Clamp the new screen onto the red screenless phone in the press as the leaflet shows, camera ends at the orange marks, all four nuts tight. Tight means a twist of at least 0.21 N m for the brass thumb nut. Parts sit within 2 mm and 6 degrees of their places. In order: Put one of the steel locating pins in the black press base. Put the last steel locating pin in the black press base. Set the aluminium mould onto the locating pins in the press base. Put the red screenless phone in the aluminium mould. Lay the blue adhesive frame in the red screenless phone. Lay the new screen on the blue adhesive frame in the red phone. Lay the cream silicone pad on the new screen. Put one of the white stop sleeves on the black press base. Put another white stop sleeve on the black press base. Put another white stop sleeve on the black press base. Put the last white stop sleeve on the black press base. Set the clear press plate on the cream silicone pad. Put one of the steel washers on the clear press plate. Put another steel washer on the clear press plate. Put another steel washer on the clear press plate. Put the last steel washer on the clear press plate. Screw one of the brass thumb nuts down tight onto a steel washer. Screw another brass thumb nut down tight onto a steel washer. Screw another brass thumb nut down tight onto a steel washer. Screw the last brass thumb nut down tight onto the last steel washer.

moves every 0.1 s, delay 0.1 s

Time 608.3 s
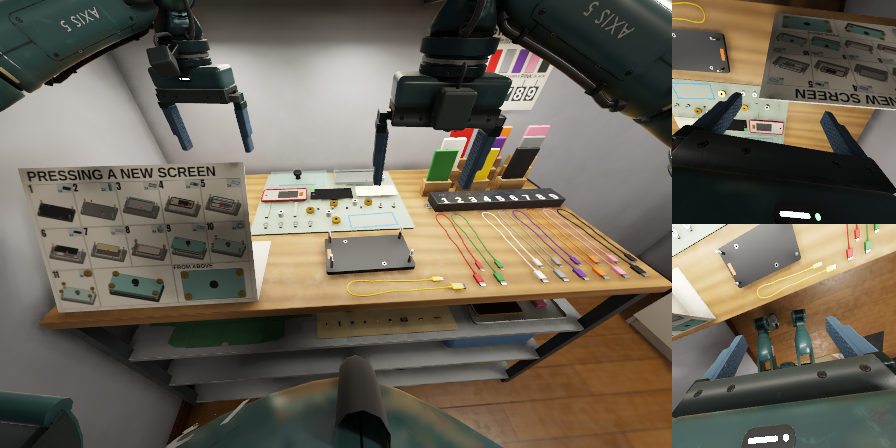C540 R530541322499600499600501492110e592520297 L446543357500600500400500509110e402514302 E504541

hold
B501499497
B503496489
B505492477
B508488465
B510485455
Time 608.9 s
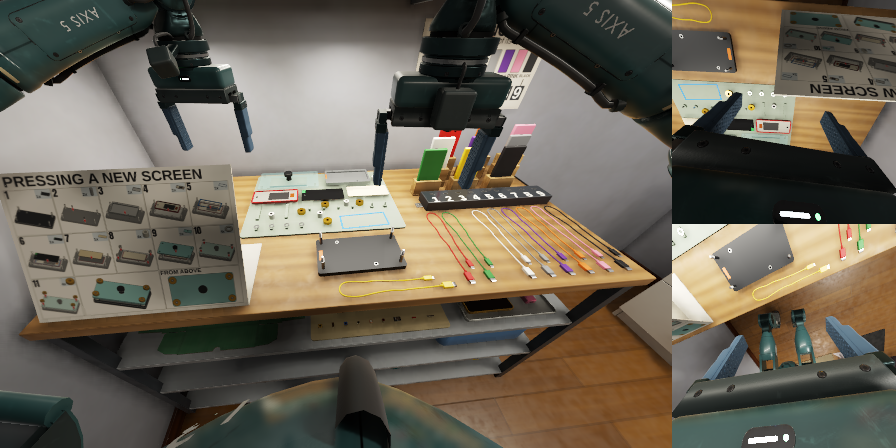C540 R530541322500600499600500492110e593520297 L446543357501600500400501509110e402514302 E504541

B512482445
B514479437
B515476431
B516474426
B517473421
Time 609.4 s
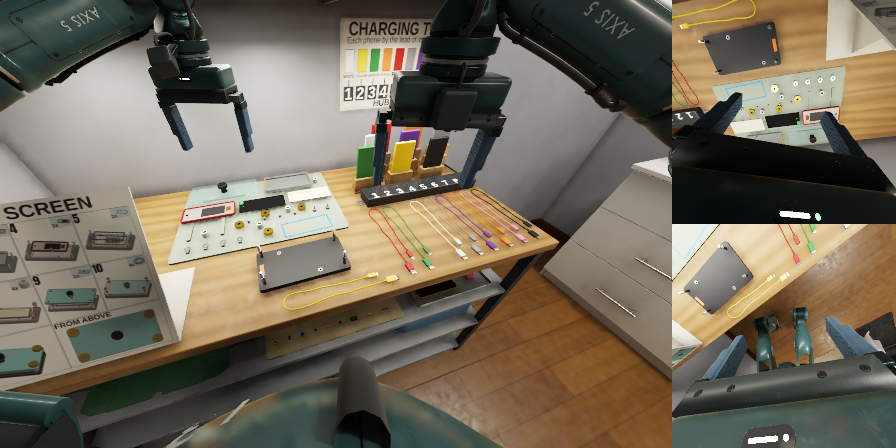C541 R530541322499600499600500491110e593520297 L446543357500600500400500509110e402514302 E504541

B517472419
B517472420
B516473421
B516475424
B515476430
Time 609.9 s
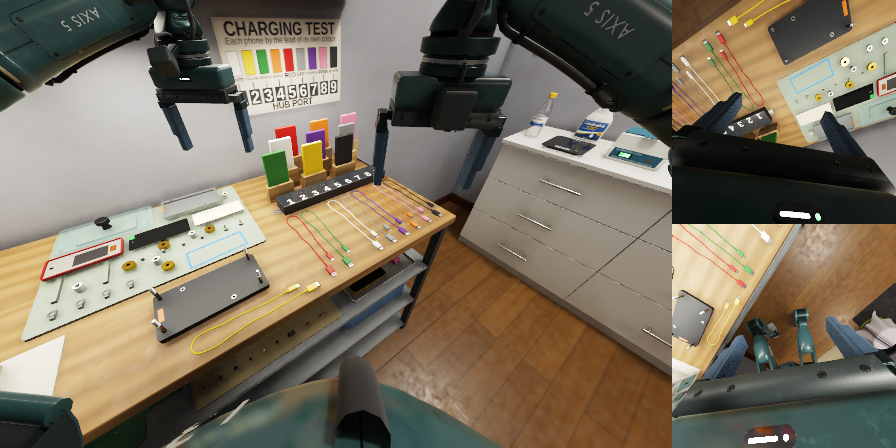C541 R530541322499600499600501492110e592520297 L446543357500600500400500509110e402514302 E504541

B514478436
B512481445
B510484453
B508488464
B506492474
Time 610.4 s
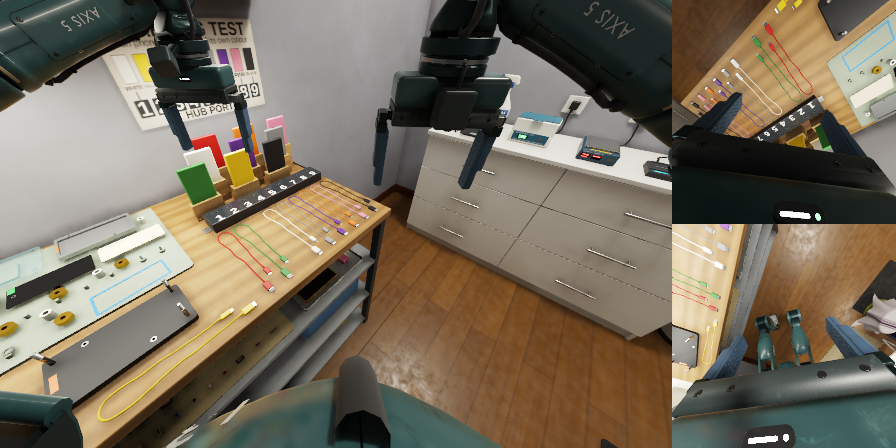C541 R530541322499600499600501492110e592520297 L445543357500600500400500509110e402514302 E504541

B503496486
hold
hold
hold
hold
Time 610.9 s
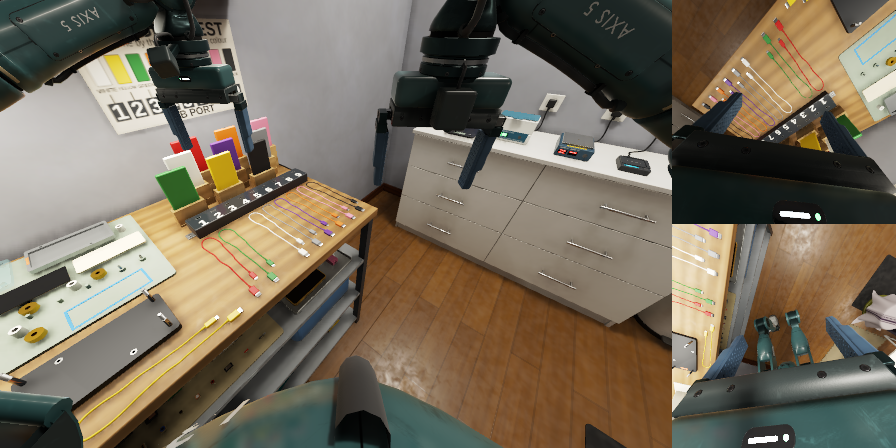C540 R530541322499600499600501492110e592520297 L446543357500600500400500509110e402514302 E504541

hold
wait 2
R500505500e500505500 L500505500e500505500
R500512500e500512500 L500512500e500512500
R500516500e500516500 L500516500e500516500
R500513500e500513500 L500513500e500513500
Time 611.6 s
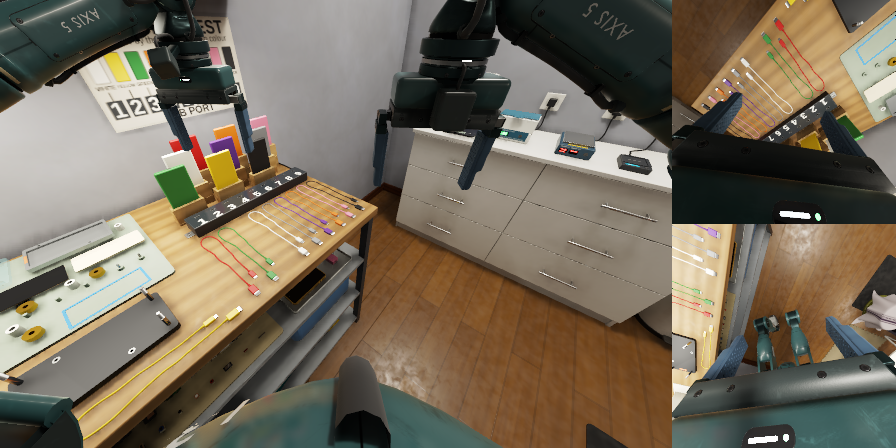C540 R530541322499600499600501492110e592521297 L446543357500600500400500509110e402515302 E504541

hold
hold
hold
hold
hold
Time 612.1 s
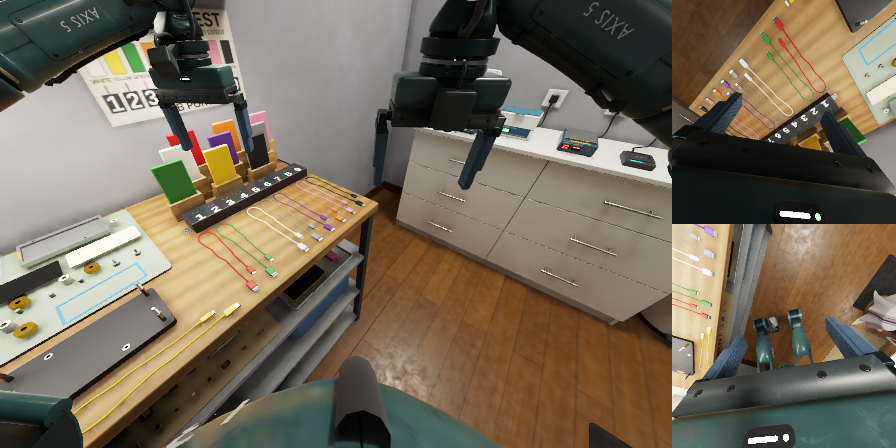C541 R530541322499600499600501492110e592520297 L446543357500600500400500509110e402515302 E504541

E509500
E532499
E564497
E598495
E624494
E639494
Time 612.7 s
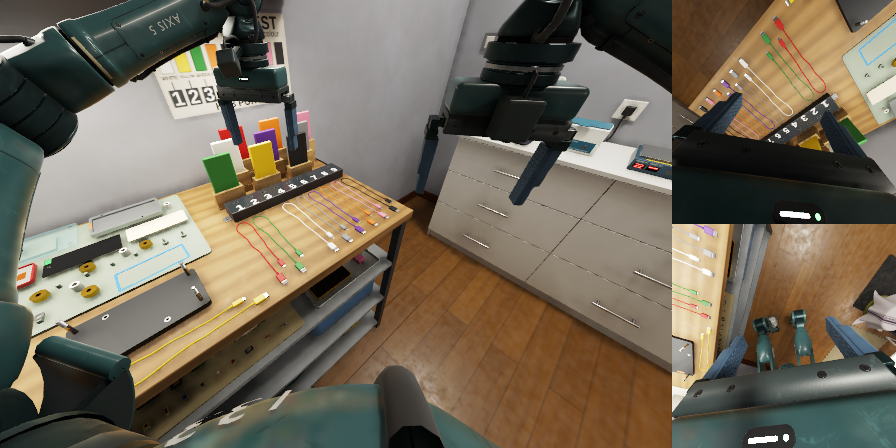C540 R554541310499600499593501464110e607520269 L483543367500600500407500536110e425515326 E520540

E640494
E628494
E603495
E567497
hold
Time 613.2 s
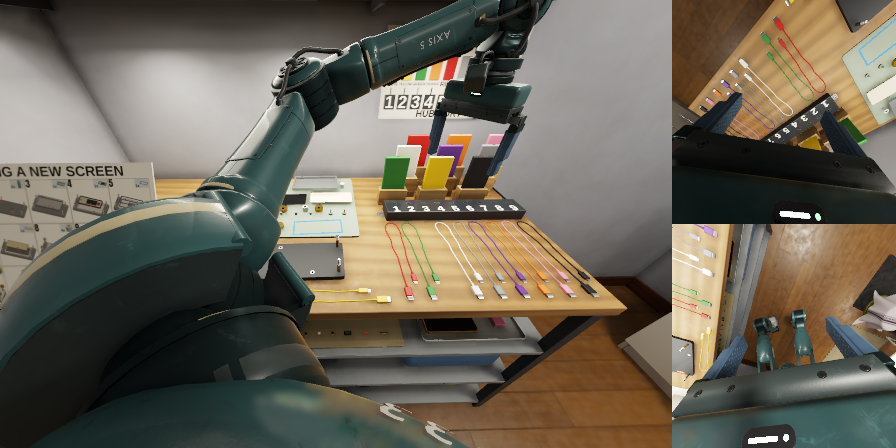C538 R592542259499600500551501414110e608521193 L571544348500600500449500586110e500515351 E559538

hold
hold
hold
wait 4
L500502501499499500500
L499505503498498499500
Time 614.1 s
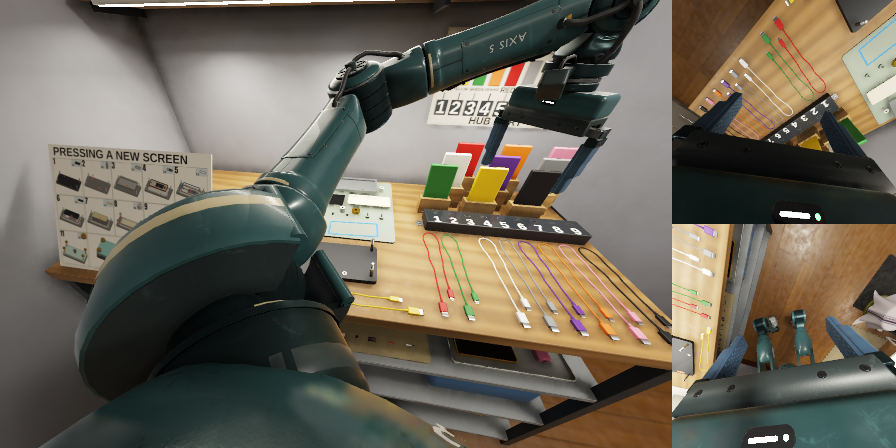C538 R594542251499600500544501410110e605521185 L580544342500600500456500590110e510516351 E563538

L497508505496496499500e495509505
L495511506494495499500e494514507
L495514508493494498500e491518509
L493516510492492498500e489519510
L491517512491490498500e484523511
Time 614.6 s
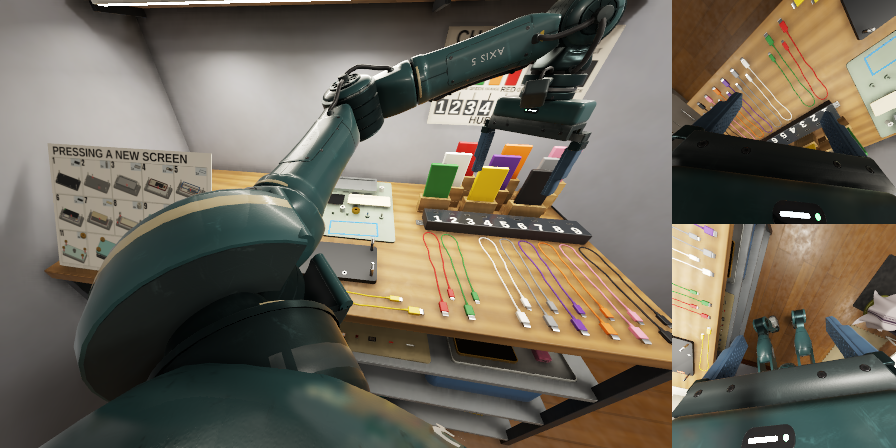C538 R594541251499600500544501410110e604520185 L578549345503599490449510585110e505523355 E563538

L488519515491488498500e482524511
L485521518490486498500e478526511
L482522520490484498500e475525510
L478522523490482498500e470524509
L474521525491480499500e466525507
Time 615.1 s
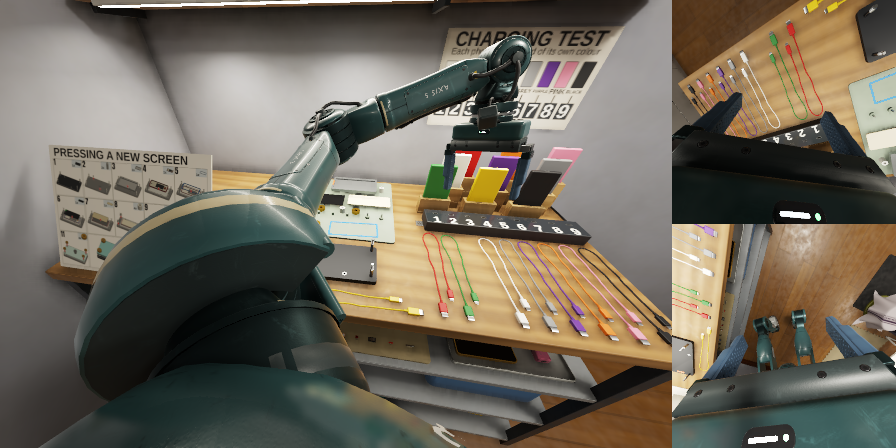C538 R594542251499600500544501410110e605521185 L570560354511596475430526566110e493536360 E563538

Re500502501 L470520528491478499500e462523505
L465518530492477499500e459520502
L461515532494476500500e455515499
L457512533496475501500e455509497
L454507533498474501500e454503494
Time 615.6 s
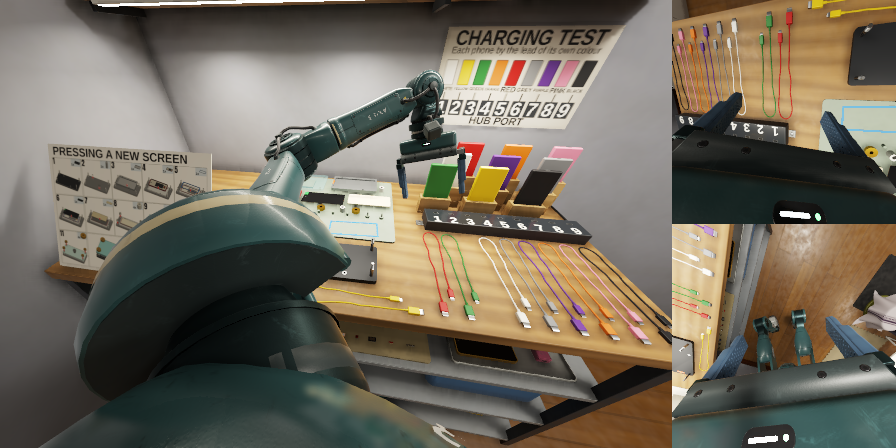C538 R594542251499600500544501410110e605521185 L553569370525592469410534528110e471545361 E563538

L451501533500474502500e454497491
L450494531502474503500e456488488
L453492526502474505500e461483488
L460494519500472506500e467481488
Re499500500 L467498512496471507500e474478488
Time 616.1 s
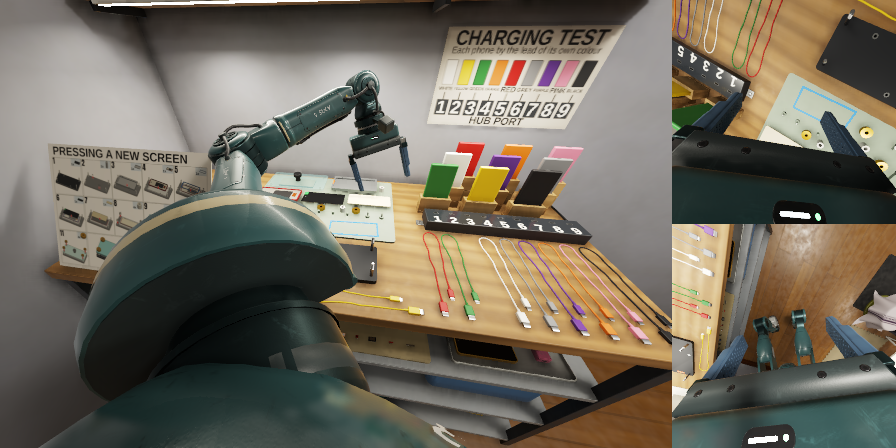C538 R594541251499600500544501410110e605521185 L528568385532593484406529483110e449539356 E563538

L472499508494471507500e480475489
L475496506494469508500e483468488
L481492504496471508500e490463489
L489491502497475508500e497466491
L494491500498476507500e501465491
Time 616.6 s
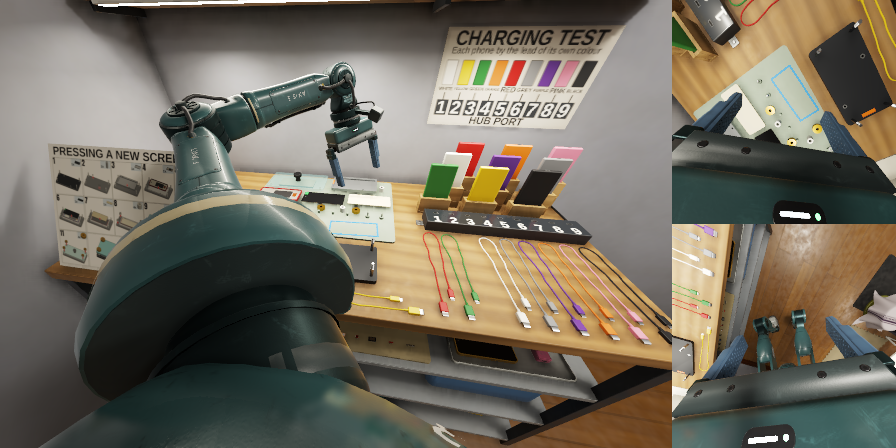C538 R594541251499600500544501410110e605521185 L516566389525596491425514435110e442523350 E563538

L499491499499478507500e506466492
L504491497500480507500e511467493
L509492496500481506500e515469494
L512494494500483506500e517472495
L515497493500485506500e520475496
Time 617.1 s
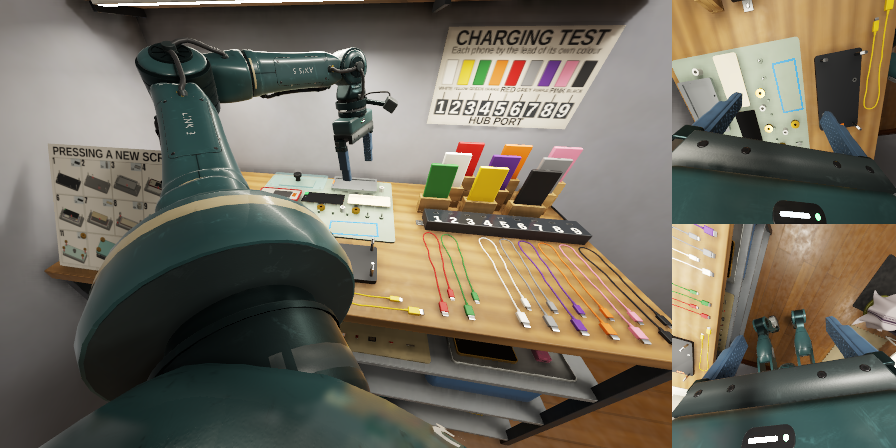C538 R594541251499600500544500410110e604521185 L517561388515599497454505411110e448506346 E563538

L518499491501487505500e522477497
L518501490501488505500e522481497
L518502490500490504500e522484497
L518504490500491503500e522487498
L517505491500493503500e520489498
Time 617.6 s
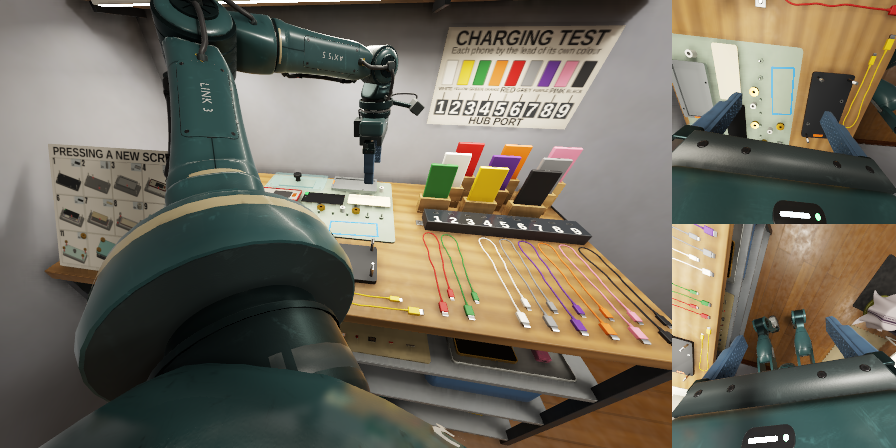C538 R594541251499600500544500410110e605521185 L526562383506600500474501403110e460496345 E563538

L514506490500494503500
L512506491500495502500
L510505493500496502500
L508504495500497501500
L505503496500498501500
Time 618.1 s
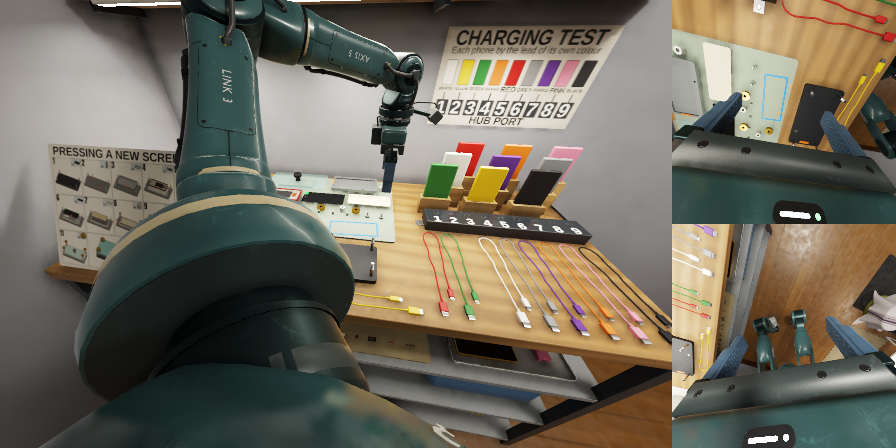C538 R594541251499600500544500410110e605521185 L533565378500600500484501401110e468493344 E563538

L502501498
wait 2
L500500500
hold
L501504503500500500488
L502511510
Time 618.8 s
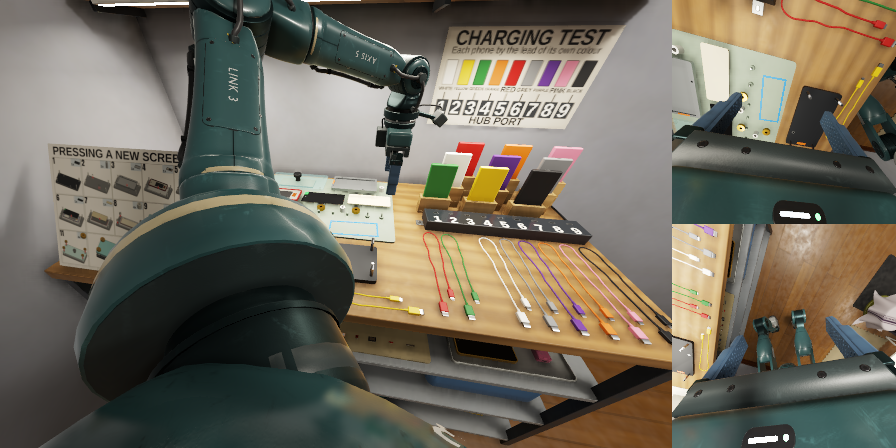C538 R594541251499600500544501410110e605521185 L534565377500600500485500401110e469493344 E563538

L503521518499500500466
L504530527
L504537533500501500460
L505539534
L505538532500501500461
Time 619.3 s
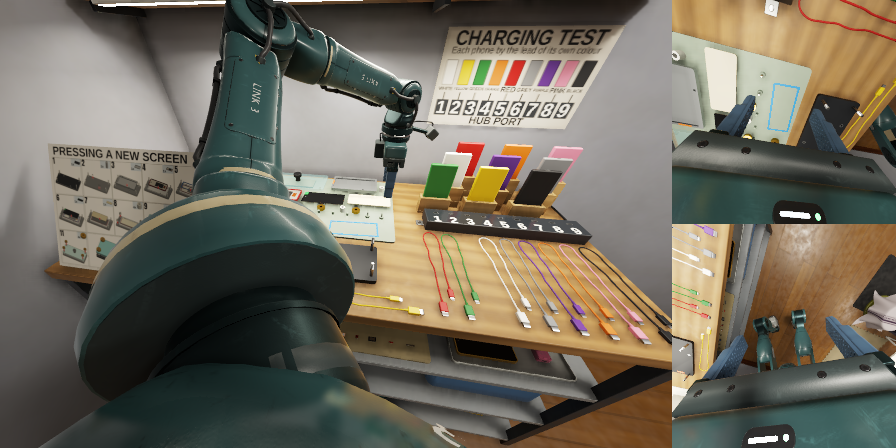C538 R594541251499600500544501410110e605521185 L536579390500600499485499401068e478502351 E563538

L504537529
L503532521
L502524511
L502514504
L501507501
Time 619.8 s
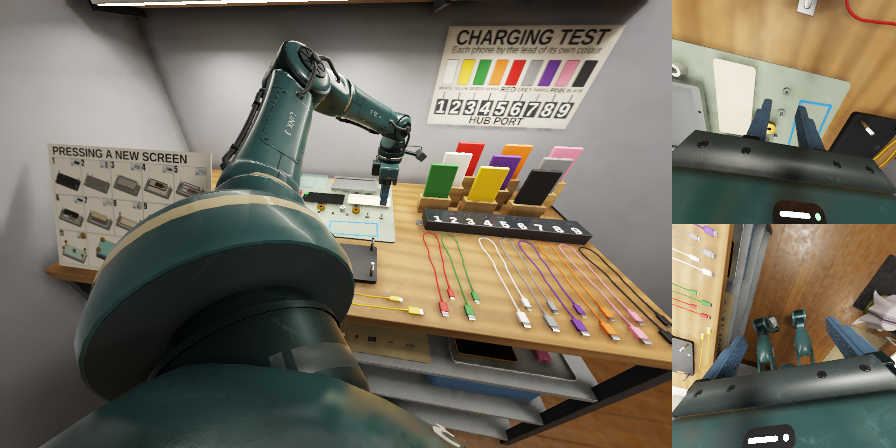C538 R594541251499600500544501410110e604521185 L538595401499600499484499401034e486512356 E563538

hold
hold
hold
L500506498501500500483
L500513496
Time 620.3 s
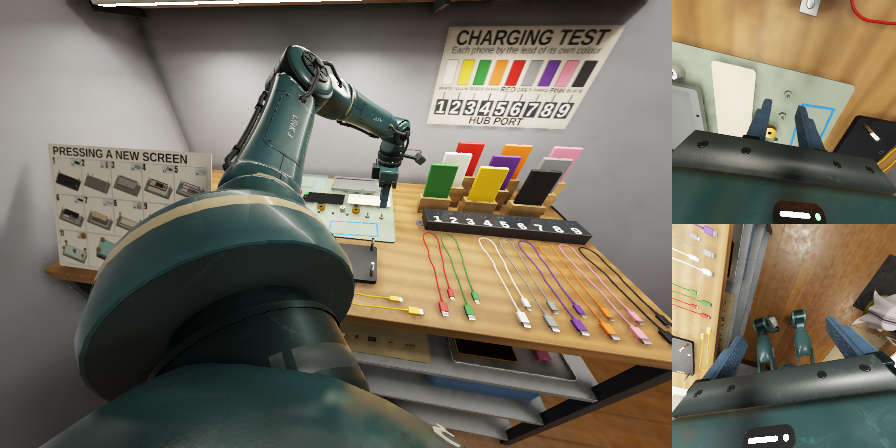C538 R594541251499600500544501410110e605521185 L538597401500600500484500401029e486512356 E563538

L500518495
L501519496500501499500
L501516498
L500512499
hold
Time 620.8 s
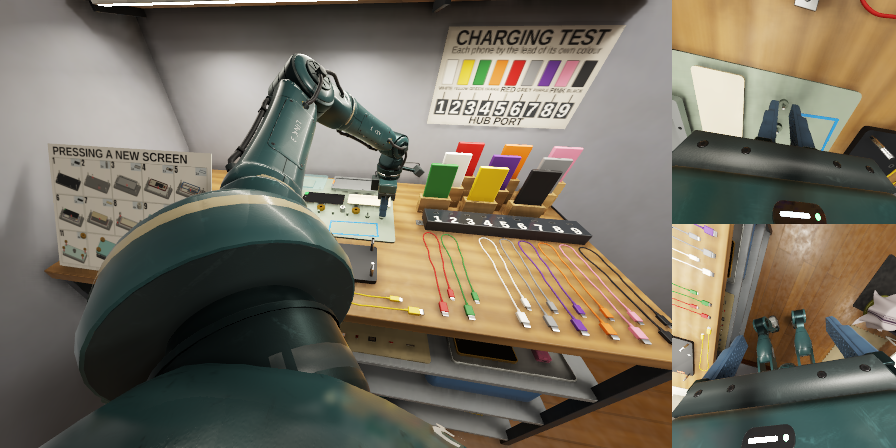C538 R594541251499600500544501410110e605521185 L538606399501600500483500401017e487515357 E563538

L500502500
hold
L500500500500500500483
hold
hold
hold
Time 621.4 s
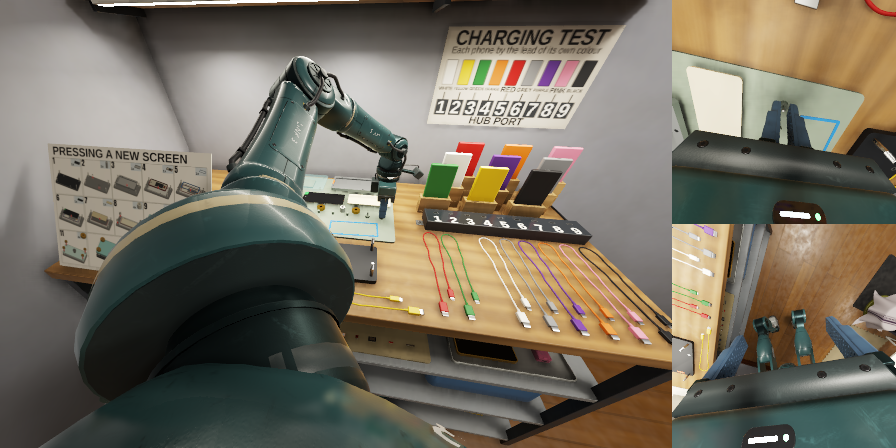C538 R594541251499600500544501410110e605521185 L538606399501600500483500401005e487515357 E563538

hold
hold
hold
hold
L500489500
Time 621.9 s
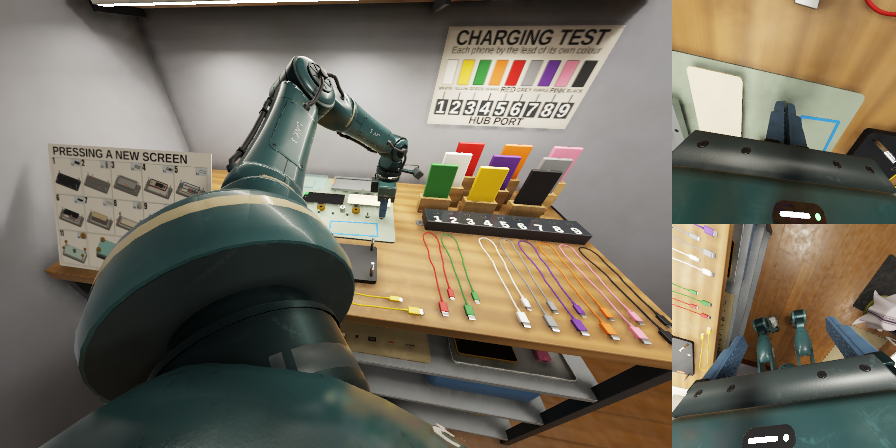C538 R594541251499600500544501410110e605521185 L538606399501600500483500401003e487515357 E563538

L499477499
L495464497
L489459493
L477468485500499501500
L464484477
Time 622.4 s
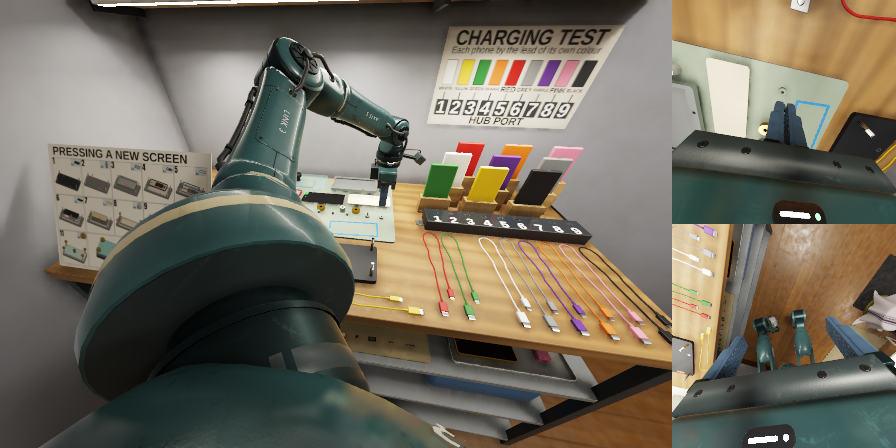C538 R594541251499600500544501410110e604521185 L535591397501600501483501401004e477507354 E563538

L457495472e451488488
L457500471499499500500e454489485
L457501471e458488481
L457500472e464484477
L456500471500499501500
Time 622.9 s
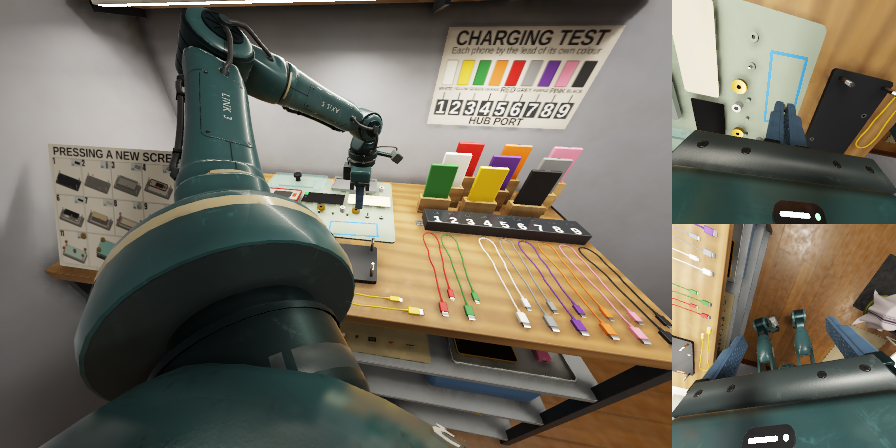C538 R594541251499600500544501410110e605521185 L513589382501600500485501401004e453500345 E563538

L456500471
L456502472
L458505474
L468515480
L480525487
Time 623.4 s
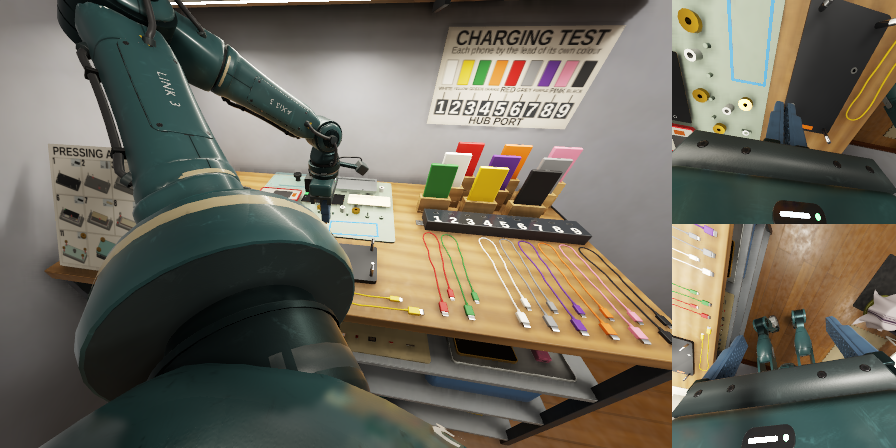C538 R594541251499600500544501410110e605521185 L491591368501600501486501401004e441492331 E563538

L491526494
L497519498
L499510500500499500500
hold
hold
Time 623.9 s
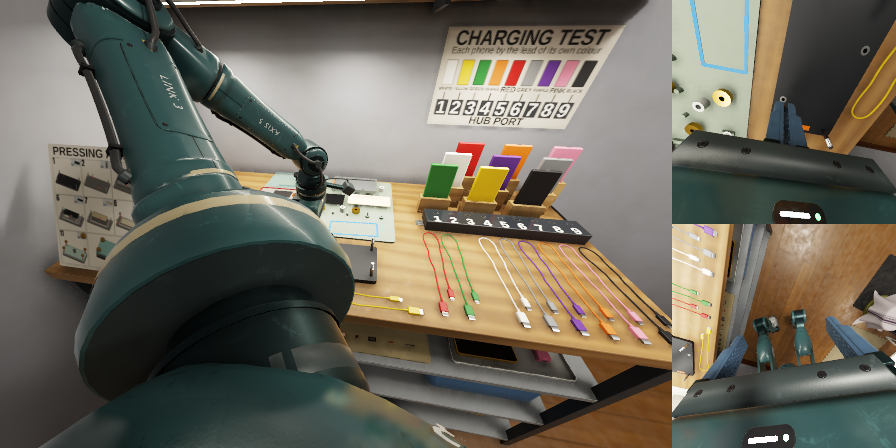C538 R594541251499600500544501410110e605521185 L487600366501600500486500401004e442494334 E563538

hold
L500501500
L500503501
L500505501
L500505500
L500505500
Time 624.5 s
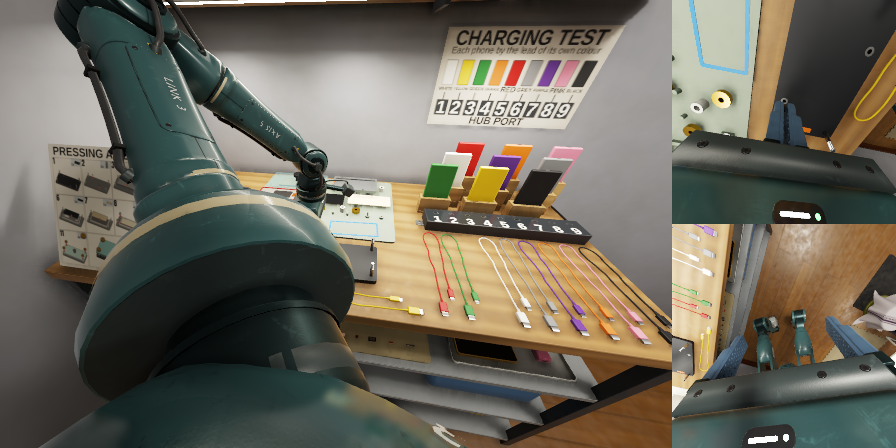C538 R594541251499600500544501410110e605521185 L487602366501600500486500401004e442495335 E563538

L500505500
L500506500
L500506500
L500505500
L500505500
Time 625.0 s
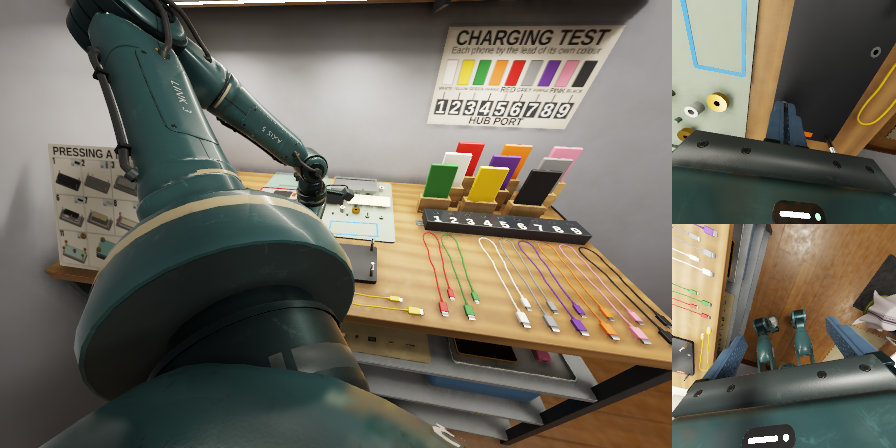C538 R594541251499600500544501410110e605521185 L487605366501600500486500401004e443496337 E563538

L500505500
L500505500
L500504500
hold
L500500500
hold
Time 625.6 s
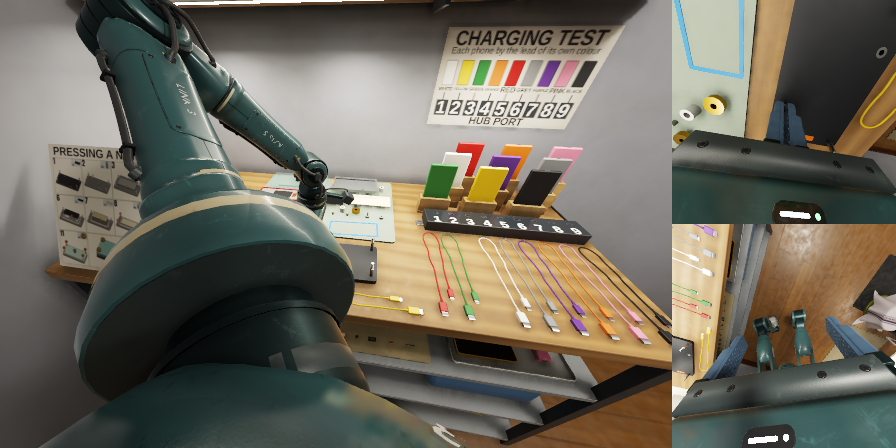C538 R594541251499600500544501410110e605521185 L487606366501600500486500401004e443497337 E563538

hold
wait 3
L500500500500500500515
L500500500500500500507
hold
hold
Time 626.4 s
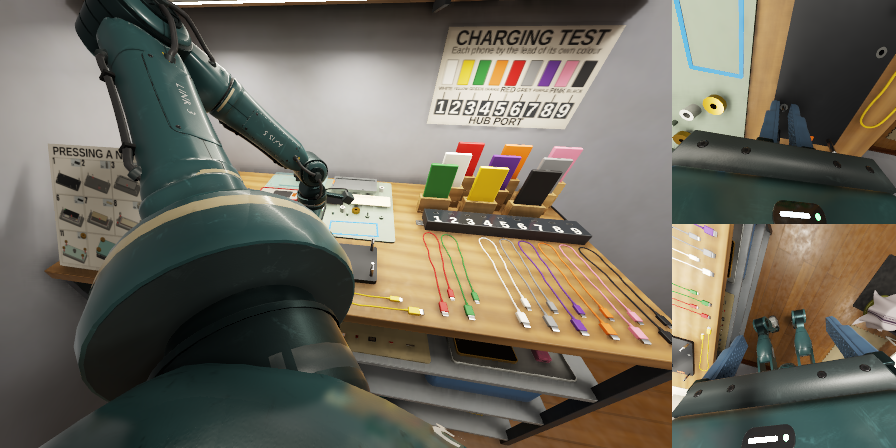C538 R594541251499600500544501410110e605521185 L487606366501600500486500401011e443497337 E563538

hold
hold
L500489500
L501478501
L506467505500500500505
L513465511500500500506
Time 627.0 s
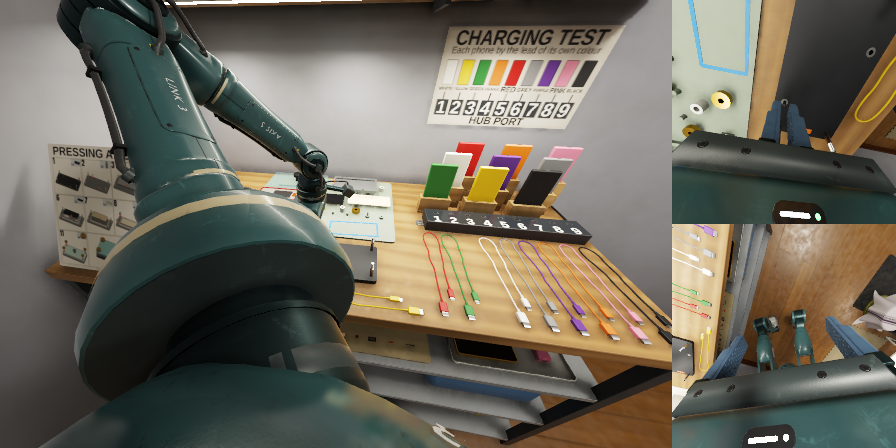C538 R594541251499600500544501410110e605521185 L488598367501600500486500401013e442494334 E563538

L524475521
L533491529499501500505
L537500533
L539501535500500500504
L538501534500500500500
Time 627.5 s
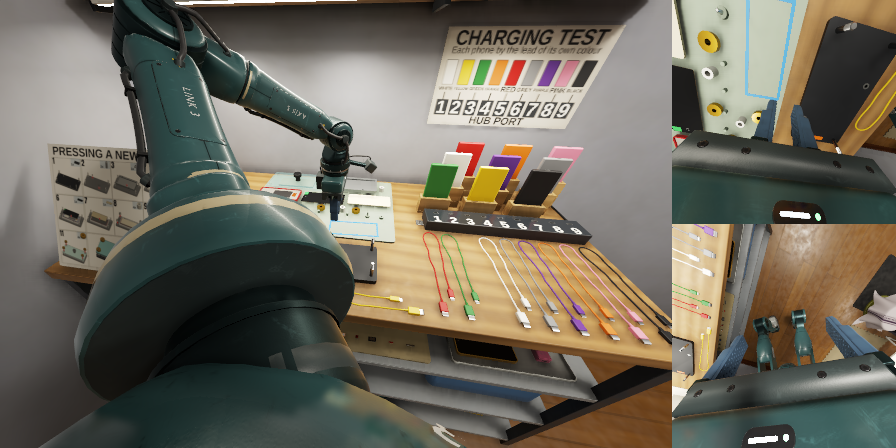C538 R594541251499600500544500410110e605521185 L505592381500600500485500401026e449502344 E563538

L538501533500501500505e529525526
L537501533e535518521
L536502532
L531509527
L524517521
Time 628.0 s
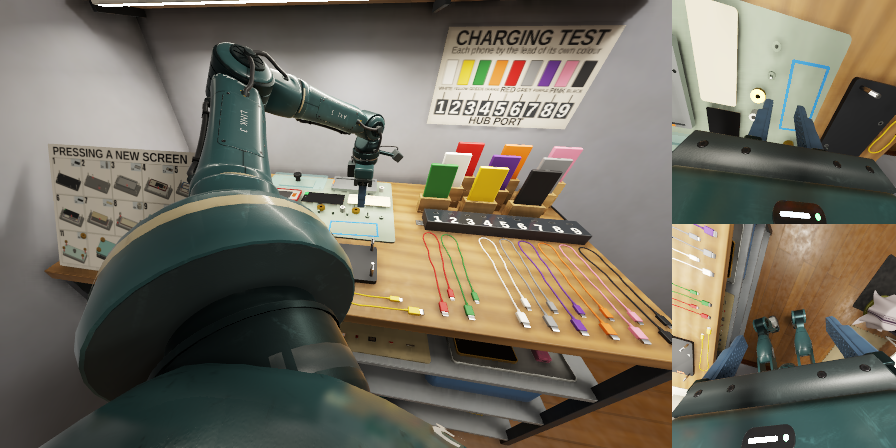C538 R594541251499600500544500410110e604521185 L523593398500600499485499401031e468512355 E563538

L514520512
L506518505501501499505
L502510501
L500504500500500499497
L500500500500500500500
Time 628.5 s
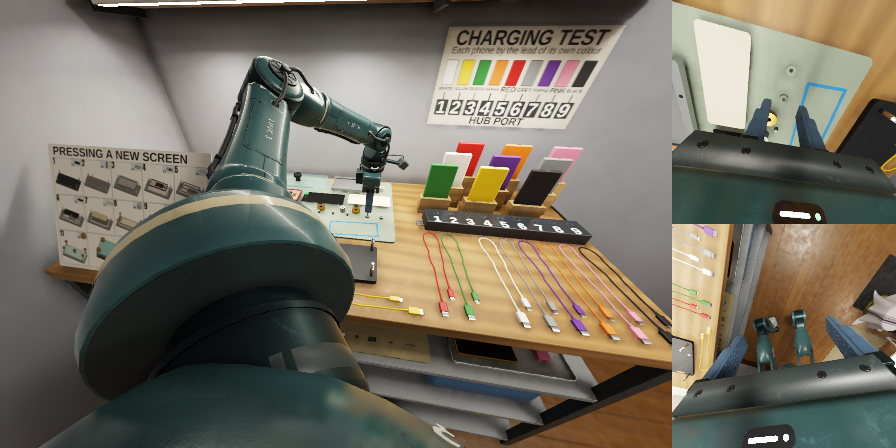C538 R594541251499600500544501410110e605521185 L527600401501600499484499401033e474515357 E563538

hold
hold
hold
L500508500500500500484
L500514500
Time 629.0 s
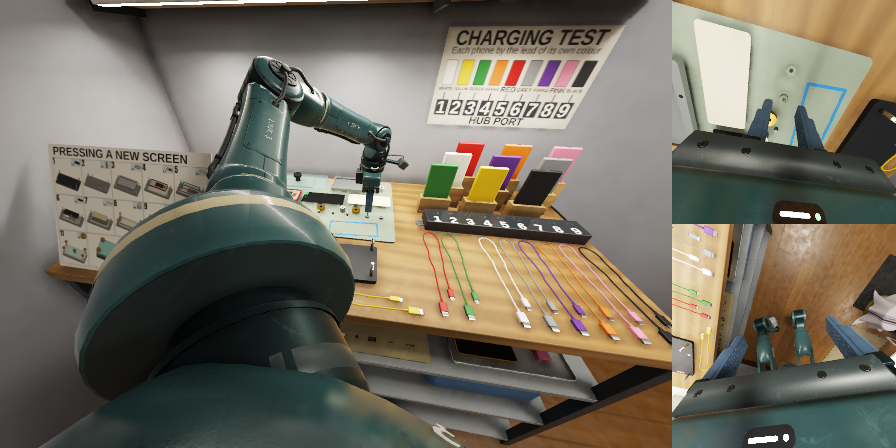C538 R594541251499600500544501410110e605521185 L527601401500600499484499401024e474515357 E563538

L500516500
L500512500
L500507500
hold
hold
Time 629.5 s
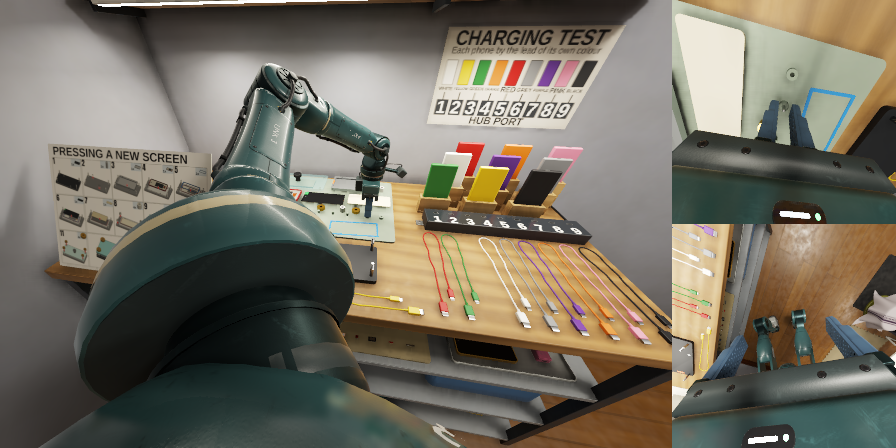C538 R594541251499600500544501410110e605521185 L527607401500600499485499401017e476517358 E563538

L500500500500500500483
hold
hold
hold
hold
hold
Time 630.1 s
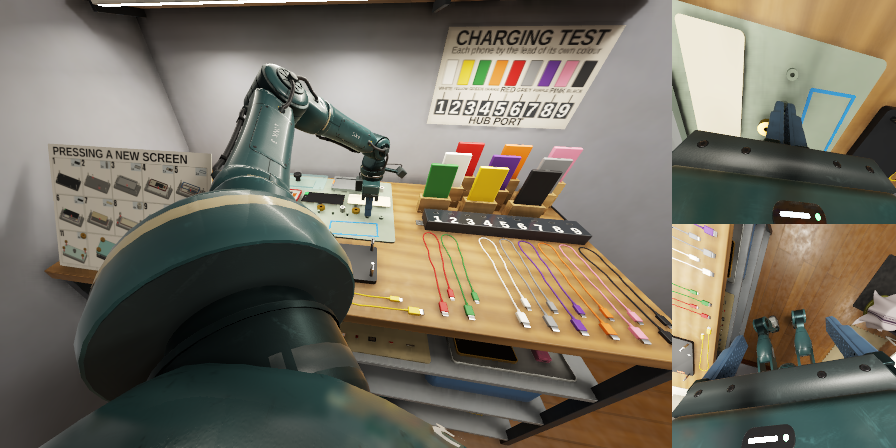C538 R594541251499600500544501410110e605521185 L527607401500600499485499401004e476518358 E563538

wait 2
L500489500
L499476499
L498463494
L495460486
L490470471
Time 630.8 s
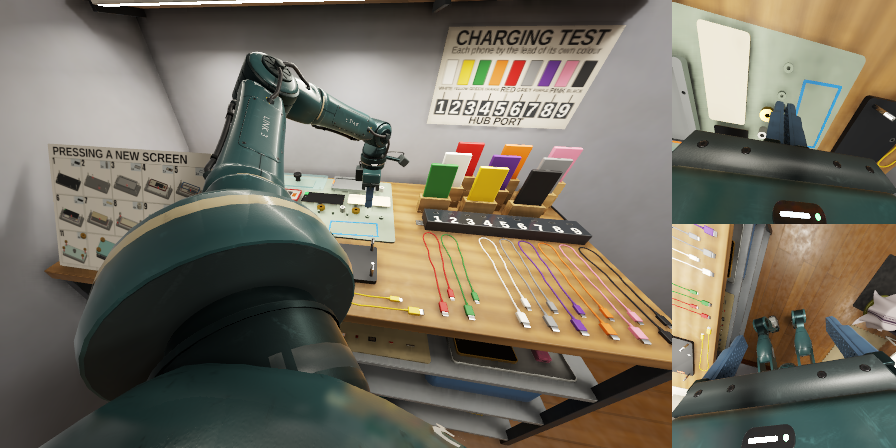C538 R594541251499600500544501410110e605521185 L526593398501600499484500401004e470512355 E563538

L485486458
L483496452
L483500450499499500500e471486484
L483501449
L483501449
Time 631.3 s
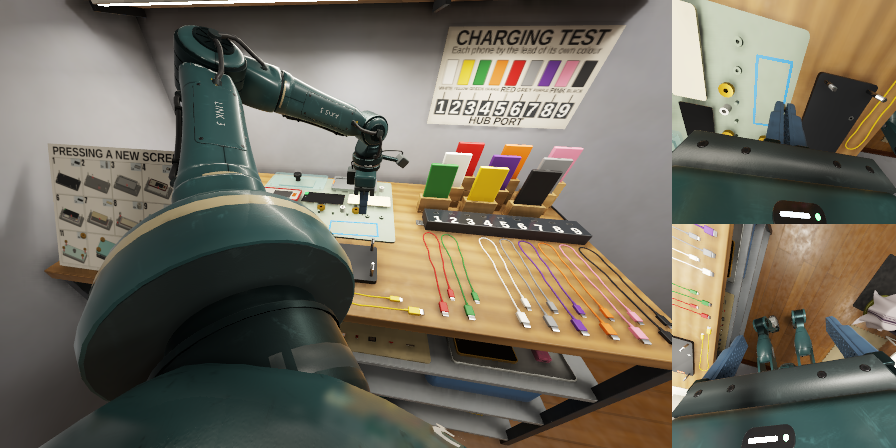C538 R594541251499600500544501410110e605521185 L517589374501600500485500401004e453504348 E563538

L483500449
L483501449
L483502450
L484505452500499500500
L488516463
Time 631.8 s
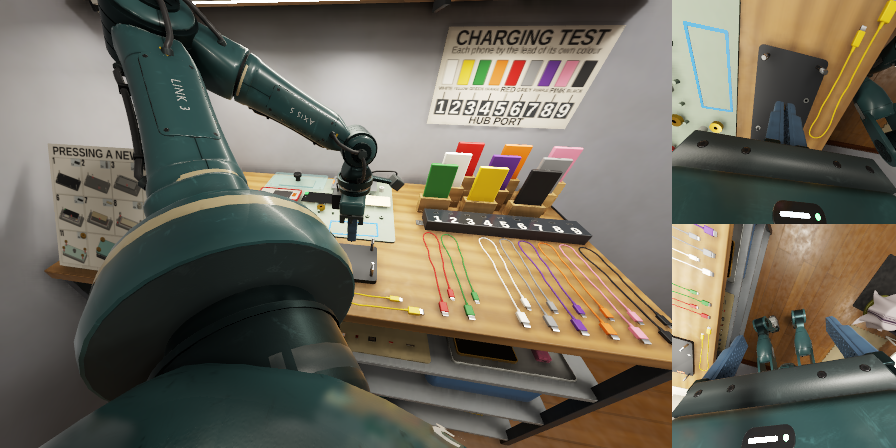C538 R594541251499600500544501410110e605521185 L508590348501600500485500401004e446494337 E563538

L492526477
L496527489
L499520497e511505510
L500511499
hold
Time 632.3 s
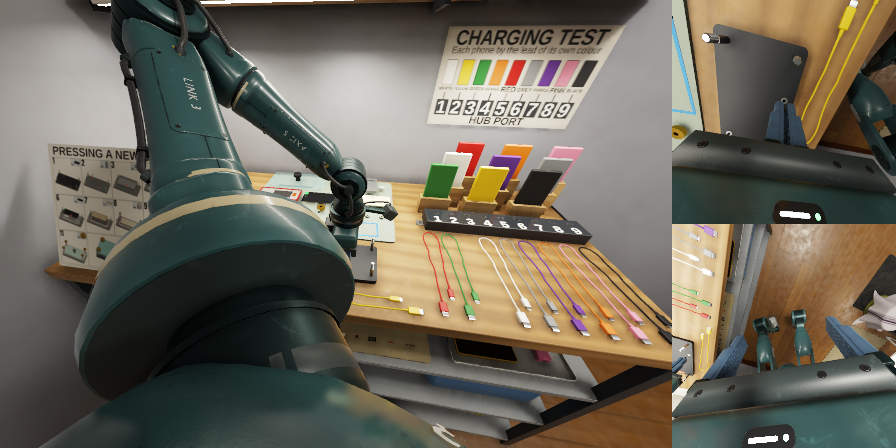C538 R594541251499600500544501410110e604521185 L506601341501600499486499401004e450496340 E563538

hold
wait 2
L499501500
L498503500
L498504500
L499504500
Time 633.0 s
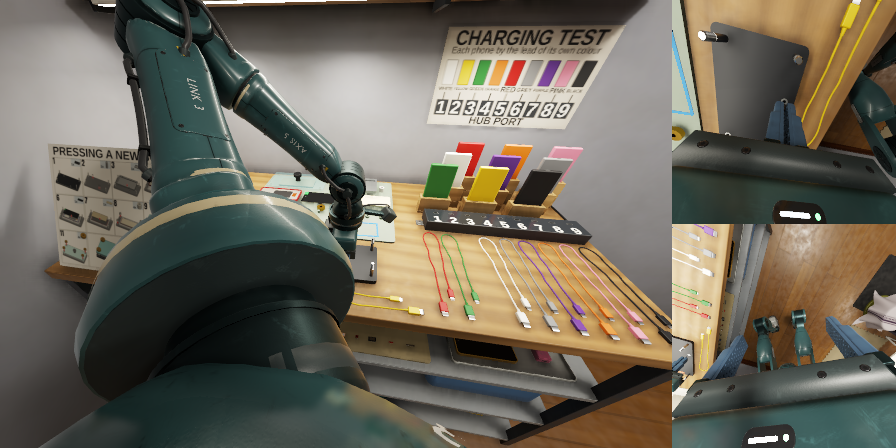C538 R594541251499600500544501410110e605521185 L506602341501600499486499401004e450496341 E563538

L500505500
L500506500
L501506500
L501505500
L500505500
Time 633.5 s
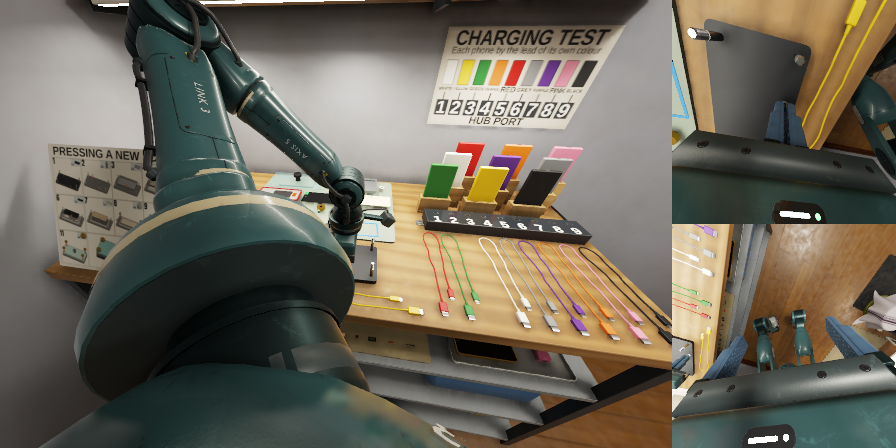C538 R594541251499600500544501410110e605521185 L506605341501600499486499401004e451498343 E563538

L500506500
L500506500
L500504500
L500500500
hold
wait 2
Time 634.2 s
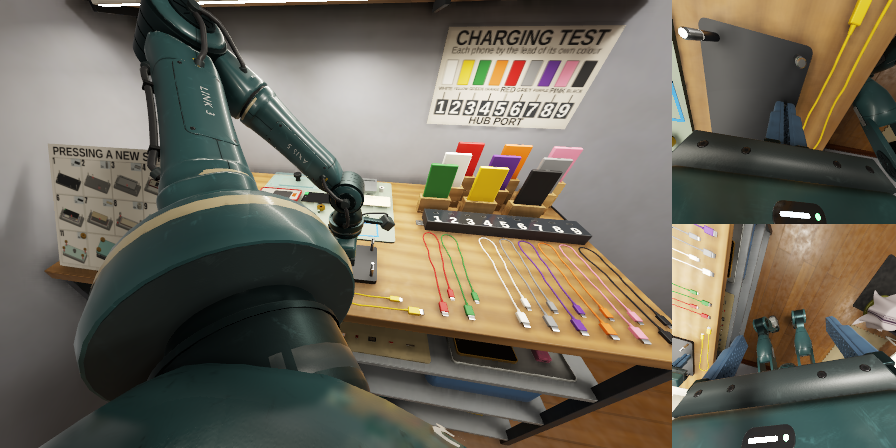C538 R594541251499600500544501410110e605521185 L506606341501600499486500401004e452499344 E563538

hold
hold
L500500500500500500515
L500500500500500500507
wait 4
L500490500
L500479500
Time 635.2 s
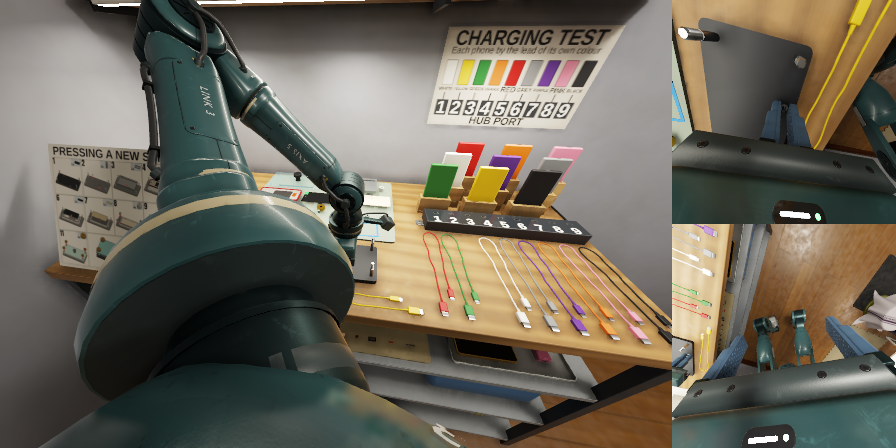C538 R594541251499600500544501410110e605521185 L506606341501600499486499401011e451498343 E563538

L500466500
L498460502500499500529
L492464510500494500500
L485474519499488500540
L480486526499485500540
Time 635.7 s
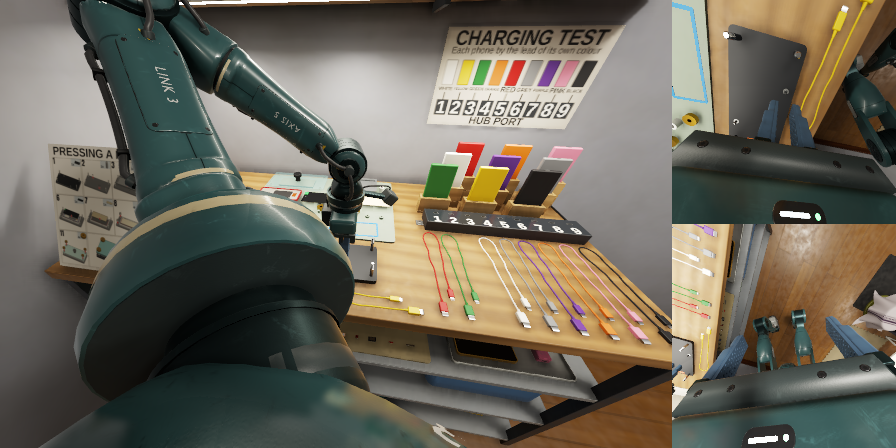C538 R594541251499600500544501410110e604521185 L504589344501600500492500400027e442490331 E563538

L479495528500484501540
L480500525500485501540
L483500522500487500540
L487500517501490500540
L492500511501494501539
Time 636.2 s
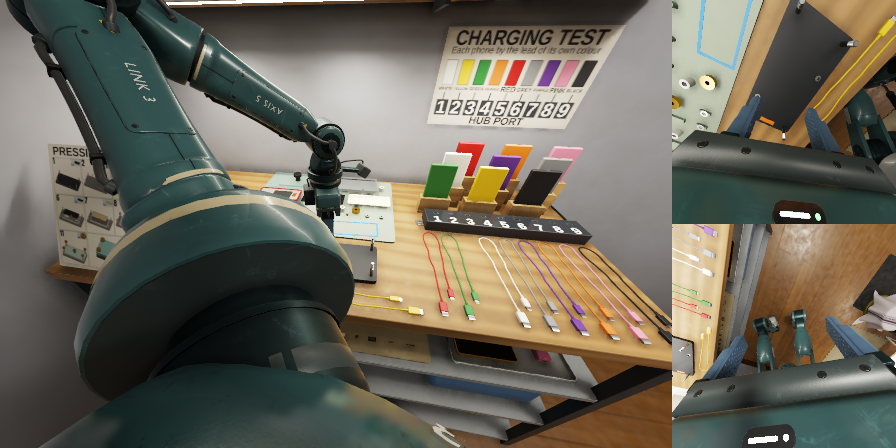C538 R594541251499600500544501410110e605521185 L494587357501600499518499402072e438490327 E563538

L496500505500497501500
hold
hold
hold
B500500499
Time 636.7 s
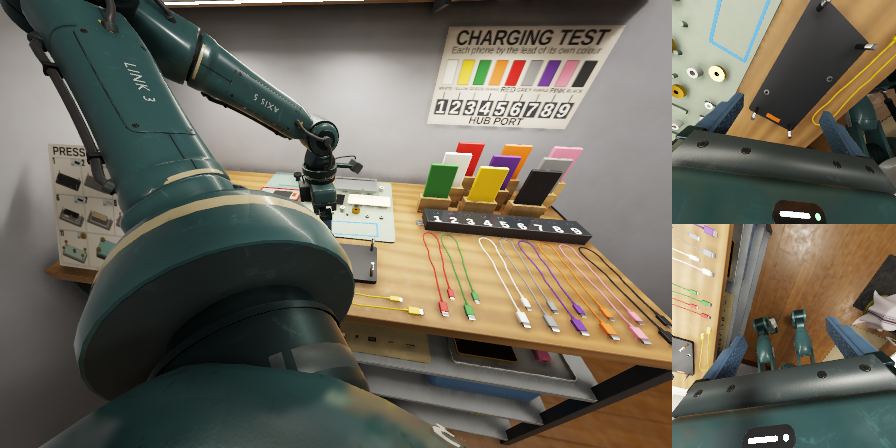C538 R594541251499600500544501410110e605521185 L493587359500600499522499402106e439490327 E563538

B498503492
B495508479
B492513463
B490518449
B488522438
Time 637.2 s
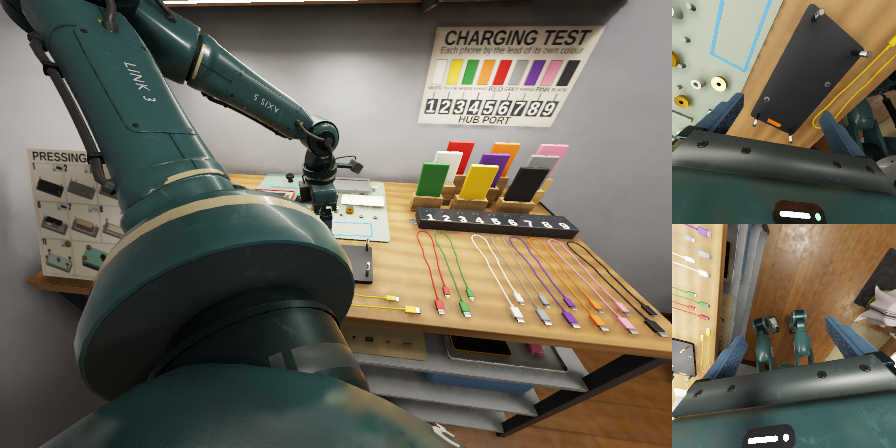C538 R594541251499600500544501410110e603521183 L493587359500600499522499402106e440490329 E563538

B487525431
B486527427
B486527427
B487526430
B488522438
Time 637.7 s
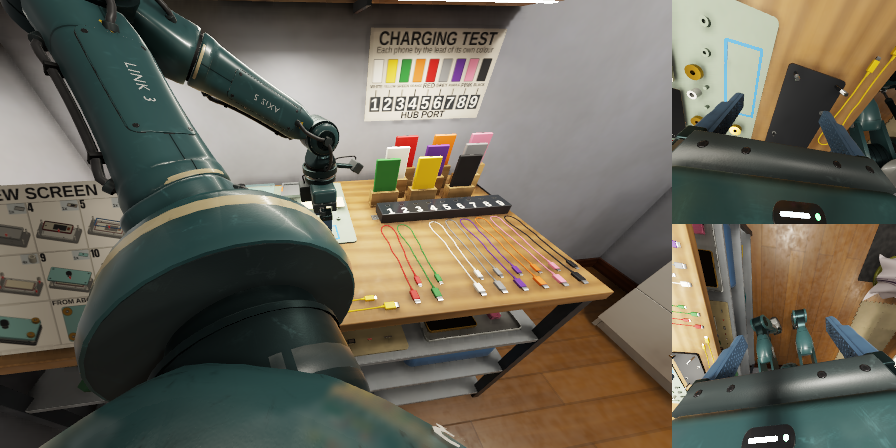C538 R594541251499600500544501410110e602521183 L493587359500600499522499402106e440490329 E563538

B490519448
B492514460
B495509475
hold
hold
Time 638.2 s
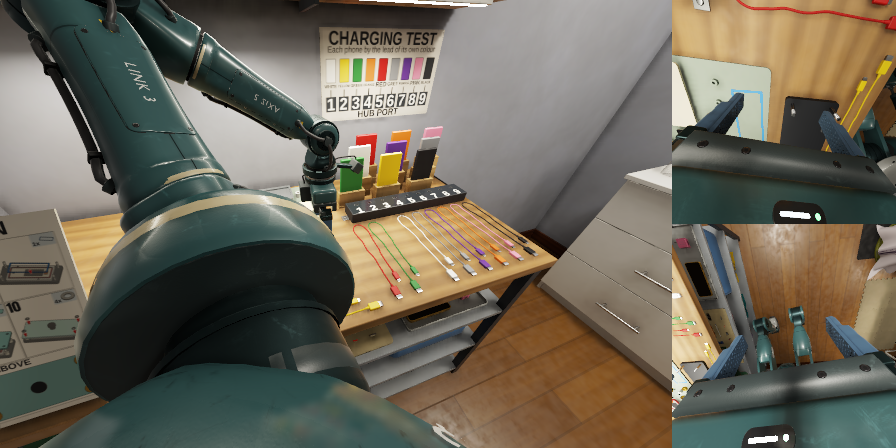C538 R594541251499600500544501410110e605521185 L493587359500600499522499402106e439490327 E563538

L499500501 B500500500
L492500510
L484501520500499500500
L475502531500498500500
L469503539500498500500
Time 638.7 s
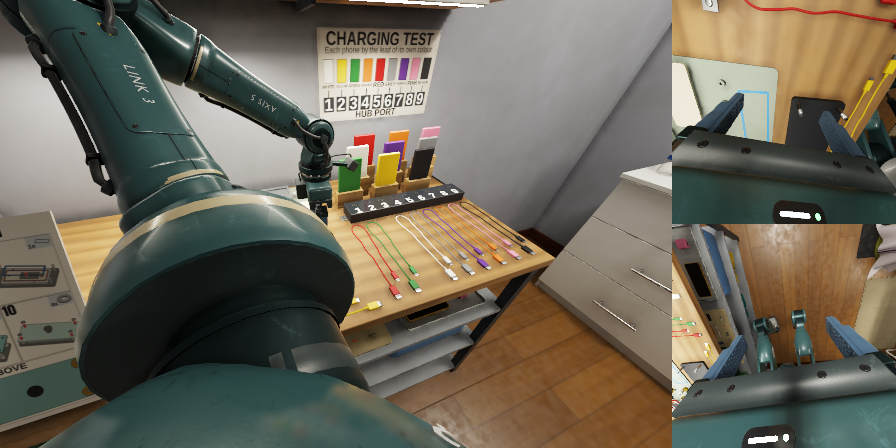C538 R594541251499600500544501410110e605521185 L488587364500600499523499403106e436492328 E563538

L466503543500498500500
L465503544
L465503544500498501500
L465504544500498501500
L465504544501498500500
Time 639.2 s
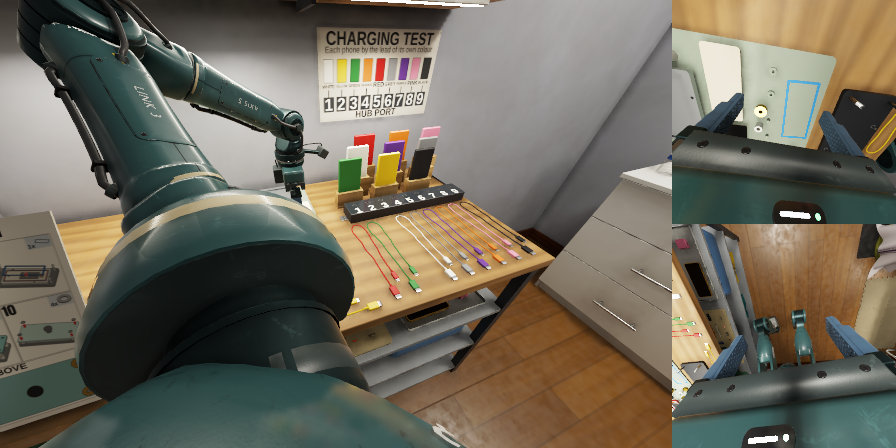C538 R594541251499600500544501410110e605521185 L471589388501600499526499403106e434501333 E563538

L466503543501498500500
L465502544501498501500
L465503544500498501500
L466504544500498500500
L467504544501498500500
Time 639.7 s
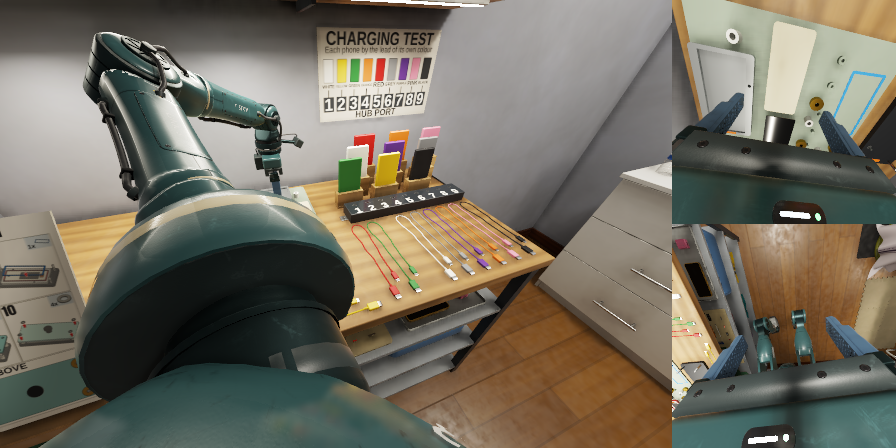C538 R594541251499600500544501410110e605521185 L453590411501600499529499404106e436514343 E563538

L472505536501498501500
L478505529
L482508523
L488514513500499500500
L495516505
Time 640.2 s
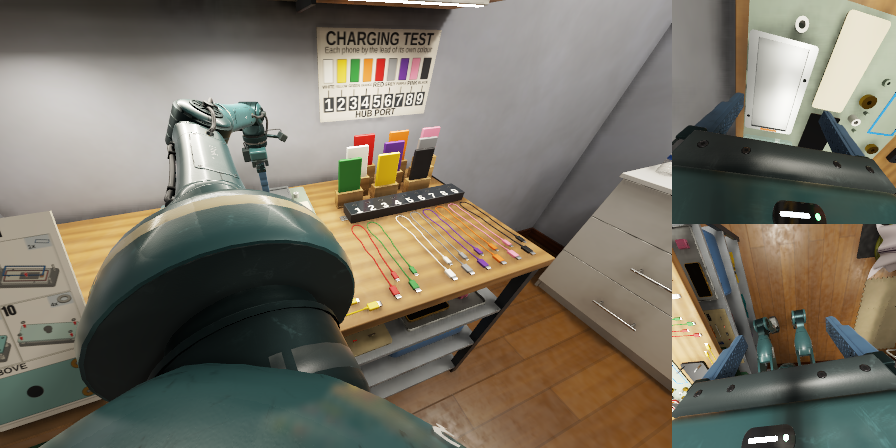C538 R594541251499600500544501410110e604521185 L440594427501600499531499405106e445533353 E563538

L499510502
hold
hold
L500501501
L500510502
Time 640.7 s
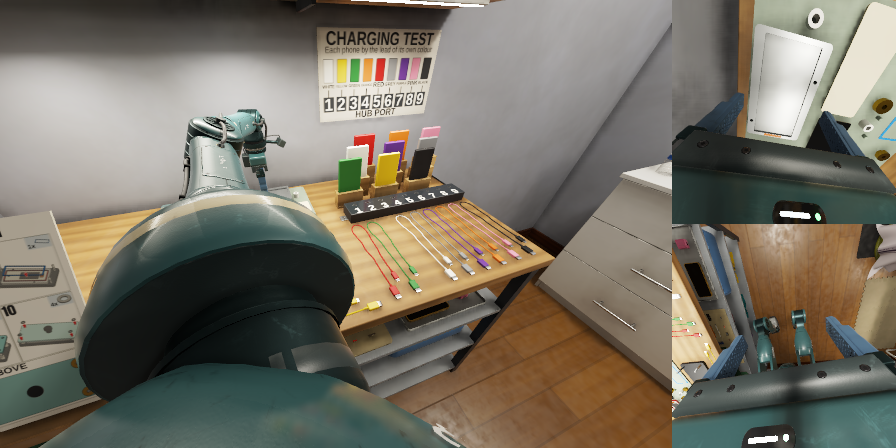C538 R594541251499600500544501410110e605521185 L439597428501600500532499405106e446535354 E563538

L500521502500499500500
L500524502
L500519502
L500510501
hold
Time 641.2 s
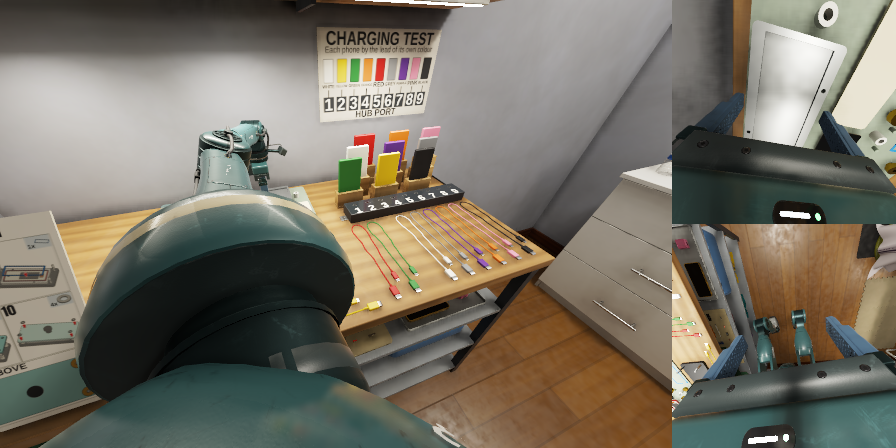C538 R594541251499600500544501410110e605521185 L440606429501600500532499405106e449542355 E563538

hold
L500500500500500500484
hold
hold
hold
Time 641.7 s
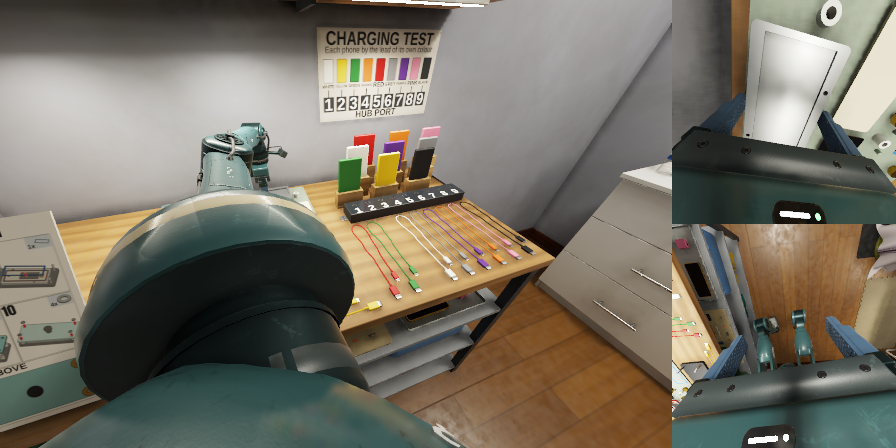C538 R594541251499600500544501410110e605521185 L439607429501600500532499405100e449542355 E563538

hold
hold
L500489500
L501476500
L500461500
L502454499e493482495
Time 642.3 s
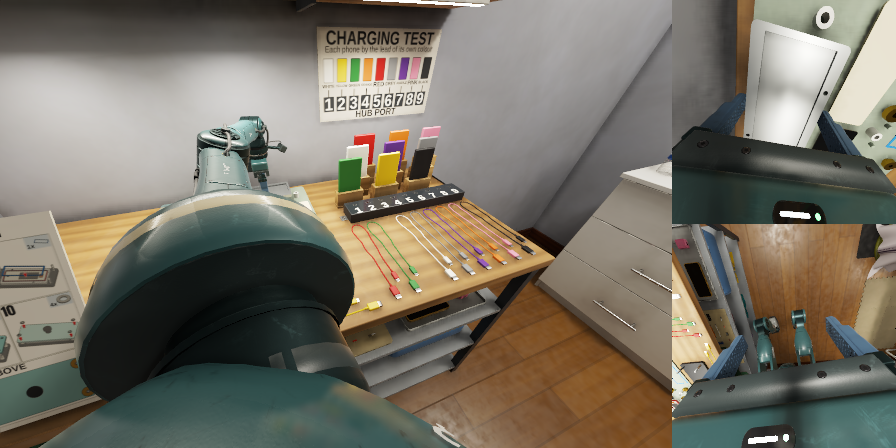C538 R594541251499600500544500410110e605521185 L440598429501600500532499405100e447538355 E563538

L506463495501501500500e486474492
L510480489e481469488
L510491484e482470486
L511492484
L514493481499501500500
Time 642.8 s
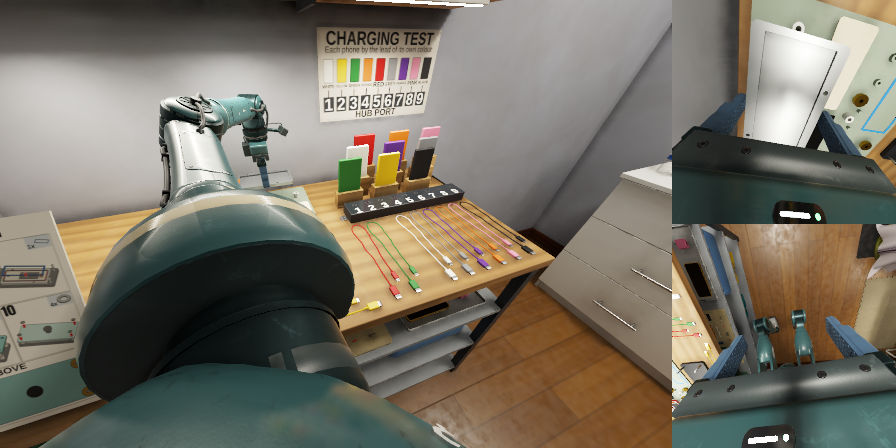C538 R594541251499600500544500410110e605521185 L444587424501600501531500405100e439524349 E563538

L522495472499502500500
L529498463500502500500
L532499458500502500500
L532499457500503499500
L532499459
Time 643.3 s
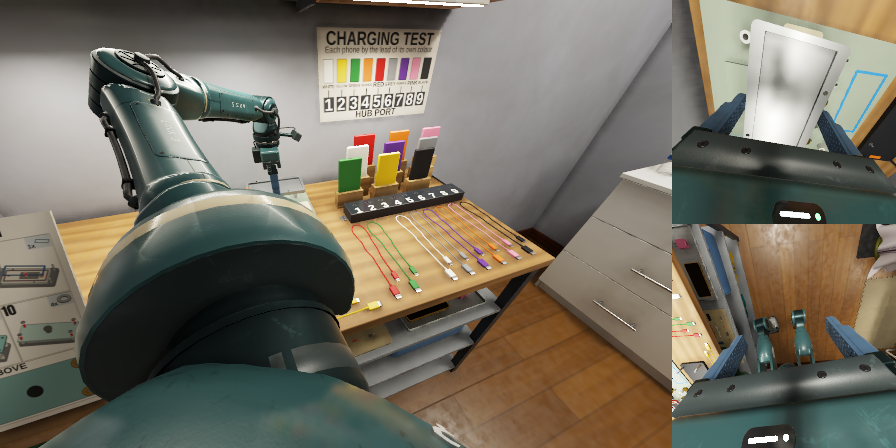C538 R594541251499600500544500410110e604521185 L458586405500600500528500404100e431510337 E563538

L532499459499502500500
L533499459499503500500
L533499459500503500500
L533499459500502500500
L533499460500502500500
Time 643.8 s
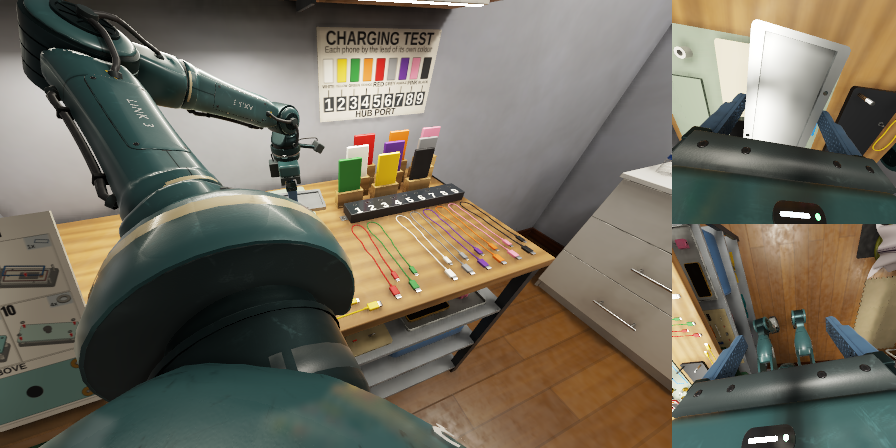C538 R594541251499600500544500410110e605521185 L475586382500600500524500403100e430501330 E563538

L533499459500503499500
L532499460500503499500
L532499459
L532500461499502500500
L530500463499503500500
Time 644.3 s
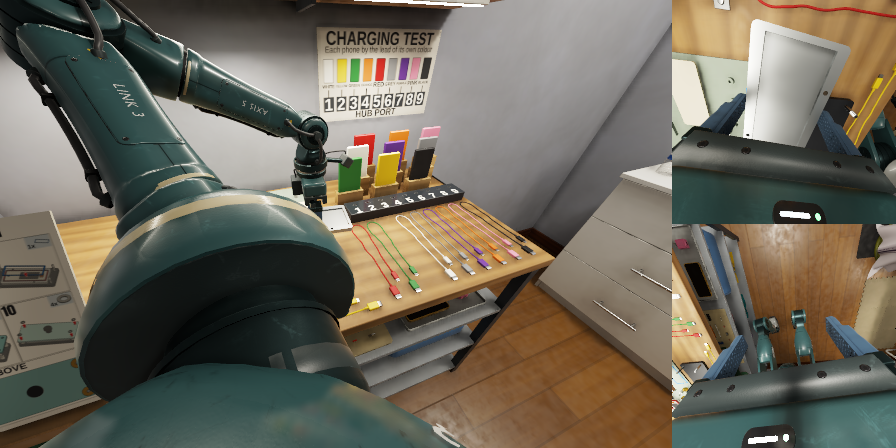C538 R594541251499600500544500410110e604521185 L491586360500600500521500402100e433496328 E563538

L525499470
L518499477500501499500
L511500487
L505500494
hold
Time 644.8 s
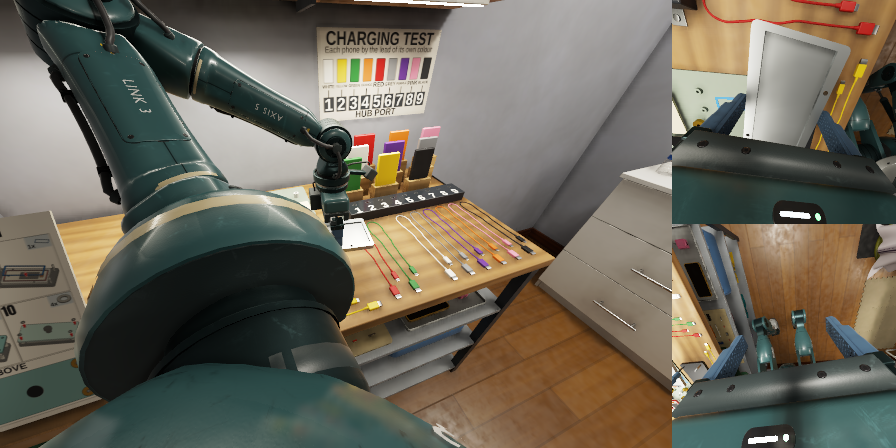C538 R594541251499600500544500410110e604521185 L499586350501600500518499402100e436496330 E563538

hold
hold
B493500507
B478500521
B462499537
B453499546
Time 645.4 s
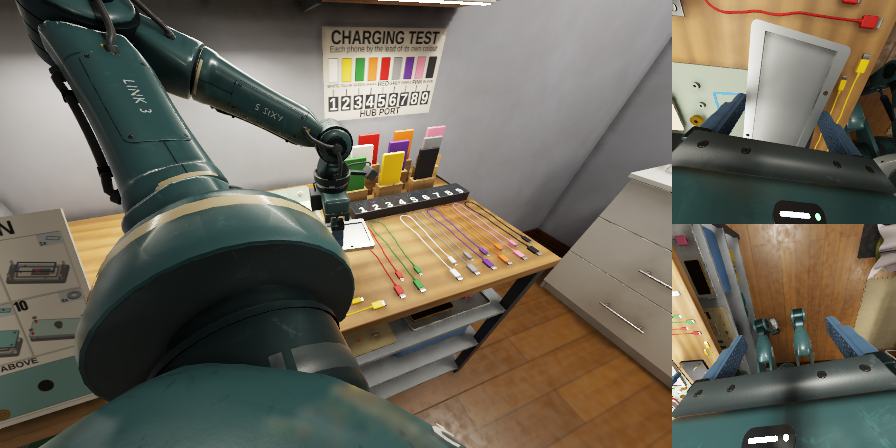C538 R594542251499600500544501410110e602521186 L499586350500600499518499402100e431496328 E563538

B454499545
B463499535
L502499500 B479499520
hold
hold
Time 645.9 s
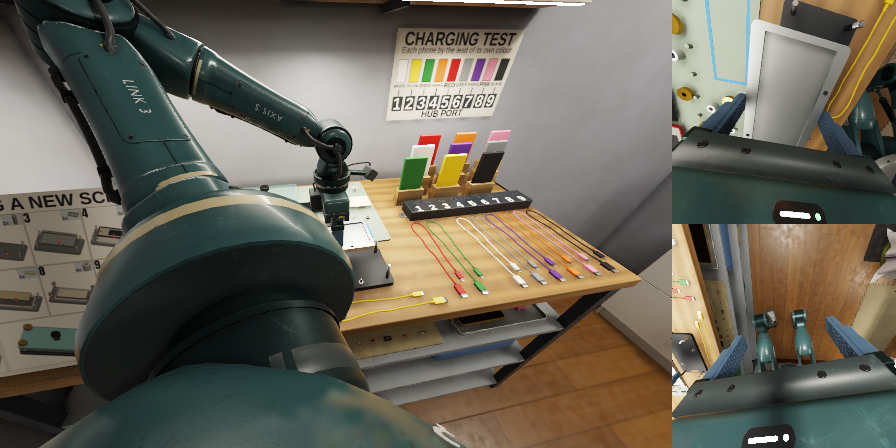C538 R594541251500600500544500410110e605521185 L499586350501600500518500402100e436496330 E563538

hold
hold
hold
hold
L501500501
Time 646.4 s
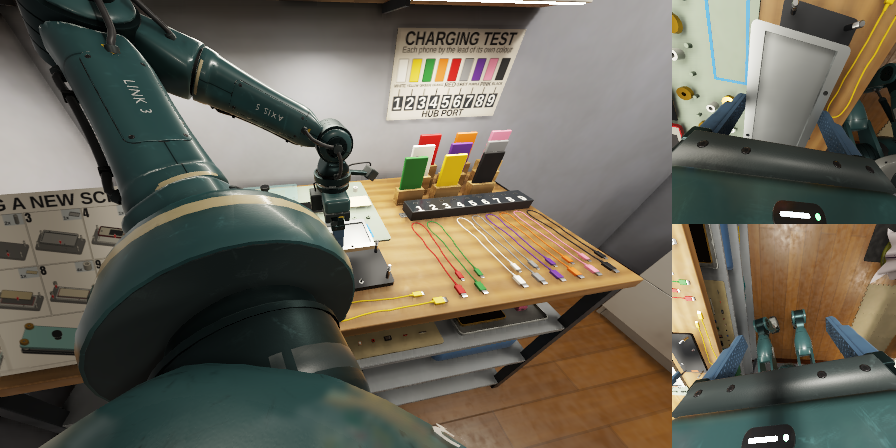C538 R594541251499600500544501410110e604521185 L499586350501600500518499402100e435496330 E563538

L502502506
L504505513
L506509518
L507511519
L506510515
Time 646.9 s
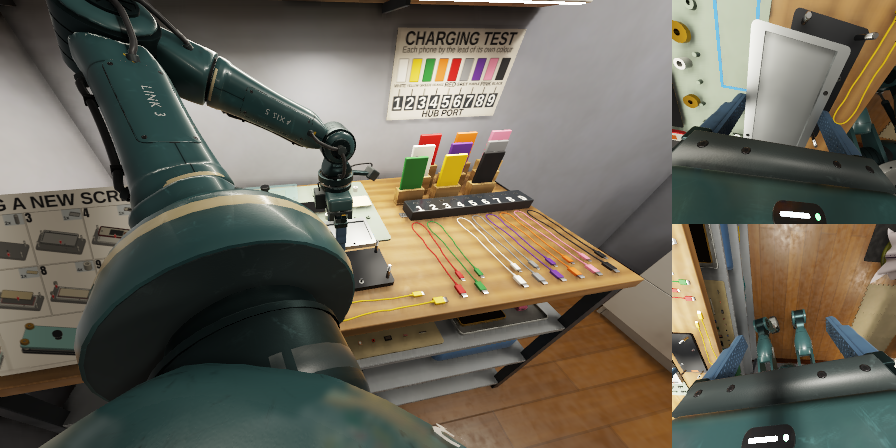C538 R594541251499600500544501410110e605521185 L501590357501600499518499402100e438499336 E563538

L503508508
L501505503
hold
hold
hold
L501498490
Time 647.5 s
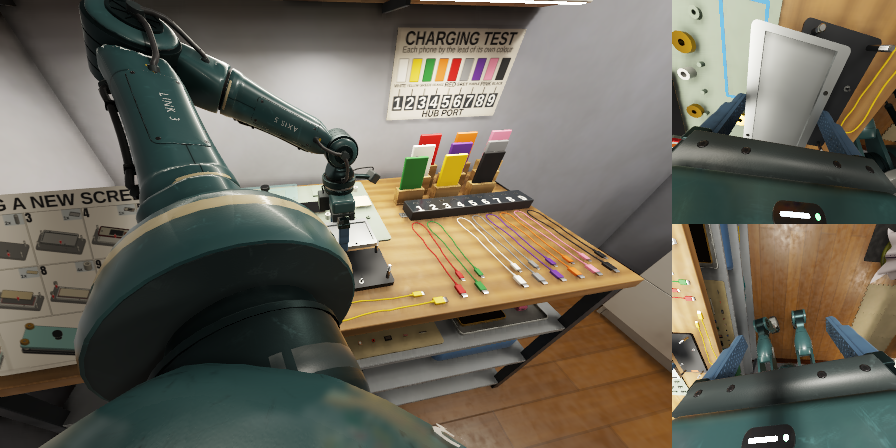C538 R594541251499600500544501410110e605521185 L502593359501600500518499402100e440501338 E563538

L503498479
L506498470
L506499468499501500500
L505501474
L503503483
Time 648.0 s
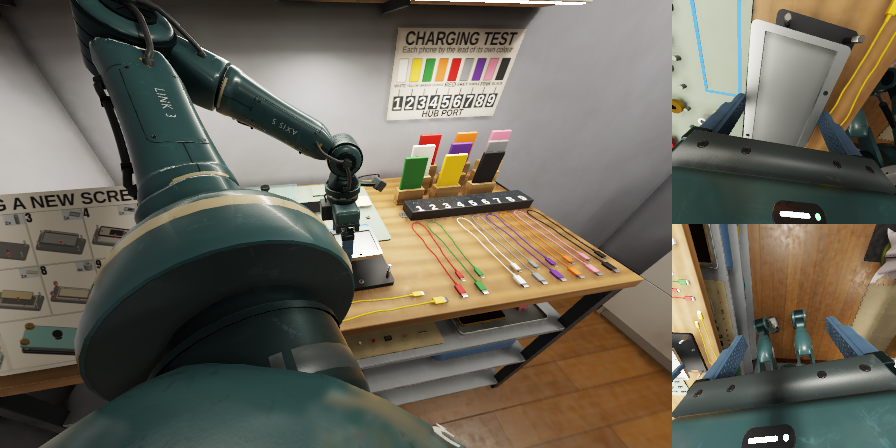C538 R594541251499600500544500410110e604521185 L504592347501600499518499402100e440499337 E563538

L502502491
hold
hold
hold
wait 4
L501500501500499500500
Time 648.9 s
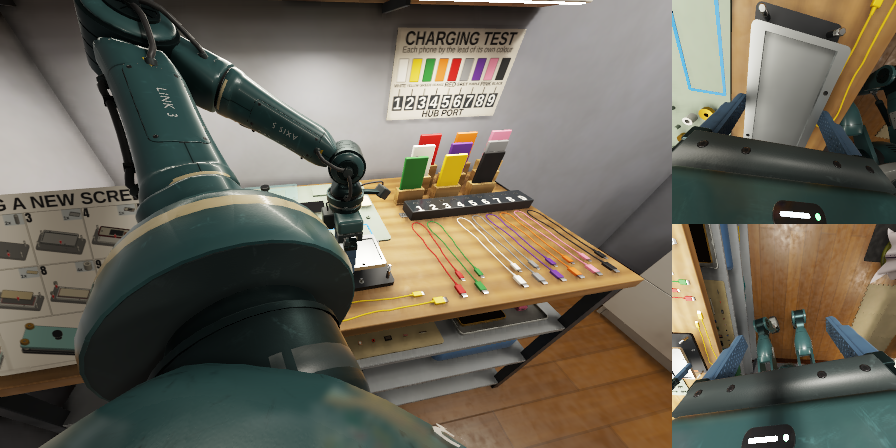C538 R594541251499600500544501410110e605521185 L505593343501600499518499402100e441499338 E563538

L501502501
L500504500500499500500
L500505500
L500505499
L500505500
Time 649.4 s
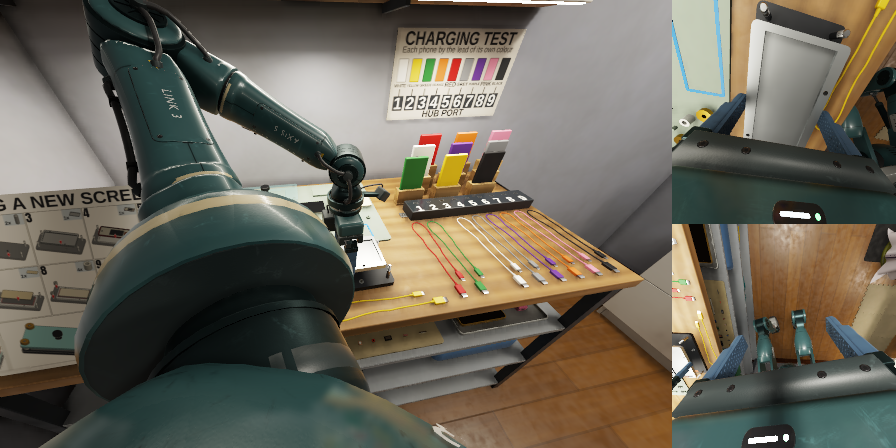C538 R594541251499600500544501410110e605521185 L505596344501600499519499402100e442500339 E563538

L500505500
L500504500
L500504500
L500505500
L500505500
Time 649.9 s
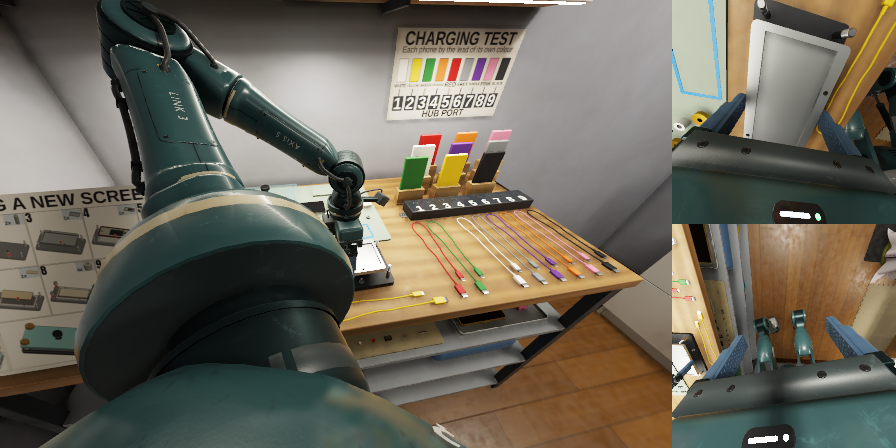C538 R594541251499600500544501410110e605521185 L505599344501600499519499402100e443502341 E563538

L500504500
L500504500
L500505500
L500505500
L500504500
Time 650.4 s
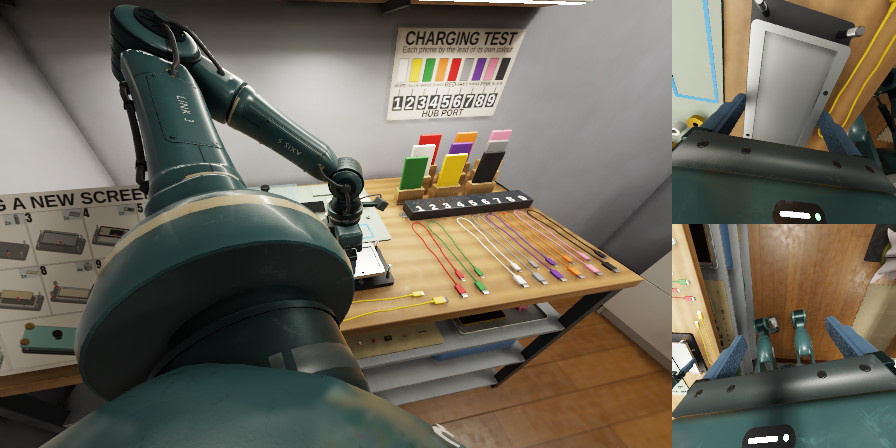C538 R594541251499600500544501410110e605521185 L505602344501600499519499402100e443503342 E563538

L500504500
L500505499
L500505499
L500505500
L500499500
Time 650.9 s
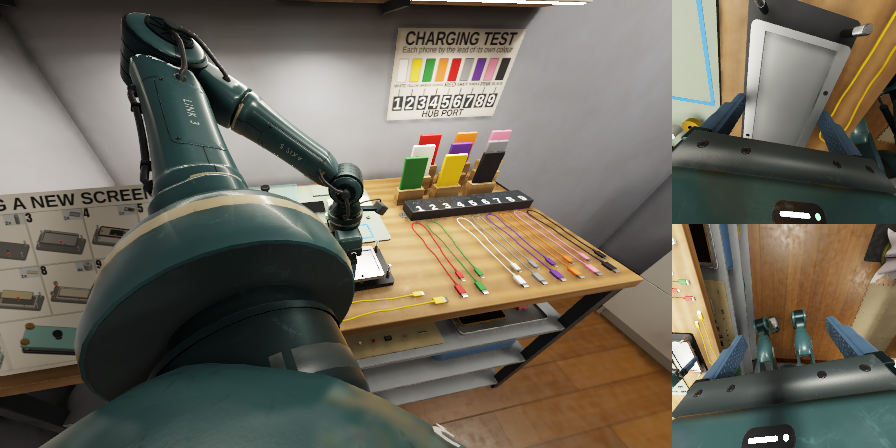C538 R594541251499600500544501410110e605521185 L505604344501600499519499402100e444505344 E563538

L500499500
hold
hold
hold
hold
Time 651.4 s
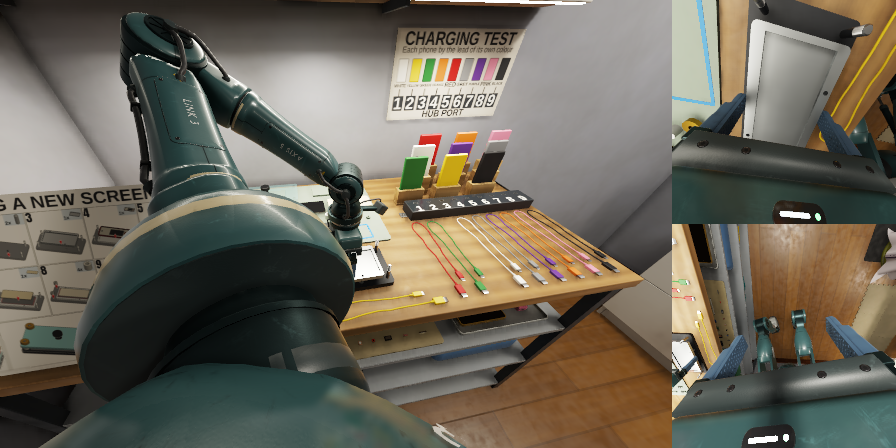C538 R594541251499600500544501410110e605521185 L505603344501600499519499402100e444504343 E563538

L501500501
L501501501
L501502501
hold
hold
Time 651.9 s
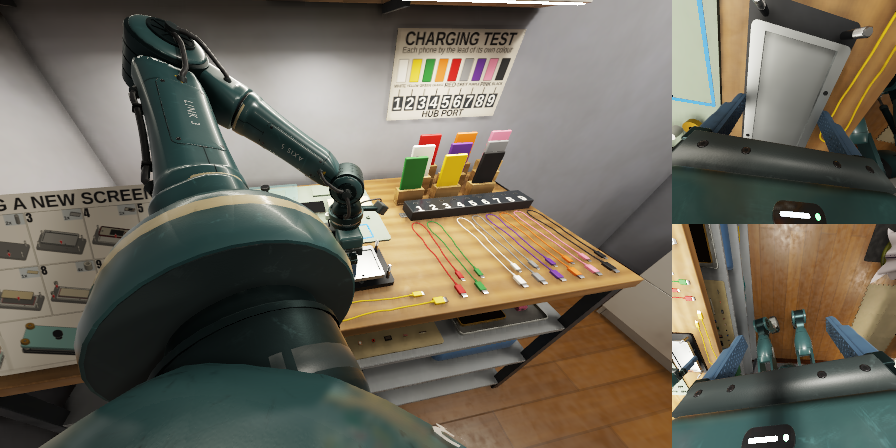C538 R594541251499600500544501410110e605521185 L506604344500600499519499402100e444505344 E563538

hold
L499501501
hold
hold
hold
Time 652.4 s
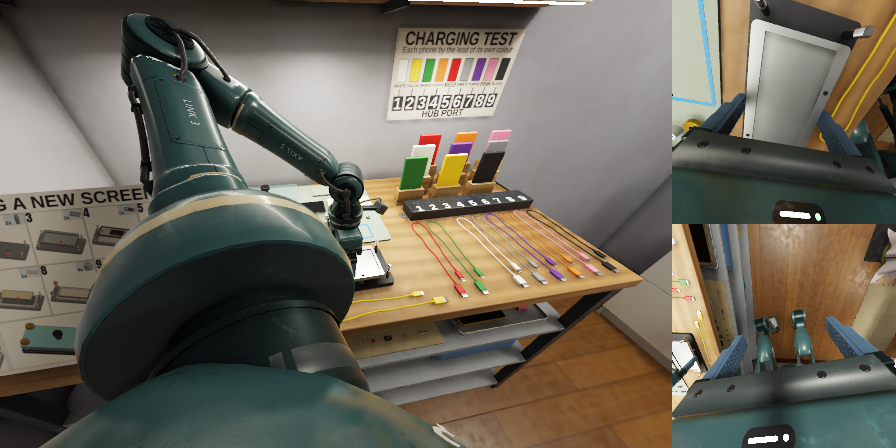C538 R594541251499600500544501410110e605521185 L505604344500600499519499402100e444505343 E563538

L499501500
L499501499
hold
L499501500
hold
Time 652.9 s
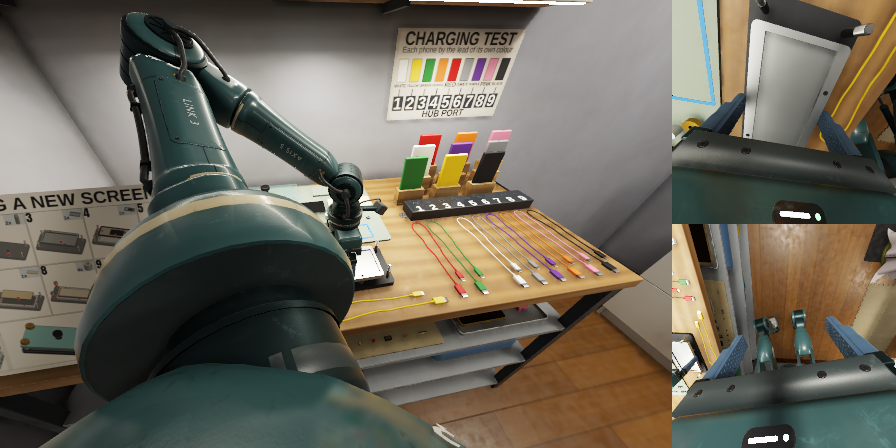C538 R594541251499600500544501410110e605521185 L505604344500600499519499402100e444504343 E563538

L500501500
hold
hold
hold
L500501499
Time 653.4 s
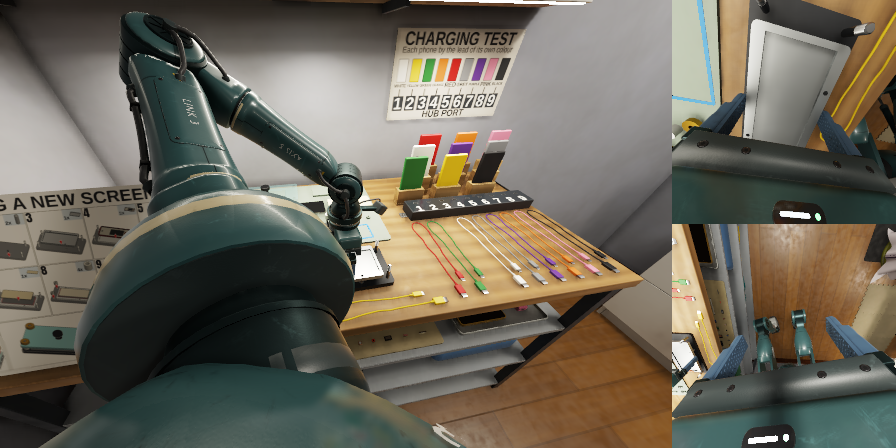C538 R594541251499600500544501410110e605521185 L505604344501600499519499402100e444504343 E563538

hold
hold
hold
hold
L501501499
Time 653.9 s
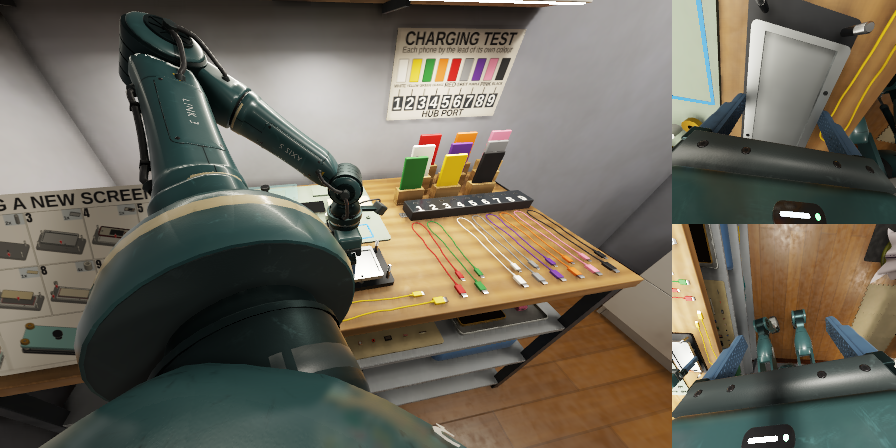C538 R594541251499600500544501410110e605521185 L505604344501600499519499402100e444504343 E563538

L502501499
hold
hold
hold
L501501501
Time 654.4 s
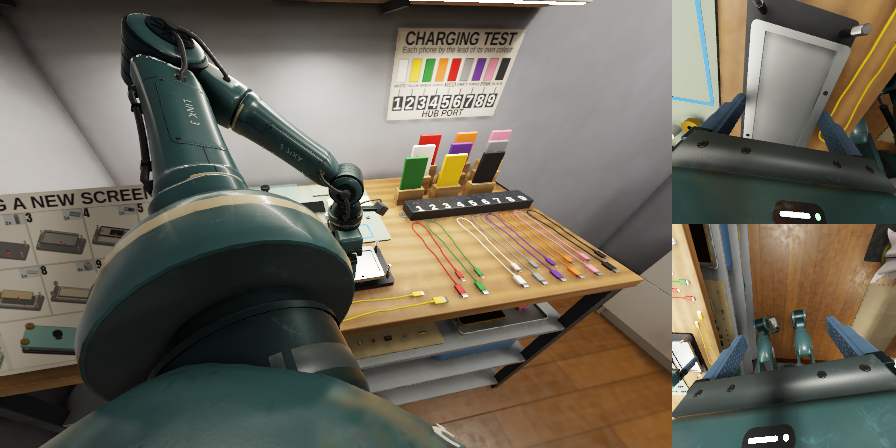C538 R594541251499600500544501410110e605521185 L505604343501600499519499402100e444504343 E563538

hold
hold
hold
hold
L501501502
hold
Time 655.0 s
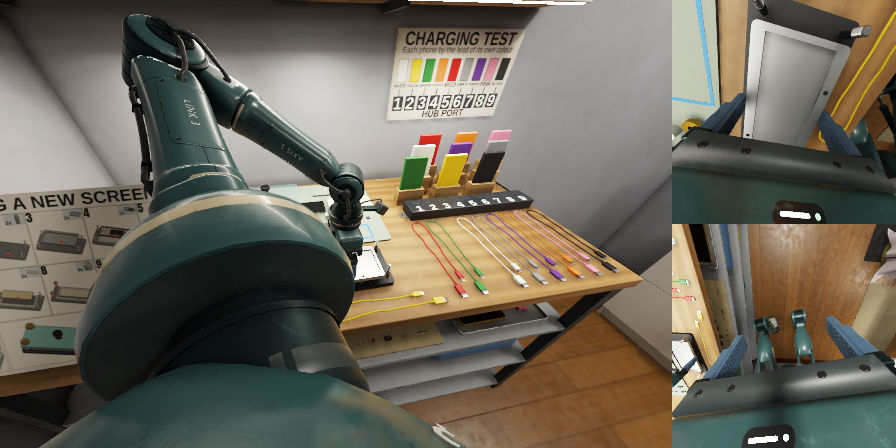C538 R594541251499600500544501410110e605521185 L505604344500600499519499402100e444505344 E563538

L501501502
hold
hold
hold
L500501501
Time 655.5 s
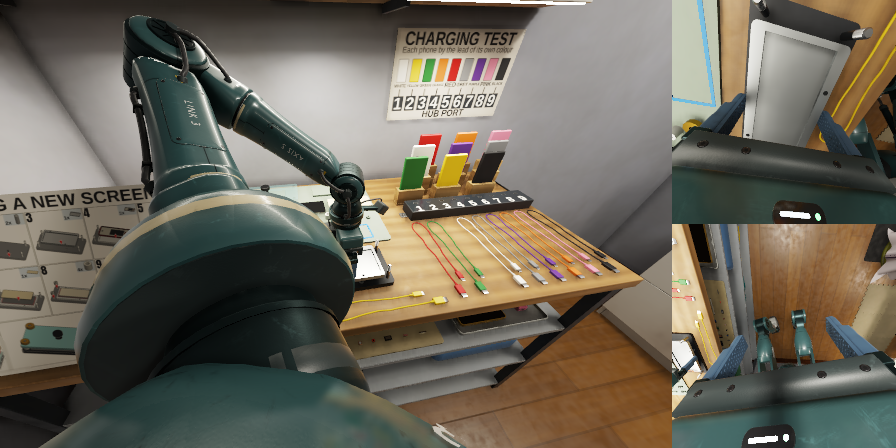C538 R594541251499600500544501410110e605521185 L506604344500600499519498402100e444505344 E563538

L499501502
hold
hold
hold
hold
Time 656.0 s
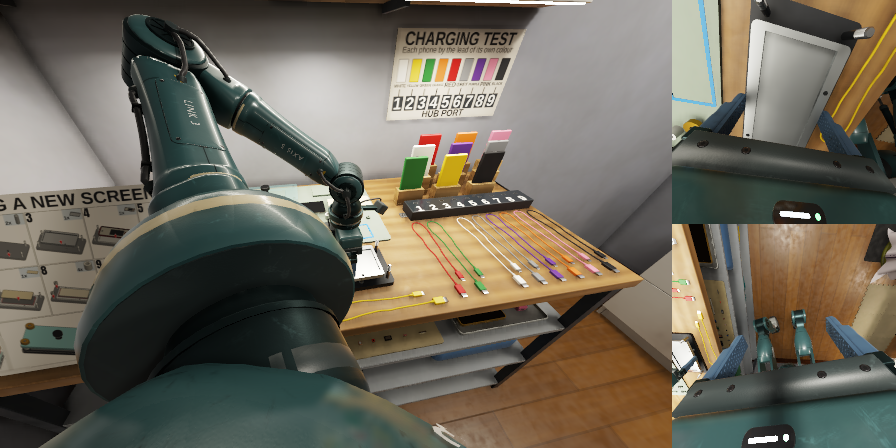C538 R594541251499600500544501410110e605521185 L505604344500600499519498402100e444505344 E563538

hold
L499501501
L498501500
hold
hold
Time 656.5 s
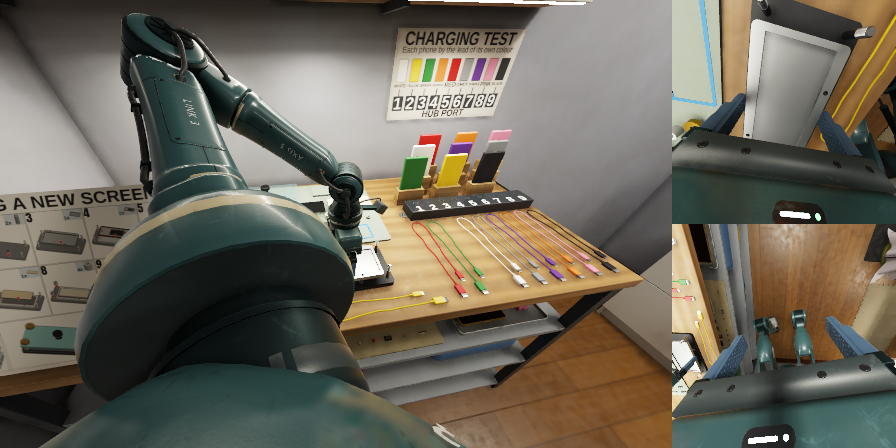C538 R594541251499600500544501410110e604521185 L505604344500600499519499402100e444504343 E563538

hold
L499501500
L499501499
hold
hold
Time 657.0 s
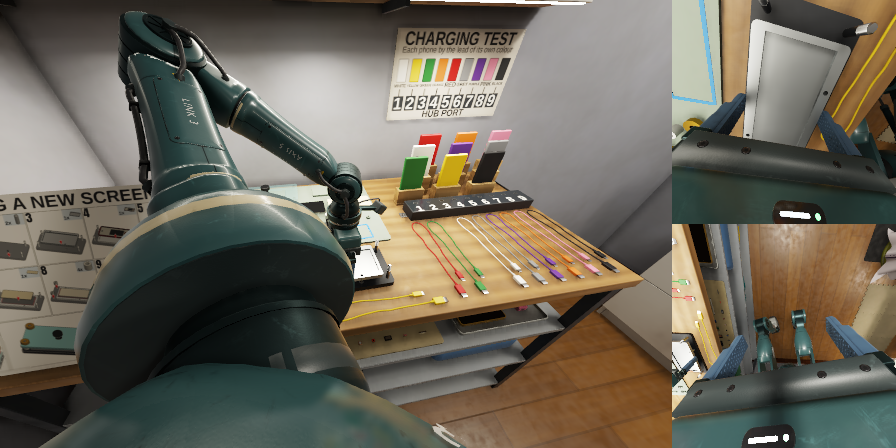C538 R594541251499600500544501410110e605521185 L505604344501600499519499402100e444504343 E563538

hold
L500499500
hold
hold
hold
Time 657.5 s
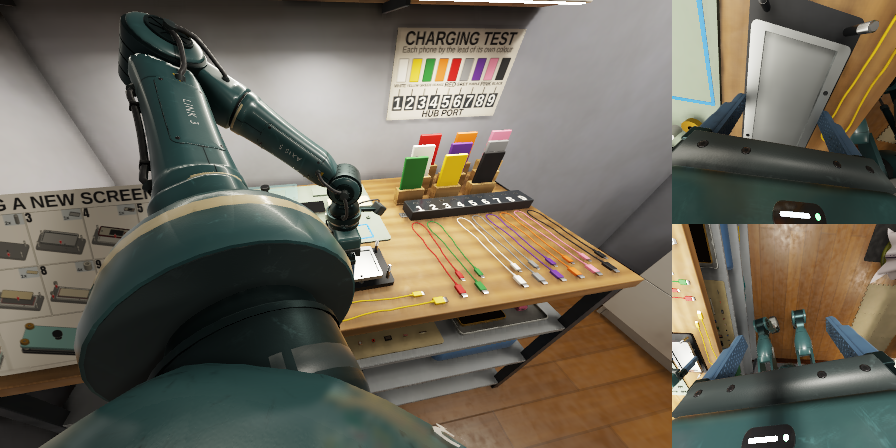C538 R594541251499600500544501410110e605521185 L505604344501600499519499402100e444504343 E563538

hold
hold
L499499499
hold
L500499500
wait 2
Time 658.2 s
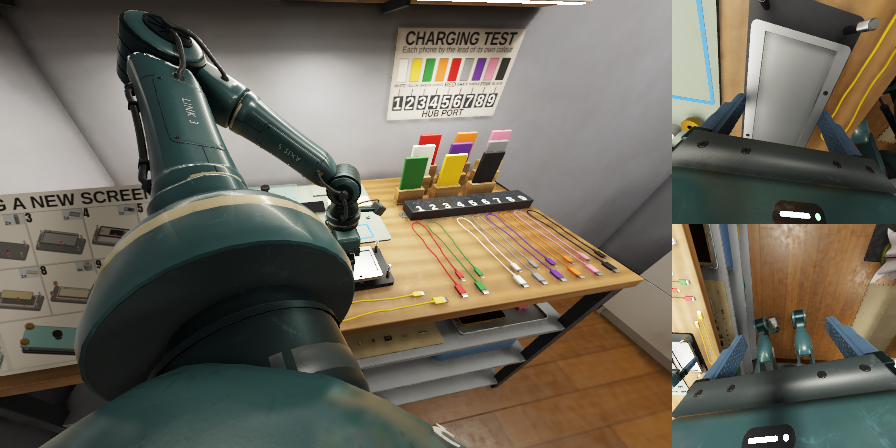C538 R594541251499600500544501410110e605521185 L504604344501600499519499402100e444504343 E563538

L500502500
L500504500
L500505500
L500504500
hold
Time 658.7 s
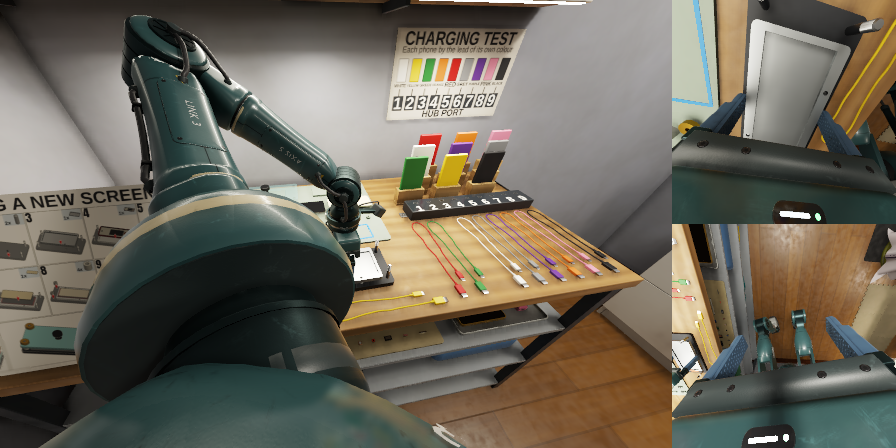C538 R594541251499600500544501410110e605521185 L505606344501600498519498402100e444505344 E563538

hold
hold
hold
hold
L500499500
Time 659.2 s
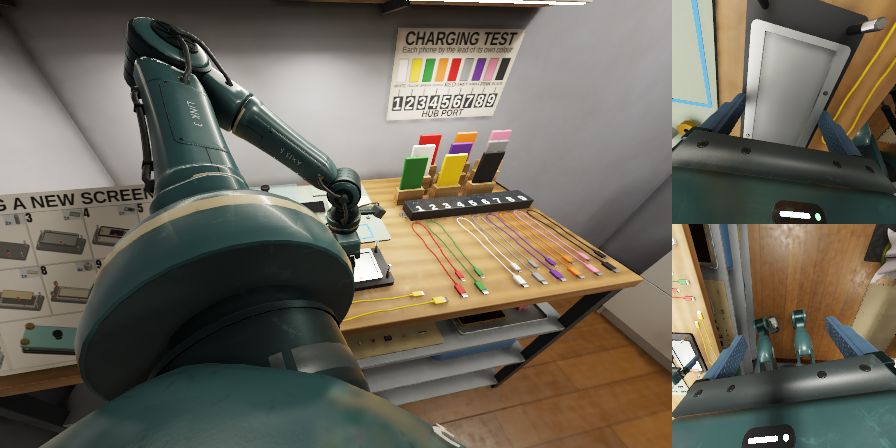C538 R594541251499600500544501410110e605521185 L505606344501600499519499402100e444505344 E563538

hold
hold
hold
L500500500500500500514
L500500500500500500507
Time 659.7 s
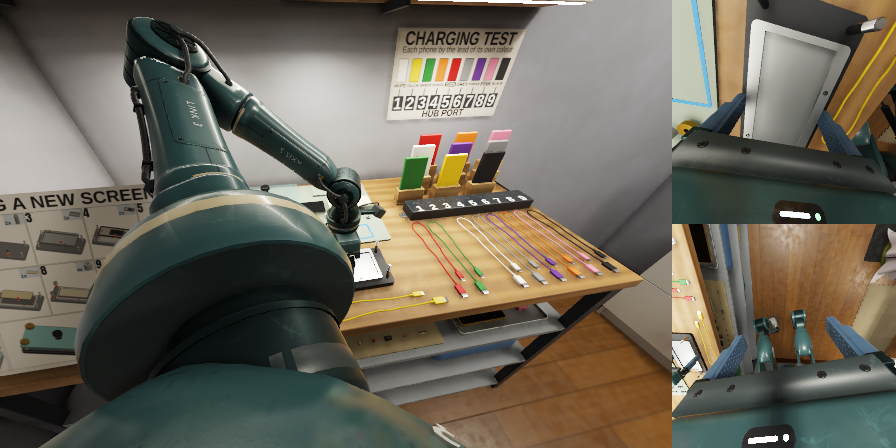C538 R594541251499600500544501410110e605521185 L505606344501600499519498402100e444505344 E563538

hold
hold
hold
hold
L500490500
L498478501500500500496
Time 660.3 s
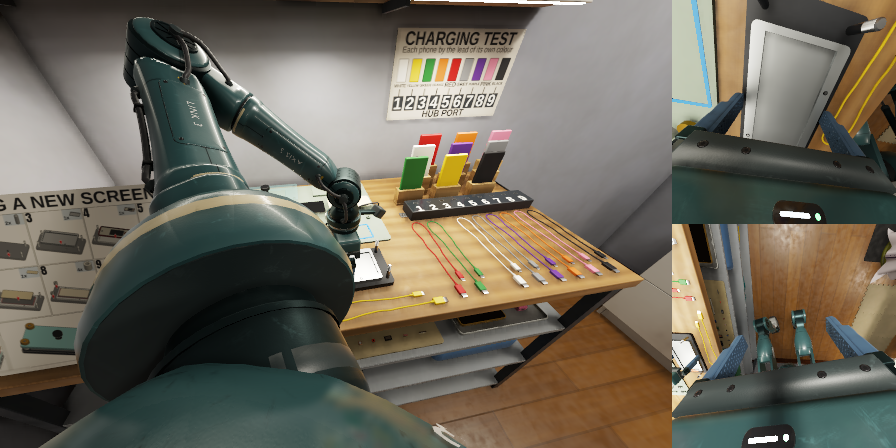C538 R594541251499600500544500410110e604521185 L504605344501600499519498402107e444504343 E563538

L492468507
L483466514500500500491
L471477523
L462491530500501500492
L458500534
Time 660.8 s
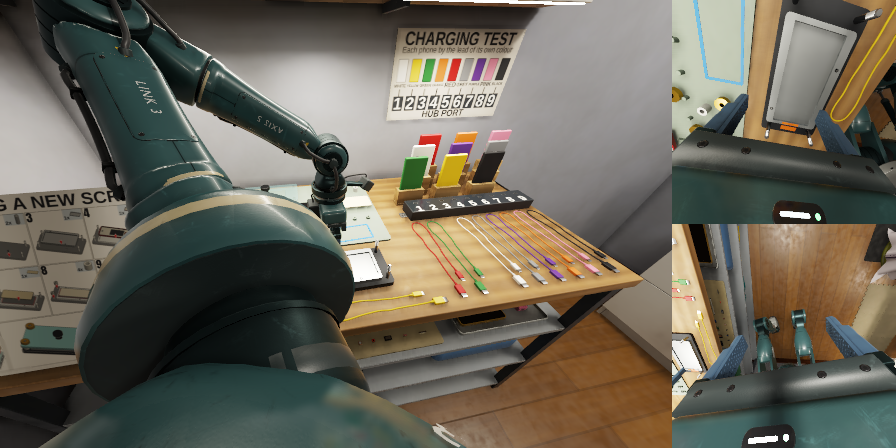C538 R594541251499600500544501410110e605521185 L493592353501600499519499402086e435496330 E563538

L457500534500500501492
L457500534
L458500534501501501492
L458500534
L458499534500500501492
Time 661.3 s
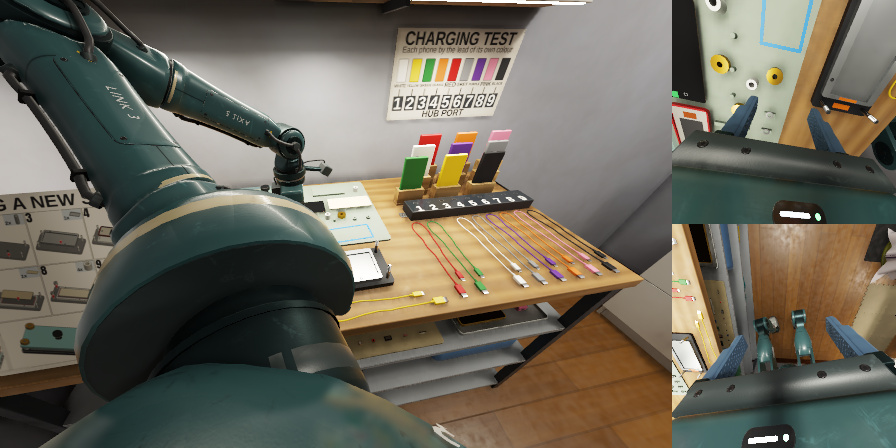C538 R594541251499600500544501410110e605521185 L472592371501600499518499402070e428498324 E563538

L458499534
L458500534500501500492
L458500533
L458500534501500501492
L459500533501500501500
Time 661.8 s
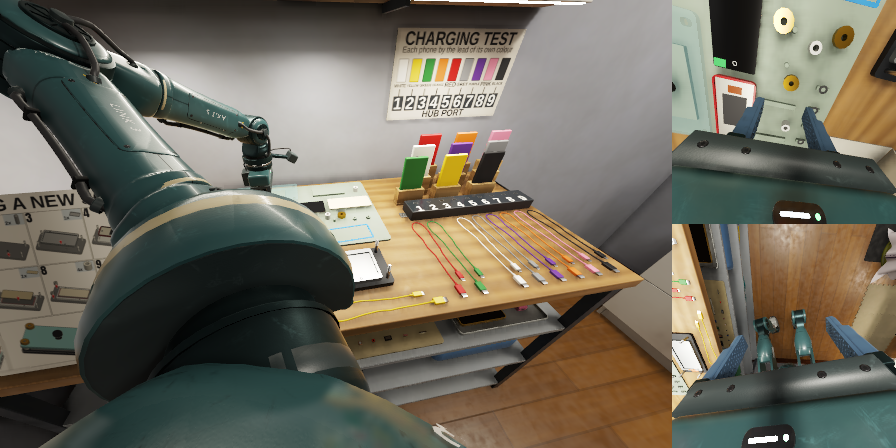C538 R594541251499600500544501410110e605521185 L450592390501600499517499402046e425504327 E563538

L459501533500501500494
L463505530
L470510525
L482515515501500501500
L493516506
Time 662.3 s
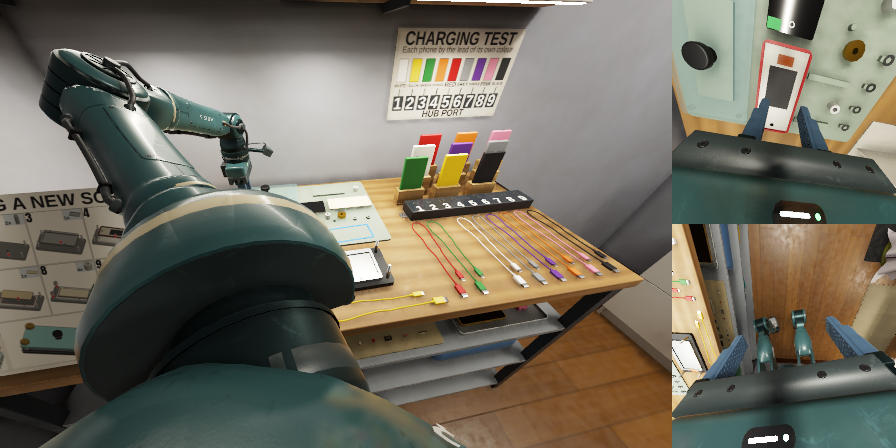C538 R594541251499600500544501410110e605521185 L433596404502600499516499401040e426514334 E563538

L499510501
hold
hold
L501500500
hold
hold
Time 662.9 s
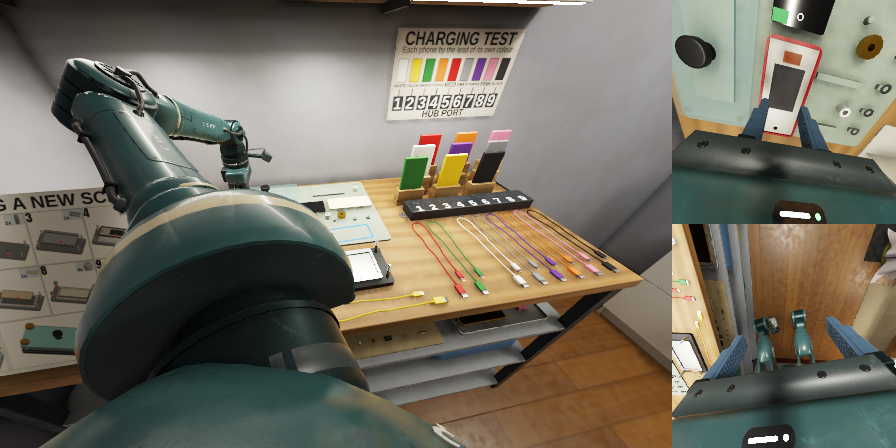C538 R594541251499600500544501410110e605521185 L433599404501600500516500401040e426515335 E563538

L501511501
L501520502
L501522502
L500515502
L500508500
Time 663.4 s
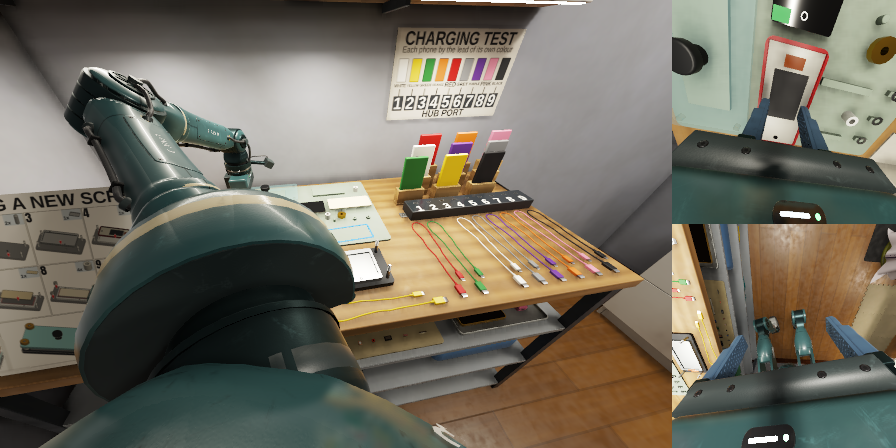C538 R594541251499600500544501410110e605521185 L433606405501600500517500401040e427518337 E563538

hold
hold
L500500500
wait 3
L500500500500500500510
L500501500
hold
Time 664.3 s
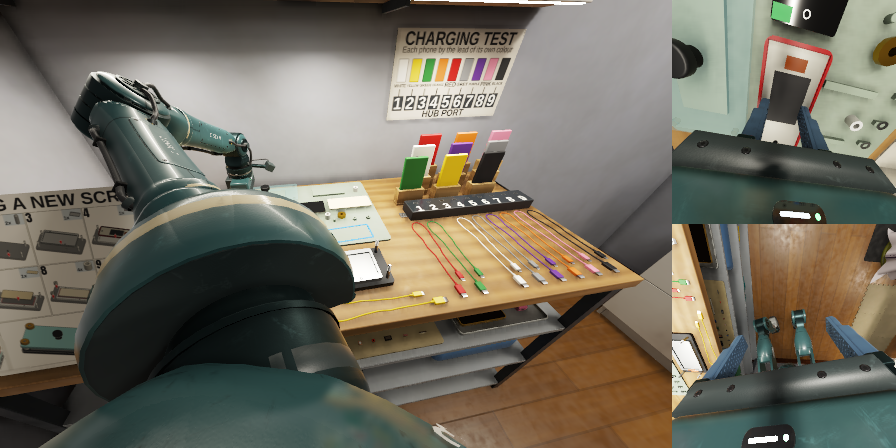C538 R594541251499600500544501410110e605521185 L433607405501600500517500401047e427518337 E563538

hold
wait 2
L500489500
L501476499
L508463493
L518461485
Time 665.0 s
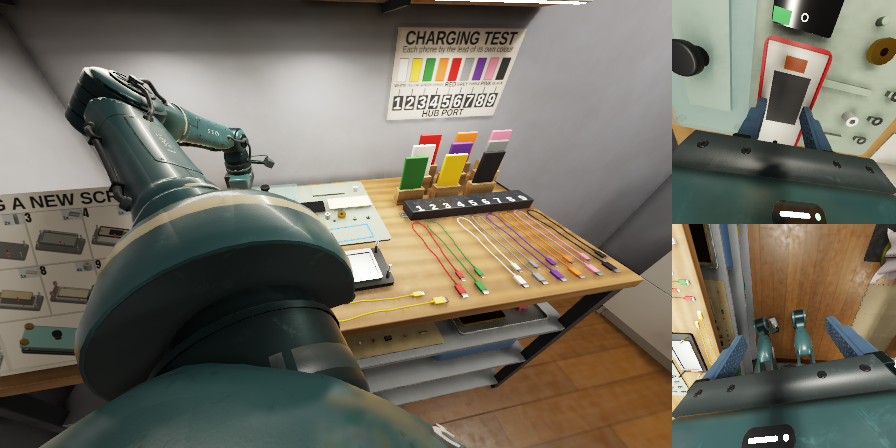C538 R594541251499600500544500410110e605521185 L433600404501600500516500401047e426514335 E563538

L529473476
L538489469
L543499466500499500500
L544500465
L544500464e503486491
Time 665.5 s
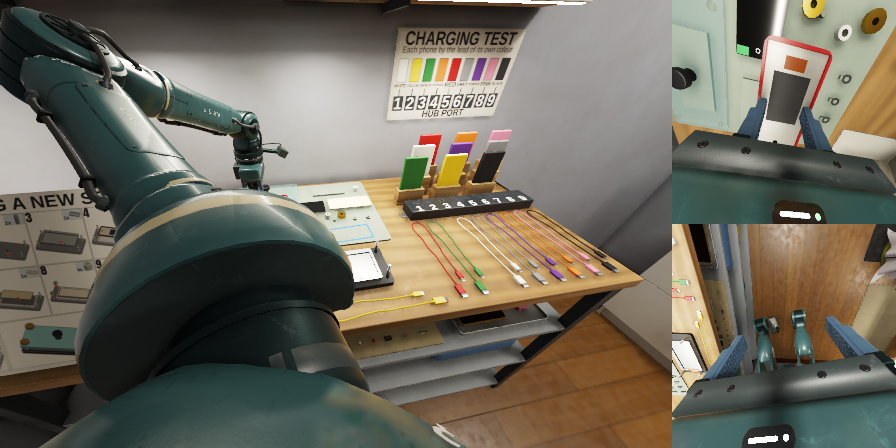C538 R594541251499600500544500410110e605521185 L451591389500600500517500401047e426502326 E563538

L544500464
L543500465
L543500465
L543500465
L544500465
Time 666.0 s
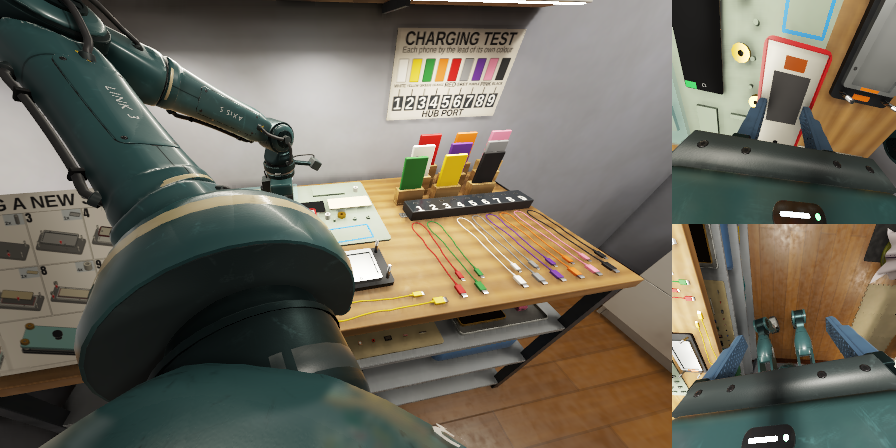C538 R594541251499600500544500410110e605521185 L474591370500600500517500402047e430495325 E563538

L543500465
L545500464499499499500
L544501465
L542503466
L535512472
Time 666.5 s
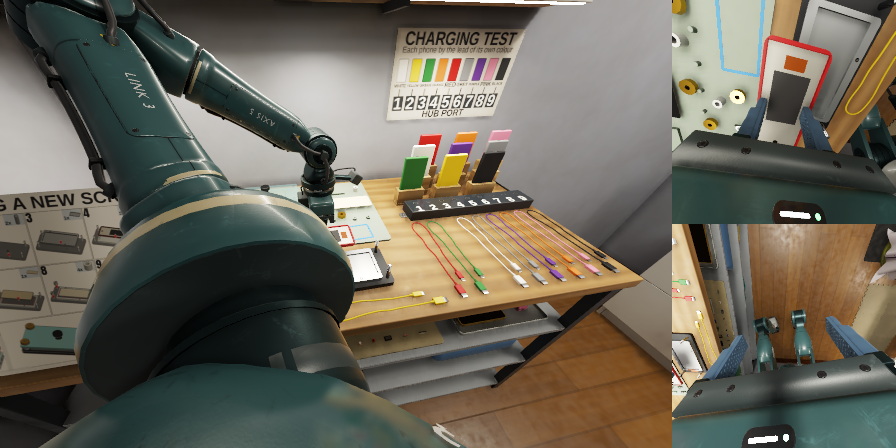C538 R594541251499600500544500410110e605521185 L496592351500600499518499402047e439494332 E563538

L526521479
L515524489
L505520496
L501511500
hold
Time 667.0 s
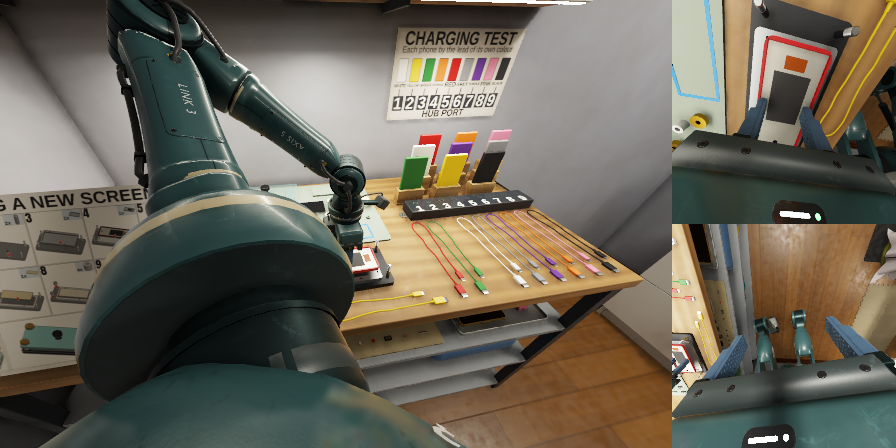C538 R594541251499600500544500410110e604521185 L505601343500600499518499402047e447499341 E563538

hold
hold
hold
L498500501503500502500
L497501502506500504500
L498502501
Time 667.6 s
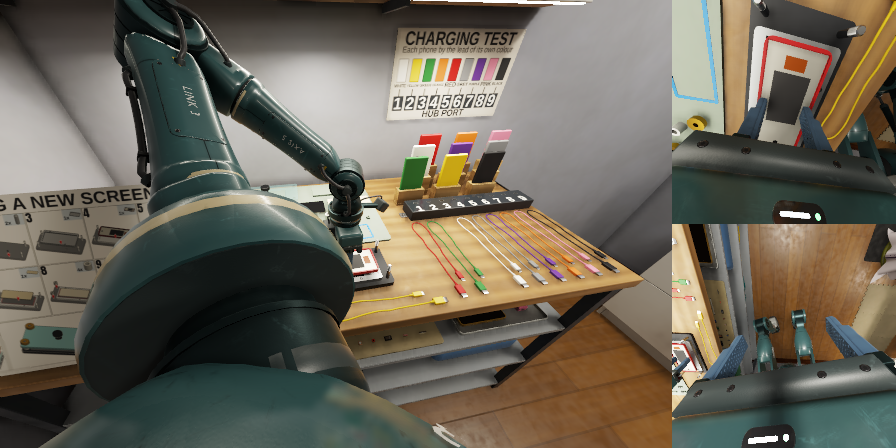C538 R594541251499600500544501410110e605521185 L505602344498600502518502402047e448498342 E563538

L499503500
L500503500
L500502499
L501500499
L502500498
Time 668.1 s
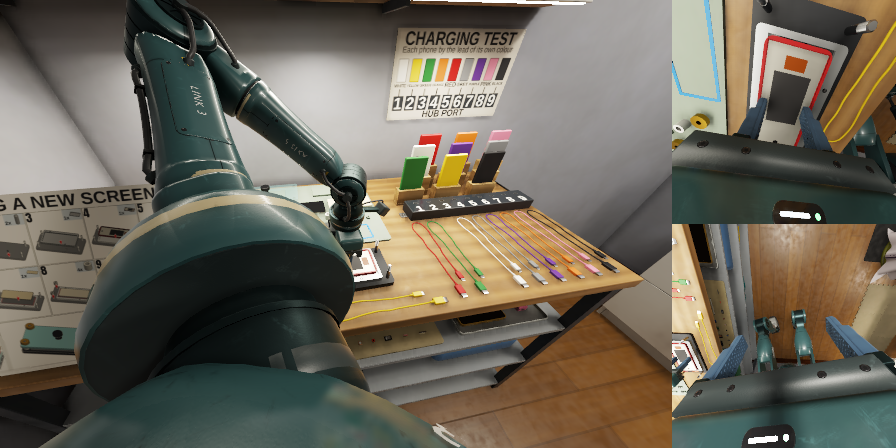C538 R594541251499600500544501410110e604521185 L504603344497600504518505402047e449499342 E563538

L502501499500500499500
L500503500499500497500
L500502500497500497500
L500502500496500498500
L500502501
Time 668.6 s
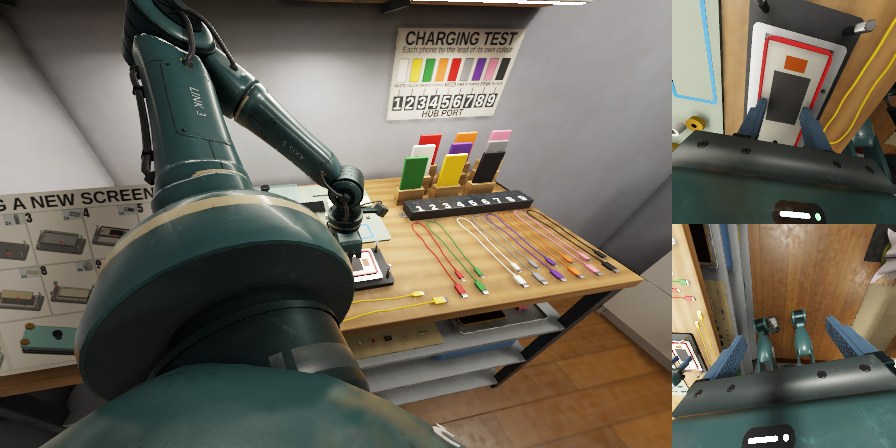C538 R594541251499600500544501410110e605521185 L505604344500600501519501402047e448500343 E563538

L499502501499500500500
hold
L499501500
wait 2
L500500499
hold
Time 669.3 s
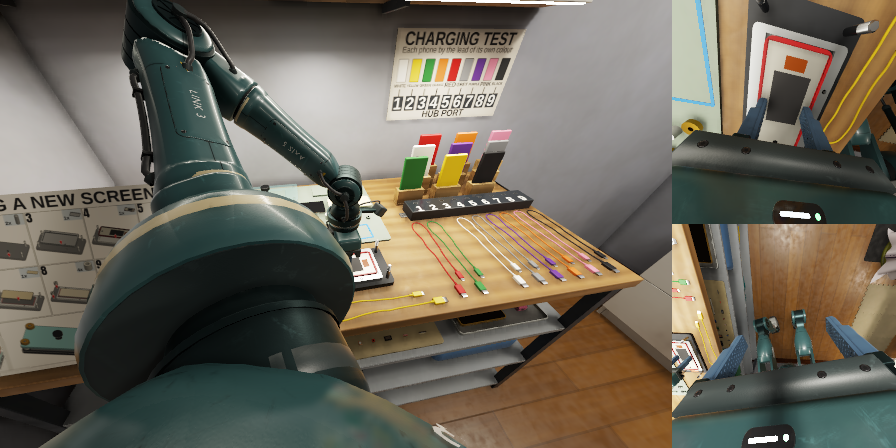C538 R594541251499600500544501410110e604521185 L505605344501600499519499402047e448500343 E563538

L501499499
hold
L500499500500500500492
L500500500
hold
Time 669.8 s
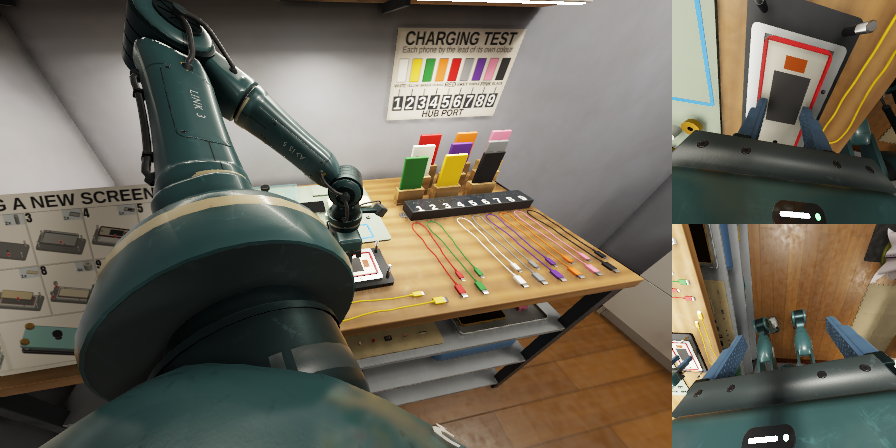C538 R594541251499600500544501410110e605521185 L505604343500600500519499402039e448500343 E563538

hold
hold
hold
L500487500
L500475503500500500503
L502470516
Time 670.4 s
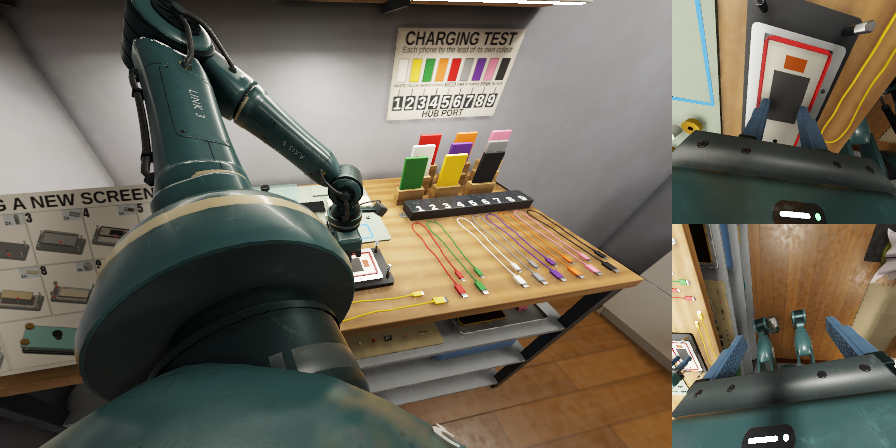C538 R594541251499600500544500410110e604521185 L505601344500600500519500402039e446498340 E563538

L504474531500499500495
L506485544
L507495552500498500493
L507500555
L506503553500498500500
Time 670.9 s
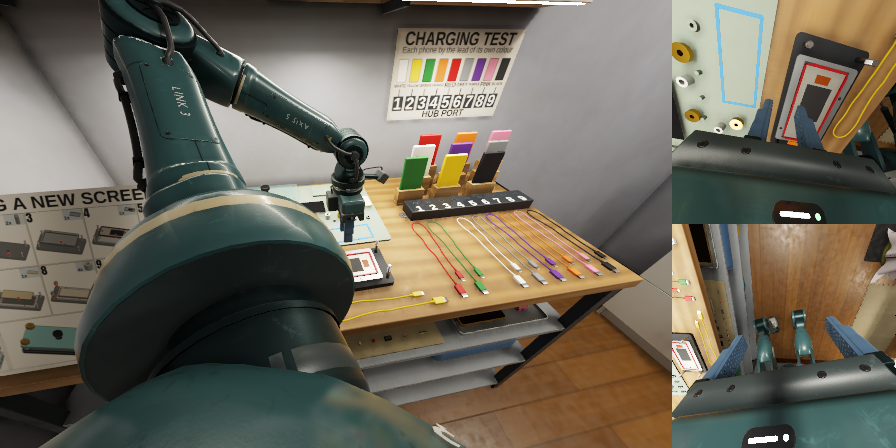C538 R594541251499600500544501410110e605521185 L508592364501600500521499402032e446503343 E563538

L505513543
L504523532
L502525517
L501520506501500500503
L500512501
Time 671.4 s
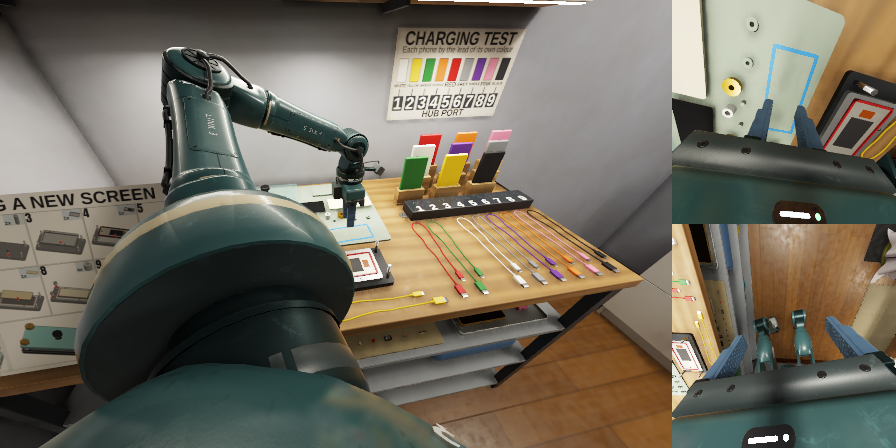C538 R594541251499600500544501410110e604521185 L510601381501600499522499402032e449514351 E563538

L500504500500500500495
hold
hold
hold
hold
L498510498
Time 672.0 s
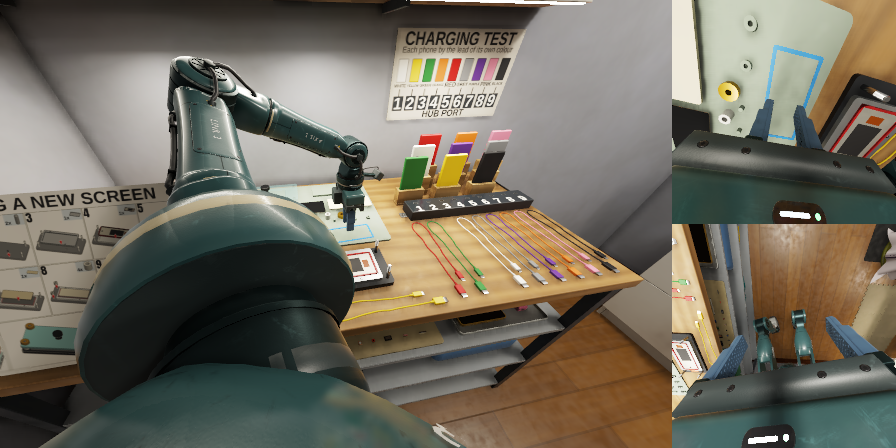C538 R594541251499600500544501410110e605521185 L510603381501600499522499402030e449515351 E563538

L497518496
L498520496
L500514498
L500508499
hold
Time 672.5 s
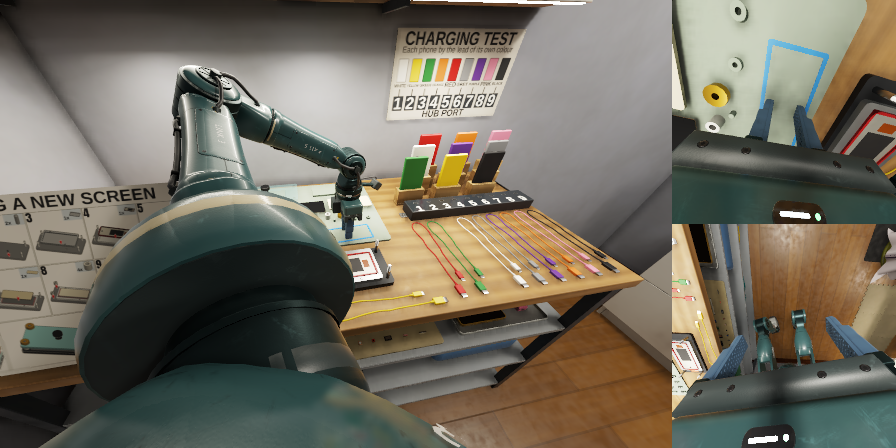C538 R594541251499600500544501410110e605521185 L509609380501600499522499402030e450518352 E563538

L500503500500499500500
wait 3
L500502500
hold
L500502500500500500507
hold
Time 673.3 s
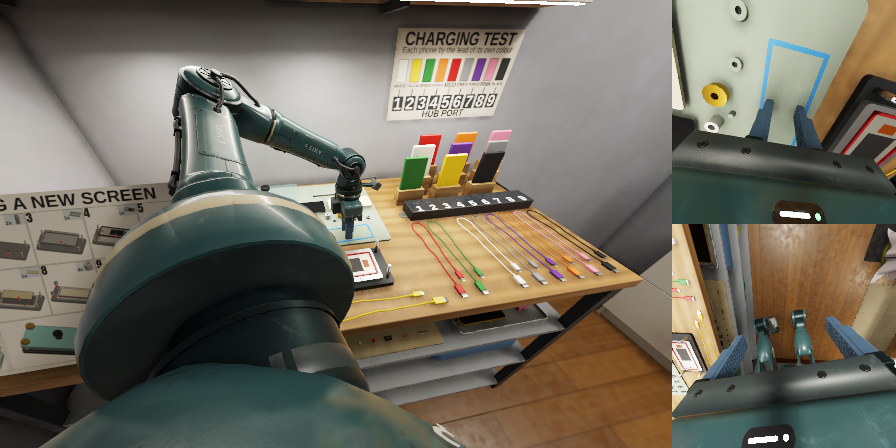C538 R594541251499600500544501410110e605521185 L509609380501600499522499403030e450518352 E563538

hold
hold
L500500499
L500492499
L500484499
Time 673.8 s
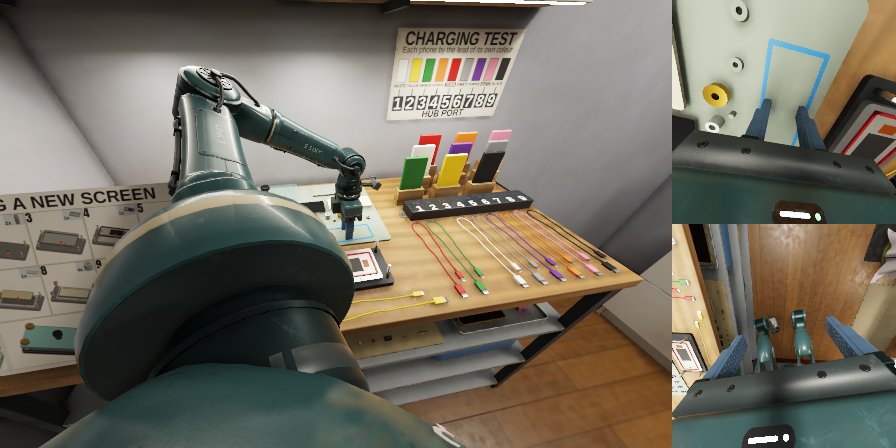C538 R594541251499600500544500410110e605521185 L509608380501600499522499403036e450517352 E563538

L500486500
L500495500
hold
hold
L500488500
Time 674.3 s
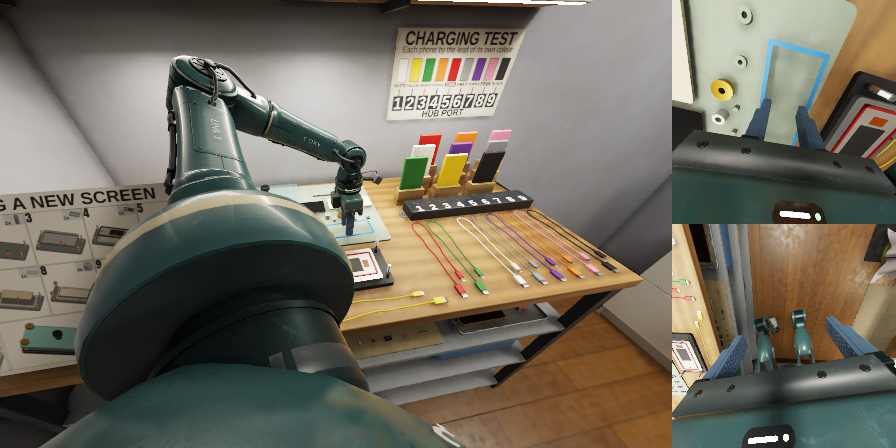C538 R594541251499600500544501410110e605521185 L509605380501600499522499403036e449515351 E563538

L500476497
L499469485500501500500
L497471471
L495481458500501500500
L494493450500501500500
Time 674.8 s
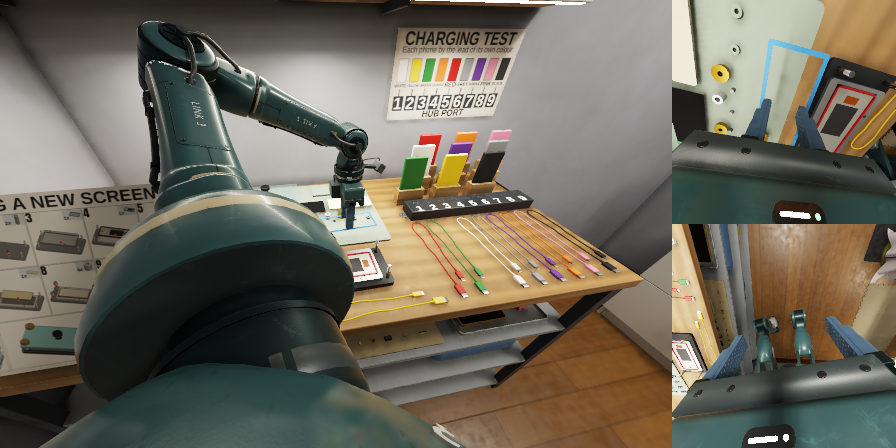C538 R594541251499600500544501410110e605521185 L508592369501600500521499402036e446503343 E563538

L494500447499502500500
L495502448499502500500
L496511457
L497521468500501500500e508496502
L498523483
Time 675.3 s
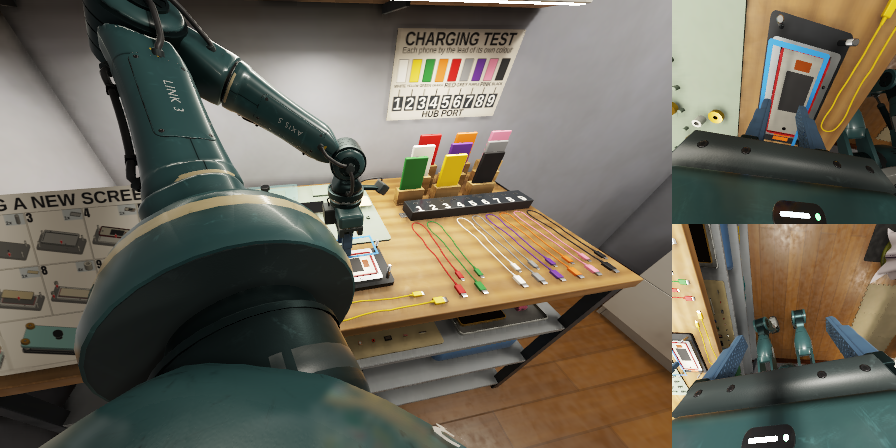C538 R594541251499600500544501410110e605521185 L505596345501600500519499402036e445496338 E563538

L499519494
L500511500
hold
hold
hold
L499501501502500502500
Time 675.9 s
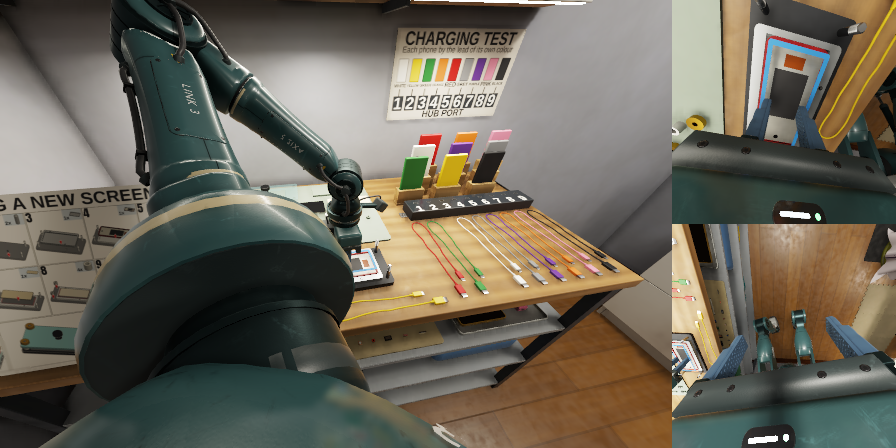C538 R594541251499600500544501410110e605521185 L505601343501600499519499402036e447498341 E563538

L499502501504500503500
L499504501
L499505500501500501500
L500504500
hold
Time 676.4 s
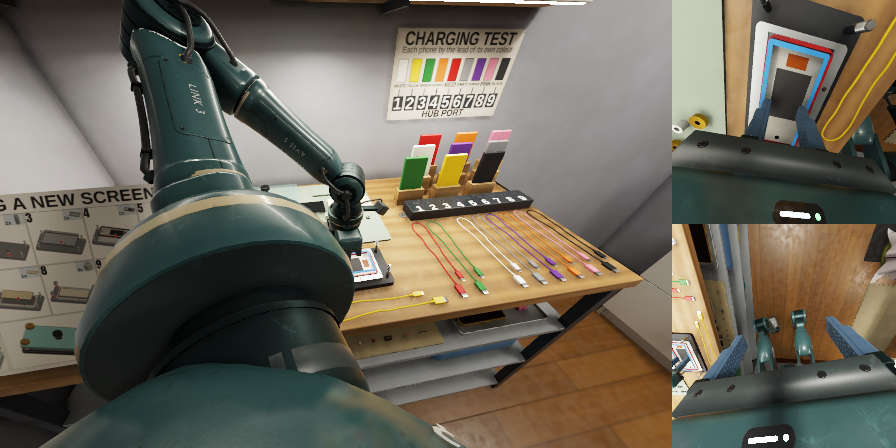C538 R594541251499600500544501410110e605521185 L504603344497600503519503402036e449499342 E563538

L501501499
L502501498
L501501499500500499500
L500502500499500498500
L500502500497500497500
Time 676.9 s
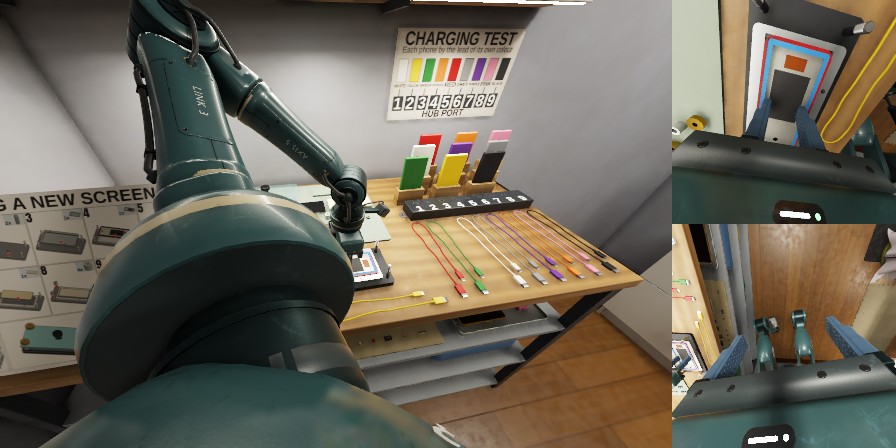C538 R594541251499600500544501410110e604521185 L505604343498600503519503402036e449499342 E563538

L501502500496500498500
L500501500
hold
hold
L499500501
hold
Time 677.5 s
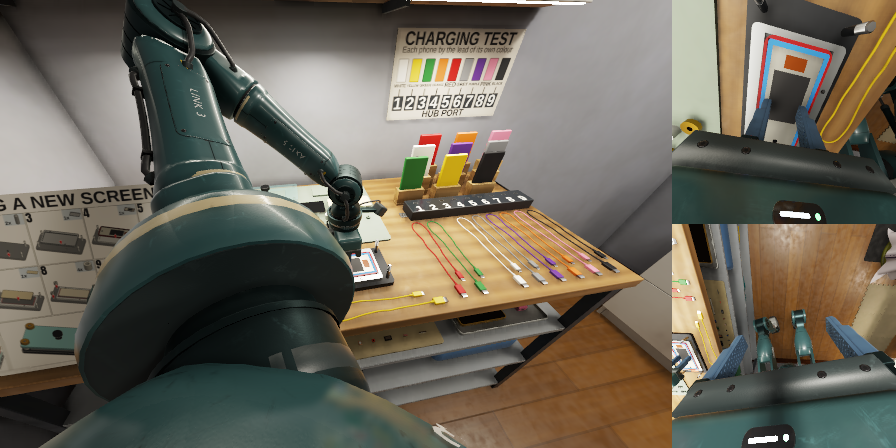C538 R594541251499600500544501410110e605521185 L505604343501600499519499402036e448500342 E563538

hold
hold
L500500500500500500494
hold
hold
hold
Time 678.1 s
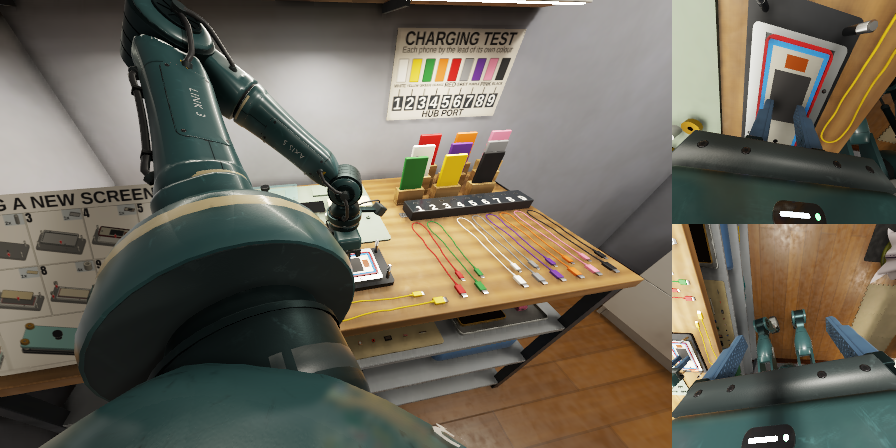C538 R594541251499600500544501410110e605521185 L505604344501600499519499402030e448500342 E563538

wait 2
L500488500
L499476502500500500505
L494469513
L489472527500500500511
L484483541
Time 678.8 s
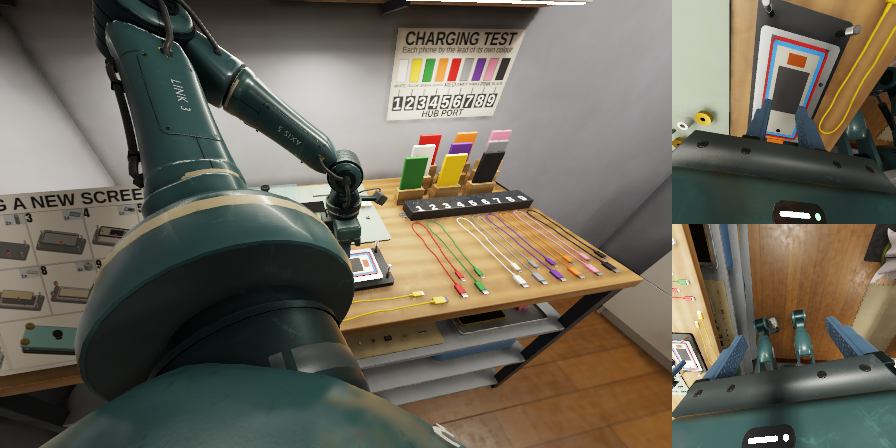C538 R594541251499600500544501410110e604521185 L503595347501600499519499402039e442495335 E563538

L481494549500501500507
L480500550
L479500550500500501507
L479500551500500501500
L479500552500501500506
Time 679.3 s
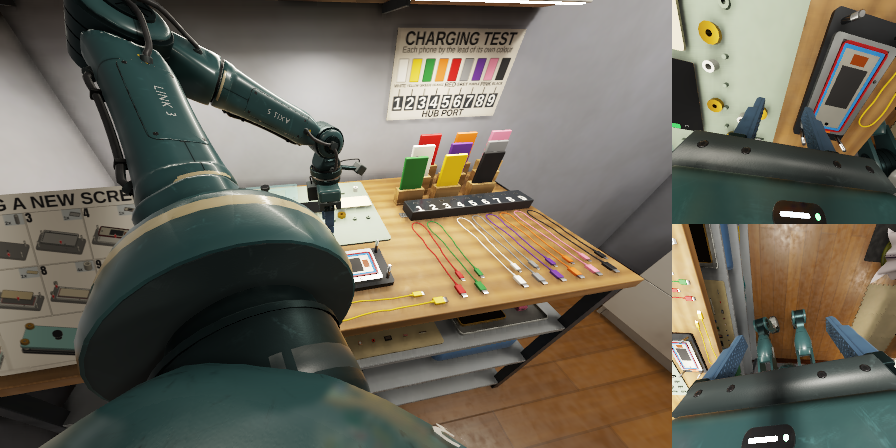C538 R594541251499600500544501410110e605521185 L493592373501600499518499402055e439501337 E563538

L480500552
L479501551501500500507
L480501550501500501500
L480502550501500501504
L484510542
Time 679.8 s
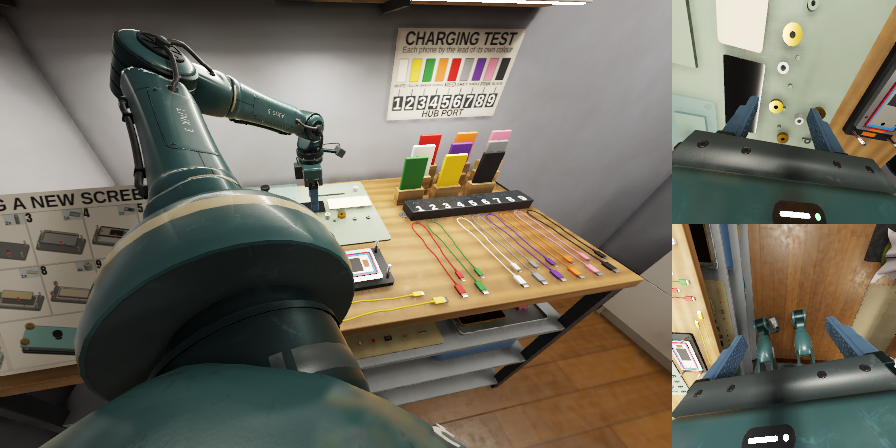C538 R594541251499600500544501410110e605521185 L483592400501600499517498401072e441512346 E563538

L488518532
L493521518
L498519507
L500511501
L500504500500501500500
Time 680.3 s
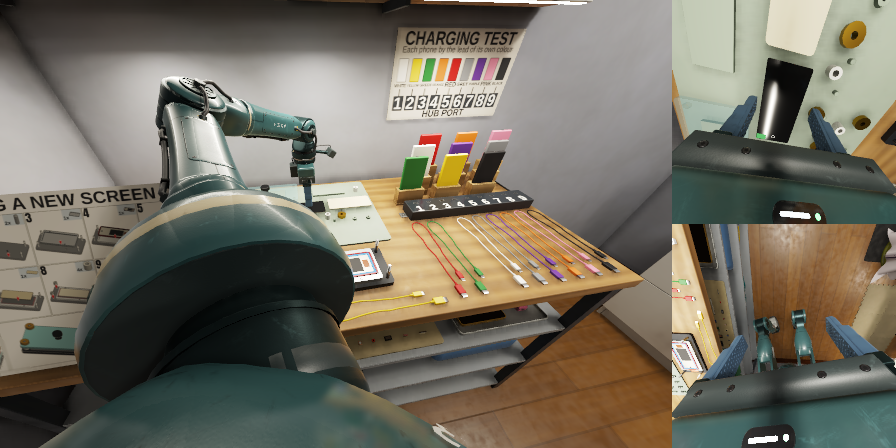C538 R594541251499600500544501410110e605521185 L479601412501600499517499401073e444521350 E563538

hold
L500500499500500500500
hold
hold
L502508502
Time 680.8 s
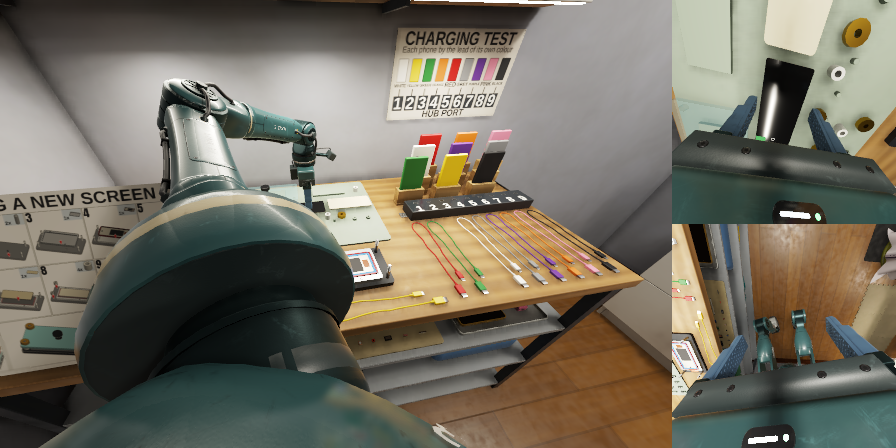C538 R594541251499600500544501410110e605521185 L479601412501600499517499401073e443521350 E563538

L503516503
L503518502
L501514501
L500507500
hold
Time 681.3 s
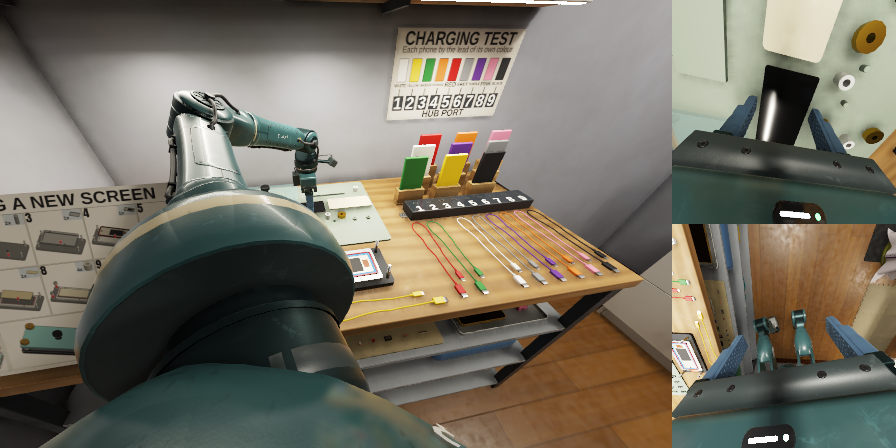C538 R594541251499600500544501410110e605521185 L480608412501600499517499401073e445526352 E563538

L500500500
L500500500500500500491
hold
hold
hold
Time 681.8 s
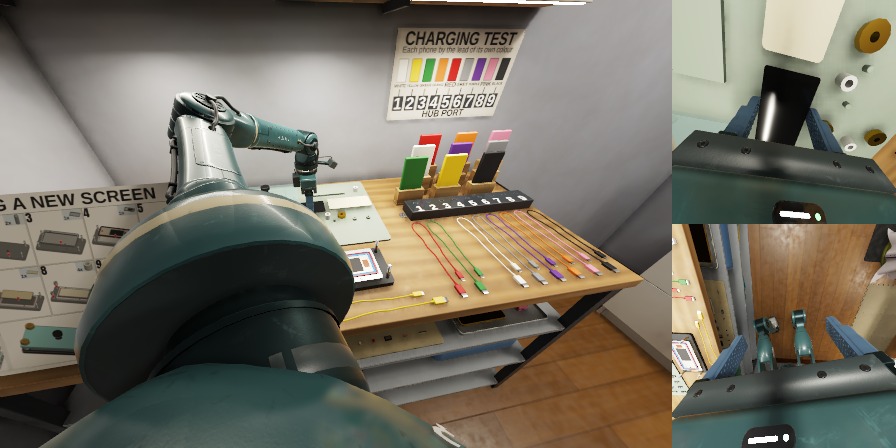C538 R594541251499600500544501410110e605521185 L480608413501600499517499401066e445526352 E563538

L500495500
L500486500
L500483500
L500490500
hold
hold
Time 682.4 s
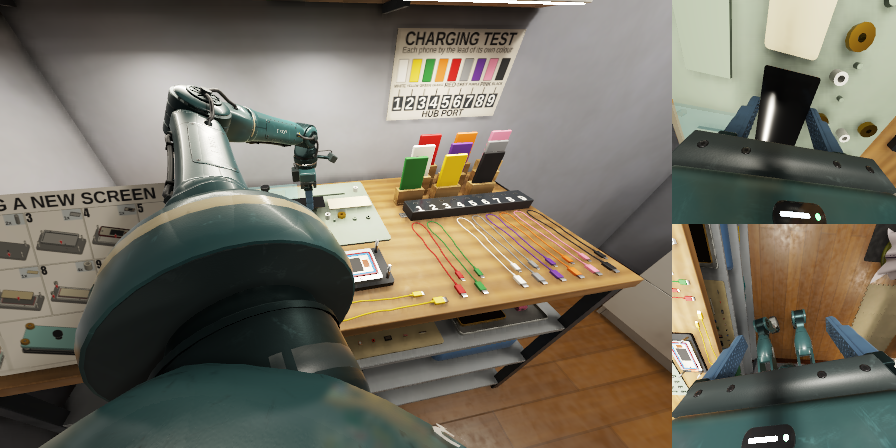C538 R594541251499600500544501410110e605521185 L480603413501600499517499401066e444523351 E563538

hold
L501488498
L503477495
L509473482
L516479467
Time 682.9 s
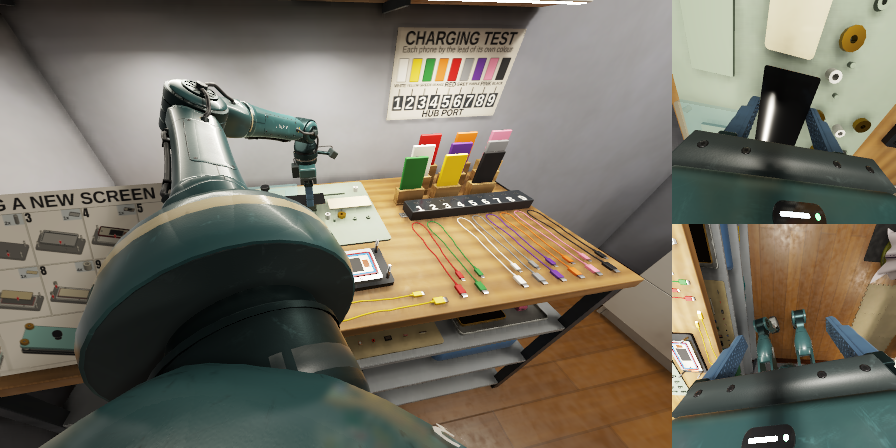C538 R594541251499600500544500410110e605521185 L481597411501600499516499401066e443518349 E563538

L521488457
L522496453
L523500450500499500500
L523500451
L524500450
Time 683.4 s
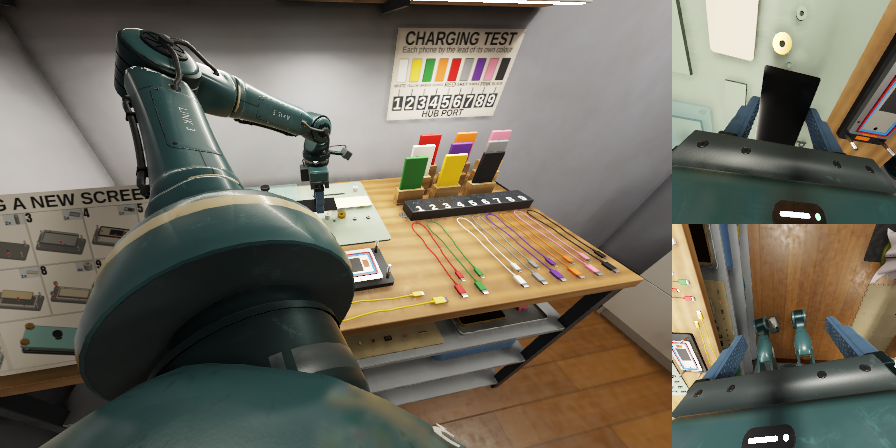C538 R594541251499600500544500410110e605521185 L491592387500600500517500402066e440504341 E563538

L524500451
L525500451
L525500450
L524501451
L523502453499499499500
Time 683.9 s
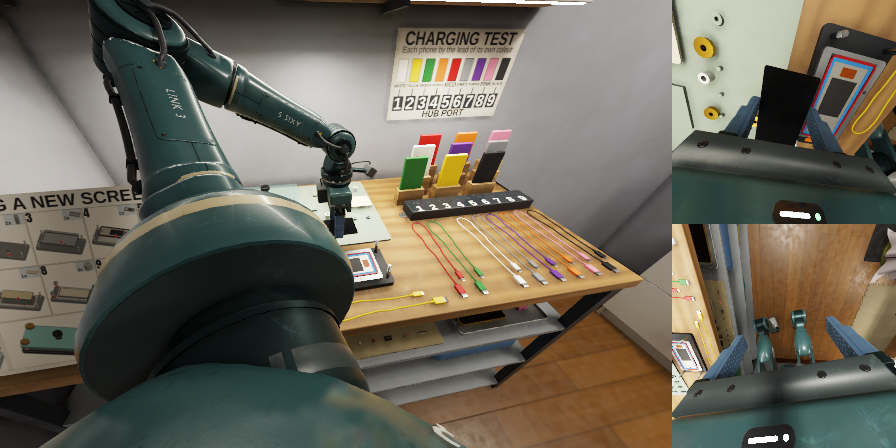C538 R594541251499600500544500410110e604521185 L504592361500600500518500402066e443499339 E563538

L519510460
L515518469
L509521482
L503518494
L500511500500500500500
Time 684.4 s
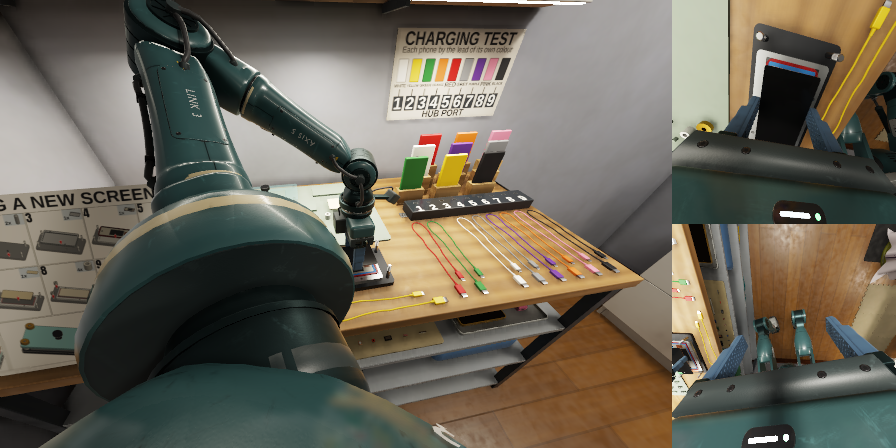C538 R594541251499600500544500410110e604521185 L511599344500600499518499402066e449502344 E563538

L500504501
hold
hold
L500500501502500498500
L500501502504500496500
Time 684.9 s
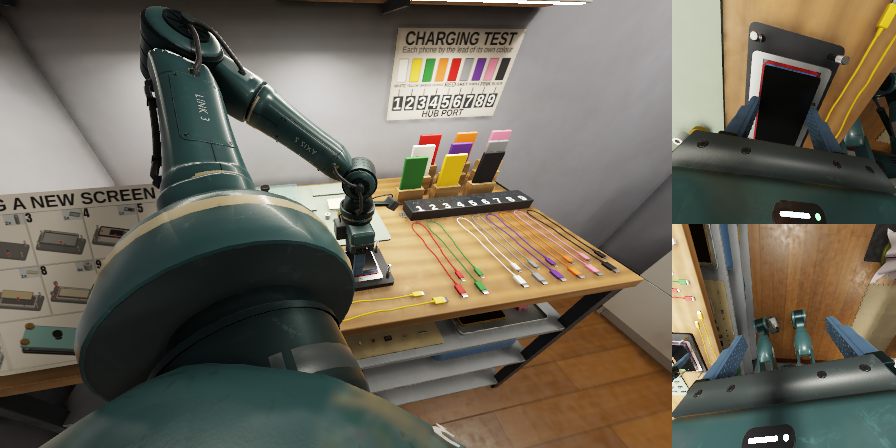C538 R594541251499600500544501410110e605521185 L511601345501600499518499402066e449502345 E563538

L500503501
L500505500501500499500
L500504500
hold
L499500499
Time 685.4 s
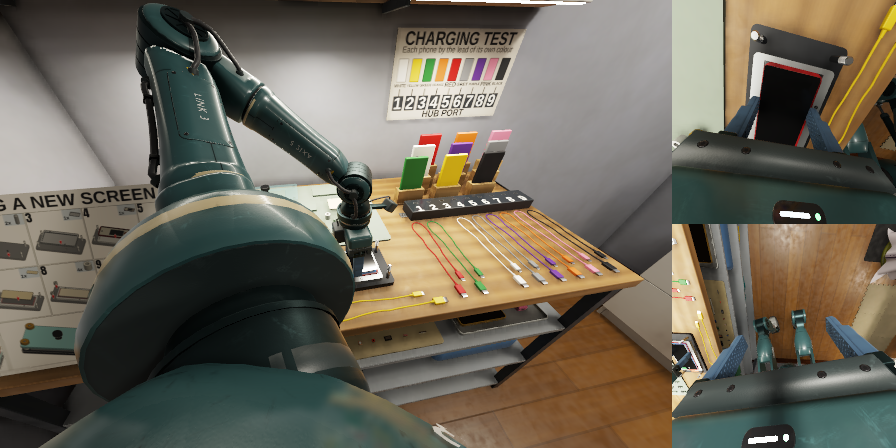C538 R594541251499600500544501410110e604521185 L511603345504600503518502402066e449502345 E563538

L498500498
L499501498499500500500
L500501499497500500500
L500501500497500500500
L500501501
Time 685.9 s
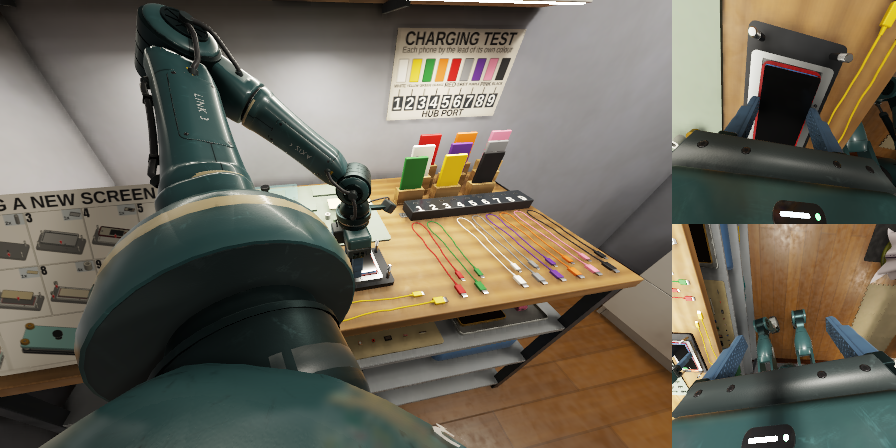C538 R594541251499600500544501410110e605521185 L511603344504600500518499402066e449503345 E563538

hold
L500501500500500501500
hold
hold
hold
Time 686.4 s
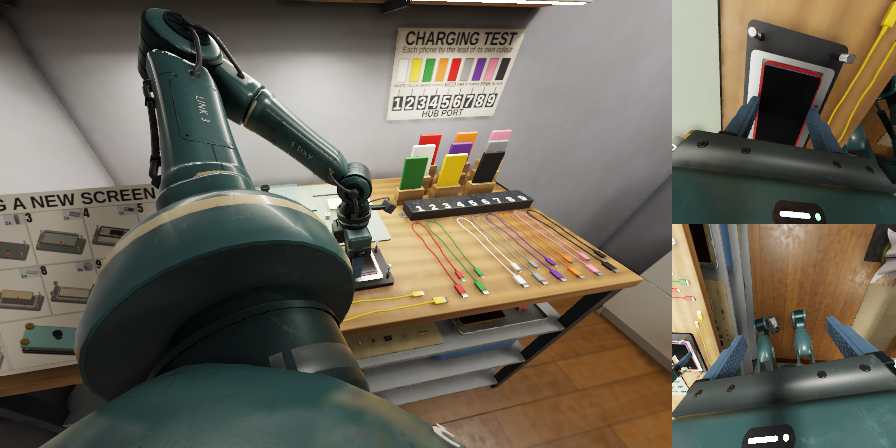C538 R594541251499600500544501410110e604521185 L511604345503600500518499402066e449503345 E563538

L500500500500500500506
hold
hold
hold
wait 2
L488498498499500501500
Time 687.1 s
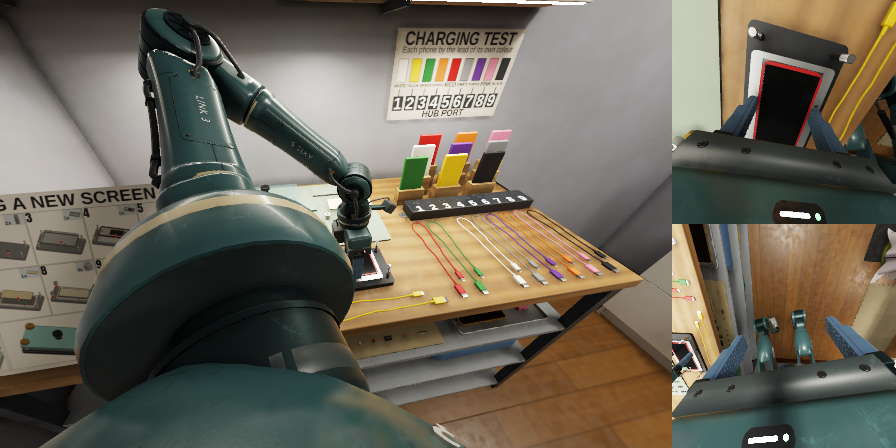C538 R594541251499600500544501410110e605521185 L511604345503600500518499402072e449503345 E563538

L478497496499500503468
L483497496
L494499498
L499500500
hold
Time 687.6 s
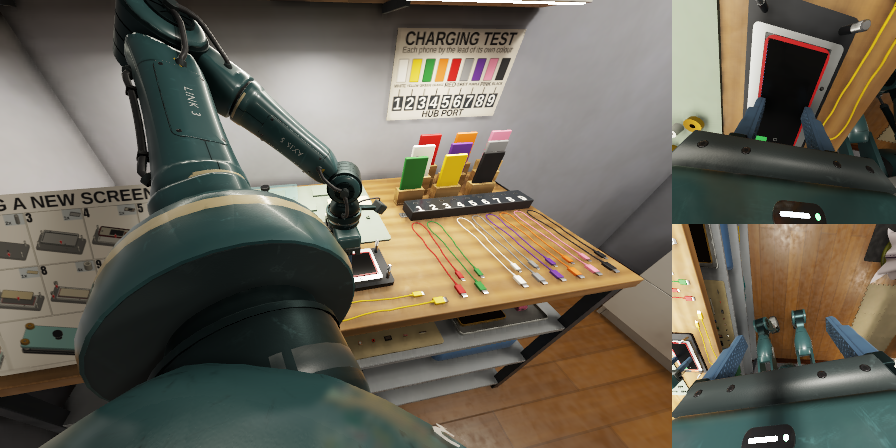C538 R594541251499600500544501410110e604521185 L504603343501600499518499402042e447499341 E563538

hold
hold
L500502500
L500503500
L500504500
L500504500
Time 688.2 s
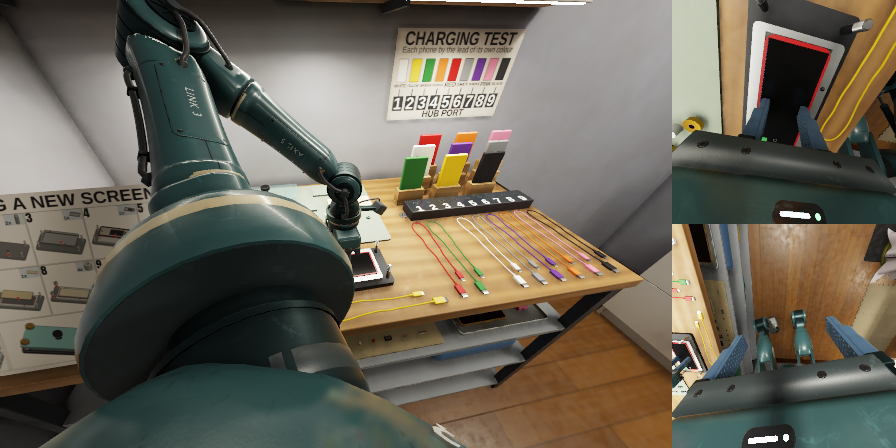C538 R594541251499600500544501410110e605521185 L504603343501600499519499402040e447500342 E563538

hold
hold
hold
L500489500
L500477501500499500504
L501471507500493500500
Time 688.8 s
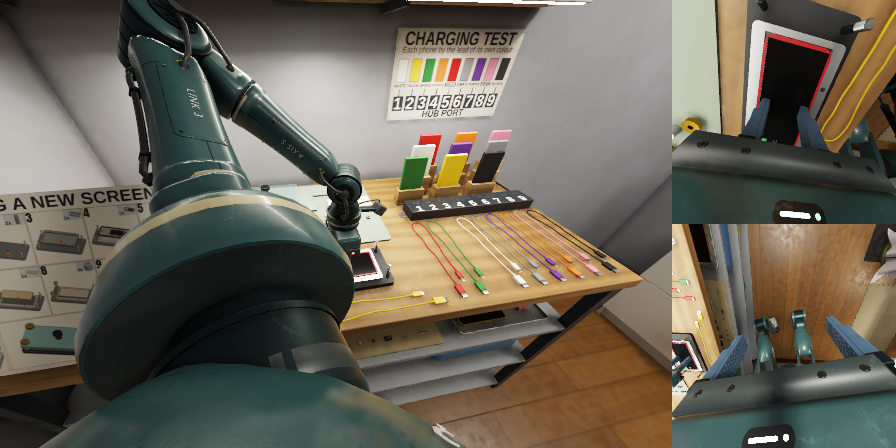C538 R594541251499600500544500410110e604521185 L504601343501600499519499402040e446497339 E563538

L501475512500486500500
L502484516500482500500e501491493
L502493516500481500500
L502498516500481500500
L502500517500480500500
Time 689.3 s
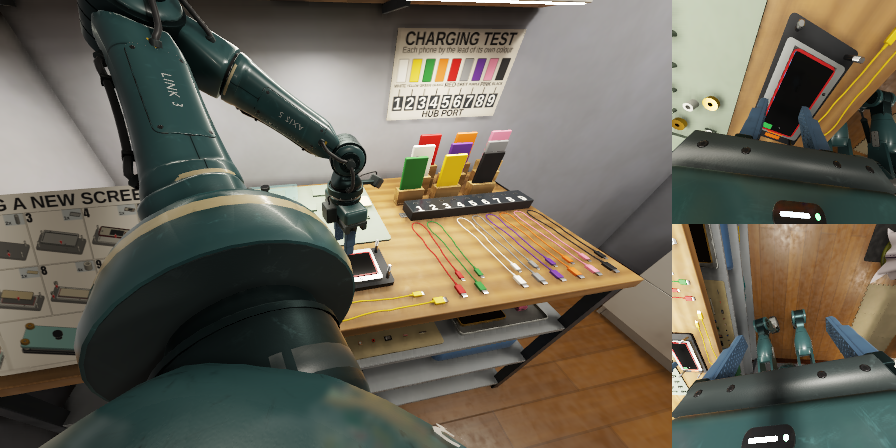C538 R594541251499600500544501410110e604521185 L505592350501600499545499410044e445494336 E563538

L502500517500480500505
L503500517500481500503
L502500517500481500500
L502500517500480500500
L502500516500480500500
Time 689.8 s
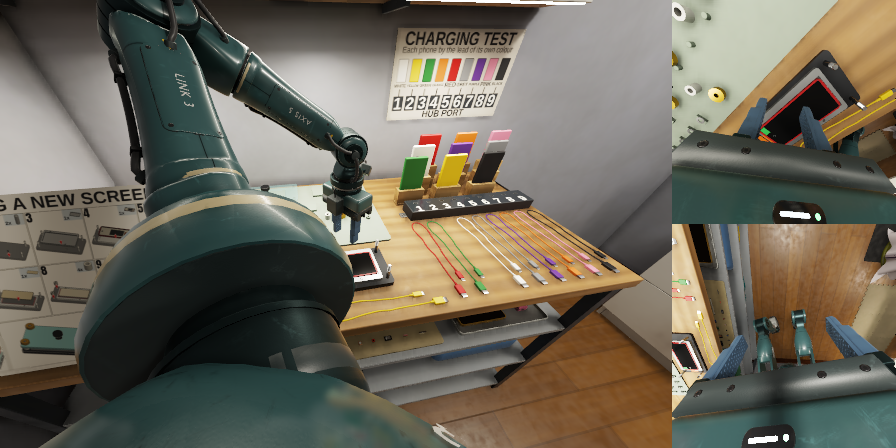C538 R594541251499600500544501410110e605521185 L507592359501600499573499432047e449494339 E563538

L502500516500481500503
L502500516500481500500
L502500517501481500500
L502500517500481500500
L502500517500480500503
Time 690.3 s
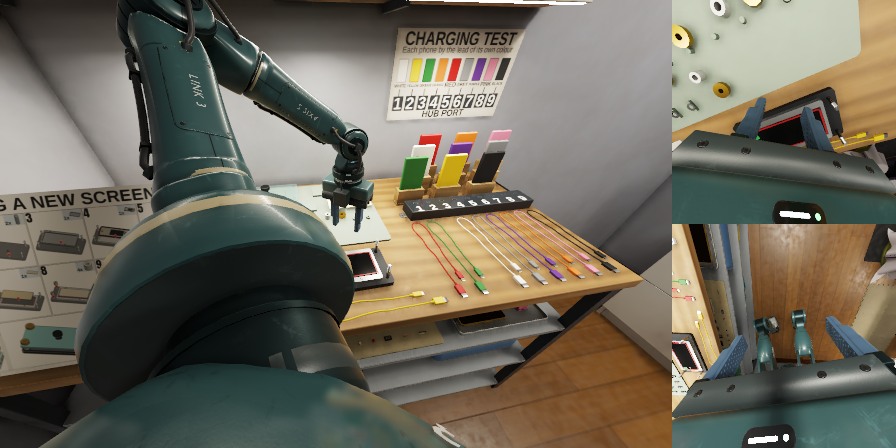C538 R594541251499600500544501410110e605521185 L508592368501600499593499462050e453495341 E563538

L502500516500481500500
L502500516501481500500
L502500517500480500500
L502500517500480500504
L502500516500481500500
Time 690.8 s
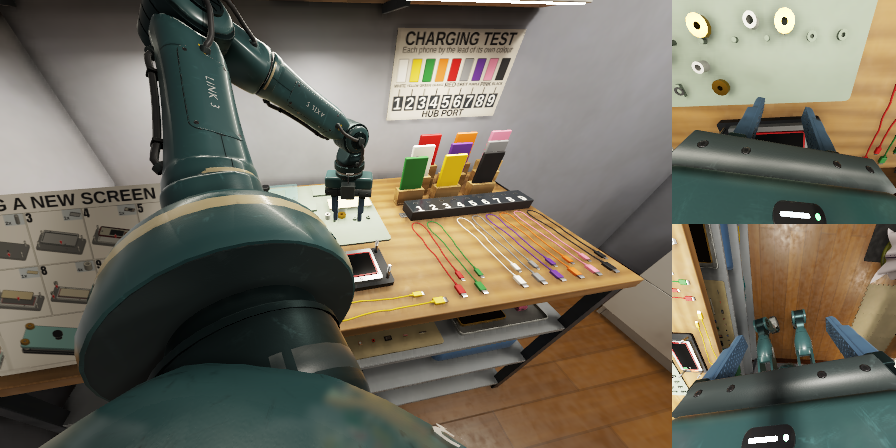C538 R594541251499600500544501410110e605521185 L509592377501600499600499498056e457495343 E563538

L502500516500481500500
L502500517500481500500
L502500517500481500500
L502500516500481500500
L502500516501481500504
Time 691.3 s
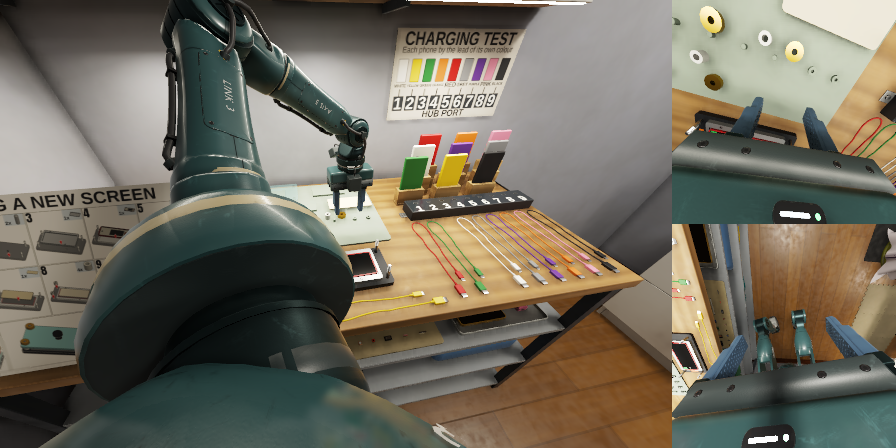C538 R594541251499600500544501410110e605521185 L510592386501600499594500533057e462497346 E563538

L502500516501481500500
L502500517500480500500
L502500517500481500500
L502500516500481500503
L502499516500481500500
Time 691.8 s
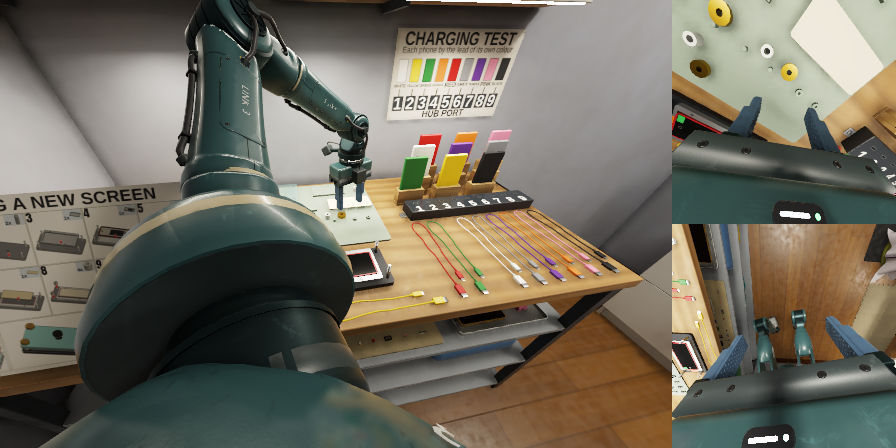C538 R594541251499600500544501410110e605521185 L511592395501600499577500564064e468499348 E563538

L503499517500481500500
L502500516500481500500
L502501516500480500503
L502500516501481500500
L502500517501481500500
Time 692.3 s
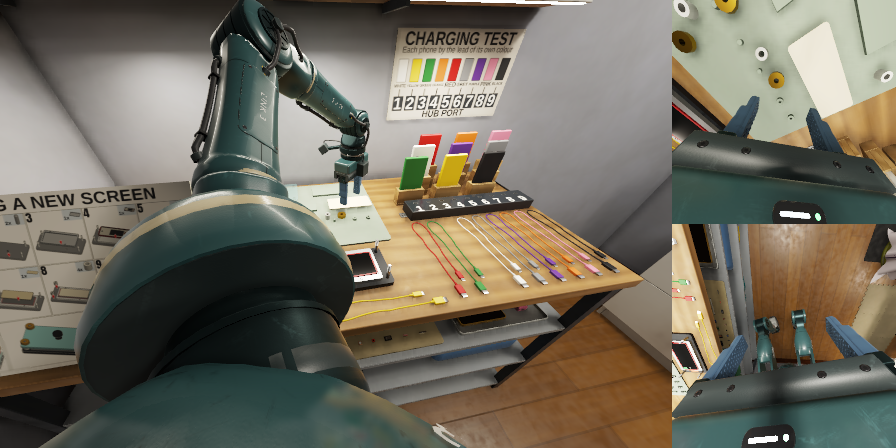C538 R594541251499600500544501410110e605521185 L512592403501600499549501587067e474501351 E563538

L503500517500480500500
L502500517500480500503
L502500516500481500500
L502500516500481500500
L502502516500481500500
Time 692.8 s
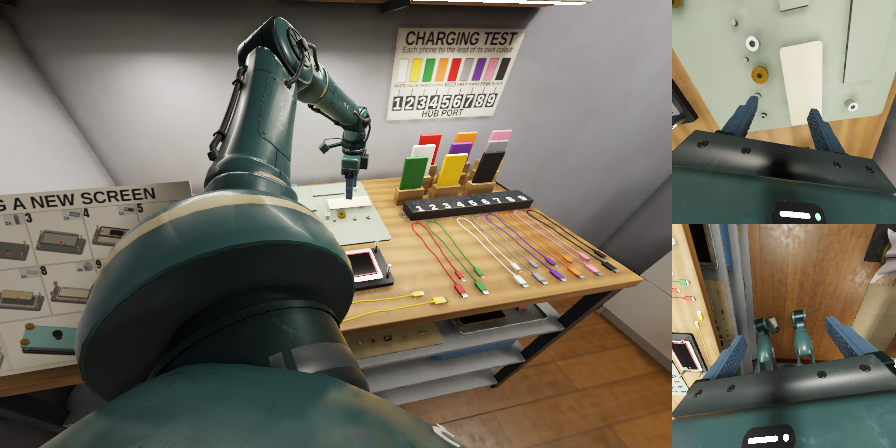C538 R594541251499600500544501410110e605521185 L514592412501600499516501599070e481506354 E563538

L502504516501481500503
L502510515501483500500
L502515513500485500500
L501520508500491500500
L500519503
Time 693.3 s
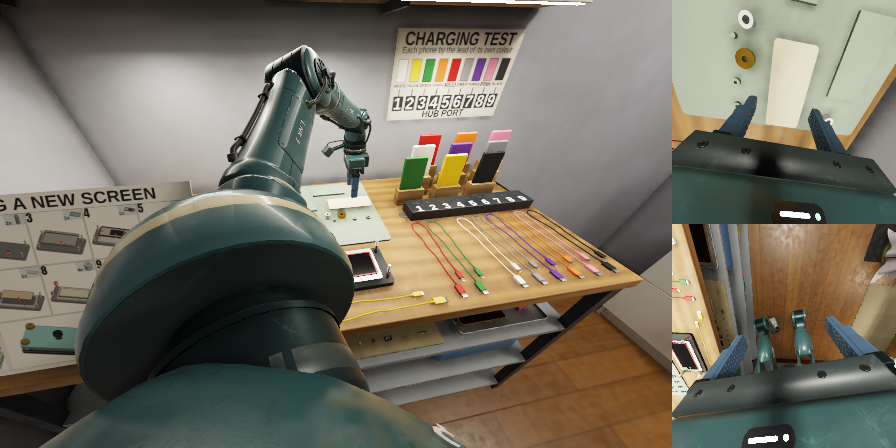C538 R594541251499600500544501410110e604521185 L515597420500600499484501599073e487515357 E563538

L500511500
hold
hold
hold
L497507500
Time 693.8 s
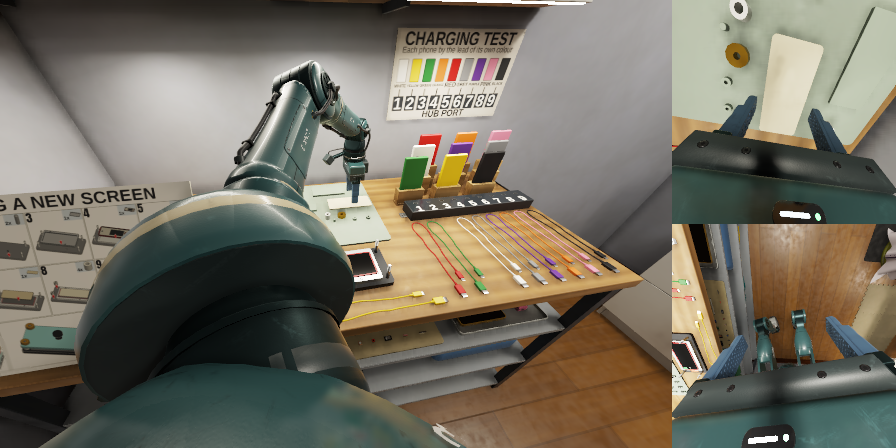C538 R594541251499600500544501410110e605521185 L515601420501600499484501599073e488516357 E563538

L494514499500499500500
L494517499
L497513500
L499507500
hold
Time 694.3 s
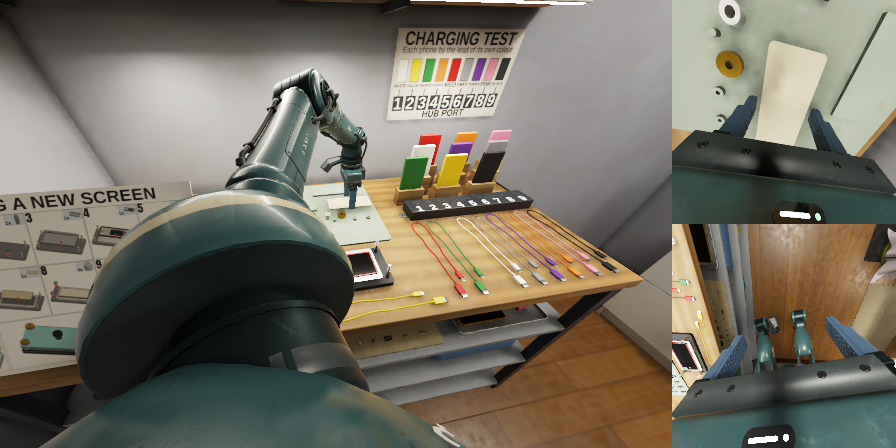C538 R594541251499600500544501410110e604521185 L513607420501600499483501598073e487519358 E563538

hold
L500500500500500500487
hold
hold
hold
hold
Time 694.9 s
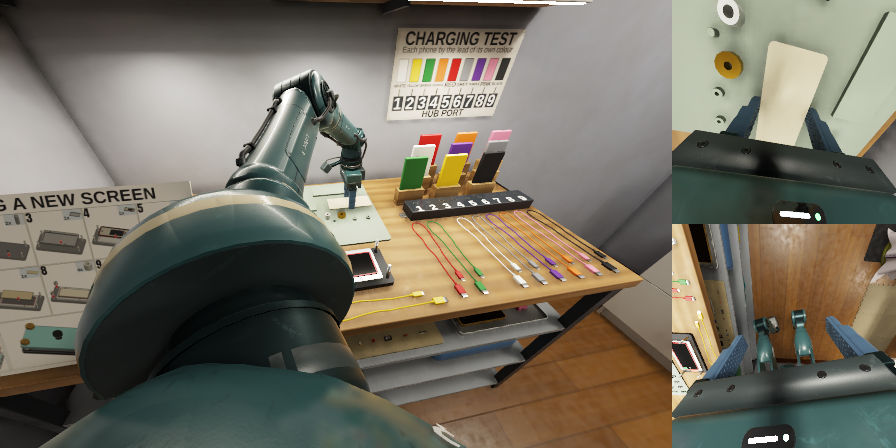C538 R594541251499600500544501410110e605521185 L513608420501600499483501598063e487519358 E563538

hold
L500488500
L500476499500501500500
L500467495500506500500
L499466490500511500500
L499475487500515500500
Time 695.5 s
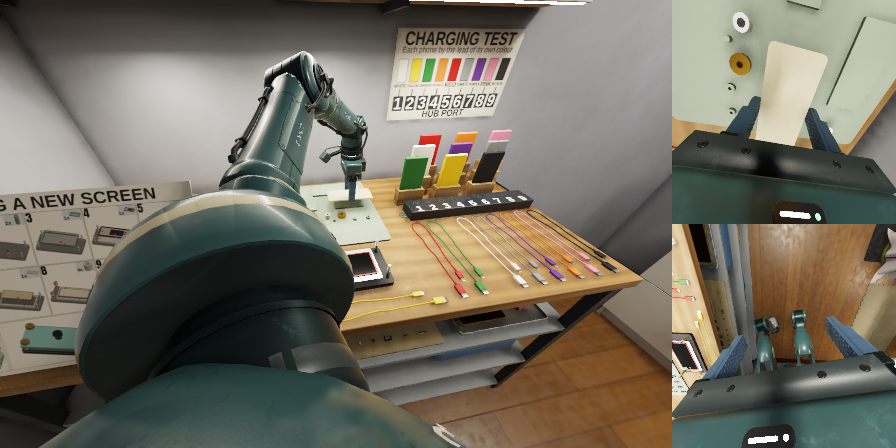C538 R594541251499600500544501410110e604521185 L513596418501600500491500600063e484510355 E563538

L498487485499518500500
L498495484499519500500
L498498484500519500500
L499499484500519500500
L499500484500519500500
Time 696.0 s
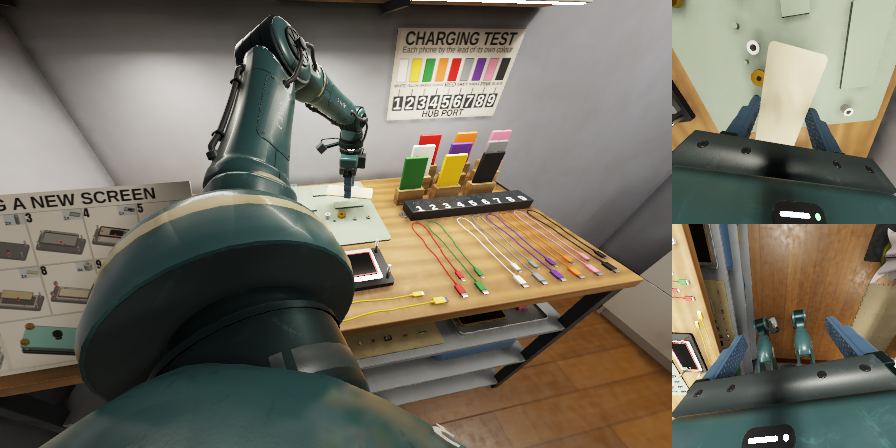C538 R594541251499600500544501410110e605521185 L512592409501600499525500597063e477503352 E563538

L498500485500518500500
L498500484499518500500
L498500484499518500500
L499500484500518500500
L499500484500519500500
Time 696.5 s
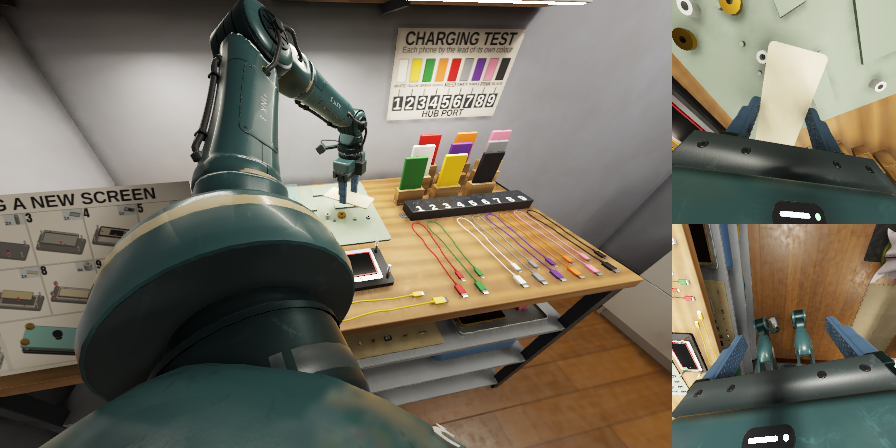C538 R594541251499600500544501410110e605521185 L511592401501600499556500583063e471500349 E563538

L498500484500519500500
L498500484500519500500
L499500484500519500500
L499500485500518500500
L499500484500518500500
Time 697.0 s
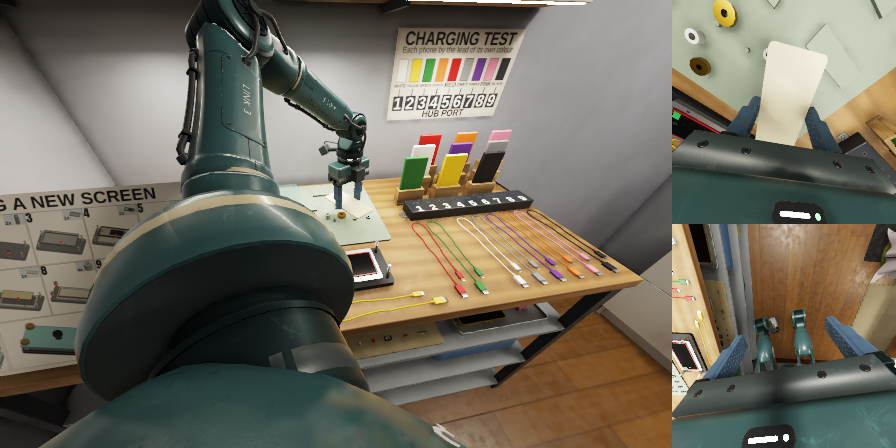C538 R594541251499600500544501410110e605521185 L510592393501600499581499559063e465497347 E563538

L498500484500519500500
L498500484500519500500
L499500484500518500500
L499500484500518500500
L498499485500519500500
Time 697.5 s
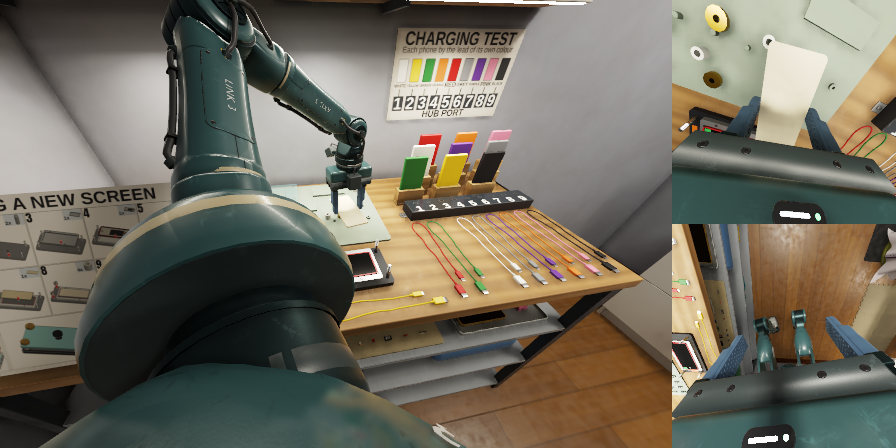C538 R594541251499600500544501410110e605521185 L509592384501600499596499528063e460496344 E563538

L498500484499519500500
L498500484499519500500
L499500484500518500500
L499500484500518500500
L499500484500519500500
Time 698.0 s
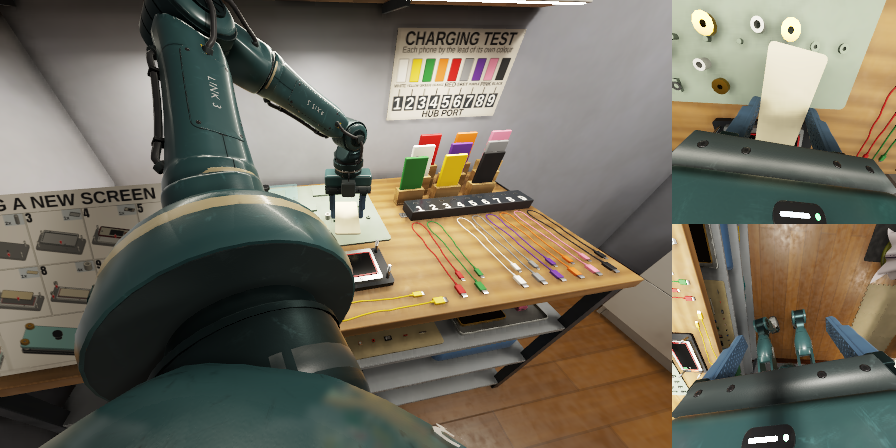C538 R594541251499600500544501410110e605521185 L508592376501600499600498494063e455495342 E563538

L498500484500519500500
L498500484500518500500
L499500484500518500500
L499500485500519500500
L499500485500519500500
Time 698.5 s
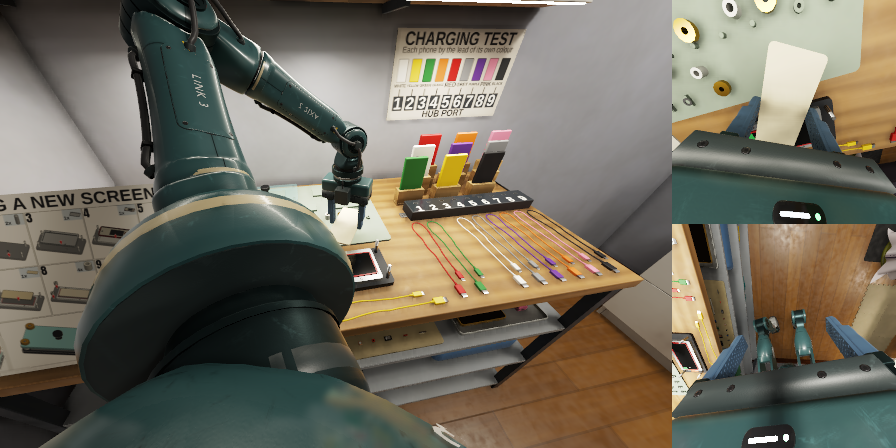C538 R594541251499600500544501410110e605521185 L508592367501600499592498460063e451494340 E563538

L498500484500518500500
L498500483500518500500
L499499484500519500500
L499500484500519500500
L499500485500519500500
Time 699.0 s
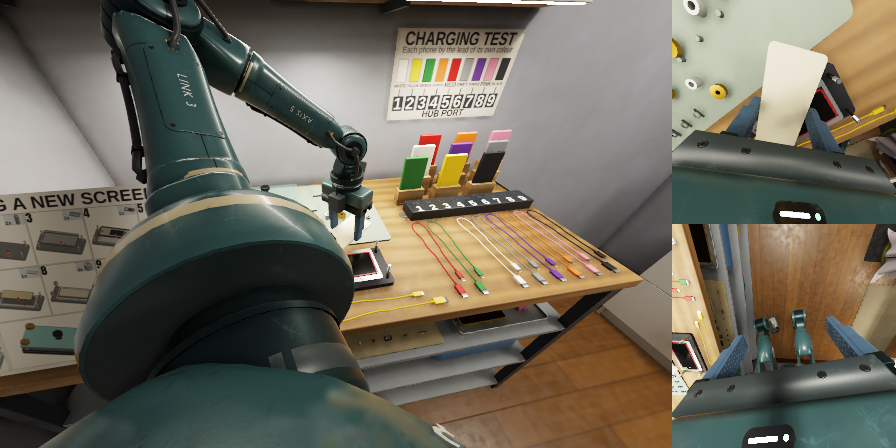C538 R594541251499600500544501410110e605521185 L507592359501600499572498431063e448494338 E563538

L498500484500518500500
L498500484500518500500
L499500484500518500500
L499500484500519500500
L499501484500519500500
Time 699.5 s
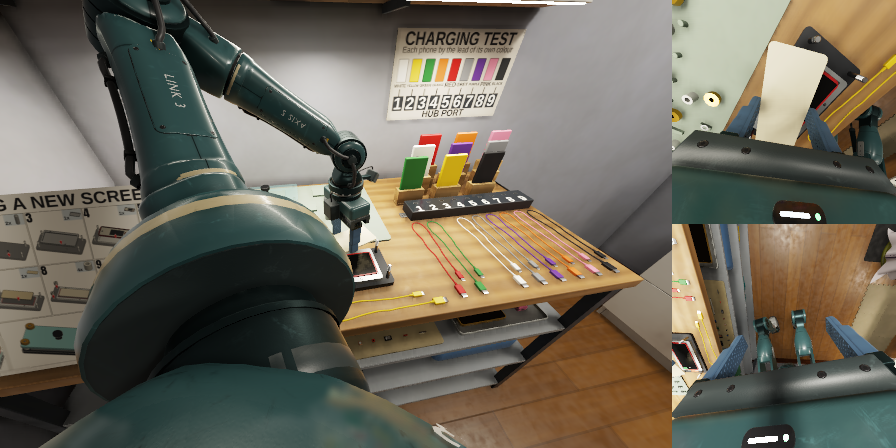C538 R594541251499600500544501410110e605521185 L506592350501600499545499411063e445494336 E563538

L498503484499518500500
L498509486499517500500
L499514488500515500500
L500517493500509500500
L500517497
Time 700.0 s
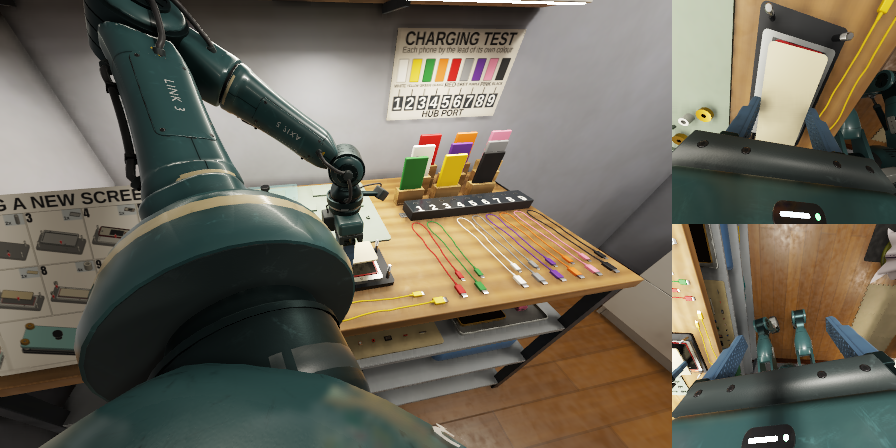C538 R594541251499600500544501410110e605521185 L505597344501600498519498402063e445497338 E563538

L500511500
hold
hold
hold
L499504500501500500500
L499509500
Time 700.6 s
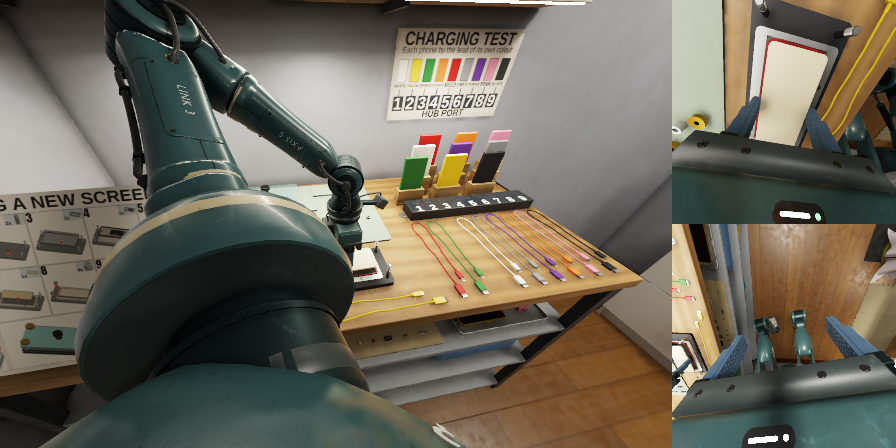C538 R594541251499600500544501410110e605521185 L505600344501600498519498402063e446498340 E563538

L499510499
L500507500
hold
L500501500500500501514
L500500500500500501507
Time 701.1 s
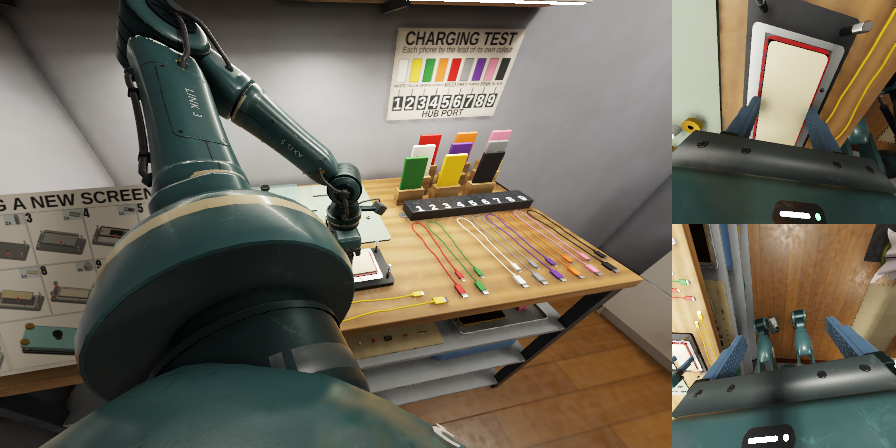C538 R594541251499600500544501410110e605521185 L505604343501600499519499402063e447500342 E563538

hold
hold
hold
hold
L500490500
L500479502500500500496
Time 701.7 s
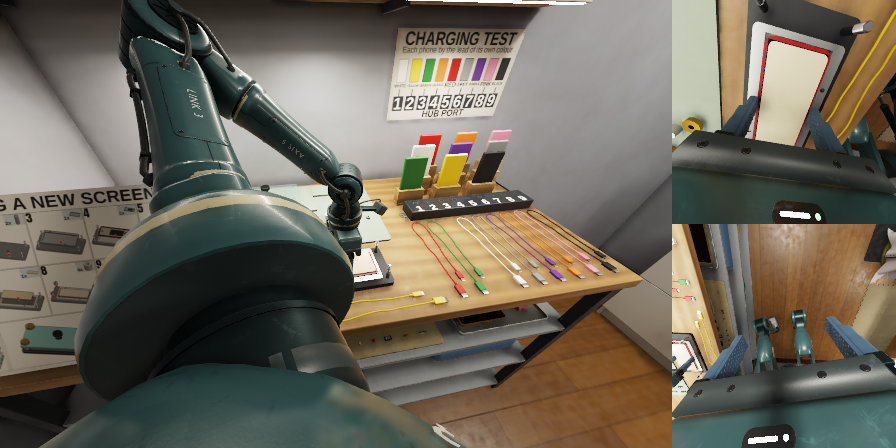C538 R594541251499600500544500410110e604521185 L505602343500600499519499402070e447499341 E563538

L498472513
L495473526500500500495
L492483539
L490494546500500500494
L489500550
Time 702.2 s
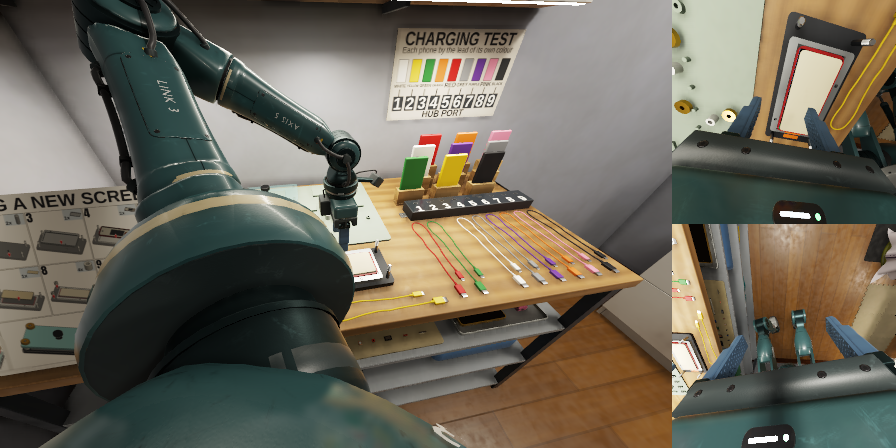C538 R594541251499600500544501410110e605521185 L502592358501600499519499402055e442498337 E563538

L489500551500501500494
L489500551
L490500549501500500495
L490501549501500501500
L491502549501500501496
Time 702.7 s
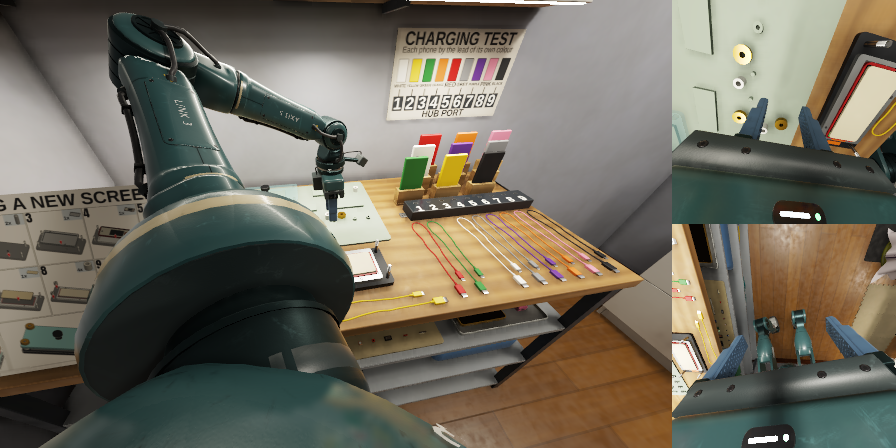C538 R594541251499600500544501410110e605521185 L497592385501600499518499402044e442507343 E563538

L492508542
L493514532
L496516518501501500500
L499515507
L500510501
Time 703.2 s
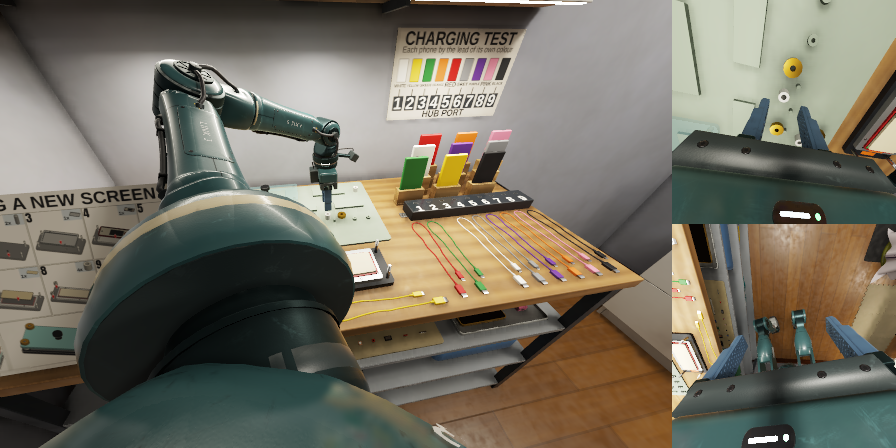C538 R594541251499600500544501410110e605521185 L495598399501600499517499401040e445516349 E563538

hold
hold
hold
L501508500500500500487
L501516500
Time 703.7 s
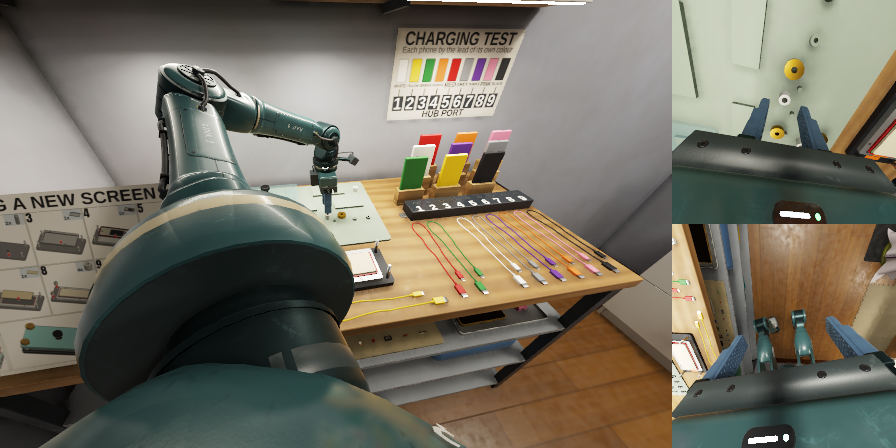C538 R594541251499600500544501410110e605521185 L495600399501600500517500401036e445517350 E563538

L501519500499499500500
L501514500
L501508500500500500500
hold
hold
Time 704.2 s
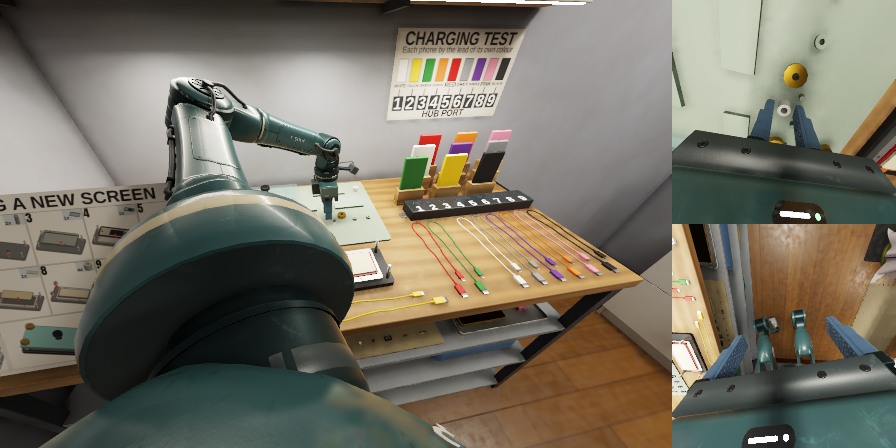C538 R594541251499600500544501410110e605521185 L495606399501600499518499402027e446521351 E563538

L500500499500500500483
hold
L500500500
hold
hold
L500500500500500500493
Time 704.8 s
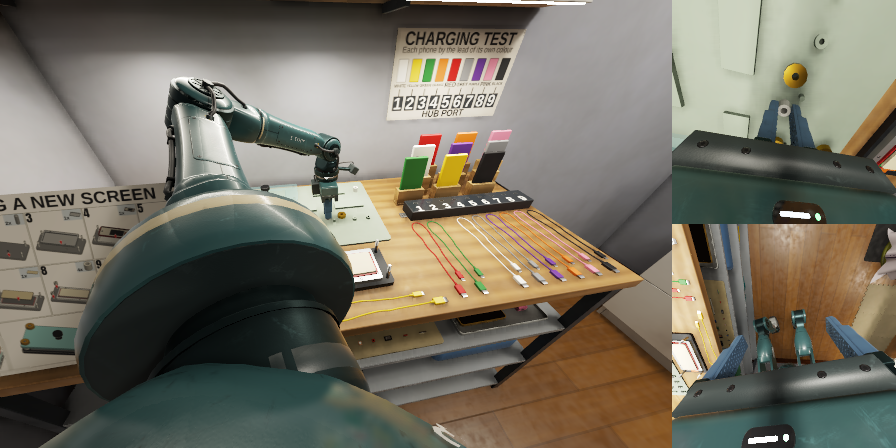C538 R594541251499600500544501410110e605521185 L495607399501600499518499402017e446521351 E563538

hold
L500500500500500500504
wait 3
L500488500
L501474499
L505461494
L511459486
L522471474
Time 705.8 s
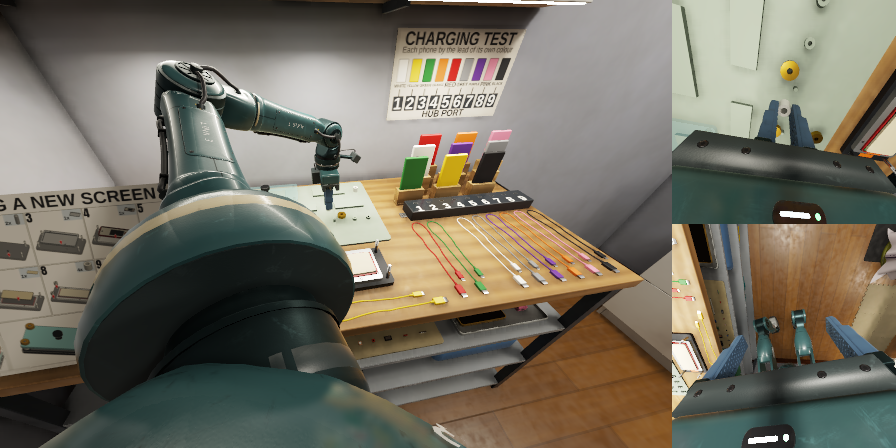C538 R594541251499600500544500410110e605521185 L497593397501600500517499402017e445513348 E563538

L531487463
L534498458
L535500457e510493502
L535500457
L535500458500499499500
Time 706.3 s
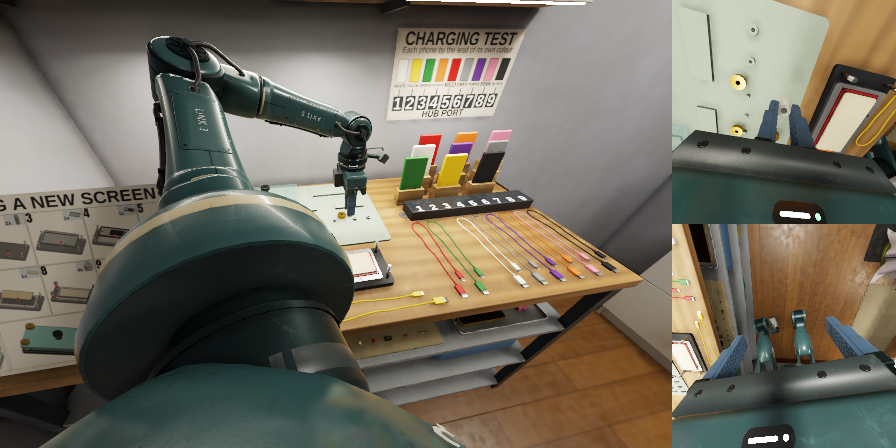C538 R594542251499600500544500410110e605521185 L514589375500600500517500402017e449509348 E563538

L534501460
L531502464
L521505475
L512507485
L505505494
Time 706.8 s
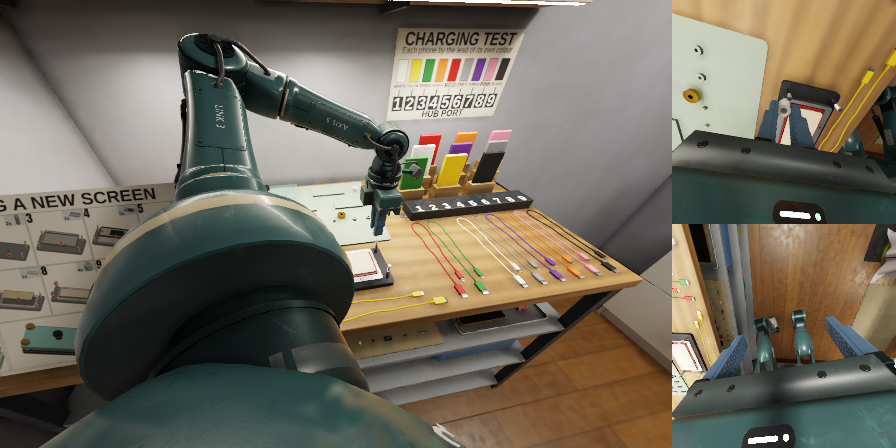C538 R594542251499600500544500410110e604521185 L527591359500600500518500402017e457508351 E563538

L502502499
hold
L500500500
hold
L500502500
L499505500
L499506500
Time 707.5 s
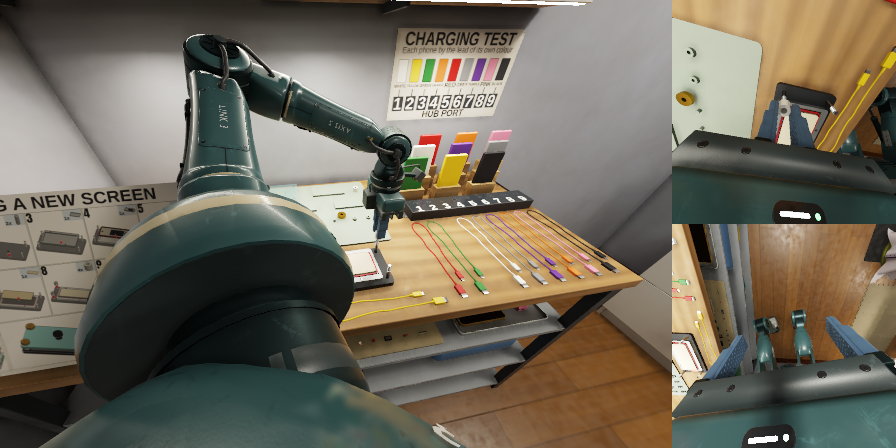C538 R594542251499600500544501410110e605521185 L527592359501600499518499402017e458509352 E563538

L500506500
L500506500
L500505500
L500505499
L500506500
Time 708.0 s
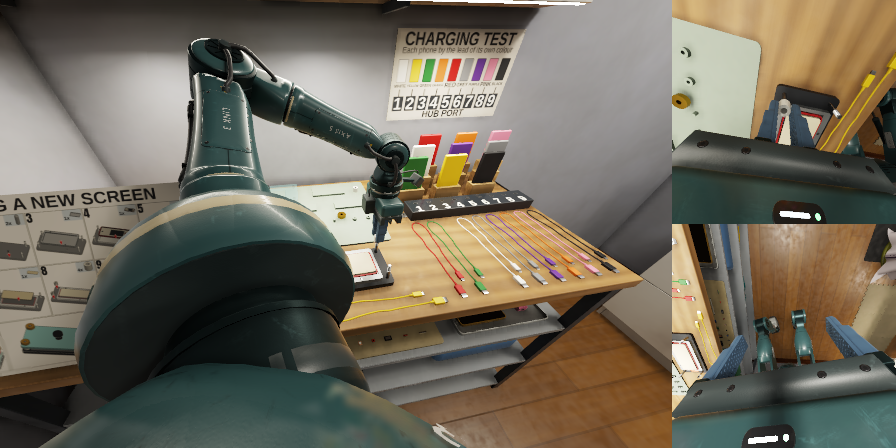C538 R594542251499600500544501410110e605521185 L527595359501600499518499402017e458510352 E563538

L500506500
L500505500
L500505500
L500505500
L500505500
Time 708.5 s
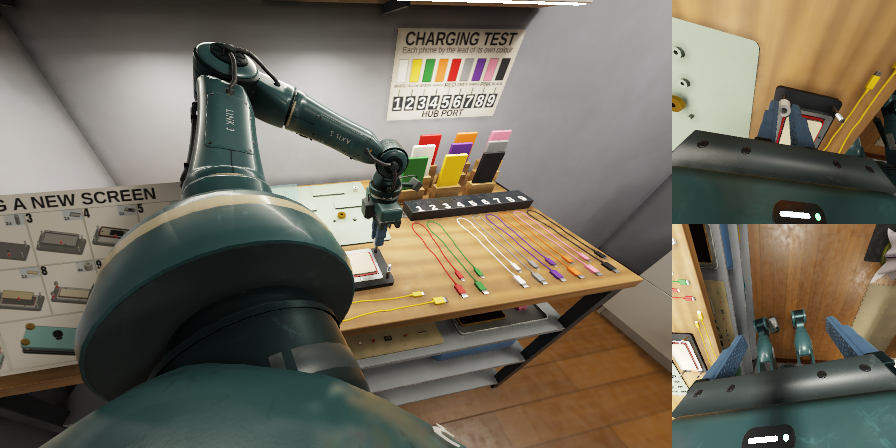C538 R594542251499600500544501410110e605521185 L527598359501600499518499402017e459511353 E563538

L500500500
hold
hold
hold
hold
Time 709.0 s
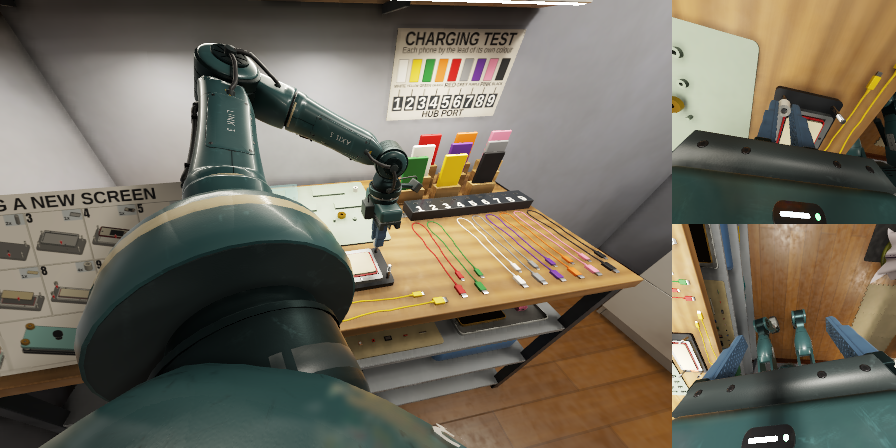C538 R594542251499600500544501410110e605521185 L527598358501600499518499402017e459511353 E563538

hold
L500501500
L500502500
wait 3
L500501500
L500503500
L500505500
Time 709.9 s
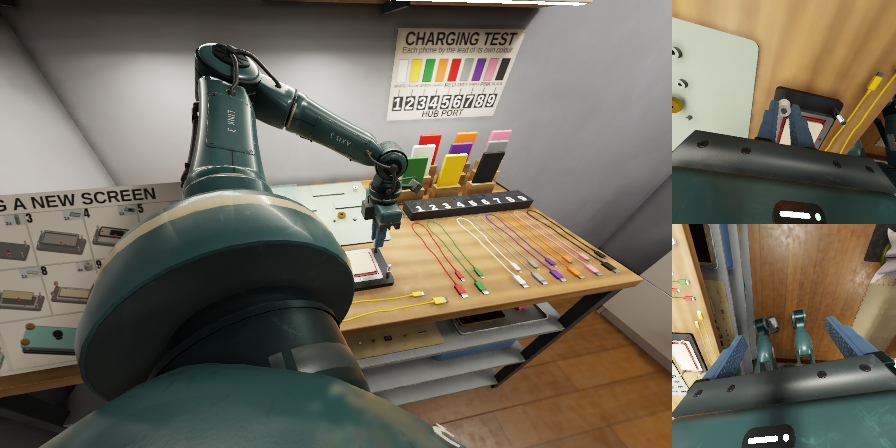C538 R594542251499600500544501410110e605521185 L527599358501600499518499402017e459511353 E563538

L500506500
L500506500
L500506500
L500505500
L500505500
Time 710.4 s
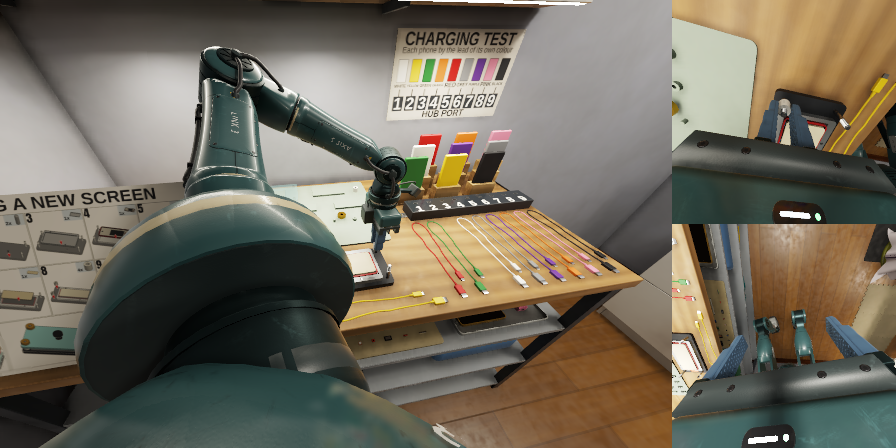C538 R594542251499600500544501410110e605521185 L527602358501600499518499402017e460512354 E563538

L499505500
L499506500
L499505499
hold
hold
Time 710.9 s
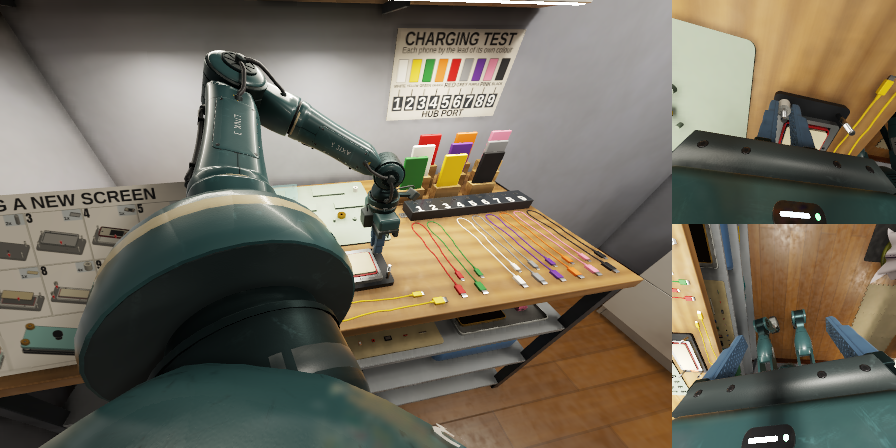C538 R594542251499600500544501410110e605521185 L527604358501600500519499402017e461513354 E563538

hold
L499500500499500501514
L499500500499500501506
L500500500500500500500
hold
hold
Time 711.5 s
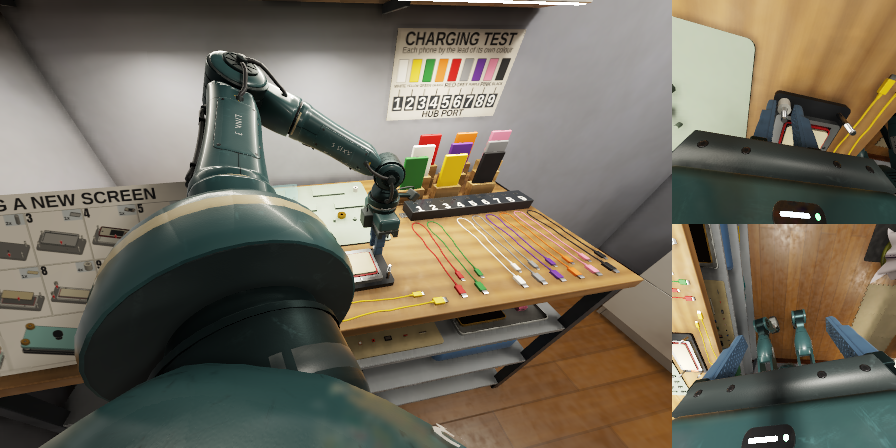C538 R594542251499600500544501410110e605521185 L527604358500600499518499402023e461513354 E563538

hold
L500489500
L498477500500500500504
L487471502
L474472506e470488484
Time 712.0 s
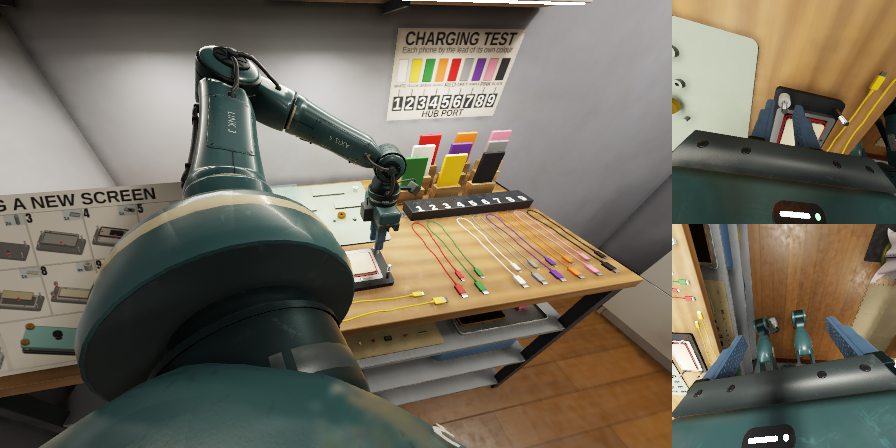C538 R594542251499600500544501410110e604521185 L525597359501600499518499402027e456511352 E563538

L460482508e466482477
L451493510e468478473
L448499510
L447500511500501501504
L448500510
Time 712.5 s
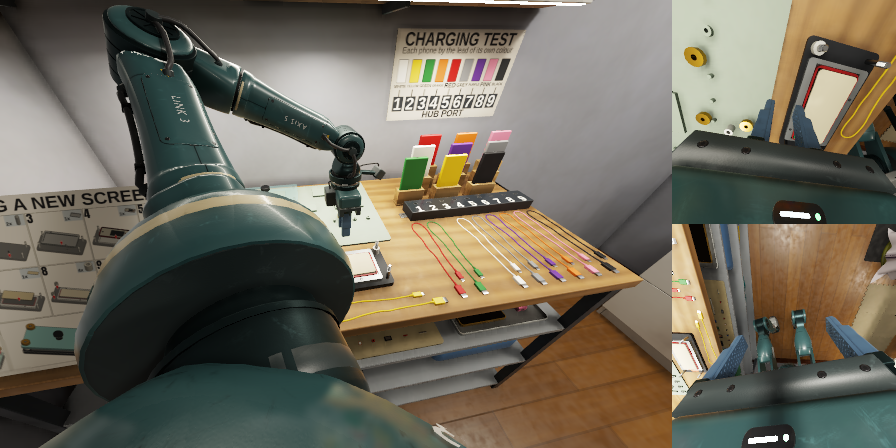C538 R594542251499600500544501410110e605521185 L501592364501600499518499402030e440501338 E563538

L448500510
L448499510
L447499511500500501504
L447500511
L447500510
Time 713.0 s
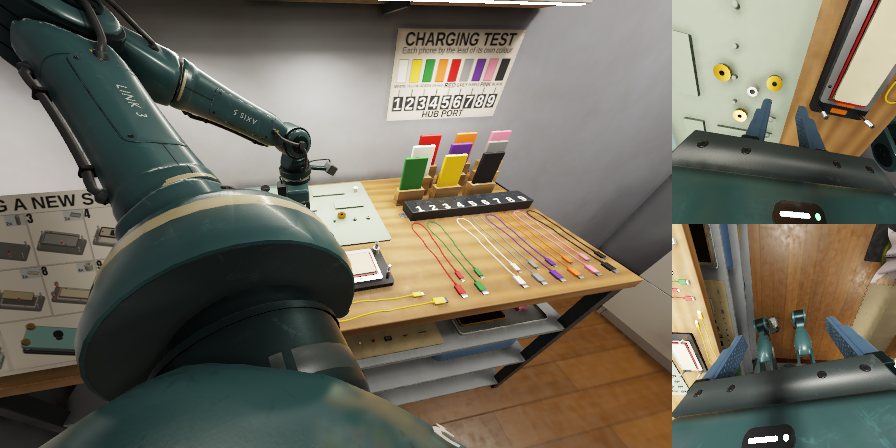C538 R594542251499600500544501410110e605521185 L473592370501600499517499402035e429497325 E563538

L448499510500501500500
L448499510500501500504
L448500510
L449501509
L456507508
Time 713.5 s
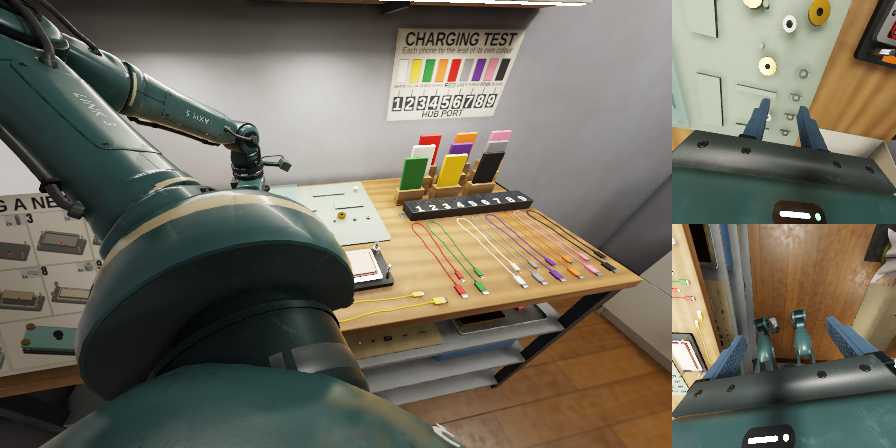C538 R594542251499600500544501410110e605521185 L446593375502600499517499401039e421499316 E563538

L464513507
L479517504
L493516502500500501505
L500510501
hold
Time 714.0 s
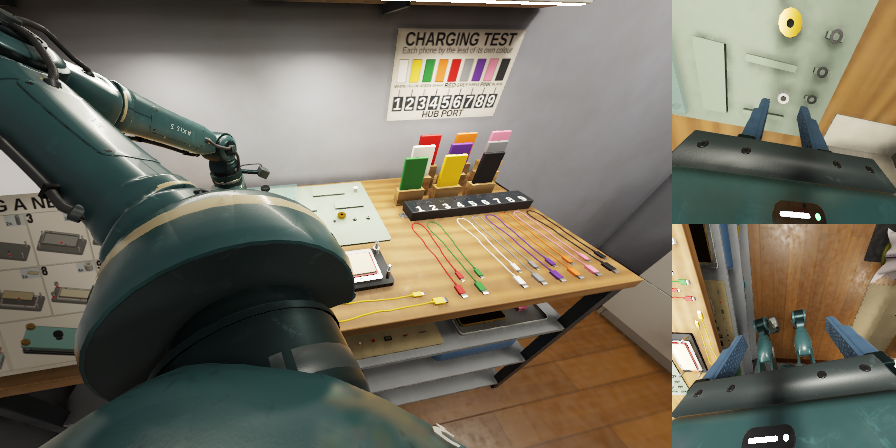C538 R594542251499600500544501410110e605521185 L436599378501600499517499401044e419503317 E563538

L500500500500500500497
hold
hold
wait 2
L501509500500500500487
L502518501
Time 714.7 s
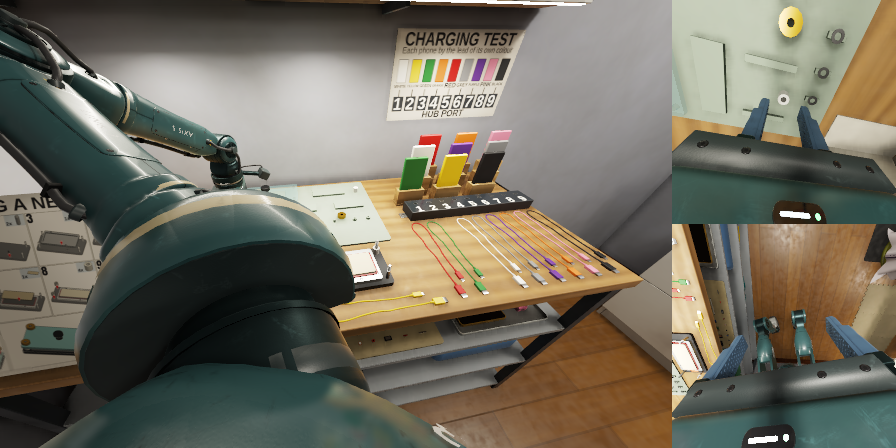C538 R594542251499600500544501410110e605521185 L437600378501600499517499401037e419503318 E563538

L502520501
L500515501
L500508500500501500500
hold
hold
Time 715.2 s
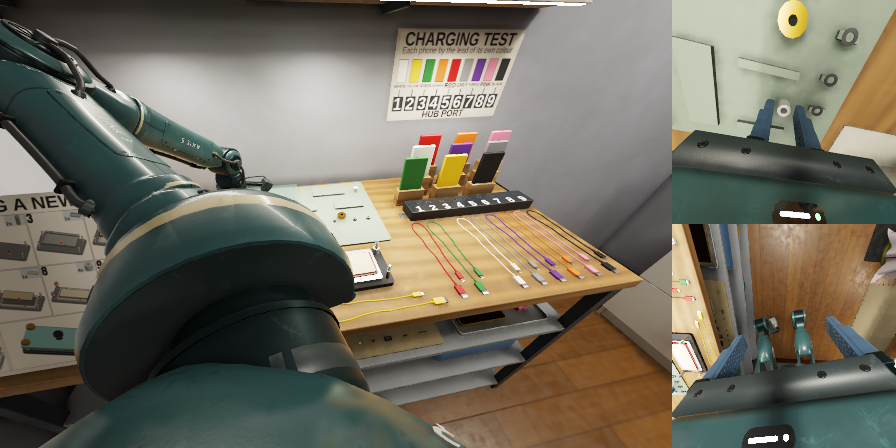C538 R594542251499600500544501410110e605521185 L437607378501600499516499401028e420506321 E563538

L500500500500500500482
hold
hold
hold
hold
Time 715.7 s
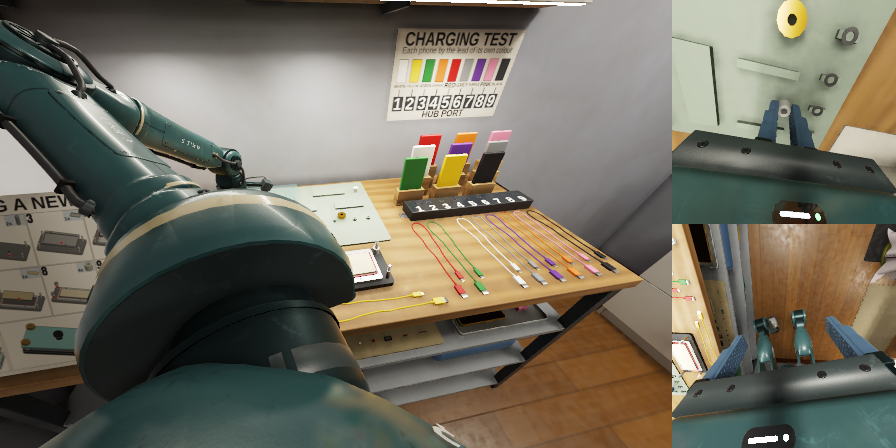C538 R594542251499600500544501410110e605521185 L437607378501600499516499401016e420506321 E563538

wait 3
L500489500
L501476500
L505464497e499487483
L513460494e501484482
L526470489500499500500e505483488
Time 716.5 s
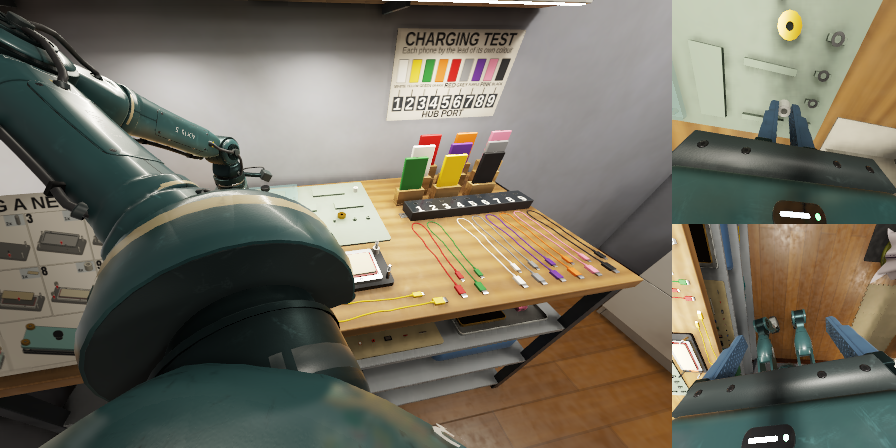C538 R594542251499600500544500410110e605521185 L439596377501600499516499401016e420501315 E563538

L540485484e508485496
L547496482
L549499481
L549500480
L549500480
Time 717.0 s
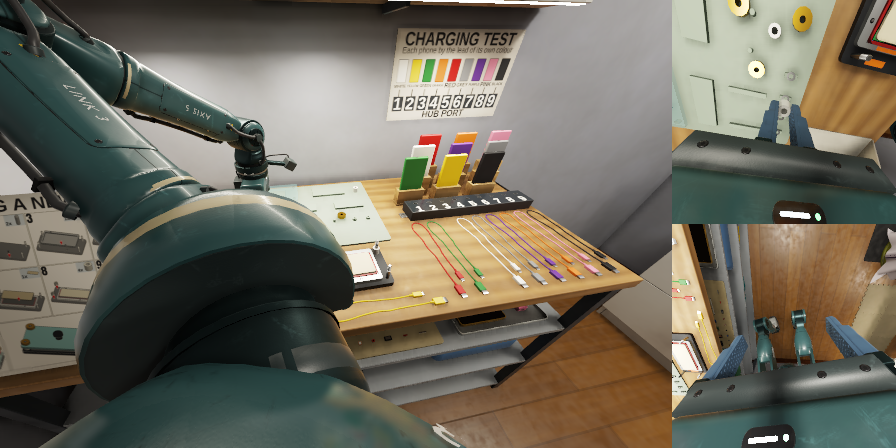C538 R594542251499600500544500410110e605521185 L460590368500600499516499401016e426494316 E563538

L548501480
L549501480
L550501480500499499500
L549500481
L548500481
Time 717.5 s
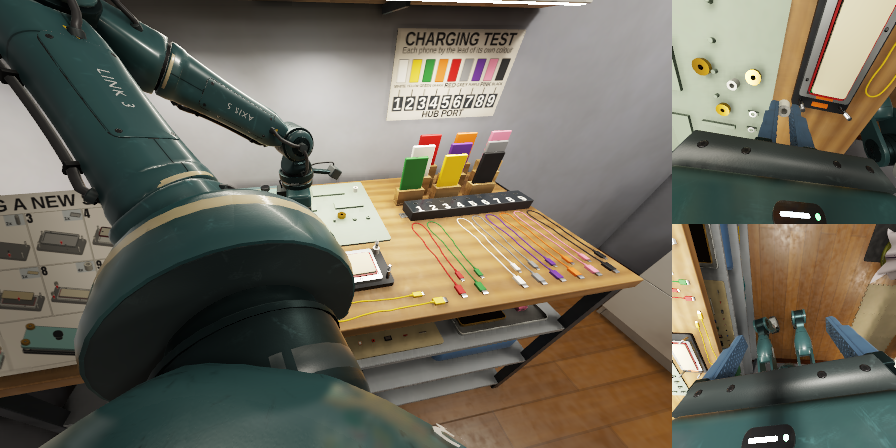C538 R594542251499600500544500410110e605521185 L486590357500600499517499402016e435491325 E563538

L548501480
L548501480
L549500480
L549500480
L548501480e538508525
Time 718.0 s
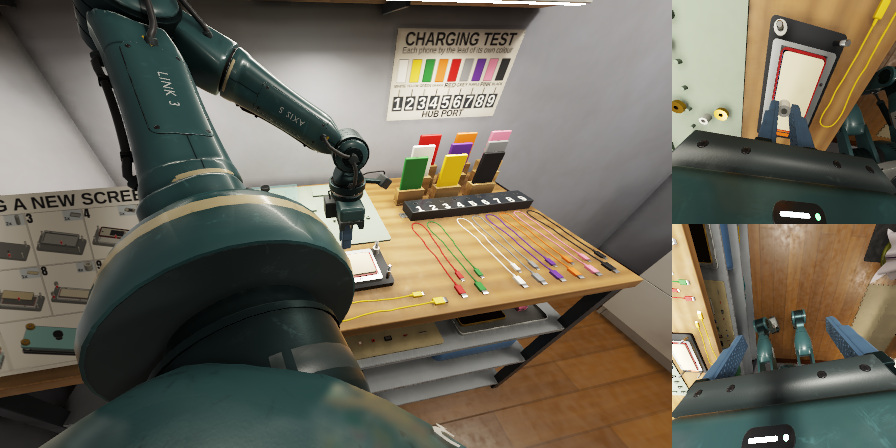C538 R594542251499600500544500410110e605521185 L511590346500600499517499402016e450495340 E563538

L545501482500499499500e541503519
L540501484e541500513
L528504489
L516507494
L507505499
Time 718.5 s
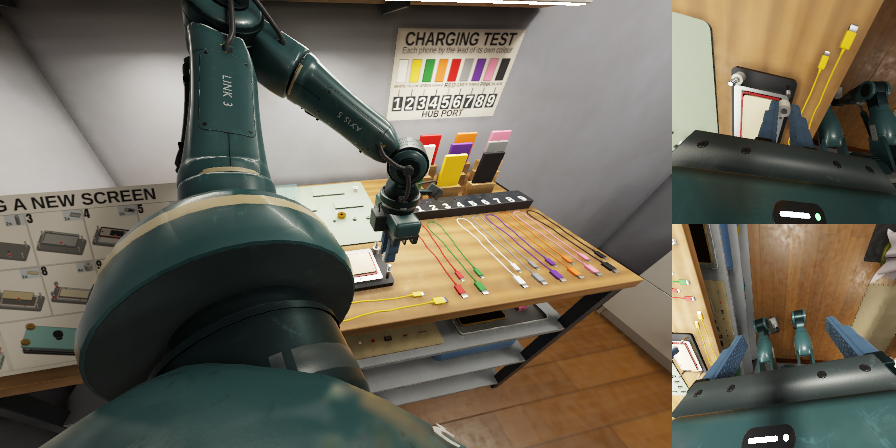C538 R594542251499600500544500410110e604521185 L530591338500600499518499402016e468495346 E563538

L502502500
hold
hold
L499501501
L499504501
L499505500
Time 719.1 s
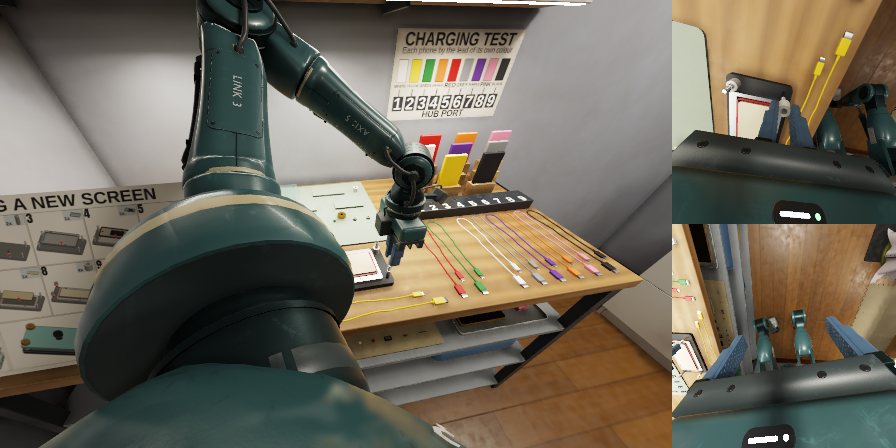C538 R594542251499600500544501410110e605521185 L531593338501600499518499402016e469496347 E563538

L499506500
L499506500
L499506500
L500506500
L500506500
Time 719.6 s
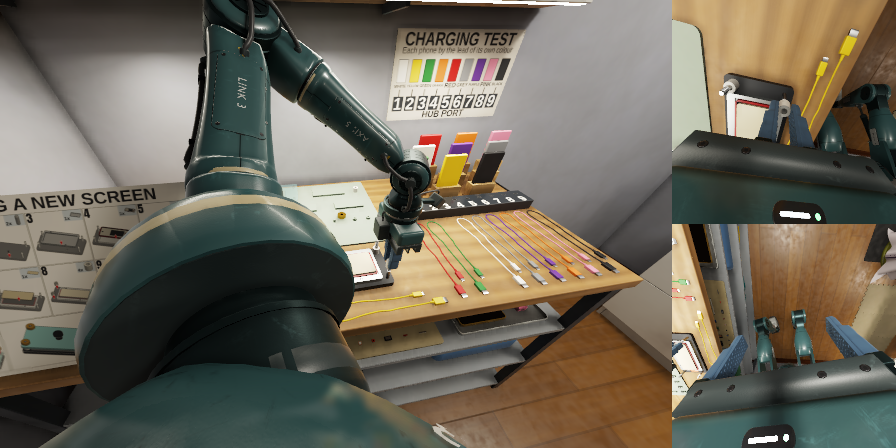C538 R594542251499600500544501410110e605521185 L530596337500600499518499402016e470497347 E563538

L500506500
L500505500
L500505500
L500506500
L500506500
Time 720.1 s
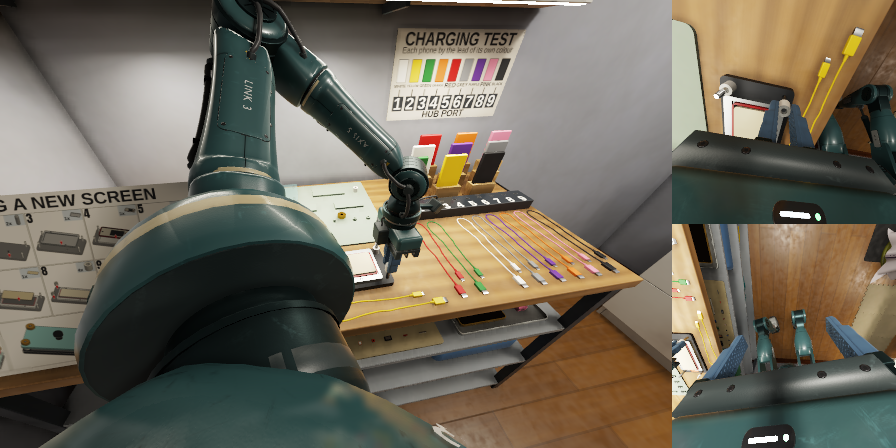C538 R594542251499600500544501410110e605521185 L530599337501600499518499402016e472498348 E563538

L500506500
L500505500
L500506500
L500506500
L500506500
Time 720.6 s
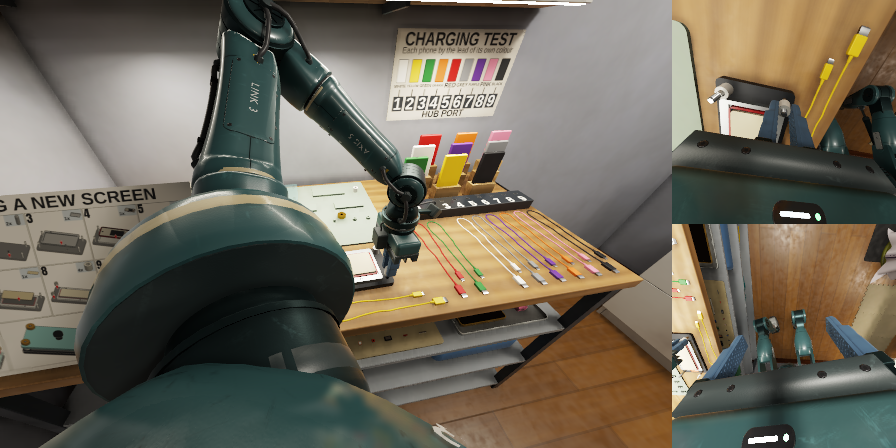C538 R594542251499600500544501410110e605521185 L530602337501600499518499402016e474499349 E563538

L500505500
L500505500
L500505500
hold
hold
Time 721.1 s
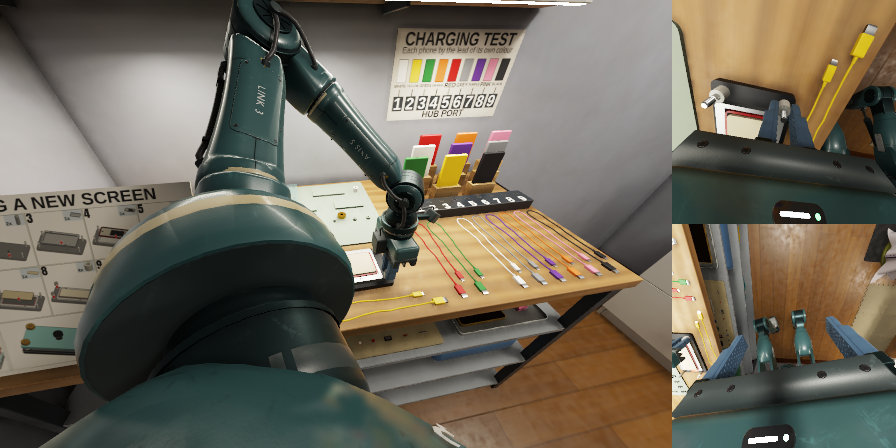C538 R594542251499600500544501410110e605521185 L530605337501600499518499402016e476499350 E563538

hold
L499500500500500500514
L499500500500500500507
hold
hold
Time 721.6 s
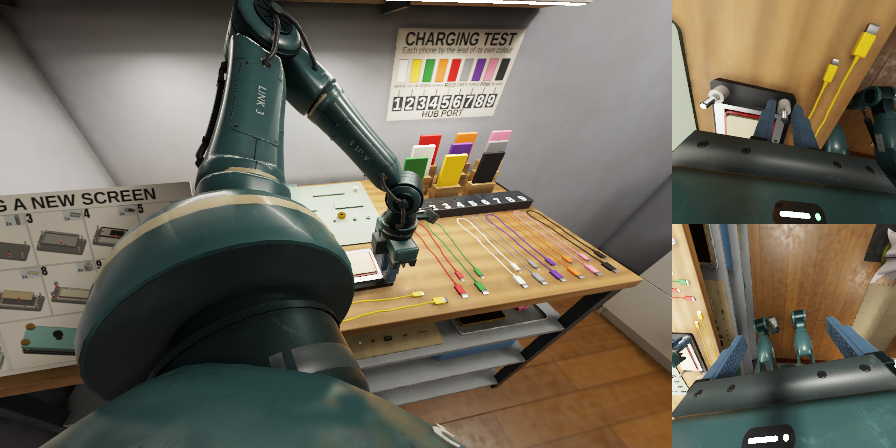C538 R594542251499600500544501410110e605521185 L530605337501600499518499402023e475499350 E563538

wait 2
L500489500
L499477502500500500504
L490470509500502500500
L478473518500504500500
L466483526500506500500e452504489
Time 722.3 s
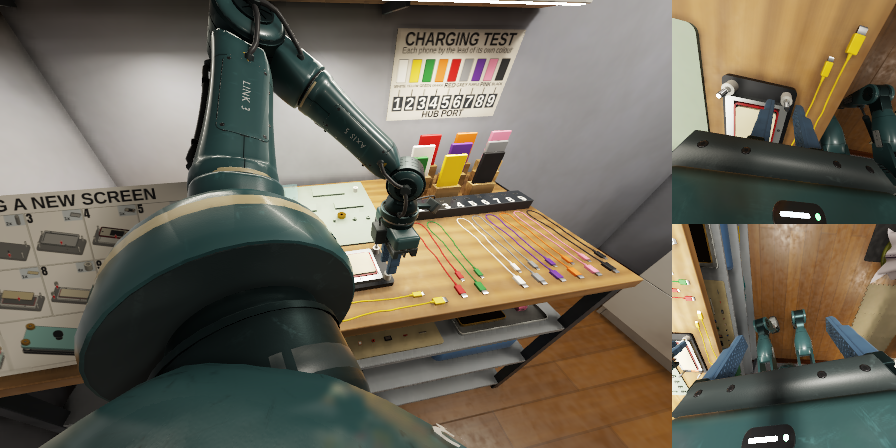C538 R594542251499600500544501410110e604521185 L527595340501600499516499401027e463498347 E563538

L460494531500507501503e457503487
L458499533500508501500e464501484
L457500534500508501503e470498482
L456500534500508501500e474496482
L456500534500508501503
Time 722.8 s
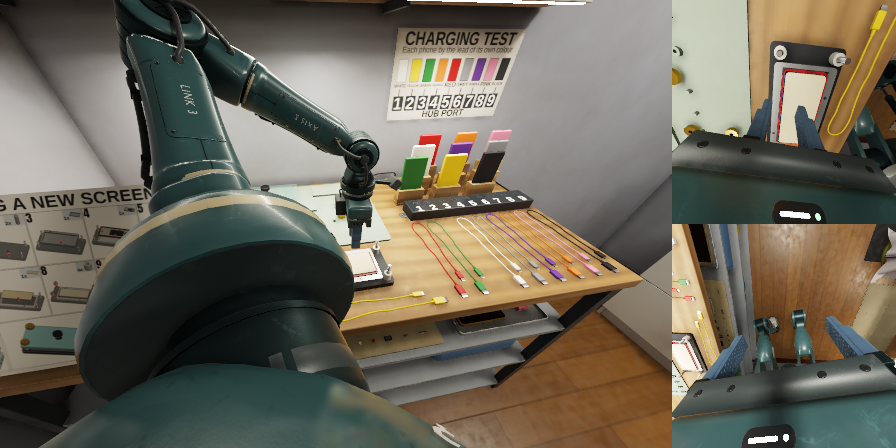C538 R594541251499600500544501410110e605521185 L507592356501600498503498400033e444498339 E563538

L456500535501508501500
L456500535501508501503
L456500534500508501500
L458501532500508501500
L463507528500507501500
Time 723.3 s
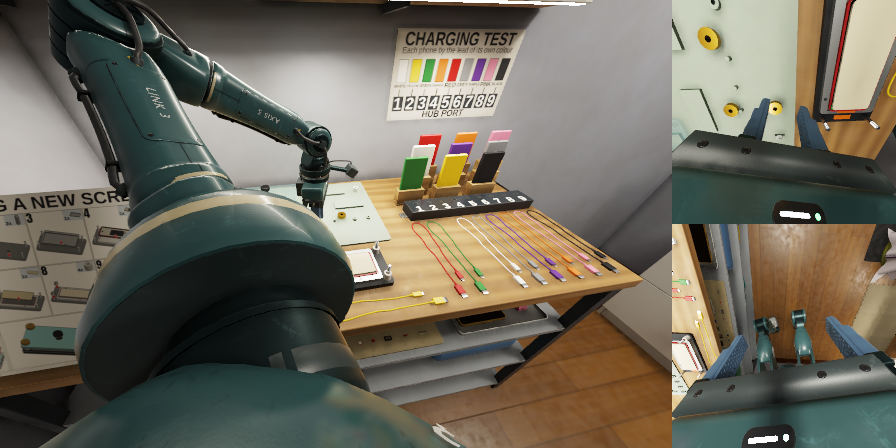C538 R594542251499600500544501410110e605521185 L485592374501600498488498401039e435500333 E563538

L471513523500506500500
L483517514
L494516505501501500505
L499510500
L500503500501500501497
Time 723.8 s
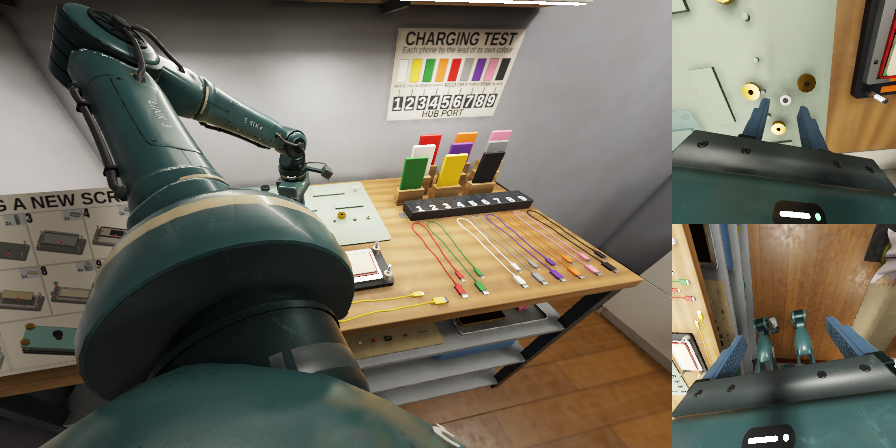C538 R594542251499600500544501410110e605521185 L475599382501600499482499402044e433504335 E563538

hold
L500500500500500500500
hold
hold
hold
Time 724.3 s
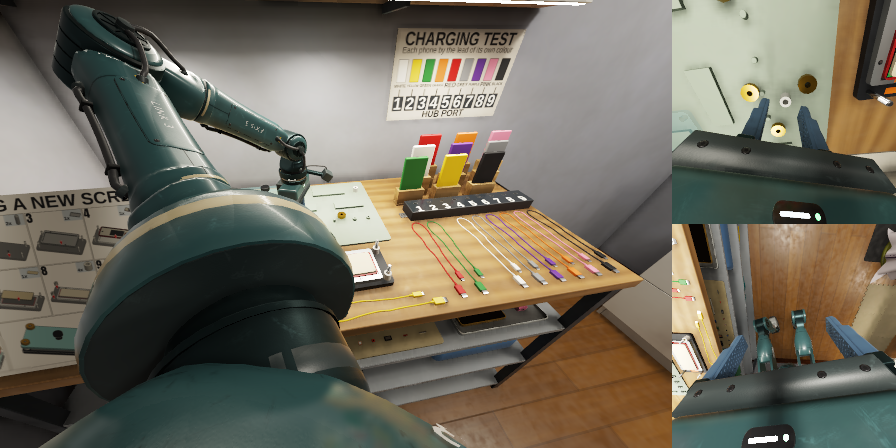C538 R594542251499600500544501410110e605521185 L475600383501600499482499402041e433504335 E563538

L500508499500500500487
L499517498
L499519498
L500514499
L500508500
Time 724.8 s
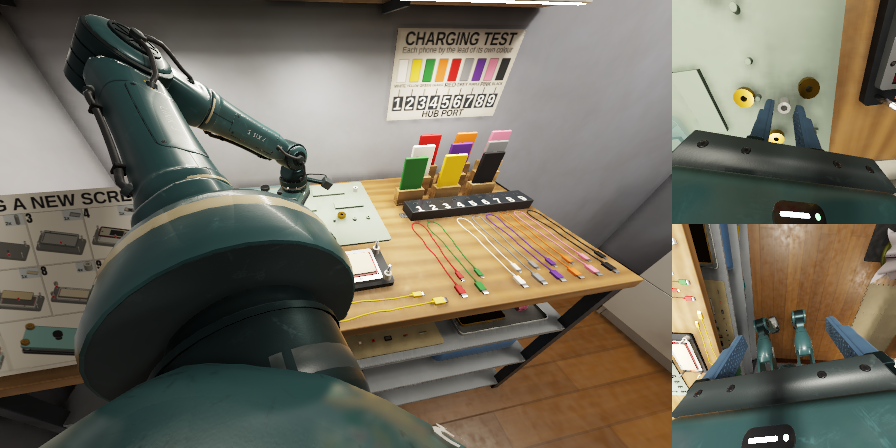C538 R594542251499600500544501410110e605521185 L475606382501600499482499402028e434506337 E563538

hold
hold
L500499500500500500482
hold
L500500500
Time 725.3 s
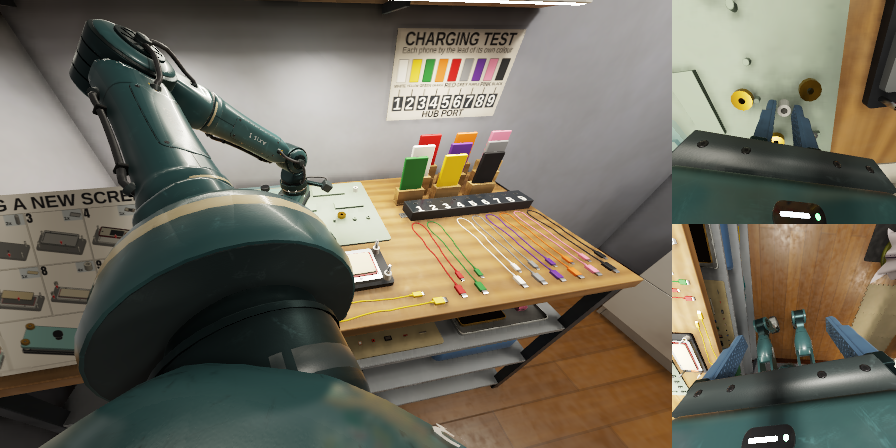C538 R594542251499600500544501410110e605521185 L475607382501600499482499402017e434506338 E563538

hold
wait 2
L500490500500500500504
L500478499
L501466496
L502461490
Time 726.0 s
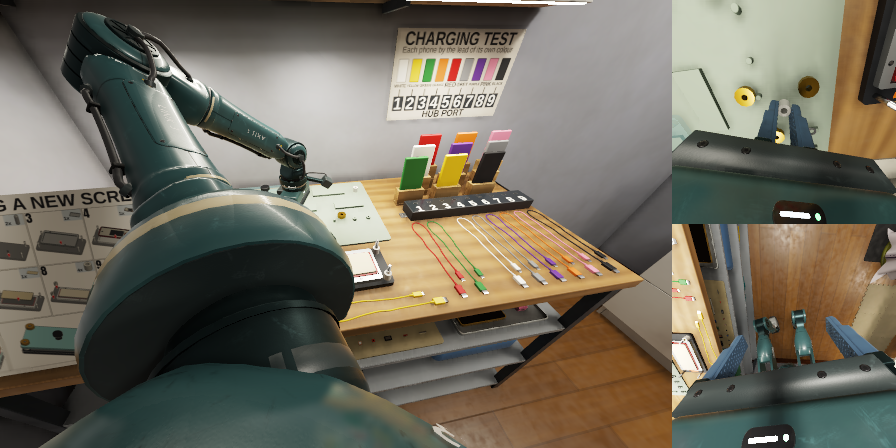C538 R594542251499600500544501410110e605521185 L475601382501600499482499402017e433503334 E563538

L503469476500499500500
L504482461
L505493453
L506498452499499500500
L505501455e489496479
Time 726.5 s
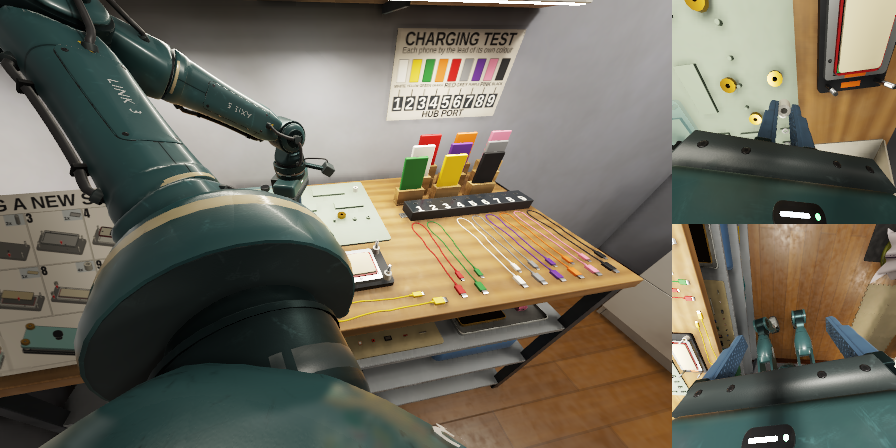C538 R594542251499600500544500410110e605521185 L476590365500600500483500402017e430492321 E563538

L504502461e482507483
L503505474e485510491
L502507486e492507499
L501505494e496505501
L500502498500499500500
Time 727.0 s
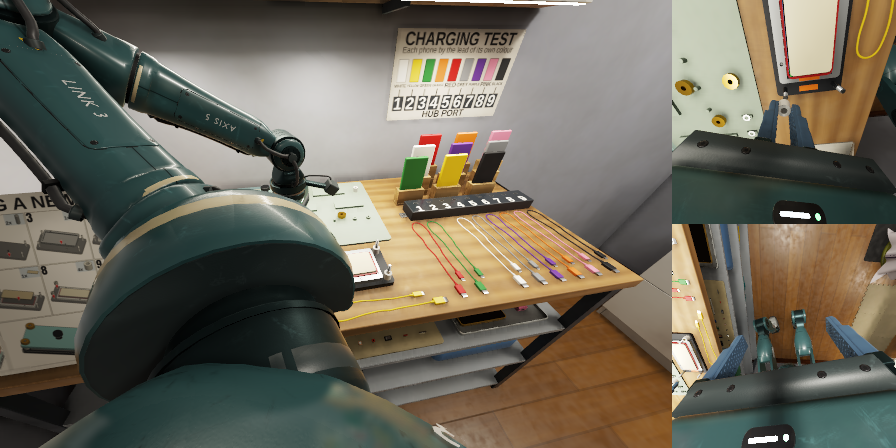C538 R594541251499600500544501410110e605521185 L478592350501600499483499401017e425495316 E563538

hold
L500500500500500500500
hold
L502500501
L504501502
L503503501
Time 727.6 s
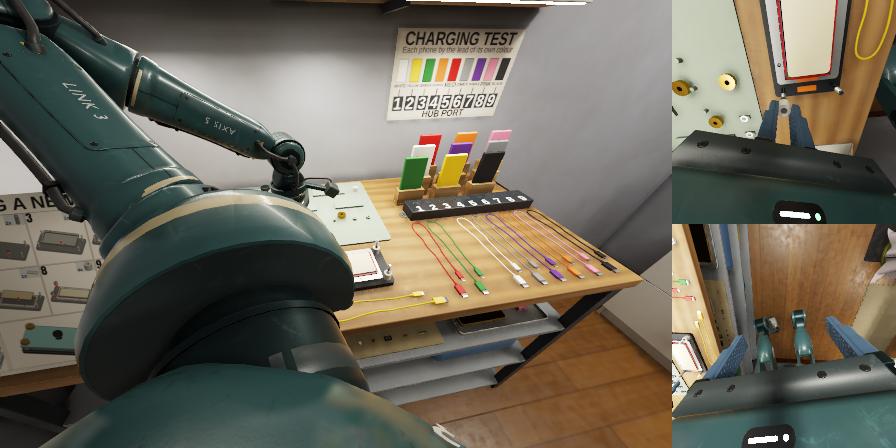C538 R594541251499600500544501410110e605521185 L478592350501600499484499401017e425495317 E563538

L501504500
L500505500
L500505500
L500505500
L500505500
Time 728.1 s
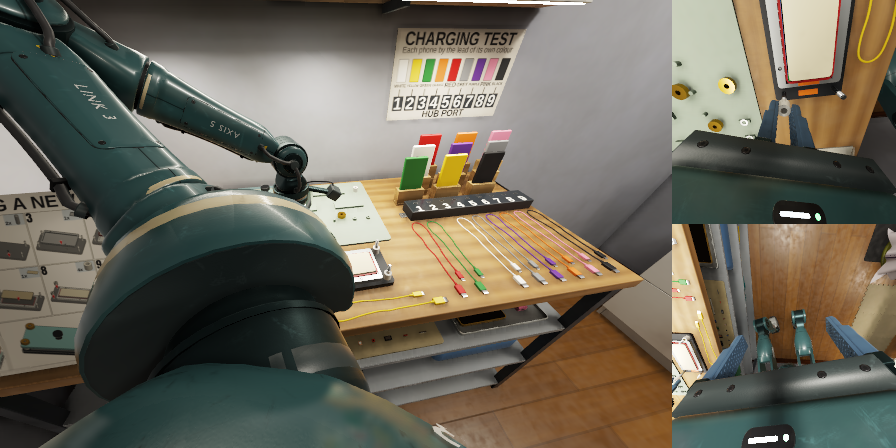C538 R594541251499600500544501410110e605521185 L479594350501600499484499401017e426496319 E563538

L500506500
L500506500
L500505500
L500505500
L500505500
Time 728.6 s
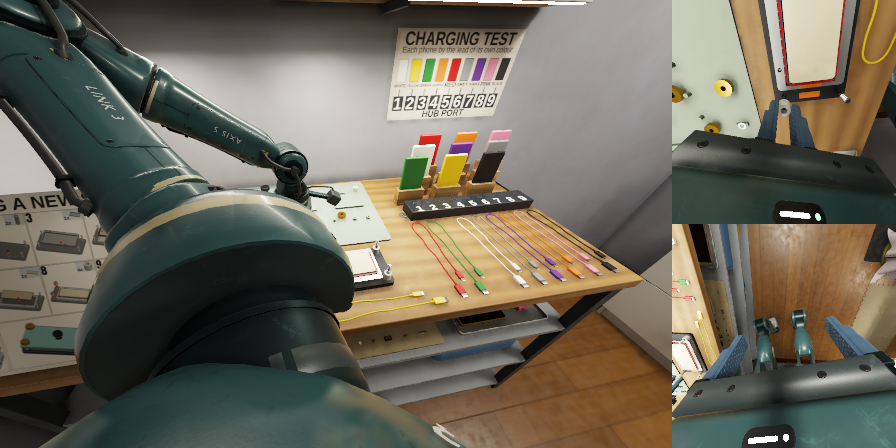C538 R594541251499600500544501410110e605521185 L479597350501600499484499401017e426497321 E563538

L500506500
L500505500
L500505501
L500505501
L500506500
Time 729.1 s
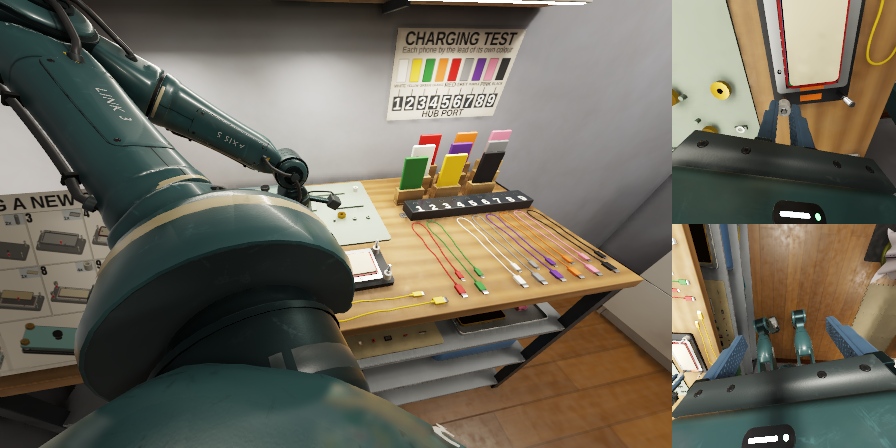C538 R594541251499600500544501410110e605521185 L479600350501600499484499401017e427498323 E563538

L500506500
L500505500
L500505500
L500505500
L500506500
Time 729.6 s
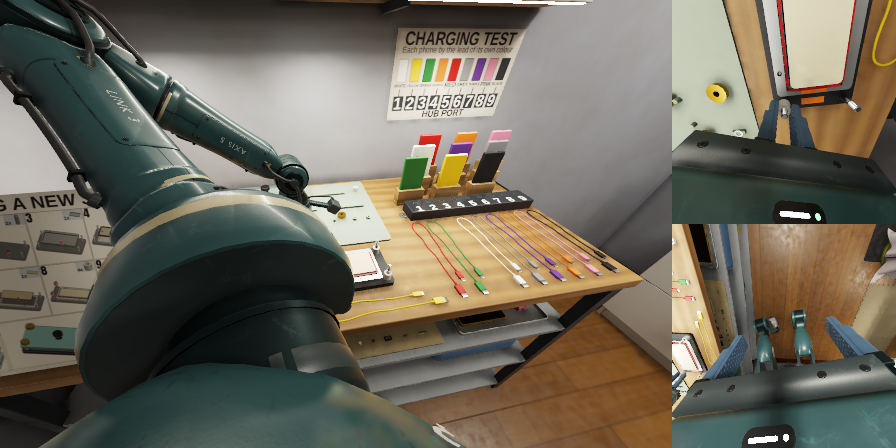C538 R594541251499600500544501410110e605521185 L479603350501600499484499401017e428499325 E563538

L500505500
L500503500
hold
hold
L500500500500500500515
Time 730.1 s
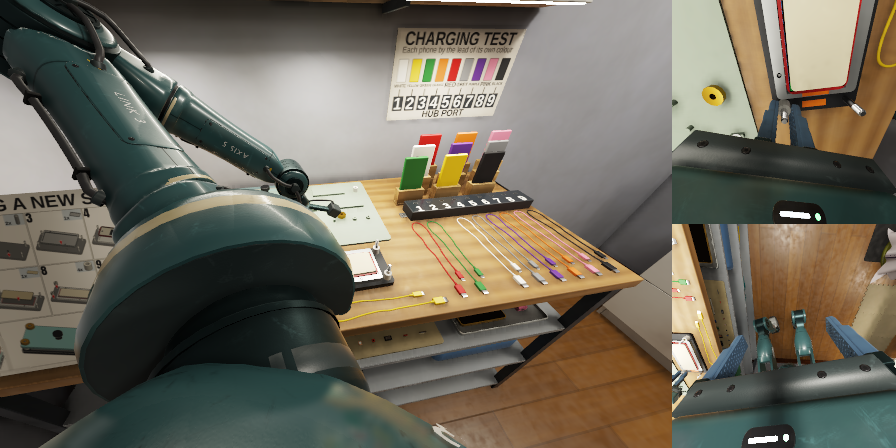C538 R594541251499600500544501410110e605521185 L479604350501600499484499401017e428499326 E563538

L500500500500500500506
hold
hold
hold
hold
L500490500
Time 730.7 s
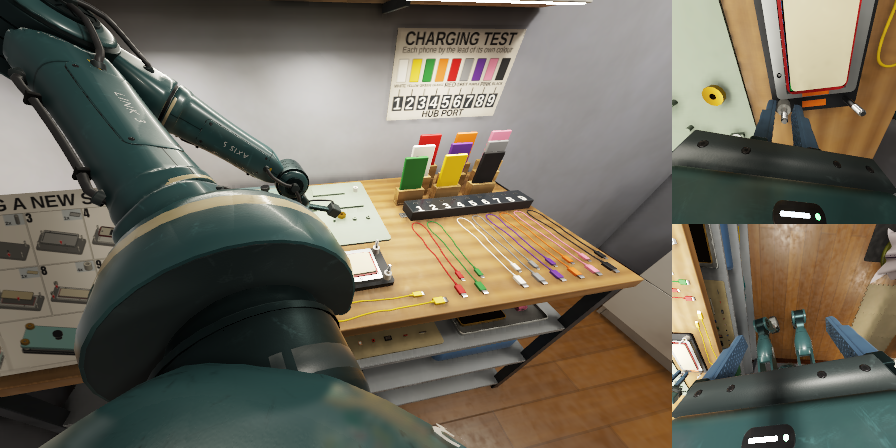C538 R594541251499600500544501410110e605521185 L479604350501600499484499401023e428499326 E563538

L500478501
L499465503500501500500
L497459507500502500506
L490469521500507500500
L484483536500513500511
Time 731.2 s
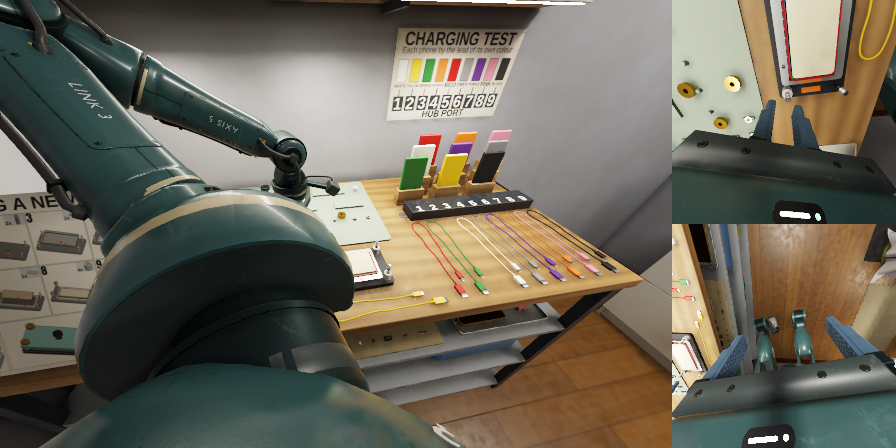C538 R594541251499600500544501410110e604521185 L477588354501600499479500402029e424495317 E563538

L480495544499516500500
L479499545500516500504
L480500541500515500500
L482500536500514500500
L487501527501510501500
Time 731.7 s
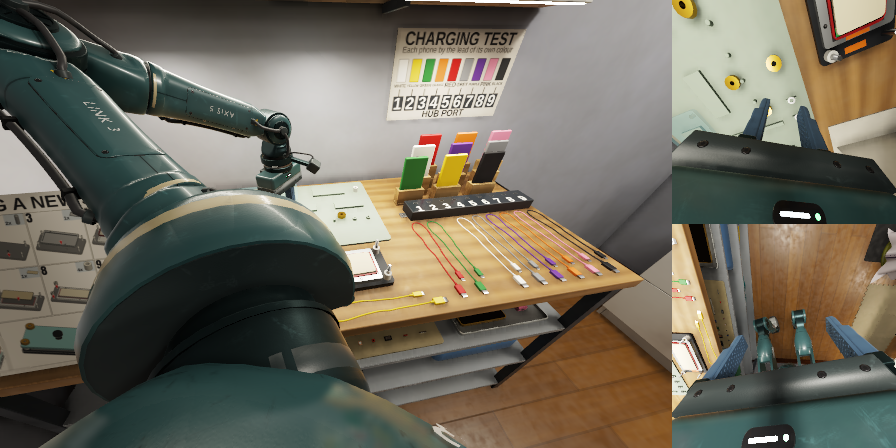C538 R594541251499600500544501410110e605521185 L467587376501600498453499412039e423503323 E563538

L492501518501506501500
L496500508
L499500503500501500505
hold
L500500500
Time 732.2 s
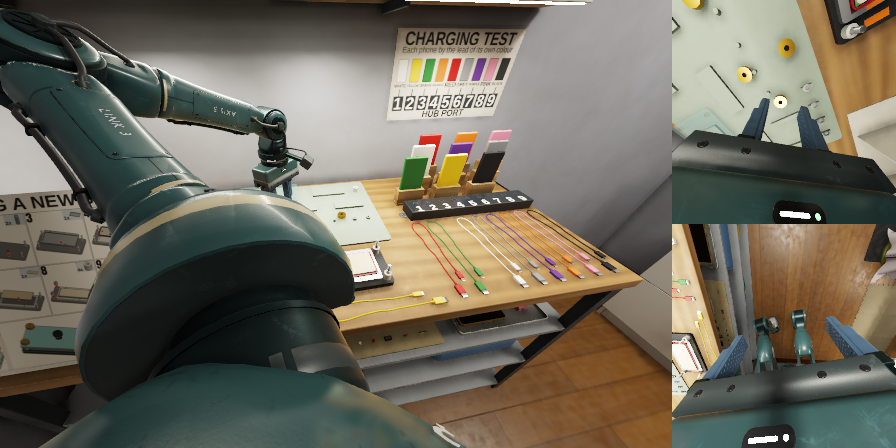C538 R594541251499600500544501410110e605521185 L465587381501600499448499414044e423505325 E563538

L500500500500500500497
hold
L500500500
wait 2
B504499498
B514498493
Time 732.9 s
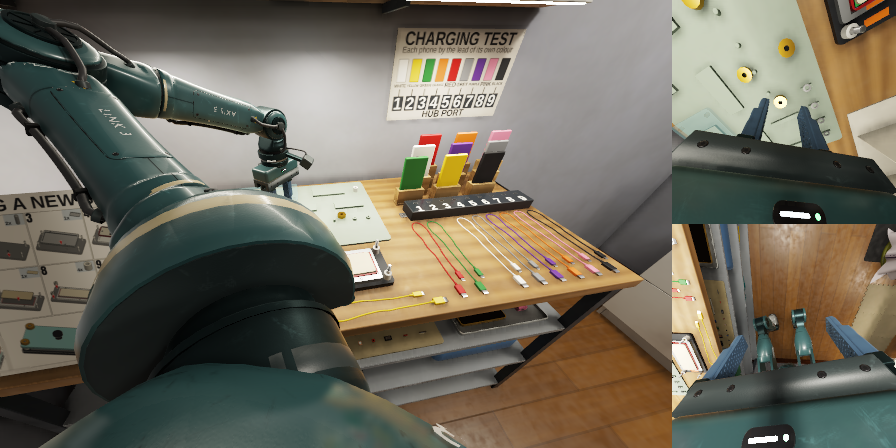C538 R594541251499600500544501410110e605521185 L465587381501600499448499414041e424505325 E563538

B529496485
B543493478
B553491473
B558490470
B558489470
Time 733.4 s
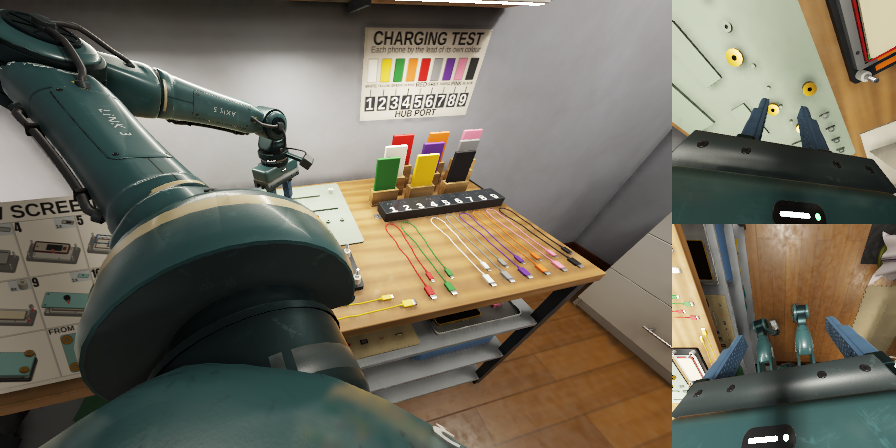C538 R594541251499600500544501410110e607521185 L465587381501600499448499414041e428505327 E563538

B555490472
B545492477
B533495482
B518497490
hold
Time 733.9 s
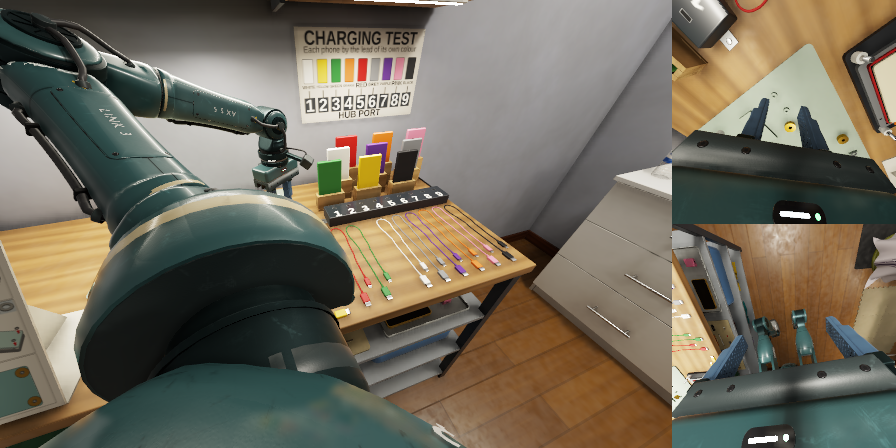C538 R594542251499600500544501410110e604521185 L465587381500600499448499414041e424505325 E563538

hold
hold
hold
hold
hold
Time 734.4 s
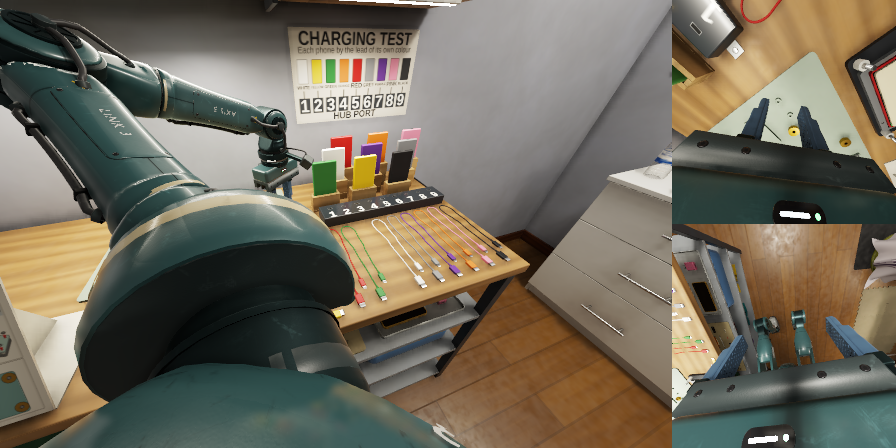C538 R594541251499600500544501410110e604521185 L465587381501600499448499414041e423505325 E563538

hold
L495501511
L489502524
L483504537
L479506545
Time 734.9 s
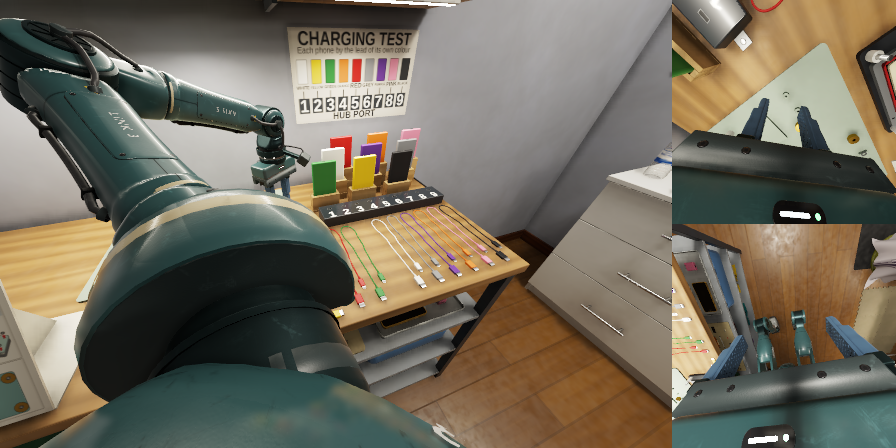C538 R594541251499600500544501410110e605521185 L461588390501600499448499414041e425508329 E563538

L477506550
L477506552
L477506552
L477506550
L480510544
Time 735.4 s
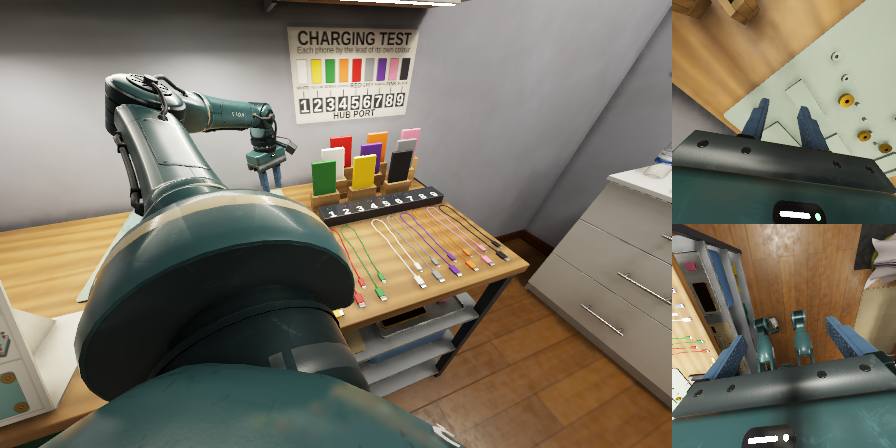C538 R594541251499600500544501410110e605521185 L450591417501600498448499415041e435523345 E563538

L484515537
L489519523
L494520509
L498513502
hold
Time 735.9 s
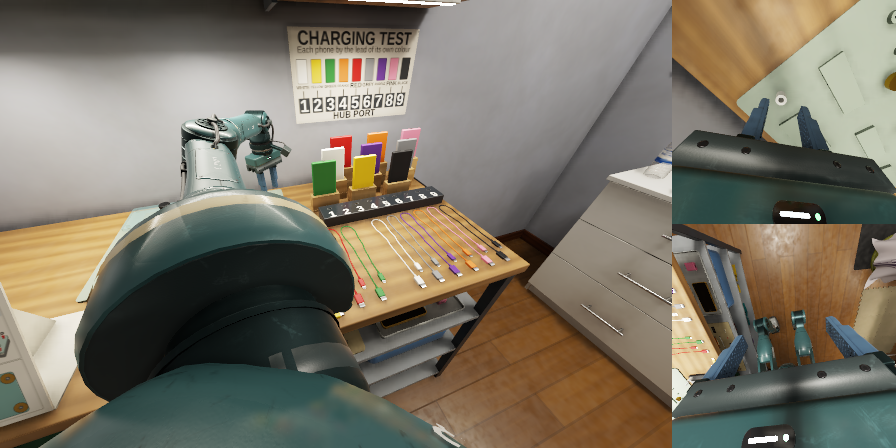C538 R594541251499600500544501410110e605521185 L445599427501600499448500415041e444536353 E563538

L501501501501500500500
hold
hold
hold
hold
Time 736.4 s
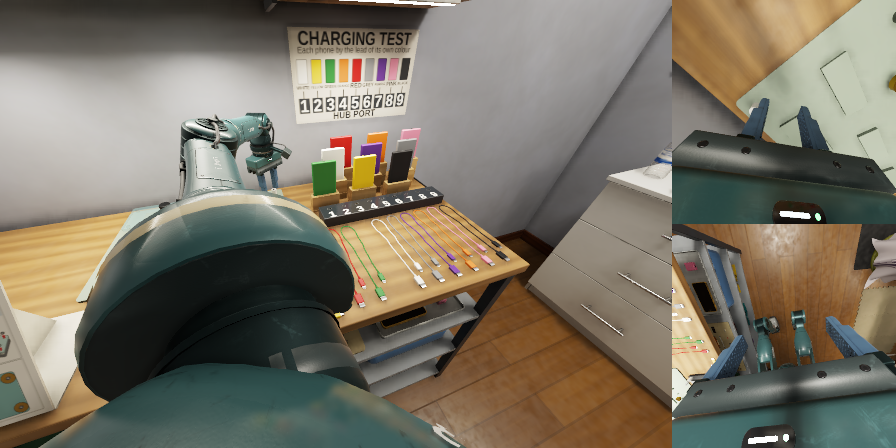C538 R594541251499600500544501410110e605521185 L445599428501600500448500415041e444535353 E563538

L499500502501503501500
L499500505502507503500
L499500509503511504500
L499500512503514505500
L499500513504515505500
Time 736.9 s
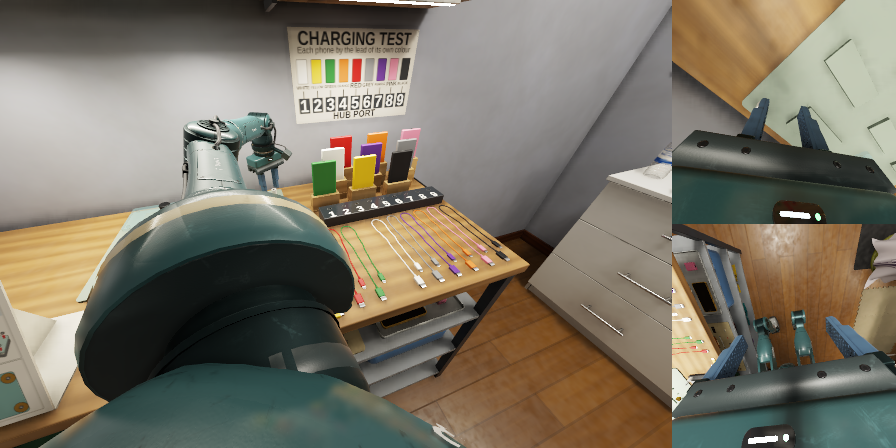C538 R594541251499600500544501410110e605521185 L444599431496600504436501423041e446537354 E563538

L500501513505516505500
L499500514506516505500
L500500514506515505500
L500500513505514504500
L500500511504513503500
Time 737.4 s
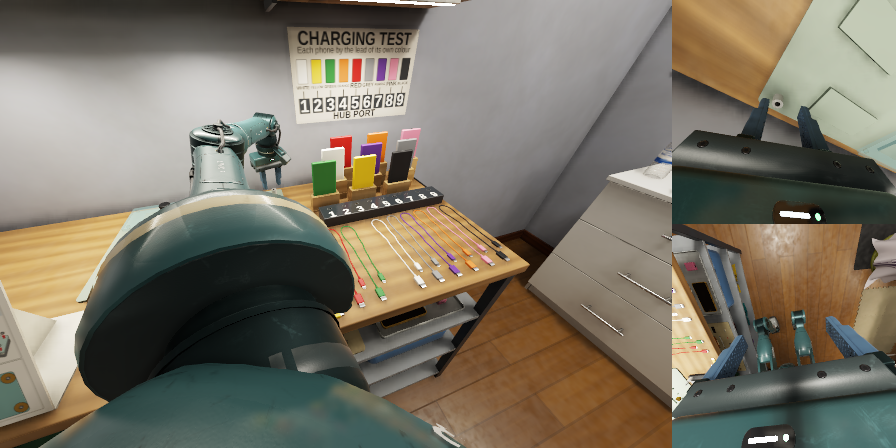C538 R594541251499600500544501410110e605521185 L444599438491598516417501444041e447538355 E563538

L500500509504509502500
L499500506503506502500
hold
hold
hold
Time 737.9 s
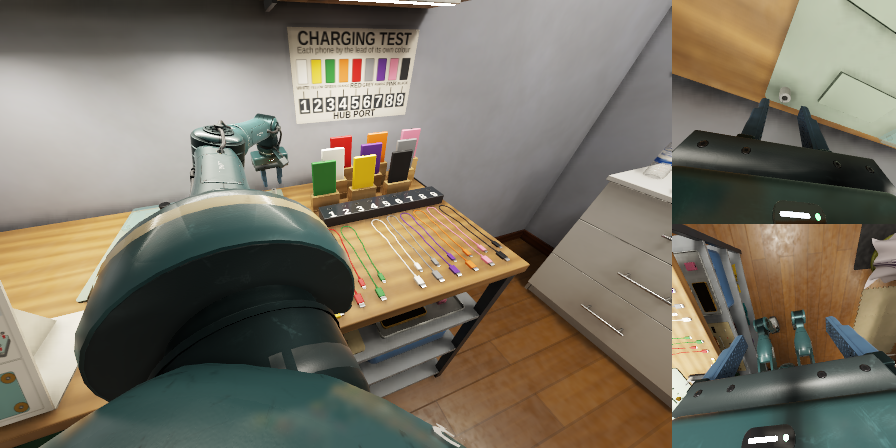C538 R594541251499600500544501410110e605521185 L444599441490597520412501452041e447538354 E563538

L500508500500500500486
L501517500
L501519500
L500515500
L499508500501500500500
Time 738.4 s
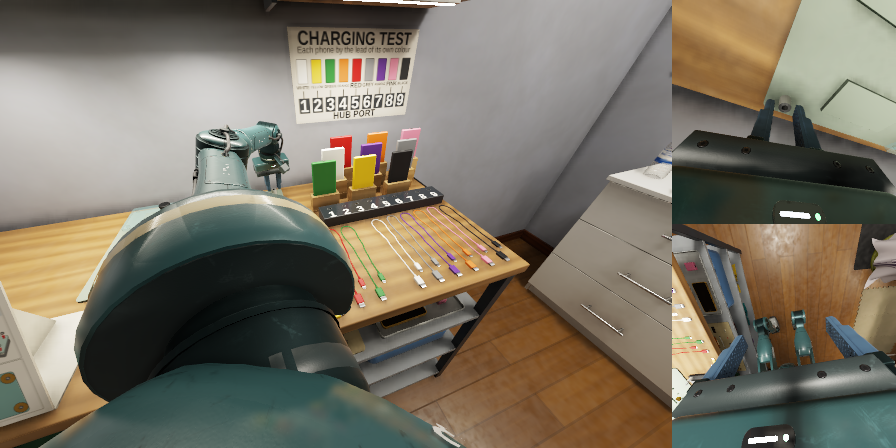C538 R594541251499600500544501410110e605521185 L444606440490597520412501452027e448541355 E563538

L500503500
hold
L501500500500500500483
L500500500
hold
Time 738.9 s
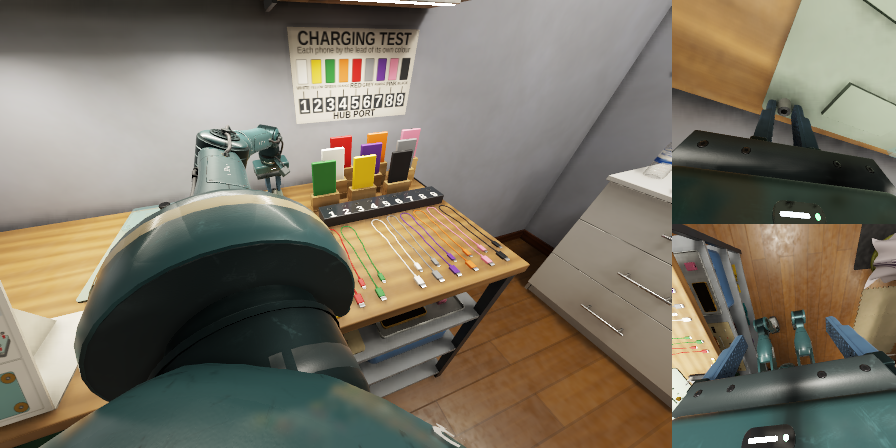C538 R594541251499600500544501410110e605521185 L444607440490597521412501452017e447540355 E563538

hold
hold
L500500500500500500493
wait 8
L501500500e501500500
Le502499501
Le502499501
Le502499501
Le502499501
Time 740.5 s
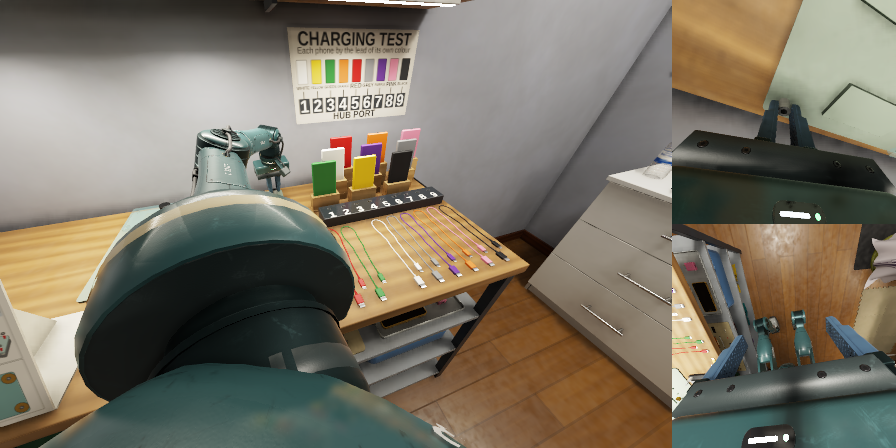C538 R594542251499600500544501410110e605521185 L445607440490597521412501452017e447540355 E563538

L500499501
Le510484504
L501500500e513480506
L503500501500501500500e516479505
L508500502e519481507
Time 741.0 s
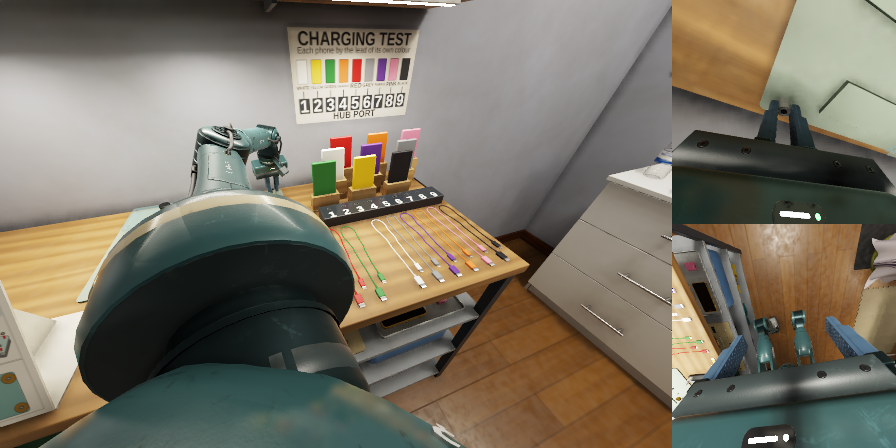C538 R594542251499600500544501410110e605521185 L442607440490597521413501451017e448537355 E563538

L510501502e520484507
Le519487505
Le514492504
hold
hold
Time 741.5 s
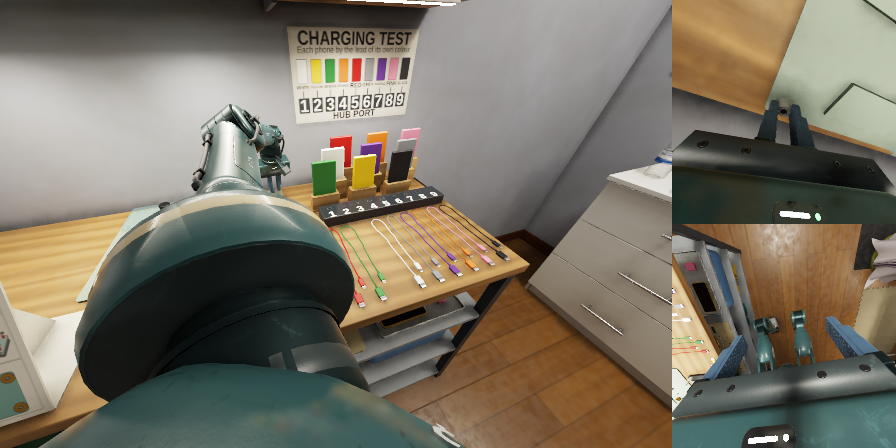C538 R594541251499600500544501410110e604521185 L444607440490597521412501452017e455531357 E563538

hold
L500488500
L499474499
L497462496500496500500
L492460491500491500500
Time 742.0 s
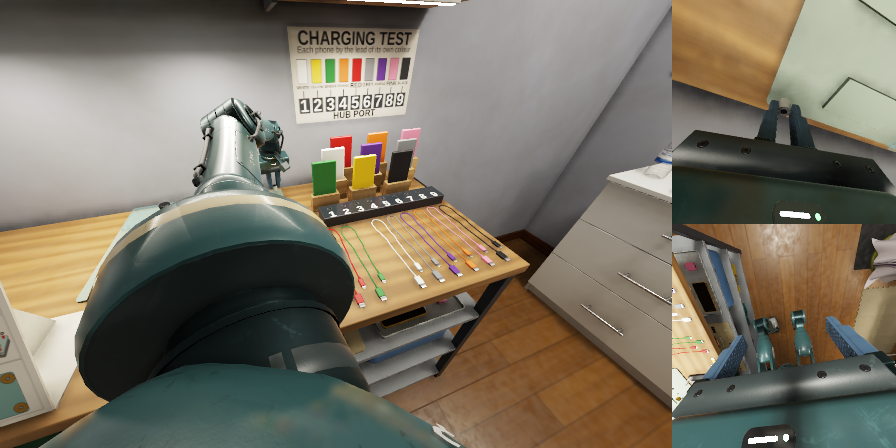C538 R594541251499600500544501410110e605521185 L444600440490597521412501452017e455525356 E563538

L487471486500486500500
L484485482500482500500
L483495481499480500500e502480493
L483498481499480500500
L483500481500481501500
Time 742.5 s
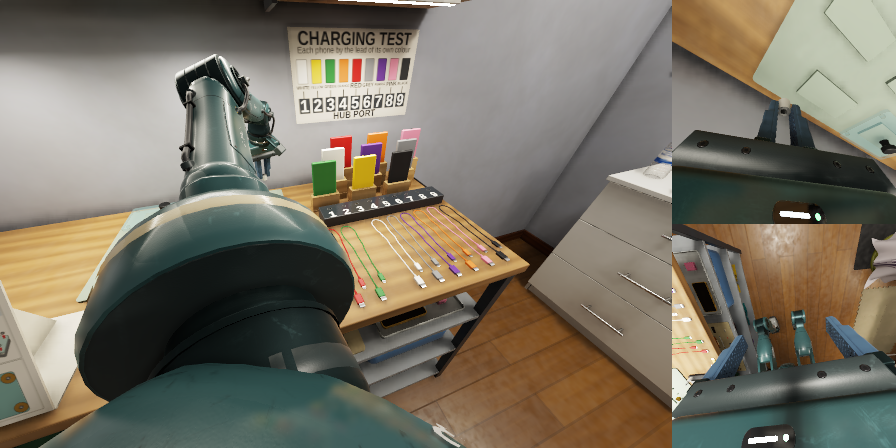C538 R594542251499600500544501410110e605521185 L437589432484597517430501428017e455512352 E563538

L484500481500481500500
L484499481500481500500
L484500481499481500500
L484500481499481500500
L484500481500480500500
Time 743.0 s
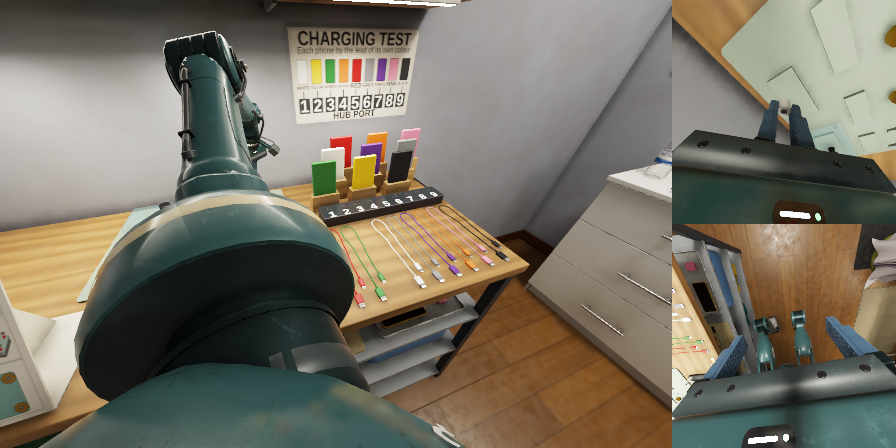C538 R594542251499600500544501410110e605521185 L428590422479597510460500409017e454506349 E563538

L485500481500481501500
L486500480499481500500
L487500480500481500500
L488500480500481500500
L489500480500481500500e506495499
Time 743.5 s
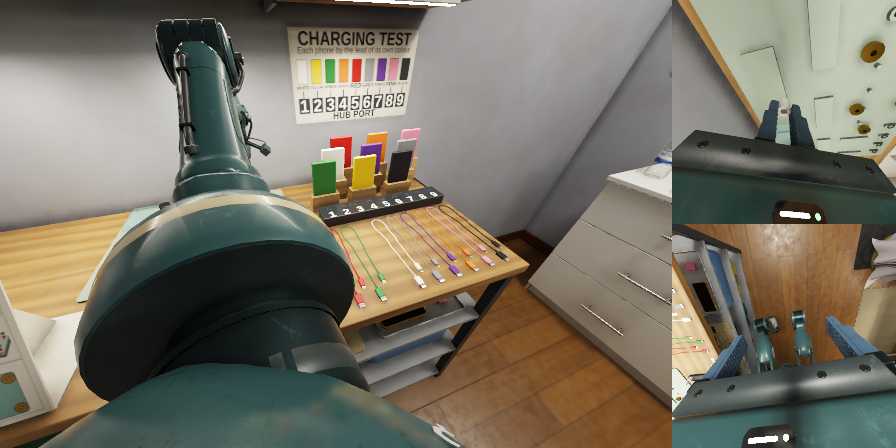C538 R594542251499600500544501410110e605521185 L420590412477597502494500400017e455502347 E563538

L489500481499481500500e506496499
L490500480499481500500
L491500480500481500500
L491500480500481501500
L492500480500481501500
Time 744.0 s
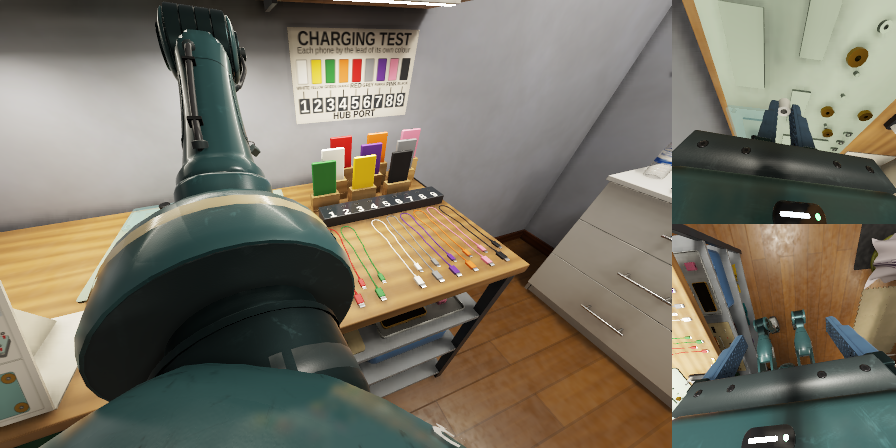C538 R594542251499600500544501410110e605521185 L415590401478597493529500404017e457499346 E563538

L493500480500481500500
L493500480500481500500
L494499480500480500500
L494500480499481500500
L494500479499481500500
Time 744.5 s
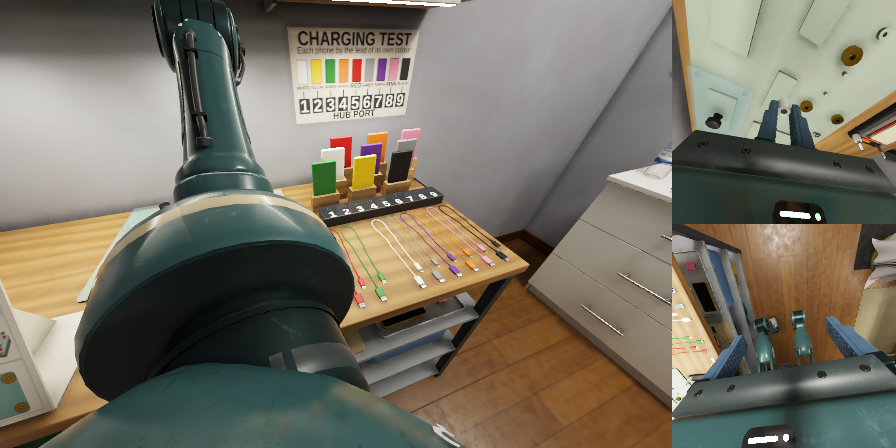C538 R594542251499600500544501410110e605521185 L411589391481597485561500421017e457497345 E563538

L495501479500481500500
L496500480500481500500
L496500480500481500500e503498499
L497500480500481500500
L497500479500480500500
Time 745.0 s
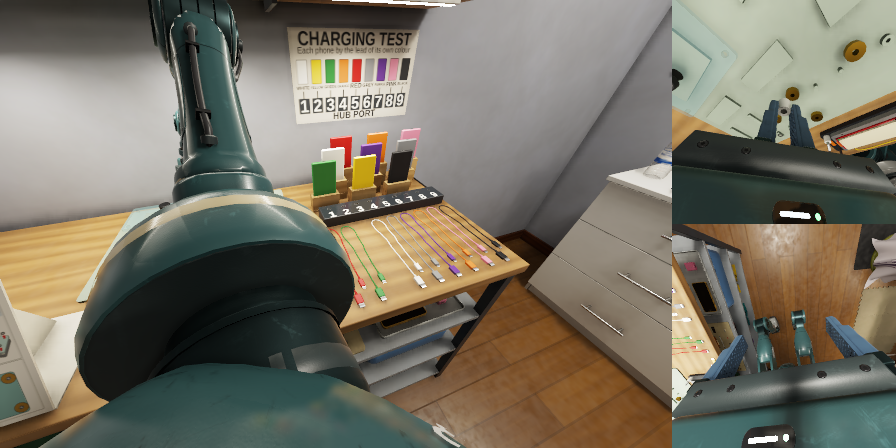C538 R594541251499600500544501410110e605521185 L409589380488597479585499447017e458495344 E563538

L498499479500481500500
L499500479500481500500
L500500480500481500500
L500500480499480500500
L500500479499480500500
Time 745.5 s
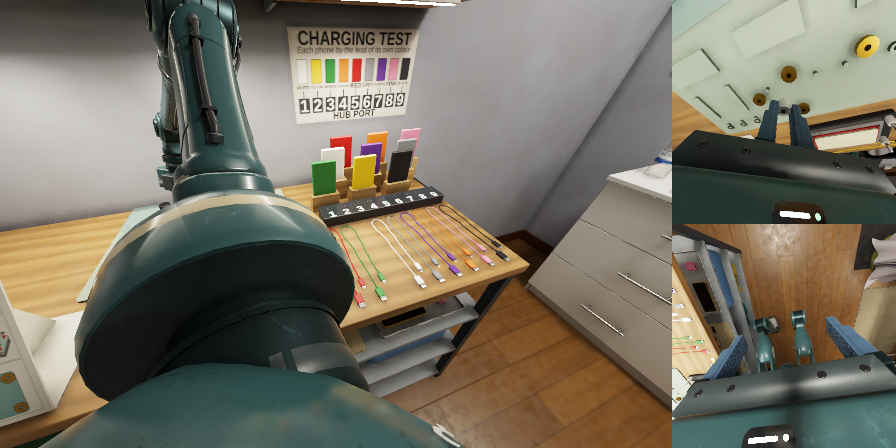C538 R594541251499600500544501410110e604521185 L408589369496597476598500480017e458493342 E563538

L501500479500481500500
L502500479500481500500
L502500479500481500500e503497499
L502500480500481500500
L502500480500481500500
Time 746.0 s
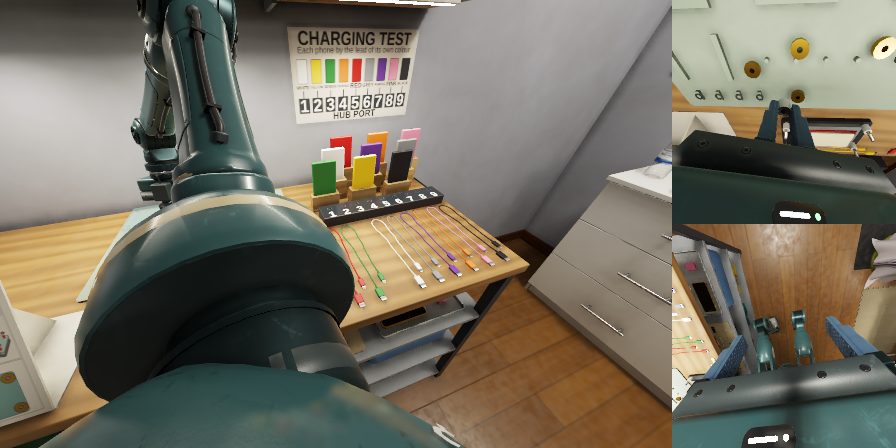C538 R594541251499600500544501410110e605521185 L408589358504597476599500516017e459491341 E563538

L503500480500481500500
L504500479500481500500
L504500479500481500500
L505500480500481500500
L506500479499480500500
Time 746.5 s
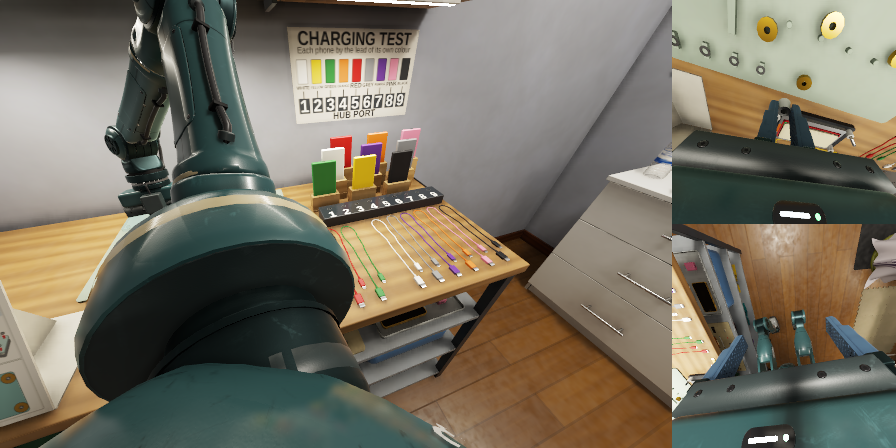C538 R594542251499600500544501410110e605521185 L410589347512597479587500549017e459489339 E563538

L506500479499481500500
L506500479500481500500
L507500480500481500500
L508500480500481500500e503497498
L509500479500481500500e503497498
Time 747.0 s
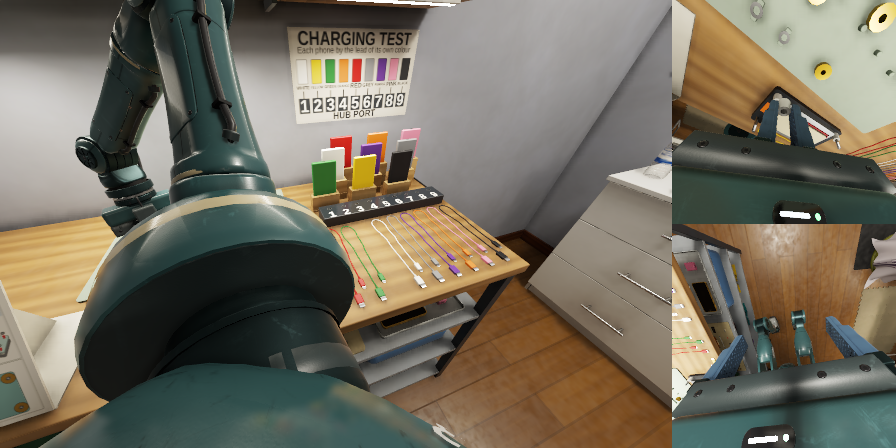C538 R594542251499600500544501410110e605521185 L414589336519597484564500577017e460487337 E563538

L510500479500481500500e505499500
L510500479500481500500e508504507
L510500479499481500500e511510513
L510500479499481499500e508510512
L510500479500481499500e506512512
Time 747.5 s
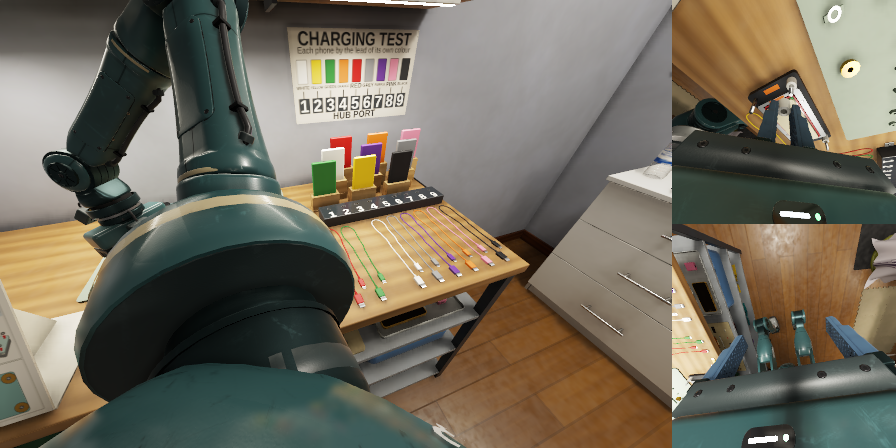C538 R594542251499600500544501410110e605521185 L419589325523597491534501594017e464489340 E563538

L509500481500482500500e504510509
L506501488500489500500e502505505
L502500496500496500500
hold
L500500500
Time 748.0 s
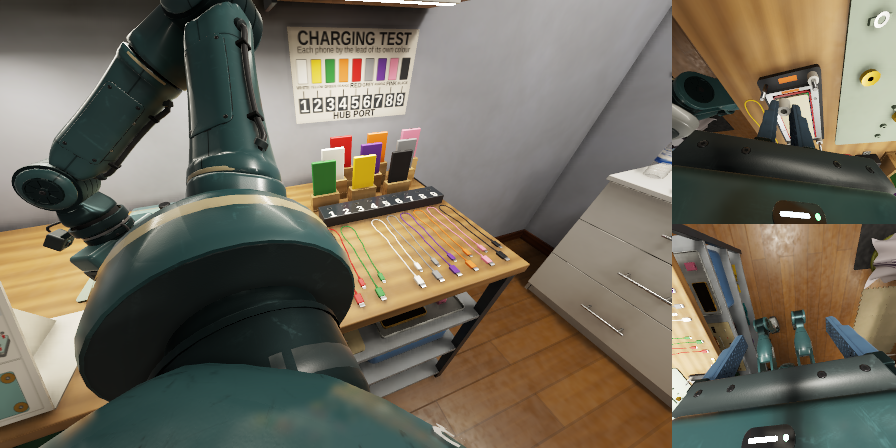C538 R594541251499600500544501410110e605521185 L422589319525597497513500599017e465491343 E563538

L501500498500499500500
L504500491500492500500
L507501484500485500500
L509502481500482500500e497507505
L509502482500484500500e497513510
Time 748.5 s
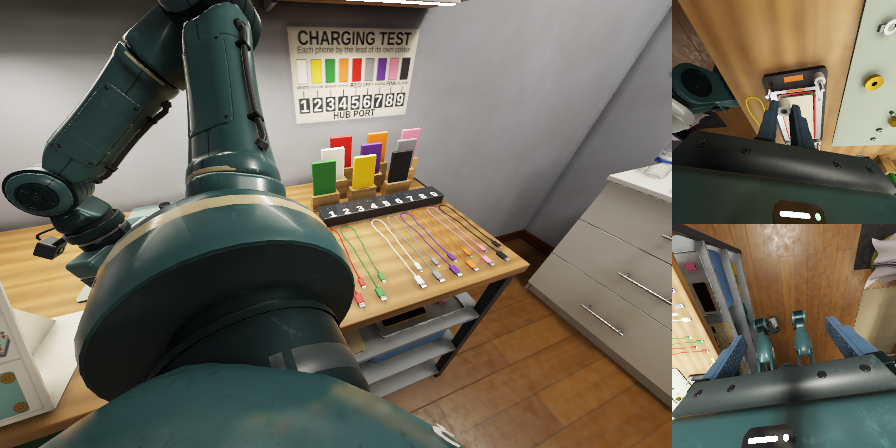C538 R594541251499600500544501410110e605521185 L424589314525597500499500600017e464492343 E563538

L506504487500489500500e496512508
L503507493500493500500
L501505497
L501502499
hold
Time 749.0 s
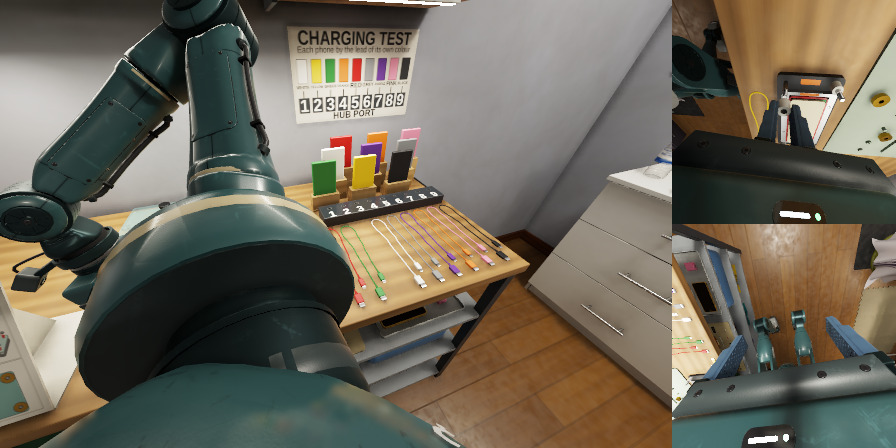C538 R594541251499600500544501410110e605521185 L426591310524597504483500599017e462496345 E563538

L500500500
hold
hold
hold
L499500500
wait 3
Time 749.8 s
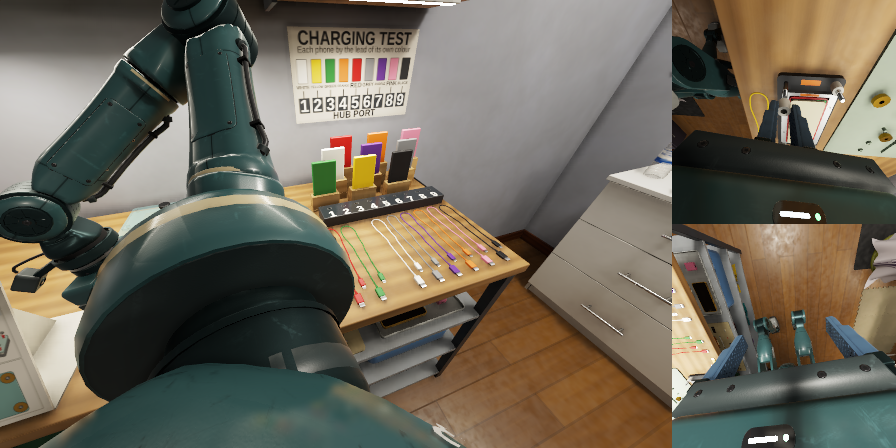C538 R594541251499600500544501410110e605521185 L426591310524597504484500599017e462496345 E563538

L500502500
L499504500
L499505500
L499505500
L500506500
L500506500
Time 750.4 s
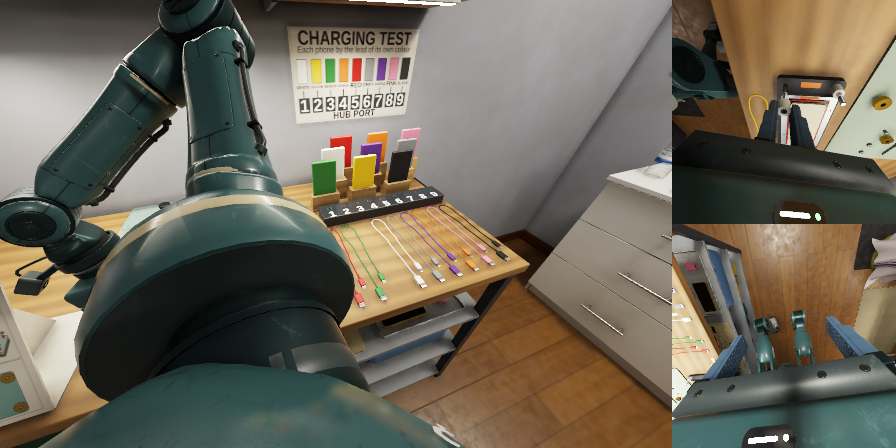C538 R594541251499600500544501410110e605521185 L425593309524597504484500599017e460497345 E563538

L500505500
L500505500
L500506500
L499506500
L499505500
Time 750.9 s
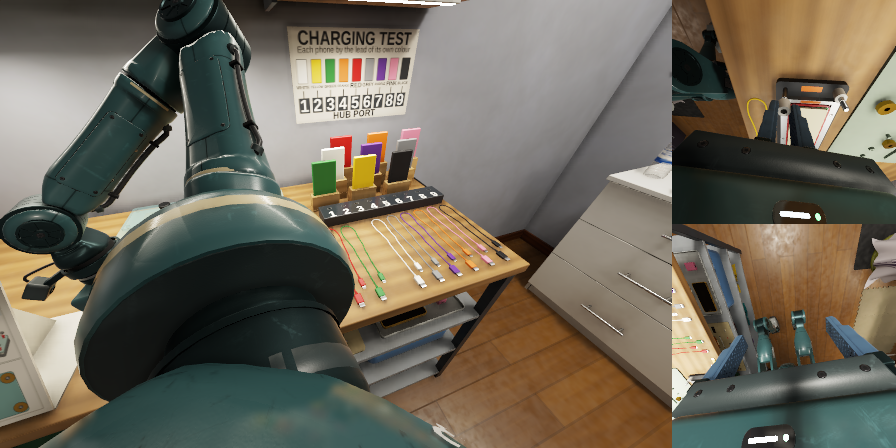C538 R594541251499600500544501410110e605521185 L425596309524597504484500599017e458498346 E563538

L500505499
L500506500
L500506500
L500500500
hold
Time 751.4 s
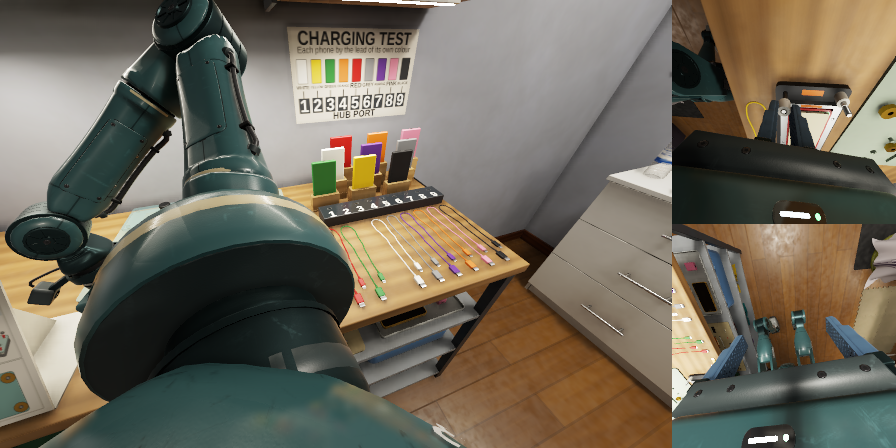C538 R594541251499600500544501410110e604521185 L425598309524597504484500599017e457499346 E563538

hold
L500500500500500500504
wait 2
L499501500
L499502500
hold
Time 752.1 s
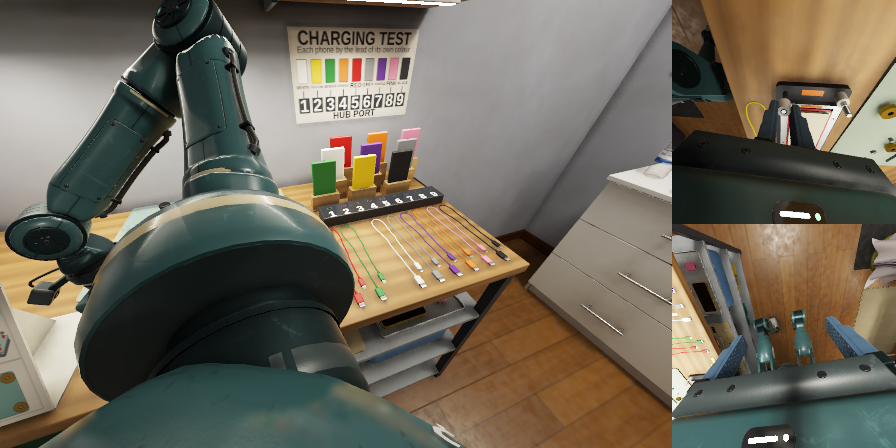C538 R594541251499600500544501410110e604521185 L425598309525597504484500599017e457499346 E563538

hold
hold
hold
L499502499
hold
hold
hold
L500502499
hold
L500502500
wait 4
L500502501
hold
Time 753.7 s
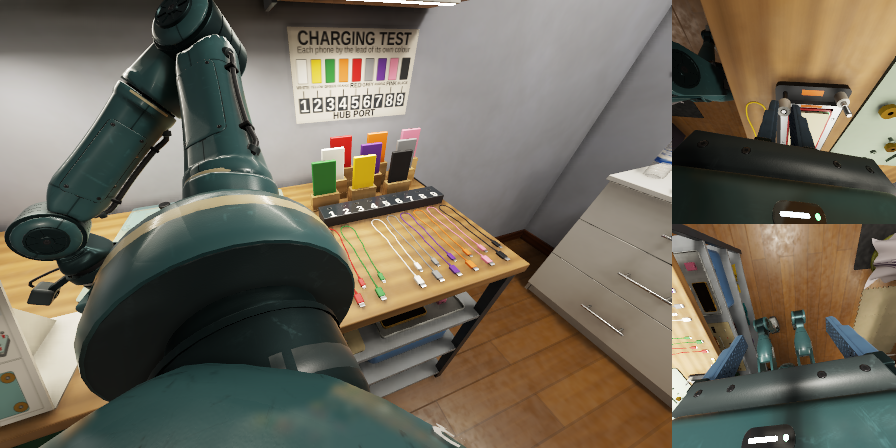C538 R594541251499600500544501410110e604521185 L425599309524597504484500599017e457499346 E563538

hold
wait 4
L501500500
hold
hold
hold
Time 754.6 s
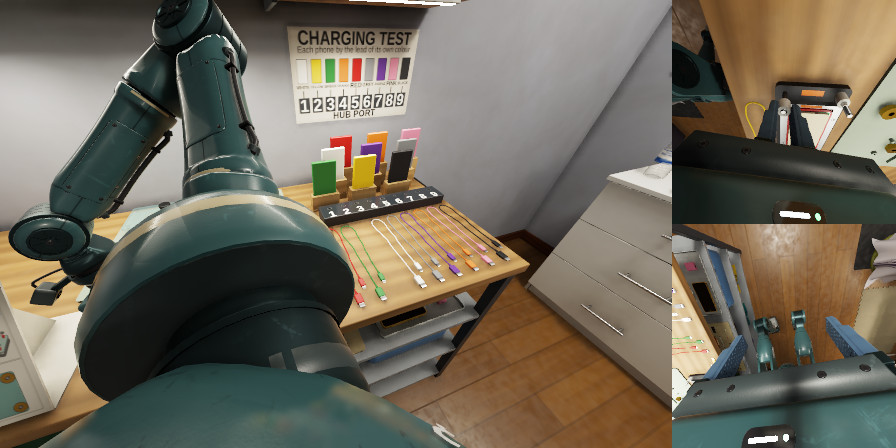C538 R594541251499600500544501410110e605521185 L426599309524597504484500599017e457499346 E563538

L500501500
L500503500
L500505500
L500505500
L500505500
L500505500
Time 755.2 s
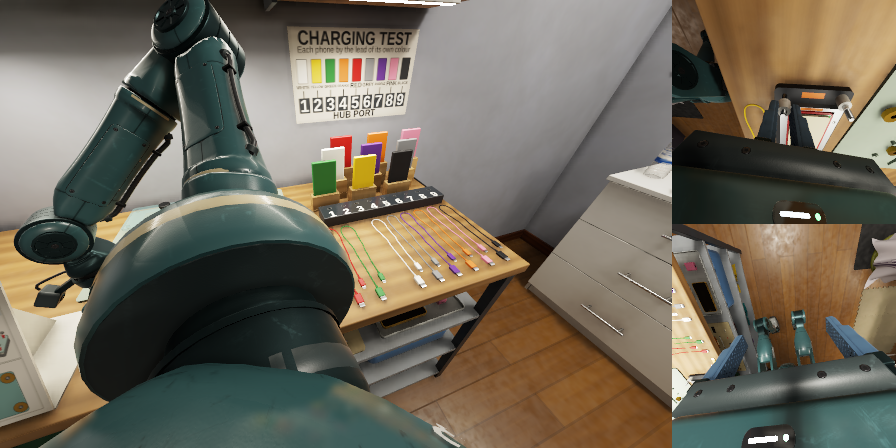C538 R594541251499600500544501410110e604521185 L426601310524597504484500599017e456500346 E563538

L500506500
L500506500
L500505500
L500504500
L500504500
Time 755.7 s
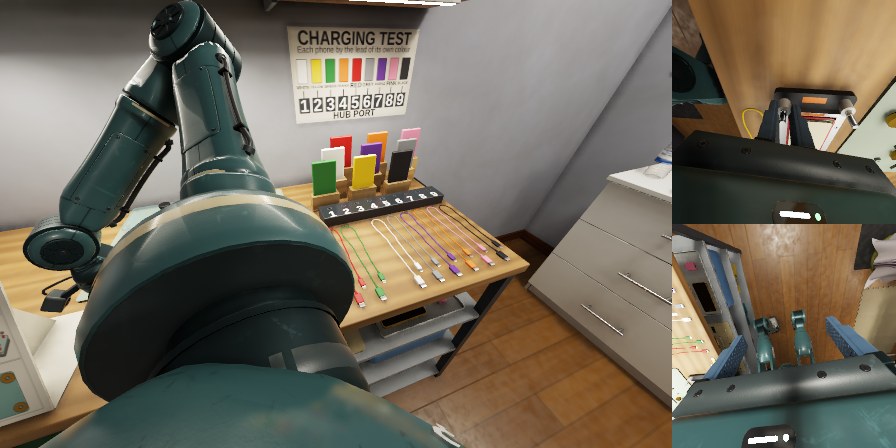C538 R594541251499600500544501410110e605521185 L426604309524597504484500599017e454502347 E563538

hold
hold
hold
L500500500500500500515
L500500500500500500506
hold
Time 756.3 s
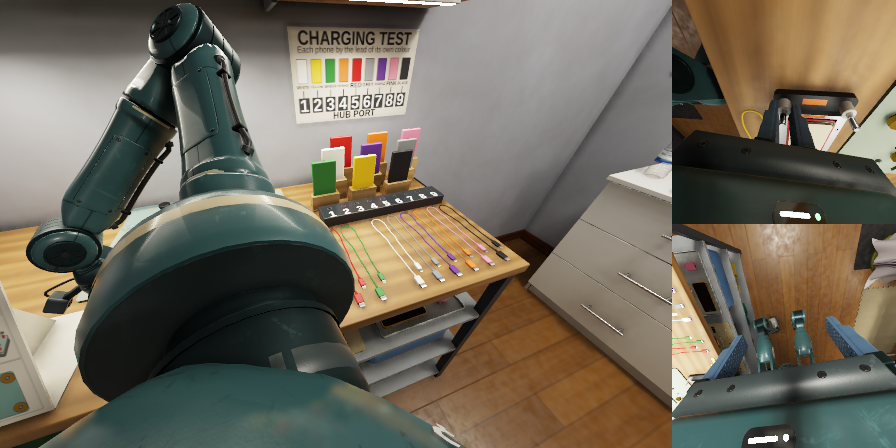C538 R594541251499600500544501410110e605521185 L426604309524597504484500599024e454502347 E563538

hold
hold
hold
L500487500
L500473501500499500500
L499460506500497500500
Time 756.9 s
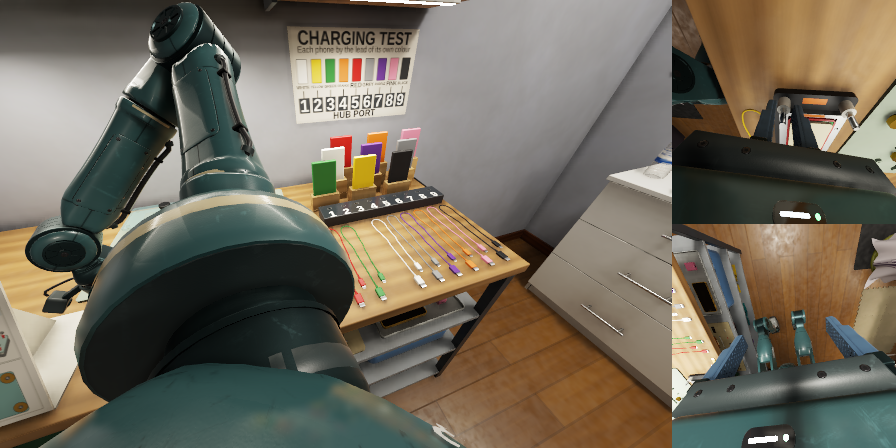C538 R594541251499600500544500410110e605521185 L426601309524597504484500599023e457499346 E563538

L498458515500495500505
L494471533500489500500
L492488548500483499500
L492498555500481499500
L494500556500481500500
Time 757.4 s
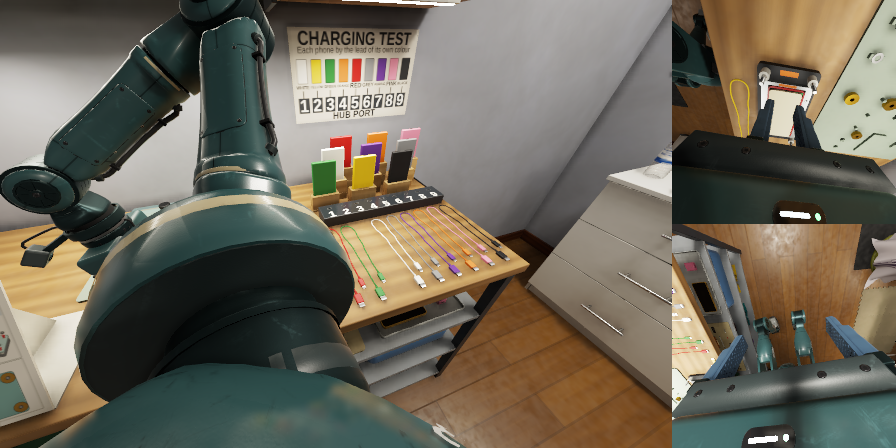C538 R594541251499600500544500410110e604521185 L423587325523597508465501594028e470494346 E563538

L497500556500480500500
L500501555501480500503
L503501555501480500500
L506500553501480500504
L510500552500480500500
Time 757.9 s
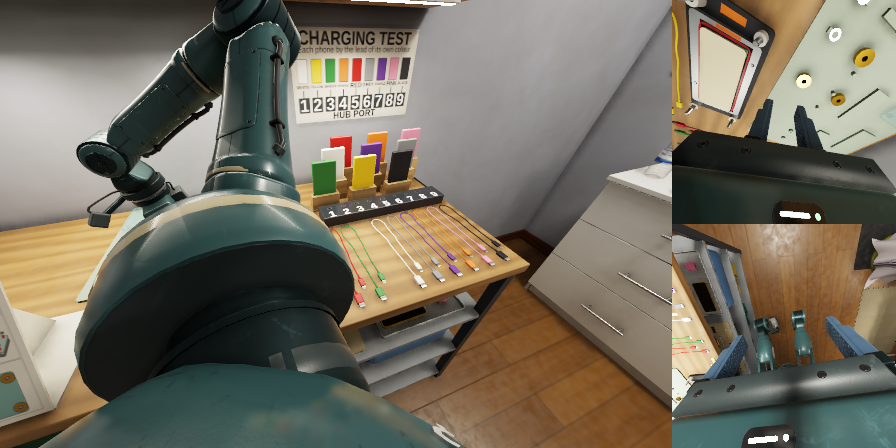C538 R594541251499600500544501410110e605521185 L423587354519597515434501576033e478496348 E563538

L513500552500480500500e521507504
L515500550500480501500e522508504
L518500550501480501504e522508503
L522499548501481500500e522508502
L526500548501481500500e523510502
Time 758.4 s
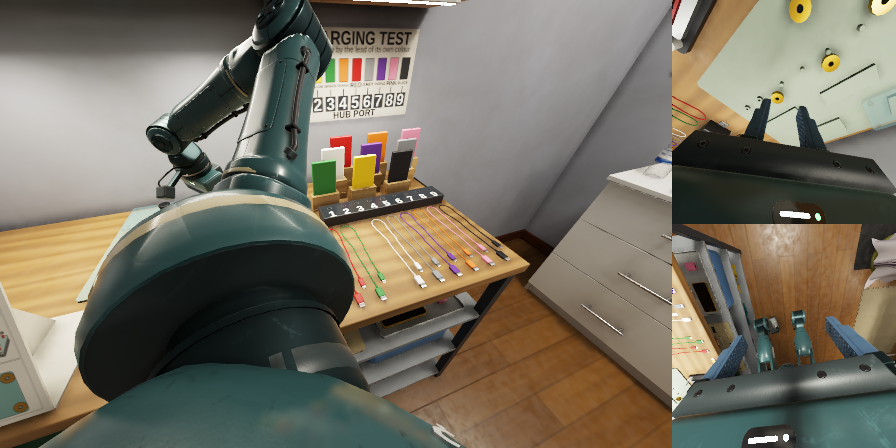C538 R594541251499600500544501410110e604521185 L430587381512597521412501547037e490500349 E563538

L526500545500481500500e518505500
L525500540500483500500e511500498
L519499530501487500500e505497497
L513500520501491500505e500496498
L506500510
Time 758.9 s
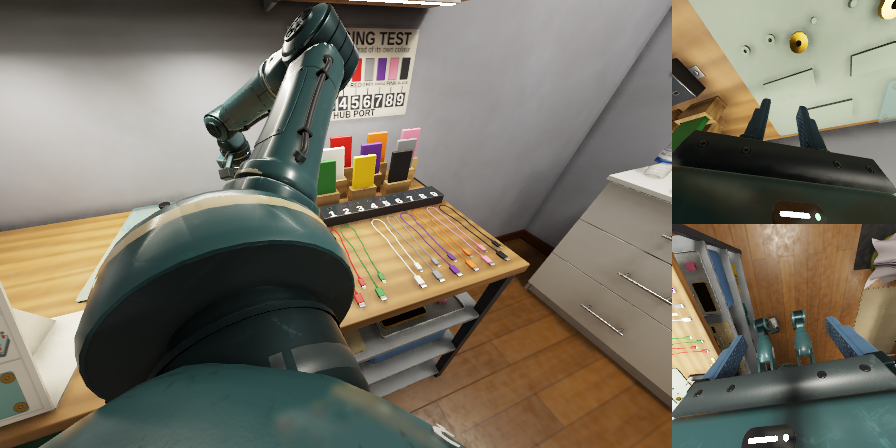C538 R594541251499600500544501410110e604521185 L442587401505597523402501520037e495501349 E563538

hold
hold
hold
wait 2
R500498500 L500498500500499500503
R500491500e500492500 L500492500e499491500
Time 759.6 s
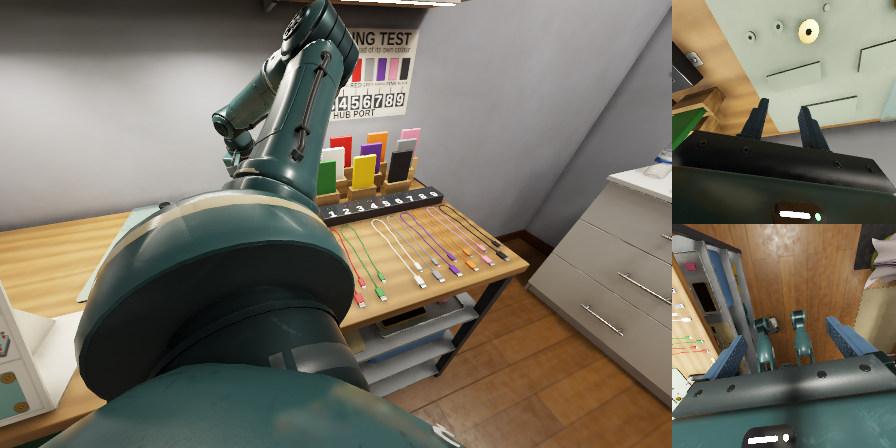C538 R594541251499600500544501410110e604521185 L443587402505597523402501518044e495501349 E563538

R500484500e500484500 L500484500500500500494e499483500
R500482500e500481500 L500482500e499481500
R500488500e500487500 L500488500e499487500
Le500494500
L500499500
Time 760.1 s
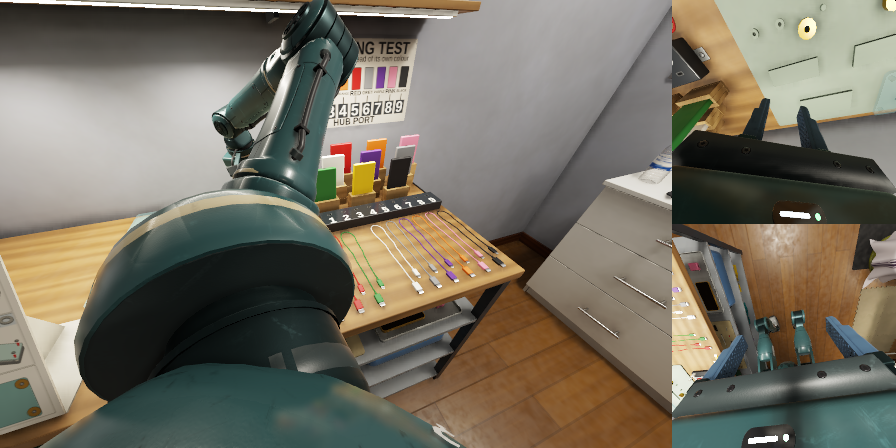C538 R594541251499600500544501410110e604521185 L443587402505597523402501518039e495501349 E563538

hold
hold
hold
B496500500
B488501500
B477502500
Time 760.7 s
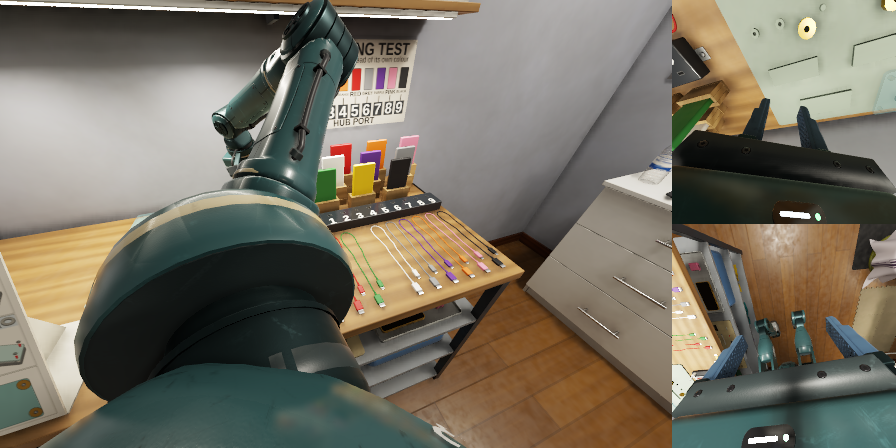C538 R594541251499600500544501410110e603521185 L443587402505597523402501518039e493501348 E563538

B465503499
B455504499
B447505499
B440505499
B435505499
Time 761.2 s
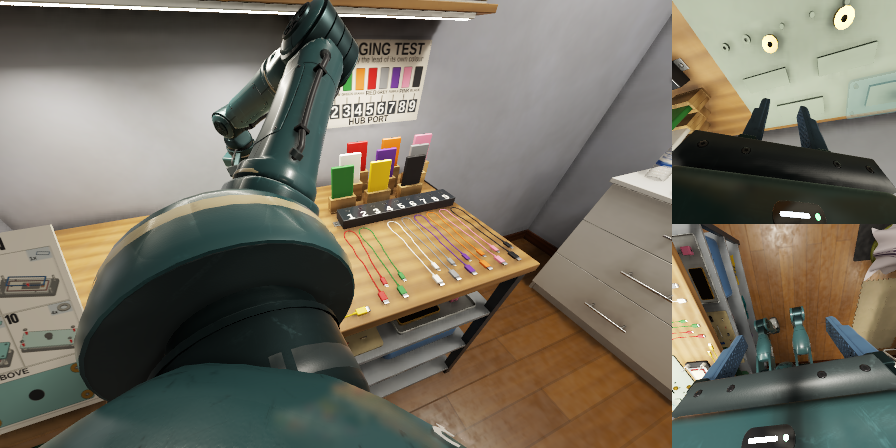C538 R594541251499600500544501410110e601521184 L443587402505597523402501518039e491501347 E563538

B432505499
B432506498
B433506498
B435506499
B441505499
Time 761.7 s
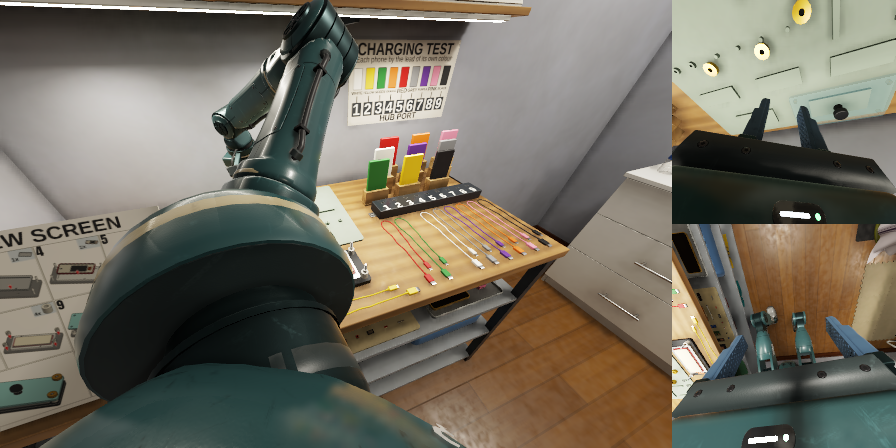C538 R594541251499600500544500410110e602521184 L443587402505597523402501518039e492501347 E563538

B447504499
B455504499
B465503500
B475502500
B486501500
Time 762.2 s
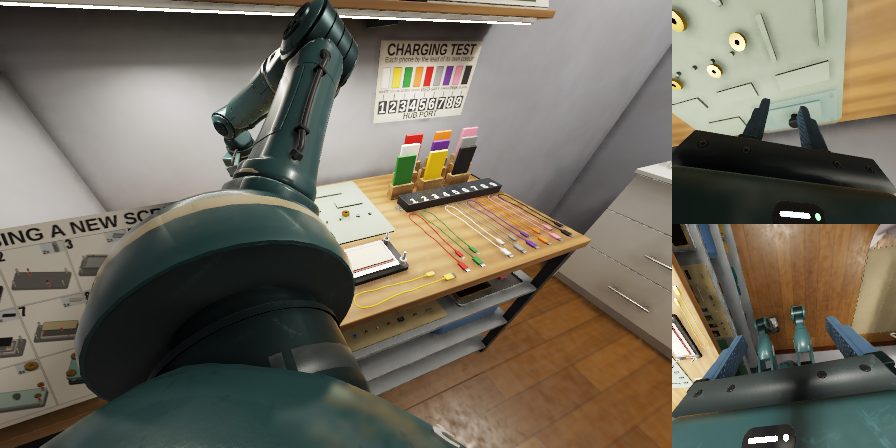C538 R594541251499600500544500410110e604521185 L444587402505597523402501518039e494501348 E563538

hold
hold
hold
hold
hold
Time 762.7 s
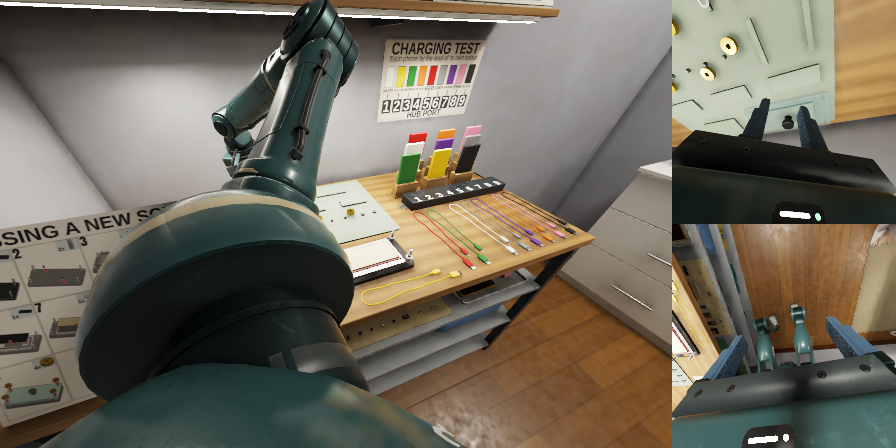C538 R594541251499600500544501410110e604521185 L443587402505597523402501518039e495501349 E563538

hold
hold
L500503509500499500500e494501502
L499506519500497500500e488504505
L499511531500496500500e484512510
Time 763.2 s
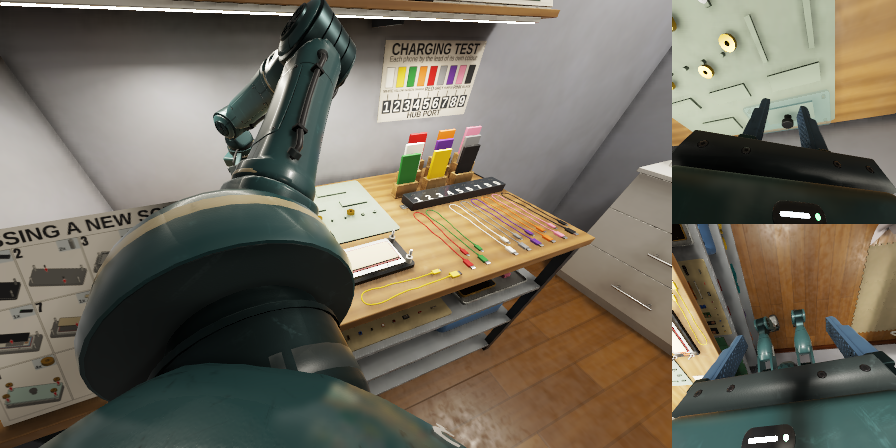C538 R594541251499600500544501410110e604521185 L443588406505597523401501516039e492501350 E563538

L499514539500495500500e480519513
L499516543500494500500e476523514
L498516545500493500500e470525514
L498514541501494500500e473526512
L499513535501495500500e477528510
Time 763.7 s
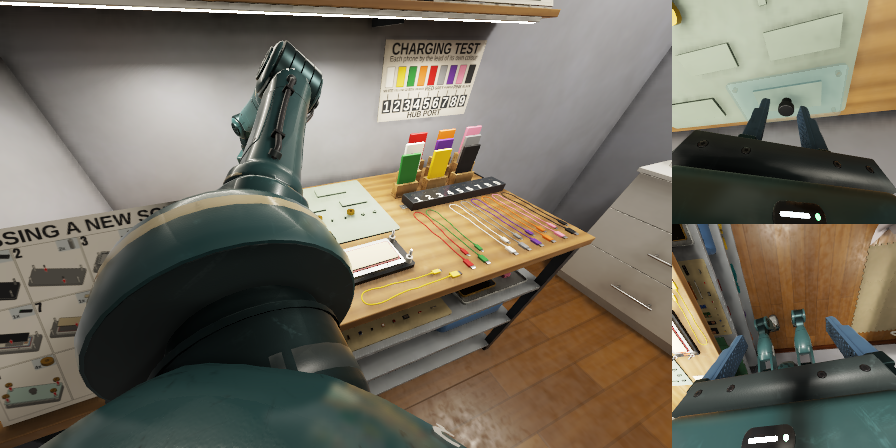C538 R594541251499600500544501410110e605521185 L443596428503597523400501506039e480514357 E563538

L500511525e482524507
L500508516501498500500e487516504
L499503508
hold
L500500500
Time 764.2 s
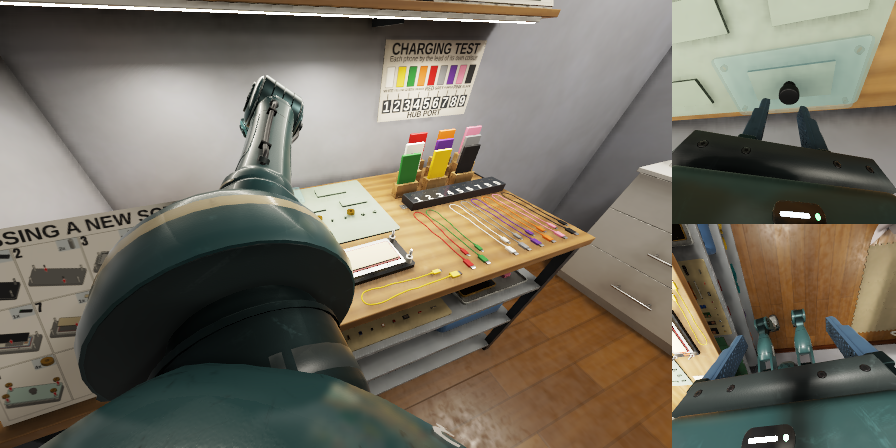C538 R594541251499600500544501410110e604521185 L443599435502597524400501502039e474521359 E563538

hold
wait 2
L498506499
L496513498e493503500
L496517497e490504501
L497516498e491505501
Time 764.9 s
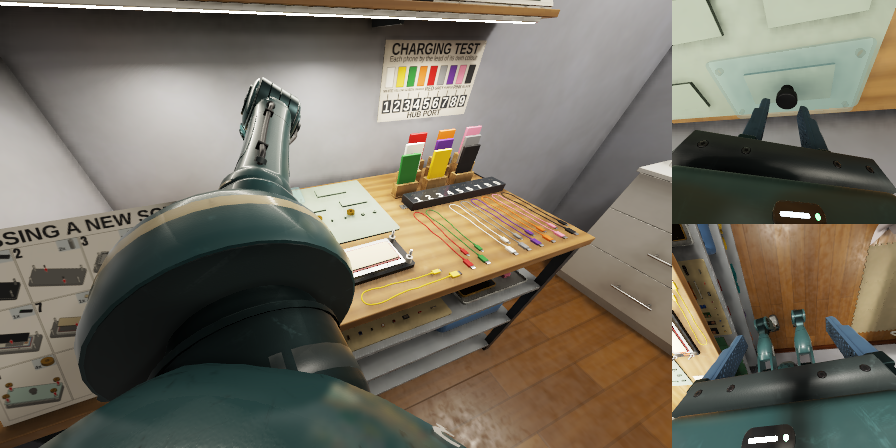C538 R594541251499600500544501410110e605521185 L442604435502597524400501502039e471522359 E563538

L499513499e492504500
L499510500e494504500
L500506500e496503501
Le499501500
hold
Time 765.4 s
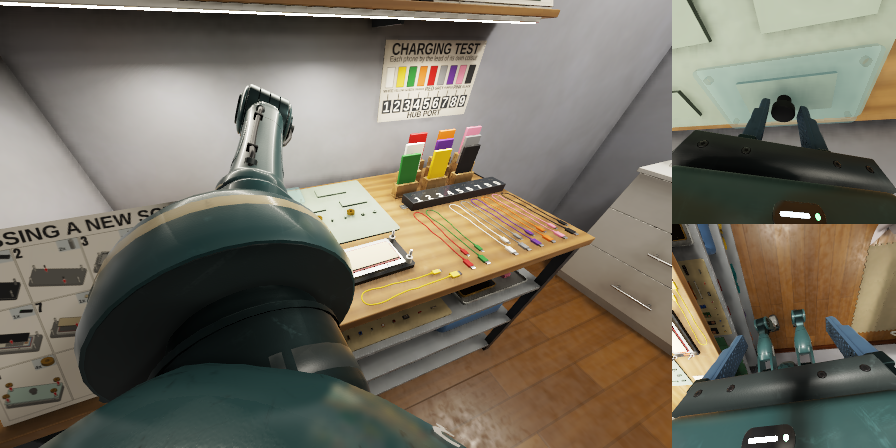C538 R594541251499600500544501410110e604521185 L441608434502597524400501502039e469524359 E563538

L500500500500499501477
hold
L500500500500500500500
hold
hold
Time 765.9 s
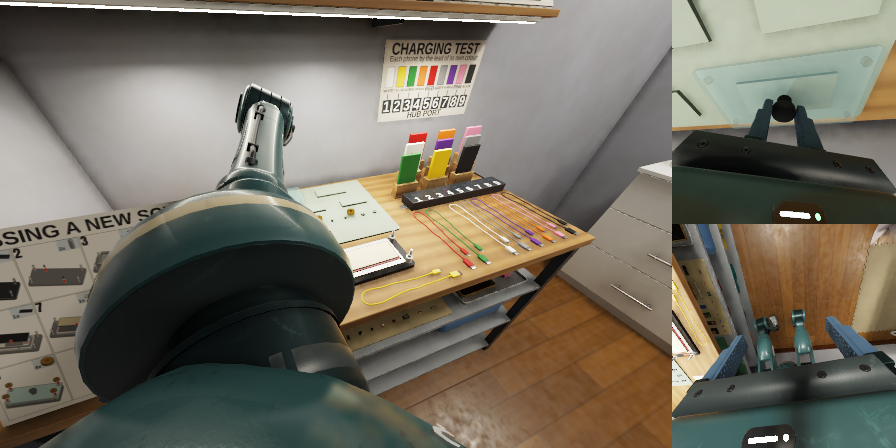C538 R594541251499600500544501410110e604521185 L441608434501597524400501502031e469524359 E563538

hold
L500487500
L501474500500501500500
L507464497500506500500
L512463491500511500500
L515473487500516500500
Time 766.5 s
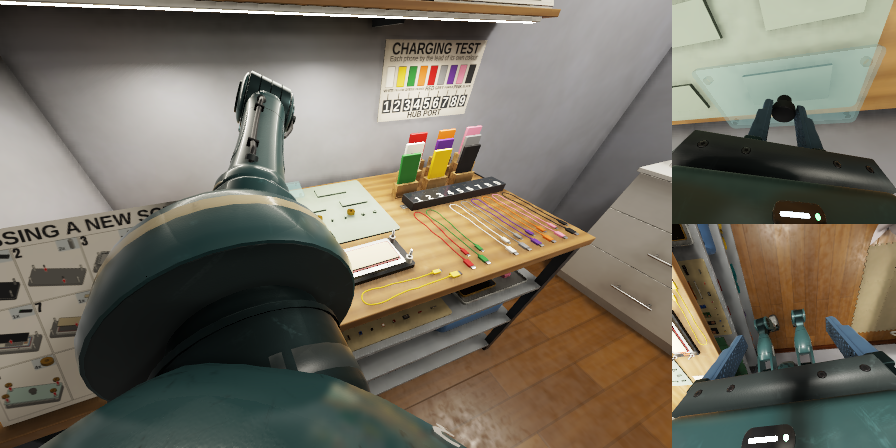C538 R594541251499600500544500410110e604521185 L443598433503597523400501508031e472514357 E563538

L517486485500518500500
L518496485500519500500
L519499485500519500500
L519499484500519500500
L518499484500519500500
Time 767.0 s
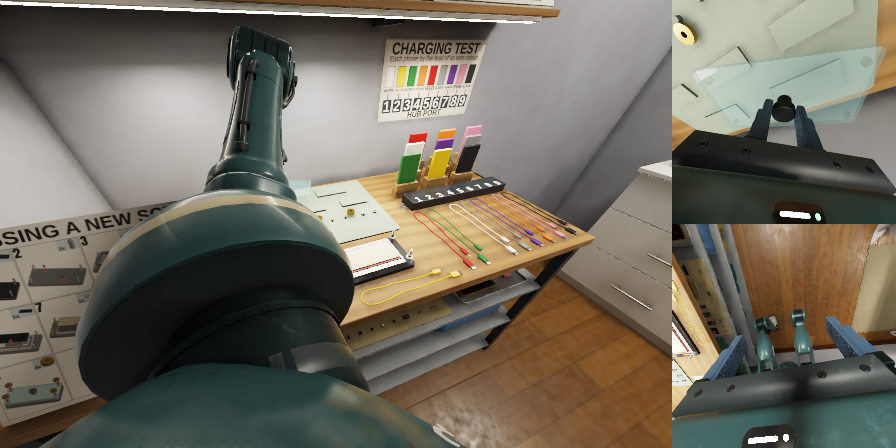C538 R594541251499600500544500410110e604521185 L452593425510597522408501540031e473503352 E563538

L518499484499519500500
L519499484500519500500
L519499484500519500500
L519499484500520499500
L518499484500519499500
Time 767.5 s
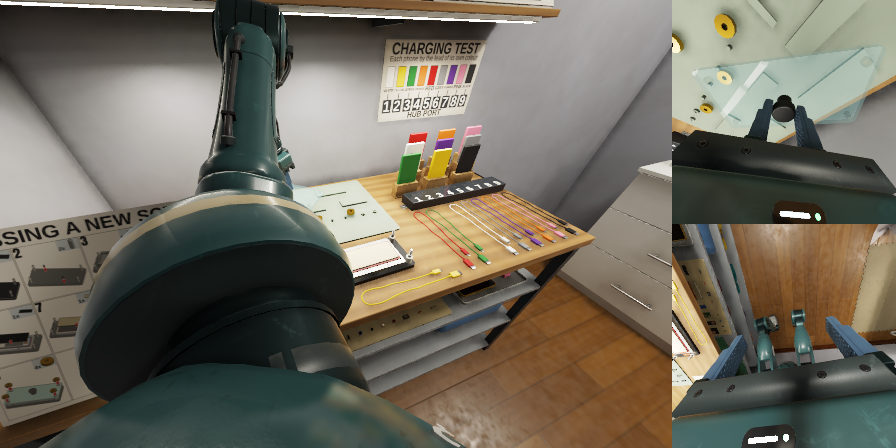C538 R594541251499600500544500410110e604521185 L462593417517597517428500570031e472497348 E563538

L518499484500519500500
L518499484500519500500
L518499484500519500500
L518499484500519500500
L518499483499519500500
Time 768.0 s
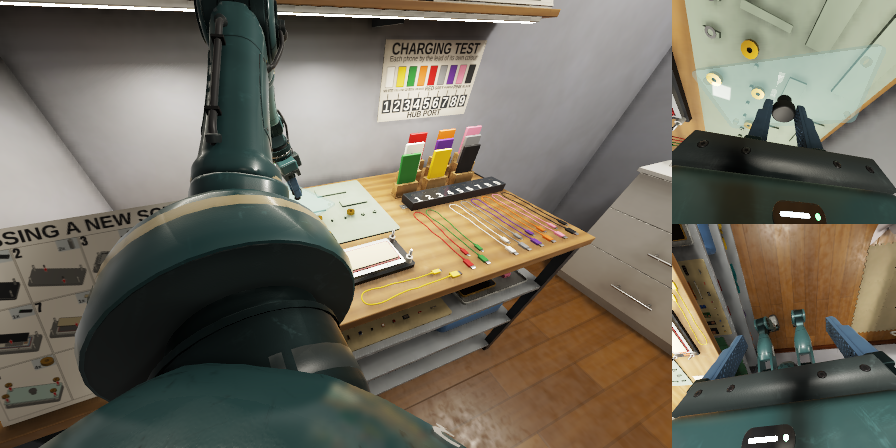C538 R594541251499600500544500410110e604521185 L472592408522597510457500590031e471492344 E563538

L518499483499519500500
L518499484500519499500
L518499484500519499500
L517499484500519500500e504495496
L517499484500519500500
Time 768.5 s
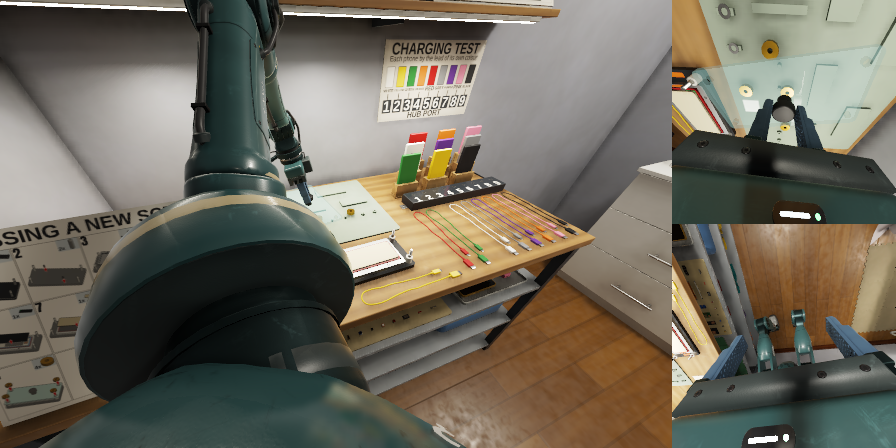C538 R594541251499600500544500410110e605521185 L481592400525597502492501600031e471489342 E563538

L517500483500519500500
L518499484500519499500
L517499484500519500500
L517499483500519500500
L518499483500519500500e494498498
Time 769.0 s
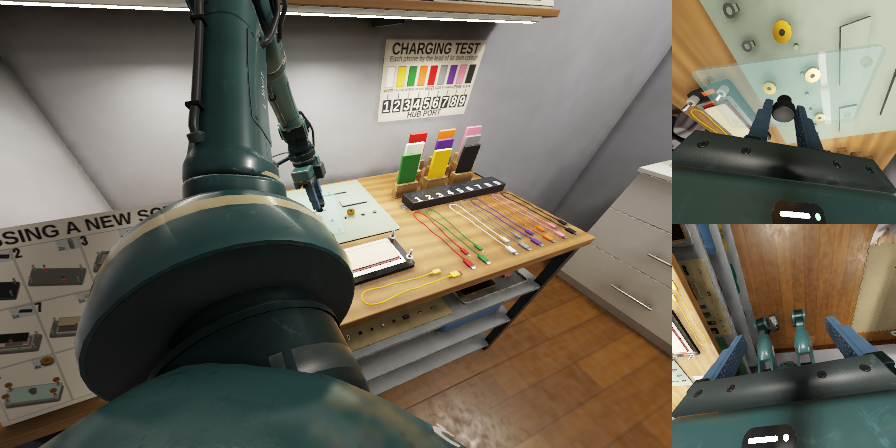C538 R594541251499600500544500410110e604520185 L490592391524597493527500596031e472487340 E563538

L517499484500519499500e490499499
L516499485500519499500e489501499
L517500484500519500500e490502500
L517499484500518500500e490503501
L517499484500519500500e495502501
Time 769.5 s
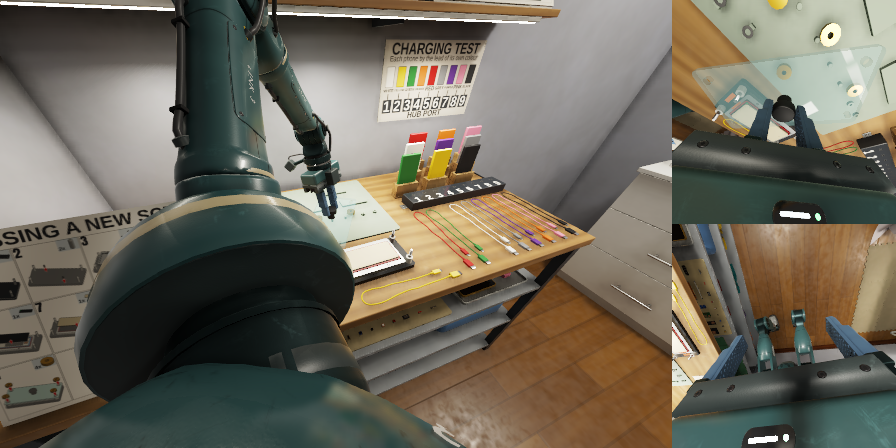C538 R594541251499600500544500410110e604521185 L499593382520597485559500581031e467488340 E563538

L516499484500519500500e500502501
L517500483499519499500e497503502
L517499484500519499500e496504503
L517499485500519499500e501503503
L517499484500518500500e504502503
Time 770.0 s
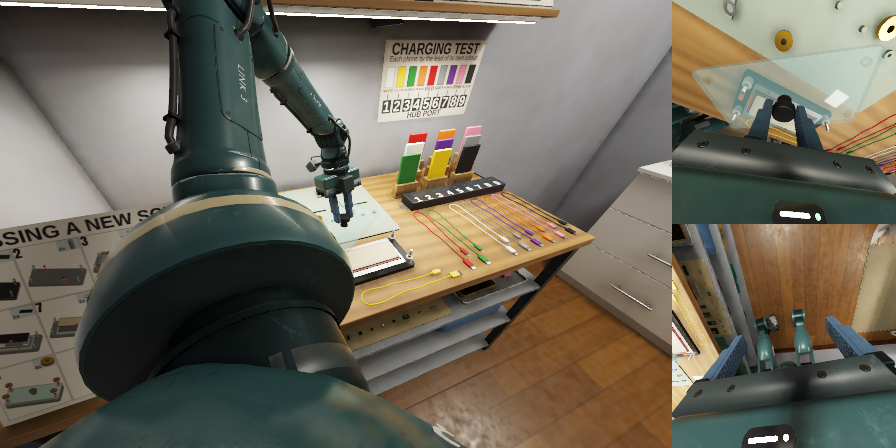C538 R594541251499600500544500410110e605521185 L508592374515597479584499555031e467489341 E563538

L517499484500519500500e500505505
L516499484500519500500e499506505
L516500484500519499500e503506505
L516500485500519499500
L516500486500518500500
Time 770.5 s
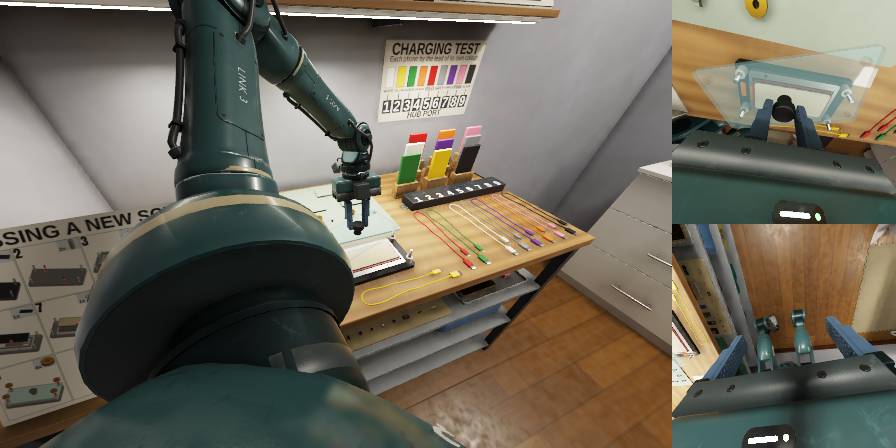C538 R594541251499600500544500410110e605521185 L517593365507597476597499523031e469491343 E563538

L514501487500516500500
L510503490500511500500
L506505494500507500500
L503504498
hold
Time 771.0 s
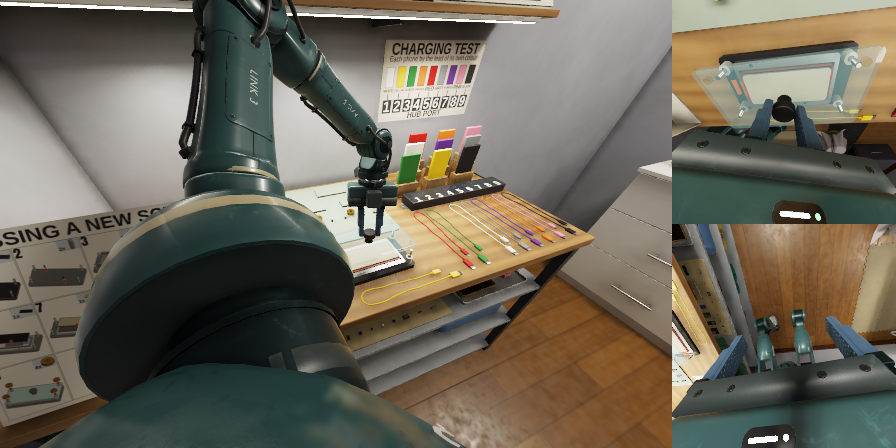C538 R594541251499600500544500410110e604521185 L522595360501597475600499501031e473492344 E563538

hold
hold
L500499499
L501499497500501500500
L502499495
L502501495500501500500
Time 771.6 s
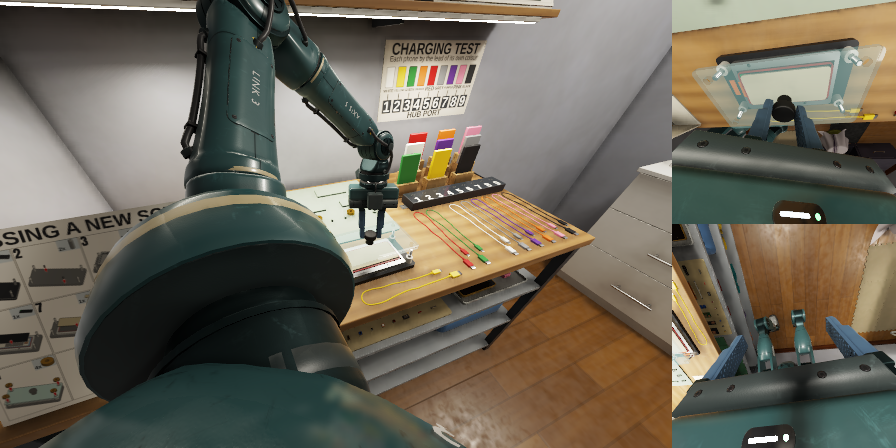C538 R594541251499600500544501410110e604521185 L523595359501597475600499500031e473492344 E563538

L500503497
L500504500
L500505500
L500505500
L500505500
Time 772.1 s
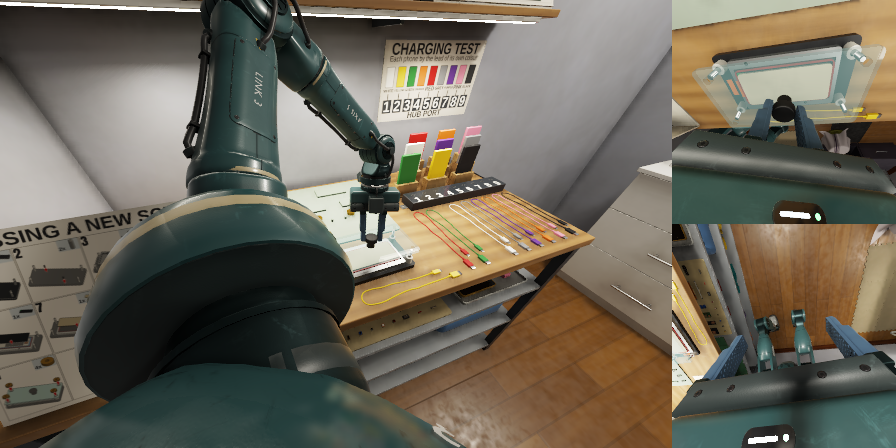C538 R594541251499600500544501410110e604521185 L523597358501597475600499500031e474493345 E563538

L500505500
L500505500
L500505500
L500504500
L500504500
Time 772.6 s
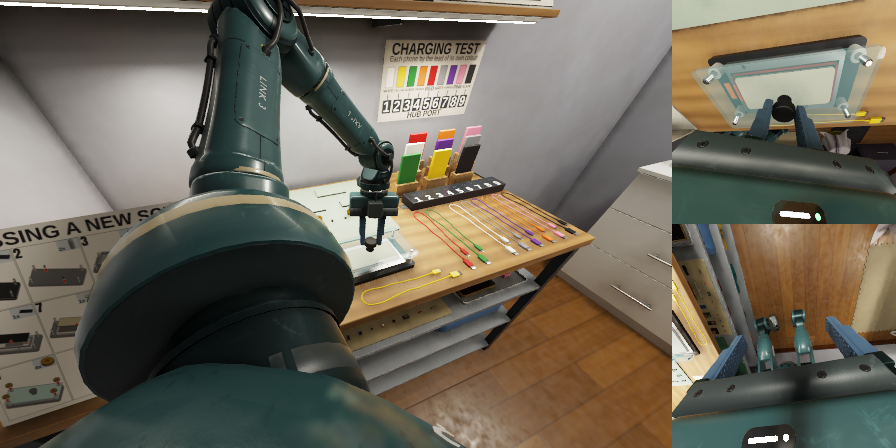C538 R594541251499600500544501410110e604521185 L523600358501597475600499500031e475494346 E563538

L500505499
L500505500
L500505500
L500504500
hold
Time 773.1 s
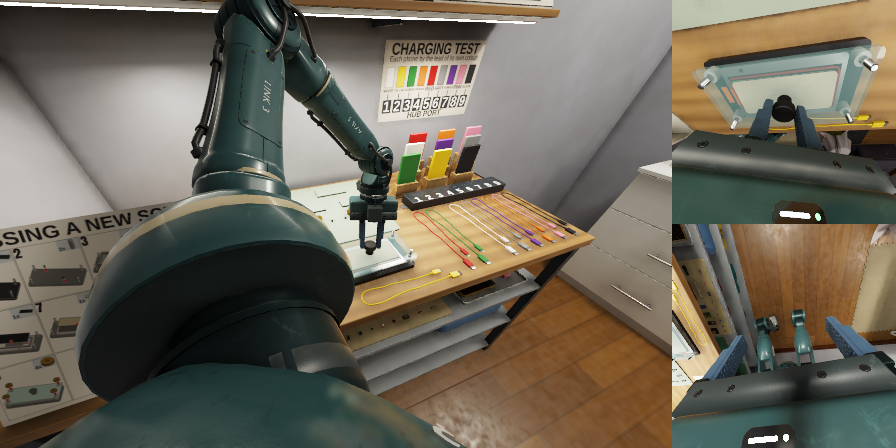C538 R594541251499600500544501410110e604521185 L523603358501597475600499500031e476496347 E563538

hold
L500501500500500500515
L500501500500500500508
hold
hold
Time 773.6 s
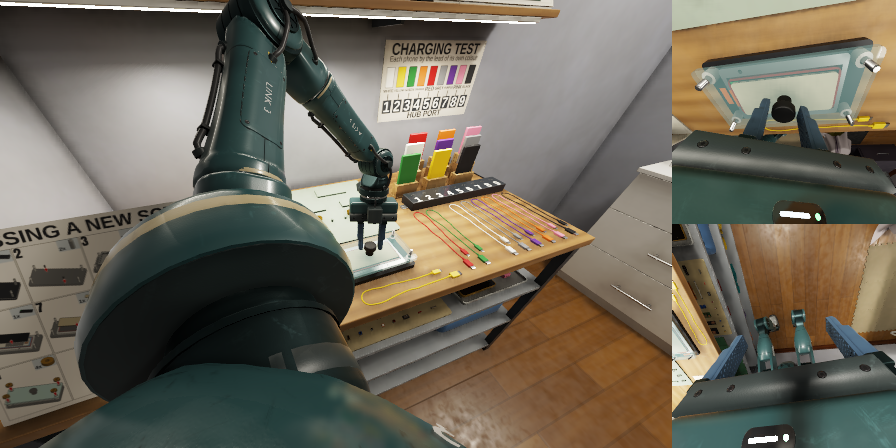C538 R594541251499600500544501410110e604521185 L523603358501597475600499500039e476496348 E563538

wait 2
L497490501
L491481502501499500500
L476482506503496500500
L461490510504493500500
L453496512505491501500
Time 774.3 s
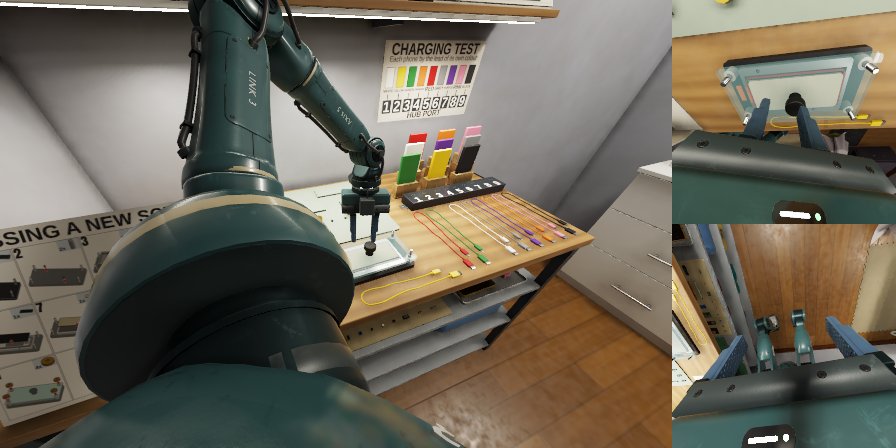C538 R594541251499600500544501410110e604521185 L513597361503598479600498505039e467491343 E563538

L451499512506491501500
L450500513506491502500
L450500513506491502500
L449500513506491502500
L449500513506491502500
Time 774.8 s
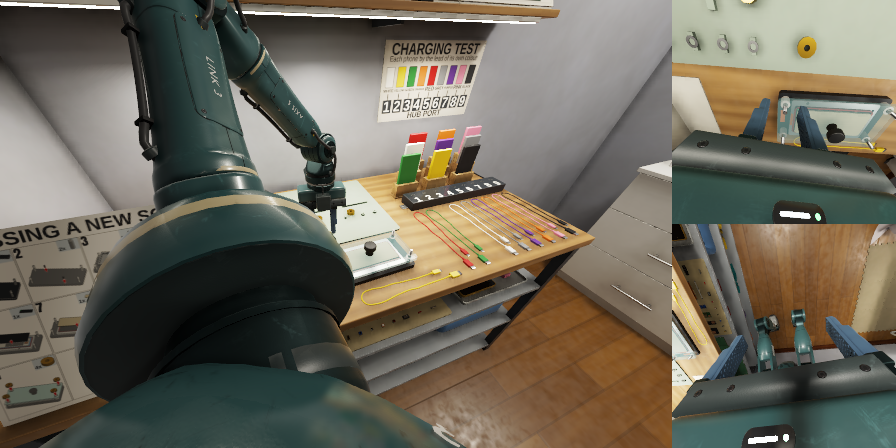C538 R594541251499600500544501410110e604521185 L488597368504599490598499522039e455486334 E563538

L450500512506492502500
L452503512506492502500
L463513509504493502500
L475522507503495502500
L488523503
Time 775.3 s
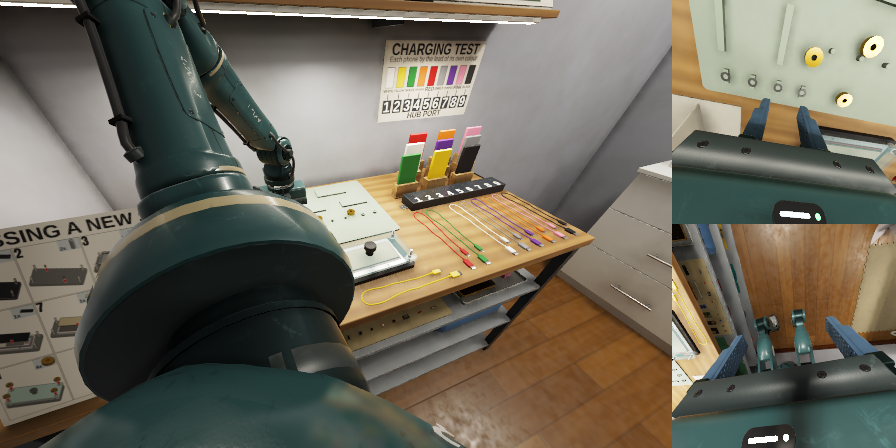C538 R594541251499600500544501410110e605521185 L467602373502600498594499534039e449487332 E563538

L496518501
L500510500
hold
hold
hold
hold
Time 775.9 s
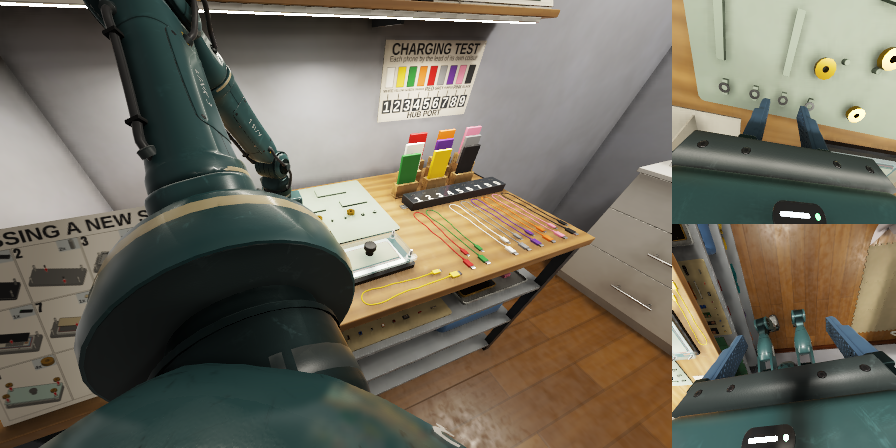C538 R594541251499600500544501410110e604521185 L465607373501600499594499535039e450489335 E563538

L500510499500500500484
L499519498
L499520498
L500514499
L500508499
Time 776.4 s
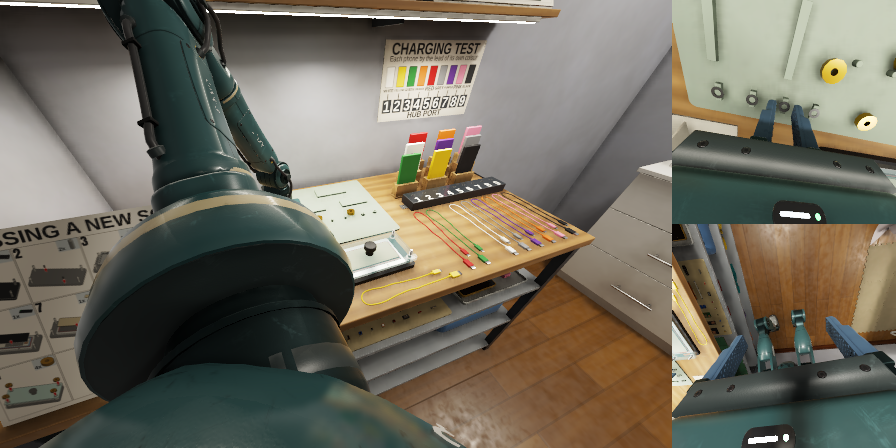C538 R594541251499600500544501410110e604521185 L465614373501600499594499535023e451493339 E563538

hold
L500500500
L500499500500501500494
hold
L500500500500500500500
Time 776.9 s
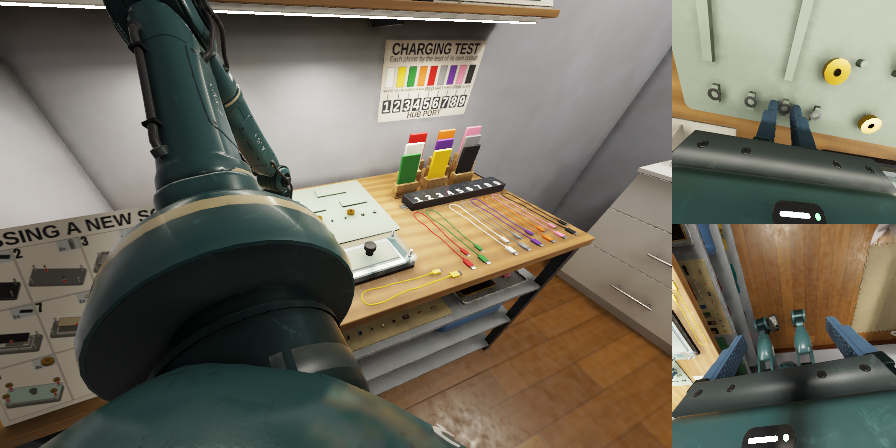C538 R594541251499600500544501410110e604521185 L465615373501600499594499534017e451494340 E563538

hold
hold
L500500500500500500496
hold
L500499500
L500490500
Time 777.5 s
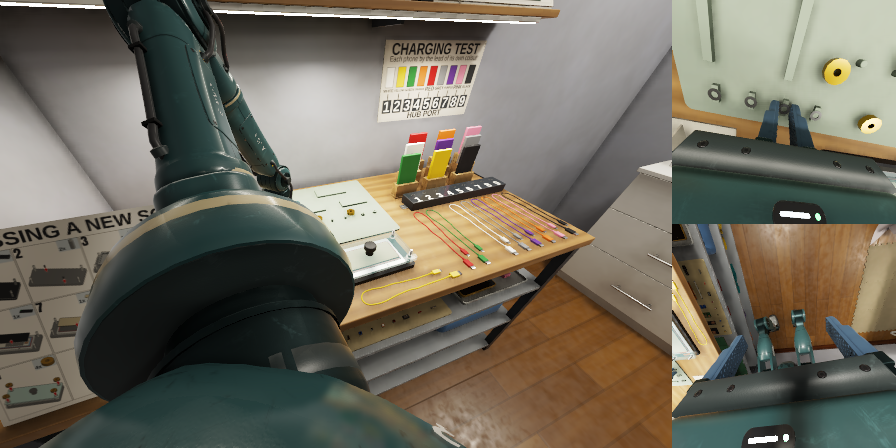C538 R594541251499600500544501410110e604521185 L465615373501600499594499534016e451494340 E563538

L500483500500500500497
L500486500
hold
hold
hold
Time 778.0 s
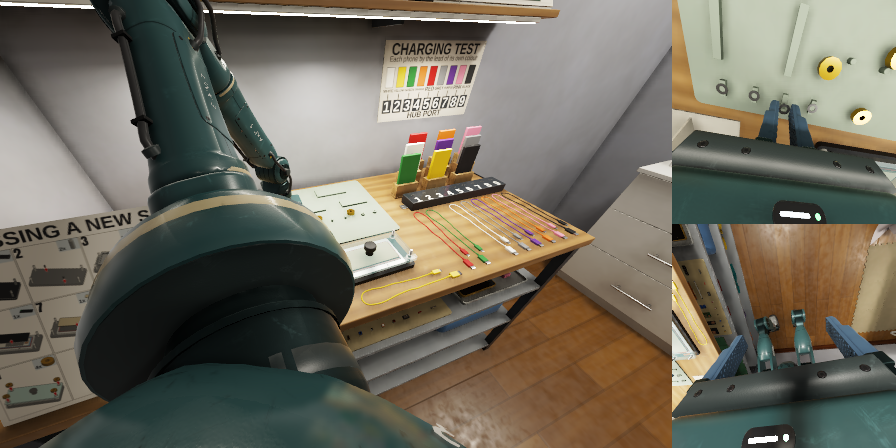C538 R594541251499600500544501410110e604521185 L465610373501600499594499534016e451491336 E563538

L500488500
L503476500
L517469501
L533471501
L546482502
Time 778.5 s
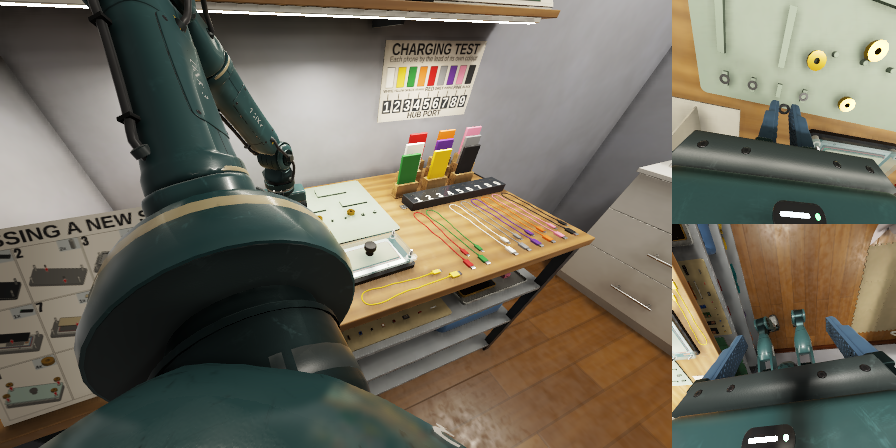C538 R594541251499600500544500410110e605521185 L472599373501600499594499534016e453484331 E563538

L553494502e523499510
L555501502e515508516
L555501502e507514518
L555500502e511515519
L556500502e523512517
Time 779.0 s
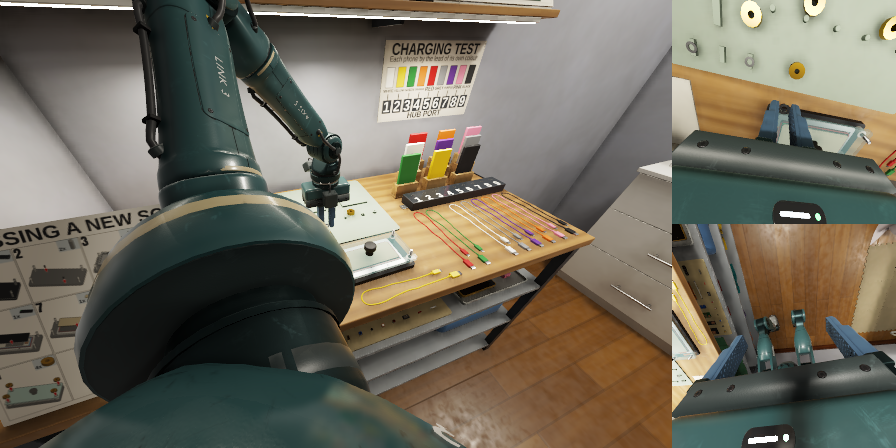C538 R594541251499600500544500410110e605521185 L500597373500600499594500534016e462488339 E563538

L557500502e530510516
L556500502500499499500e527514517
L555500502e529514515
L554501502e531516514
L552502502e531517512
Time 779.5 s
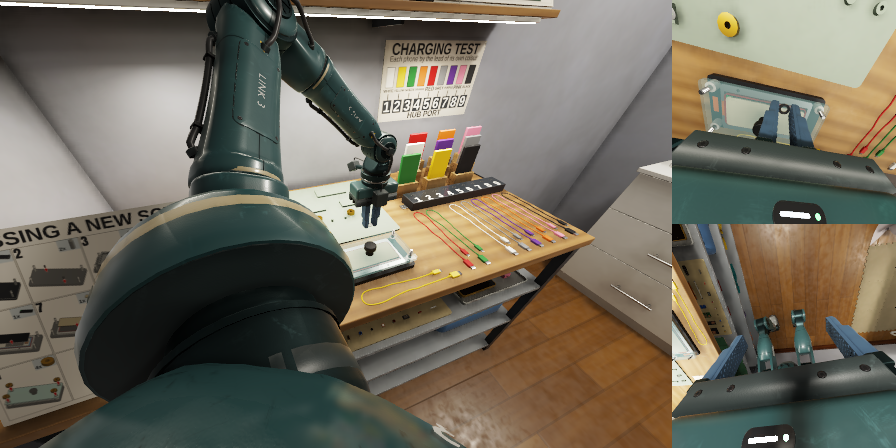C538 R594541251499600500544500410110e605521185 L530597374500600499594500535016e479495347 E563538

L546504501e527518511
L529509501e517518510
L513513501e509513507
L503510501e503507503
Le500502501
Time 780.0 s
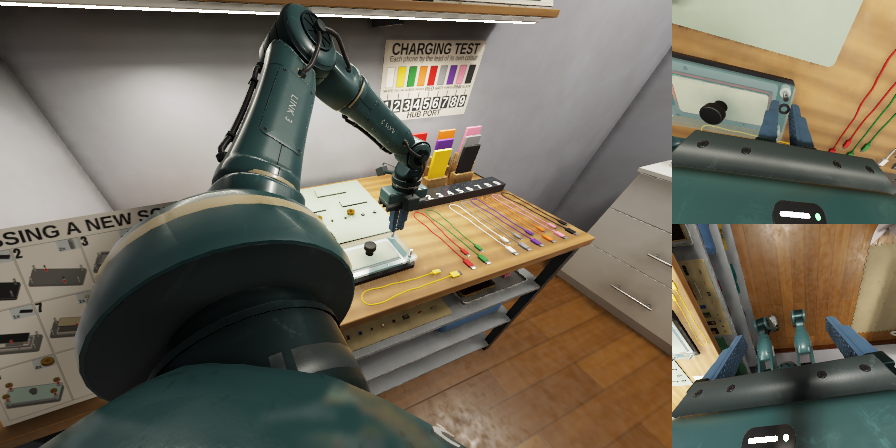C538 R594541251499600500544500410110e604521185 L543601375501600499594500535016e487502351 E563538

hold
hold
hold
L499500502
L498501504
L497501505
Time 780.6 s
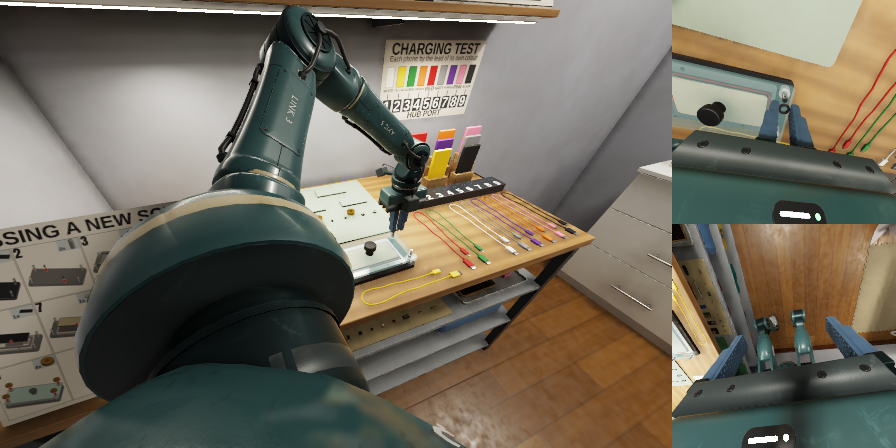C538 R594541251499600500544501410110e604521185 L543601375501600499594500535016e487503351 E563538

L498502504
L499503502
L500505500
L500506500
L500506500
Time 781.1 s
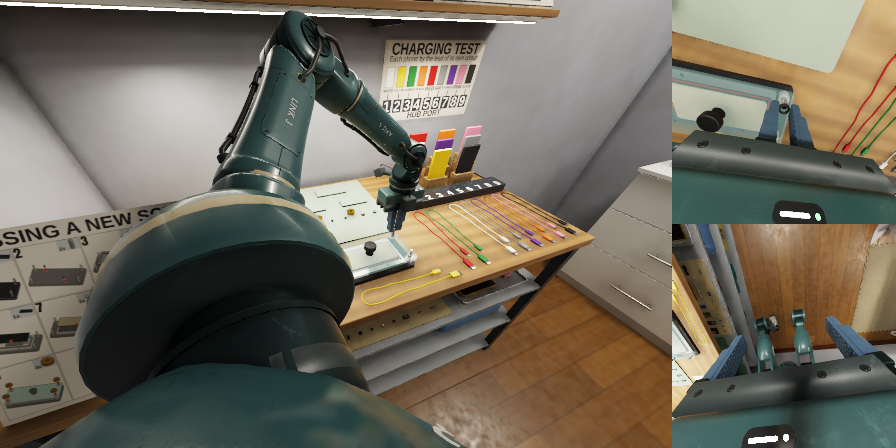C538 R594541251499600500544501410110e604521185 L542603377501600499594500535016e487504352 E563538

L500505500
L500505500
L500506500
L500506500
L500506500
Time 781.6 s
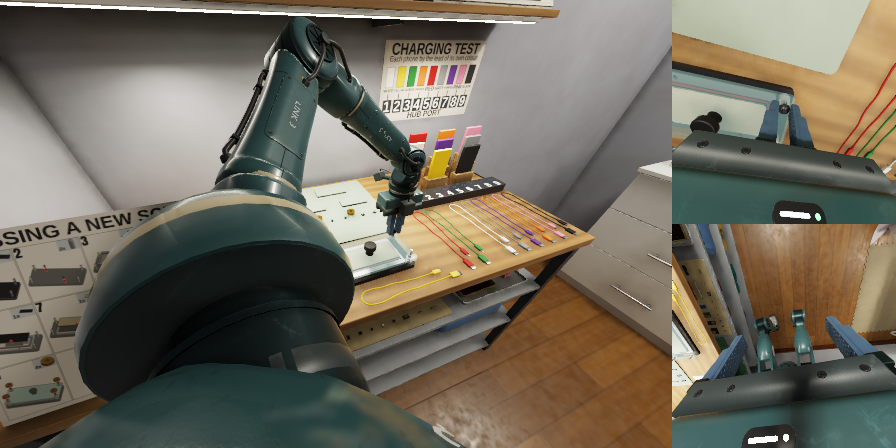C538 R594541251499600500544501410110e604521185 L542606377501600499594500535016e488505352 E563538

L500504500
hold
hold
L500500500500500500505
hold
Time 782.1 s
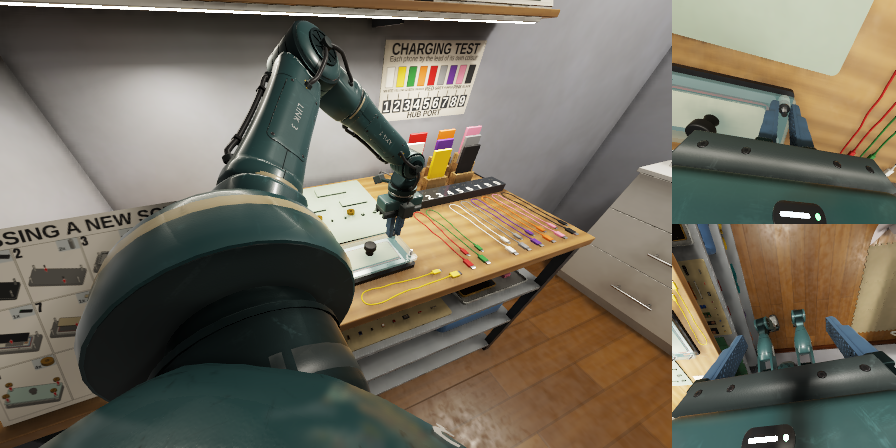C538 R594541251499600500544501410110e604521185 L542608377501600499594500535016e489506353 E563538

hold
hold
L500488500
L496476500
L481472499500500500505
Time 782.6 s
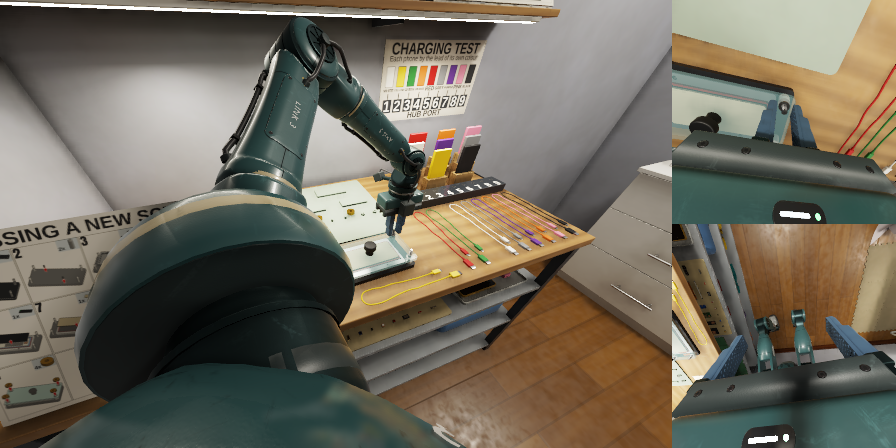C538 R594541251499600500544501410110e604521185 L542603377501600499594499535021e486503352 E563538

L462478497
L450488495
L446497494
L444500494
L443501494500500501505
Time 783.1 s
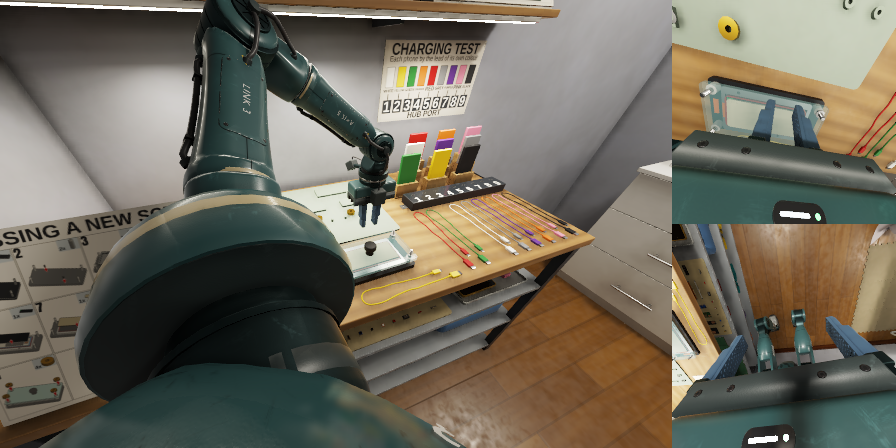C538 R594541251499600500544501410110e604521185 L517597374502600499594499535026e463497346 E563538

L442500494
L442500494
L443500495500501501500
L443500495500501501504
L442499495
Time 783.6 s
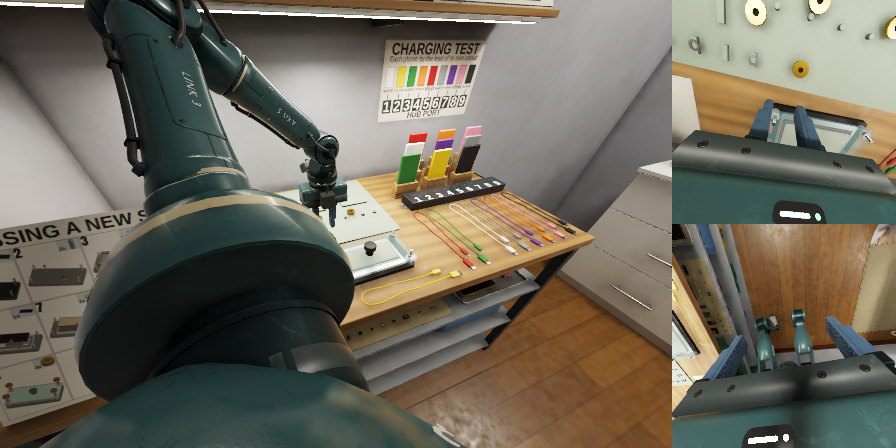C538 R594541251499600500544501410110e604521185 L487597372502600499594499534035e445492334 E563538

L443499494500500501503
L443500494
L446502494
L454511496
L464521497
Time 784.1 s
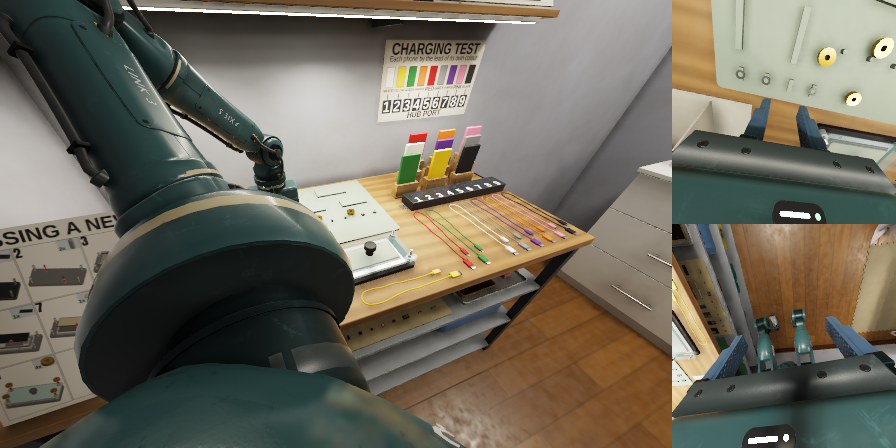C538 R594541251499600500544501410110e605521185 L459599369502600499594499534038e434490323 E563538

L481524498
L494520499500500501504
L500511500
L500504500500500500497
hold
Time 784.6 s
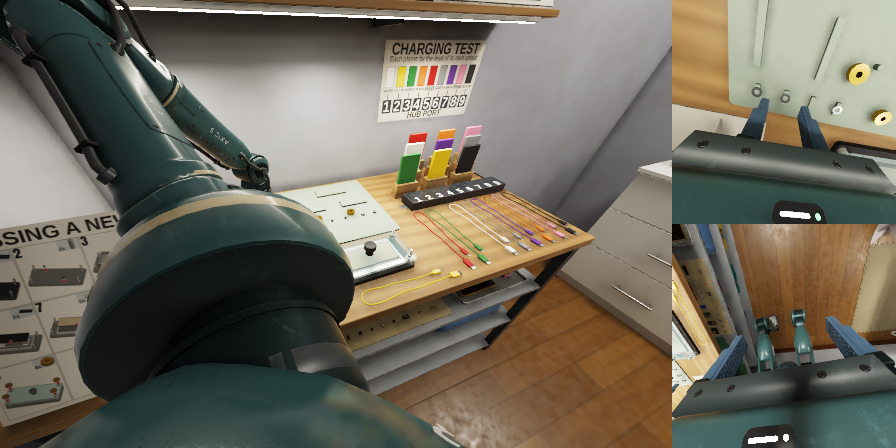C538 R594541251499600500544501410110e604521185 L455607368501600499594499534042e433494326 E563538

hold
hold
hold
hold
hold
L500509501500501500485
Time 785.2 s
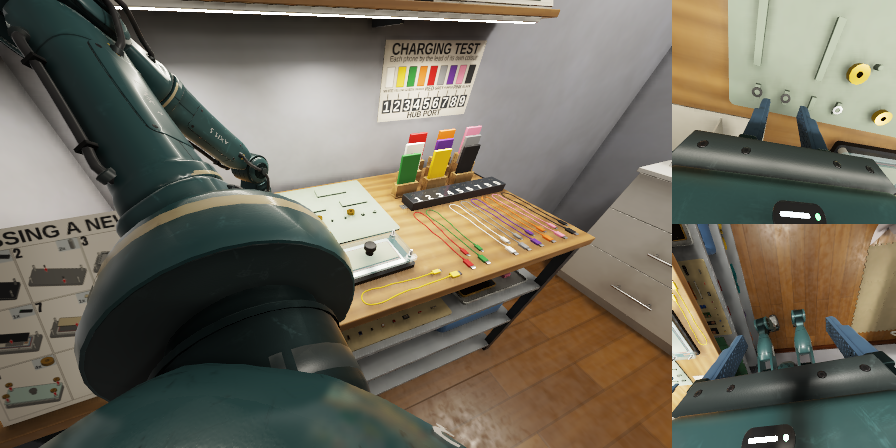C538 R594541251499600500544501410110e604521185 L455607368501600499594499534039e433494326 E563538

L501518502
L501521502
L500515501
L500508500
hold
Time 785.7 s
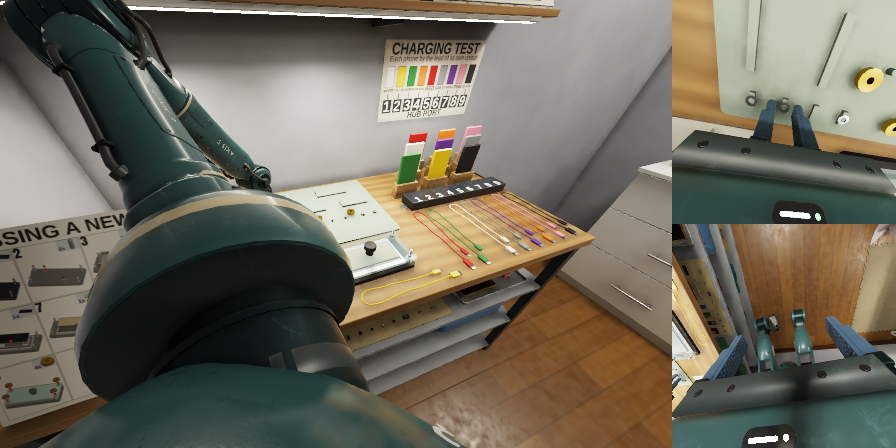C538 R594541251499600500544501410110e604521185 L455614369501600499594499533024e434498331 E563538

hold
L500499500500500500493
hold
L500500500
hold
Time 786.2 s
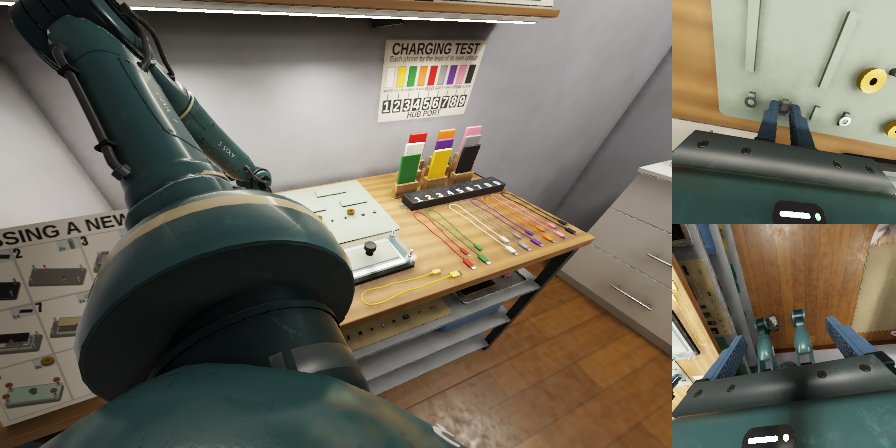C538 R594541251499600500544501410110e604521185 L455615369501600499594499533017e435498331 E563538

L500500500500500500496
L500500500
L500498500
L500490500
L500483500e495492488
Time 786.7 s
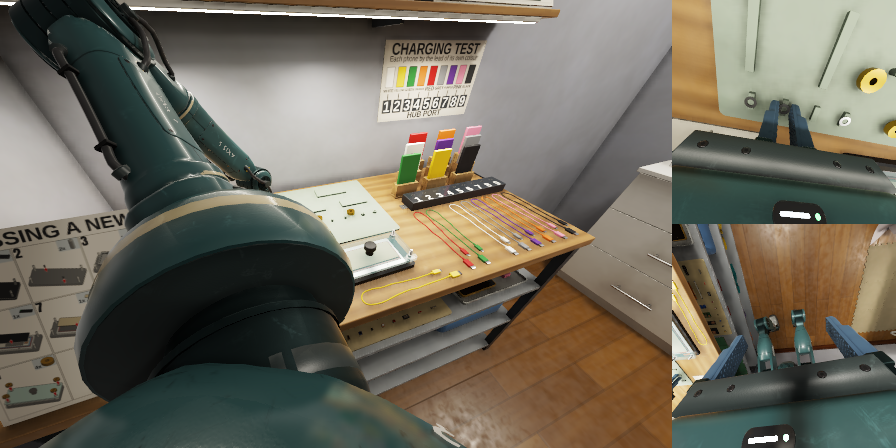C538 R594541251499600500544501410110e604521185 L455614369501600499594499533016e434497330 E563538

L500487500e496495491
Le498498496
L500500500
hold
L500498500
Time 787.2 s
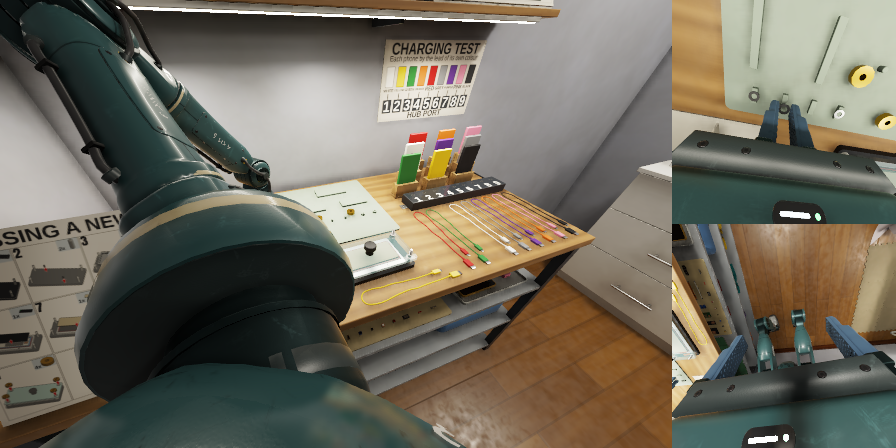C538 R594541251499600500544501410110e604521185 L455610369501600499594499533016e433495328 E563538

L501489500
L503478500
L515470498
L529470496
L543481494
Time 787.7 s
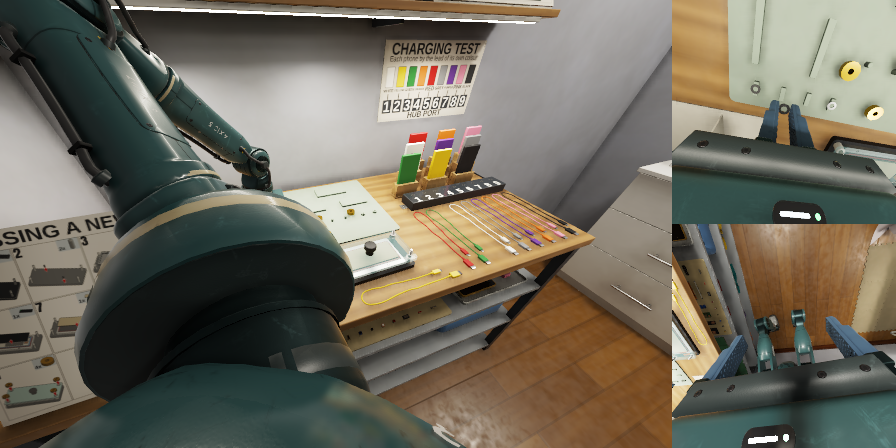C538 R594541251499600500544500410110e605521185 L459600369501600499594499533016e435490323 E563538

L550494493500499500500e519494513
L553501493e522498519
L554501493e524500520
L554501492
L554500492
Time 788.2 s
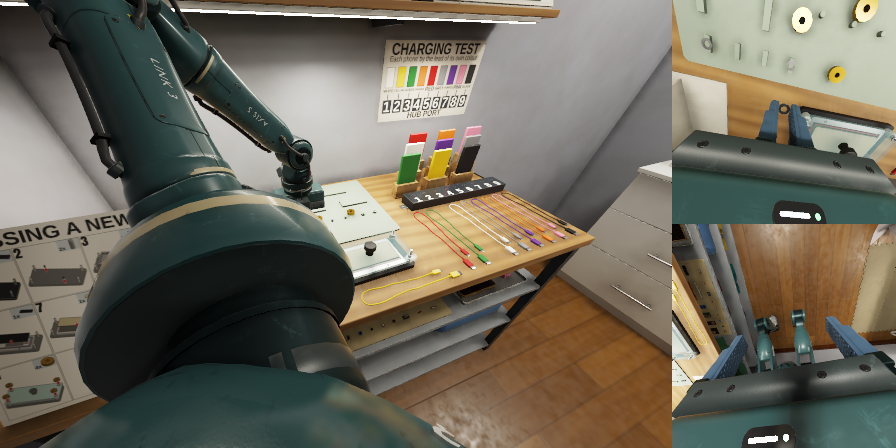C538 R594541251499600500544500410110e604521185 L485597365500600499594500534016e447488331 E563538

L554500492
L554500493
L554501493
L553501493
L553500492
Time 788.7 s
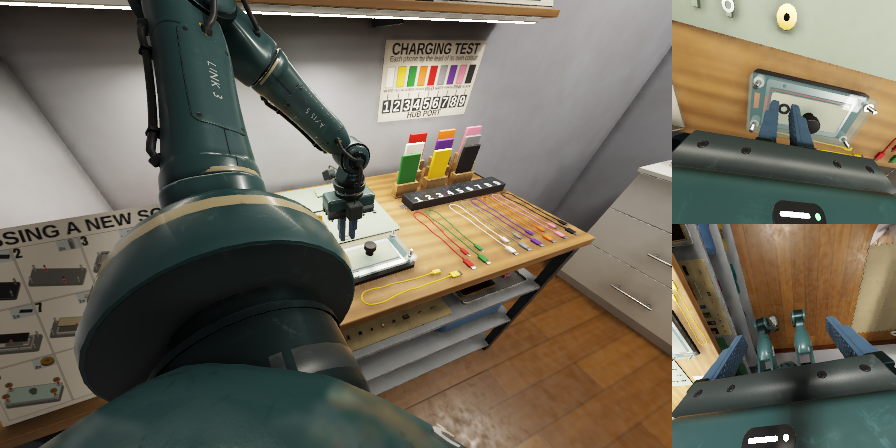C538 R594541251499600500544500410110e604521185 L513597360500600499594500534016e465490342 E563538

L553500493e535510514
L554500493500499499500e535513514
L553500493e535515512
L549502494e532517511
L543505495e528519510
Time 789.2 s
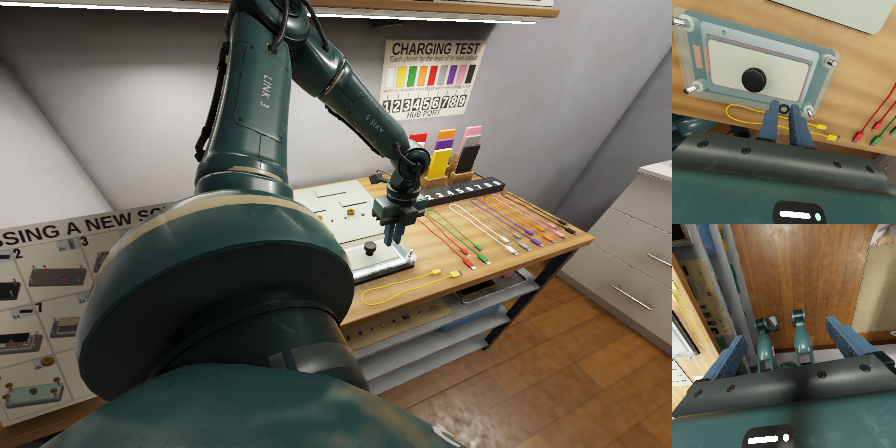C538 R594541251499600500544500410110e604521185 L541597356500600499594501535016e484497348 E563538

L528509497e521515507
L512512499e513509504
L503509500e505504502
hold
hold
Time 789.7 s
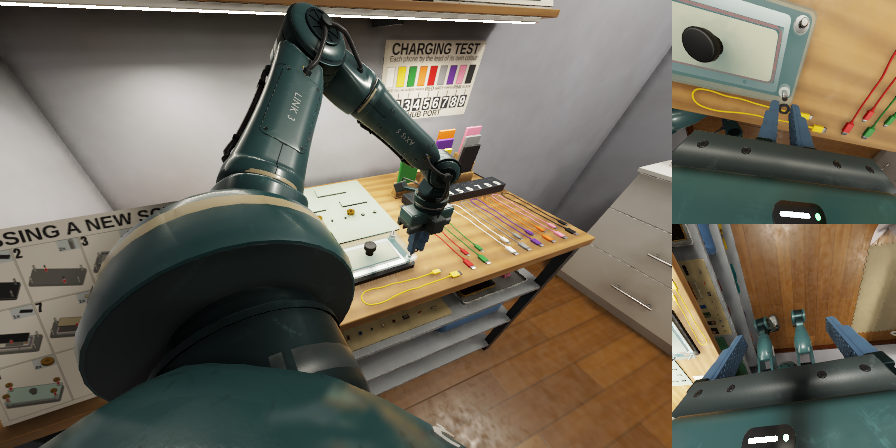C538 R594541251499600500544501410110e604521185 L551602354500600499594500535016e491502350 E563538

hold
hold
L498500502
L497501504
L496501505
L497501505
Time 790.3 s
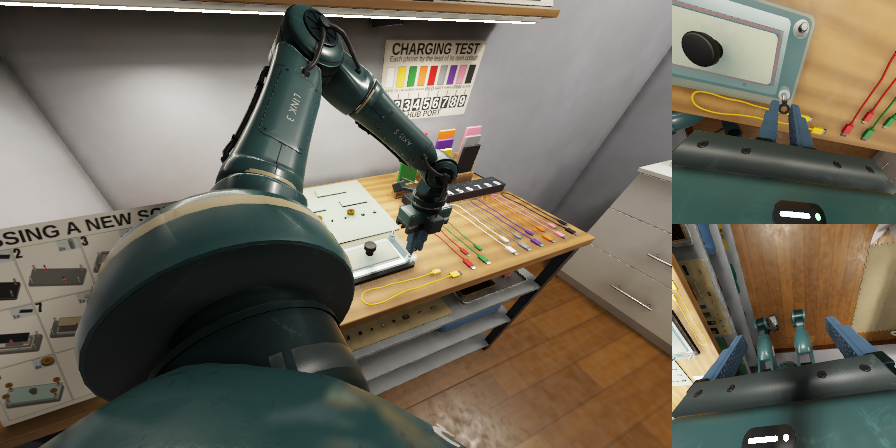C538 R594541251499600500544501410110e604521185 L550602356501600499594500535016e489502351 E563538

L498502503
L499503501
L500505500
L500506500
L500506500
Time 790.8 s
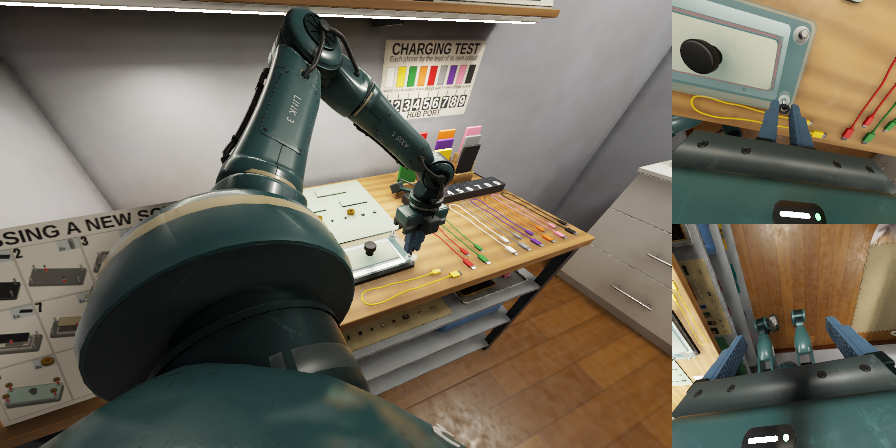C538 R594541251499600500544501410110e604521185 L549604356501600499594500535016e490503351 E563538

L500505500
L500505500
L500506500
L500506500
L500505500
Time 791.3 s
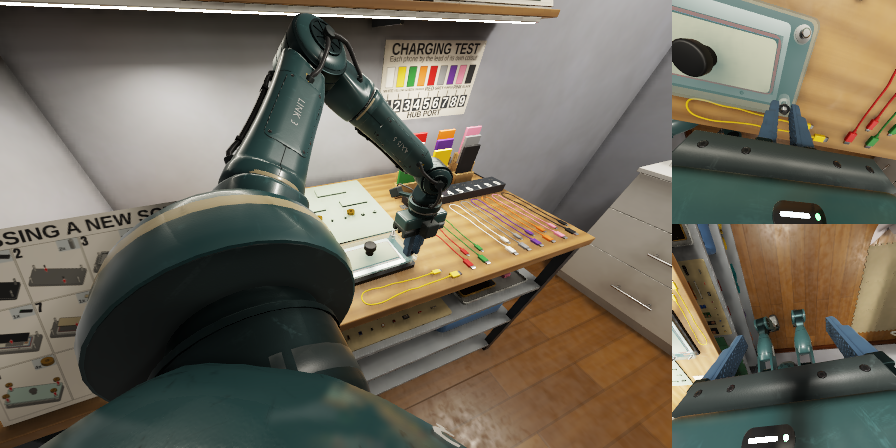C538 R594541251499600500544501410110e604521185 L549607356501600499594500535016e491504351 E563538

L500503500
hold
hold
L500500500500500500505
hold
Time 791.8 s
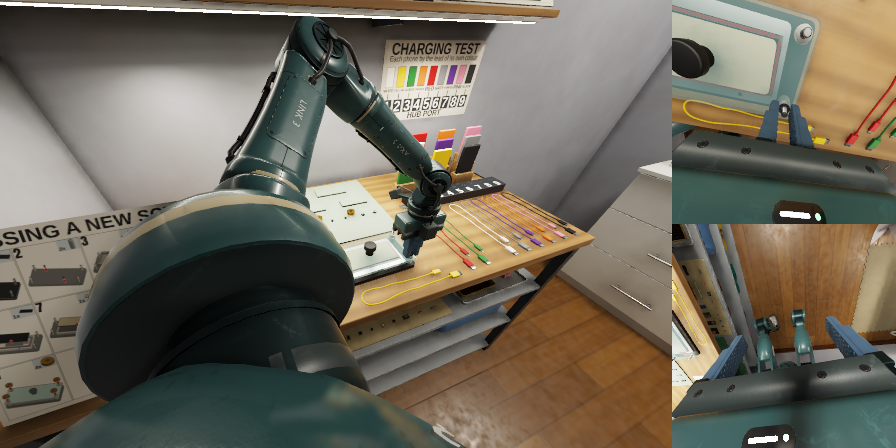C538 R594541251499600500544501410110e604521185 L549608356501600499594500535020e492505351 E563538

hold
hold
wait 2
L500488500
L497477501500500500505
L483473508
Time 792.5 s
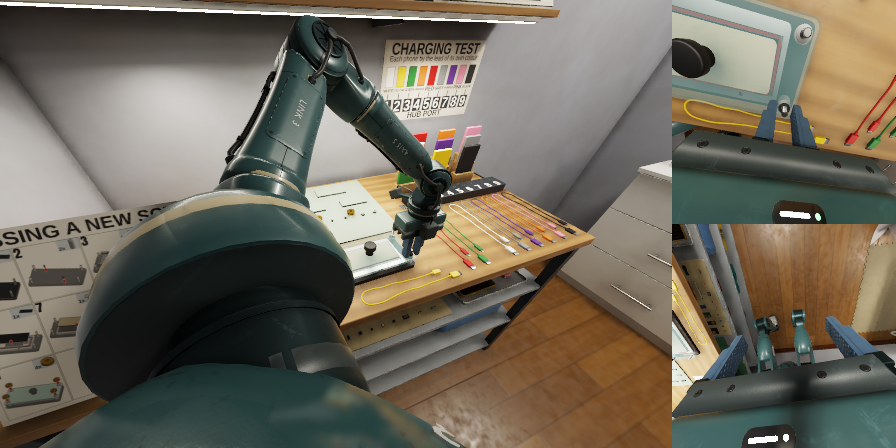C538 R594541251499600500544501410110e604521185 L549604356501600499594500535021e489502351 E563538

L466479515
L455488520
L450496521
L448500520
L447500517500500501503
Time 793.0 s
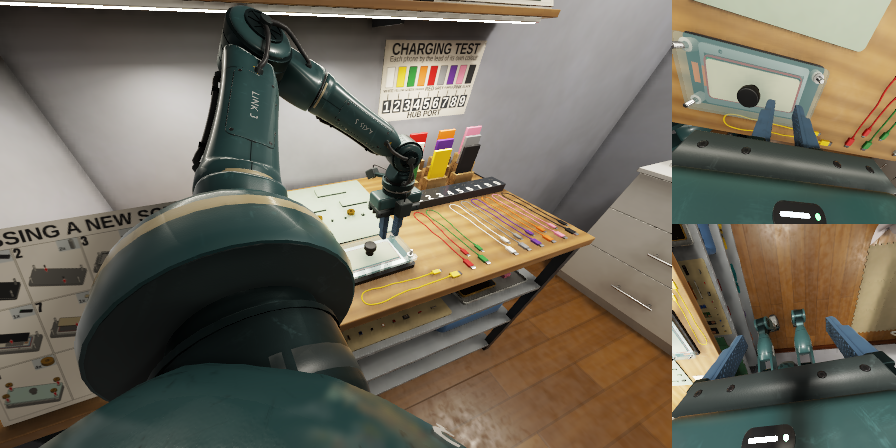C538 R594541251499600500544501410110e604521185 L529597365501600499594499535026e463504350 E563538

L446500515
L445500512
L444500510501501501500
L443500507501501501503
L444500505
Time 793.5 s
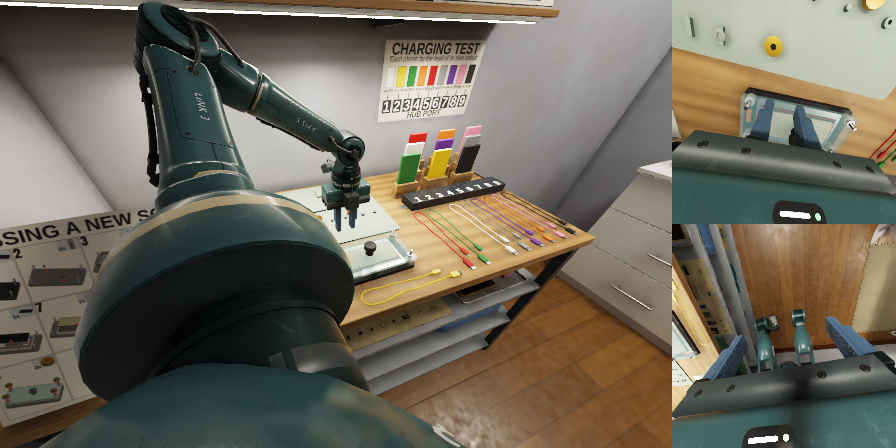C538 R594541251499600500544501410110e605521185 L501597372502600499594499534032e445499340 E563538

L444499502
L444499498
L444499495500500501504
L444500492
L445500490
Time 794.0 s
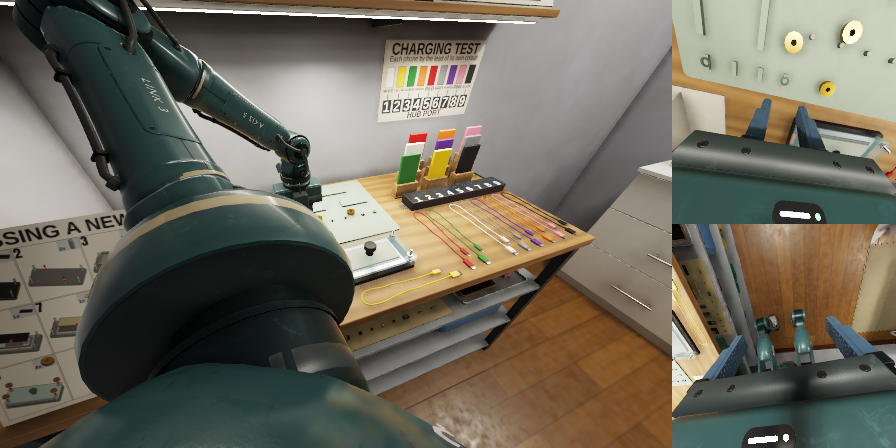C538 R594541251499600500544501410110e605521185 L472597372501600500594499534036e433493326 E563538

L446500488
L448502487499500500503
L458511488
L468521491500501501500
L483524496
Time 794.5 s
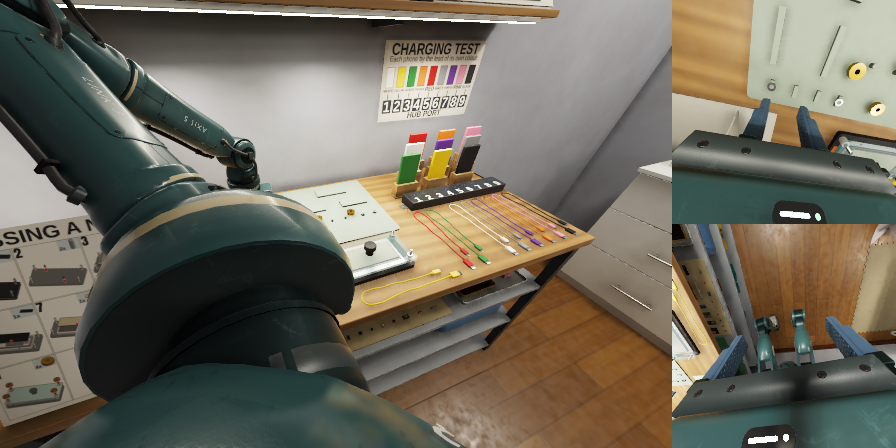C538 R594541251499600500544501410110e605521185 L447600366502600499594498534039e425494316 E563538

L494520499e497510509
L500511500e498507506
Le500502502
hold
hold
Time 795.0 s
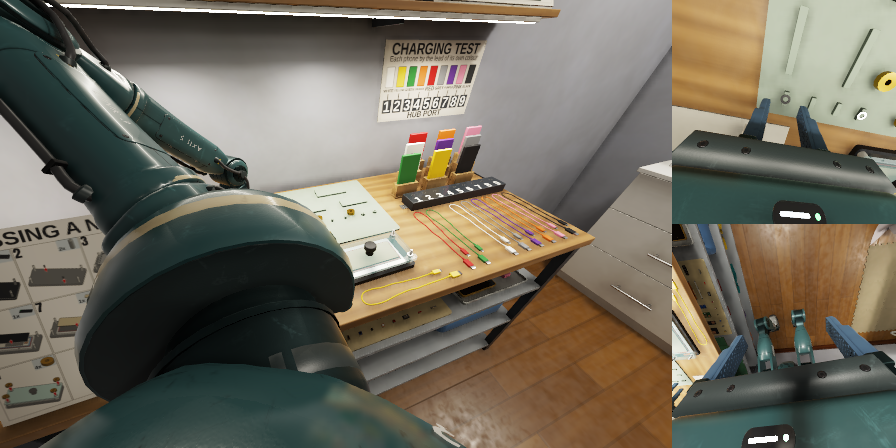C538 R594541251499600500544501410110e604521185 L444607365501600500594499533039e425496318 E563538

L501510501500500500485
L501519502
L501520502
L500514500
L500507499
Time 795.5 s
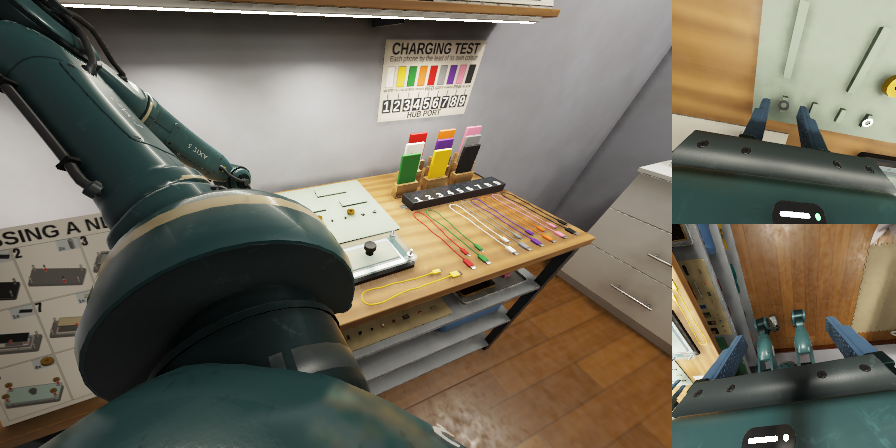C538 R594541251499600500544501410110e604521185 L445613366501600499594499533039e426500323 E563538

L500503500
hold
hold
L500499500500500499493
hold
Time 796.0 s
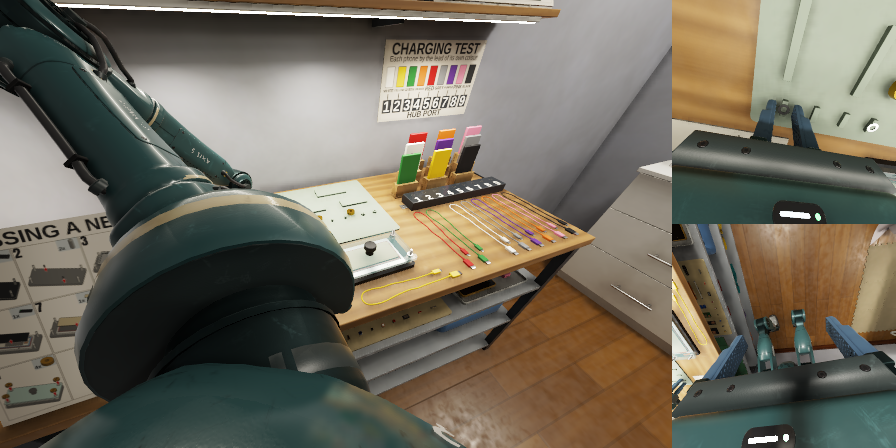C538 R594541251499600500544501410110e604521185 L445615366501600500594499533019e425500323 E563538

hold
hold
L500500500500500500496
hold
hold
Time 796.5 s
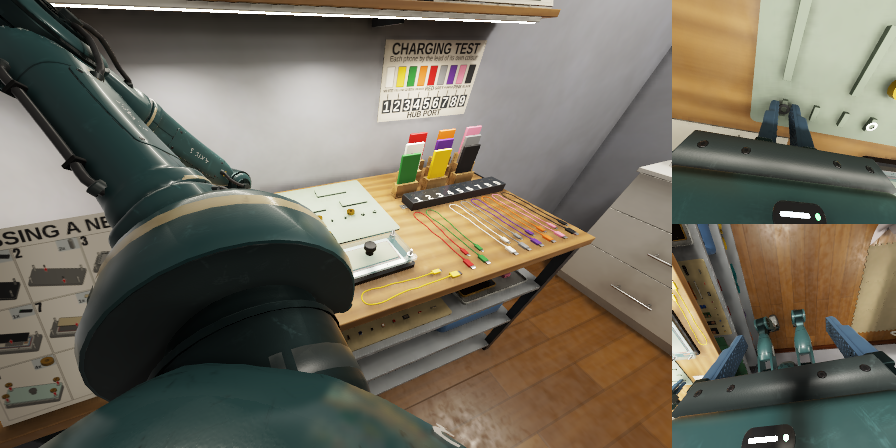C538 R594541251499600500544501410110e604521185 L445614366502600500594498533016e425500323 E563538

hold
L500495500
L500486500
L500484500
L500491500
L500498500
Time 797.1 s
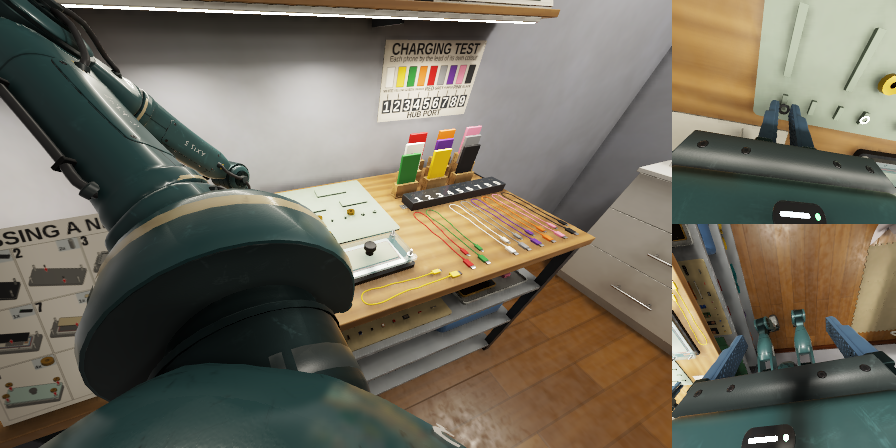C538 R594541251499600500544501410110e604521185 L444610366502600500594498533016e425498320 E563538

hold
hold
L500488500
L501476503
L505469514500499500500
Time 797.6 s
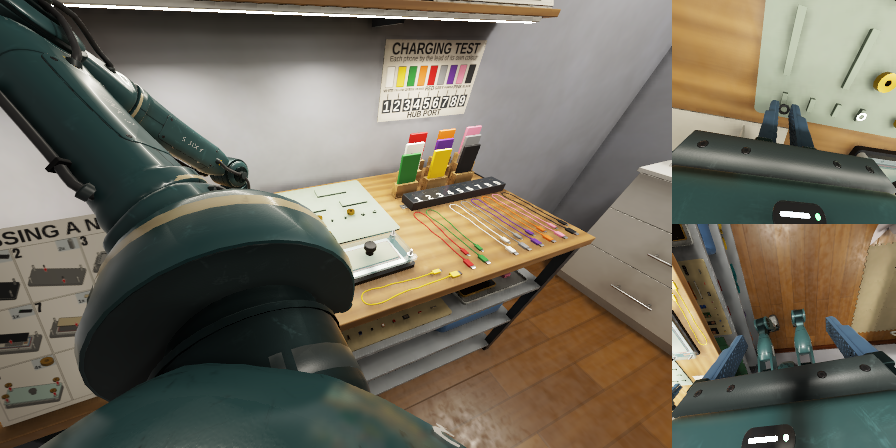C538 R594541251499600500544501410110e604521185 L445605366502600500594498533016e425496317 E563538

L512471524
L527482526e508503516
L542494521e513505525
L550500510500499500500e517503525
L553501499e518499521
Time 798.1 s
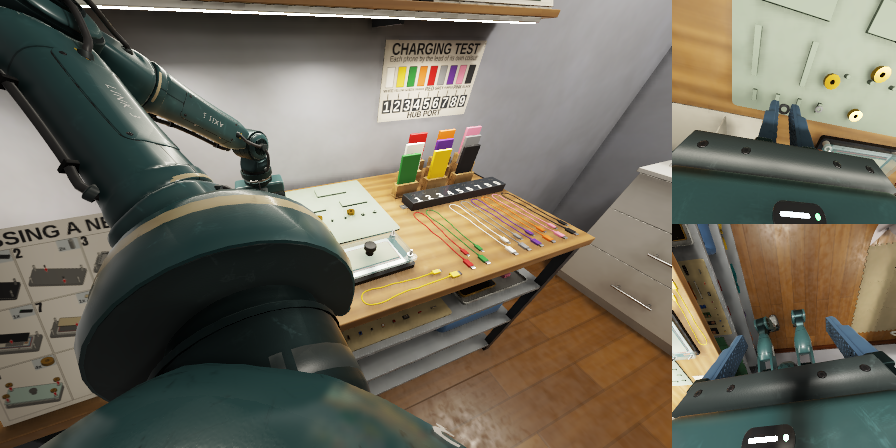C538 R594541251499600500544500410110e604521185 L461597376501600499594499534016e430496325 E563538

L553501489e517497516
L551501482e517496514
L548501476e517495511
L545500472e517495509
L541502470e516497509
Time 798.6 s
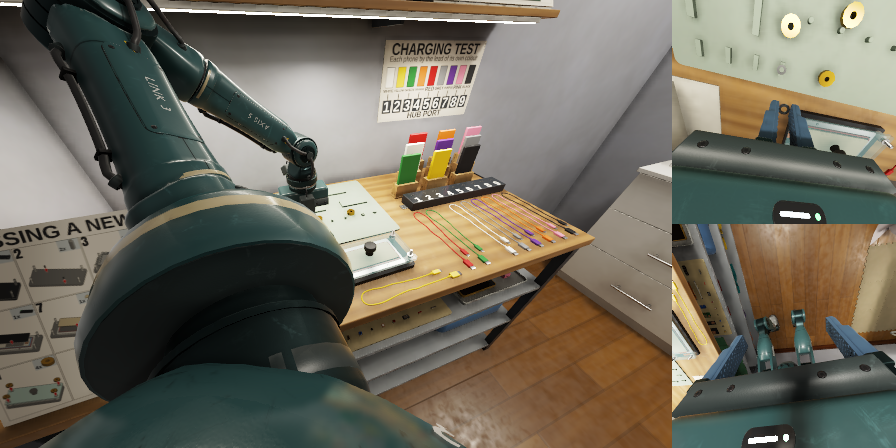C538 R594541251499600500544500410110e604521185 L486597366501600499594499535016e440494332 E563538

L535505472500499499500
L522510482
L509513493
L503510498
hold
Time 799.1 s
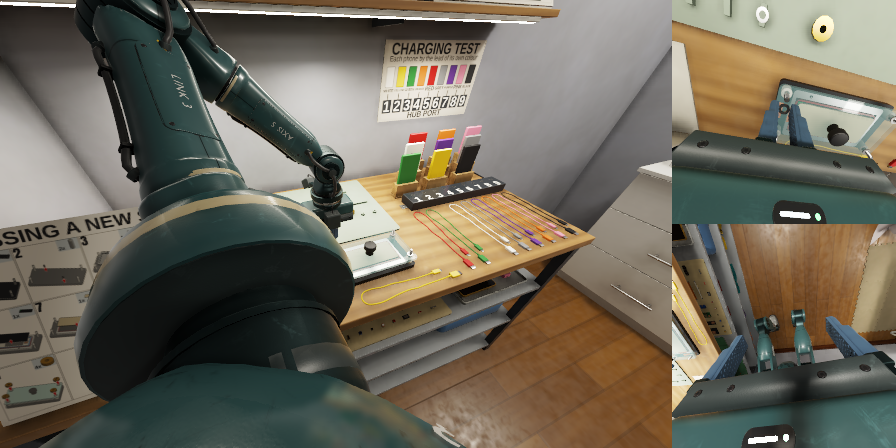C538 R594541251499600500544500410110e604521185 L496601357501600499593499536016e446494337 E563538

L500500500
hold
hold
L499500503
L499501505
L499501506
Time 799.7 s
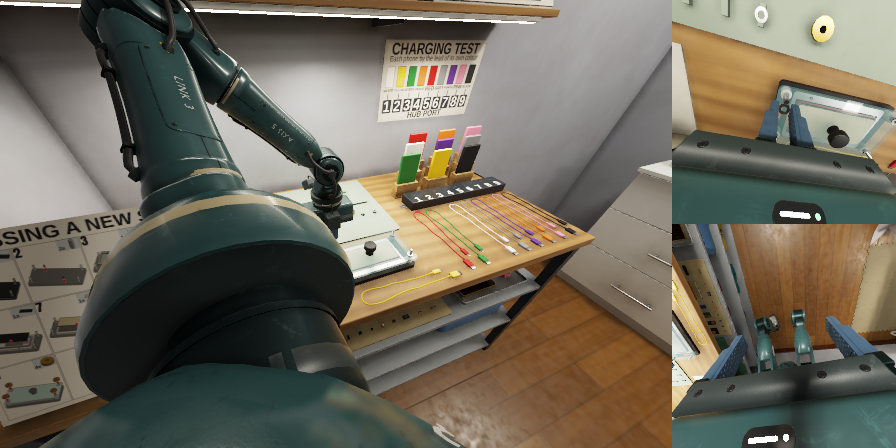C538 R594541251499600500544501410110e604521185 L496602359502600499593499536016e445495337 E563538

L499501505
L500502503
L500504501
L500505500
L500505500
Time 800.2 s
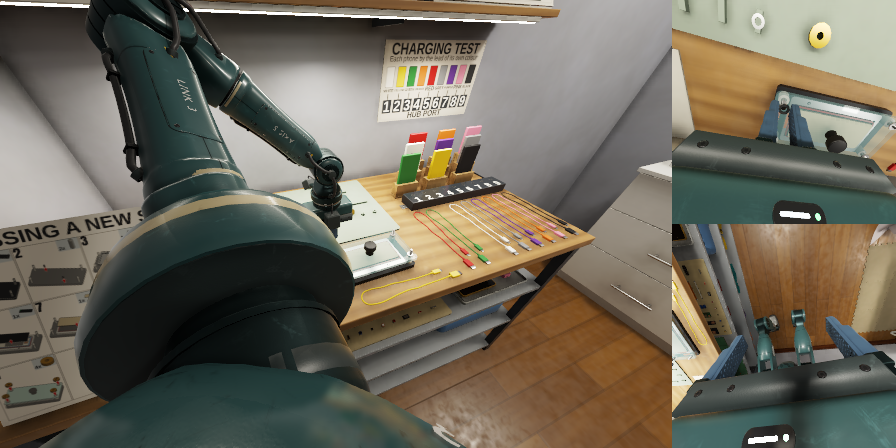C538 R594541251499600500544501410110e604521185 L496603360502600499593499536016e446496338 E563538

L500506500
L500506500
L500506500
L500499500
hold
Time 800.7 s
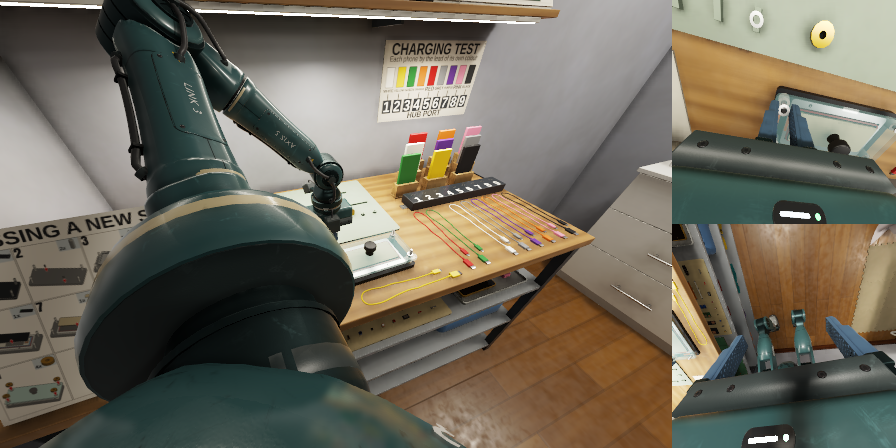C538 R594541251499600500544501410110e604521185 L496605360502600499593499536016e446497339 E563538

hold
L500500500
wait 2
L500501500
L500502500
hold
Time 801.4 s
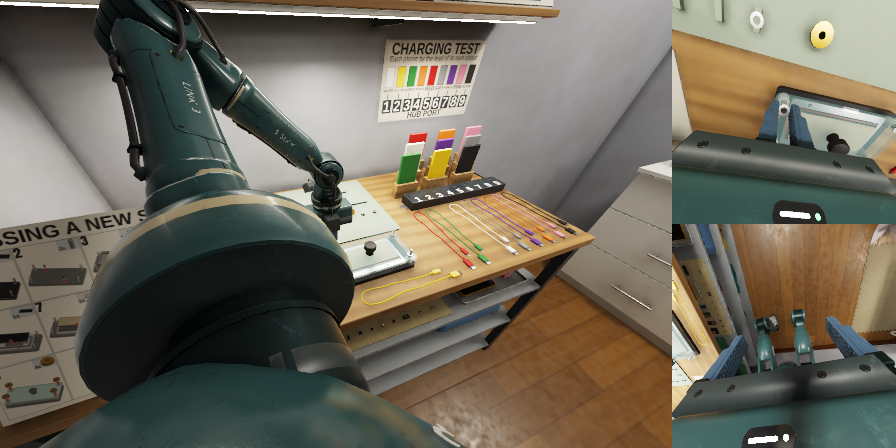C538 R594541251499600500544501410110e604521185 L496605360502600499593499536015e446497339 E563538

hold
hold
L500502500
L500504501
L500505501
L500506501
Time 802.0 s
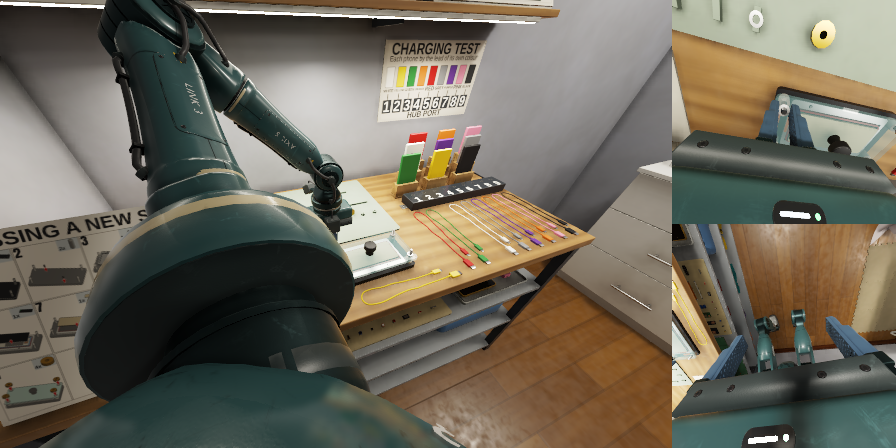C538 R594541251499600500544501410110e604521185 L496606360502600499593499536015e447497340 E563538

L500505501
hold
hold
hold
L500500501500500500506
hold
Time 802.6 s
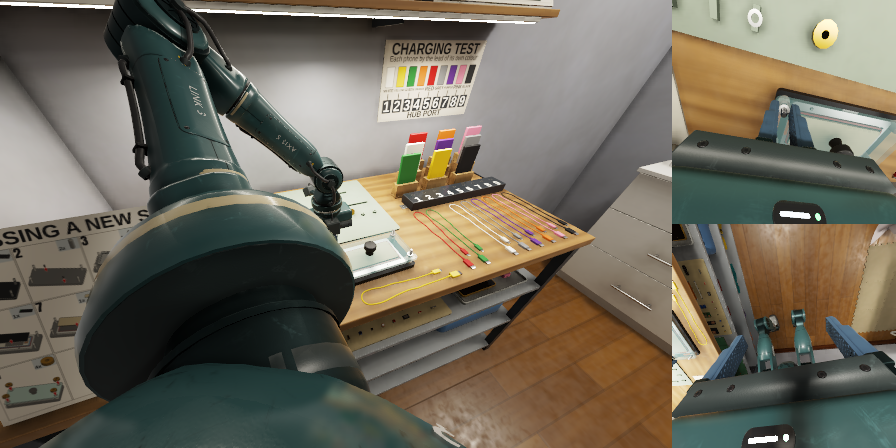C538 R594541251499600500544501410110e604521185 L496607360502600499593499536018e447498341 E563538

hold
hold
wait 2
L500489500
L498477502500500500506
L487474511
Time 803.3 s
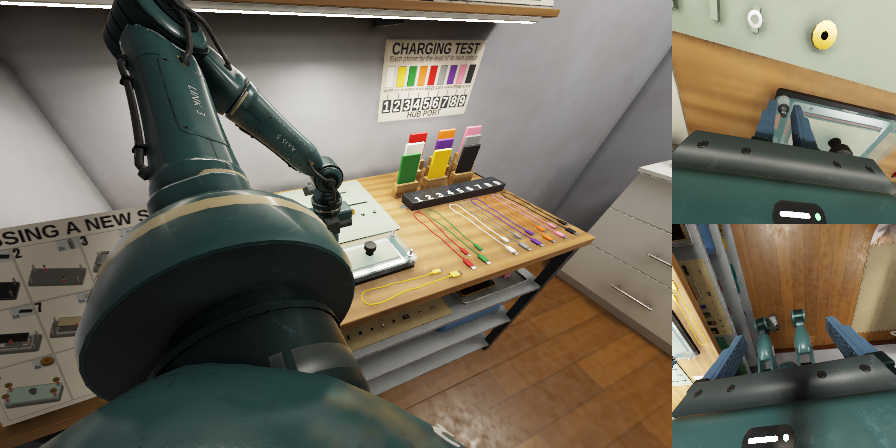C538 R594541251499600500544500410110e604521185 L496604360502600499593499536021e446496338 E563538

L475478523500501501511
L466488532
L463499533499502501503
L470516526
L481527518
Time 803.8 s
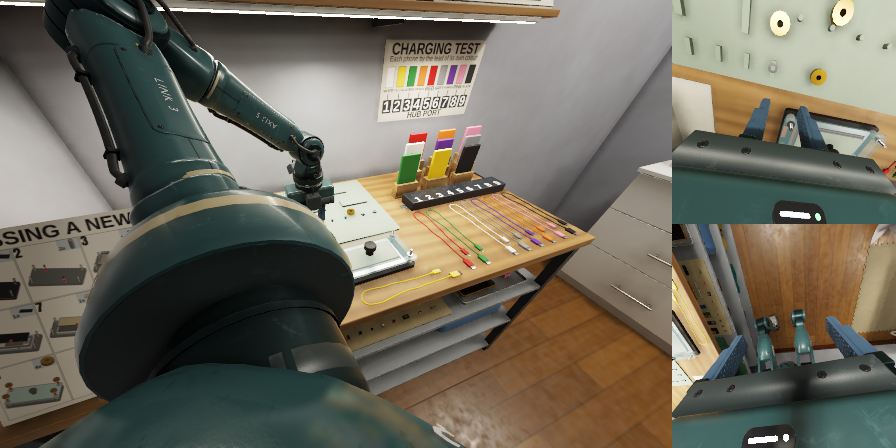C538 R594541251499600500544501410110e604521185 L482598374501600498594500534039e439497335 E563538

L491528508
L497521502
L500511500501500500500
hold
hold
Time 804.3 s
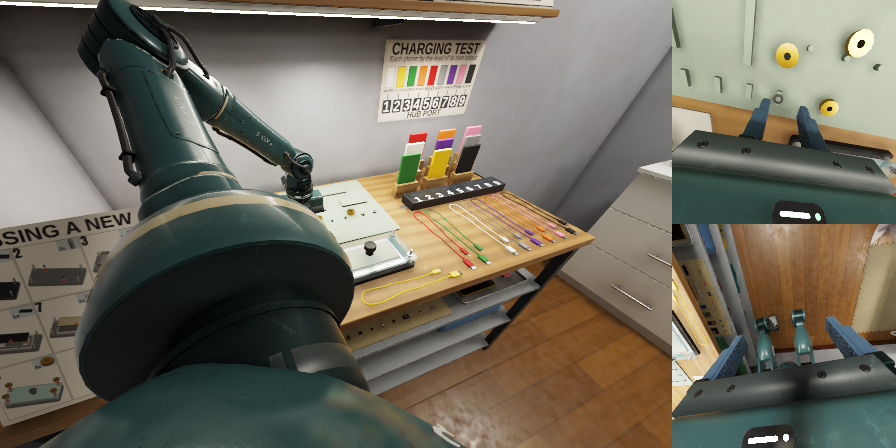C538 R594541251499600500544501410110e604521185 L478609377501600499594500533039e440502339 E563538

hold
L496507499500500500484
L492514498
L494515498
L497512499
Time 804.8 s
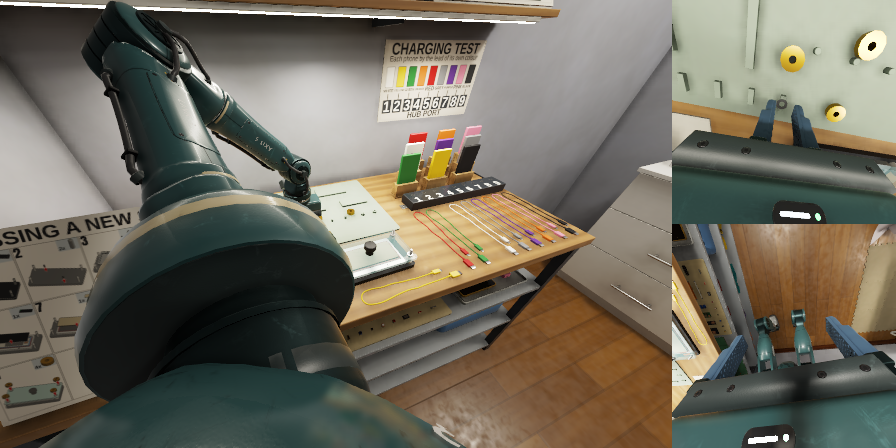C538 R594541251499600500544501410110e604521185 L476613376501600499594500533023e440503340 E563538

L499506500
hold
hold
L500500500500500500494
hold
hold
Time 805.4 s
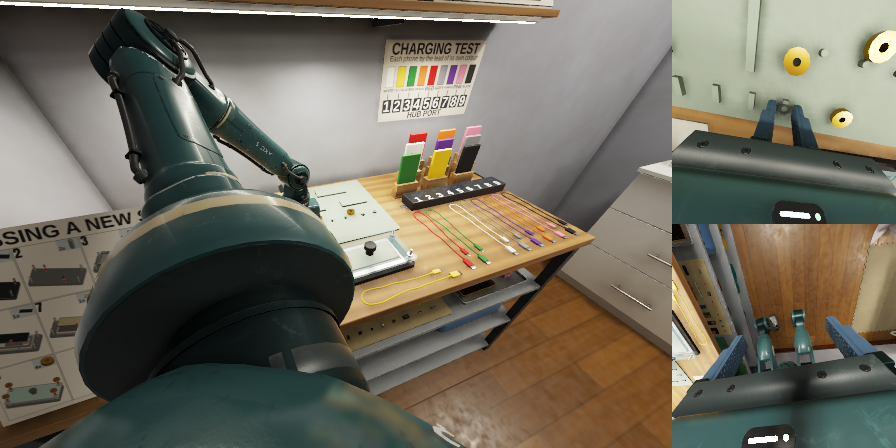C538 R594541251499600500544501410110e604521185 L476614376501600499594500533017e440504341 E563538

hold
L500500500500500500496
hold
L500495500
L500486500
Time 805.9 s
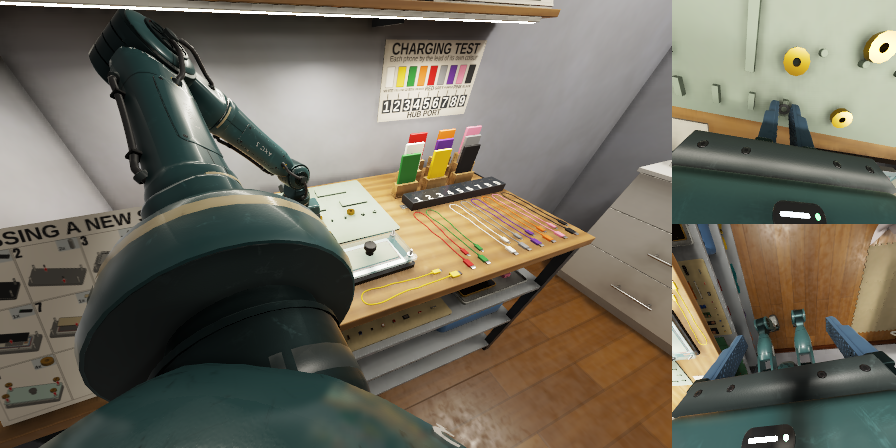C538 R594541251499600500544501410110e604521185 L476614376501600499594500533016e440504340 E563538

L500483500
hold
L500498500
hold
hold
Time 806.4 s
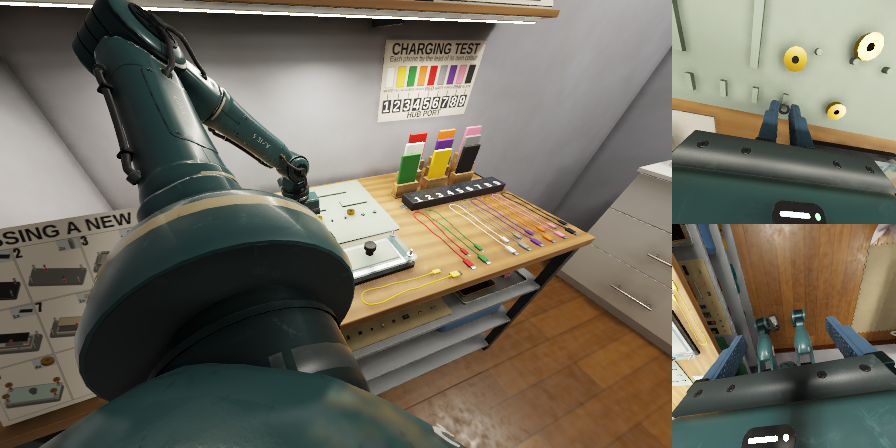C538 R594541251499600500544501410110e604521185 L476610376501600499594500533016e439501338 E563538

L500489500
L502478498e494491488
L509470490
L516470479
L523480469
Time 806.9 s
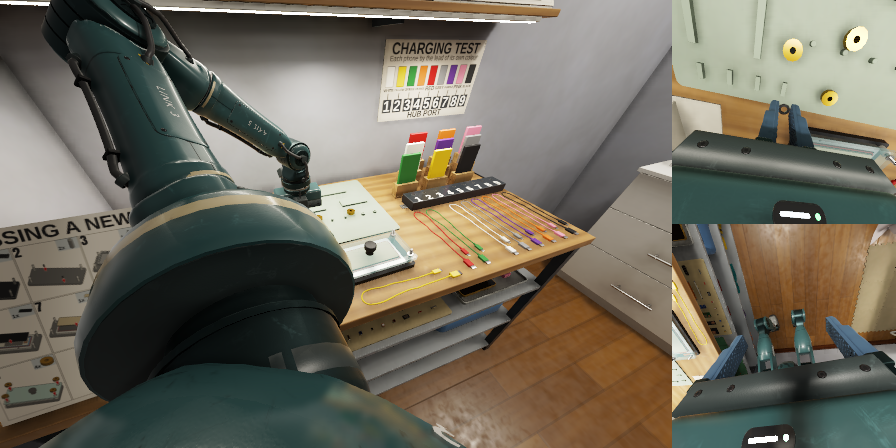C538 R594541251499600500544500410110e604520185 L479598372501600499594499533016e438495332 E563538

L528493462500499500500
L531500460
L532501459
L532500458e514494505
L531501458e507504510
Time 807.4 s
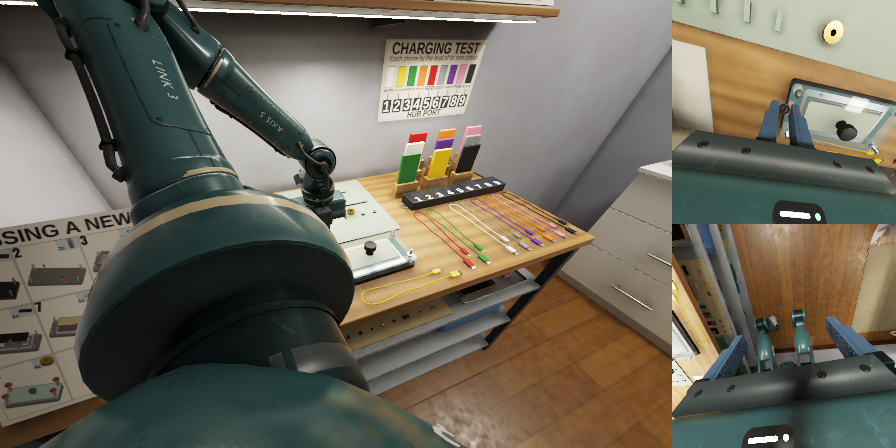C538 R594541251499600500544500410110e604520185 L495597351500600499594500534016e445489331 E563538

L528503462e507508514
L524507468499499499500
L515511481
L506513493
L502509498
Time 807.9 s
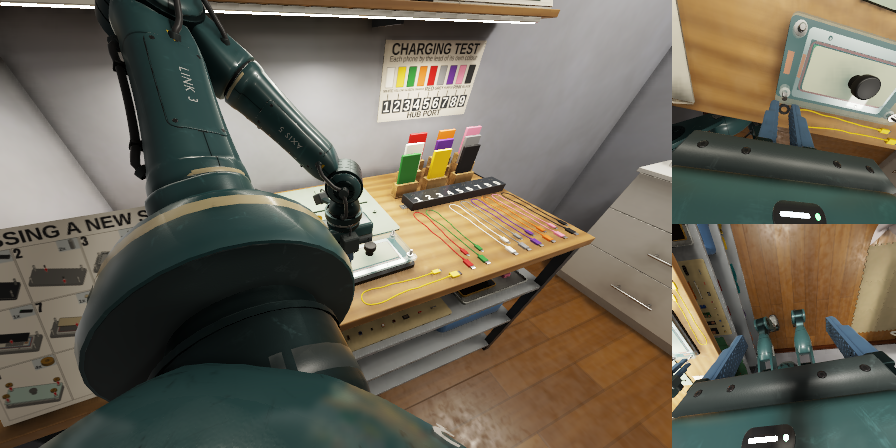C538 R594541251499600500544501410110e604521185 L504601337500600499594500535016e451492338 E563538

L501503500500500500500
hold
L500500500
hold
L498500502
L497501504
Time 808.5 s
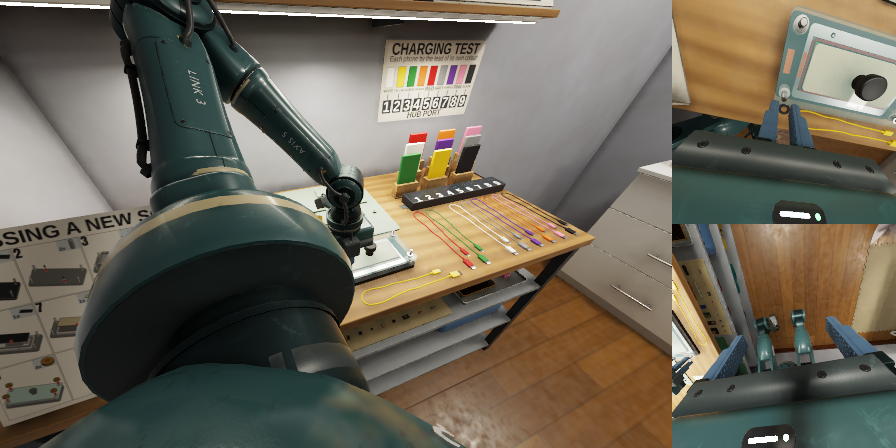C538 R594541251499600500544501410110e604521185 L504602337500600499594500535016e451493339 E563538

L497501505
L497501505
L498502503
L499503501
L500505500
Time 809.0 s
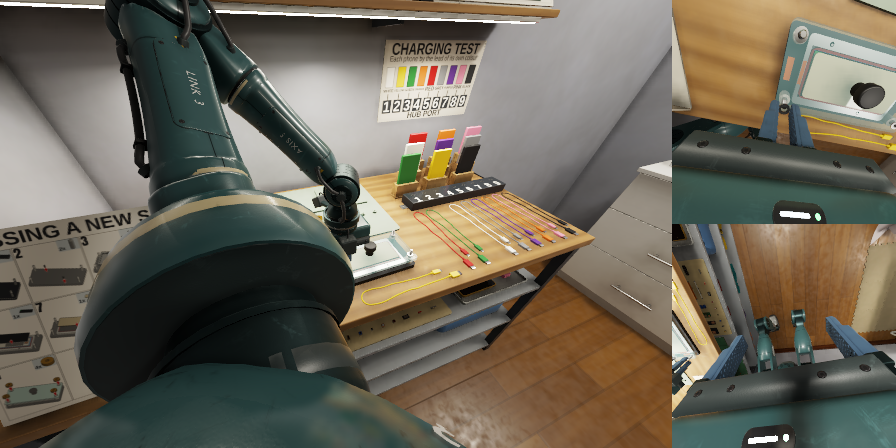C538 R594541251499600500544501410110e604521185 L503603339500600499594500535016e451493339 E563538

L500506500
L500506500
L500505500
L500505500
L500505500
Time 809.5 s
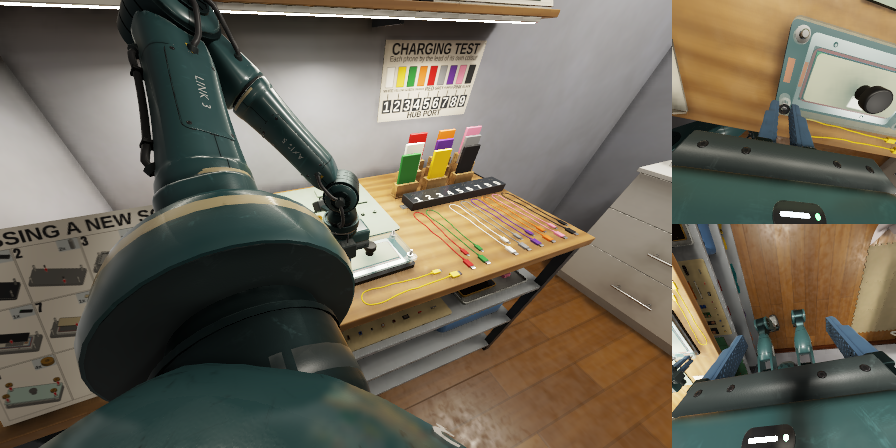C538 R594541251499600500544501410110e604521185 L503606339500600499594500535016e452495341 E563538

L500505500
L500505500
hold
hold
L500500500500500500505
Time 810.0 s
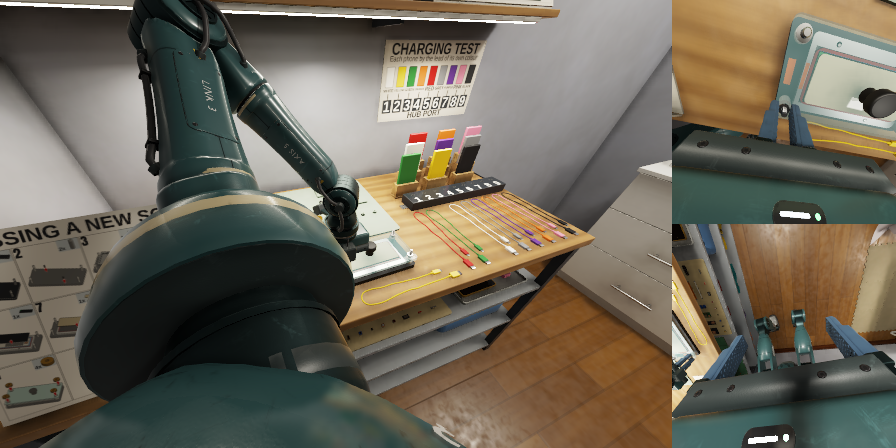C538 R594541251499600500544501410110e604521185 L503607339500600498594500535016e453496342 E563538

hold
hold
hold
L500489500
L499478503500499500505
L497474516500495500500
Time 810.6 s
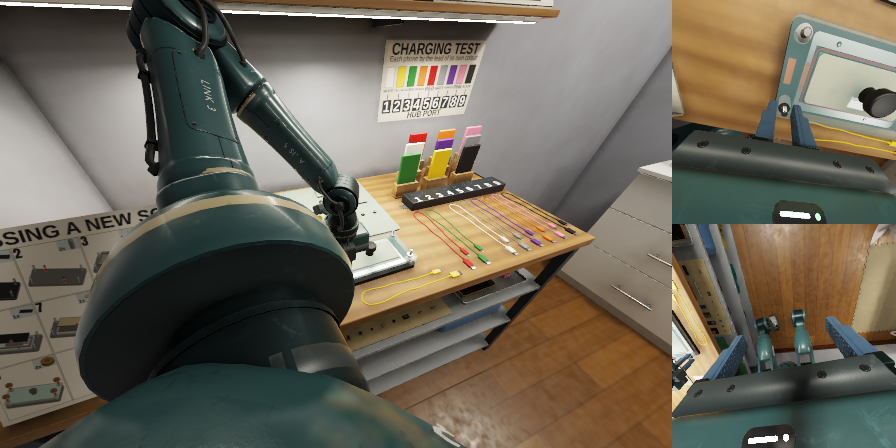C538 R594541251499600500544500410110e604521185 L503604339500600499594500535025e451493339 E563538

L494478531500490500506
L491486543500486500500
L489495548500484500506
L489500550500484500500
L489501551500484500506
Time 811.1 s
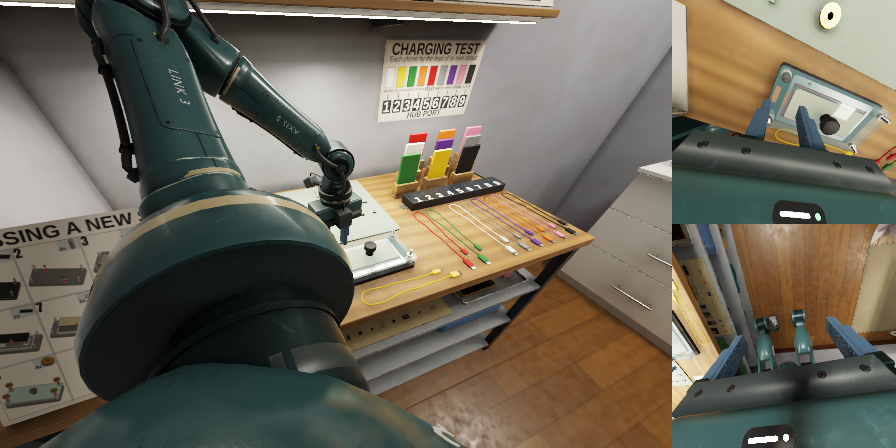C538 R594541251499600500544501410110e604521185 L499597359501600499584500554038e446494337 E563538

L489501550500483501500
L490503548501484501503
L492513539501487500500
L494523526501492500500
L497524512501496500500
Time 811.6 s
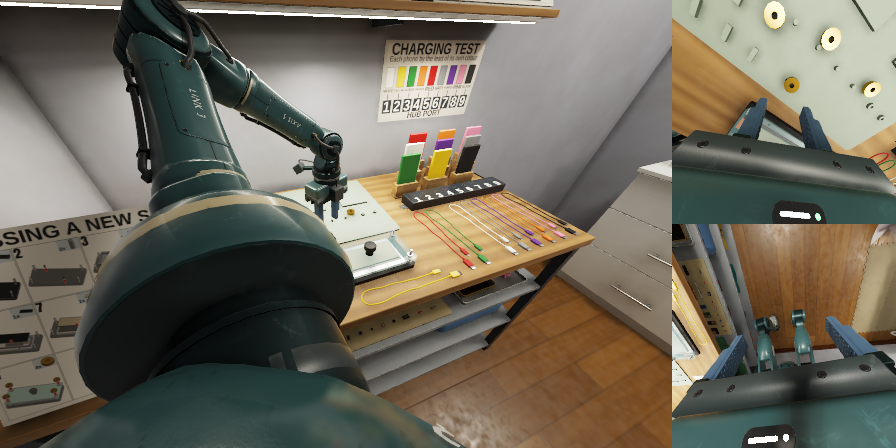C538 R594541251499600500544501410110e604521185 L495601382501600498566501575047e448503344 E563538

L500518504
L500510500
hold
hold
hold
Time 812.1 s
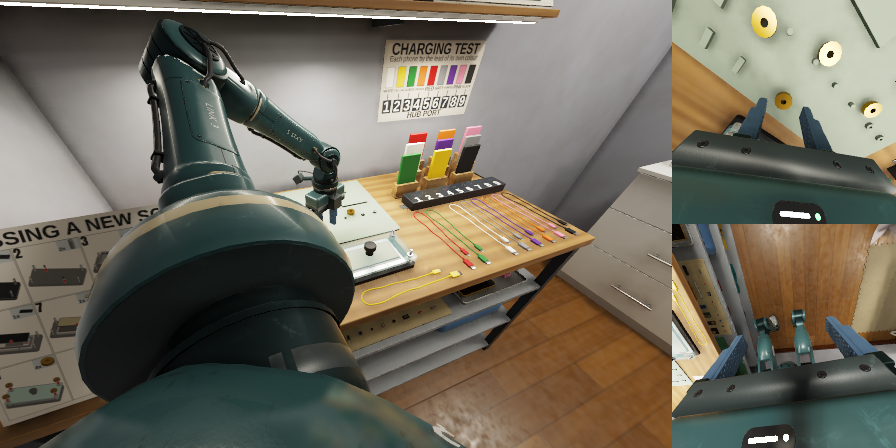C538 R594541251499600500544501410110e604521185 L494607384501600499565500576047e449506346 E563538

L500508500500500500489
L500516500
L500519499
L500514500
L500508500
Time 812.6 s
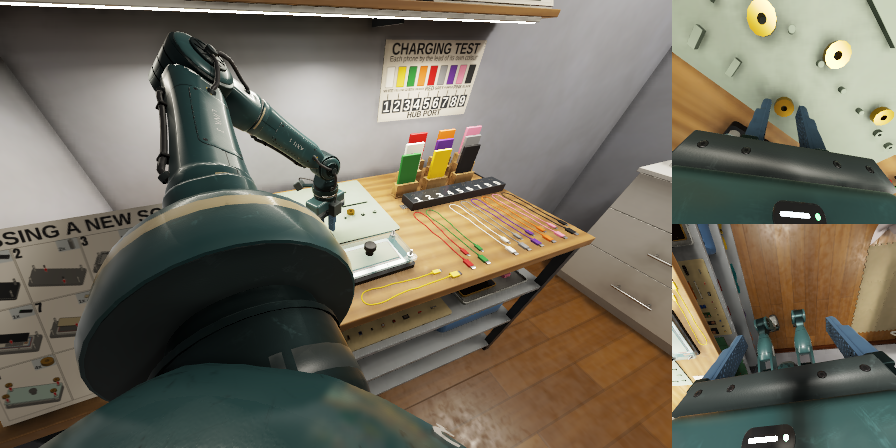C538 R594541251499600500544501410110e604521185 L494614384501600499565500576036e449509349 E563538

hold
hold
L500500500500500500479
hold
hold
hold
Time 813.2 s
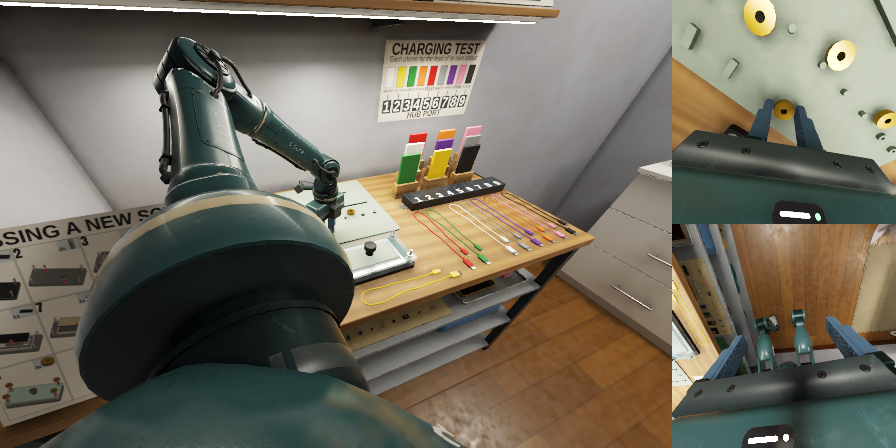C538 R594541251499600500544501410110e604521185 L494614384501600499565500576027e450510349 E563538

hold
hold
L500490500
L500478499
L501465498
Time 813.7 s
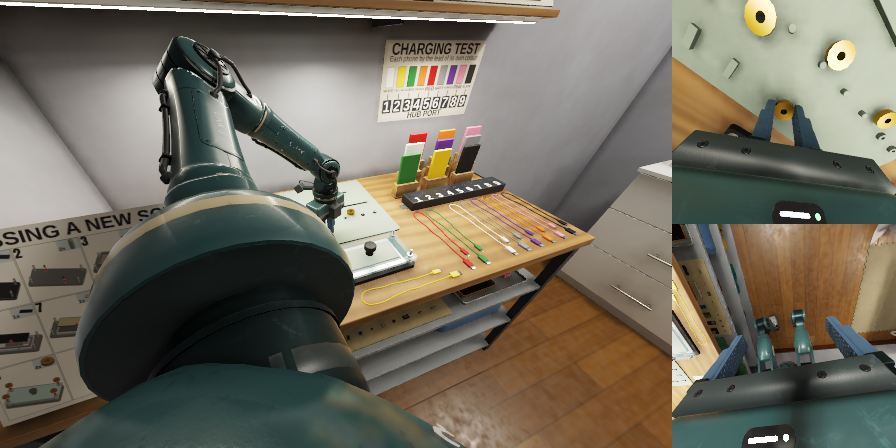C538 R594541251499600500544500410110e604521185 L494612384501600499565500576025e449507347 E563538

L501459494499498500500
L501465483499492500500
L502476471500487500500
L502488463500484500500
L502496461500484500500e502480483
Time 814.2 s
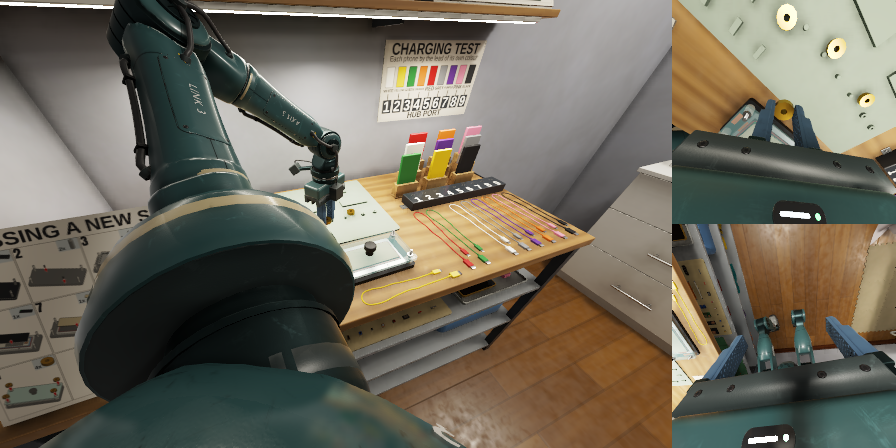C538 R594541251499600500544500410110e604521185 L495596375501600500554500584025e448493337 E563538

L502501464499485500500
L502503470499487500500
L501507480500491500500
L501510489500496500500
hold
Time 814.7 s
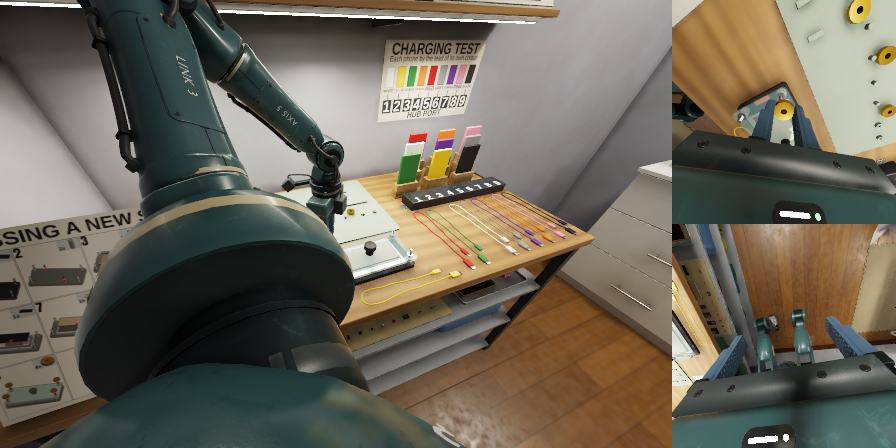C538 R594541251499600500544501410110e604521185 L495597360501600499534500594025e452487334 E563538

hold
L500500500
hold
L500501500
L501502501
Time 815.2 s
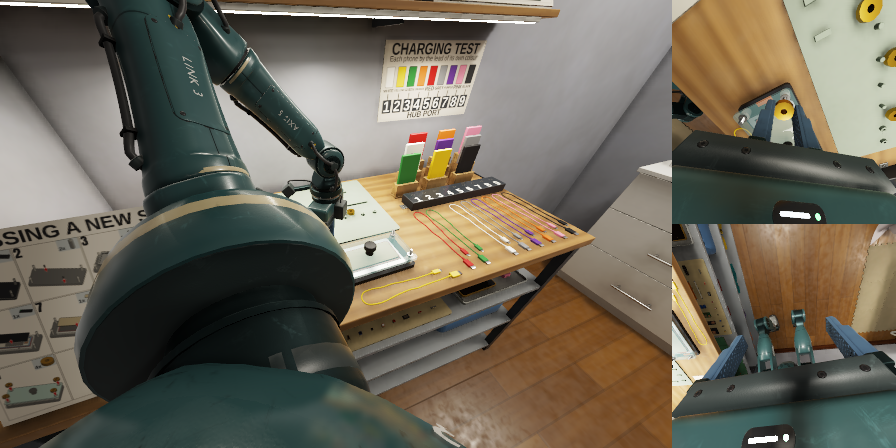C538 R594541251499600500544501410110e604521185 L495598359501600499534501594025e452488334 E563538

L502504501
L501505501
L500505500
L500505500
L500505500
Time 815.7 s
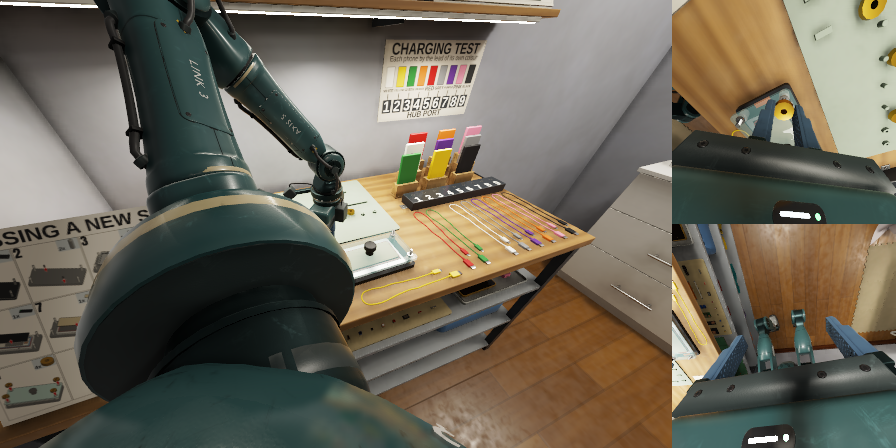C538 R594541251499600500544501410110e604521185 L496601360501600499534501594025e453489336 E563538

L500505500
L500505500
L500505500
L500504500
L500504500
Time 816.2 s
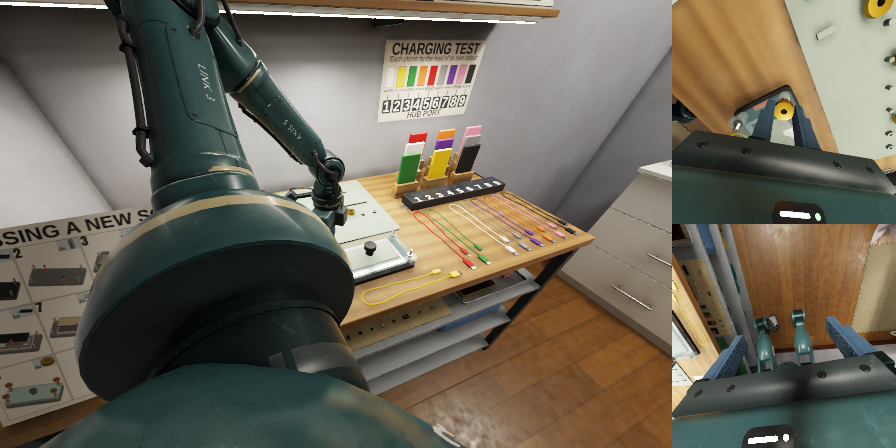C538 R594541251499600500544501410110e604521185 L496603360501600499534501594025e454490337 E563538

L500504500
L500503500
L500500500
hold
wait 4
L500500500500522500500
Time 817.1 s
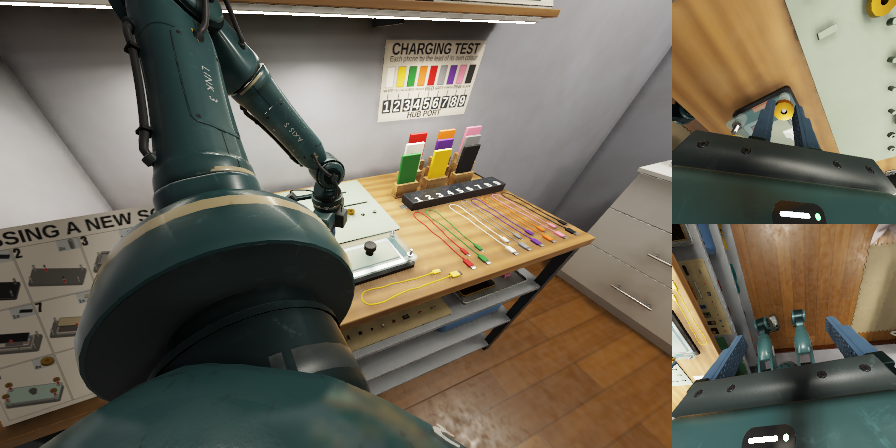C538 R594541251499600500544501410110e604521185 L496604360501600499534501594025e455490338 E563538

L500500500500545500500
L500500500500554500500
L500500500500554500500
L500500500500555500500
L499500500500555500500
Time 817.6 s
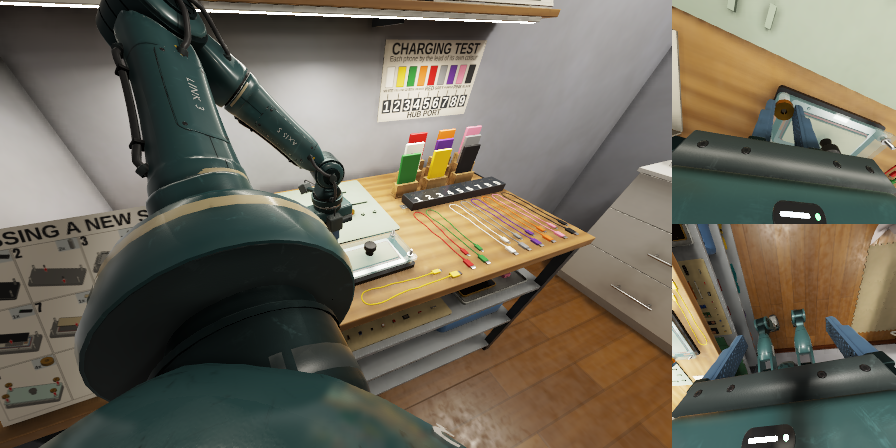C538 R594541251499600500544501410110e604521185 L496604360501600499595500530025e447496339 E563538

L499500500500555500500
L499500500500555500500
L499500500500555500500
L499500500500555500500
L499500500500556500500
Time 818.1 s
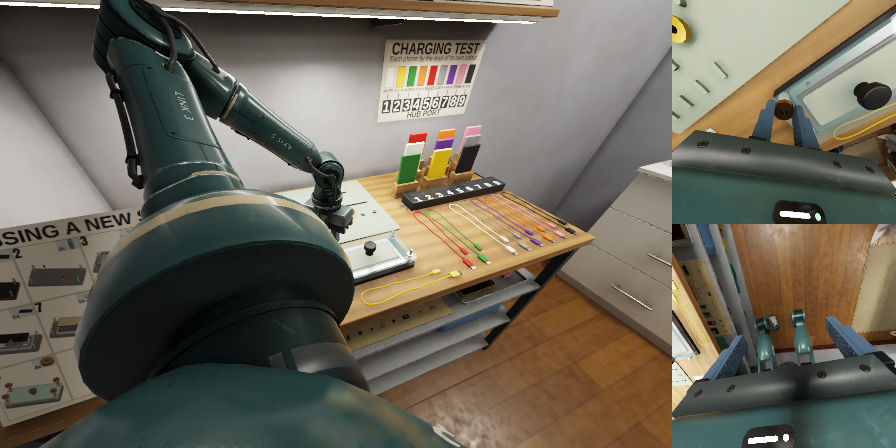C538 R594541251499600500544501410110e604521185 L496604360501600499576499435025e441502340 E563538

L499500500500555500500
L498500500500555500500
L498500500500555500500
L498500500500556500500
L498500500500556500500
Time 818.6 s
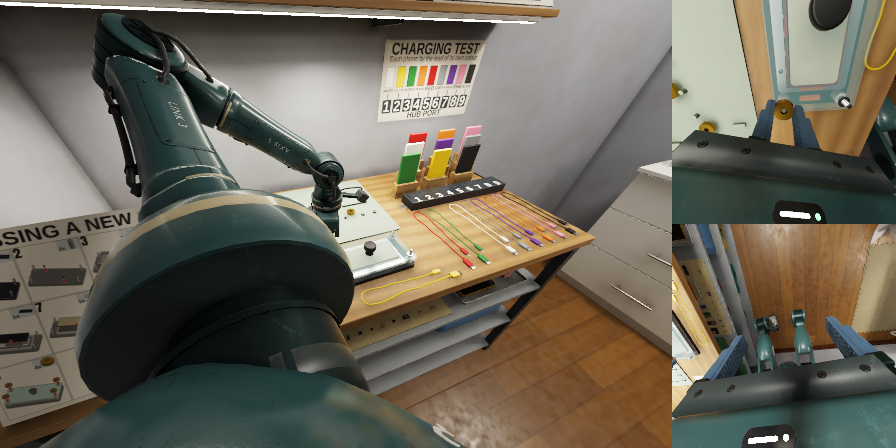C538 R594541251499600500544501410110e604521185 L496604360501600499486499401025e438505340 E563538

L498501500500556500500
L498501500500556500500
L498501501500555500500
L498501501500555500500
L498501501500555500500
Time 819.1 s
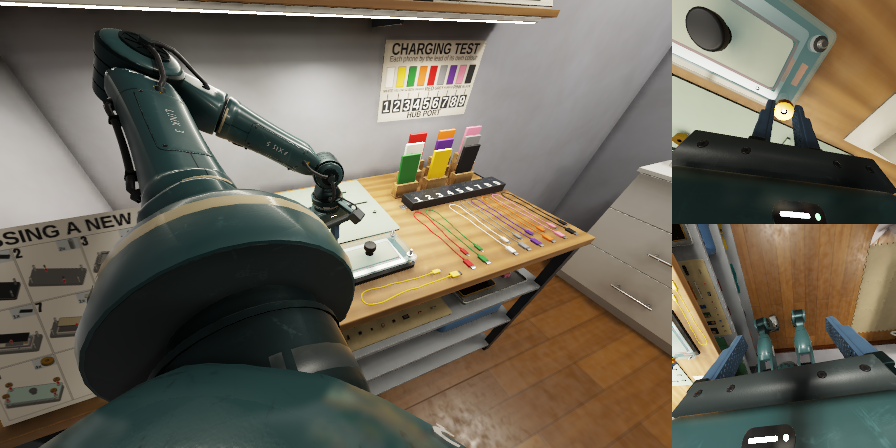C538 R594541251499600500544501410110e604521185 L496604360501600498409500459025e436508340 E563538

L498501501501556500500
L499501501501555500500
L499501501500555500500
L499501501500556500500
L499501501500551500500
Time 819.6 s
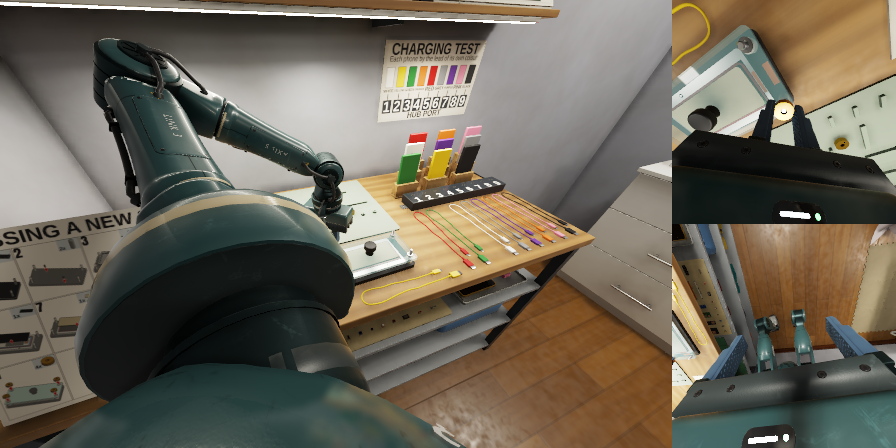C538 R594541251499600500544501410110e604521185 L496604360501600499417501556025e435510340 E563538

L499501501500533500500
L499501501500513500500
hold
hold
L500500500
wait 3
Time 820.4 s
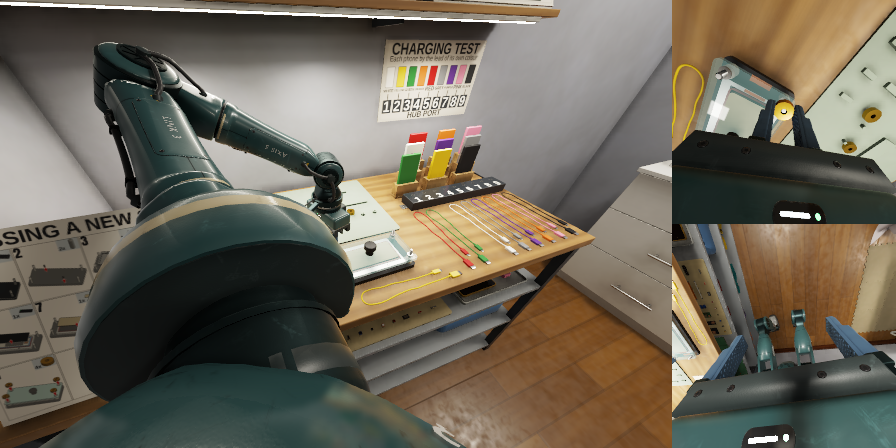C538 R594541251499600500544501410110e604521185 L496604359501600499438501578025e434511340 E563538

L500500500500500500514
L500500500500500500509
hold
hold
L500500500500499500500
L500500500500482500500
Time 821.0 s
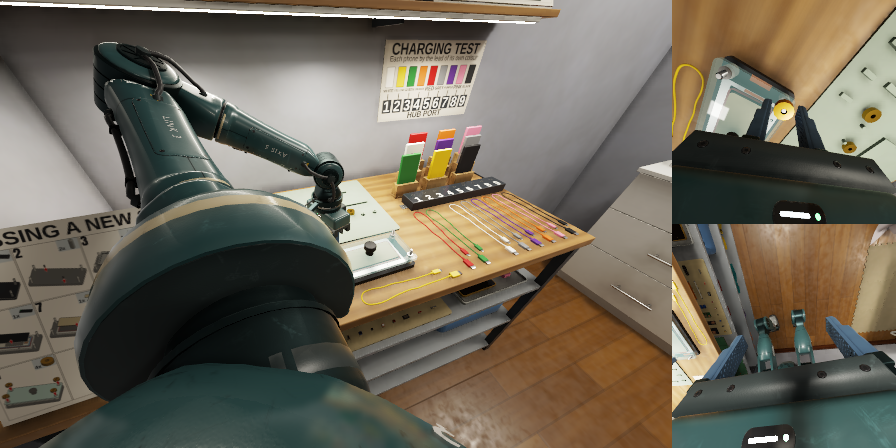C538 R594541251499600500544501410110e604521185 L496604359501600499437501578034e434511340 E563538

L499501501500460500500
L499501501500448500500
L500500500500445500500
L501499499500446500500
L500500500500445500500
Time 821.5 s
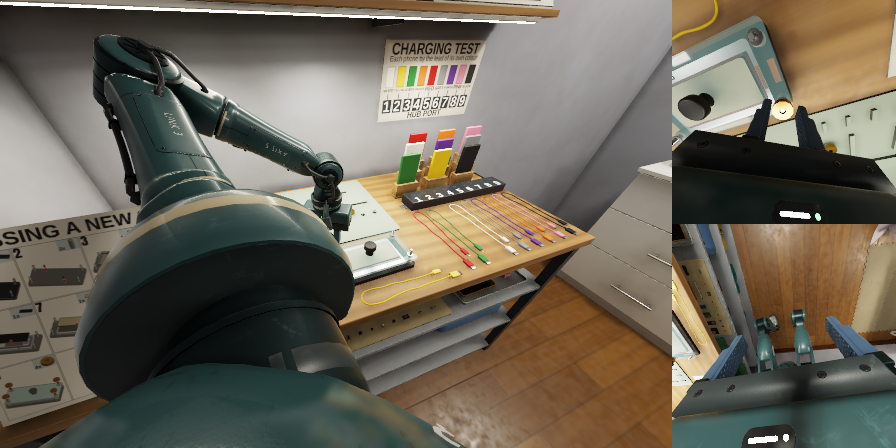C538 R594541251499600500544501410110e604521185 L496605360501600499400501503034e436509340 E563538

L500500500500445500500
L500500500500445500500
L500500500500446500500
L500500500500445500500
L500500500500445500500
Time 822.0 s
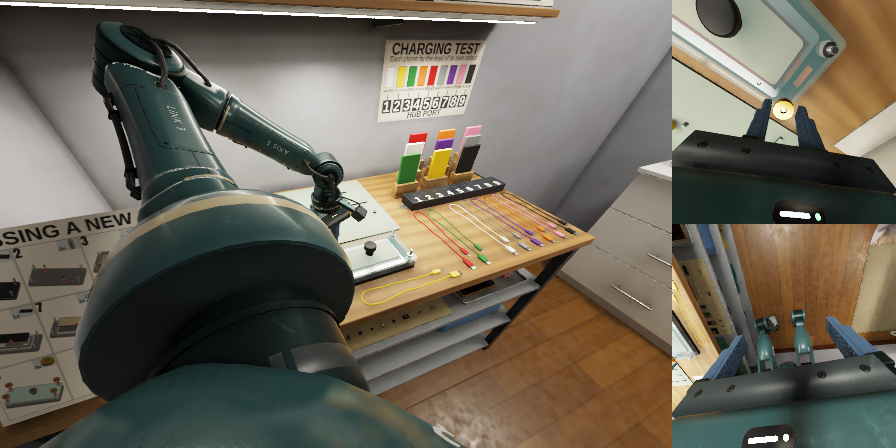C538 R594541251499600500544501410110e604521185 L496605360501600499444499417034e438506340 E563538

L500500500500446500500
L500500500500446500500
L500500500500445500500
L500500500500445500500
L500500500500445500500
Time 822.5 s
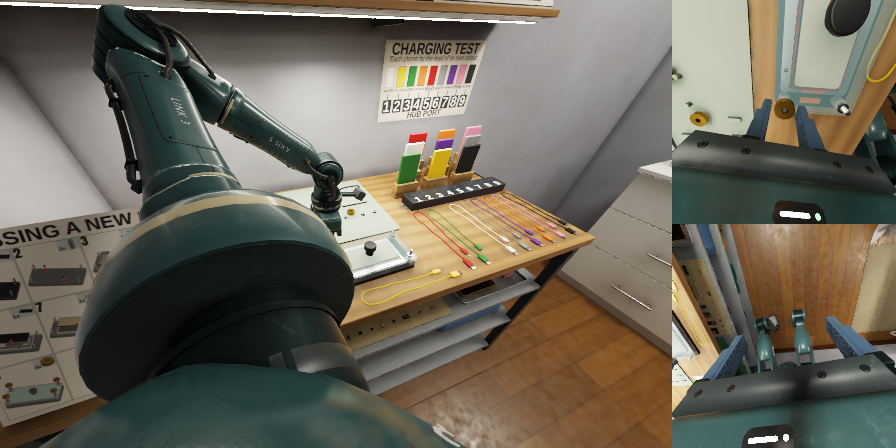C538 R594541251499600500544501410110e604521185 L496605360501600499539498408034e441502340 E563538

L500500500500445500500
L500500500500445500500
L500500500500445500500
L501500500500446500500
L501500500500446500500
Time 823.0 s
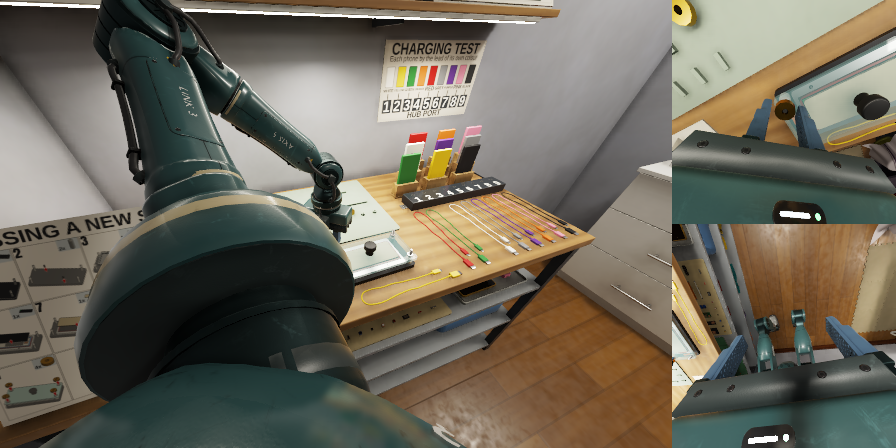C538 R594541251499600500544501410110e604521185 L496605360501600499599499483034e445498339 E563538

L500500500500445501500
L500499500500445500500
L500500500500445500500e512490498
L500500500500445500500
L500500500500445500500
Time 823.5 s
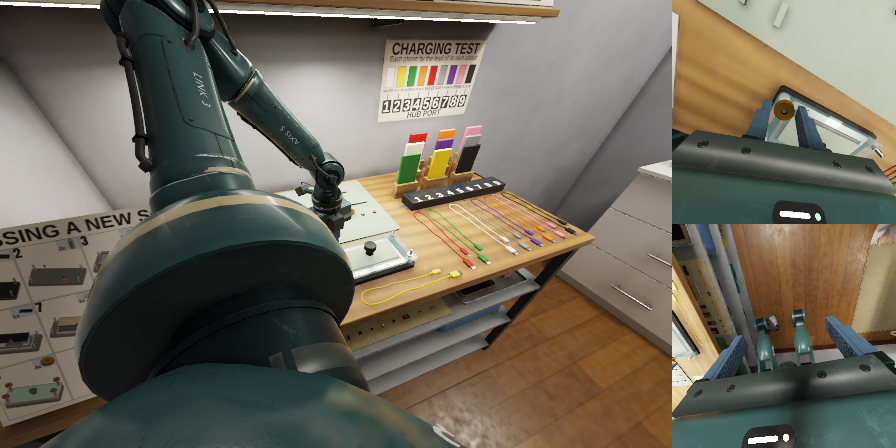C538 R594541251499600500544500410110e604521185 L496605360501600499567500574034e453492339 E563538

L500499500500446500500
L500500500500447500500
L500500500500463500500
L501500500500484500500
hold
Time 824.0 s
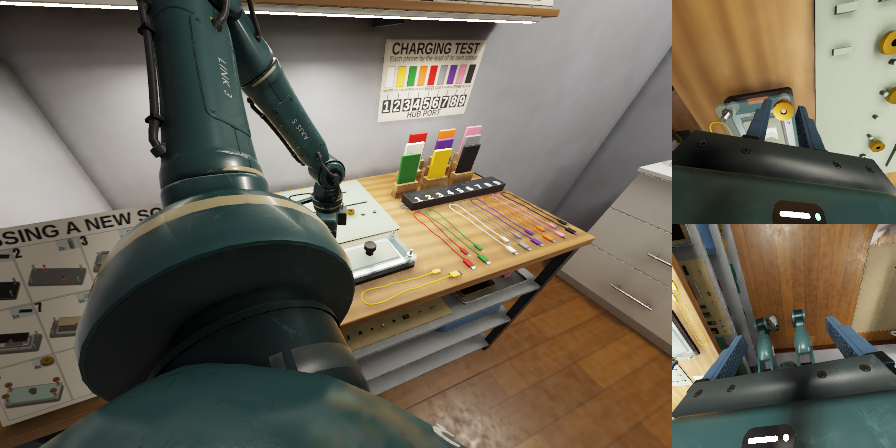C538 R594541251499600500544501410110e604521185 L496605360500600499501501600034e462487337 E563538

L500500500500500500480
hold
hold
hold
L500500500500502500500
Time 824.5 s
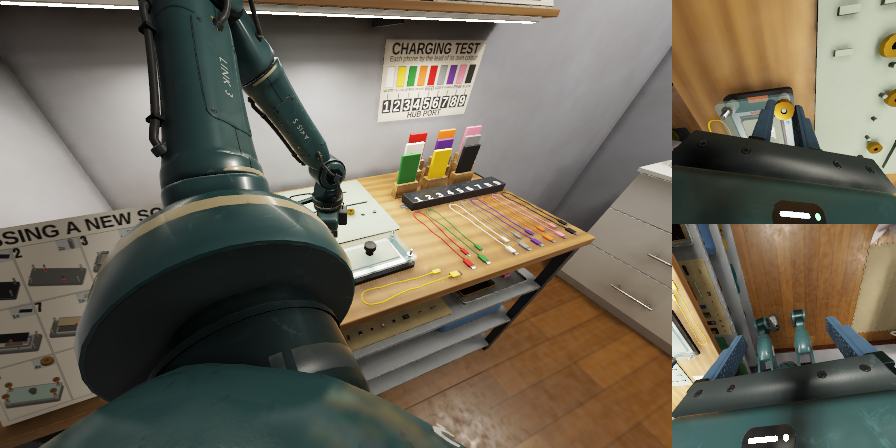C538 R594541251499600500544501410110e604521185 L496605360500600499500501600025e462487337 E563538

L500500500500519500500
L500500500500540500500
L499500500500553499500
L499500500500556500500
L499500500500556500500
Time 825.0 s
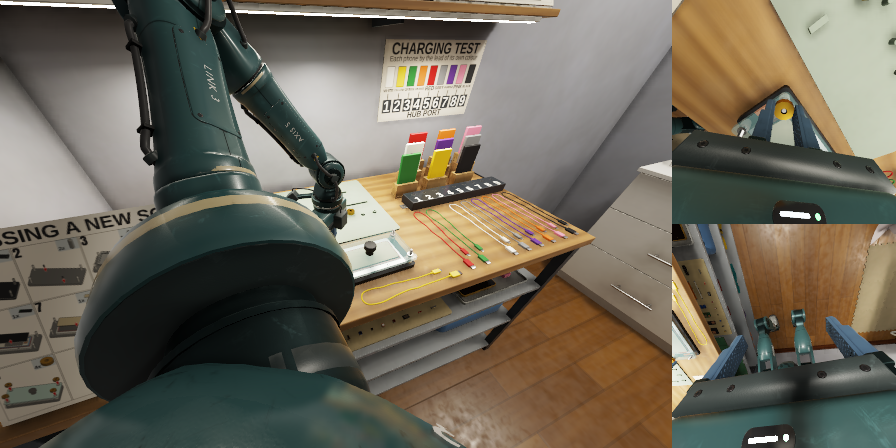C538 R594541251499600500544501410110e604521185 L496605360501600499564500577025e453491338 E563538

L499500500500557500500
L499500500500556500500
L499501500500556500500
L499501500500557500500
L499501500500556500500
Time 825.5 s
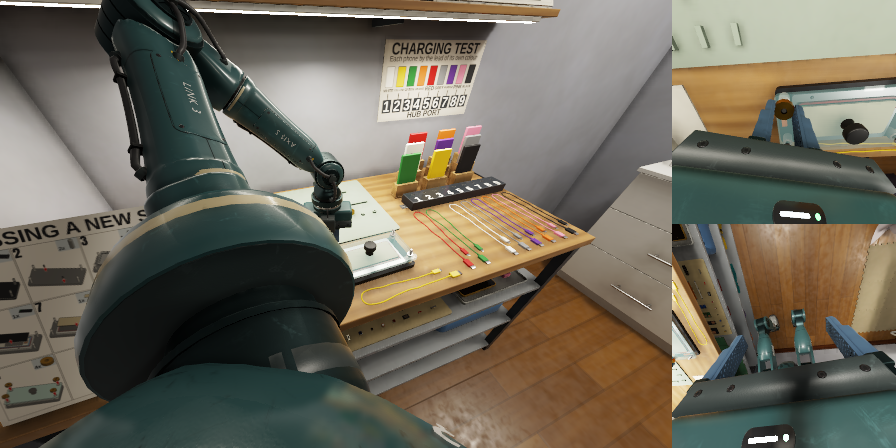C538 R594541251499600500544501410110e604521185 L496605360501600499599499485025e445498339 E563538

L499501500500556500500
L499501500500556500500
L499501500500556500500
L499501500500557500500
L499501500500557500500
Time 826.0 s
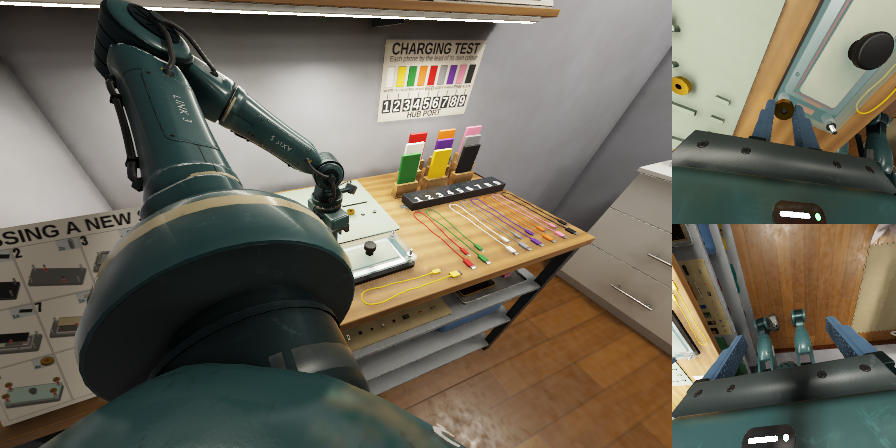C538 R594541251499600500544501410110e604521185 L496605360501600499538499408025e440503340 E563538

L499501500500557500500
L499501500500556500500
L499501500500556500500
L499501500500557500500
L499501500500556500500
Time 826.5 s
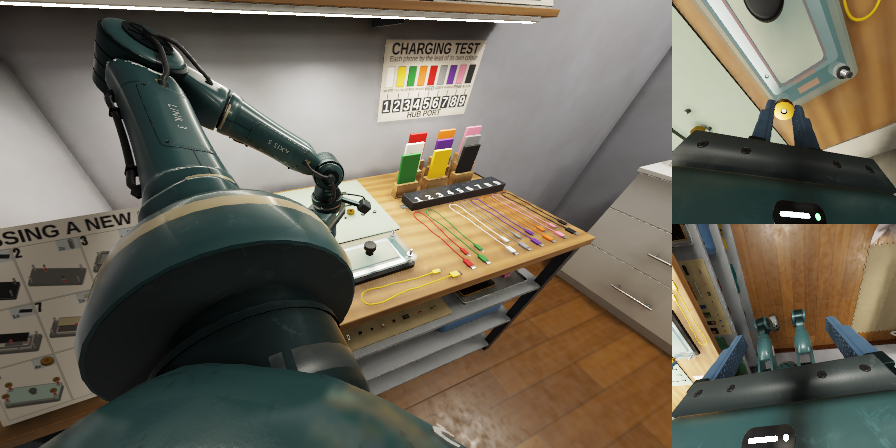C538 R594541251499600500544501410110e604521185 L496605360501600499441500420025e437506340 E563538

L499501500500557500500
L499501500500556500500
L499501500500557500500
L499501500500557500500
L499501500500556500500
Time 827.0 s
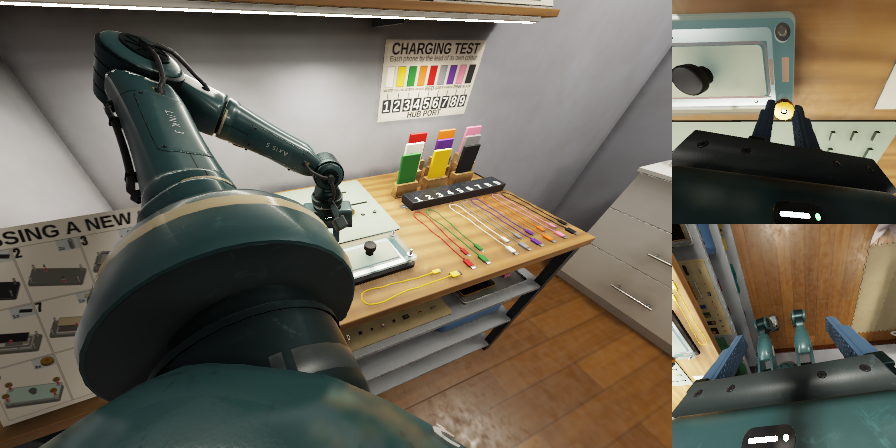C538 R594541251499600500544501410110e604521185 L496605360501600499401501510025e436509340 E563538

L499501500500555500500
L499501500500556500500
L499501500500555500500
L499501500500539500500
hold
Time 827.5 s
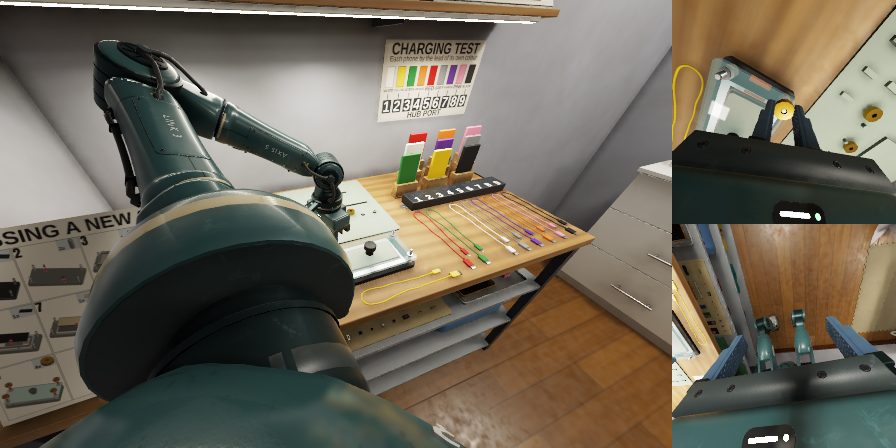C538 R594541251499600500544501410110e604521185 L496605360501600499448501586025e434511340 E563538

L499501500500503500500
hold
L499501500500500500515
L499501500500499500509
hold
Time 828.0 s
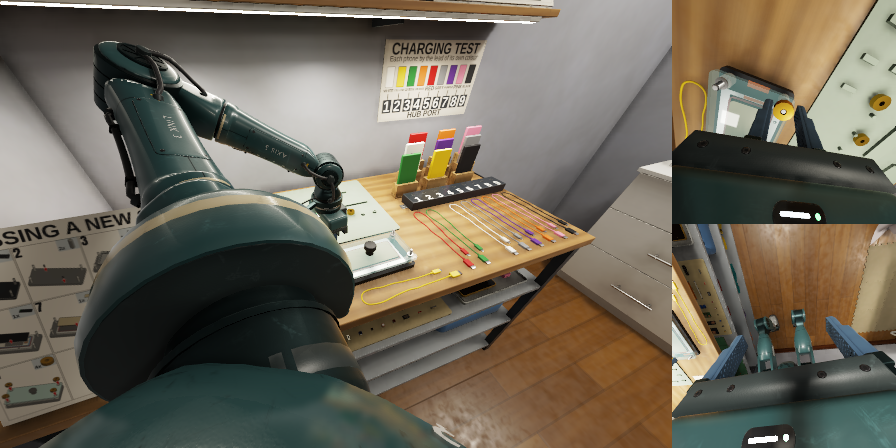C538 R594541251499600500544501410110e604521185 L496605360501600499451501587037e434511340 E563538

hold
L500500500500499500500
L500500500500482500500
L500500500500460500500
L500500500500446500500
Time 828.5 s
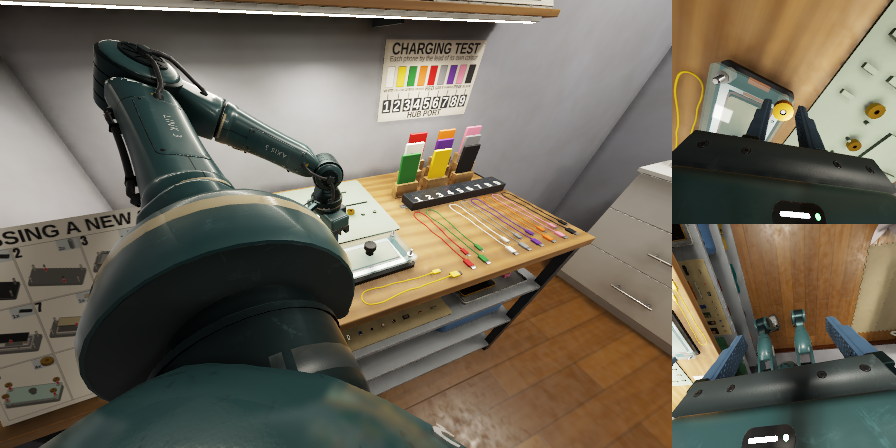C538 R594541251499600500544501410110e604521185 L496605360501600499429501570034e435510340 E563538

L500500500500444500500e501499500
L500500500500443500500
L501500500500443500500
L501500500500444500500
L500500500500444500500
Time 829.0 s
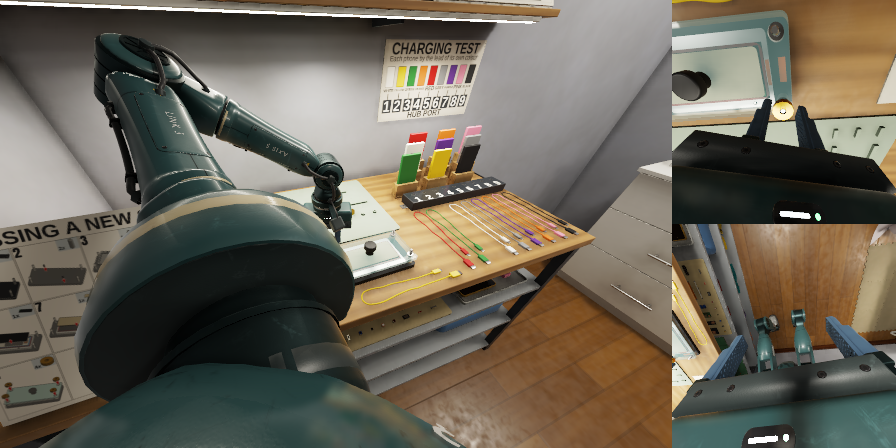C538 R594541251499600500544501410110e604520185 L496605360500600499403500476034e436509340 E563538

L499500500500444500500
L500499500500443500500
L500500500500444500500
L500500500500443500500
L500500500500444500500
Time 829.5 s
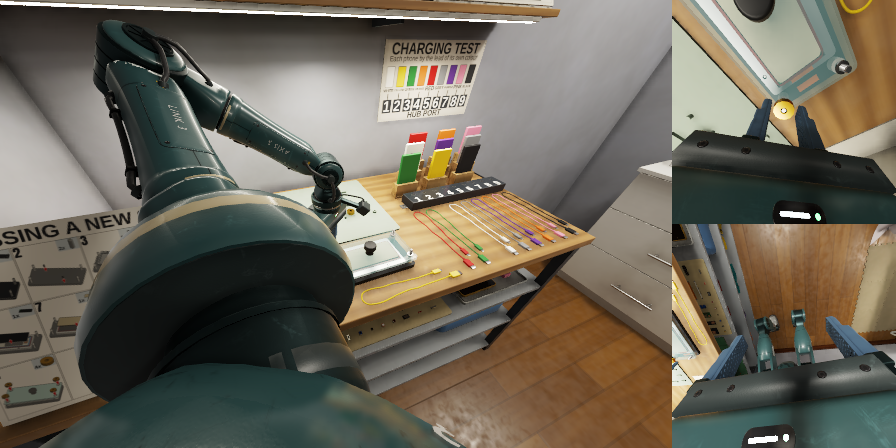C538 R594541251499600500544501410110e604520185 L496605360500600498471499404034e438505340 E563538

L501500500501444500500
L500500500500443500500
L500500500500445500500
L500500501500444500500
L500500500500444500500
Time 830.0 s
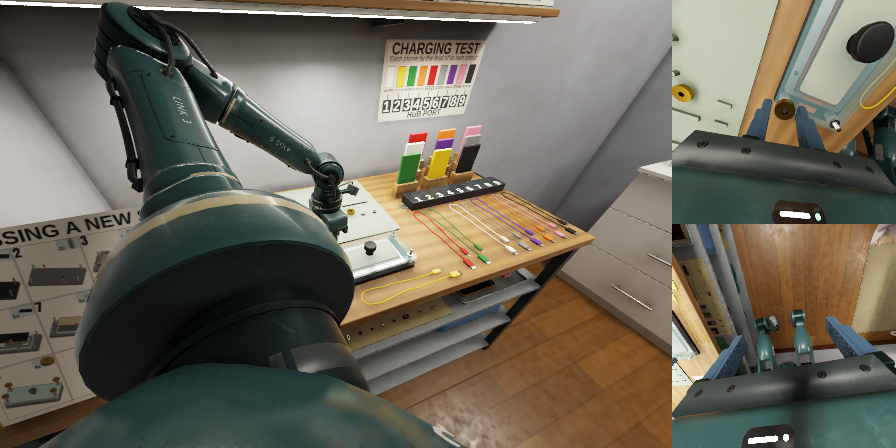C538 R594541251499600500544501410110e604520185 L496605360501600499567499426034e442502340 E563538

L500499500500444500500
L500500499500443500500
L500500500500443500500
L500500500500444500500
L500500500500444500500
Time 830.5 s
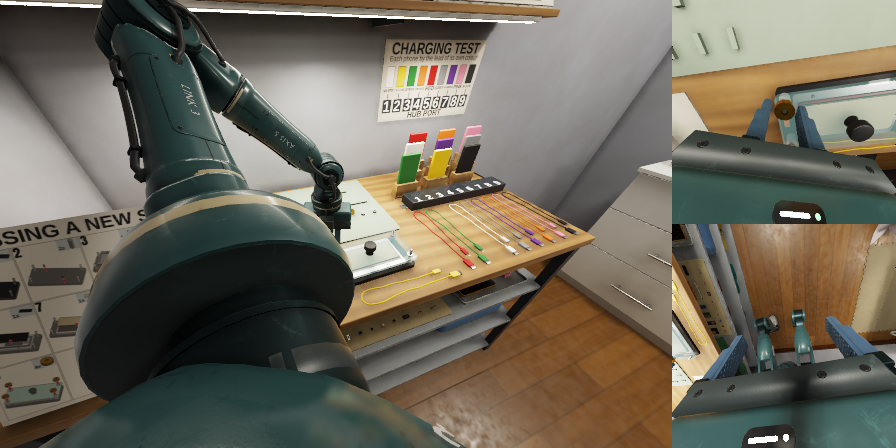C538 R594541251499600500544500410110e604520185 L496605360501600499598499519034e447496339 E563538

L501500500500444500500e512491500
L501500500500443500500
L500500500500443500500
L500500500500444500500
L500499500500446500500
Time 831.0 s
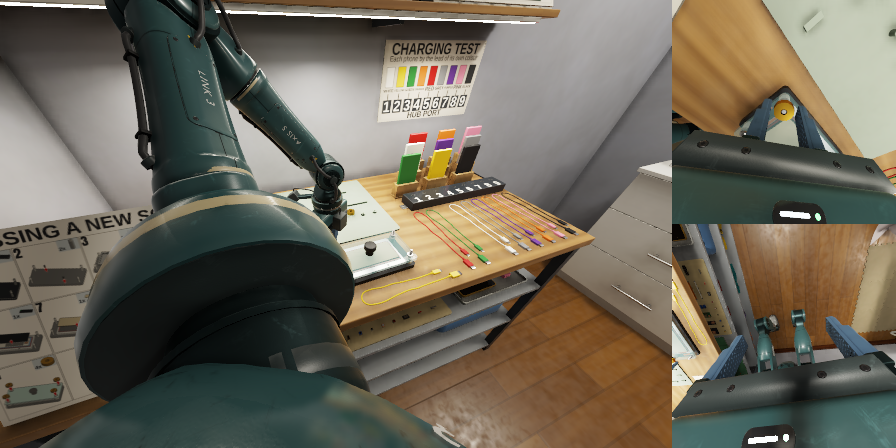C538 R594541251499600500544501410110e604521185 L496605360501600499534500594034e455491339 E563538

L500500500499463500500
L500500500499484500500
L500500500500497500500
L500500500500500500480
L500500500500501500500
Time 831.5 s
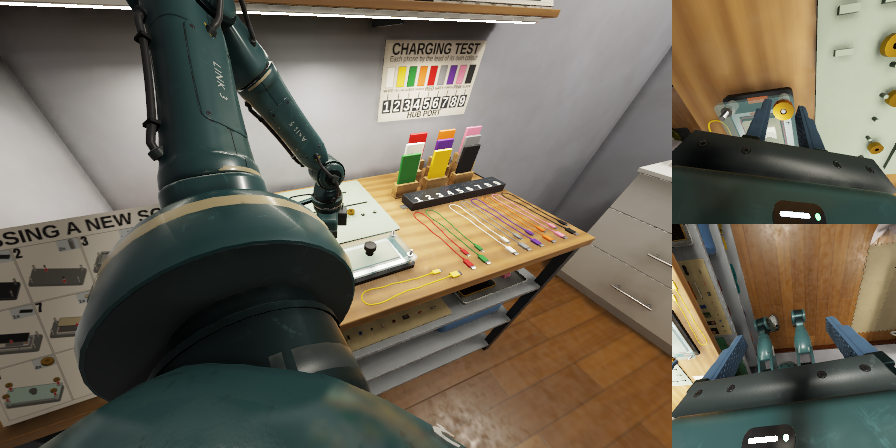C538 R594541251499600500544501410110e604521185 L496605360501600499501501600033e459488338 E563538

hold
hold
L500500500500502500500
L500500500500518500500
L500500500500540500500
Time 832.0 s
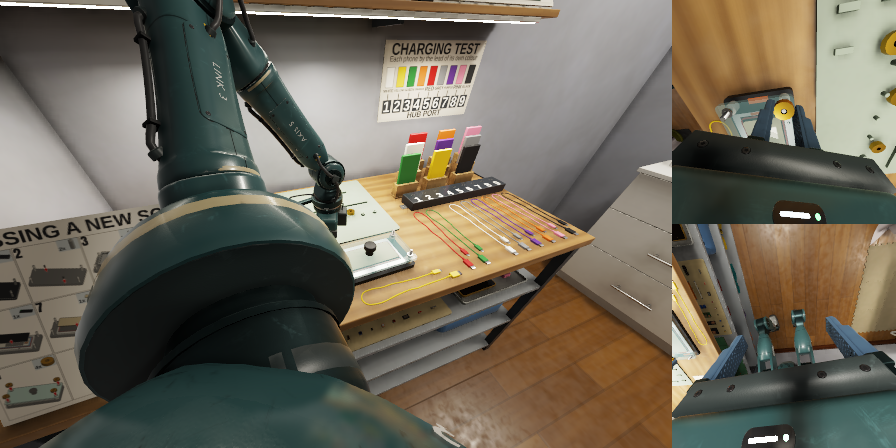C538 R594541251499600500544501410110e604521185 L496605360501600499512501599027e458489338 E563538

L499500500500553500500
L499500500500555500500
L499500500500556500500
L499500500500556500500
L499500500500556500500
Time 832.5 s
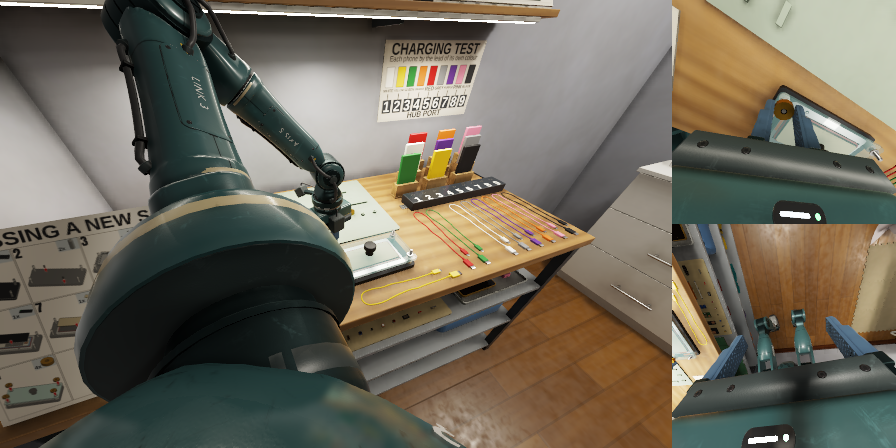C538 R594541251499600500544501410110e604521185 L496605360500600499590500544027e448496339 E563538

L499500500500557500500
L499500500500557500500
L499500500500557500500
L499500500500556500500
L499501500500556500500
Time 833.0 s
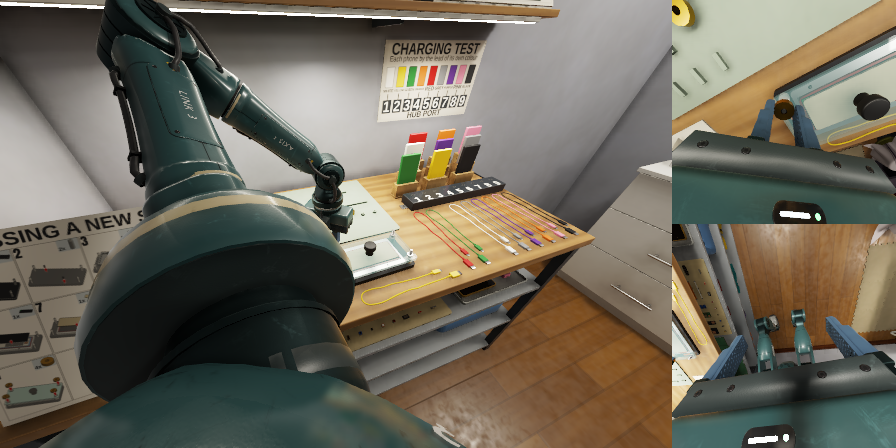C538 R594541251499600500544501410110e604521185 L496605360500600499584499446027e442501340 E563538

L499501500500556500500
L499501500500557500500
L499501500499556500500
L499501500499557500500
L499501500500556500500
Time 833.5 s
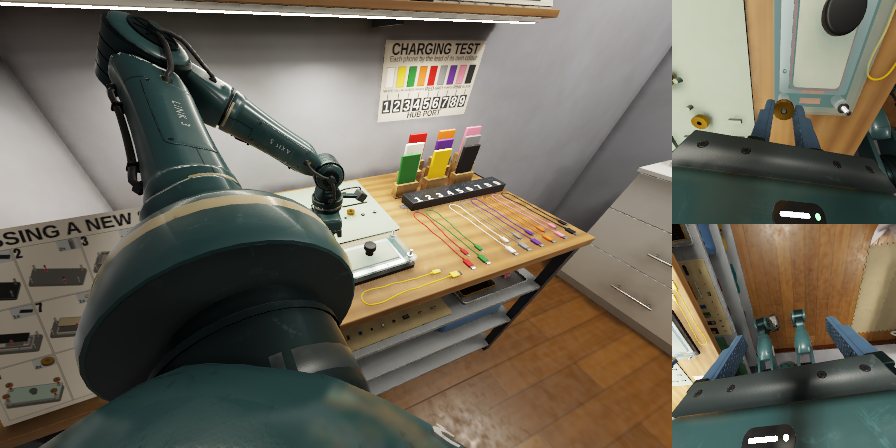C538 R594541251499600500544501410110e604521185 L496605360501600499496499400027e439505340 E563538

L499501500500556500500
L499501500500556500500
L499501500500555500500
L499501500500557500500
L499501500500557500500
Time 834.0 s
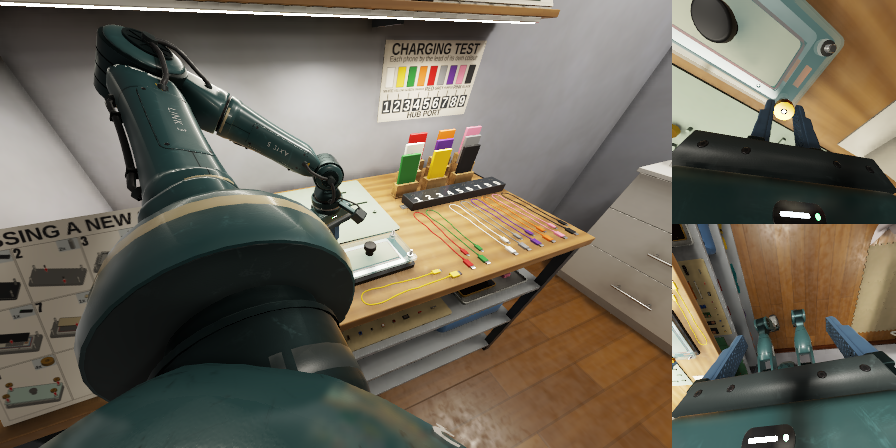C538 R594541251499600500544501410110e604521185 L496605360501600499413500451027e437508340 E563538

L499501500500557500500
L499501500500556500500e495508500
L499501500500556500500
L499501500500556500500
L499501500500556500500
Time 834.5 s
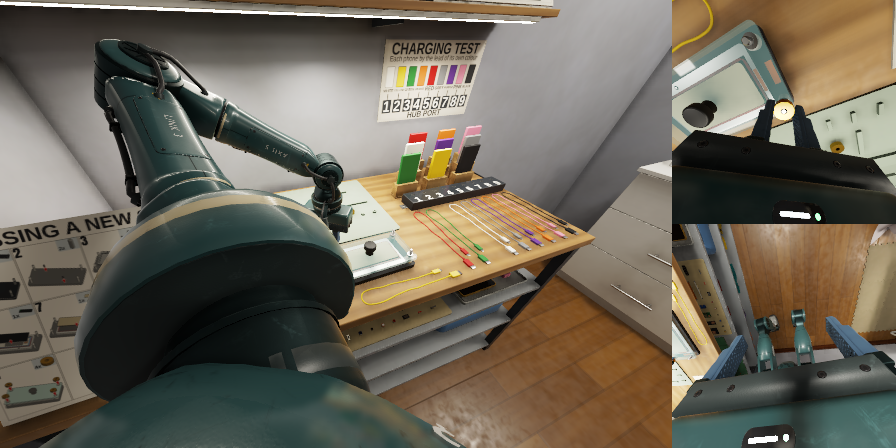C538 R594541251499600500544501410110e604521185 L496605360501600499413502550027e435511340 E563538

L499501500500554500500
L499501500500538500500
L499501500500517500500
hold
hold
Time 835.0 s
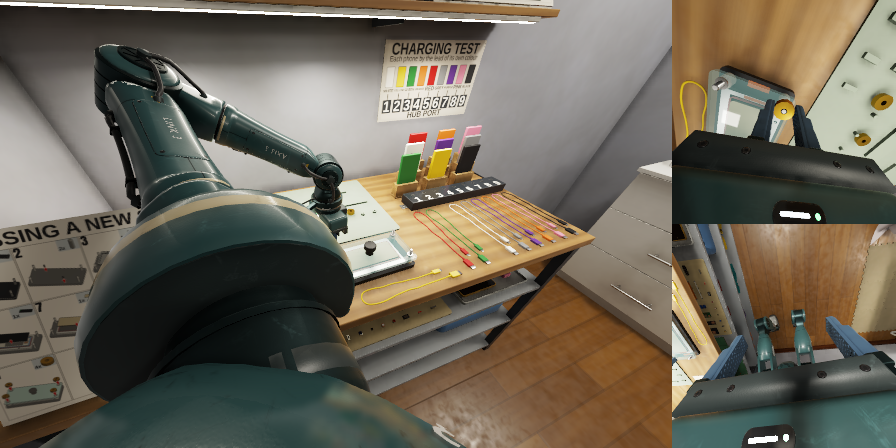C538 R594541251499600500544501410110e604521185 L496605360501600499452502588027e434511341 E563538

L500500500500500500500
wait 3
L500500500500500500515
L500500500500500500508
hold
hold
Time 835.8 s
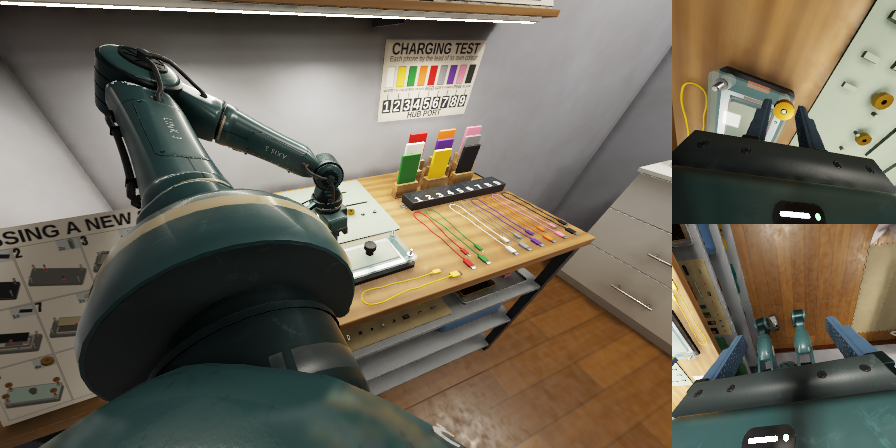C538 R594541251499600500544501410110e604521185 L496605360501600499453502588035e434511340 E563538

L500500500500499500500
L499500500500484500500
L499501500500463501500
L499500500500449501500
L500500500500445500500
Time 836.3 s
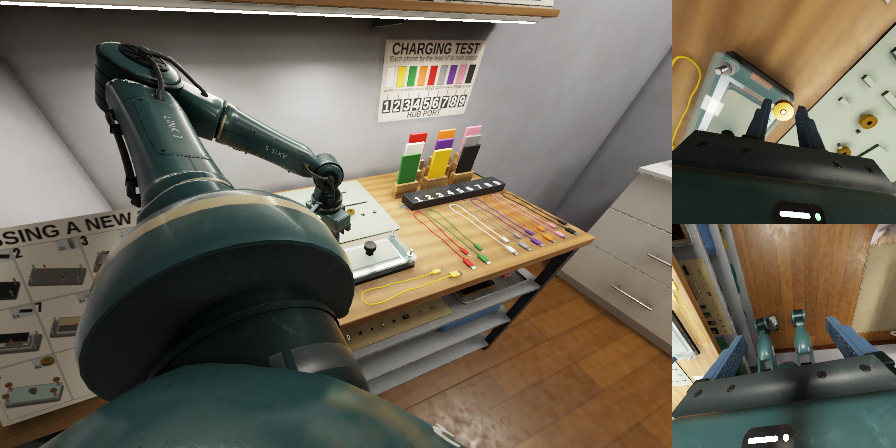C538 R594541251499600500544501410110e604521185 L496605360500600499419501559035e435511341 E563538

L500500500500443500500
L500500500500443500500
L500500500500444500500
L500500500500444500500
L500500500500444500500
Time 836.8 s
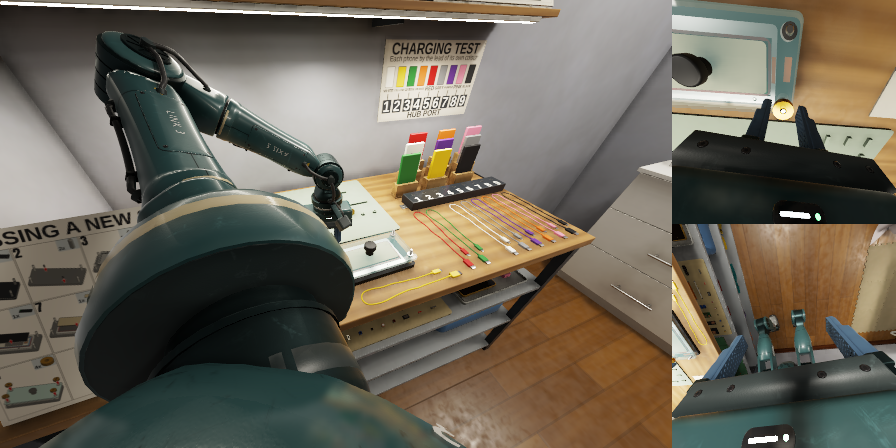C538 R594541251499600500544501410110e604521185 L496605360500600499408500461035e437508341 E563538

L500500500500443500500
L500500500500444500500
L500500500500443500500
L500500500500443500500
L501500500501443500500
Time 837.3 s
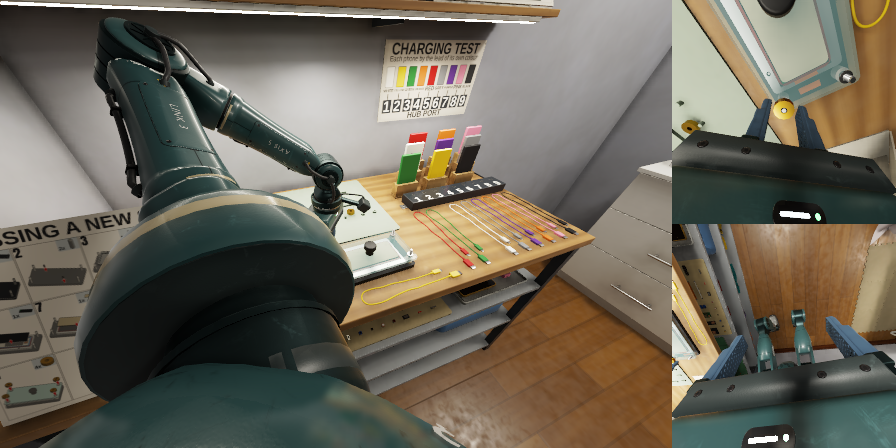C538 R594541251499600500544501410110e604521185 L496605360501600498487499401035e439505340 E563538

L500500500500444500500
L500500500500444500500
L500500500500444500500
L500500500500444500500e505495500
L500500500500444500500
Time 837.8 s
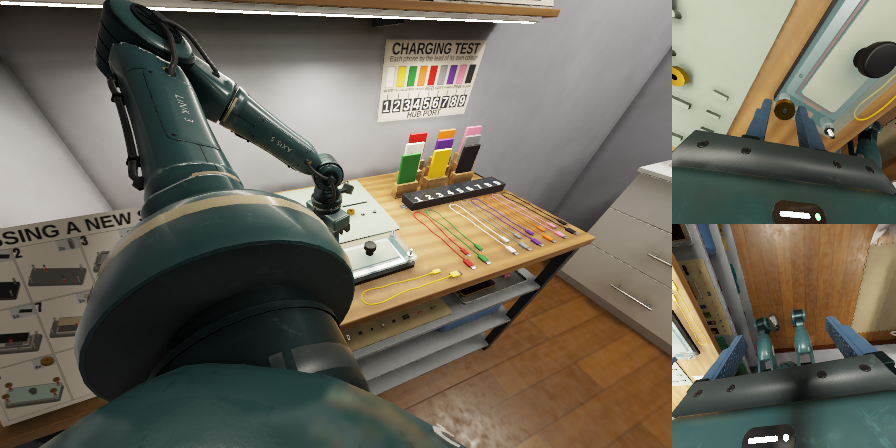C538 R594541251499600500544501410110e604521185 L496605360501600499578498437035e442501340 E563538

L500500500500443500500
L500500500500443500500
L500500500500443501500
L500500500500444500500
L500500500500444500500
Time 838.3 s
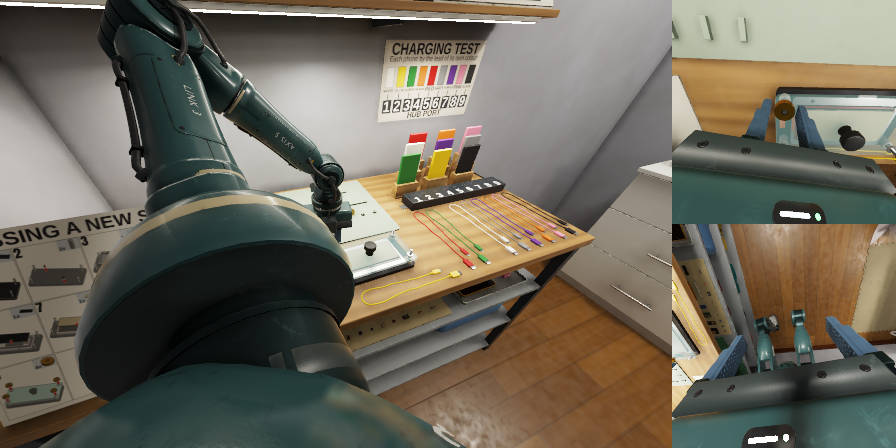C538 R594541251499600500544500410110e604521185 L496606360501600499594500534035e447497340 E563538

L500499500500443500500
L501499500500443500500
L501500500500444500500
L500500500500444500500
L500500500500458500500
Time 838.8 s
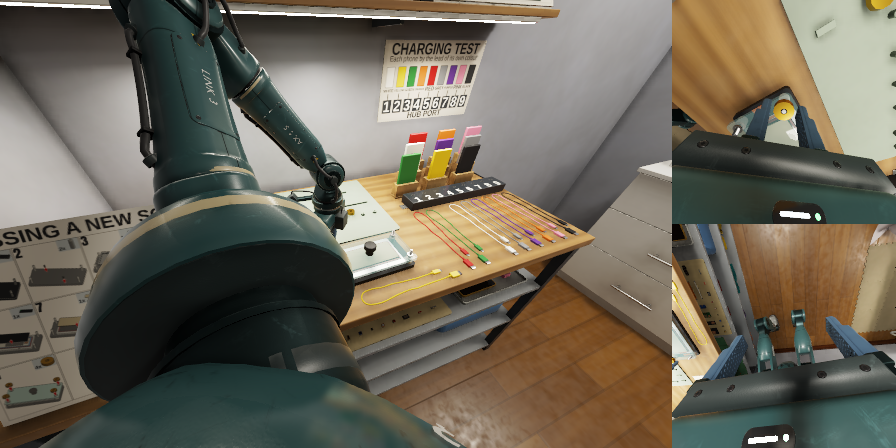C538 R594541251499600500544500410110e604521185 L496605360501600499519501598035e456490339 E563538

L500500500500480500500
hold
L500500500500500500480
L500500500
hold
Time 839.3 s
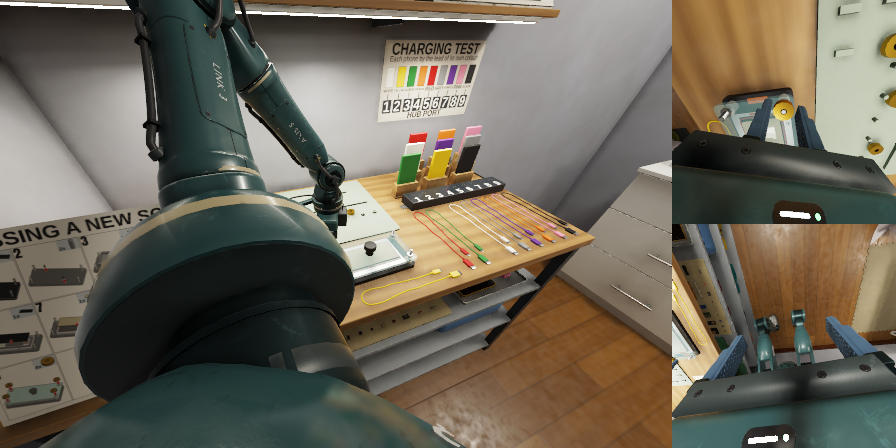C538 R594541251499600500544501410110e604521185 L496605360500600499501501600028e459489338 E563538

hold
hold
L500500500500514500500
L500500500500537500500
L500500500500552500500
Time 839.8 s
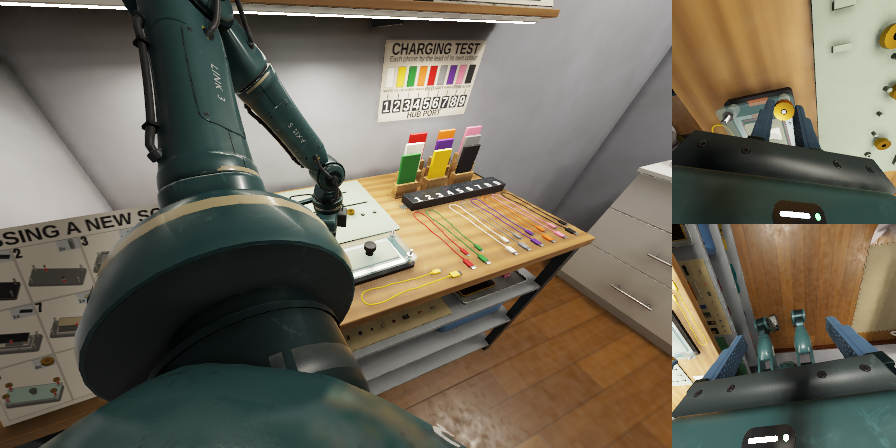C538 R594541251499600500544501410110e604521185 L496605360500600499525501597027e456490339 E563538

L500500500500555500500
L500500500499555500500
L499500500499557500500
L499500500500557500500
L499500500500557500500
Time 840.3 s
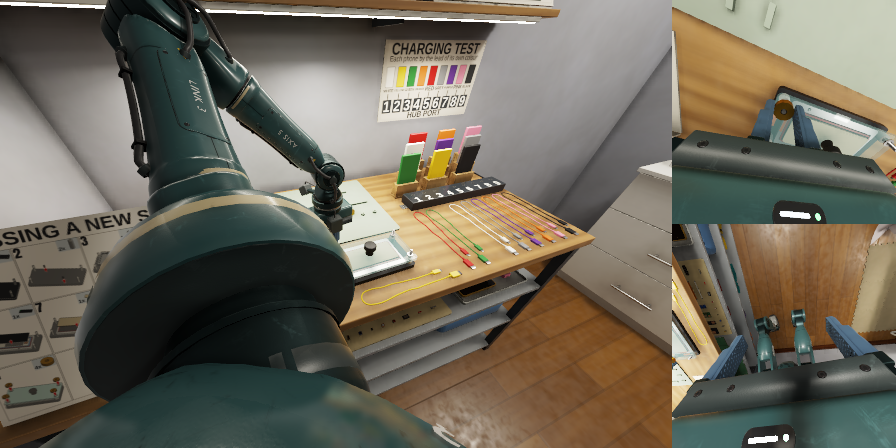C538 R594541251499600500544501410110e604521185 L496605360501600499596500529027e447497340 E563538

L499500500500556500500
L499500500500556500500
L499500500500555500500
L499500500500556500500
L499501500500557500500
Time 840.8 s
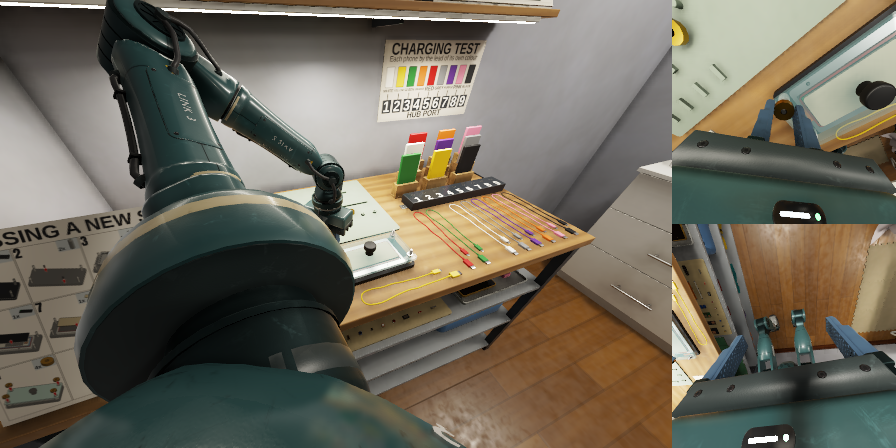C538 R594541251499600500544501410110e604521185 L496605360500600499575499434027e442502340 E563538

L499501500500557500500
L499501500500556500500
L499501500499556500500
L498501500499557500500
L498501500500557500500
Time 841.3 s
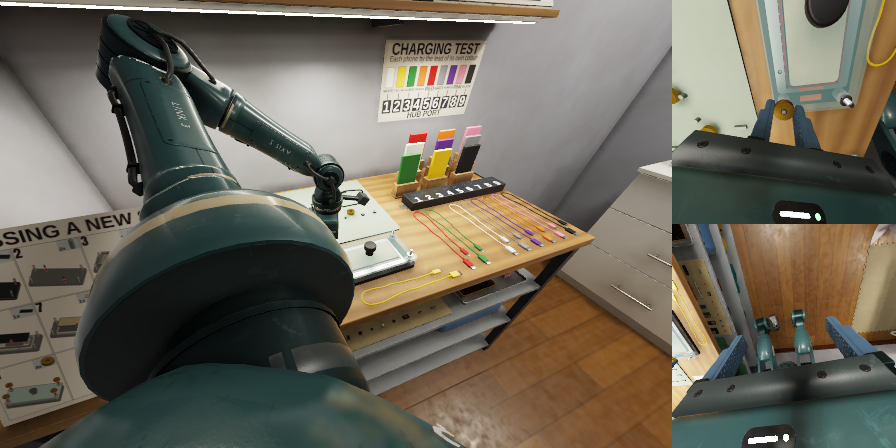C538 R594541251499600500544501410110e604521185 L496606360501600499481499402027e439506341 E563538

L498501500500556500500
L499501500500556500500
L499501501500556500500
L499501501500556500500
L499501501500556500500
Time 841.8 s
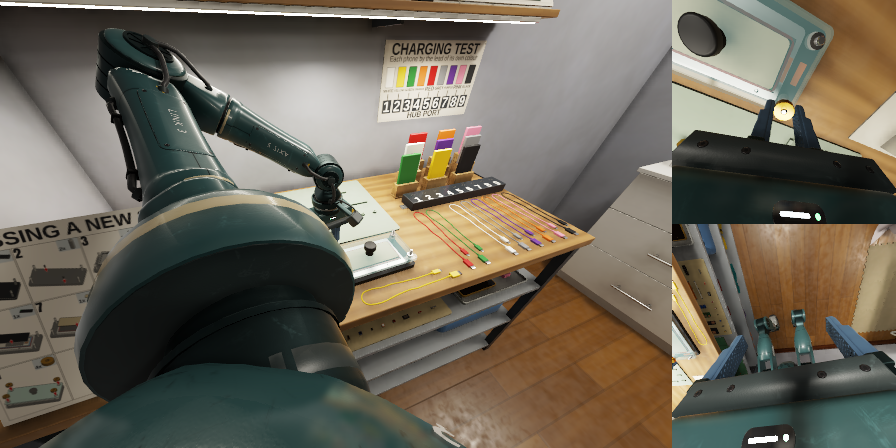C538 R594541251499600500544501410110e604521185 L496606360501600498406500465027e437508341 E563538

L499501501500556500500
L499501501500556500500
L499501501500556500500
L499501501500557500500e496506500
L499501501500556500500
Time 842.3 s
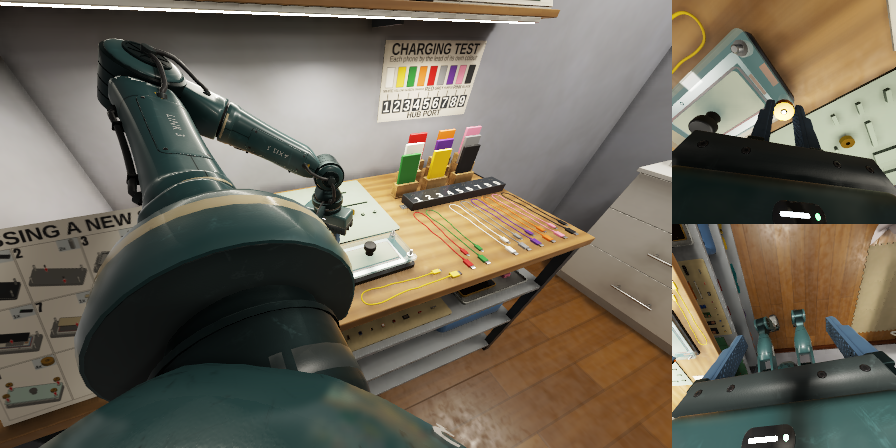C538 R594541251499600500544501410110e604521185 L496606360500600499422501562027e435511341 E563538

L499501500500542499500
L499501500500520499500
L499501500500505500500
hold
L499501500500500500514
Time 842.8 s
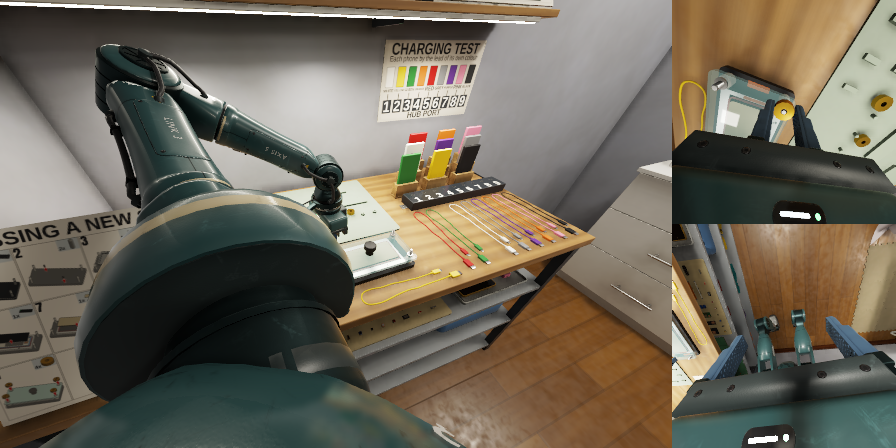C538 R594541251499600500544501410110e604521185 L496605360501600499451502587027e434511341 E563538

L499501500500499500507
hold
hold
hold
L500500500500487500500
L500500500500466500500
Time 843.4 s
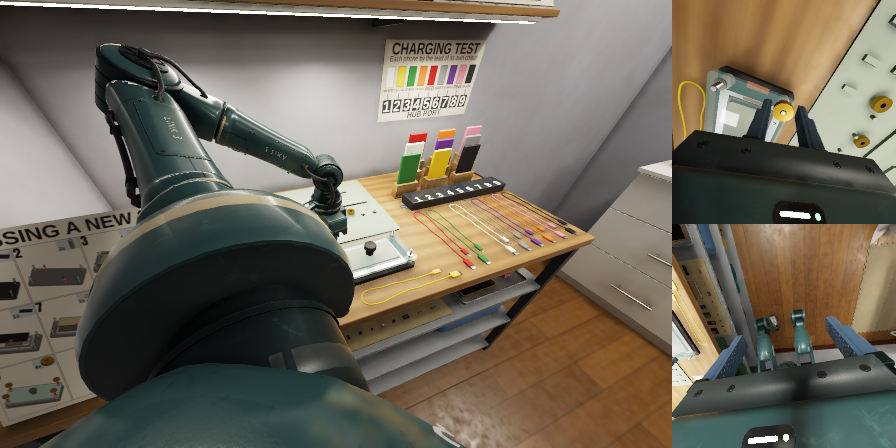C538 R594541251499600500544501410110e604521185 L496606360501600499449501586034e434511341 E563538

L500500500500452501500
L500500500500448500500
L500500501500447500500
L500499500500447500500
L501500500500447500500
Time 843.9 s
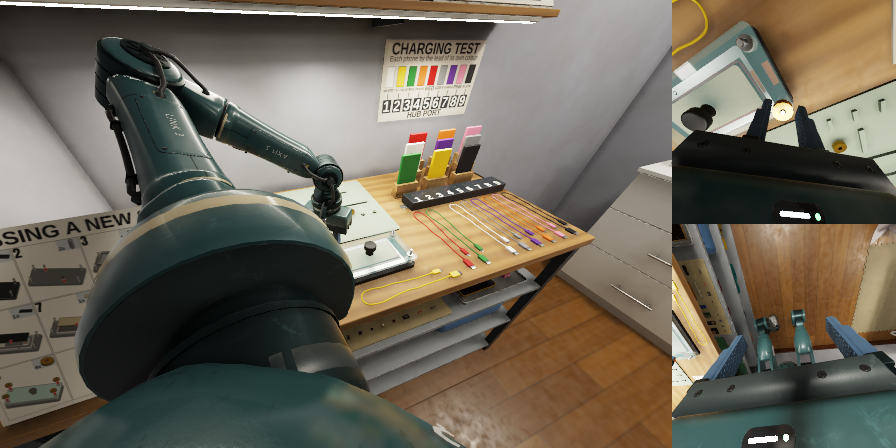C538 R594541251499600500544501410110e604521185 L496606360500600499401501516034e436509341 E563538

L500500500500448500500
L500500500500447500500
L500500500500447500500
L500500500500447500500
L500500500500447500500
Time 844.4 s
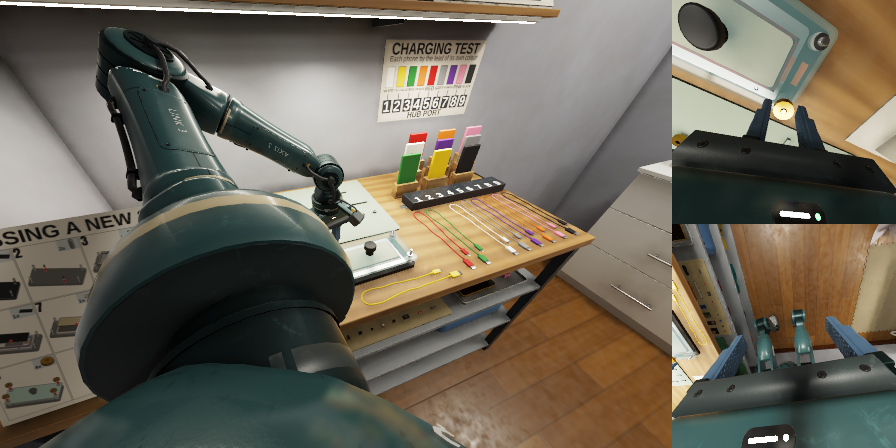C538 R594541251499600500544501410110e604521185 L496606360500600499430499428034e438507341 E563538

L500500500500448500500e500497499
L500500500500448500500
L500500500500448500500
L500500500500447500500
L500500500500447500500
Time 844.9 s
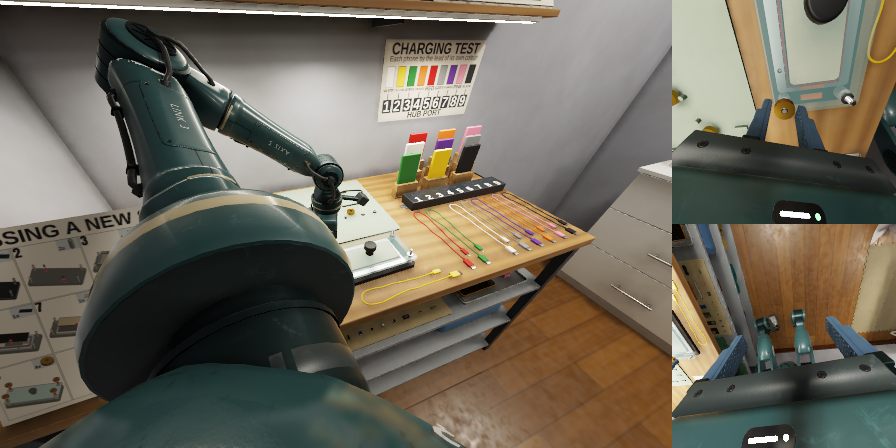C538 R594541251499600500544501410110e604521185 L496606360501600498518498402034e439505340 E563538

L500500500500447500500
L500500500500448501500
L500500500500448501500
L501500500501460500500
L500500500500481500500
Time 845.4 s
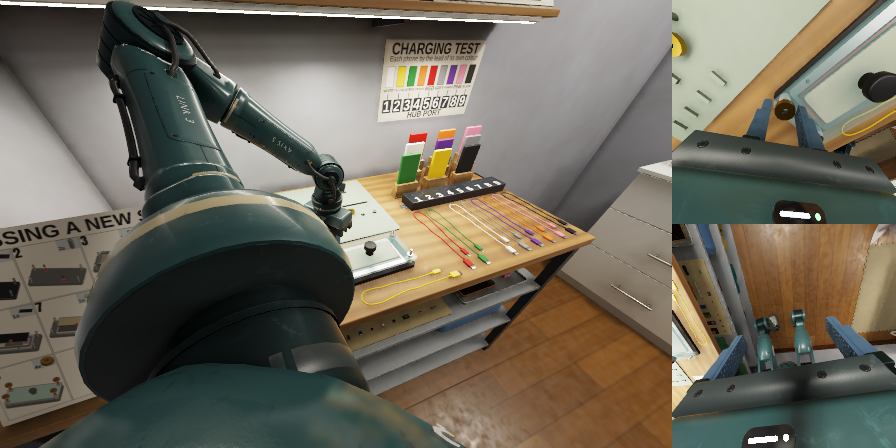C538 R594541251499600500544501410110e604521185 L496606360500600499591499458034e443501340 E563538

L500499500500495500500
L500500500500500500481
hold
hold
hold
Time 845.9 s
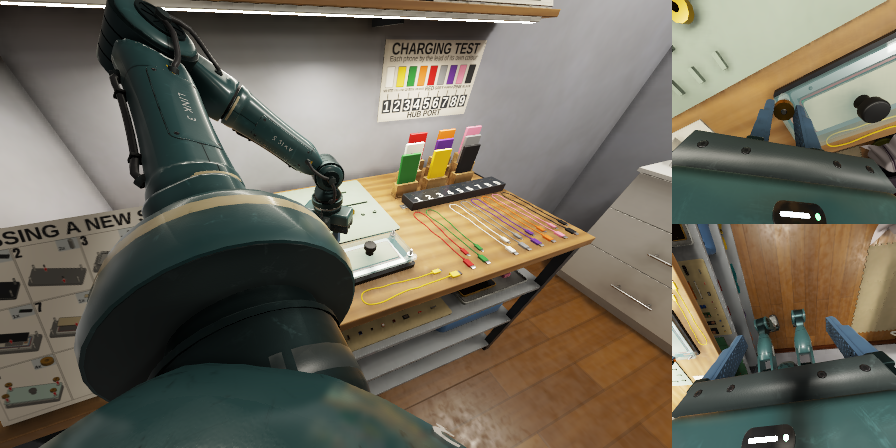C538 R594541251499600500544501410110e604521185 L496606360501600499594499466027e443501340 E563538

hold
L499500500500513500500
L499500500500534500500
L499500500500549500500
L499500500500553500500
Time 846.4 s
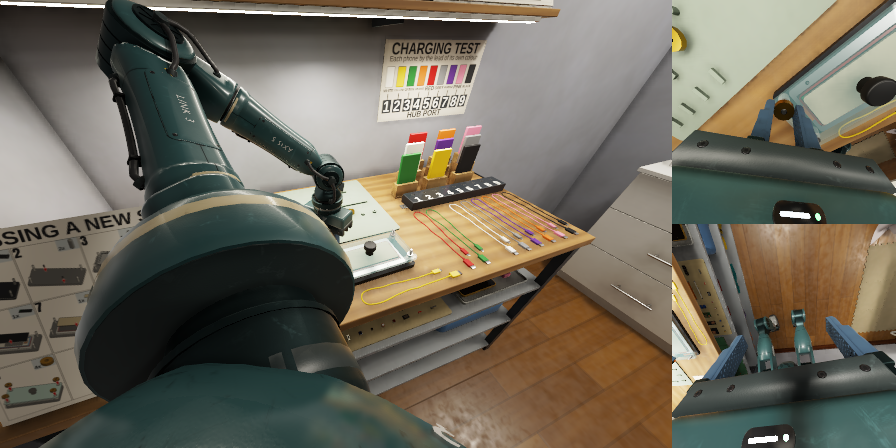C538 R594541251499600500544501410110e604521185 L496606360501600499572499431027e441503340 E563538

L499500500500553500500
L499501500500553500500
L499501500500553500500
L499501500500554500500
L499501500500554500500
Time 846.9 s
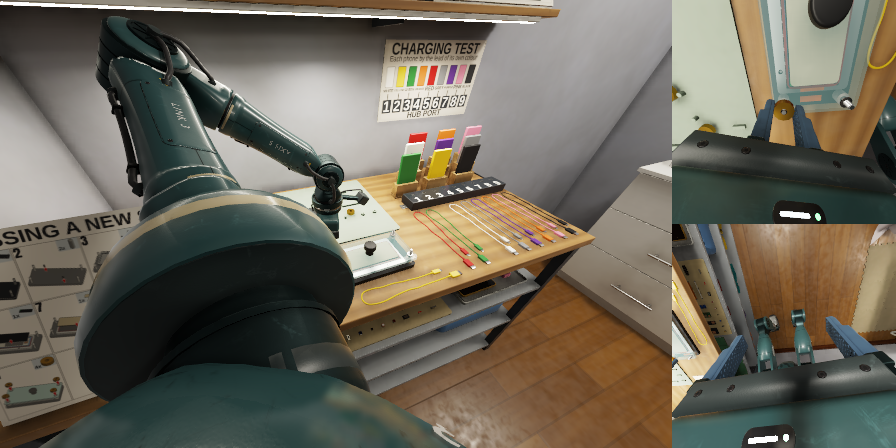C538 R594541251499600500544501410110e604521185 L496606360501600499485499401027e438506341 E563538

L499501500500553500500
L499501500500553500500
L498501500500552500500
L499501501500553500500
L499501501500553500500
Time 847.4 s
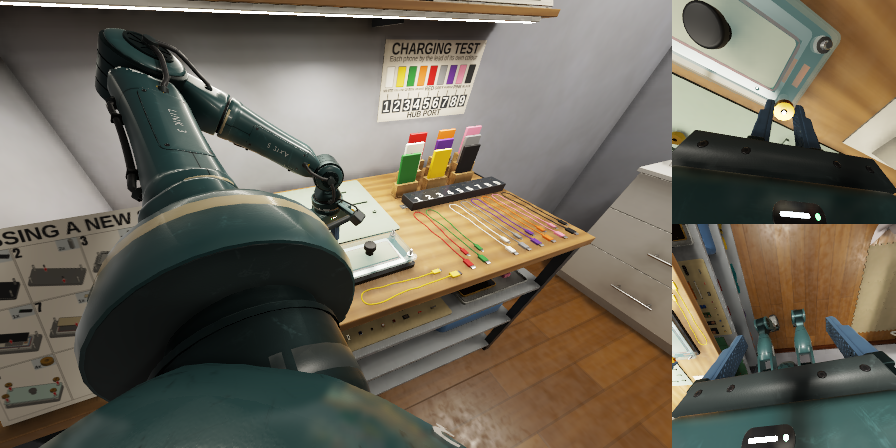C538 R594541251499600500544501410110e604521185 L496606360501600499410500457027e436508341 E563538

L499501501500552500500
L499501501500553500500
L499501501500554500500
L499501500500554500500
L498501499500544500500
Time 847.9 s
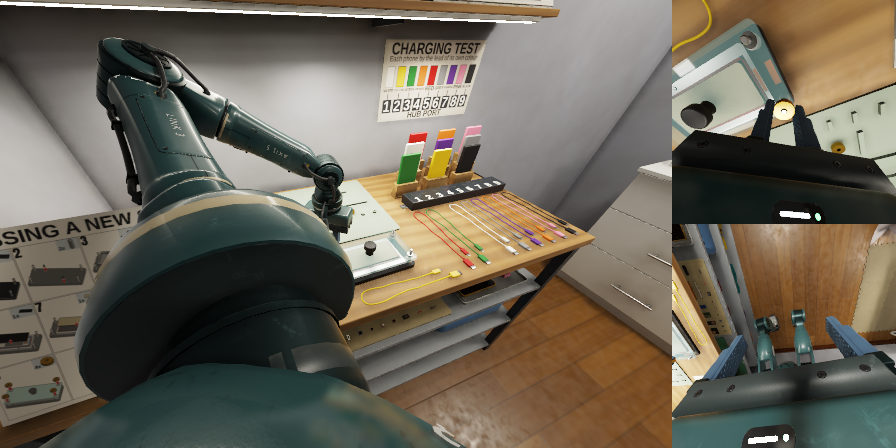C538 R594541251499600500544501410110e604521185 L496606360501600499413502549026e435510341 E563538

L498500500500530500500
L498500500500521501500
L500500500500497500500
hold
hold
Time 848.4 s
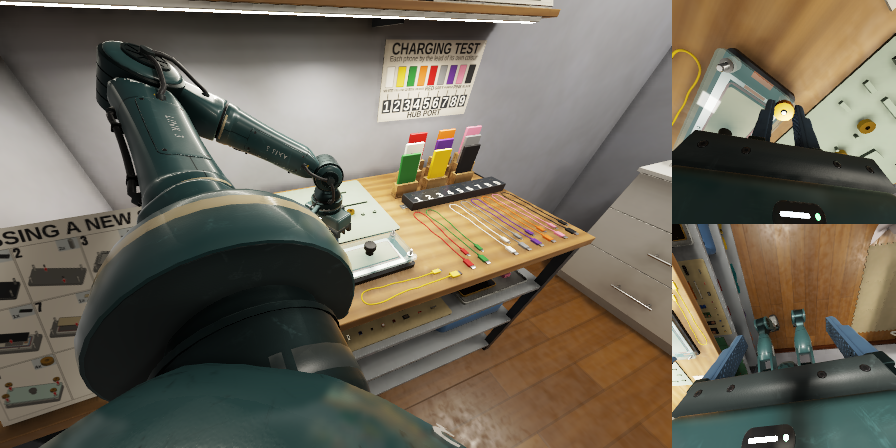C538 R594541251499600500544501410110e604521185 L496606360501600499425502566025e435511341 E563538

hold
hold
L500500501500499500515
L500500501500499500509
hold
hold
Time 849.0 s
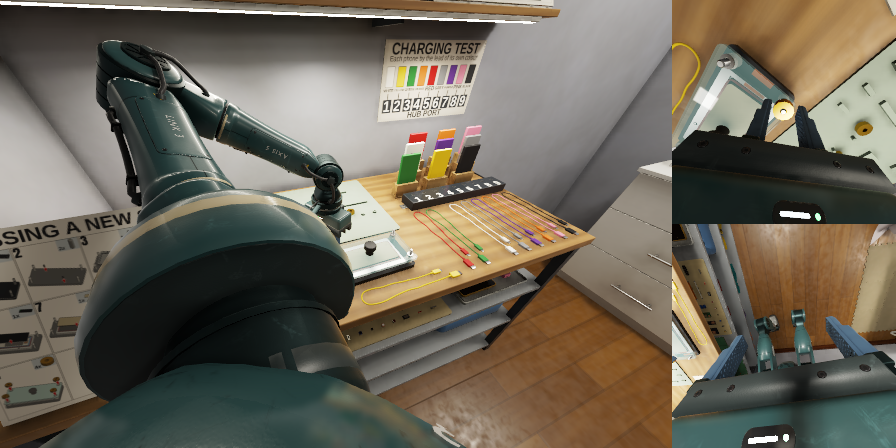C538 R594541251499600500544501410110e604521185 L496606360501600499425502566034e435511341 E563538

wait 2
L500488499
L500475499
L500460500
L500451500
L500447500
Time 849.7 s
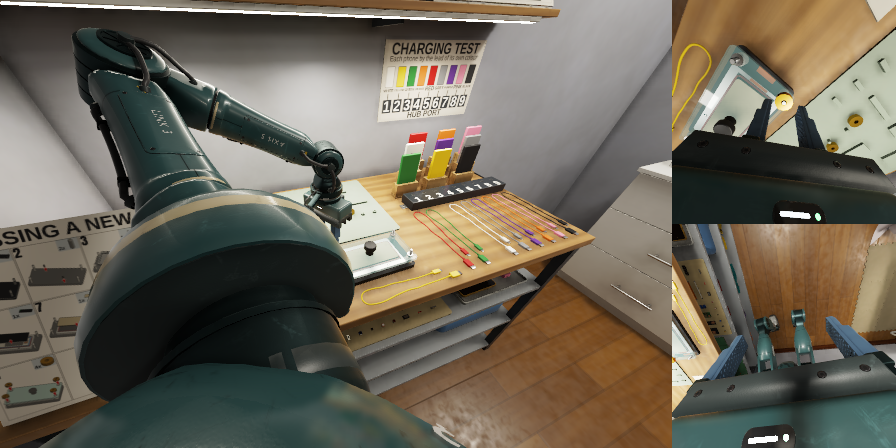C538 R594541251499600500544501410110e604521185 L496593360501600499425502566034e432505335 E563538

L501447501500499500504
L504452510500495500500
L507463520499490500500
L509480531499485500500
L511493538500482500500
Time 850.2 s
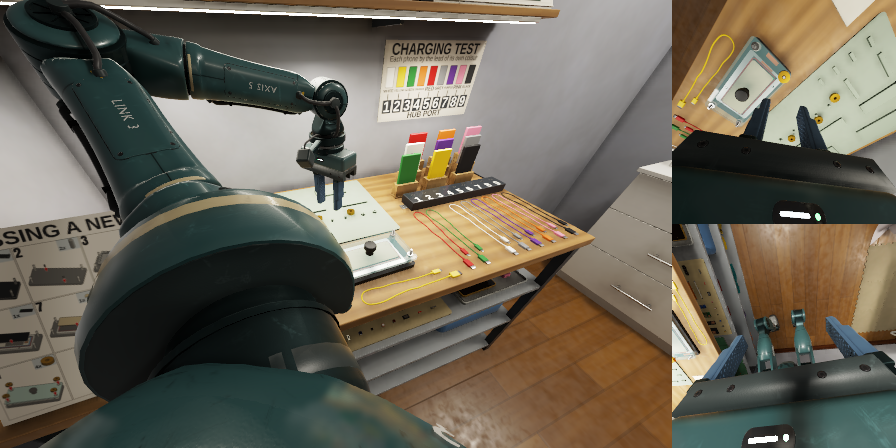C538 R594541251499600500544501410110e604521185 L498570365501600499419502558038e432502333 E563538

L513500541500481500500
L513501540500482500503
L512501540500482500500
L512500541501481500500e526508521
L512500541501481500500e528506519
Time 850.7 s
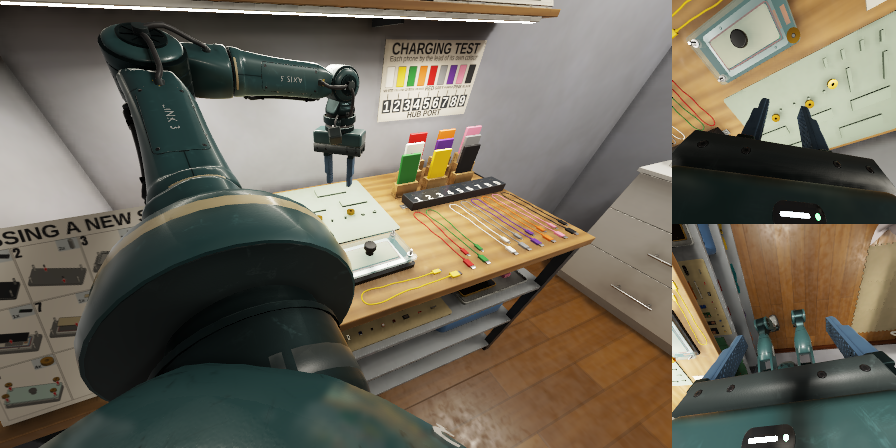C538 R594541251499600500544501410110e604521185 L505569386501600498404502528041e444508345 E563538

L513500540501481500504
L513500540500481500500
L512502540500482500500
L512511537501483500500
L511523532501486500500
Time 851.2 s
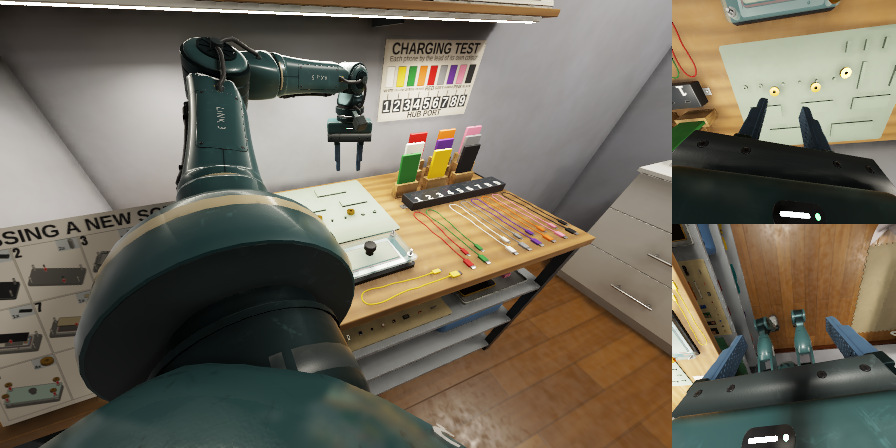C538 R594541251499600500544500410110e604520185 L511570408501600498400501493045e463510353 E563538

L507534520501491500500
L504542509501497500504
L501545502
L500546500501500500497
L500544500
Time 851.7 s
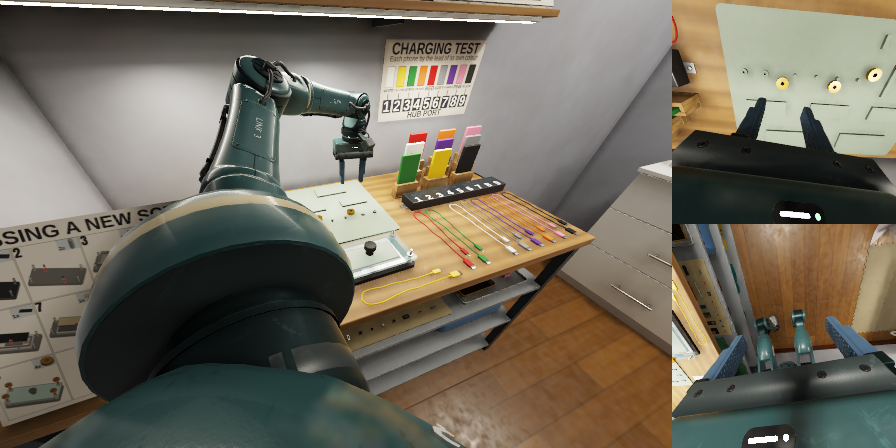C538 R594541251499600500544501410110e604520185 L514589415501600499402501482049e470517357 E563538

L501541500
L501532500
L500522501
L500511500
L500503500
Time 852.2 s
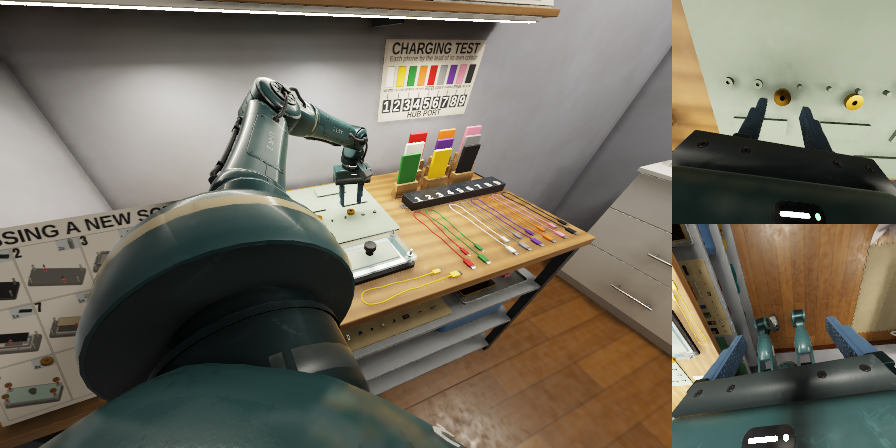C538 R594541251499600500544501410110e604521185 L514607415501600499402500482046e472523359 E563538

hold
hold
L501509500500501500489
L502517500
L502519500500501500500
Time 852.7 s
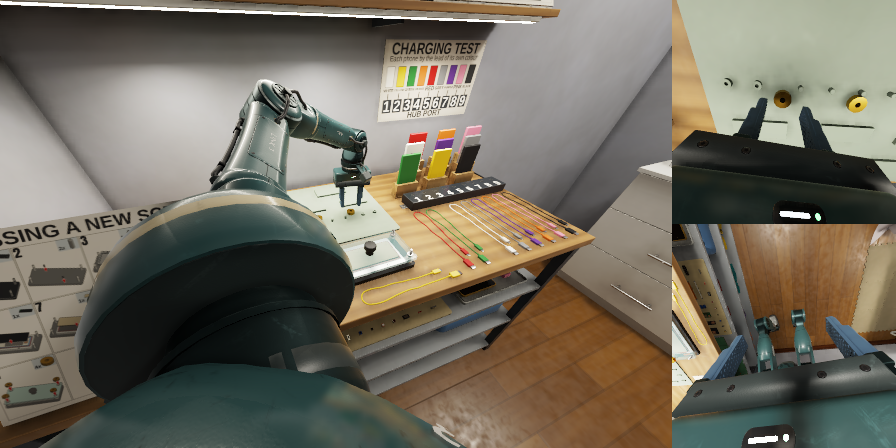C538 R594541251499600500544501410110e604521185 L514609414501600499402501483041e474524360 E563538

L502514500
L500508500
L500503500
hold
L500500500500500500479
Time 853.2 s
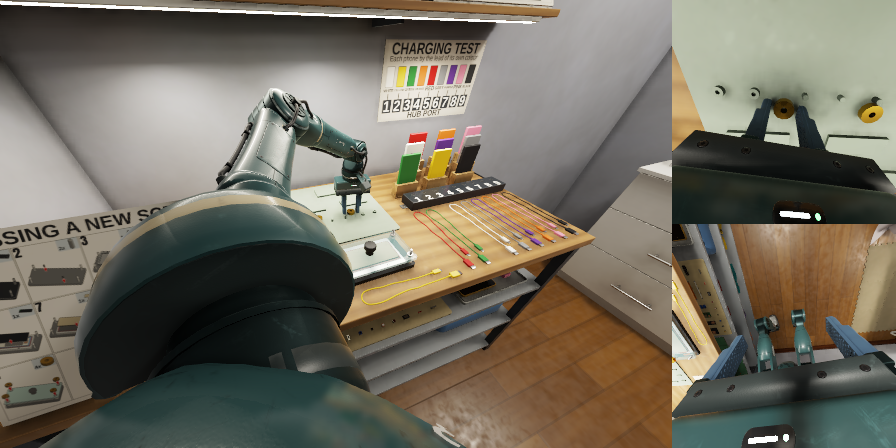C538 R594541251499600500544501410110e604521185 L514614414501600499401501483035e475526360 E563538

hold
hold
hold
hold
hold
L500487500
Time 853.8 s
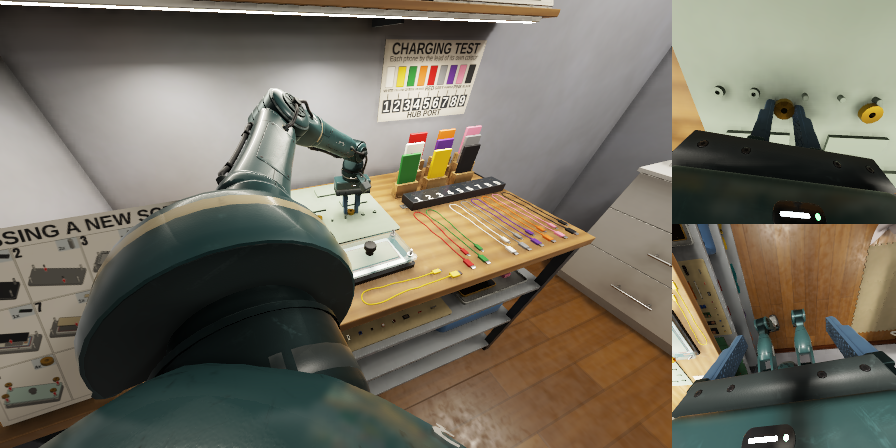C538 R594541251499600500544501410110e604521185 L514614415501600499401501483027e475526360 E563538

L501473499
L503460495500498500500
L506455489500495500500
L514466477500490500500
L522482465499484500500
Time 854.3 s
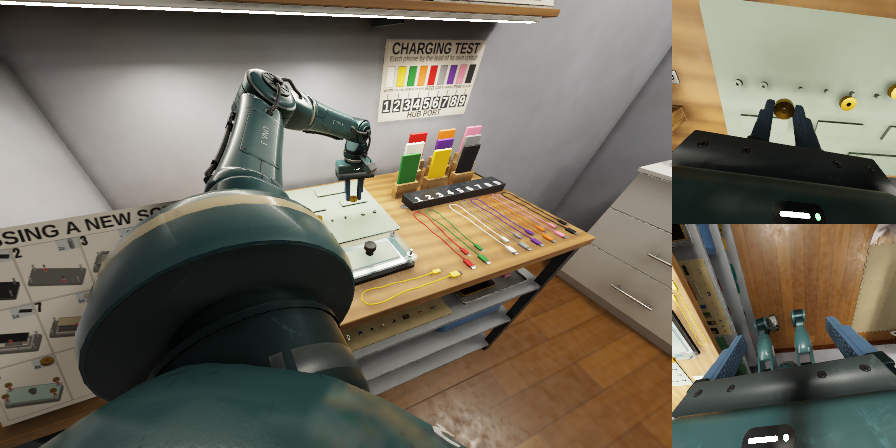C538 R594541251499600500544501410110e605521185 L518596410502600500403502476027e469517357 E563538

L527495458499481500500
L528498457500481500500
L527500456500481500500
L528500456499480500500
L528500457499480499500
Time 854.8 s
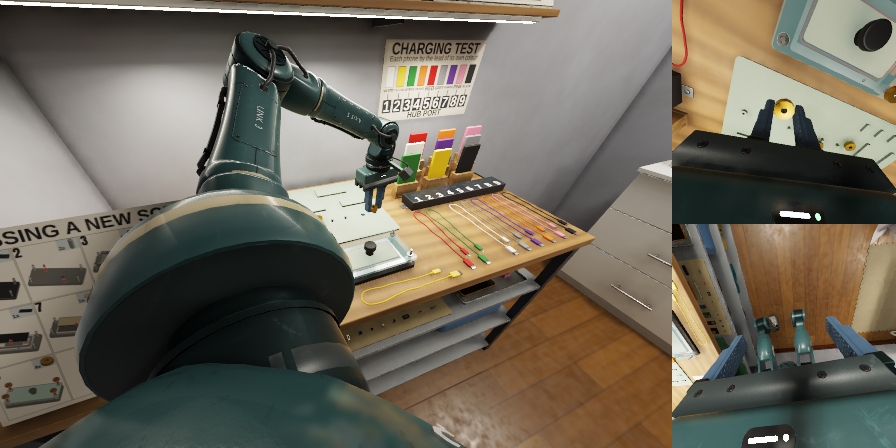C538 R594541251499600500544500410110e604520185 L531595387501600499417500444027e473506353 E563538

L528500457499481499500e523479490
L527499457500481500500
L527500457500481500500e524485490
L526501460499482499500e517495496
L522503464499484499500e513502500
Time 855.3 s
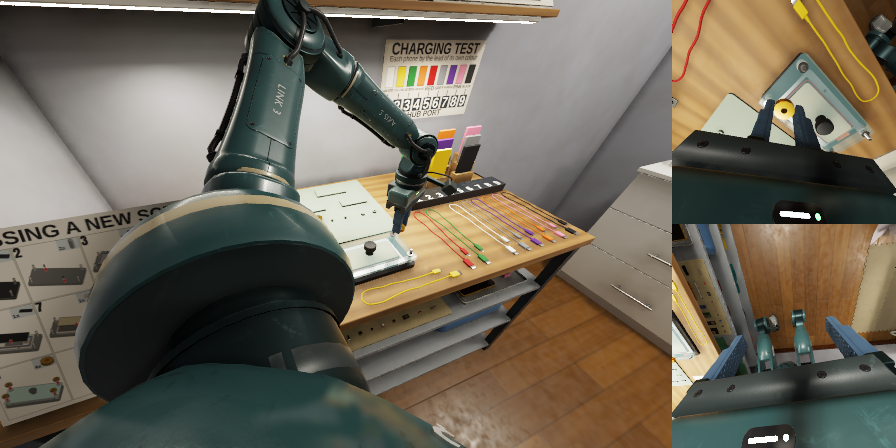C538 R594541251499600500544500410110e604520185 L545595364501600499441500419027e485498349 E563538

L516507475500488500500e509507504
L509510487500494500500e505511506
L503508496e500508505
L500503499e499504502
hold
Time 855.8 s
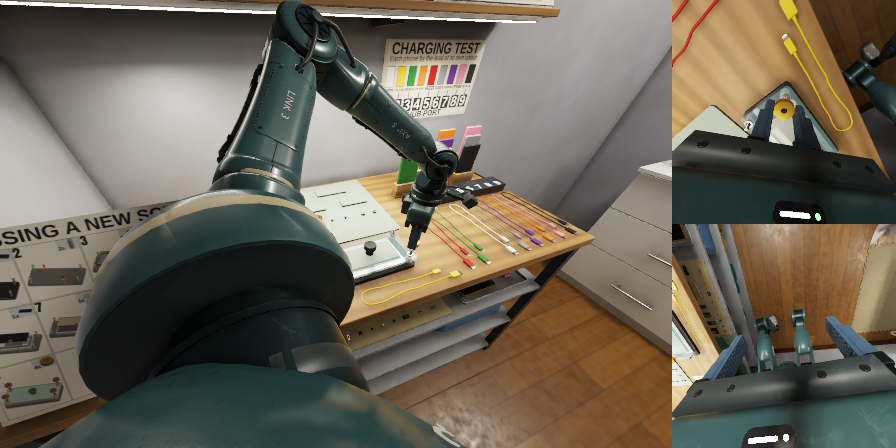C538 R594541251499600500544501410110e604520185 L550598357501600499450499413027e488501350 E563538

L500499500500499500500
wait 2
L500500500
L499501500
L498502500
L498503500
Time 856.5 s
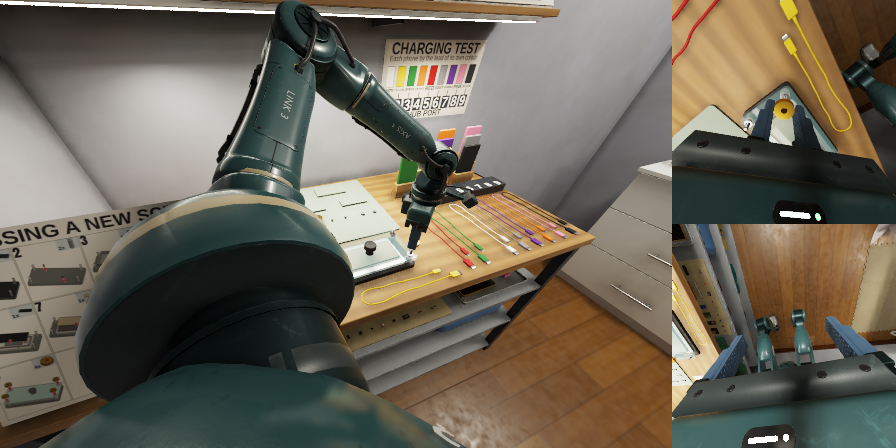C538 R594541251499600500544501410110e604520185 L549598357501600499451499413027e487501350 E563538

L499504500
L500505500
L500505500
L500505500
L500506500
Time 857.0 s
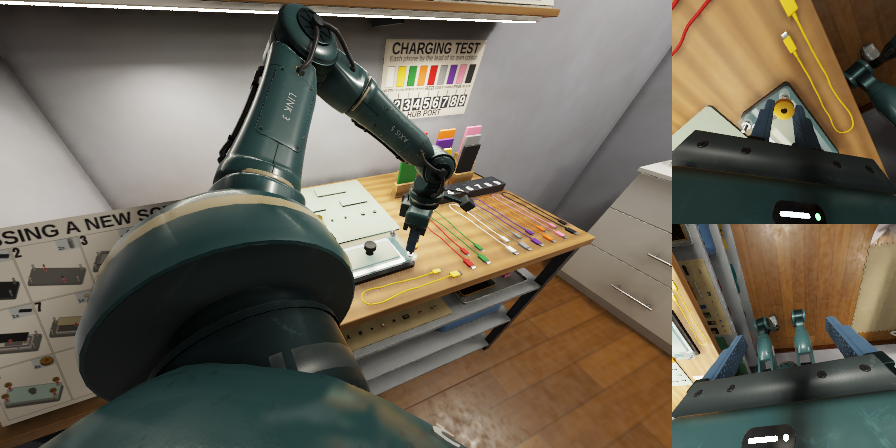C538 R594541251499600500544501410110e604520185 L549601357501600499451499413027e488502351 E563538

L500506500
L500506500
L500506500
L500505500
L499503500
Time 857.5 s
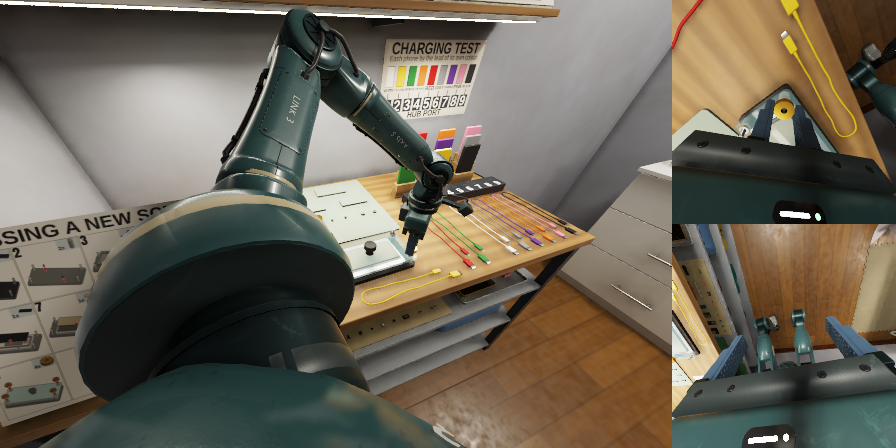C538 R594541251499600500544501410110e604520185 L549604357501600499451499413027e490503351 E563538

L500500500
hold
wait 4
L499500501500522500500
L499500501500543500500
L499500500500552500500
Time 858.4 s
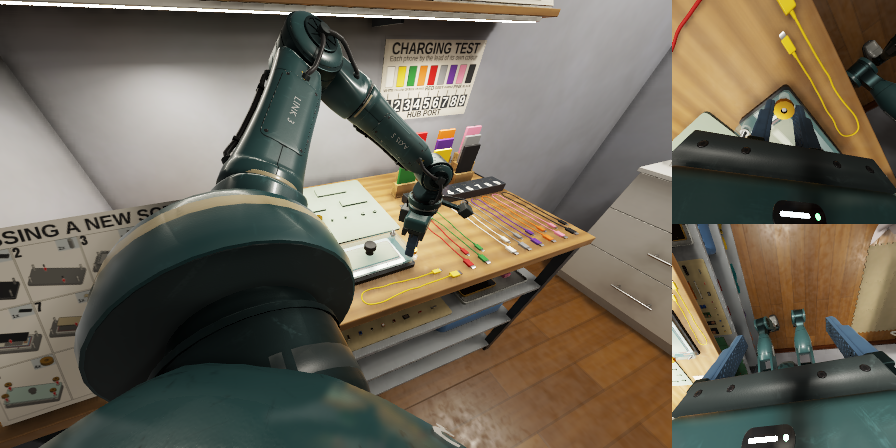C538 R594541251499600500544501410110e604520185 L549604357501600499434500425027e488505353 E563538

L499500500500553500500
L499500500500554500500
L499500500500553500500
L499500500500553500500
L499500500500554500500
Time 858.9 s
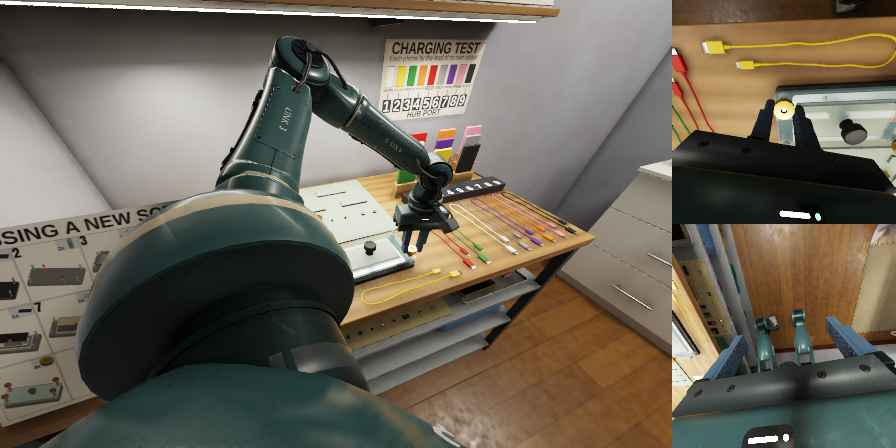C538 R594541251499600500544501410110e604520185 L549604357501600498401501511027e484511355 E563538

L498500500500554500500
L498500500500553500500
L498500500500554500500
L498500500500550500500
L498500500500532500500
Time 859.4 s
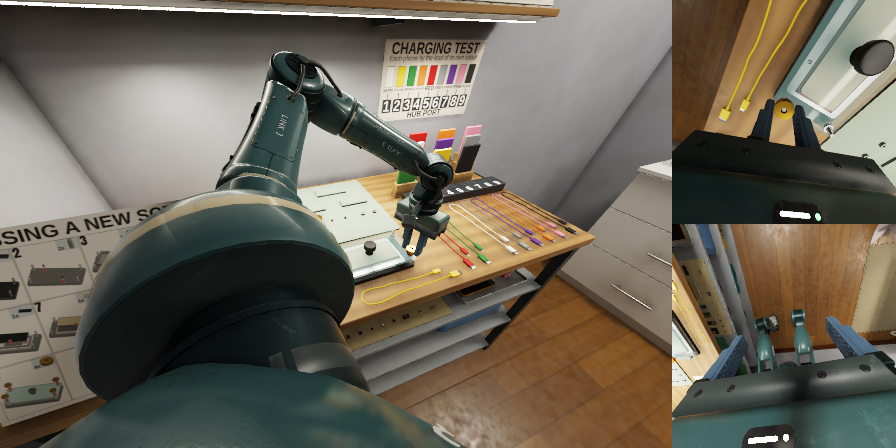C538 R594541251499600500544501410110e604520185 L549604357501600499453502588027e482514357 E563538

hold
L498500500500502501500
hold
L500500500500500500500
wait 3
L499500500500500500515
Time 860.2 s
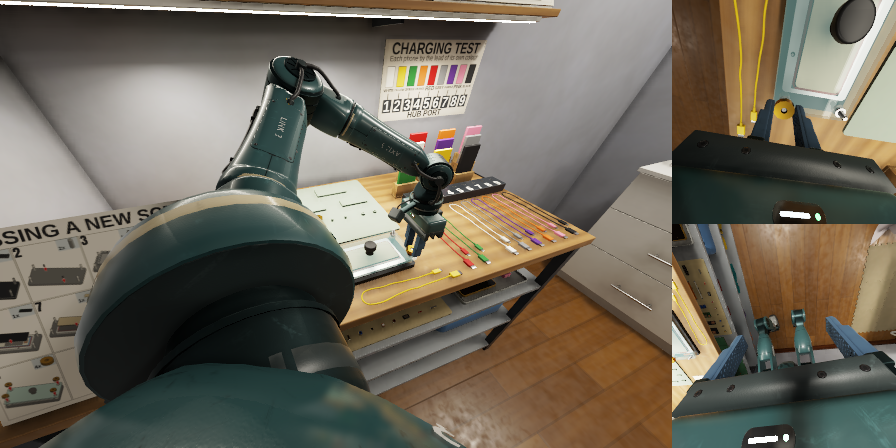C538 R594541251499600500544501410110e604520185 L550604357501600499471502596027e482515357 E563538

L500500500500500500507
L500500500
hold
L500500500500498500500
L499500500500482501500
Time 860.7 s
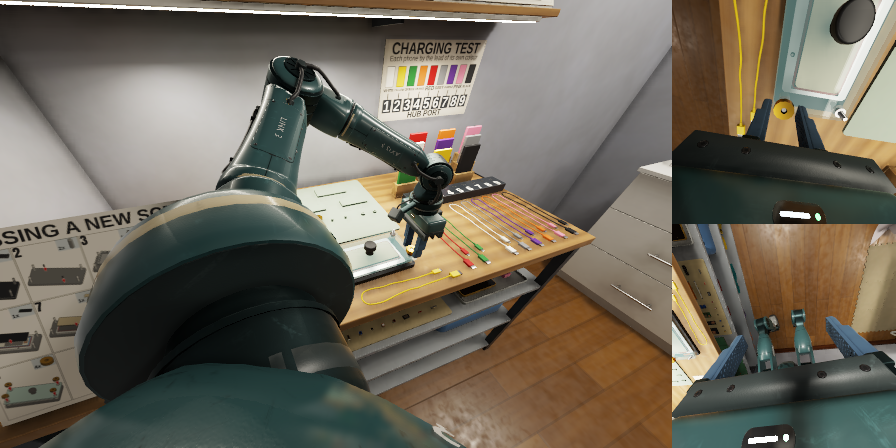C538 R594541251499600500544501410110e604520185 L550604357501600499470502595034e482515357 E563538

L498500500500461501500
L499500500500448500500
L500500500500446500500
L500500500500445500500
L500500500500444500500
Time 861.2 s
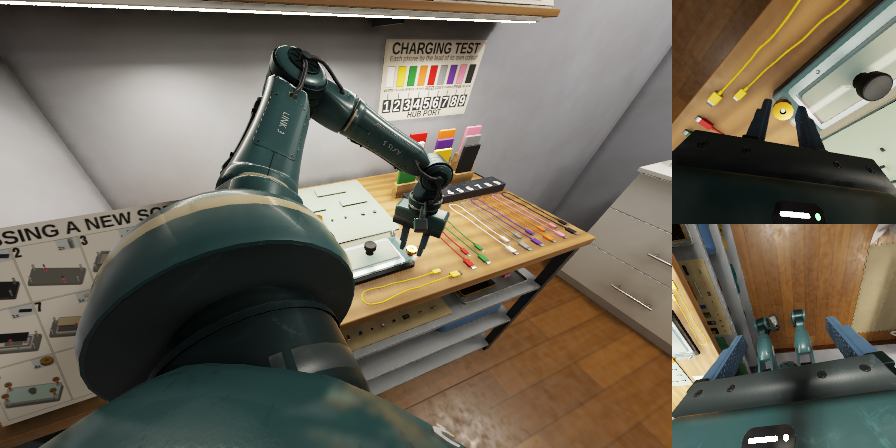C538 R594541251499600500544501410110e604520185 L549604357500600499408501539034e484511355 E563538

L500500500500444500500
L501500500500445500500
L500500500500445500500
L500499500500445500500
L500499500500444500500
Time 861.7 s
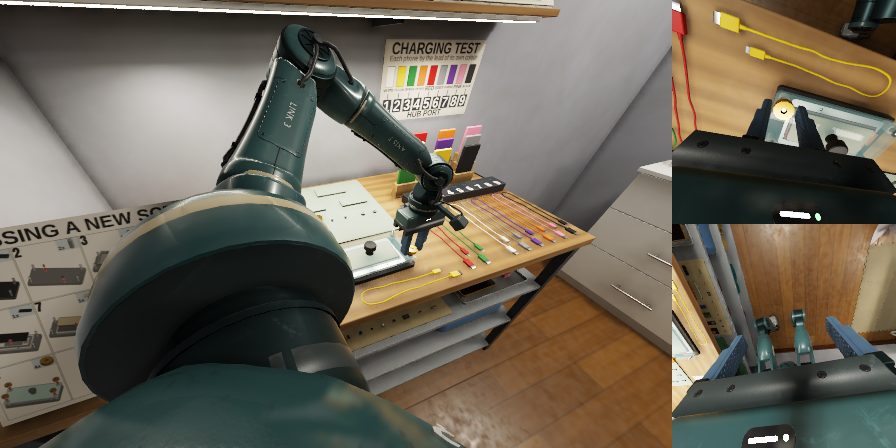C538 R594541251499600500544501410110e604520185 L549604357500600499418500442034e488505352 E563538

L501500500500445500500e507492495
L501500500500445500500e503497498
L500500500500444500500e499500500
L499500500500445500500e500499499
L500500500500445500500e500500500
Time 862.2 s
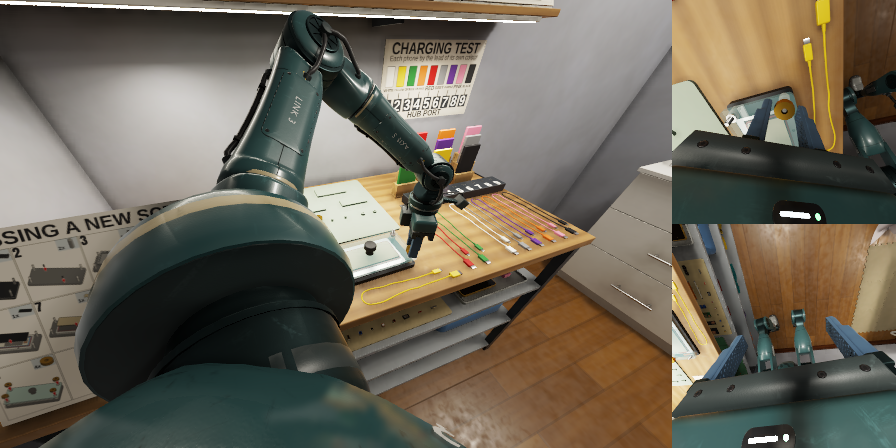C538 R594541251499600500544501410110e604520185 L549604357501600499506499400034e490503351 E563538

L500500500500445500500e500500500
L500500500500444500500e501500500
L500500500500445500500e500501501
L500500500500445500500e501500500
L500501500500445500500e500501500
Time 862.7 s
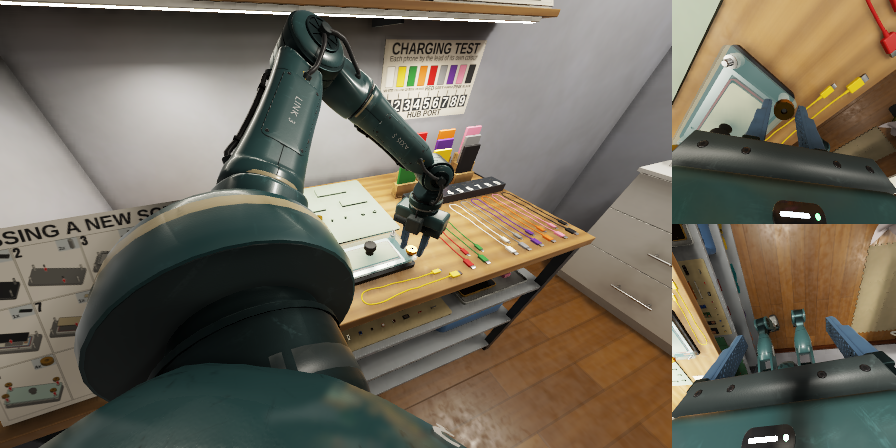C538 R594541251499600500544501410110e604521185 L549604357501600499587499451034e490503351 E563538

L500500500500444500500e501501500
L500500500500445500500e501500500
L500500500500445500500e502498499
L500500500499444500500e502499499
L500500500499444500500e499501501
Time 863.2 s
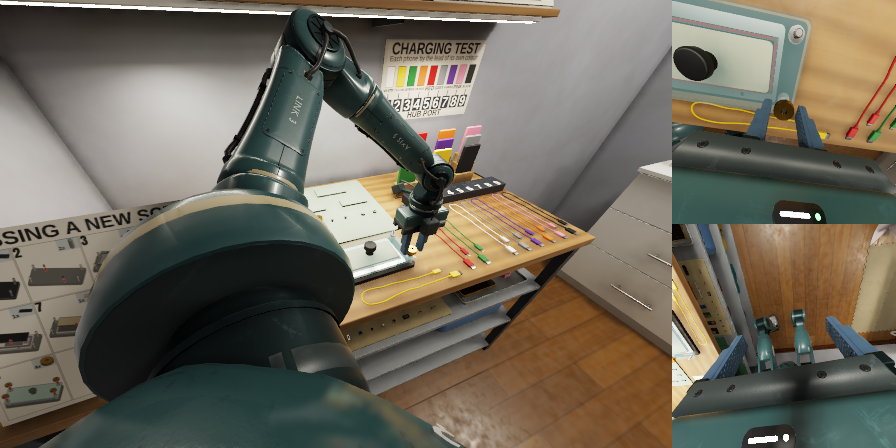C538 R594541251499600500544501410110e604520185 L549604357500600499587500549034e491503351 E563538

L500500500500445500500e502498498
L500500500500447500500
L501499500500462500500
L501499500500484500500
hold
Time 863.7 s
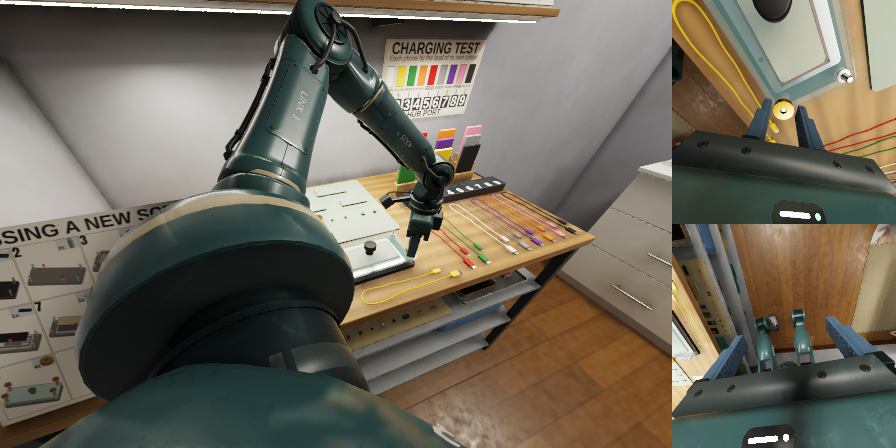C538 R594541251499600500544501410110e604520185 L550604357501600499532501595034e493500349 E563538

L499501500500500500480
hold
hold
hold
L500500501500502500500
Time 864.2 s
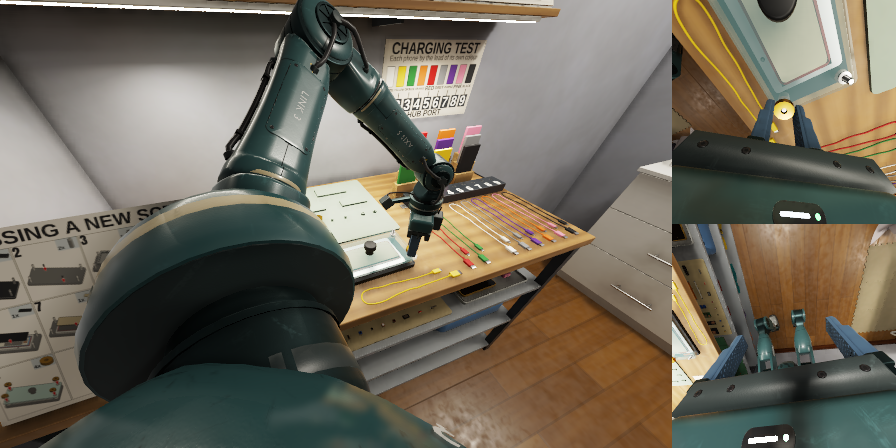C538 R594541251499600500544501410110e604520185 L549604357501600499532501595027e493500349 E563538

L500500501500519500500
L500500501500540500500
L500500501500553500500e488514510
L500500501501557500500
L500500501501557500500
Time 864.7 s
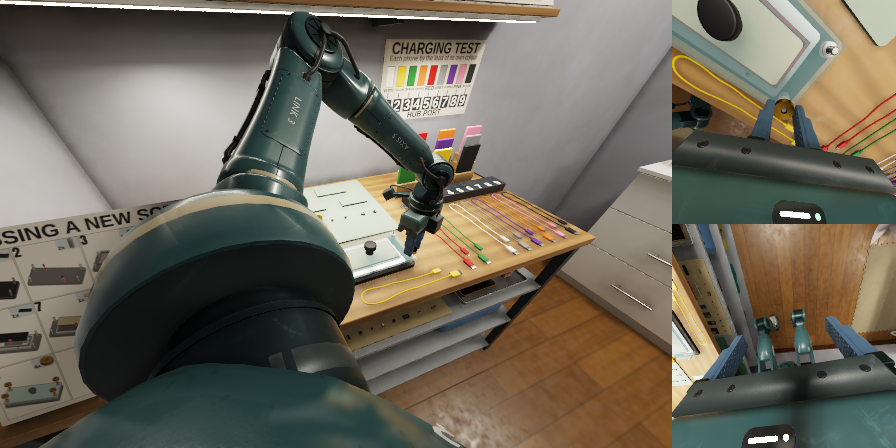C538 R594541251499600500544501410110e604520185 L549604356501600499585500553027e489505352 E563538

L500500501500556500500
L500501501500556500500
L500501501501557500500e491513507
L500501501501556500500
L500501501500556500500
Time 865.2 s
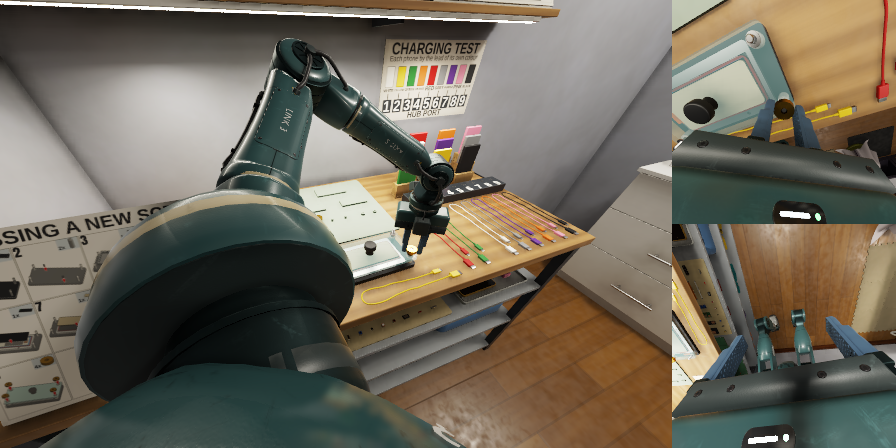C538 R594541251499600500544501410110e604520185 L549604356500600499589499455027e485511356 E563538

L500501501500556500500
L500501501500557500500
L500501501500557500500
L500501501500556500500e494510504
L500501501500556500500
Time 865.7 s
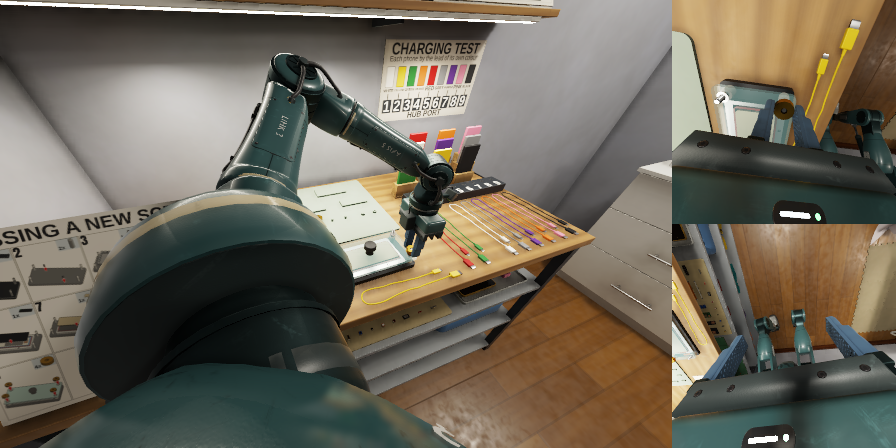C538 R594541251499600500544501410110e604520185 L549604357500600499507499400027e482515357 E563538

L500501500500556499500
L500501500500556500500
L500501500500556500500
L500501500500557500500
L500501500500557500500e497508502
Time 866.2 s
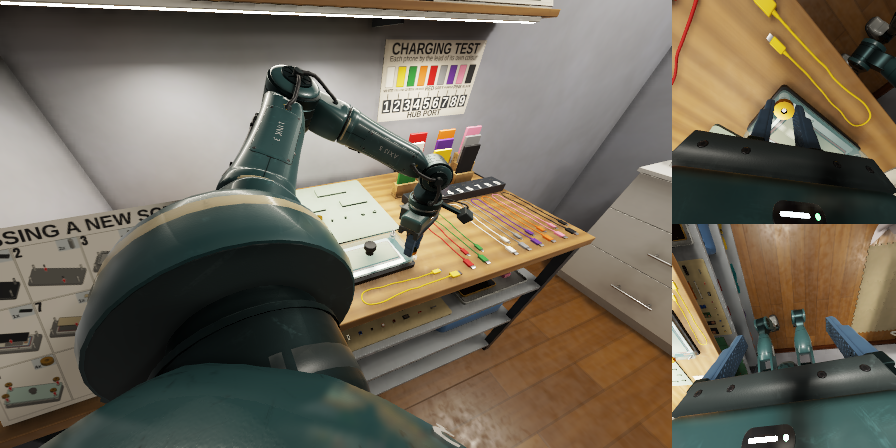C538 R594541251499600500544501410110e604521185 L549604357500600499418500443027e481518358 E563538

L500501500500556500500e500501500
L500501500500557500500
L500501500500557500500
L500501500500557500500
L500501500500556500500
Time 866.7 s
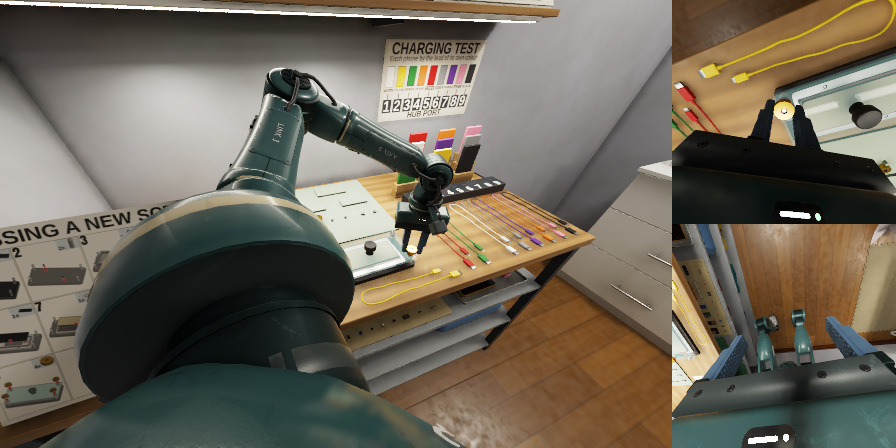C538 R594541251499600500544501410110e604520185 L550604357500600499409501541027e481519358 E563538

L500501500500556500500e501497499
L500501500500556500500
L500501500500555500500
L500501500500538500500
L499501500500516500500
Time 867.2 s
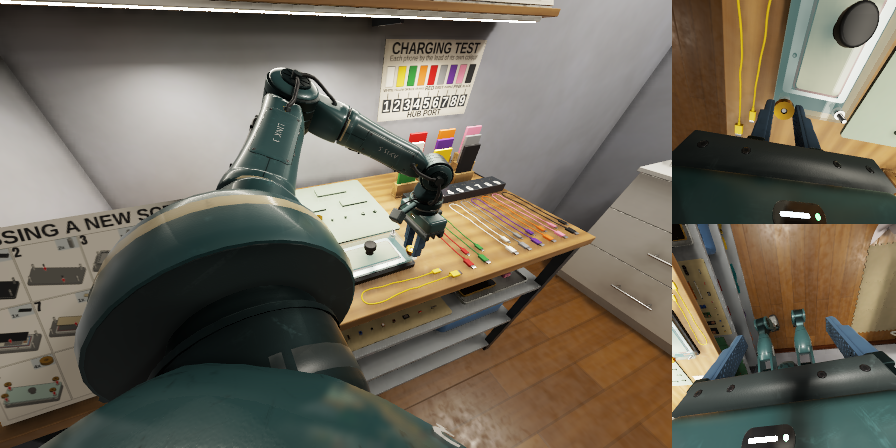C538 R594541251499600500544501410110e604520185 L550604357500600499478501597027e481518358 E563538

hold
hold
L500501500500500500515
L500501500500500500507
hold
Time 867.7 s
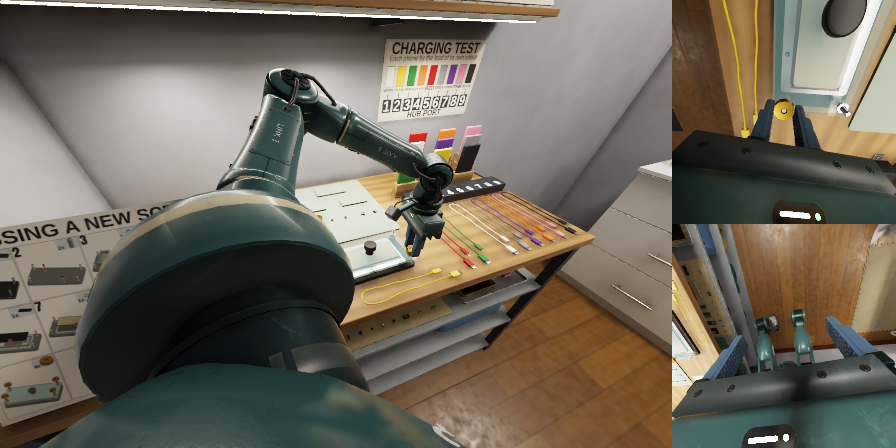C538 R594541251499600500544501410110e604520185 L549604357501600499481501598034e481519358 E563538

hold
L500499500500498500500
L500500500500481500500
L500500500500460500500
L500500500500447500500
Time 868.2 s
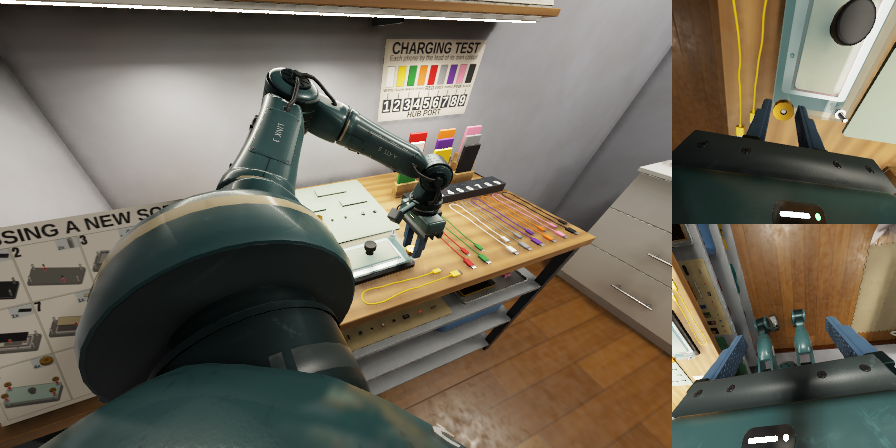C538 R594541251499600500544501410110e604520185 L549604357501600499455501589034e481518358 E563538

L500500500500444500500
L500499500500444500500e502496499
L500500500500444500500
L500500500500444500500
L501500500500443500500
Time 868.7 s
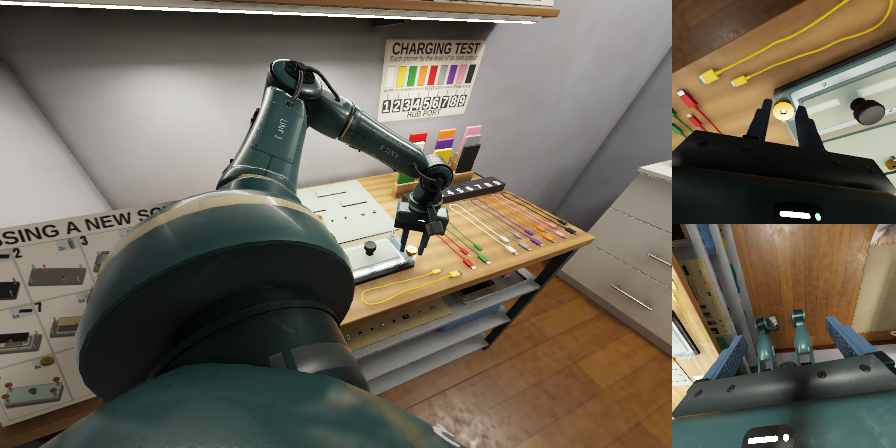C538 R594541251499600500544501410110e604520185 L549605357500600499400500507034e483515357 E563538

L501499500500444500500
L500500500500444500500
L500500500500443500500
L500500500500444500500e503494497
L500500500500443500500
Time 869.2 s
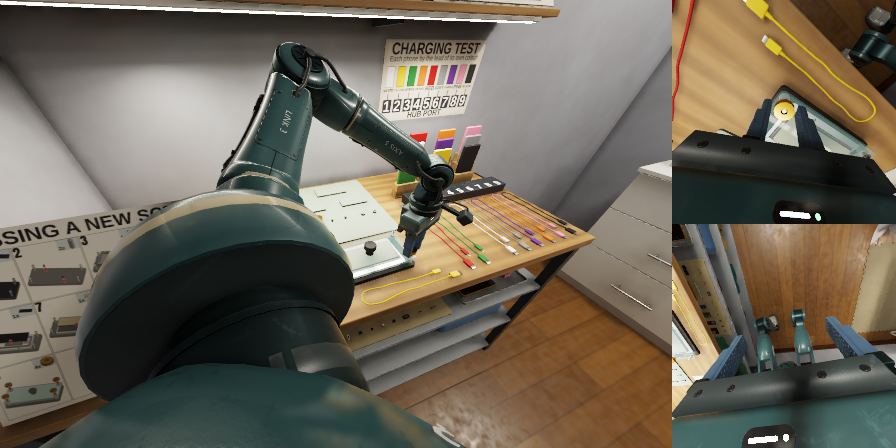C538 R594541251499600500544501410110e604520185 L550604357500600499443499418034e485510355 E563538

L500500500500445500500
L500499500500445500500
L500500500500444500500
L500500500500444500500
L500500500500444500500
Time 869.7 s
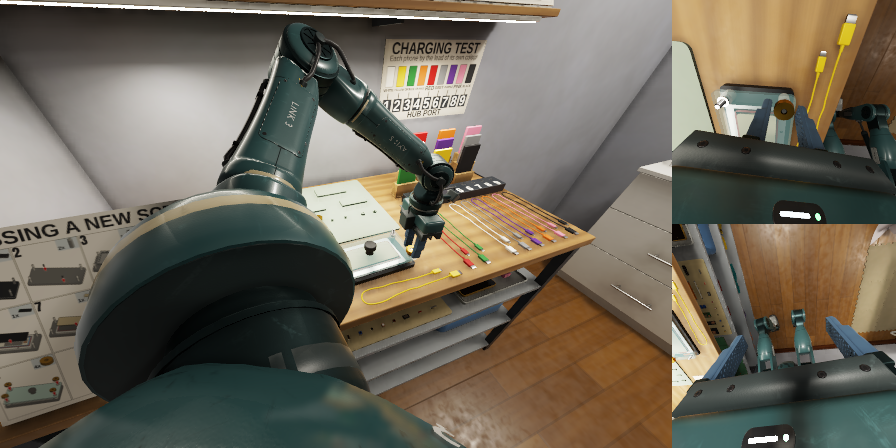C538 R594541251499600500544501410110e604520185 L549604357500600499540499408034e489505352 E563538

L500500500500444500500e504494497
L500500500500444500500e501499500
L500500500500444500500e500500500
L500500500500444500500e500501500
L500500500500444500500e501499499
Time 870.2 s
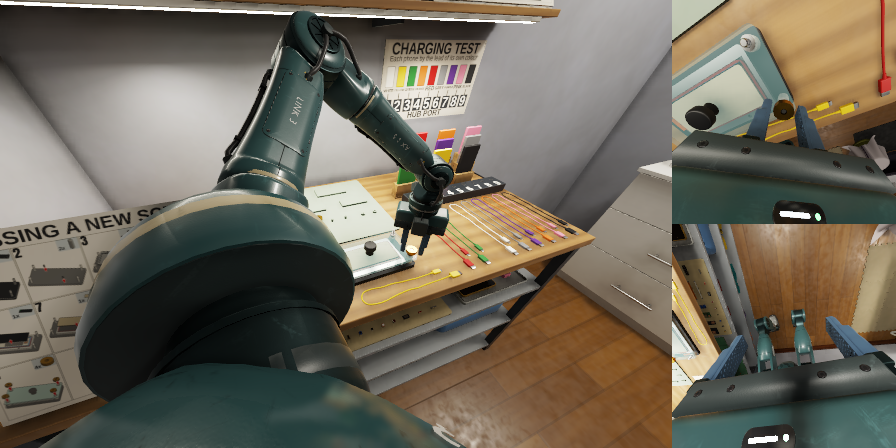C538 R594541251499600500544501410110e604521185 L549605357501600499599499486034e490503351 E563538

L500500500500444500500e500500500
L500500500500444500500e500500500
L500500500500444500500e501500500
L500500500500443500500
L500500500499445500500
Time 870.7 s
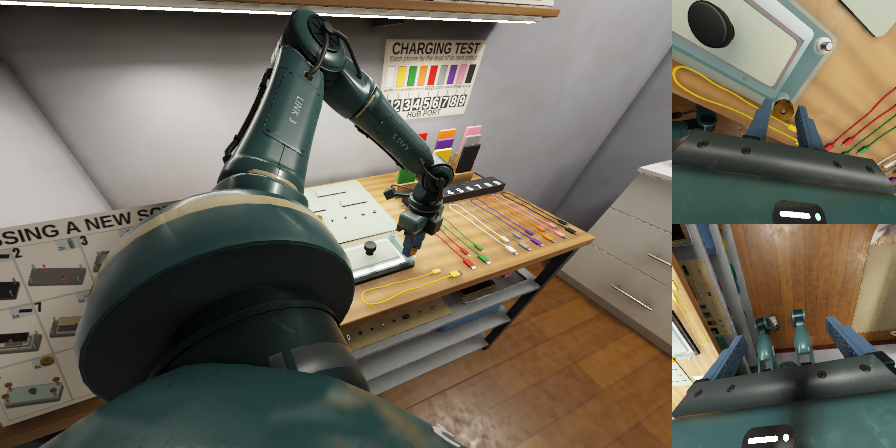C538 R594541251499600500544501410110e604520185 L549605357501600499562500578034e492502350 E563538

L500499500499463500500
L500500500500484500500
hold
L500500500500500500481
hold
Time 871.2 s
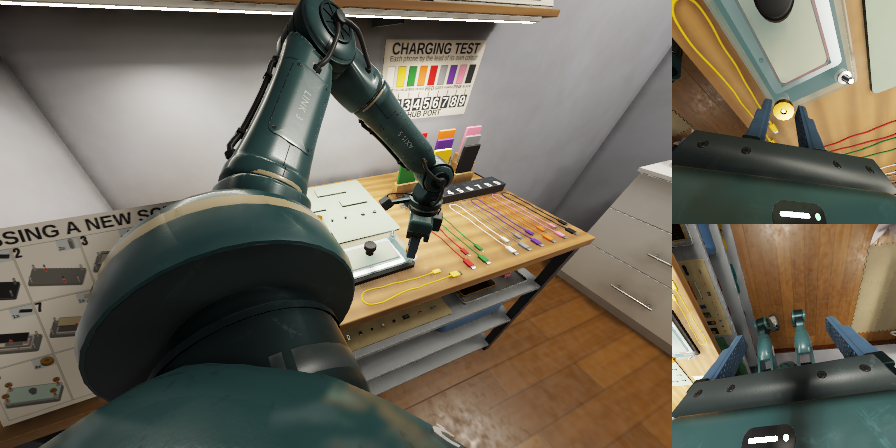C538 R594541251499600500544501410110e604521185 L549605357501600499533501594028e494500348 E563538

hold
hold
L501500500500502500500
L500500500500519500500
L500500500500540500500
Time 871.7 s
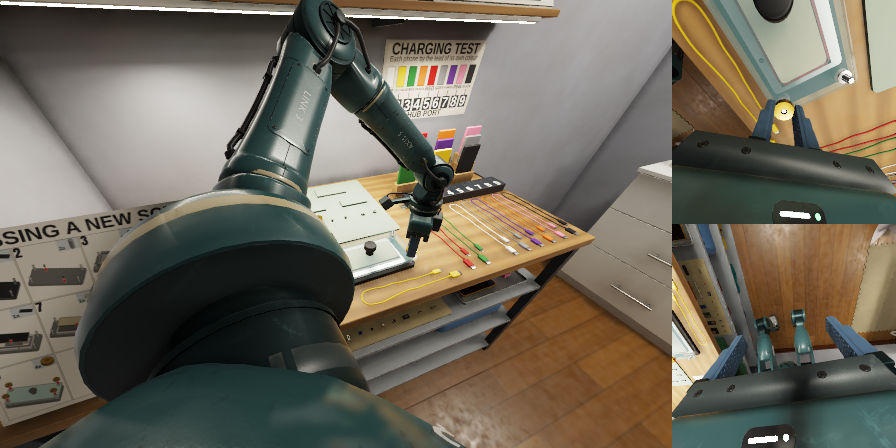C538 R594541251499600500544501410110e604521185 L549605357501600499543501590025e493501349 E563538

L500500500500552500500e487514510
L500500500500555500500
L500500500500557500500
L500500500500556500500
L500500500500556500500
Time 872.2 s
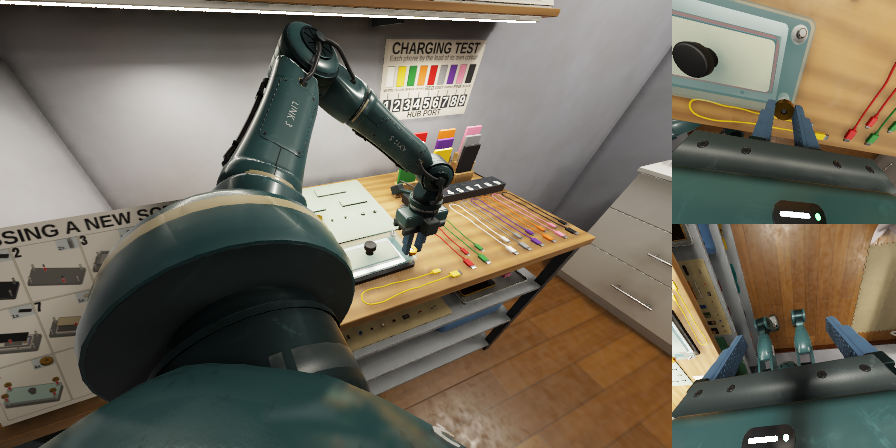C538 R594541251499600500544501410110e604520185 L549604357500600499599500513025e488507353 E563538

L500500500500556500500e491513507
L500500500500556500500
L500500500500557499500
L500501500500557499500
L500501500500557500500
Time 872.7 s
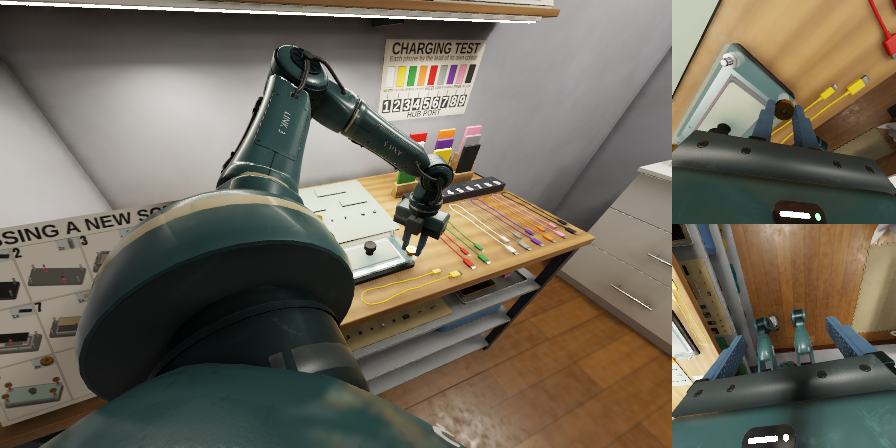C538 R594541251499600500544501410110e604520185 L549605357500600499562499422025e484513356 E563538

L500501500500556500500
L500501500500556500500e494510504
L500501500500556500500
L500501500500557499500
L500501500500556500500
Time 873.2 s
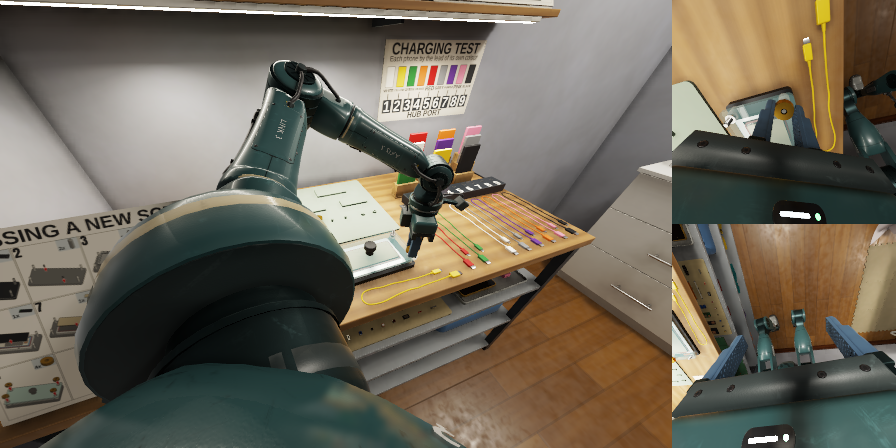C538 R594541251499600500544501410110e604521185 L549605357500600499466499406025e482517358 E563538

L500501501500557500500
L500501501500557500500
L500501501500556500500e497507502
L500501500500557500500
L500501501500556500500e501497499
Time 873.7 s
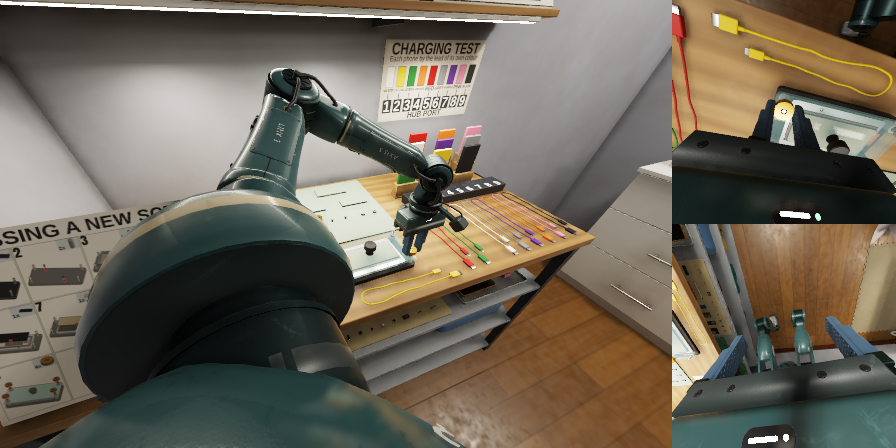C538 R594541251499600500544501410110e604520185 L550605357500600499402500482025e481519359 E563538

L500501501500556500500
L500501501500556500500
L500501501500556500500
L500501501500556500500
L500501501500556500500e496507502
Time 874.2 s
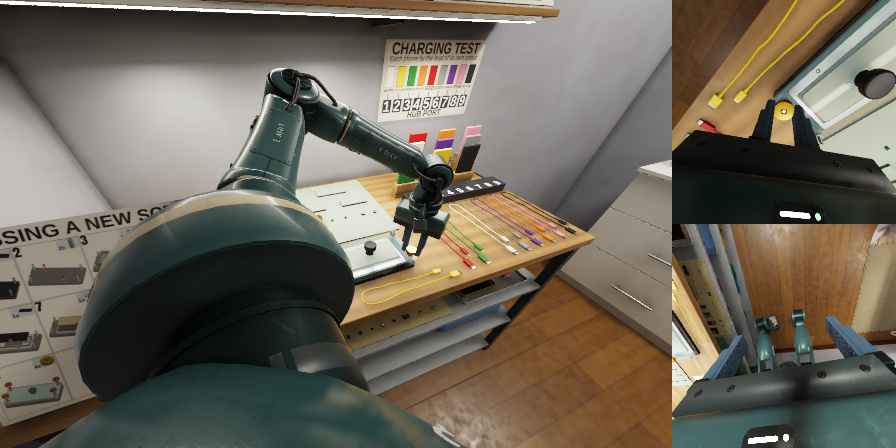C538 R594541251499600500544501410110e604520185 L549605357500600499434501575025e481519359 E563538

L500501500500555500500
L500501500500538500500
L500501500500516500500
hold
hold
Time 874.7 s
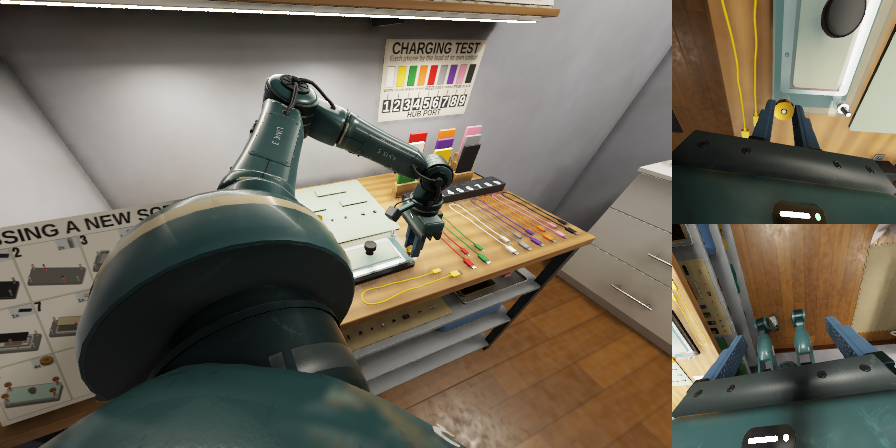C538 R594541251499600500544501410110e604520185 L549604357500600499482501598025e480520359 E563538

L500501500500500500515
L500501500500500500509
hold
hold
L500500500500492500500
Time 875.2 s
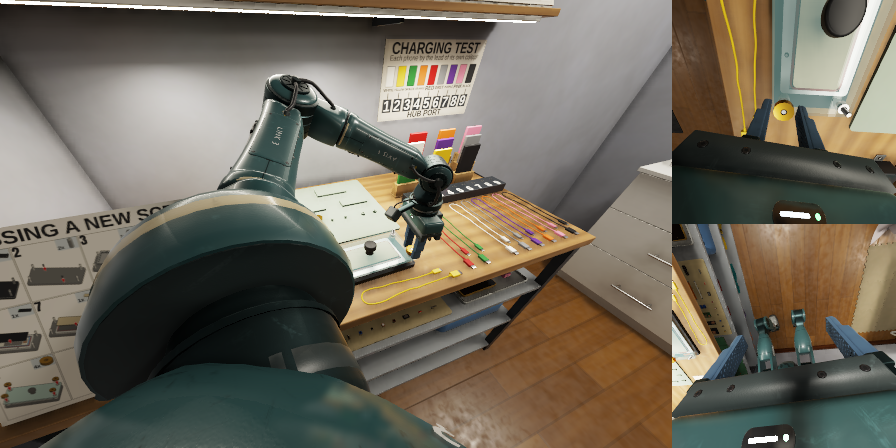C538 R594541251499600500544501410110e604520185 L549605357500600499482501598034e480520359 E563538

L500500500500471500500
L500499500500452500500e504489497
L500499500500444500500
L500500500500443500500
L500501500500444500500
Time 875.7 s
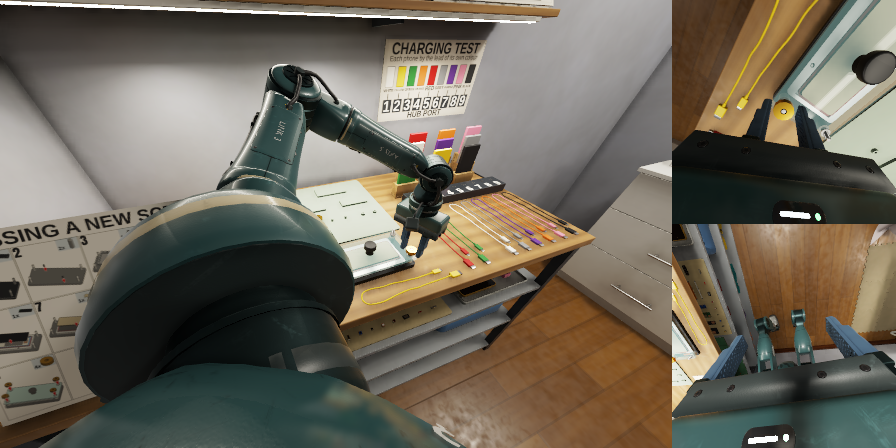C538 R594541251499600500544501410110e604520185 L549605357500600499417501556034e482517358 E563538

L500500501500444500500
L501499500500444500500
L500499500500443500500
L500500500500444500500
L500500500500445500500
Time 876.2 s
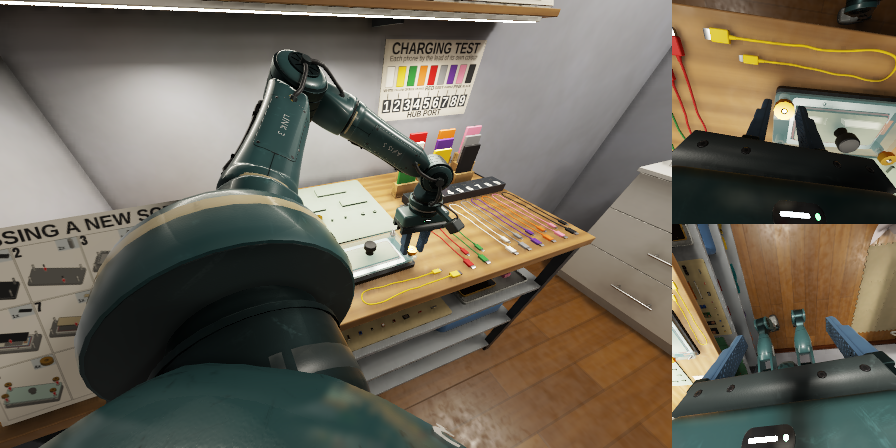C538 R594541251499600500544501410110e604520185 L549605357500600499409500458034e484512356 E563538

L501500500500444500500
L500500500500444500500
L500500500500444500500e504492496
L500500500500443500500e502495498
L500500500500444500500
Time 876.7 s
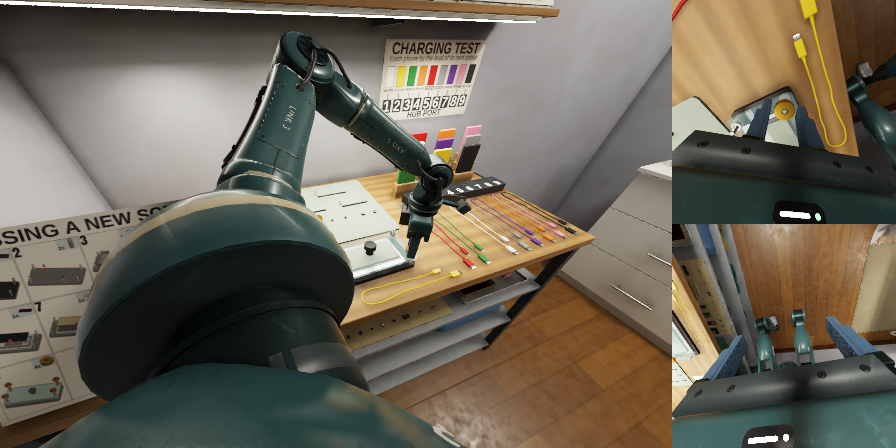C538 R594541251499600500544501410110e604520185 L550605357501600499488499401034e487508354 E563538

L500500500500444500500
L500500500500444500500
L500500500500444500500
L500500500500444500500e505494496
L500500500500444500500e500501500
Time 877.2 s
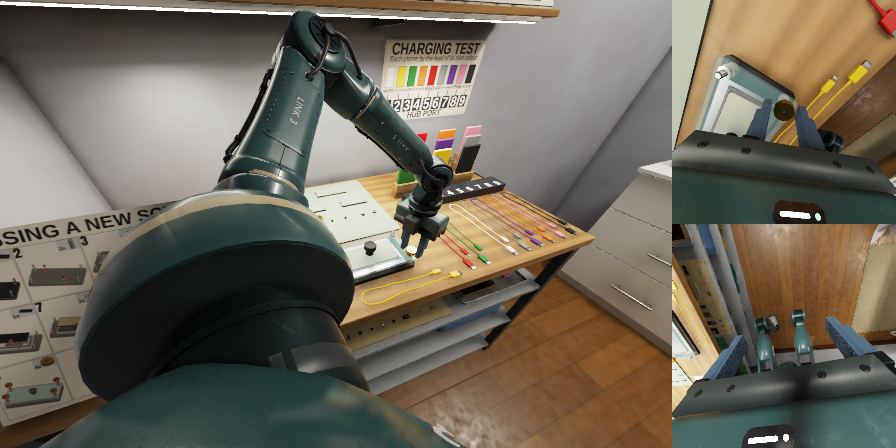C538 R594541251499600500544501410110e604521185 L549605357501600499579499438034e491503351 E563538

L500500500500444500500e498502501
L500500500500444500500e501500499
L500500500500443500500e500500500
L500500500499443500500e501499500
L500500500499444500500e501500500
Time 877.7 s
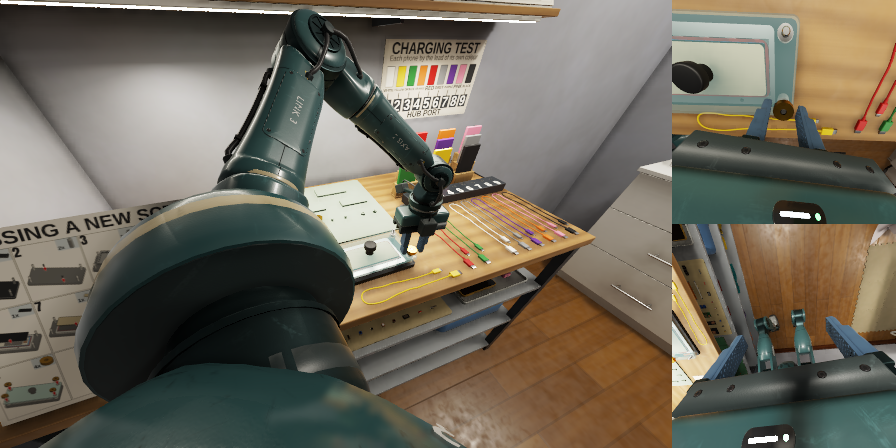C538 R594541251499600500544501410110e604520185 L549605357501600499594499535034e491503351 E563538

L500500500500444501500e500501500
L500500500500444501500e501499499
L500500500500452500500
L500500500500473500500
L500500499500492500500
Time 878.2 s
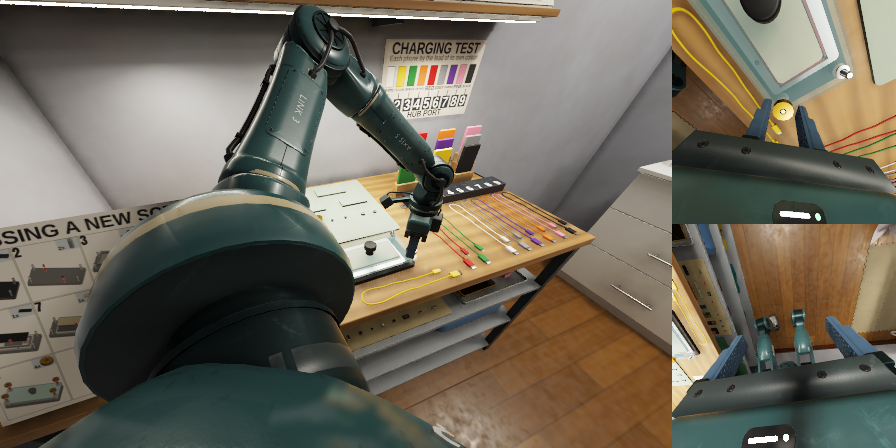C538 R594541251499600500544501410110e604520185 L549605357500600499536501593034e492502350 E563538

L500500500
L500500500500500500480
hold
hold
hold
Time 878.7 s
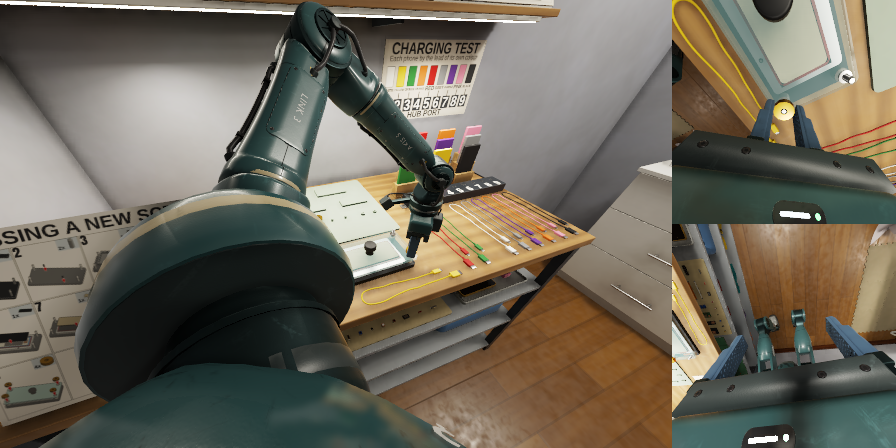C538 R594541251499600500544501410110e604520185 L549605357500600499535501594027e493501350 E563538

L500500501500509500500
L500500500500530500500
L500500501500548500500
L500500501500555500500e487515510
L500500501500555500500
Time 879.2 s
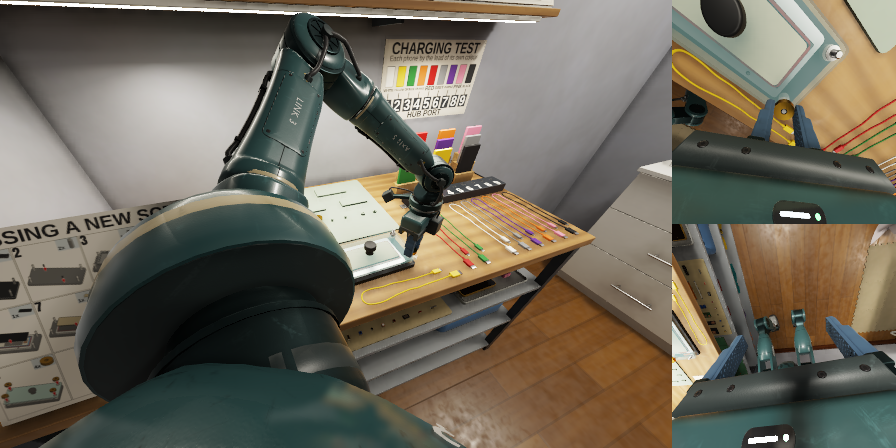C538 R594541251499600500544501410110e604520185 L549605357500600499581501559027e489506353 E563538

L500500501500556499500
L500500501500556499500
L500500500500557500500
L500500500501557500500
L500500500500557500500e493511505
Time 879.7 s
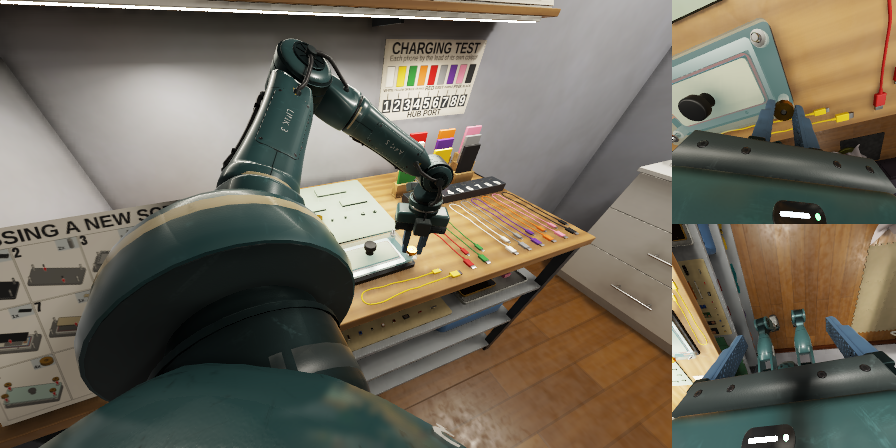C538 R594541251499600500544501410110e604520185 L549605357500600499592499461025e485511355 E563538

L500500500500556500500
L499500500500556500500
L499501500500556500500
L499501500500557500500
L499501500500557500500e496508503
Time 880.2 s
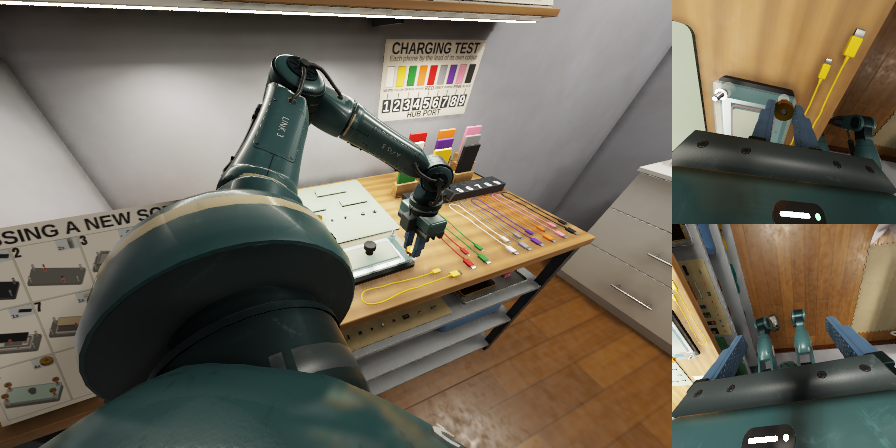C538 R594541251499600500544501410110e604520185 L550605357500600499514499401025e483515357 E563538

L499501500500556500500
L499501500500556500500
L499501501500556500500
L499501501500556500500e494509503
L499501501500556500500
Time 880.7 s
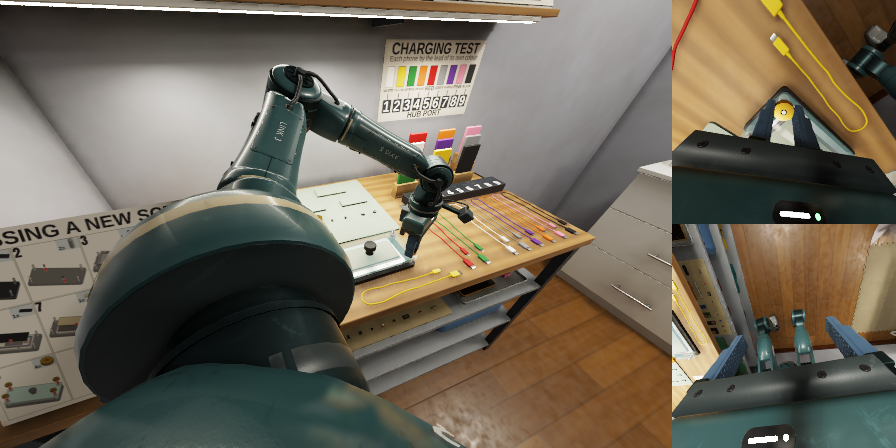C538 R594541251499600500544501410110e604520185 L550605357500600499423500437025e481519359 E563538

L499501501500556500500e501497499
L499501501500557500500
L500501501500557500500
L500501501500556500500
L500501501500556500500e501497499
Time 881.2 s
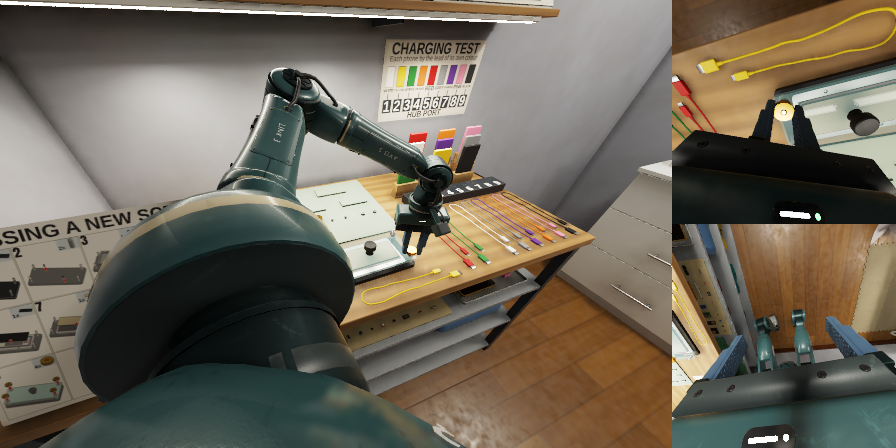C538 R594541251499600500544501410110e604520185 L549605356500600499406501533025e481519358 E563538

L500501501500557500500
L500501501500556500500
L500501501500556500500
L501501501500548500500
L501501501500528500500
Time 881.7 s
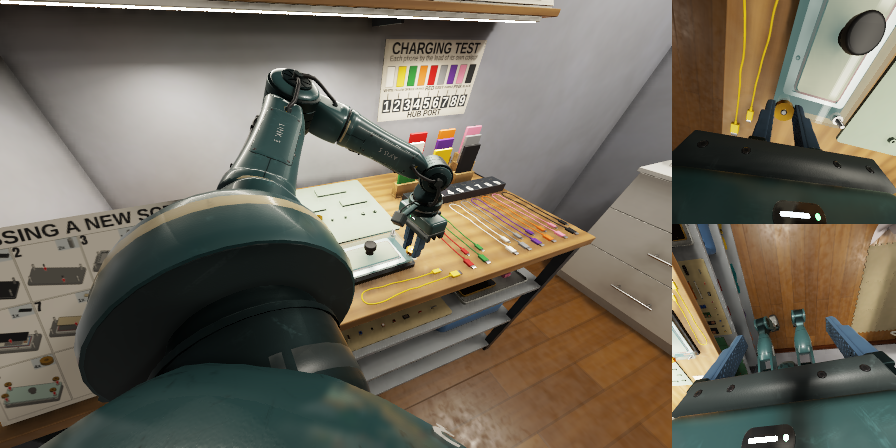C538 R594541251499600500544501410110e604520185 L549605357500600499476501597025e481519358 E563538

hold
hold
L500500500500500500500
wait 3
L500500500500500500514
L500500500500500500509
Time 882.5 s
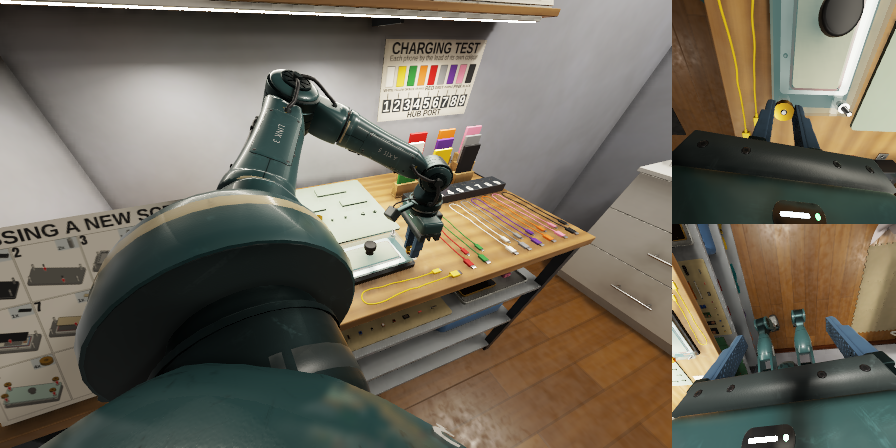C538 R594541251499600500544501410110e604520185 L549605357500600499484501599025e481519358 E563538

hold
hold
L500500500500499500500
L501500500500485500500
L501500500500463500500
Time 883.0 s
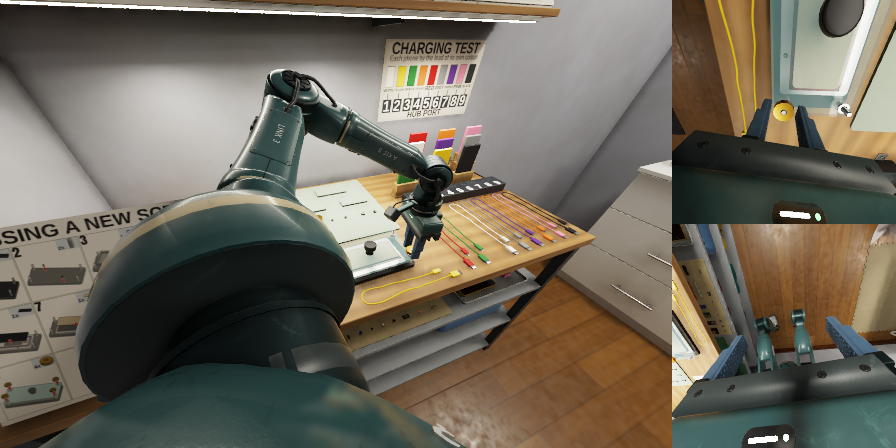C538 R594541251499600500544501410110e604520185 L549605357500600499476501597034e481519358 E563538

L501500501500448500500
L500501500500444500500
L500500500500444500500e501497499
L500500500500443500500
L500500500500443499500
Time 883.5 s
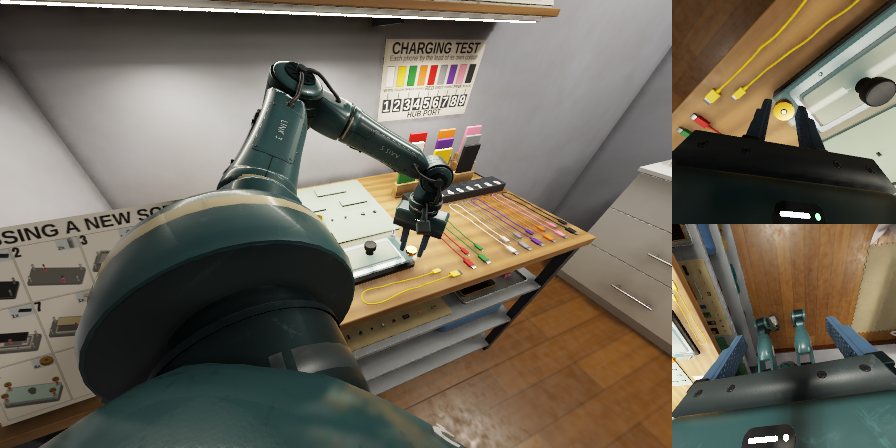C538 R594541251499600500544501410110e604520185 L549605357500600499406500533034e483516357 E563538

L500500500500444500500
L500500500500443500500
L500500500500444500500
L500500499500444500500
L500500500500443500500
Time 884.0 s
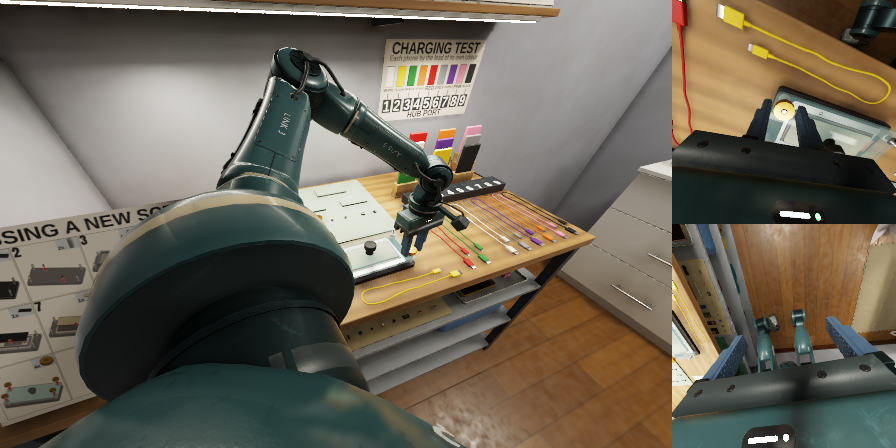C538 R594541251499600500544501410110e604520185 L549605357501600499422500437034e485511356 E563538

L500500500500443500500
L500500500500444500500e505492496
L500499500500444500500
L500500500500443500500
L500500500500444500500
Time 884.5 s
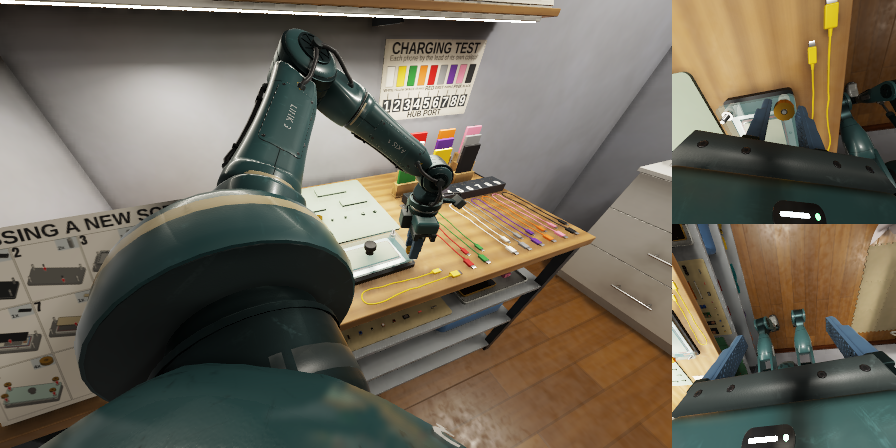C538 R594541251499600500544501410110e604520185 L549605357500600499515499401034e488506353 E563538

L501500500500444500500
L500499500500444500500e505494496
L500500500500444500500e501498499
L500500500500443500500e500500500
L500500500500443500500e500500500
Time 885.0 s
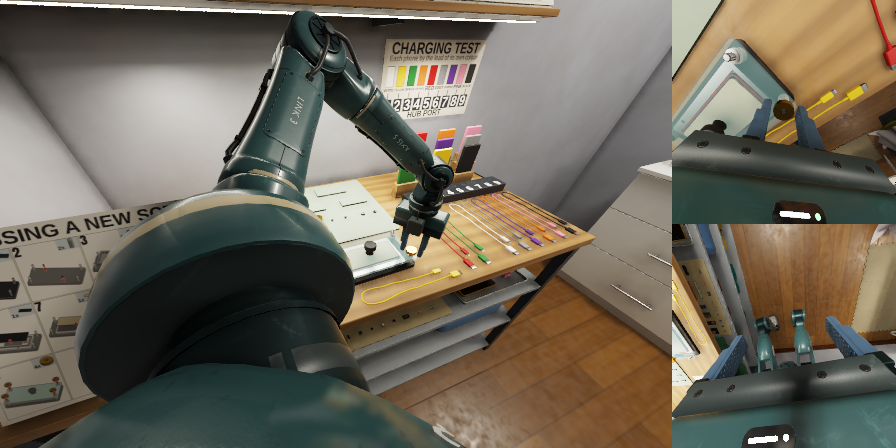C538 R594541251499600500544501410110e604520185 L550605357501600499592499462034e491503351 E563538

L500500500500443500500e501499499
L500500500500443500500e500500500
L500500500500443500500e499502501
L500500500500444500500e500501501
L500501500499444500500
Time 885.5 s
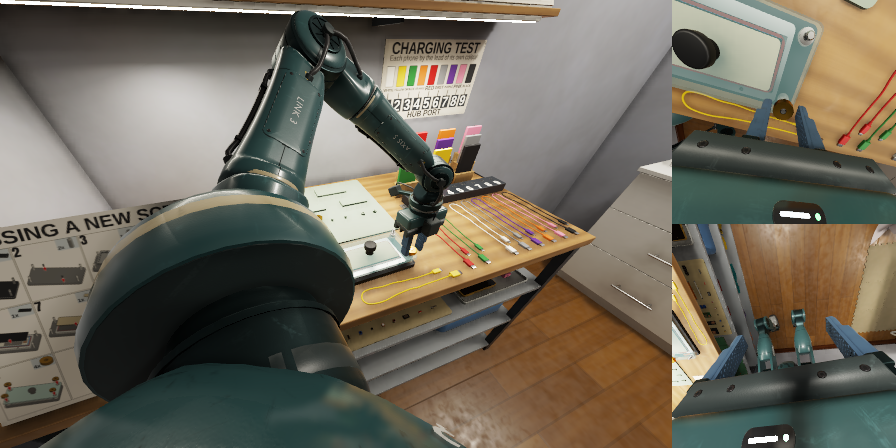C538 R594541251499600500544501410110e604520185 L549605357500600499580500560034e491503351 E563538

L500500500499444500500
L500500500500457500500
L500499500500480500500
hold
L500500500500500500480
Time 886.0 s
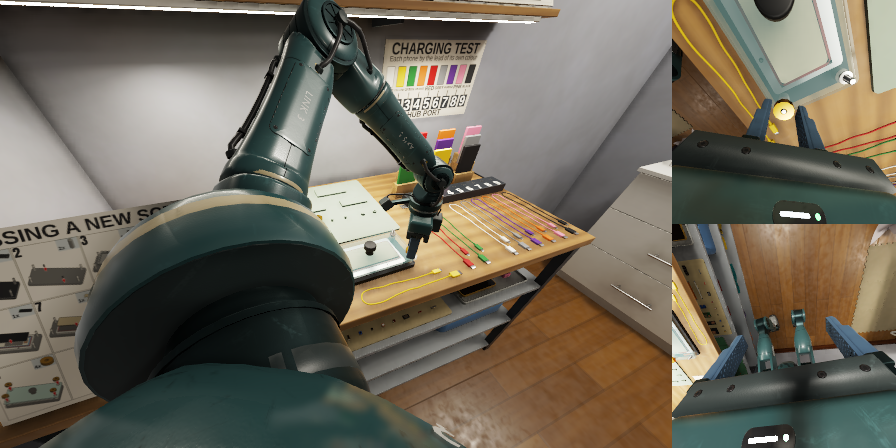C538 R594541251499600500544501410110e604520185 L549605357501600499533501594034e494500348 E563538

hold
hold
hold
hold
L500500500500515500500
L500500500500537500500
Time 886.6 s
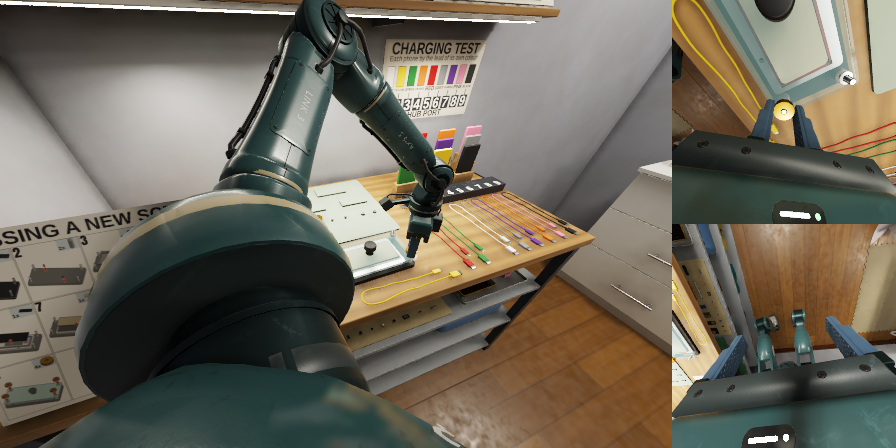C538 R594541251499600500544501410110e604520185 L549605357500600499535501594027e494500349 E563538

L500500500500551500500
L500500500500555500500e487515510
L500500501500556500500
L500500501500556500500
L500501501500556499500
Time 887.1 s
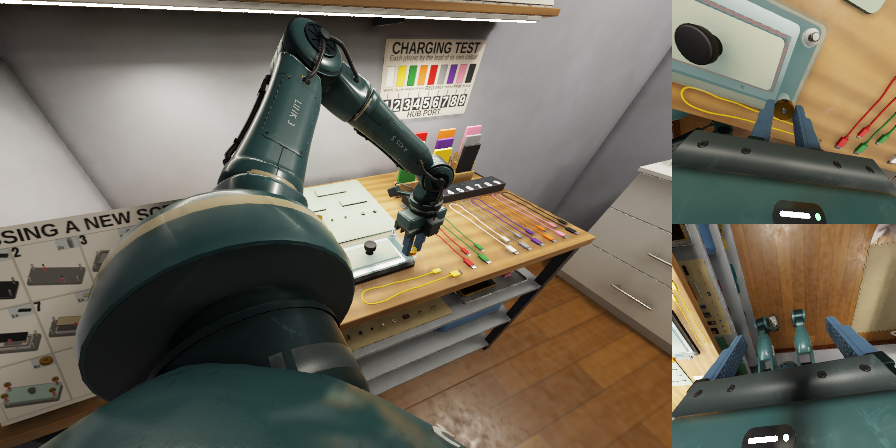C538 R594541251499600500544501410110e604520185 L549605357500600499596500527027e488507353 E563538

L500501500500556499500
L500501500500557500500
L500501500500557500500e493512506
L500501501500557500500
L500501501500556500500
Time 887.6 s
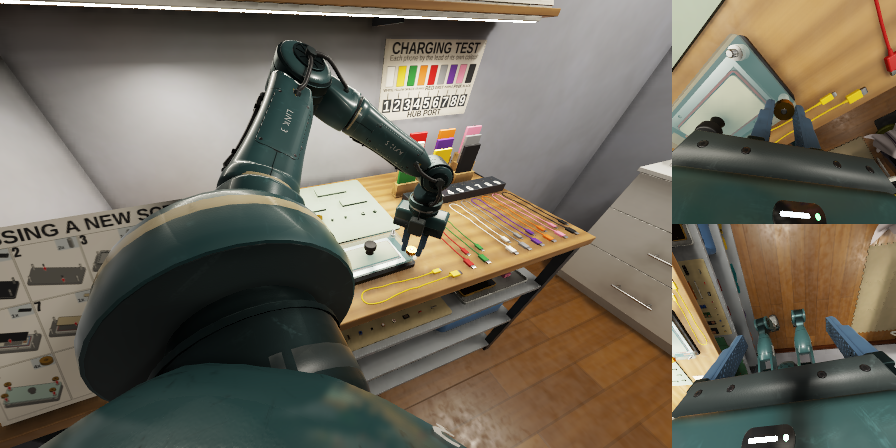C538 R594541251499600500544501410110e604520185 L549605357500600499573499431027e485512356 E563538

L500501500500556499500
L500501500500557499500
L500501500500556500500e495508503
L500501500500557500500
L500501500500557500500
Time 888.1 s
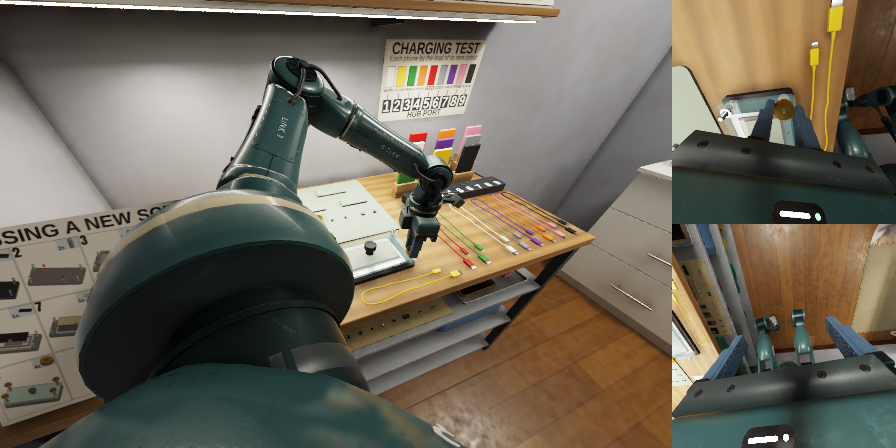C538 R594541251499600500544501410110e604520185 L549605357500600499479499402027e482516358 E563538

L500501500500556500500
L500501500500557500500e497506502
L500501500500557500500
L500501500500557500500
L500501500500557500500e502497499
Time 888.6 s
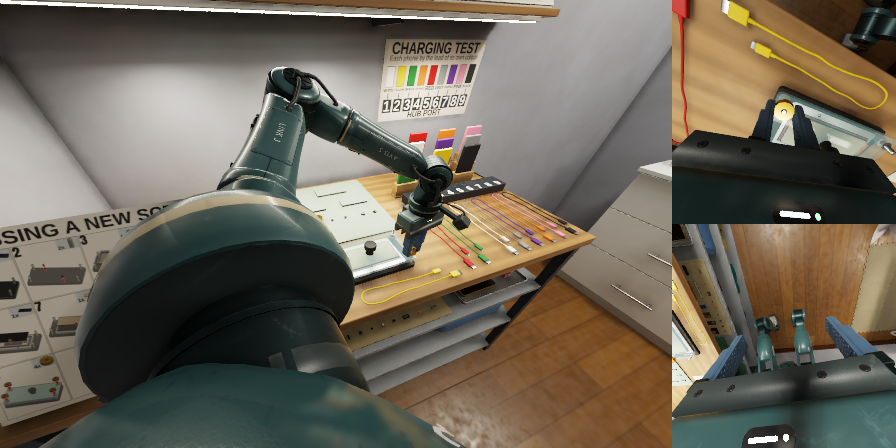C538 R594541251499600500544501410110e604520185 L549605357501600499406500467025e481519358 E563538

L500500500500493500500e500500500
hold
hold
hold
hold
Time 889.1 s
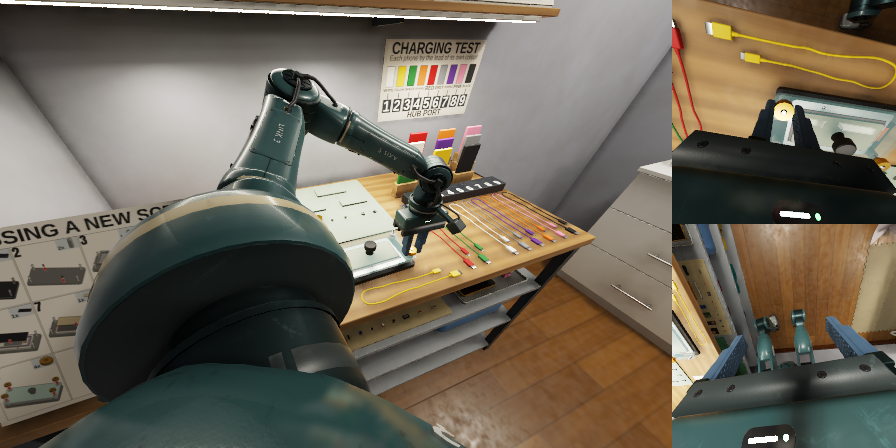C538 R594541251499600500544501410110e604520185 L549605357501600499404500471025e481519358 E563538

L500500500500500500509
hold
hold
hold
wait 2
L500489500
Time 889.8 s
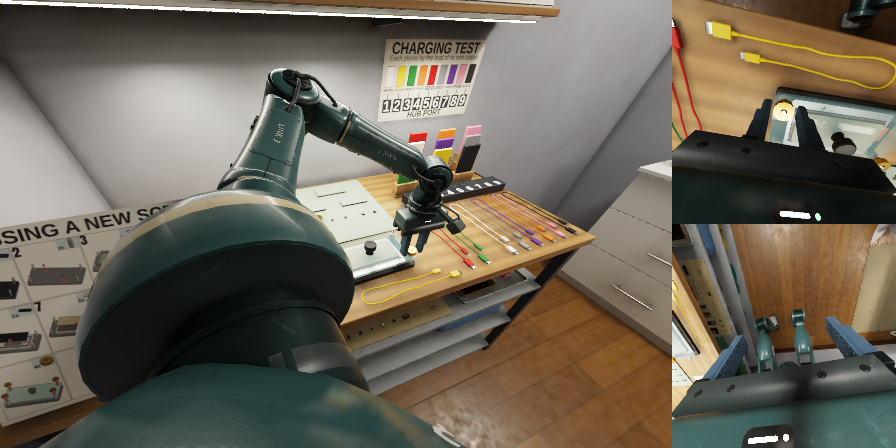C538 R594541251499600500544501410110e604520185 L549605356501600499404500471034e481519358 E563538

L500480500
L500478500
L500482500500496500500
L500489500500478500500
L500497500500459500500
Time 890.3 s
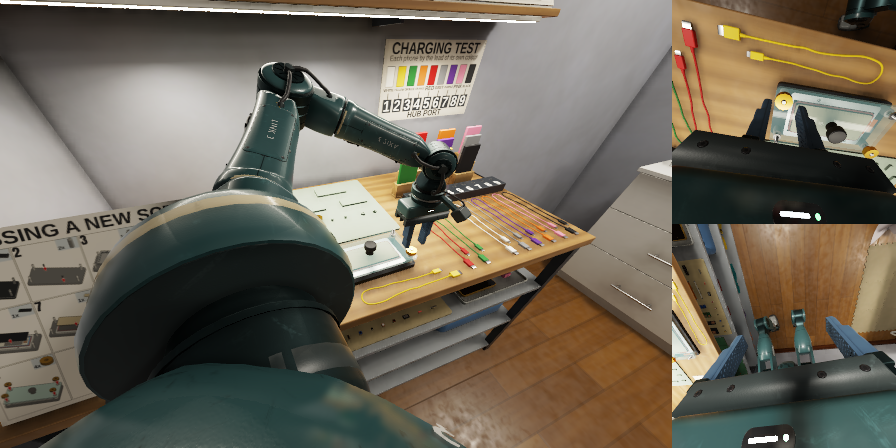C538 R594541251499600500544501410110e604520185 L549596357501600499406501466034e478516357 E563538

L500500500500449500500
L500500500499447500500e503495498
L500500500500447500500
L500500501500447500500
L500500500500447500500e503495498
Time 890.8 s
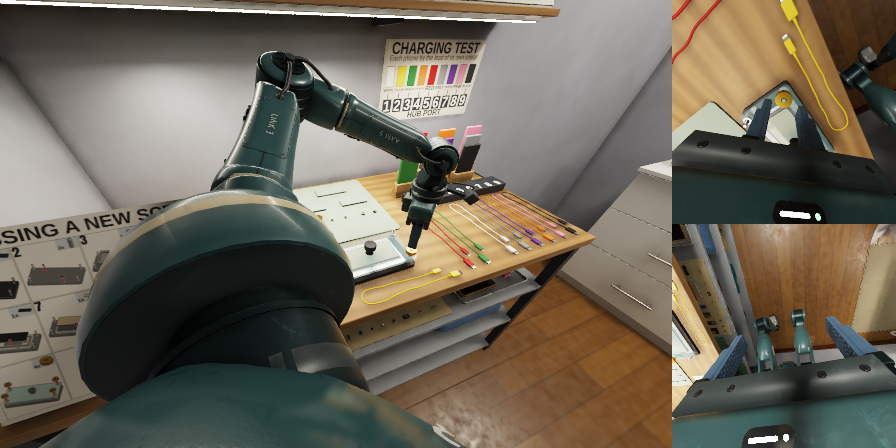C538 R594541251499600500544501410110e604520185 L549596356501600499471499404034e480512356 E563538

L500500500500447500500
L500500500500447500500
L500500500500447500500
L500500500500447500500
L500500500500447500500
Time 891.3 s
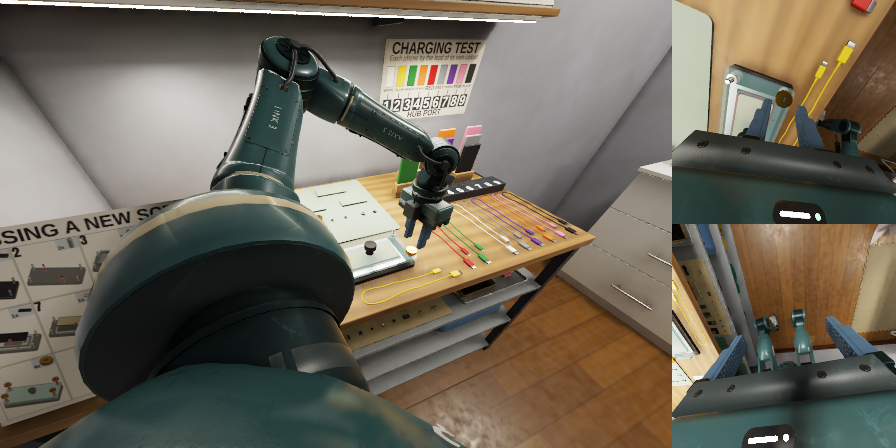C538 R594541251499600500544501410110e604520185 L549596357501600499562499422034e482508354 E563538

L501500500500447500500e504492496
L500499500500447500500
L500500500500447500500
L498500501500450500500
L491500507500468500500
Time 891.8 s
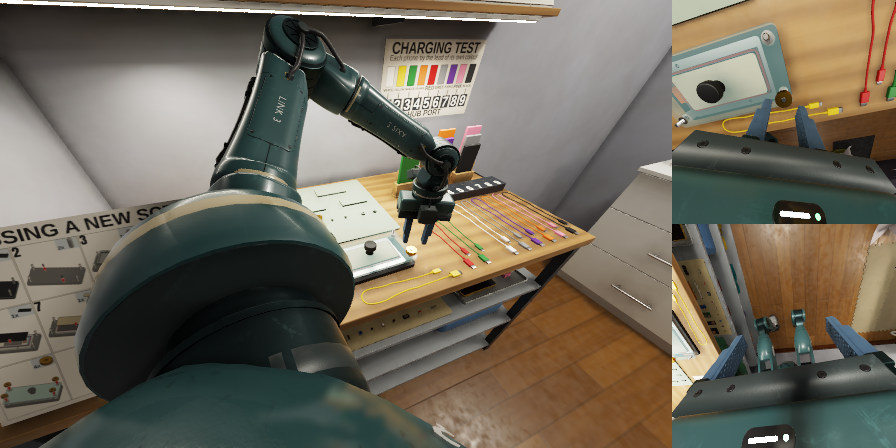C538 R594541251499600500544501410110e604520185 L549596357500600499600500507034e485502351 E563538

L481499514500488500506
L469500523499497500500
L461500529500498500503
L457500532
L456500532500499501500
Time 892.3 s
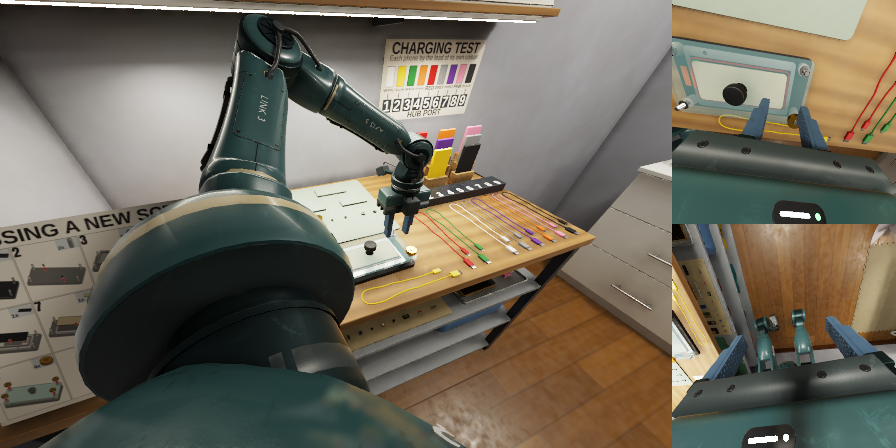C538 R594541251499600500544501410110e604520185 L536596367501600499596499528039e469506353 E563538

L455500532500499501500
L456500532500498501503
L457500532
L456500532500499501500
L455500532501499501500
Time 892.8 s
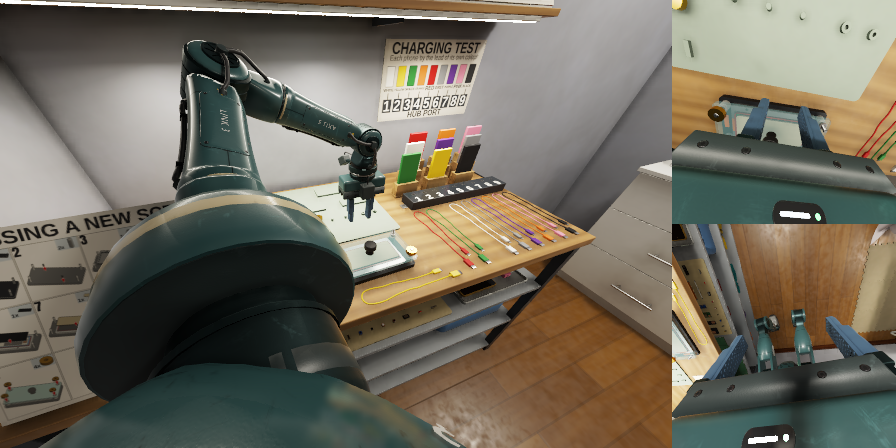C538 R594541251499600500544501410110e604520185 L513596384501600498595499530042e452511350 E563538

L455500532501498501504
L456500532500498501500
L458502531
L466513525500499501500
L476523517
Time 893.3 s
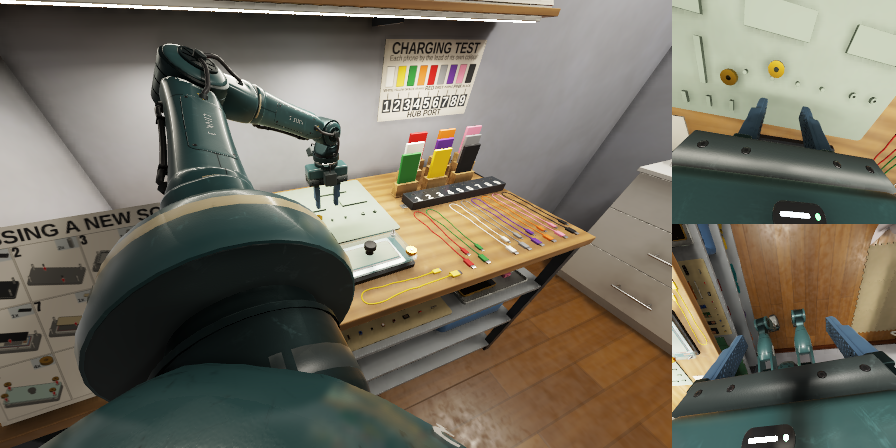C538 R594541251499600500544501410110e604520185 L491597401501600498594500533046e446513349 E563538

L488525509
L496519503
L500510500
hold
L501500500
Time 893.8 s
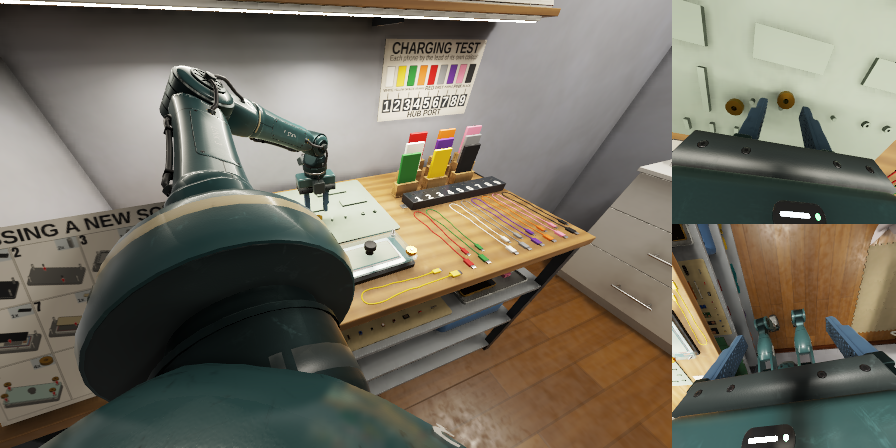C538 R594541251499600500544501410110e604520185 L486606404500600499594500533046e447518351 E563538

L500500500
L500501500500499499490
L501509500
L501516501
L501518501
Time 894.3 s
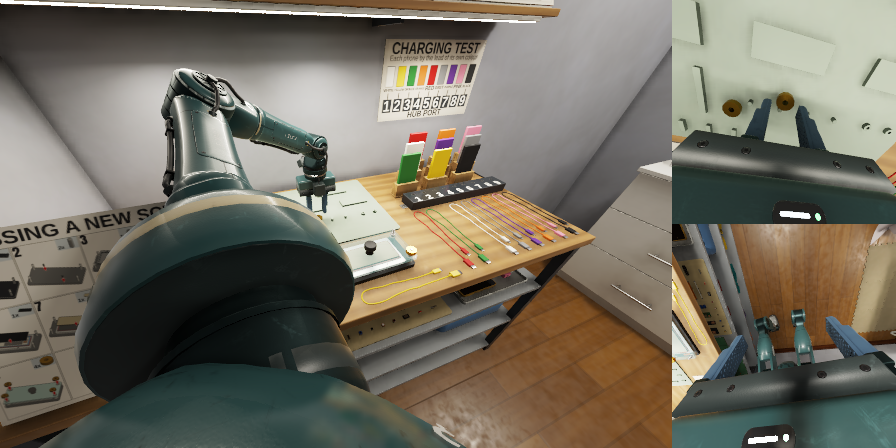C538 R594541251499600500544501410110e604520185 L487610404501600499594499534036e447520352 E563538

L501515500
L500509500
hold
L500500500
L500499500501500500479
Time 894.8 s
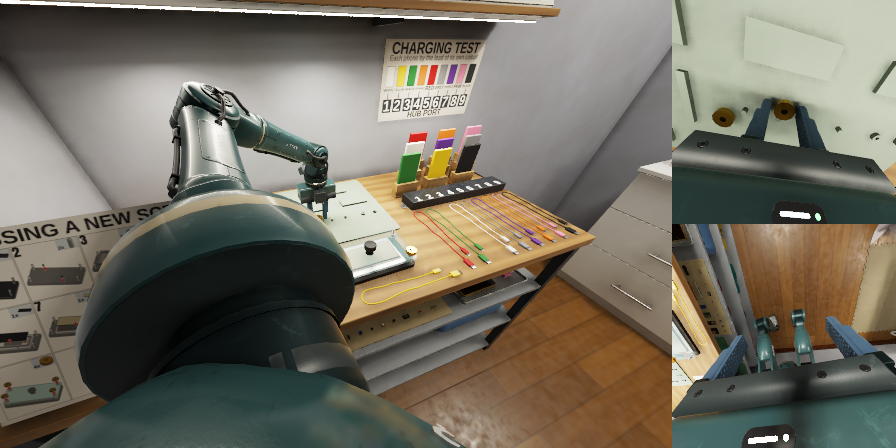C538 R594541251499600500544501410110e604520185 L487614405501600499594499534036e447523352 E563538

hold
L500500500
hold
hold
hold
L500489500
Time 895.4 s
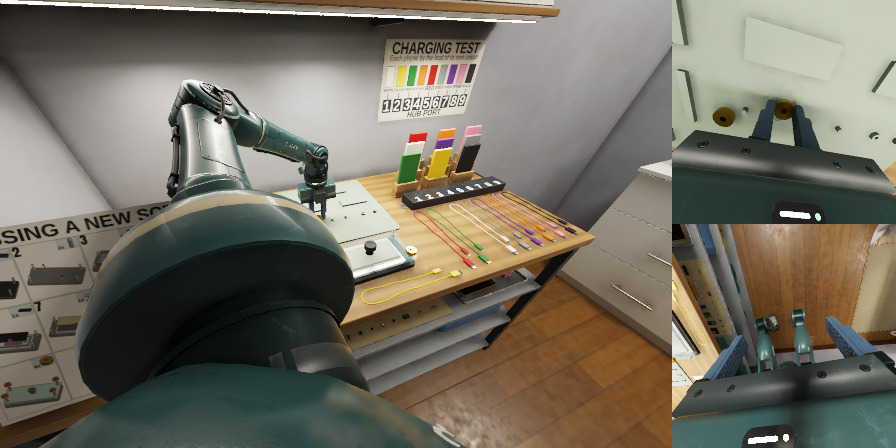C538 R594541251499600500544501410110e604520185 L487614405501600500594499534025e447522352 E563538

L500476499
L501462497
L503456492499498500500
L507464477499494500500
L510480461500491500500
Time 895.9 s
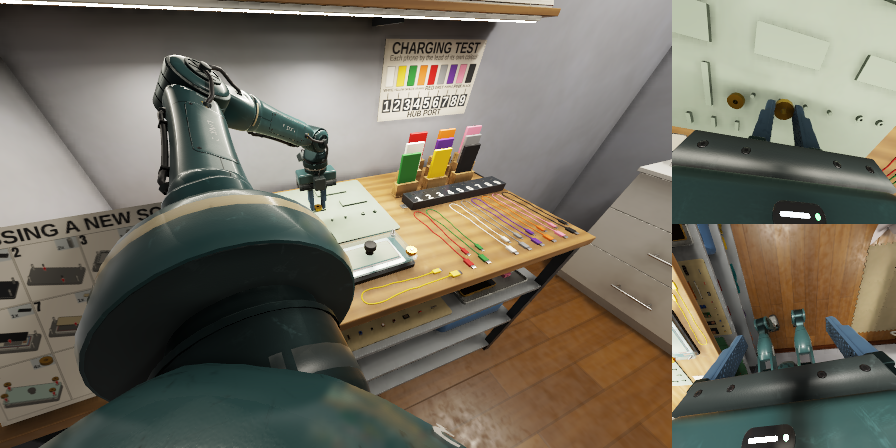C538 R594541251499600500544500410110e604520185 L488598402501600499593499536025e446509347 E563538

L512492452500489500500
L513497450499488499500
L513500449499488500500
L513500449500488500500
L514500449500488500500
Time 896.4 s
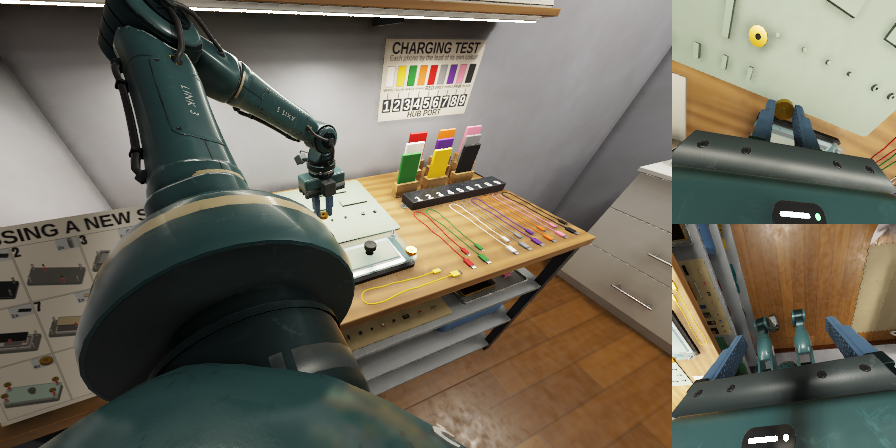C538 R594541251499600500544500410110e604520185 L494595376501600499584500555025e447494337 E563538

L514500449499488499500
L514500449499488500500e504487489
L513500449499488500500e495497494
L512501453499489500500e491505500
L511503459499490500500e492509505
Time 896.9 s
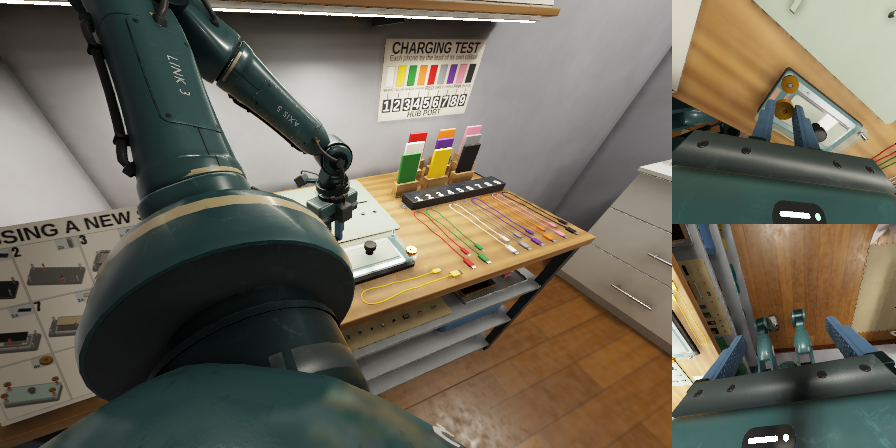C538 R594541251499600500544501410110e604520185 L500594349500600499570500572025e447488332 E563538

L508507473500493500500e499508508
L504510486
L502508495
L501503499
hold
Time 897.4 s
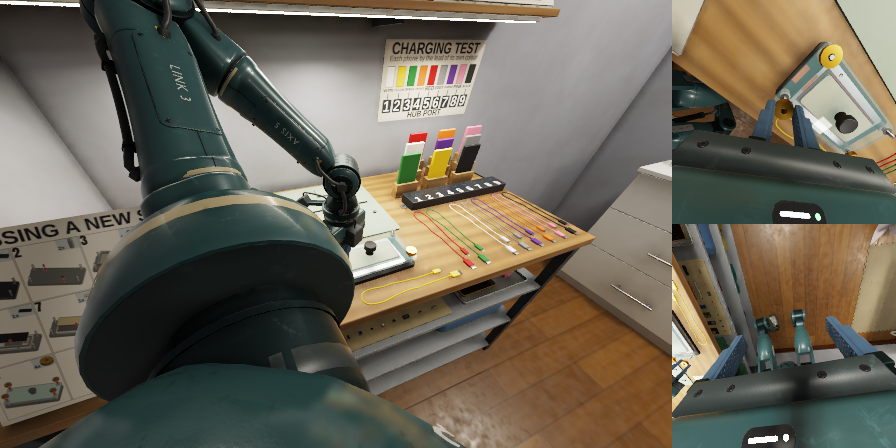C538 R594541251499600500544501410110e604520185 L503598339500600499564501577025e448491336 E563538

hold
L500501500
L501503501
L501505501
L501505500
L500505500
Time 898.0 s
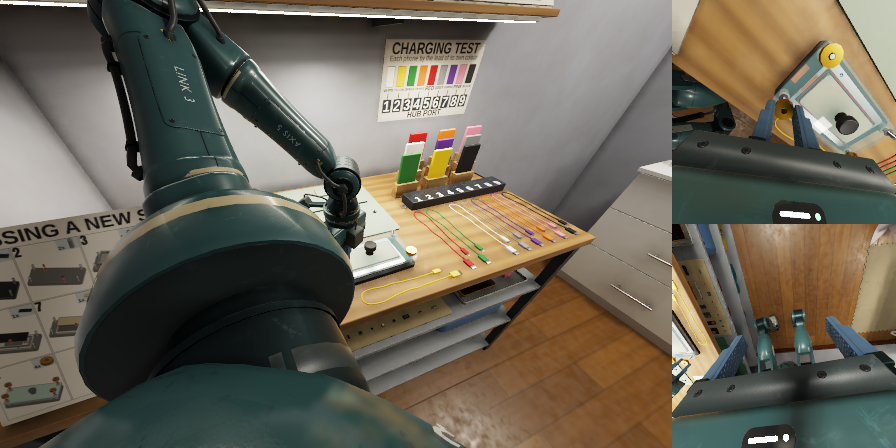C538 R594541251499600500544501410110e604520185 L503599339500600499564501577025e449492337 E563538

L500505500
L500505500
L500504500
L500504500
L500505500
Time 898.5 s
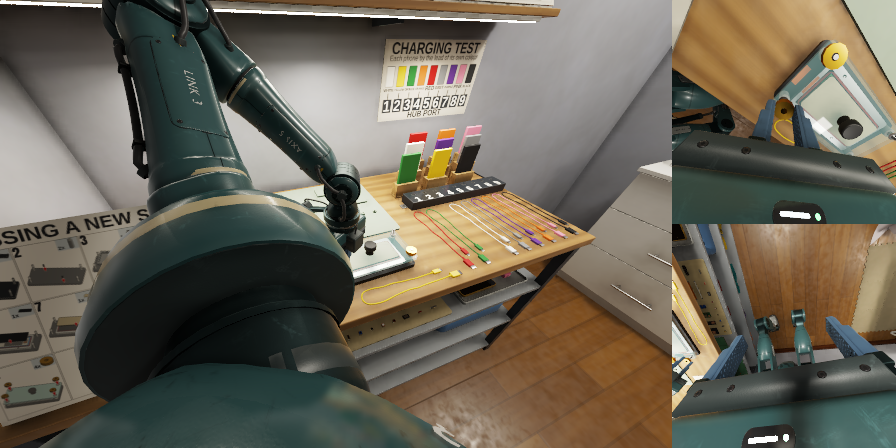C538 R594541251499600500544501410110e604520185 L503602339500600499564500577025e451493339 E563538

L500505500
L500505500
L500504500
L500500500
hold
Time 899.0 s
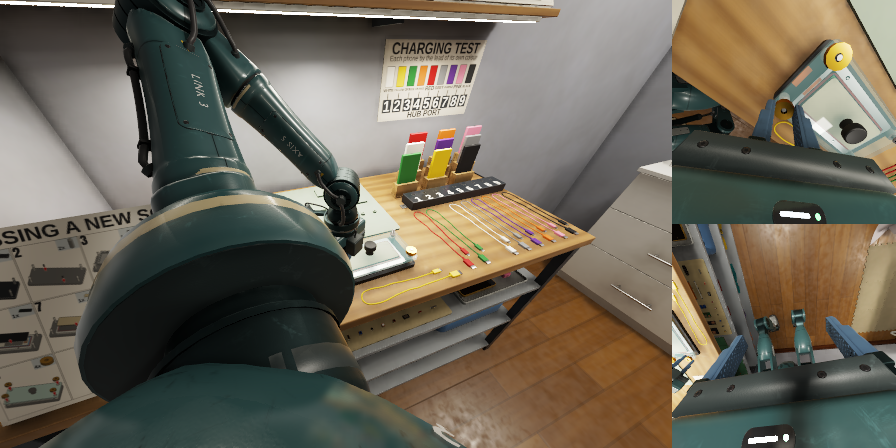C538 R594541251499600500544501410110e604520185 L503604339500600499564501577025e451494340 E563538

hold
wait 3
L500500500500503500500
L500500500500521500500
L500500500500541500500
L500500500500551500500
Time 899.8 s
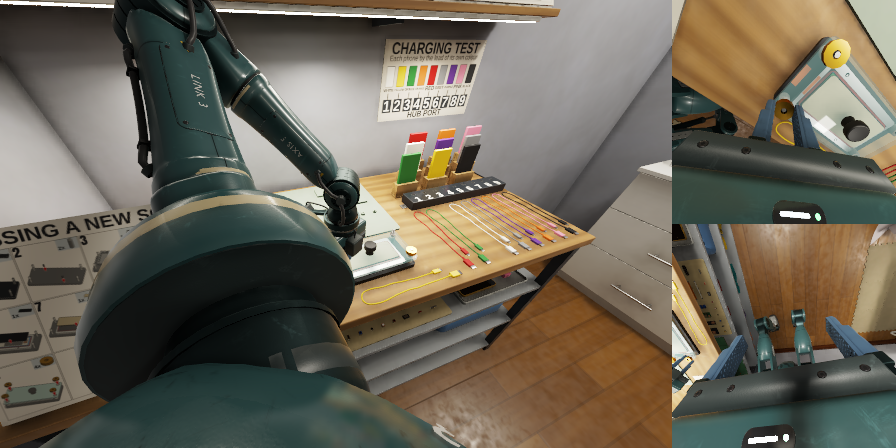C538 R594541251499600500544501410110e604520185 L503604339500600499578500562025e450495340 E563538

L500500500500552500500
L500500500500553499500
L500500500500553499500
L500500500501553500500
L500500500501553499500
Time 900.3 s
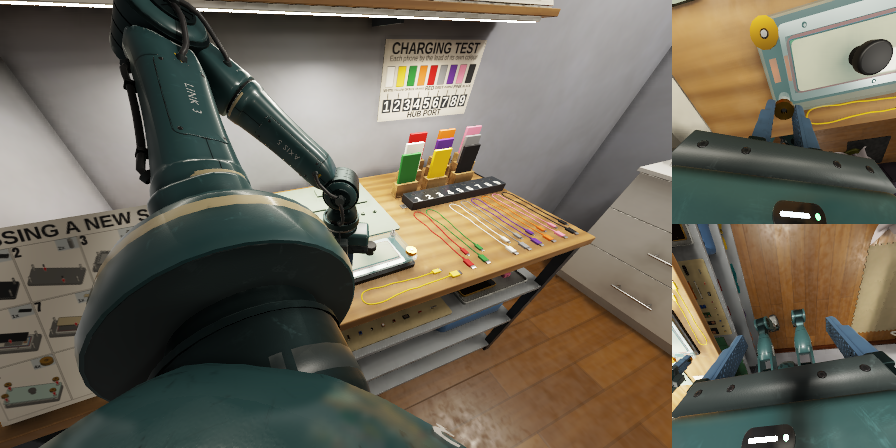C538 R594541251499600500544501410110e604520185 L503604339501600499596499472025e447499341 E563538

L500500500500553499500
L500500500500553500500
L500500500500554500500
L500500500500553500500
L500500500500552500500
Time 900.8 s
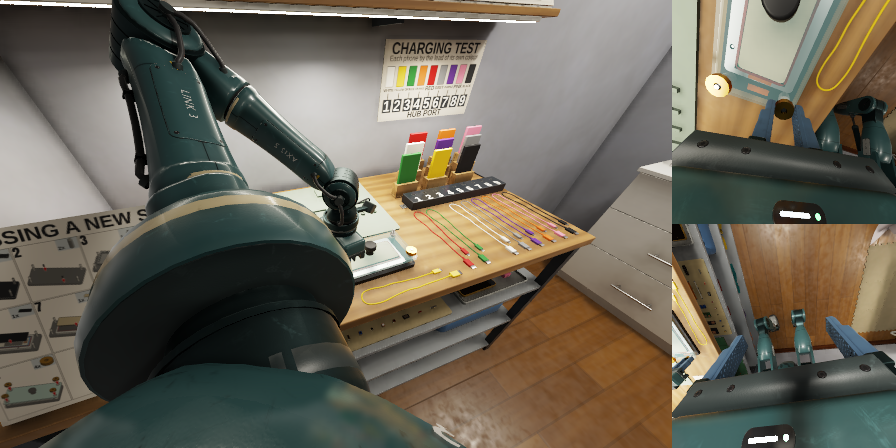C538 R594541251499600500544501410110e604520185 L503604339501600499530498405025e444501341 E563538

L500500500500552500500
L500500500500553500500
L500500500500553499500
L500500500500553499500
L500500500501554500500e500501500
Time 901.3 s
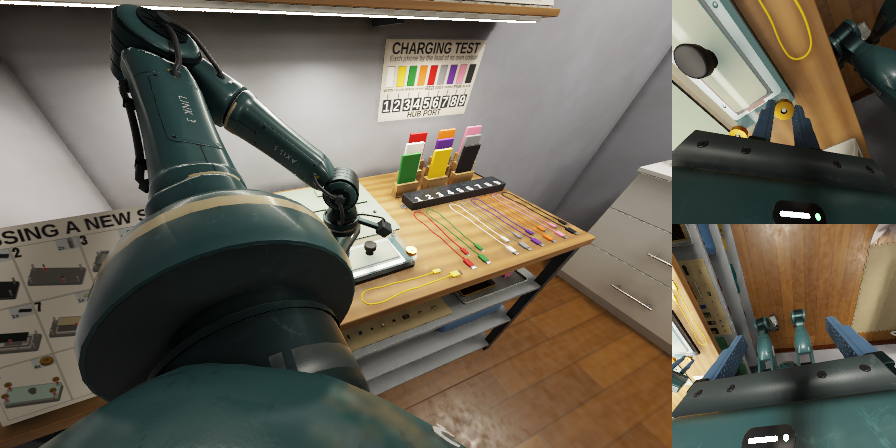C538 R594541251499600500544501410110e604520185 L503604339501600498439499421025e443503342 E563538

L500500500501552500500
L500500500500552499500
L500500500500553499500
L500500500501553499500
L500500500501553499500
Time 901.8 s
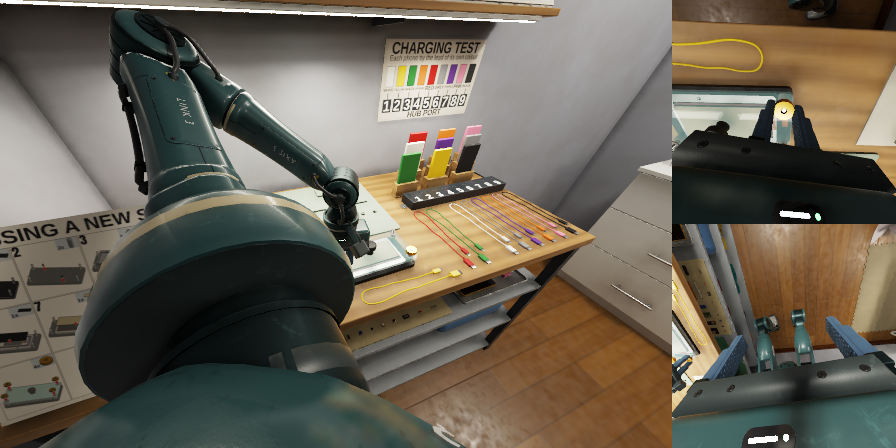C538 R594541251499600500544501410110e604520185 L503604339501600498400501505025e442504342 E563538

L500500500501553500500
L500500500500553500500
L499500500500554500500
L499500500501553500500
L499500500501550500500
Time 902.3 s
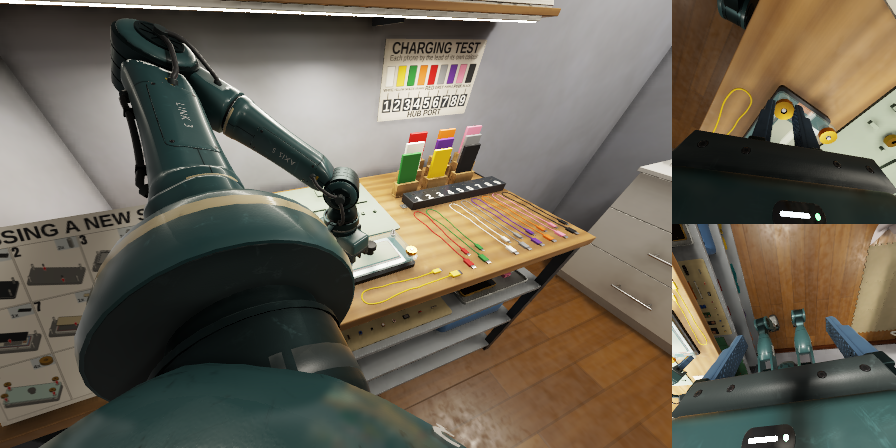C538 R594541251499600500544501410110e604520185 L503604339501600498448502585025e441506342 E563538

L500500500500531500500
L500500500500512500500
L500500500500502500500
hold
hold
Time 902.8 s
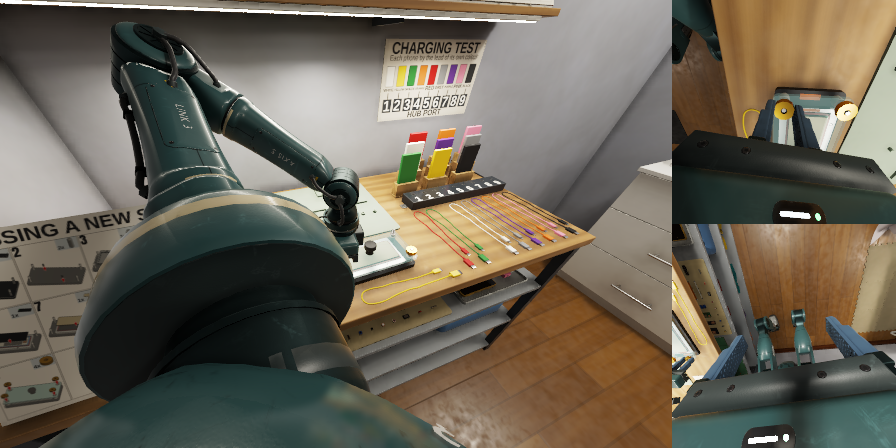C538 R594541251499600500544501410110e604520185 L503604339501600498483502598025e441506342 E563538

L499500500500500500515
L499500500500500500509
hold
hold
L501500500500496500500
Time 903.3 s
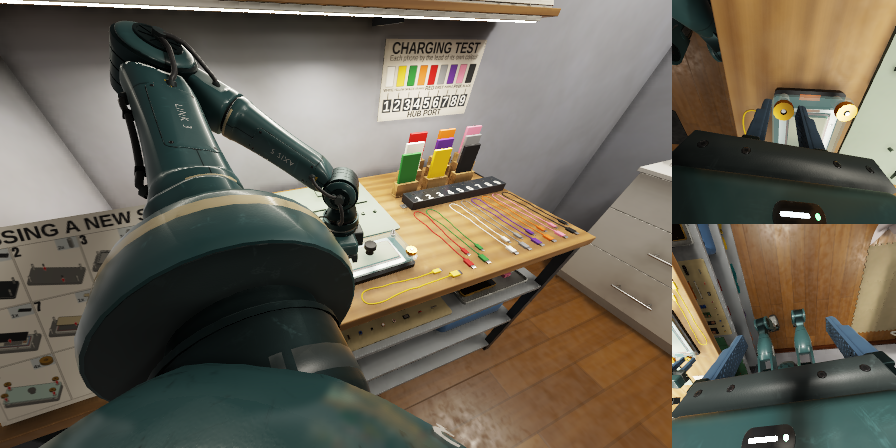C538 R594541251499600500544501410110e604520185 L503604339501600498483502598034e441506342 E563538

L501500500500477500500
L500501500500457500500
L500500500500446500500
L500500500499444500500e504495500
L500500500499444500500
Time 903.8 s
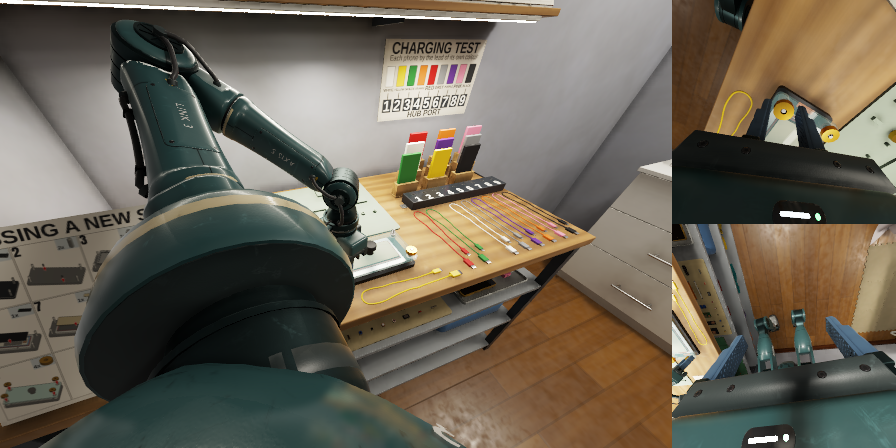C538 R594541251499600500544501410110e604520185 L503604339501600498422502562034e441505342 E563538

L500500500500444501500
L500500500500443500500
L500500500500443500500
L500500500499444500500
L500500500499444500500
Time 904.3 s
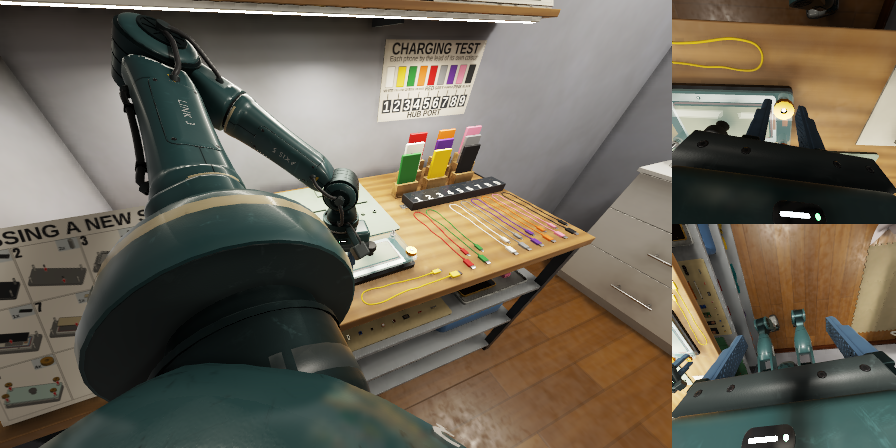C538 R594541251499600500544501410110e604521185 L503604339501600498406500466034e442504342 E563538

L500500500500443500500e504494498
L500500500500443500500
L500500500500444500500
L500500500500445500500
L500500500500444500500
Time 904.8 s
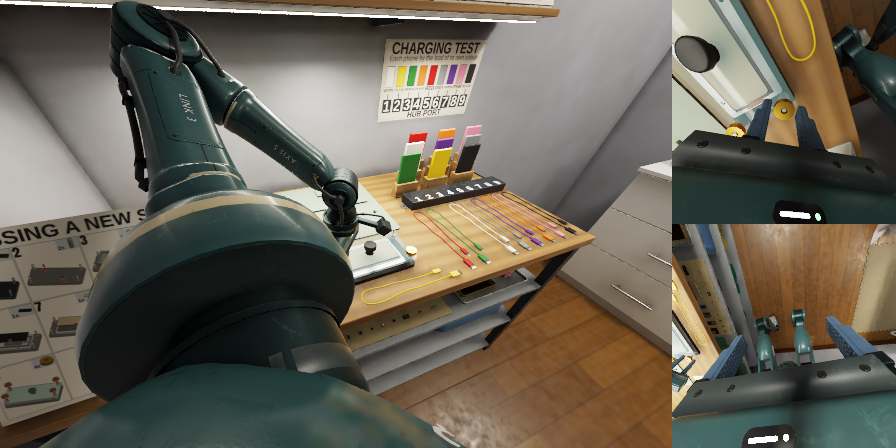C538 R594541251499600500544501410110e604520185 L503604339501600499481499402034e444502342 E563538

L500500500499443500500
L500500500499444500500
L500500500500444501500e506494500
L500500500500444501500
L500500500500443500500
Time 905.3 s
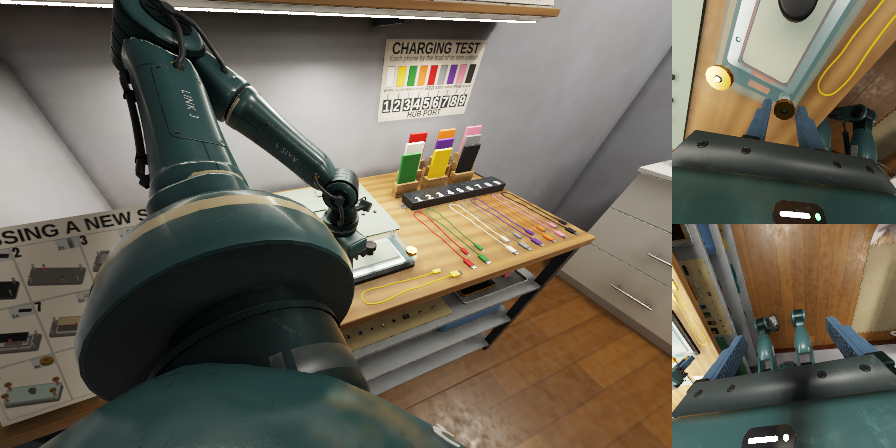C538 R594541251499600500544501410110e604520185 L503604339501600499574499433034e446500341 E563538

L500500500500444500500
L500500500499444500500
L500500500499444500500e506494499
L500500500500444500500
L500500500500444500500
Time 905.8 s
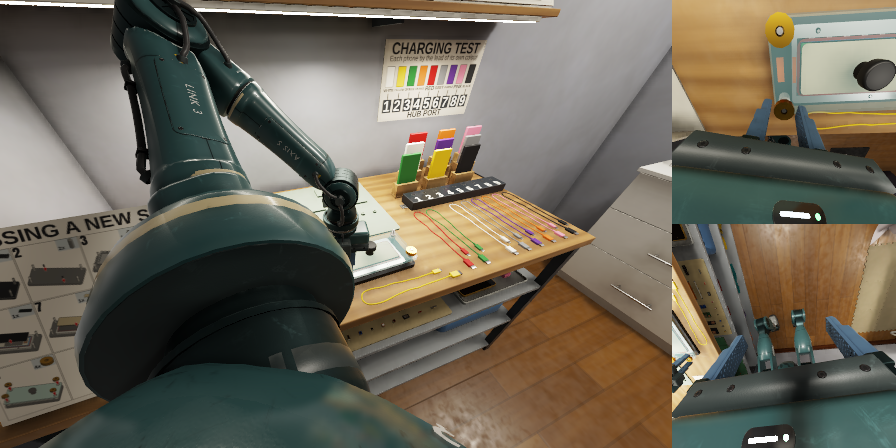C538 R594541251499600500544501410110e604520185 L503604339501600499596499528034e448497341 E563538

L500500500500444500500
L500500500499444500500
L501500500499447500500e508492498
L500500500500467500500
L500500500500487501500
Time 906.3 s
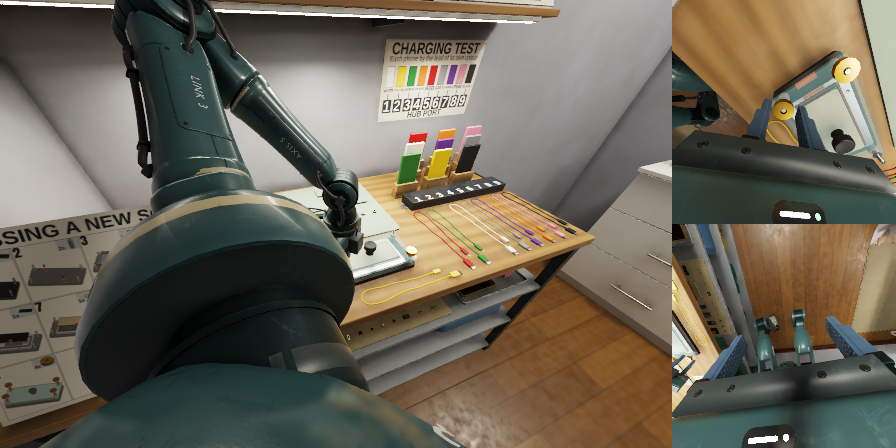C538 R594541251499600500544501410110e604520185 L503604339501600499538501593034e452494340 E563538

hold
L500500500500500500480
hold
hold
hold
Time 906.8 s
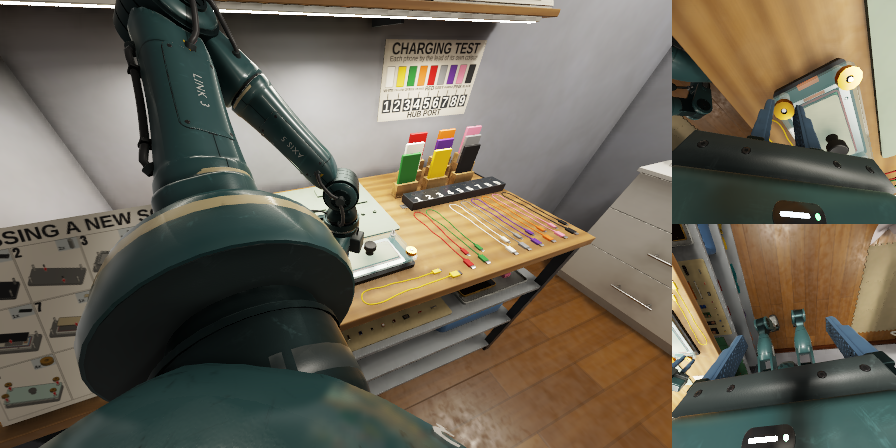C538 R594541251499600500544501410110e604520185 L503604339501600499536501593027e452494340 E563538

L500500500500504500500
L500500500500523500500
L500500500500544500500
L500500500500554500500
L500500500500556500500
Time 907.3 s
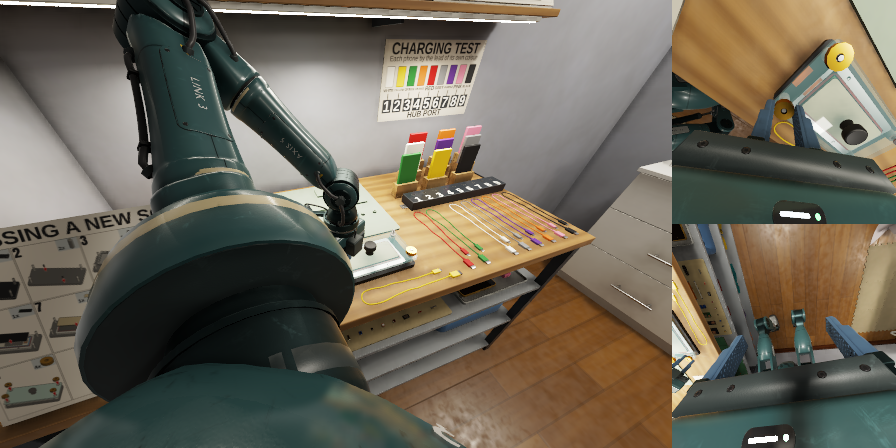C538 R594541251499600500544501410110e604520185 L503604339501600498578501563027e450496341 E563538

L500500500500556499500
L500500500500557499500
L500500500501556500500
L500500500501556499500
L500500500500556499500
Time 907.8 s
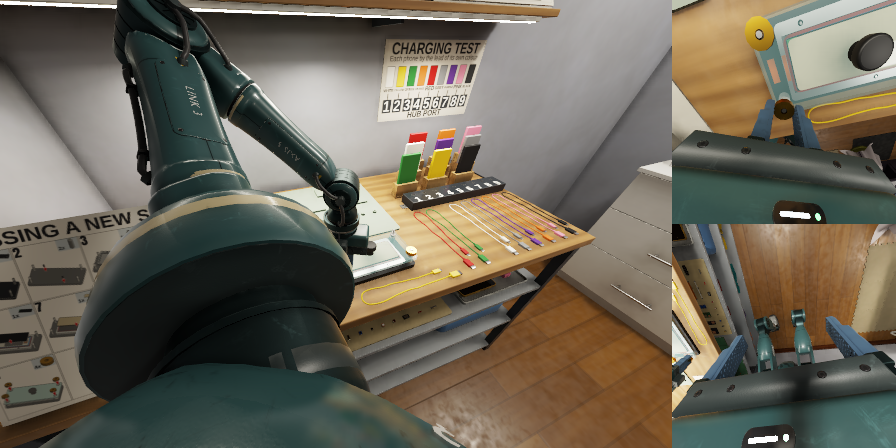C538 R594541251499600500544501410110e604520185 L503604339501600499594499466027e447499341 E563538

L500500500500556500500
L500500500500556500500
L500500500500557499500
L500500500500557499500
L500500500501557500500
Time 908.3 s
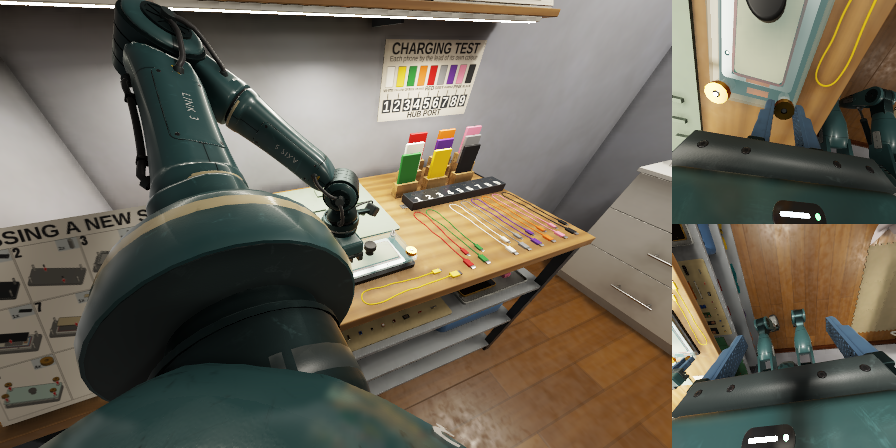C538 R594541251499600500544501410110e604520185 L503604339501600498519498402027e444502342 E563538

L500500500501555500500
L500500500500556500500
L500500500500557500500
L500500500500557500500
L500500500500557500500
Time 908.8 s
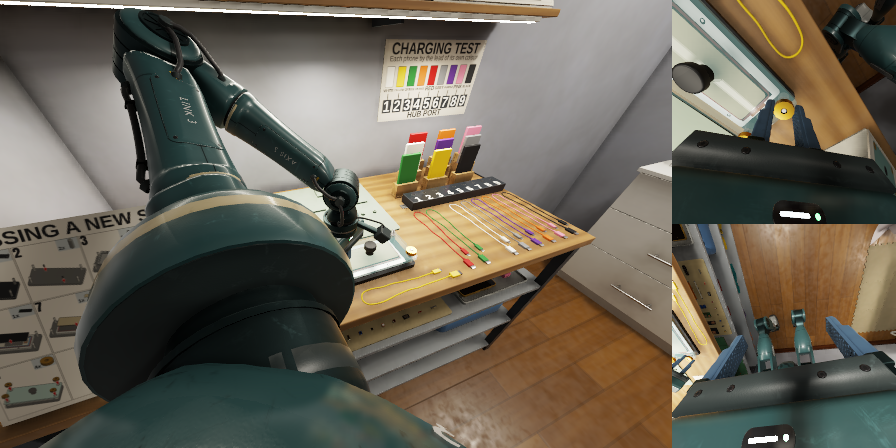C538 R594541251499600500544501410110e604520185 L503604339501600499426500433027e443504342 E563538

L500500500500557500500
L500500500500556500500
L500500500500556499500
L500500500500556499500
L500500500500556500500
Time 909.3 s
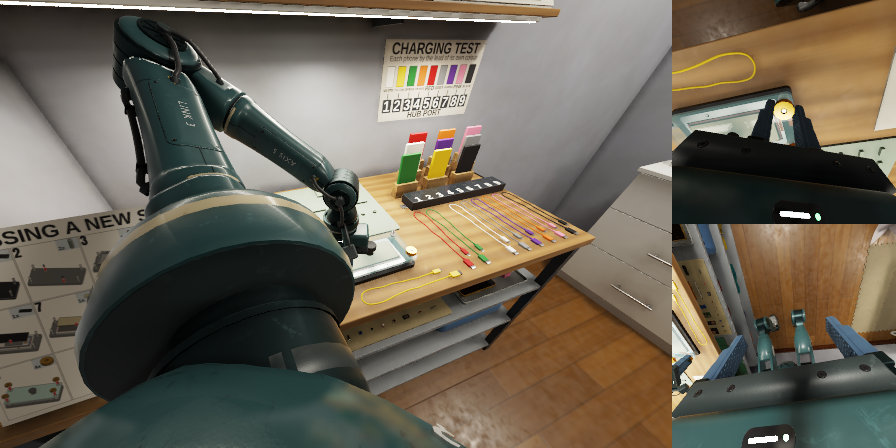C538 R594541251499600500544501410110e604520185 L503604339501600498404502529027e442505342 E563538

L500500500501556500500
L500500500501556500500
L499500500500556500500
L499500500500553500500
L500500500500534500500
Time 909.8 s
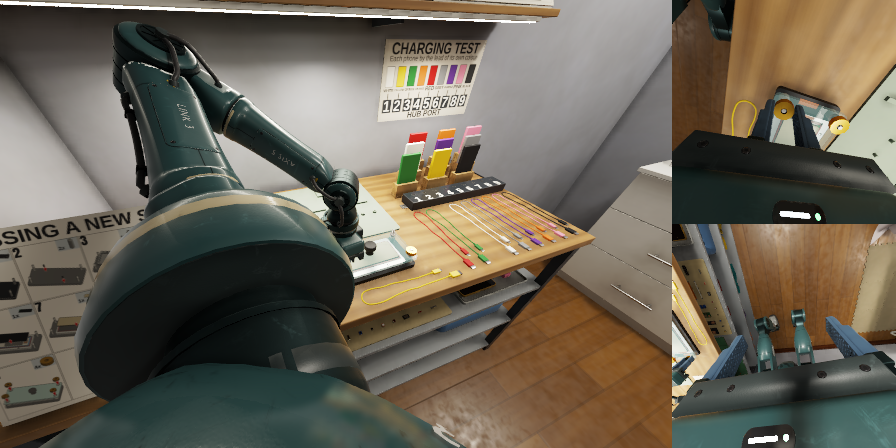C538 R594541251499600500544501410110e604520185 L503604339501600498473502596026e441506343 E563538

L500500500500513500500
hold
hold
L500500500500500500514
L500500500500500500509
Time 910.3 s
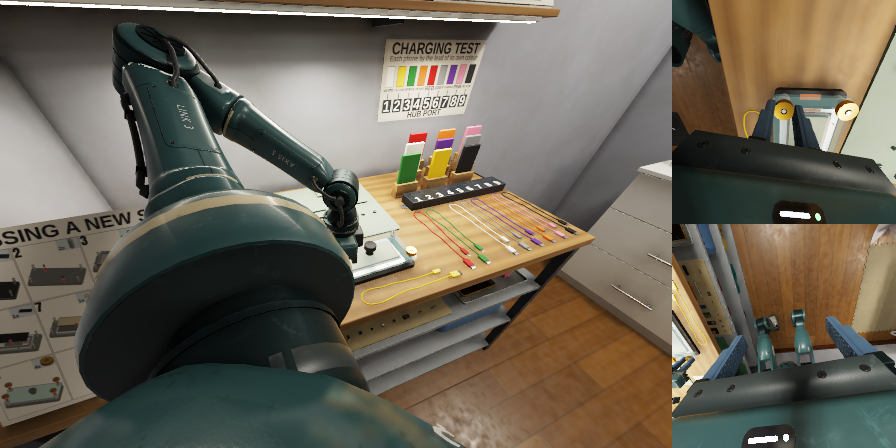C538 R594541251499600500544501410110e604520185 L503604339501600498485502599026e441507343 E563538

hold
hold
L500500500500496500500
L500500500500477500500
L500500500500456500500e503496499
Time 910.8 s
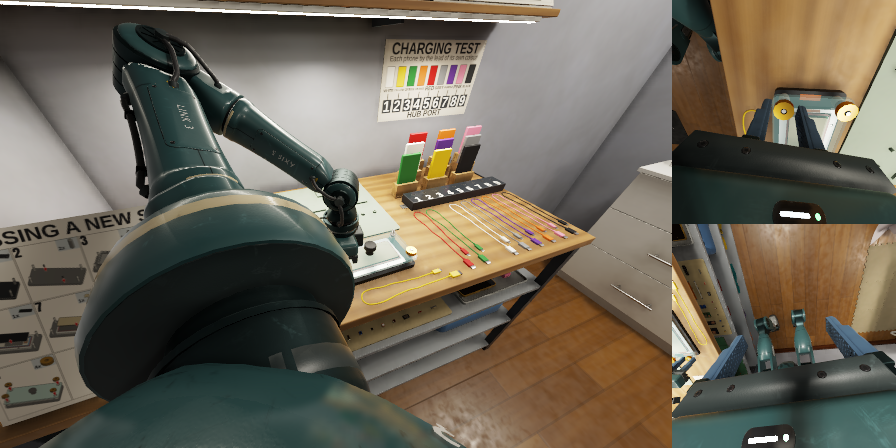C538 R594541251499600500544501410110e604520185 L503604339501600498471502596034e441506343 E563538

L500500500500446500500
L500500500500444500500
L500500500500443500500
L500500500499444500500
L500500500499444500500
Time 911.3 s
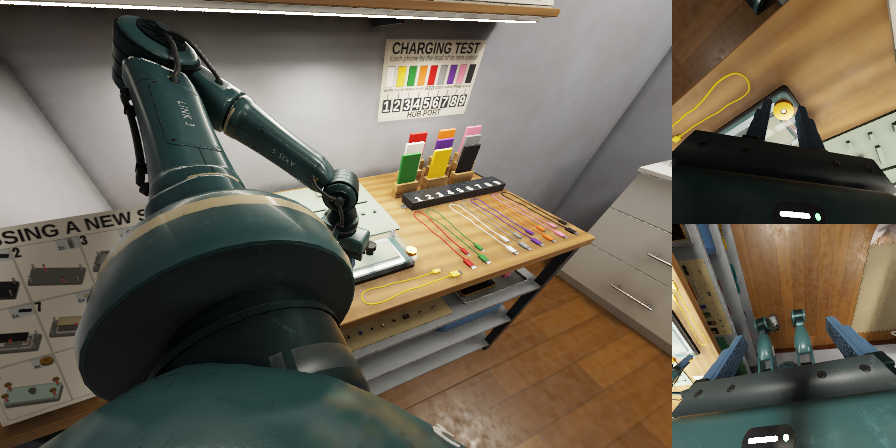C538 R594541251499600500544501410110e604520185 L503604339501600499404501528034e442505342 E563538

L500500500500443500500
L500500500500444500500
L500500500500443500500e504494499
L500500500499443500500
L500500500499444500500
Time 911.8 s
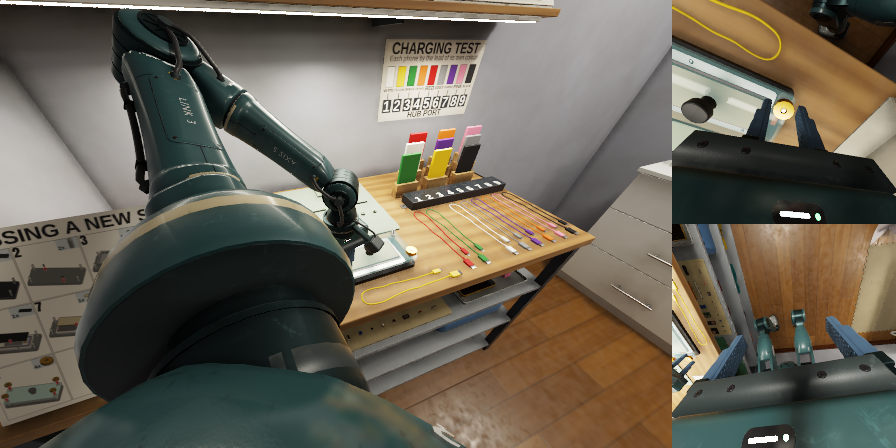C538 R594541251499600500544501410110e604520185 L503604339501600499427500431034e443503342 E563538

L500500500500444500500
L500500500500444500500
L500500500500444500500
L500500500500444500500
L500500500499443500500e505496499
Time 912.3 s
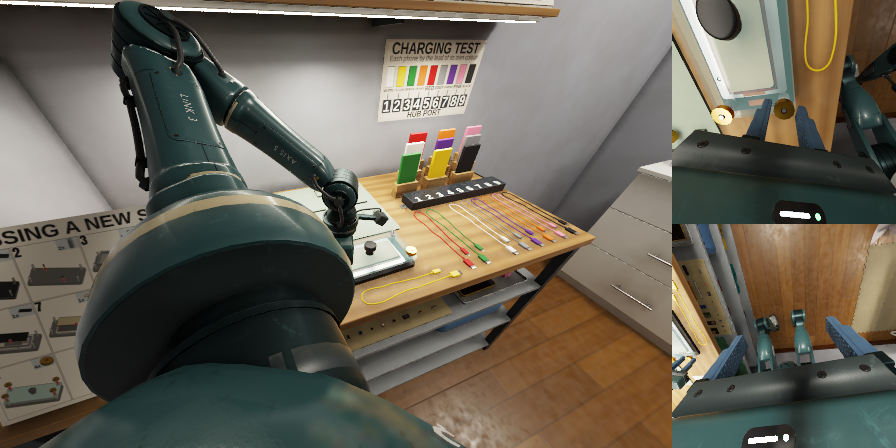C538 R594541251499600500544501410110e604520185 L503604339501600499520499402034e444502342 E563538

L500500500499443500500
L500500500500443500500
L500500500500444501500
L500500500500444500500
L500500500500444500500
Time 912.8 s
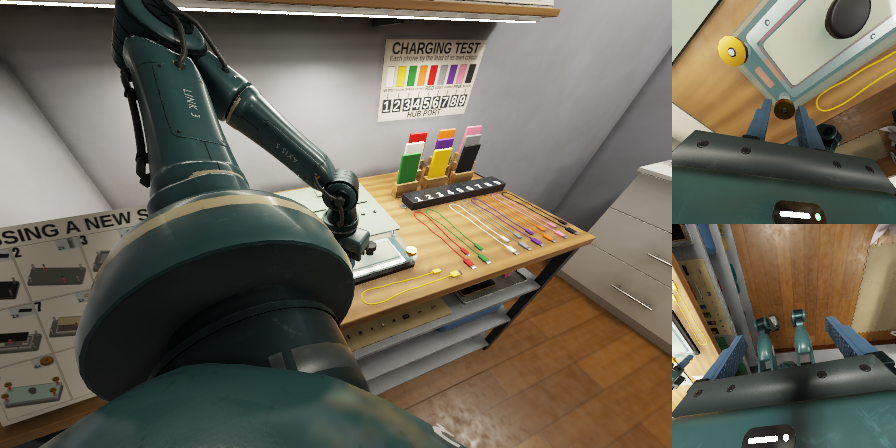C538 R594541251499600500544501410110e604520185 L503604339501600499594499467034e446500341 E563538

L500500500499443500500e506494499
L501500500499444500500
L500500500500444500500
L500500500500443500500
L500500500499444500500
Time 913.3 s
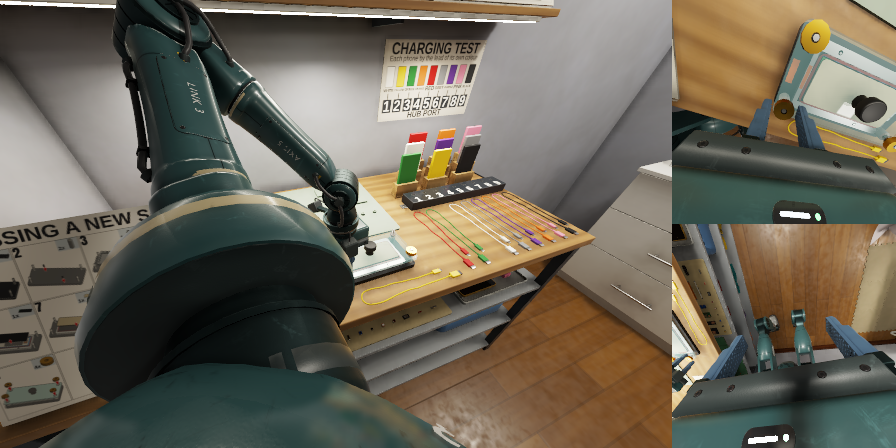C538 R594541251499600500544501410110e604520185 L503605339501600499577500564034e449497341 E563538

L500500500499447500500
L500500500500466500500
hold
hold
L500500500500500500480
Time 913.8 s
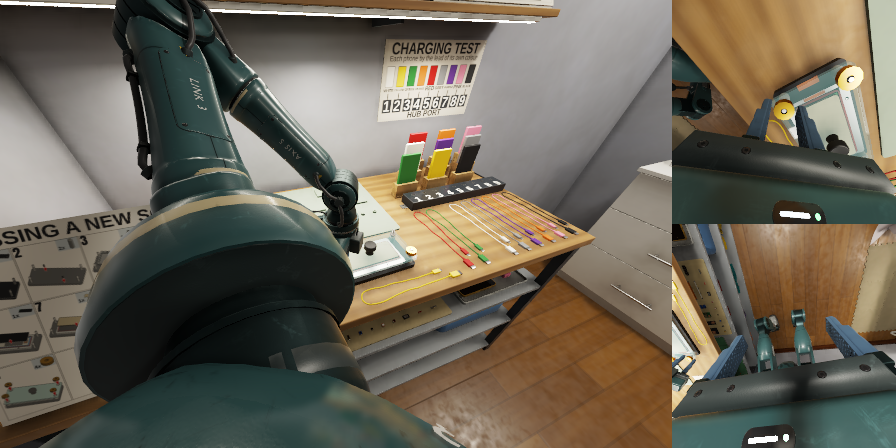C538 R594541251499600500544501410110e604520185 L503605339501600499536501593034e450496340 E563538

hold
hold
hold
L500500500500504500500
L500500500500523500500
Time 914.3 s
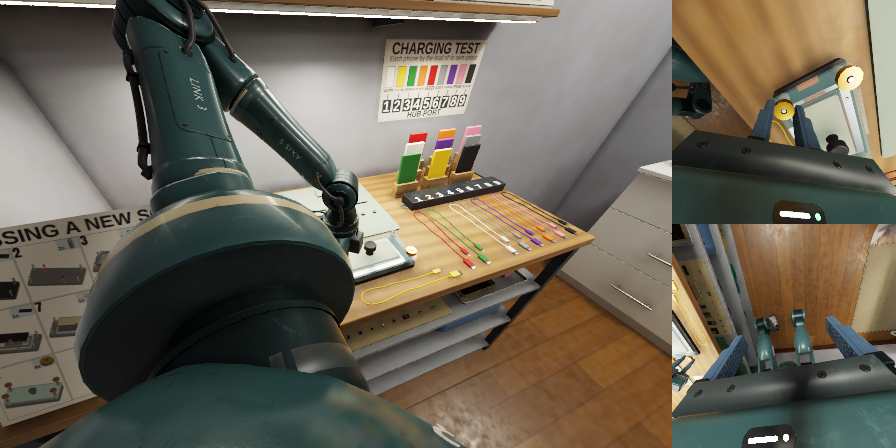C538 R594541251499600500544501410110e604520185 L503605339501600499538501593027e450496340 E563538

L500500500500544500500
L500500500500555500500
L500500500501557500500
L500500500501557500500
L500500500500556500500
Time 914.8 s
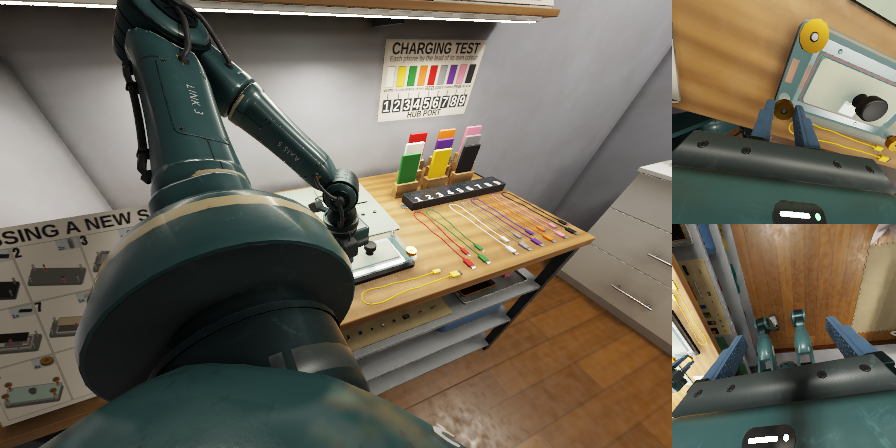C538 R594541251499600500544501410110e604520185 L503605339501600499596500526027e447499341 E563538

L500500500500556500500
L500500500500557500500
L500500500500557499500e498500499
L500500500500557499500
L500500500501556499500
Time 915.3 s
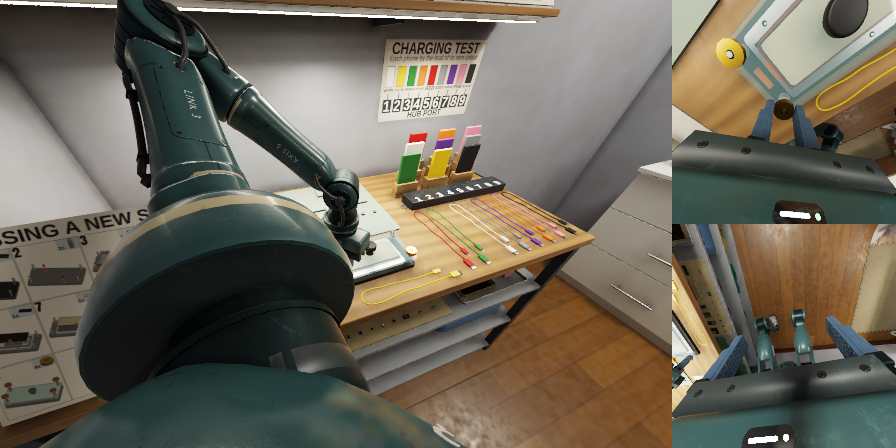C538 R594541251499600500544501410110e604520185 L503605339501600498572498431027e446500342 E563538

L500500500501556500500
L500500500500557500500
L500500500500556500500
L500500500500557500500
L500500500500556500500
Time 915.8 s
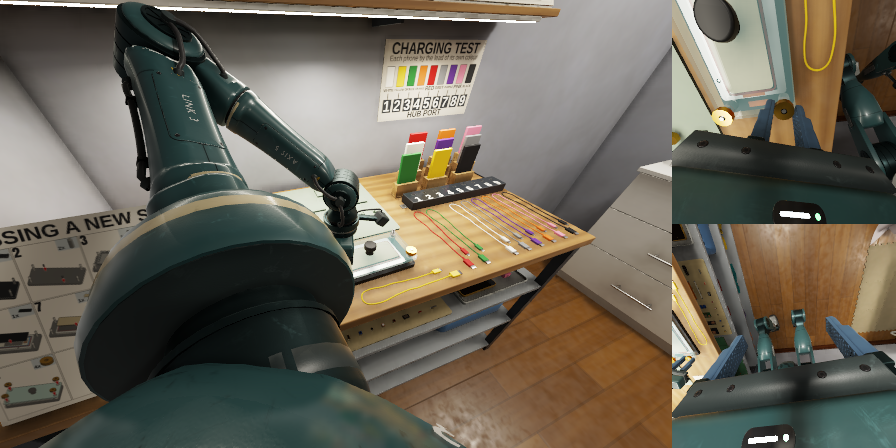C538 R594541251499600500544501410110e604520185 L503605339501600498478499402027e444503342 E563538

L500500500500556499500
L500500500500556499500
L500500500501556500500
L500500500501556500500
L500500500500557500500
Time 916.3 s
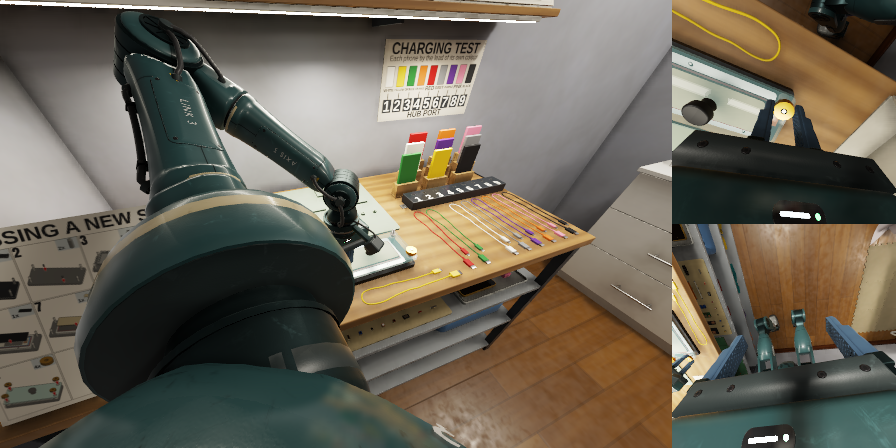C538 R594541251499600500544501410110e604520185 L503605339501600499405500468027e443504343 E563538

L500500500500556499500
L500500500500557499500
L500500500500557500500
L500501500501556500500
L500501500501556500500
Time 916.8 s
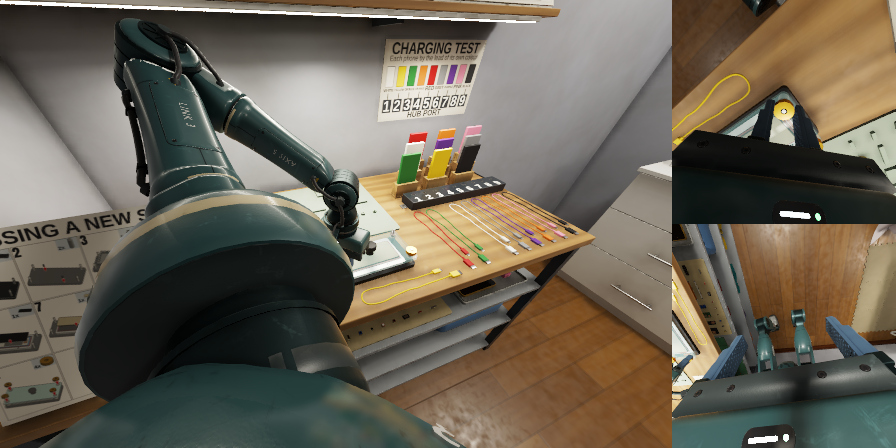C538 R594541251499600500544501410110e604520185 L503605339501600499424502565027e442506343 E563538

L500501500500556500500
L500501500500553500500
L500500500500533500500
L500500500500513500500
hold
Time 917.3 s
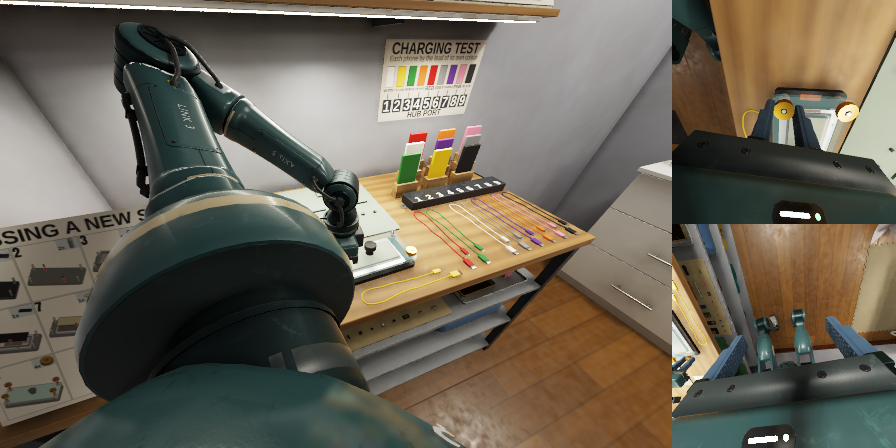C538 R594541251499600500544501410110e604520185 L503605339501600499484501599027e441506343 E563538

hold
L500500500500500500515
L500500500500500500508
hold
hold
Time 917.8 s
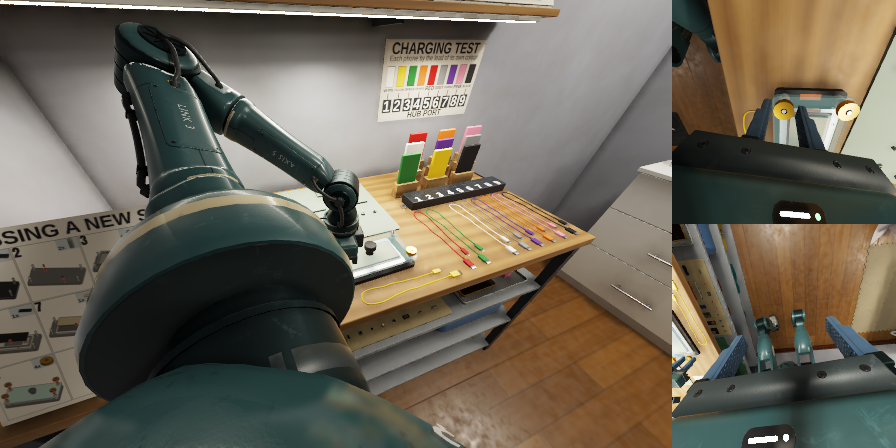C538 R594541251499600500544501410110e604520185 L503605339501600499485501599035e441506343 E563538

L500500500500496500500
L500500500500477500500
L500500500500457500500
L500500500500447500500e503495499
L500500500500444500500
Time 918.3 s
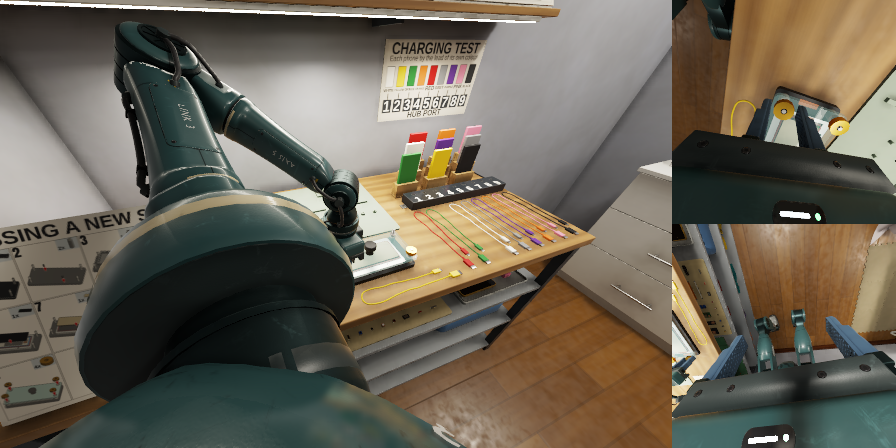C538 R594541251499600500544501410110e604520185 L503605339501600499438501578035e442506343 E563538

L500500500499444500500
L500500500499443500500
L500500500500444500500
L500500500500444500500
L500500500500444500500
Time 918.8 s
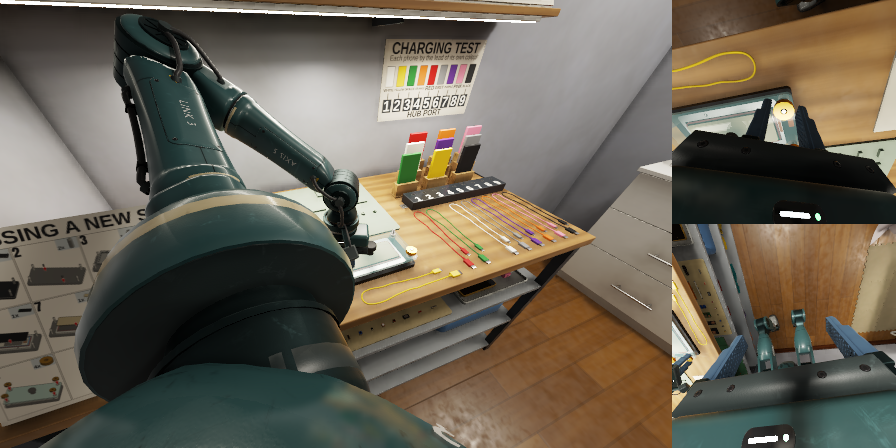C538 R594541251499600500544501410110e604520185 L503605339501600499401501487035e443504342 E563538

L500500500500444500500
L500500500500444500500
L500500500499443500500e504495499
L500500500499443500500
L500500500500443500500
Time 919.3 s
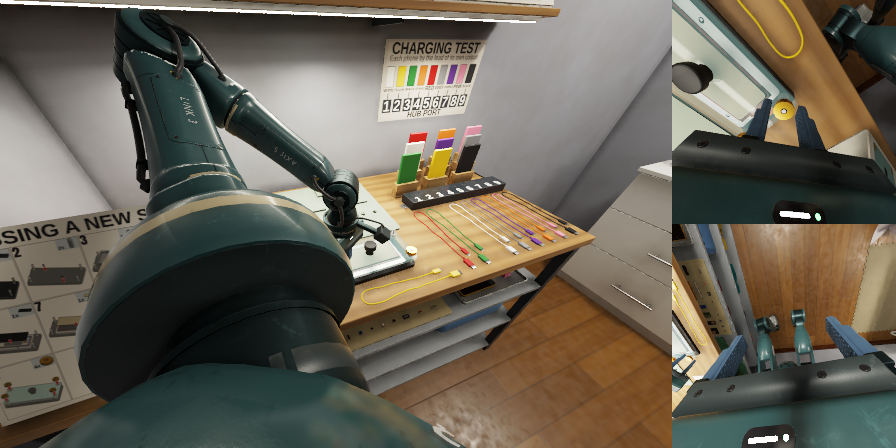C538 R594541251499600500544501410110e604520185 L503605339501600498460499408035e444503342 E563538

L500500500500444500500
L500500500500444500500
L500500500500444500500
L500500500500444500500
L500500500499444500500
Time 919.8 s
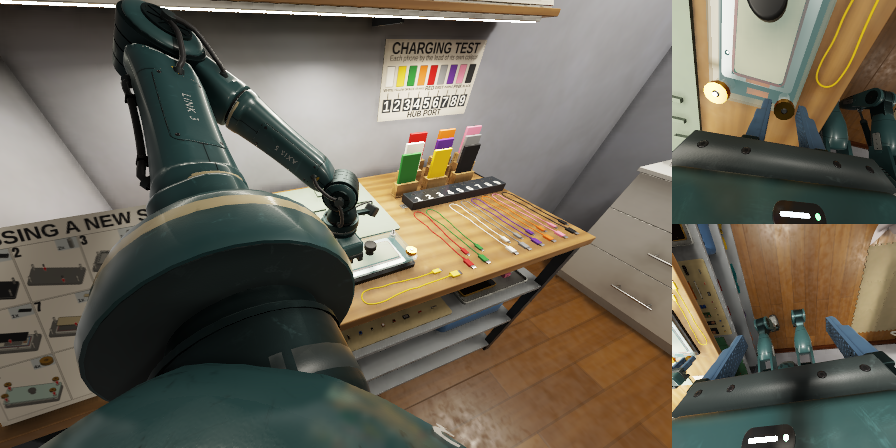C538 R594541251499600500544501410110e604520185 L503605339501600499558499418035e445501342 E563538

L500500500499444500500e505494499
L500500500500443500500
L500500500500444501500
L500500500500444500500
L500500500500443500500
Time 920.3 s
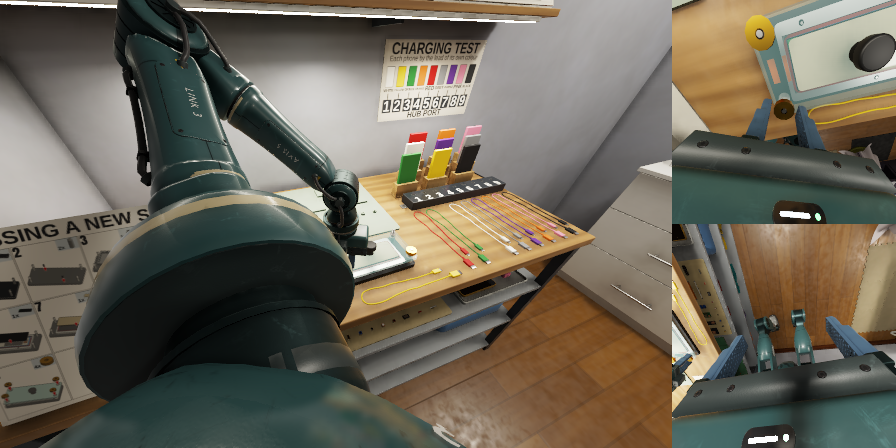C538 R594541251499600500544501410110e604520185 L503605339501600499600499507035e447499341 E563538

L500500500499443500500
L500500500499444500500
L500500500500444500500e506493499
L500500500500447500500
L500500500500466500500
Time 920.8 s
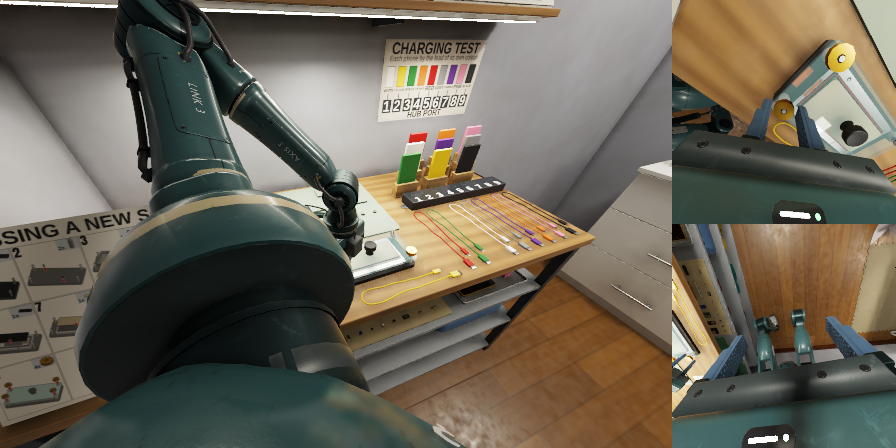C538 R594541251499600500544501410110e604520185 L503605339501600499547500588035e449497341 E563538

L500500500499487500500
hold
L500500500500500500480
hold
hold
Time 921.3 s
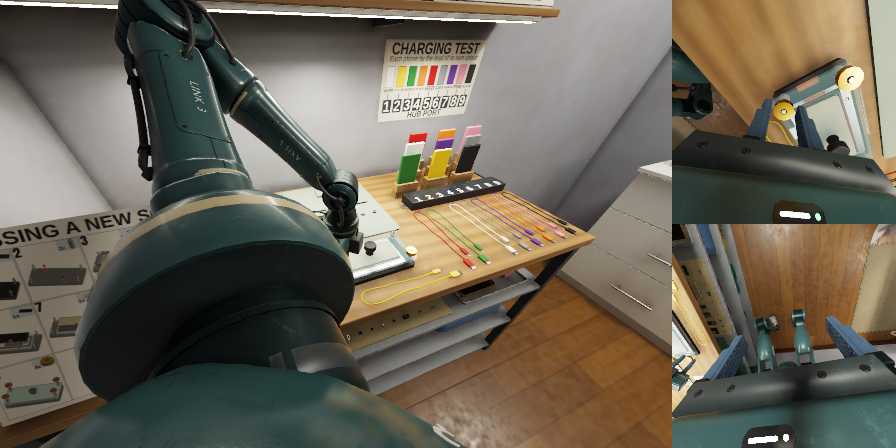C538 R594541251499600500544501410110e604520185 L503605339501600499537501593028e449497341 E563538

hold
L500500500500504500500
L500500500500523500500
L500500500500544500500
L500500500500554500500
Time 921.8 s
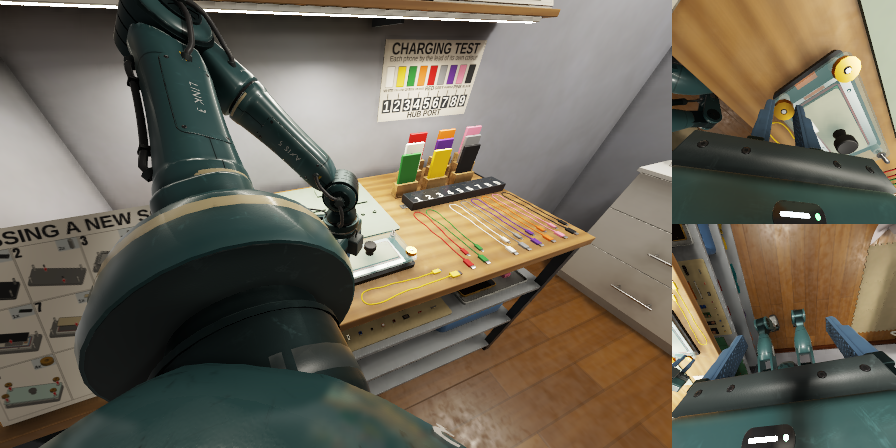C538 R594541251499600500544501410110e604520185 L503605339501600498565501576027e448498341 E563538

L500500500501556500500
L500500500501556500500
L500500500500556500500
L500500500500556499500
L500500500500556499500
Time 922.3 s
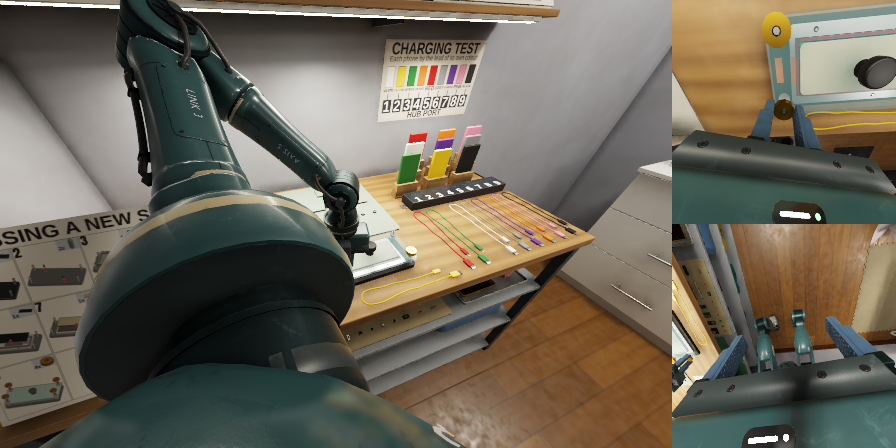C538 R594541251499600500544501410110e604520185 L503605339501600498599499484027e446500342 E563538

L500500500500556500500
L500500500500557500500
L500500500500557499500
L499501500500557499500
L499501500501556500500
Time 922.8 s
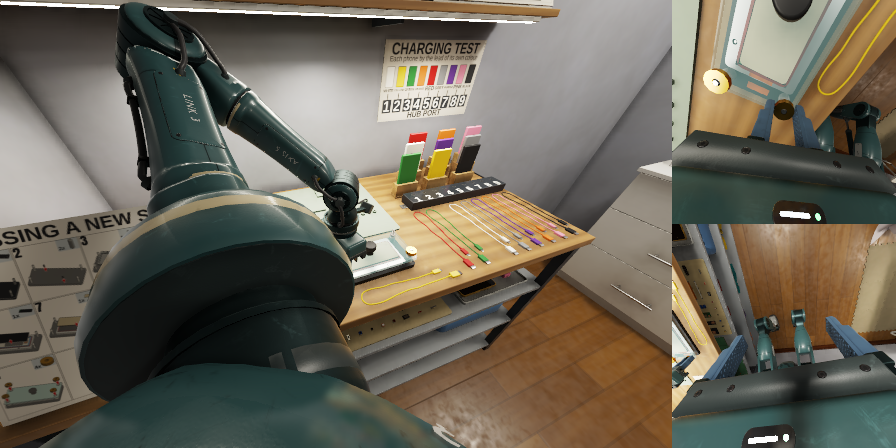C538 R594541251499600500544501410110e604521185 L503605339501600498537498407027e444503342 E563538

L499501500501556500500
L499501500500556500500
L499500500500556500500
L499501500500556500500
L499501500501557500500
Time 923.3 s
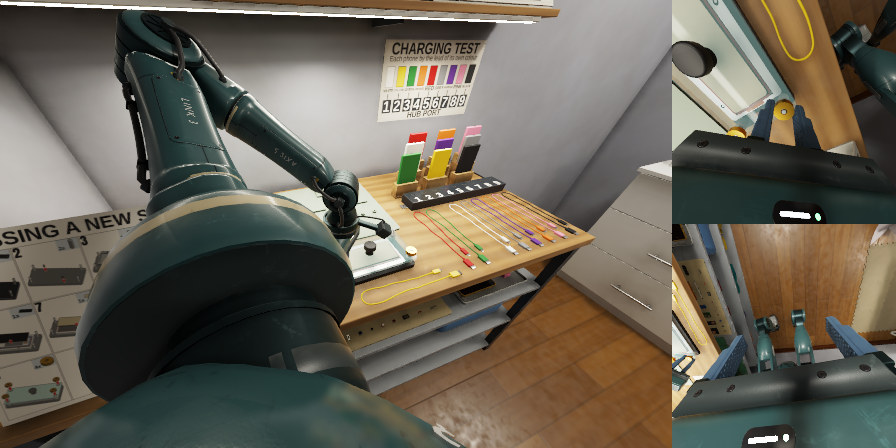C538 R594541251499600500544501410110e604521185 L503605339501600498440499420027e443504343 E563538

L499501500501556500500
L499501500500557500500
L499501500500556500500
L499501500500557500500
L500501500500557500500
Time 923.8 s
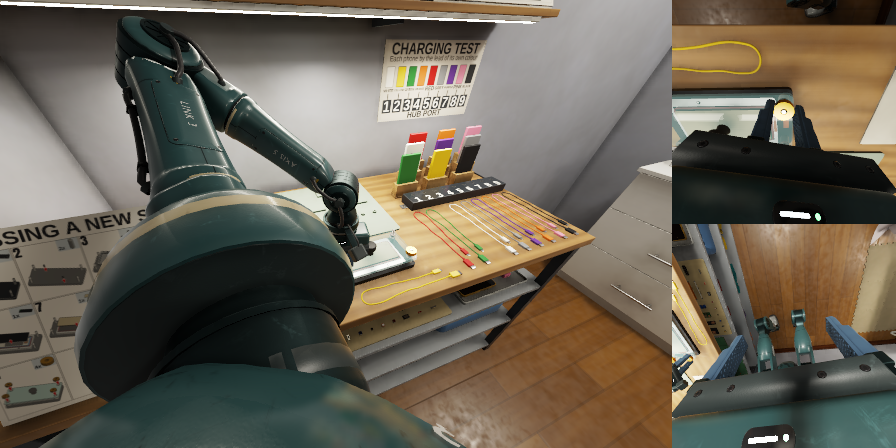C538 R594541251499600500544501410110e604521185 L503605339501600498400501510027e442505343 E563538

L500501500500556500500
L500501500501556500500
L500501500501556499500
L500501500500557500500
L500501500500552500500
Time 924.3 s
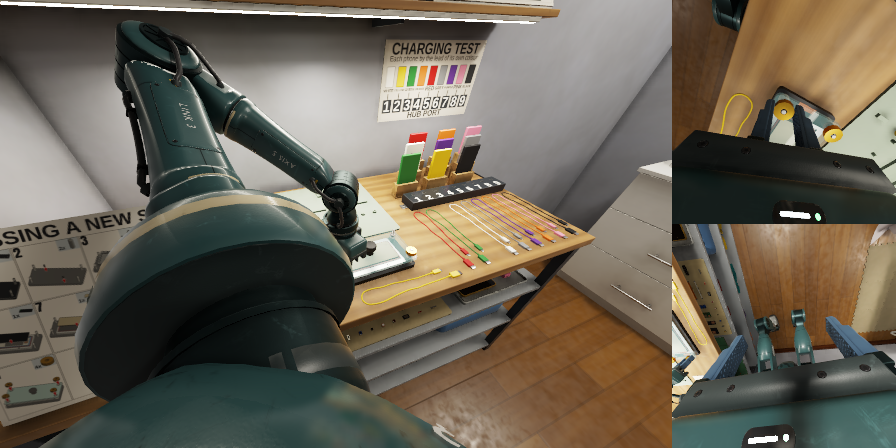C538 R594541251499600500544501410110e604521185 L503605339501600499457502590027e442506343 E563538

L500501500500534500500
L500500500500514500500
hold
hold
L500500500500499500514
L500500500500499500507
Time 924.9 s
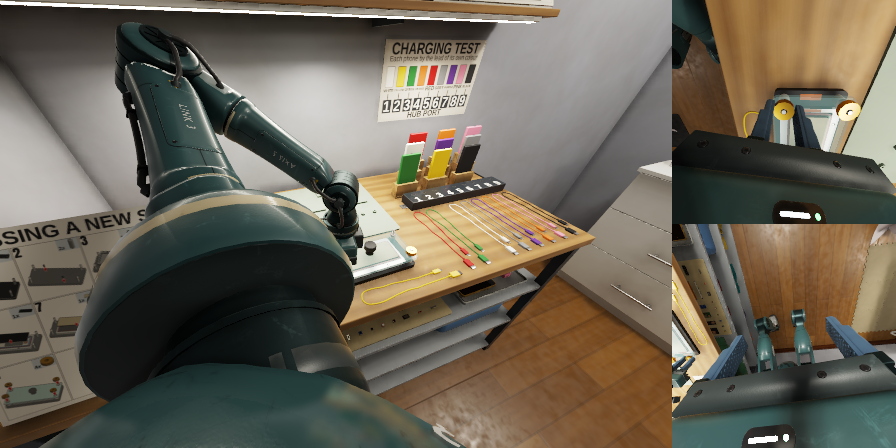C538 R594541251499600500544501410110e604520185 L503605339501600499486501599027e442506343 E563538

hold
hold
hold
hold
L500500500500496500500
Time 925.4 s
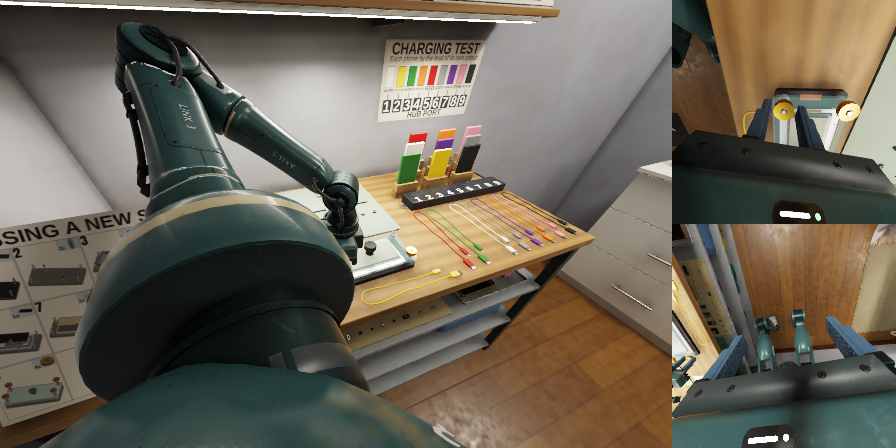C538 R594541251499600500544501410110e604520185 L503605339501600499485501599034e442506343 E563538

L500500500500477500500
L500500500500457500500
L500500500500446500500e503496499
L500500500500444500500
L500500500499443500500
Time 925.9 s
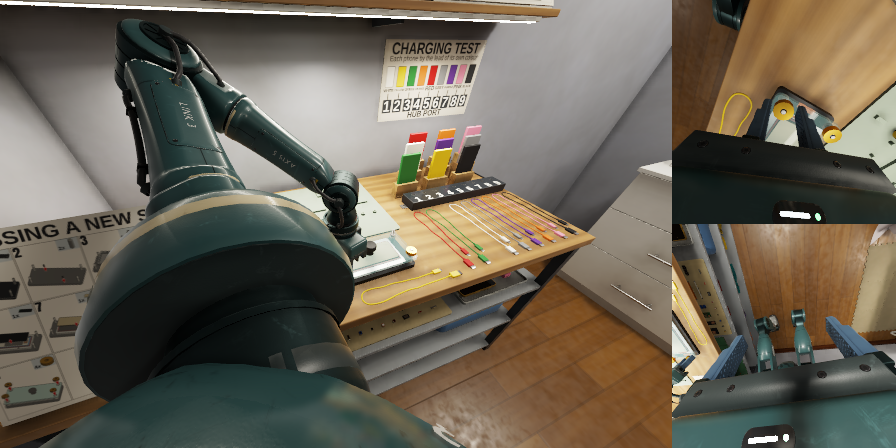C538 R594541251499600500544501410110e604520185 L503605339501600499424501565034e442505343 E563538

L500500500499443500500
L500500500500444500500
L500500500500444500500
L500500500500444500500
L500501500500444500500
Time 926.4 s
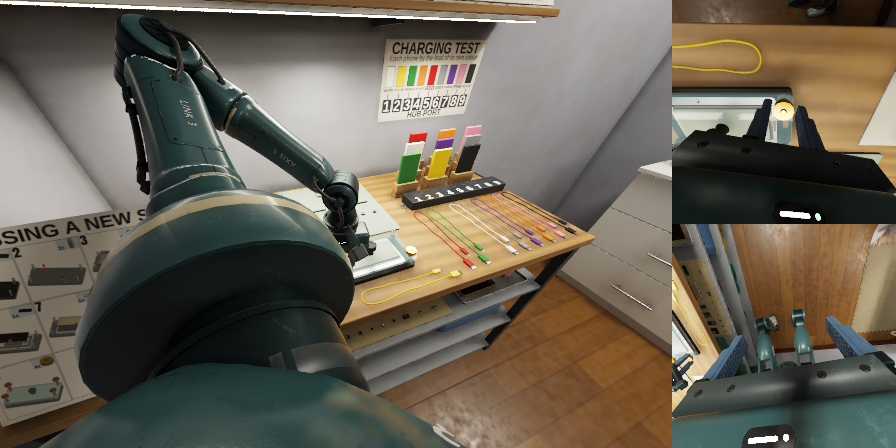C538 R594541251499600500544501410110e604520185 L503605339501600499405501468034e443505343 E563538

L500500500500443500500e503495499
L500500500499444500500
L500500500499443500500
L501500500500443500500
L500500500500444500500
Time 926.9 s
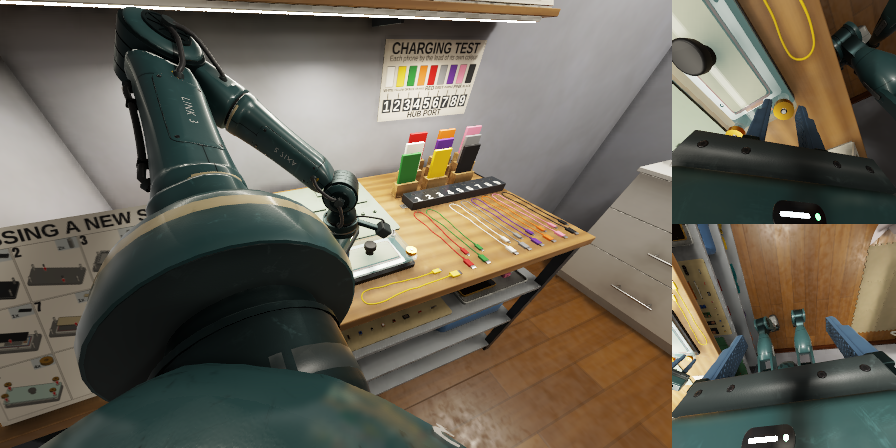C538 R594541251499600500544501410110e604520185 L503605339501600499479499402034e444503342 E563538

L500500500500444500500
L500500500500444500500
L500500500500448500500e504496500
L500500500500467500500
L500500500500487500500
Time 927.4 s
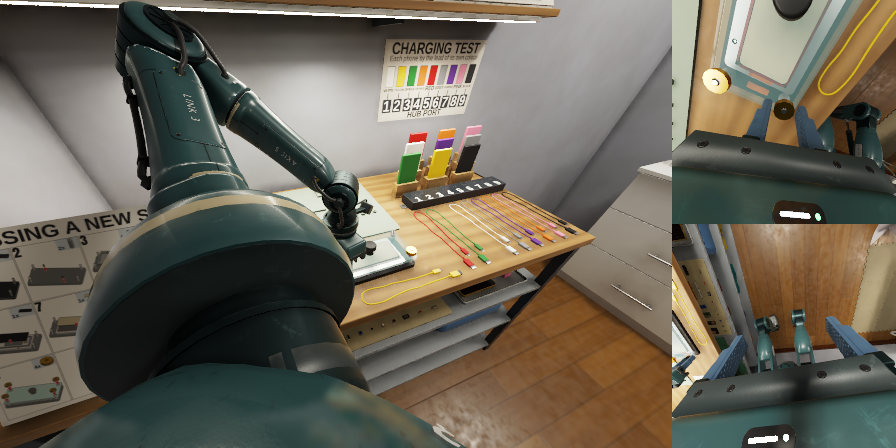C538 R594541251499600500544501410110e604520185 L503605339501600499563499423034e445502342 E563538

hold
L500500500499500500481
hold
L500500500500500500500
hold
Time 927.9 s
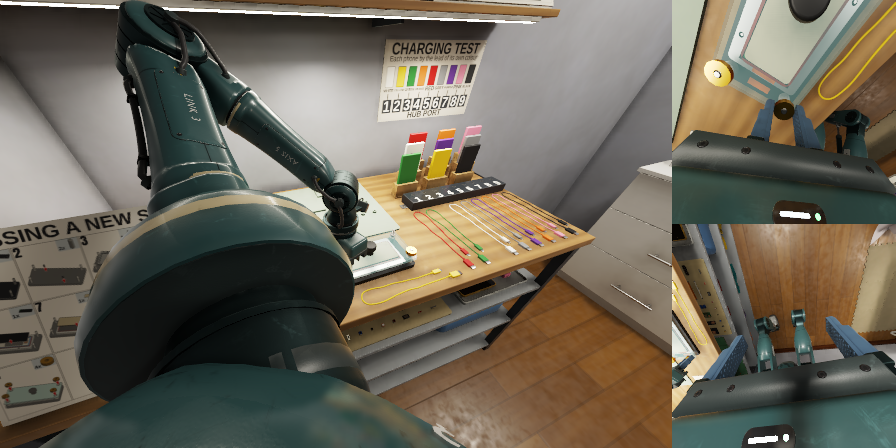C538 R594541251499600500544501410110e604521185 L503605339501600498565498424027e445502342 E563538

L500500500500504500500
L500500500500523500500
L500500500501543500500
L500500500501554500500
L500500500500556500500
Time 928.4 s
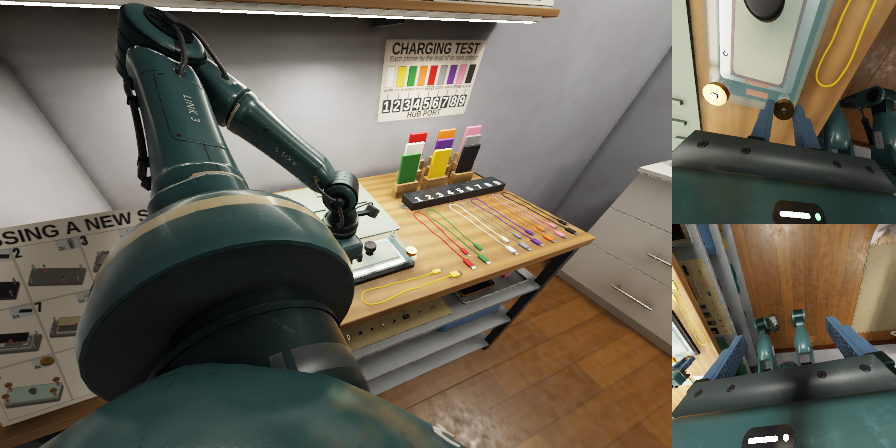C538 R594541251499600500544501410110e604520185 L503605339501600499518499402026e445503342 E563538

L500500500500556500500
L500500500500557500500
L500500500500557500500
L500500500500557500500
L500500500500556500500
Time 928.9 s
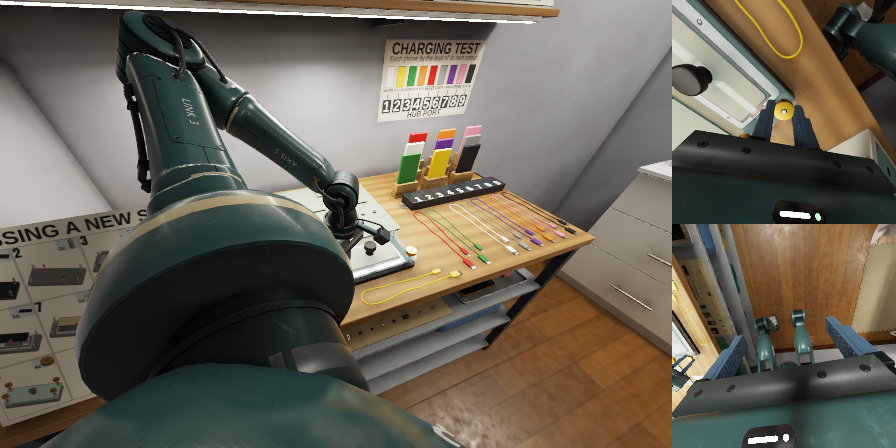C538 R594541251499600500544501410110e604520185 L503605339501600498426500433025e443504343 E563538

L500500500500557500500
L500500500500557499500
L500500500500557499500
L500500500501556499500
L500500500501556499500
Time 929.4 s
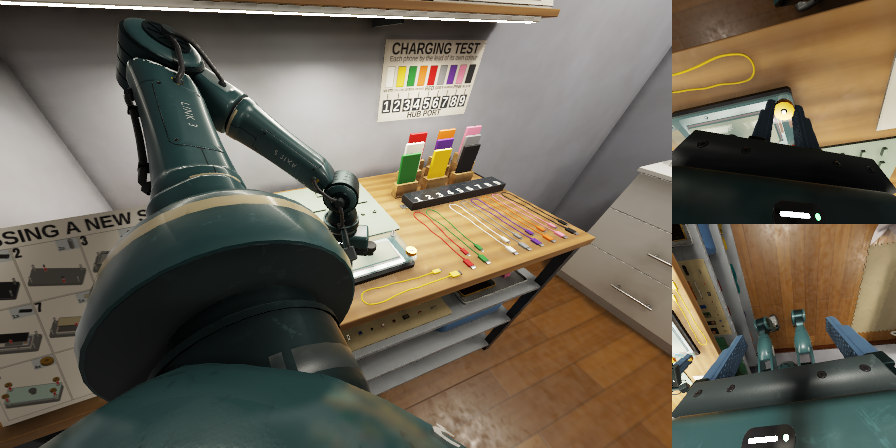C538 R594541251499600500544501410110e604520185 L503605339501600499404501529025e442506343 E563538

L500501500500557500500
L500501500500556500500
L500501500500556500500
L499501500500554500500
L500500500500500500500
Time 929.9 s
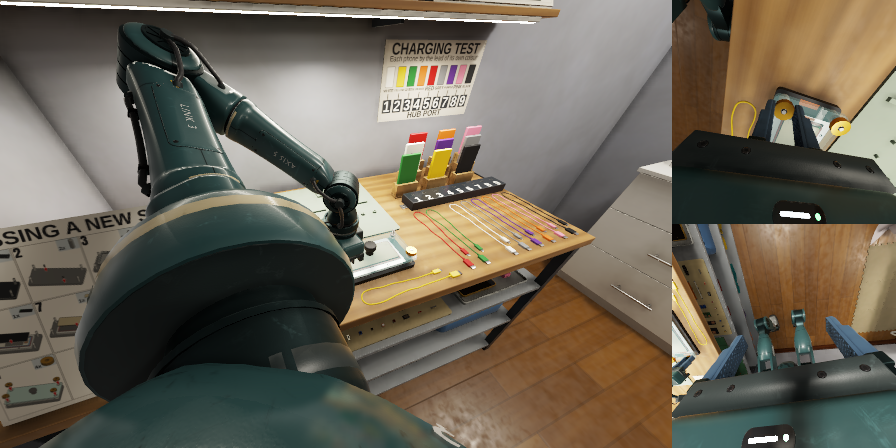C538 R594541251499600500544501410110e604521185 L503605339501600498473502596027e442506343 E563538

hold
hold
hold
hold
L500500500500500500515
L500500500500500500509
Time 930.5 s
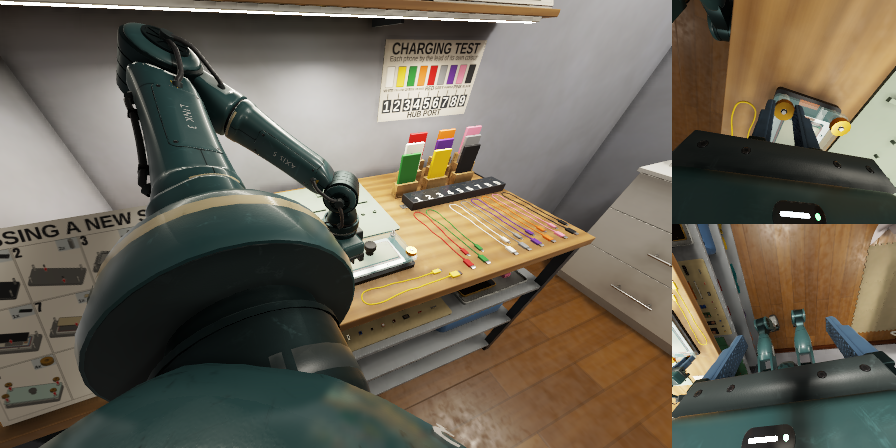C538 R594541251499600500544501410110e604520185 L503605339501600499456502590028e442506343 E563538

hold
hold
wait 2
L500490500
L500480500
L500477500
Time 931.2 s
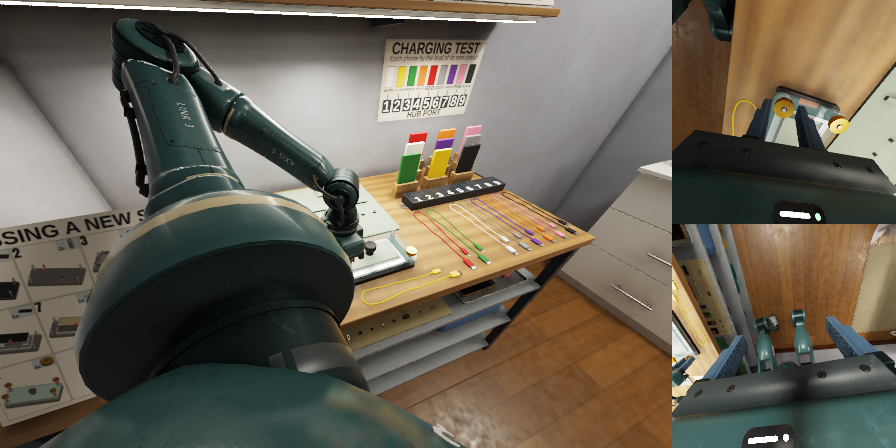C538 R594541251499600500544501410110e604521185 L503601339501600499456502590034e441504341 E563538

L500482500500496500500
L500490500500477500500
L500497500500457500500
L500500500499446500500e507490497
L501500500499444500500
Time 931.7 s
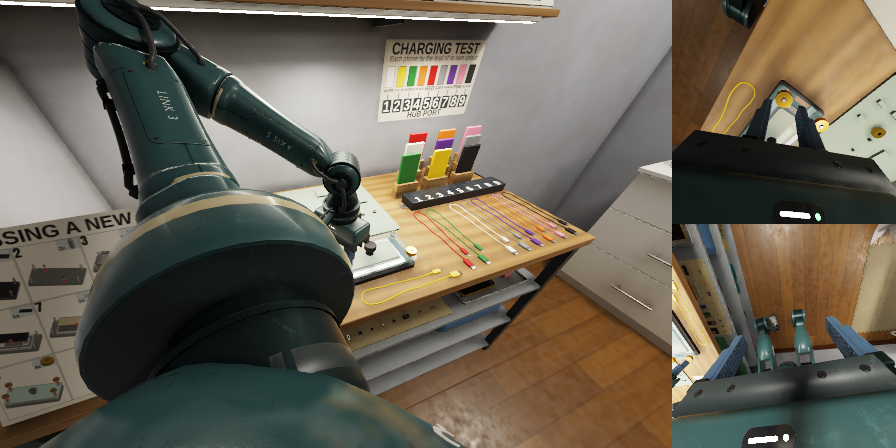C538 R594541251499600500544501410110e604520185 L503597339501600498417502555034e441499338 E563538

L501500501500444500500
L500500500500444500500
L500500500500444500500e509488496
L500500500500444500500
L500500500500444500500
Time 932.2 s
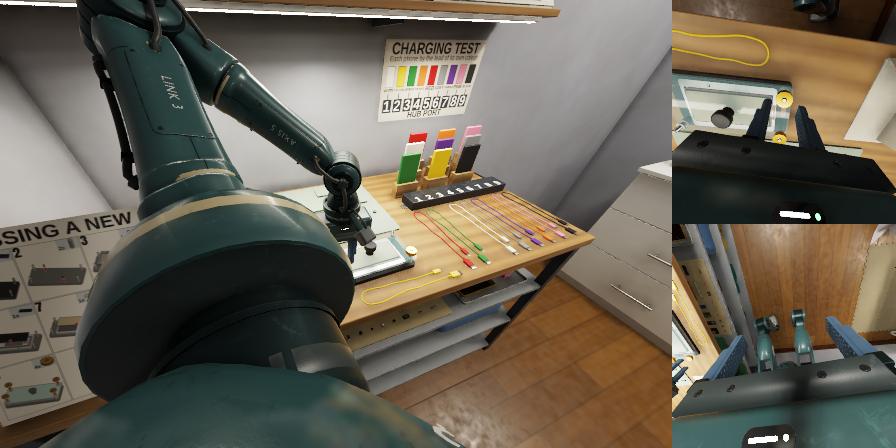C538 R594541251499600500544501410110e604520185 L503596339501600499409500458034e445494336 E563538

L500500500500444500500e513486495
L500500500500444500500
L500500500500444500500e504495499
L500500500500443500500e500500500
L500500500500444500500e498502501
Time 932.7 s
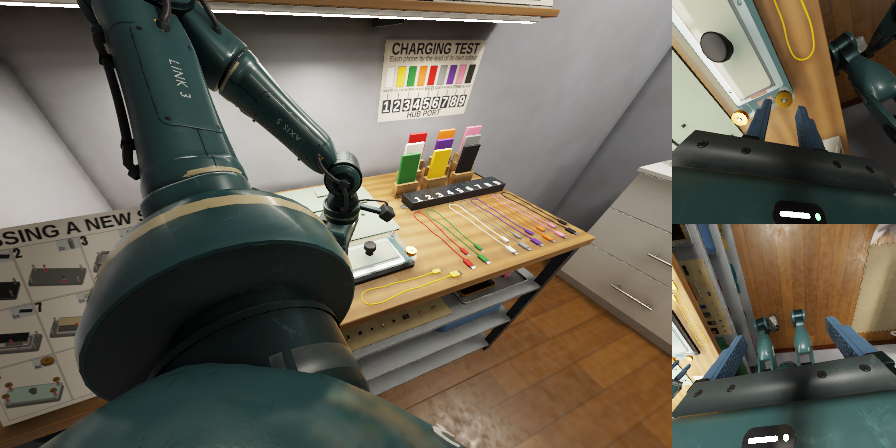C538 R594541251499600500544501410110e604521185 L503597339501600499489499401034e449489334 E563538

L500500500500444500500e501499500
L500500500500443500500e499501500
L499500500500443500500e501499500
L499500502500446500504e497502500
L493500511500464500500
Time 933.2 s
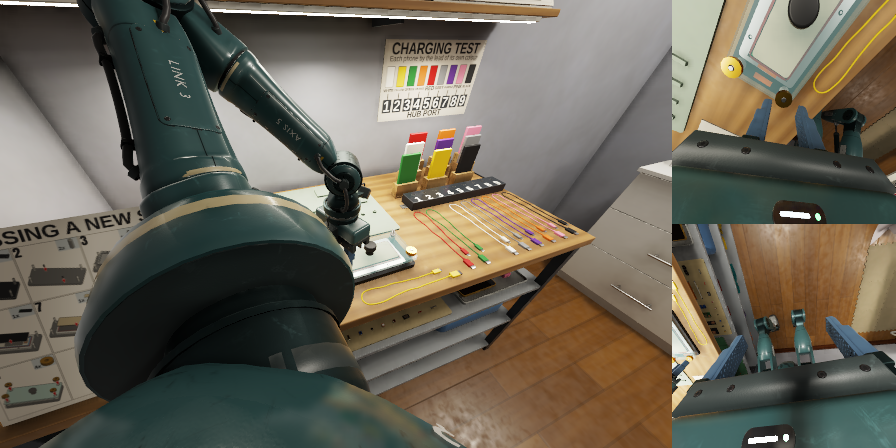C538 R594541251499600500544501410110e604521185 L503597340500600499579499438038e449490334 E563538

L486500522500483500500
L477499534500492500500
L471499542500492500500
L469500546500490500500
L469500547500490501504
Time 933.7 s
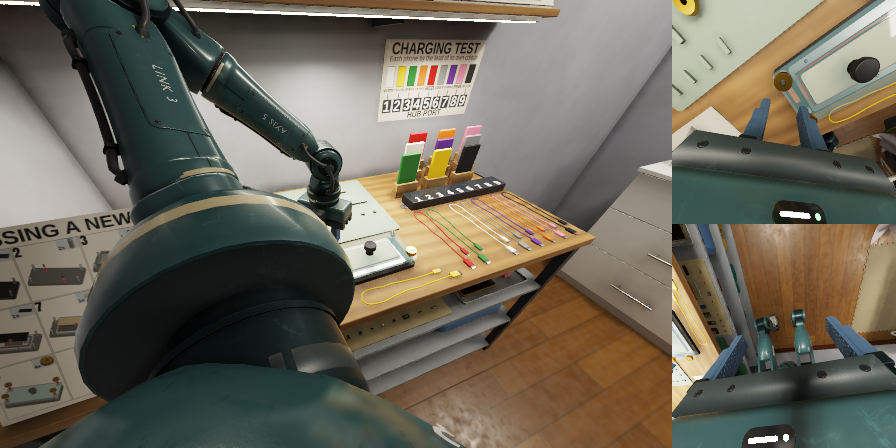C538 R594541251499600500544501410110e604520185 L492596358501600499591498459038e442491331 E563538

L469500548500490501500
L469500548500491501505
L469500547500491500500
L469502545500490500500
L475512538501492501500
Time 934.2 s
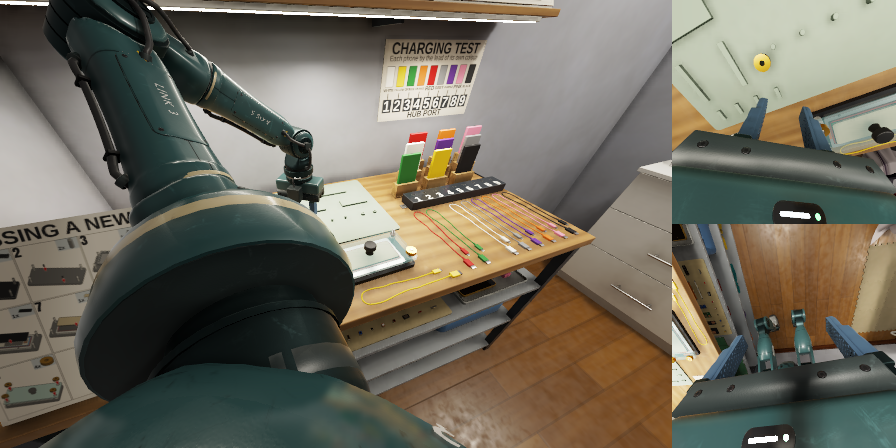C538 R594541251499600500544501410110e604520185 L476597383501600498597498476046e438498335 E563538

L482522528501494501500
L490525515
L496520505
L500511501
L500504500
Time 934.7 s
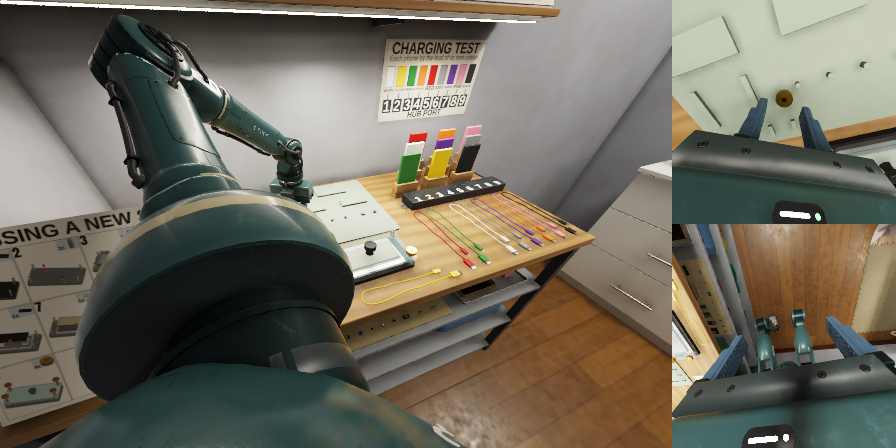C538 R594541251499600500544501410110e604520185 L471607391501600499598499481046e439506341 E563538

hold
hold
L500508500500500500490
L500517500
L500519500
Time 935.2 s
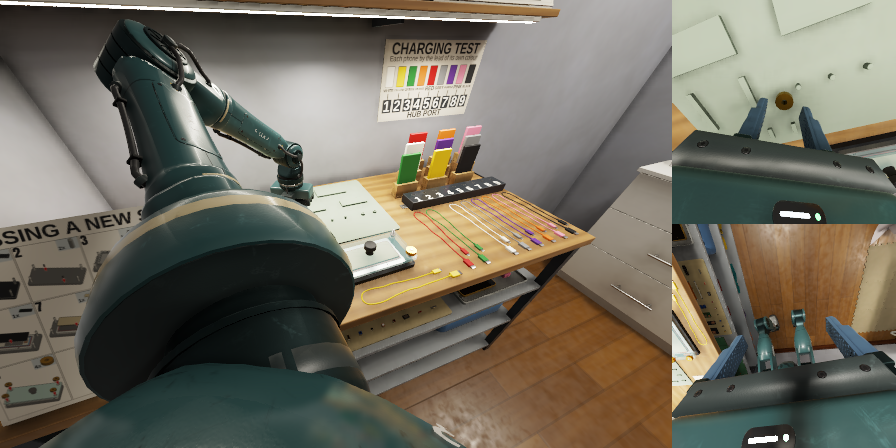C538 R594541251499600500544501410110e604520185 L471610390501600499598499481037e440507342 E563538

L501514501
L501508500
L500503500
hold
L500500500500500499479
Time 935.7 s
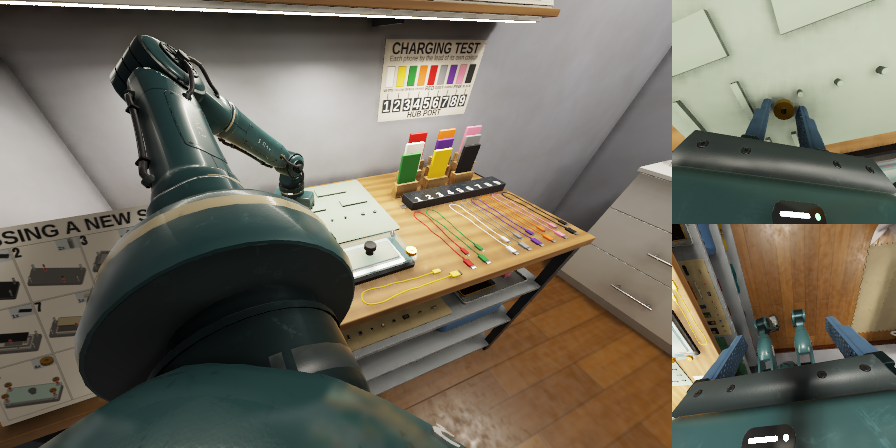C538 R594541251499600500544501410110e604520185 L471614391501600499598499481036e440510344 E563538

hold
hold
hold
hold
hold
L500488500
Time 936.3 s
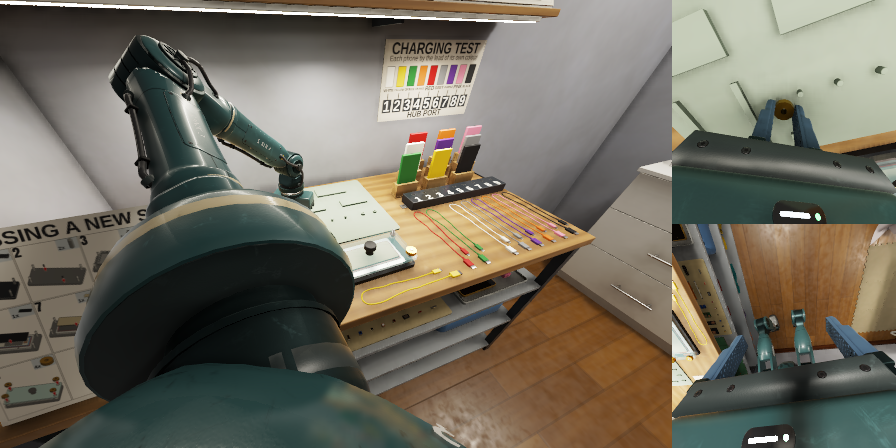C538 R594541251499600500544501410110e604520185 L471614391501600499598498481025e440510344 E563538

L501474500
L505460499501498500500
L512455497500496500500
L528466495500492500500e504487494
L545482492499487500500
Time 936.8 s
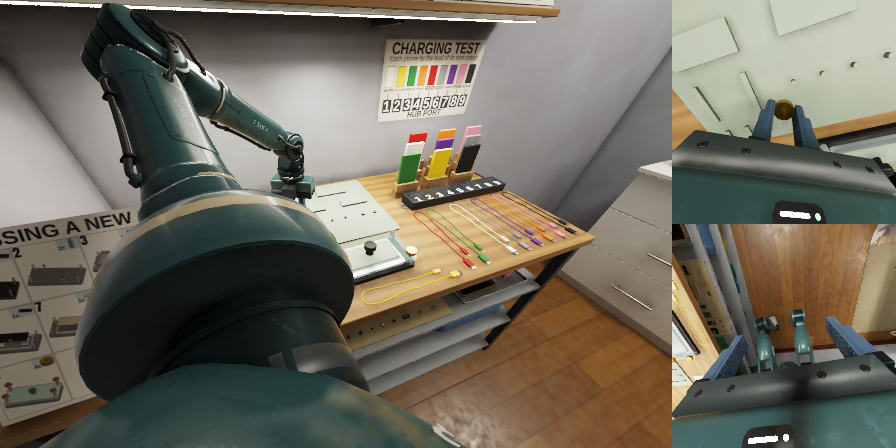C538 R594541251499600500544501410110e604520185 L474597390501600500599499485025e440501338 E563538

L554495491499485500500
L555499490500484500500
L555501490500484499500
L555501490500484499500
L555501490500484499500
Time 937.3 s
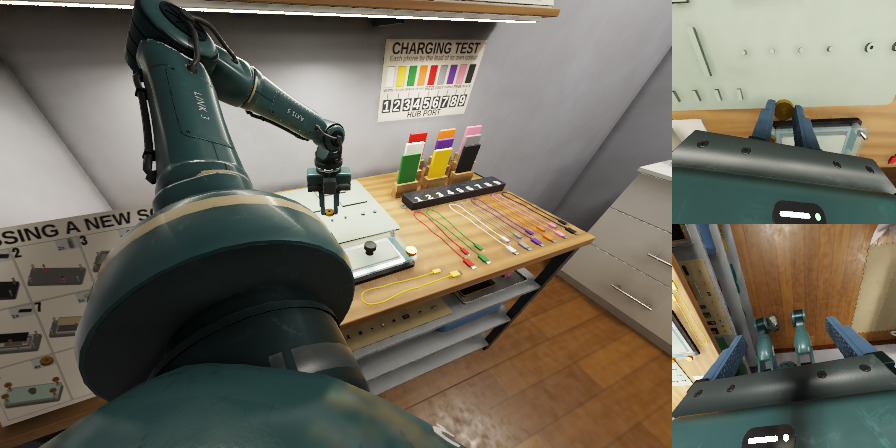C538 R594541251499600500544500410110e604520185 L502595385501600499599499513025e452502346 E563538

L556500490500484500500
L555499491500484499500
L554499491501484499500
L552500491501485499500
L547502492500487499500
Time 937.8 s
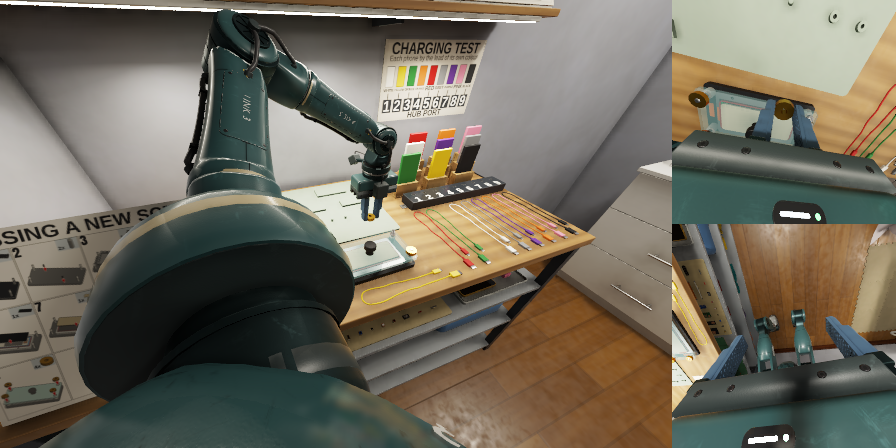C538 R594541251499600500544500410110e604520185 L530595379500600499591500541025e475502351 E563538

L532507494500491499500
L517510497500496499500
L506507500
hold
hold
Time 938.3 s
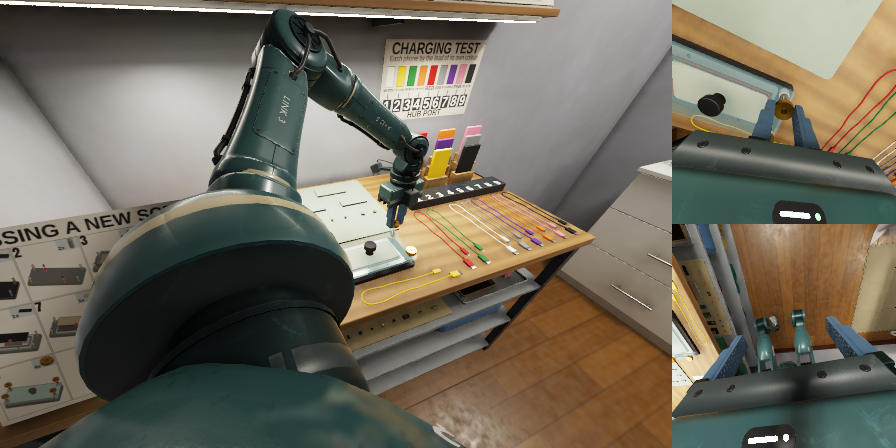C538 R594541251499600500544500410110e604520185 L542599377501600499586500551025e484503352 E563538

L500499500500499500500
hold
L500500500500500500500
hold
L500502500
L500505500
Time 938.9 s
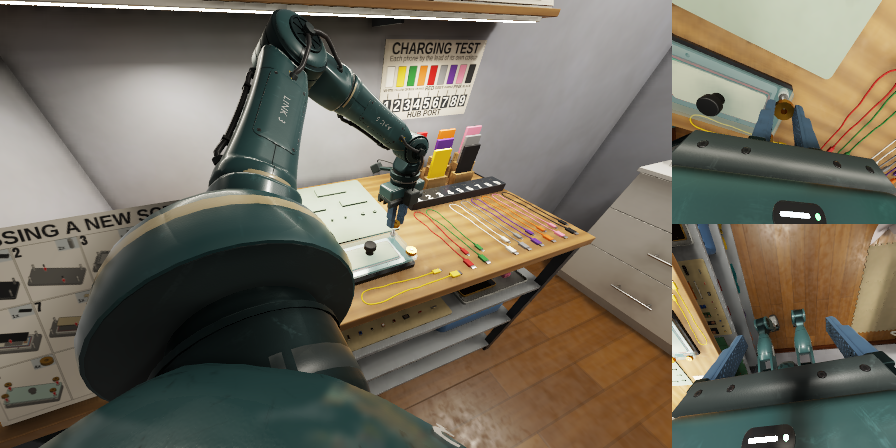C538 R594541251499600500544501410110e604520185 L542599377501600499586500551025e484503352 E563538

L500506500
L500505500
L500505500
L500506500
L500506500
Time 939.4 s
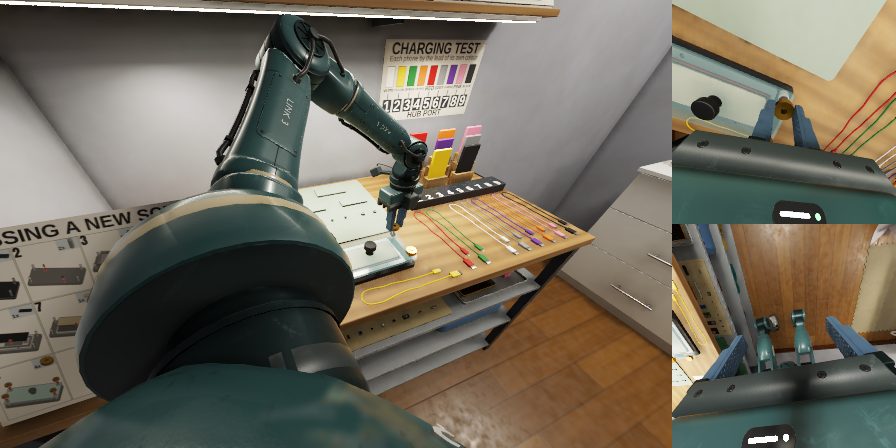C538 R594541251499600500544501410110e604520185 L542602377501600499586500551025e485504352 E563538

L500505500
L500505500
L500505500
L500504500
L500500500
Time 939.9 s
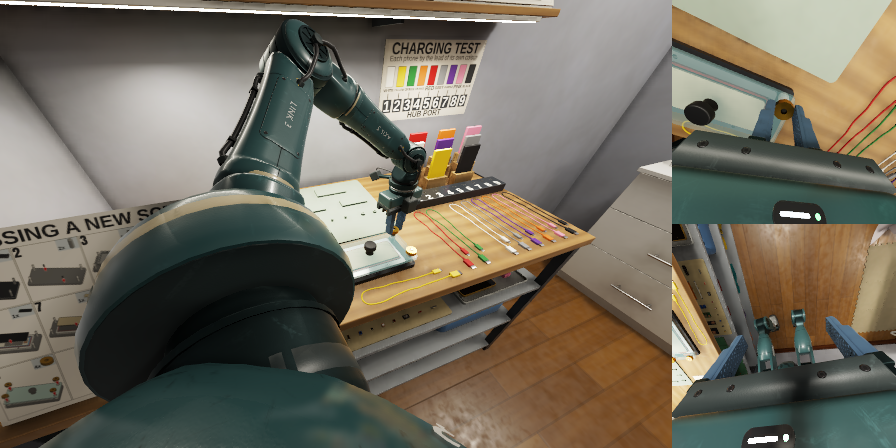C538 R594541251499600500544501410110e605520185 L542604377501600499586500551025e486505353 E563538

hold
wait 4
L500500500500521500500
L500500500500542500500
L500500500500552500500
L499500500500553500500
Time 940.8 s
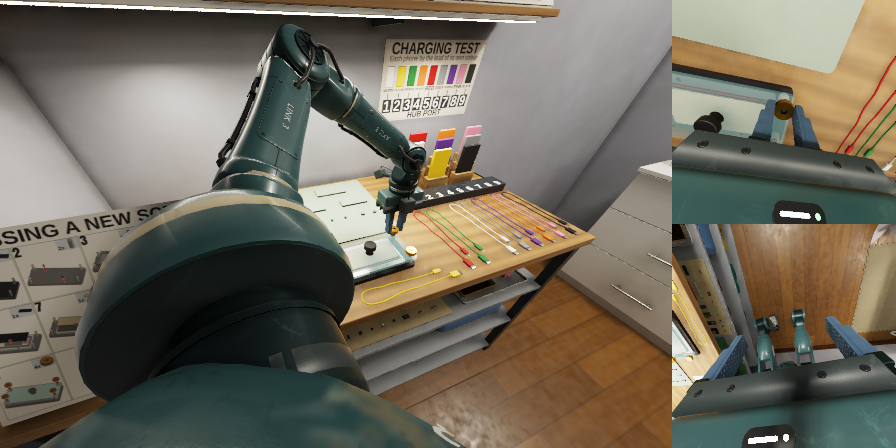C538 R594541251499600500544501410110e604520185 L542604377501600499599499514025e483508354 E563538

L499500500500552500500
L499500500500552500500
L499500500500553500500
L499500500500553500500
L499500500500553500500
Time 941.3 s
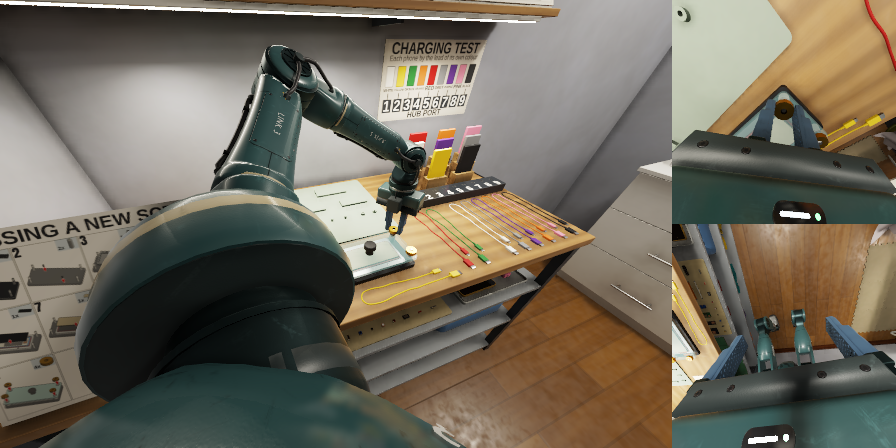C538 R594541251499600500544501410110e604520185 L542604377501600499569498427025e479513357 E563538

L499500500500553500500
L499501500500552500500e493510503
L499501500500552500500
L499501500500552500500
L498501500500553500500
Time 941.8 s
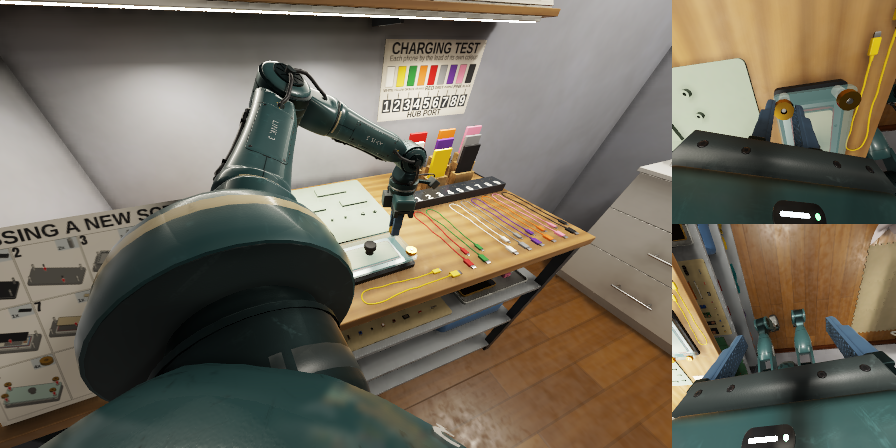C538 R594541251499600500544501410110e604520185 L542604377501600499479499402025e477517358 E563538

L498501501500553500500
L499501501500553500500
L499501501500553500500
L499501501500553500500e496507502
L499501501501553500500
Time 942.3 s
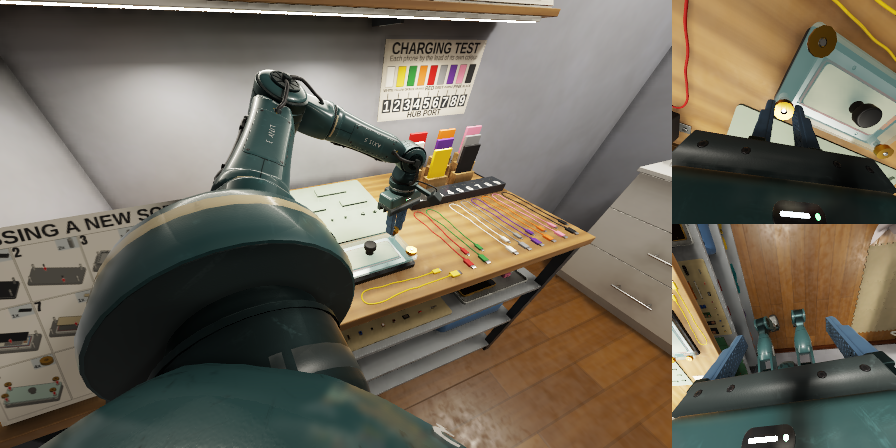C538 R594541251499600500544501410110e604520185 L542604377501600499408500461025e475520359 E563538

L499501501501553500500
L499501501500553500500
L499501501500553500500
L499501501501552500500e497506501
L499501501501549500500
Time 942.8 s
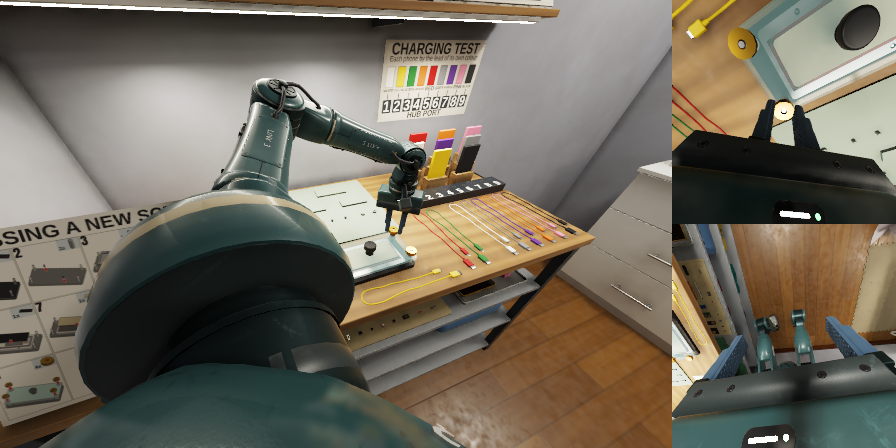C538 R594541251499600500544501410110e604521185 L542604377501600499416501554025e474523359 E563538

L499501501500531500500
L499501501500512500500
hold
hold
L500500500500500500500
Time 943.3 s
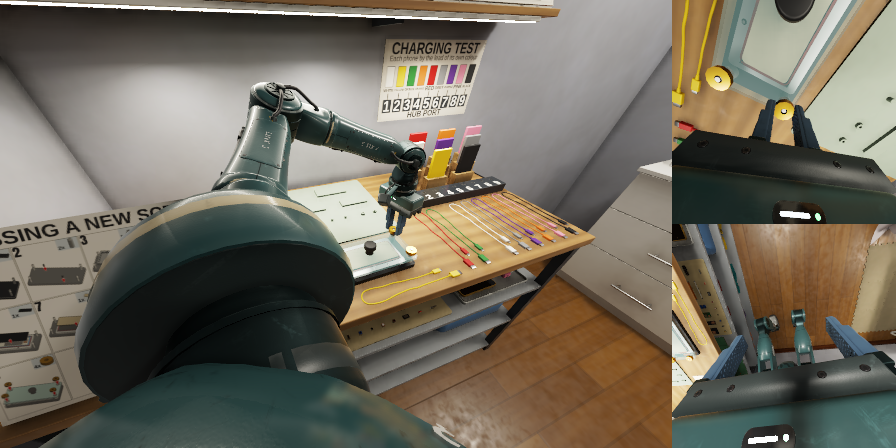C538 R594541251499600500544501410110e604520185 L542604377501600499442501581025e474523359 E563538

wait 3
L500500500500500500514
L500500500500500500509
hold
L500500500
L500500500500498500500
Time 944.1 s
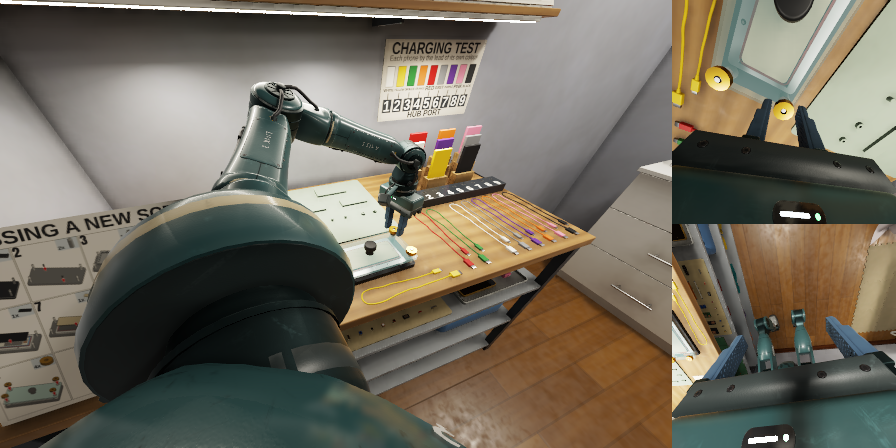C538 R594541251499600500544501410110e604520185 L542604377501600499442501581034e474523359 E563538

L500501500500481500500
L499501500500461500500
L499500500500449500500
L500500500500445500500
L501500500500446500500e502496499
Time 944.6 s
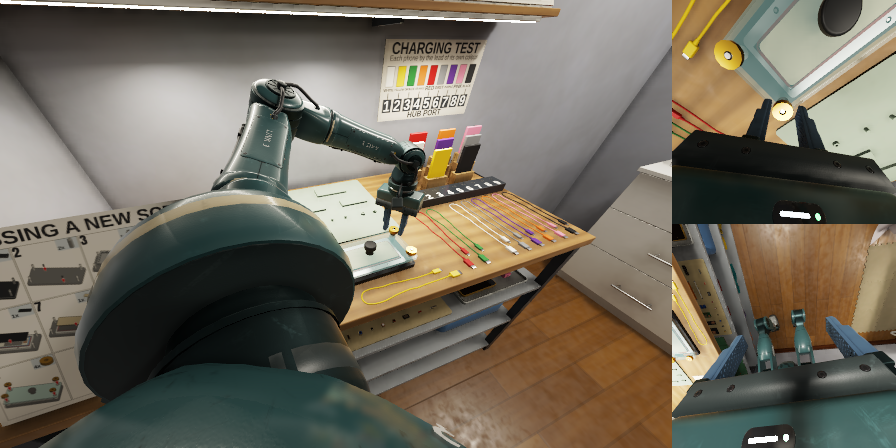C538 R594541251499600500544501410110e604520185 L542604377501600499407501537034e475521359 E563538

L500500500500446500500
L500500500500445500500
L500500500500445500500
L500500501500445500500e502496499
L500500500500446500500
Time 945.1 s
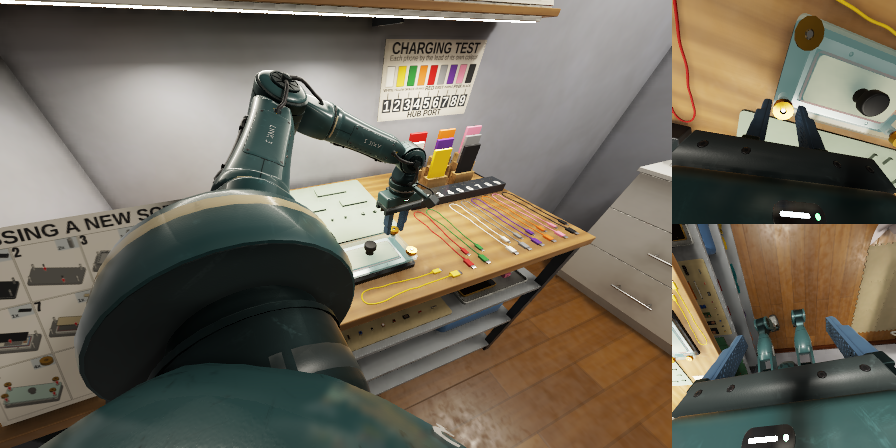C538 R594541251499600500544501410110e604520185 L542604377500600499419500442034e476519358 E563538

L500500500500446500500
L500499500500445500500
L500499500500445500500
L500500500500445500500e503495498
L501500500500446500500
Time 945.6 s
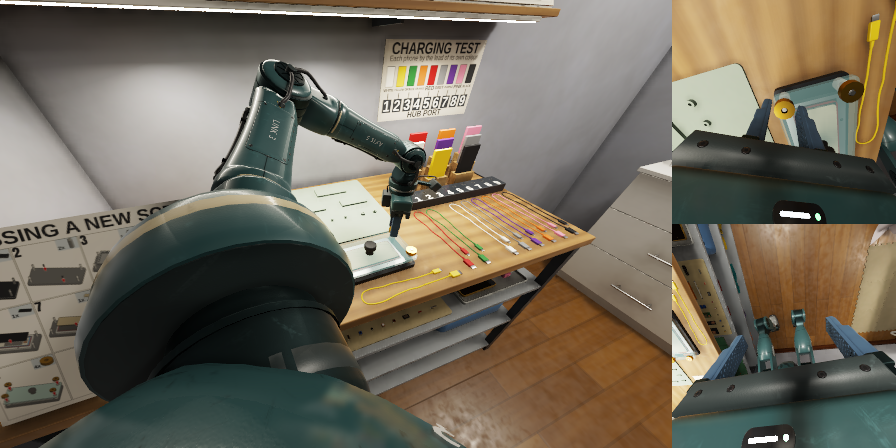C538 R594541251499600500544501410110e604520185 L542604377500600499506499400034e478515357 E563538

L500500500500446500500
L500500500500445500500
L500500500500446500500
L500500500500445500500
L500499500501446500500
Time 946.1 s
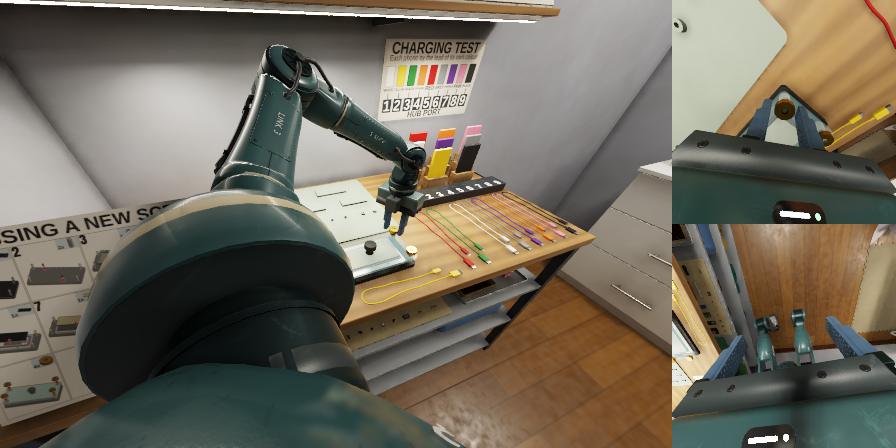C538 R594540251499600500544501410110e604520185 L542604377501600499587499450034e482510355 E563538

L500500500500445500500
L500500500500445500500e509490495
L500500500500446500500
L500500500500446500500
L500500500500446500500
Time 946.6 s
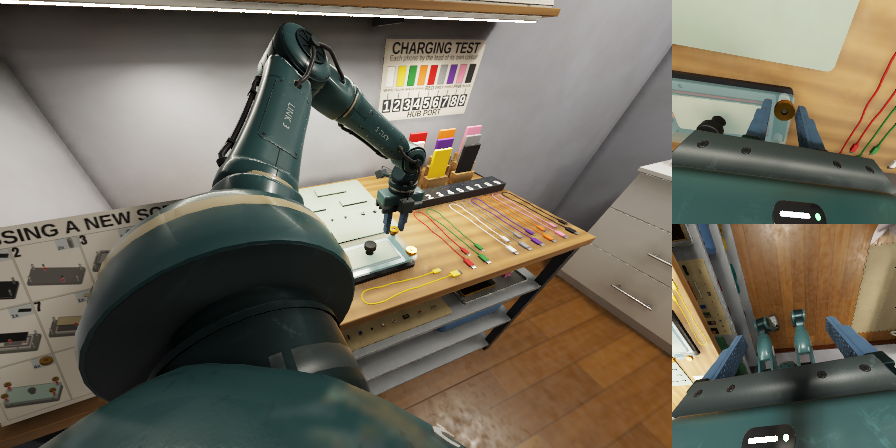C538 R594541251499600500544500410110e604520185 L542604377501600499589499546034e487504352 E563538

L501500500500445500500e509493495
L501499500500445500500
L500500500499447500500e510494495
L500500500500464500500
L500500500500485500500
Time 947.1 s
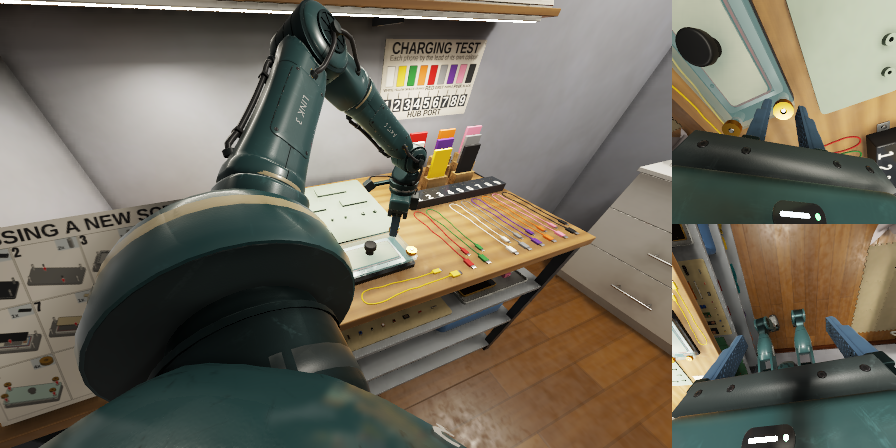C538 R594541251499600500544501410110e604520185 L542604377501600499513501599034e492500349 E563538

hold
L500500500500500500480
hold
hold
hold
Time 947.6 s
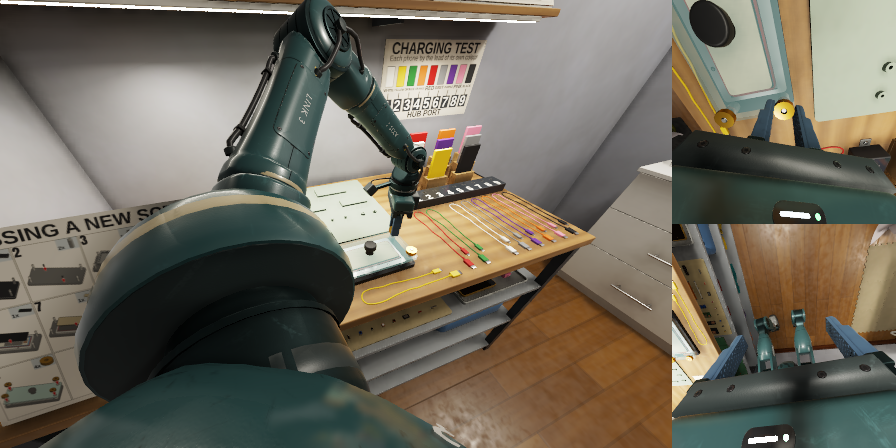C538 R594541251499600500544501410110e604520185 L542604377501600499506501600026e493500349 E563538

L500500500500502500500
L500500500500519500500
L499500500500540500500
L499500500500553500500
L499500500500556500500
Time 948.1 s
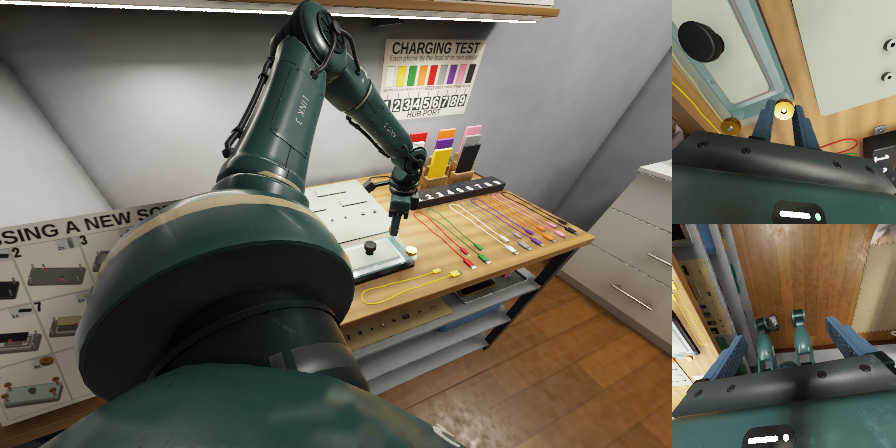C538 R594541251499600500544501410110e604520185 L542604377501600499543500590025e489503351 E563538

L499500501500556500500
L499500501500557500500
L499501501500556500500e487515508
L499501501500556500500
L499501501500556500500
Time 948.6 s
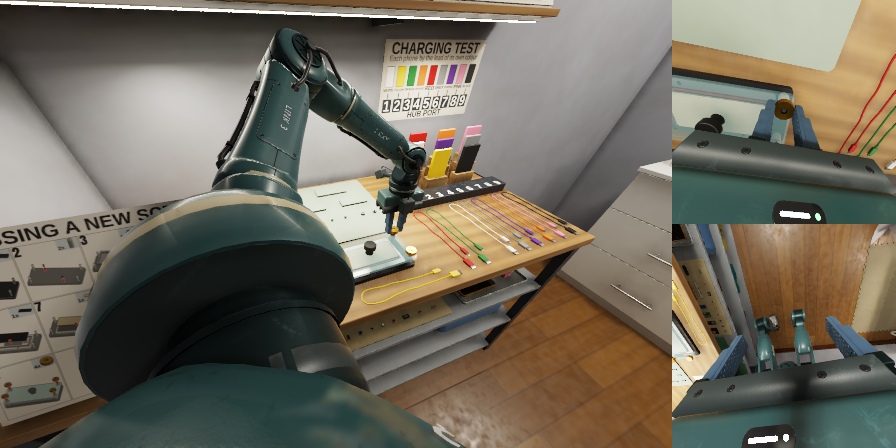C538 R594541251499600500544501410110e604520185 L542604377501600499600499510025e482510355 E563538

L499501501501556500500
L499501501500556500500
L499501501500556500500
L499501501500556500500
L499501501500556500500e493512504
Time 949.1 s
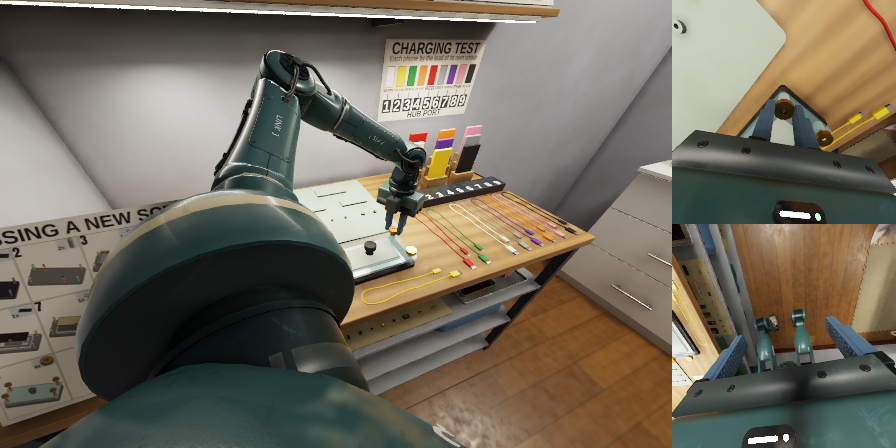C538 R594541251499600500544501410110e604520185 L542604377501600499559499419025e478515357 E563538

L499501501500556500500
L499501501500556500500
L499501500500557500500
L499501500500557500500
L499501500500557500500
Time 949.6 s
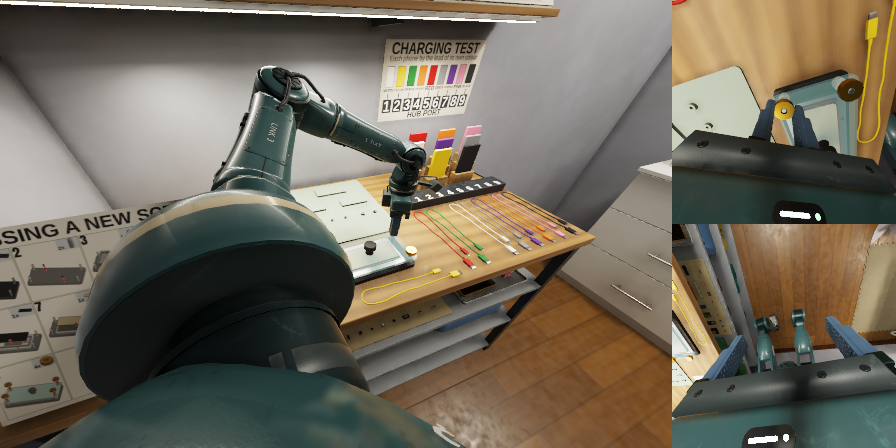C538 R594541251499600500544501410110e604520185 L542604377501600499462499408025e476519358 E563538

L499501500500556500500
L499501500500556500500
L499501500500557500500e496508502
L499501500500556500500
L499501500500556500500
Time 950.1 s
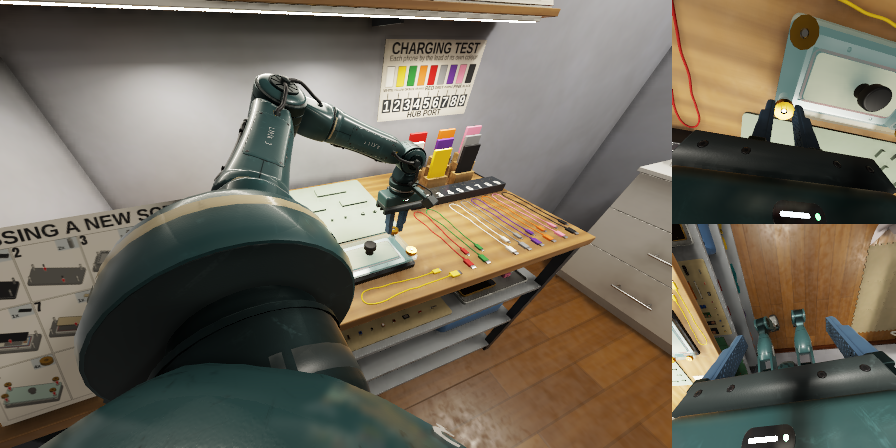C538 R594541251499600500544501410110e604520185 L542604377501600499401500485025e475522359 E563538

L499501500500557500500
L499501500500557500500
L499501500500556500500e497506501
L499501500500555500500
L499501500500537500500
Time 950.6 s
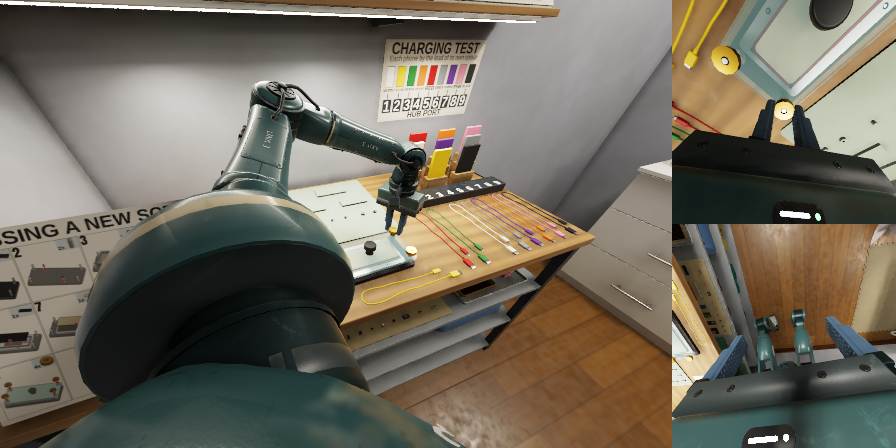C538 R594541251499600500544501410110e604520185 L542604377501600499436501577025e474524360 E563538

L499501500500516500500
hold
hold
L499501500500499500514
L499501500500499500509
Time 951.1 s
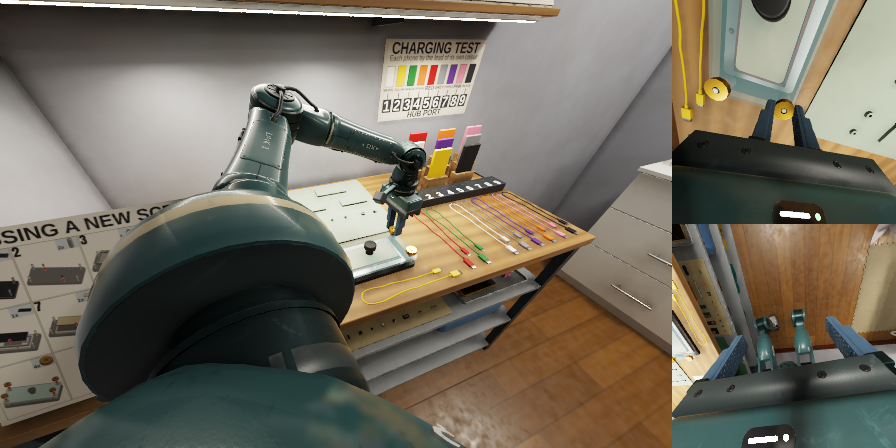C538 R594541251499600500544501410110e604520185 L542604377501600499456501590025e473524360 E563538

hold
L500500500500500500500
L500500500500499500500
L500500500500482500500
L501500500500460500500
L501500500500447500500e502498500
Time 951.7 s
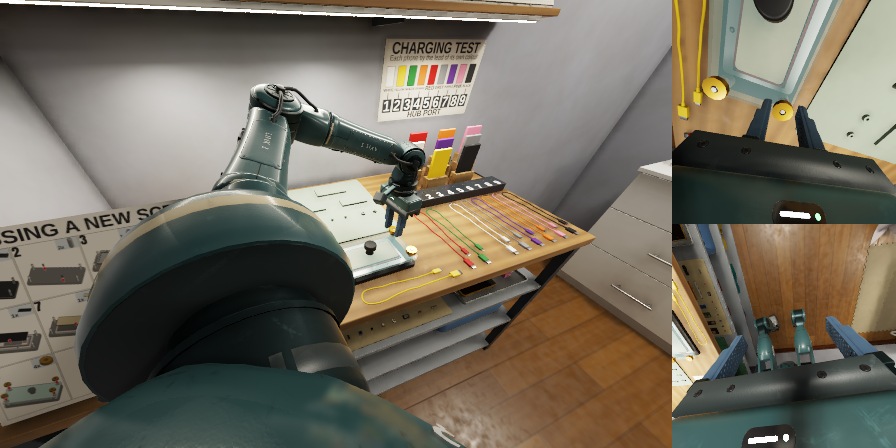C538 R594540251499600500544501410110e604520185 L542604377501600499441501581034e474523359 E563538

L500500500500443500500
L499500500500443500500
L500500500500444500500
L500500500500443500500
L500500500500443500500e501497499
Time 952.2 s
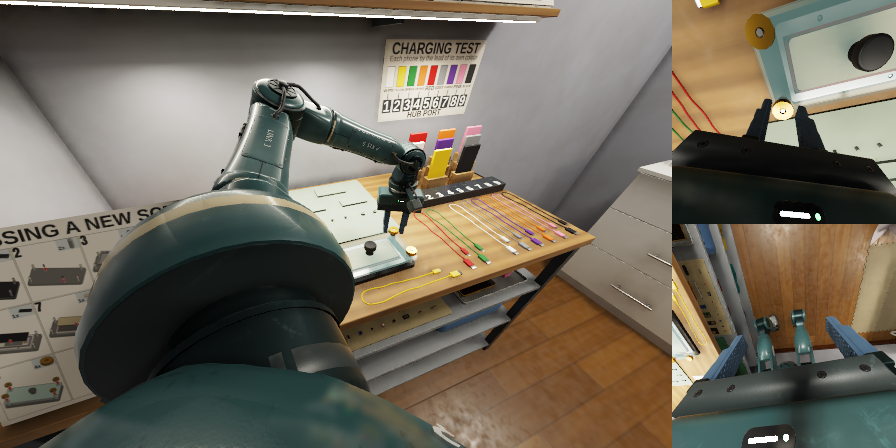C538 R594541251499600500544501410110e604520185 L542605377500600499400500491034e475521359 E563538

L500500500500444500500
L500500500500443500500
L501499500500444500500
L500500500500444500500
L500500500501444500500e501496499
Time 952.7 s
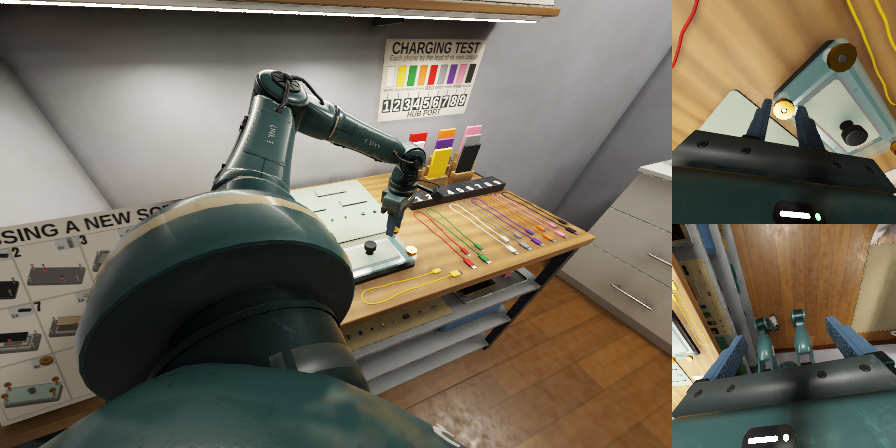C538 R594541251499600500544501410110e604520185 L542604377500600499456499410034e477518358 E563538

L500500500501444500500
L500500500500443500500
L500500500500444500500
L500500500500443500500
L500500500500443500500
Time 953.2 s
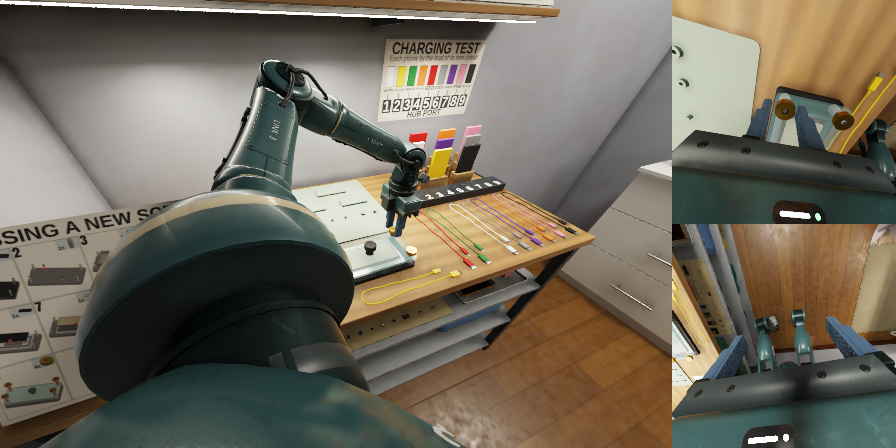C538 R594541251499600500544501410110e604520185 L542605377500600499554499416034e479515357 E563538

L500499500500444500500
L500499500500444500500e505492497
L500500500500443500500
L500500500500443500500
L501500500501444500500
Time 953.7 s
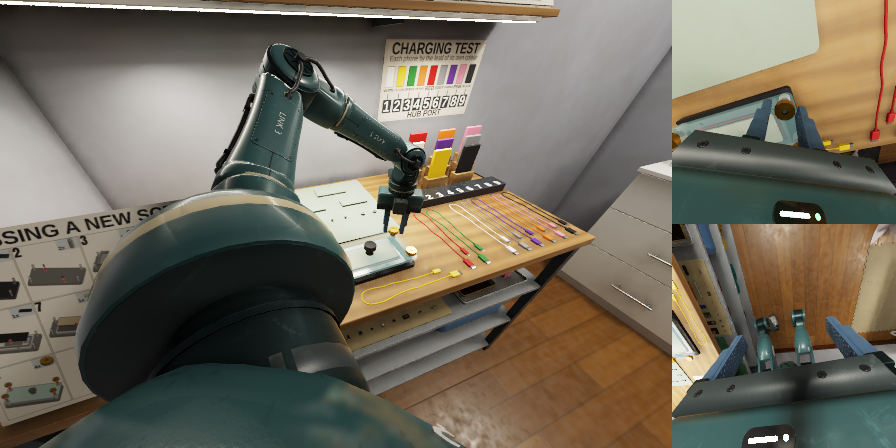C538 R594541251499600500544501410110e604520185 L542605377501600499600499503034e482510355 E563538

L501500499500444500500
L500500500500443500500
L500499500500444500500
L500499500500443500500
L500500500500445500500e513490492
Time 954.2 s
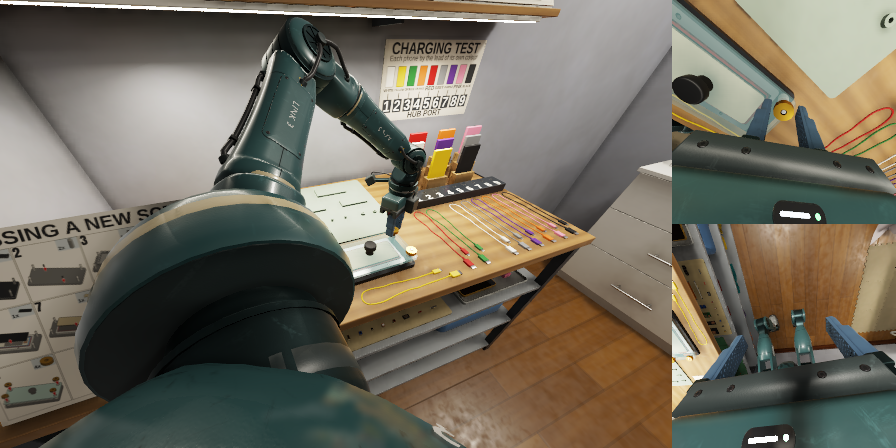C538 R594541251499600500544500410110e604520185 L542605377501600499549500587034e489503351 E563538

L500500500500462500500
L500500500500484500500
hold
L500500500500500500480
hold
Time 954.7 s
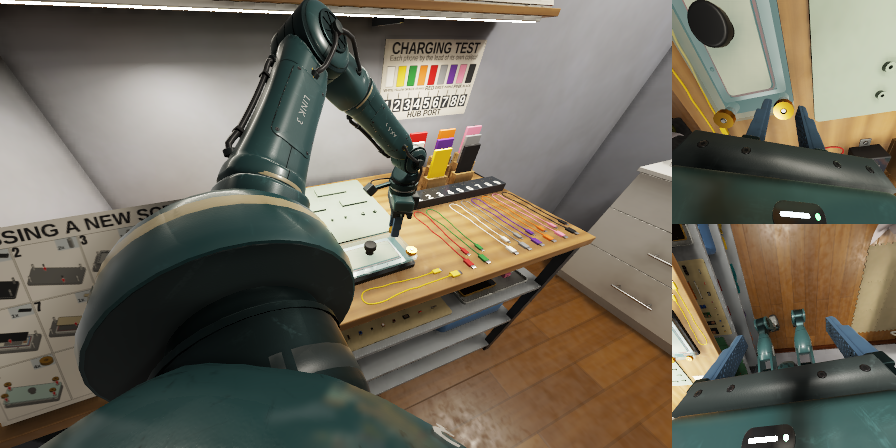C538 R594541251499600500544501410110e604520185 L542604377501600499507500600034e492501349 E563538

hold
hold
L500500500500502500500
L500501500500519500500
L500501500500540500500
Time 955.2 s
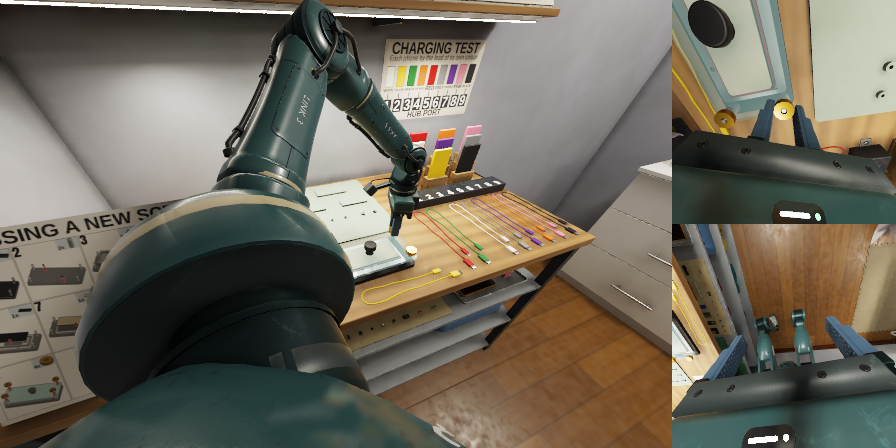C538 R594541251499600500544501410110e604520185 L542604377501600499510501600027e491501350 E563538

L500501500500553500500
L499501500500557500500
L499501500500557500500
L499501500500556500500
L499501500500556500500
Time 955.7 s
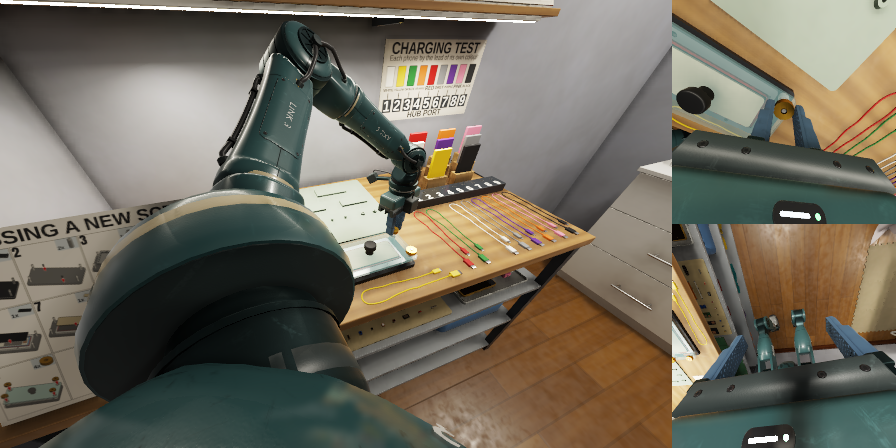C538 R594541251499600500544501410110e604520185 L542604377501600499588500548027e484507354 E563538

L499501500500556500500e489514507
L499501500500556500500
L499501500500556500500
L499501500500556500500
L499501500500556500500
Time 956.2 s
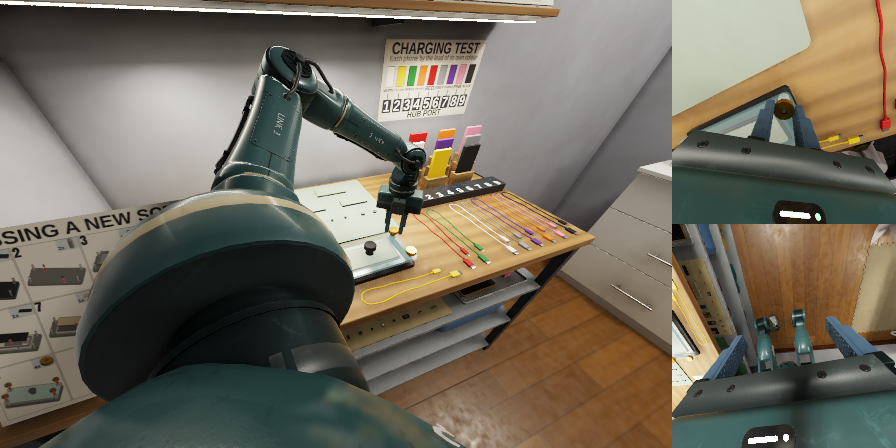C538 R594541251499600500544501410110e604520185 L542604377501600499587499450027e479514357 E563538

L499501500500556500500
L499501500500556500500e493510503
L499501500500556500500
L499501500500556500500
L499502500500556500500
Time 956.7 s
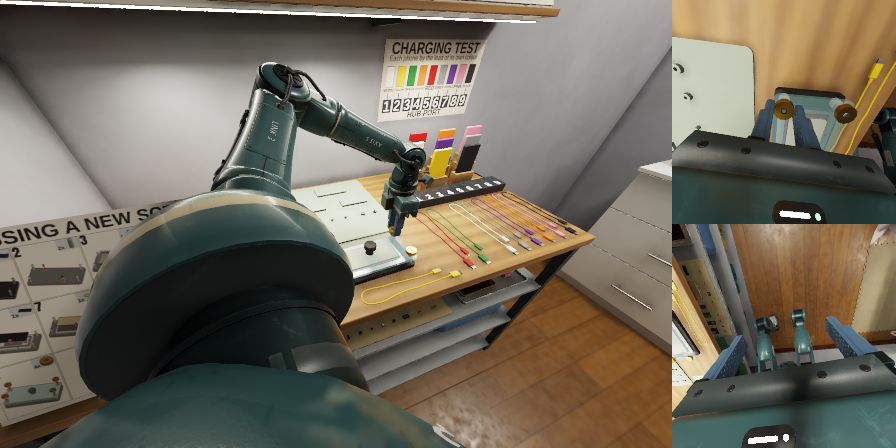C538 R594541251499600500544501410110e604520185 L542604377501600499502499400027e476518358 E563538

L499502500501557500500
L499502500501556500500e496508502
L499502500500557501500
L499502500500556501500
L499502500500556501500
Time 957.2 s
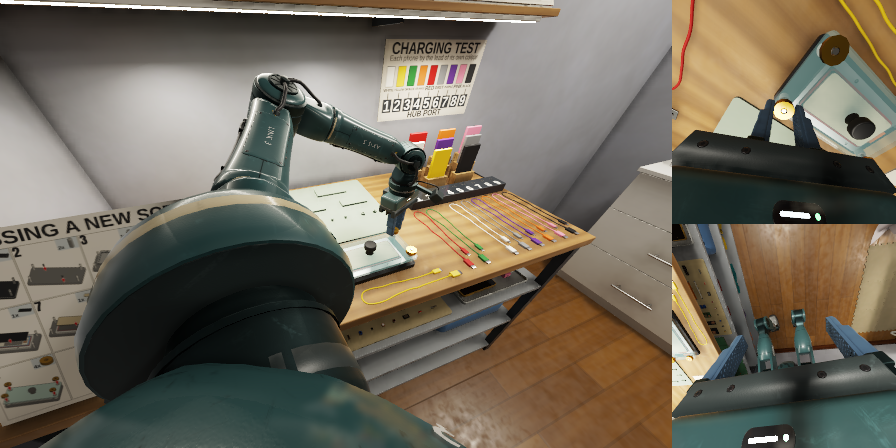C538 R594541251499600500544501410110e604520185 L542604377501600499415500447027e475521359 E563538

L499502500500556500500
L499502500500557500500e497508502
L499502500500557501500
L499502500500557501500
L499502500500557501500
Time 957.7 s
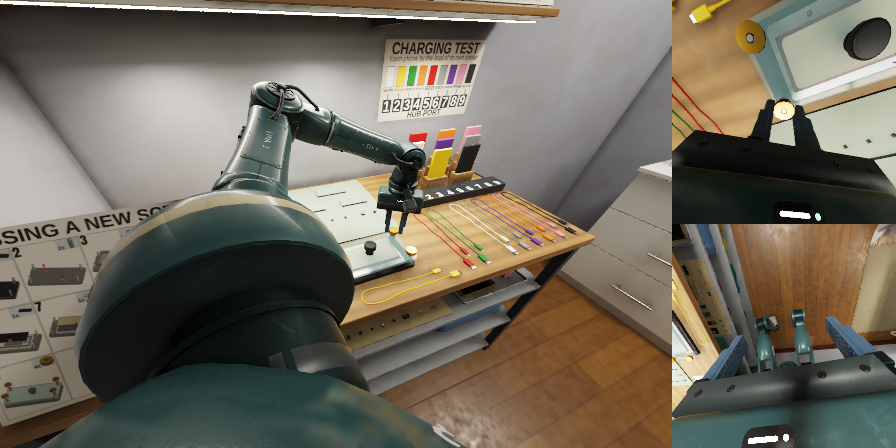C538 R594541251499600500544501410110e604520185 L542604377501600499411501545027e474523359 E563538

L499502500500554501500
L499502500500538501500
L499502500500516501500
hold
hold
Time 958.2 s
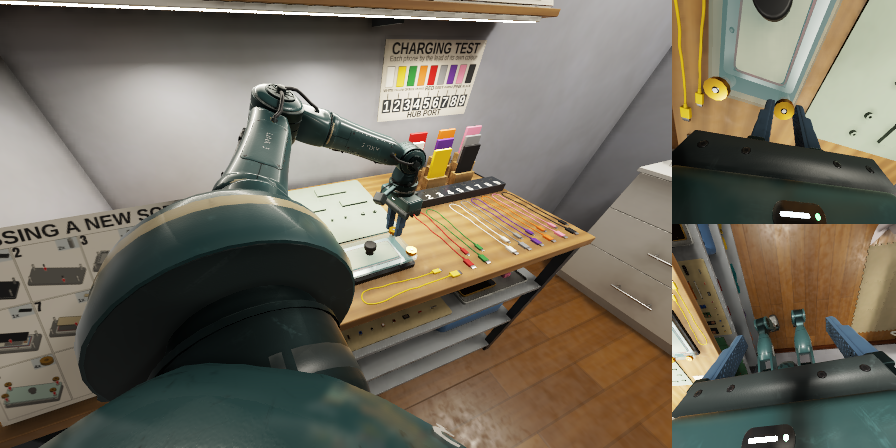C538 R594541251499600500544501410110e604520185 L542605377501600499456501590027e474524360 E563538

L499502500500500500514
L499502500500500500508
L499501500
hold
L501499500500498500500
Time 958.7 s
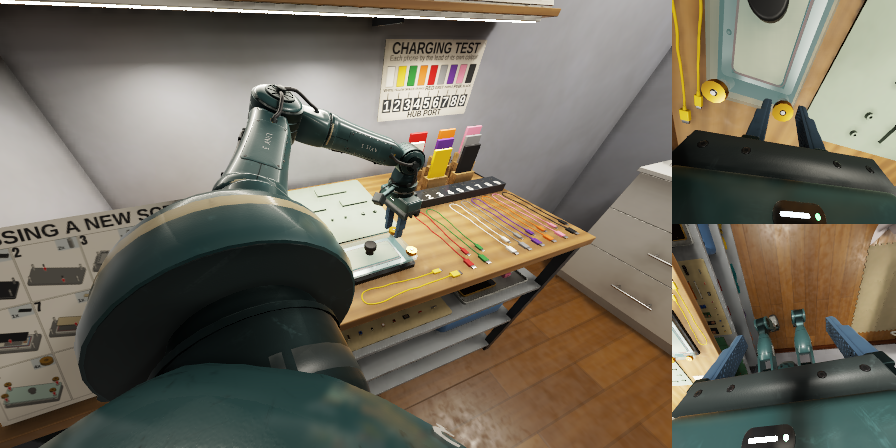C538 R594541251499600500544501410110e604520185 L542605377501600499456501590035e473524359 E563538

L500500500500481500500e499501500
L500500500500460500500
L500500500500447500500
L501500500500443500500
L500500500500443500500e501499500
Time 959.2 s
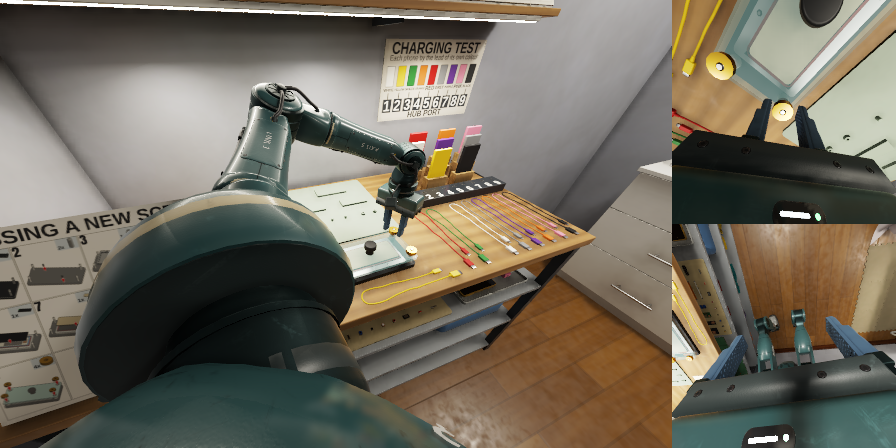C538 R594541251499600500544501410110e604520185 L542605377501600499414501551035e474522359 E563538

L500500500500444500500
L500500500500444500500
L500500500500444500500
L500500500500443500500
L500500500500443499500
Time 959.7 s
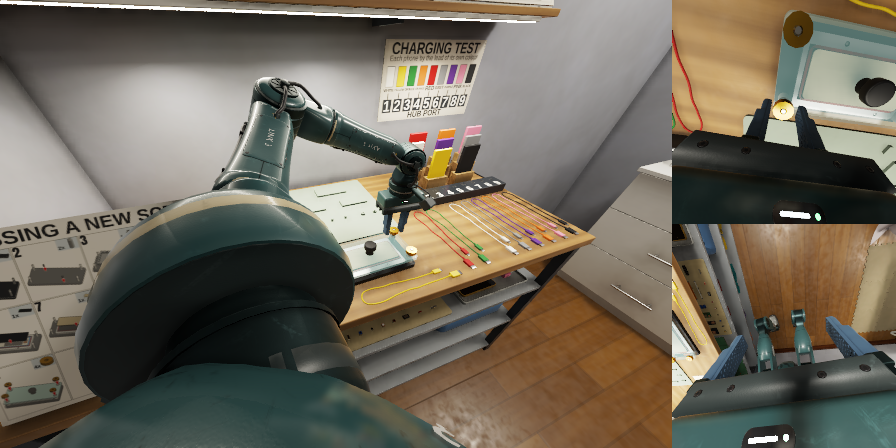C538 R594541251499600500544501410110e604520185 L542605377500600499412500453035e475521359 E563538

L500500500500443500500e501496499
L500500500500444500500
L500500500500444500500
L500499500500444500500
L500500500500444500500
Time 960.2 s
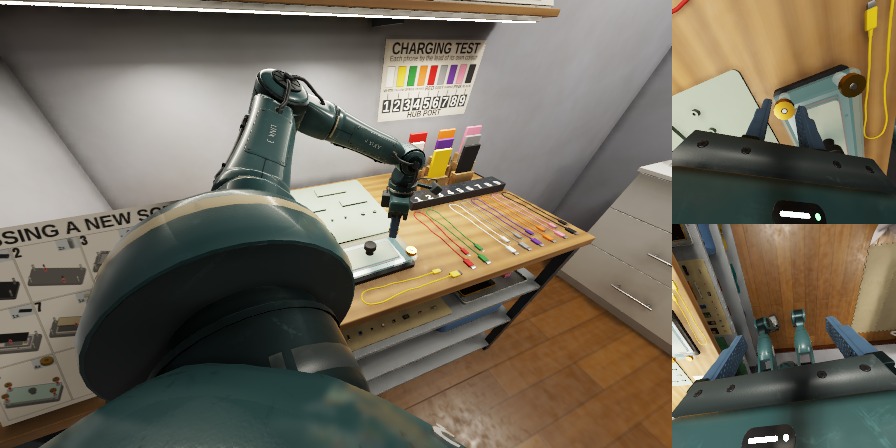C538 R594541251499600500544501410110e604520185 L542605377501600499496499400035e477518358 E563538

L501500500500444500500e504494498
L500500500500443500500
L500500500500444500500
L500500500500444500500
L500500500500444500500
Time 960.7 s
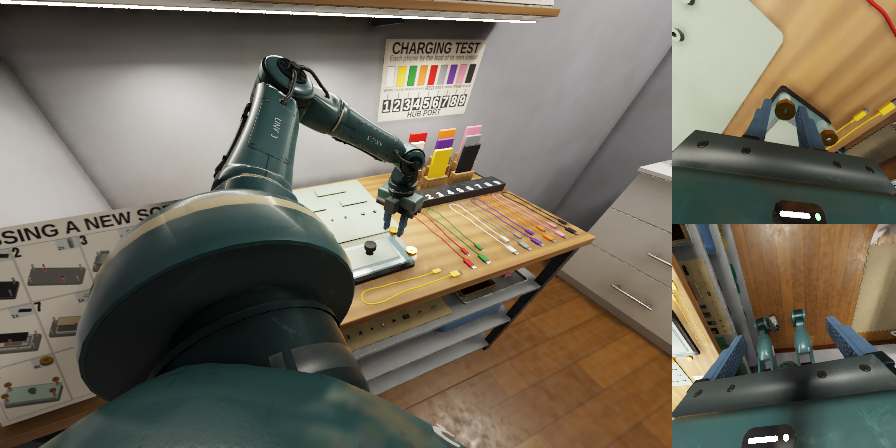C538 R594541251499600500544501410110e604520185 L542605377501600499583499444035e480513357 E563538

L500499500500443500500e507491496
L500499500500443500500
L500500500500444501500
L500500500500444501500
L501500500500444500500
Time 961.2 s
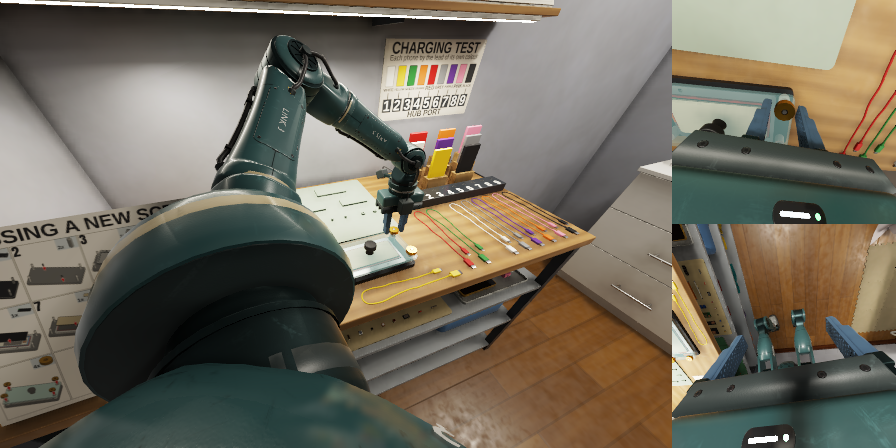C538 R594540251499600500544501410110e604520185 L542605377500600499591500543035e485507354 E563538

L500500500500444500500e510490494
L500500500500444500500
L500500500500445500500
L500499500500462500500
L500500500500485500500
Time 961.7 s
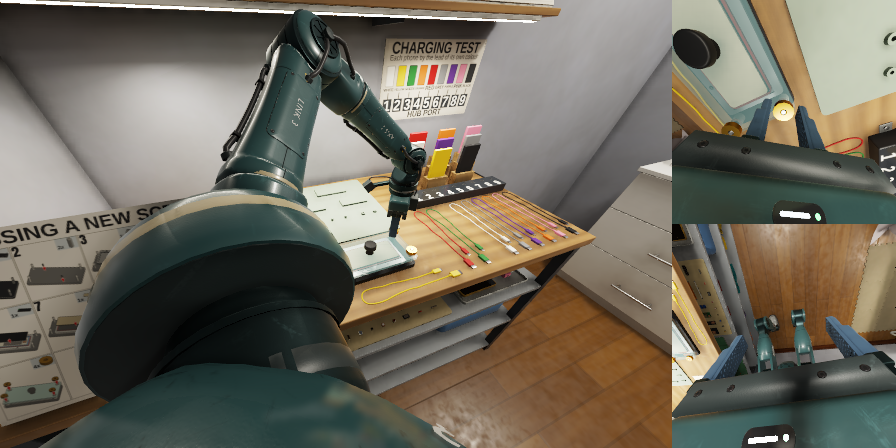C538 R594540251499600500544501410110e604520185 L542605377500600499513501599035e491502350 E563538

hold
L500500500500500500480
hold
hold
hold
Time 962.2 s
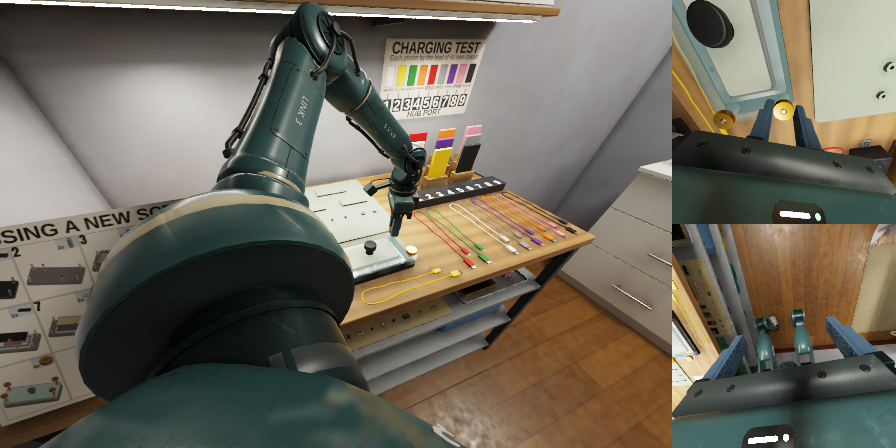C538 R594540251499600500544501410110e604520185 L542605377500600499507501600027e491502350 E563538

L500500500500502500500
L500500500500519500500
L500500500500540500500
L500500500500553500500
L500501500500556500500
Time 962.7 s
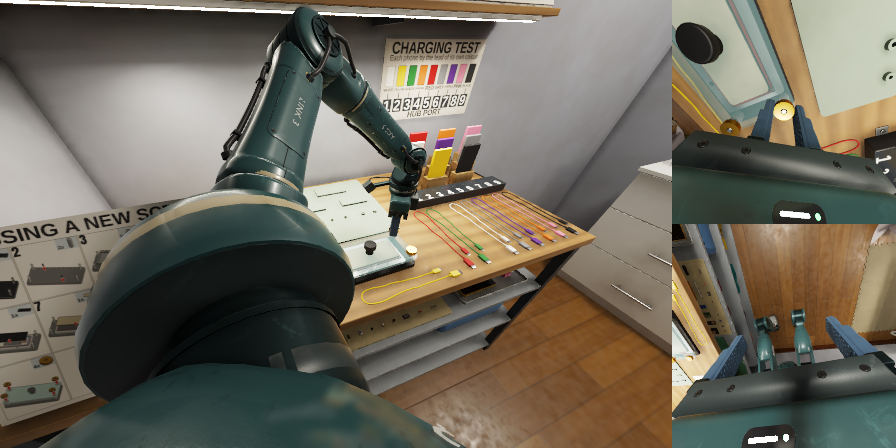C538 R594540251499600500544501410110e604520185 L542605377500600499543501590027e488504352 E563538

L500501500500557500500
L500501500500556500500e486514508
L499501500500556500500
L499501500500556500500
L499501500500557500500
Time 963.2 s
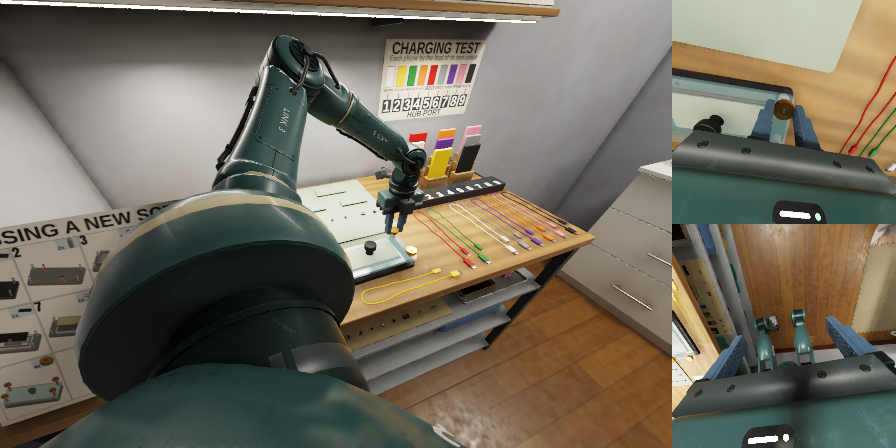C538 R594541251499600500544501410110e604520185 L542605377501600499600500510027e481511356 E563538

L499501500500557500500
L499501500500556500500
L499501500500556500500
L499501500500557501500e493512504
L499501500500556501500
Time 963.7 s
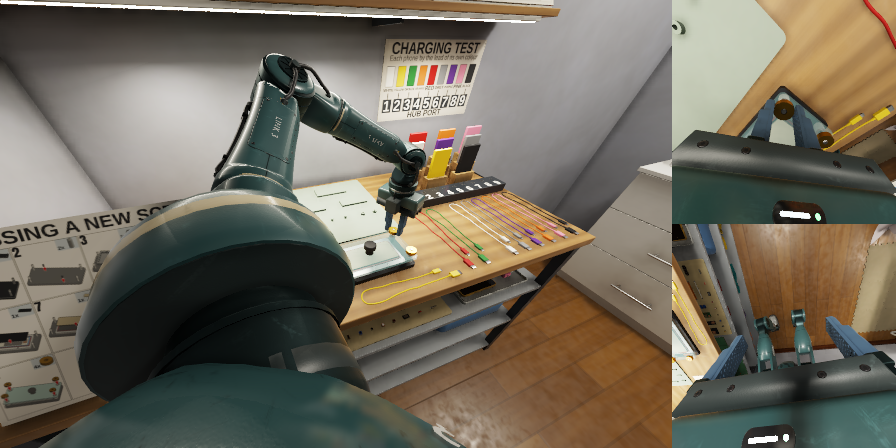C538 R594541251499600500544501410110e604520185 L542605377501600499559499419027e478516358 E563538

L499501500500556500500
L499501500500556500500
L499501500500556500500
L499501500500556501500
L499501500500557501500
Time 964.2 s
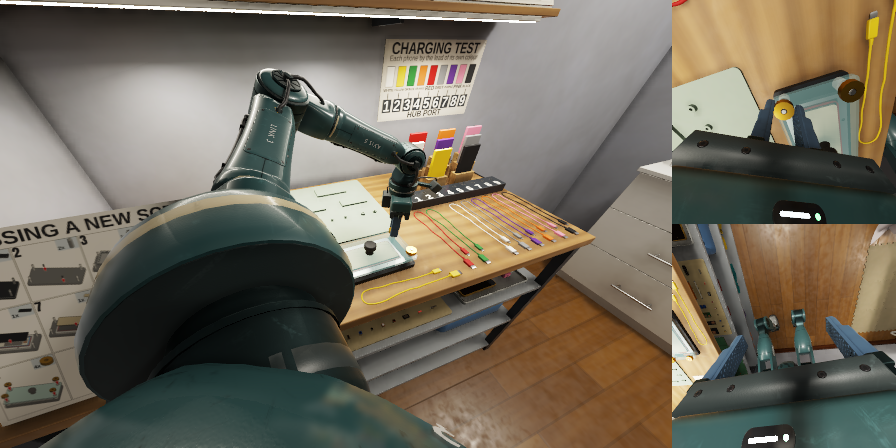C538 R594541251499600500544501410110e604520185 L542605377501600499462499408027e476519359 E563538

L499501501500556500500
L499501501500556500500e496508502
L499501501500557500500
L499501501500557500500
L499501501500555500500
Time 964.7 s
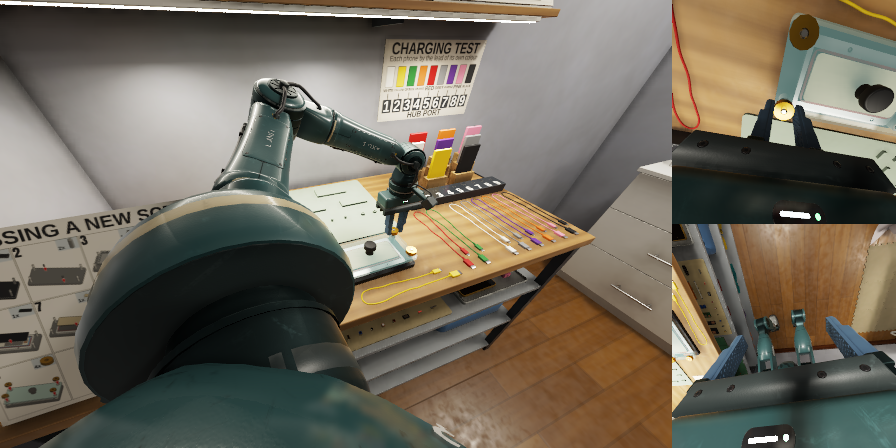C538 R594541251499600500544501410110e604520185 L542605377501600499401501486027e474522359 E563538

L499501501500556500500
L499501501500556500500
L499501501500557500500
L499501501500555500500
L499501501500538500500
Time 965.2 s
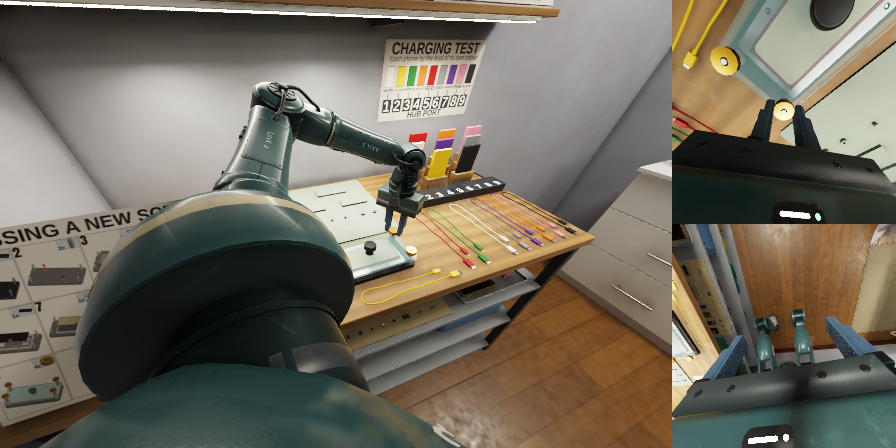C538 R594541251499600500544501410110e604520185 L542605377501600499436501577027e474523360 E563538

L499501501500516500500
hold
L499501500500500500500
hold
L499501501500500500515
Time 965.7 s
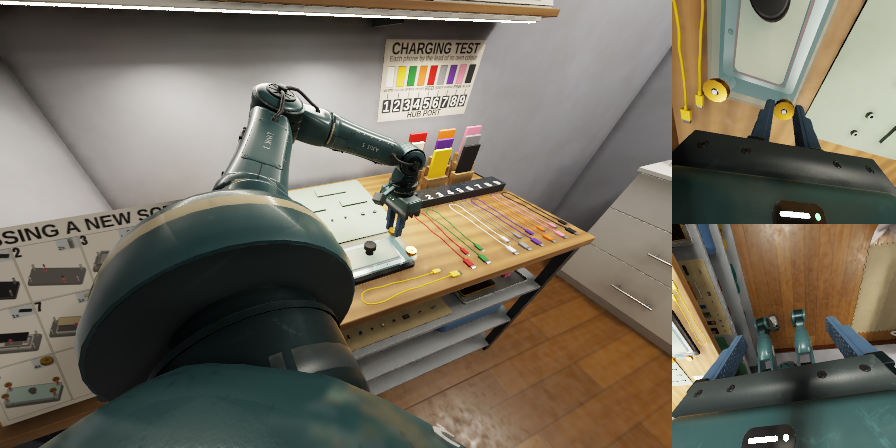C538 R594541251499600500544501410110e604520185 L542605377501600499457501590027e474523360 E563538

L499501501500499500507
hold
hold
L501500499500499500500
L501500499500482500500
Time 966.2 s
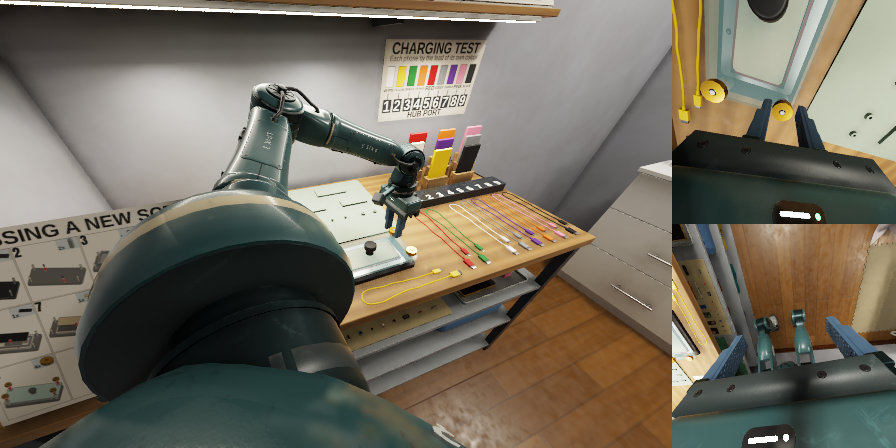C538 R594541251499600500544501410110e604520185 L542605377501600499456501590034e474524360 E563538

L500500500500460500500
L500500500500447500500
L500500500500444500500
L500500500500444500500
L500499500500444500500
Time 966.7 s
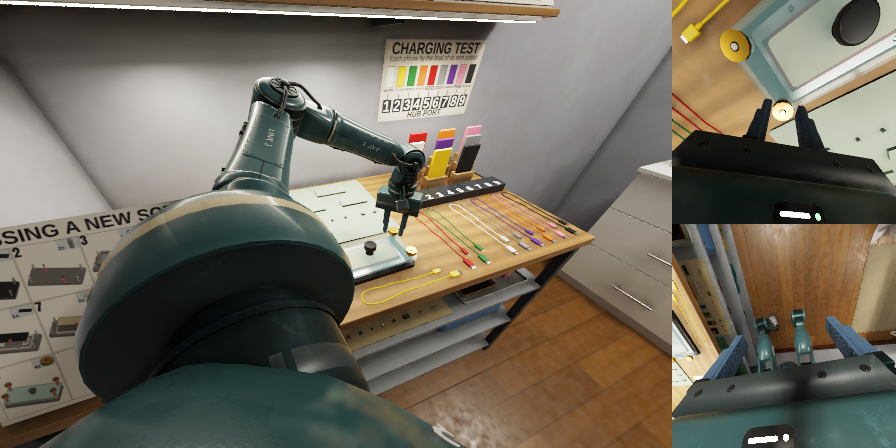C538 R594541251499600500544501410110e604520185 L542605377501600499403501523034e475521359 E563538

L500500500500444500500
L500500500500444500500
L500500500500445500500e503496499
L500500500500444500500
L500500500500444500500
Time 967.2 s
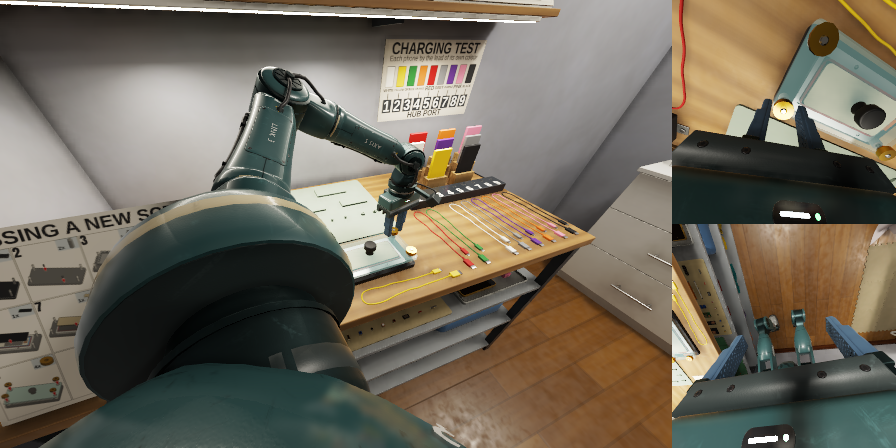C538 R594541251499600500544501410110e604520185 L542605377501600499430500429034e477518358 E563538

L501499500500444500500
L500500500500444500500
L500500500500444500500
L500500500500444500500e505493497
L500500500500444500500
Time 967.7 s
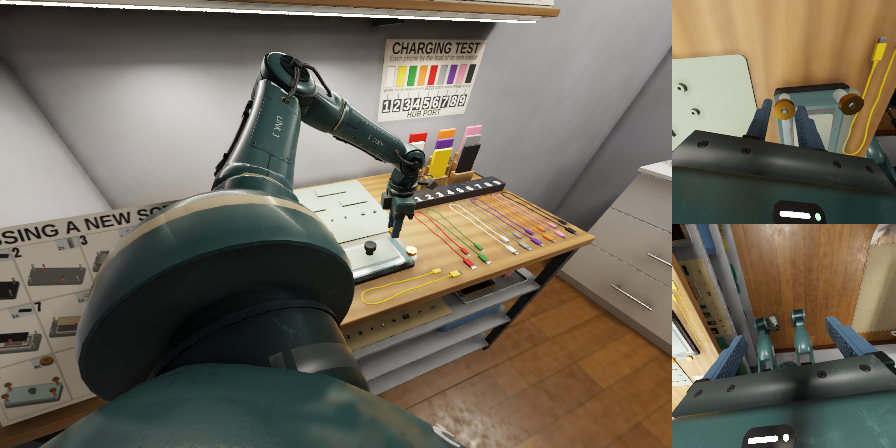C538 R594541251499600500544501410110e604520185 L542605377501600499525499403034e480513357 E563538

L500500500500445500500
L501499500500445500500
L500500500500444500500
L500500500500444500500
L500500500500443500500
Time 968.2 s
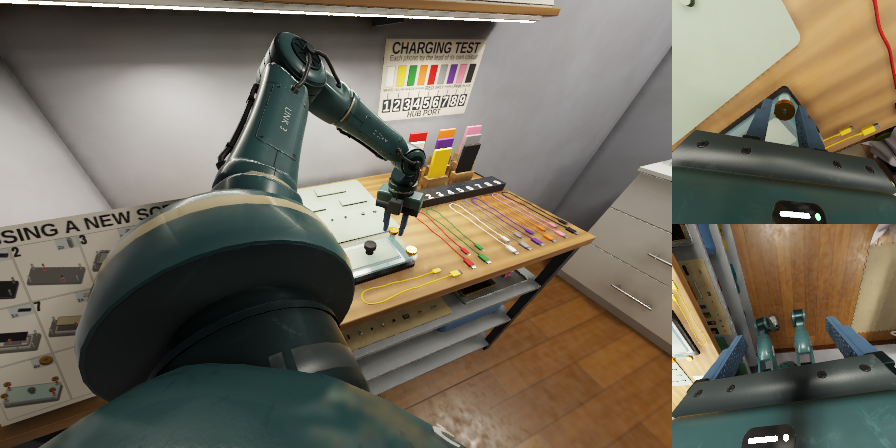C538 R594540251499600500544501410110e604520185 L542605377501600499595499470034e485507354 E563538

L501499500500445500500
L500500500500462500500
L500500500500484500500
hold
L500500500500500500481
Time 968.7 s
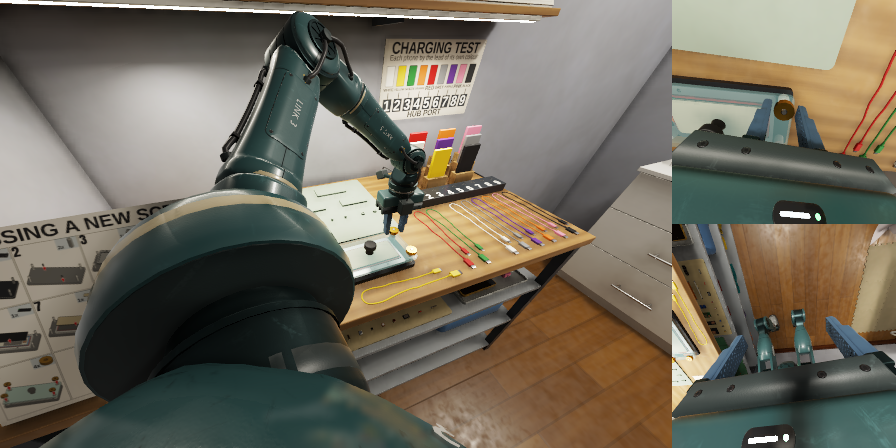C538 R594540251499600500544501410110e604520185 L542605377501600499597499524034e489504351 E563538

hold
hold
hold
L500500500500502501500
L500500500500519501500
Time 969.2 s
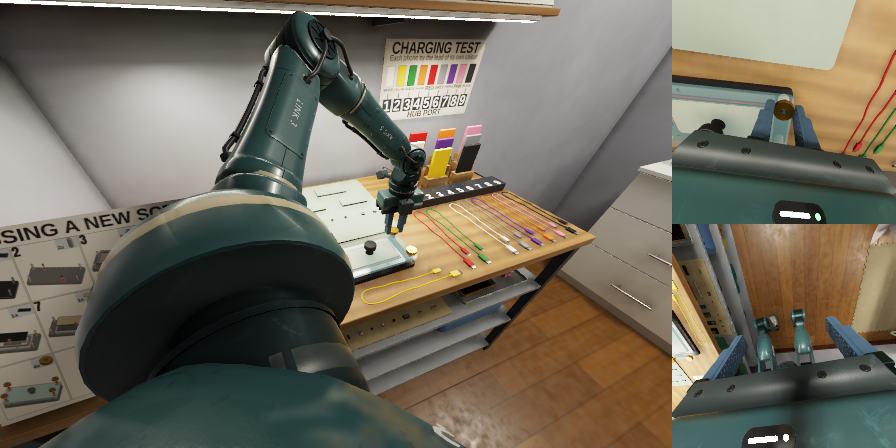C538 R594540251499600500544501410110e604520185 L542605377501600499597499523027e489504352 E563538

L500500500500540500500
L499500500500553500500
L499500500500555500500
L499501500500555500500
L499501500500556500500
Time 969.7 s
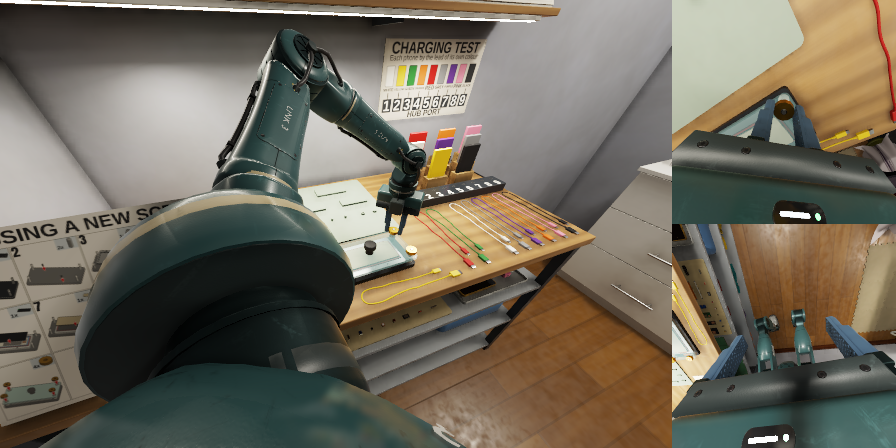C538 R594540251499600500544501410110e604520185 L542605377501600499580499440027e483509355 E563538

L499501500500556500500
L499501500500556501500
L499501500500556501500e491513505
L499501500500555500500
L499501500500556500500
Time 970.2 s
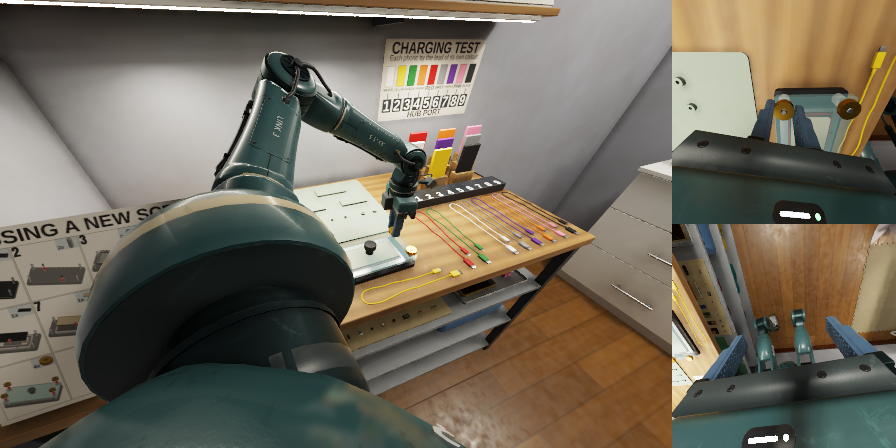C538 R594540251499600500544501410110e604520185 L542605377501600499490499401027e478515357 E563538

L499501500500555500500
L499501501500556501500
L499501501500556501500
L499501501500556500500
L499501501500556500500
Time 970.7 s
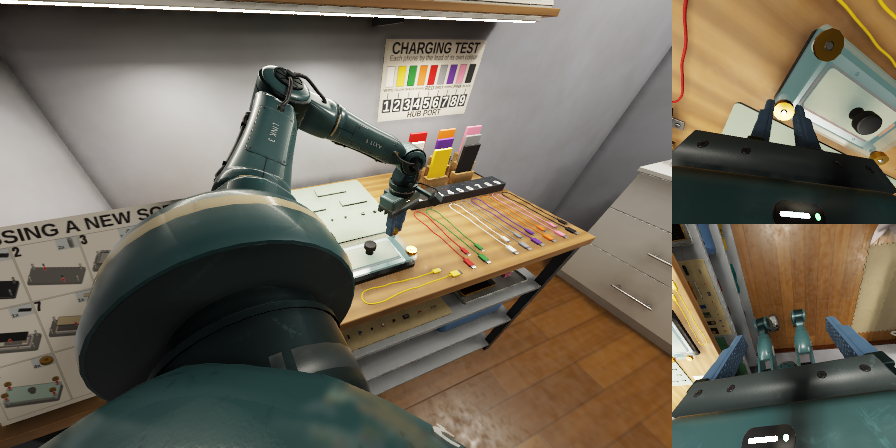C538 R594541251499600500544501410110e604520185 L542605377501600499410500457027e476519358 E563538

L499501501500555500500
L499501501500556500500
L499501499500556500500e496507502
L499501499500556501500
L499501499500557501500
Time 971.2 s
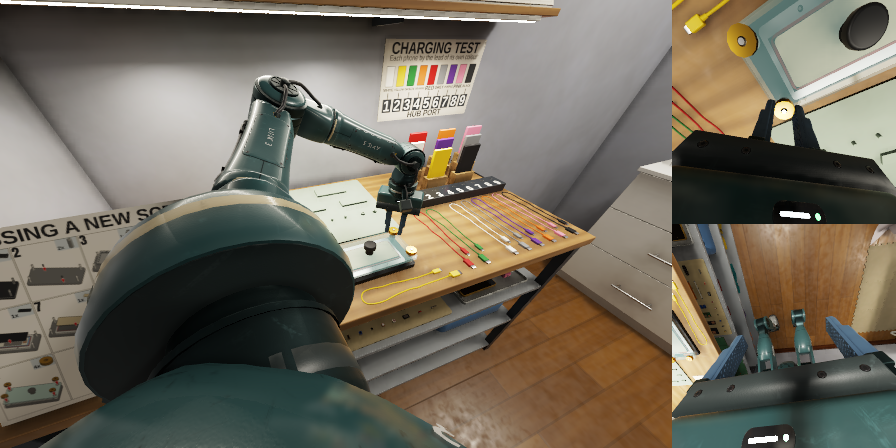C538 R594541251499600500544501410110e604520185 L542605377501600499415501553025e475522359 E563538

L498501499500555500500
L500500500500488500500
hold
hold
hold
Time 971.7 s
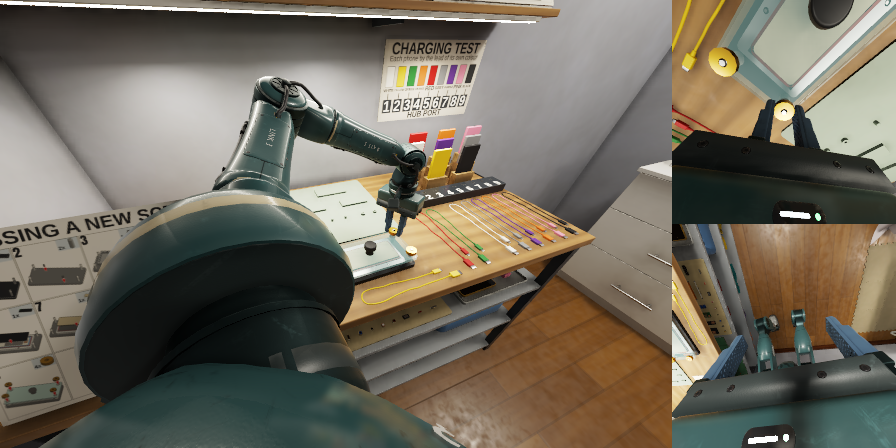C538 R594541251499600500544501410110e604520185 L542605377500600499421501562026e475521359 E563538

hold
L500500501500499500509
hold
hold
hold
hold
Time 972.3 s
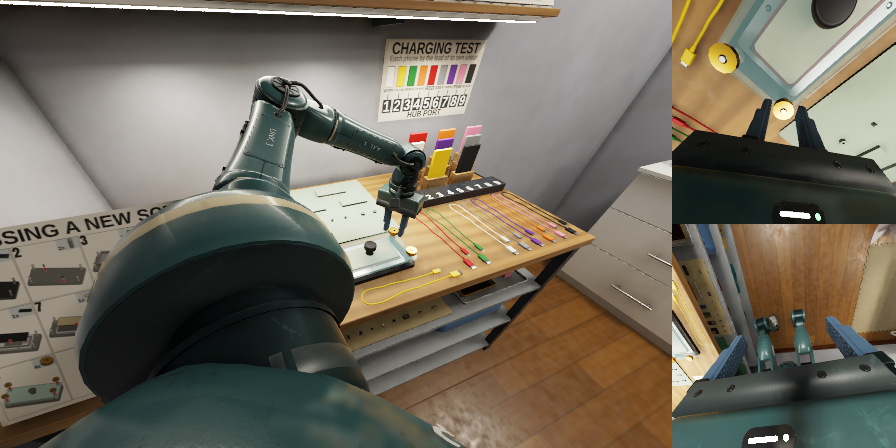C538 R594541251499600500544501410110e604520185 L542605377500600499421501561034e476521359 E563538

hold
L500489499
L499476498500500500506
L495465492e482495497
L489461484500500500512e475499497
L483463474
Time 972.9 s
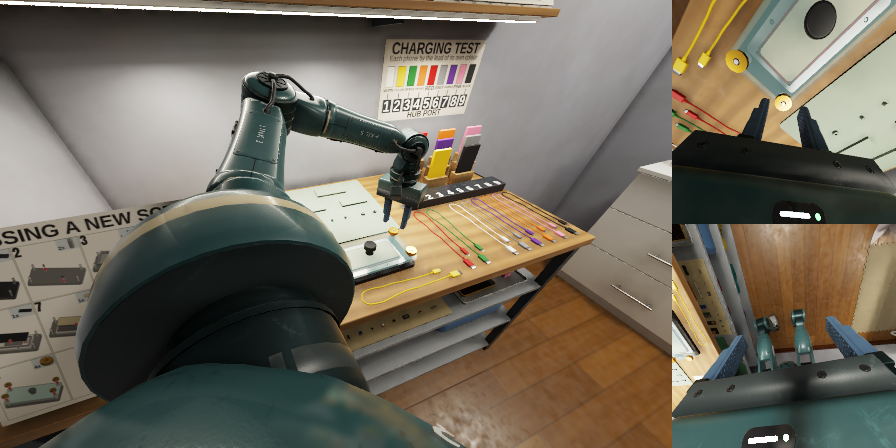C538 R594541251499600500544501410110e604520185 L540593374501600499421501561049e469520358 E563538

L479468467500500500513
L478475466
L479479469499500501505
L484484477
L489490484
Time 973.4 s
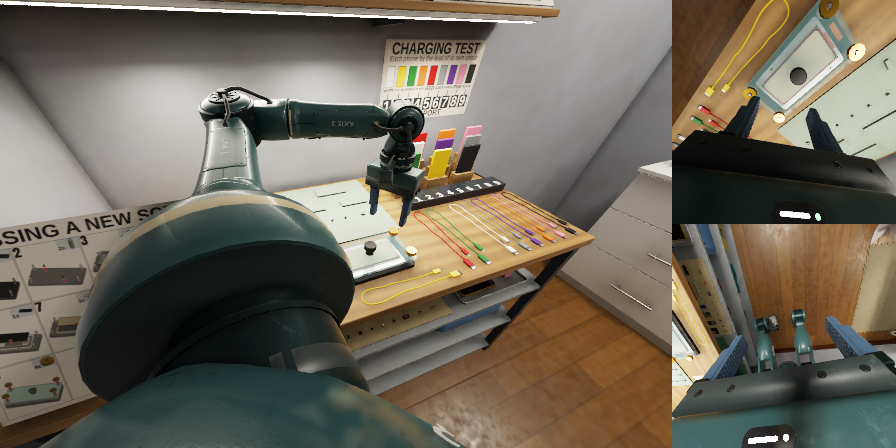C538 R594541251499600500544501410110e605520185 L530579358501600500421501562066e454527356 E563538

L495495492
hold
L500500499500500500500
hold
hold
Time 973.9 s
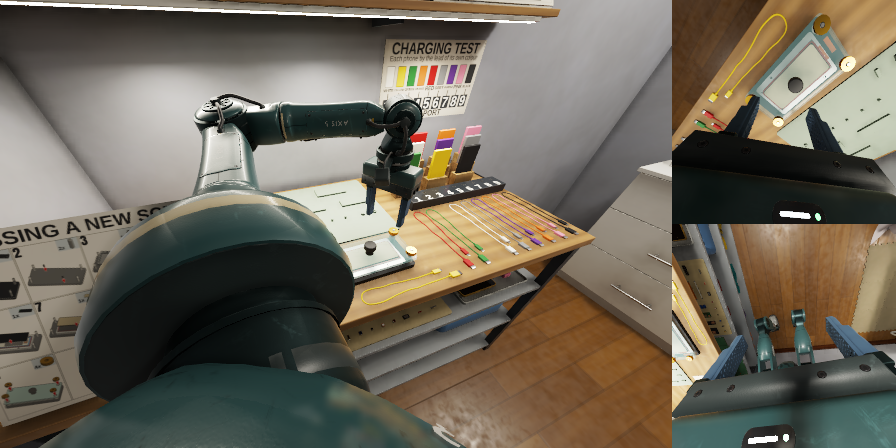C538 R594541251499600500544501410110e604520185 L528578356501600499421501562066e453528356 E563538

L500500500500480500500
L500500500500460500500
L500500500500451500500
L500500500500452500500e500500500
L500500500500451500500
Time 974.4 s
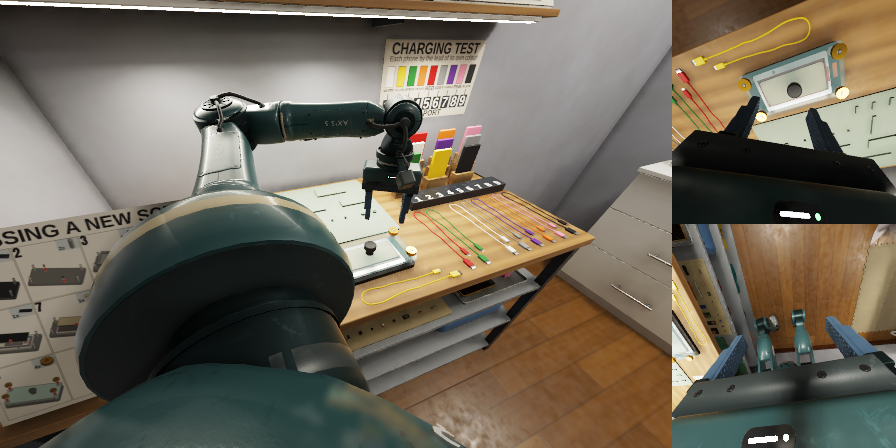C538 R594541251499600500544501410110e604520185 L528578356501600500400501503066e453528356 E563538

L500500500499451500500
L500500500500451500500
L500500500500451500500
L500500500500452500500e499501500
L500500501500451500500
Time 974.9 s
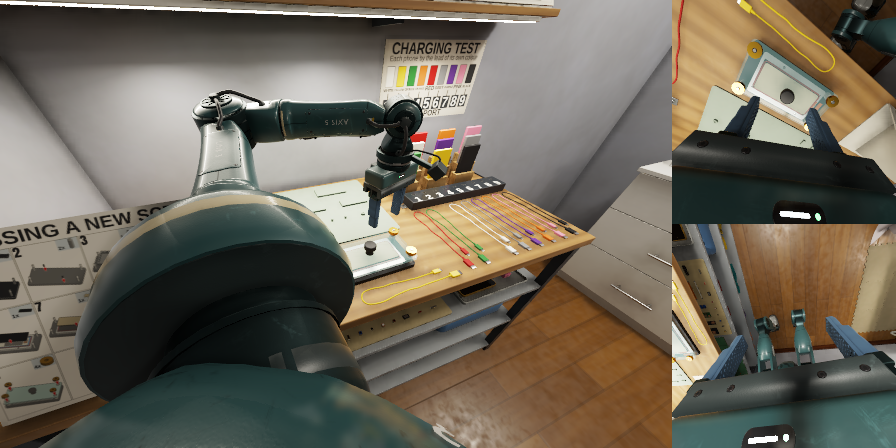C538 R594541251499600500544501410110e604520185 L528578356501600499435500424066e453527356 E563538

L500500501500451500500
L500500500500451500500
L500500500500451500500e500500500
L501501500500454500497
L507505500500467500500
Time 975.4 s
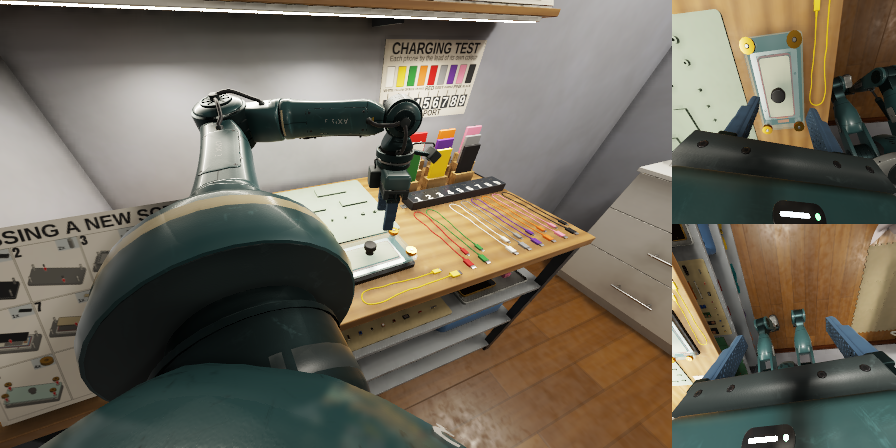C538 R594541251499600500544501410110e604520185 L528578356501600499517499401066e453526356 E563538

L514509500500480500491
L521514500500484500500
L526517500500483500495
L529519500500481500500
L529520500500481499495
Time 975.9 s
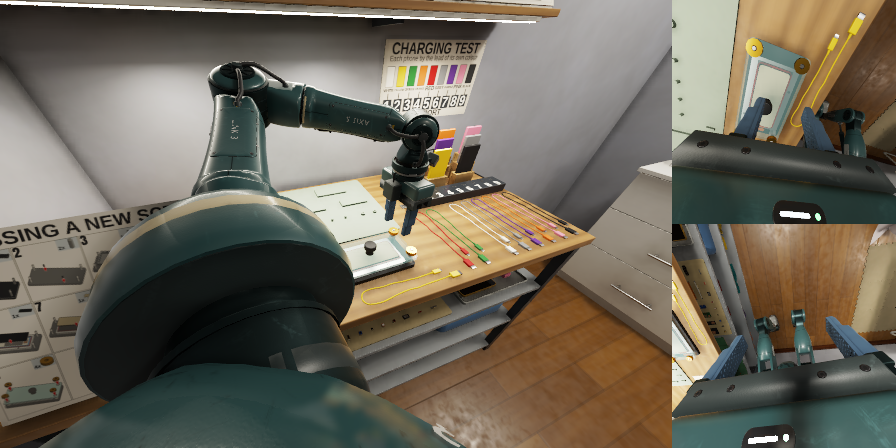C538 R594541251499600500544500410110e604520185 L540586356500600499551499414052e467514356 E563538

L527521501500482499500e533493501
L525522501500484499500e531497501
L516521500500490499500e522501501
L507518500e512503501
L501511500e504503501
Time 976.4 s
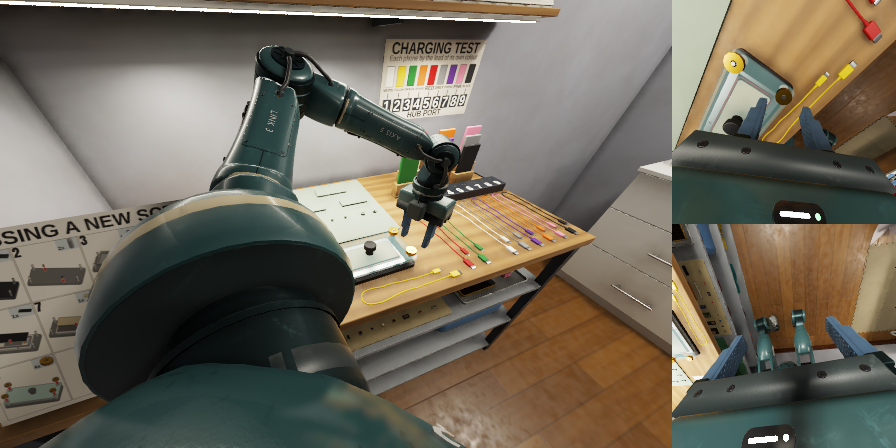C538 R594541251499600500544501410110e604520185 L549597356500600499569499428047e480512356 E563538

Le500501501
hold
L500500500
L500502500500499500489
L500509501
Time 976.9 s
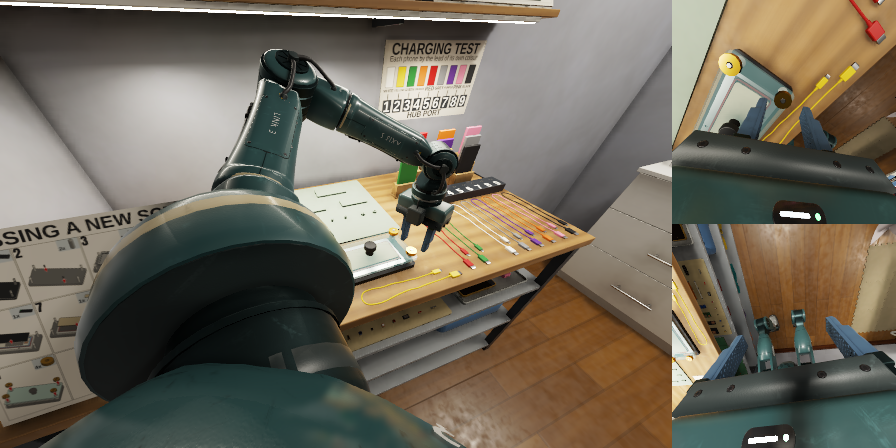C538 R594541251499600500544501410110e604521185 L550598356501600499570499428044e481513356 E563538

L499516501
L499518501
L499515500
L500508500
hold
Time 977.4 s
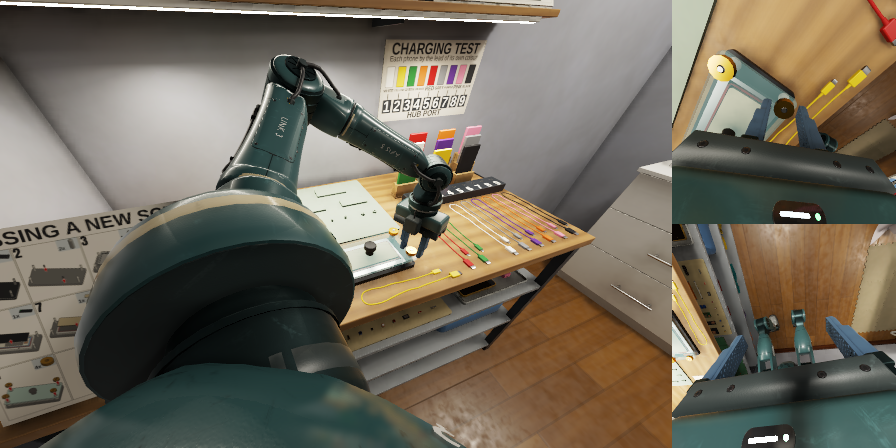C538 R594541251499600500544501410110e604521185 L549605356501600499570499428036e483515357 E563538

hold
L500500500500500500479
hold
hold
hold
hold
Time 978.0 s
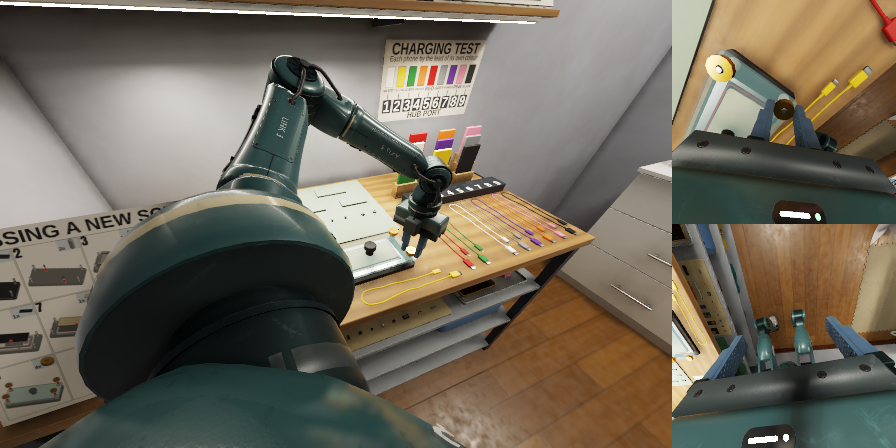C538 R594541251499600500544501410110e604521185 L549605356501600499570499428027e483515357 E563538

hold
L500500500501523501500
L500500500501546501500e497507502
L500500500500557500500
L500500500499555500500
L500500500500542500500
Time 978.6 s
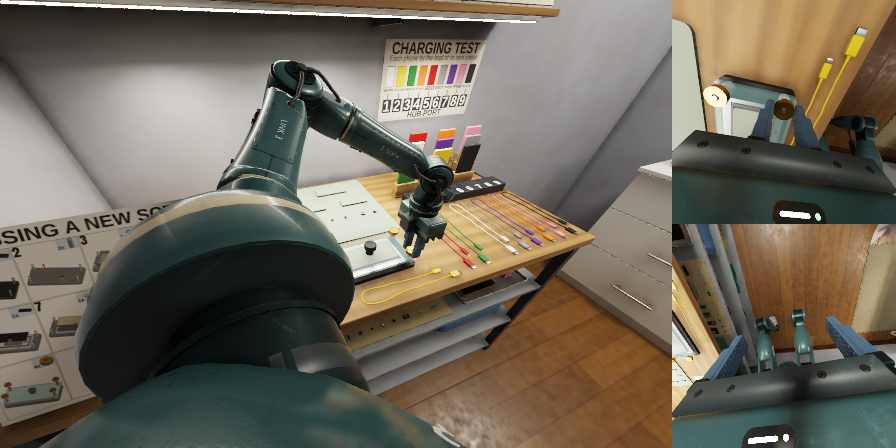C538 R594541251499600500544501410110e604520185 L549605356501600499515499401027e482517358 E563538

L500500500500496500500
hold
hold
hold
hold
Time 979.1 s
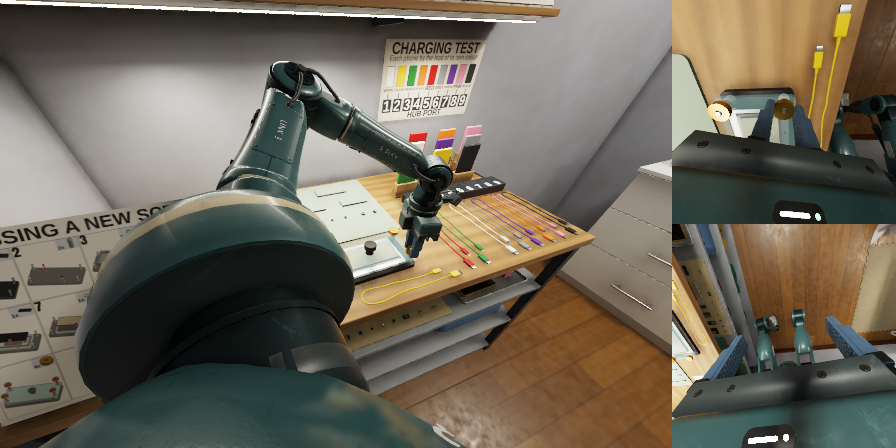C538 R594541251499600500544501410110e604520185 L549605357500600499509499400026e482516358 E563538

L500500500500500500514
L500500500500500500508
hold
hold
L500499500
L500492500
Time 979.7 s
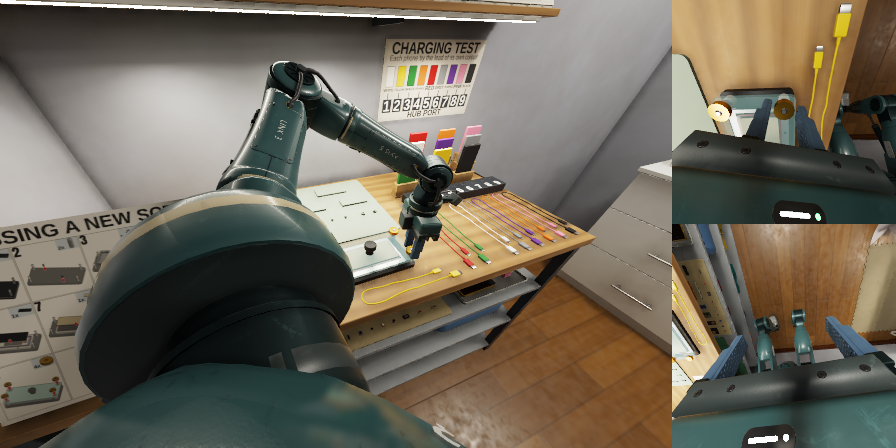C538 R594541251499600500544501410110e604520185 L549605357500600499509499400034e482516358 E563538

L500481500500500500510
L500468500
L500457499500500500520e487491497
L500454500
L500458500500500500513
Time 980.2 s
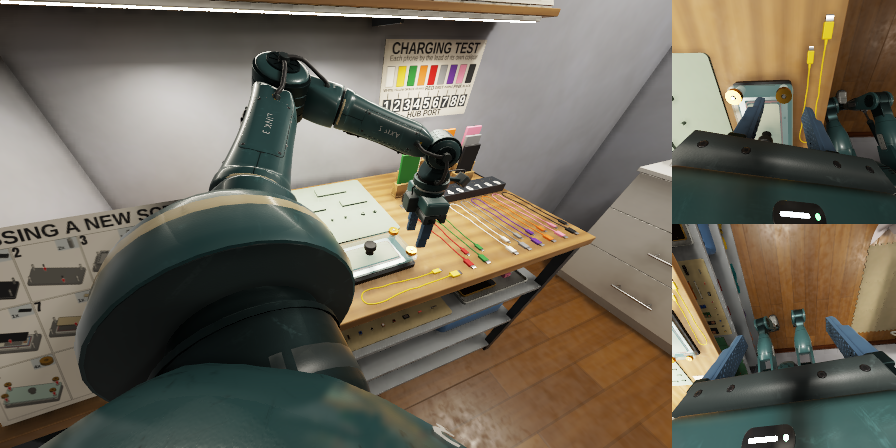C538 R594541251499600500544501410110e604520185 L549588356501600499509499400060e477512356 E563538

L500468500
L500479500
L500489500
hold
hold
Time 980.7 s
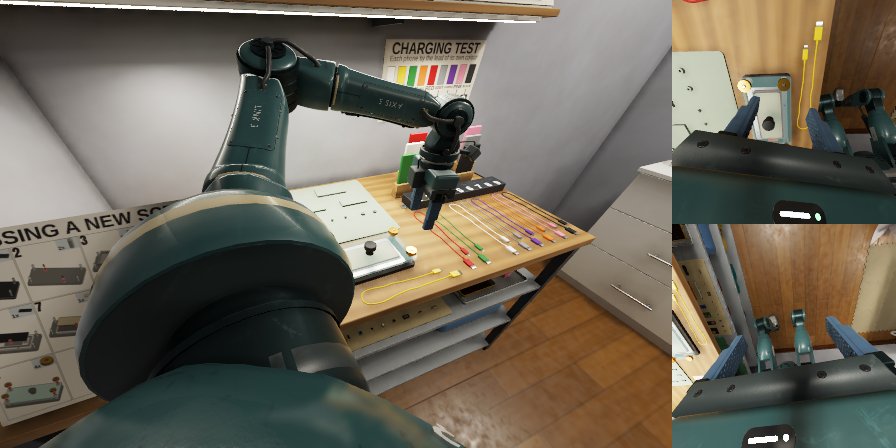C538 R594541251499600500544501410110e604520185 L549578356501600499509499400066e475509355 E563538

hold
hold
hold
hold
hold
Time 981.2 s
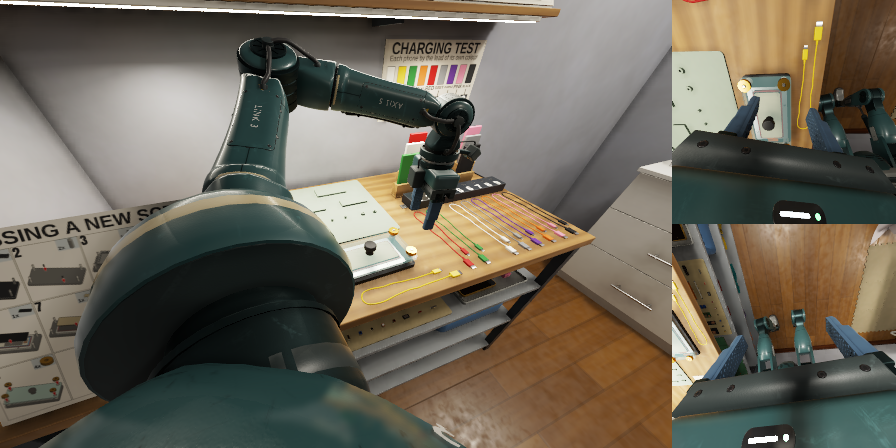C538 R594541251499600500544501410110e604520185 L549578356501600499509499400066e475509355 E563538

hold
hold
hold
hold
hold
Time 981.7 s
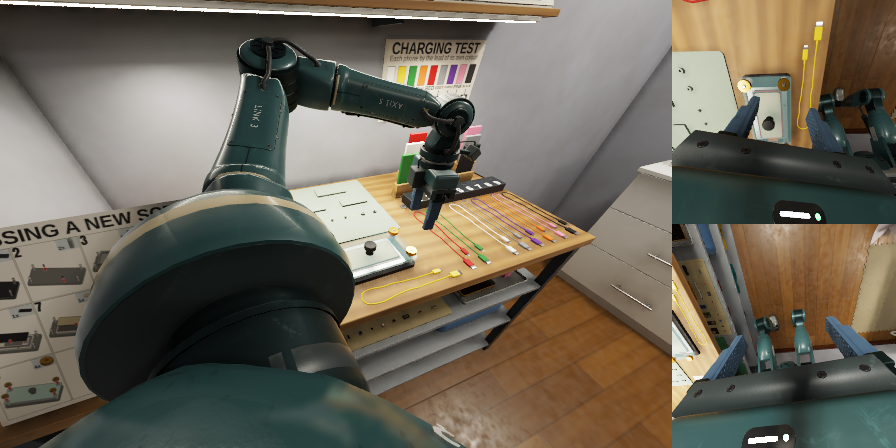C538 R594541251499600500544501410110e604520185 L549578356501600499509499400066e475509355 E563538

done
